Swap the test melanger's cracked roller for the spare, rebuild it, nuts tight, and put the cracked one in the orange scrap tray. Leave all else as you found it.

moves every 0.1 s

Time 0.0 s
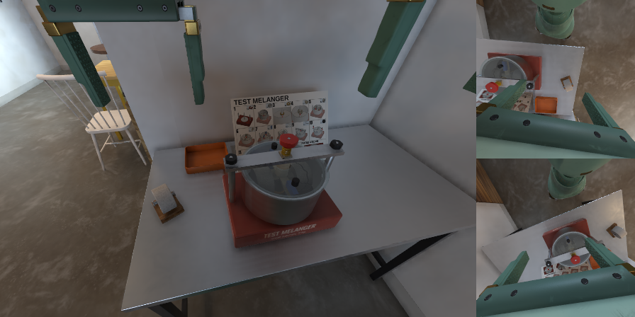C542 R548519299500600499400500495110e608495272 L472525307500600500400500495110e409491278 E497542

hold
R500500499 L500500499 B501498501
B505491505
R501500500 B510483509
B515476513
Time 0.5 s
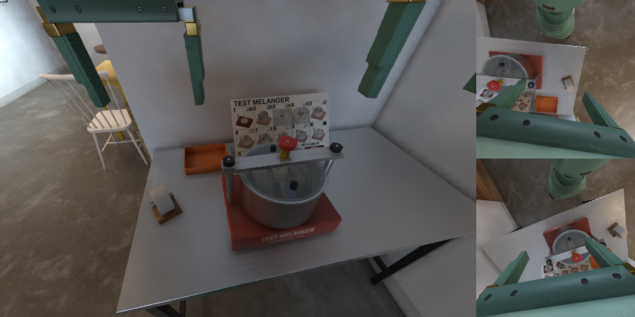C542 R548519299500600500400500495110e607495271 L472525307500600500400500495110e408491278 E497542

B519469517
B522463520
B524460522
L501499500 B525458523
B524459522
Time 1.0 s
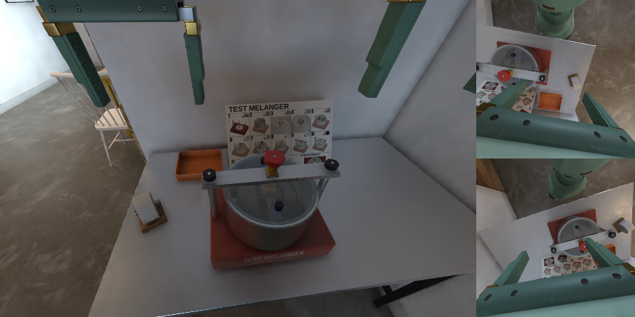C542 R548519299500600499400500495110e606495270 L472525307500600500400500495110e407491277 E497542

B523461521
B522464519
B518470516
B513477512
B509485508
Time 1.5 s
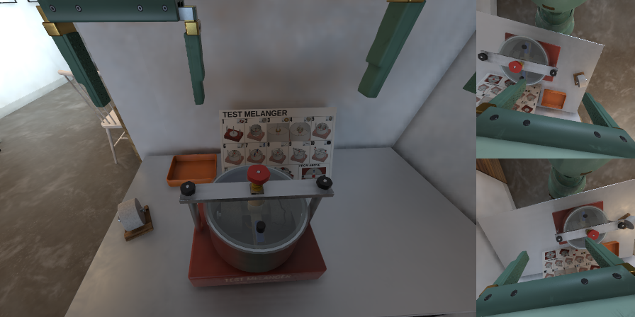C542 R548519299500600499400500495110e607495271 L472525307500600500400500495110e408491277 E497542

hold
hold
hold
hold
hold
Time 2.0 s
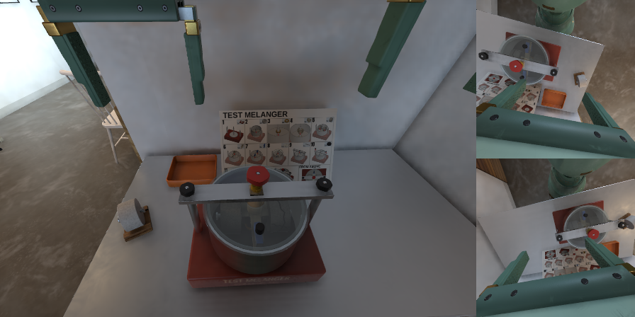C542 R548519299500600499400500495110e608495272 L472525307500600500400500495110e409491278 E497542

hold
hold
E500501
E496509
E492518
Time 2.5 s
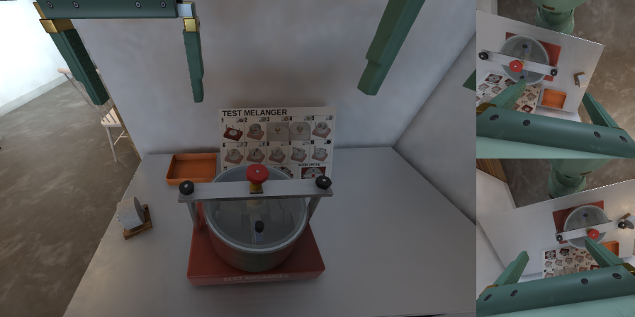C543 R548519299500600499400500495110e607495273 L471525307500600500400500494110e409491277 E496543

E491520
hold
hold
hold
hold
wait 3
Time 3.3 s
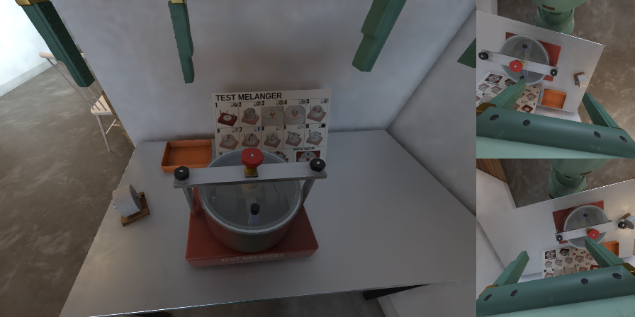C546 R546517301500600499400500492110e606494277 L469523307500600500400500491110e407490275 E495546

R498501500500504500500 L498501499
R496503501500508500500 L497502499
R493506502500513500500 L495503499
R491507503500517500497 L493504499
R490508503500518500500 L492505499
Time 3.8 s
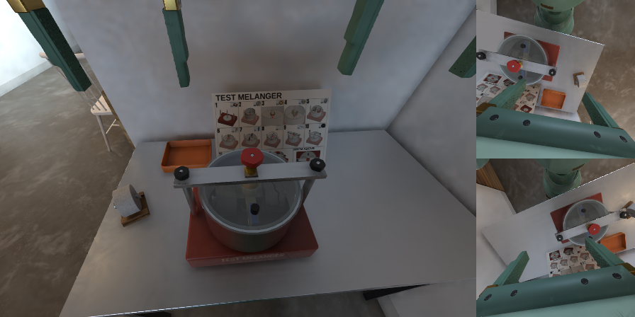C546 R543520302500600499401500510107e605495280 L467525307500600500400500491110e405491275 E495546

R490508503500519500500 L492505499
R491508503500519500500 L493504499
R491508503500518500497 L493504499
R490508503500518500500 L493505499
R490508503500518500500 L492505499
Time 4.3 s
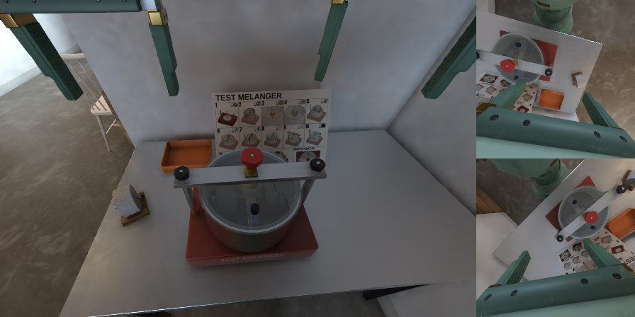C546 R538524304500600499410500544104e601497285 L463528306500600500400500491110e401493274 E495546

R490508503501519500500 L492505499
R491508502501519500497 L493504498
R491509502500519501507 L493504498
R490508503500518501500 L492504499
R490508504500518500500 L492505499
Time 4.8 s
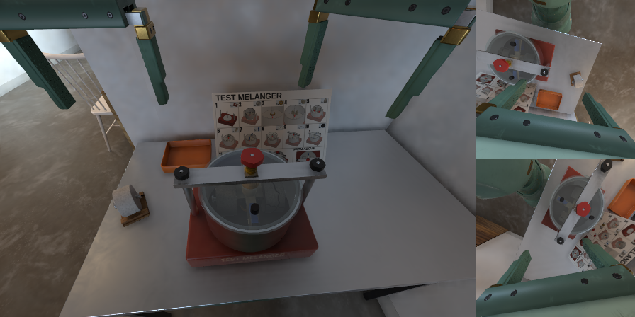C546 R533529306499600500431500572101e598501290 L459530306500600500400500491110e397495273 E495546

R490508503500519500500 L492505499
R490508503500519500500 L493504498
R491508503500518500496 L494504498
R491507503500518500500 L493504499
R491508503500519500495e492510510 L493504499
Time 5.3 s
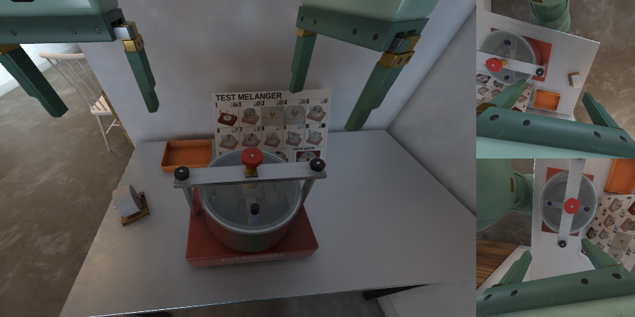C546 R528533308500600500460500592097e594503294 L455533306500600500400500491110e394497271 E495546

R490508503500519500500 L492504499
R490508503500518500500 L493505499
R490508503501518500500 L493505499
R491508503501518500497 L493504499
R491508503500518500507 L493504499
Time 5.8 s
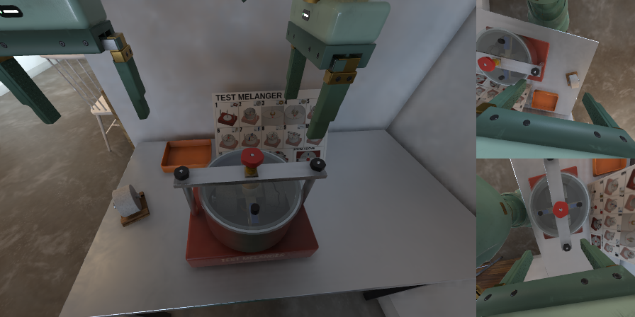C546 R522538309500600500494500600093e589508299 L451535305500600500400500491110e391499270 E495546

R491508503500519501500 L492505499
R491508503500519501500 L492505499
R490507503500518500500 L493504498
R490507503500518500500 L493504498
R491508503500518500496 L493504498
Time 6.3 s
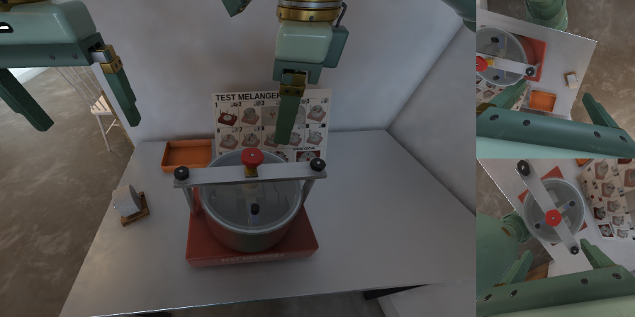C546 R517542311499600500529500596093e585511303 L447538305500600500400500491110e387501268 E495546

R491508503501518500500 L493504499
R491509503500519500500 L493505499
R490508503500519500500 L493505498
R491508503500518500500e490511506 L493504498
R491508503501518500500 L493504499
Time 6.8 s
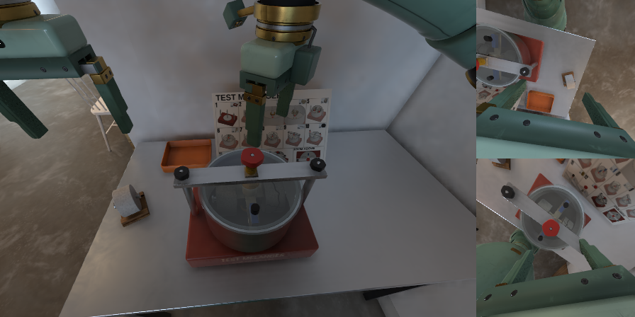C546 R512547313500600500560500580089e580516306 L443541304500600500400500491110e384503266 E495546

R491509503500518500496 L493504499
R491508502500517500500 L493504499
R492506502500514500500 L494504499
R494504501500511500500 L496502499
R496502501500508500500 L497501499
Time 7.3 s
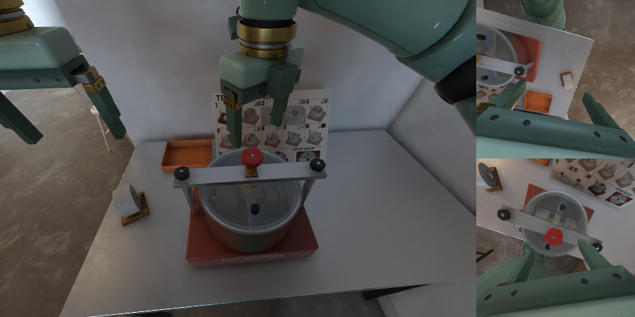C546 R507551315500600500580500560085e575520308 L440543304500600500400500491110e382505264 E495546

hold
hold
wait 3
L501499499
R501499499
hold
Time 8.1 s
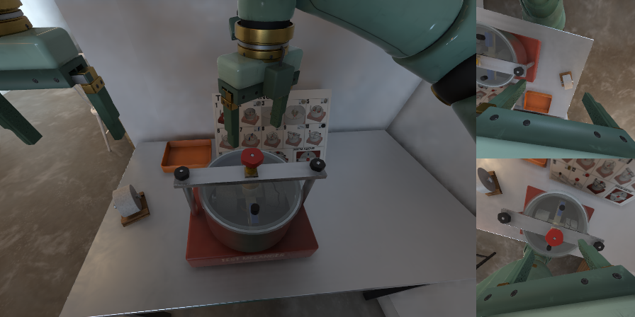C546 R507551315500600500582500557085e575521308 L440543304500600500400500491110e382505264 E495546

hold
hold
R500500499501504500500
R500501499501509500503
R500503499500514500500
R500504499500518500494
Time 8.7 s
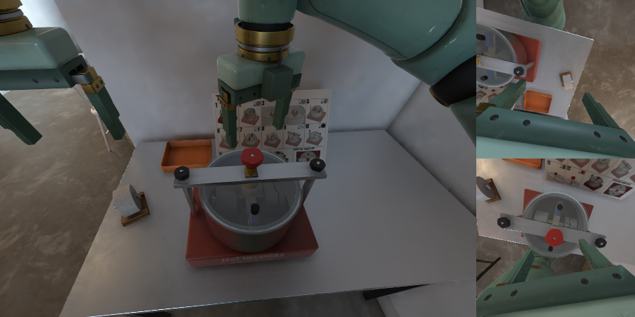C546 R507552315500600501588500547088e575522309 L440543304500600500400500491110e382505264 E495546

R500504499500519500500
R500503499500519500500
R500503500500520500500
R500504500500520500500
R500504499500519500500e501502500
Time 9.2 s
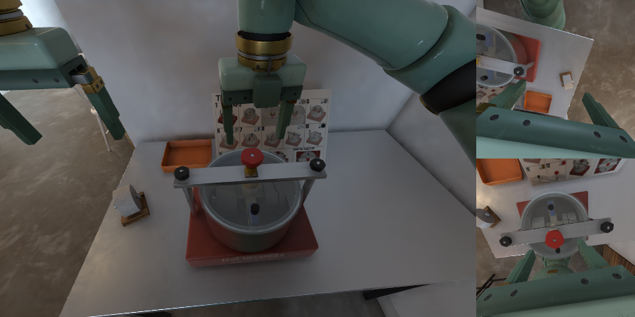C546 R507554315500600501599500512082e574525309 L440543304500600500400500491110e382505264 E495546

R500504499500519500497e502498499
R500503499500519500500
R500503499500519500500
R500504500500519500500
R500504500500519500500
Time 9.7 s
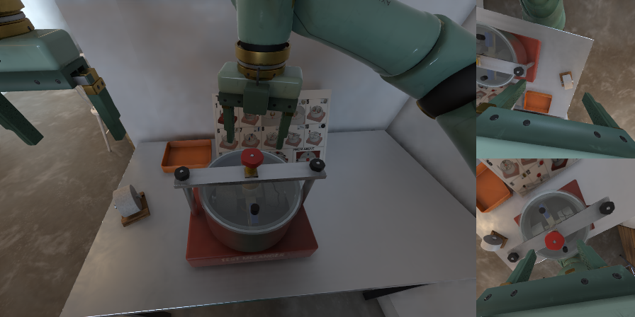C546 R507557315500600500597500476079e575527310 L440544304500600500400500491110e382505264 E495546

R500503499500519500500
R500503499500520500497e501501500
R500504499500520500507
R500504499500519500500
R500504499500519500500e500503501
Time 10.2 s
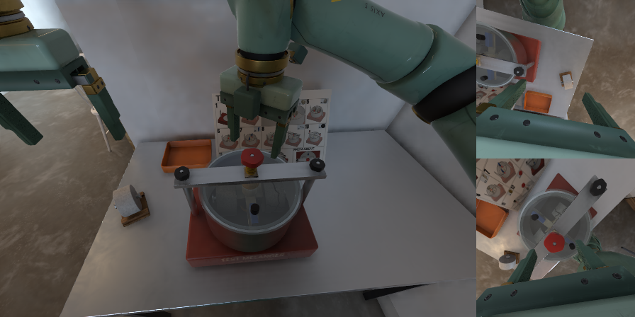C546 R507559315500600500582500442076e575529310 L440544304500600500400500491110e381505264 E495546

R500503499500519500500
R501503499500519500500
R500503499500519500497e501501499
R500504500500519500500
R500504500500519500497
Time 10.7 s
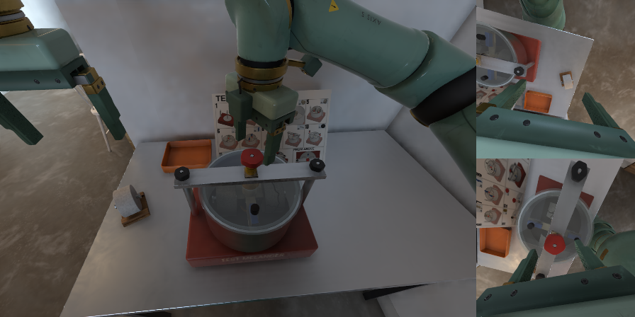C546 R507561316500600500556500417073e575531310 L440544304500600500400500491110e381505264 E495546

R500504499500519500500e500503501
R500503500500519500500
R500503499500520500500
R500503499500520500500e501501500
R500504499500519500500
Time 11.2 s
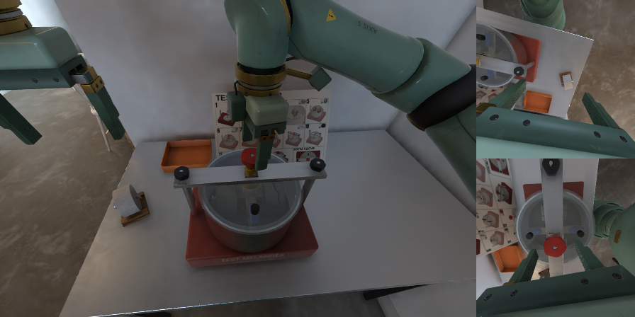C546 R507563315500600500522500403072e575532310 L440543304500600500400500491110e382505264 E495546

R500504499500519500497
R500504499500519500507e500503500
R500504499500519500507
R500503499500519500500
R500503499500519500500
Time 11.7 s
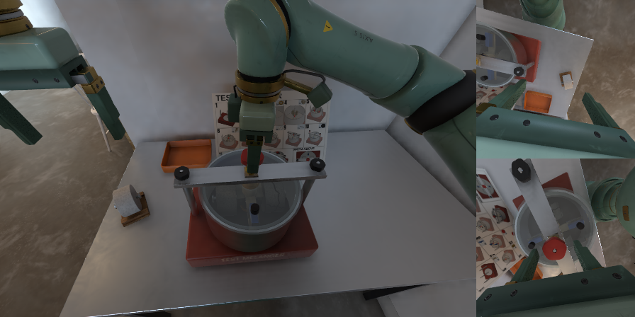C546 R507565315500600500486500401068e575534310 L440543304500600500400500491110e382505264 E495546

R500503500500519500500
R500504500500519500500
R500503500500517500500
R500503499500515500503
R500502499500512500500
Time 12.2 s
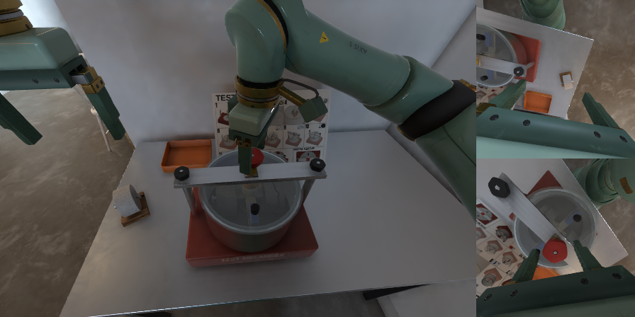C546 R507567315500600499455500411069e574538311 L440543304500600500400500491110e382505264 E495546

R500502499500508500497
hold
R500500500500501500500
hold
R500499499
hold
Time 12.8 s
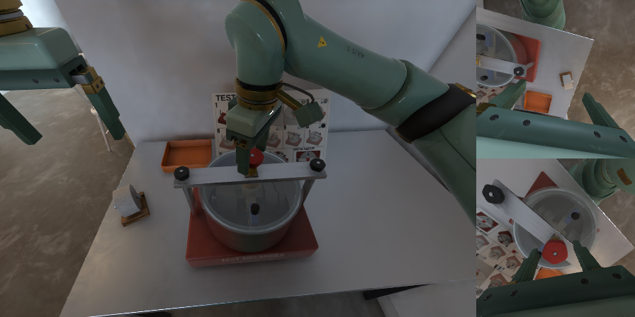C546 R507567315500600499448499415066e574539311 L440543304500600500400500491110e382505264 E495546

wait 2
R501500500500500500489
R501500501500500500460
R501499501500500500460
R500499500500500500490
R500499500500500500490
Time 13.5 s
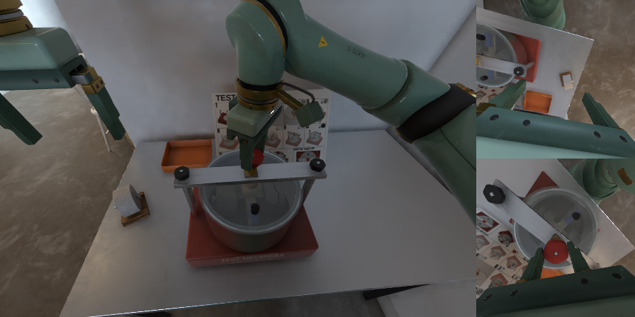C546 R507568316500600499448500415045e574539311 L440543304500600500400500491110e382505264 E495546

R500499500500500500490
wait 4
R500499499500491500500
R500499499500482500500
R500499499500471500500
R500499499500463500500
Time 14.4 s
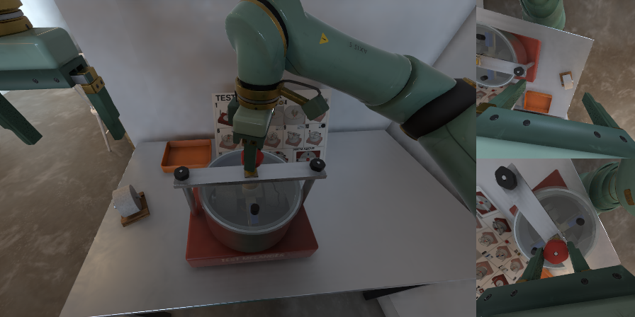C546 R507568316500600499478500403045e575537310 L440543304500600500400500491110e381505264 E495546

R500499499500459500500
R500499499500460500500
R500499498500460500500
R500499498500460500500
R500499498500459500500
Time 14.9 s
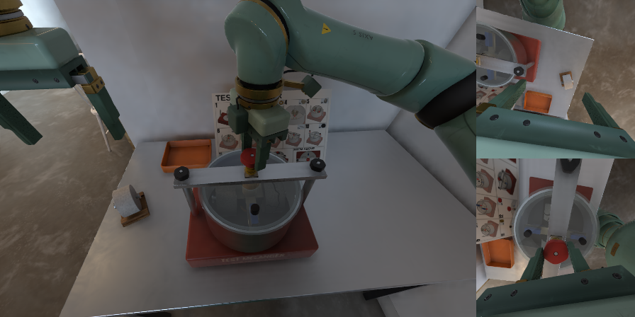C546 R507567316501600500550500414045e577531309 L440543304500600500400500491110e381505264 E495546

R500499497500459500500 L500499499
R500499497500459500500
R500499497500459500500
R500499497500459500500
R501499496500459500500
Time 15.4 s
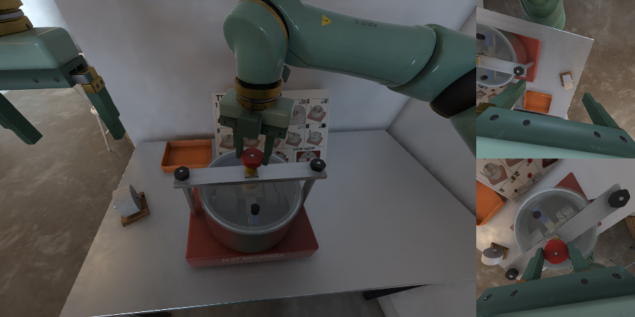C546 R506567316501600500596500472045e578525308 L440543304500600500400500491110e382505264 E495546

R501499496500459500500
R501499496500459500500
R501499496500459500500
R502499496500459500500
R502499496500459500500
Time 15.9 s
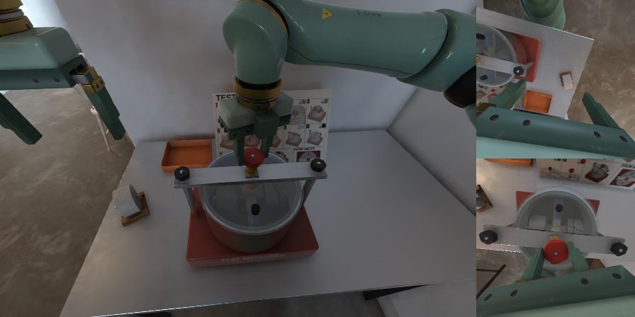C546 R506567315500600501589500546045e578521307 L440543304500600500400500491110e382505264 E495546

R502499496500459500500
R503499496500459500500e502498499
R503498496500460500500
R503498497500460500500
R504498497500460500500
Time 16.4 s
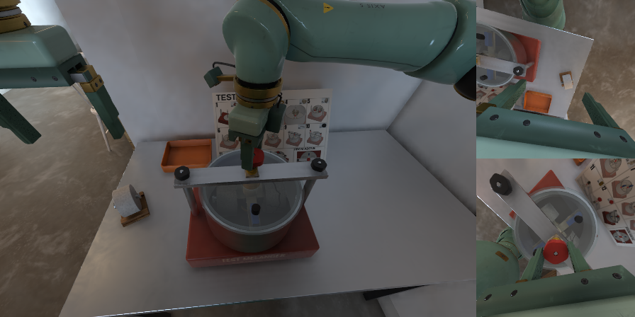C546 R506567315500600501532500595045e578518306 L440543304500600500400500491110e382505264 E495546

R504498497500459500500
R504498498500460500500
R504498498500460500500
R504498498500459500500
R504499498500459500500
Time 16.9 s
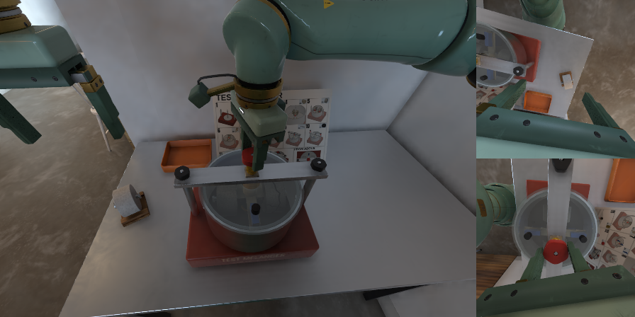C546 R507567315499600500457499590045e579514305 L440543304500600500400500491110e382505264 E495546

R504499499500460500500
R504498499500460500500
R504498500500460500500
R504499500500460500500
R503499500500460500500
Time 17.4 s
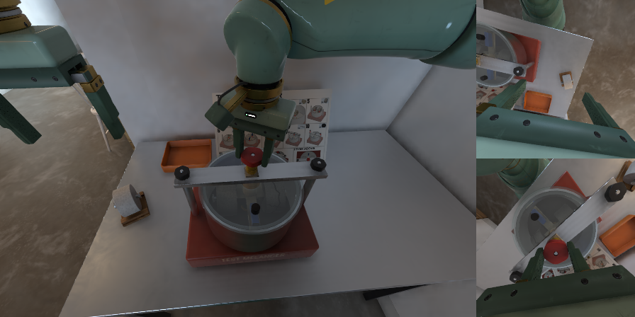C546 R507567315499600500407499537045e579512305 L440543304500600500400500491110e382505264 E495546

R503499500500460500500
R503498500500460500500
R502498500500464500500
R502498500500469500500
R502498500500476500500
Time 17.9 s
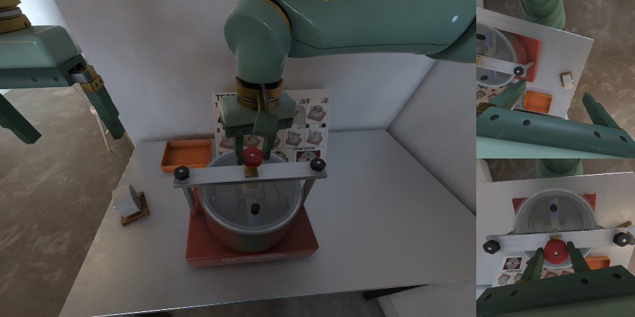C546 R507567315500600499404499472045e578510304 L440543304500600500400500491110e382505264 E495546

R502498500500484500500
R501499500500492500500
R501499500500497500500
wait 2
R501497500
R501495500
hold
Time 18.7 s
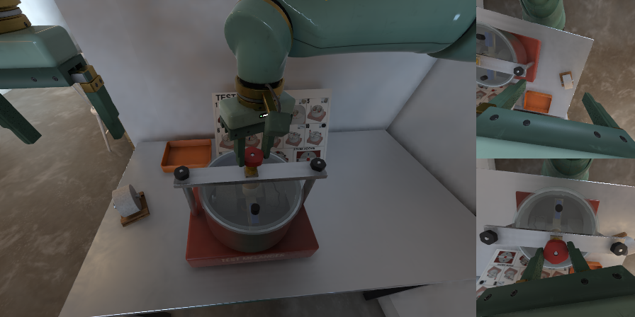C546 R507567315500600499408499461045e579509303 L440543304500600500400500491110e382505264 E495546

hold
R501497500
R501499500500501500517
hold
R501500500
hold
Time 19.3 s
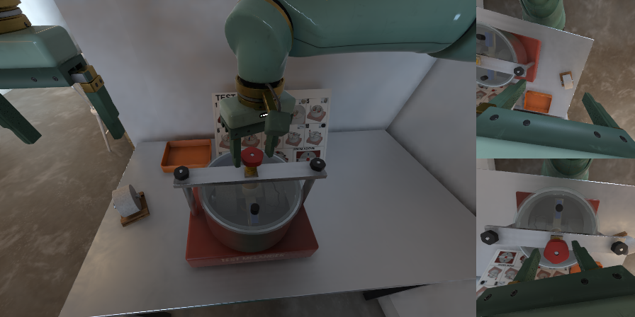C546 R507567315500600499408499462062e578509304 L440543304500600500400500491110e382505264 E495546

R500500499500502500500
R500499499500510500500
R500499500500522500500
R500500500500536500500
R500500499500546500500
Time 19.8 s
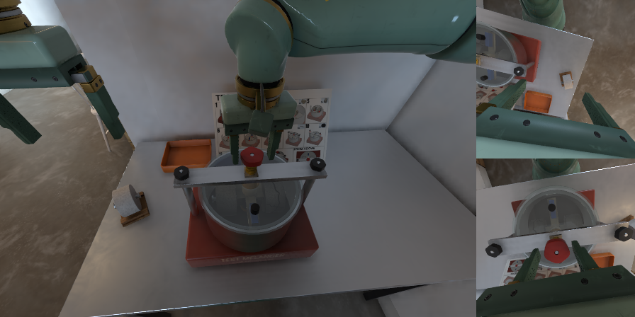C546 R507567315500600499400499492062e579510304 L440543304500600500400500491110e382505264 E495546

R500500499500551500500
R500499499500552500500
R500499500500552500500
R500500499500552500500e500508503
R500500499500552500500
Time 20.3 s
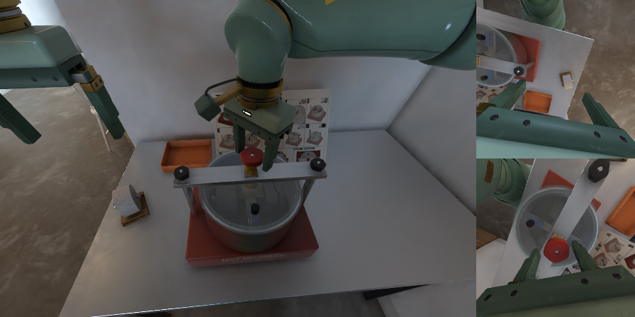C546 R507567315499600500436500577062e579513305 L440543304500600500400500491110e382505264 E495546

R501499500500552500500
R500499500500552500500
R500500499500553500500
R500500499500551500500
R500500500500552500500e499510503
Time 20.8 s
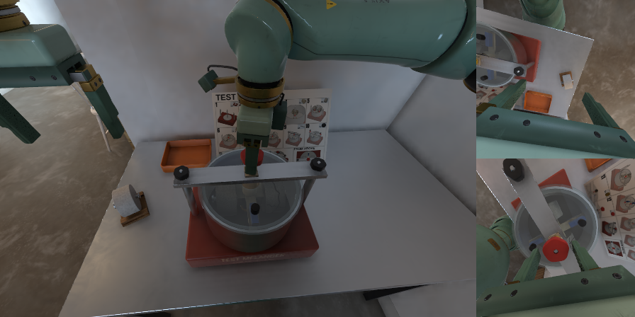C546 R507567314499600500528500596062e579516306 L440543304500600500400500491110e382505264 E495546

R500499500500552500500
R500499499500552500500
R500501499500552499500
R500500500500551499500
R500499499500551500500
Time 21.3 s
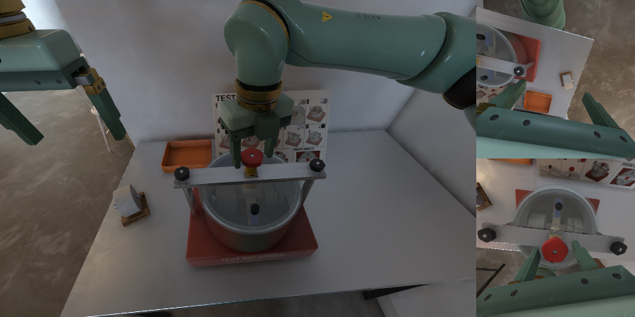C546 R507568315500600500595500531062e578522308 L440544304500600500400500491110e382505264 E495546

R500499499500551500500
R501500499500552500500
R500500500500552500500e498513503
R500500500500552500500
R500500499500552499500
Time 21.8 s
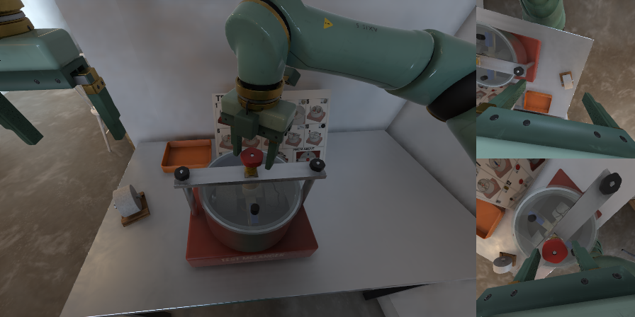C546 R507568316500600500580500439062e578528309 L440544304500600500400500491110e382505264 E495546

R500500499500551499500
R500499499500552500500
R500500500500552500500
R500500500500550500500
R500499499500545500500e496513502
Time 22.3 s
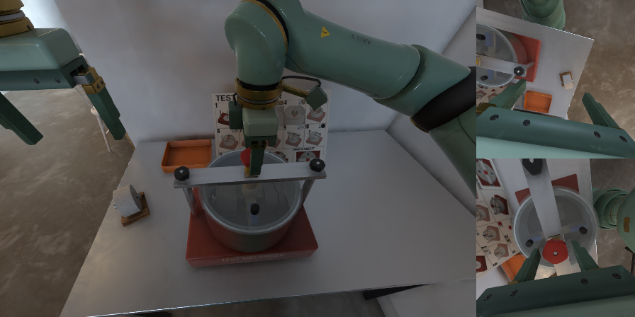C546 R507568316500600500496500400062e576533310 L440544304500600500400500491110e382505264 E495546

R500499499500540500500
R500500499500531500500
R500500499500521500500
R500500499500511500500
hold
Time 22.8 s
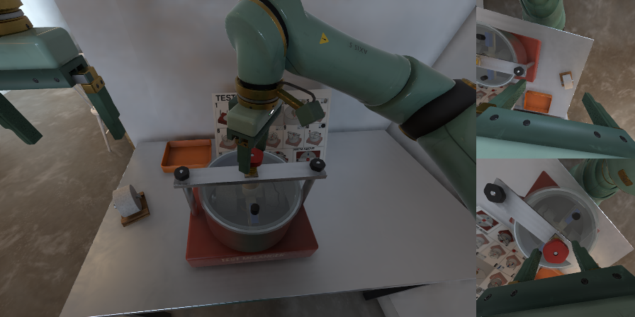C546 R507567316500600500448500414062e575537311 L440543304500600500400500491110e382505264 E495546

hold
R500499500500500500460
R500499500500500500460
R500499499500500500460
R500500499500500500490
R500500499500500500490
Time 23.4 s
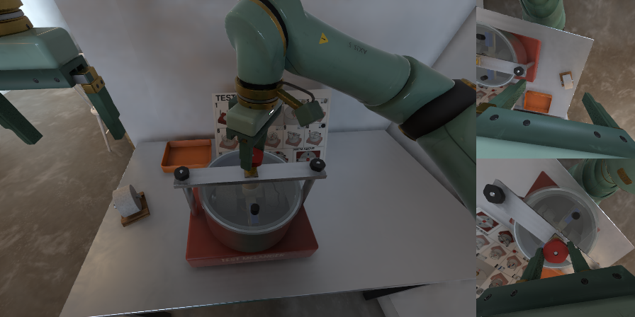C546 R507567316500600499448500415045e575537310 L440543304500600500400500491110e382505264 E495546

R500500499500500500490
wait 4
R501499499500490500500
R501499499500479500500
R501499499500468500500
R501499499500459500500
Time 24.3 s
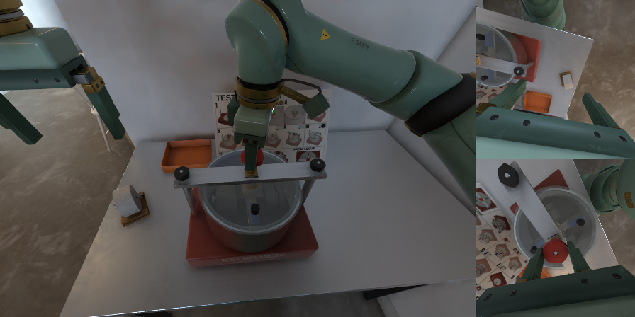C546 R507567316500600499482500402045e576535310 L440543304500600500400500491110e382505264 E495546

R500499499500455500500
R500499499500455500500
R500499499500454500500
R500498498500453500500
R500498498500454500500
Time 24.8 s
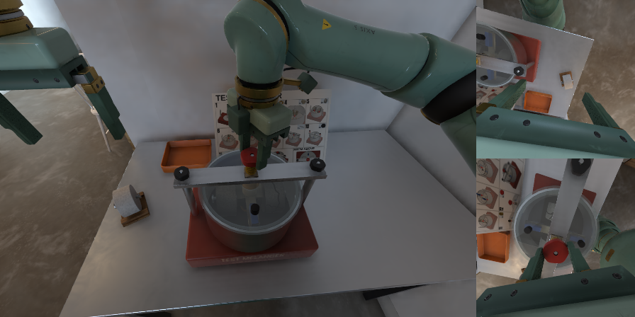C546 R506567316501600500561500421045e577528309 L440543304500600500400500491110e382505264 E495546

R500498498500454500500e502492498
R501498497500453500500
R501498497500454500500
R501498497500454500500
R501498497500454500500
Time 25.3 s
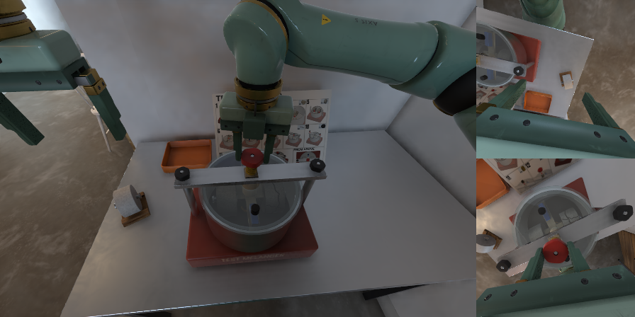C546 R506568316500600500600500494045e578524308 L440544304500600500400500491110e382505264 E495546

R501498497500453500500
R502498497500454500500
R502497497500454500500
R502497497500454500500
R502497497500454500500
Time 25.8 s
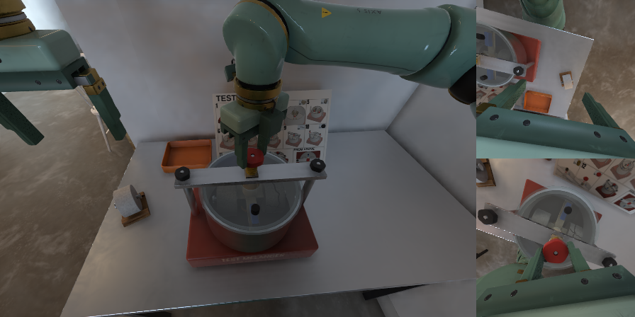C546 R506568315500600501570500571045e578519307 L440544304500600500400500491110e382505264 E495546

R503497497500453500500e502495498
R503497497500454500500
R503497498500454500500
R503497498500454500500
R503496498500454500500
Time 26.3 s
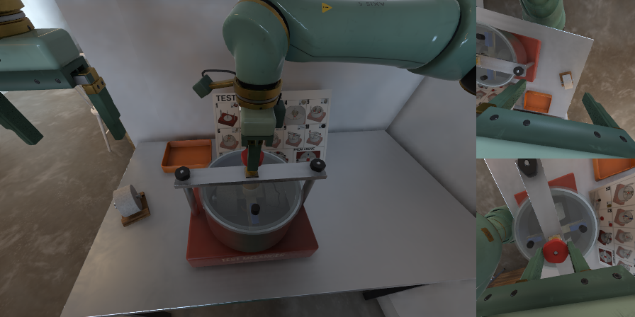C546 R507567315500600500492500600045e578516306 L440544304500600500400500491110e382505264 E495546

R503496498500454500500
R503496499500454500500
R503496499500454500500
R503496499500455500500
R503496500500454500500
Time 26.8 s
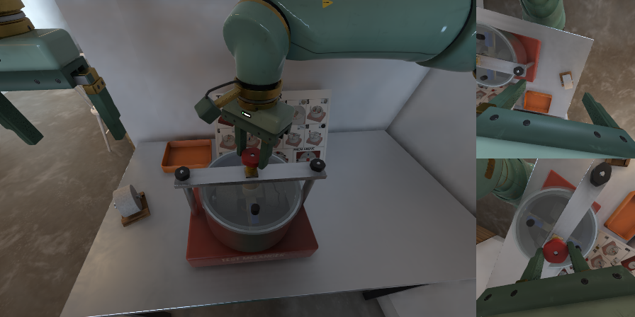C546 R507567315499600500420500560045e579513305 L440544304500600500400500491110e382505264 E495546

R503496500500454500500
R503496500500455500500
R503496500500455500500
R503496500500459500500
R502496500500464500500
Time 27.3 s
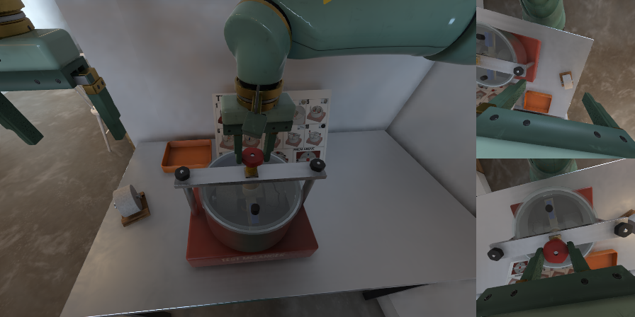C546 R507567315500600499401500484045e579510304 L440544304500600500400500491110e382505264 E495546

R502496500500473500500
R502496500500481500500
R502496500500490500500
hold
hold
R501498500
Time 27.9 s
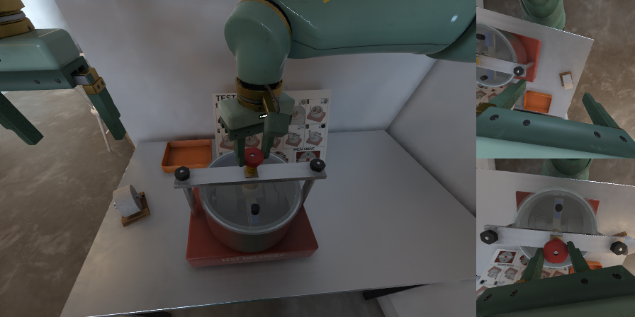C546 R507567315500600499408500461045e579509304 L440544304500600500400500491110e382505264 E495546

R501500500500500500517
hold
hold
hold
R500499499500502500500
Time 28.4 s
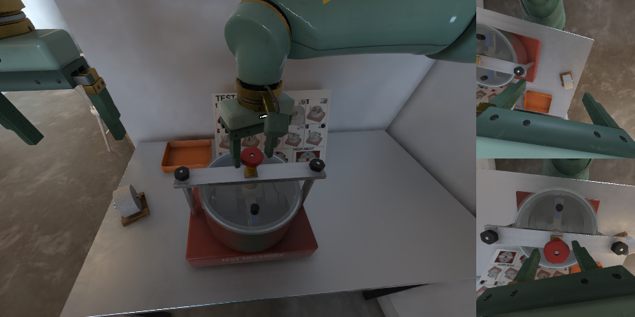C546 R507568316500600499408500461062e578509304 L440544304500600500400500491110e382505264 E495546

R500499499500511500500
R500499500500522500500
R500500500500536500500
R500500499500547500500
R501499499500551500500e500508503
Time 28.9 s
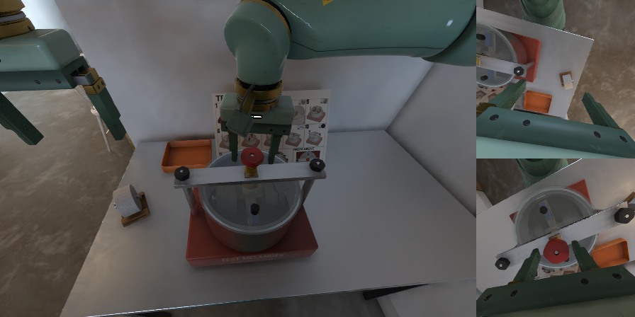C546 R507567315500600499402500521062e578511304 L440544304500600500400500491110e382505264 E495546

R500499500500552500500
R500500500500551500500
R500500499500551500500
R500500499500552500500
R500499500500552500500
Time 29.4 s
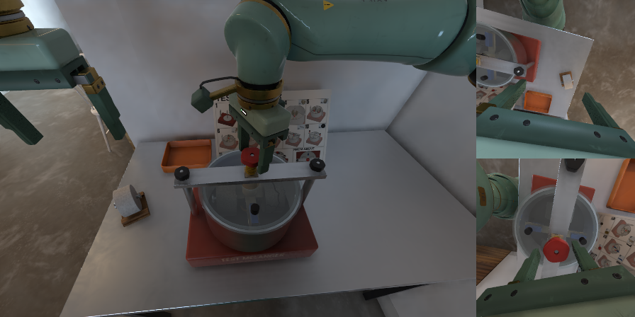C546 R507567315499600500461500592062e579514306 L440544304500600500400500491110e382505264 E495546

R500499500500552500500
R501500499500552500500
R501500499500552500500
R500499499500552500500
R500499500500552499500
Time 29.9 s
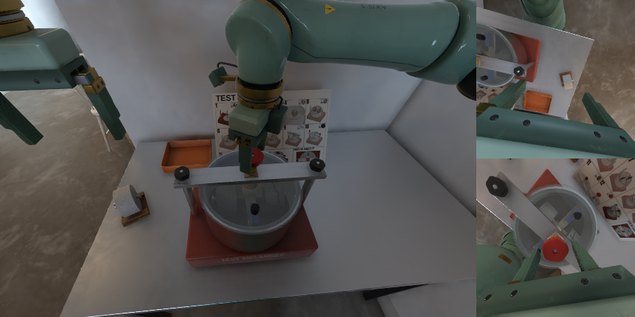C546 R507567315499600500554500584062e579518307 L440544304500600500400500491110e381505264 E495546

R500499500500551499500
R500499499500552500500e499511503
R500500499500552500500
R500500499500552500500
R500500499500552500500
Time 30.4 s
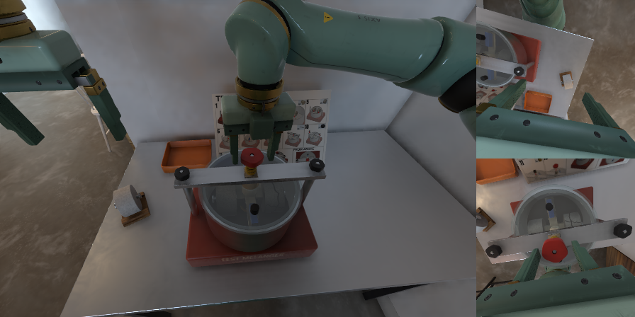C546 R506568315500600500600500503062e578523308 L440544305500600500400500491110e381505264 E495546

R500500500500551499500
R500500500500551499500
R500499499500552500500
R500499499500552500500
R500500499500552500500e497514503
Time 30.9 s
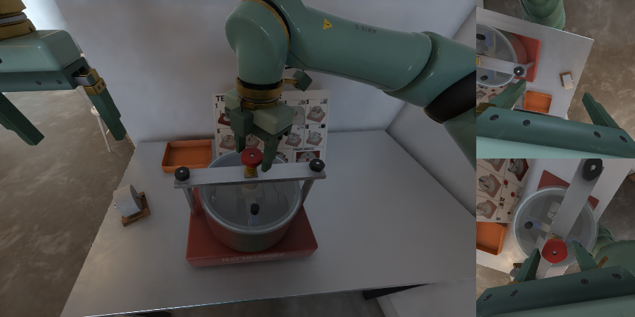C546 R507567316500600500560500420062e577528309 L440544304500600500400500491110e381505264 E495546

R500500499500552499500
R500500500500552499500
R500499500500551500500
R500500499500546500500
R500500499500540500500
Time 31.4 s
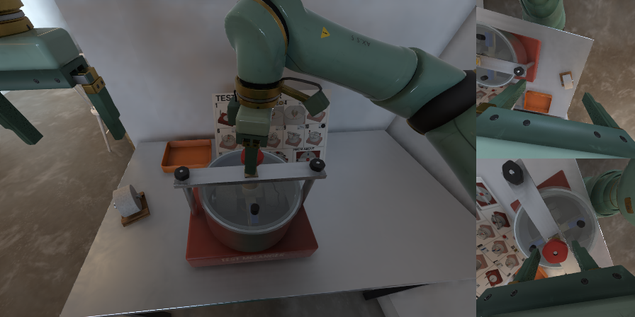C546 R507567316500600499473500404062e576534310 L440544304500600500400500491110e381505264 E495546

R500500499500531500500
R500500499500521500500
R500500499500511500500
hold
hold
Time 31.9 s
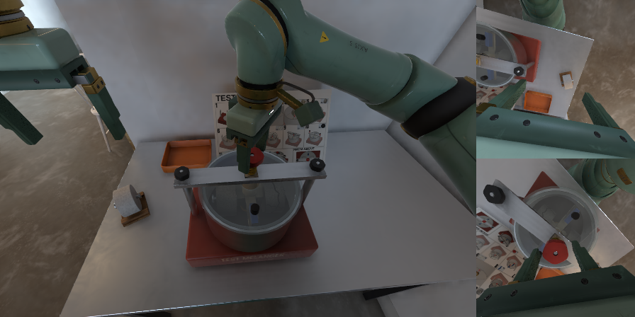C546 R507567316500600499448499415062e575536310 L440544304500600500400500491110e382505264 E495546

R500499500500499500460
R501499500500500500460
R501499499500500500460
R500499499500500500490
R500499499500500500490
R500499499500500500490
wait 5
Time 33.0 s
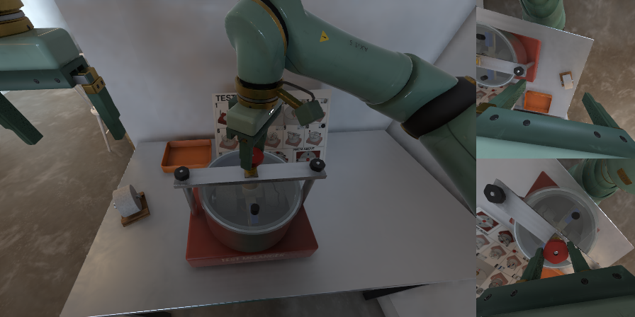C546 R507567316500600499448499415045e575536310 L440544304500600500400500491110e382505264 E495546

R501499499500490500500
R501499499500479500500
R501499499500468500500
R501499499500459500500e502492499
R500499499500455500500
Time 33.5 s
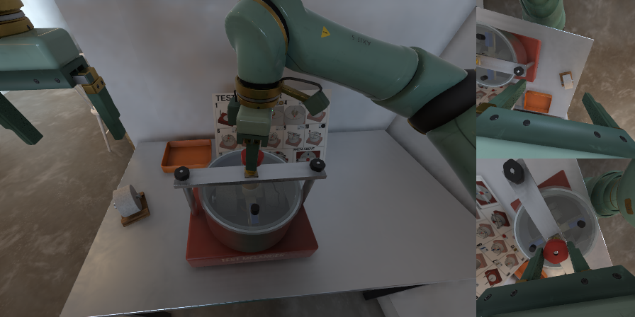C546 R507567316500600499490499401045e576533310 L440544304500600500400500491110e382505264 E495546

R500499499500454500500
R500499498500454500500
R500499498500454500500
R500499498500454500500
R500498497500454500500
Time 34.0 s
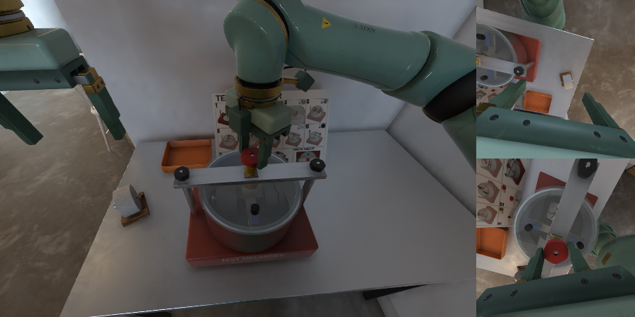C546 R506567316501600500568499426045e577527309 L440544304500600500400500491110e382505264 E495546

R501498497500454500500
R501498497500454500500
R501498497500454500500
R501498497500453500500e502493498
R502498497500454500500
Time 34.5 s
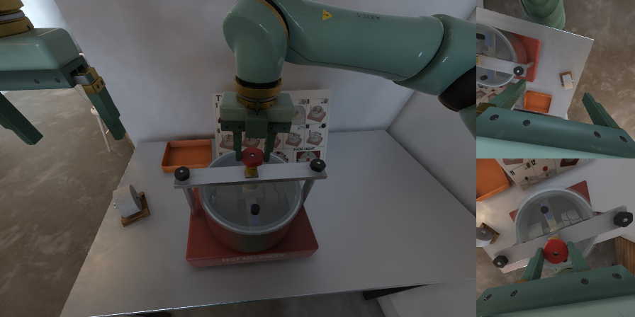C546 R506567316501600500600499503045e578522308 L440544304500600500400500491110e382505264 E495546

R502498497500454500500
R502498497500454500500
R502498497500454500500
R503498497500454500500
R503498497500454500500
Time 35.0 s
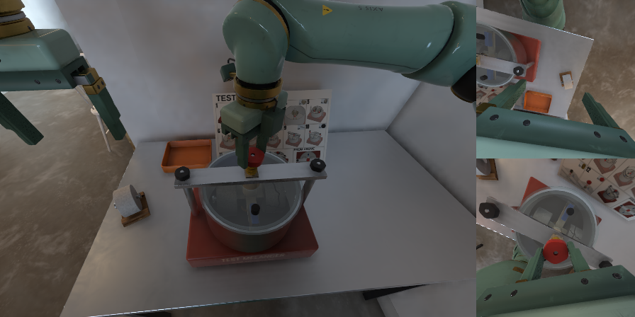C546 R506567315500600501564499577045e578518307 L440544304500600500400500491110e382505264 E495546

R503498497500454500500
R503497497499454500500
R503497498499454500500
R503497498500454500500
R503497498500454500500
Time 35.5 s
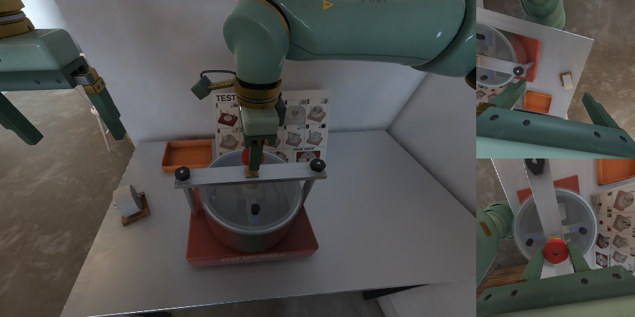C546 R507567315499600500483499599045e579514306 L440544304500600500400500491110e382505264 E495546

R503497498500455500500
R503497499500454500500e501496498
R503497499500454500500
R503496499500454499500
R503496499500455499500
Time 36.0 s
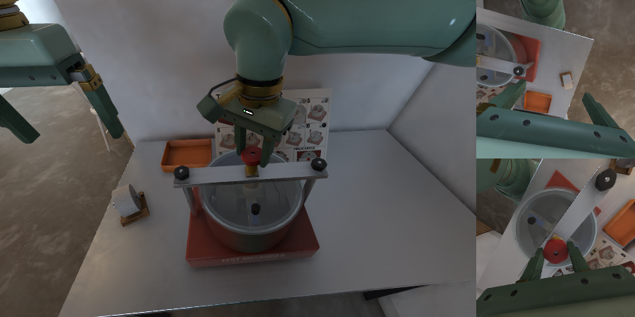C546 R507566314499600500415500552045e579511304 L440543304500600500400500491110e382505264 E495546

R503496499500455500500
R502496500500455500500
R502496500500459500500
R502496500500464500500
R502496500500473500500
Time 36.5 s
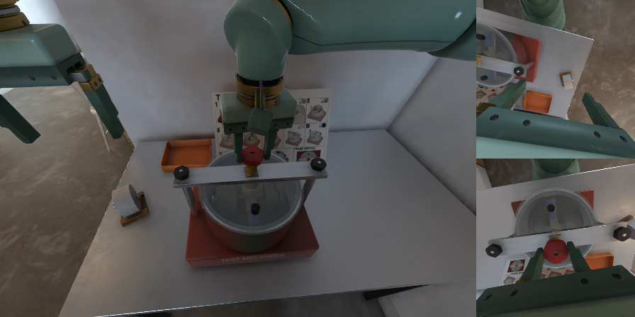C546 R507566315500600499402499478045e578509303 L440543304500600500400500491110e382505264 E495546

R502496500500481500500
R502496500500490500500
hold
hold
R501498500
R501500500500500500517
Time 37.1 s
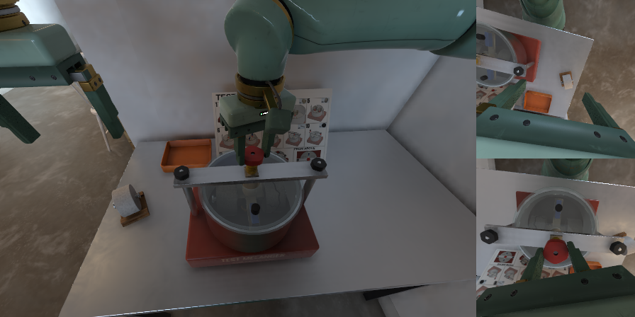C546 R507566315500600499408499461045e579508303 L440543304500600500400500491110e382505264 E495546

hold
hold
hold
R500500500500502500500
R500500499500511500500
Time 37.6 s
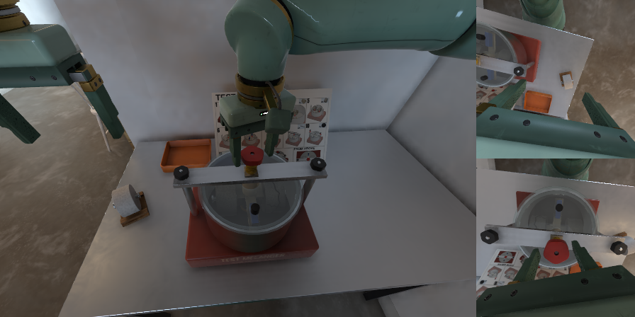C546 R507566315500600499408499462062e578509303 L440543304500600500400500491110e382505264 E495546

R500499499500523500500
R501499500500536500500
R501500500500546499500
R500500499500551499500
R500499499500552500500
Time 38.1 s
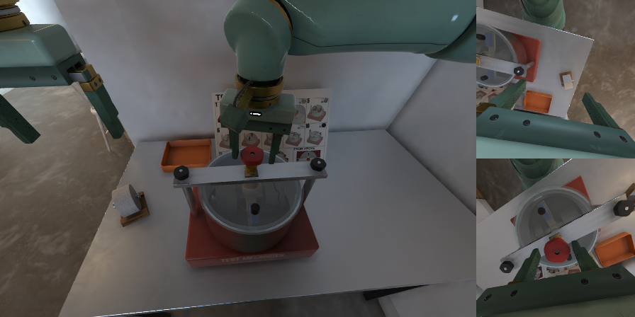C546 R507566315500600499405500530062e578510304 L440543304500600500400500491110e382505264 E495546

R500499499501551500500
R500499499501552500500e501508503
R500500499500552500500
R500500500500553500500
R500500500500552500500
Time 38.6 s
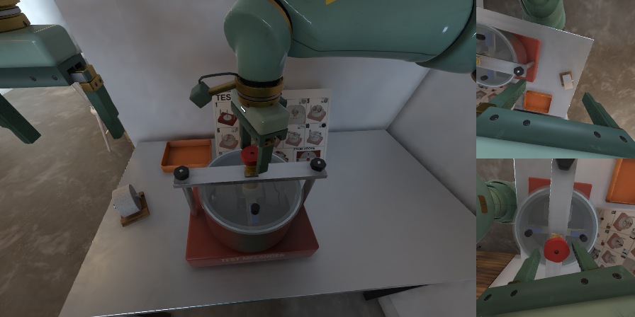C546 R507566315500600500471500596062e578514305 L440543304500600500400500491110e382505264 E495546

R500499499500551500500
R500499499500552500500
R500500499500552500500
R500500499500552500500
R500499500501552500500
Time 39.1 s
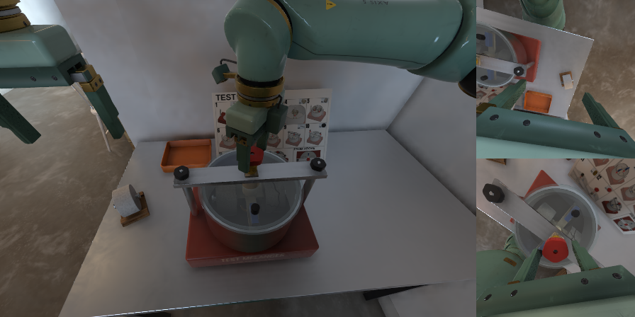C546 R507566315500600500562500578062e579517306 L440543304500600500400500491110e382505264 E495546

R500499499500551500500
R500500499500552500500e499512503
R500500500500551500500
R500500499500551499500
R500500499500552499500
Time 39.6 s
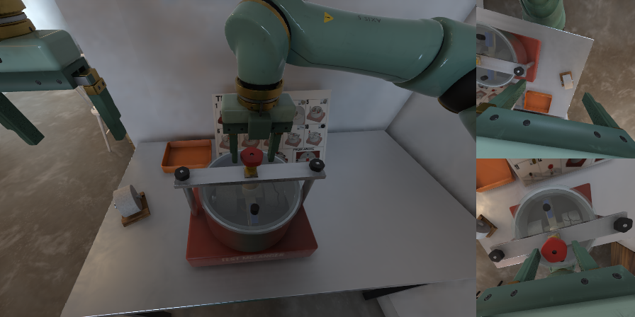C546 R506567315500600500600500495062e578523308 L440544305500600500400500491110e381505265 E495546

R500499500500553500500
R500499500500551500500
R501500499500552500500
R500500499500551500500
R500500500500551500500
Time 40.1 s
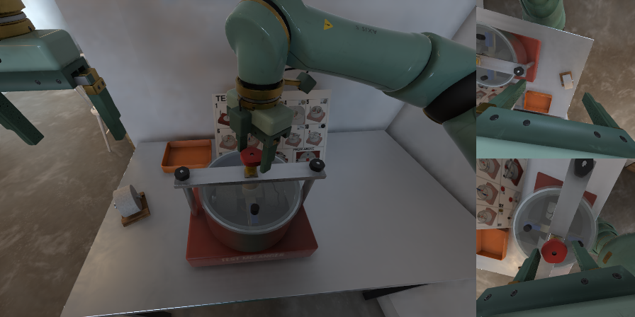C546 R507567316500600500551500414062e577529309 L440544304500600500400500491110e382505264 E495546

R500499500500551500500e495514503
R500499499500551500500
R500500499500547499500
R500500499500540500500
R500500499500530500500
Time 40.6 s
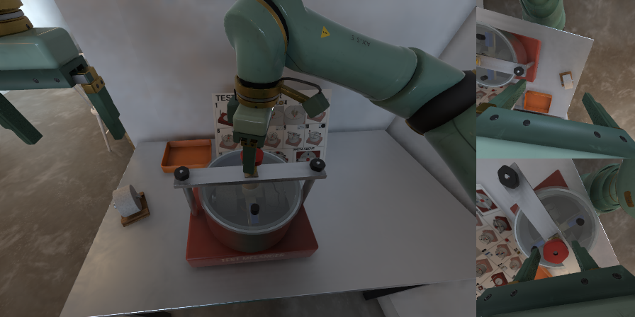C546 R507567316500600500466500406062e575535310 L440543304500600500400500491110e382505264 E495546

R500500500500521500500
R500500500500511500500
hold
R500499499500500500500
R500499499500500500460
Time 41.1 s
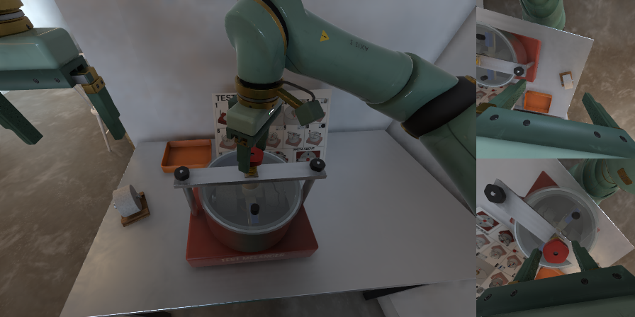C546 R507567316500600500448500414062e575536310 L440543304500600500400500491110e382505264 E495546

R500499499500500500460
R500500499500500500460
R500500499500500500490
R500500499500500500490
R500500499500500500490
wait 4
R500500499500490500500
R500499499500479500500
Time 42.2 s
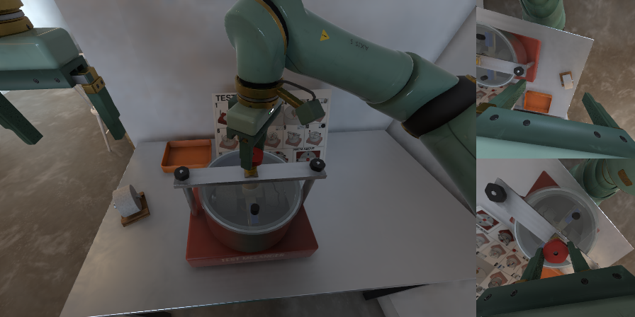C546 R507567316500600500453500412045e575536310 L440543304500600500400500491110e382505264 E495546

R500499499500468500500
R500499499500460500500
R500499499500455500500
R500499499500454500500
R501499498500454500500
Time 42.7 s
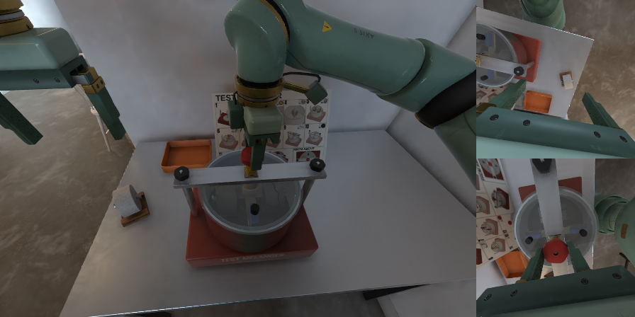C546 R507567316500600500524500403045e577530309 L440543304500600500400500491110e381505264 E495546

R501499498500455500500
R501499498500454500500
R501499498500454500500
R501498497500455500500e501494499
R501498497500454500500
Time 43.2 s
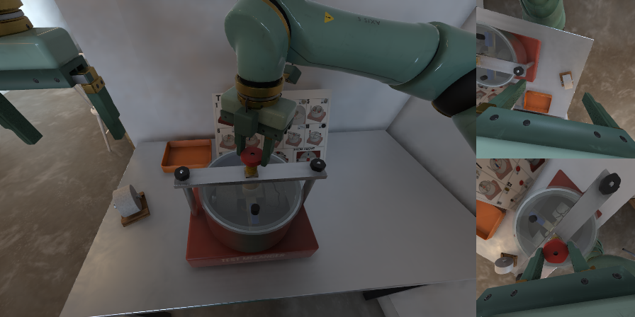C546 R506566316500600500589500453045e578525308 L440543304500600500400500491110e382505264 E495546

R501498497500454500500
R501498497500455500500
R501498497500455500500
R502498497500454500500
R502498497500454500500
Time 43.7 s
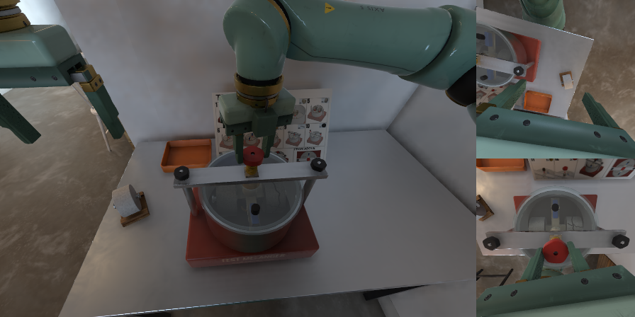C546 R506566315500600500593500537045e578520307 L440543304500600500400500491110e382505264 E495546

R502497497500455500500
R502497497500454500500
R502497497500454500500
R503497498500455500500
R503497498500455500500
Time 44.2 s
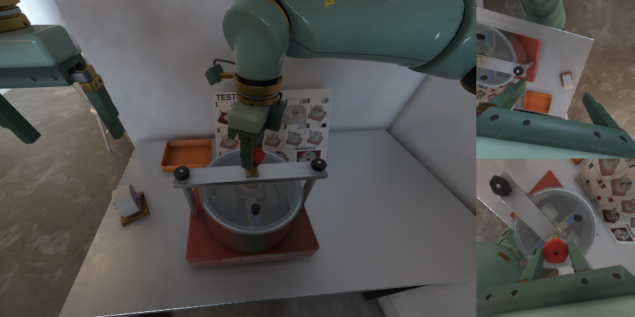C546 R506566315500600500534500594045e578515306 L440543304500600500400500491110e382505264 E495546

R503497498500455500500
R503497498500455500500
R503497498500455500500
R503497498500454500500
R503497499500454500500
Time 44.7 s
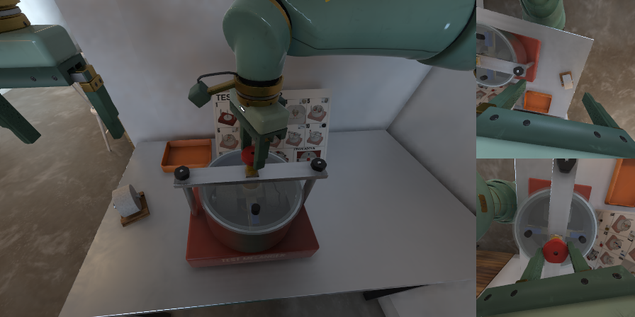C546 R507566315499600500452500588045e579512305 L440543304500600500400500491110e382505264 E495546

R503497499500454500500
R503497499500455500500
R503496499500455500500
R503496500500455500500
R503496500500455500500
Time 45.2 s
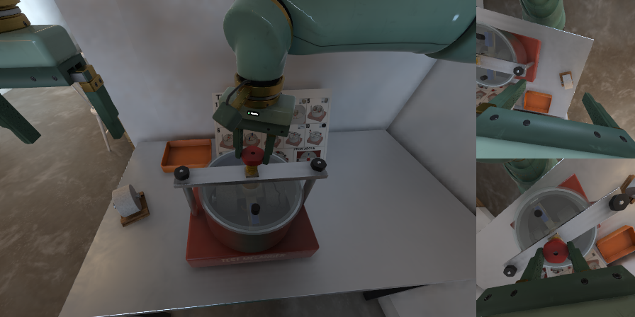C546 R507566315500600499402500521045e579509304 L440543304500600500400500491110e382505264 E495546

R502496500500459500500
R502496500500465500500
R502496500500474500500
R502496500500482500500
R502496500500490500500
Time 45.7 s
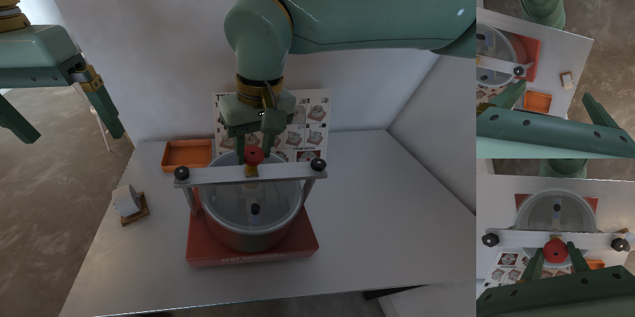C546 R507566315500600499407500464045e579508303 L440543304500600500400500491110e382505264 E495546

hold
hold
R501498500
R501500500500501500517
hold
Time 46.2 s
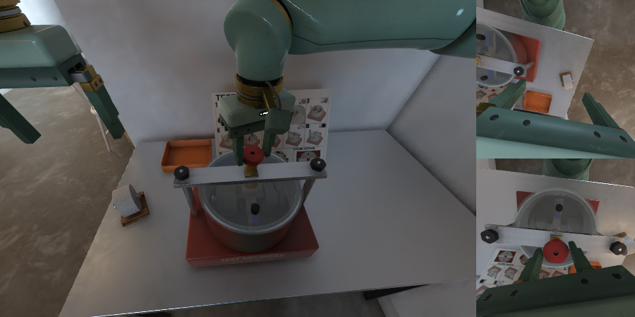C546 R507566315500600499408500461061e578508303 L440543304500600500400500491110e382505264 E495546

hold
hold
R500499499500502500500
R500499499500511500500
R501500499500522500500
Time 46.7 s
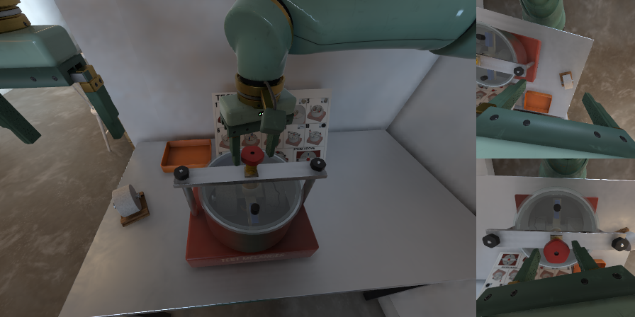C546 R507566315500600499404500471062e578508303 L440543304500600500400500491110e382505264 E495546

R500500500500536500500
R500500500500546500500
R500499500500551500500
R500499499500552500500e501508503
R500499499500552500500
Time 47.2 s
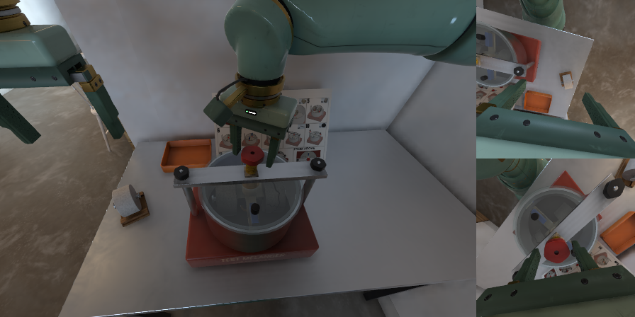C546 R507566315499600499417500556062e579511304 L440543304500600500400500491110e382505264 E495546

R501500499500552500500
R500500500500552500500
R500500500500552500500
R500499499500551500500
R500499499500551500500
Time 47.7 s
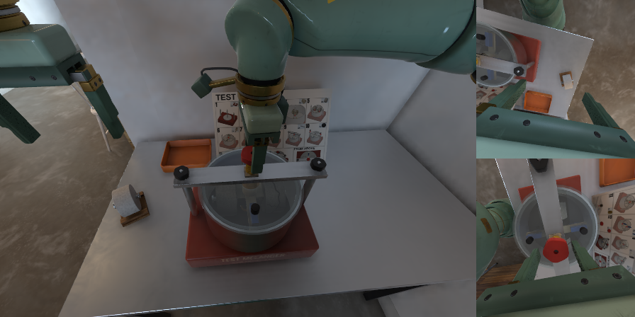C546 R507566315499600500499500600062e579514305 L440543304500600500400500491110e382505264 E495546

R500500499500552499500
R500500500500551499500
R500499500500552500500e500510503
R500499499500552500500
R501500499500552500500
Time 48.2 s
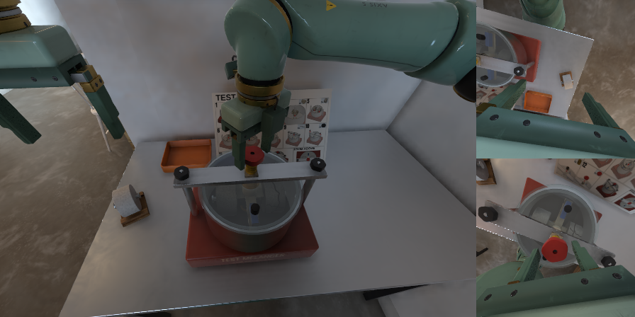C546 R507566315500600500581500558062e578518307 L440543304500600500400500491110e382505264 E495546

R500500499501552500500
R500500500500552500500
R500500499500551500500
R500500499500552499500
R500499499500552499500
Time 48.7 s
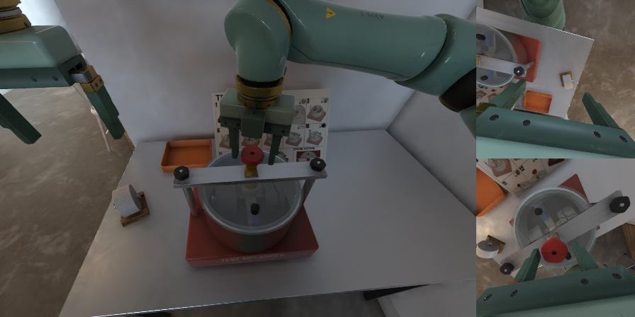C546 R507566315501600500594500465062e578523308 L440543304500600500400500491110e382505264 E495546

R500499500500552500500e498513503
R500500500500551500500
R500500499500551500500
R500500499500551500500
R500500499500552500500
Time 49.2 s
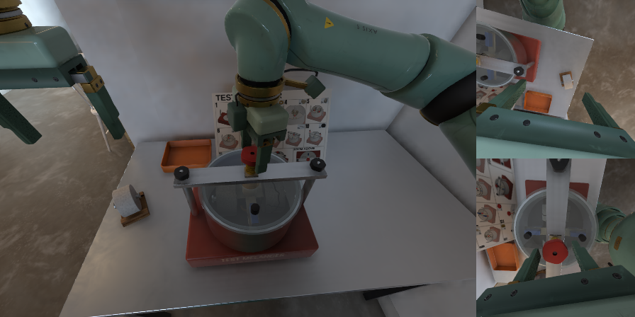C546 R507566315500600500525500403062e577529309 L440543304500600500400500491110e382505264 E495546

R500500499500551500500
R500499499500546500500
R500499499500540500500
R500499500500530500500
R500500500500521500500
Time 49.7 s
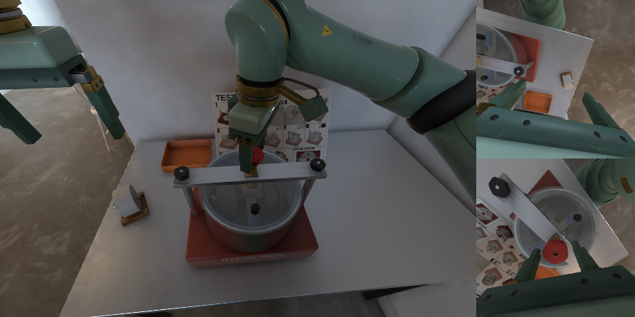C546 R507566315500600500454500411062e576534310 L440543304500600500400500491110e382505264 E495546

R500500499500511500500
hold
hold
R501499500500499500460
R501499500500500500460
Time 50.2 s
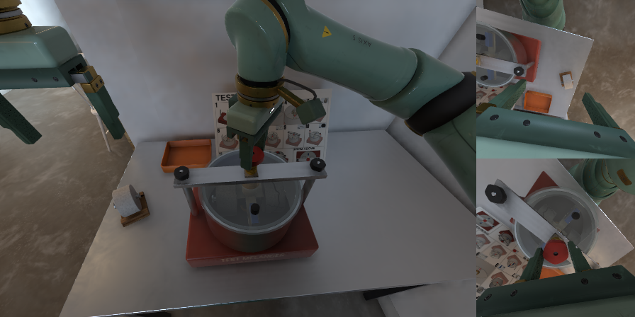C546 R507566315500600500448500414045e575534310 L440543304500600500400500491110e382505264 E495546

R500500499500500500460
R500500499500500500490
R500500499500500500490
R500500499500500500490
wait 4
R500500499500490500500
R500500499500479500500
R500499499500468500500
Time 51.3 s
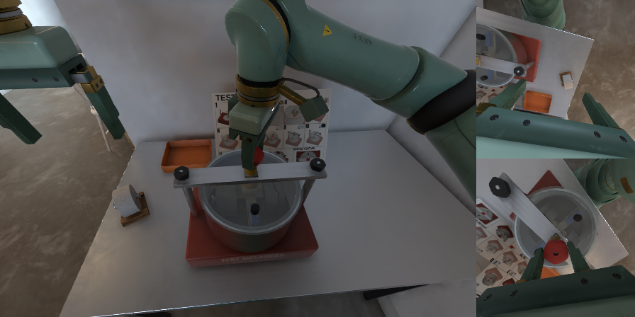C546 R507566315500600500461500408045e576533310 L440543304500600500400500491110e382505264 E495546

R500499499500460500500e501493499
R500499499500456500500
R500499499500454500500
R500499498500453500500
R500499498500454500500
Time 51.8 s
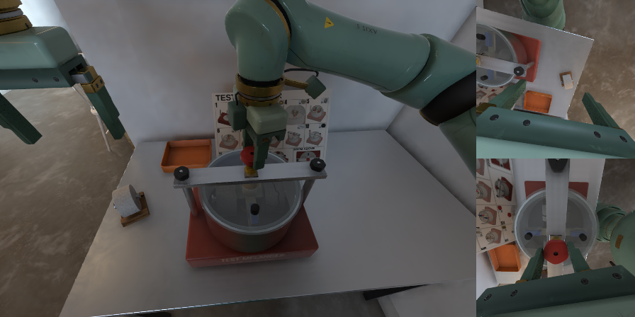C546 R507566316500600500540500408045e577528309 L440543304500600500400500491110e382505264 E495546

R500499498500455500500
R500499497500454500500
R500499497500454500500
R500499497500454500500
R501498497500455500500
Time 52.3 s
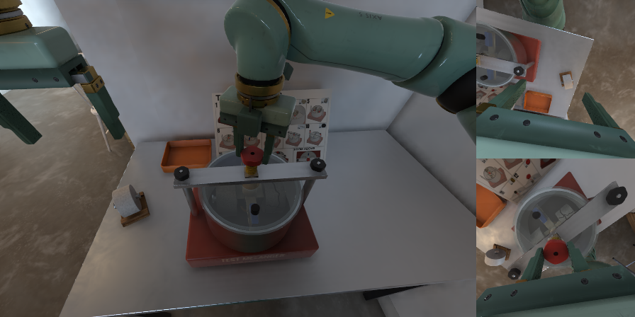C546 R506566316500600500595500469045e578523308 L440543304500600500400500491110e382505264 E495546

R501498496500454500500
R501498496500454500500
R502498496500454500500
R502498496500455500500
R502498496500454500500
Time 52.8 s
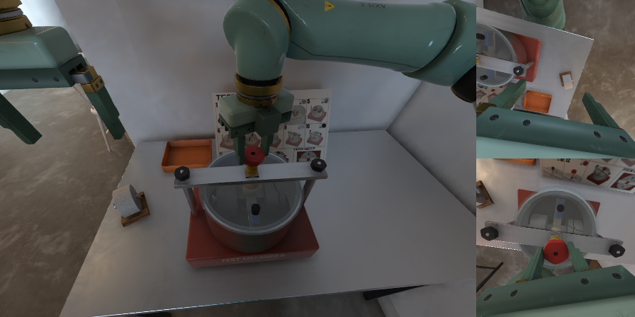C546 R506566315500600500586500551045e579518306 L440543304500600500400500491110e382505264 E495546

R502498497500453500500e501494498
R502498497499454499500
R503498497499455499500
R503498498500455500500
R503499498500455500500
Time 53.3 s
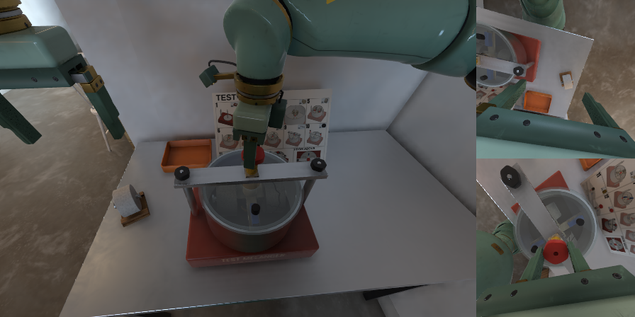C546 R506566315499600500518500598045e579515305 L440543304500600500400500491110e382505264 E495546

R503499498500454499500
R503499498500455499500
R503499499500455499500
R503499499500454499500
R503498499500455499500
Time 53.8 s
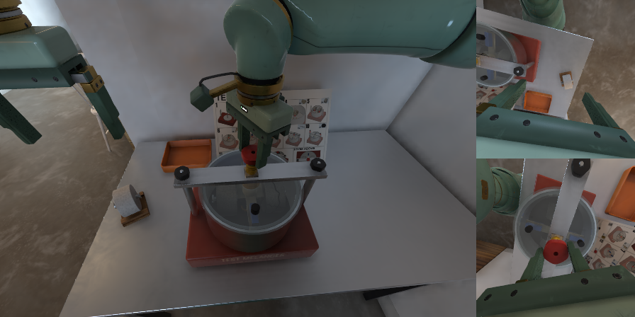C546 R507566315499600500437499578045e579511304 L440543304500600500400500491110e382505264 E495546

R503498499500454499500
R503498500500454500500
R502499500500455500500
R502499500500455499500
R502499500501460499500
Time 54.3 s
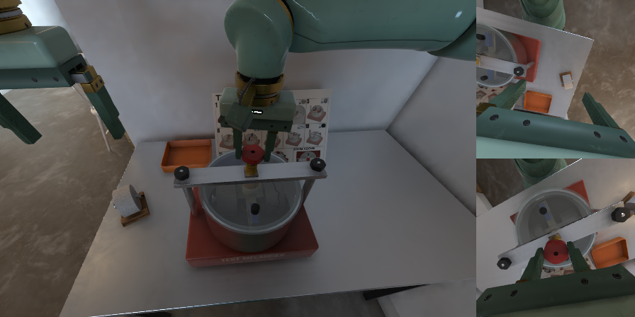C546 R507565315499600499400499504045e578509303 L440543304500600500400500491110e382505264 E495546

R502499500501465500500
R501499500500473500500
R501499500500481499500
R501499500500490500500
R501499500500497500500
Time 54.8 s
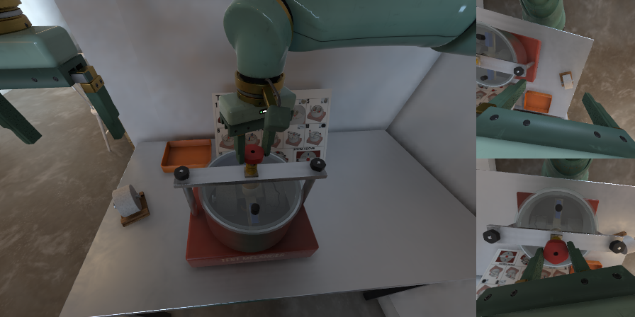C546 R507565315500600499408500461045e579508303 L440543304500600500400500491110e382505264 E495546

hold
hold
R500498500
R500497500
R500497500
R501497500
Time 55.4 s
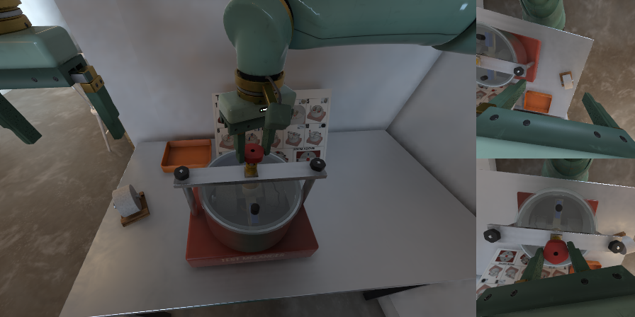C546 R507565315500600499408500461045e578507303 L440543304500600500400500491110e382505264 E495546

hold
hold
hold
R501491500 L504499500
R502483499 L509500500
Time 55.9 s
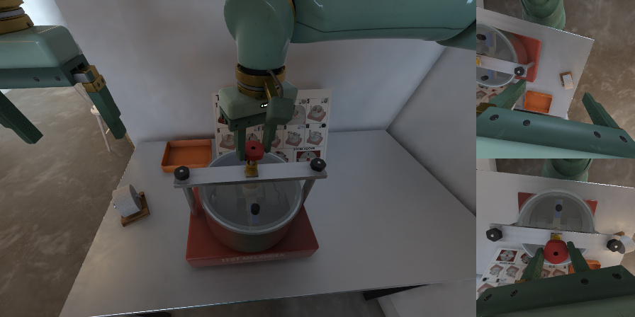C546 R507562315500600499408499461045e578506302 L441543304500600500400500491110e382505264 E495546

R509477497501504500500 L514500501
R517476495500508500500 L517501502500499500495
R527484492500512500500 L518502502500498500500
R534495490500515500500 L518504502500498500496
R537501489500517500500 L518504502
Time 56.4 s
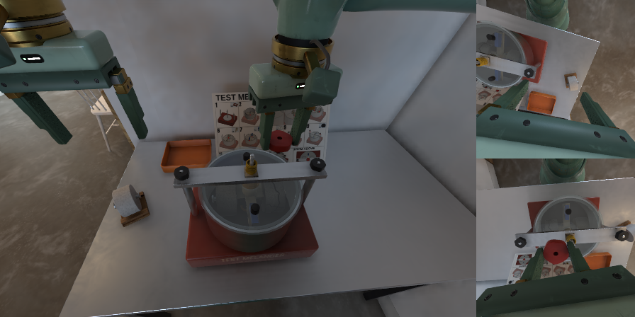C546 R520554312499600500402499480045e589503297 L450545305500600500401500489101e387504270 E495546

R537504489499517499500 L518504502500498500497
R537504489499517499500 L517504502
R538504489500517499500 L517504503500498499496
R538505489500517500500 L518504503500498499500
R538505489499517500500 L518504502501498500496
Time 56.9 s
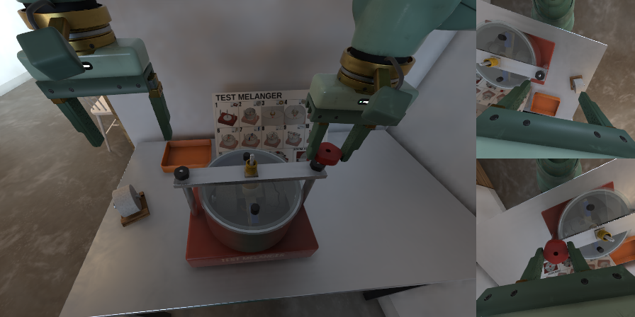C546 R540557306499600500401499512045e607507287 L459547307500600500401500485090e394504277 E495546

R538504489499518499500 L517504502501498500500
R537504489500517499500 L517504502500498500497
R537504489500517499500 L517504502500498500500
R538504488500517499500 L518505503500498500496
R538505488500517500500 L518505503500498500500
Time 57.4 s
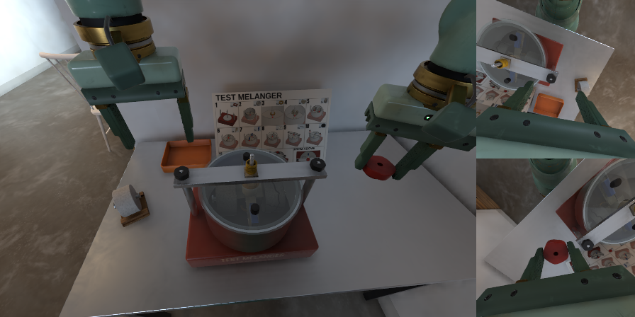C546 R560559300499600500409499542045e623515272 L468550309500600500402500482083e401504282 E495546

R537507489500517500500 L517504502500498500496
R534512490499516499500 L517504502500498499500
R531519491499515499500 L517505503500498499497
R523527494500512499500 L517505503500498500500
R514533496500509499500 L517504503501497500496
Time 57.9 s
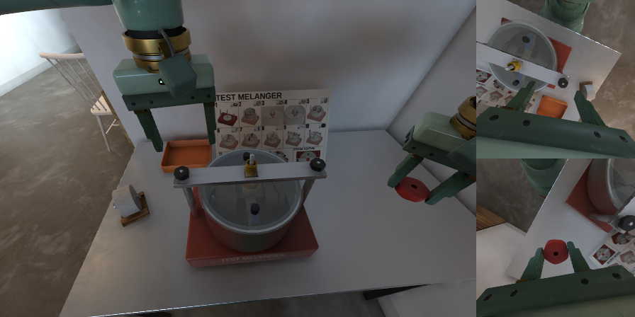C546 R576570296499600500424500565045e634529257 L478552310500600500403500478072e409505287 E495546

R507536498500505499500 L517504503
R503537499500503500500 L517504503500498500496
R502537500500503500500 L517504503500498500500
R502539500 L518504503500498500497
R501539500501502500500 L518504503500498499500
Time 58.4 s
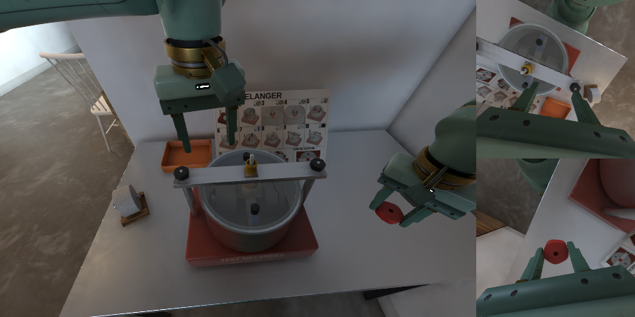C546 R577591295500600499428501569045e635536253 L487554312500600500404500474065e418506291 E495546

R501537500501503500500 L517504503500498499496
R502537499 L516504502501498500500
R502537499501502501500 L517505502501498500496
R501537499501503501500 L517504503500498500500
R501538500500503500500 L517504503500498500497
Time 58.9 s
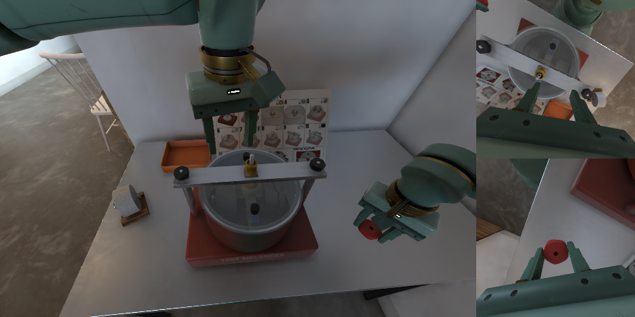C546 R578612295499600500431500573045e635540254 L496557314500600500405500470054e427507294 E495546

R501538500500502500500 L517504503500498500500
R501537500501502500500 L517504503500498499497
R501533500501502500500 L516503502500498499500
R501529500500502500500 L514503501501498500500
R500521500 L510503501
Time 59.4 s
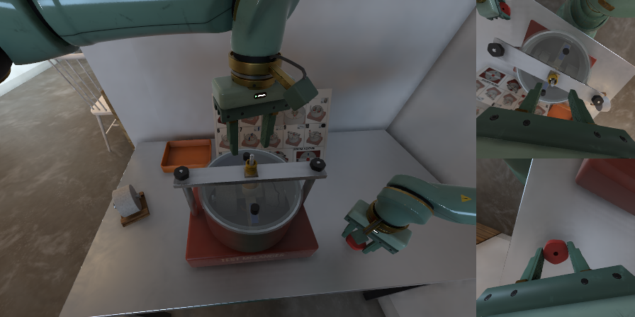C546 R579630295500600499434501575045e633543260 L505559315500600500406500466051e435508295 E495546

R500514499501501500500 L507502501500499500500
R500507500
L501499499500500499503
L500499499
L500500500500500500496
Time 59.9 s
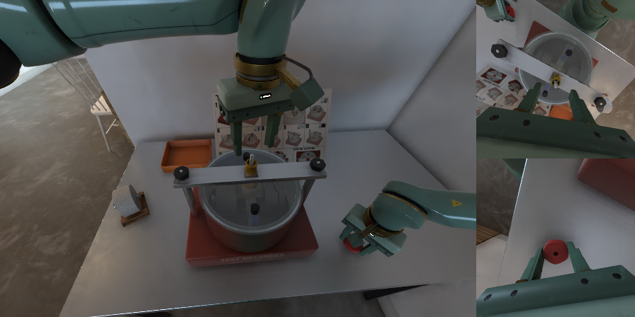C546 R579633296500600500434500575045e632544262 L506559315500600500406500466054e437509296 E495546

L500500500
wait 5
R499499500
hold
hold
hold
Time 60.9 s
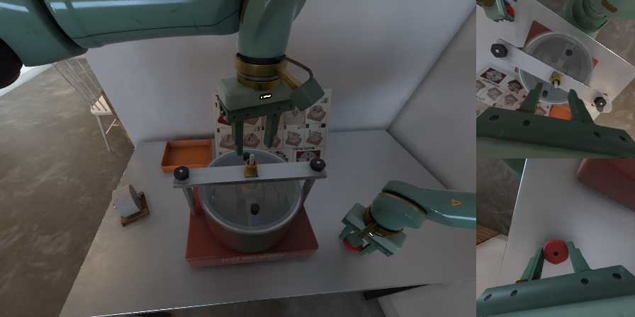C546 R578633296500600500434500575045e632544262 L506560316500600500406500466050e437509296 E495546

R500500500 L500502499500502500500
R500501500 L500506499500504500500
R500503500 L500510500500505500500
R500504500 L499513500500506500500
R500504499 L499515499500507500500
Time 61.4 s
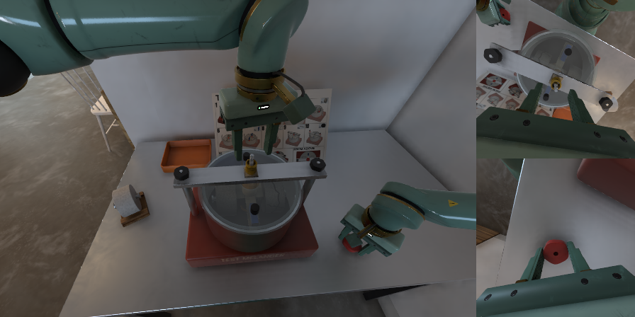C546 R579634296500600500434500575045e632544262 L506564316500600500403500474050e437511296 E495546

R500503499 L499515499501508500500
R500503500 L500514499501508500500
R500504500 L500513499500507500500
R500503499 L500512500500507500500
R500502499 L500511500500506500500
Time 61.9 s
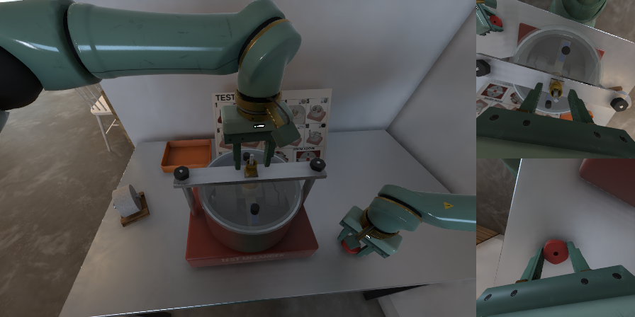C546 R579636296500600500434500575045e632545263 L506572316500600500401500488050e436515298 E495546

R500502499 L500508499500504500500
L500505499500503500500
R500502500
L500501500
hold
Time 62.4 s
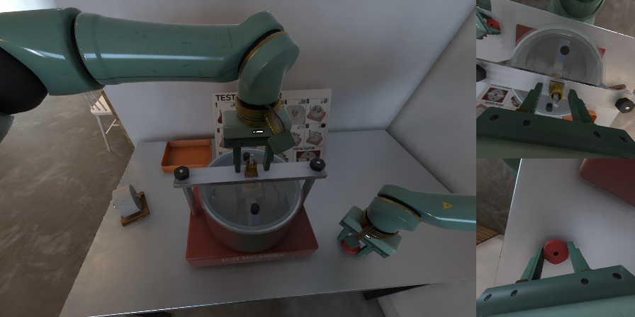C546 R579636296500600500434500575045e632545264 L506574316500600500400500491050e437516298 E495546

hold
hold
hold
L499499500
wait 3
R500503500 L500500500500500500480
R500504500 L500500500500500500460
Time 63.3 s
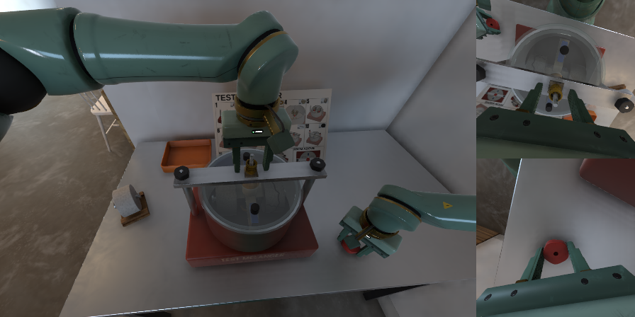C546 R579636296500600500434500575045e632545264 L506574316500600500400500491045e436516298 E495546

L500500500500500500460
L500500501500500500490
L500500501500500500490
L500500500500500500490
hold
hold
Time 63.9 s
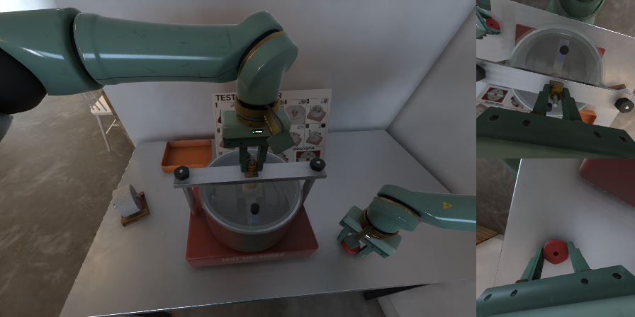C546 R579636296500600500434500575045e632545264 L506574316500600500400500491023e436516299 E495546

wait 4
R500503500 L500499500
R500501500500500501520 L500498500
hold
R500500499500500500500 L500498500
hold
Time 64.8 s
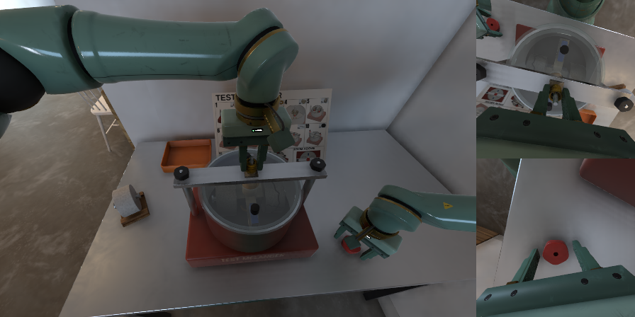C546 R579637296499600500434500575065e632545263 L506573316500600500400500491023e436516298 E495546

hold
R500500500
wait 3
R500491500500502500500 L500495500
R500481500500503500500 L500489500
R500471499500505500500 L500482499
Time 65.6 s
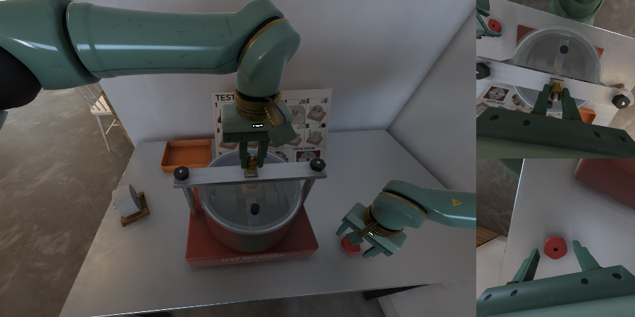C546 R579631296499600500437500577065e632544261 L506570316500600500400500491023e436515298 E495546

R500465499500508500500 L500478499
R500464499500513500500 L500477499e500490496
R500467499499517500503 L499477499
R500472500499519500500 L495478498
R500476500500520500497 L490479496500499500500
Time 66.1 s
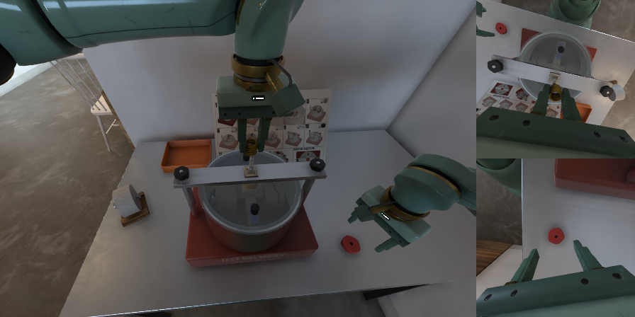C546 R579614296499600500461500592068e635541255 L505559315500600500400500491023e436508295 E495546

R499479499500520499500 L484484494
R499481500500519499494 L481490492500499500500
R499482500499519500500 L478496492500498500500
R500483500500519500500 L478499492499498500500
R500483500500519500500 L478500491499498500500
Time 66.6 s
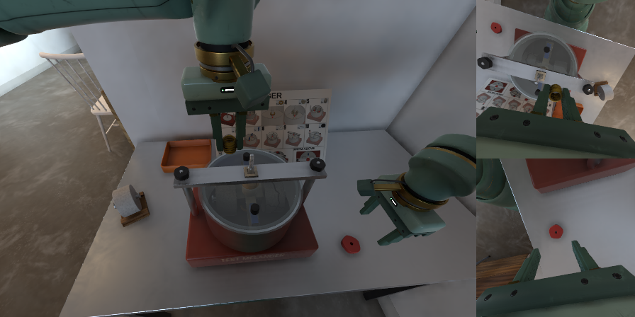C546 R578604296500600500496500600062e635540253 L494555311501600500401501488023e425506293 E495546

R500482499500519500500 L477501491
R500482499500519500500 L478501491500498501500
R500483500500519500503 L478501491
R500483500499519500500 L478501491500498500500
R500482500500519500494 L477501491500498500500
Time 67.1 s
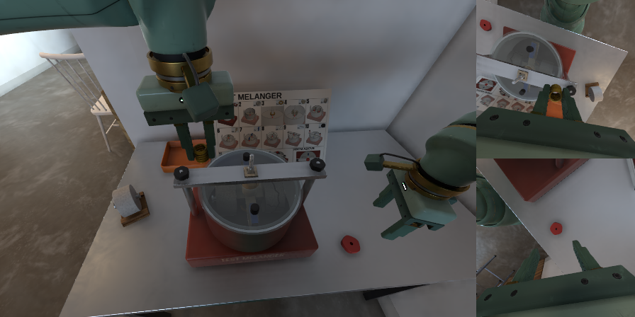C546 R578595296499600500532500595065e636539252 L482556307501600501401501485023e413507290 E495546

R499482500500519500500 L477501491
R500483499500519500500 L478500491499499501500
R500483500500519500500 L479500491499498500500
R500482500500519500500 L478501492500498500500
R500482500499519499500 L477501492500498500500
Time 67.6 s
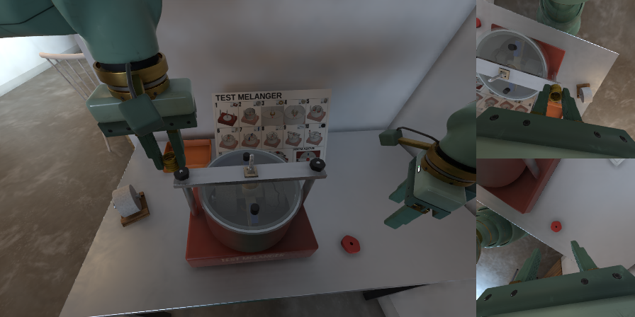C546 R578585296499600501563500578059e636537252 L470557302501600500402501482023e401508285 E495546

R500482500499519499503 L478500491
R500483500500519500500 L478501491500498501500
R500484499500519500496 L478501491500498501500
R499484500500519500500 L477501491
R498485501500519500500 L477501492499498500500
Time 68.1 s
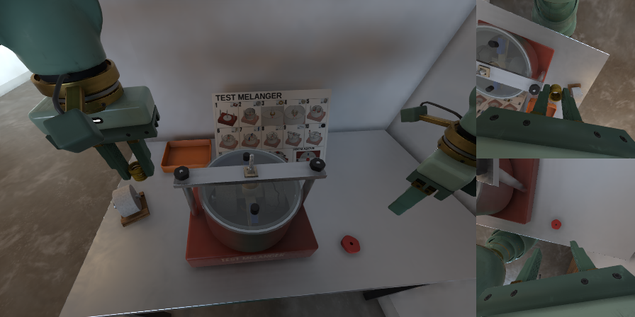C546 R578576296500600501586500550056e635535253 L458557298500600500402500479023e390509277 E495546

R497487501500519500500 L478501492
R496489502500519500500 L478501491500498500500
R495490503500519500500e497492508 L478501491
R494491503500519500503 L478502491500498501500e483508484
R494493503500519500500 L480507492
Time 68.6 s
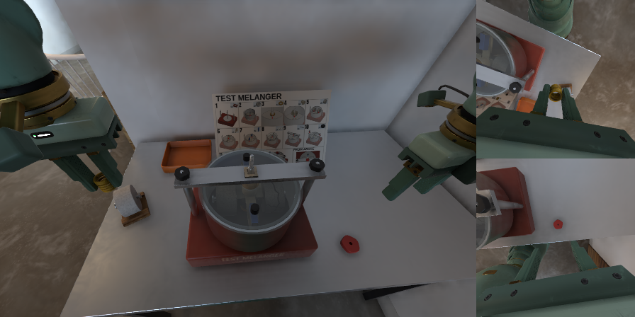C546 R575571298500600501599500517059e634533257 L446559294500600500403500475023e380513268 E495546

R494495505500519500495 L482512494500499500500
R492496505500519500500 L486515495500499500500
R491497504500519500500 L490519496
R491497505500519500500 L495522498
R491498506500519500500e495490510 L499523499e498507499
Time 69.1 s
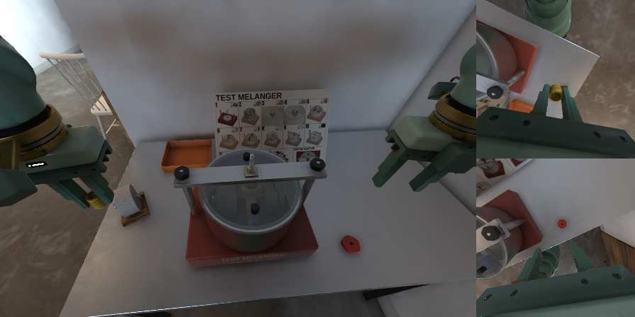C546 R571569301500600500598500480054e632531263 L440569292500600500403500475023e375519263 E495546

R490499506500519500500 L500523499
R490498505500519500500 L500522499
R490499506500519500500 L500523500
R490499507500519500503 L500523500
R490499506500519500500 L500523499
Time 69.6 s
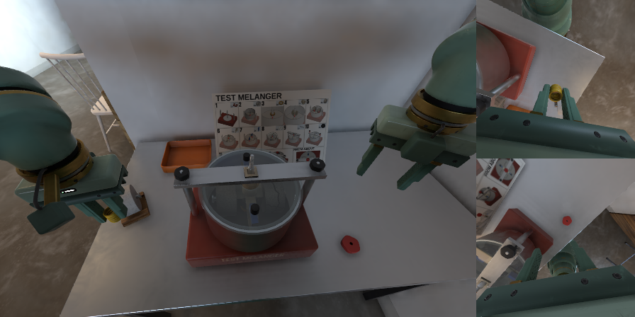C546 R565569304501600500585500447057e628529269 L440582292500600500403500475023e374525264 E495546

R489499506500519500496 L500523499
R489500506500519500500 L500523500
R490500507500519500500 L500522500
R490499506500519500500 L500522499
R490499505500519500500 L500523499
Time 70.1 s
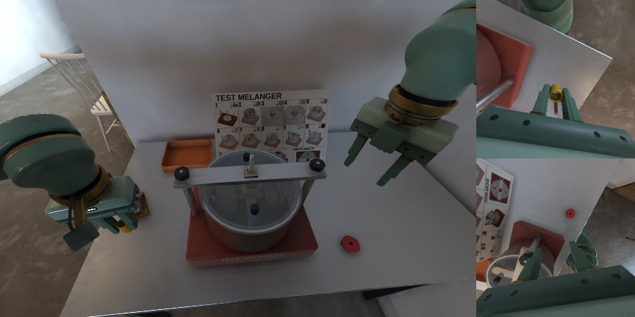C546 R560569308501600500561499420053e624528276 L440595292500600500403500475023e374531266 E495546

R490499506501519500500e494497509 L499523499
R490499506501519500503 L500523500
R490499506500519500500 L500522500
R489499506500519501496 L500523499
R490499506500519501500 L500523499
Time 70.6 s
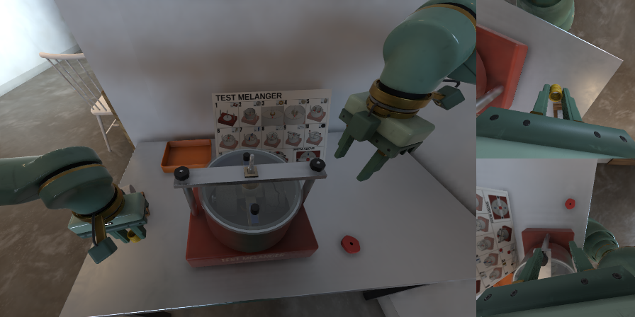C546 R554568312500600500529500404052e620527282 L440607292500600500403500475023e374537267 E495546

R490499505500518500500 L500522499
R490500505500519500500 L500523500
R490499506500519500500 L500523500
R490499507500519500500 L500523500
R490500506500519500503 L500523500
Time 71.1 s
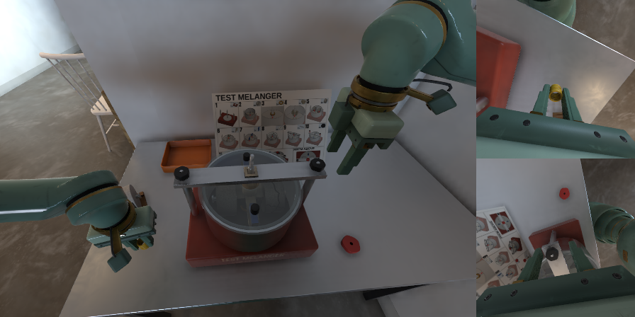C546 R549568315501600499493499400052e615528288 L440620292500600500403500474023e375544269 E495546

R490500506500519500500 L500523499
R490499506500518500500 L500521499
R490499505500517500500 L500520499
R491499504501515500503 L500518499
R494500503501511500503 L500513500
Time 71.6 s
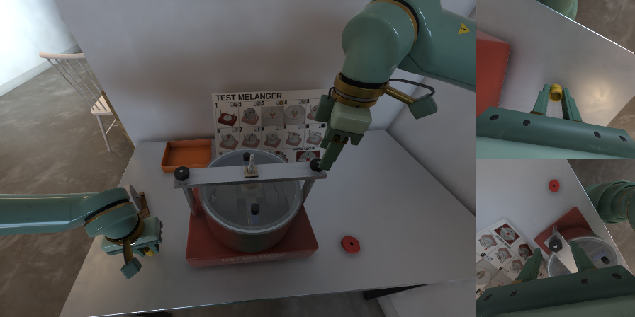C546 R544568318501600500462500407055e610529292 L440631292500600500403500475023e377550270 E495546

R496500503500508500495 L501509499
hold
hold
L500499500
R500499499
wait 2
L500503500
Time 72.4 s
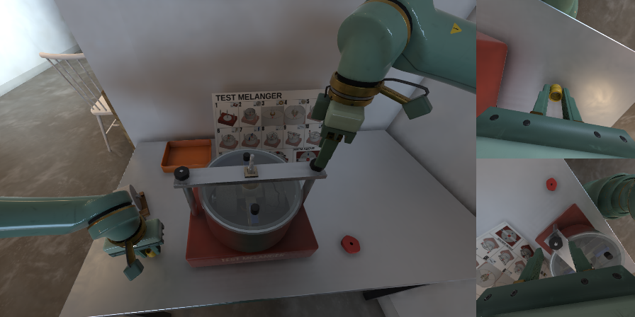C546 R543568319501600499458500409050e609529293 L441633292500600500403500475023e377551270 E495546

L500507499
L500509499
L500508499
hold
L500502500
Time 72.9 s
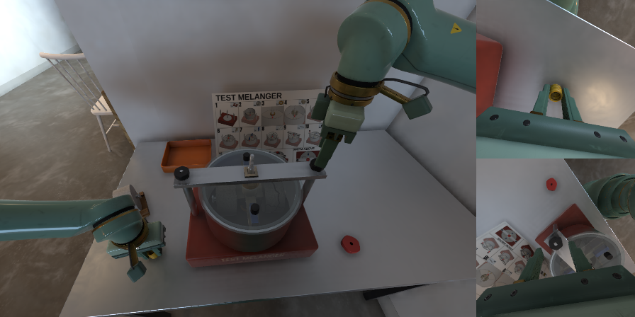C546 R543568319501600499458500409050e609529294 L441636292500600500403500475023e378553270 E495546

hold
hold
L499501500
L499500500500500500522
hold
L500500500
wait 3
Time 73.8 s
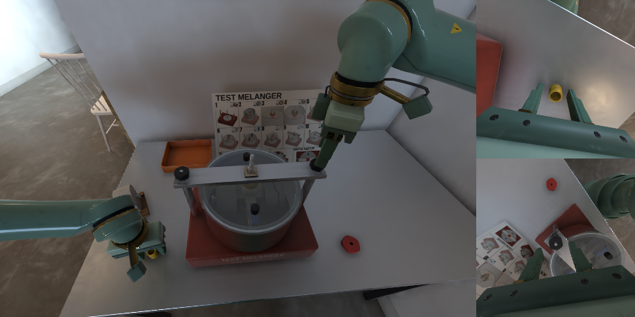C546 R543568319501600499458500409050e609529293 L440637292500600500403500475045e378553270 E495546

L500490499
L500479499
L500468499
L501460500
L501456502
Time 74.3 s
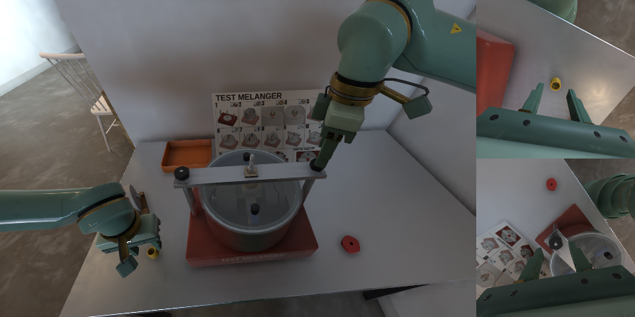C546 R543568319501600499458500409050e609529293 L440624292500600501403500474045e376546269 E495546

L501455503
L502455505
L504455506
L504455506
L504455507
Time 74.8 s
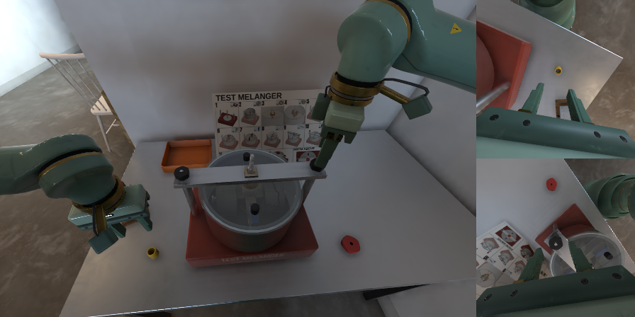C546 R543568319501600499458500409050e609529293 L442600294500600501403500475045e375534268 E495546

L504456507
L505456506
L504456506
L504456507
L508458509
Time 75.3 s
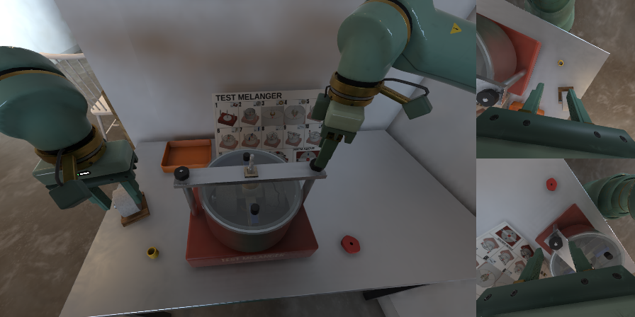C546 R543568319501600499458500409050e609529293 L444576298500600500403500474045e378522269 E495546

L514462511500502500500
L525474516500505500500
L534488520500507500505
L538497521500508500500
L538501521500508500500
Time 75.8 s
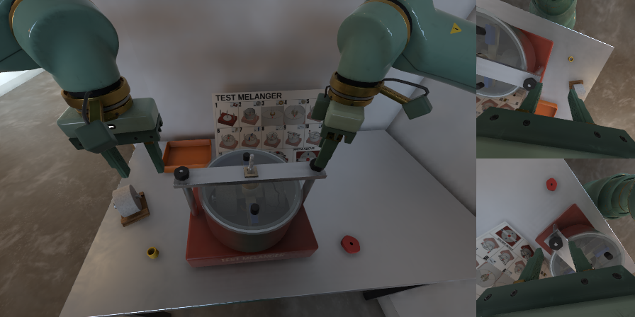C546 R543568319501600499458500409050e609529293 L458565307500600500401500483050e391514280 E495546

L534506519500507500500
L526511514500505499500
L514515508501503499500
R500500499 L504516503
R500505499 L500513500501500500503
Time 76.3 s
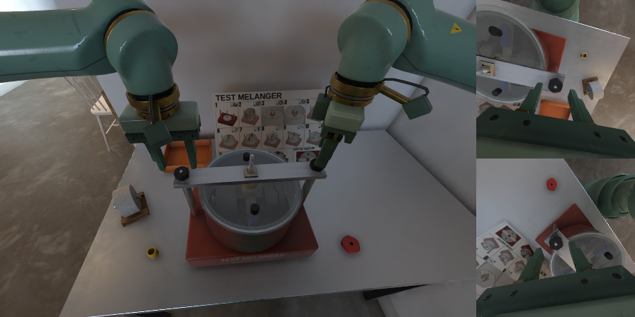C546 R544568319501600499458500409050e609529293 L469570313500600500400500491050e401516288 E495546

R500511499500500500503 L500510499
R500514499 L501508499500500500495
R499513499500500500495 L500508500
R499513499 L500509499
R499513500 L500508499
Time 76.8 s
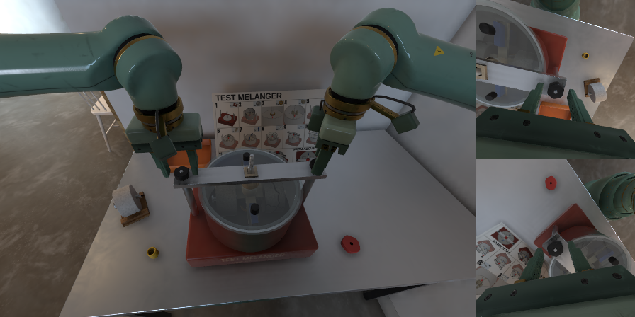C546 R543575319501600499458499409048e610533294 L469575313500600500400500491048e401519289 E495546

R500508500 L500505499
hold
hold
hold
R500500499501500500492 L500499500500500500492
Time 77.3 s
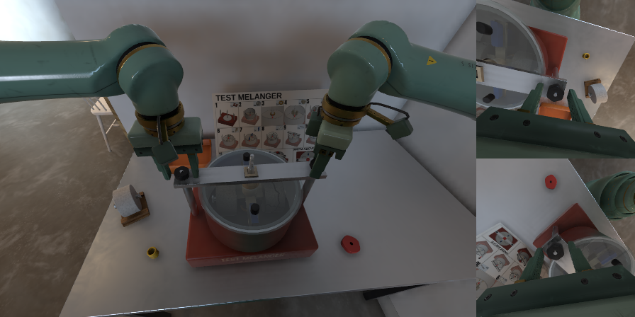C546 R543577319501600499458500409048e610534294 L469577313500600500400500491048e401520289 E495546

hold
hold
hold
R500499500500500500460 L500500500500500500460
hold
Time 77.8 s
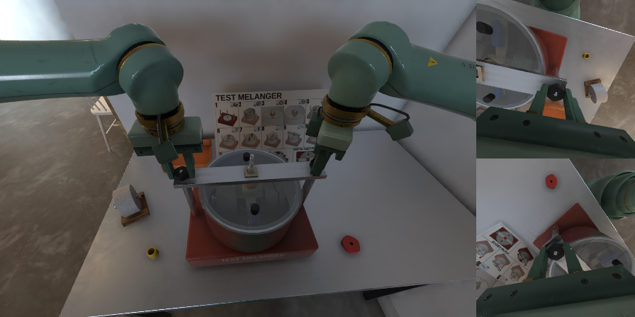C546 R543577319501600500458500409030e610534293 L469577313500600500400500491031e401520289 E495546

hold
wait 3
R500499499499491500500 L500500499500491500500
R500499499499480500500 L500500499500480500500
R500499499499469500500 L500499499500468500500
R500499499499460500500 L500499500500459500500
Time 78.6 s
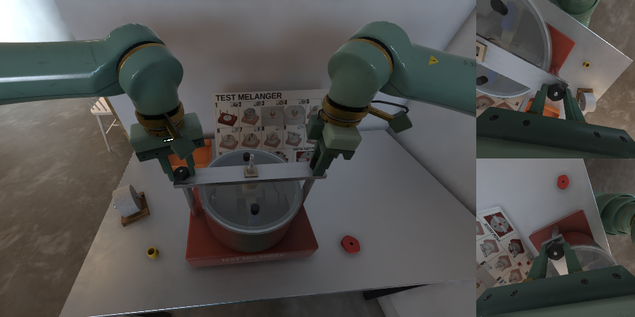C546 R543577319501600500491500400030e610533293 L469577313500600500410500457031e401521289 E495546

R500499499499456500500 L500499500500456500500
R500498499499455500500 L500499500500455500500
R500498500500455500500 L500499500500455500500
R500498500500455500500 L501498500500456500500
R500498500500455500500e500489498 L501498500500455500500
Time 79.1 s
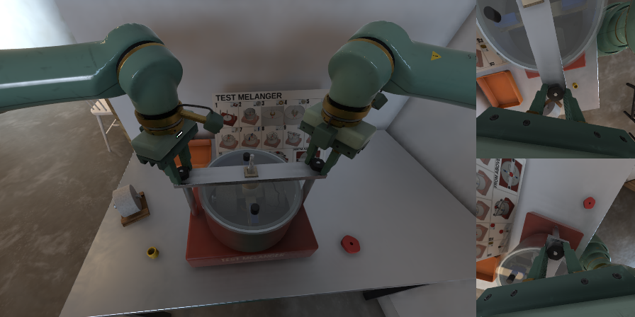C546 R543577319500600500569500428030e611530292 L469577312500600500471500404031e401524290 E495546

R500498500500455500500 L501498500500455500500
R500498500500456500500 L501498500500456500500
R500498500500456500500 L501498500500455500500e501511503
R500497500500456500500 L501498500500455500500
R500497500500455500500 L500498500500455500500
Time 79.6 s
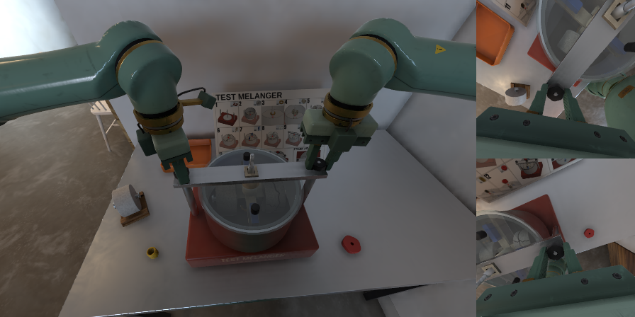C546 R543576318500600500600500502030e611525291 L469576312500600500552500415031e401529291 E495546

R500497500500455500500 L500497500500456500500
R500497500500455500500 L500497500500455500500
R500497500500455500500 L500497500500455500500
R500497500500455500500 L501497500500455500500
R500496500500455500500e499490498 L500497500500455500500e503511502
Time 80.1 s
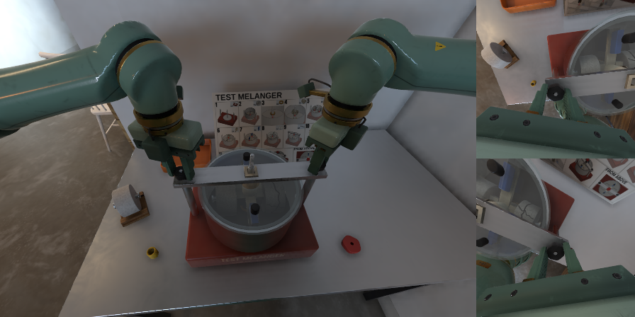C546 R543576318500600500566500576030e610522291 L470576312500600500598500481031e401534292 E495546

R499496500500455500500 L500497500500455500500
R499496500500454500500 L500496500500454500500
R500496500500455500500 L500496500500455500500
R500496500500455500500 L500496500500455500500
R499496499500455500500 L500496500500455500500
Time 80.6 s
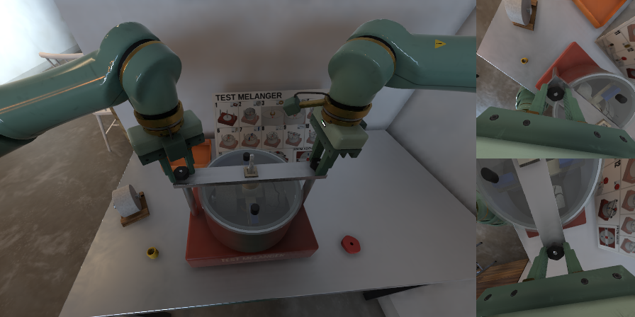C546 R543577318500600500487500599030e610519290 L470576312500600500580500561031e402540292 E495546

R499495499500455500500 L500496500500455500500
R499495499500455500500 L500496500500455500500e502500501
R499495499500455500500 L500495500500455500500e501496500
R500495499500454500500 L500495500500455500500e500495500
R500495499500454500500 L500495500500455500500e500496500
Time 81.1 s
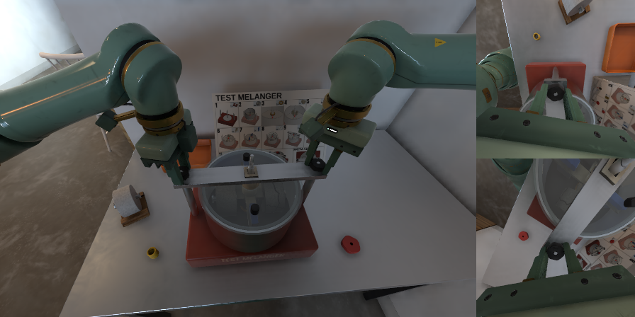C546 R544577318500600500417500556030e610517290 L470576313500600500508500600031e403542293 E495546

R500495499500456500500 L500495500500455500500e500497501
R499494499500460500500 L500495500500459500500
R499494499500465500500 L500495500500465500500
R500494499500473500500 L500495500500474500500
R500494499500482500500 L500495500500482500500
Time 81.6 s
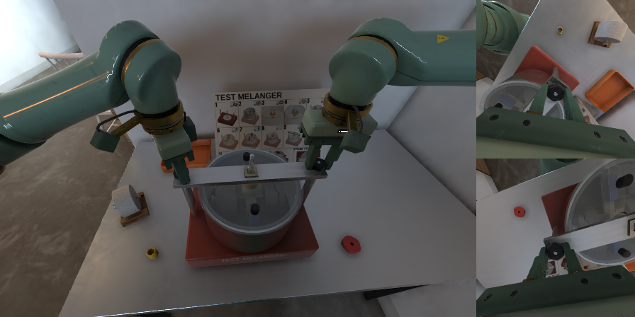C546 R544576318500600500400500496030e609515289 L470576313500600500447500585031e403543293 E495546

R500494499500491500500 L500495500500490500500
R500494499500497500500
hold
hold
R500497499 L500497500
R500499499500500500516 L500500500500500500515
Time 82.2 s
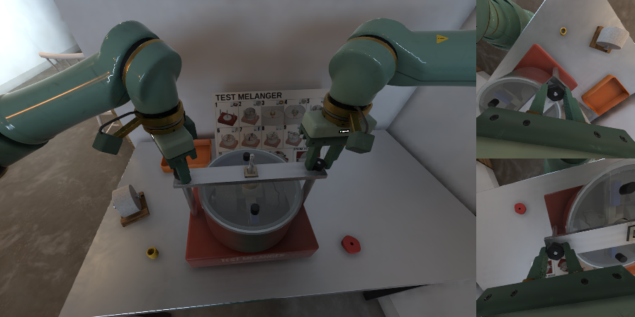C546 R544577318500600500400500491030e609515289 L470576313500600500442500582032e404544293 E495546

hold
L500500499500501500500
R500501499
R500501499500502500500 L500500499500502500500
R500500499500511500500 L500499499500511500500
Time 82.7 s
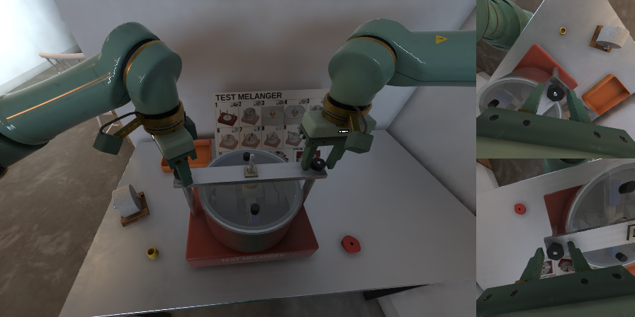C546 R544577318500600500400500494046e609515289 L470576313500600500445500583046e404544293 E495546

R500499499500522500500 L500499499500522500500
R500499499500536500500 L500499499500536500500
R500500499500546500500e500500500 L500499500500546500500
R500500500500551500500 L500499500500551500500
R500499500500552500500 L500499499500551499500
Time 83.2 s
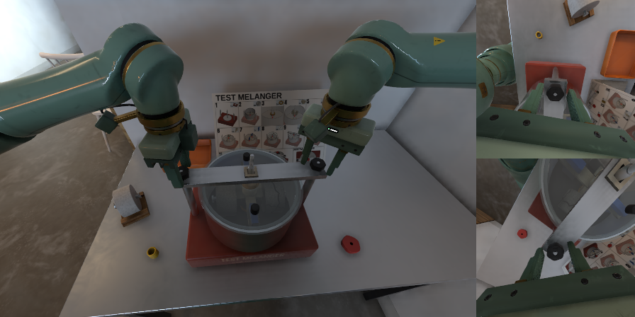C546 R544577318500600500424500565046e609516290 L470577313500600499518501598046e402539293 E495546

R500499499500551500500 L500499499500551499500
R500499499500551500500 L500499500500552500500
R500500499500552500500 L500499500501552500500
R500500499500552500500 L500499499501551500500
R500499499500552500500 L500499499500551500500
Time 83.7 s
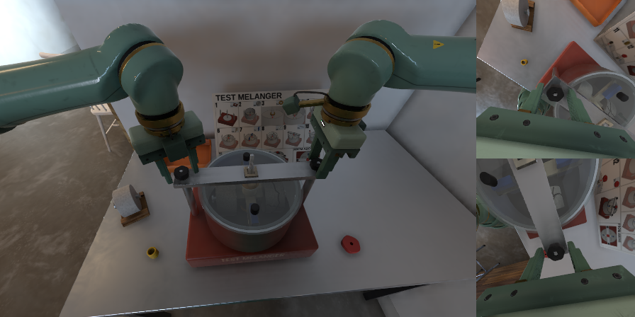C546 R543577318500600500509501600046e610520290 L470577312500600500591500542046e401532292 E495546

R500499500501551500500 L500499499500552500500
R500500500501551500500 L500499500500552500500
R500500499500551500500 L500499499500551500500e499493498
R500499499500552500500 L500499499500551500500
R500499499500551500500 L500499499500551500500
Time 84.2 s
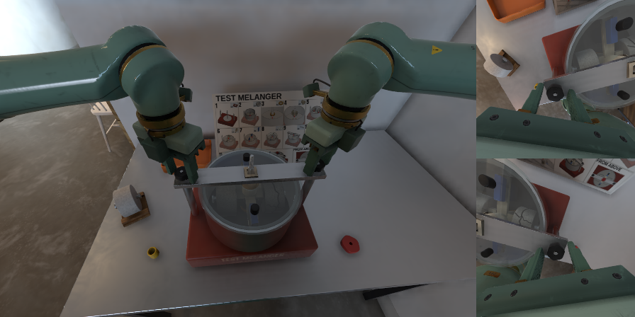C546 R543577318500600500587500549046e610524291 L470577312499600500586501449046e401527291 E495546

R500500499500551500500 L500500500500551500500
R500499500500552500500 L500499500500551499500
R500500500500552500500 L500499500500552500500
R500499499500552500500 L500499499500552500500
R500499499500551500500 L500499499500552500500
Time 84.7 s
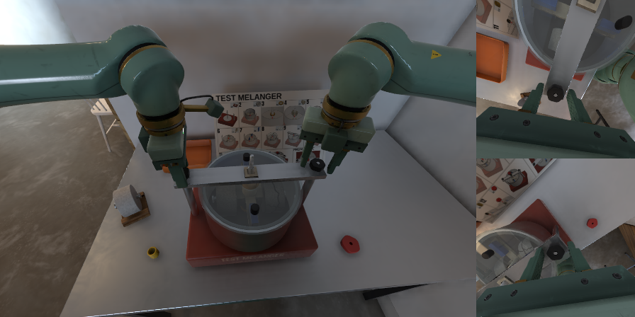C546 R543577319500600500590500457046e611528292 L469577312500600500508500400046e401522290 E495546

R500500500500551500500e498504502 L500499499500551500500
R500500500500552499500 L500499500500551500500
R500499499500552500500 L500500500500552500500
R500499499500551500500 L500499500500551500500
R500500499500551500500 L500499499500551500500
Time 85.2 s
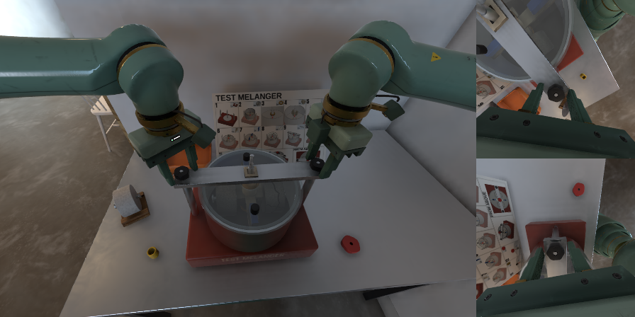C546 R543577319501600500515500401046e610531293 L469577313500600500422500437046e401517289 E495546

R500500500500545500500 L500499499500546500500
R500500500500539500500 L500500499500539500500
R500499499499531500500 L500500499500530500500
R500499499500521500500 L500499500500521500500
R500500499500510500500 L500499500500511500500
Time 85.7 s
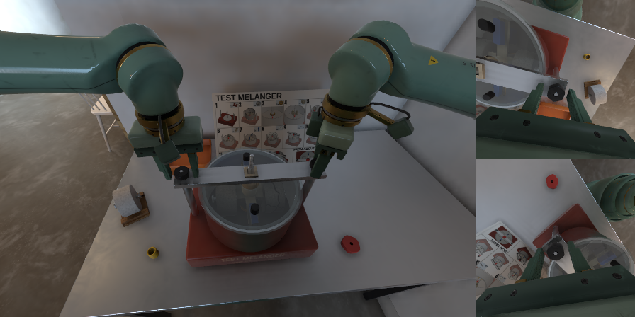C546 R543577319500600500459500409046e610534293 L469577313501600500400501490046e402515288 E495546

R500500500500503500500
hold
R499499499500500500460 L500500499500500500460
R499499499500500500460 L500500499500500500460
R500499499500500500469 L500499499500500500463
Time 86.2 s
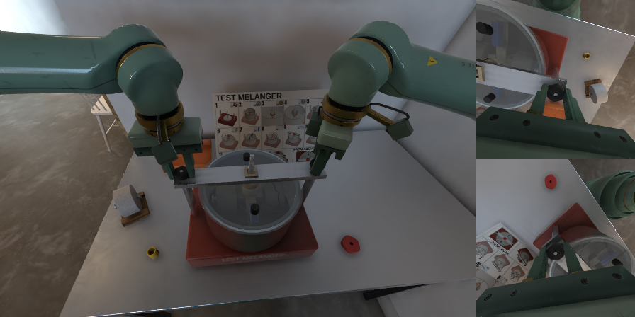C546 R543577319500600499457499410030e610534293 L469577313500600500400500492030e402515288 E495546

hold
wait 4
R500499499500490500500 L500499500500490500500
R500499499500479500500 L500499500500479500500
R500499500500469500500 L500499500500468500500
R500499500500460500500 L500499500500460500500
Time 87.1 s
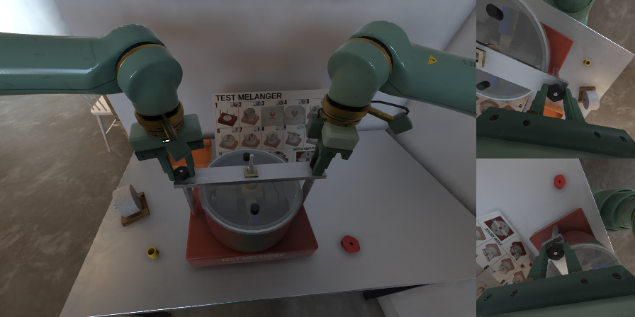C546 R543577319501600499484499401030e610533293 L469577313500600500407501464030e401516288 E495546

R500499500500456500500 L500499500500456500500
R500499499500455500500 L500499500500455500500
R500498500500456500500 L501498500500455500500
R500498500500456500500 L501498500500456500500
R500498500500455500500 L500498500500455500500e501509503
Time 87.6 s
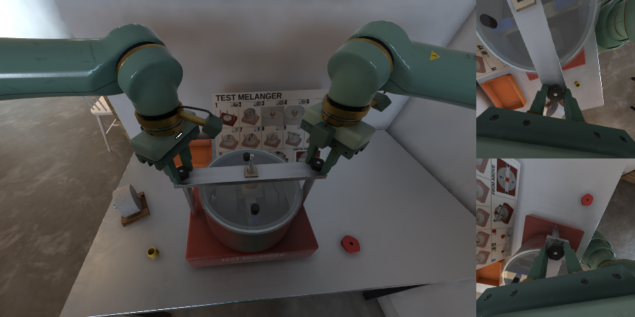C546 R543577319501600500562499421030e610529293 L469577313500600501463501407030e401519289 E495546

R500498500500455500500 L500498500500455500500
R500498500500455500500 L501498500500455500500
R500497500500455500500 L501497500500455500500
R500497500500456500500 L501497500500456500500
R500497500500456500500e500490498 L501497500500456499500
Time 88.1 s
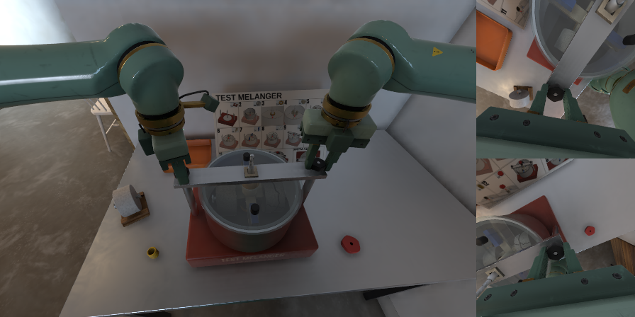C546 R543577318501600500600499494030e610526292 L469577312499600500545500411030e401523290 E495546

R499497500500455500500 L501497500500455499500
R499497500500454500500 L501497500500455499500
R499497500500454500500 L501496500500455499500
R499496500500455500500 L501496500500455500500
R499496500500456500500 L501496500500455500500
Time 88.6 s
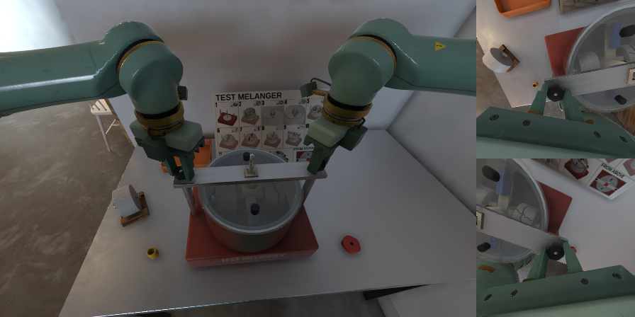C546 R543576318500600500571500570030e610522291 L470576312499600499596500473030e401527291 E495546

R499496500500455501500 L501496500501455500500
R499496500500455501500 L500496500501455500500
R499496499500456501500 L500495500501456500500
R499496499500455501500 L500495500501455500500
R499496499500455500500 L501495500501455500500
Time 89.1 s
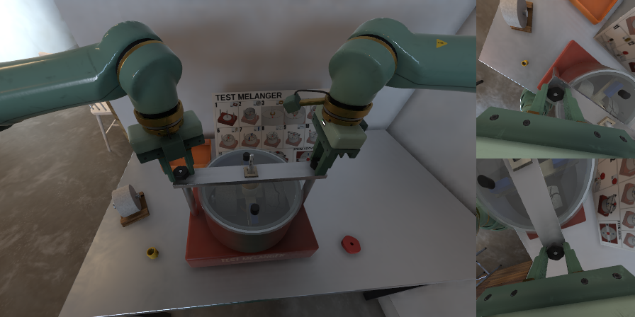C546 R543576318500600500495500600030e610520290 L470576312500600499584501554030e401531291 E495546

R499496499500455500500 L501495500501455500500
R499495499500454500500 L500495500500455500500
R499495499500455500500e498491498 L501495500500455500500
R499495499500456500500 L501495500501455500500
R499495499500455500500 L501495500501455500500
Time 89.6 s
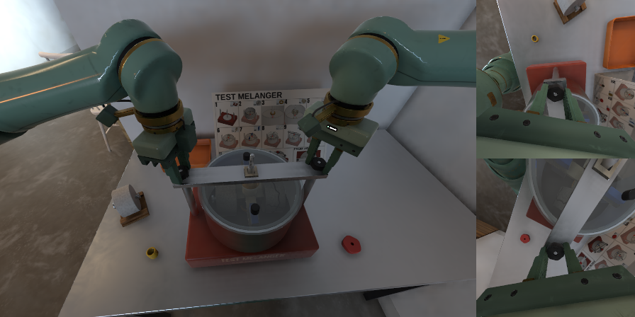C546 R544576318500600500423500564030e610516289 L470576312500600499516501599030e402536292 E495546

R499495499500455500500 L500495500501456499500e503512501
R499495499500459500500 L500494500501460499500
R499495499500465500500 L500494500500465499500
R500495499500473500500 L500494500500473500500
R500495499500482500500 L500494500501481500500
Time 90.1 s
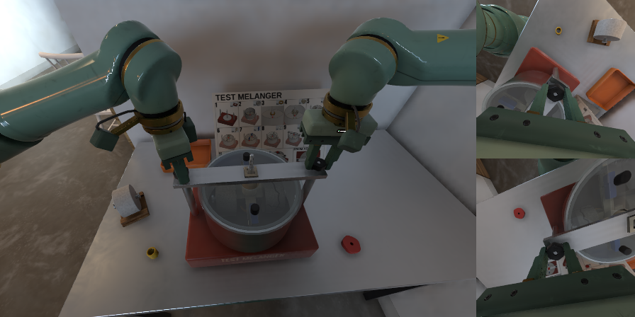C546 R544576318500600500400500500030e609515289 L470576313500600499450500587030e403542293 E495546

R500495499500491500500 L500494500501490499500
R500495499500497500500
hold
hold
R500497499 L500497500
R500499499500500500516 L500499500500500500516
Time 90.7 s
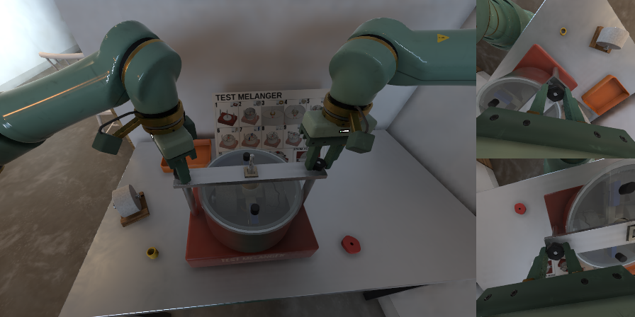C546 R544576318500600500400500491030e609515289 L470576313500600500442500582030e403543293 E495546

R500500499
hold
hold
R500500499500502500500 L500500499501502500500
R500499499500511500500 L500500499501511500500
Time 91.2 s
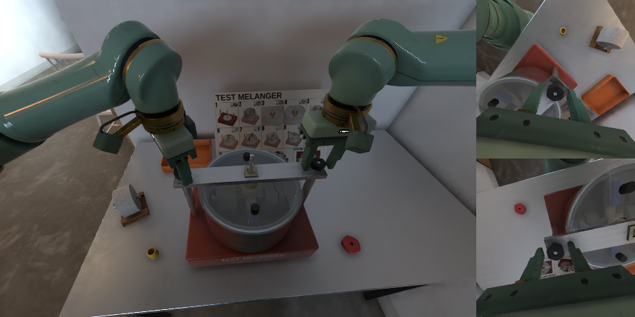C546 R544577318500600500400500492046e609515289 L470576313500600500443500582046e403543293 E495546

R500499499500522500500 L500499499500523500500
R500499499500535500500 L500499499500536500500
R500500499500546500500 L500499499500546500500
R500500499500551500500 L500499499500551500500
R500499499500551500500 L500499500500551500500
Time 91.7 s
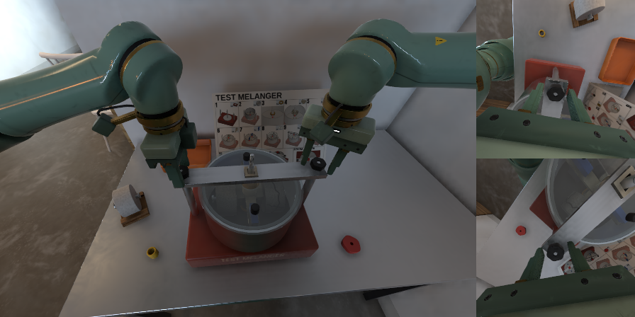C546 R544577318500600500418500557046e610517290 L470576313500600500508500600046e402537292 E495546

R500499500500552500500 L500499500500551500500
R500499500500551500500e501502500 L500499499500551500500
R500499499500551500500 L500500499500551500500
R500499499500552500500 L500499499500552500500
R500499500500552500500 L500499500500552500500
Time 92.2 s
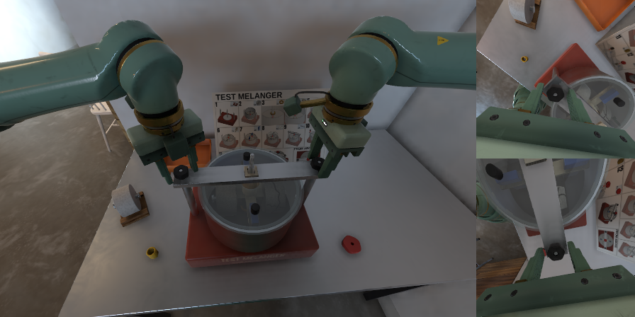C546 R543576318500600500500500600046e610519290 L470576312500600500586500550046e401530291 E495546

R500499500500552500500 L500499500500552500500
R500500499500552500500 L500499499500552500500
R500500499501551500500 L500499499500551499500
R500499499500551500500 L500499499500551500500
R500499500500551500500 L500499500500551500500
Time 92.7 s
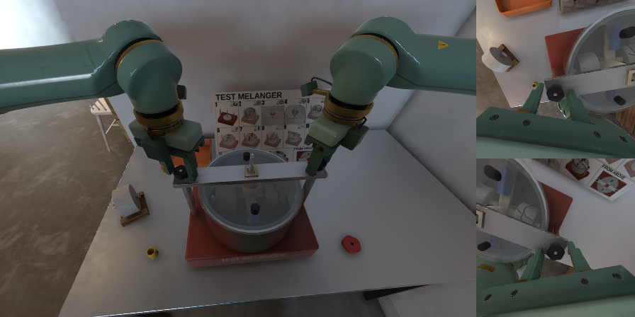C546 R543576318499600500582500558046e611523291 L470576312500600500591500458046e401524290 E495546

R500500500500552500500 L500499500500552500500
R500500499500552499500 L500499500500551500500
R500500499500551499500 L500499499500551500500
R500499500500551500500e499503501 L500499499500551500500
R500499499500552500500 L500500499500552500500e501496499
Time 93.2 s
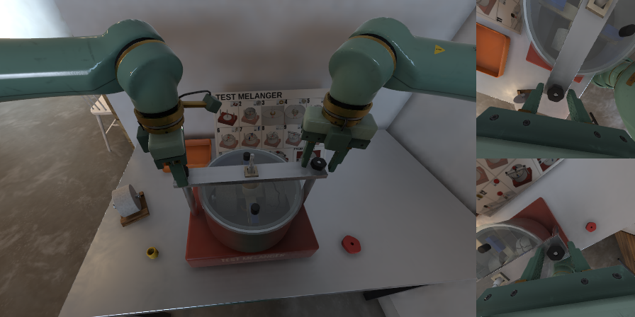C546 R543576318500600500594500465046e610526292 L469576312500600500517500401046e401520289 E495546

R500499499500551500500 L500499499500552500500
R500500499500551500500 L500500499500551500500
R500500500500552500500 L500500500500551500500
R500500500500551500500 L500499500500551500500
R500500499500551500500 L500499499500551500500
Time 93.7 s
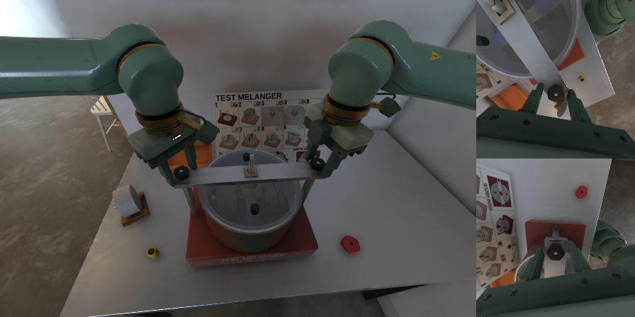C546 R543577319500600500526500403046e610531293 L469577313500600500429500429046e401517289 E495546

R500499499500546500500 L500499499500547500500
R500499499500540500500 L500499500499540500500
R500500500500531500500 L500499500500530500500
R499500500500521500500 L500499500500521500500
R499499499500511500500 L500500499500511500500
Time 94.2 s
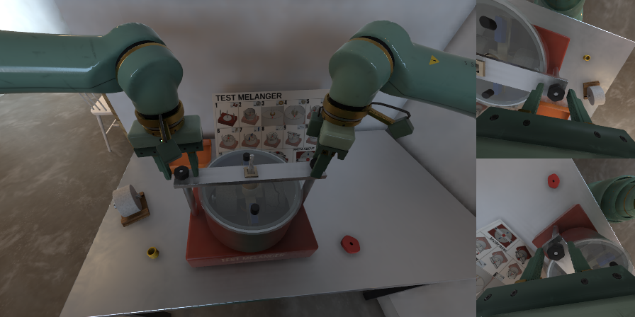C546 R543577319500600500460500408046e610534293 L469576313500600500401500488046e402515288 E495546

R500499499
hold
R500500500500499500460 L500499500500500500460
R500500499500499500460 L500499500500500500460
R500499499500500500460 L500499499500500500460
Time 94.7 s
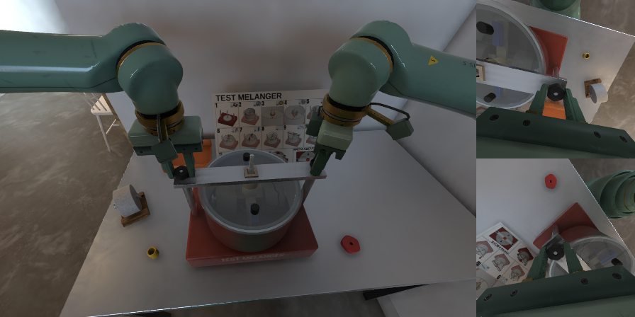C546 R543577319500600500458500409031e610534293 L469577313500600500400500492031e402515288 E495546

L501500499500500500490
L501500499500500500490
L500500499500500500490
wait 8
R500499498500490500500 L501499499500491500500
R500499498500480500500 L500499499500480500500
R500498498500468500500 L500499499500468500500
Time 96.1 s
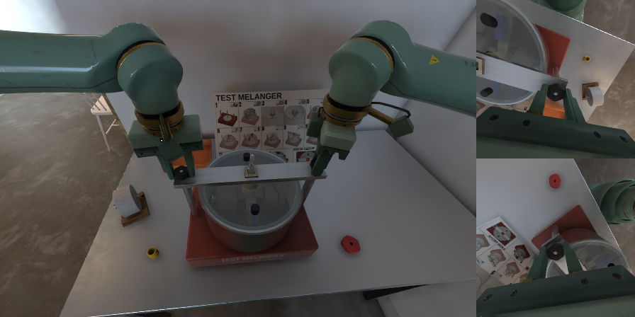C546 R543577319500600500471500404031e610533293 L469576313500600500403500478030e402515288 E495546

R500498499500460500500 L500499499500460500500
R500498499500456500500 L501499499500456500500
R500498499500455500500 L501498499500455500500
R500498499500455500500 L501498499500455500500
R500497499500456500500 L501498499500456500500
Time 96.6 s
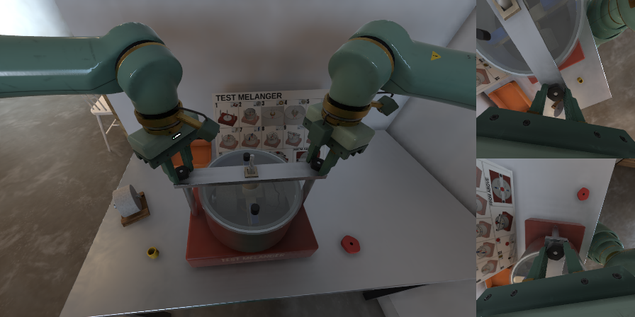C546 R543577319500600500548500412031e611530292 L469576313500600500448500414030e401518288 E495546

R500497499500455500500 L501498499500455500500
R500497499500455500500 L502498499500455500500
R500497499500454500500 L502498499500455500500
R500497499500455500500 L502497500500455500500
R500497499500455500500 L502497500500455500500
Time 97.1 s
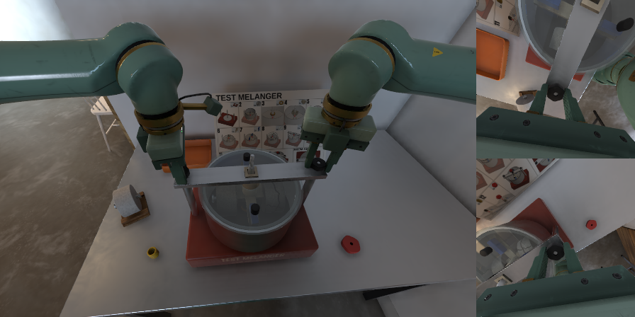C546 R543577318501600500597500477031e611527292 L469576312500600500529500404030e401521289 E495546

R500497499500455500500 L501497500500455500500
R500496499500456500500e500489498 L501497500500455499500e500510502
R500496499500455500500 L501497500501455499500
R500496499500454500500 L501497501501455500500
R500496499500455500500 L501497501500455500500
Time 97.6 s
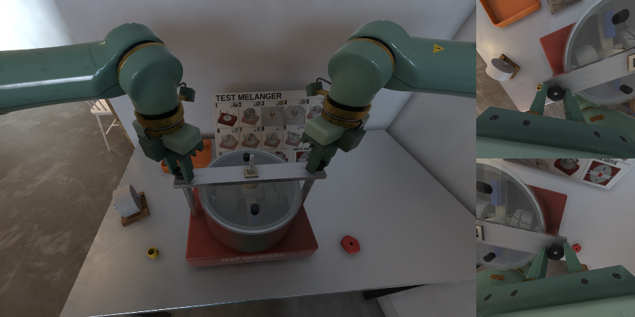C546 R543577318500600500582500558031e610523291 L470577312499600499591500458030e401525290 E495546

R500496499500456500500 L501496501501455500500
R500496499500455500500 L501496501501455500500
R500495499500454500500 L501496501501455500500
R500495499500455500500 L500496501501455500500
R499495499500455500500 L500496501501454500500
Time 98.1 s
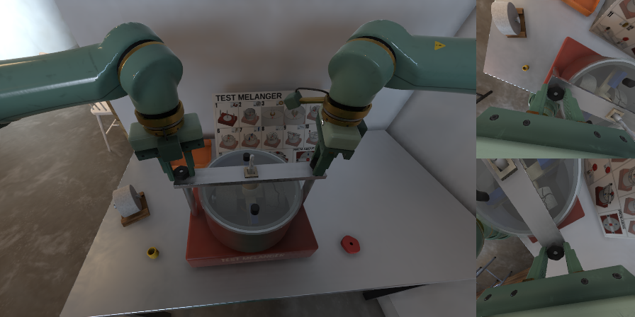C546 R543577318500600500512500599031e610520290 L470576312500600499592500539030e401530291 E495546

R499495499500455500500 L500496501501455500500
R499495499500456500500 L500496501501456500500
R499495499500455500500 L500495501501454501500e503511503
R499494498500455500500 L500495500501454501500
R499494498500455500500 L500495500500455500500
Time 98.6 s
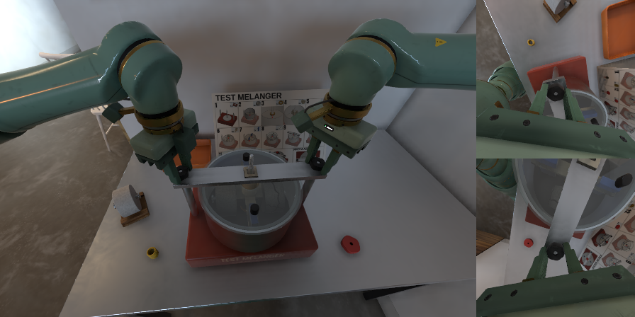C546 R543577318500600500435500576031e610518290 L470576312500600499533501595030e402536292 E495546

R499494498500454500500 L500495500500455500500
R499494498500456500500 L500495500501456500500
R500494498500461500500 L500494500501460500500
R500494498500465500500 L500494500500465500500
R500494498500474500500e498492498 L500494500500474500500
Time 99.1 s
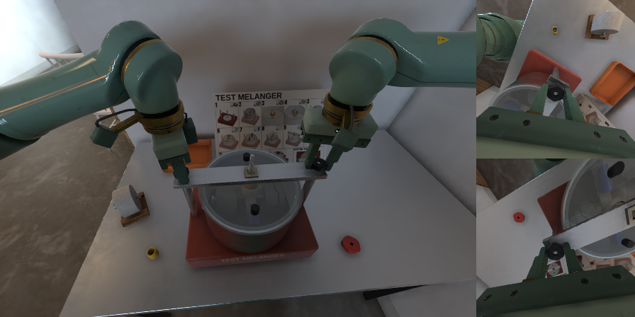C546 R544577318500600500400500509031e610516289 L470576313500600499458501591030e403541293 E495546

R500493498500482500500 L499494499501482500500
R500494498500490500500 L499494499501490500500
hold
hold
R500496498 L500497499
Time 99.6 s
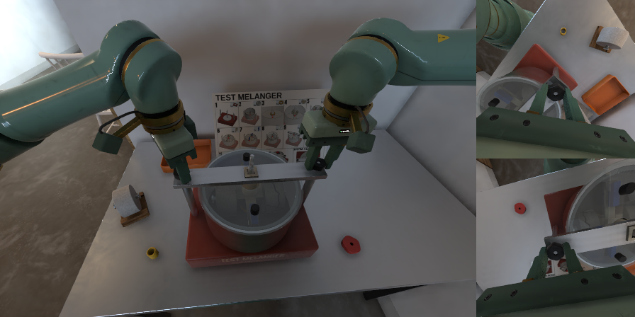C546 R544576318500600500400500491031e609515288 L470576313500600499442501582030e403542293 E495546

R500499498500501500515 L499500499501500500516
hold
L499500499500501500500
L500500499500501500500
hold
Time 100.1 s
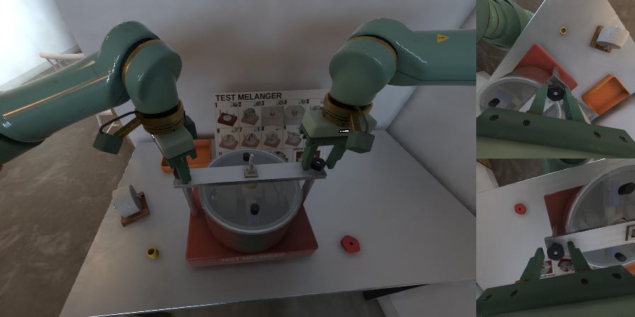C546 R544576318500600500400499492046e609515289 L470576313500600500442500582030e403543293 E495546

hold
R500500499500501500500 L500500500500502500500
R500500499500510500500 L500499500500511500500
R500499499500522500500 L500499499500522500500
R500499499500536500500 L500499499500536500500
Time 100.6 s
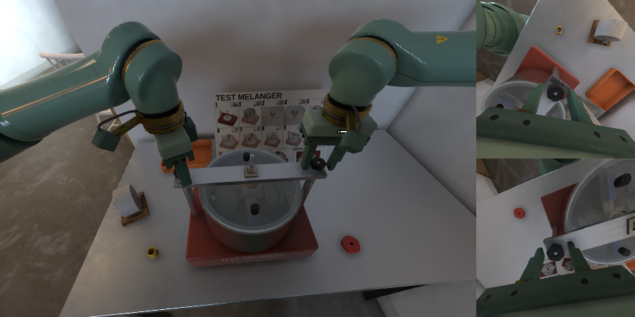C546 R544577318499600500400500507046e610515289 L470576313500600500457500590046e403541293 E495546

R500499500500546500500 L500499499500546500500
R500499500500551500500 L500499500500551500500
R500499500500552500500 L499499500500552500500
R500499499500551500500 L499499500500551500500
R500499499500552500500 L500499499500552499500
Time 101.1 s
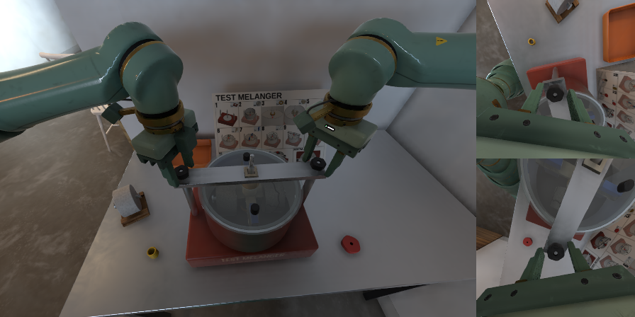C546 R543576318499600500445500583046e610518290 L470576313500600499545501589046e402534292 E495546

R500500499500552500500 L501498499500552499500
R500500499500552500500 L500499499501551500500
R500500499500551500500e500501500 L500499499501551500500
R500499500500551500500 L500499499500551500500
R500499500500552500500 L500499500500551500500
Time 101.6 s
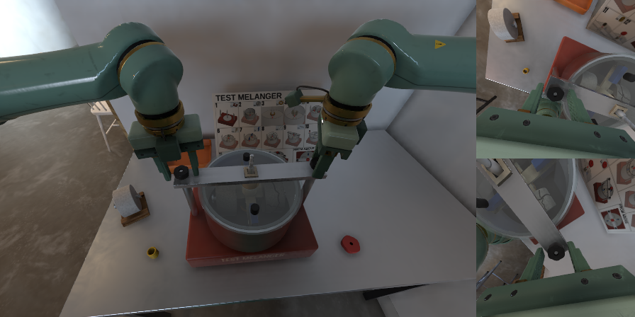C546 R543577318500600500537500593046e610520291 L470576312500600500599500514046e401528291 E495546

R500499499500552500500 L500499500500551500500e499494499
R500500499500552500500 L500499500500552500500
R500500500500551499500 L500500499500551500500
R500499500500551499500 L500499499500552500500
R500499499500551500500 L500499499500551500500
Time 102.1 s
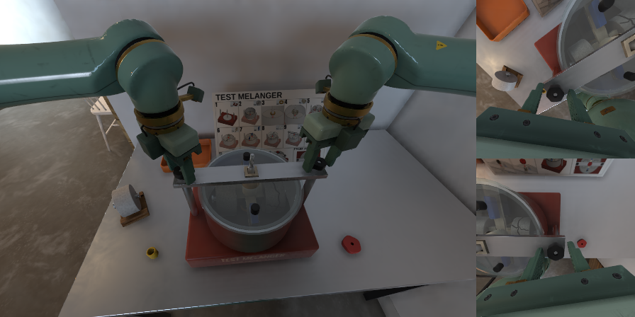C546 R543576318500600500598500522046e610524291 L470576312499600500568500426046e401523290 E495546

R500499499501551500500 L500499500500551499500
R500500499500551500500 L500499500500551500500
R500500499500552500500 L499499499500552500500
R500499500500552500500 L500499499500552500500
R500499500500551500500 L500499500500551500500
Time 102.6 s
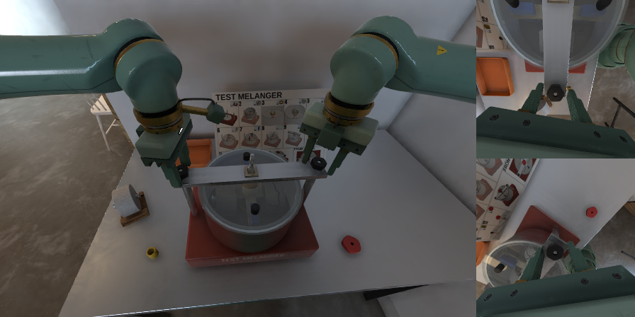C546 R543576318500600500574500432046e611528292 L469575312500600500478500402046e401518289 E495546

R500500499500551500500e499504501 L500499500500551500500
R500500499500551500500 L500500500500551500500
R500499499500550500500 L500500499500550500500
R500500499500546500500 L500500499500546500500
R500500500500540500500 L500499499500540500500
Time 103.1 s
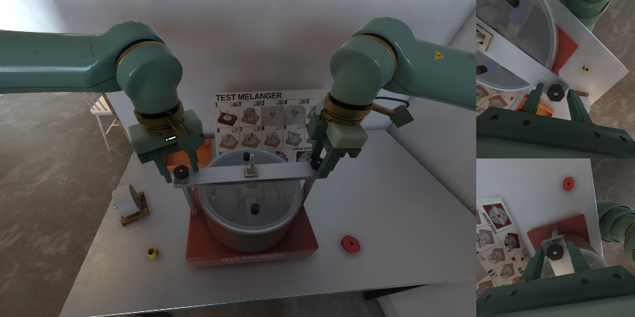C546 R543576318500600500490500400046e611532293 L469576313500600500409500459046e402515288 E495546

R500499500500531500500 L500499499500531500500
R500499499499521500500 L500499500500521500500
R500499499500511500500 L500499500500511500500
hold
hold
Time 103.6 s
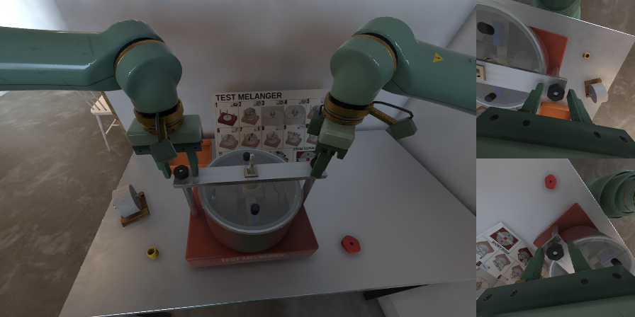C546 R543576318500600500457500410046e610533293 L469576313501600500400501492046e402514287 E495546

R500500499500499500460 L500500499500500500460
R500500500500500500460 L500500499500500500460
R500500498499500500470 L500500499500500500468
hold
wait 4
R500500499499490500500 L500499500500490500500
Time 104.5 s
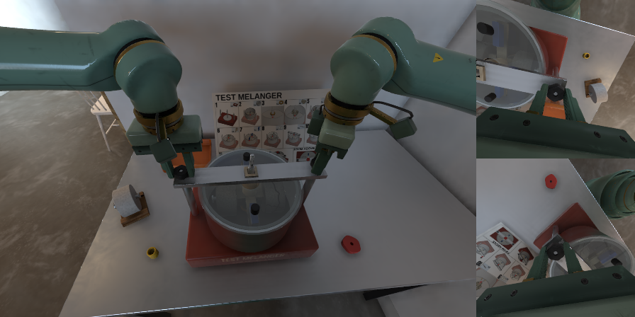C546 R543576318500600500457500410030e610533293 L469576313500600500400500492031e402514287 E495546

R500500499499480500500 L500499500500479500500
R500499499500469500500 L500499500500469500500
R500499498500460500500 L500499500500460500500
R500499498499456500500 L501499499500456500500
R499499498499455499500 L501499499500455500500
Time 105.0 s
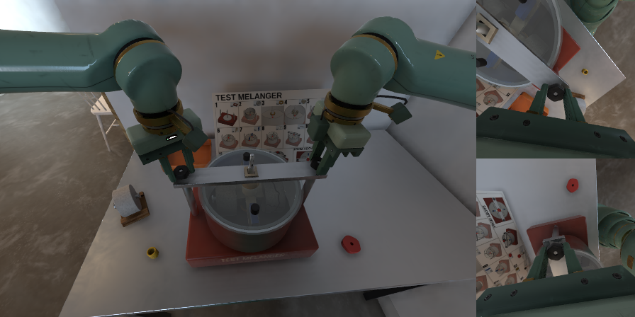C546 R543576318500600500516500401030e611531292 L469576313500600500423500437031e402516288 E495546

R499499498500454500500 L501498499500455500500
R499499499500455500500 L501498499500455500500
R500498499500455500500 L501498499500455500500
R500498499500455500500 L501498499500454500500
R500498499500455500500 L501498499500454500500
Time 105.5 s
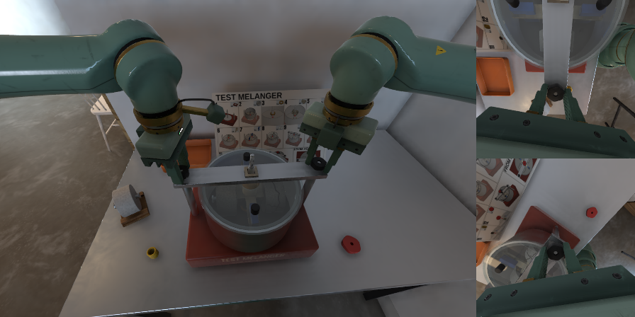C546 R543576318500600500584500447030e611527292 L469576312500600500496500400031e401518289 E495546

R500498499500455500500 L501498499500456500500
R500498499500455500500 L501498499500456500500e500510503
R500498499500455500500e499489498 L501497500500455500500
R500497498500456500500 L501497500500455500500
R500497498500455500500 L501497500500455499500
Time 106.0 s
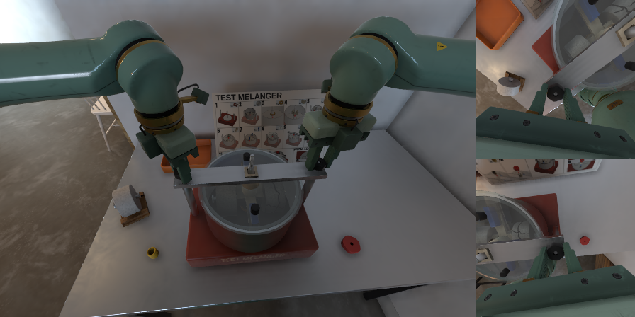C546 R543576318500600501596500527030e611523291 L469576312499600500571500430031e401523290 E495546

R500497498500455500500 L501497500500454499500
R500497498500455500500 L501497500500454500500
R500497498500455500500 L501496500500455500500
R500497499500455500500 L500496500501456500500
R500496499500455500500 L500496500501455500500
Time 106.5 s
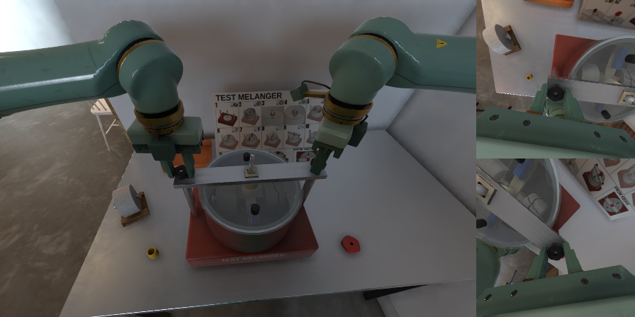C546 R543576318500600500544500590030e610521290 L470576312500600499600500507031e401527291 E495546

R500496499500456500500 L500496500501455500500
R500496499500456500500 L500496500501455500500
R500496499500455500500 L500496500501455500500
R500496499500455500500 L500496500500455500500e502511502
R500496498500455500500 L500495500500455500500
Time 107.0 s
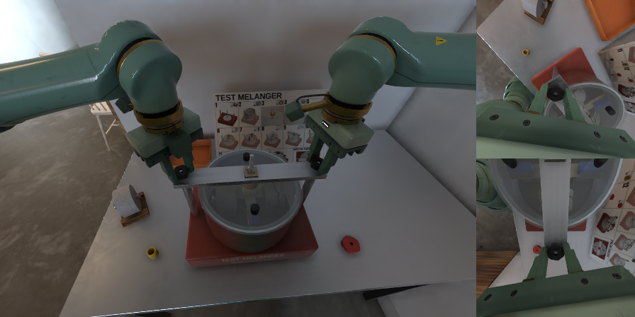C546 R543576318500600500463500593030e610518290 L470576312500600499562501579031e401533291 E495546

R500496499500455500500 L500495500501455500500
R500495499500455500500 L500495500501455500500
R500495499500455500500 L500495500500455500500
R500495499500455500500 L500495500500456500500
R500495499500459501500 L500494500500460500500
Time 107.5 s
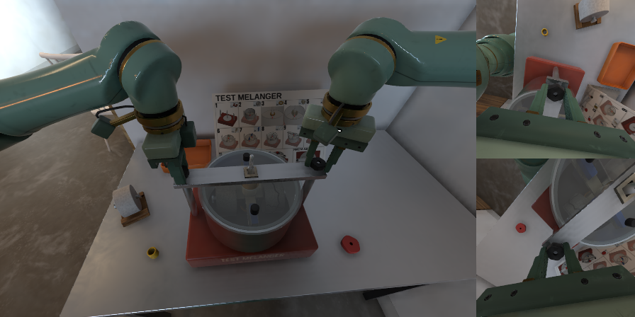C546 R544576318500600499406500535030e609516289 L470576313500600499484501599031e402538292 E495546

R500495499500465500500 L500494500500465500500
R500495499500474500500 L500494500500473500500
R500495499500482500500 L500494500500481500500
R500495499501491500500 L500494500500490500500
hold
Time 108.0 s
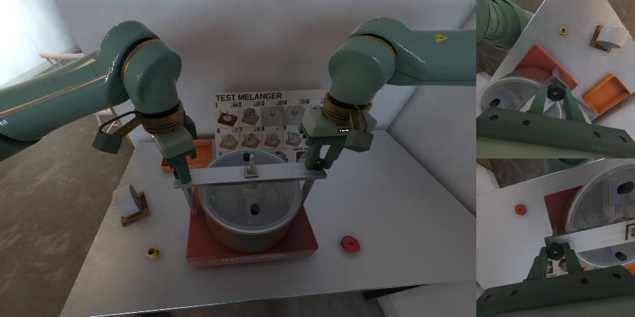C546 R544576318500600499400500492030e609516289 L470576313500600499443501582031e403541293 E495546

R500495499500499500500
hold
hold
R500498499 L500497499
R500500499500500500516 L500499499501501500515
hold
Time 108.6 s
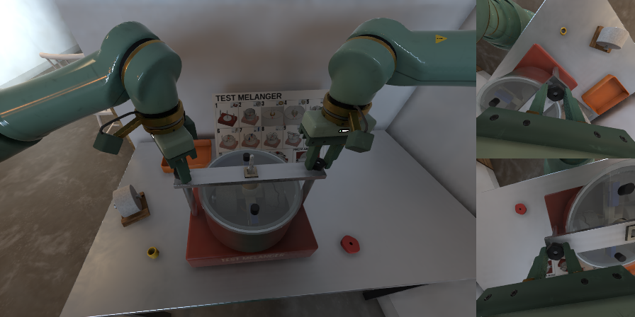C546 R544576319500600499400500491035e609516289 L470576313500600500443500582036e403542293 E495546

hold
hold
R500500499500502500500 L500500500500502500500
R500500499500511500500 L500500499500510500500
R500500499500522500500 L500500499500522500500
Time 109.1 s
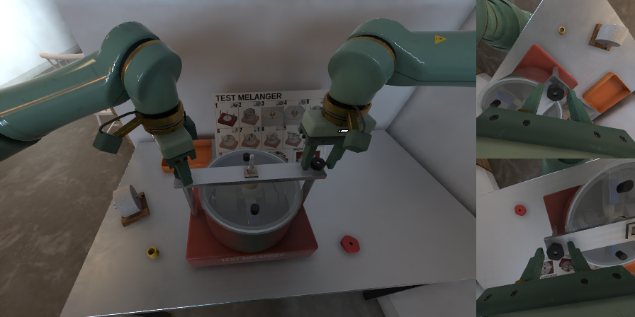C546 R544577318500600499400500498046e609516290 L470576313500600500448500585046e403541293 E495546

R500500499500535500500e500500500 L500499499500536500500
R500499499500546500500 L500499500500546500500
R500499499500551500500 L500499500500550500500e498490499
R500499500500551500500 L500500499500551500500
R500499500500551500500 L500500499500552500500
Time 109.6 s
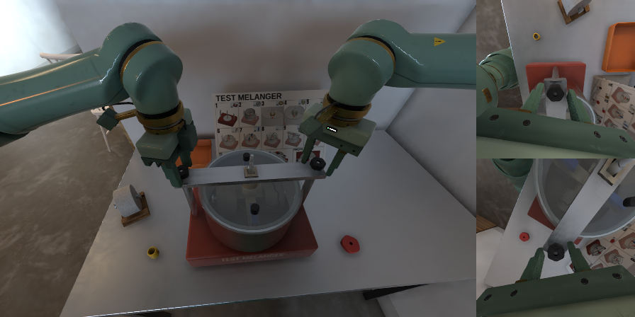C546 R544577318499600499430500571046e610518290 L470576313500600499527500596046e402536292 E495546

R500499499501552500500 L500499499500552500500
R500500499500552500500 L500498499500551500500
R500499499500552500500 L500499500500552500500
R500499500500552500500 L500499500500552500500
R500499499500552500500 L500499500501551499500
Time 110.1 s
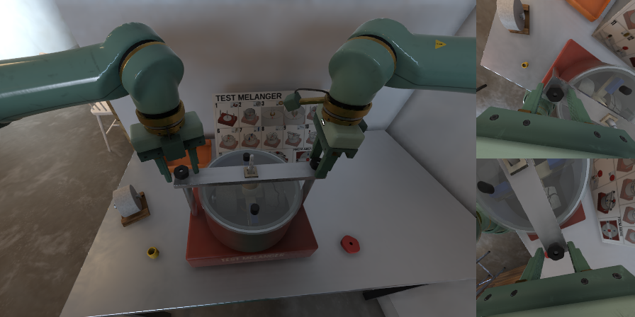C546 R543577318499600500519500598046e610521290 L470576312499600499595501532046e401529291 E495546

R500500499500551500500e500502501 L500499499501551499500
R500499499500551499500 L499499499500552500500
R500499500500551499500 L500499499500551500500
R500500500500551500500 L500500500500551500500
R500500499500552500500 L500499500500551500500
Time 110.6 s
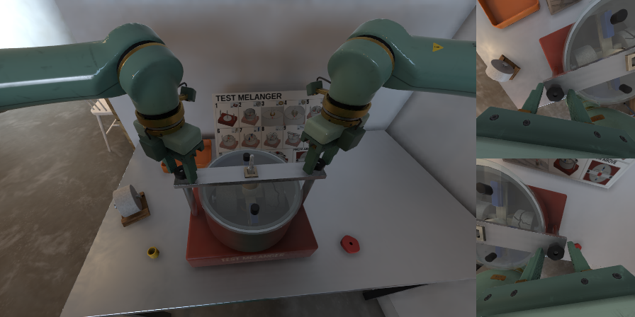C546 R543577318500600500591500541046e610523291 L470577312500600500581500441046e401523290 E495546

R500500499500552500500 L500499499500551500500
R500499499501551500500 L500499499500551500500
R500499499500551500500 L500499499500552500500
R500499500500551500500 L500499500500551499500
R500500500500551500500 L500500500500551500500
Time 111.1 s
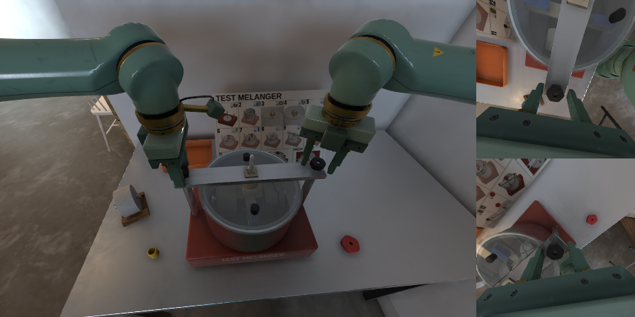C546 R543577319500600500586500448046e611528292 L469577312500600500498500400046e401519289 E495546

R499500500500552500500 L500499500500552500500
R500499499500552500500 L500499499500552500500
R500499499500552500500 L500499499500552500500
R500500499500551500500e498504502 L500499499500551500500
R500500499499546500500 L500500500500546500500
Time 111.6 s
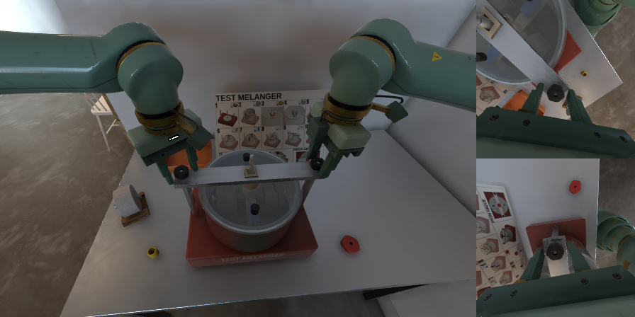C546 R543576319500600500506500400046e610531293 L469576313500600500417500445046e402515288 E495546

R500499500500539500500 L500500500500540500500
R500499500500530500500 L500499499500531500500
R500500499500521500500 L500499499500521500500
R500500499500511500500 L500499499500510500500
hold
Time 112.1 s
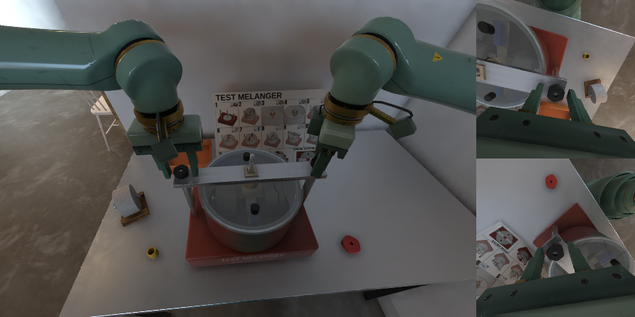C546 R543576318500600500458500409046e610533293 L469576313500600500400500491046e402513287 E495546

hold
R500499499500500500460 L500499500500500500460
R500499499500500500460 L500500500500500500460
R500500499500500500468 L500500499500500500460
hold
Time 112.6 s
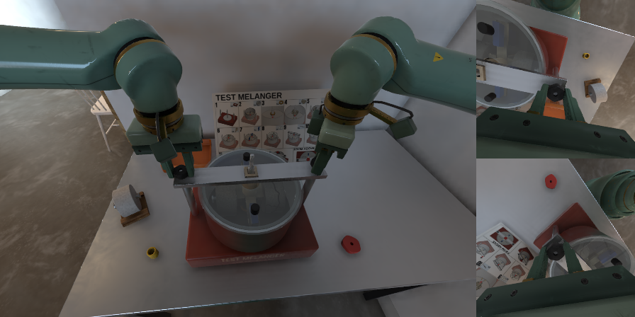C546 R543576319500600500457500410031e610533293 L469576313500600500400500492030e402513287 E495546

hold
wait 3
R499499499499490500500 L501500499500491500500
R499499499500479500500 L501500499500480500500
R499499499500468500500 L501499499500468500500
R500499499500460500500 L501499499500460500500
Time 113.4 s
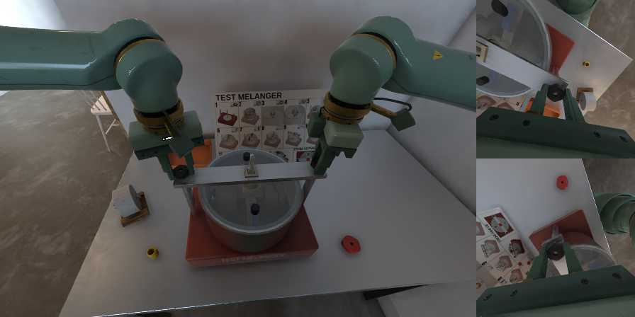C546 R543576318501600500491500400031e610532293 L469576313500600500409500458030e402514287 E495546

R500499499500455500500 L501499499500455500500
R500499499500455500500 L501499499500454500500
R499498499500455500500 L501499499500455500500
R499498498500454500500 L501498500500454500500
R500498498500454500500 L501498500500454500500
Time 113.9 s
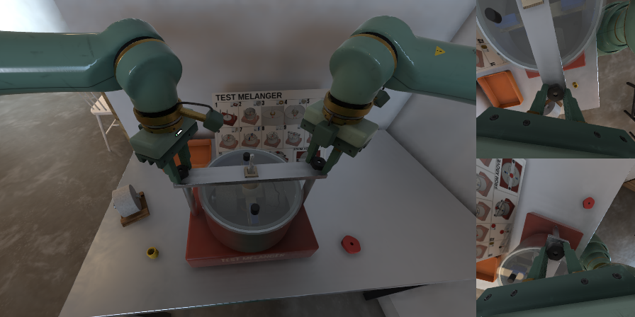C546 R543576318501600500568500427031e610528292 L469575312500600500471500404030e401516288 E495546

R500498498500455500500 L501498500500454500500e498509502
R500498498500455500500 L501498500500454500500
R500498498500455500500 L501498500500454500500
R500497498500455500500 L501498500500455500500
R500497498500455500500 L501497500500454500500
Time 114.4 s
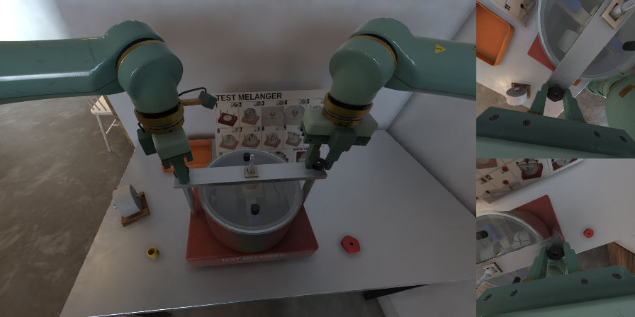C546 R543576318500600501600500502031e611525291 L469576312500600500551500414030e401521289 E495546

R500497498500455500500 L501497500500454500500
R500497498500455500500 L501497500501455500500
R500497498500455500500 L500497500501455500500
R500496498500454500500 L500497500500454500500
R500496498500455500500 L500497500500454500500
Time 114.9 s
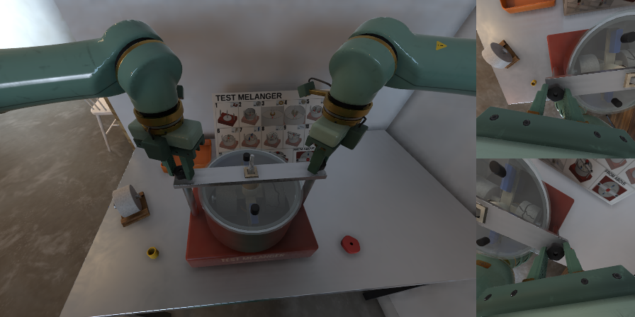C546 R543576318500600501565500576031e610522291 L470576312500600499598500481030e401525290 E495546

R500496498500455500500 L501497500501454500500
R500496498500456500500 L501497500501455500500
R500496498500456500500 L500496500500455500500
R500496498500455500500 L500496500500454500500
R500496498500454500500e498490498 L500496500500454500500
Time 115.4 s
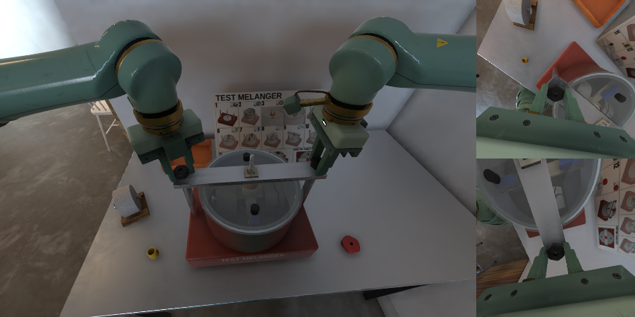C546 R543576318499600500488500599031e610520290 L470576312500600499580500560030e401529291 E495546

R500495498500455500500 L500496500500455500500e502510503
R500495499500455500500 L500496500500454501500
R500495499500456500500 L500495500500454500500
R500495499500454500500 L500495500500454500500
R500498499500455500500 L500499499500455501500
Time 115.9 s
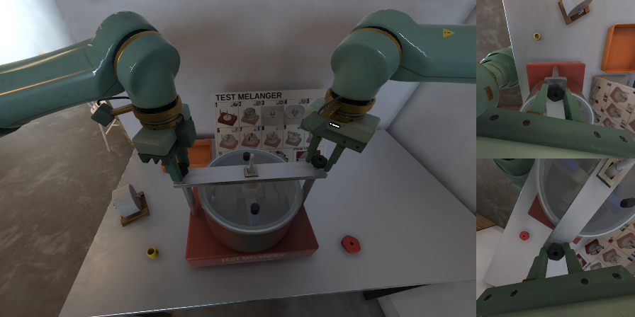C546 R544574318499600500417500556031e610516289 L470574313500600500508500600030e402534292 E495546

R500500499500456500500e499493498 L500500500500456501500
R500500499500460500500 L500499500500460500500
R500499499500466500500 L500499499500466500500
R500499499500474500500 L500500499500474500500
R500499500500481500500 L500499500500482500500
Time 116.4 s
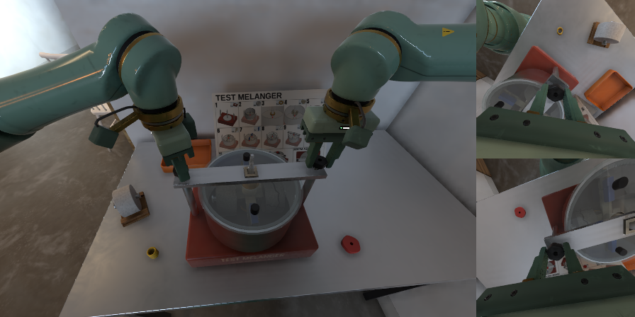C546 R544575318499600499400499497031e609514289 L470574313500600500447500585030e403538293 E495546

R500499500500490500500 L500499499500491500500
hold
R500499499
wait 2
R500497499 L500497500
R500496499 L500495500
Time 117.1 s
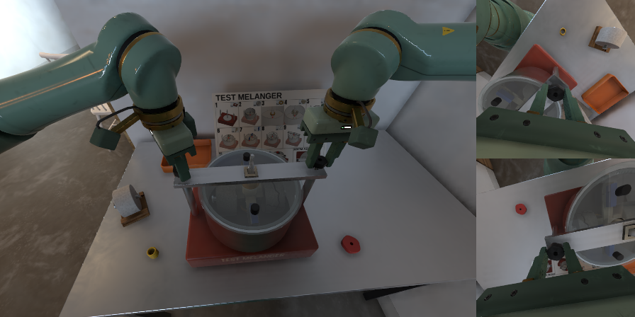C546 R544574318499600499400499491031e609514289 L470574313500600500443500582030e403539293 E495546

R500495499 L500495499
R500495499 L500495499
hold
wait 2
R500499500
hold
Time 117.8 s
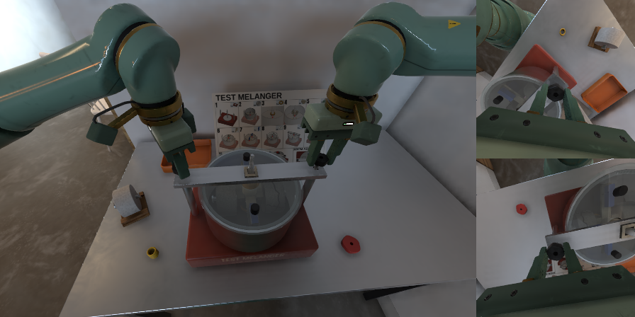C546 R544573318499600499400499491031e609513288 L470572313500600500443500582030e403538293 E495546

R500495499 L500495499
R500489499 L500487499
R506484499500503500500 L493482497
R516482497500507500500 L482482492
R525487495500511499500 L472487488
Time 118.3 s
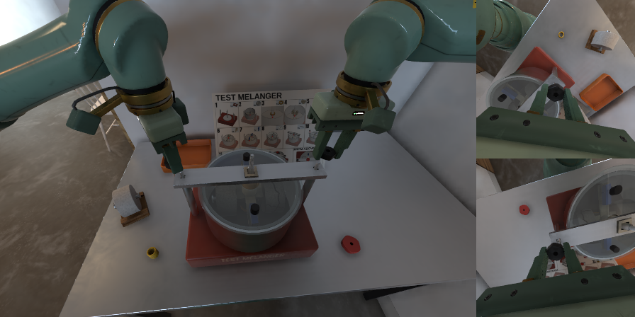C546 R547567318499600499400499496031e611511285 L466566312500600500443500582030e400533291 E495546

R531497495500514499500 L466495485500499500500
R534504495500515500500 L464502484
R536505495500516500500 L463505484
R535505494500516499500 L463505484
R535504494500516499500 L463504484
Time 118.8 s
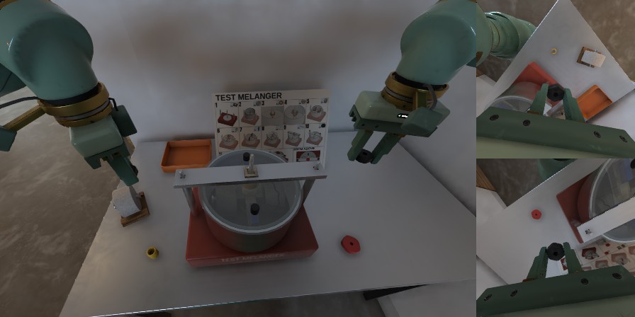C546 R565568315499600500403499524031e623517273 L447567304501600500442500582030e383535278 E495546

R532509494500516499500 L463504484
R529517495500516499500 L464505483
R520524497499514499500 L467511484
R511530499500512500500 L471520485
R504534499500511500500 L479528488
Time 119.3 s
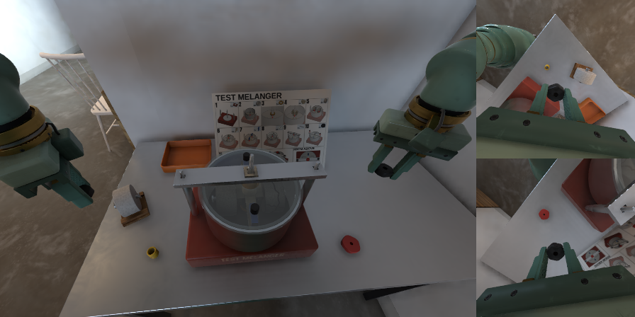C546 R577578313499600499413500549031e630526265 L429572296501600500443500582030e369538259 E495546

R500535499500509500500 L488534490
R500534499500509500500 L494537492
R500534500501509500500e500507502 L495538493
R500534500501509500500 L494537494
R499535499500509500500 L494539493
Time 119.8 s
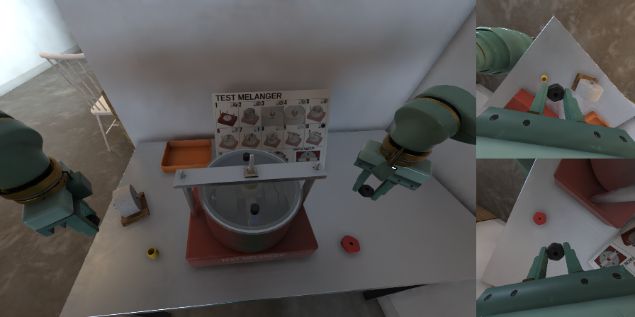C546 R577597313500600499423500563031e630531266 L425592292500600500443500582030e366546250 E495546

R500535499500508500500 L494539493
R500534500501508500500 L495538493
R500535500501508500500 L495538493
R500535499500507500500 L495538494
R500535500500505501500 L496539495
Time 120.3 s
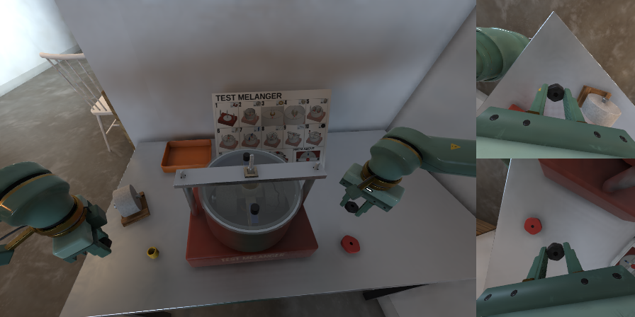C546 R577617313500600499433501574031e629537270 L422614289500600500443501582030e365552244 E495546

R500534500 L498538496
R500532500e495508509 L500535497
R500528499501500500500 L501532499
R500523500 L500526500
R500516500 L500519499
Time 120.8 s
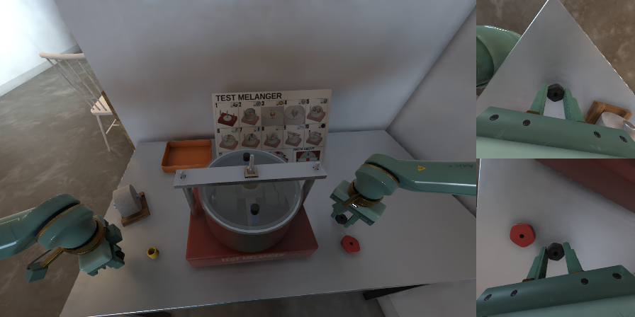C546 R577633313499600500435500576031e626542275 L421632288500600500442500582030e366559244 E495546

R500511500 L500513499
R500509499 L500509500
R500508499 L499508500
R500507500 L500508500
R500505500 L500506500
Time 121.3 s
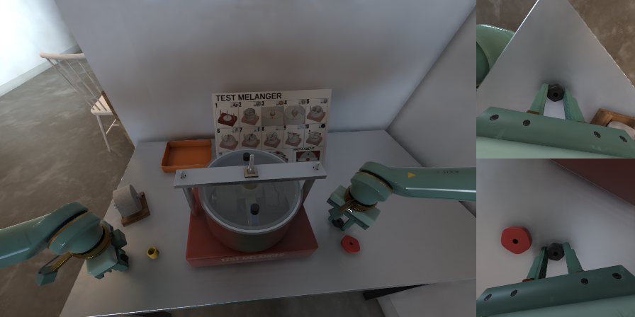C546 R577639313499600500434500576031e625544276 L421638288500600500442500582030e367562244 E495546

L500503500
hold
hold
L500502500
R500502500500500500518 L500501500500500500518
hold
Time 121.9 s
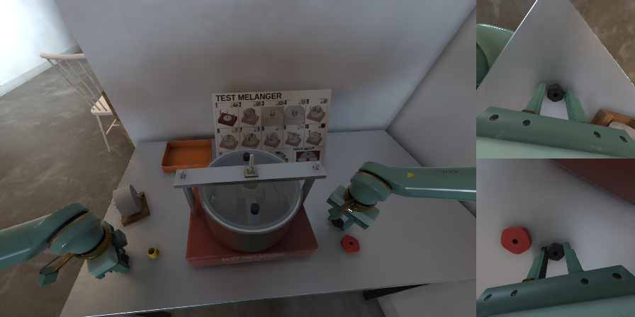C546 R577639313499600500434500576045e625544277 L421638288500600500442500582048e367562244 E495546

hold
hold
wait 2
R500492499 L500490500
R500484499 L500479500500501500500
R500474500 L500468500500502500500
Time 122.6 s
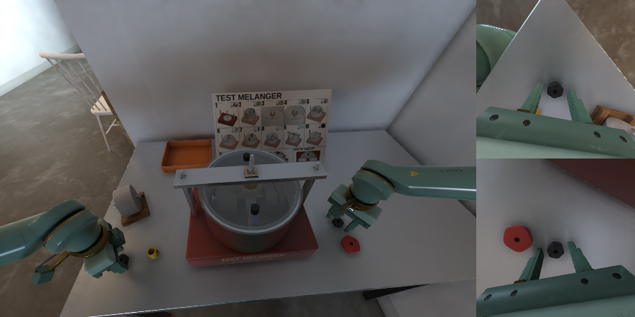C546 R577636313499600500434500576049e626543275 L421634288500600500443500582048e366560243 E495546

R500467500 L499462500500504500505
R500464499500501500500 L500464501500510500500
R500463499500502500505 L501471502499516500500
R500464499499503500500 L502477503499519500500
R500464499499504500500 L502482503500519500500
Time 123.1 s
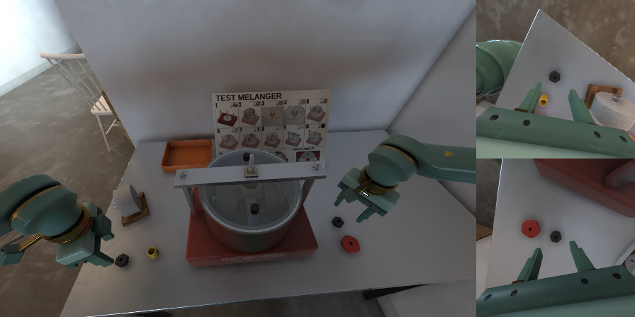C546 R577617313499600500437499577054e629537269 L422617289500600500462500592053e365554244 E495546

R500464500500505499500e503488494 L502485503500519500500
R500464500500506499503 L502487503500519500500
R500464500499506500500 L502489503500519500500
R500463500499507500503 L502489504500519500505
R500463500500507500500 L502489503500519500500e501492506
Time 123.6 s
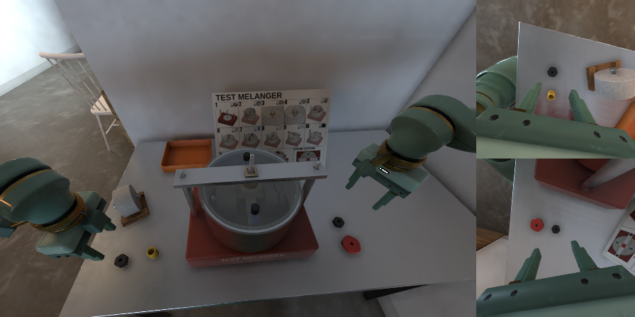C546 R577597313499600500445500584060e631532265 L423610290500600500497500600058e365551246 E495546

R499464500500506500503 L501489503500519500500
R499464500499506500500 L501489503500519500500
R499464500499506500503 L502490503500519500500
R500464500500507500500 L502490503500519500500
R500464501500507500503 L501490503500519500500
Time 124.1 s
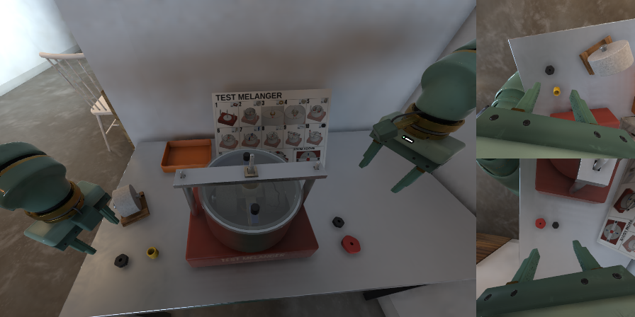C546 R577577313499600500456499590066e631527264 L424604292500600500532500595058e365548248 E495546

R499464500500506499500e496483502 L502490503500518500500
R495465500500506499500 L502490503500518500504
R487470500500507500500 L501490503500519500500
R478477500499507500500 L501490504500519500500
R470487501499506500500 L502490504500519500500
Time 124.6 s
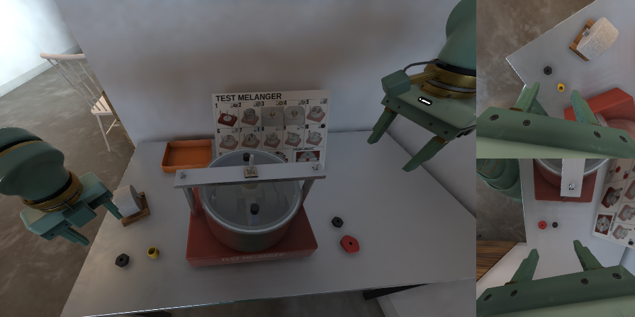C546 R571561313500600500467500595069e627519269 L425600294500600499563500578062e366546251 E495546

R465495501500504500504 L502490503500519500500
R464499500500504500500 L502490502500518500500
R464500500500504501497 L502489503501518500504
R464500500500504501500 L502489503501519500500
R464500501500503501500e477490521 L501490503500519500500
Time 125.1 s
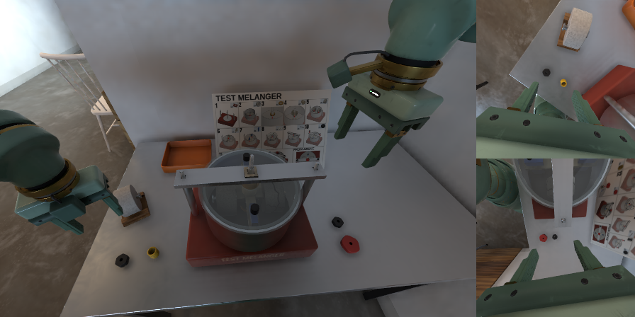C546 R552560314500600500475500597070e616513282 L426594295500600500586500551066e367543253 E495546

R463500501501503501500 L501490503500519500500
R463500501501504500500 L501490503500519500500
R464500501500504500500 L502490502500518500500
R464500501500504501500 L502490502500518500500
R463500501500504501500 L502490503500519500500
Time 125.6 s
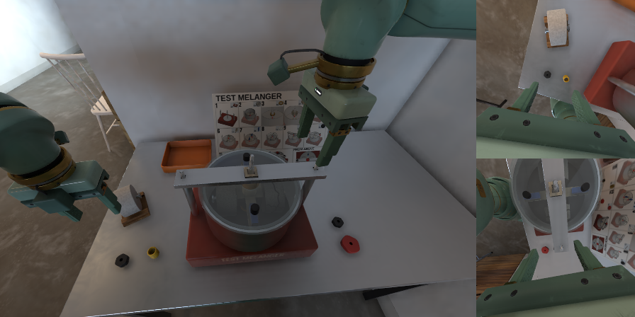C546 R533560315500600500482500598070e601509293 L426589297500600500598500518066e367540255 E495546

R463500501500504501500 L502490503500519500505
R464500500500503501500 L501489503500519500500
R465501500501503501500 L501489503500519500503
R465504500501504501500 L502490503500519500500
R467508500500504500500 L502490503500518500504
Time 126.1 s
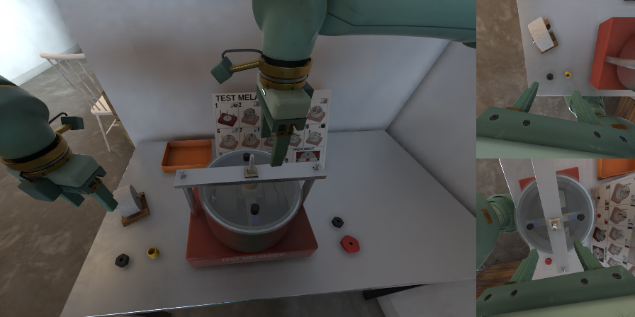C546 R513561315500600500489500599070e584508301 L427583299500600500598500482066e368537257 E495546

R477515500 L502491503500517500500
R488521500 L502491502500515500500
R497519500 L502493501500511500500
R500514500 L501495501500507500500
R500507499
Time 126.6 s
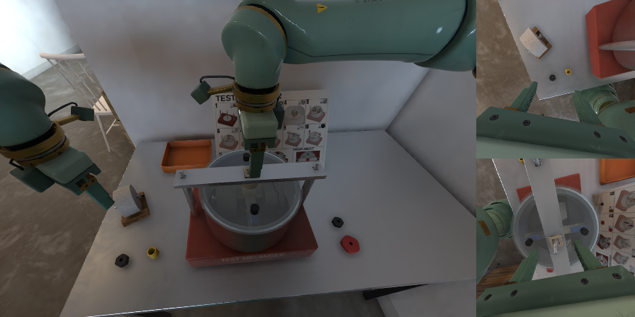C546 R506570315500600500491500600070e578513305 L427579300500600500591500458070e369534259 E495546

L500499499500501500500
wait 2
L500500500
hold
R500500500
hold
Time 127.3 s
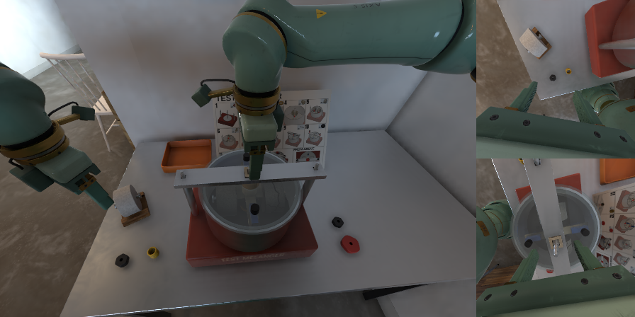C546 R506570315500600500491500600070e578513305 L428579300500600500591500458070e369534259 E495546

R501500500
hold
hold
hold
R500506500500501500497
R500513500500501500494
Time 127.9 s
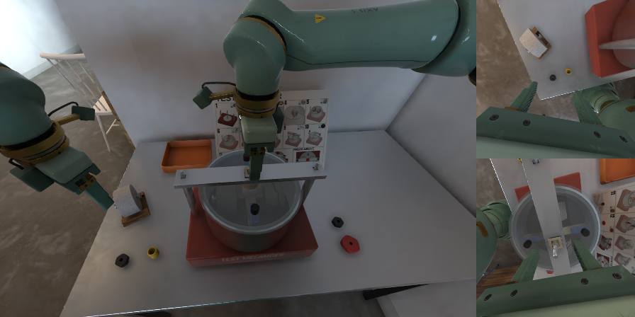C546 R507572316500600500492500600064e578514306 L428579300500600500591500458070e369534259 E495546

R500516499
R500515499500501500496
R500515500
R501514500
R501509499
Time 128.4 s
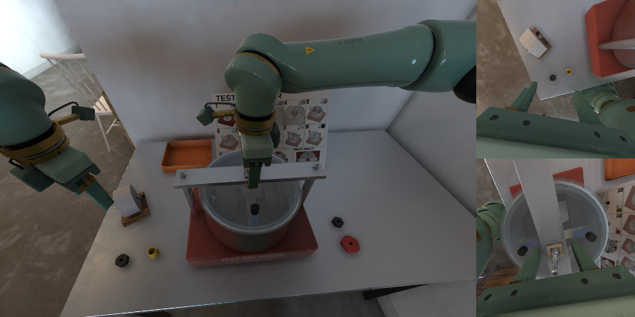C546 R507580315500600500493500600060e578519307 L428579300500600500591500458070e369534259 E495546

hold
hold
R500499500500500501460
R500500500500500501460
R500500500500500500460
R500500500500500500490
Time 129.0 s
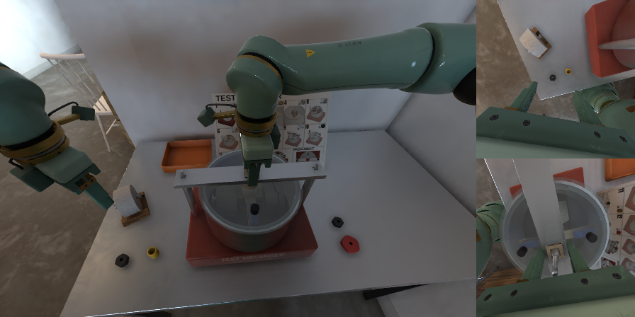C546 R507580315499600500492500600044e578519307 L428579300500600500591500458070e369534259 E495546

R500500500501500500490
R500500500501500500490
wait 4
R500498500
R500496500
R500493499
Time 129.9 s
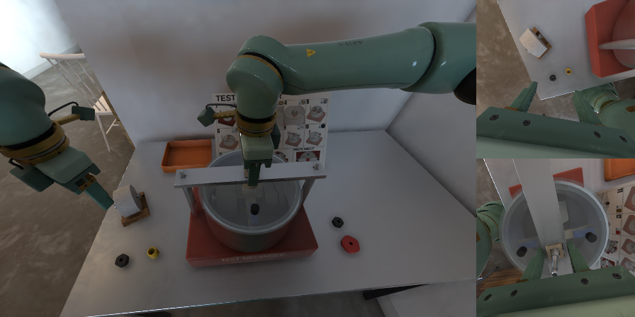C546 R507580315499600500492500600044e578519307 L428579300500600500591500458070e369534258 E495546

R500491499500500500500
R500490499
R500489499
R500490499
R500491499
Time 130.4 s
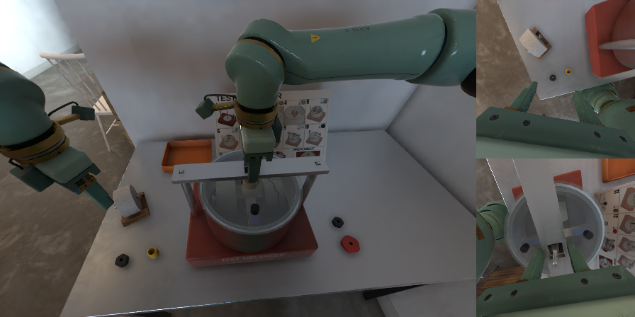C546 R507576315499600500492500600044e578516306 L428579300500600500591500458070e369534259 E495546

R500491500
R500492500
R500494499
R500495499
hold
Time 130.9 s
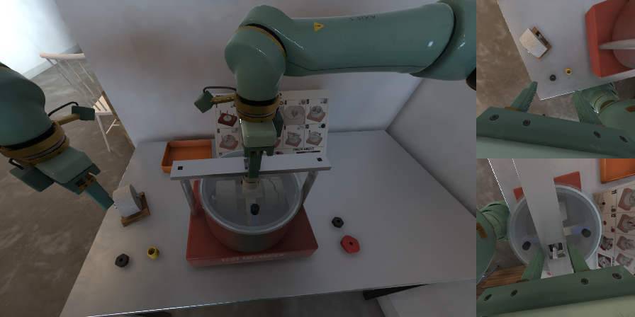C546 R507573315499600500493500600044e578515306 L428579300500600500591500458070e369534259 E495546

R500498499
hold
hold
R500490499 L501499499500503500500
R500480499 L501498499500507500500
R502470500 L501497500500511500500
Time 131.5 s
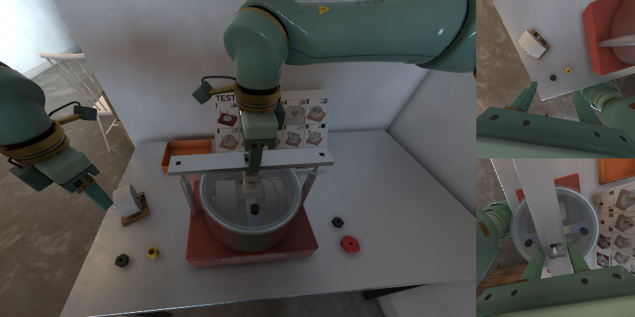C546 R507568315499600500492500600044e578513305 L428579300500600500587500451070e369534259 E495546

R506465502 L501497500500514500500
R518472506 L502497500500515500500
R529483510 L502497500500515500500
R536493511 L502497500500515500500
R538497512 L502497500500515500500
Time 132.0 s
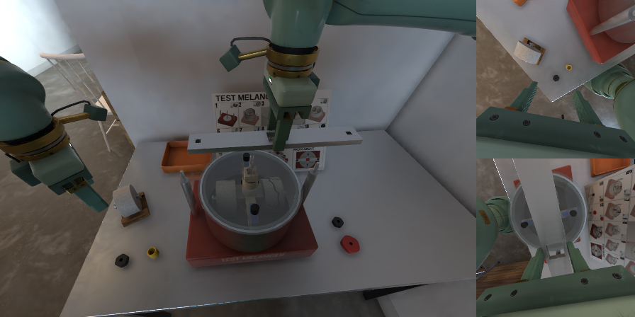C546 R520558320499600500492500600044e587507300 L428578300500600500570500429070e370533259 E495546

R538499512 L502497500500515500500
R537500512 L502497500500514500500
R537500513 L501497500500514500500
R538499513 L501497500500515500500
R538499512 L502496500500515500500
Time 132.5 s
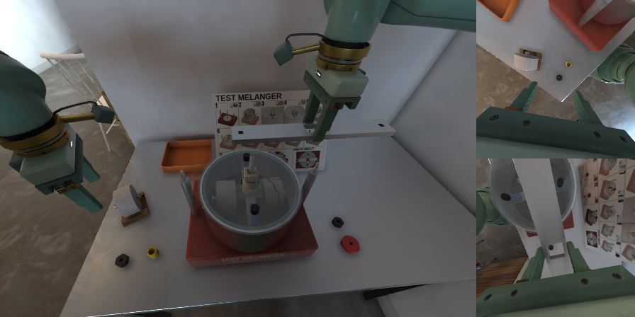C546 R540559327499600500492500600044e602509293 L429576301500600500548500412070e370531260 E495546

R538500513 L502496500500515500500
R537500513 L502497500500515500500
R537499513 L501497500500515500500
R537499513 L501497500500515500500
R537499513 L502497499500515500500
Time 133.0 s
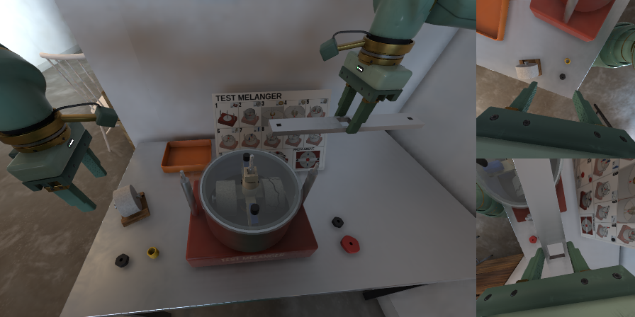C546 R560559334499600500492500600044e612512285 L430575301500600500522500402070e371529261 E495546

R537499512 L502497499500515500500
R537500512 L501497500500515500500
R537500513 L501496500500515499500
R538500513 L502496500500514499500
R537499512 L502497500500514500500
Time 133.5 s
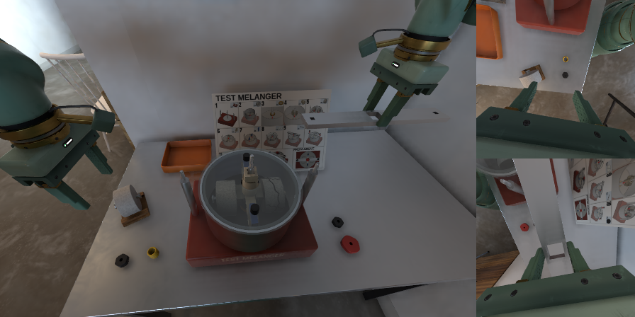C546 R580560341499600500492500600044e617514280 L431573302500600500494500400070e371528261 E495546

R538499512 L501497500500515500500
R538500513 L501497500500515500500
R535504513 L501497500501515500500
R529513512 L501497500501515500500
R522524509 L501497500500515500500
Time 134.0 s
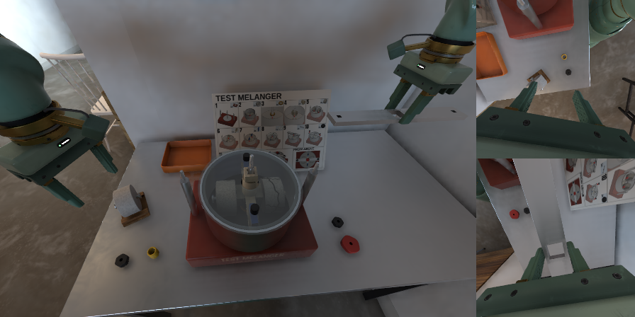C546 R598565348499600500492500600044e619516279 L431572302500600500466500406070e372526262 E495546

R512531506 L501497500500515500500
R504536504 L502497500500515500500
R500537503 L501497500500514500500
R499537502 L501497500500514500500
R499537501 L501497500500515500500
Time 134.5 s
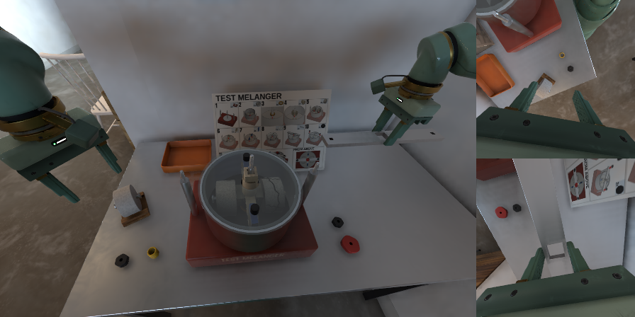C546 R600585350499600500493500600044e620525281 L432571303500600500441500419070e373525263 E495546

R498538501 L502497500500515500500
R498538501 L502497500500515500500
R498539501 L501497499500515500500
R498538501 L501497499500515500500
R498538502 L501497500500515500500
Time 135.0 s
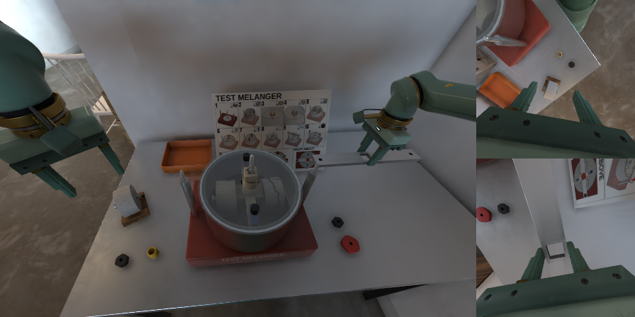C546 R600606351499600500493500600044e620534283 L433569303500600500421500439070e373523263 E495546

R499538502 L502496500500515500500
R499538501 L502496500500515500500
R498537500e494514508 L501497500500515500500
R499536500 L501497500500514500500e502494500
R499533499 L501497499500513500500
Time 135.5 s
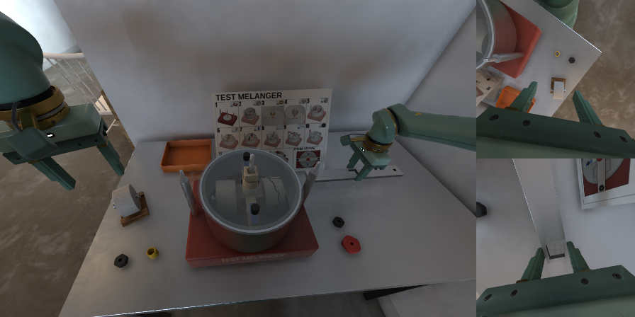C546 R600626351499600500492500600044e617541287 L434567303500600500407500463070e374520263 E495546

R499529499 L501497499500511500500
R499522499 L501498499500509500500
R498515499 L500499500500506500500
R499509500 L500499500500503500500
R500506499 L500499499
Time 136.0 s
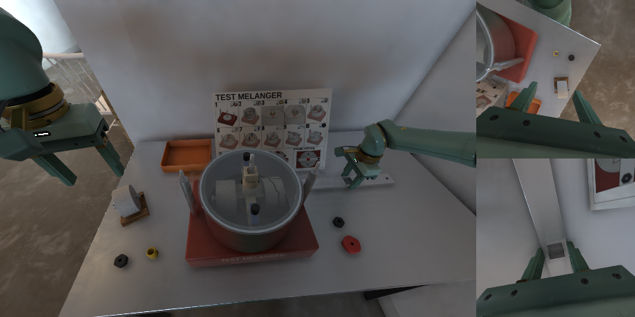C546 R600636351499600500493500600044e614547289 L434566303500600500403500474070e375519263 E495546

R500506499
R499506499
R499504500
hold
hold
R499502499
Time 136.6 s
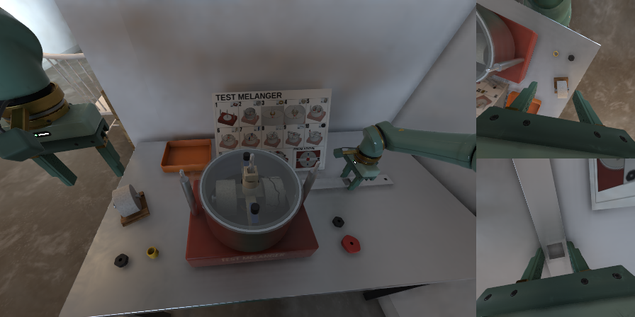C546 R600638352499600500493500600044e614549290 L434566304500600500403500474070e375519264 E495546

R499501500500500500521
hold
hold
hold
hold
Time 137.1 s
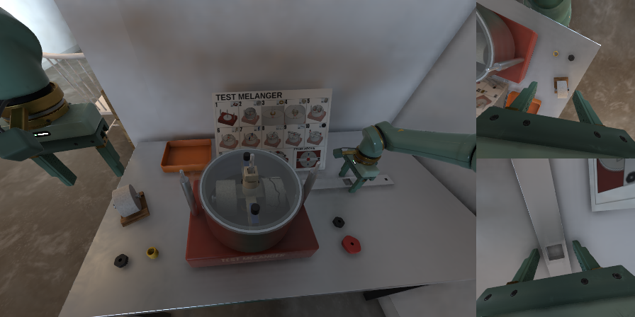C546 R600638351499600500493500600065e614549289 L434566303500600500403500474070e375519263 E495546

hold
R500490499
R500479499
R500468499
R499460499
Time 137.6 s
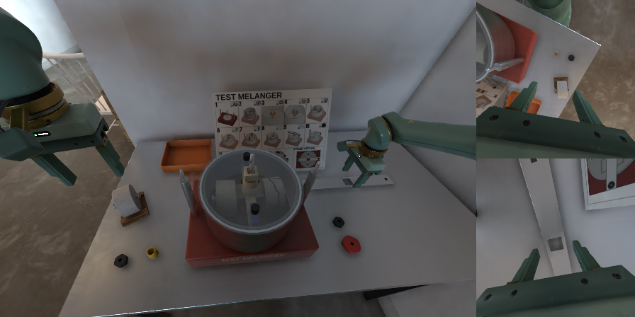C546 R600628351500600500493500600065e616544288 L434566303500600500403500474070e375519263 E495546

R497455499
R496455498
R494456497
R492457496e503478494
R490457496
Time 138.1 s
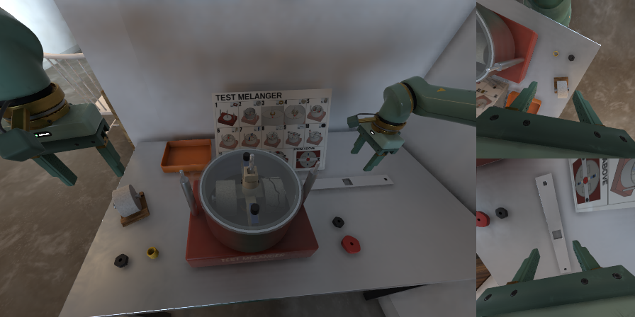C546 R597605350499600501493499600065e619534284 L434566304500600500403500474070e375519263 E495546

R489457496
R489457496
R490457496
R490458496
R489457496
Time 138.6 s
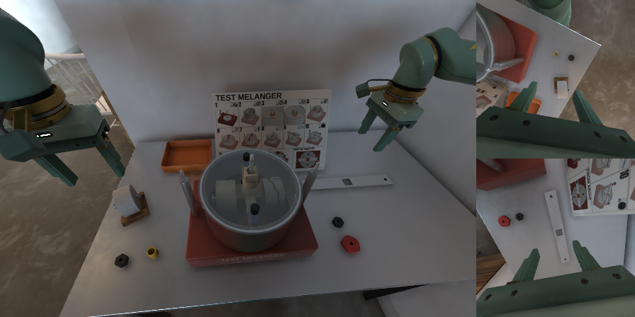C546 R591582348499600500493499600065e620524282 L434567304500600500403500474070e375519264 E495546

R487458495
R484460495500500500503
R476468494
R467478493499500500492
R460488493
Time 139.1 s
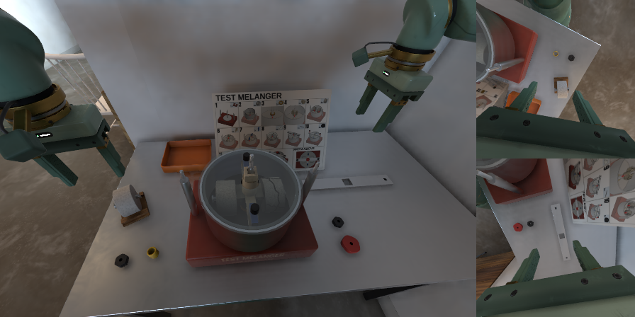C546 R578565345500600500493500600060e616516283 L434567304500600500403500474070e375519264 E495546

R457496493500500500491
R457499492
R458499492500500500497
R457500492
R457500493500500501497
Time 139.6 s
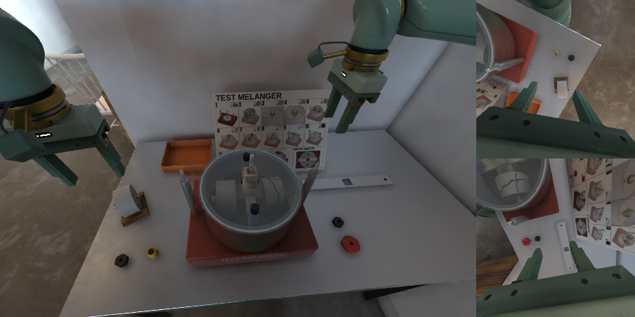C546 R555565341500600500493500600051e607513290 L434567304500600500403500474070e375519264 E495546

R457500493
R456501492
R457501492
R457500492500499501495e473496514
R457499492
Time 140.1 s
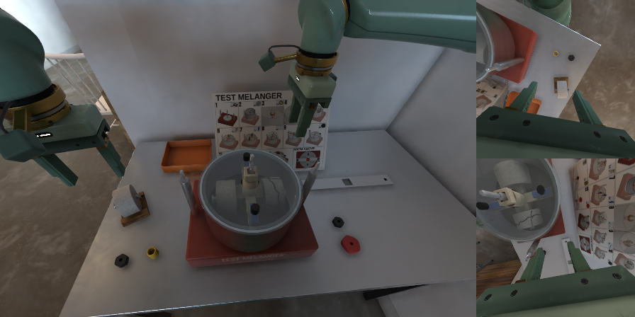C546 R532565338500600500492500600046e594512299 L434566304500600500403500474070e375519263 E495546

R457499492500500500497
R457500492
R457501493500500501497
R460508494
R467517495
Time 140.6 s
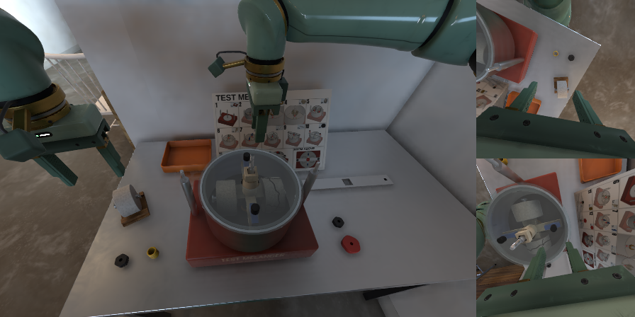C546 R509568334500600500492500600040e577512305 L434566304500600500403500474070e375519264 E495546

R480525496
R492529498
R499525499
R501517500
R501508500
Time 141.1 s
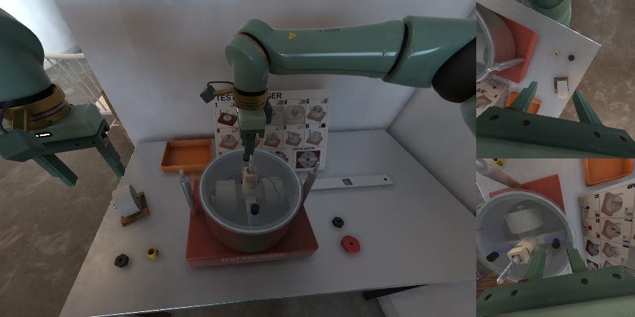C546 R505580333499600500492500600040e573519308 L434566304500600500403500474070e375519263 E495546

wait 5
R500500499
hold
hold
R500503500
R499507500
R499509500
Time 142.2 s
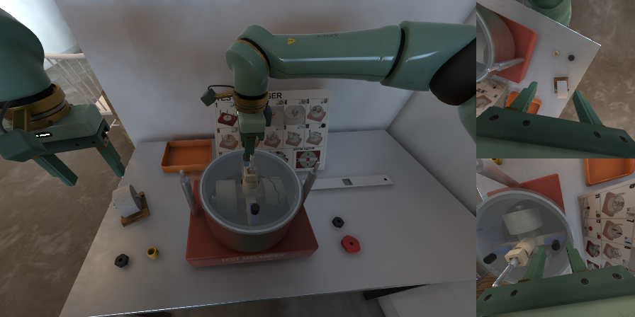C546 R505581334499600500492500600040e573520309 L434566304500600500403500474070e375519264 E495546

R499509499
R499509499
R499509500
R500505500
hold
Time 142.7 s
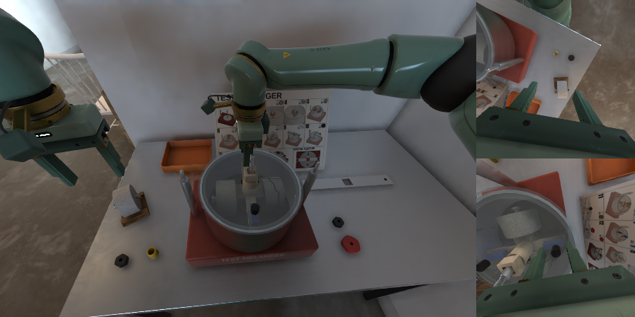C546 R505586334499600500492500600040e572523309 L434566304500600500403500474070e375519263 E495546

hold
R500499499500500500460
hold
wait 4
R500499500
R500497500
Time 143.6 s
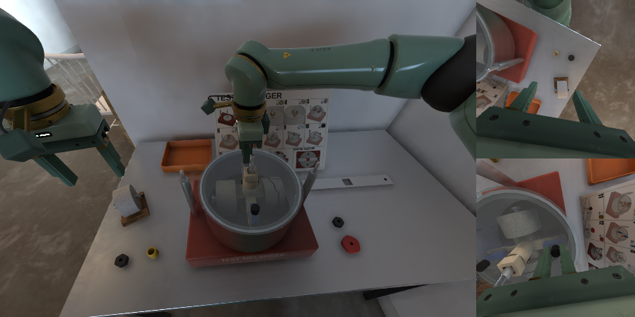C546 R505586334499600500492500600017e572523309 L434566304500600500403500474070e375519263 E495546

R500495499
R500493498
R500492499
R500492500
R500492499
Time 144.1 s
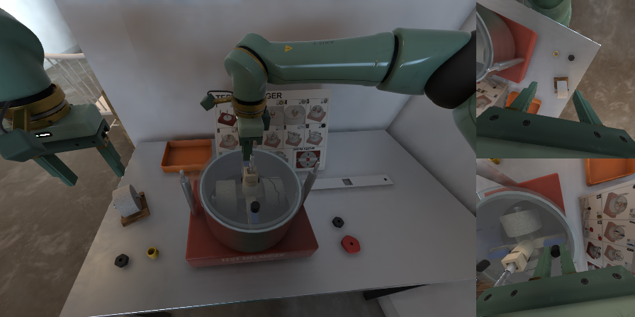C546 R505583334499600500492500600017e572521309 L434566304500600500403500474070e375519263 E495546

R500493499
R500495499
R500497499
hold
hold
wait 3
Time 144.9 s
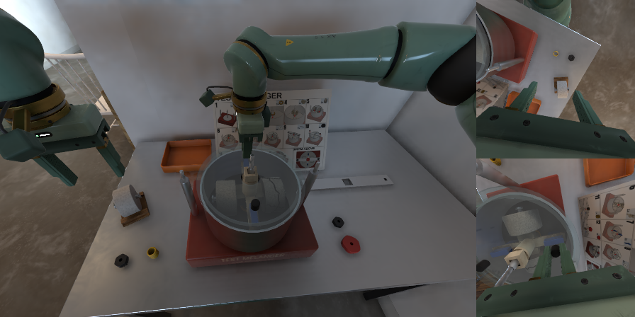C546 R505581334499600500492500600017e572520309 L434566304500600500403500474070e375519263 E495546

R500491499
R500483499
R500474499
R500468500
R500465500
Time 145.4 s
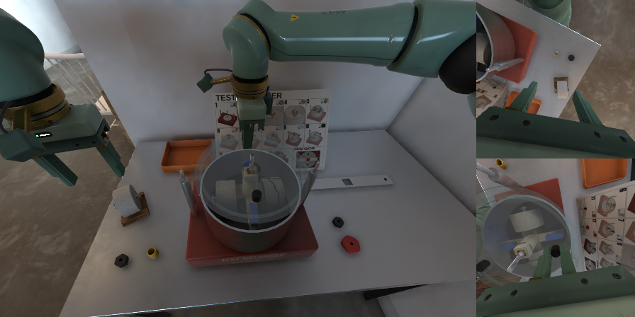C546 R505571334499600500492500600017e572514307 L434566304500600500403500474070e375519263 E495546

R500465499
R501465499
R502466498
R509470499
R517476499
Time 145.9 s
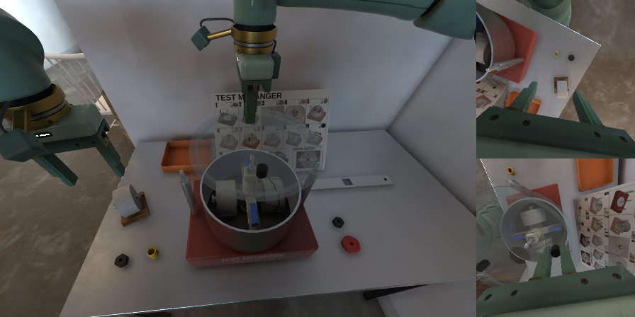C546 R506554334499600500492500600017e572505303 L434566304500600500403500474070e375519264 E495546

R526485499
R532495498
R534500498
R534501498
R534501498
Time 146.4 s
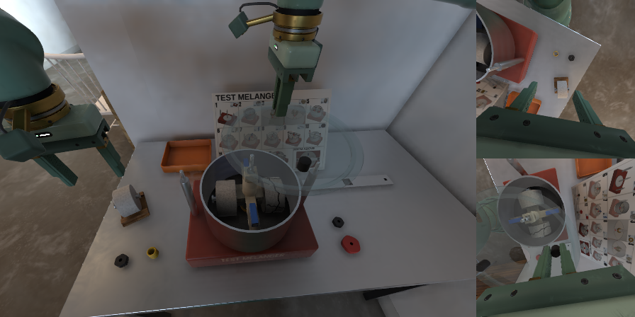C546 R522551333499600501492499600017e586503298 L434566304500600500403500474070e375519263 E495546

R535501498
R534501498
R534501498
R534501498499501499500
R534500497
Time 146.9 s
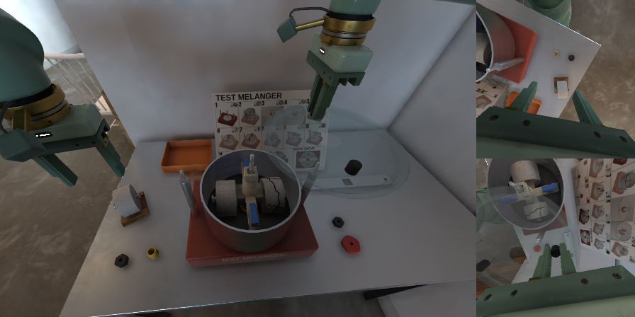C546 R541552332499600500492499600017e600505292 L434566304500600500403500474070e375519263 E495546

R534500497
R534501498
R534501498
R534501498
R534501498
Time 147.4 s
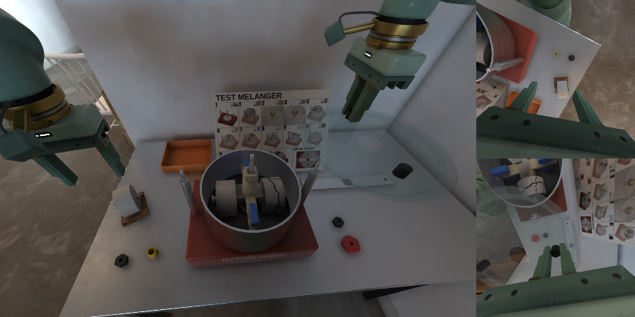C546 R559553331499600500493500600017e612508283 L434566304500600500403500474070e375519263 E495546

R533501498
R533501498
R534501498
R534502498
R533502498
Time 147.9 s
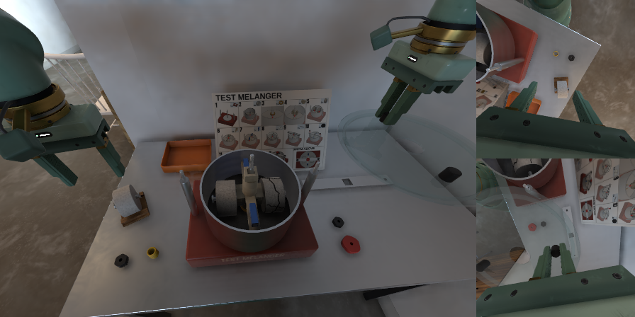C546 R577555331499600500493500600017e621512274 L434566304500600500403500474070e375519263 E495546

R533501498
R534500498
R534500498
R533501499
R534501499
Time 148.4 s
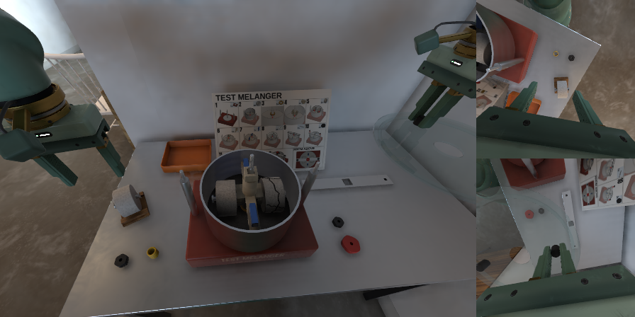C546 R596556330499600500493500600017e627516267 L434566304500600500403500474070e375519263 E495546

R533500498
R533500498
R534501498e506510492
R532505499
R529510500
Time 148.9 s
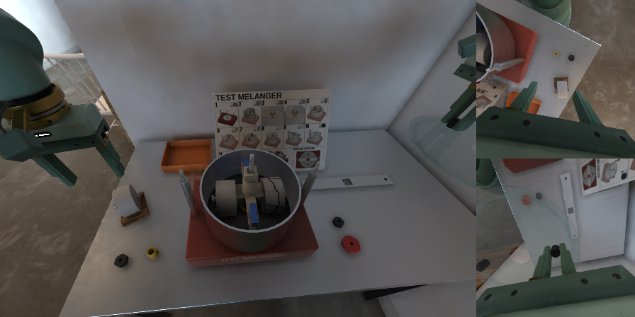C546 R613557329499600500493500600017e630521261 L434566304500600500403500474070e375519263 E495546

R521519500
R511527499
R504532498
R501533499
R499533499
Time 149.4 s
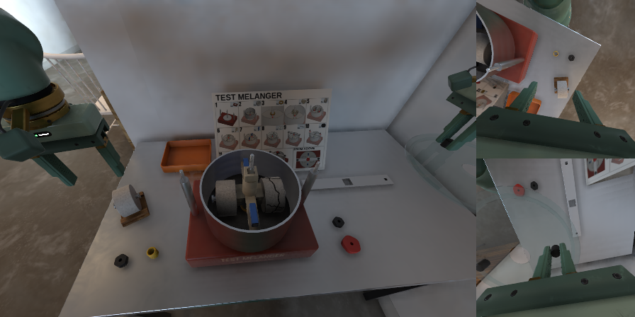C546 R619572329500600500493500600017e633528259 L434566304500600500403500474070e375519263 E495546

R499532499
R499531499
R500532499
R500533499
R500532500
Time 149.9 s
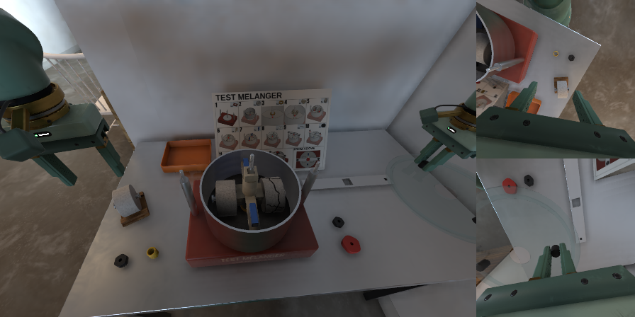C546 R619591329500600500493500600017e633533258 L434566304500600500403500474070e375519263 E495546

R500532500
R500533499
R500533499
R500532499
R499532499
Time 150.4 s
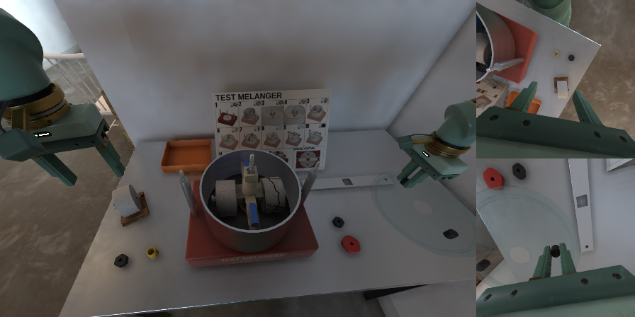C546 R619609329499600500493500600017e633536261 L434566304500600500403500474070e375519263 E495546

R499533499
R499532499
R500531499
R500529499
R499525499
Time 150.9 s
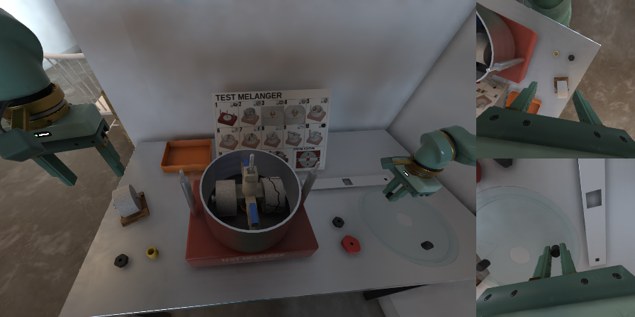C546 R619627329499600500493500600017e631540265 L434566304500600500403500474070e375519263 E495546

R500518499
R500512499
R501507499
R500504500
R500502500
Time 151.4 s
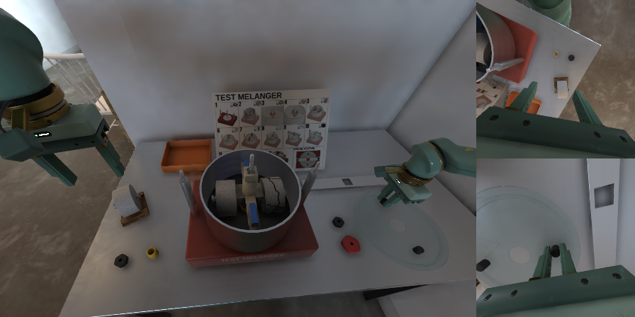C546 R619634329500600500493500600017e630542268 L434566304500600500403500474070e375519263 E495546

R500502499
hold
hold
hold
R500499500
R500500500
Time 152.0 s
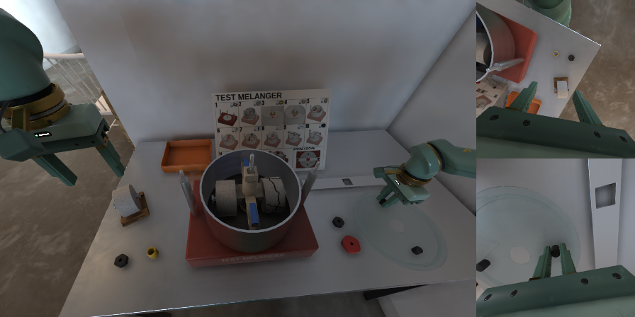C546 R619635329500600500493500600017e630543268 L434566304500600500403500474070e375519263 E495546

hold
hold
hold
R500500499
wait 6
R500500500
R500501500
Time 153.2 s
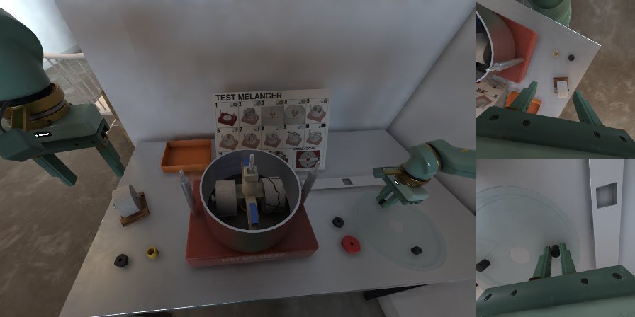C546 R619636329499600499493500600017e629543269 L434566304500600500403500474070e375519264 E495546

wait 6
R500500499501500500523
hold
hold
R500499500
hold
hold
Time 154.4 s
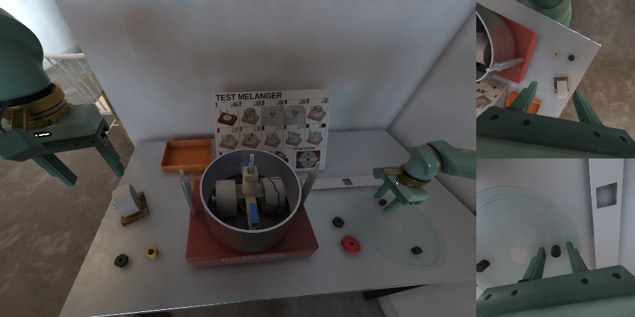C546 R619636329499600500493500600040e630543268 L434566304500600500403500474070e375519263 E495546

R500490500
R500479499
R499467499
R499459500500500500504
R495455500
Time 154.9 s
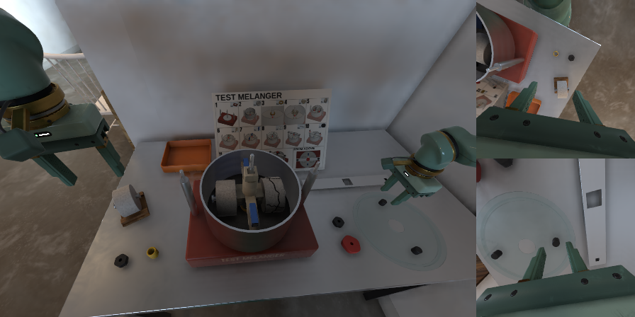C546 R619623329499600501493499600043e632540264 L434566304500600500403500474070e375519263 E495546

R491456498
R488457497
R485457497
R483458496
R482458496499500500503
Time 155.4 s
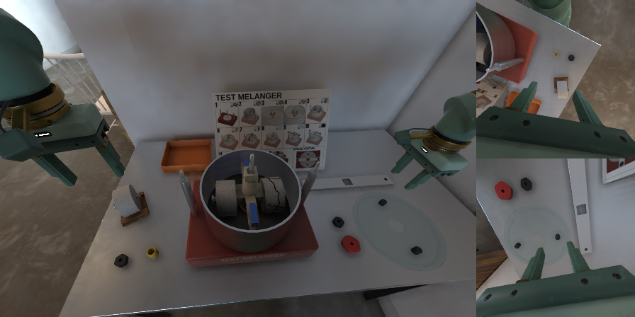C546 R613600328500600501493499600044e634536259 L434566304500600500403500474070e375519263 E495546

R482457496
R482458496499499500503
R482458496
R483458497e495484507
R482457497
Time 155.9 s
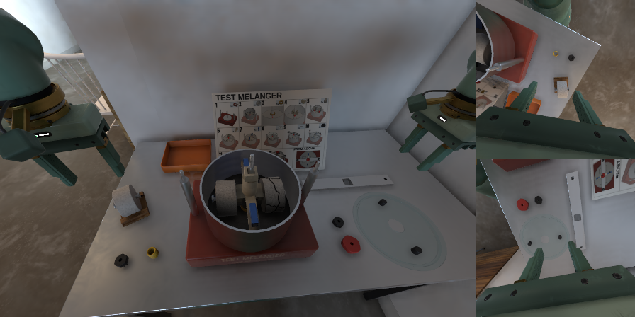C546 R603578326500600501492499600048e633531260 L434566304500600500403500474070e375519263 E495546

R481459497499500500504
R477464496
R471468496
R463479494
R457491493
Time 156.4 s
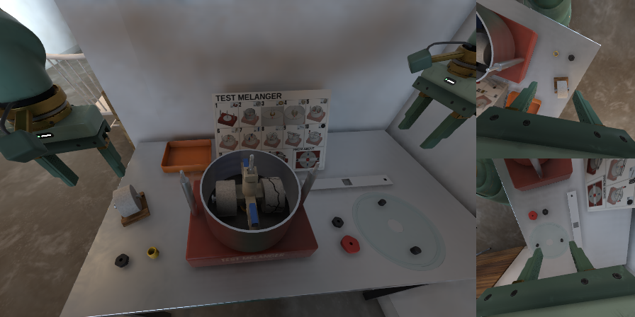C546 R589560324500600500492500600052e629523267 L434567304500600500403500474070e375519264 E495546

R454497494
R454499495e486489519
R455499495
R455499494
R455499494
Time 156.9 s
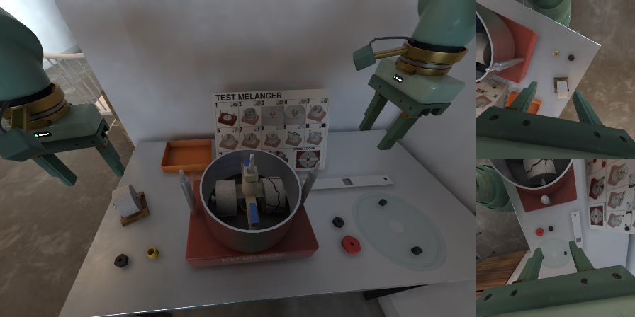C546 R565558321500600500492500600052e620516278 L434566303500600500403500474070e375519263 E495546

R455500495
R455500495
R454500495
R455500495
R454500494
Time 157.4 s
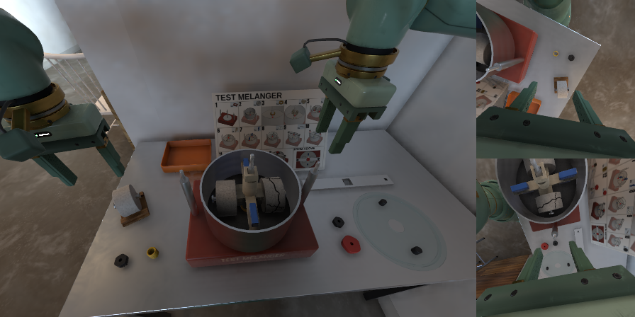C546 R541558318500600500492500600052e606513291 L434566304500600500403500474070e375519263 E495546

R455500495
R455500495
R455500496
R455502495
R459508495
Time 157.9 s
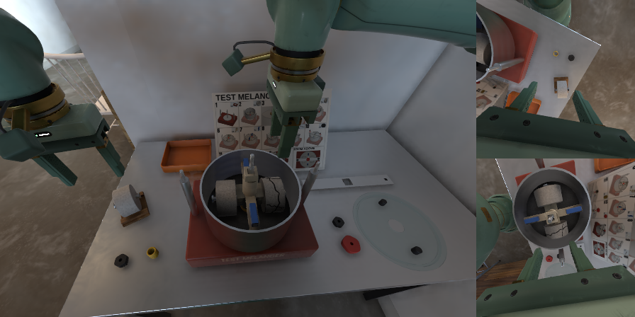C546 R517559316500600499493501600052e586511302 L434566304500600500403500474070e375519263 E495546

R465516496501500501500
R478525498
R491530500
R499526500
R500518499
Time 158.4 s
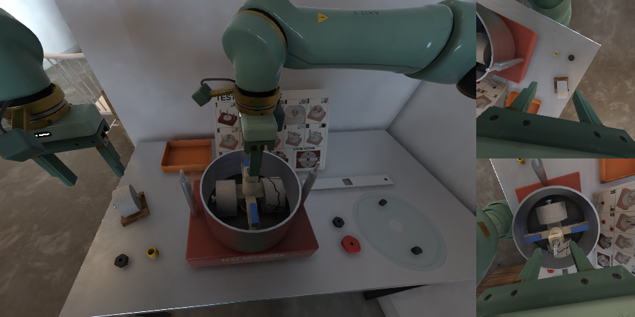C546 R507571315500600500493500600052e578518307 L434566304500600500403500474070e375519263 E495546

R500509499
R500503500
hold
hold
hold
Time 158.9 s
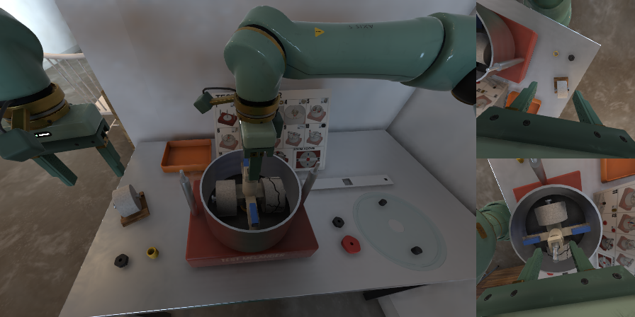C546 R507573315500600500493500600052e578519307 L434566304500600500403500474070e375519263 E495546

R500504499500500500496
R500508499500500500493
R500510500
R500510500500500500497
R500510500
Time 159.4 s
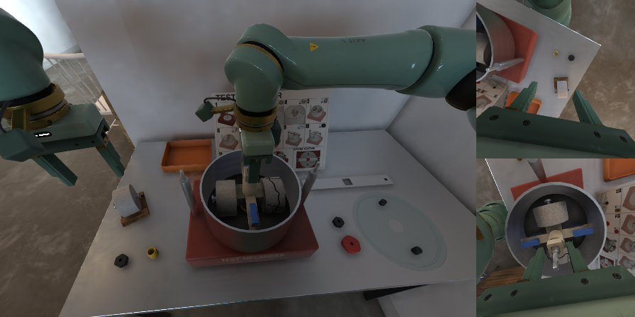C546 R507578315500600500493500600042e578522308 L434566304500600500403500474070e375519263 E495546

R499510499
hold
R500501500
hold
R501500499500500500460
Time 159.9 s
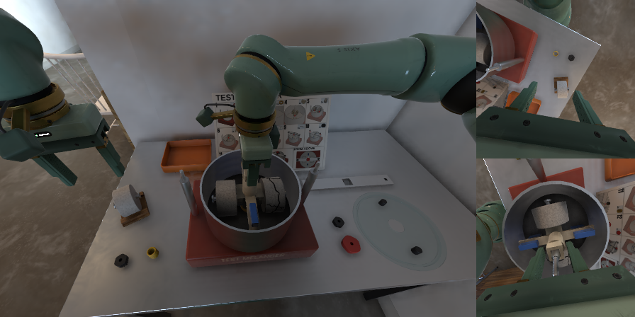C546 R506580315500600500492500600040e578523308 L434566304500600500403500474070e375519263 E495546

R500500499500500500460
R500499499500500500473
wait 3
R500498500
R500496500
R500493500
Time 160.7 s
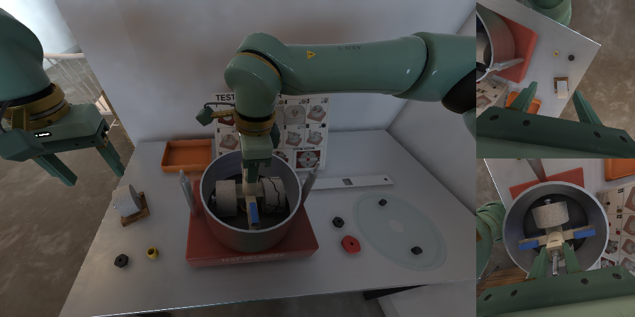C546 R506579315500600500492500600028e578523308 L434566304500600500403500474070e375519263 E495546

R500492500
R500492499
R500491499
R500491499
R500491499
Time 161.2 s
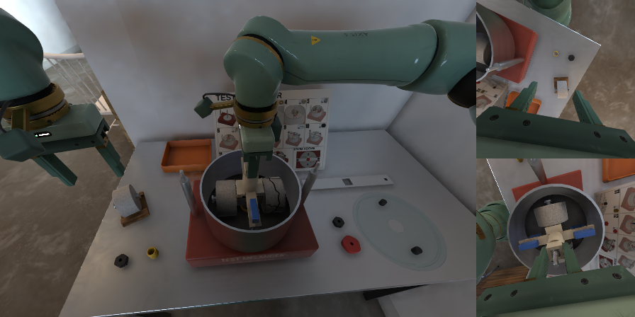C546 R506575315500600500492500600028e578520307 L434566304500600500403500474070e375519263 E495546

R500492499
R500493500
R500495500
R500496499
hold
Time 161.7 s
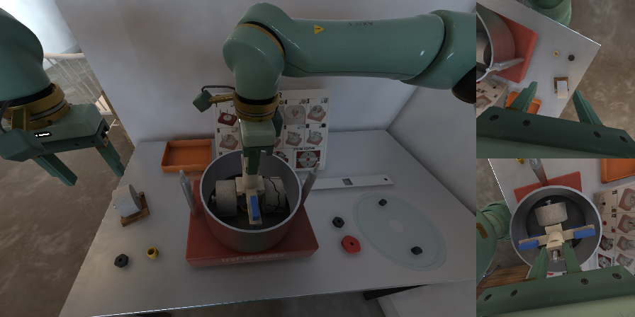C546 R506572315500600500492500600028e578519307 L434566304500600500403500474070e375519263 E495546

hold
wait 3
R500494500
R500489500
R500483499
R500478499
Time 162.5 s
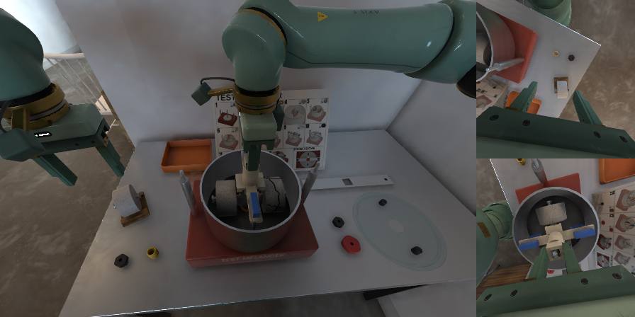C546 R506569315500600500492500600028e578516306 L434566304500600500403500474070e375519263 E495546

R500476500
R500476500
R500476499
R500476499
R500475500
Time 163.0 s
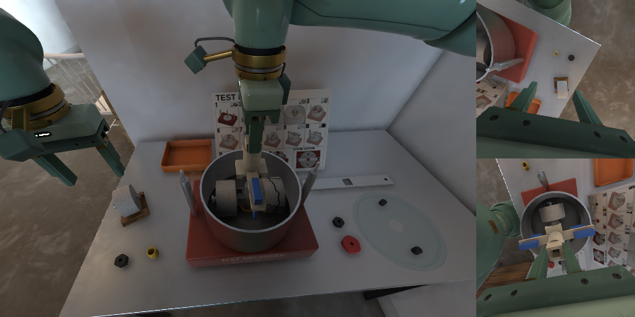C546 R506556315500600500492500600028e577509304 L434566304500600500403500474070e375519263 E495546

R500475499
R500476499
R501476499
R501477499
R500477500
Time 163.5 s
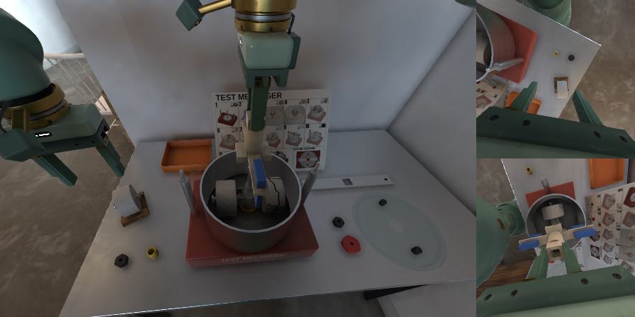C546 R506543315500600500492500600028e576501300 L434566304500600500403500474070e375519263 E495546

R500479500
R500482499
R500486499
R500490500
R500494500
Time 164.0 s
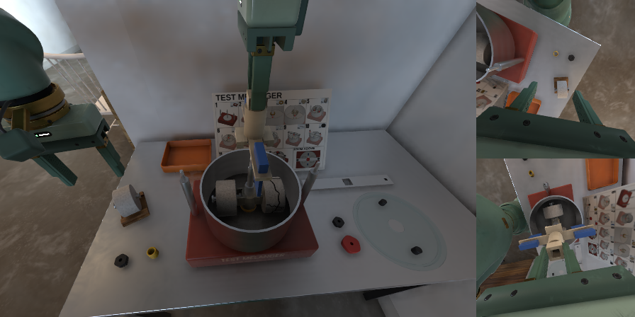C546 R506535315500600500492500600028e574496298 L434566304500600500403500474070e375519263 E495546

hold
hold
hold
hold
R504500499 L504498500500496500500
R508500500 L508497501499492500500
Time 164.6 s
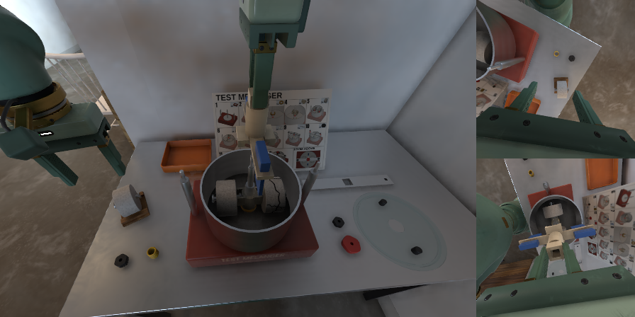C546 R507535315500600500492500600028e575496297 L436566304500600500405500470070e375519264 E495546

R514500501 L514495502498487500500
R517500501 L517493504498483500500
R518500500 L519492504498481500500
R517500500 L518492503497481500500
R517500500 L518492503497481500500
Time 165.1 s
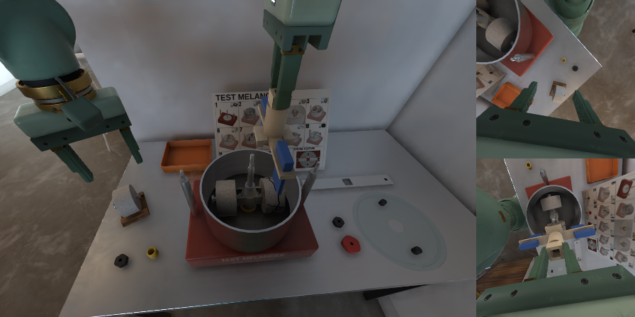C546 R516535316500600500492500600028e582497296 L444562306501600495419497442070e382517272 E495546

R517500501 L518492504498481501500
R518500501 L519493504498481501500
R518499501 L520493504498482501500
R517499501 L519493504497482501500
R517500501 L518493503497481501500
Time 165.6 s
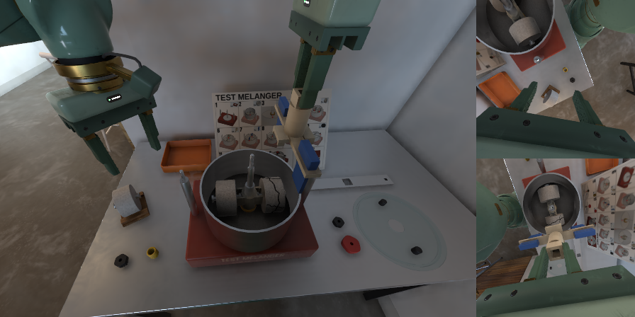C546 R525536317500600500492500600028e590498293 L454559308501600490444492417070e390515279 E495546

R517500500 L518493503498481502500
R518500500 L518493503498482502500
R518500501 L519493503498482502500
R517500501 L519495503498482502500
R517500501 L519496503497482502500
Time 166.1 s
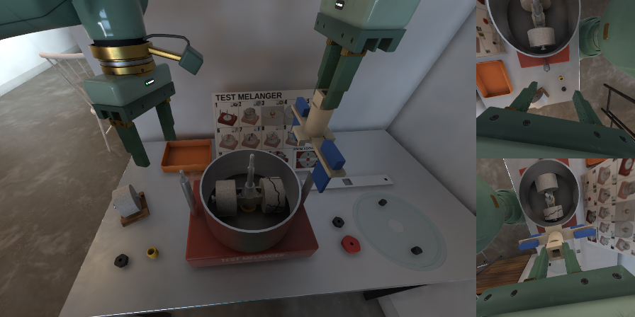C546 R535536317500600500492500600028e598499289 L465555310501599486476487404070e399513286 E495546

R517500501 L519497503497481502503
R517500501 L520499503497481502500
R517500500 L520500502497482503494
R517499500 L519500502497482503500
R518499500 L519499502498482503500
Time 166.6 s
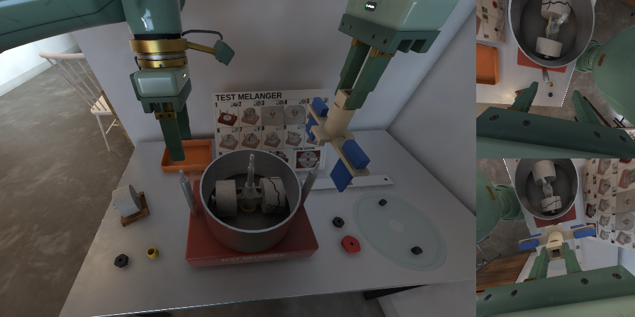C546 R544537318499600500492500600028e604501285 L475555311501598480512480403067e409514291 E495546

R518500501 L519499502498482503500
R517500501 L519499502497481504500
R517500501 L519499502497481504500
R517500500 L519499502497482504503
R517499500 L519499502497483504500
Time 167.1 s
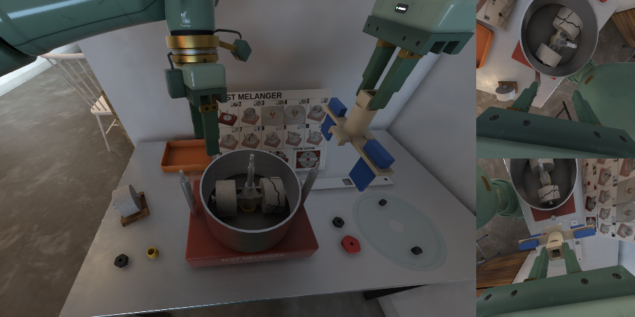C546 R554537319500600500492500600028e610503281 L486554313502597475546477414067e420514295 E495546

R517499501 L519499502497482504497e519506506
R517500501 L519500502498482504500
R517500500 L519500502498482505496
R517501500 L519500503497482505500
R517500501 L519499503497482505500
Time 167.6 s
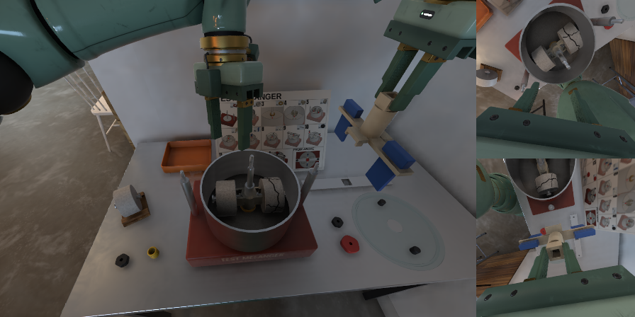C546 R563539320500600500492500600028e615505277 L496555315502595470574478436063e431517298 E495546

R517499501 L519500502497483505500
R517499501 L520500502497483505500
R517500501 L520499502497482506500
R517501501 L519499502497482506497
R517500501 L519500502498483506507
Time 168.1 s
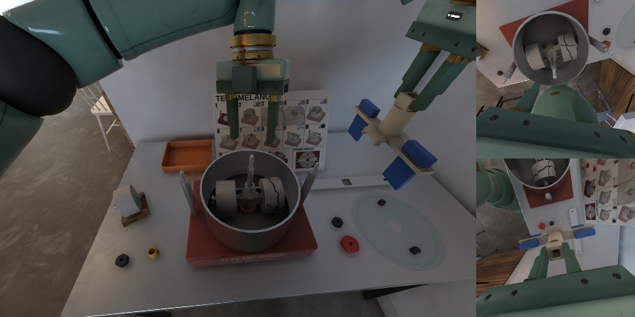C546 R572539321500600500492500600028e620507272 L507555316502594465592485465060e443517299 E495546

R517500500 L519500502497483506500
R517499500 L519499502497483506500
R517500500 L519500503497482506500
R516500501 L519503503497482507500
R517500501 L518507502497484507503
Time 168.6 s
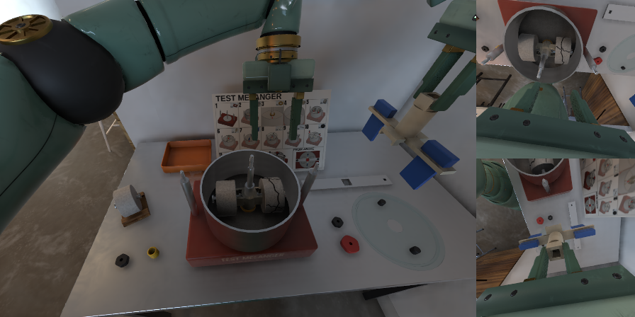C546 R582540321500600500492500600028e623509268 L518556318503592460600496498063e458518297 E495546

R517500501 L514516501498488505500
R517500501 L509526501499492503496
R516499501 L504532500
R516499500 L500532500
R517499500 L499533500e492525507
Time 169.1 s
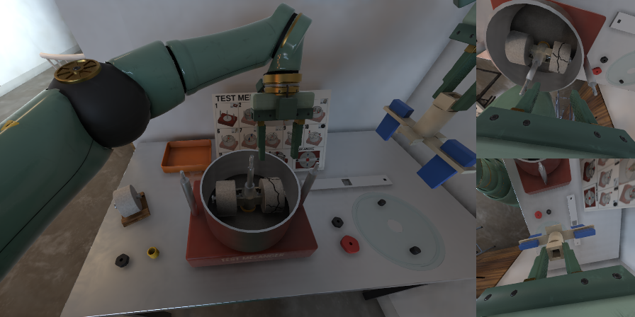C546 R591540322499600500492500600028e625510265 L521571318503591459600500507059e461527297 E495546

R517500500 L500533500
R515500501 L500530500
R513499501 L500524499
R510499499 L499519498
R507499500 L499513499
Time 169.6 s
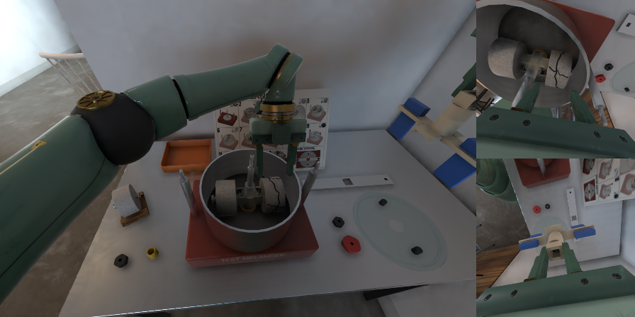C546 R598539322500600500492500600028e627511262 L521584318503591459600500507059e460536299 E495546

R503499500 L499506500
L500502500
hold
L500499499
hold
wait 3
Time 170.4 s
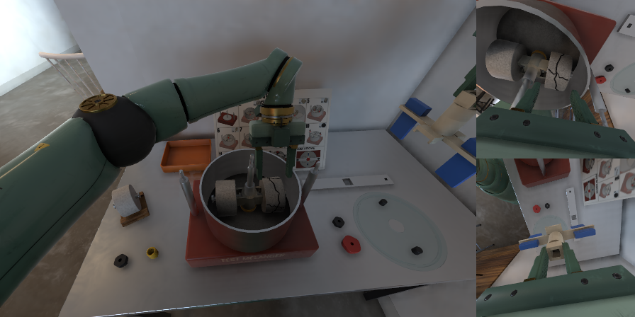C546 R599539322500600500492500600028e627511262 L521585318503591459600500507059e459537299 E495546

L500502499
L500506499
L499509499
L499511499
L500512500
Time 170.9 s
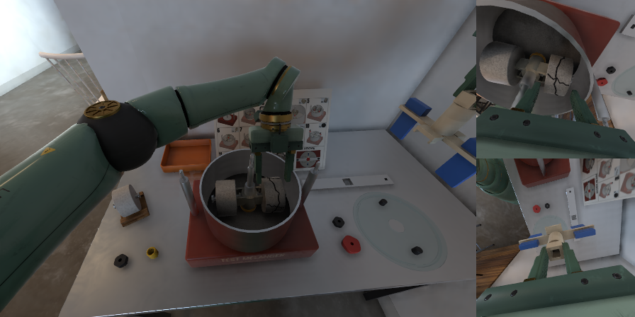C546 R599539322500600500492500600028e627511262 L521590318503591459600500507059e459539299 E495546

L500512500
L500511499
L500509499
L500507500
L500505500
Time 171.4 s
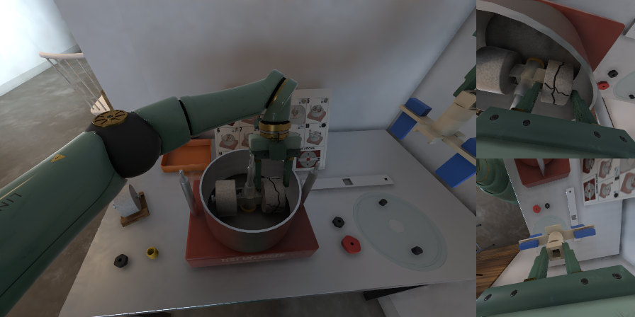C546 R599539322500600500492500600028e627511262 L521595318503591459600500507059e460543299 E495546

hold
L499500499
hold
hold
hold
L500499499500499500460
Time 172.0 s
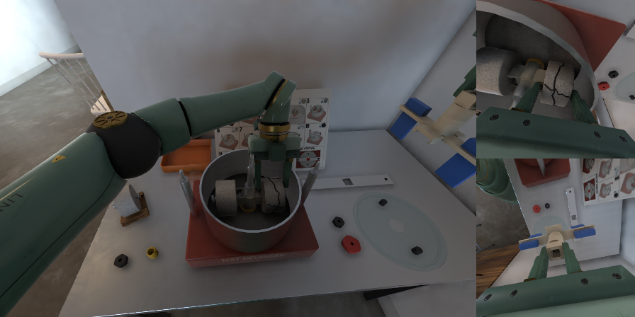C546 R599539322500600500492500600028e627511262 L521595318503591459600500507059e459543299 E495546

L500499499500499500460
L500500500500500500460
L500500500500500500490
L500500500501500500490
L500500500501500500490
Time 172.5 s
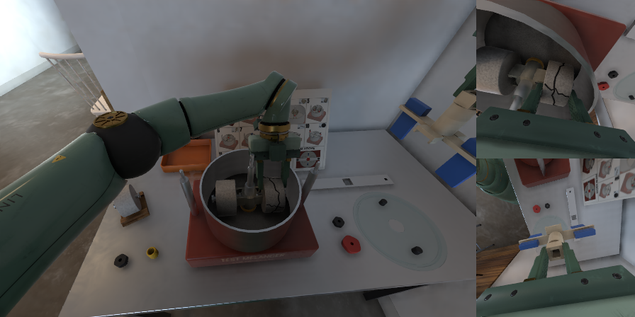C546 R599539322500600500492500600028e627511262 L521595318503591459600500508048e459543299 E495546

hold
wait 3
L500498500
L500496500
L500493500500500500500
L500489499
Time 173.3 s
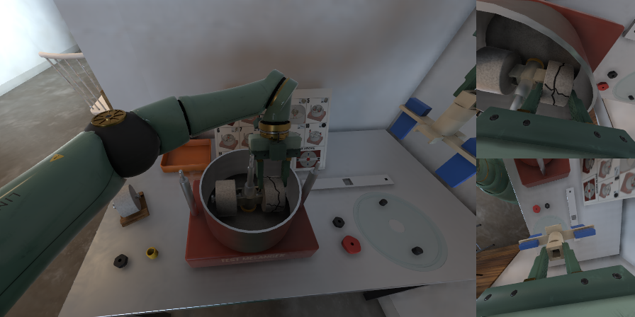C546 R599539322500600500492500600028e627511261 L521594318503591460600500508048e459543299 E495546

L500488498
L499489498
L499487500
L500486500
L500488499
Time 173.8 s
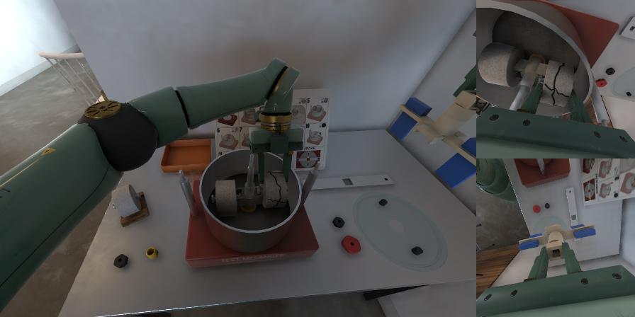C546 R599539322500600500492500600028e627511261 L521589318503591460600500508048e459539299 E495546

L500491498
L499493499
L500494500
L500495500
hold
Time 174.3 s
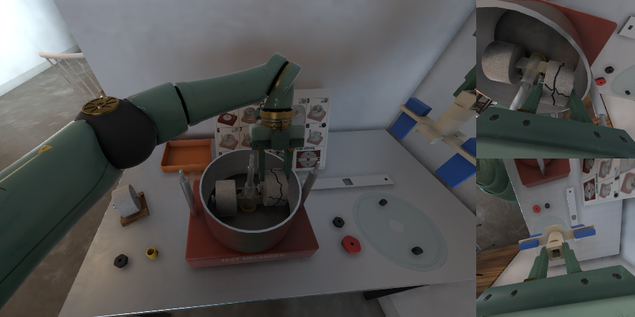C546 R599539322500600500492500600028e627511261 L521587318503591459600500508048e459538299 E495546

hold
L499497499
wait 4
L499497498
hold
hold
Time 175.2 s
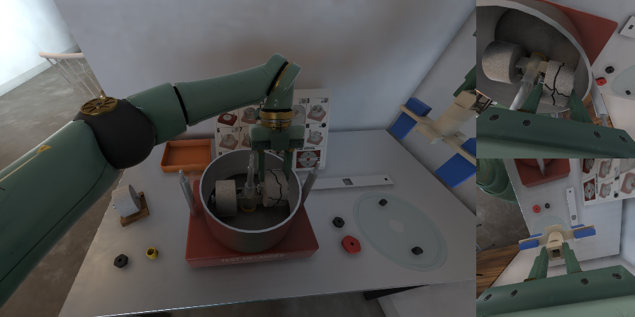C546 R599539322500600500492500600028e627511261 L521587318503591460600500508048e459538299 E495546

hold
L500489498
L500481498
L499473499
L499467499
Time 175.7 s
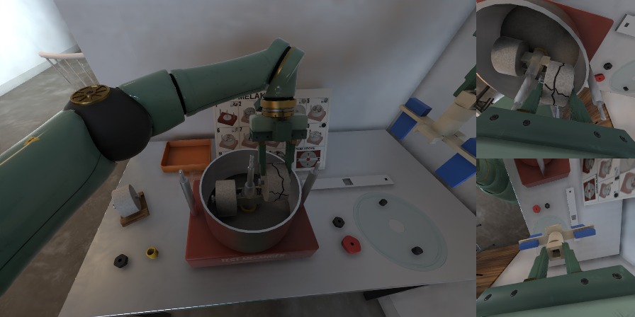C546 R599539322500600500492500600028e627511261 L521580317503591459600500508048e459534299 E495546

L500464500
L500463499
L500463499
L500463499
L500464498
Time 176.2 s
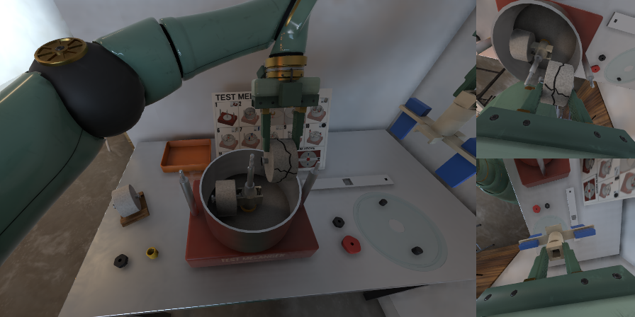C546 R599539322500600500492500600028e627511261 L521561317503591459600500508048e462522296 E495546

L499464498
L499463499
L499463500
L497464500
L493467501501500500500
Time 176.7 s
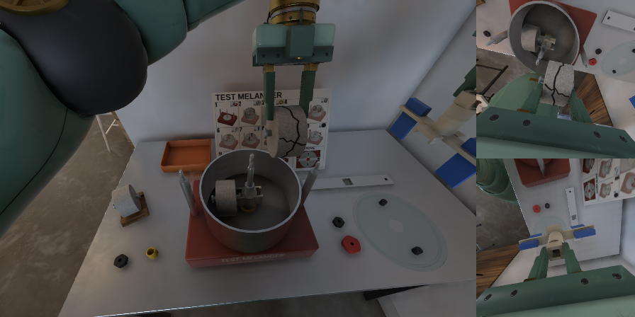C546 R599539322500600500492500600028e627511261 L520543318503591459600500508048e469511290 E495546

L483475503503500500500
L472485504505500500500
L465492505505500500500e452491512
L464496505505499500500
L466498506505499501500
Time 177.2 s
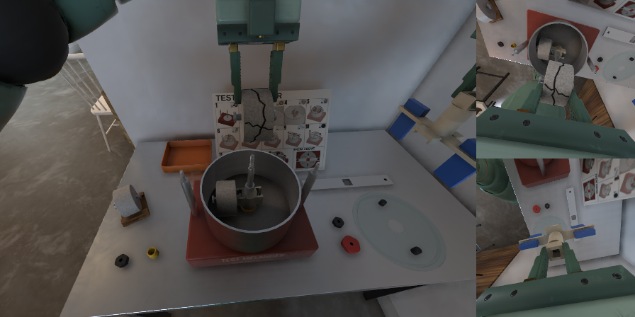C546 R599540322500600500493500600028e627512262 L505539321503595469600500508048e452506293 E495546

L467499506505500501500
L466498506506500501500
L465498506506500500500
L466497505505500500500
L467498506505500501500
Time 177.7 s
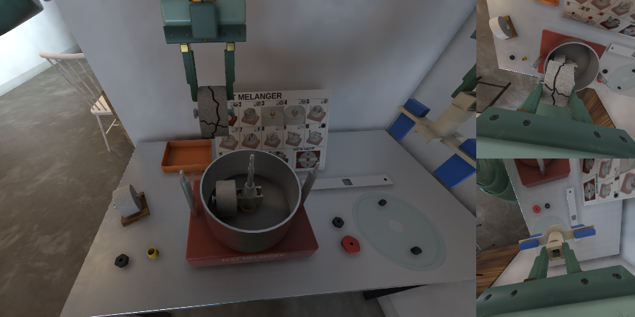C546 R599540322500600500492500600028e627512262 L487539325502598479600500508048e433505294 E495546

L467498506506500501500
L466497506506500500500e468504495
L465497505506500500500
L465498505505500501500
L466498506505500501500
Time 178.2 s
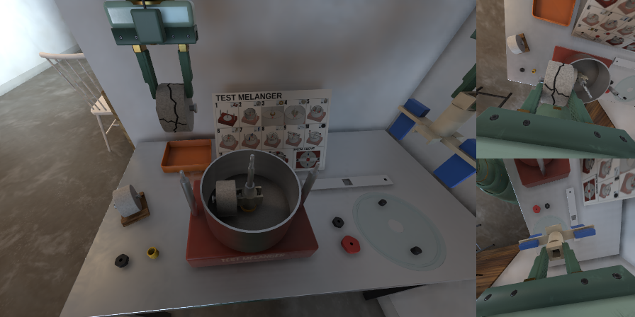C546 R599540322500600500492500600028e627512262 L468540329500600490600500508048e416507291 E495546

L468498507506500500500
L469501509507500500500
L472506512507499501500
L480513516506499501500
L489519520505500501500
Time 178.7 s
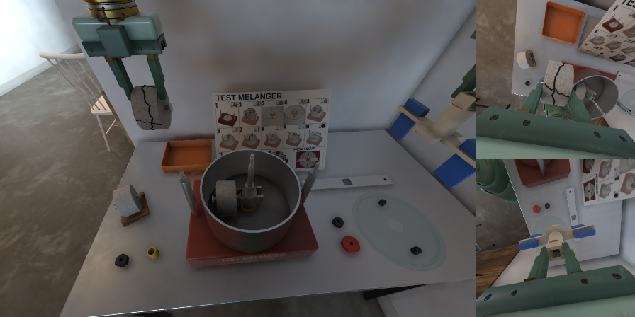C546 R599540322500600500492500600028e627512262 L455546336500600502600500509048e404510287 E495546

L495522521505500501500
L497523521506500500500
L497522520506500500500
L496523520506500501500
L497523521505500501500
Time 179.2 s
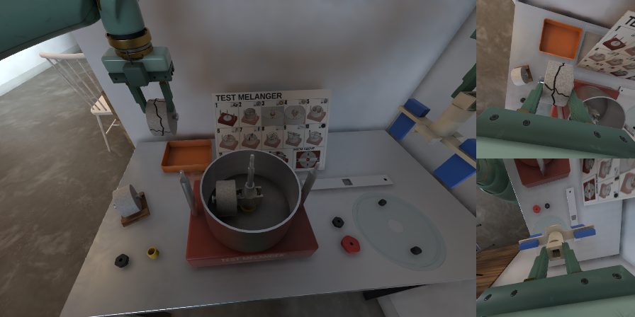C546 R599540322500600500492500600028e627512262 L453560348499599512600500509048e404519290 E495546

L498522521505500500500
L497521521506500500500
L497522521506500501500
L497522521506500501500
L498522521506500501500
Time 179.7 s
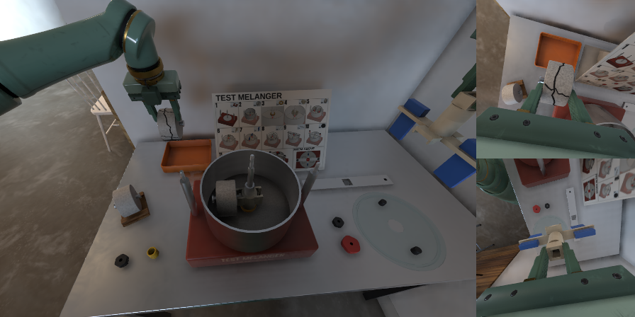C546 R599540322500600500492500600028e627512262 L451574360498598521600500509048e405529293 E495546

L498522521506500500500
L498522521506500500500
L497522521506500501500
L497522520506500501500
L498523517505500500500
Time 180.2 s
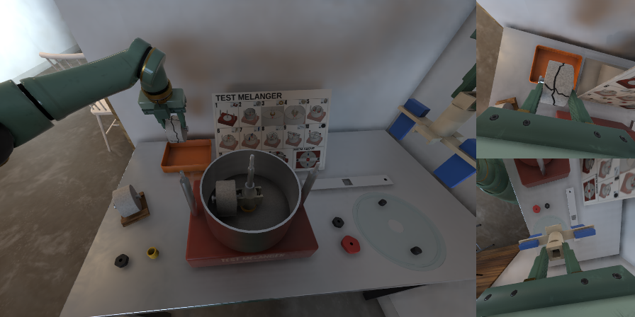C546 R599540322500600500492500600028e627512262 L449589372497595530600500509048e409538295 E495546

L499525514504500500500
L500527510
L501528507
L500528505
L500528504
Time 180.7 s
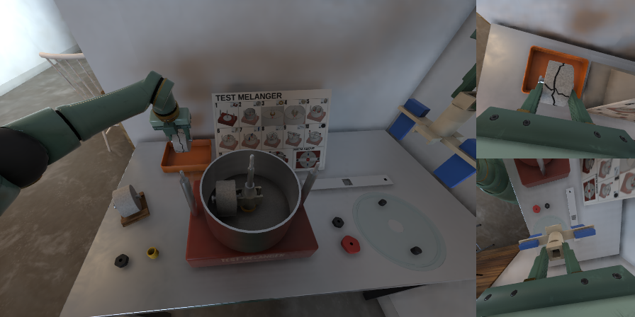C546 R599540322500600500492500600028e627512262 L448606377497595532600500509048e413548297 E495546

L501525503
L501521502
L501515502
L501509501
L501503500
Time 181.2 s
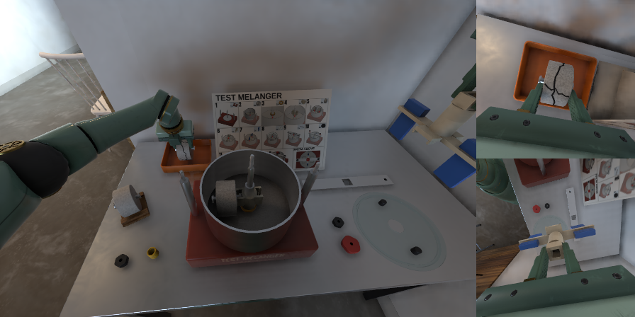C546 R599540322500600500492500600028e627512262 L449617379497595532600500509048e417555297 E495546

hold
hold
L500495499502500500500
hold
hold
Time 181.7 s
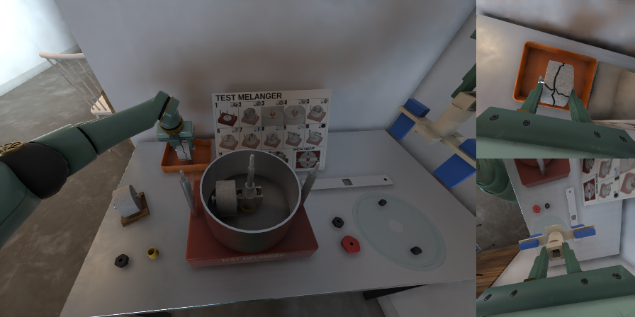C546 R599540322500600500492500600028e627512262 L449617379497594533600500509048e417555297 E495546

hold
hold
hold
L501496499
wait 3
L500499500
L500502501
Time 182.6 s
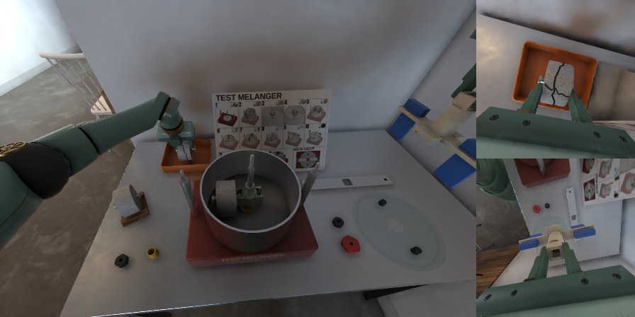C546 R599540322500600500492500600028e627512262 L449618379497594533600500509048e418555297 E495546

L500504501
L500504501
L499504500
L499503500
L500500500
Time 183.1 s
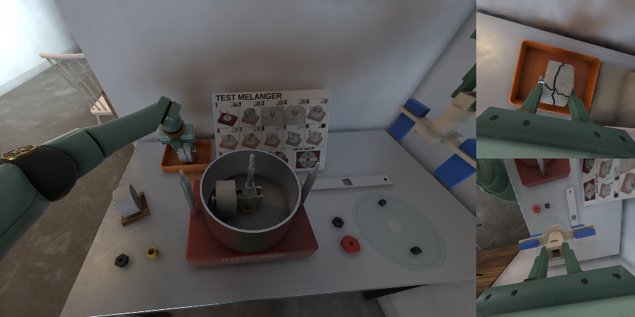C546 R599540322500600500492500600028e627512262 L449621380497594533600500509048e420557297 E495546

hold
hold
L500498500501500500500
L500500501501500500527
hold
hold
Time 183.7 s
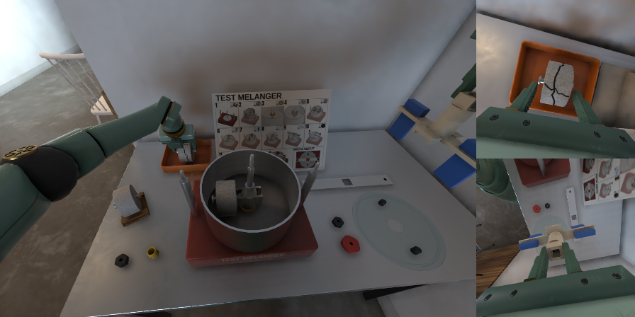C546 R599540322500600500492500600028e627512262 L449621380497594534600500509075e420557297 E495546

L500499499
hold
hold
hold
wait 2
L499500500
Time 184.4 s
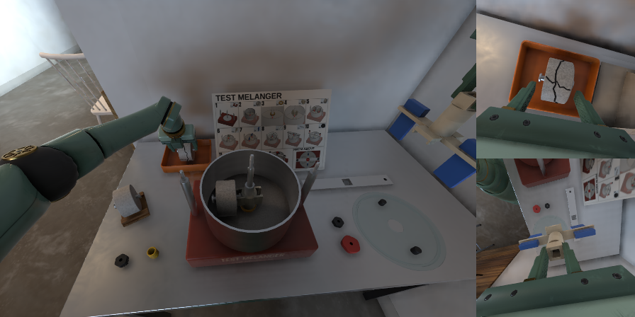C546 R599540322500600500492500600028e627512262 L449621380497594534600500509075e420557297 E495546

hold
hold
hold
L501492497
L501484496
L500475495
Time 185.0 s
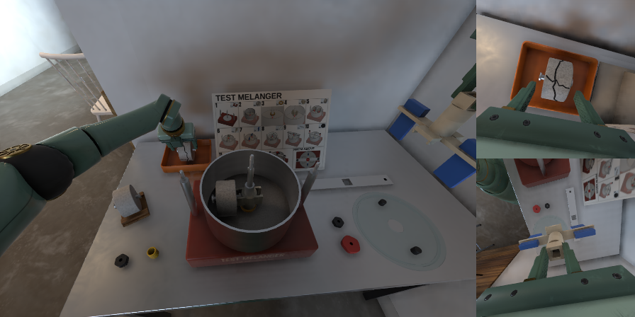C546 R599540322500600500492500600028e627512262 L449618380497594534600500509075e418556297 E495546

L500469494
L498466491498500500500
L495469487496499499500
L489477481494497497500
L484485475491496495500
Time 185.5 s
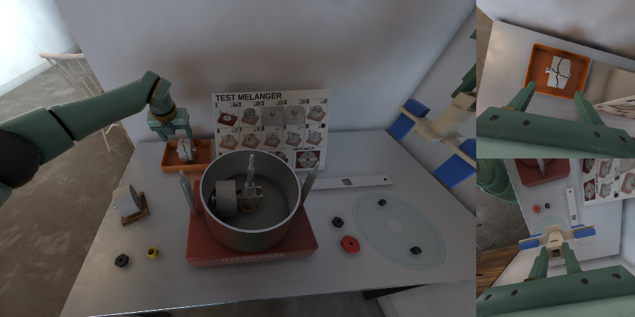C546 R599540322500600500492500600028e627512262 L446603374498595530599499511075e410547296 E495546

L480491472488495494500
L479496471487494495500
L479498470486493495500
L478497469486494495503
L478497469486494495500e481500489
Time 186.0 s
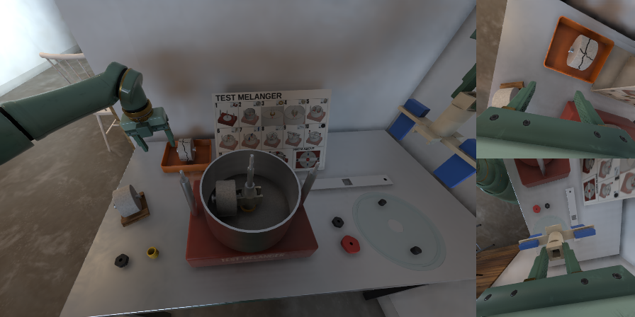C546 R599540322500600500492500600028e627512262 L435600359505600508597493523075e398544290 E495546

L478497469487494496500
L479497469486494496496
L478496469486493497495
L479497469486494497500
L478496469486494497500
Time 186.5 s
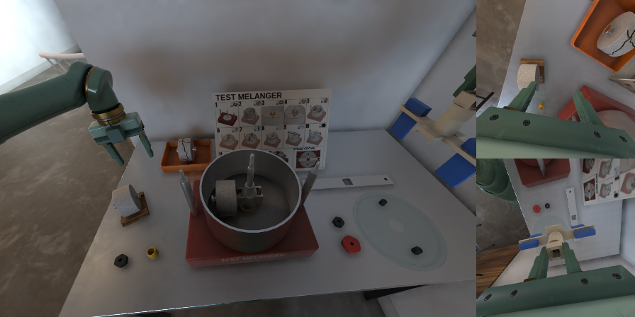C546 R599539322500600500492500600028e627511262 L424597342512598485593494536073e389542284 E495546

L478496469486494497500
L478498470486494497500
L481507474487495498500
L486517480490496499500
L492524488494498500500
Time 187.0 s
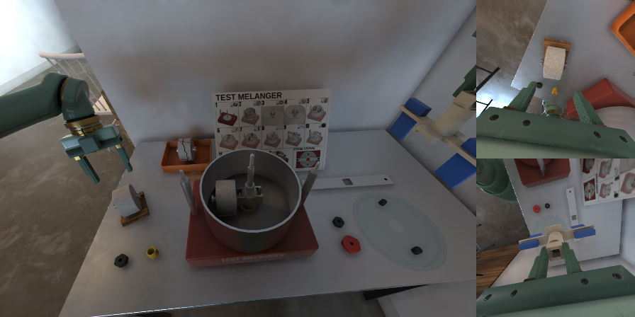C546 R599539322500600500492500600028e627511262 L414600329518592465589499545073e383543278 E495546

L497524496498499500500
L499519499
L500513500
L500506499
hold
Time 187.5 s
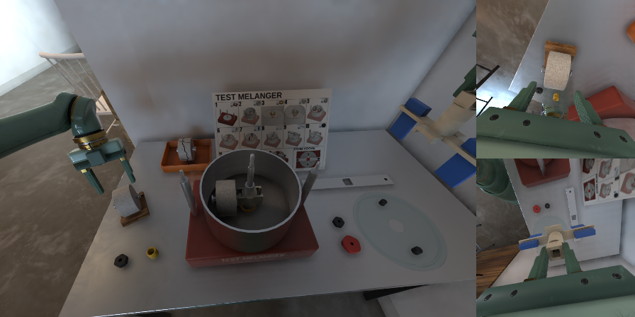C546 R599539322500600500492500600028e627511262 L413609328519591464589500546073e384547278 E495546

hold
hold
L500500500
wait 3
L500506499500499500495
L499512500500498500491
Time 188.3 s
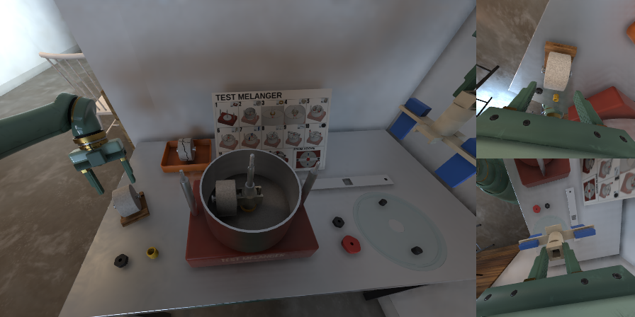C546 R599539322500600500492500600028e627511262 L413610328519591464588500547068e384548278 E495546

L499515500500498500500
L499515500500498500496
L499515499500498500500
L499513499500498500500
L500508499
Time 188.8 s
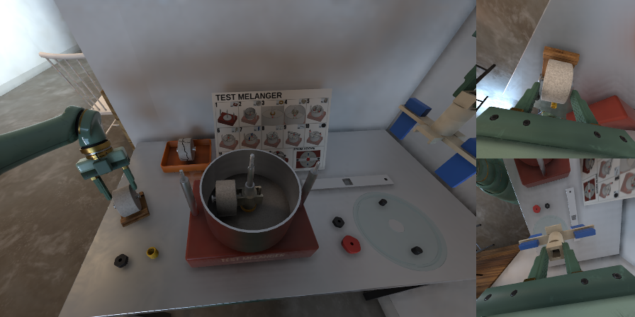C546 R599539322500600500492500600028e627511262 L413618328520591464587500550060e385552279 E495546

hold
L500500500
L499500500501500500460
L499500499500500500460
L500499499500500500460
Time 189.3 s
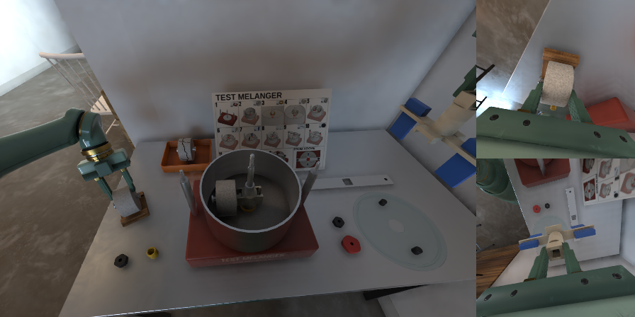C546 R599539322500600500492500600028e627511262 L413619328521591465587500550047e385553278 E495546

L500499499500500500490
L500499499500500500490
L500499499500500500490
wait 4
L500495500
L500490500
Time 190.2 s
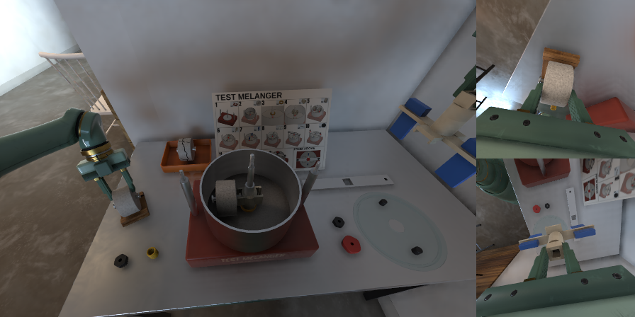C546 R599539322500600500492500600028e627511261 L413619328520591465587500550048e385552278 E495546

L500485500
L501484499
L501482499
L500484500
L500489500
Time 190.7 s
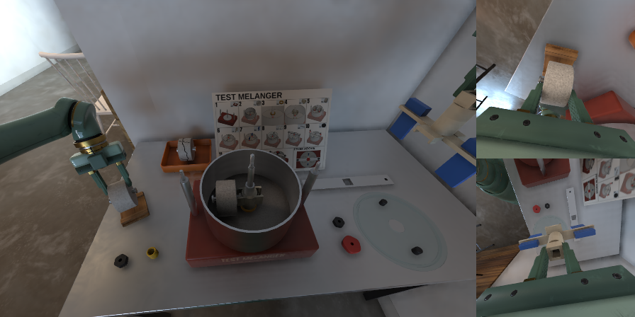C546 R599539322500600500492500600028e627511261 L413612328520591465587500550048e384549278 E495546

hold
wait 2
L500497499499500500500
hold
hold
L500489500
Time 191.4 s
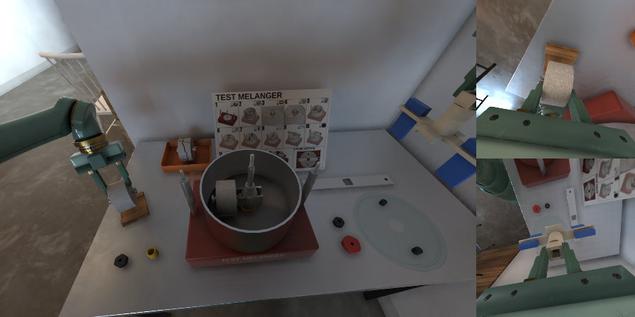C546 R599539322500600500492500600028e627511261 L413612328520591464587500550048e384549278 E495546

L500480499
L500469499
L500464499
L500461499
L501461499
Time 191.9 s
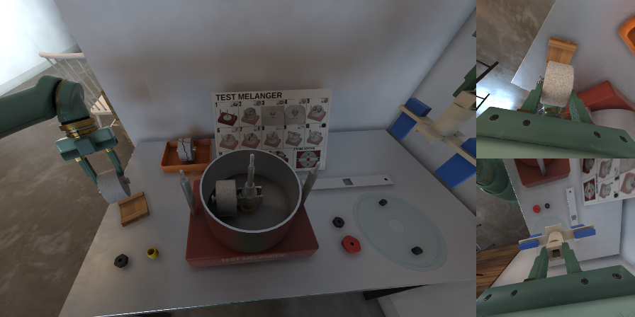C546 R599539322500600500492500600028e627511261 L412597328520591465587500550048e382541277 E495546

L503461499
L506461498500502499500
L511462497500504500500
L515464495500505500500
L517465494500505500500
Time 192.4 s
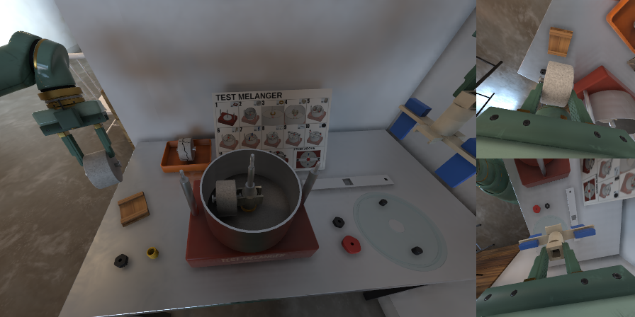C546 R599539322500600500492500600028e627511261 L417578326518591464589500546048e383531277 E495546

L517466494500505500500
L517466495500505500500
L518466496499506499500
L518465495499506499500
L518465494500506500500
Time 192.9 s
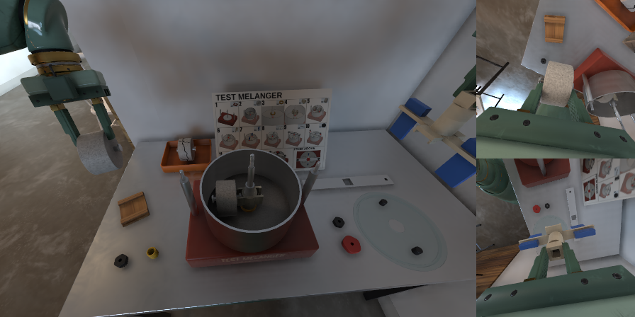C546 R599539322500600500492500600028e627511261 L426561324515591462593500536048e388521279 E495546

L518465494500505500500
L518466494500505500500
L518466494500506500500e516473501
Re501502501 L518467494499506500500e518470499
L522469494499505499500e521471500
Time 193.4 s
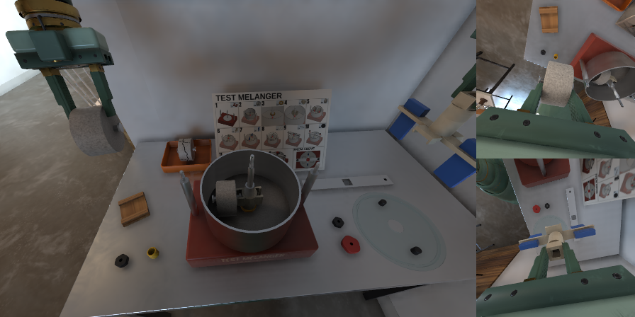C546 R599540322500600500492500600028e627512262 L435545321510591460597501526048e396508280 E495546

L527475496500505500500e522476501
L531483497500504500500
L535490497
L535496497499502500500
L536497498
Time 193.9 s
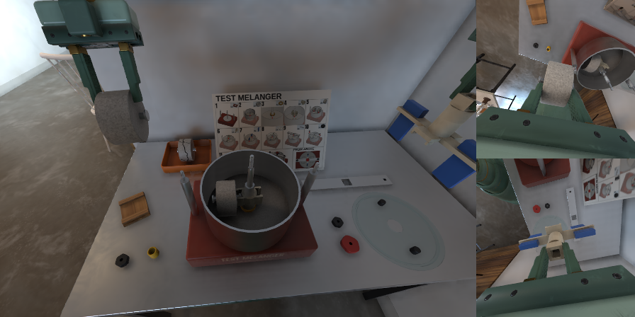C546 R599541323500600500492500600028e628513262 L452539320508591460598501520048e406503285 E495546

L536498499500502500500
L536498498500502500500
L537498497500502499500
L536498498500502499500
L536498498
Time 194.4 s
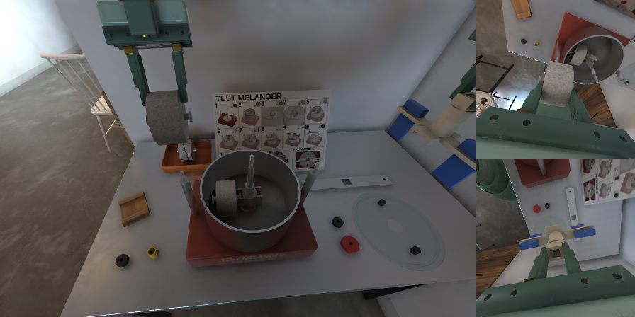C546 R599541323500600500492500600028e627513262 L472539320507591460599500516048e419504290 E495546

L536497498499502500500
L536497498
L536497498500502500500
L536498498
L536498497500502500500
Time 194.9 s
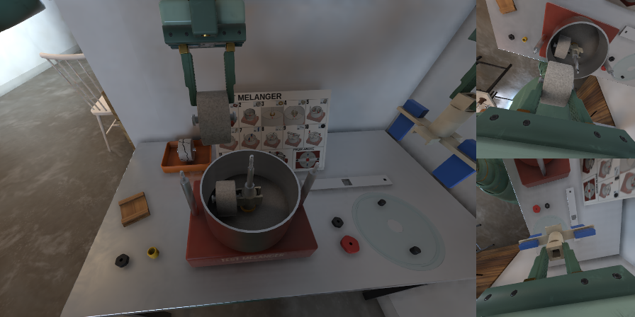C546 R599541323500600500492500600028e627513262 L491538319505591459599500513048e436504293 E495546

L536498497
L536498498500502500500
L537498498
L536498498500502499500
L534503498
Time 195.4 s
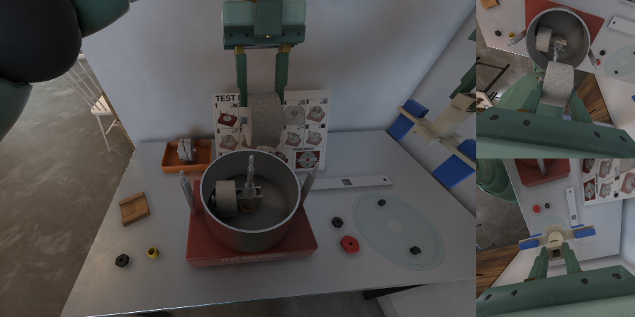C546 R599541323500600500492500600028e627513262 L511539319504591459600500510048e459505291 E495546

L531510498500501500500
L520520499
L509528499500501500500
L500533500
L497533500
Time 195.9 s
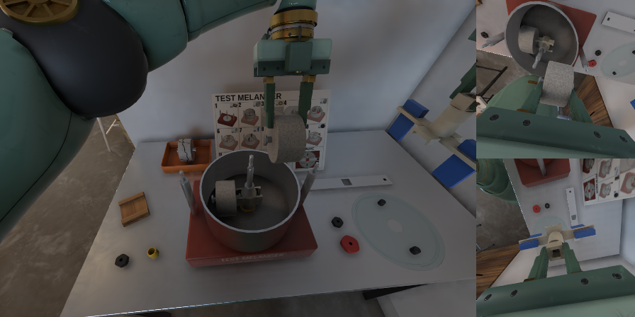C546 R599541323500600500492500600028e627513262 L521551319503592460600500508048e467513292 E495546

L498535499
L499534498
L499533498
L498532498
L499529499e494523506
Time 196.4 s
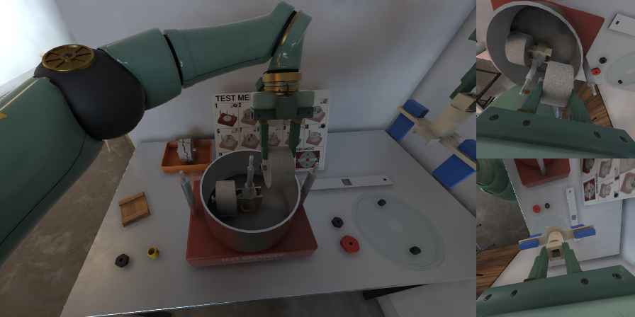C546 R599541323500600500492500600028e627513262 L521571318503591460600500508048e461525297 E495546

L499525499
L500518498
L499511498
L499509498
L499509499
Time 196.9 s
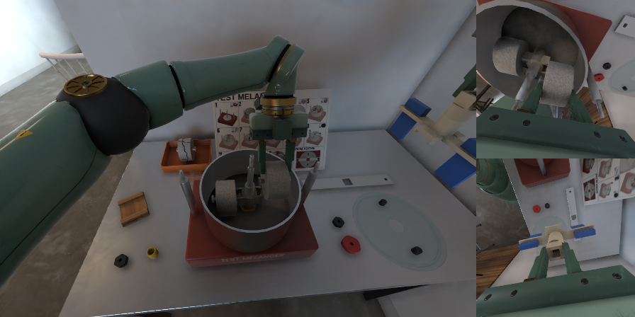C546 R599539322500600500492500600028e627512262 L521581318503591460600500508048e459532299 E495546

L500509499
L500508499
L499507498
L499507498
L500503499
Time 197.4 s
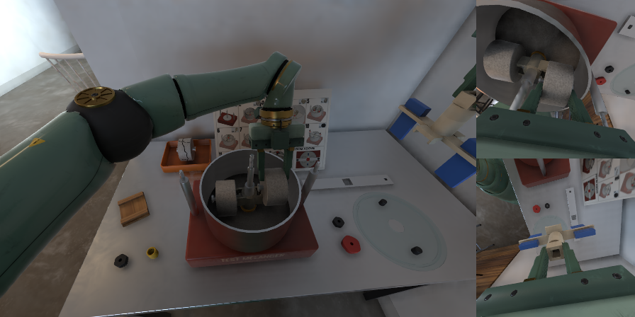C546 R599540322500600500492500600028e627512262 L521587318503591460600500508048e459535299 E495546

L500499499499500500500
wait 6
L499496499
hold
hold
hold
L500498499
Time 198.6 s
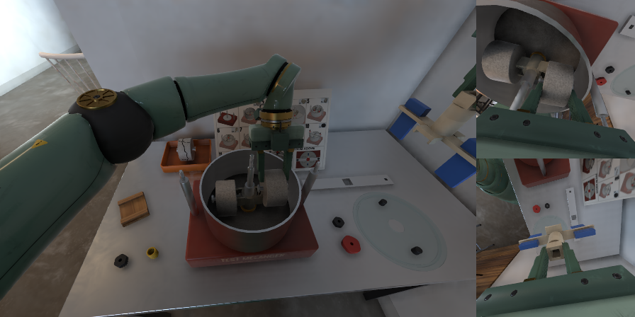C546 R599540322500600500492500600028e627512262 L521588318503591459600500508048e459535299 E495546

L500499499
L499500499
L499500500
L499501500
L499501499
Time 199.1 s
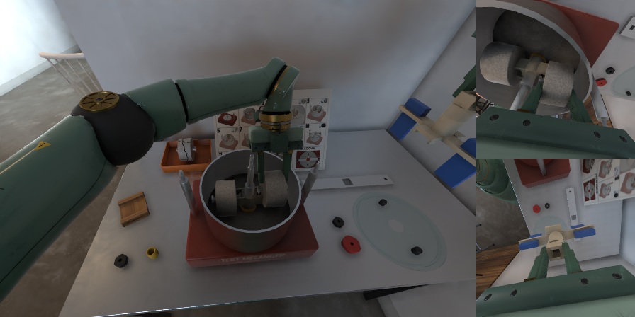C546 R599540322500600500492500600028e627512262 L521589318503591459600500508048e459536299 E495546

L499501498
L500501499
L500501499
L500501499
L499501499
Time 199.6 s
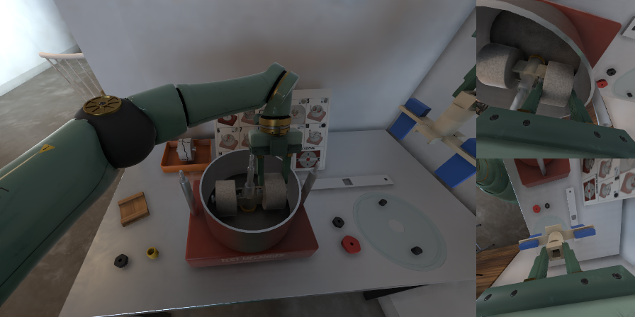C546 R599540322500600500492500600028e627512262 L521592318503591459600500508048e459538299 E495546

L499501499
hold
hold
hold
L500497499
L500498499
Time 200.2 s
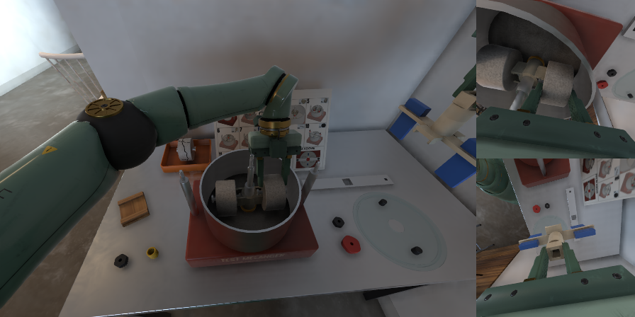C546 R599540322500600500492500600028e627512262 L521593318503591459600500508048e459538299 E495546

L499500499
L499501499
L499501499
L500501499
L500500499
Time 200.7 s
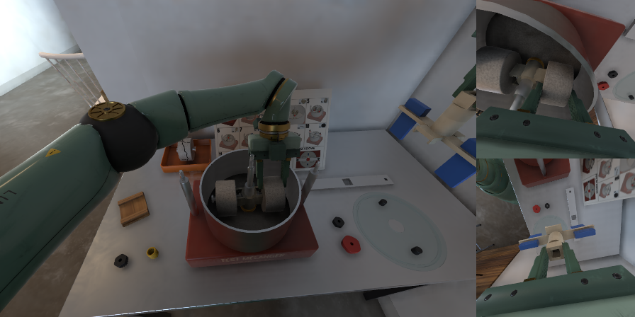C546 R599540322500600500492500600028e627512262 L521595318503591459600500508048e459540299 E495546

L500500499
L499499499
L499499499
hold
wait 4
L500500499
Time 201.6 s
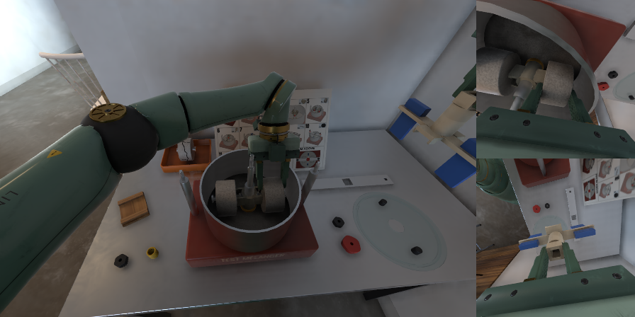C546 R599540322500600500492500600028e627512262 L521596318503591459600500508048e459540299 E495546

L500501499
hold
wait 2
L499499499
L500500499500500501514
L500499499500500501510
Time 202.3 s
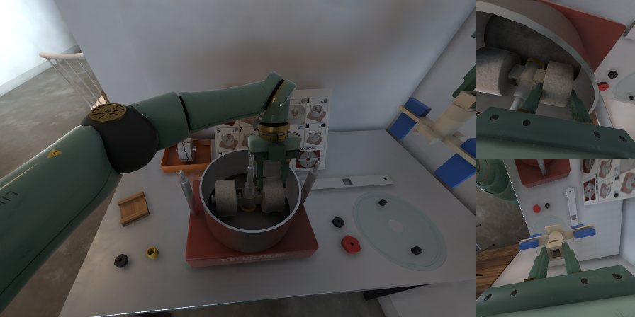C546 R599540322500600500492500600028e627512262 L521596318503591459600500508059e460540299 E495546

hold
L499499499
hold
hold
hold
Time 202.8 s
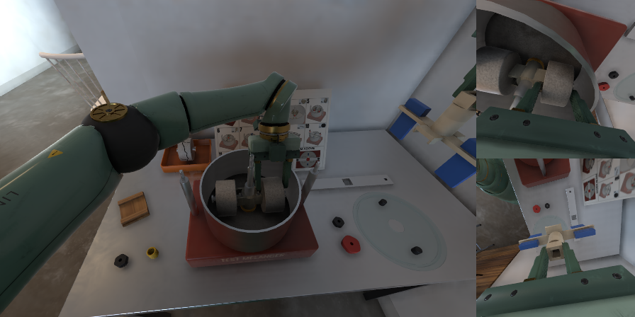C546 R599540322500600500492500600028e627512262 L521596318503591459600501508058e460540299 E495546

L500493499
L500486499
L500483500
L499483499
L500484499
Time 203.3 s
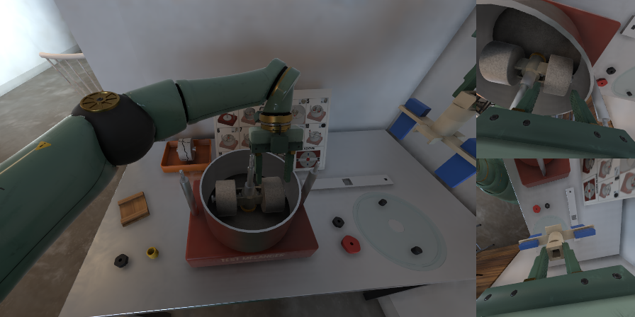C546 R599540322500600500492500600028e627512262 L521588318503591459600501508058e459536299 E495546

L500485500
L500490499
hold
hold
hold
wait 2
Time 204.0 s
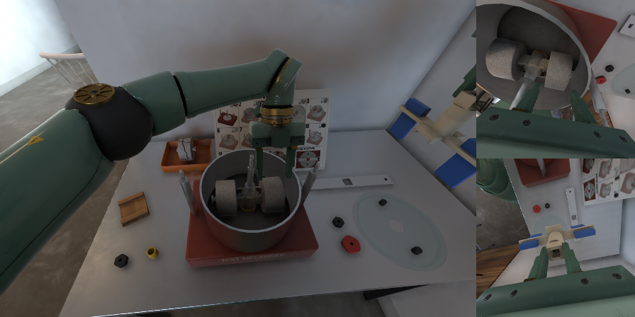C546 R599540322500600500492500600028e627512262 L521585318503591459600501508058e460534299 E495546

R496498499 L500489500
R491497499 L500478500
R486495498 L499466499
R483495497 L499458499
R482495497 L499454500
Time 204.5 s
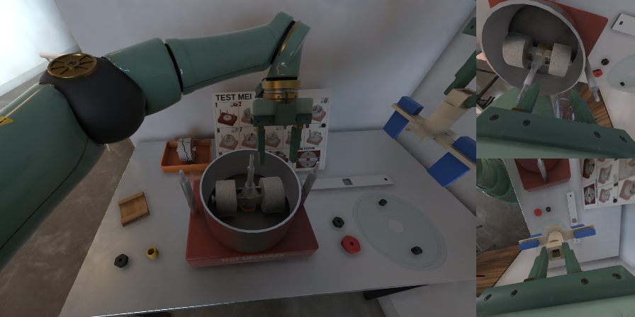C546 R593538322500600500493500600028e626511264 L521569318503591459600501508058e461526297 E495546

R482496498 L497455499
R482496498 L487462497502502499500
R481497498 L475469496504504498500
R479497498 L462483495505505498500
R480497498 L455495494506506499500e444496506
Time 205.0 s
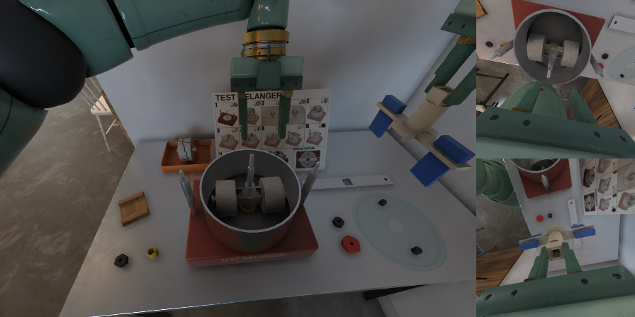C546 R583537321500600500493500600028e623509267 L509554316503594465600498502058e450513297 E495546

R481497498 L453500493506506499500
R481498498 L455501493506507499500
R481498498 L455501493507507499500
R481498498 L454501494507507499500
R481498498 L453501494506507499500
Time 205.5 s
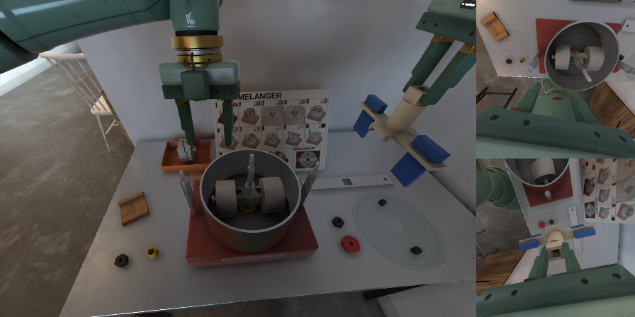C546 R572536320500600500493500600028e620507272 L484555313502597478599496489058e421513295 E495546

R481497498 L454502493506507499500
R482497498 L454502494507507500500
R482498497 L454501494507507500500
R482498497 L453501494506507500500
R481498498 L453502494506507500500
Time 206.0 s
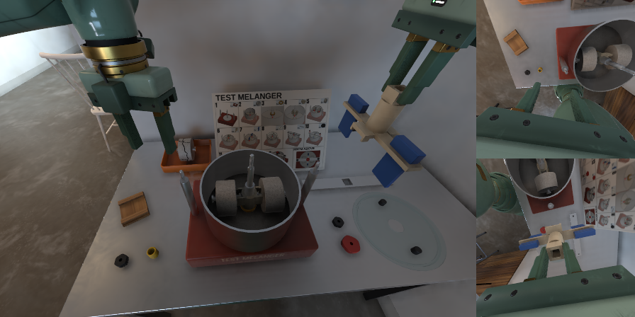C546 R562536320500600500493500600028e616505277 L460556310501599490597496476058e397513284 E495546

R481498498 L453502494507507501500
R481499498 L454503493507507501503
R481498498 L457511491505507501500
R481498498 L461520488504507501505
R481498498 L469529486502506501500
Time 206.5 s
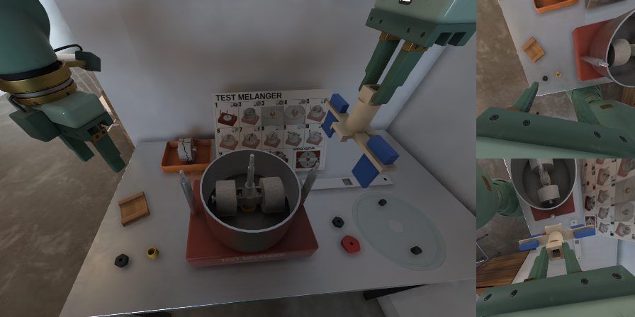C546 R552535319500600500492500600028e610504282 L437562306500600500593500464065e379517268 E495546

R482498499 L476534485500504500503
R484498499 L482533487500503500500
R486498498 L485530488500503501500
R489498498 L488522490500503501500
R493499499 L492515493500502500500
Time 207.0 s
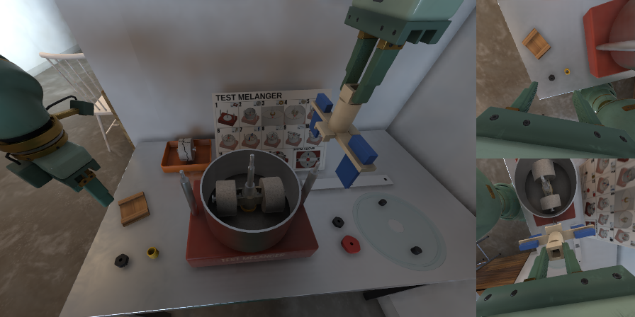C546 R544535319500600500493500600028e605502286 L428578300500600500591500458068e370527258 E495546

R496499499 L496507496
L499502499500500500505
hold
L500499500500500500497
hold
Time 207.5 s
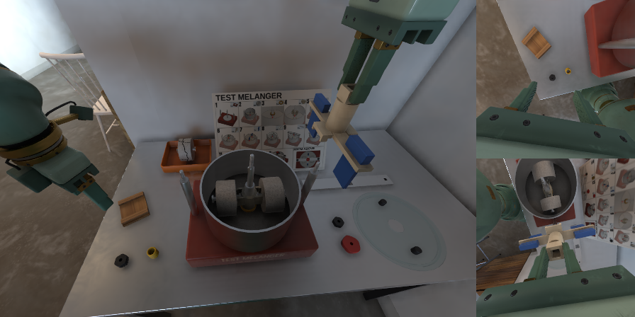C546 R544535318500600500492500600028e604502286 L428579299500600500591500458070e369528257 E495546

L500500499
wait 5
L500499500
hold
L501500500
hold
hold
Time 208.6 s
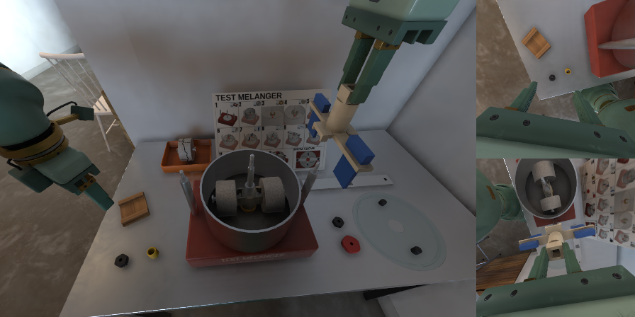C546 R544535318500600500492500600028e604502286 L428579299500600500591500458070e369528257 E495546

R494499499
R486499498
R477499497
R471499497
R469499497
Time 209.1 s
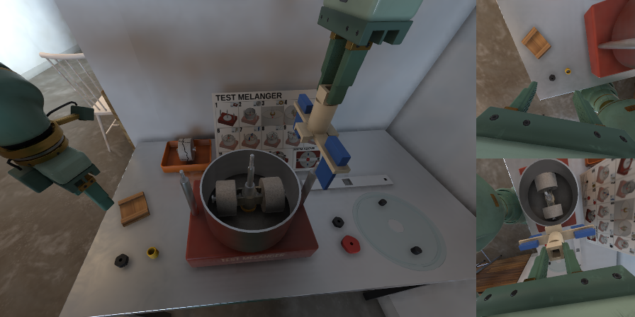C546 R533535318500600500492500600028e598501290 L428579299500600500591500458070e369528257 E495546

R469499496
R470499496
R469499496
R469499497
R470499497
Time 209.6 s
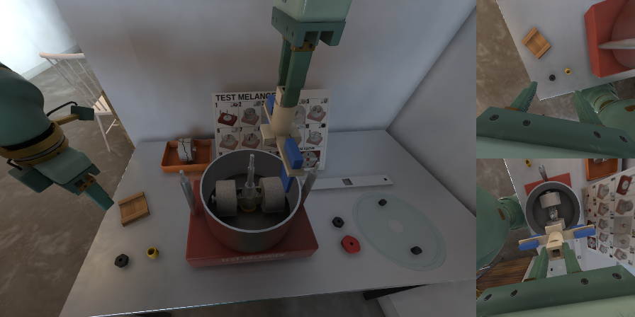C546 R516535316500600500493500600028e584499296 L428579299500600500591500458070e369528257 E495546

R473500496
R477500497
R482499498
R488498498
R494499498
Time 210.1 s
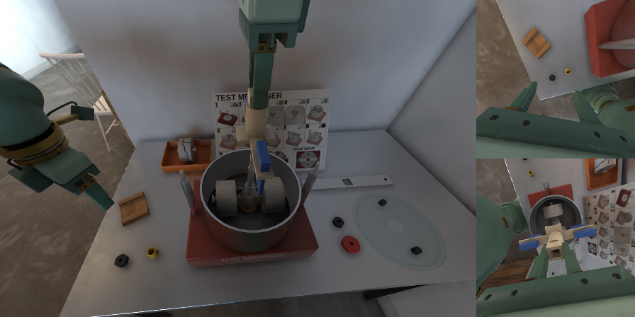C546 R506535315500600500492500600028e575498299 L428579299500600500591500458070e369528257 E495546

hold
hold
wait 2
R500503499
R500507499
R501513500
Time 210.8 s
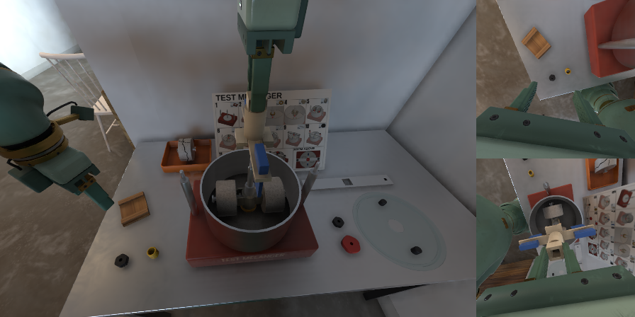C546 R506536315500600500493500600028e574499299 L428579299500600500591500458070e369528257 E495546

R501517500
R500519499
R500519499
R500519499
R500519499
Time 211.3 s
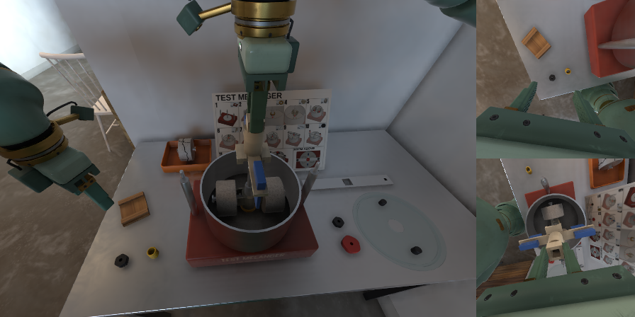C546 R506547315500600500493500600028e576505302 L428579299500600500591500458070e369528257 E495546

R500518499
R500518500
R501519499
R501519499
R500518499
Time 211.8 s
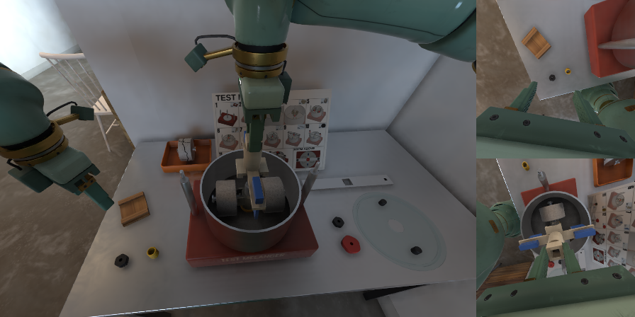C546 R506558315500600500493500600028e577512305 L428579299500600500591500458070e369528257 E495546

R500517500
R500516499
R500514499
R500510499
R500507499
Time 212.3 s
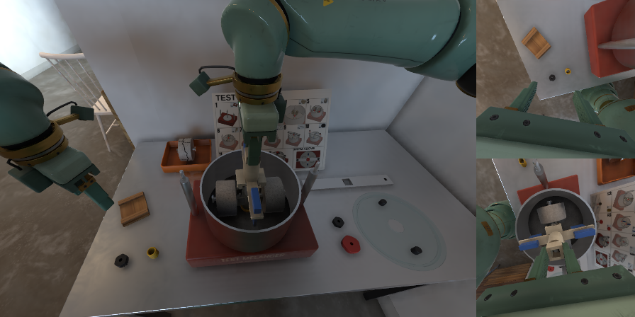C546 R506566315500600500493500600028e578517306 L428579299500600500591500458070e369528257 E495546

hold
hold
R500499500
hold
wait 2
R501501499
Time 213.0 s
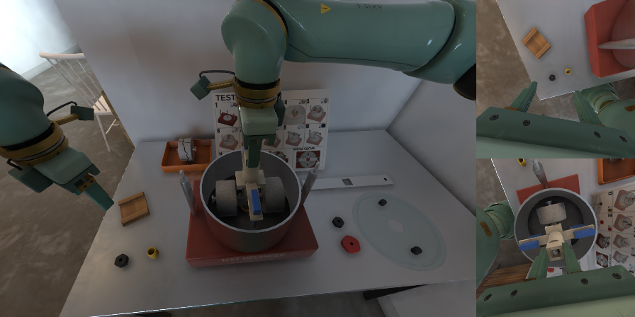C546 R506567315500600500492500600028e578517307 L428579299500600500591500458070e369528257 E495546

R501504499
R500506499
R500508500
R500509500
R500509499
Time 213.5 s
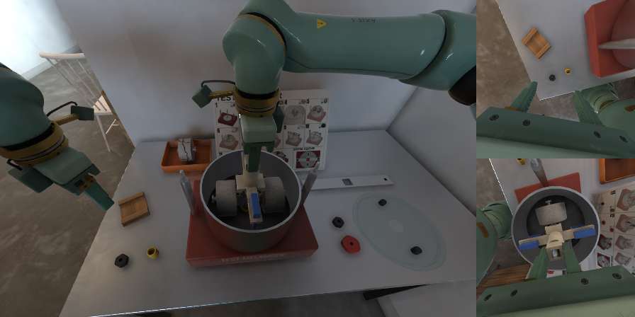C546 R506571315500600500492500600028e578520307 L428579299500600500591500458070e369528257 E495546

R500508499
R500507499
R500505500
R500503500
hold
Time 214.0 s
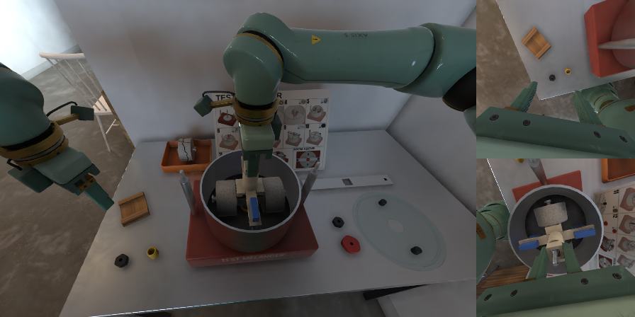C546 R506575315500600500493500600028e578522308 L428579299500600500591500458070e369528257 E495546

R500500499
hold
hold
R501500499
R501501499
R500503500
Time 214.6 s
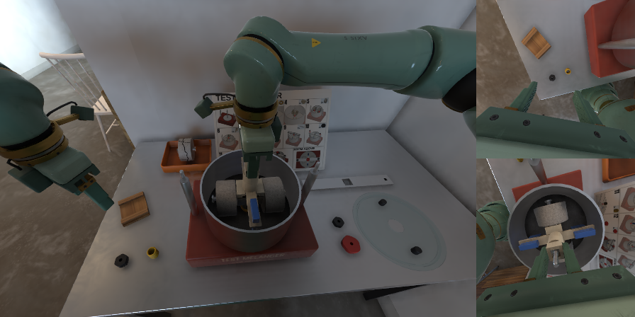C546 R506576315500600500492500600028e578523308 L428579299500600500591500458070e369528257 E495546

R500504500
R500504499
R500505499
R500505499
R500505499
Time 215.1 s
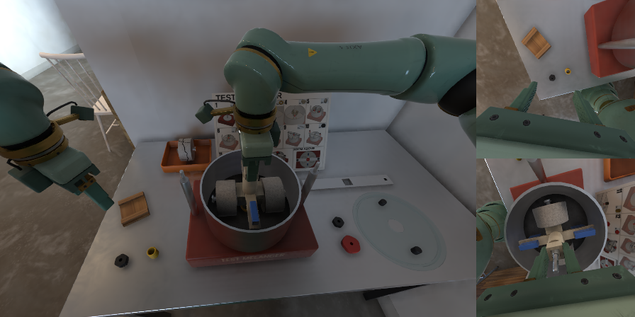C546 R506579315500600500493500600028e578524308 L428579299500600500591500458070e369528257 E495546

R500504500
R500503500
R501502499
R501501499
hold
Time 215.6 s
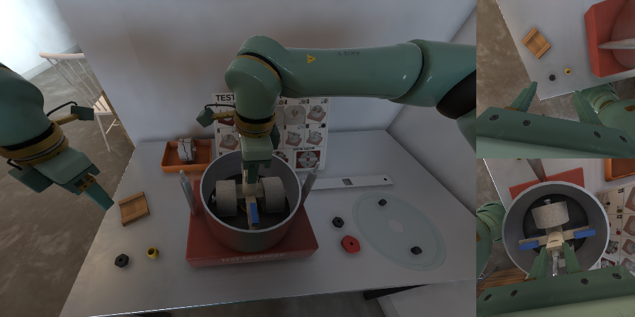C546 R506580315499600500492500600028e578525309 L428579299500600500591500458070e369528257 E495546

hold
hold
L500499500
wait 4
R501500499500500500517
hold
hold
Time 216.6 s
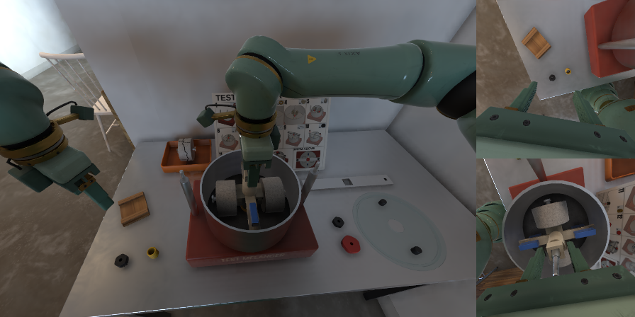C546 R506580315499600500492500600045e579525308 L428579299500600500591500458070e369528257 E495546

R500499500
hold
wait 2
R500490499
R500480499
R500468499
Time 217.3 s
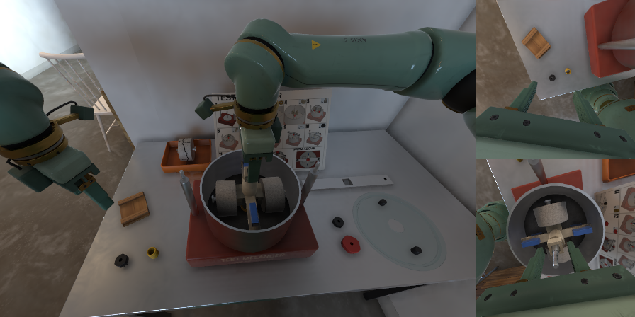C546 R506575315500600500492500600045e578523308 L428579299500600500591500458070e369528257 E495546

R501461499
R507459500
R516464502
R529478504
R540492505
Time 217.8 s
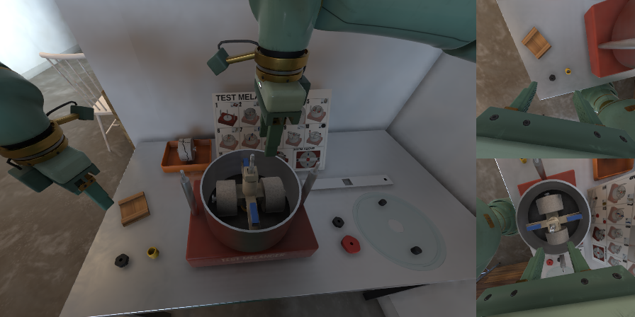C546 R516558316499600500492500600045e584512303 L428579299500600500591500458070e369528257 E495546

R544500505e538506486
R545501505500500500503
R544502505
R544502505500500499496
R544503505
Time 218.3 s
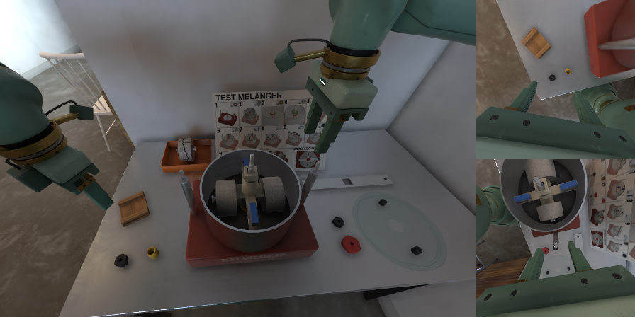C546 R539559319499600500492500600048e604515293 L428579299500600500591500458070e369528257 E495546

R544502505
R543502504500500499505
R543502504
R545502505
R545502506
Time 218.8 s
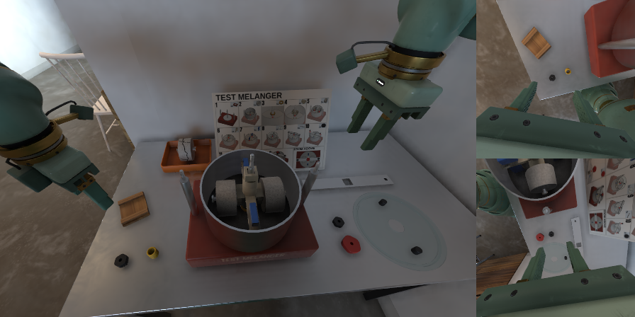C546 R563560322499600500492500600043e619518280 L428579299500600500591500458070e369528257 E495546

R544502506
R543502506
R543502506
R544501506500500499503
R544502506
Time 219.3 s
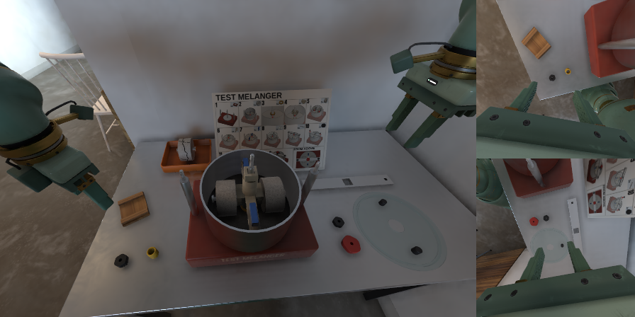C546 R586561325499600500492500600046e627522269 L428579299500600500591500458070e369528257 E495546

R544502506500500499495
R544505506
R542510506
R533522504
R523534503
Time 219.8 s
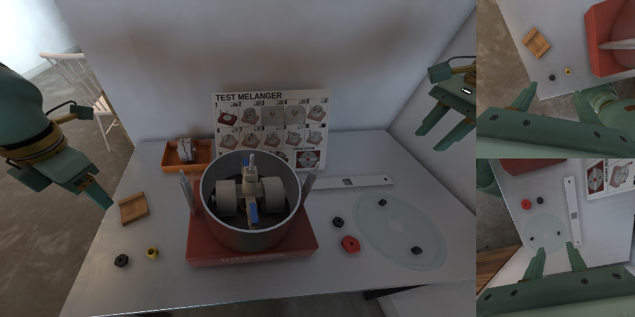C546 R607568328499600500492500600041e631527262 L428579299500600500591500458070e369528257 E495546

R517541502
R514542501
R512542501
R511541501
R511542501
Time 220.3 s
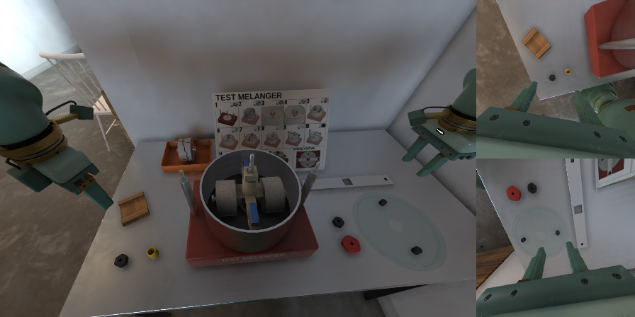C546 R614591328500600499492501600041e633534259 L428579299500600500591500458070e369528257 E495546

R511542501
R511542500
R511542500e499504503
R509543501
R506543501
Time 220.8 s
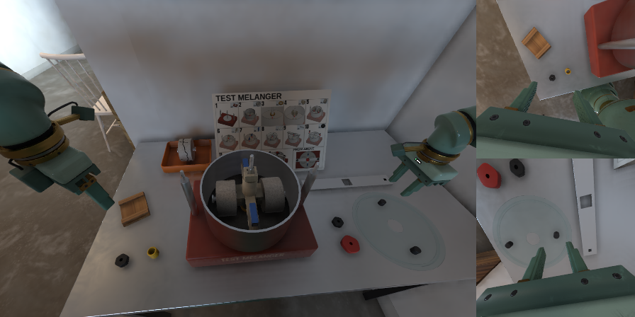C546 R619616329500600499492501600041e633539262 L428579300500600500591500458070e369528258 E495546

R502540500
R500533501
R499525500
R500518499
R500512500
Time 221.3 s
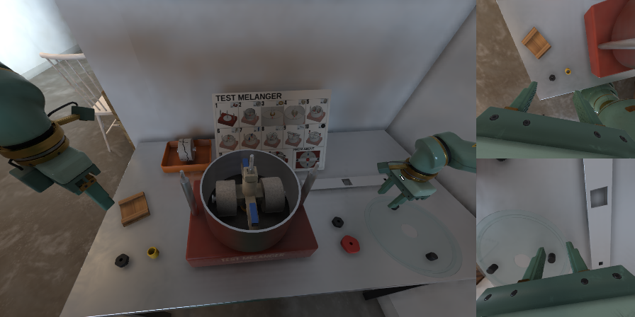C546 R620630329500600500492500600041e631543266 L428579300500600500591500458070e369528257 E495546

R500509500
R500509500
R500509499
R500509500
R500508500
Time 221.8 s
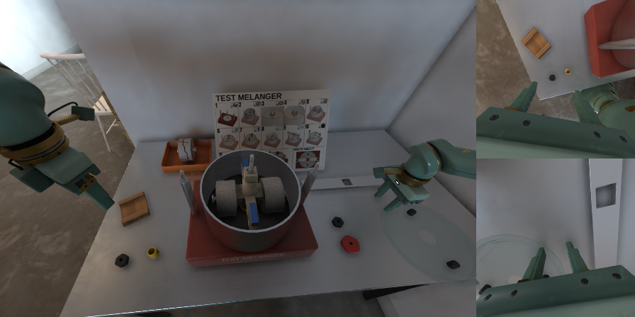C546 R620636329500600500492500600041e630544268 L428579300500600500591500458070e369528257 E495546

R500505500
hold
hold
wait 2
R499494500
R499487499
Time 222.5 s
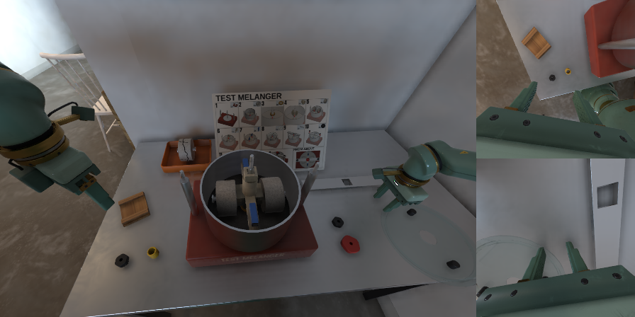C546 R619636329500600500492500600041e630544268 L428579300500600500591500458070e369528257 E495546

R500480499
R503476499
R510479496
R517486492
R522493489
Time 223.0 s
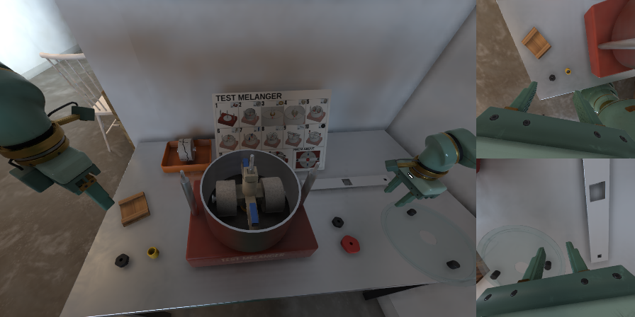C546 R623626327500600500492500600041e633542262 L428579300500600500591500458070e369528257 E495546

R524497489
R524499489
R524500488
R521503490
R516506493
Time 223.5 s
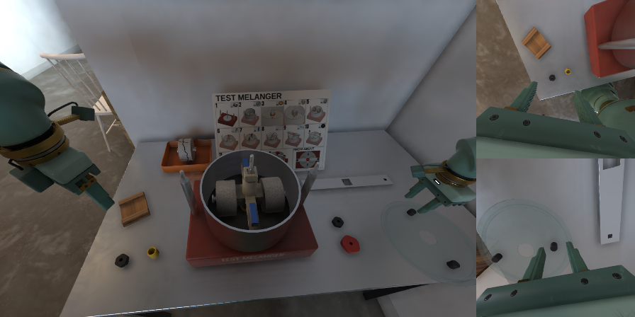C546 R636626322500600500492500600041e635542256 L428579300500600500591500458070e369528257 E495546

R509508496
R503508498500501500500
R500506499
hold
hold
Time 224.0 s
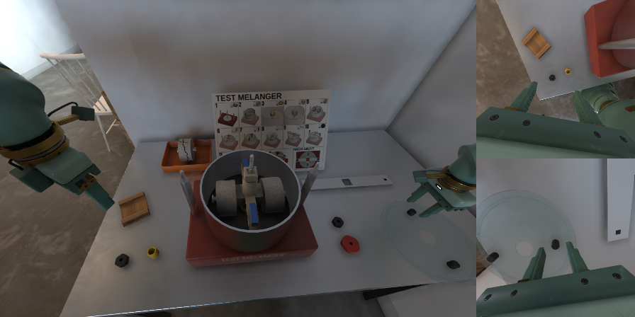C546 R638629321500600500493500600041e635543256 L428579300500600500591500458070e369528257 E495546

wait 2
R500504500
R500508500
R500511499
R500511499
R500511499
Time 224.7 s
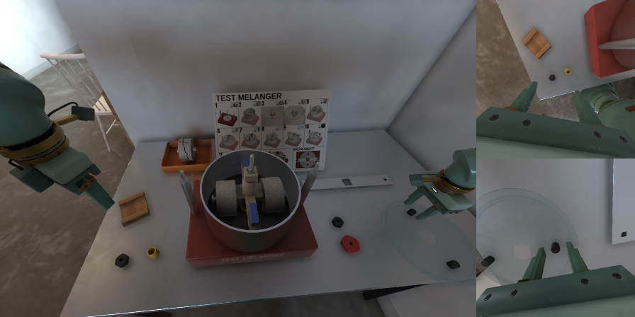C546 R638633321500600500493500600041e634544258 L428579300500600500591500458070e369528257 E495546

R501511499
R501507500
hold
hold
R500499499500500500460
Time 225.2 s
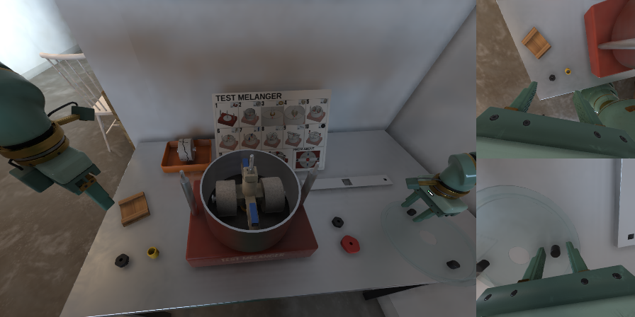C546 R638637321500600500493500600041e633544259 L428579300500600500591500458070e369528257 E495546

hold
hold
hold
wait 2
R500495500
R500491500
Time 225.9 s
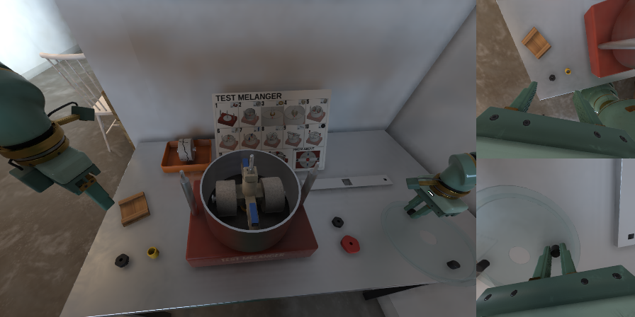C546 R638636320500600500493500600017e634544258 L428579300500600500591500458070e369528257 E495546

R499489500
R499489499
R500489500
R500489500
hold
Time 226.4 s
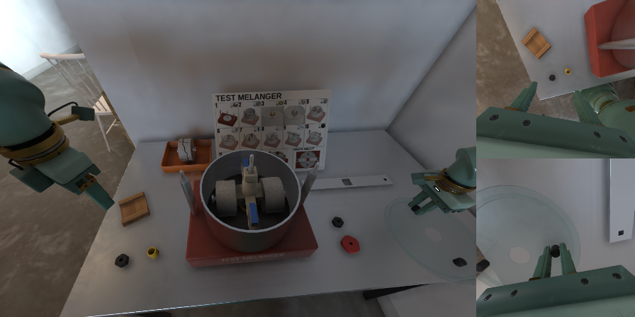C546 R638631321499600500493500600017e634543256 L428579300500600500591500458070e369528257 E495546

R500497499
hold
hold
hold
R498491500
R496482501
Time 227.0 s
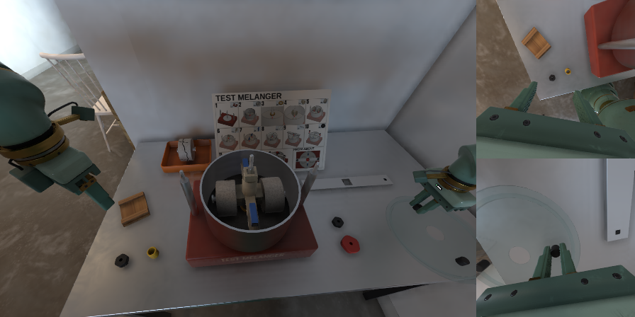C546 R638628321500600500493500600017e634543256 L428579300500600500591500458070e369528257 E495546

R494473503
R492468504
R491465505
R491465506
R491465506
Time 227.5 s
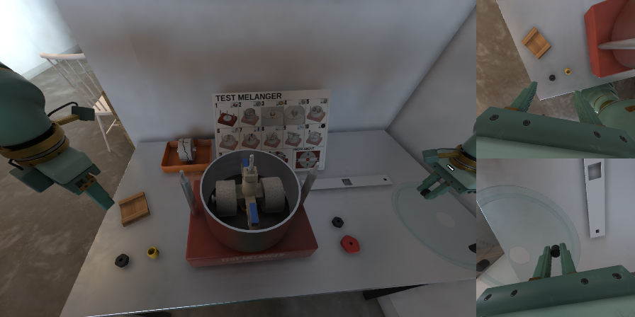C546 R634611324500600500493500600017e635540253 L428579300500600500591500458070e369528257 E495546

R491465505
R489465505
R488465505
R486466505
R484467505
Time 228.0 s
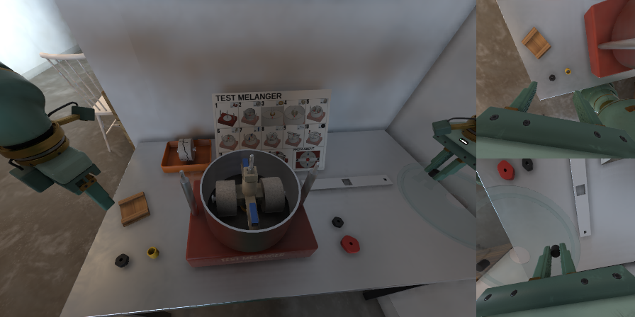C546 R627593326500600500493500600017e635538254 L428579300500600500591500458070e369528257 E495546

R483468504
R482467504
R483467505
R483467505
R483468505
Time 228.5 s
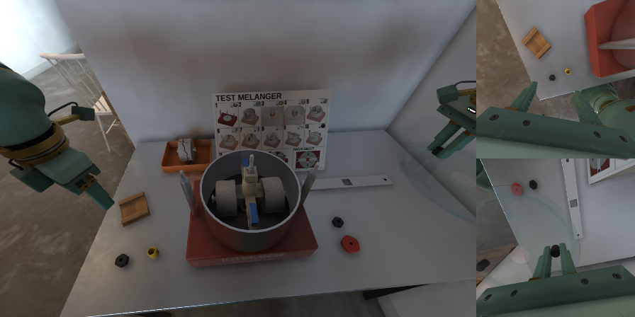C546 R618575329500600500493500600017e633534259 L428579300500600500591500458070e369528257 E495546

R483468505
R483467504e493479510 Le500500501
R483467504
R484467504
R483468504
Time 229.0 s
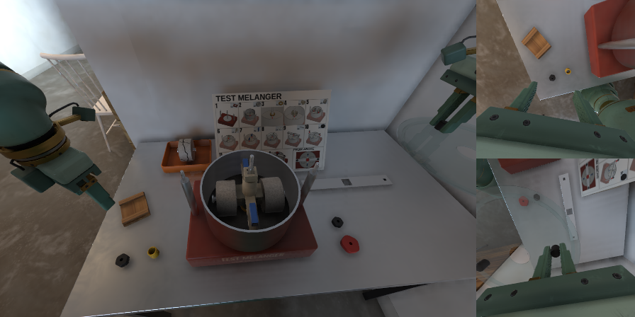C546 R609559332499600500493500600017e630526265 L428580300500600500591500458070e369529258 E495546

R479471504
R473477503
R468486501
R466493500
R465497500
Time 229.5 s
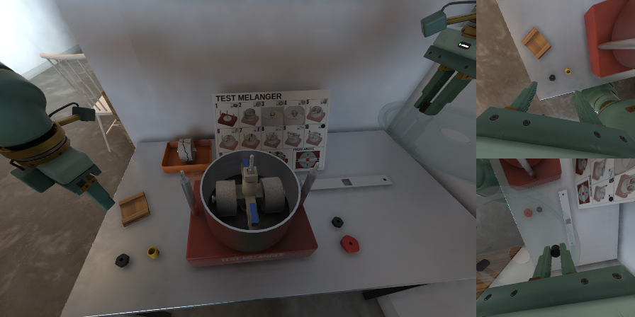C546 R594550333500600500493500600017e625520272 L428580300500600500591500458070e369529258 E495546

R464498500
R464499499
R464499498
R464499499
R463499500
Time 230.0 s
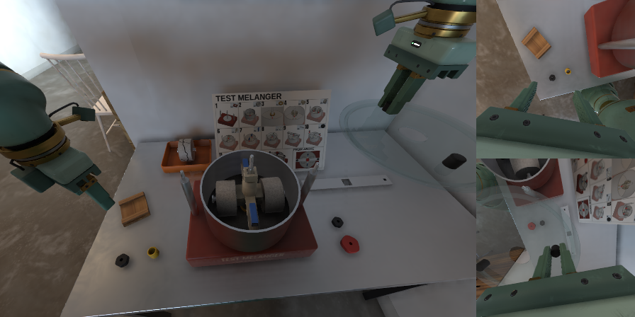C546 R574550334500600500493500600017e619518280 L428580300500600500591500458070e369529258 E495546

R463499499
R463498499
R463499499
R463499499
R463499499
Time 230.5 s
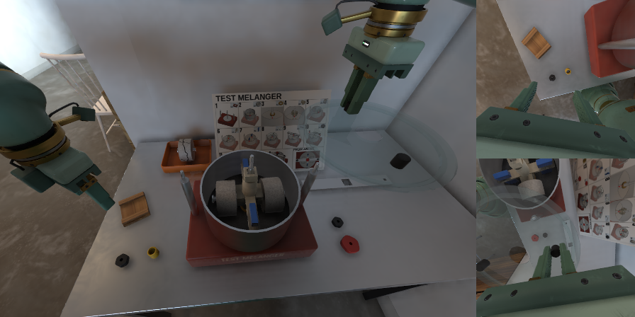C546 R554550333500600500493500600017e609516290 L428580300500600500591500458070e369529258 E495546

R464499500
R464499500
R464499499
R464499499
R464499499
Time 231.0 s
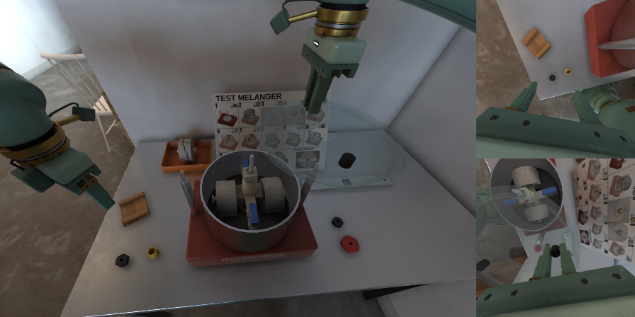C546 R535550334500600500493500600017e596515299 L428580300500600500591500458070e369529258 E495546

R464499500
R464498500
R464499499
R464499499
R464501500
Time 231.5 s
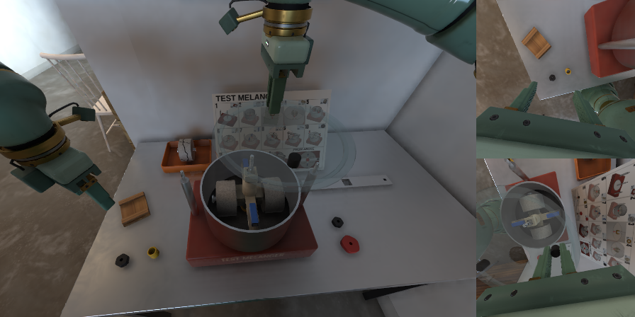C546 R515550334500600500493500600017e580514305 L428580300500600500591500458070e369529258 E495546

R466504500
R473514499
R482524499
R492527500
R498525500
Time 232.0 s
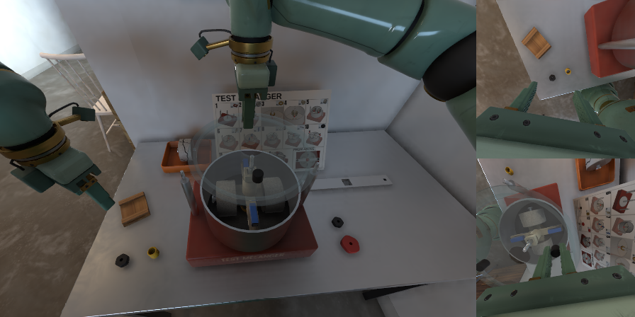C546 R505560334500600500493500600017e571519309 L428580300500600500591500458070e369529257 E495546

R500520499
R501515499
R501512499
R500511499
R500511499
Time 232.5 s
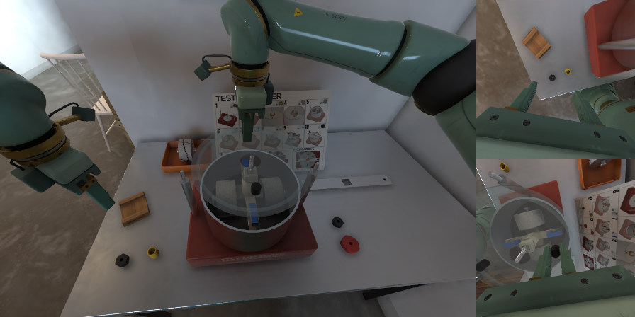C546 R504568334499600500493500600017e572525310 L428580300500600500591500458070e369529257 E495546

R501512499
R501511499
R500510499
R500506499
R500502499
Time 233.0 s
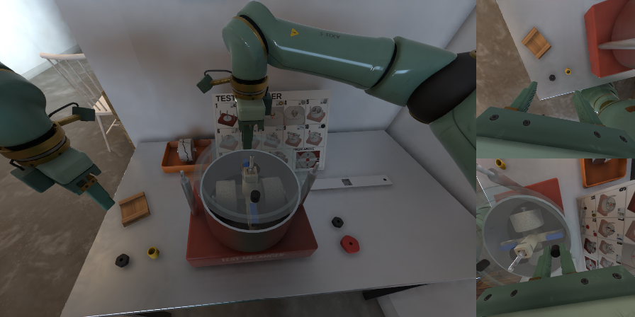C546 R505574334500600500493500600017e572528310 L428580300500600500591500458070e369529257 E495546

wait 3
R500499499
R501501499
R501503499
R501504499
R501504499
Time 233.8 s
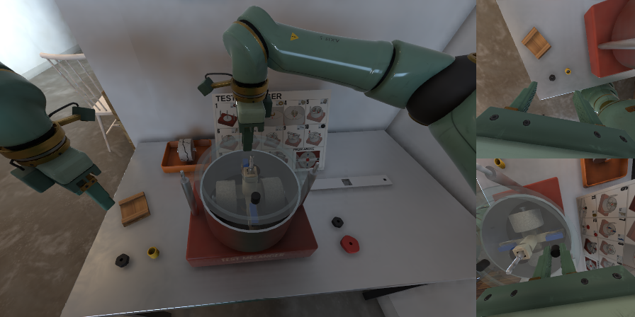C546 R505576334500600500493500600017e573530310 L428580300500600500591500458070e369529257 E495546

R501504499
R500504499
R500504499
R500504499
R501503499
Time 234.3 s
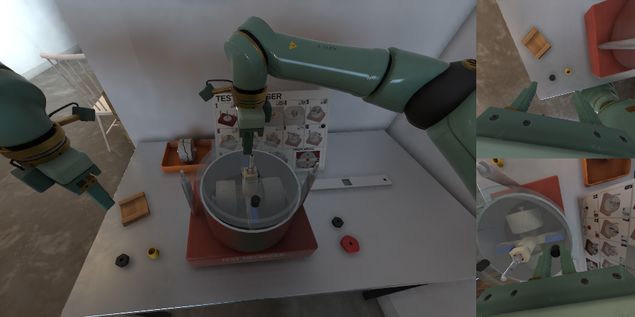C546 R505578334500600500493500600017e573531311 L428580300500600500591500458070e369529257 E495546

R501502499
R500501499
hold
hold
hold
R500500499
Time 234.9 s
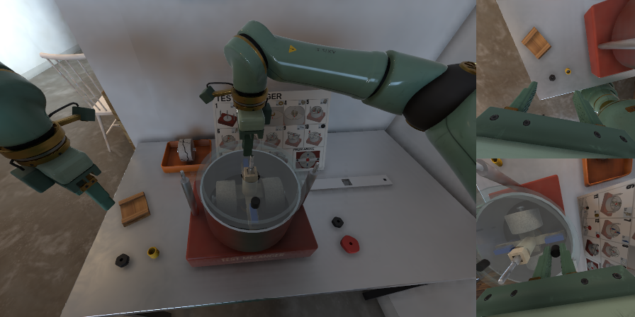C546 R505580334500600500493500600017e573532311 L428580300500600500591500458070e369529257 E495546

R500502499
R500505499
R500506499
R500507499
R500506500
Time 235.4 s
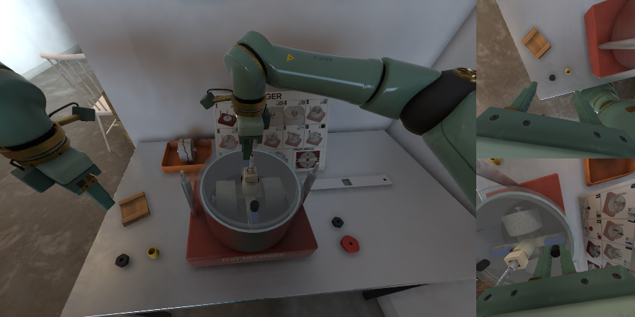C546 R505583334500600500493500600017e573534311 L428580300500600500591500458070e369529257 E495546

R500506500
R500506499
R500506498
R501505499
R501503499
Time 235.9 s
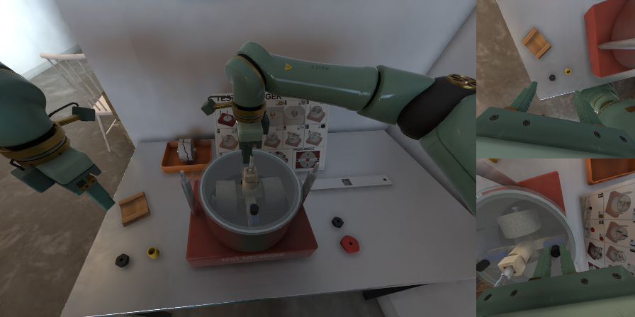C546 R505587334500600500493500600017e573536311 L428580300500600500591500458070e369529257 E495546

R500502499
hold
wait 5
R500500500501500500523
hold
hold
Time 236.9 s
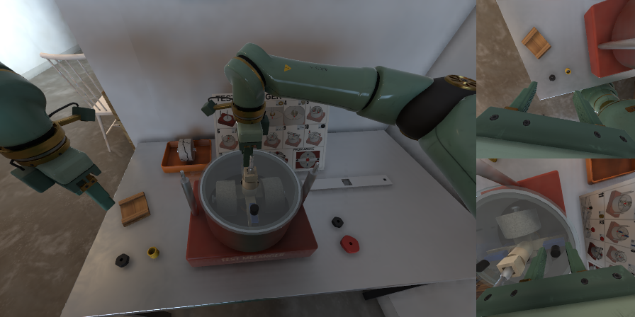C546 R505587334500600500493500600040e573536311 L428580300500600500591500458070e369529258 E495546

hold
R500499499
hold
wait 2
R501490500e500498501
R501479500
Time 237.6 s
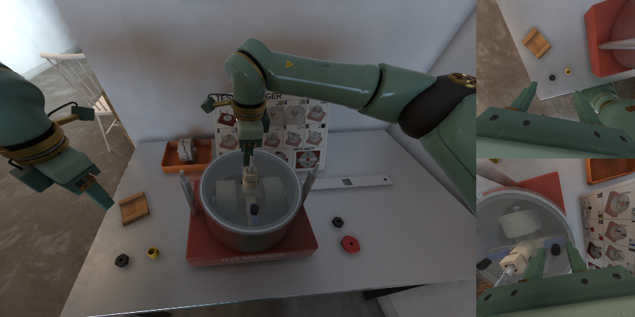C546 R505584334500600500493500600040e573535311 L428579299500600500591500458070e369528257 E495546

R500468499
R500459499 L500499499
R505457500
R513462502500500500504
R527476505
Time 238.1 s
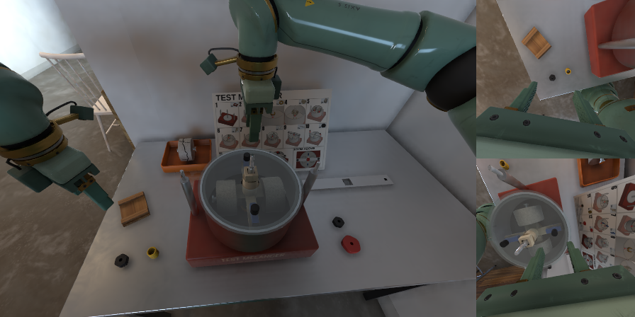C546 R509564334499600501493499600044e574523309 L428579299500600500591500458070e369528257 E495546

R538491507
R543499508
R543502508500500500505
R543503509
R544502509500500499503
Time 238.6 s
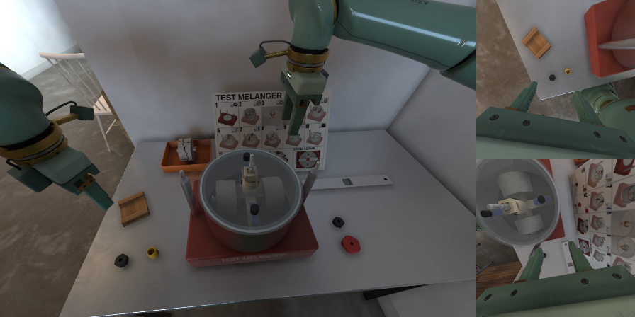C546 R532564339499600501493499600052e591522303 L428579299500600500591500458070e369528257 E495546

R544502509e527504487
R544502508499500500503
R543502508
R543502509500500499503
R543502508
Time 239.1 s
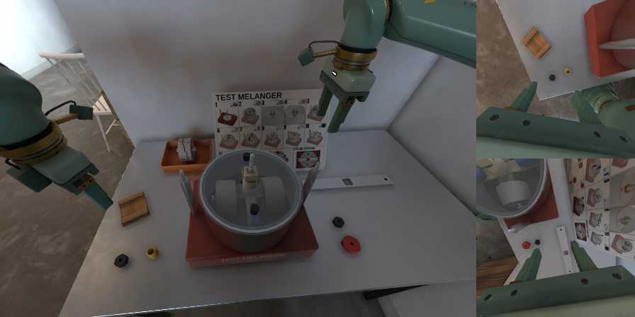C546 R555565344499600500493500600058e605523295 L428579299500600500591500458070e369528257 E495546

R543501508
R543501508
R543502508500500500505
R543502508
R543504508
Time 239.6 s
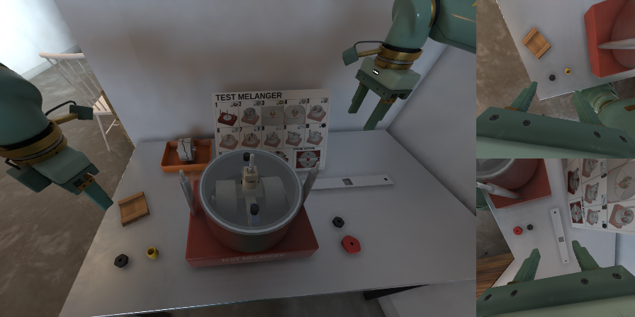C546 R579566348499600500493500600063e614523288 L428579299500600500591500458070e369528257 E495546

R540512507
R533522506
R524532504
R515539502501500500505
R511542501
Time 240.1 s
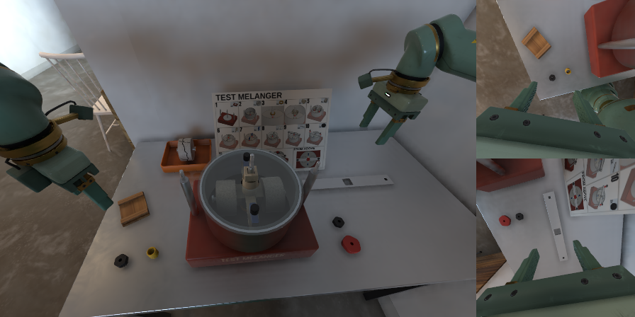C546 R593582351499600500493500600068e619530284 L428579299500600500591500458070e369528257 E495546

R511542500
R511543500500500499497
R511543500
R510543500
R509542500
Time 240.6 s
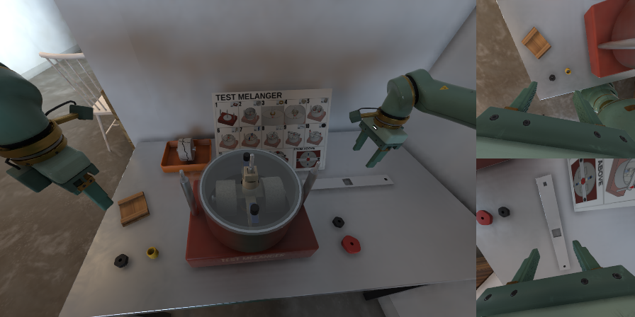C546 R598606351500600499492501600065e620540283 L428579299500600500591500458070e369528257 E495546

R506542500
R504542500
R502538499
R501533499
R500524500
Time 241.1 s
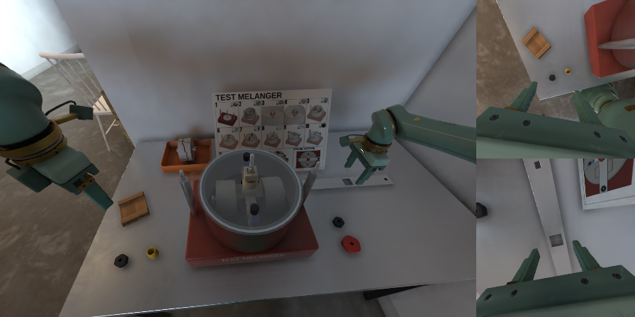C546 R600626351500600500493500600065e618549285 L428579299500600500591500458070e369528257 E495546

R500516500
R500508499
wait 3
R500500500
hold
hold
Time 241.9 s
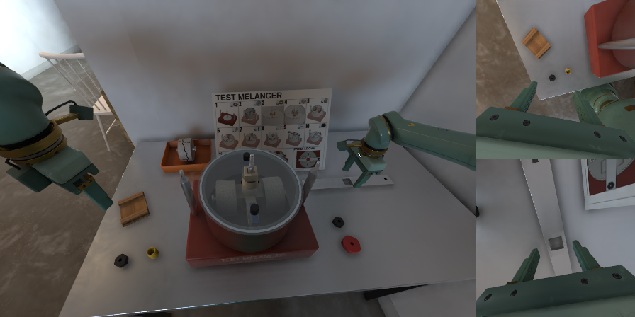C546 R600629351500600500493500600065e617551285 L428579299500600500591500458070e369528257 E495546

hold
R500504500500500500503
R500510500500500500495
R500513500
R500512500
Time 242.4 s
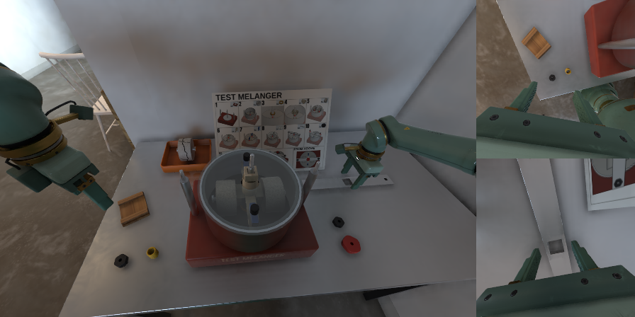C546 R600634351500600500492500600060e616553286 L428579299500600500591500458070e369528257 E495546

R500512500
R500511500
R500507500
R501502500500500500503
hold
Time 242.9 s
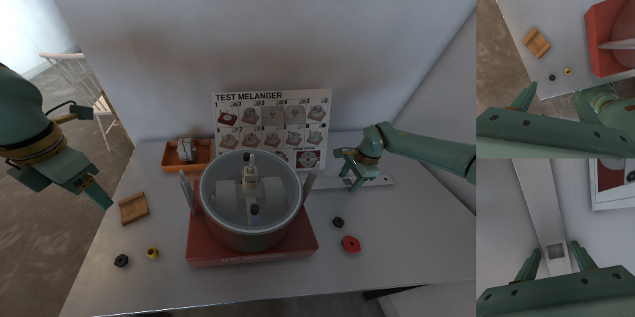C546 R600638351500600500493500600060e615555286 L428579299500600500591500458070e369528257 E495546

R500499499500500500460
R499500499500500500460
R500500500500500500460
R500499500500500500460
R500499500501500500490
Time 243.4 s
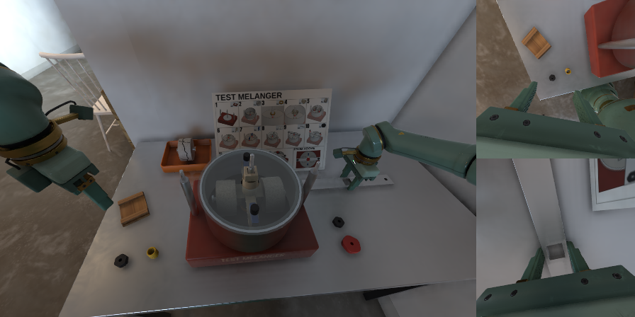C546 R600638351500600500492500600044e615555286 L428579299500600500591500458070e369528257 E495546

R500499500501500500490
R500499500500500500490
hold
hold
hold
hold
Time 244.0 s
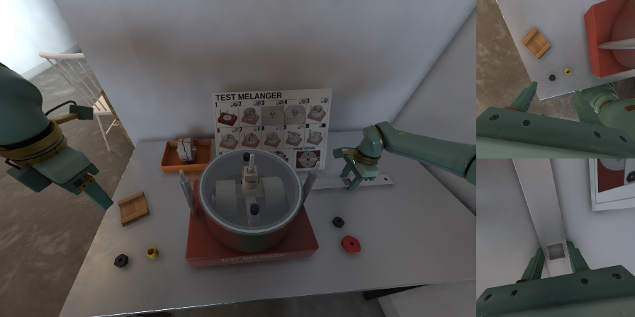C546 R600638351500600500493500600044e615555287 L428579299500600500591500458070e369528257 E495546

R500491499
R500483499
R500472500
R499464499
R500461499
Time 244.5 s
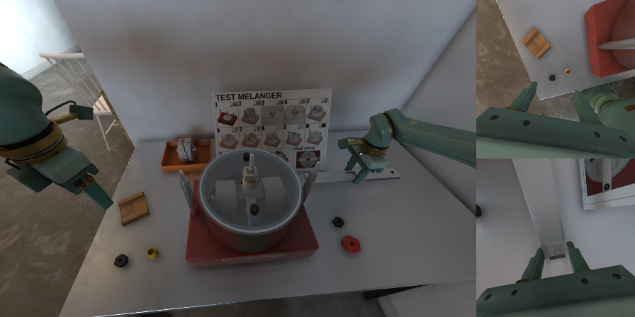C546 R600626351500600500492500600044e618550285 L428579299500600500591500458070e369528257 E495546

R500461499
R500462499
R499462499
R499462498
R500462497
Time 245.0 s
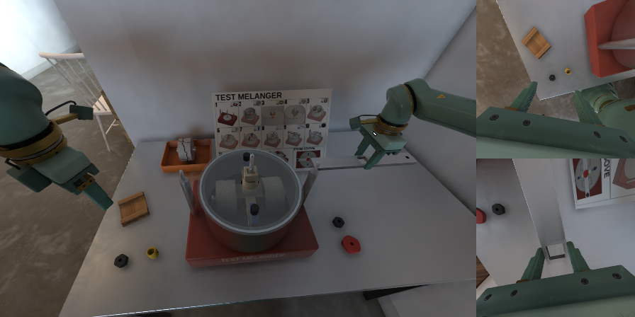C546 R600606350500600500492500600044e621542282 L428579299500600500591500458070e369528257 E495546

R500462496
R500462496
R500462495
R501462495
R501463495
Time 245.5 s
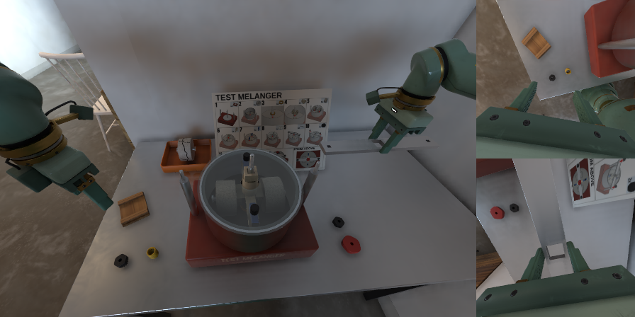C546 R600587348500600500492500600044e623534280 L428579299500600500591500458070e369528257 E495546

R500463495
R500462495
R500461495
R500462495
R498463495
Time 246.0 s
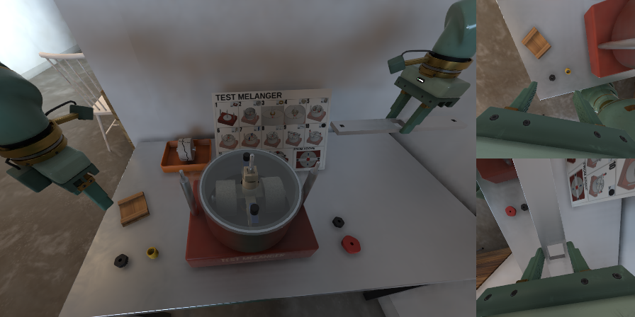C546 R600567346500600500492500600044e623527278 L428579299500600500591500458070e369528257 E495546

R491466493
R483472491
R474481489
R469491489
R466496489
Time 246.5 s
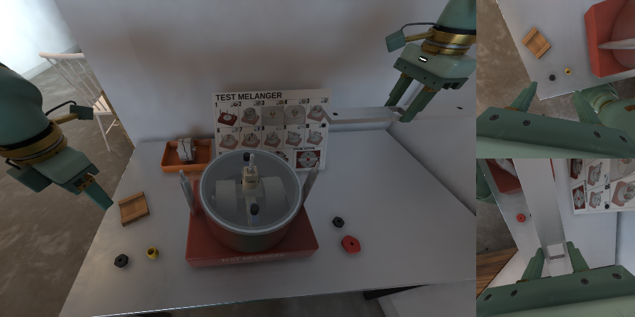C546 R589558341500600500493500600044e621522279 L428579299500600500591500458070e369528257 E495546

R465497489
R464497488
R465497488
R465497488
R465497488
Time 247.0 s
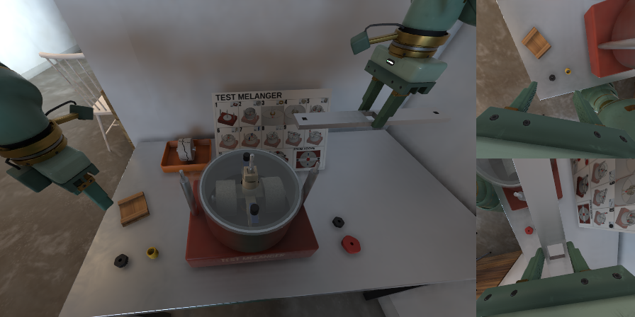C546 R570557335500600500493500600044e617521283 L428579299500600500591500458070e369528257 E495546

R466497488
R466497488
R466497489
R465498489
R465497488
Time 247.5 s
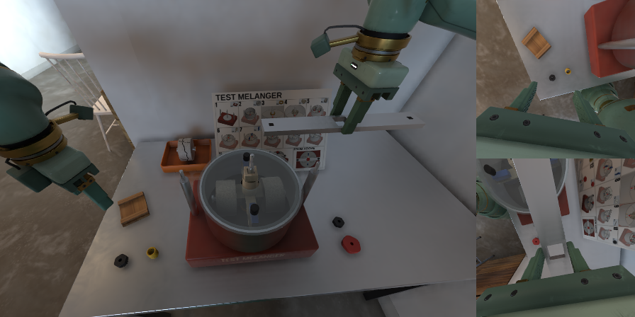C546 R551557329500600500493500600044e610520290 L428579299500600500591500458070e369528257 E495546

R465497488
R466497488
R466498488
R466498488
R465498488
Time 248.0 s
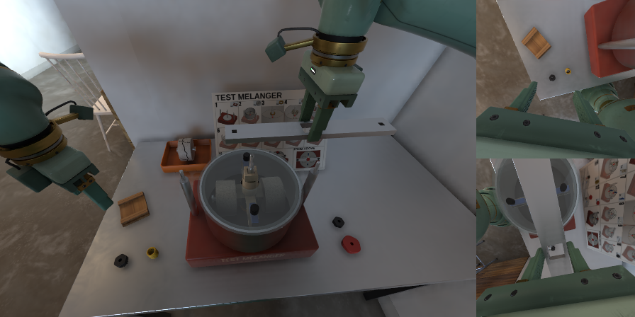C546 R533556323500600500493500600044e599519298 L428579299500600500591500458070e369528257 E495546

R466497489
R466497488
R467497488
R466498488
R466501489
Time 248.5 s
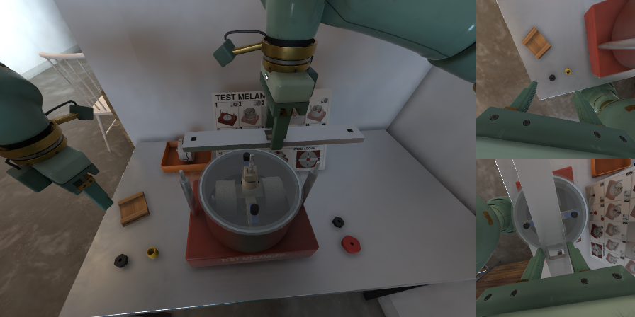C546 R514556317500600500493500600044e585518305 L428579299500600500591500458070e369528257 E495546

R469506490e474509510
R479513492
R491519495
R498518498
R500513500
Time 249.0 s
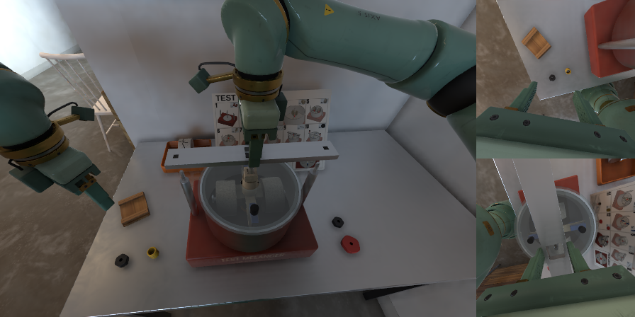C546 R506565315500600500493500600044e576525309 L428579299500600500591500458070e369528257 E495546

R501510500
R501508499
R500508499
R500508499
R500508499
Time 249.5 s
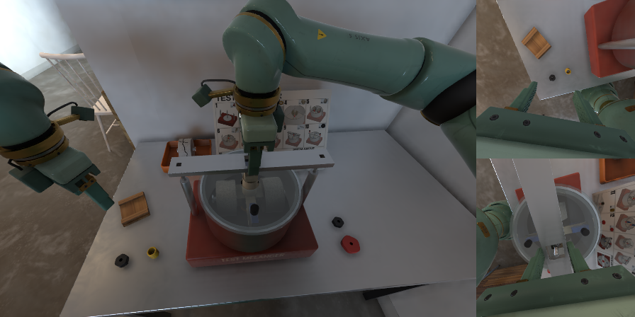C546 R506571315500600500493500600044e577529309 L428579299500600500591500458070e369528257 E495546

R500507500
R500504499
hold
hold
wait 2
R500498501
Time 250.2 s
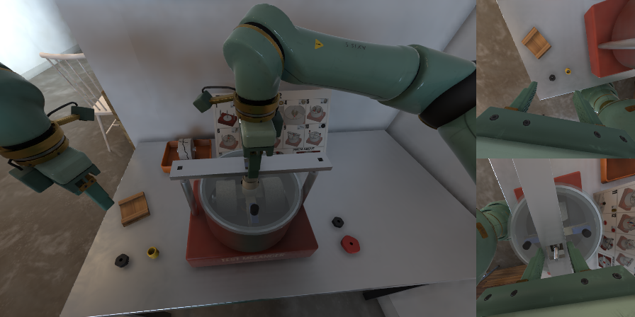C546 R506573315500600500492500600044e577530309 L428579299500600500591500458070e369528257 E495546

R500499501
R500501500
R500502499
R500503499
R500503499
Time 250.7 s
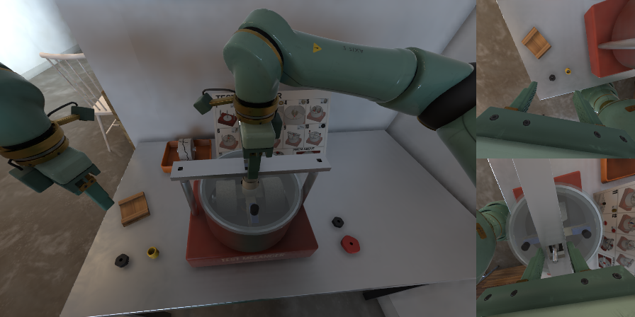C546 R506574315500600500492500600044e577531310 L428579299500600500591500458070e369528257 E495546

R501503500
R501503500
hold
R500499499
hold
hold
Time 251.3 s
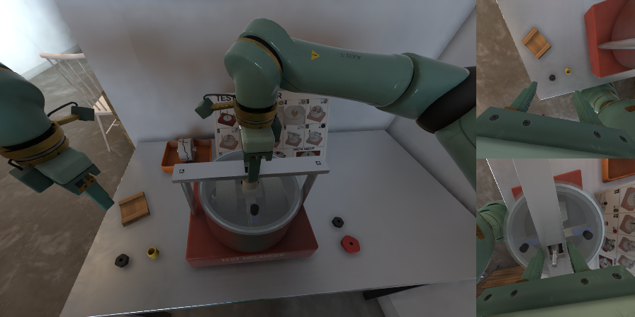C546 R506576315500600500492500600044e578532310 L428579299500600500591500458070e369528257 E495546

R500499499
R500500499
R500502499
R500503499
R500503499
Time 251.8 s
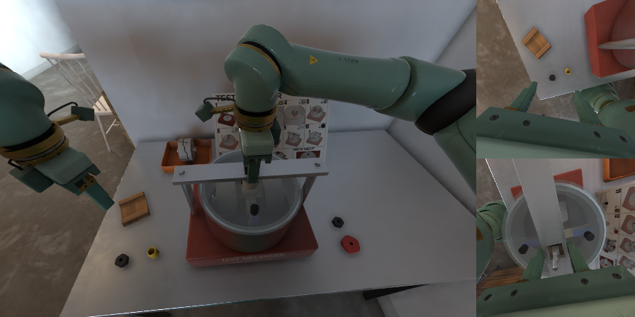C546 R506578315500600500493500600044e577533310 L428579299500600500591500458070e369528257 E495546

R500503500
R501503500
R501503499
R500503499
R500502499
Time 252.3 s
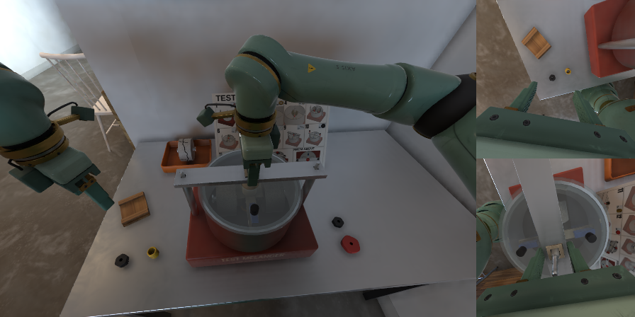C546 R506580315500600500492500600044e578535310 L428579299500600500591500458070e369528257 E495546

R500501499
R500501499
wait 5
R500500499
R500500499500500500518
hold
hold
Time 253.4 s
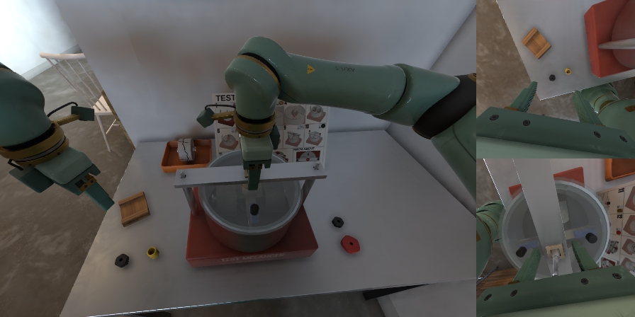C546 R506581315500600500492500600062e578535310 L428579299500600500591500458070e369528257 E495546

hold
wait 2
R500491500 L499501499500496500500
R500482500 L499504498500492500503
R500472499 L498506497500487500500
R501466499 L498508497500483500494
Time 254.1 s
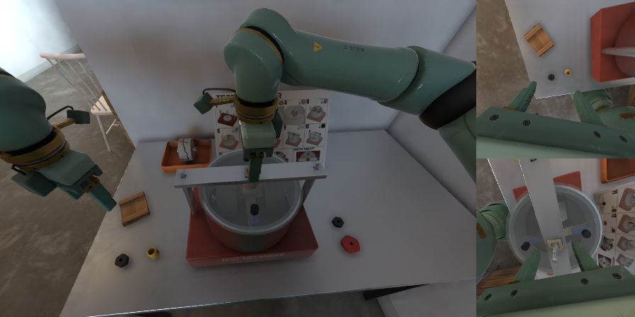C546 R506572315500600500493500600062e577531310 L427581299500600500596500472073e369530257 E495546

R504464499 L498509497500481500500
R508466499500499500503e505482496 L498509496500481500500
R520477499500496500500 L499508496500481500500
R531490499500494500494 L499508496500482500500
R537497499500493500500 L499508497500482500500
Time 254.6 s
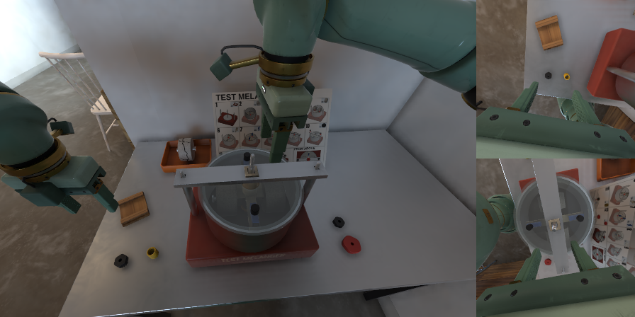C546 R517559315499600500486499599059e584522306 L427586297500600500600500507066e368533255 E495546

R537501497500493500500 L498509496500482500496
R536503497500493499500 L498510496500481500500
R537503498500493499496 L498509497500481500500
R537503498499493500500 L498508497500482500500
R538503498499492500500 L498509496500482500497
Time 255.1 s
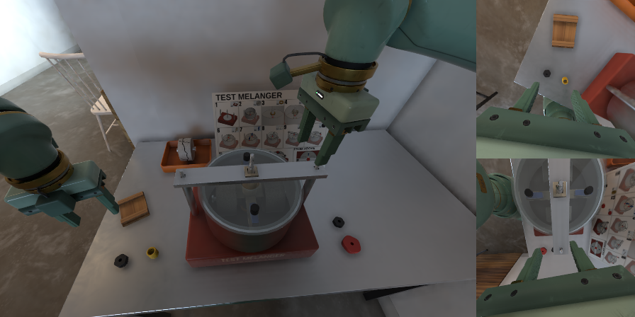C546 R536561314499600500473500596055e603523297 L425591295500600500591500540059e367536253 E495546

R537503498500492499500 L499509496500481500500e499502497
R536503499500493499497 L498509497500481501500
R537503499500493499500 L498508497500482501500
R537503498500493500500 L498509496500482500500
R537502498500493500500 L498509496500481500500
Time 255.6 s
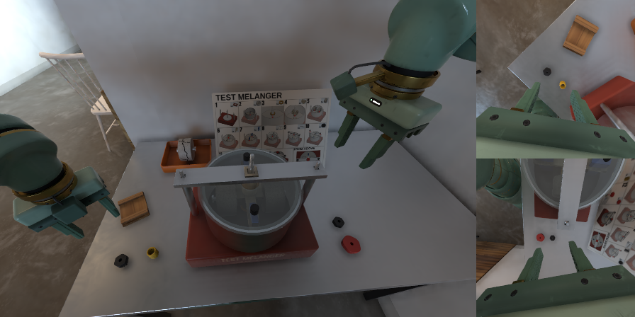C546 R556563313499600500460499591052e618525283 L424596294500600500572500570059e366538251 E495546

R536503498500493499497 L498508497500481500496
R534507498500493499500 L499508497500482500500
R531512498500493499500 L498509497500482500500
R523521499500493499500 L498509496500482500500
R514529499500494500500 L498509496500482500500
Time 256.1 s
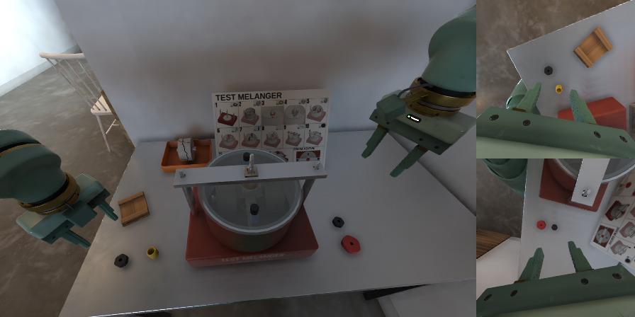C546 R572570313499600500448500585049e628529271 L424601293500600500544500590055e365541250 E495546

R509534500500495500500 L498509497500481500500
R506536500500495500500 L498509497500481500496
R505537500500495500500 L498509496500482500500
R504537500500496500500 L498509496500482500497
R504536500500496500500 L498509497500481500500
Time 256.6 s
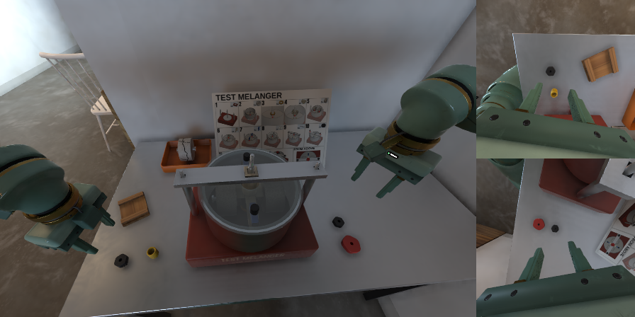C546 R575590313499600499441500580049e630536267 L422606291500600500510500599051e365544247 E495546

R504537499500495500500 L499510497500481500500
R505537500501495500500 L499512496500482500500
R504535500501496500500 L498513496500482500500
R503535500 L498515496500481500503
R501536500500498500500 L499517496500481500500e500503498
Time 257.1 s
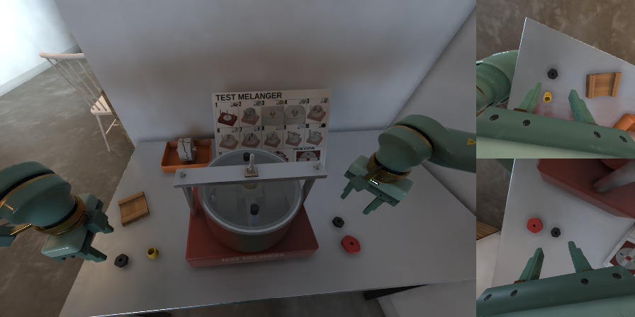C546 R577610313500600499435500576049e631542266 L422614290500600499475501597054e364547246 E495546

R501536499 L500522496500482500494
R500534499 L500526495500482500500
R500532499 L500528495500483500500
R500527500 L501525497501486500500
R500521499 L501519497501490500500
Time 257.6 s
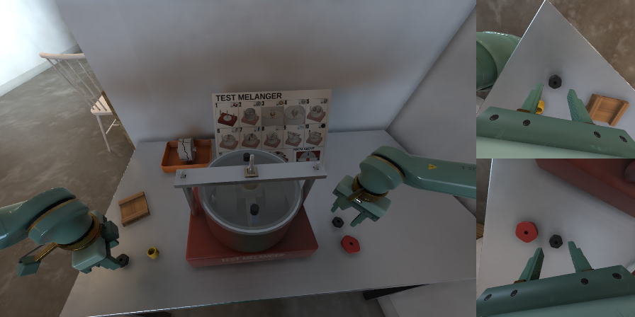C546 R577628313500600499434500575049e629548269 L422628288500600500447500585048e365552246 E495546

R500514499 L500512497500493500500
R500507500 L500506498500496500500
R500502500 L500502499
hold
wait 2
R500504500500500500503 L500505500500500500503
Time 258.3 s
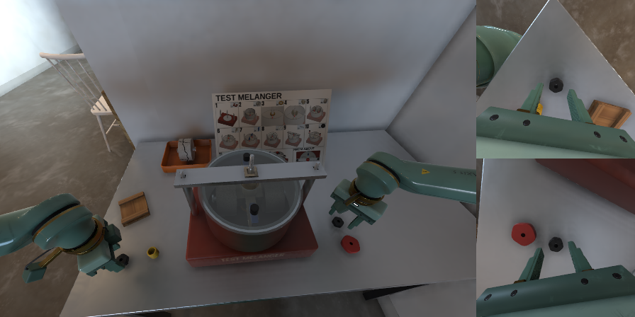C546 R577631313499600499434500575049e628549270 L422630287500600500443500582048e366554246 E495546

R500509500500500500496 L500510500500500500496
R500512499 L500512500
R500512499501500500491 L500512499
R500512499 L500512499
R500511500 L500511499
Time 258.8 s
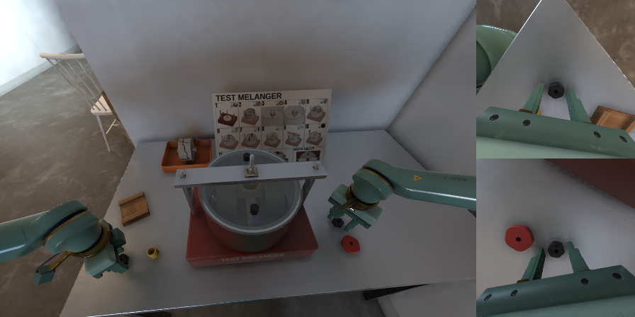C546 R577637313500600500434500575043e627551271 L421637287500600500443500582044e366557247 E495546

L500507500
R500501500 L500502500500500500503
hold
R500500499500500500460 L500499500500500500460
R500500500500500500460 L500500500500500500460
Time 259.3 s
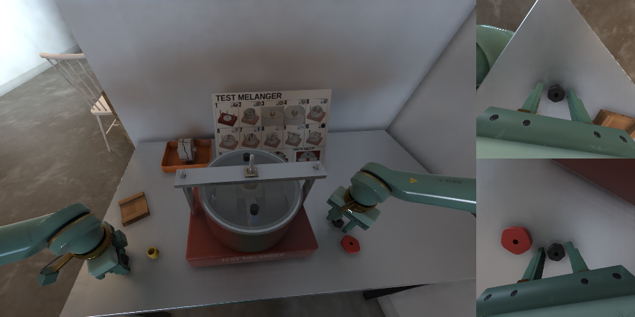C546 R577639313500600500434500575031e627552271 L421638287500600499443501582045e367558247 E495546

R500500500500500500469 L500500500500500500460
L500500499500500500490
L500500499500500500490
L500500500500500500490
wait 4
R500492500 L500492500
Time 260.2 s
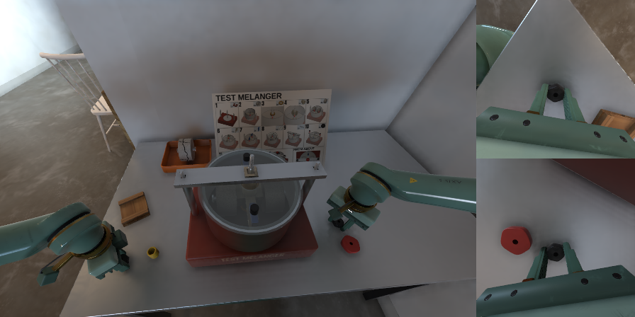C546 R577639313500600500434500575030e627552271 L421638287500600499443501582030e367558247 E495546

R500483500 L500482500
R500474500 L500472499
R500469499 L500465499
R500466500 L500462500
R500465500499499500500 L501461501500500500500e497483498
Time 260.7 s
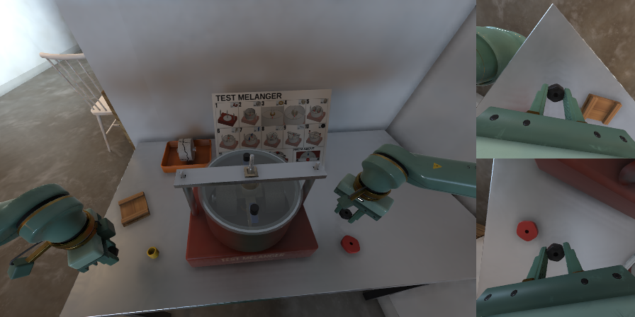C546 R577623313499600500434499575030e629547268 L421621288500600500443500582030e365552245 E495546

R500465500499497500500 L503462502
R499465501500494500500 L505462505
R498465501500490500500 L507463506
R498465501500488500500 L509463507
R498466501499487500500 L509463507
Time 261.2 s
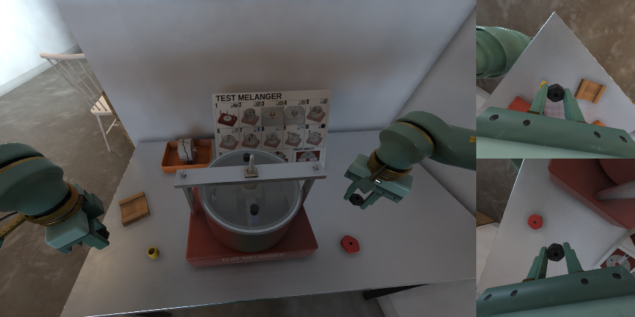C546 R576605314499600500423499564030e631542266 L425601291500600500443500582030e365545248 E495546

R499466501499487500500 L508463508
R498465501500487500500 L508463508
R498466501500487499500 L508463508
R498466501500487499500 L508463508e506483516
R498465501500488500500e498486504 L508464508
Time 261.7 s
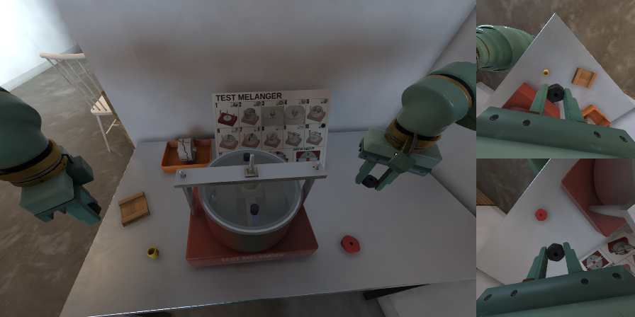C546 R575585314500600500410500543030e630536267 L429581295500600500443500582030e368537256 E495546

R498465501499488500500 L508464508
R498465501499487500500 L509464507
R497466501500487500500 L513468508
R496467502500487500500 L520473510
R487474503500488500500 L527483513
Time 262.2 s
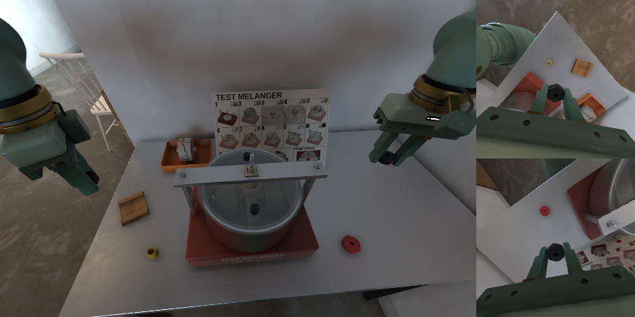C546 R574567315499600500402500521030e628528269 L437563299500600500443500582030e374528265 E495546

R476482503500488500500 L532492514
R469490503500490500500 L535498515
R466496503500491500500 L536500514
R466498503500492500500 L536500514
R466499503500492501500 L536499514
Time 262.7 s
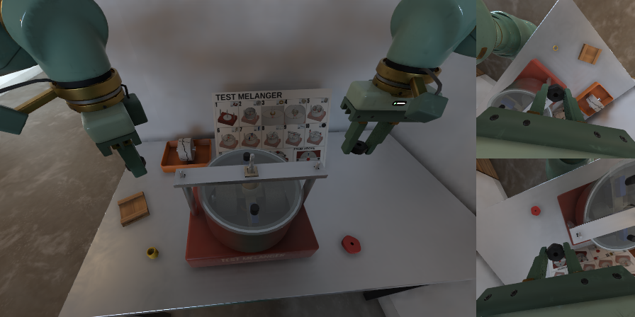C546 R556563317501600499400501503030e619522281 L456562307500600499443500582030e388526282 E495546

R466499502500492501500 L535500514
R468500502500492501500 L534502513
R476508502500494501500 L526509510
R485516501500496501500 L516516507
R493517500 L508518503
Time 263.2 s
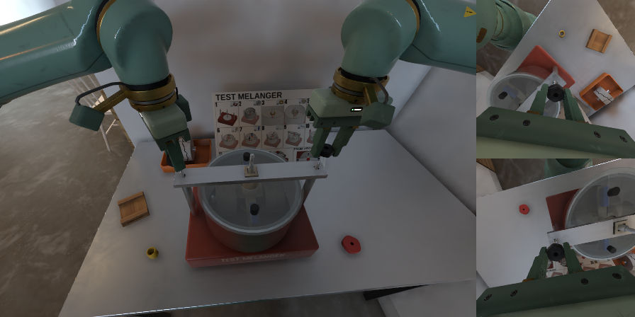C546 R544567318500600499400500491030e610522291 L469567313500600499443500582030e402527291 E495546

R498513499 L503514500
L500507499
L500502499
R500500500
hold
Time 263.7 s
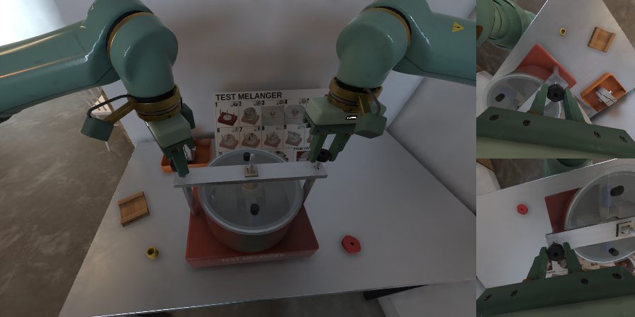C546 R544570318499600499400499492030e610524291 L470570313500600500443500582030e402530292 E495546

hold
R500499499
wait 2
R500502500 L499502500
R500504500 L499504500
R500505499 L500504499
R500504498 L500503499
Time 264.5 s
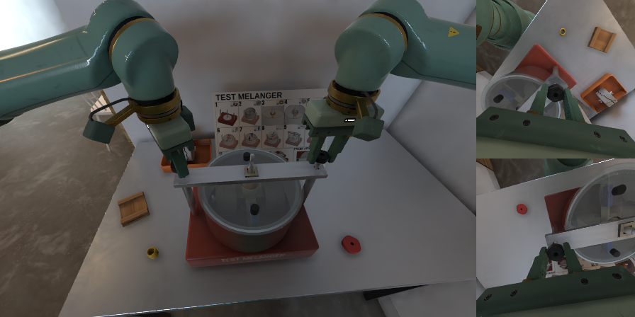C546 R544571318499600499400499491030e610525291 L470571313500600500443500582030e402531292 E495546

R500503499 L500503499
R500503499 L500503500
R500503499 L500503500
R501502499 L500502499
R500502499 L500502499
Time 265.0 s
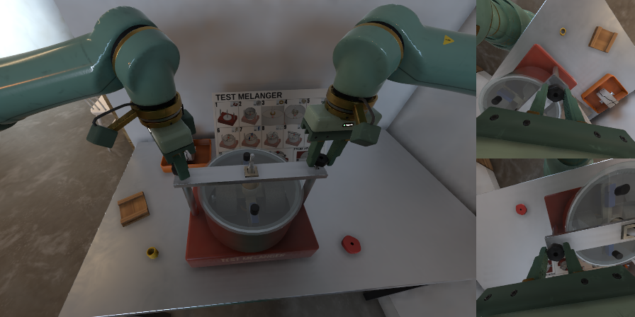C546 R544573318499600499400499492030e611526291 L470573313500600500443500582030e401532292 E495546

R500502499 L500502500
R500502500 L500502500
R500502500 L500502499
hold
hold
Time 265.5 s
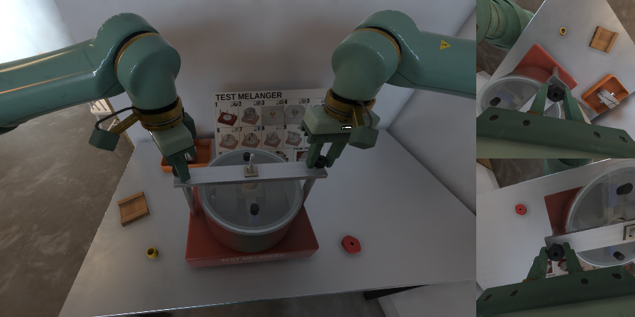C546 R544575318499600499400499492030e611526292 L470574313500600500443500582030e401533292 E495546

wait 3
R500501500 L500501500
R500502500 L500502500
R500503499 L500503499
R500503499 L500503499
R500502500501500500500 L500503500
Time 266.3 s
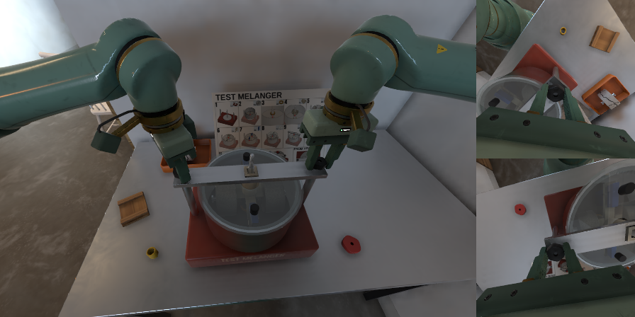C546 R544576318499600499400499492030e611527292 L470575313500600500443500582030e401534292 E495546

R500503500 L499503500
hold
hold
R500503500500508500500 L499503500500508500500
R500503500500518500500 L500503500500518500500
R500503500500529500500 L500503500500528500500
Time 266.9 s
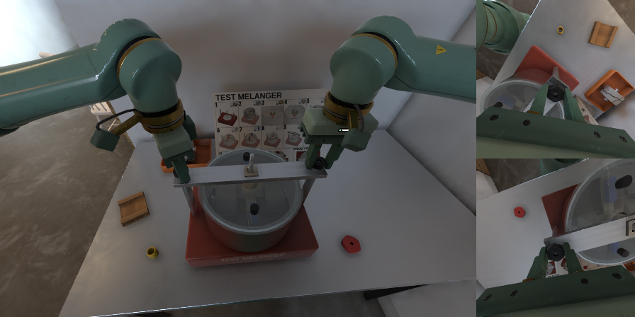C546 R544576318499600500400499504030e611528292 L470575313500600500453500588030e401533292 E495546

R500503500500536500500 L499503500500536500500
R500503500500539500500 L499503500500540500500
R500503500500540500500 L499503500500540500500
R500503500500541500500 L499503500500541500500
R500503500500541500500 L499503500500540500500
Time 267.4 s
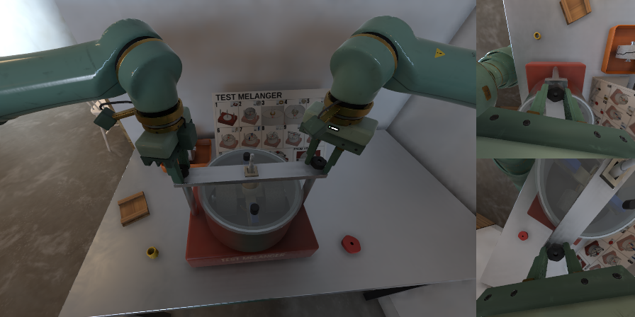C546 R543576318499600500426499568030e610530293 L470575313500600500522500598030e401528291 E495546

R501503499500541500500 L499503500500540500500
R501503499499540500500 L499503500500540500500
R501503499499541500500 L499503500500541500500
R501503499500540500500e499512501 L499503500500540500500
R501503499499540500500 L499503501500540500500
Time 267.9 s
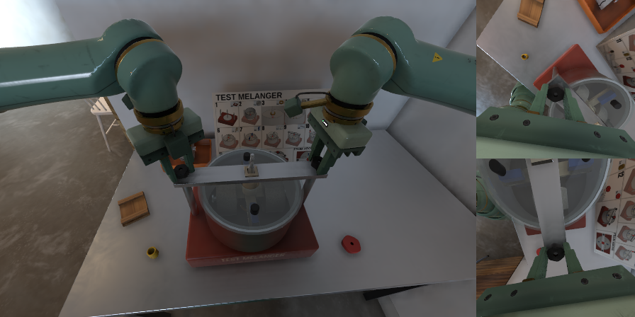C546 R543576318499600501491499600030e610535293 L470576312500600500582500557030e401524290 E495546

R501503499499541500500 L499503501500540500500
R501503499499540500500 L499503501500540500500
R501503499499540500500 L499504501500540500500
R501503498499541500500 L499504501500541500500
R501503498499541500500 L500504501500541500500
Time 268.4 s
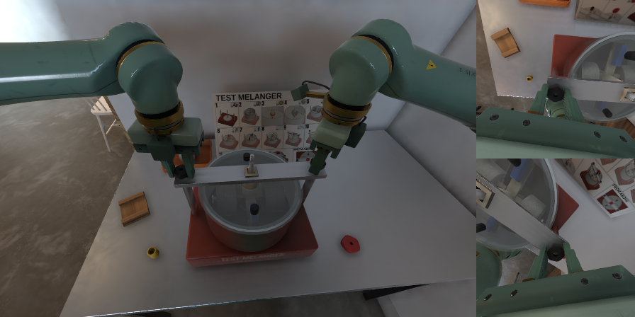C546 R543577318500600501561499579030e609539294 L470576312500600500599500486030e401521290 E495546

R501503498499540500500 L500504501500540500500
R501503498499541500500 L500504500500540500500
R500503498499541500500e497514502 L500504500500540500500
R500503498499541500500e498511501 L500503500500541500500
R500503498499540500500 L500503500500541500500
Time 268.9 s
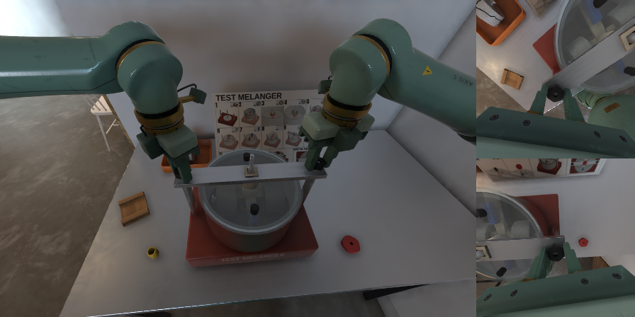C546 R543577319500600501599499516030e608543295 L469576312500600500564500423030e401518289 E495546

R500503498499540500500e501502499 L500504500500541500500
R500503498499541501500 L500504500500541500500
R500503498499540501500e502502499 L500504500500540500500
R500503498500540500500 L500504500500540500500
R500503498500540500500e501501500 L500504500500540500500
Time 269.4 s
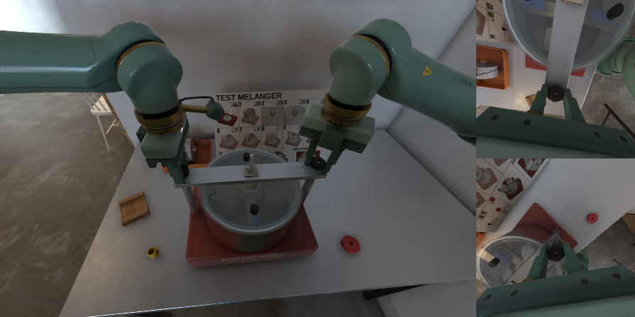C546 R543576319501600501584500445030e608544295 L469576312500600500495500400030e402515288 E495546

R500503498499540500500 L500504500500540500500
R499503498499541501500e501502499 L500504500500541500500
R499503498500541501500 L500504500500541500500
R499503498499540500500e500501499 L500504500500540499500
R499503499499540500500 L500504500500541500500
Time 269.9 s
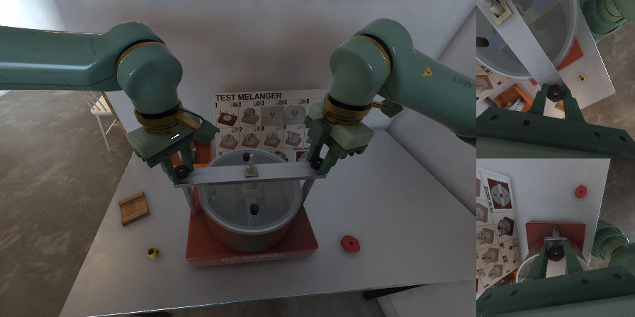C546 R543577319500600500525500403030e608544295 L469576313500600500429500430030e402513287 E495546

R499504499500540500500e501499499 L500504500500540500500
R499504499500536500500 L500504499500537500500
R499504499499531500500 L500504499500532500500
R499503499499524500500 L500504499500524500500
R499503499500517500500 L500504499500517500500
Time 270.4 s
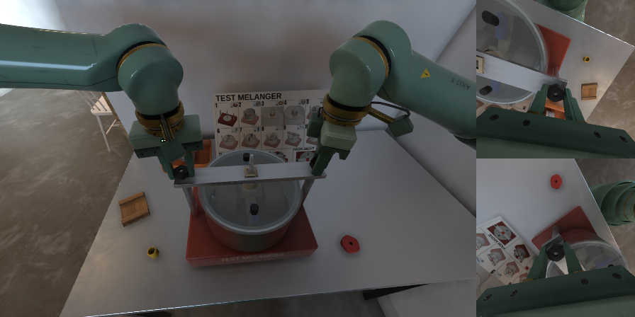C546 R543577319501600500465500406030e608545295 L469577313500600500401500483030e403512287 E495546

R499503499500509500500 L500504499500510499500
hold
hold
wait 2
R499502499 L500502499
R499501499499501500516 L500501499500500500516
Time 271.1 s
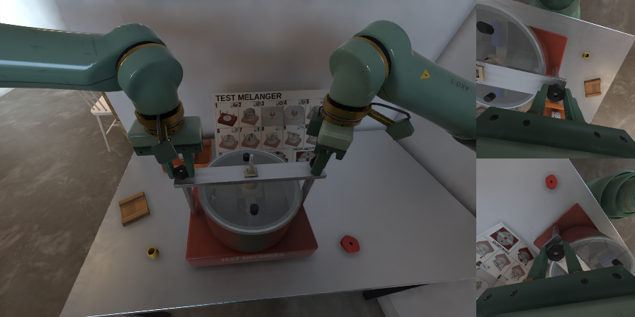C546 R543577319501600500458500409030e608545295 L469577313500600500400500492030e403511287 E495546

R499500499
hold
hold
R500500500500498500500 L500500500500498499500
R500500500500489500500 L500500500500489500500
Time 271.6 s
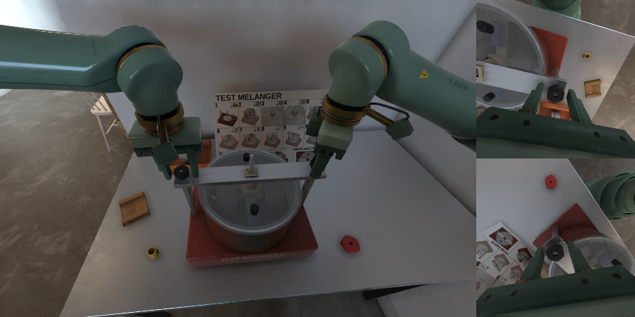C546 R543577319501600499460499408046e608545295 L469577313500600500401501489046e402512287 E495546

R500500500500478500500 L500500500500478500500
R501499499500464501500 L500499499500465500500
R500499499500454501500 L500500499500454500500
R500500499500449500500 L500500500500449500500
R500500500501449500500 L500500500500448500500
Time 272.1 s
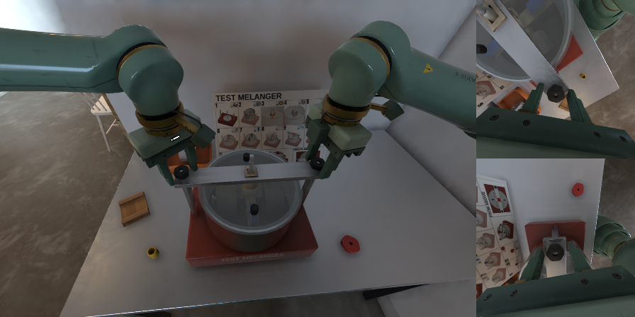C546 R543577319501600499534499406046e609541294 L469577313500600500435500424046e402513288 E495546

R500500500500448500500 L500500499500448500500
R500499499500448500500 L500500499500448500500
R500499499500448500500 L500500500500448500500
R500499499500449500500 L500500500500449500500
R500500500500449500500 L500499499500449500500
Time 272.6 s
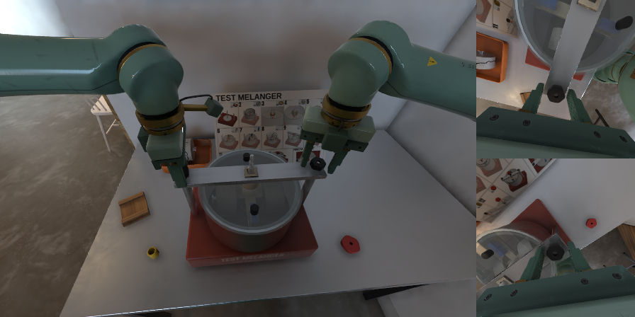C546 R543577318501600500597499475046e610535294 L469577312500600500526500404046e402516288 E495546

R500500500500449501500 L500500499501448500500
R500499499500449501500 L500500499501449500500
R500499499500448500500 L500500500500448500500
R500500500500448500500 L500500500500449500500
R500500500500448500500 L500500500500448500500
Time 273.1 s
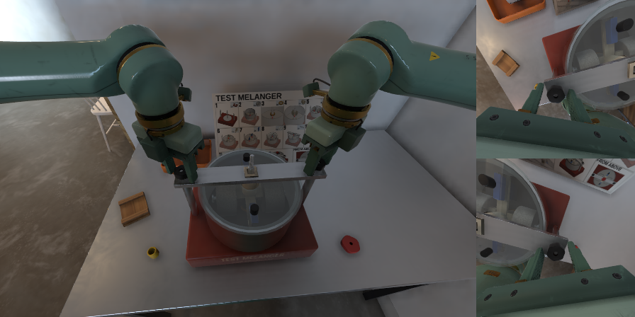C546 R543577318500600500576500565046e610530293 L470577312500600500594500466046e401520289 E495546

R500499499500449500500 L500500499500448500500
R500499499500449500500 L500499499500449500500
R500499500500448501500 L500499499500449500500
R500500499500448501500 L500500499500448500500
R500499500500450500500 L500500499500449500500
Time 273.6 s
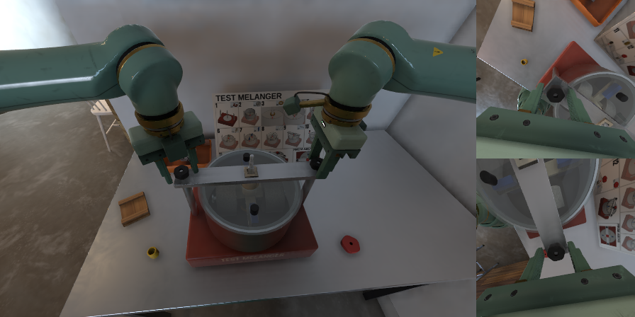C546 R543577318499600500490500600046e611526292 L470577313500600500581500558046e401524290 E495546

R500499499500450500500 L500500500500449500500
R500499500500448500500 L500500500500448500500
R500500500500448500500 L500500499500449500500
R500499500500449500500 L500500499500449500500
R500499499500449500500 L500500499499449500500
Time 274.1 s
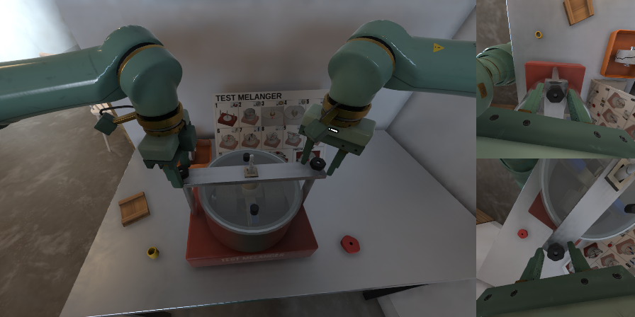C546 R544577318500600500413500549046e610523291 L470577313500600500499500600046e401530291 E495546

R500499499500454500500 L500499500499454500500
R500500499500461500500 L500500500500461500500
R500500499500469500500 L500500499500470500500
R500499499500478500500 L500500499500479500500
R500499499500489500500 L500500500500489500500
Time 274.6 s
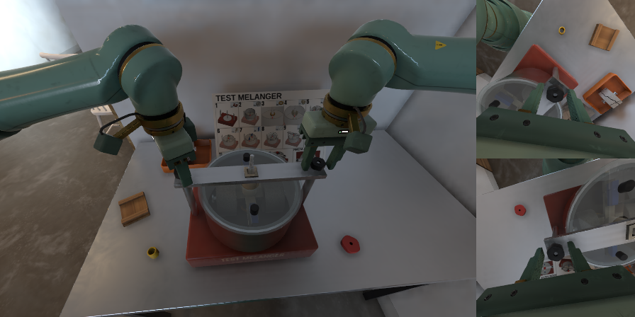C546 R544577318500600500400500492046e610520290 L470577313501600500444500583046e401534292 E495546

hold
R500500500 L500499499
R500500500500501500460 L500499499500500500460
R500500499500500500460 L500499499500500500460
R500499499500500500460 L500500499500500500460
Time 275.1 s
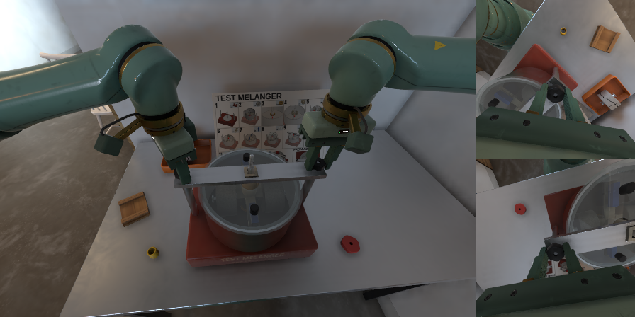C546 R544577318500600500400500491030e610520290 L470577313501600499443501582031e401534292 E495546

R500499499500500500490 L500500500500500500490
R500499499500502500490 L500500500500502500490
R500499499500509500490 L500500500501510500490
R500499500500519500500 L500500500501519500500
R500499500500531500500 L500500500500531500500
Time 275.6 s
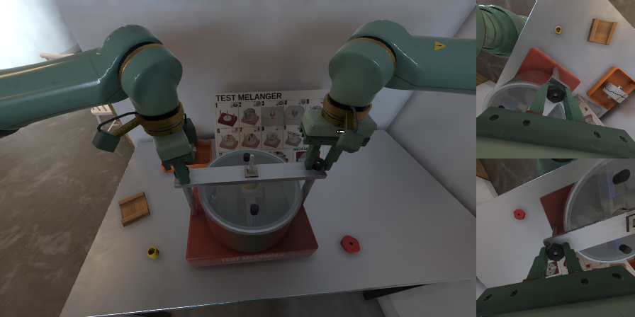C546 R544577318500600500401500511030e610521291 L470577313501600500460501592031e401533292 E495546

R500500500500540500500 L500500500500540500500
R500500500500545500500 L500500500501544500500
R500500500500545500500 L500500500501545500500
R500500499500545500500 L500500500500546500500
R500500499500544500500 L500500500500544500500
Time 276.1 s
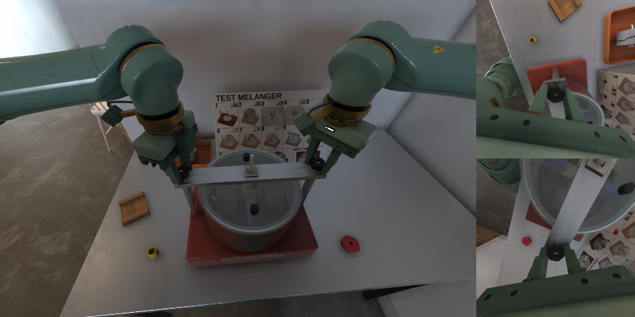C546 R543577318499600500441499581030e611524291 L470577313500600499541501591031e401528291 E495546

R500500499499545500500 L500500500501544500500
R501500499499545500500 L500500500501545500500
R501500499500545500500 L500500500500545500500
R501500499500546499500 L500500500500545500500
R501500499499545500500 L500500500501545500500
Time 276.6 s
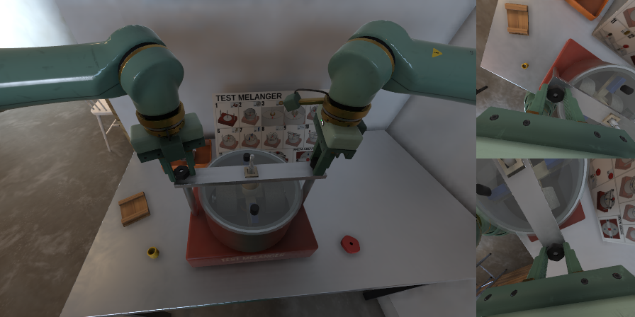C546 R543577318500600501521499598030e611527292 L470577312500600499595501531031e401523290 E495546

R501500499499544500500 L500500500500545500500
R501500499499545500500 L500500500500545500500
R501500499500545500500 L500500500500545499500
R501500498500545500500 L500500500500545499500
R501500498499545500500 L500500500500545499500
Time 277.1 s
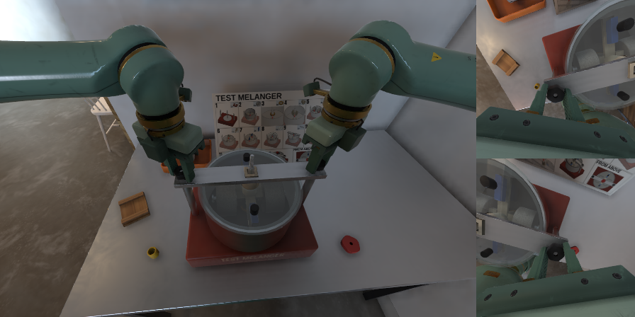C546 R543577318499600501586500550030e611531292 L470577312500600500587500450031e401520289 E495546

R501500498499545500500 L500500500500545500500
R500500498499545500500 L499500500500545500500
R500500498499545500500 L499500500500545499500
R500500498499545500500 L499500500500545499500
R500500498499545500500 L499500500500545500500
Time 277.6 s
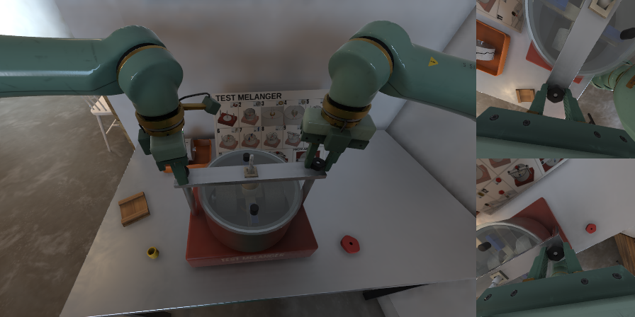C546 R543577319500600501595500469030e610535293 L469577312500600500521500402031e401517288 E495546

R500500498499546500500 L499500500500545500500
R500500498499545500500 L499500500500545500500
R500500498499545500500 L499500500500545500500
R500500498499545501500 L499500500500545500500
R500500498500544501500 L499500500500544500500
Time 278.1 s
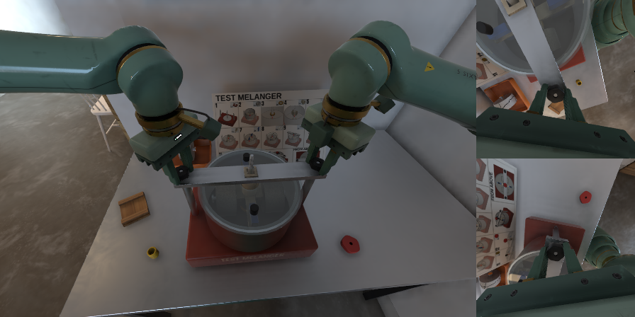C546 R543577319501600500540500408030e609539294 L469577313500600500441500419031e402514288 E495546

R500500499500545500500 L499500500500545500500
R500500499500544500500 L499500500500544500500
R500500499500541501500 L499500500500541500500
R499500499500535500500 L500500500500535500500
R500500499500526500500 L500500500500526500500
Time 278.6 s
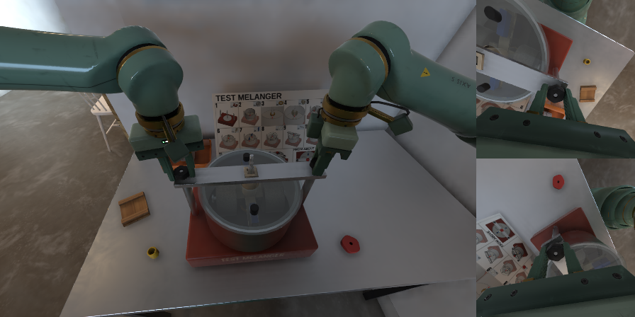C546 R543577319501600500469500405030e608544295 L469577313500600500402500479031e402512287 E495546

R500500499500518500500 L500500500500518500500
R500500499500510500500 L500500500500510500500
hold
hold
R500500499500499500516 L500500500500500500515
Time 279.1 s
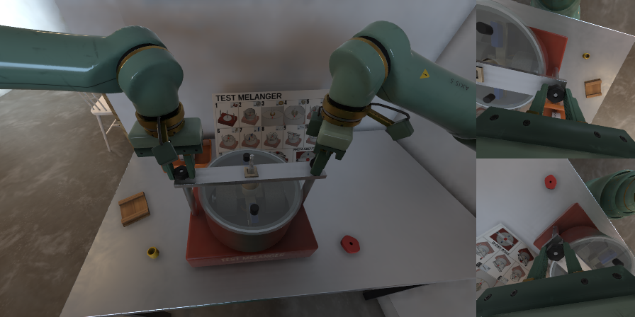C546 R544577319501600499457500410031e608545295 L469577313500600500400500492031e403512287 E495546

hold
hold
hold
R500499500500498500500 L500499499500498500500
R500499500500489500500 L500499499500489500500
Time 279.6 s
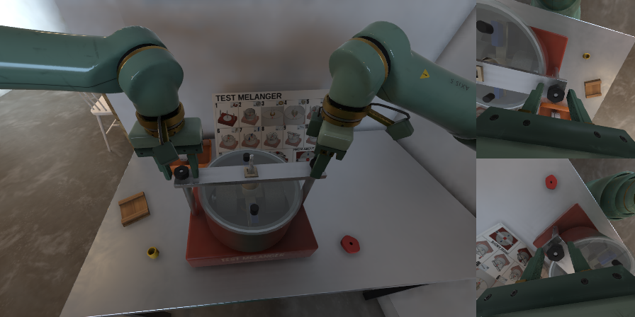C546 R543577319501600499460500408046e608545295 L469577313500600500401500489046e403512287 E495546

R500500500500478500500 L500500500500477500500
R500500499500465500500 L500500500500464500500
R500499499500454500500 L500499499500454500500
R499499499500449500500 L500499499500450500500
R499499500500449501500 L500500500500449500500
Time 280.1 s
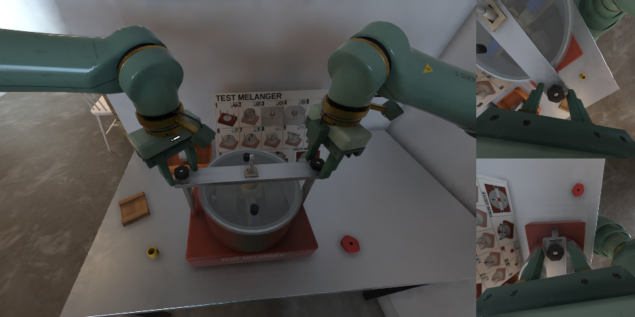C546 R543577319501600500534499406046e609540295 L469577313500600500435500424046e402513288 E495546

R500499500500449501500 L500500500500448500500
R501499500500448500500 L500500499500448500500
R500499499501449500500 L500499499500449500500
R499499499500449500500 L500499499500449500500
R500500499500448500500 L500499499500448500500
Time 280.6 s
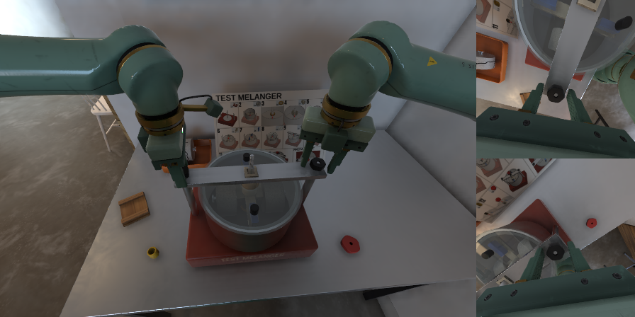C546 R543577318501600500597499475046e610535294 L469577312500600500527500404046e402517288 E495546

R500500500500448500500 L500500499500448500500
R500499499500449501500 L500500500500449501500
R500499499500448501500 L500500500500448501500
R500499499500449500500 L500500499500449500500
R500499500500449500500 L500499499501449500500
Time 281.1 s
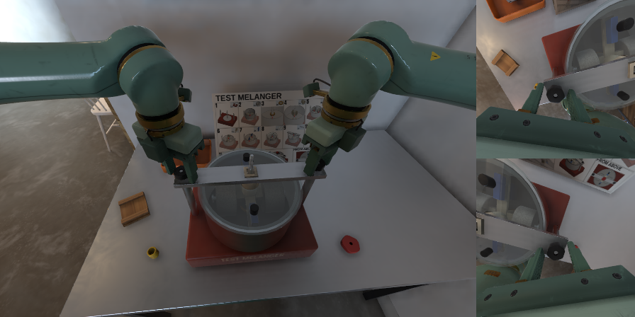C546 R543577318500600500576500564046e610530293 L470577312500600500594500466046e401520289 E495546

R500499500500448500500 L500499499500448500500
R501500499500448500500 L500500499500448500500
R500499500500449500500 L500500500500449500500
R500499500500449501500 L500500500500449500500
R500499500500449501500 L500499500500448500500
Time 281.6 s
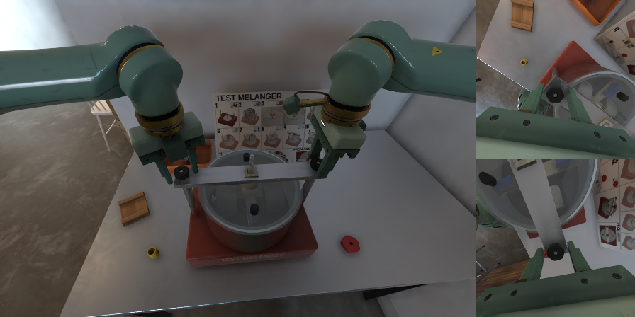C546 R544577318499600500491500600046e611526292 L470577313500600500582500558046e401525290 E495546

R500499499500448500500 L500499499500448500500
R500499499500448500500 L500499499500448500500
R500500499500448500500 L500500499500449500500
R500500500500449500500 L500500499500449500500
R500499500500450500500 L500500499499450500500
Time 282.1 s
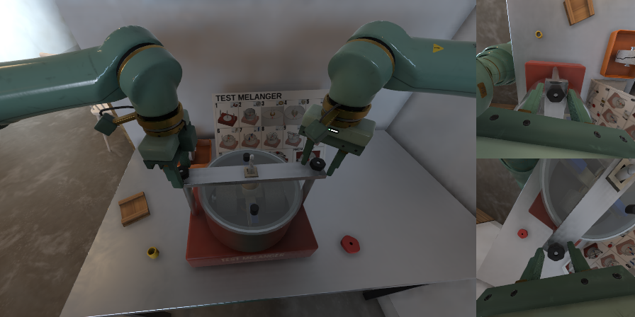C546 R544577318500600499413500549046e610523291 L470577313501600500498500600046e400530291 E495546

R500499499500454500500 L500499500499454500500
R500500499500461500500 L500499500500461500500
R500499500500470500500 L500500499500470500500
R500499499500479500500 L500500499500479500500
R500500499500489500500 L500500500500489500500
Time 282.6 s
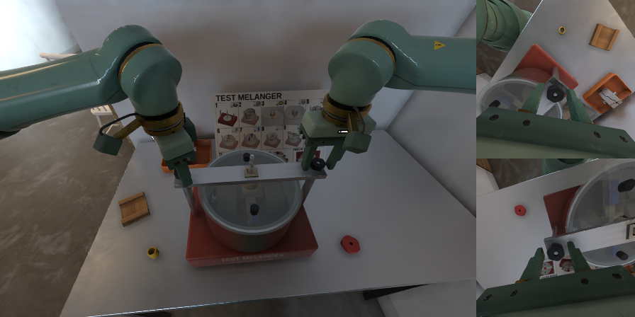C546 R544577318500600499400500493046e610520290 L470577313501600500444500583046e401534292 E495546

hold
hold
R500499499500501500460 L500499499500501500460
R500499499500500500460 L500499499500501500460
R500499500500500500463 L500500499500500500466
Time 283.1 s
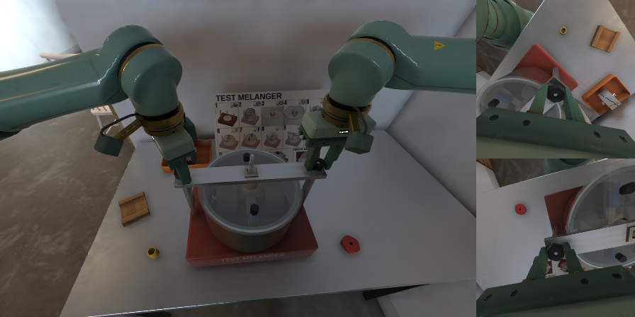C546 R544577318500600499400500491031e610520290 L470577313501600500443501582030e401534292 E495546

hold
R500499500500502500500 L500500500500501500500
R500499500500509500500 L500500500500509500500
R500499500500519500500 L500500500500520500500
R500499500500531500500 L500500500500532500500
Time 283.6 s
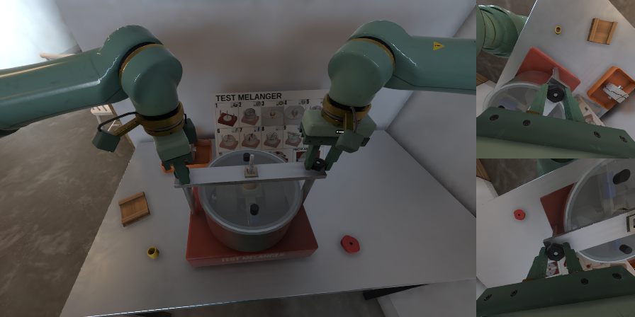C546 R544577318500600499401500511031e610521291 L470577313501600500461501592030e401533292 E495546

R500499500500540500500 L500500500500540500500
R500499500500545500500 L500500500501544500500
R500499500500545500500 L500500500501544500500
R500499500500544500500 L500500500500544500500
R501499499500545500500 L500500500500545500500
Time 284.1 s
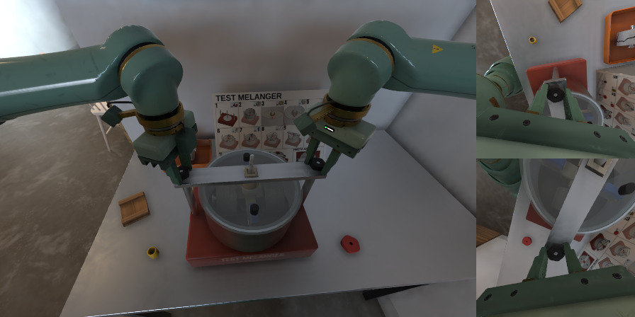C546 R543577318499600500441500581031e610524291 L470577313500600499540501592030e401528291 E495546

R501499499500545500500 L500500500501545500500
R501499499500545500500 L500500500501545500500
R501500499500545500500 L500500500501545500500
R501500499500545500500 L500500500501545500500
R501500499500545500500 L500500500500545500500
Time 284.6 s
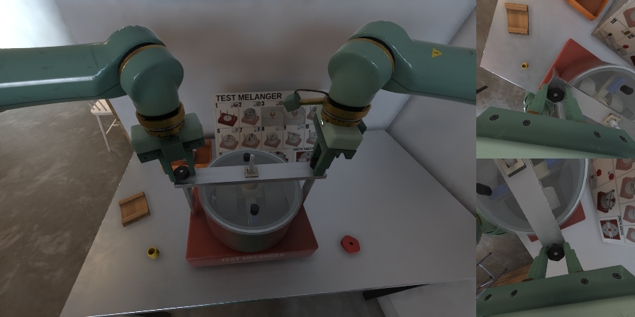C546 R543577318499600500520500598031e611527292 L470577312500600499595500532030e401523290 E495546

R501500499500545500500 L500500500500545500500
R501500499500546500500 L500500500501546500500
R501500498500545500500 L499500500501545500500
R501500498500545500500 L499500500500545500500
R501500498499545500500 L500500500500545500500
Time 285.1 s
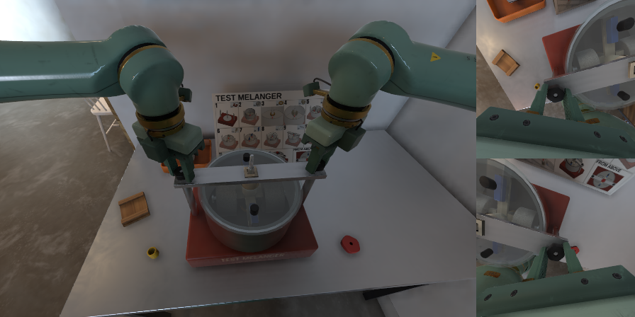C546 R543577318500600501587500550031e610531293 L470577312499600500587500450030e401520289 E495546

R501500498499545500500 L500500500500545499500
R501500498499545500500 L500500500500545499500
R500500498499545500500 L500500500500544500500
R500500498499545500500 L500500500500545500500
R500500498499544500500 L500500500500545500500
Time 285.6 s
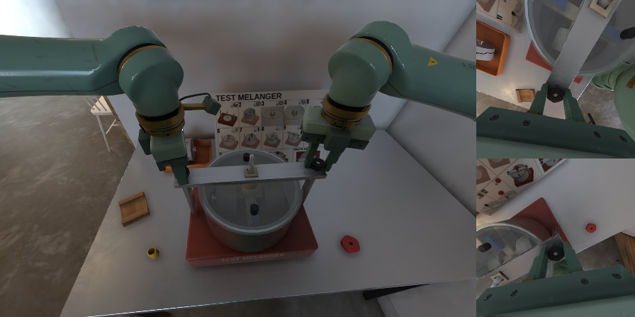C546 R543577319500600501595500469031e610535293 L469577312500600500521500402030e402516288 E495546

R500500498499545500500 L500500500500545500500
R500500498499545500500 L500500500500545500500
R500500498500545500500 L500500500500545500500
R499500498500545500500 L500500500500545500500
R499500498500545500500 L500500500500545500500
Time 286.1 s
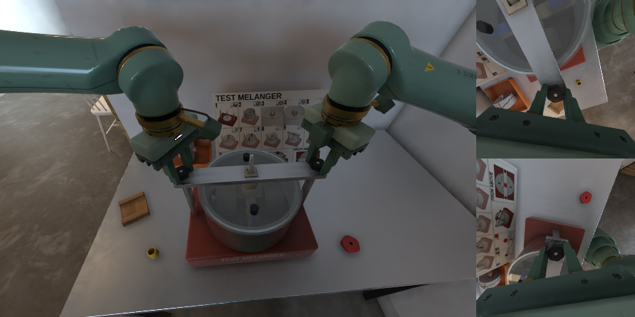C546 R543577319501600500540500409031e609539294 L469577313500600500442500419030e402514288 E495546

R499500498500545501500 L500500500500546500500
R499500498500544501500 L500500500500545500500
R499500499500540500500 L500500500500541500500
R499500499500535500500 L500500500500535500500
R499500499500527500500 L500500500500526500500
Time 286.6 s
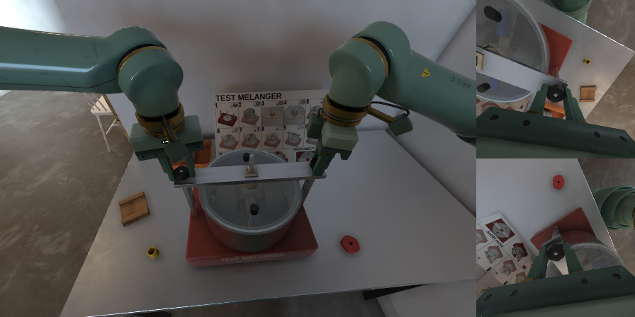C546 R544577319501600500469500405031e608544295 L469577313500600500402500479030e402512287 E495546

R499500499500518500500 L500500500500518500500
R499500499500509500500 L500500500500510500500
hold
hold
R499500499500499500515 L500500500500500500516
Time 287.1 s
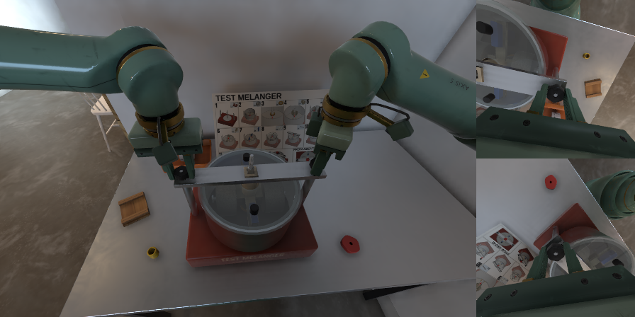C546 R543577319501600500457500410036e608545295 L469577313500600500400500492030e403512287 E495546

hold
R500500500
hold
R500499499500498500500 L500499499500498500500
R500499499500490500500 L500499499500489500500
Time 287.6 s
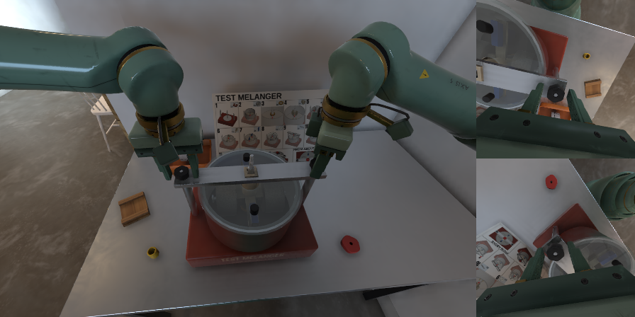C546 R543577319501600499460500408046e608545295 L469577313500600500401500489046e403512287 E495546

R500499500500478500500 L500500499500478500500
R500500500500464500500 L500500500500464500500
R500500499500454501500 L500499500500454500500
R500499499500449501500 L500499499500449500500
R500499500500449500500 L500500499500449500500
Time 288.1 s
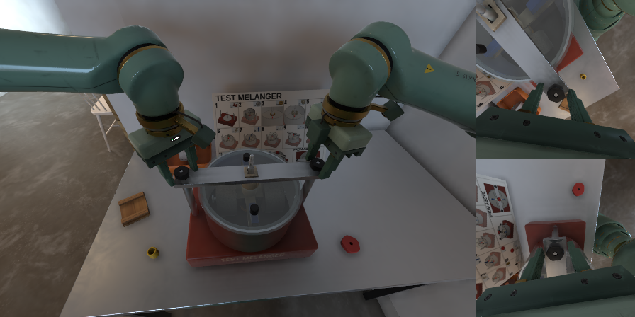C546 R543577319500600500535500406046e609540294 L469577313500600500436500423046e402513288 E495546

R500499500500448500500 L500500499500448500500
R500499499500449500500 L500500500500449500500
R500499499501449500500 L500499499500449500500
R500499499501448500500 L500499499500448500500
R500499500500448500500 L500500499500448500500
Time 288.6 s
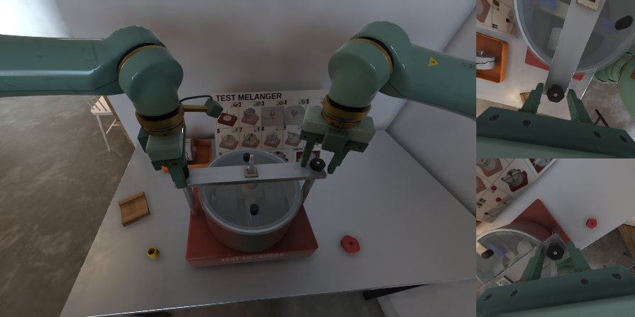C546 R543577318501600501597500475046e610535293 L469577312500600500526500404046e402516288 E495546

R500499500500449500500 L500500500500448500500
R500499499500449500500 L500499500500449500500
R500499499500449500500 L500499499501449500500
R500500499500449500500 L500500499500449501500
R500500500500448501500 L500500499500448500500
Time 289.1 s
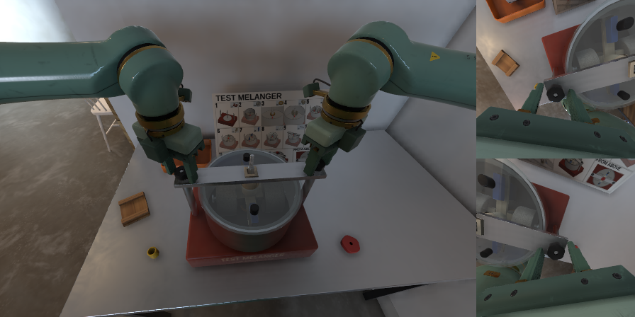C546 R543577318500600501577499564046e610530293 L470577312500600500594500466046e401520289 E495546

R500499500500448501500 L500499500500448500500
R500499499500448500500 L500499499500448500500
R500499499500449500500 L500499499500448500500
R500500500500448500500 L499500499500448500500
R500499500500449500500 L500500500500449500500
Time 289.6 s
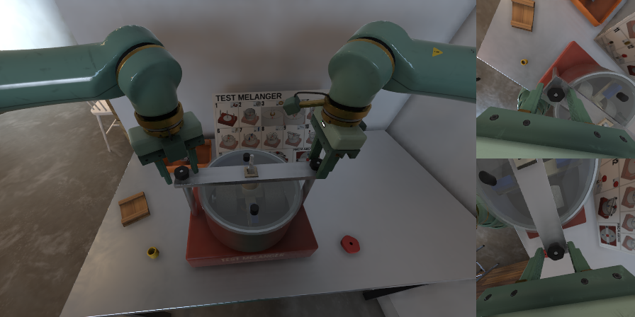C546 R543577318499600500490500599046e611526292 L470577312500600500581500559046e400524290 E495546

R500499499500449500500 L500500500500449500500
R500499499500449500500 L500500500500449500500e501505502
R500500500500448500500 L500500500500448500500
R500499500500448500500 L500499499499448500500
R500499500500449500500 L500499499499450500500
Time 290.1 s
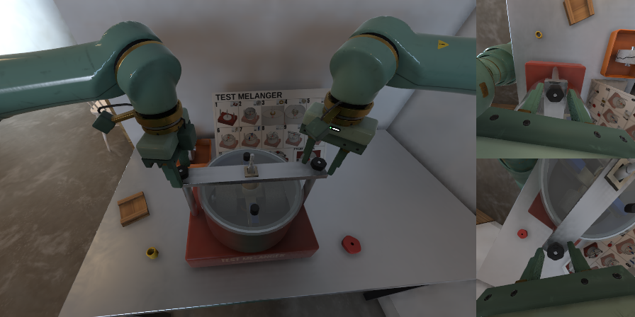C546 R544576318500600500413500549046e610522290 L470576313501600500499500600046e400527290 E495546

R500499499500453500500 L500499499500454500500
R500499499500460500500 L500500499500460500500
R500500499500470500500 L500500500500469500500
R500500499500479500500 L500500500500479500500
R500499500500489500500 L500499499500489500500
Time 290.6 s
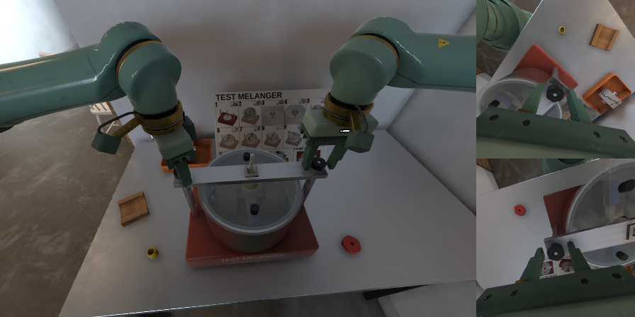C546 R544576318500600499400500492046e610520290 L470576313501600500444500583046e401532291 E495546

R500499500
hold
R500500499500500500460 L500500500500500500460
R500500499500500500460 L500500500500500500460
R500499499500500500460 L500500499500500500460
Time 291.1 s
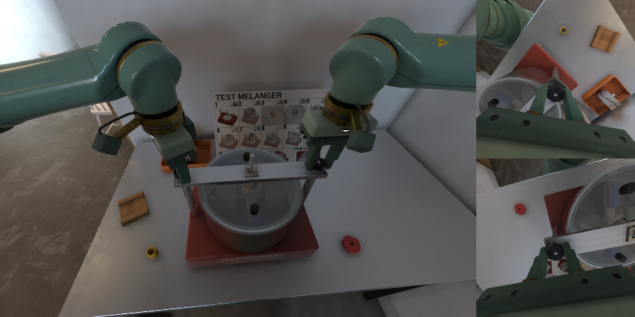C546 R544576318500600499400500491030e610520290 L470576313501600500443501582030e401532291 E495546

L500500500500500500490
R500499500500502500500 L500500500500502500490
R500499500500510500500 L500500500500510500490
R500499500500519500500 L500500500500519500500
R500499500500531500500 L500500500500531500500
R500499500500540500500 L500500500500540500500
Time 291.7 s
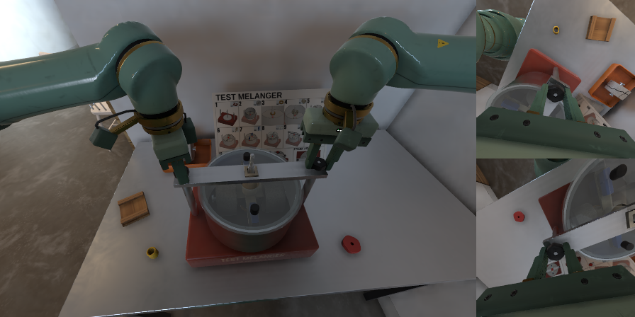C546 R544576318499600499402500519030e610521290 L470576313500600500467500594030e401530291 E495546

R500499500500544500500 L500500500500544500500
R501499500500545500500 L500500500500545500500
R501499500500545500500 L500500500500545500500
R501499500500545500500 L500500500500544500500
R501499500500544500500 L500500500500544500500
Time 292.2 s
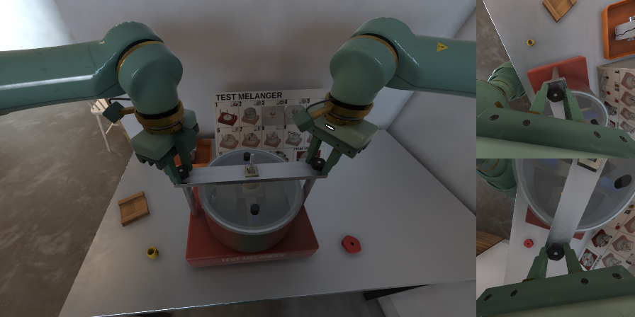C546 R544576318499600500448500586030e611524291 L470576312500600499548500588030e401525290 E495546

R501500500500545500500e500502500 L500500500500545500500
R501499499500545500500 L500500500500545500500
R501499499500545500500 L500500500501545500500
R501499499499545500500 L500500500501545500500
R501499499499545500500 L500500500501545500500
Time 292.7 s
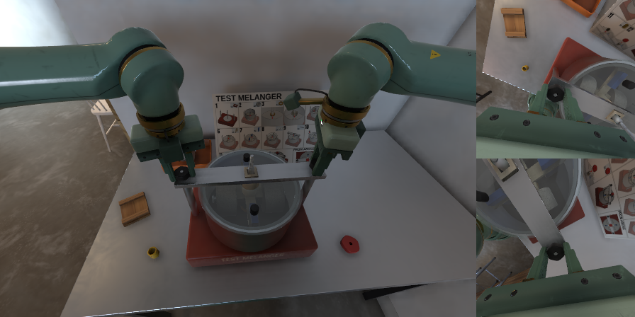C546 R543578318499600501528500596030e611528292 L470578313500600499597500523030e401522290 E495546

R501499499499545500500 L500500500500545500500
R501499499499545500500 L500500500500545500500
R501499499499545500500 L500500500500545500500
R501499498499546500500 L500500500501546500500
R501499498500545500500 L500500500501545499500
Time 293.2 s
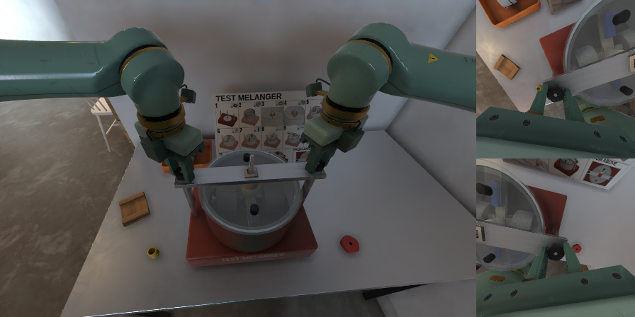C546 R543578319500600501591500542030e610531293 L470578312500600500582500443030e402518289 E495546

R500499498500544500500 L500500499500544500500
R500499498499545500500 L500500499500544500500
R500499498499545500500 L500500500500545500500
R500499498500545500500 L500500500500545500500
R500499498500545500500 L500500500500545500500
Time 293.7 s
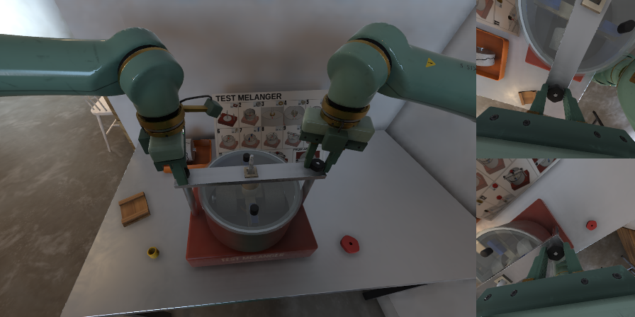C546 R543578319501600501592500461030e610535294 L469578313500600500513500401030e402515288 E495546

R500499498500545500500 L500500500500546500500
R500500498500545500500 L500500500500545500500
R499500498500545501500 L500500500500544500500
R499500498500545501500 L500500500500545500500
R499500498500544500500 L500500500500545500500
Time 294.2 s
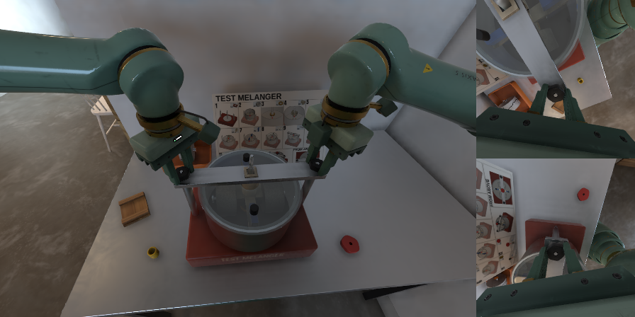C546 R543578319501600500532500405030e609540294 L469578313500600500435500424030e402513288 E495546

R499500499500543500500 L500500500500544500500
R499500499500540500500 L500500500500541500500
R499500499500535500500 L500500500500535500500
R499500499500527500500 L500500500500527500500
R499500499500518500500 L500500500500518500500
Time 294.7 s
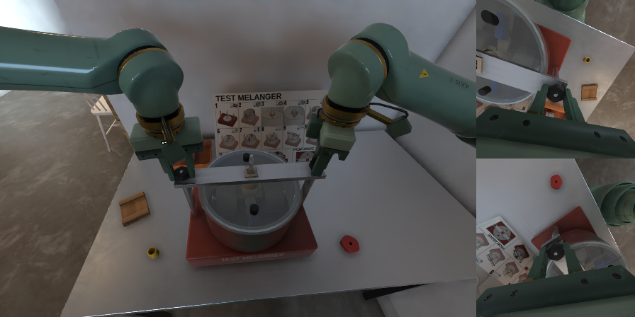C546 R543578319501600499465500406030e608544295 L469578313500600500401500483030e403511287 E495546

R499500499500509500500 L500500500500510500500
R499500499500503500500
hold
hold
R499500499500499500516 L500500500500500500516
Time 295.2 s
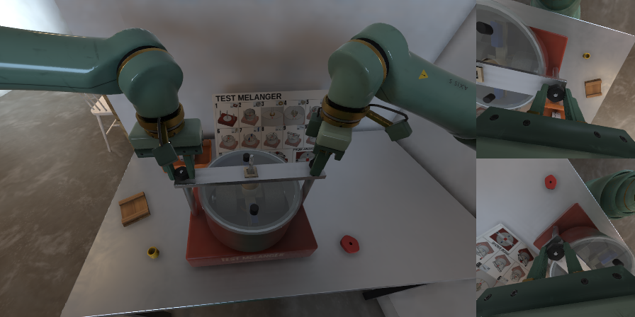C546 R543578319501600499457500410030e608545295 L469578313500600500400500492030e403511287 E495546

hold
hold
hold
R500499499500494500500 L500499499500494500500
R500499500500484500500 L500499499500483500500
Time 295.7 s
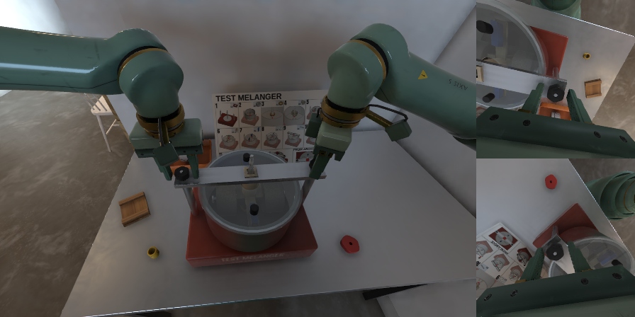C546 R543578319501600499460500408046e608544295 L469578313500600500401500489046e403511287 E495546

R500499500500471500500 L500499500500471500500
R500499499500458500500 L500500500500458500500
R500499499500451501500 L500500499500451500500
R500499499500449501500 L500500499500449500500
R501499500500449500500 L500499499500448500500
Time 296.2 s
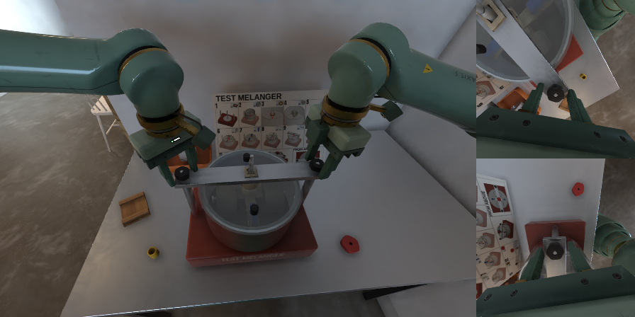C546 R543578319500600500534499406046e609540294 L469578313500600500436500424046e402513288 E495546

R501499500501448500500 L500499499500448500500
R500499500500448500500 L499499499500448500500
R499499499500449500500 L500500500500449500500
R499499499500449500500 L500500500500449500500
R500499499500448500500 L500499499500448500500
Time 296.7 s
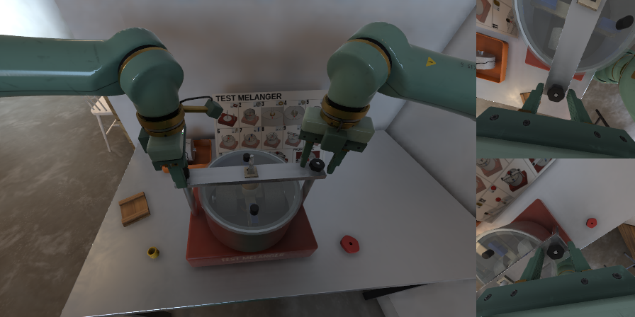C546 R543577318501600500597499474046e610534293 L469578313500600500526500403046e402516288 E495546

R501499499500448500500 L500499499500448500500
R501499500500449501500 L500499499500449500500
R500499500500449501500 L500499500500449500500
R500499500500449500500 L500500500500449500500
R500499499500449500500 L500500499500449500500
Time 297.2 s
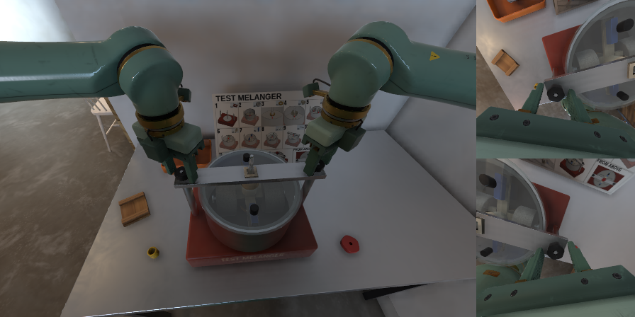C546 R543577318500600500576500565046e610529292 L470578313500600500594500467046e401520289 E495546

R500499499500449500500 L500499499500449501500
R500499500500448500500 L500499499500448501500
R500499499500448500500 L500499500500448500500
R499499499500449501500 L500500499500449500500
R500499499500449501500 L500500500500449500500
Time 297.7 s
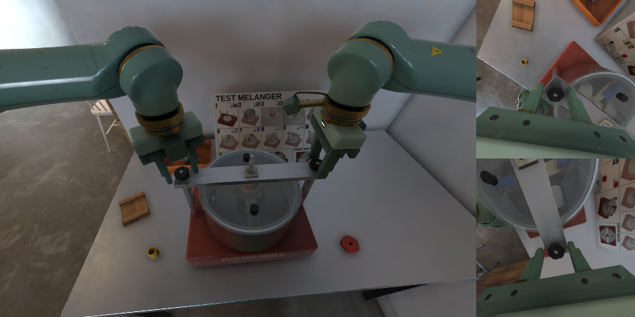C546 R543577318500600500490500599046e610525292 L470577313500600500581500558046e401524290 E495546

R501499500500449500500 L500500499500449500500
R500499500500448500500 L500499500500448500500
R499499500500449500500 L500499499500449500500
R500499499500449500500 L500499499500449500500
R500499499500451500500 L500500499500451500500
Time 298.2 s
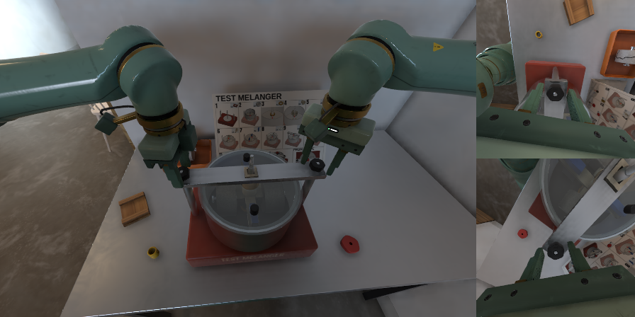C546 R544577318499600500413500549046e610522291 L470577313501600500499500600046e401529291 E495546

R500499499500457500500 L500500500500457500500
R500499500500465500500 L500500500500465500500
R500499500500474500500 L500499500500474500500
R500500500500484500500 L500499499500484500500
R500500499500494500500 L500499499500494500500
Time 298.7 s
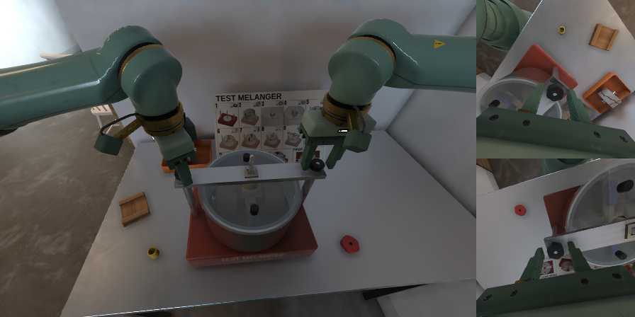C546 R544577319500600499400500493046e610520291 L470577314501600500444500583046e401533292 E495546

R500499499
hold
R500499500500500500460 L500500499500500500460
R500500500500500500460 L500500499500500500460
R500500499500500500460 L500500500500500500460
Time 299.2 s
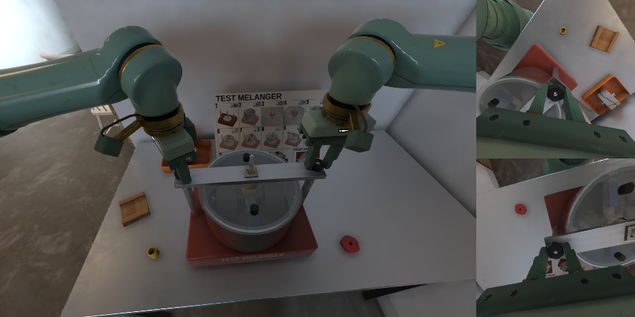C546 R544577319500600499400500491030e610520291 L470577313501600500443500582031e401533292 E495546

R500500499500500500490
R500500499500504500490 L500499500500504500500
R500500499500511500490 L500500500500511500500
R500500499500520500500 L500500500500520500500
R500500499500529500500 L500499500500529500500
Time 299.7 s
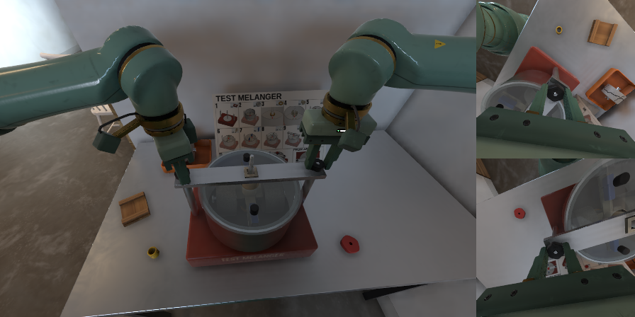C546 R544577319499600499400499508030e610521291 L470577313501600500457500590031e401532291 E495546

R500500499500533500500 L500499500500533500500
R500500499500535500500 L500499500500535500500
R500500499500535500500 L500499500500535500500
R500500499500535499500 L500499500500535500500
R500500499500536500500 L500499500500536500500
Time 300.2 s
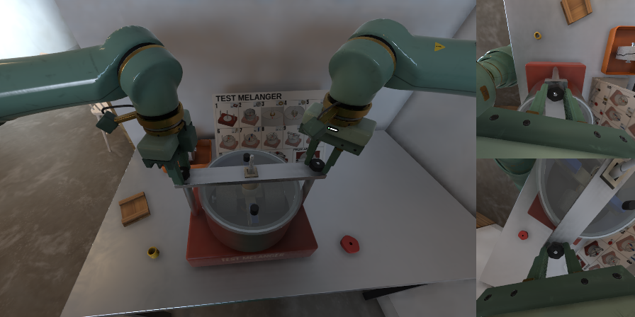C546 R544577318499600500425500566030e610523291 L470577313500600500520500598031e401528291 E495546

R500500499500535500500 L500499500500535500500
R500500499500535500500 L500499500500535500500
R500500499500535500500 L500499500500535500500
R500500499500535500500 L500499500500535500500
R500500499500535500500 L500499500500535500500
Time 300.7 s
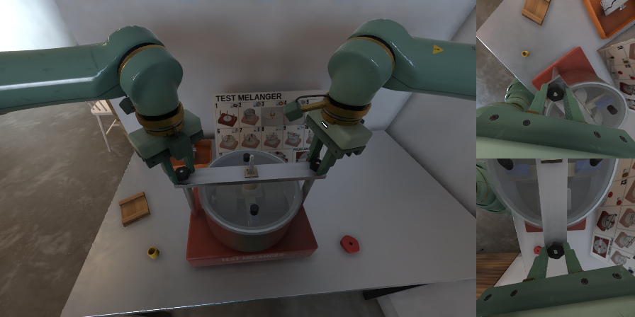C546 R543577318500600500481500598030e610525292 L470577313500600499575500566031e401524290 E495546

R500500499500536500500 L500499500500535500500
R500500499500535500500 L500499500500535500500
R500500499500533500500 L500499500501533500500
R500500499500529500500 L500499500501529500500
R500500499500524500500 L500499500500524500500
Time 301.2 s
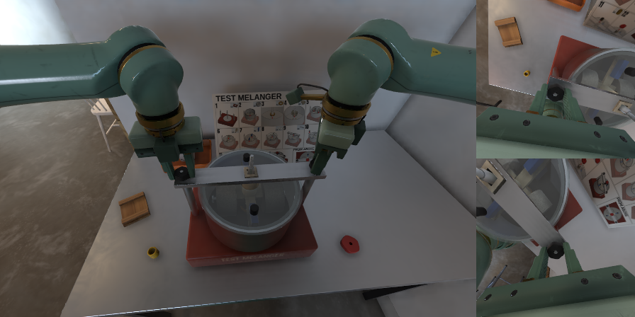C546 R543577318500600500542500591030e610528292 L470577313500600500600500509031e401521290 E495546

R500500499500517500500 L500499500500518500500
R501500499500511500500 L500499500500511500500
hold
hold
hold
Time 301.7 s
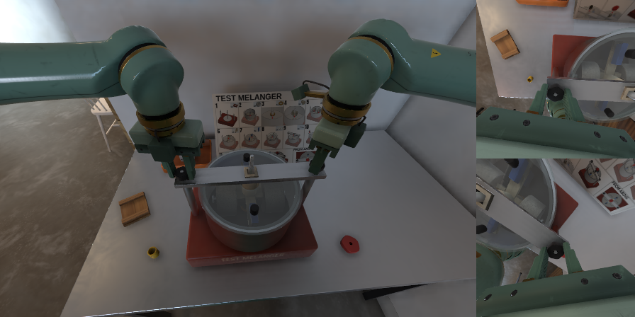C546 R543577318500600500558500582030e610529292 L470577313500600499600500491031e401521290 E495546

R500500499500506500500 L500499500501506500500
R500500499500513500500 L500499500501513500500
R500500499500521500500 L500499500500521500500
R500500499500527500500 L500499499500527500500
R500500499500530500500 L500499499500530500500
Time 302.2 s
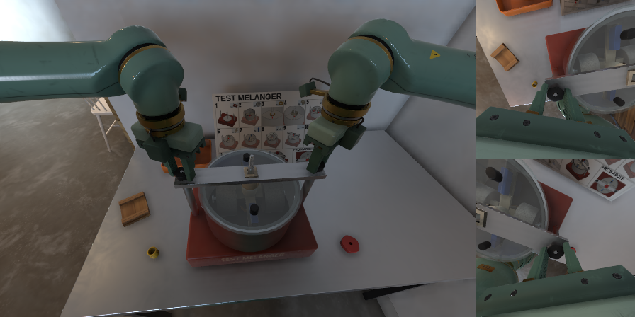C546 R543577318500600500579500561030e610530293 L470577312500600500593500462031e401519289 E495546

R500500498500530500500 L500499499500531500500
R500500498500530500500 L500499500500530500500
R500500498500530500500 L500499500500529500500
R500500498500527500500 L499499500500527500500
R500500498500523500500 L499499500500523500500
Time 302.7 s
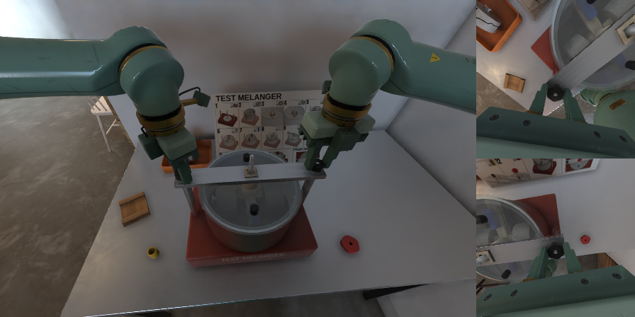C546 R543577319500600501599500511030e610533293 L469577312500600500559500419031e402517289 E495546

R500500498499518500500 L499499500500518500500
R500499498499512500500 L499499500500513500500
R500499498499506500500 L499499500500506500500
hold
hold
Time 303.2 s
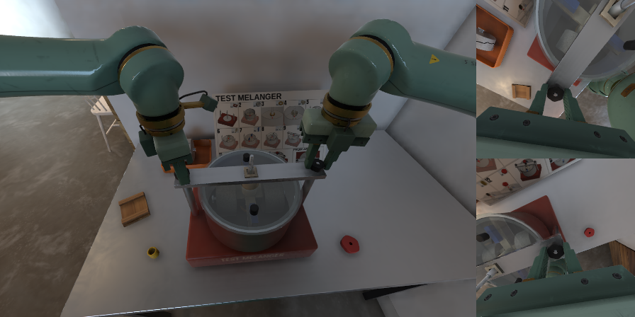C546 R543577319500600501600500491030e610534293 L469577312500600500542500409031e402517288 E495546

R500499499499503500500 L499499500500504500500
R500499499499508500500 L500499500500508500500
R500499499500513500500 L500499500500512500500
R500499499500516500500 L500499500500516500500
R500499499500518500500 L500499500500518500500
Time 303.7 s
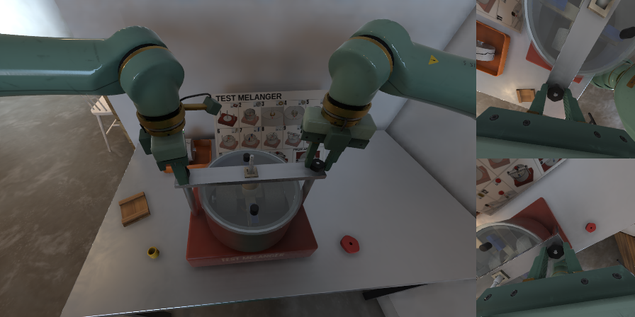C546 R543577319500600501596500473030e610534293 L469577312500600500525500403031e402516288 E495546

R500499499500518500500 L500499500500518500500
R500499499500518500500 L500499500500518499500
R500499499500518500500 L500499500500518499500
R500499499500518500500 L500499500500518500500
R500499499500518500500 L500499500500518500500
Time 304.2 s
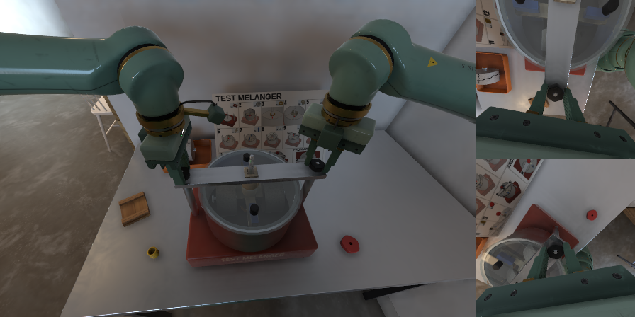C546 R543577319500600500582500442030e610536294 L469577313500600500491500400031e402515288 E495546

R500499499500518500500 L500499500500518500500
R500499499500518500500 L500499500500518500500
R500499499500518500500 L500499500500518500500
R500499499500518500500 L500499500500518500500
R500499499499517500500 L499499500500516500500
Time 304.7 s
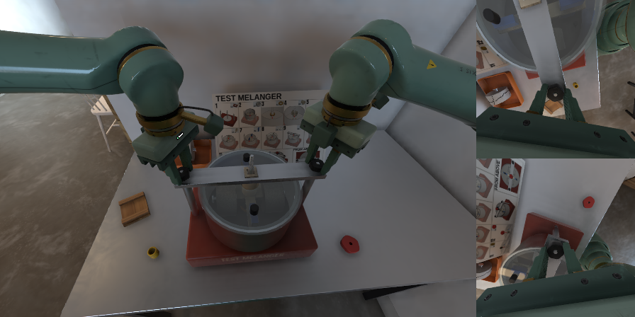C546 R543577319500600500558500418030e610538294 L469577313500600500458500409031e402514288 E495546

R500499499499515500500 L499499500500514500500
R500499499500511500500 L499499500500511500500
R500499499500507500500 L499499500500508500500
R500499499500504500500 L499499500500504500500
hold
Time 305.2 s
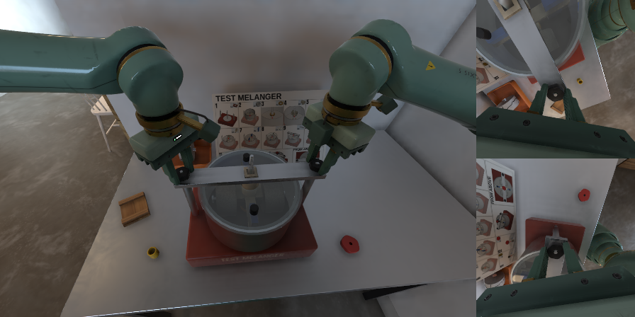C546 R543577319500600500542500409030e609539294 L469577313500600500443500418031e402514288 E495546

hold
R500499499500510500500 L499499500500510500500
R500499499500519500500 L499499500500519500500
R500499499500523500500 L499499500500523500500
R500499499500524500500 L499499500500524500500
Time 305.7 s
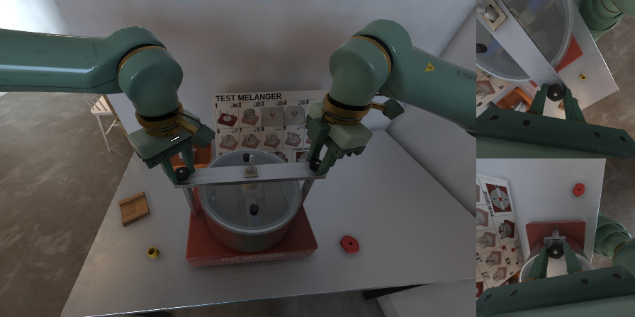C546 R543577319500600500521500402030e609541294 L469577313500600500426500433031e402513287 E495546

R500499499500524500500 L500499500501524500500
R500499499500523500500e499501502 L501499499501523500500
R500499499500515500500 L500499499500514500500
L500499498500506500500
R500499499500503500500
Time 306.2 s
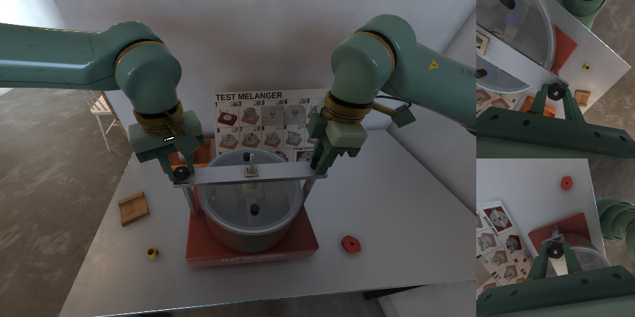C546 R543576318500600500493500400030e609540294 L469576313500600500410500457030e402512287 E495546

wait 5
R500499498
hold
hold
R500499498500511500500 L500499498500510500500
R500499498500521500500 L500499498500520500500
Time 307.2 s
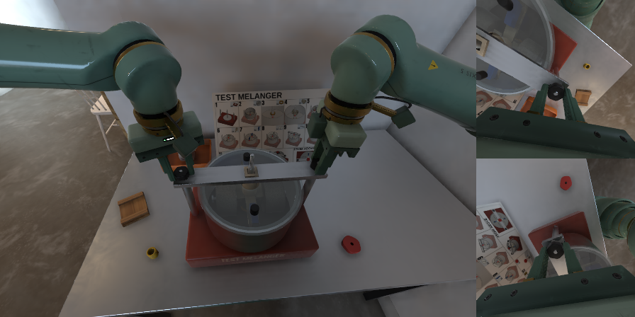C546 R543576318500600500488500401030e609540294 L469576313500600500408501462030e402512286 E495546

R500499498500525500500 L500499499500525500500
R500499498500526500500 L500499499500525500500
R500499498499526500500 L500499498500525500500
R500499498499524500500 L500499498500524500500
R500499498500516500500 L500499498500516500500
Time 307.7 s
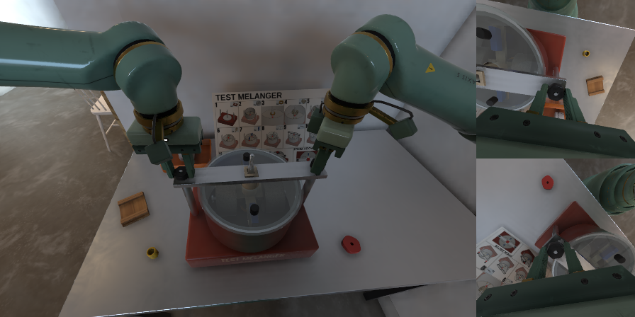C546 R543576318500600499447500415032e608543295 L469576313501600500400501503031e402511286 E495546

L500499499500507500500
hold
hold
R500499498500508500500 L500499499500509500500
R500499498500515500500 L500498499500516500500
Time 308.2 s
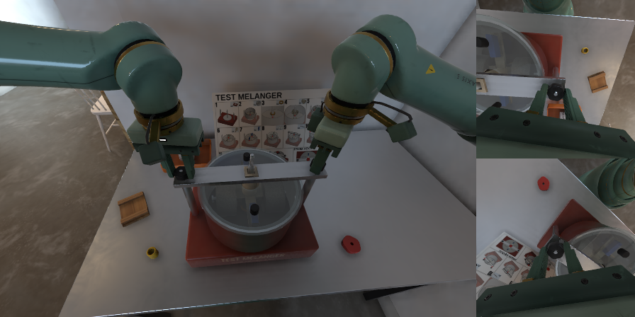C546 R544576318500600500440500420031e608544295 L469576313500600500401501512031e403511286 E495546

R499499499500517500500 L500498499501518500500
R499499499500518500500 L499499499501518500500
R500499499500518500500 L499499499500518500500
R500499498499517500500 L499499499500517500500
R500499499500512500500 L499499499500511500500
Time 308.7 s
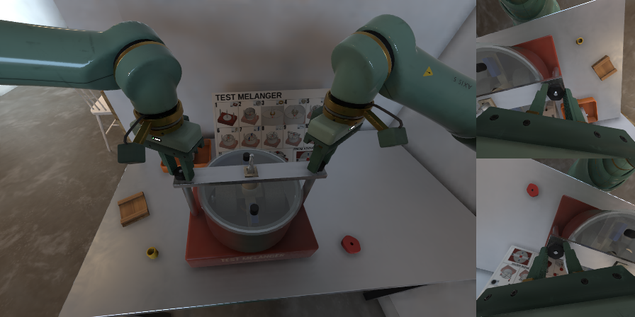C546 R544576318500600499419500442031e607545295 L469576313501600500409501542030e402510286 E495546

R499499499
hold
hold
hold
R499499499500502500515 L500499499500500500514
R499499499500501500514
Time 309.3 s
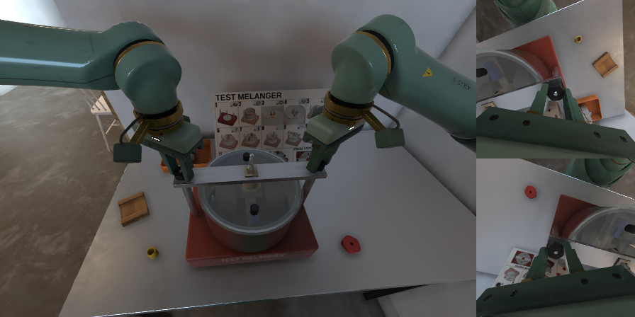C546 R544575318500600500416500445045e607546295 L469576313501600500411501545041e403510286 E495546

hold
hold
R501500500500498500500 L500499500500497501500
R500500499500484500500 L500499500500484500500
R500500499500468500500 L500500499500470500500
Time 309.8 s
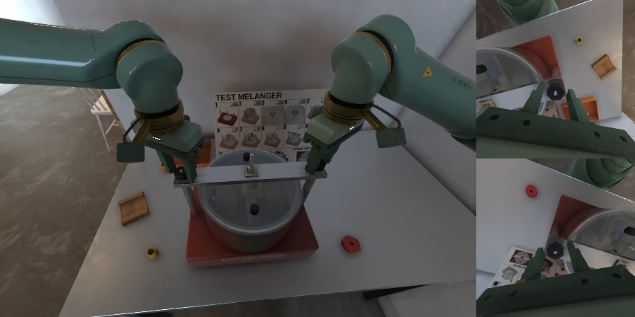C546 R543576318500600500422500438044e607545295 L469576313500600500407500537044e403510286 E495546

R500500500500460500500 L499500499500462500500
R501500500500460500500 L500500499500461500500
R500500499500461500500 L500500499500461500500
R500500499500463500500 L500500499500464500500
R500500499500476500500 L500500500500478500500
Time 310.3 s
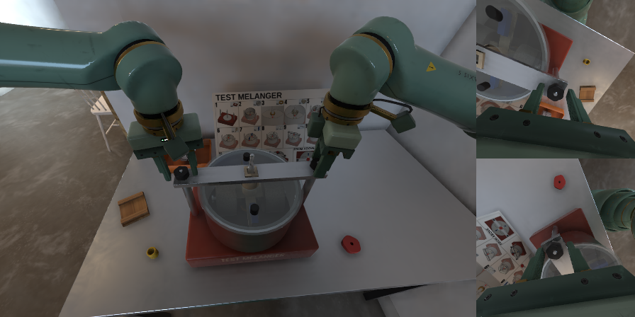C546 R543576318501600500484500401044e609541294 L469576313500600500405500467044e402512287 E495546

L500500500500492500500
hold
R500499500500501500460 L500499499500500500460
R500499500500500500460 L500499499500501500460
R500499500500500500460 L500499499500501500465
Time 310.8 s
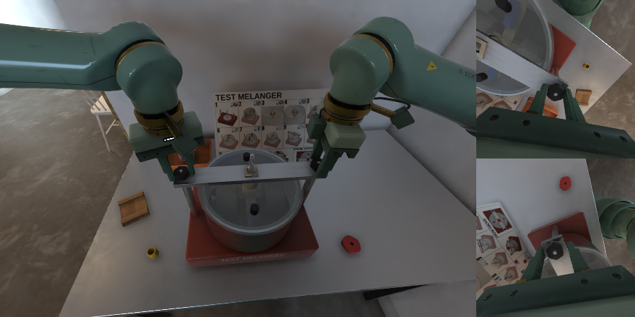C546 R543576318501600499491500400044e609540294 L469576313500600500408500461031e402512287 E495546

hold
hold
hold
R500500499500500500467
hold
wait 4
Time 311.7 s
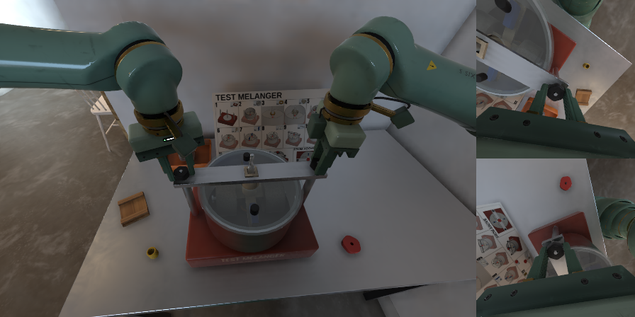C546 R543576318501600500491500400030e609540294 L469576313500600500408500461031e402512287 E495546

R500500498500505500500 L500499499500505500500
R500500498500510500500 L500499499500510500500
R500500498500512500500 L500499499500513500500
R500500498500512500500 L500499499500513500500
R500500498500513500500 L500499499500512500500
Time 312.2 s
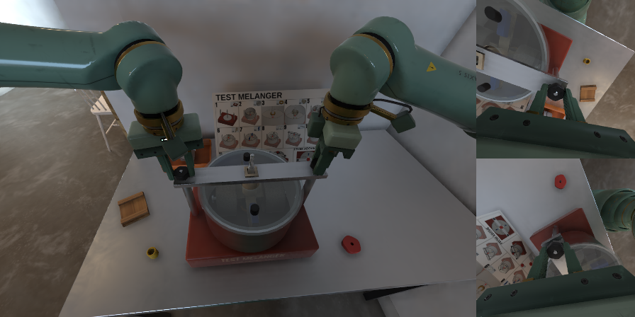C546 R543576318501600500476500403030e609541294 L469576313500600500403500477031e403511287 E495546

R500500498500514500500 L500500499501513500500
R501500498499515500500 L500500499501513500500
R501500498499514500500 L500499499500511500500
R500499498500509500500 L500499499500508500500
R500499498500505500500
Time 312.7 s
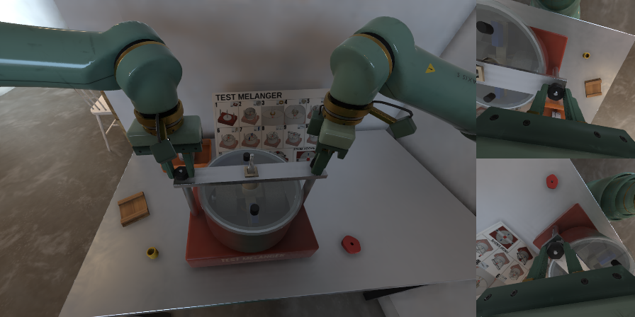C546 R543576318500600500459500409031e608542295 L469576313500600500400500492030e403511286 E495546

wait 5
L500499498
hold
hold
R500499498500501500515 L500499498500502500515
hold
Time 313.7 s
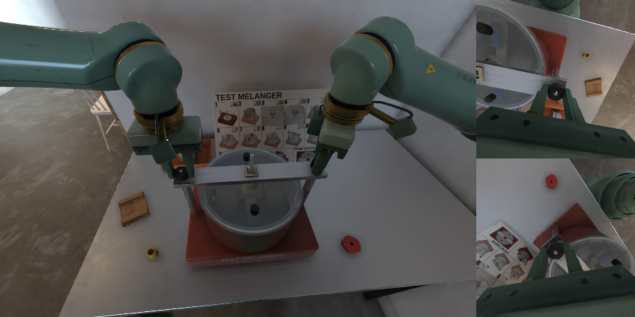C546 R543576318500600500459500409036e608542294 L469576313500600500400500494041e402511286 E495546

hold
hold
R500495500500499500500 L500498500
R500486500500495500500 L500493500
R502480498500490500500 L500488499
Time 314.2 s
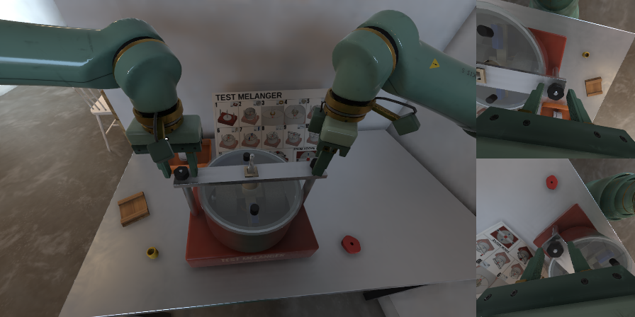C546 R543573318500600500461500408046e608540295 L469575313500600500400500495045e402510286 E495546

R506478495500486500500 L500483499e502488495
R512482492500483500503 L498482498
R516490490500481500500 L494483495500499500500
R518496489500481500503 L490488492500497500500
R518499488500481500500 L487493490500497500500
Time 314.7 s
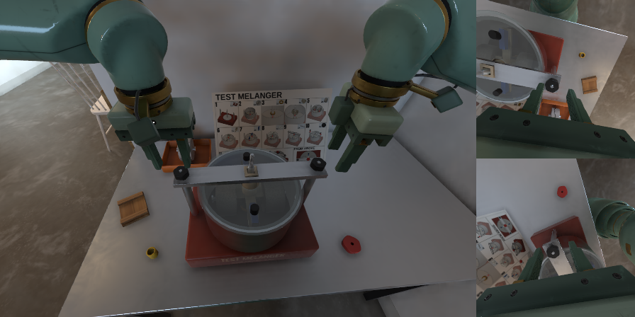C546 R550566314500600500492500400051e614534290 L467566311501600500400501493045e400505282 E495546

R519501488499482500503 L485498489500497500500
R520502488499482500500 L483501488500496500500
R519502488500481499500 L483502488500496501500
R519502488500481499500 L484502489499496501500
R520501488500482500505 L484503489499497500500
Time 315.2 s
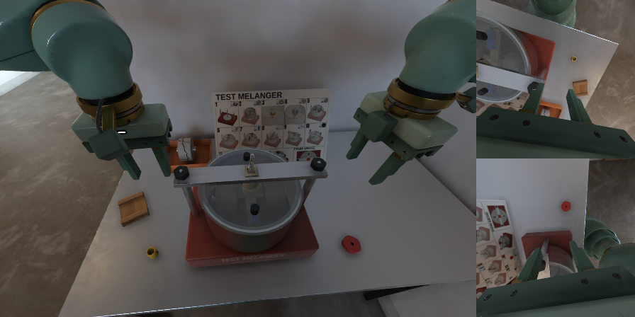C546 R560567308501600500527500404054e623534279 L458567305500600500401500486045e392506277 E495546

R520501488500482500500 L484504488500497500500
R520501488500481500500 L484503488500496500500
R519502488500481500500 L485503488500496500500
R518503489500481500504 L485504488500497500500
R516505490500482499500 L485504489500497500500
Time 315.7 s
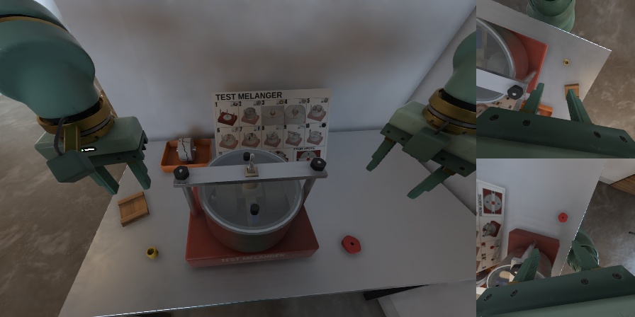C546 R570568302500600500558500419063e631534266 L450569299501600500402501480045e383509270 E495546

R514507491500482499500 L485506489500497501500
R511509492500481500500 L486509489499497501500
R509511493500482500500 L488512491499497500500
R507513494500482500500 L490514492500498500500
R505515496500481500505 L492516493500499500500
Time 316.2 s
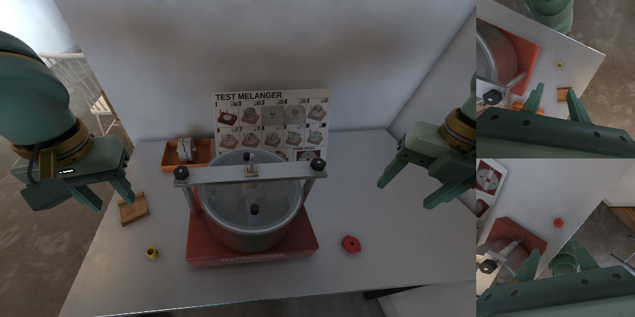C546 R576574298500600500582500443063e634536257 L443574294501600500403501475045e377513264 E495546

R504517496500481500500 L495517495500499500500
R502518497500481499500 L497519496
R501518498500482500497 L498519497
R501519498500482500500 L498519498
R501520498500482500500 L499518498
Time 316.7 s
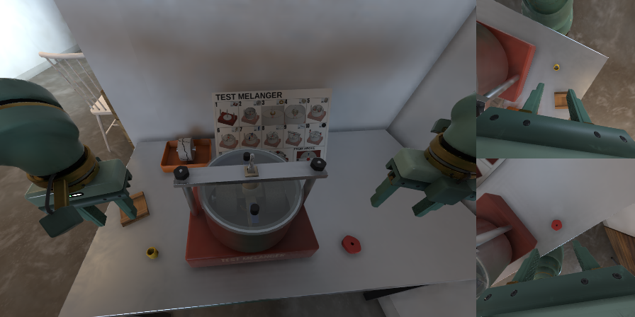C546 R577584296500600500597500476065e635538254 L441585292501600500403500474045e375519264 E495546

R501519498500482500500 L499519498
R501519498500481500500 L499519498e502506504
R501518499501481500500 L500519498
R501518499501482500500 L500519498
R500519499500482500500 L499520498
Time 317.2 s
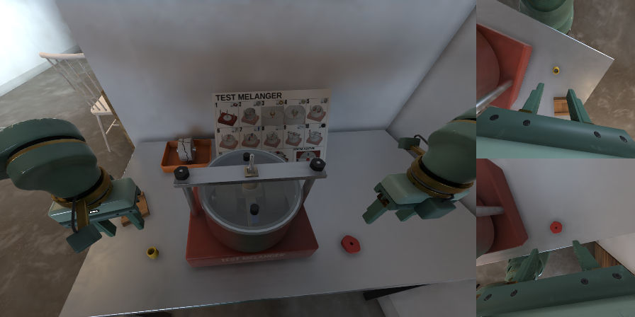C546 R578595296501600500599499510065e636540252 L441596292500600500403500474045e375523266 E495546

R500520499500481500500 L499519499
R500519499500481501500 L500519500
R501519499500481501500 L500519500
R501519500501482500500 L500519500
R500519500501482500500 L500519499
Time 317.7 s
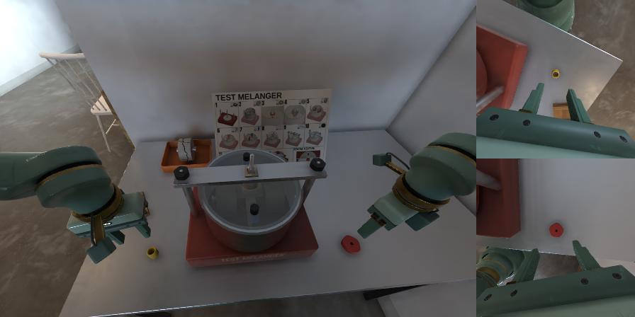C546 R578606295500600500590500544065e635542252 L440607291500600500403500474045e376529268 E495546

R500519500500482500500 L500519499
R500519499500481500500 L500518500
R500519499500481500500 L500519500
R500519499501481500500 L500519500
R500518499500483500500 L500518500
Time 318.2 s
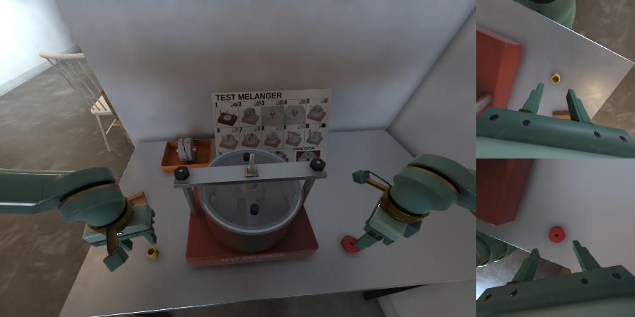C546 R578616295500600500569500573065e635544254 L440617291500600500403500474045e377535271 E495546

R500516500500485500500 L500516500
R499513500500488500500 L500513500
R500509499500491500500 L500509500
R500506499500494500500 L500505499
L500502499
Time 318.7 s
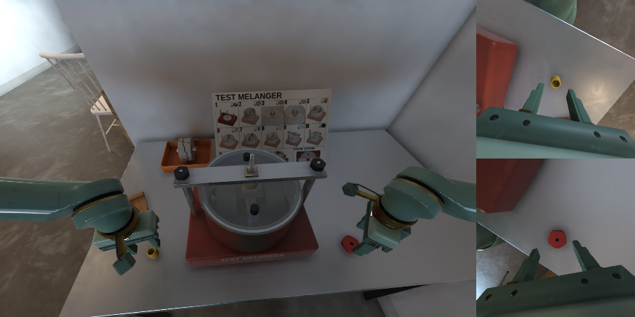C546 R578623295500600500552500585065e634546256 L440624292500600500403500474045e378538272 E495546

hold
hold
hold
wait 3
L500500501
hold
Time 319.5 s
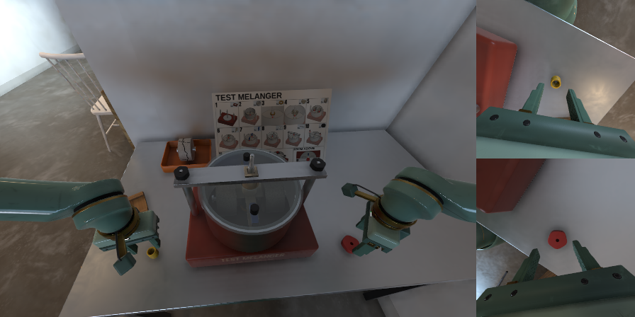C546 R578623295500600500552500585065e634546256 L440624292500600500403500474045e378538272 E495546

hold
hold
R501508500 L500507499
R501516500 L500516499
R501520500e498503506 L500519500
R501520501 L500519500
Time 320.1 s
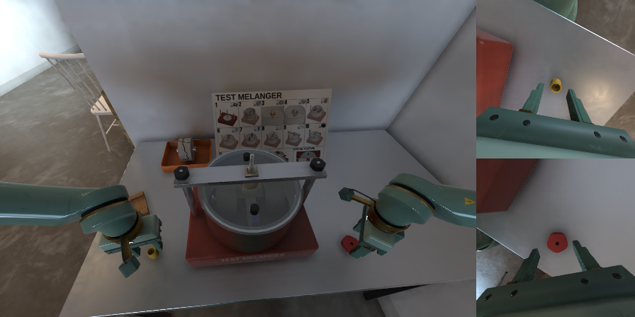C546 R578629295500600500552500585065e634547257 L440630292500600500403500474045e379542273 E495546

R501519502 L500518499
R501518501 L500517499
R501511500 L500510500
L500503500
R500500500
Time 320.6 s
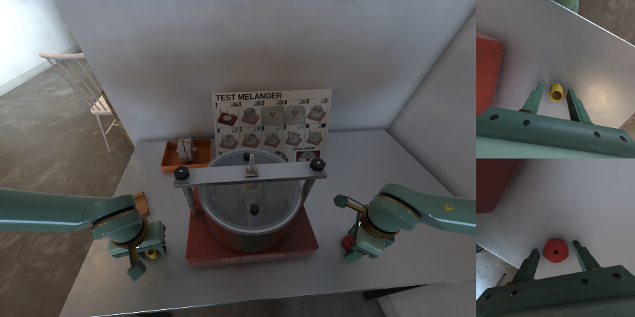C546 R579636296500600500552500586065e633550260 L441636292500600500403500474045e380546275 E495546

R500500500501500500460 L500500499500500500460
R500500500500500500460 L500500500500500500460
R500499499500500500460 L500499500500500500473
R500499500500500500490
R500499500500500500490
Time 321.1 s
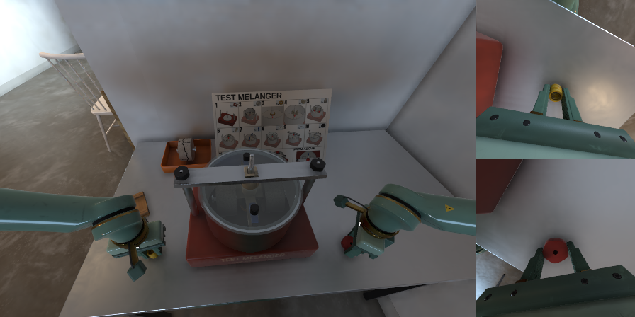C546 R579637296500600500552500585045e633550260 L441636292500600500403500474023e380546275 E495546

R500499500500500500490
hold
hold
hold
R500500499
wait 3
R500494500500499500500 L500491500
R500487500500497500500 L500481500
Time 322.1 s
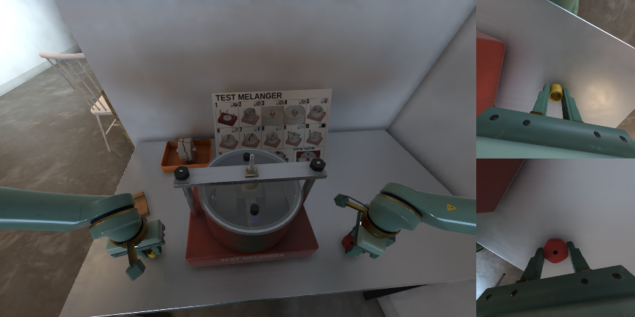C546 R579635296500600500551500586045e633549259 L441634292501600500403501474023e380545274 E495546

R500480500500496500500 L500471500
R500475500500495500500 L500464499
R500473500500493500500 L500461499
R499473500500491500500 L500461499
R499474500500489500500 L500460500
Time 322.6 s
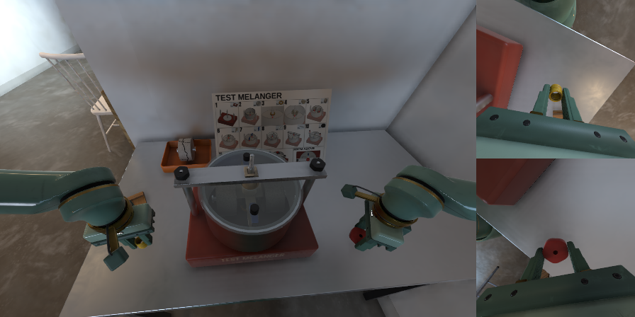C546 R579621296500600501539500592045e634545256 L440614292501600500403501474023e377534271 E495546

R499476501500488500500 L501461501
R500476501500488500500 L500460500e500476493
R500478501499488500500 L500461499
R499479501499488500500 L500460500
R499480502500488500500 L500461500
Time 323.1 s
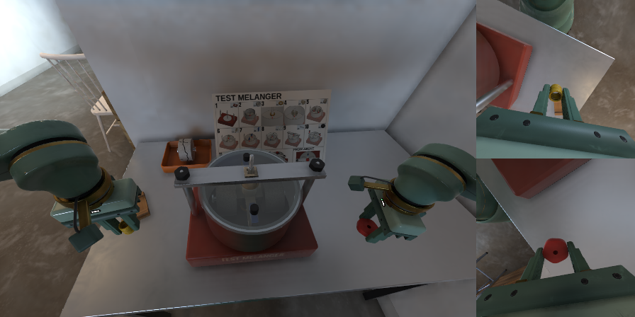C546 R578610297500600500517500599045e635543254 L441593292501600500403501474023e375523266 E495546

R500480502500487500500 L501460501
R500480501500487500500 L502461501
R500480501500488500500 L508461503500501500500
R500480501500488500500 L514464506
R500480502500487500500 L520467508500502501500
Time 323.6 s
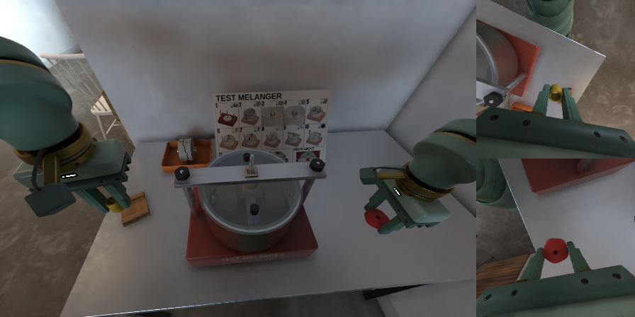C546 R578599298499600500493500600045e635541254 L445573294500600500403500475023e378513265 E495546

R500480502500487500500 L523470509500503500500
R499480502500488500500 L525471510500503500500
R499480501500488500500 L525472510500503500500
R499480501500488500500 L527473510500503500500
R499480502500488500500 L529475511500503499500
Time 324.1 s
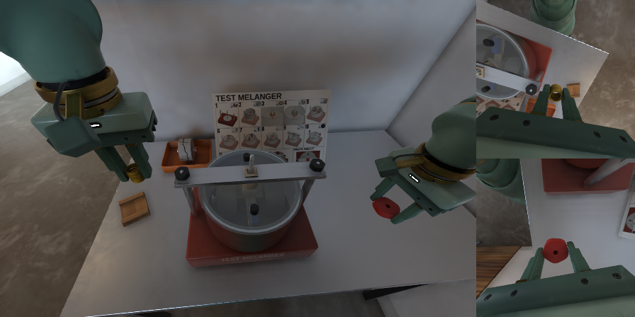C546 R578588299499600500470499595045e635539254 L459558300500600500402500481023e390503273 E495546

R498480502499487500500 L532481512500503499500e530484514
R497481503500487500500 L535487512500503500500
R496481504500488500500 L537493513
R495481505500488500500 L537497513501502499500
R494481506500487500500 L537500513501502499500
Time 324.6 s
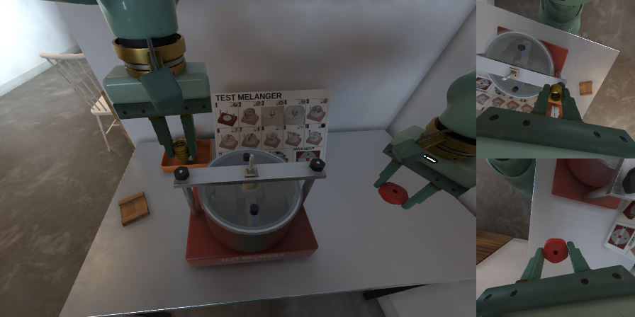C546 R576578301499600500449500586045e634537259 L478553306500600500401500486023e408497282 E495546

R493482506500488500500e495491513 L536500513501502499500
R493481507500488500500 L538500512500502499500
R493482507500488500500 L537500512500502500500
R492482507500487500500 L537501513501503500500
R492482507500487500500 L536502513
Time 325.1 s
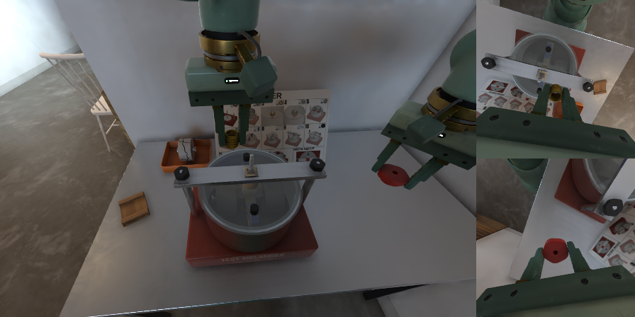C546 R572568305500600500430500571045e630532266 L498553313499600500400499490023e429497289 E495546

R494484505500489500500 L529508510501502499500
R495486504500491500500 L521513507
R495489504500493500500 L511515504
R496493503500495500500 L503514501
R498496501 L500508500
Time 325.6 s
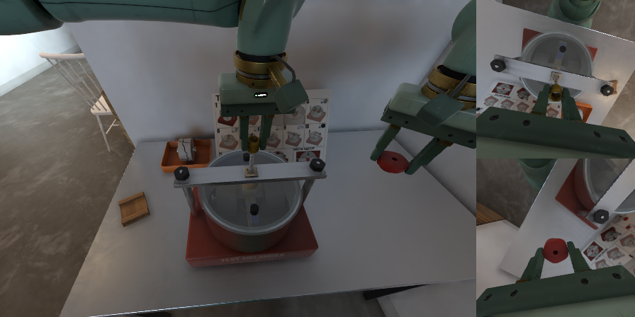C546 R570562307500600499421500561045e628529270 L506559316500600500400500491023e438501292 E495546

hold
L500500499
hold
hold
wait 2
L500502499
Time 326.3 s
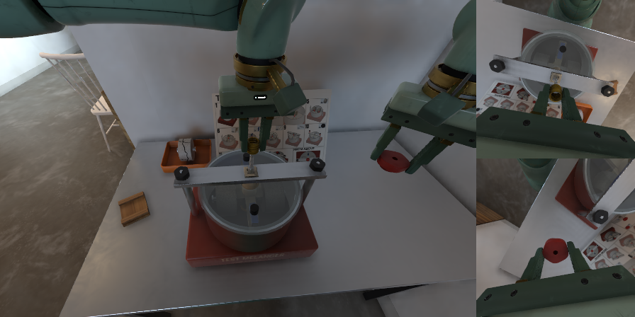C546 R570562307500600499421500561045e628529270 L506560316500600500400500491023e438501292 E495546

L500505499
L500509500
L500511500
L500512499
L499511499
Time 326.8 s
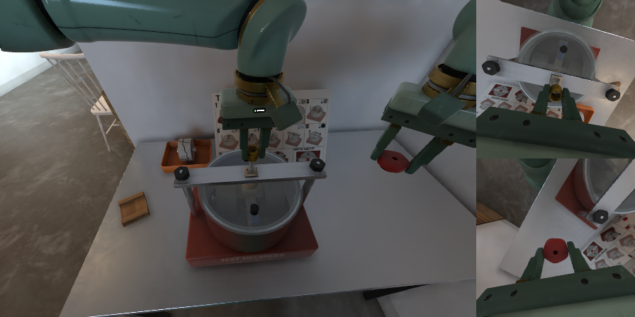C546 R570562307499600499421500561045e628529270 L506565316500600500400500491023e438504293 E495546

L499511499
L500512499
L500512499
L500511499
L500510500
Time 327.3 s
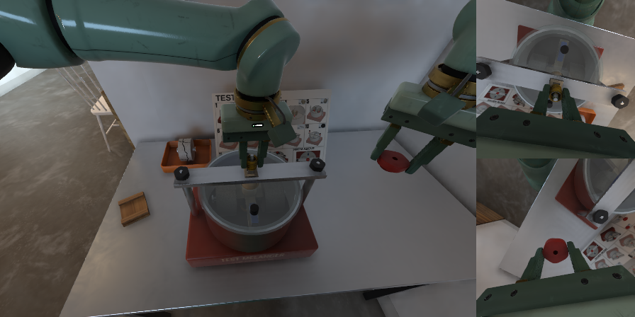C546 R570562307499600499421500561045e628529270 L506572316500600500400500491023e437507295 E495546

L500509500
L500507500
L499504499
L499502499
L500500500
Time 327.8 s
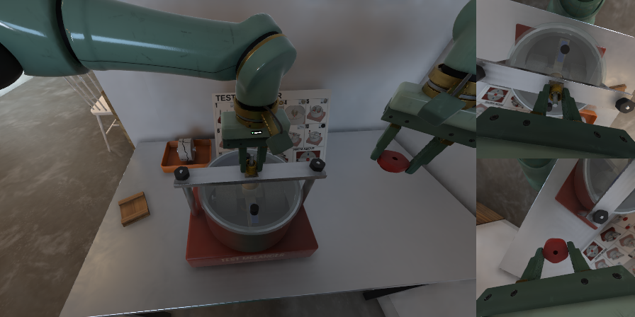C546 R570562307500600499421500561045e628529270 L506575316500600500400500491023e437509296 E495546

hold
hold
hold
L500499499500500500522
hold
hold
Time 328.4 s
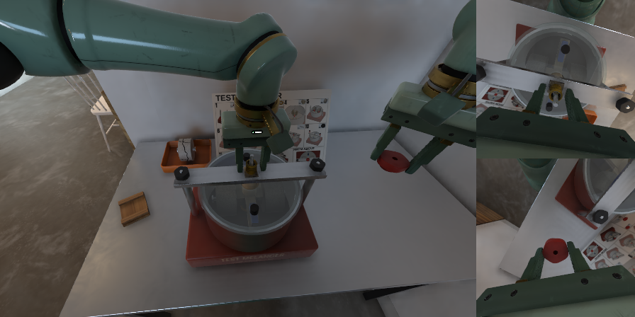C546 R570562307500600499421500561045e628529270 L506575316500600500400500491045e437509296 E495546

hold
R497498500500498500500 L499496499
R494494500500495500500 L499488499
R489489501500492500500 L499478499
R483486503500488500500 L499468499
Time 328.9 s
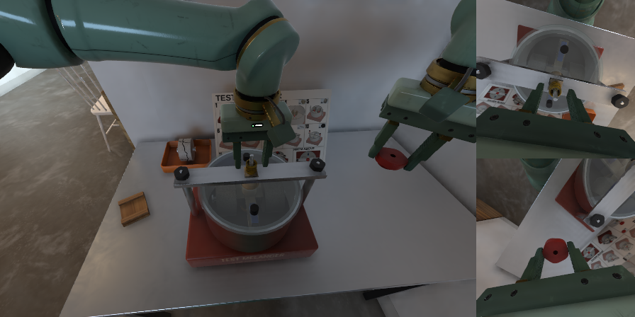C546 R568560308500600499417500555045e626527273 L506570316500600500400500491045e437507295 E495546

R478487504500486500500 L492467498
R473491503500486500500 L482473496
R470495503500486500500 L472482494
R470498503501486500500 L466491493
R470499503500486501500 L464497493
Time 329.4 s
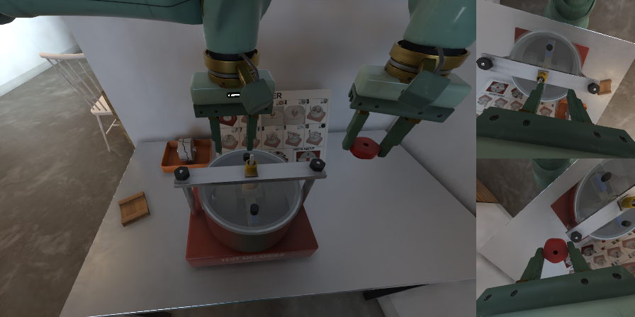C546 R554556310500600500405501532045e617522284 L495558314501600501400501491045e427500290 E495546

R469498503500486501500 L464498492
R468498503500487500500 L463498491
R469499503501487500500 L463499491
R469499503500486501500 L463499492
R469499503500486501500 L463498492
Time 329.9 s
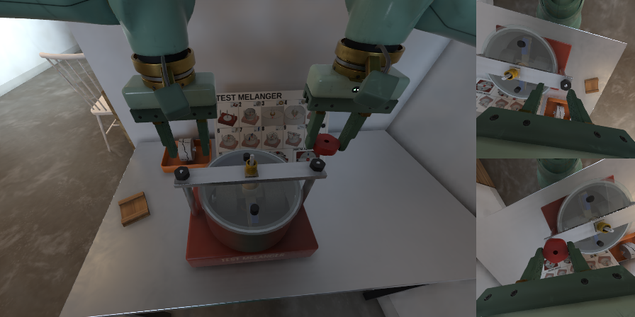C546 R537555312500600499400500506045e604519295 L476557310501600501400501491045e408500283 E495546

R470499503500487500500 L462498492
R470499503500487500500 L462499491
R469499503501487501500 L462498491
R469499502501487501500 L463498492
R470499502500486500500 L463498492
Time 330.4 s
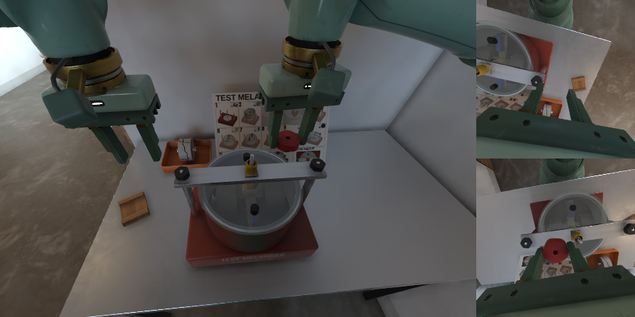C546 R520555314500600499402500482045e589517303 L455556305501600501400501491045e391502272 E495546

R469499503500486500500 L463498492
R472502503500488501500 L465499492
R478506502501490501500 L469499493
R486509501501493500500 L476499494
R494510500500497500500 L482499496
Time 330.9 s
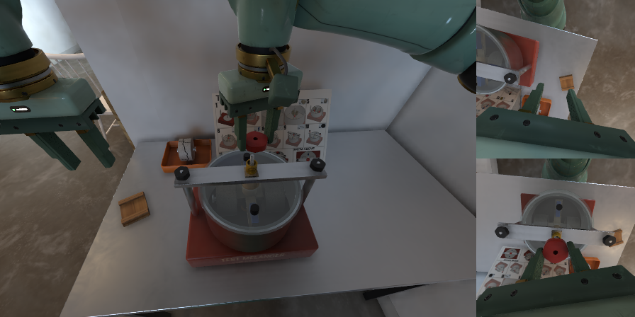C546 R507558316500600500408500462045e577516306 L438556302501600500400501491045e379506260 E495546

R499508500 L489499497
hold
hold
hold
hold
hold
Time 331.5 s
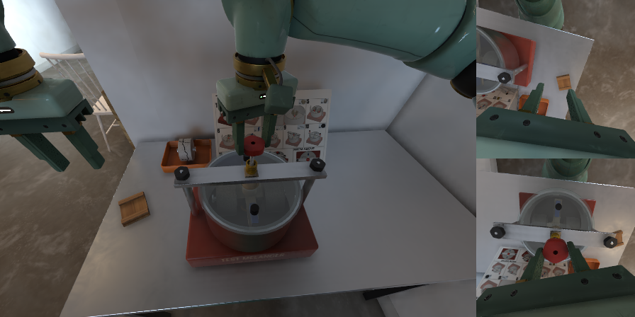C546 R507560316500600499408500461045e577517307 L435556301500600500400500491045e377506258 E495546

R500503499
R500507499
R500508500
R500507500
R500504500
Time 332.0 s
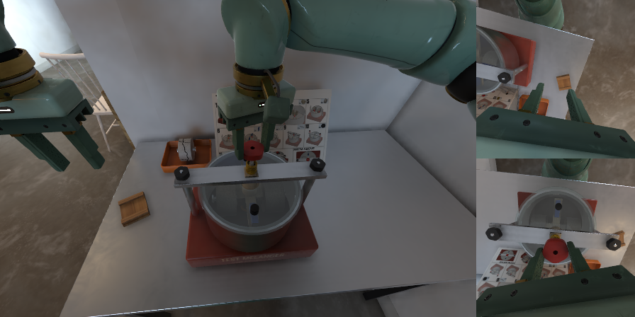C546 R507563316500600499408500461045e577519307 L435556301500600500400500491045e377506258 E495546

hold
hold
hold
R500501499
R500503499
R501504499
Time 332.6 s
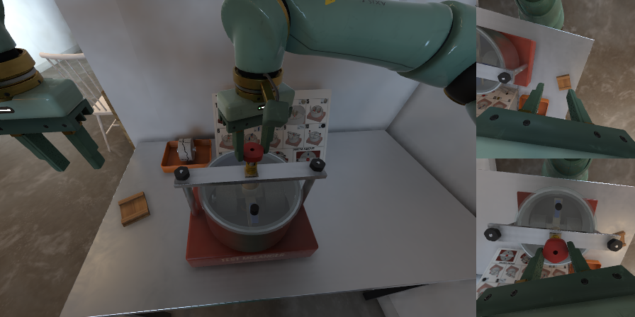C546 R507564316500600499408500461045e577520307 L435556301500600500400500491045e377506258 E495546

R501503500
R500502500
hold
hold
hold
R500501499
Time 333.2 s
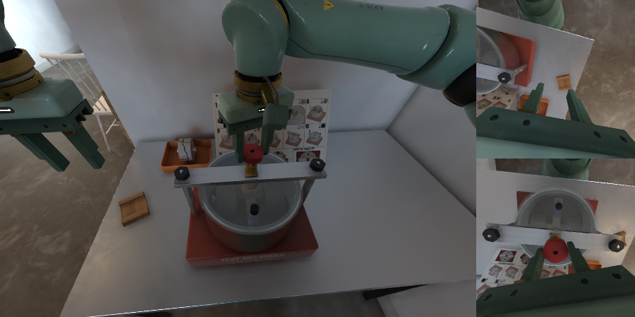C546 R507565316500600499408500461045e578520308 L435556301500600500400500491045e377506258 E495546

R500503499
R500504499
R501504500e501506501
hold
hold
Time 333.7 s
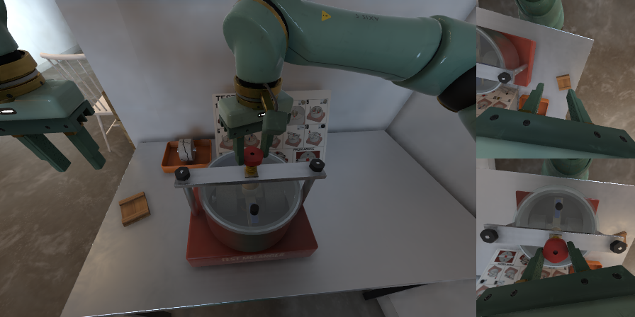C546 R507567316500600499408500461045e578523308 L435556301500600500400500491045e377506259 E495546

L500500500
hold
hold
R500501500500506500500
R500501500500512500500
R500501500500518500500
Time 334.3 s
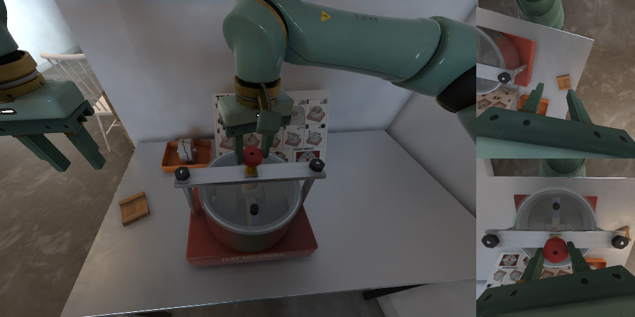C546 R507567316500600499404500472045e577523308 L435556301500600500400500491045e377506258 E495546

R500501500500522500500
R500502500500527500500
R500502500500532500500
R501502500500536500500e499511503
R501502500500539500500 Le501499499
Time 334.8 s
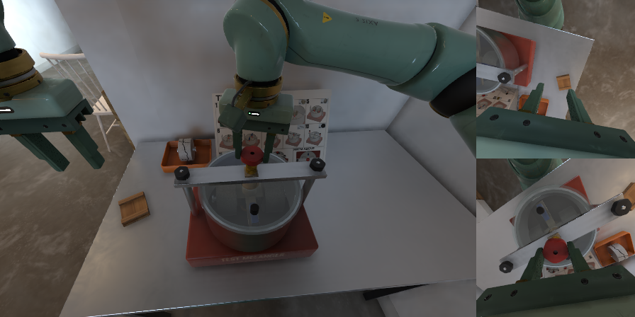C546 R507566316500600499404500528045e577525309 L435555301500600500400500491045e377506258 E495546

R501502500500542500500
R501502500500542500500
R501502500500542500500e497512502
R501502500500541500500
R501502500500542500500
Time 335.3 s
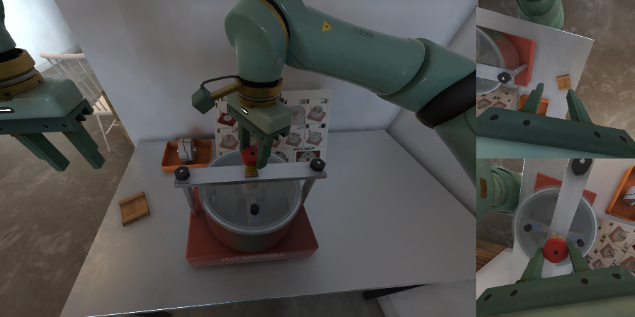C546 R507567316499600500451500587045e577531310 L435556301500600500400500491045e377506258 E495546

R501502500500541500500
R501502500500541500500
R501502500500542500500
R501502500500542500500
R501502500500541500500e500502500
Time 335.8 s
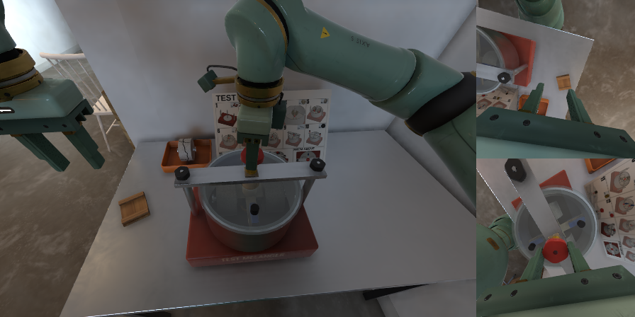C546 R507567315499600500524500597045e576535310 L435556301500600500400500491045e377506258 E495546

R501502500500542500500
R501502500500542500500e500500500
R501502500500541500500
R501502500500541500500e501500500
R501502500500542500500
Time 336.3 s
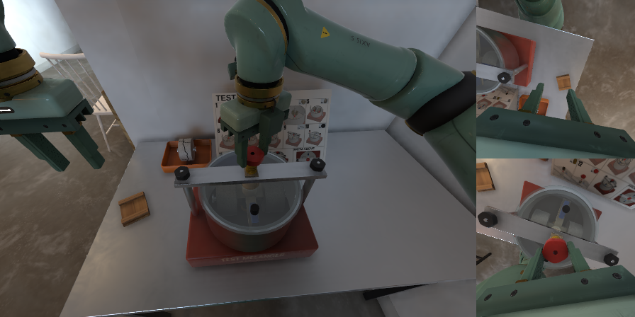C546 R506567315500600501584500554045e576534310 L435556301500600500400500491045e377506258 E495546

R501502500500542500500e501501500
R501502500499542500500
R501502499500542500500e501501500
R501502499500542500500
R501502500499541500500e501501500
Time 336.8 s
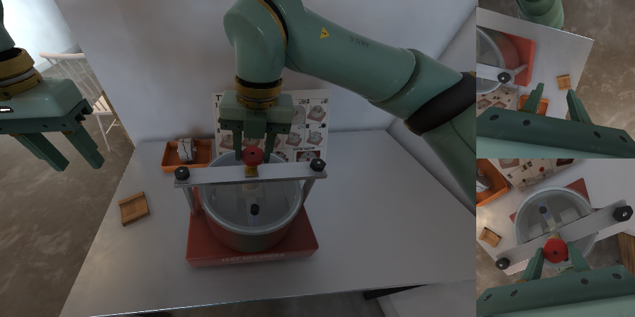C546 R506567315500600501598500480045e575535310 L435555301500600500400500491045e377505258 E495546

R501502500499542500500e502498500
R501502500500541500500
R501502500500541500500e500502500
R501502499500542500500
R500502499500542500500e500501500
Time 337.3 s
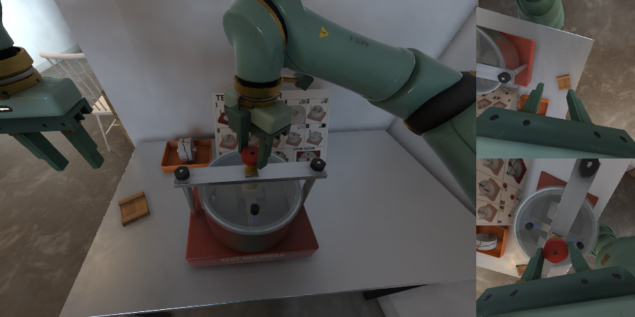C546 R506567316501600500557500418045e575534310 L435555301500600500400500491045e377505258 E495546

R500502499500541500500
R500502499500541500500e501500500
R500502500500542500500
R500502500500542500500e501501500
R500502500500540500500
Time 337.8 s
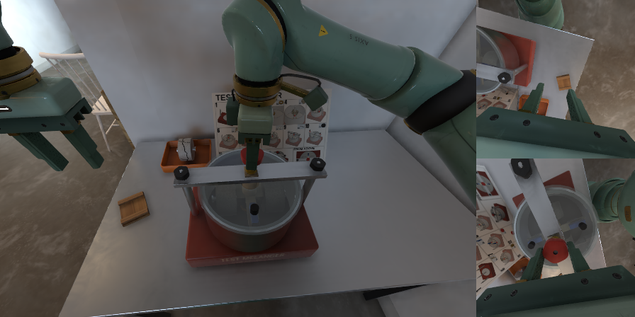C546 R506566316501600500484500401045e575534310 L435555301500600500400500491045e377505258 E495546

R500502500500534500500
R500502500500527500500
R500502499500519500500
R500502499500512500500
R500502499500506500500
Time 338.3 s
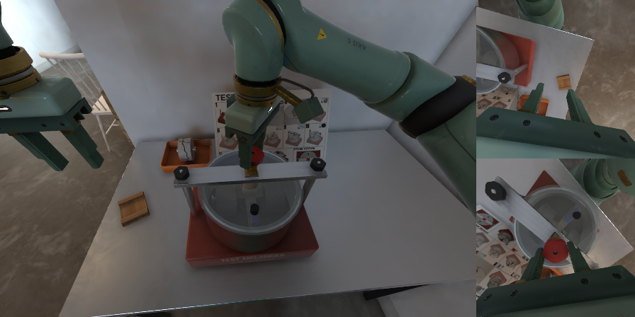C546 R506566316501600500449500414045e574536311 L435555301500600500400500491045e377505258 E495546

hold
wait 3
R500501499
R500500499500500500517
hold
hold
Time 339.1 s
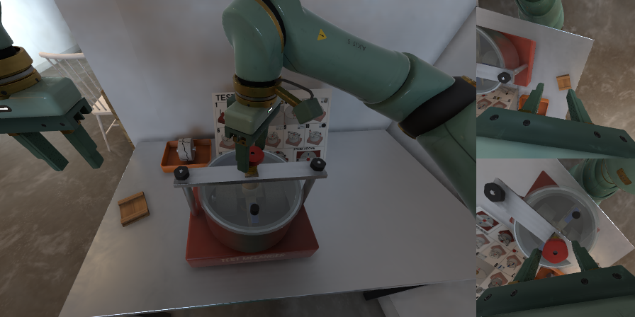C546 R506567316501600499448500414062e574536311 L435555301500600500400500491045e377505258 E495546

hold
R500499500500498500500
R500499500500489500500
R500500500500478500500
R501500500500465500500
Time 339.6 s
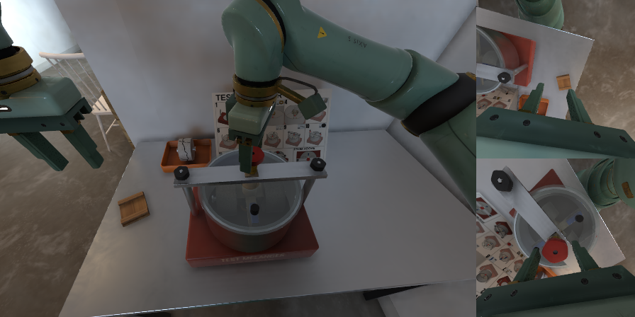C546 R506567316501600499469500405062e574535310 L435555301500600500400500491045e377505258 E495546

R501500499500454500500
R500499499500449501500
R500499500500448501500
R500499500500449500500
R501500500500449500500
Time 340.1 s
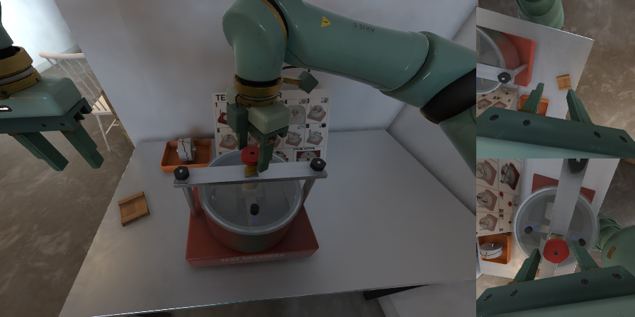C546 R506566316501600500559500419062e576528309 L435555301500600500400500491045e377505258 E495546

R500500499500448500500
R500499499500448500500
R500499499501448500500
R501499500500449501500
R501499500500449501500
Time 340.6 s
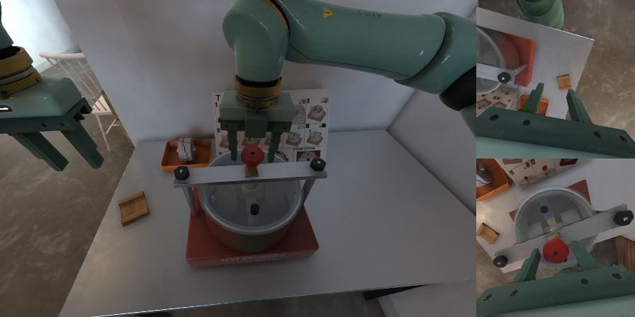C546 R506566315500600500600500503062e578522308 L435555301500600500400500491045e377505258 E495546

R500500500500448500500
R500500499500448500500e500493498
R500499499500448500500
R501500499500448500500
R500500499500449500500
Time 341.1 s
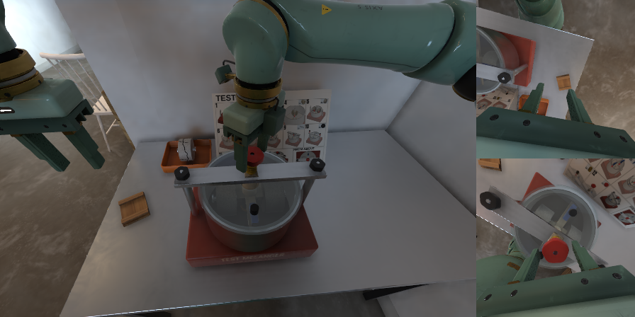C546 R506567315500600500554500584062e578518307 L435556301500600500400500491045e377506258 E495546

R500499500500448501500
R500499500500448501500
R500500500500448500500
R500499499500449500500
R500499499500449500500
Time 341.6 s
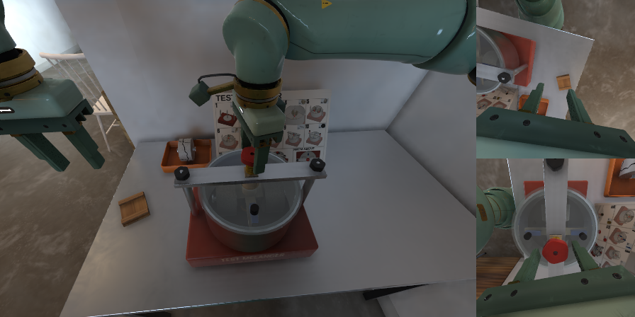C546 R507567315500600500461500592062e578514305 L435556301500600500400500491045e377506258 E495546

R500499500500448500500
R501500500500448500500
R500499499500448500500
R500499499500448500500e500498499
R500500499500449500500
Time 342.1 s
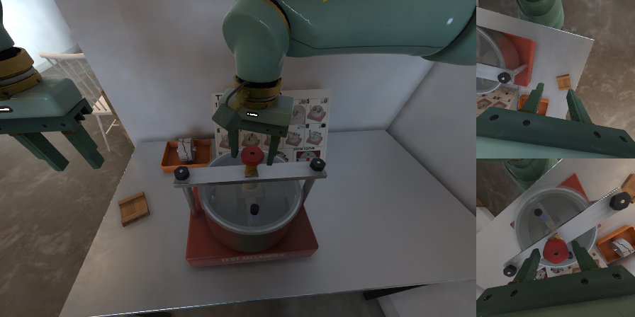C546 R507566315500600500402500520062e578510304 L435555301500600500400500491045e377505258 E495546

R501500500500453500500
R501499500500460500500
R500499499500470500500
R500500499500479500500
R500500500500489500500
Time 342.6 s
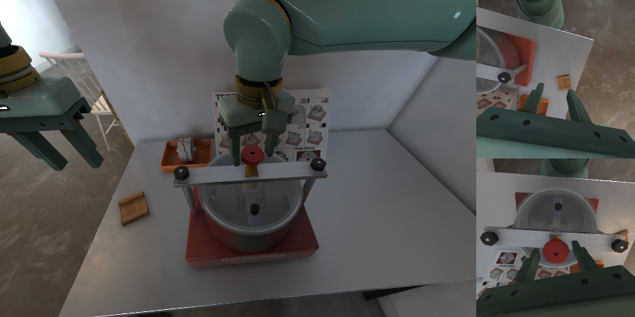C546 R507566315500600499407500462062e578509303 L435555301500600500400500491045e377505257 E495546

hold
hold
R500499499500500500460
R500500499500500500460
R500500500500500500460
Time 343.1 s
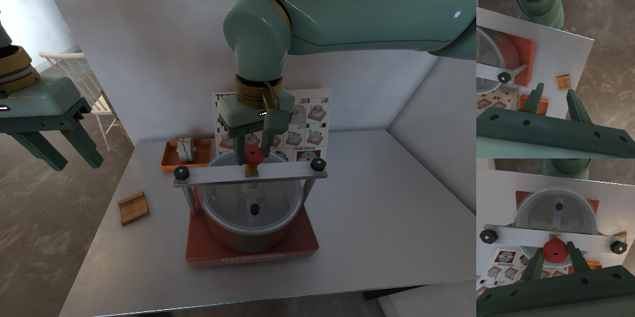C546 R507566315500600499408500461045e578509303 L435555301500600500400500491045e377505258 E495546

R501500500500500500490
R501500500500502500490
R500500500500510500490
R500500500500519500500
R501500500500531500500
R501500500500541500500
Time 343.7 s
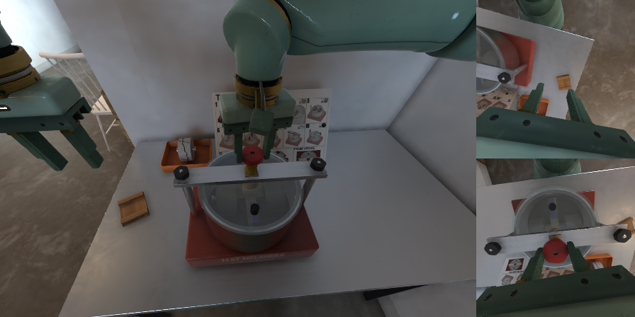C546 R507566315500600499401500488045e578509304 L435555301500600500400500491045e377505258 E495546

R501500500500545500500
R501500500500546500500
R501500500500546500500
R501500500500545500500
R501500500500545500500
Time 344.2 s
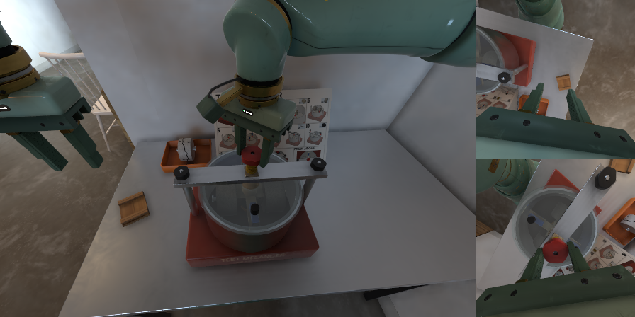C546 R507566315499600500425500567045e578511305 L435555301500600500400500491045e377505258 E495546

R501500500500545500500
R501500500500546500500
R501500500500546500500
R501500500500546500500e501509504
R501500500500546500500
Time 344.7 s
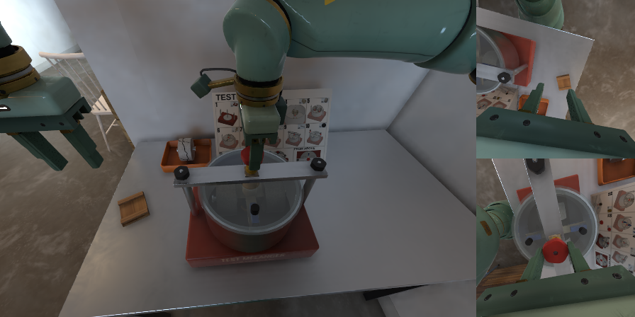C546 R507566315499600500500500600045e578514306 L435555301500600500400500491045e377505258 E495546

R501500500500546500500
R501500500500545500500
R501500500500545500500
R501500499500546500500
R501500499500546500500
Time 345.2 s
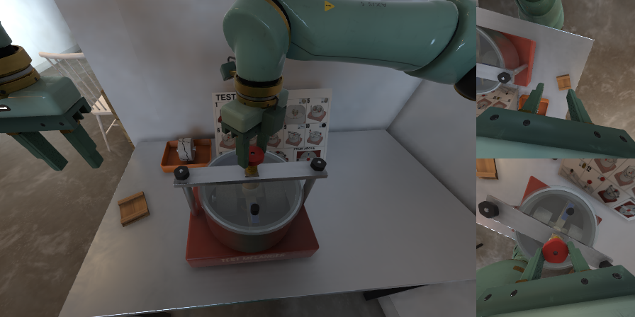C546 R506566315500600501576500565045e578518307 L435555301500600500400500491045e377505257 E495546

R501500499500545500500
R501500499500546500500
R501500499500546500500
R501500499500545500500e499512503
R501500499500545500500
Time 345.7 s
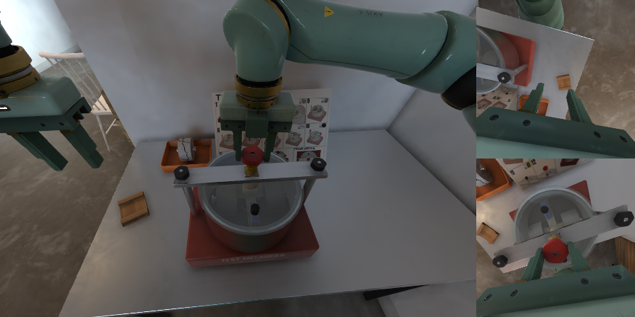C546 R506566315500600500599500486045e578522308 L435555301500600500400500491045e377505257 E495546

R501500499500545500500
R501500499500546500500
R501500499500546500500
R501500499500546500500
R501500500500546500500
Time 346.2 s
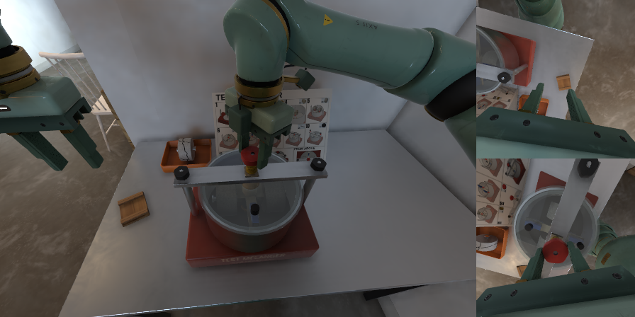C546 R506566315501600500555500416045e577527309 L435555301500600500400500491045e377505257 E495546

R501500500500546500500
R501500500500545500500
R501500500500545500500
R501500500500541500500
R501500500500536500500e496512501
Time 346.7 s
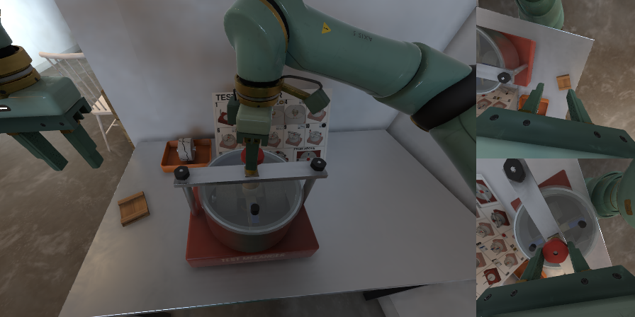C546 R507567316500600499476500403045e576533310 L435555301500600500400500491045e377505258 E495546

R501500500500527500500
R501500500500519500500
R500500500500510500500
hold
hold
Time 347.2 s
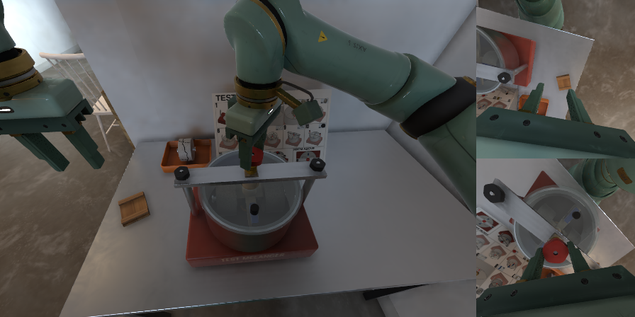C546 R507567316500600499448500415045e575536311 L435556301500600500400500491045e377505258 E495546

hold
R501500500500500500517
hold
hold
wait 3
R500500499500494500500
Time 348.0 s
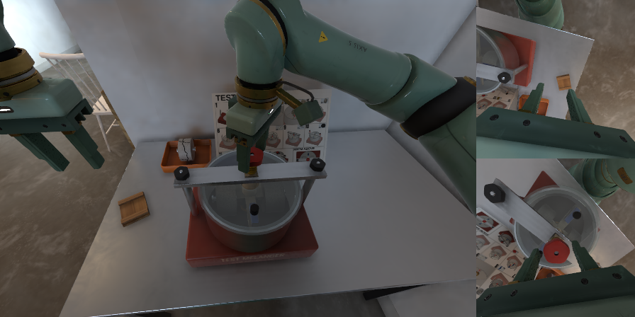C546 R507567316500600499448499414062e575536310 L435556301500600500400500491045e377505258 E495546

R500500499500483500500
R500499499500470500500
R500499499500458500500
R500500499500451500500
R500500500500449500500
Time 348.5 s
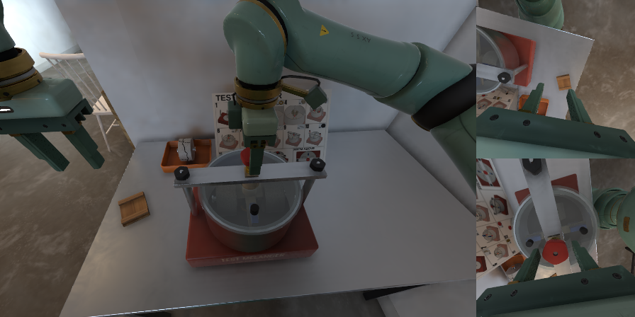C546 R507568316501600499515499401062e576532310 L435556301500600500400500491045e377505258 E495546

R500499500500448500500
R500499499500448501500
R501499499500449501500
R501499500500449500500
R500499500501449500500
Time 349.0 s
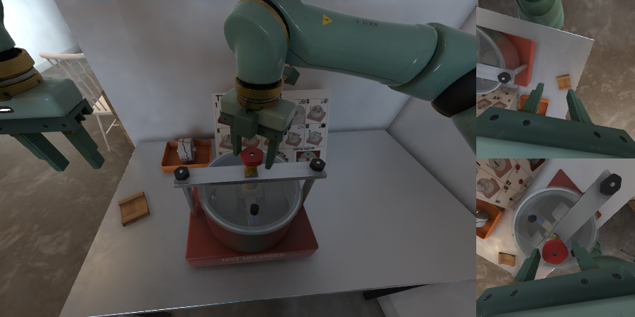C546 R506567316501600500590499456062e578525309 L435556301500600500400500491045e377505258 E495546

R499499500501448500500e501492498
R500499499500448500500
R500500499500449500500
R500500500500449501500
R500499500500449500500
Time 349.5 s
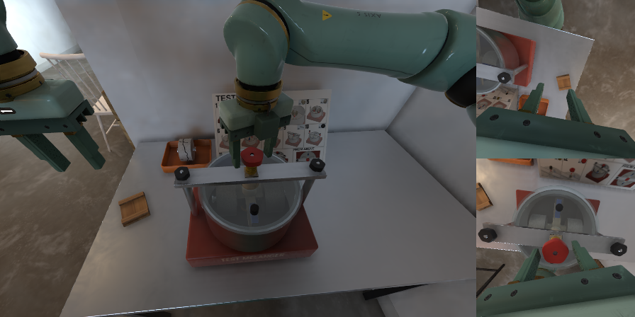C546 R506568315500600501587500549062e578521307 L435556301500600500400500491045e377506258 E495546

R500499499500448500500
R500499499500448500500
R500500500500448500500
R500499500500449500500
R500500499500449500500
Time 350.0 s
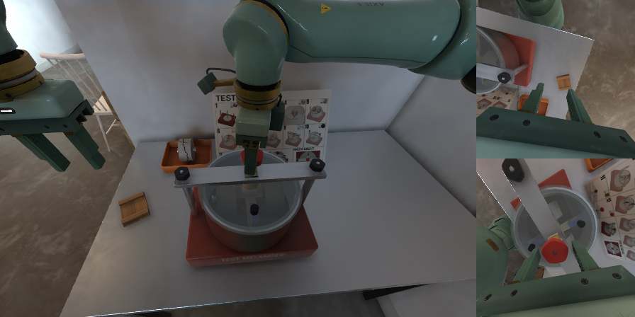C546 R507568315500600500509500600062e578516306 L435556301500600500400500491045e377506258 E495546

R500499499500449500500
R500499500500448500500
R500499500500448500500e501498499
R501500499500448500500
R501500499499449500500
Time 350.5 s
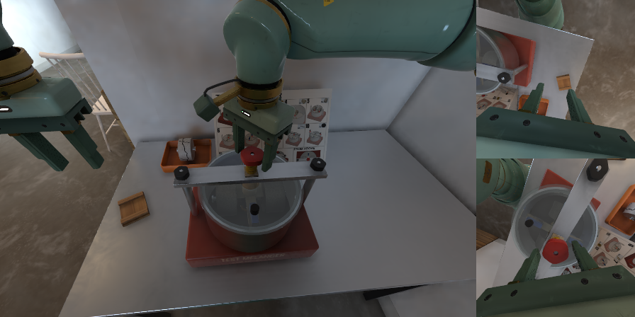C546 R507567315500600500423500563062e578512305 L435555301500600500400500491045e377505257 E495546

R500499500500448500500
R500499500500448500500
R500500499500451500500
R500500500500456500500
R500499500500465500500
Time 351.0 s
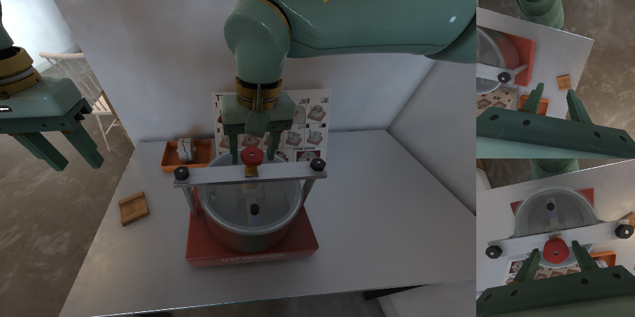C546 R507567316500600500402500480062e578510304 L435555301500600500400500491045e377505258 E495546

R500499499500474500500
R500500499500484500500
hold
R500499500500499500500
hold
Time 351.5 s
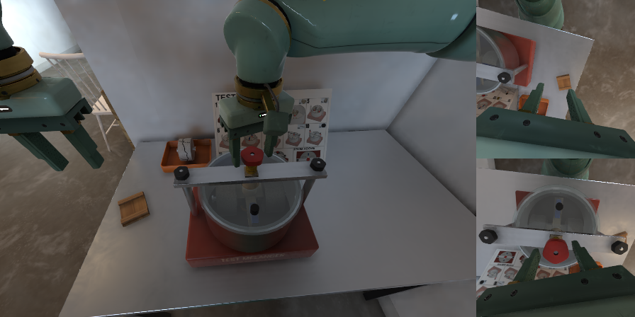C546 R507567316500600499408500461062e578509304 L435555301500600500400500491045e377505258 E495546

R500499499500500500460
R500500499500500500460
R500500499500500500460
R501500500500500500490
R501500500500505500490
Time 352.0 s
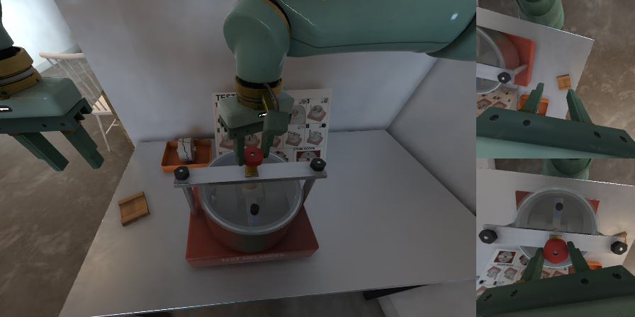C546 R507567316500600499408500462045e578509304 L435555301500600500400500491045e377505258 E495546

R501500500500515500490
R501500500500526500500
R501500500500537500500
R501500500500544500500
R501500500500546500500
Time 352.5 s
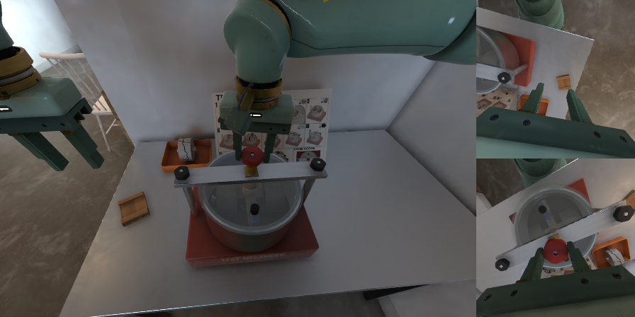C546 R507567315499600499402500521045e578510304 L435555301500600500400500491045e377505258 E495546

R501500500500546500500
R501500500500546500500
R501500500500545500500
R501500500500546500500
R501500500500546500500
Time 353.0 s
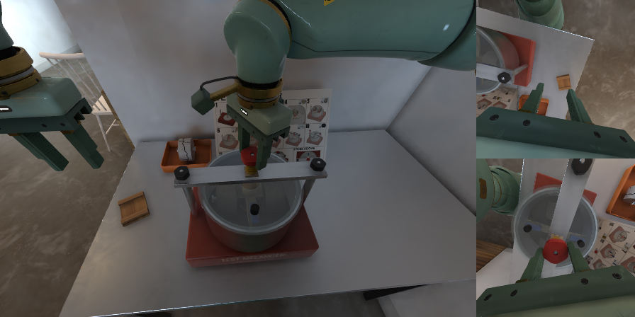C546 R507567315499600500452500588045e578512305 L435555301500600500400500491045e377505258 E495546

R501500500500546500500
R501500500500546500500
R501500500500546500500e500509503 Le500499500
R501500499500546500500
R501500500500545500500
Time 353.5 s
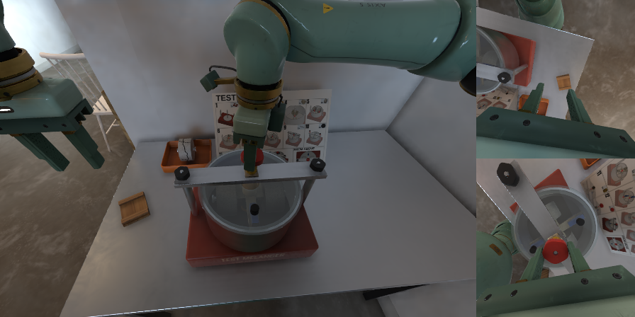C546 R507567315500600501534500594045e579516306 L435556301500600500400500491045e377505258 E495546

R501500500500545500500
R501500500500546500500
R501500500500546500500
R501500500500546500500
R501501500500546500500
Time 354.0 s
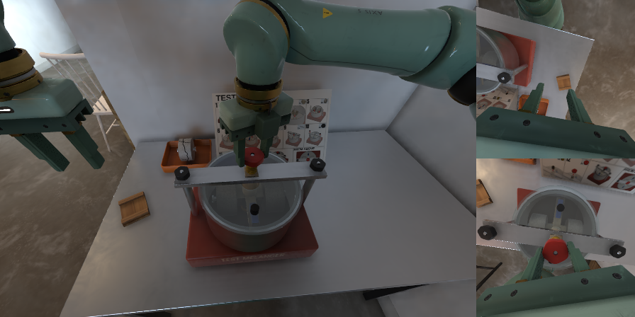C546 R506568315500600501593500536045e578520307 L435556301500600500400500491045e377506258 E495546

R501501500500546500500
R501501500500545500500
R501501500500546500500
R501501500500546500500e499513503
R501500500500545500500
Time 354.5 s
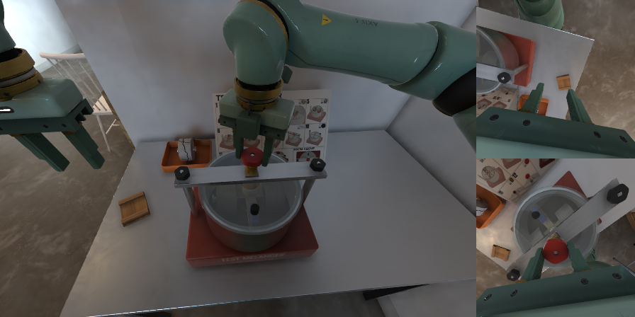C546 R506568316501600500589500454045e578524309 L435556301500600500400500491045e377506258 E495546

R501500500500545500500
R501500500500546500500
R501501499500546500500
R501501499500546500500
R501501499500545500500
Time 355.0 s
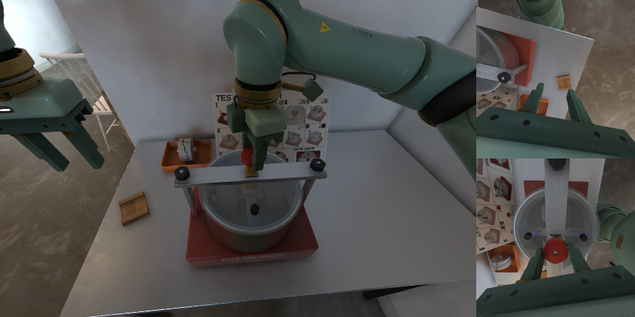C546 R506568316501600500523500403045e577530310 L435556301500600500400500491045e377506258 E495546

R501500499500546500500
R501500500500542500500
R501500500500538500500
R501500500500532500500
R501500500500523500500
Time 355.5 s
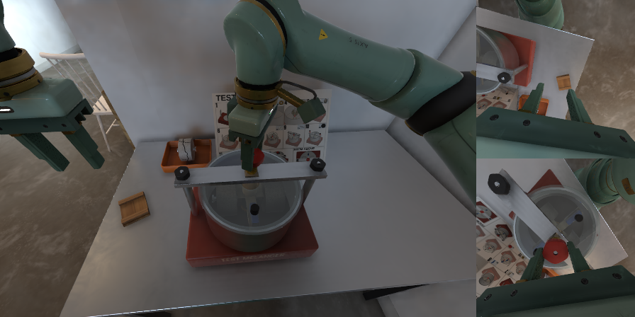C546 R507568316500600499455500411045e576534310 L435556301500600500400500491045e377506258 E495546

R501500499500514500500
hold
hold
hold
R501500500500499500517
hold
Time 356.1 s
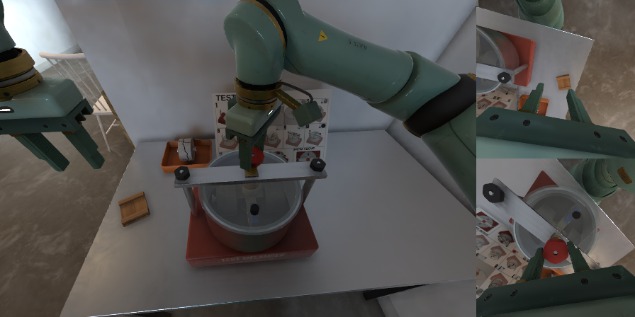C546 R507568316500600499448500415054e575535310 L435556301500600500400500491045e377506258 E495546

hold
R500500499
R499500499500494500500
R500500499500484500500
R500499499500471500500
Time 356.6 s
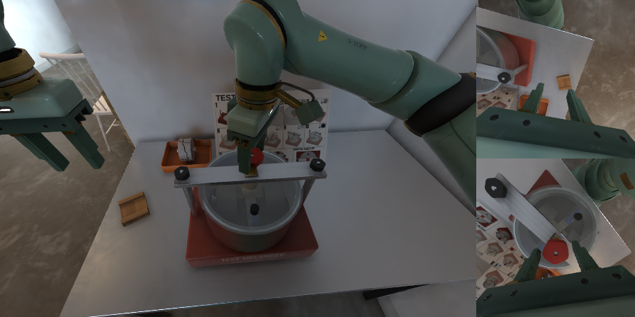C546 R507568316500600499457499410062e575535310 L435556301500600500400500491045e377506258 E495546

R500499499500458500500e502493499
R500499500500451500500
R500500500500449500500
R500499500500449501500
R500499499500448501500
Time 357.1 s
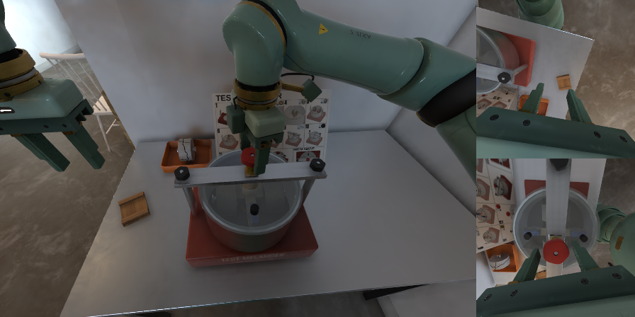C546 R506568316501600499542499409062e577529310 L435556301500600500400500491045e377506258 E495546

R501499499501448500500
R500500499501448500500
R500500499500448500500
R500499500500448500500
R500499500500449500500
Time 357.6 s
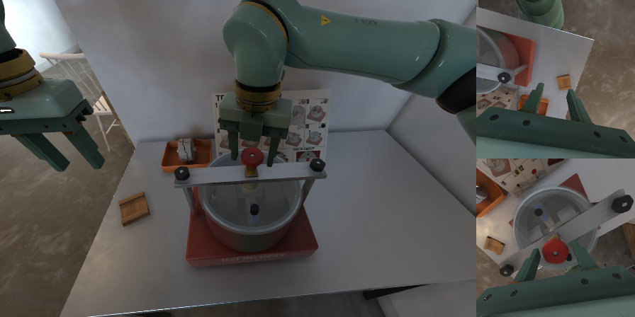C546 R506568316501600500599500484062e578523308 L435556301500600500400500491045e377506258 E495546

R500499499500448500500
R500499499500448500500
R501500500500448500500e501494498
R500500500500449501500
R500500500500448501500
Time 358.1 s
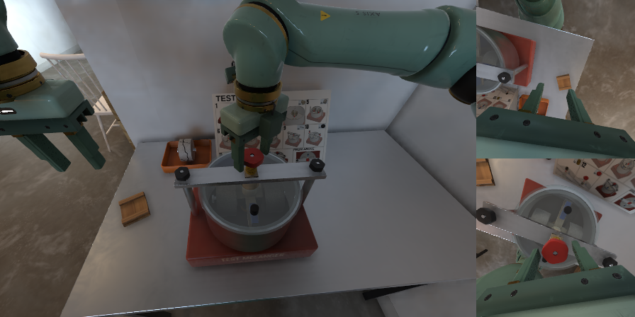C546 R506569316500600501570500572062e578519307 L435556302500600500400500491045e377506258 E495546

R501499499500448500500
R500499500500448500500
R500499500500448500500
R500499499500448500500
R500499499500448500500
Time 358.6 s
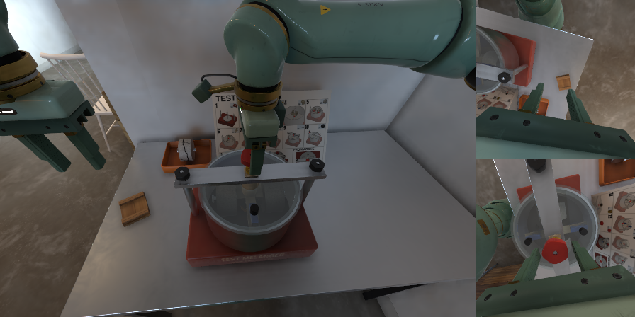C546 R507568316499600500480500598062e578515306 L435556301500600500400500491045e377506258 E495546

R500499499500448500500
R500499500500449500500
R500500499500448500500
R500500500500449500500e500498499
R500500500500449500500
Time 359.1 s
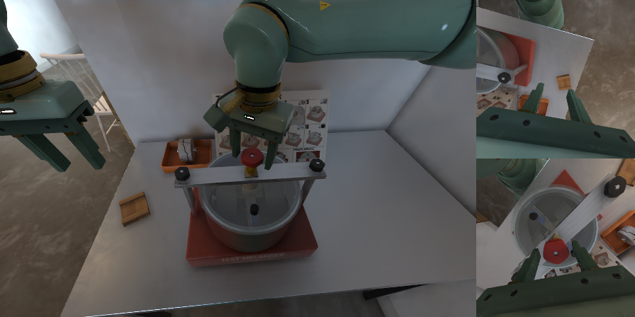C546 R507568316500600500408500539062e578511305 L435556301500600500400500491045e377506258 E495546

R500500500500451500500
R500499499500455500500
R501499498500464500500
R500499499500474500500
R500500500500484500500
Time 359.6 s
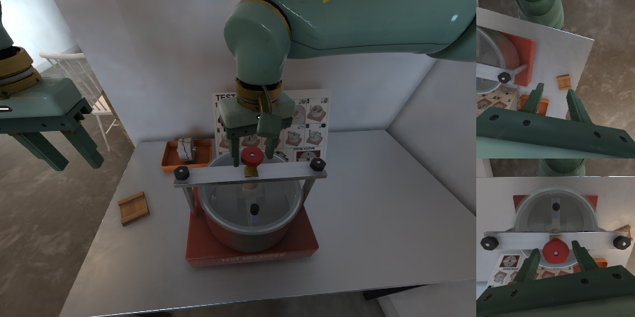C546 R507567315500600499406500467062e578509304 L435555301500600500400500491045e377505258 E495546

R500500500500494500500
hold
hold
R500499500500500500460
R500499500500500500460
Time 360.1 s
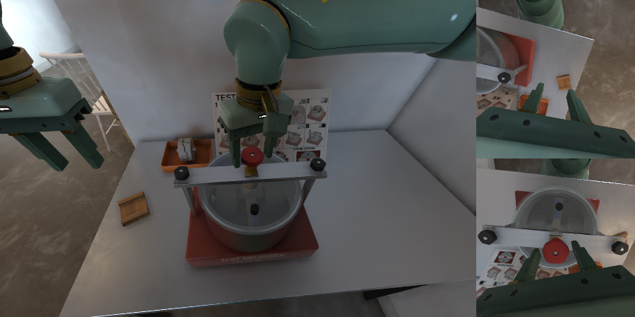C546 R507567316500600499408500461047e578509304 L435555301500600500400500491045e377505258 E495546

R500500499500500500460
R501500499500500500490
R501500499500505500490
R501499499500514500490
R501500499500526500500
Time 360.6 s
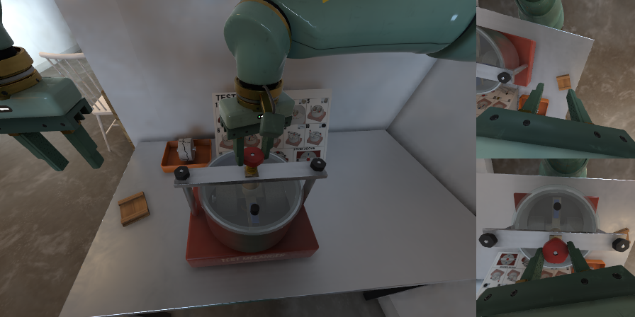C546 R507567316500600499405499470045e578509304 L435555301500600500400500491045e377505258 E495546

R501500499500537500500
R501500499500544500500
R501500499500546500500
R501500499500546500500
R501500499500545500500
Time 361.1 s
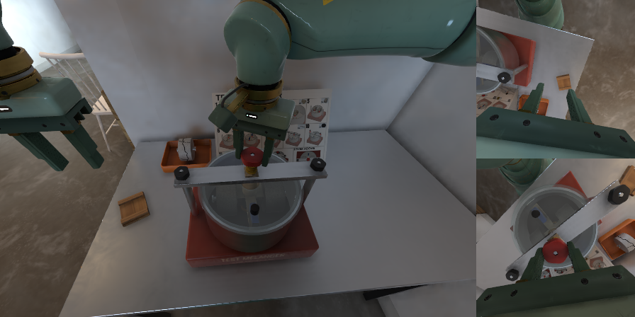C546 R507567315499600500411499545045e578511304 L435555301500600500400500491045e377505258 E495546

R501500499500546500500
R501500499500546500500
R501500499500546500500
R501500499500546500500
R501500499500546500500e500509504
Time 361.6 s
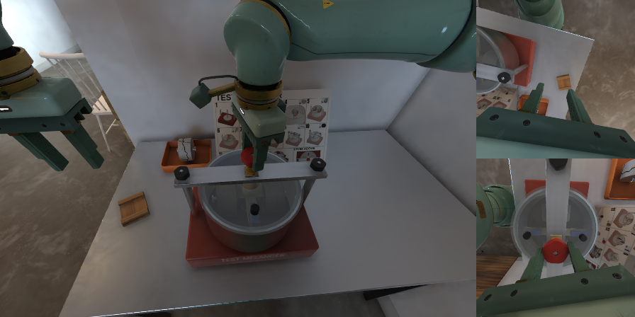C546 R507568315499600500475499597045e579513305 L435555301500600500400500491045e377505258 E495546

R501500499500546500500
R501500500500546500500
R501500500500546500500
R501500500500546500500
R501500500500546500500
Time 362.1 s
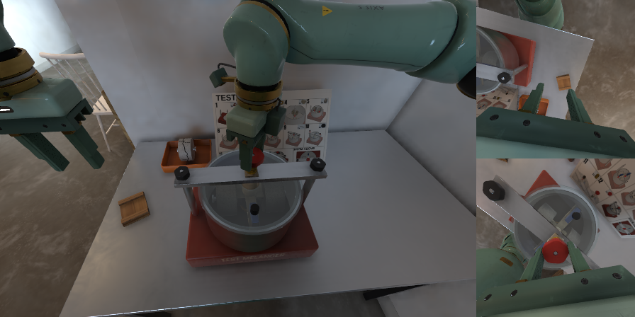C546 R507568315500600501557499582045e578517307 L435556301500600500400500491045e377505258 E495546

R501500500500545500500
R501500500500545500500
R501500500500545500500
R501500500500546500500
R501500500500546500500
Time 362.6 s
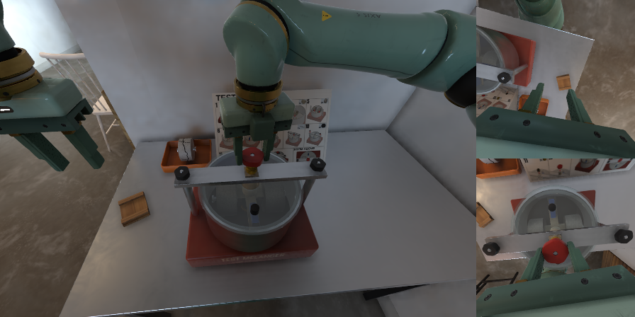C546 R506568315500600501599499511045e578521308 L435555301500600500400500491045e377505258 E495546

R501500500500546500500
R501500500500545500500
R501500500500545500500
R501500500500546500500e499513503
R501500500500545500500
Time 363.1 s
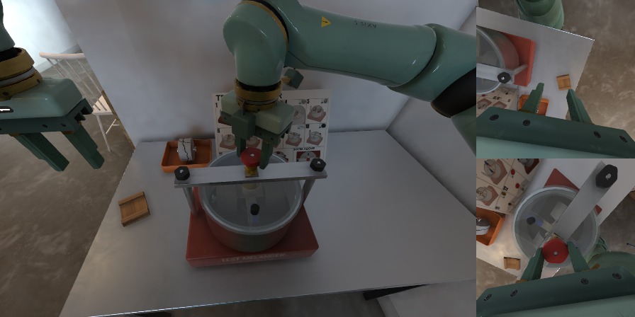C546 R506568316501600500574499433045e578526309 L435555301500600500400500491045e377505258 E495546

R501500500500546500500
R501500500500546500500
R501500500500545500500
R501500500500546500500
R501500500500544500500
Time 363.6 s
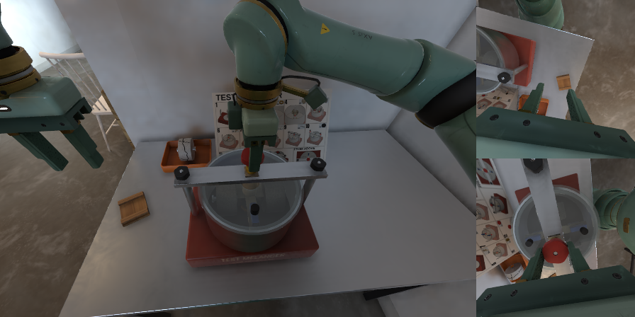C546 R507568316500600499498499400045e576531310 L435555301500600500400500491045e377505258 E495546

R501500500500538500500
R501500500500531500500
R501500500500523500500
R501500500500514500500
R501500500500506500500
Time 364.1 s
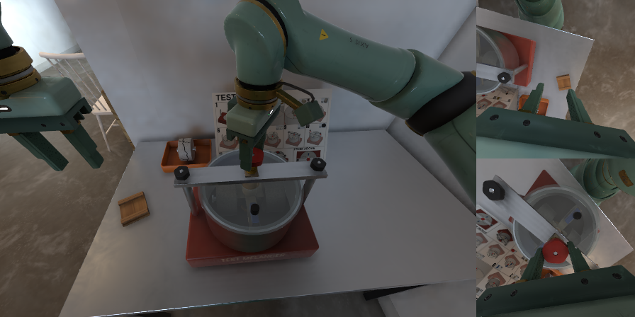C546 R507568316500600499449499414045e576534310 L435555301500600500400500491045e377505258 E495546

hold
hold
R501500500500499500517
hold
hold
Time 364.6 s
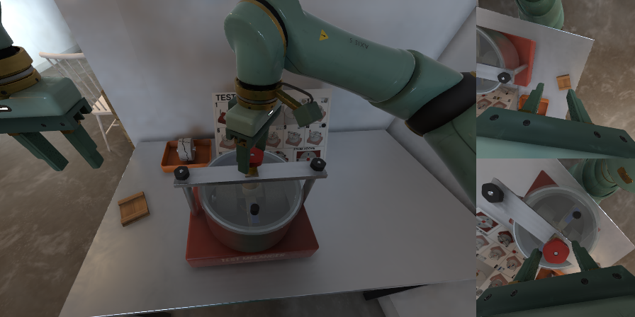C546 R507568316500600499447499415062e576535310 L435555301500600500400500491045e377505258 E495546

R500500499
R500500499500498500500
R500499499500489500500
R500499499500478500500
R500499499500464500500
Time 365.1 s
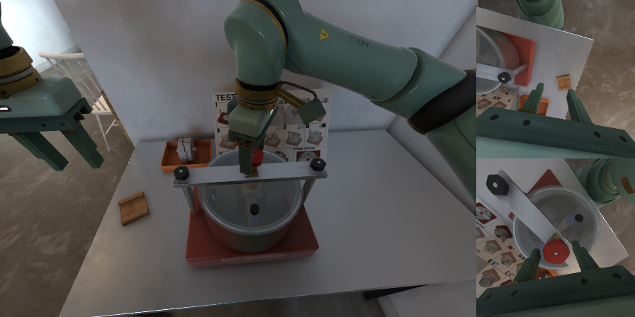C546 R507568316500600499463499407062e576533310 L435555301500600500400500491045e377505258 E495546

R500499499500454500500
R500499500500449500500
R500499500500448500500e502491498
R500499500500448501500
R500500499500449501500
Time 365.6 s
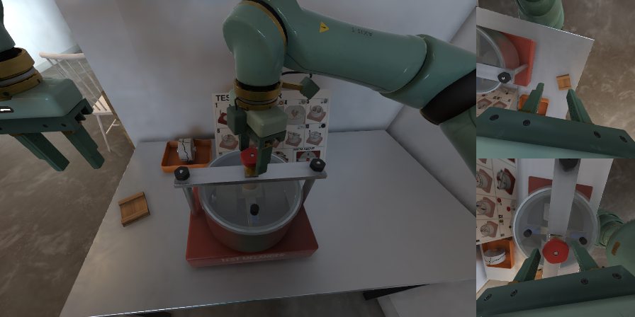C546 R506568316501600499551499414062e577528309 L435556301500600500400500491045e377506258 E495546

R500500499501448500500
R500499500501448500500
R500499500500448500500
R501499499500449500500
R501499499500448500500
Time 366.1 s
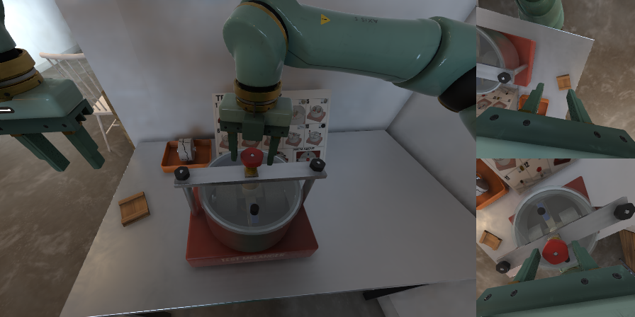C546 R506568316500600500600500493062e578522308 L435556301500600500400500491045e377506258 E495546

R500499500500448500500
R500499500500448500500
R500499499500449501500
R500500499500449501500
R500499500500449500500
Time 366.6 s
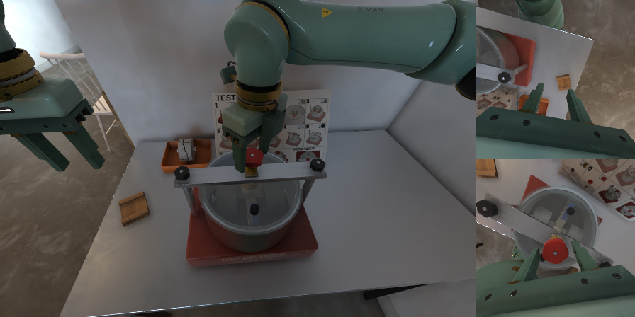C546 R506568315499600500562500578062e578517306 L435556301500600500400500491045e377506258 E495546

R500499500500448500500
R500499499500448500500
R501499499500449500500e500497499
R500499499500448500500
R500500500500448500500
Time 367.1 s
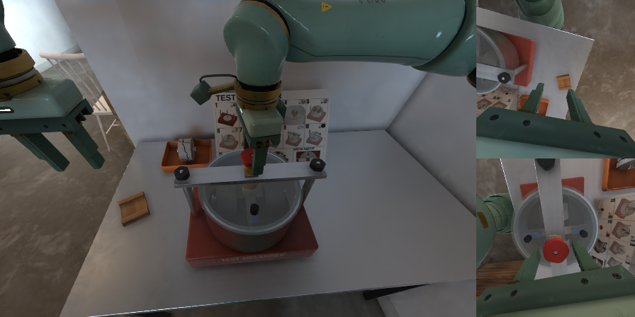C546 R507568315500600500471500596062e578514306 L435556301500600500400500491045e377506258 E495546

R500500500500448500500
R500499499500448500500
R500499499500448500500
R501499499500449500500
R500499499500449500500
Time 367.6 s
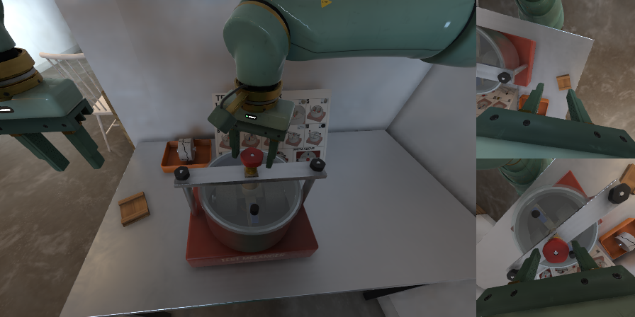C546 R507568315500600500405500530062e578511304 L435556301500600500400500491045e377506258 E495546

R500500500500453500500
R500500500500461500500
R500499500500469500500
R500499499500478500500
R500500499500489500500
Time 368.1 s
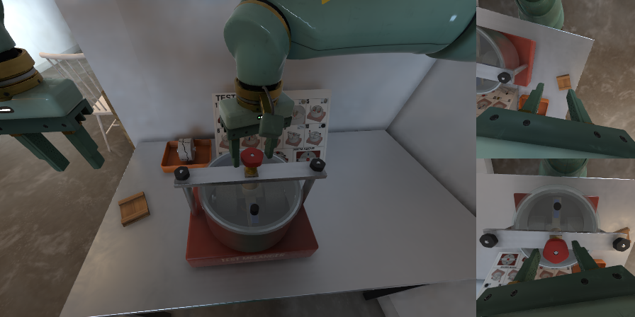C546 R507568316500600500407500464062e578509304 L435556301500600500400500491045e377506258 E495546

hold
hold
R500499500500500500460
R500499500500500500460
R501499500500500500460
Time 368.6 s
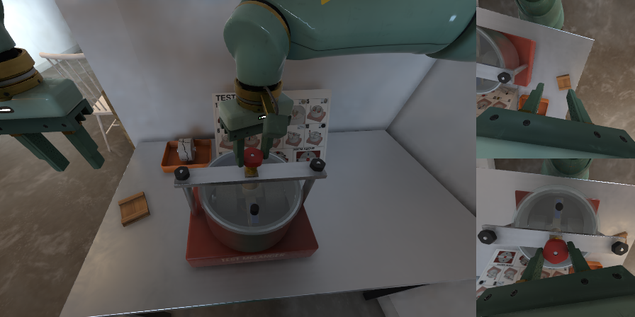C546 R507568316500600499408500461045e578509304 L435556301500600500400500491045e377506258 E495546

R501499500500500500490
R501499500500502500490
R501499500500508500490
R501499500500515500500
R501499500500524500500
R501499500500532500500
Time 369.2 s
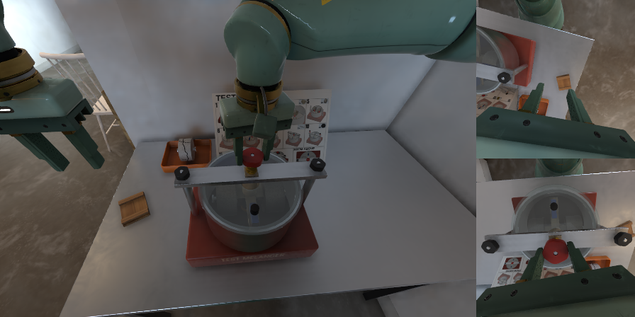C546 R507568316500600500402500481045e578509304 L435556301500600500400500491045e377506258 E495546

R501499500500535500500
R501499500500535500500
R501499500500535500500
R501499500500536500500
R501499500500536500500
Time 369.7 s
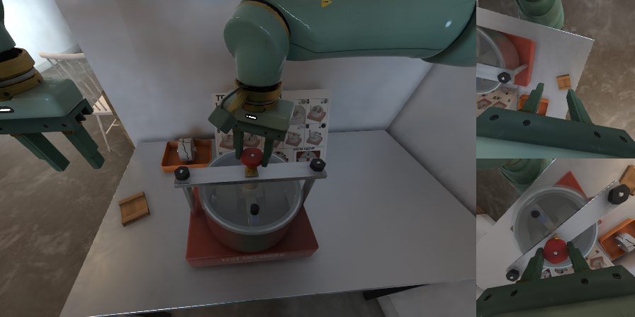C546 R507568315499600500410500544045e578511304 L435556301500600500400500491045e377506258 E495546

R501499500500535500500
R501499500500535500500
R501499500500535500500
R501499500500536500500
R501499500500536500500
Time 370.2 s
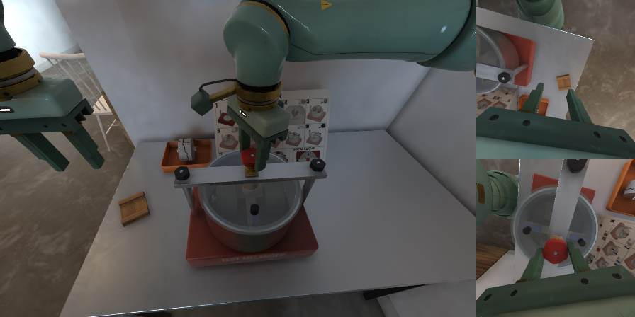C546 R507568315499600500455500589045e578513305 L435556301500600500400500491045e377506258 E495546

R501500500500536500500
R501500500500535500500e500508503
R501500500500535500500
R501500500500536500500
R501500500500536500500
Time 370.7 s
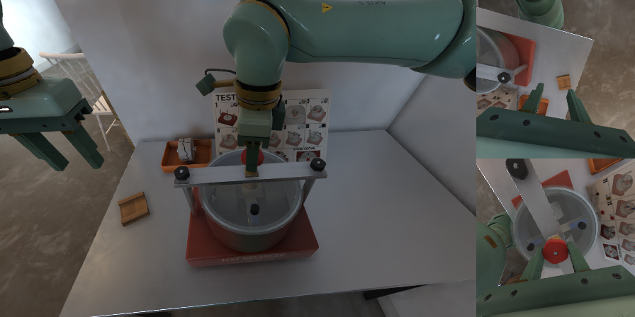C546 R507568315500600500519500598045e578515306 L435555301500600500400500491045e377505258 E495546

R501500500500535500500
R501500499500531500500
R501500499500527500500
R501500499500520500500
R501500500500515500500
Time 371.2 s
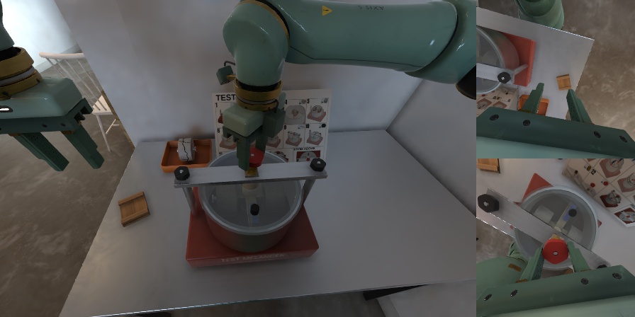C546 R506568315500600501566500575045e578517307 L435555301500600500400500491045e377505258 E495546

R501500500500508500500
hold
hold
R501500500500507500500
R501500500500514500500
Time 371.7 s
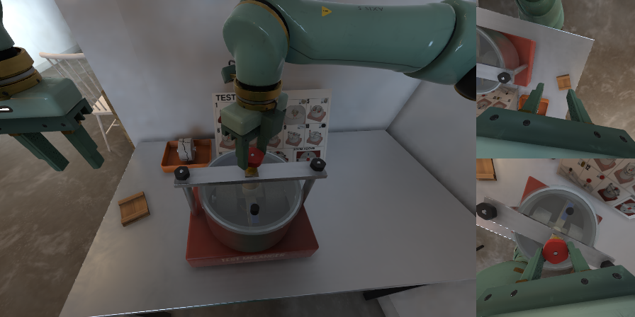C546 R506568315500600501573500568045e578518307 L435555301500600500400500491045e377505258 E495546

R501500500500517500500
R501500500500517500500
R501500500500517500500
R501500500500517500500
R501500500500518500500
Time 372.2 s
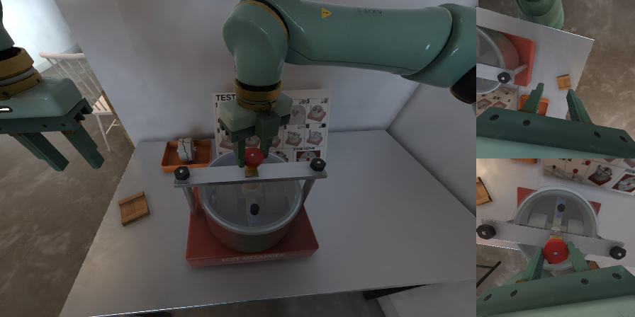C546 R506568315500600501590500544045e578519307 L435555301500600500400500491045e377505258 E495546

R501499500500517500500
R501499500500511500500
hold
hold
R501499500500508500500
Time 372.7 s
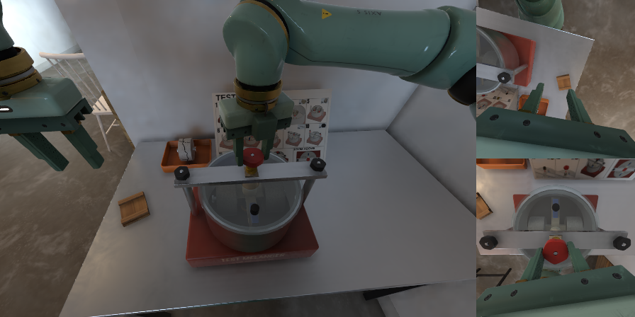C546 R506568315500600500595500530045e578520307 L435555301500600500400500491045e377505258 E495546

R501499500500514500500
R501499500500517500500
R501499500500517500500
R501499500500517500500
R501499500500516500500
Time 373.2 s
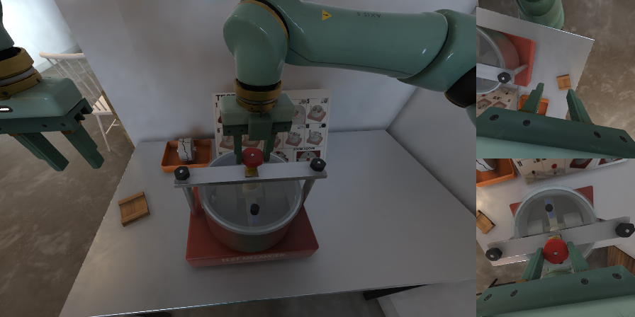C546 R506568315500600500600500508045e578521308 L435555301500600500400500491045e377505258 E495546

R501499500500511500500
hold
hold
hold
hold
R501499500500504500525
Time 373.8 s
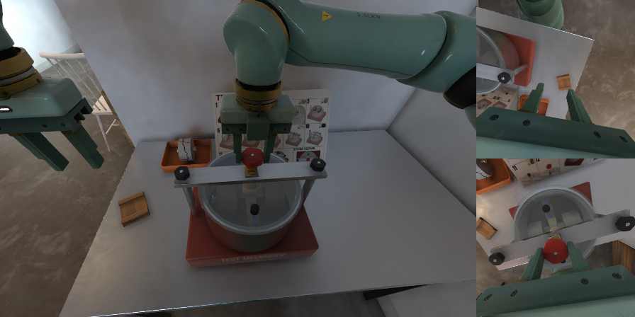C546 R506568315500600500600500501045e578521308 L435555301500600500400500491045e377505258 E495546

hold
hold
hold
R500496499
R499488499
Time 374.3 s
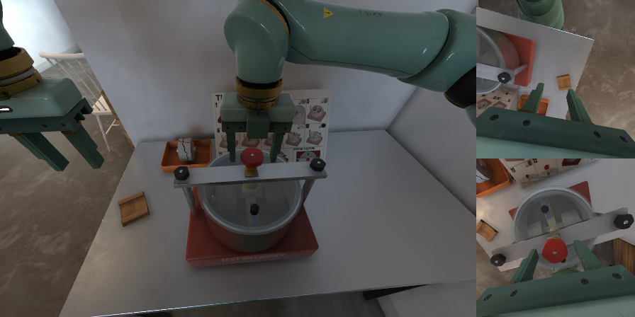C546 R506566315500600500600500498070e578521307 L435555301500600500400500491045e377505258 E495546

R502478499
R508470499
R518472498
R530482498
R538492498
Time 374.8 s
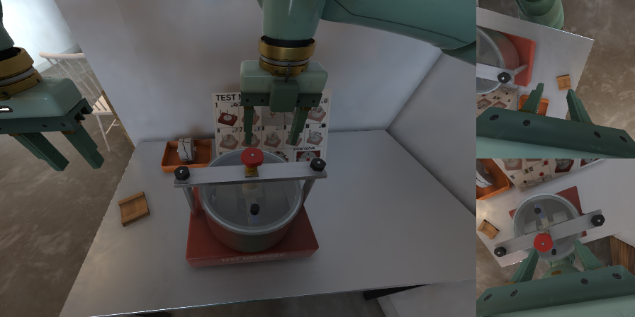C546 R516555315500600500600500498070e585514303 L435555301500600500400500491045e377505258 E495546

R541497498
R542498498
R540498498
R539498498
R540498498
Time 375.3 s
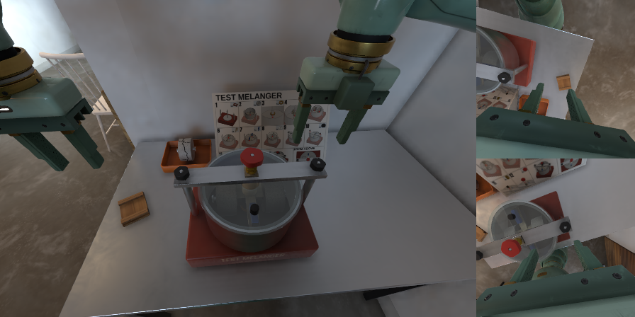C546 R538554314500600500600500498070e604515294 L435555301500600500400500491045e377505258 E495546

R540498499
R539498499
R540498498
R540498498
R541498498
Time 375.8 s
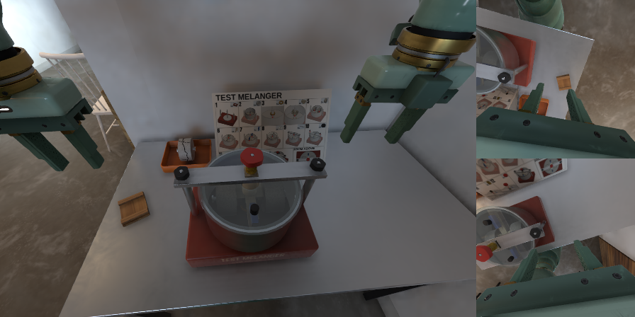C546 R559553313500600500600500498070e619517280 L435555301500600500400500491045e377505258 E495546

R541499498
R538499499
R534499499
R527499499
R520499500
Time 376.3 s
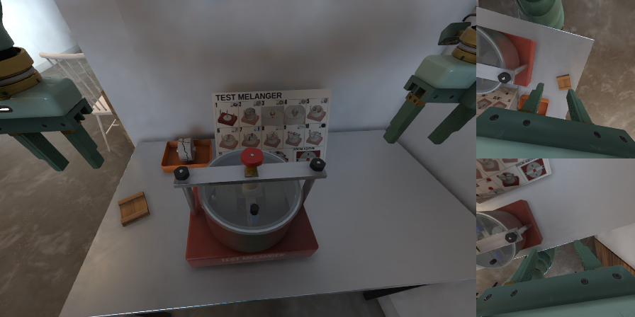C546 R577553313500600500600500498070e628521268 L435555301500600500400500491045e377505258 E495546

R512499500
R505499500
R501499500
hold
hold
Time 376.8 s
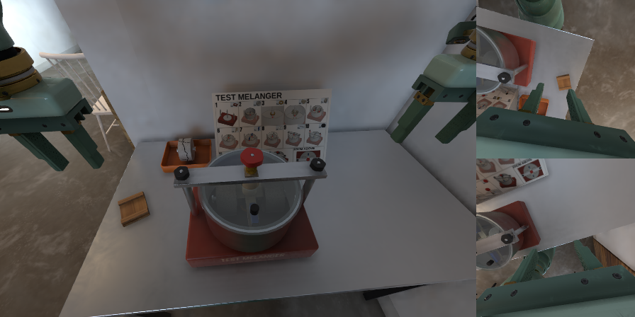C546 R579553313500600500600500498070e629522266 L435555301500600500400500491045e377505258 E495546

hold
hold
hold
hold
hold
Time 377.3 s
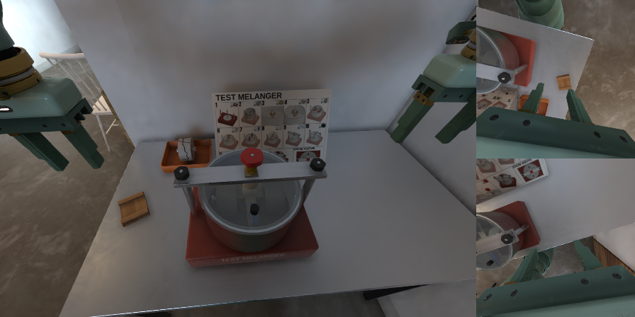C546 R579553313500600500600500498070e629522266 L435555301500600500400500491045e377505258 E495546

done
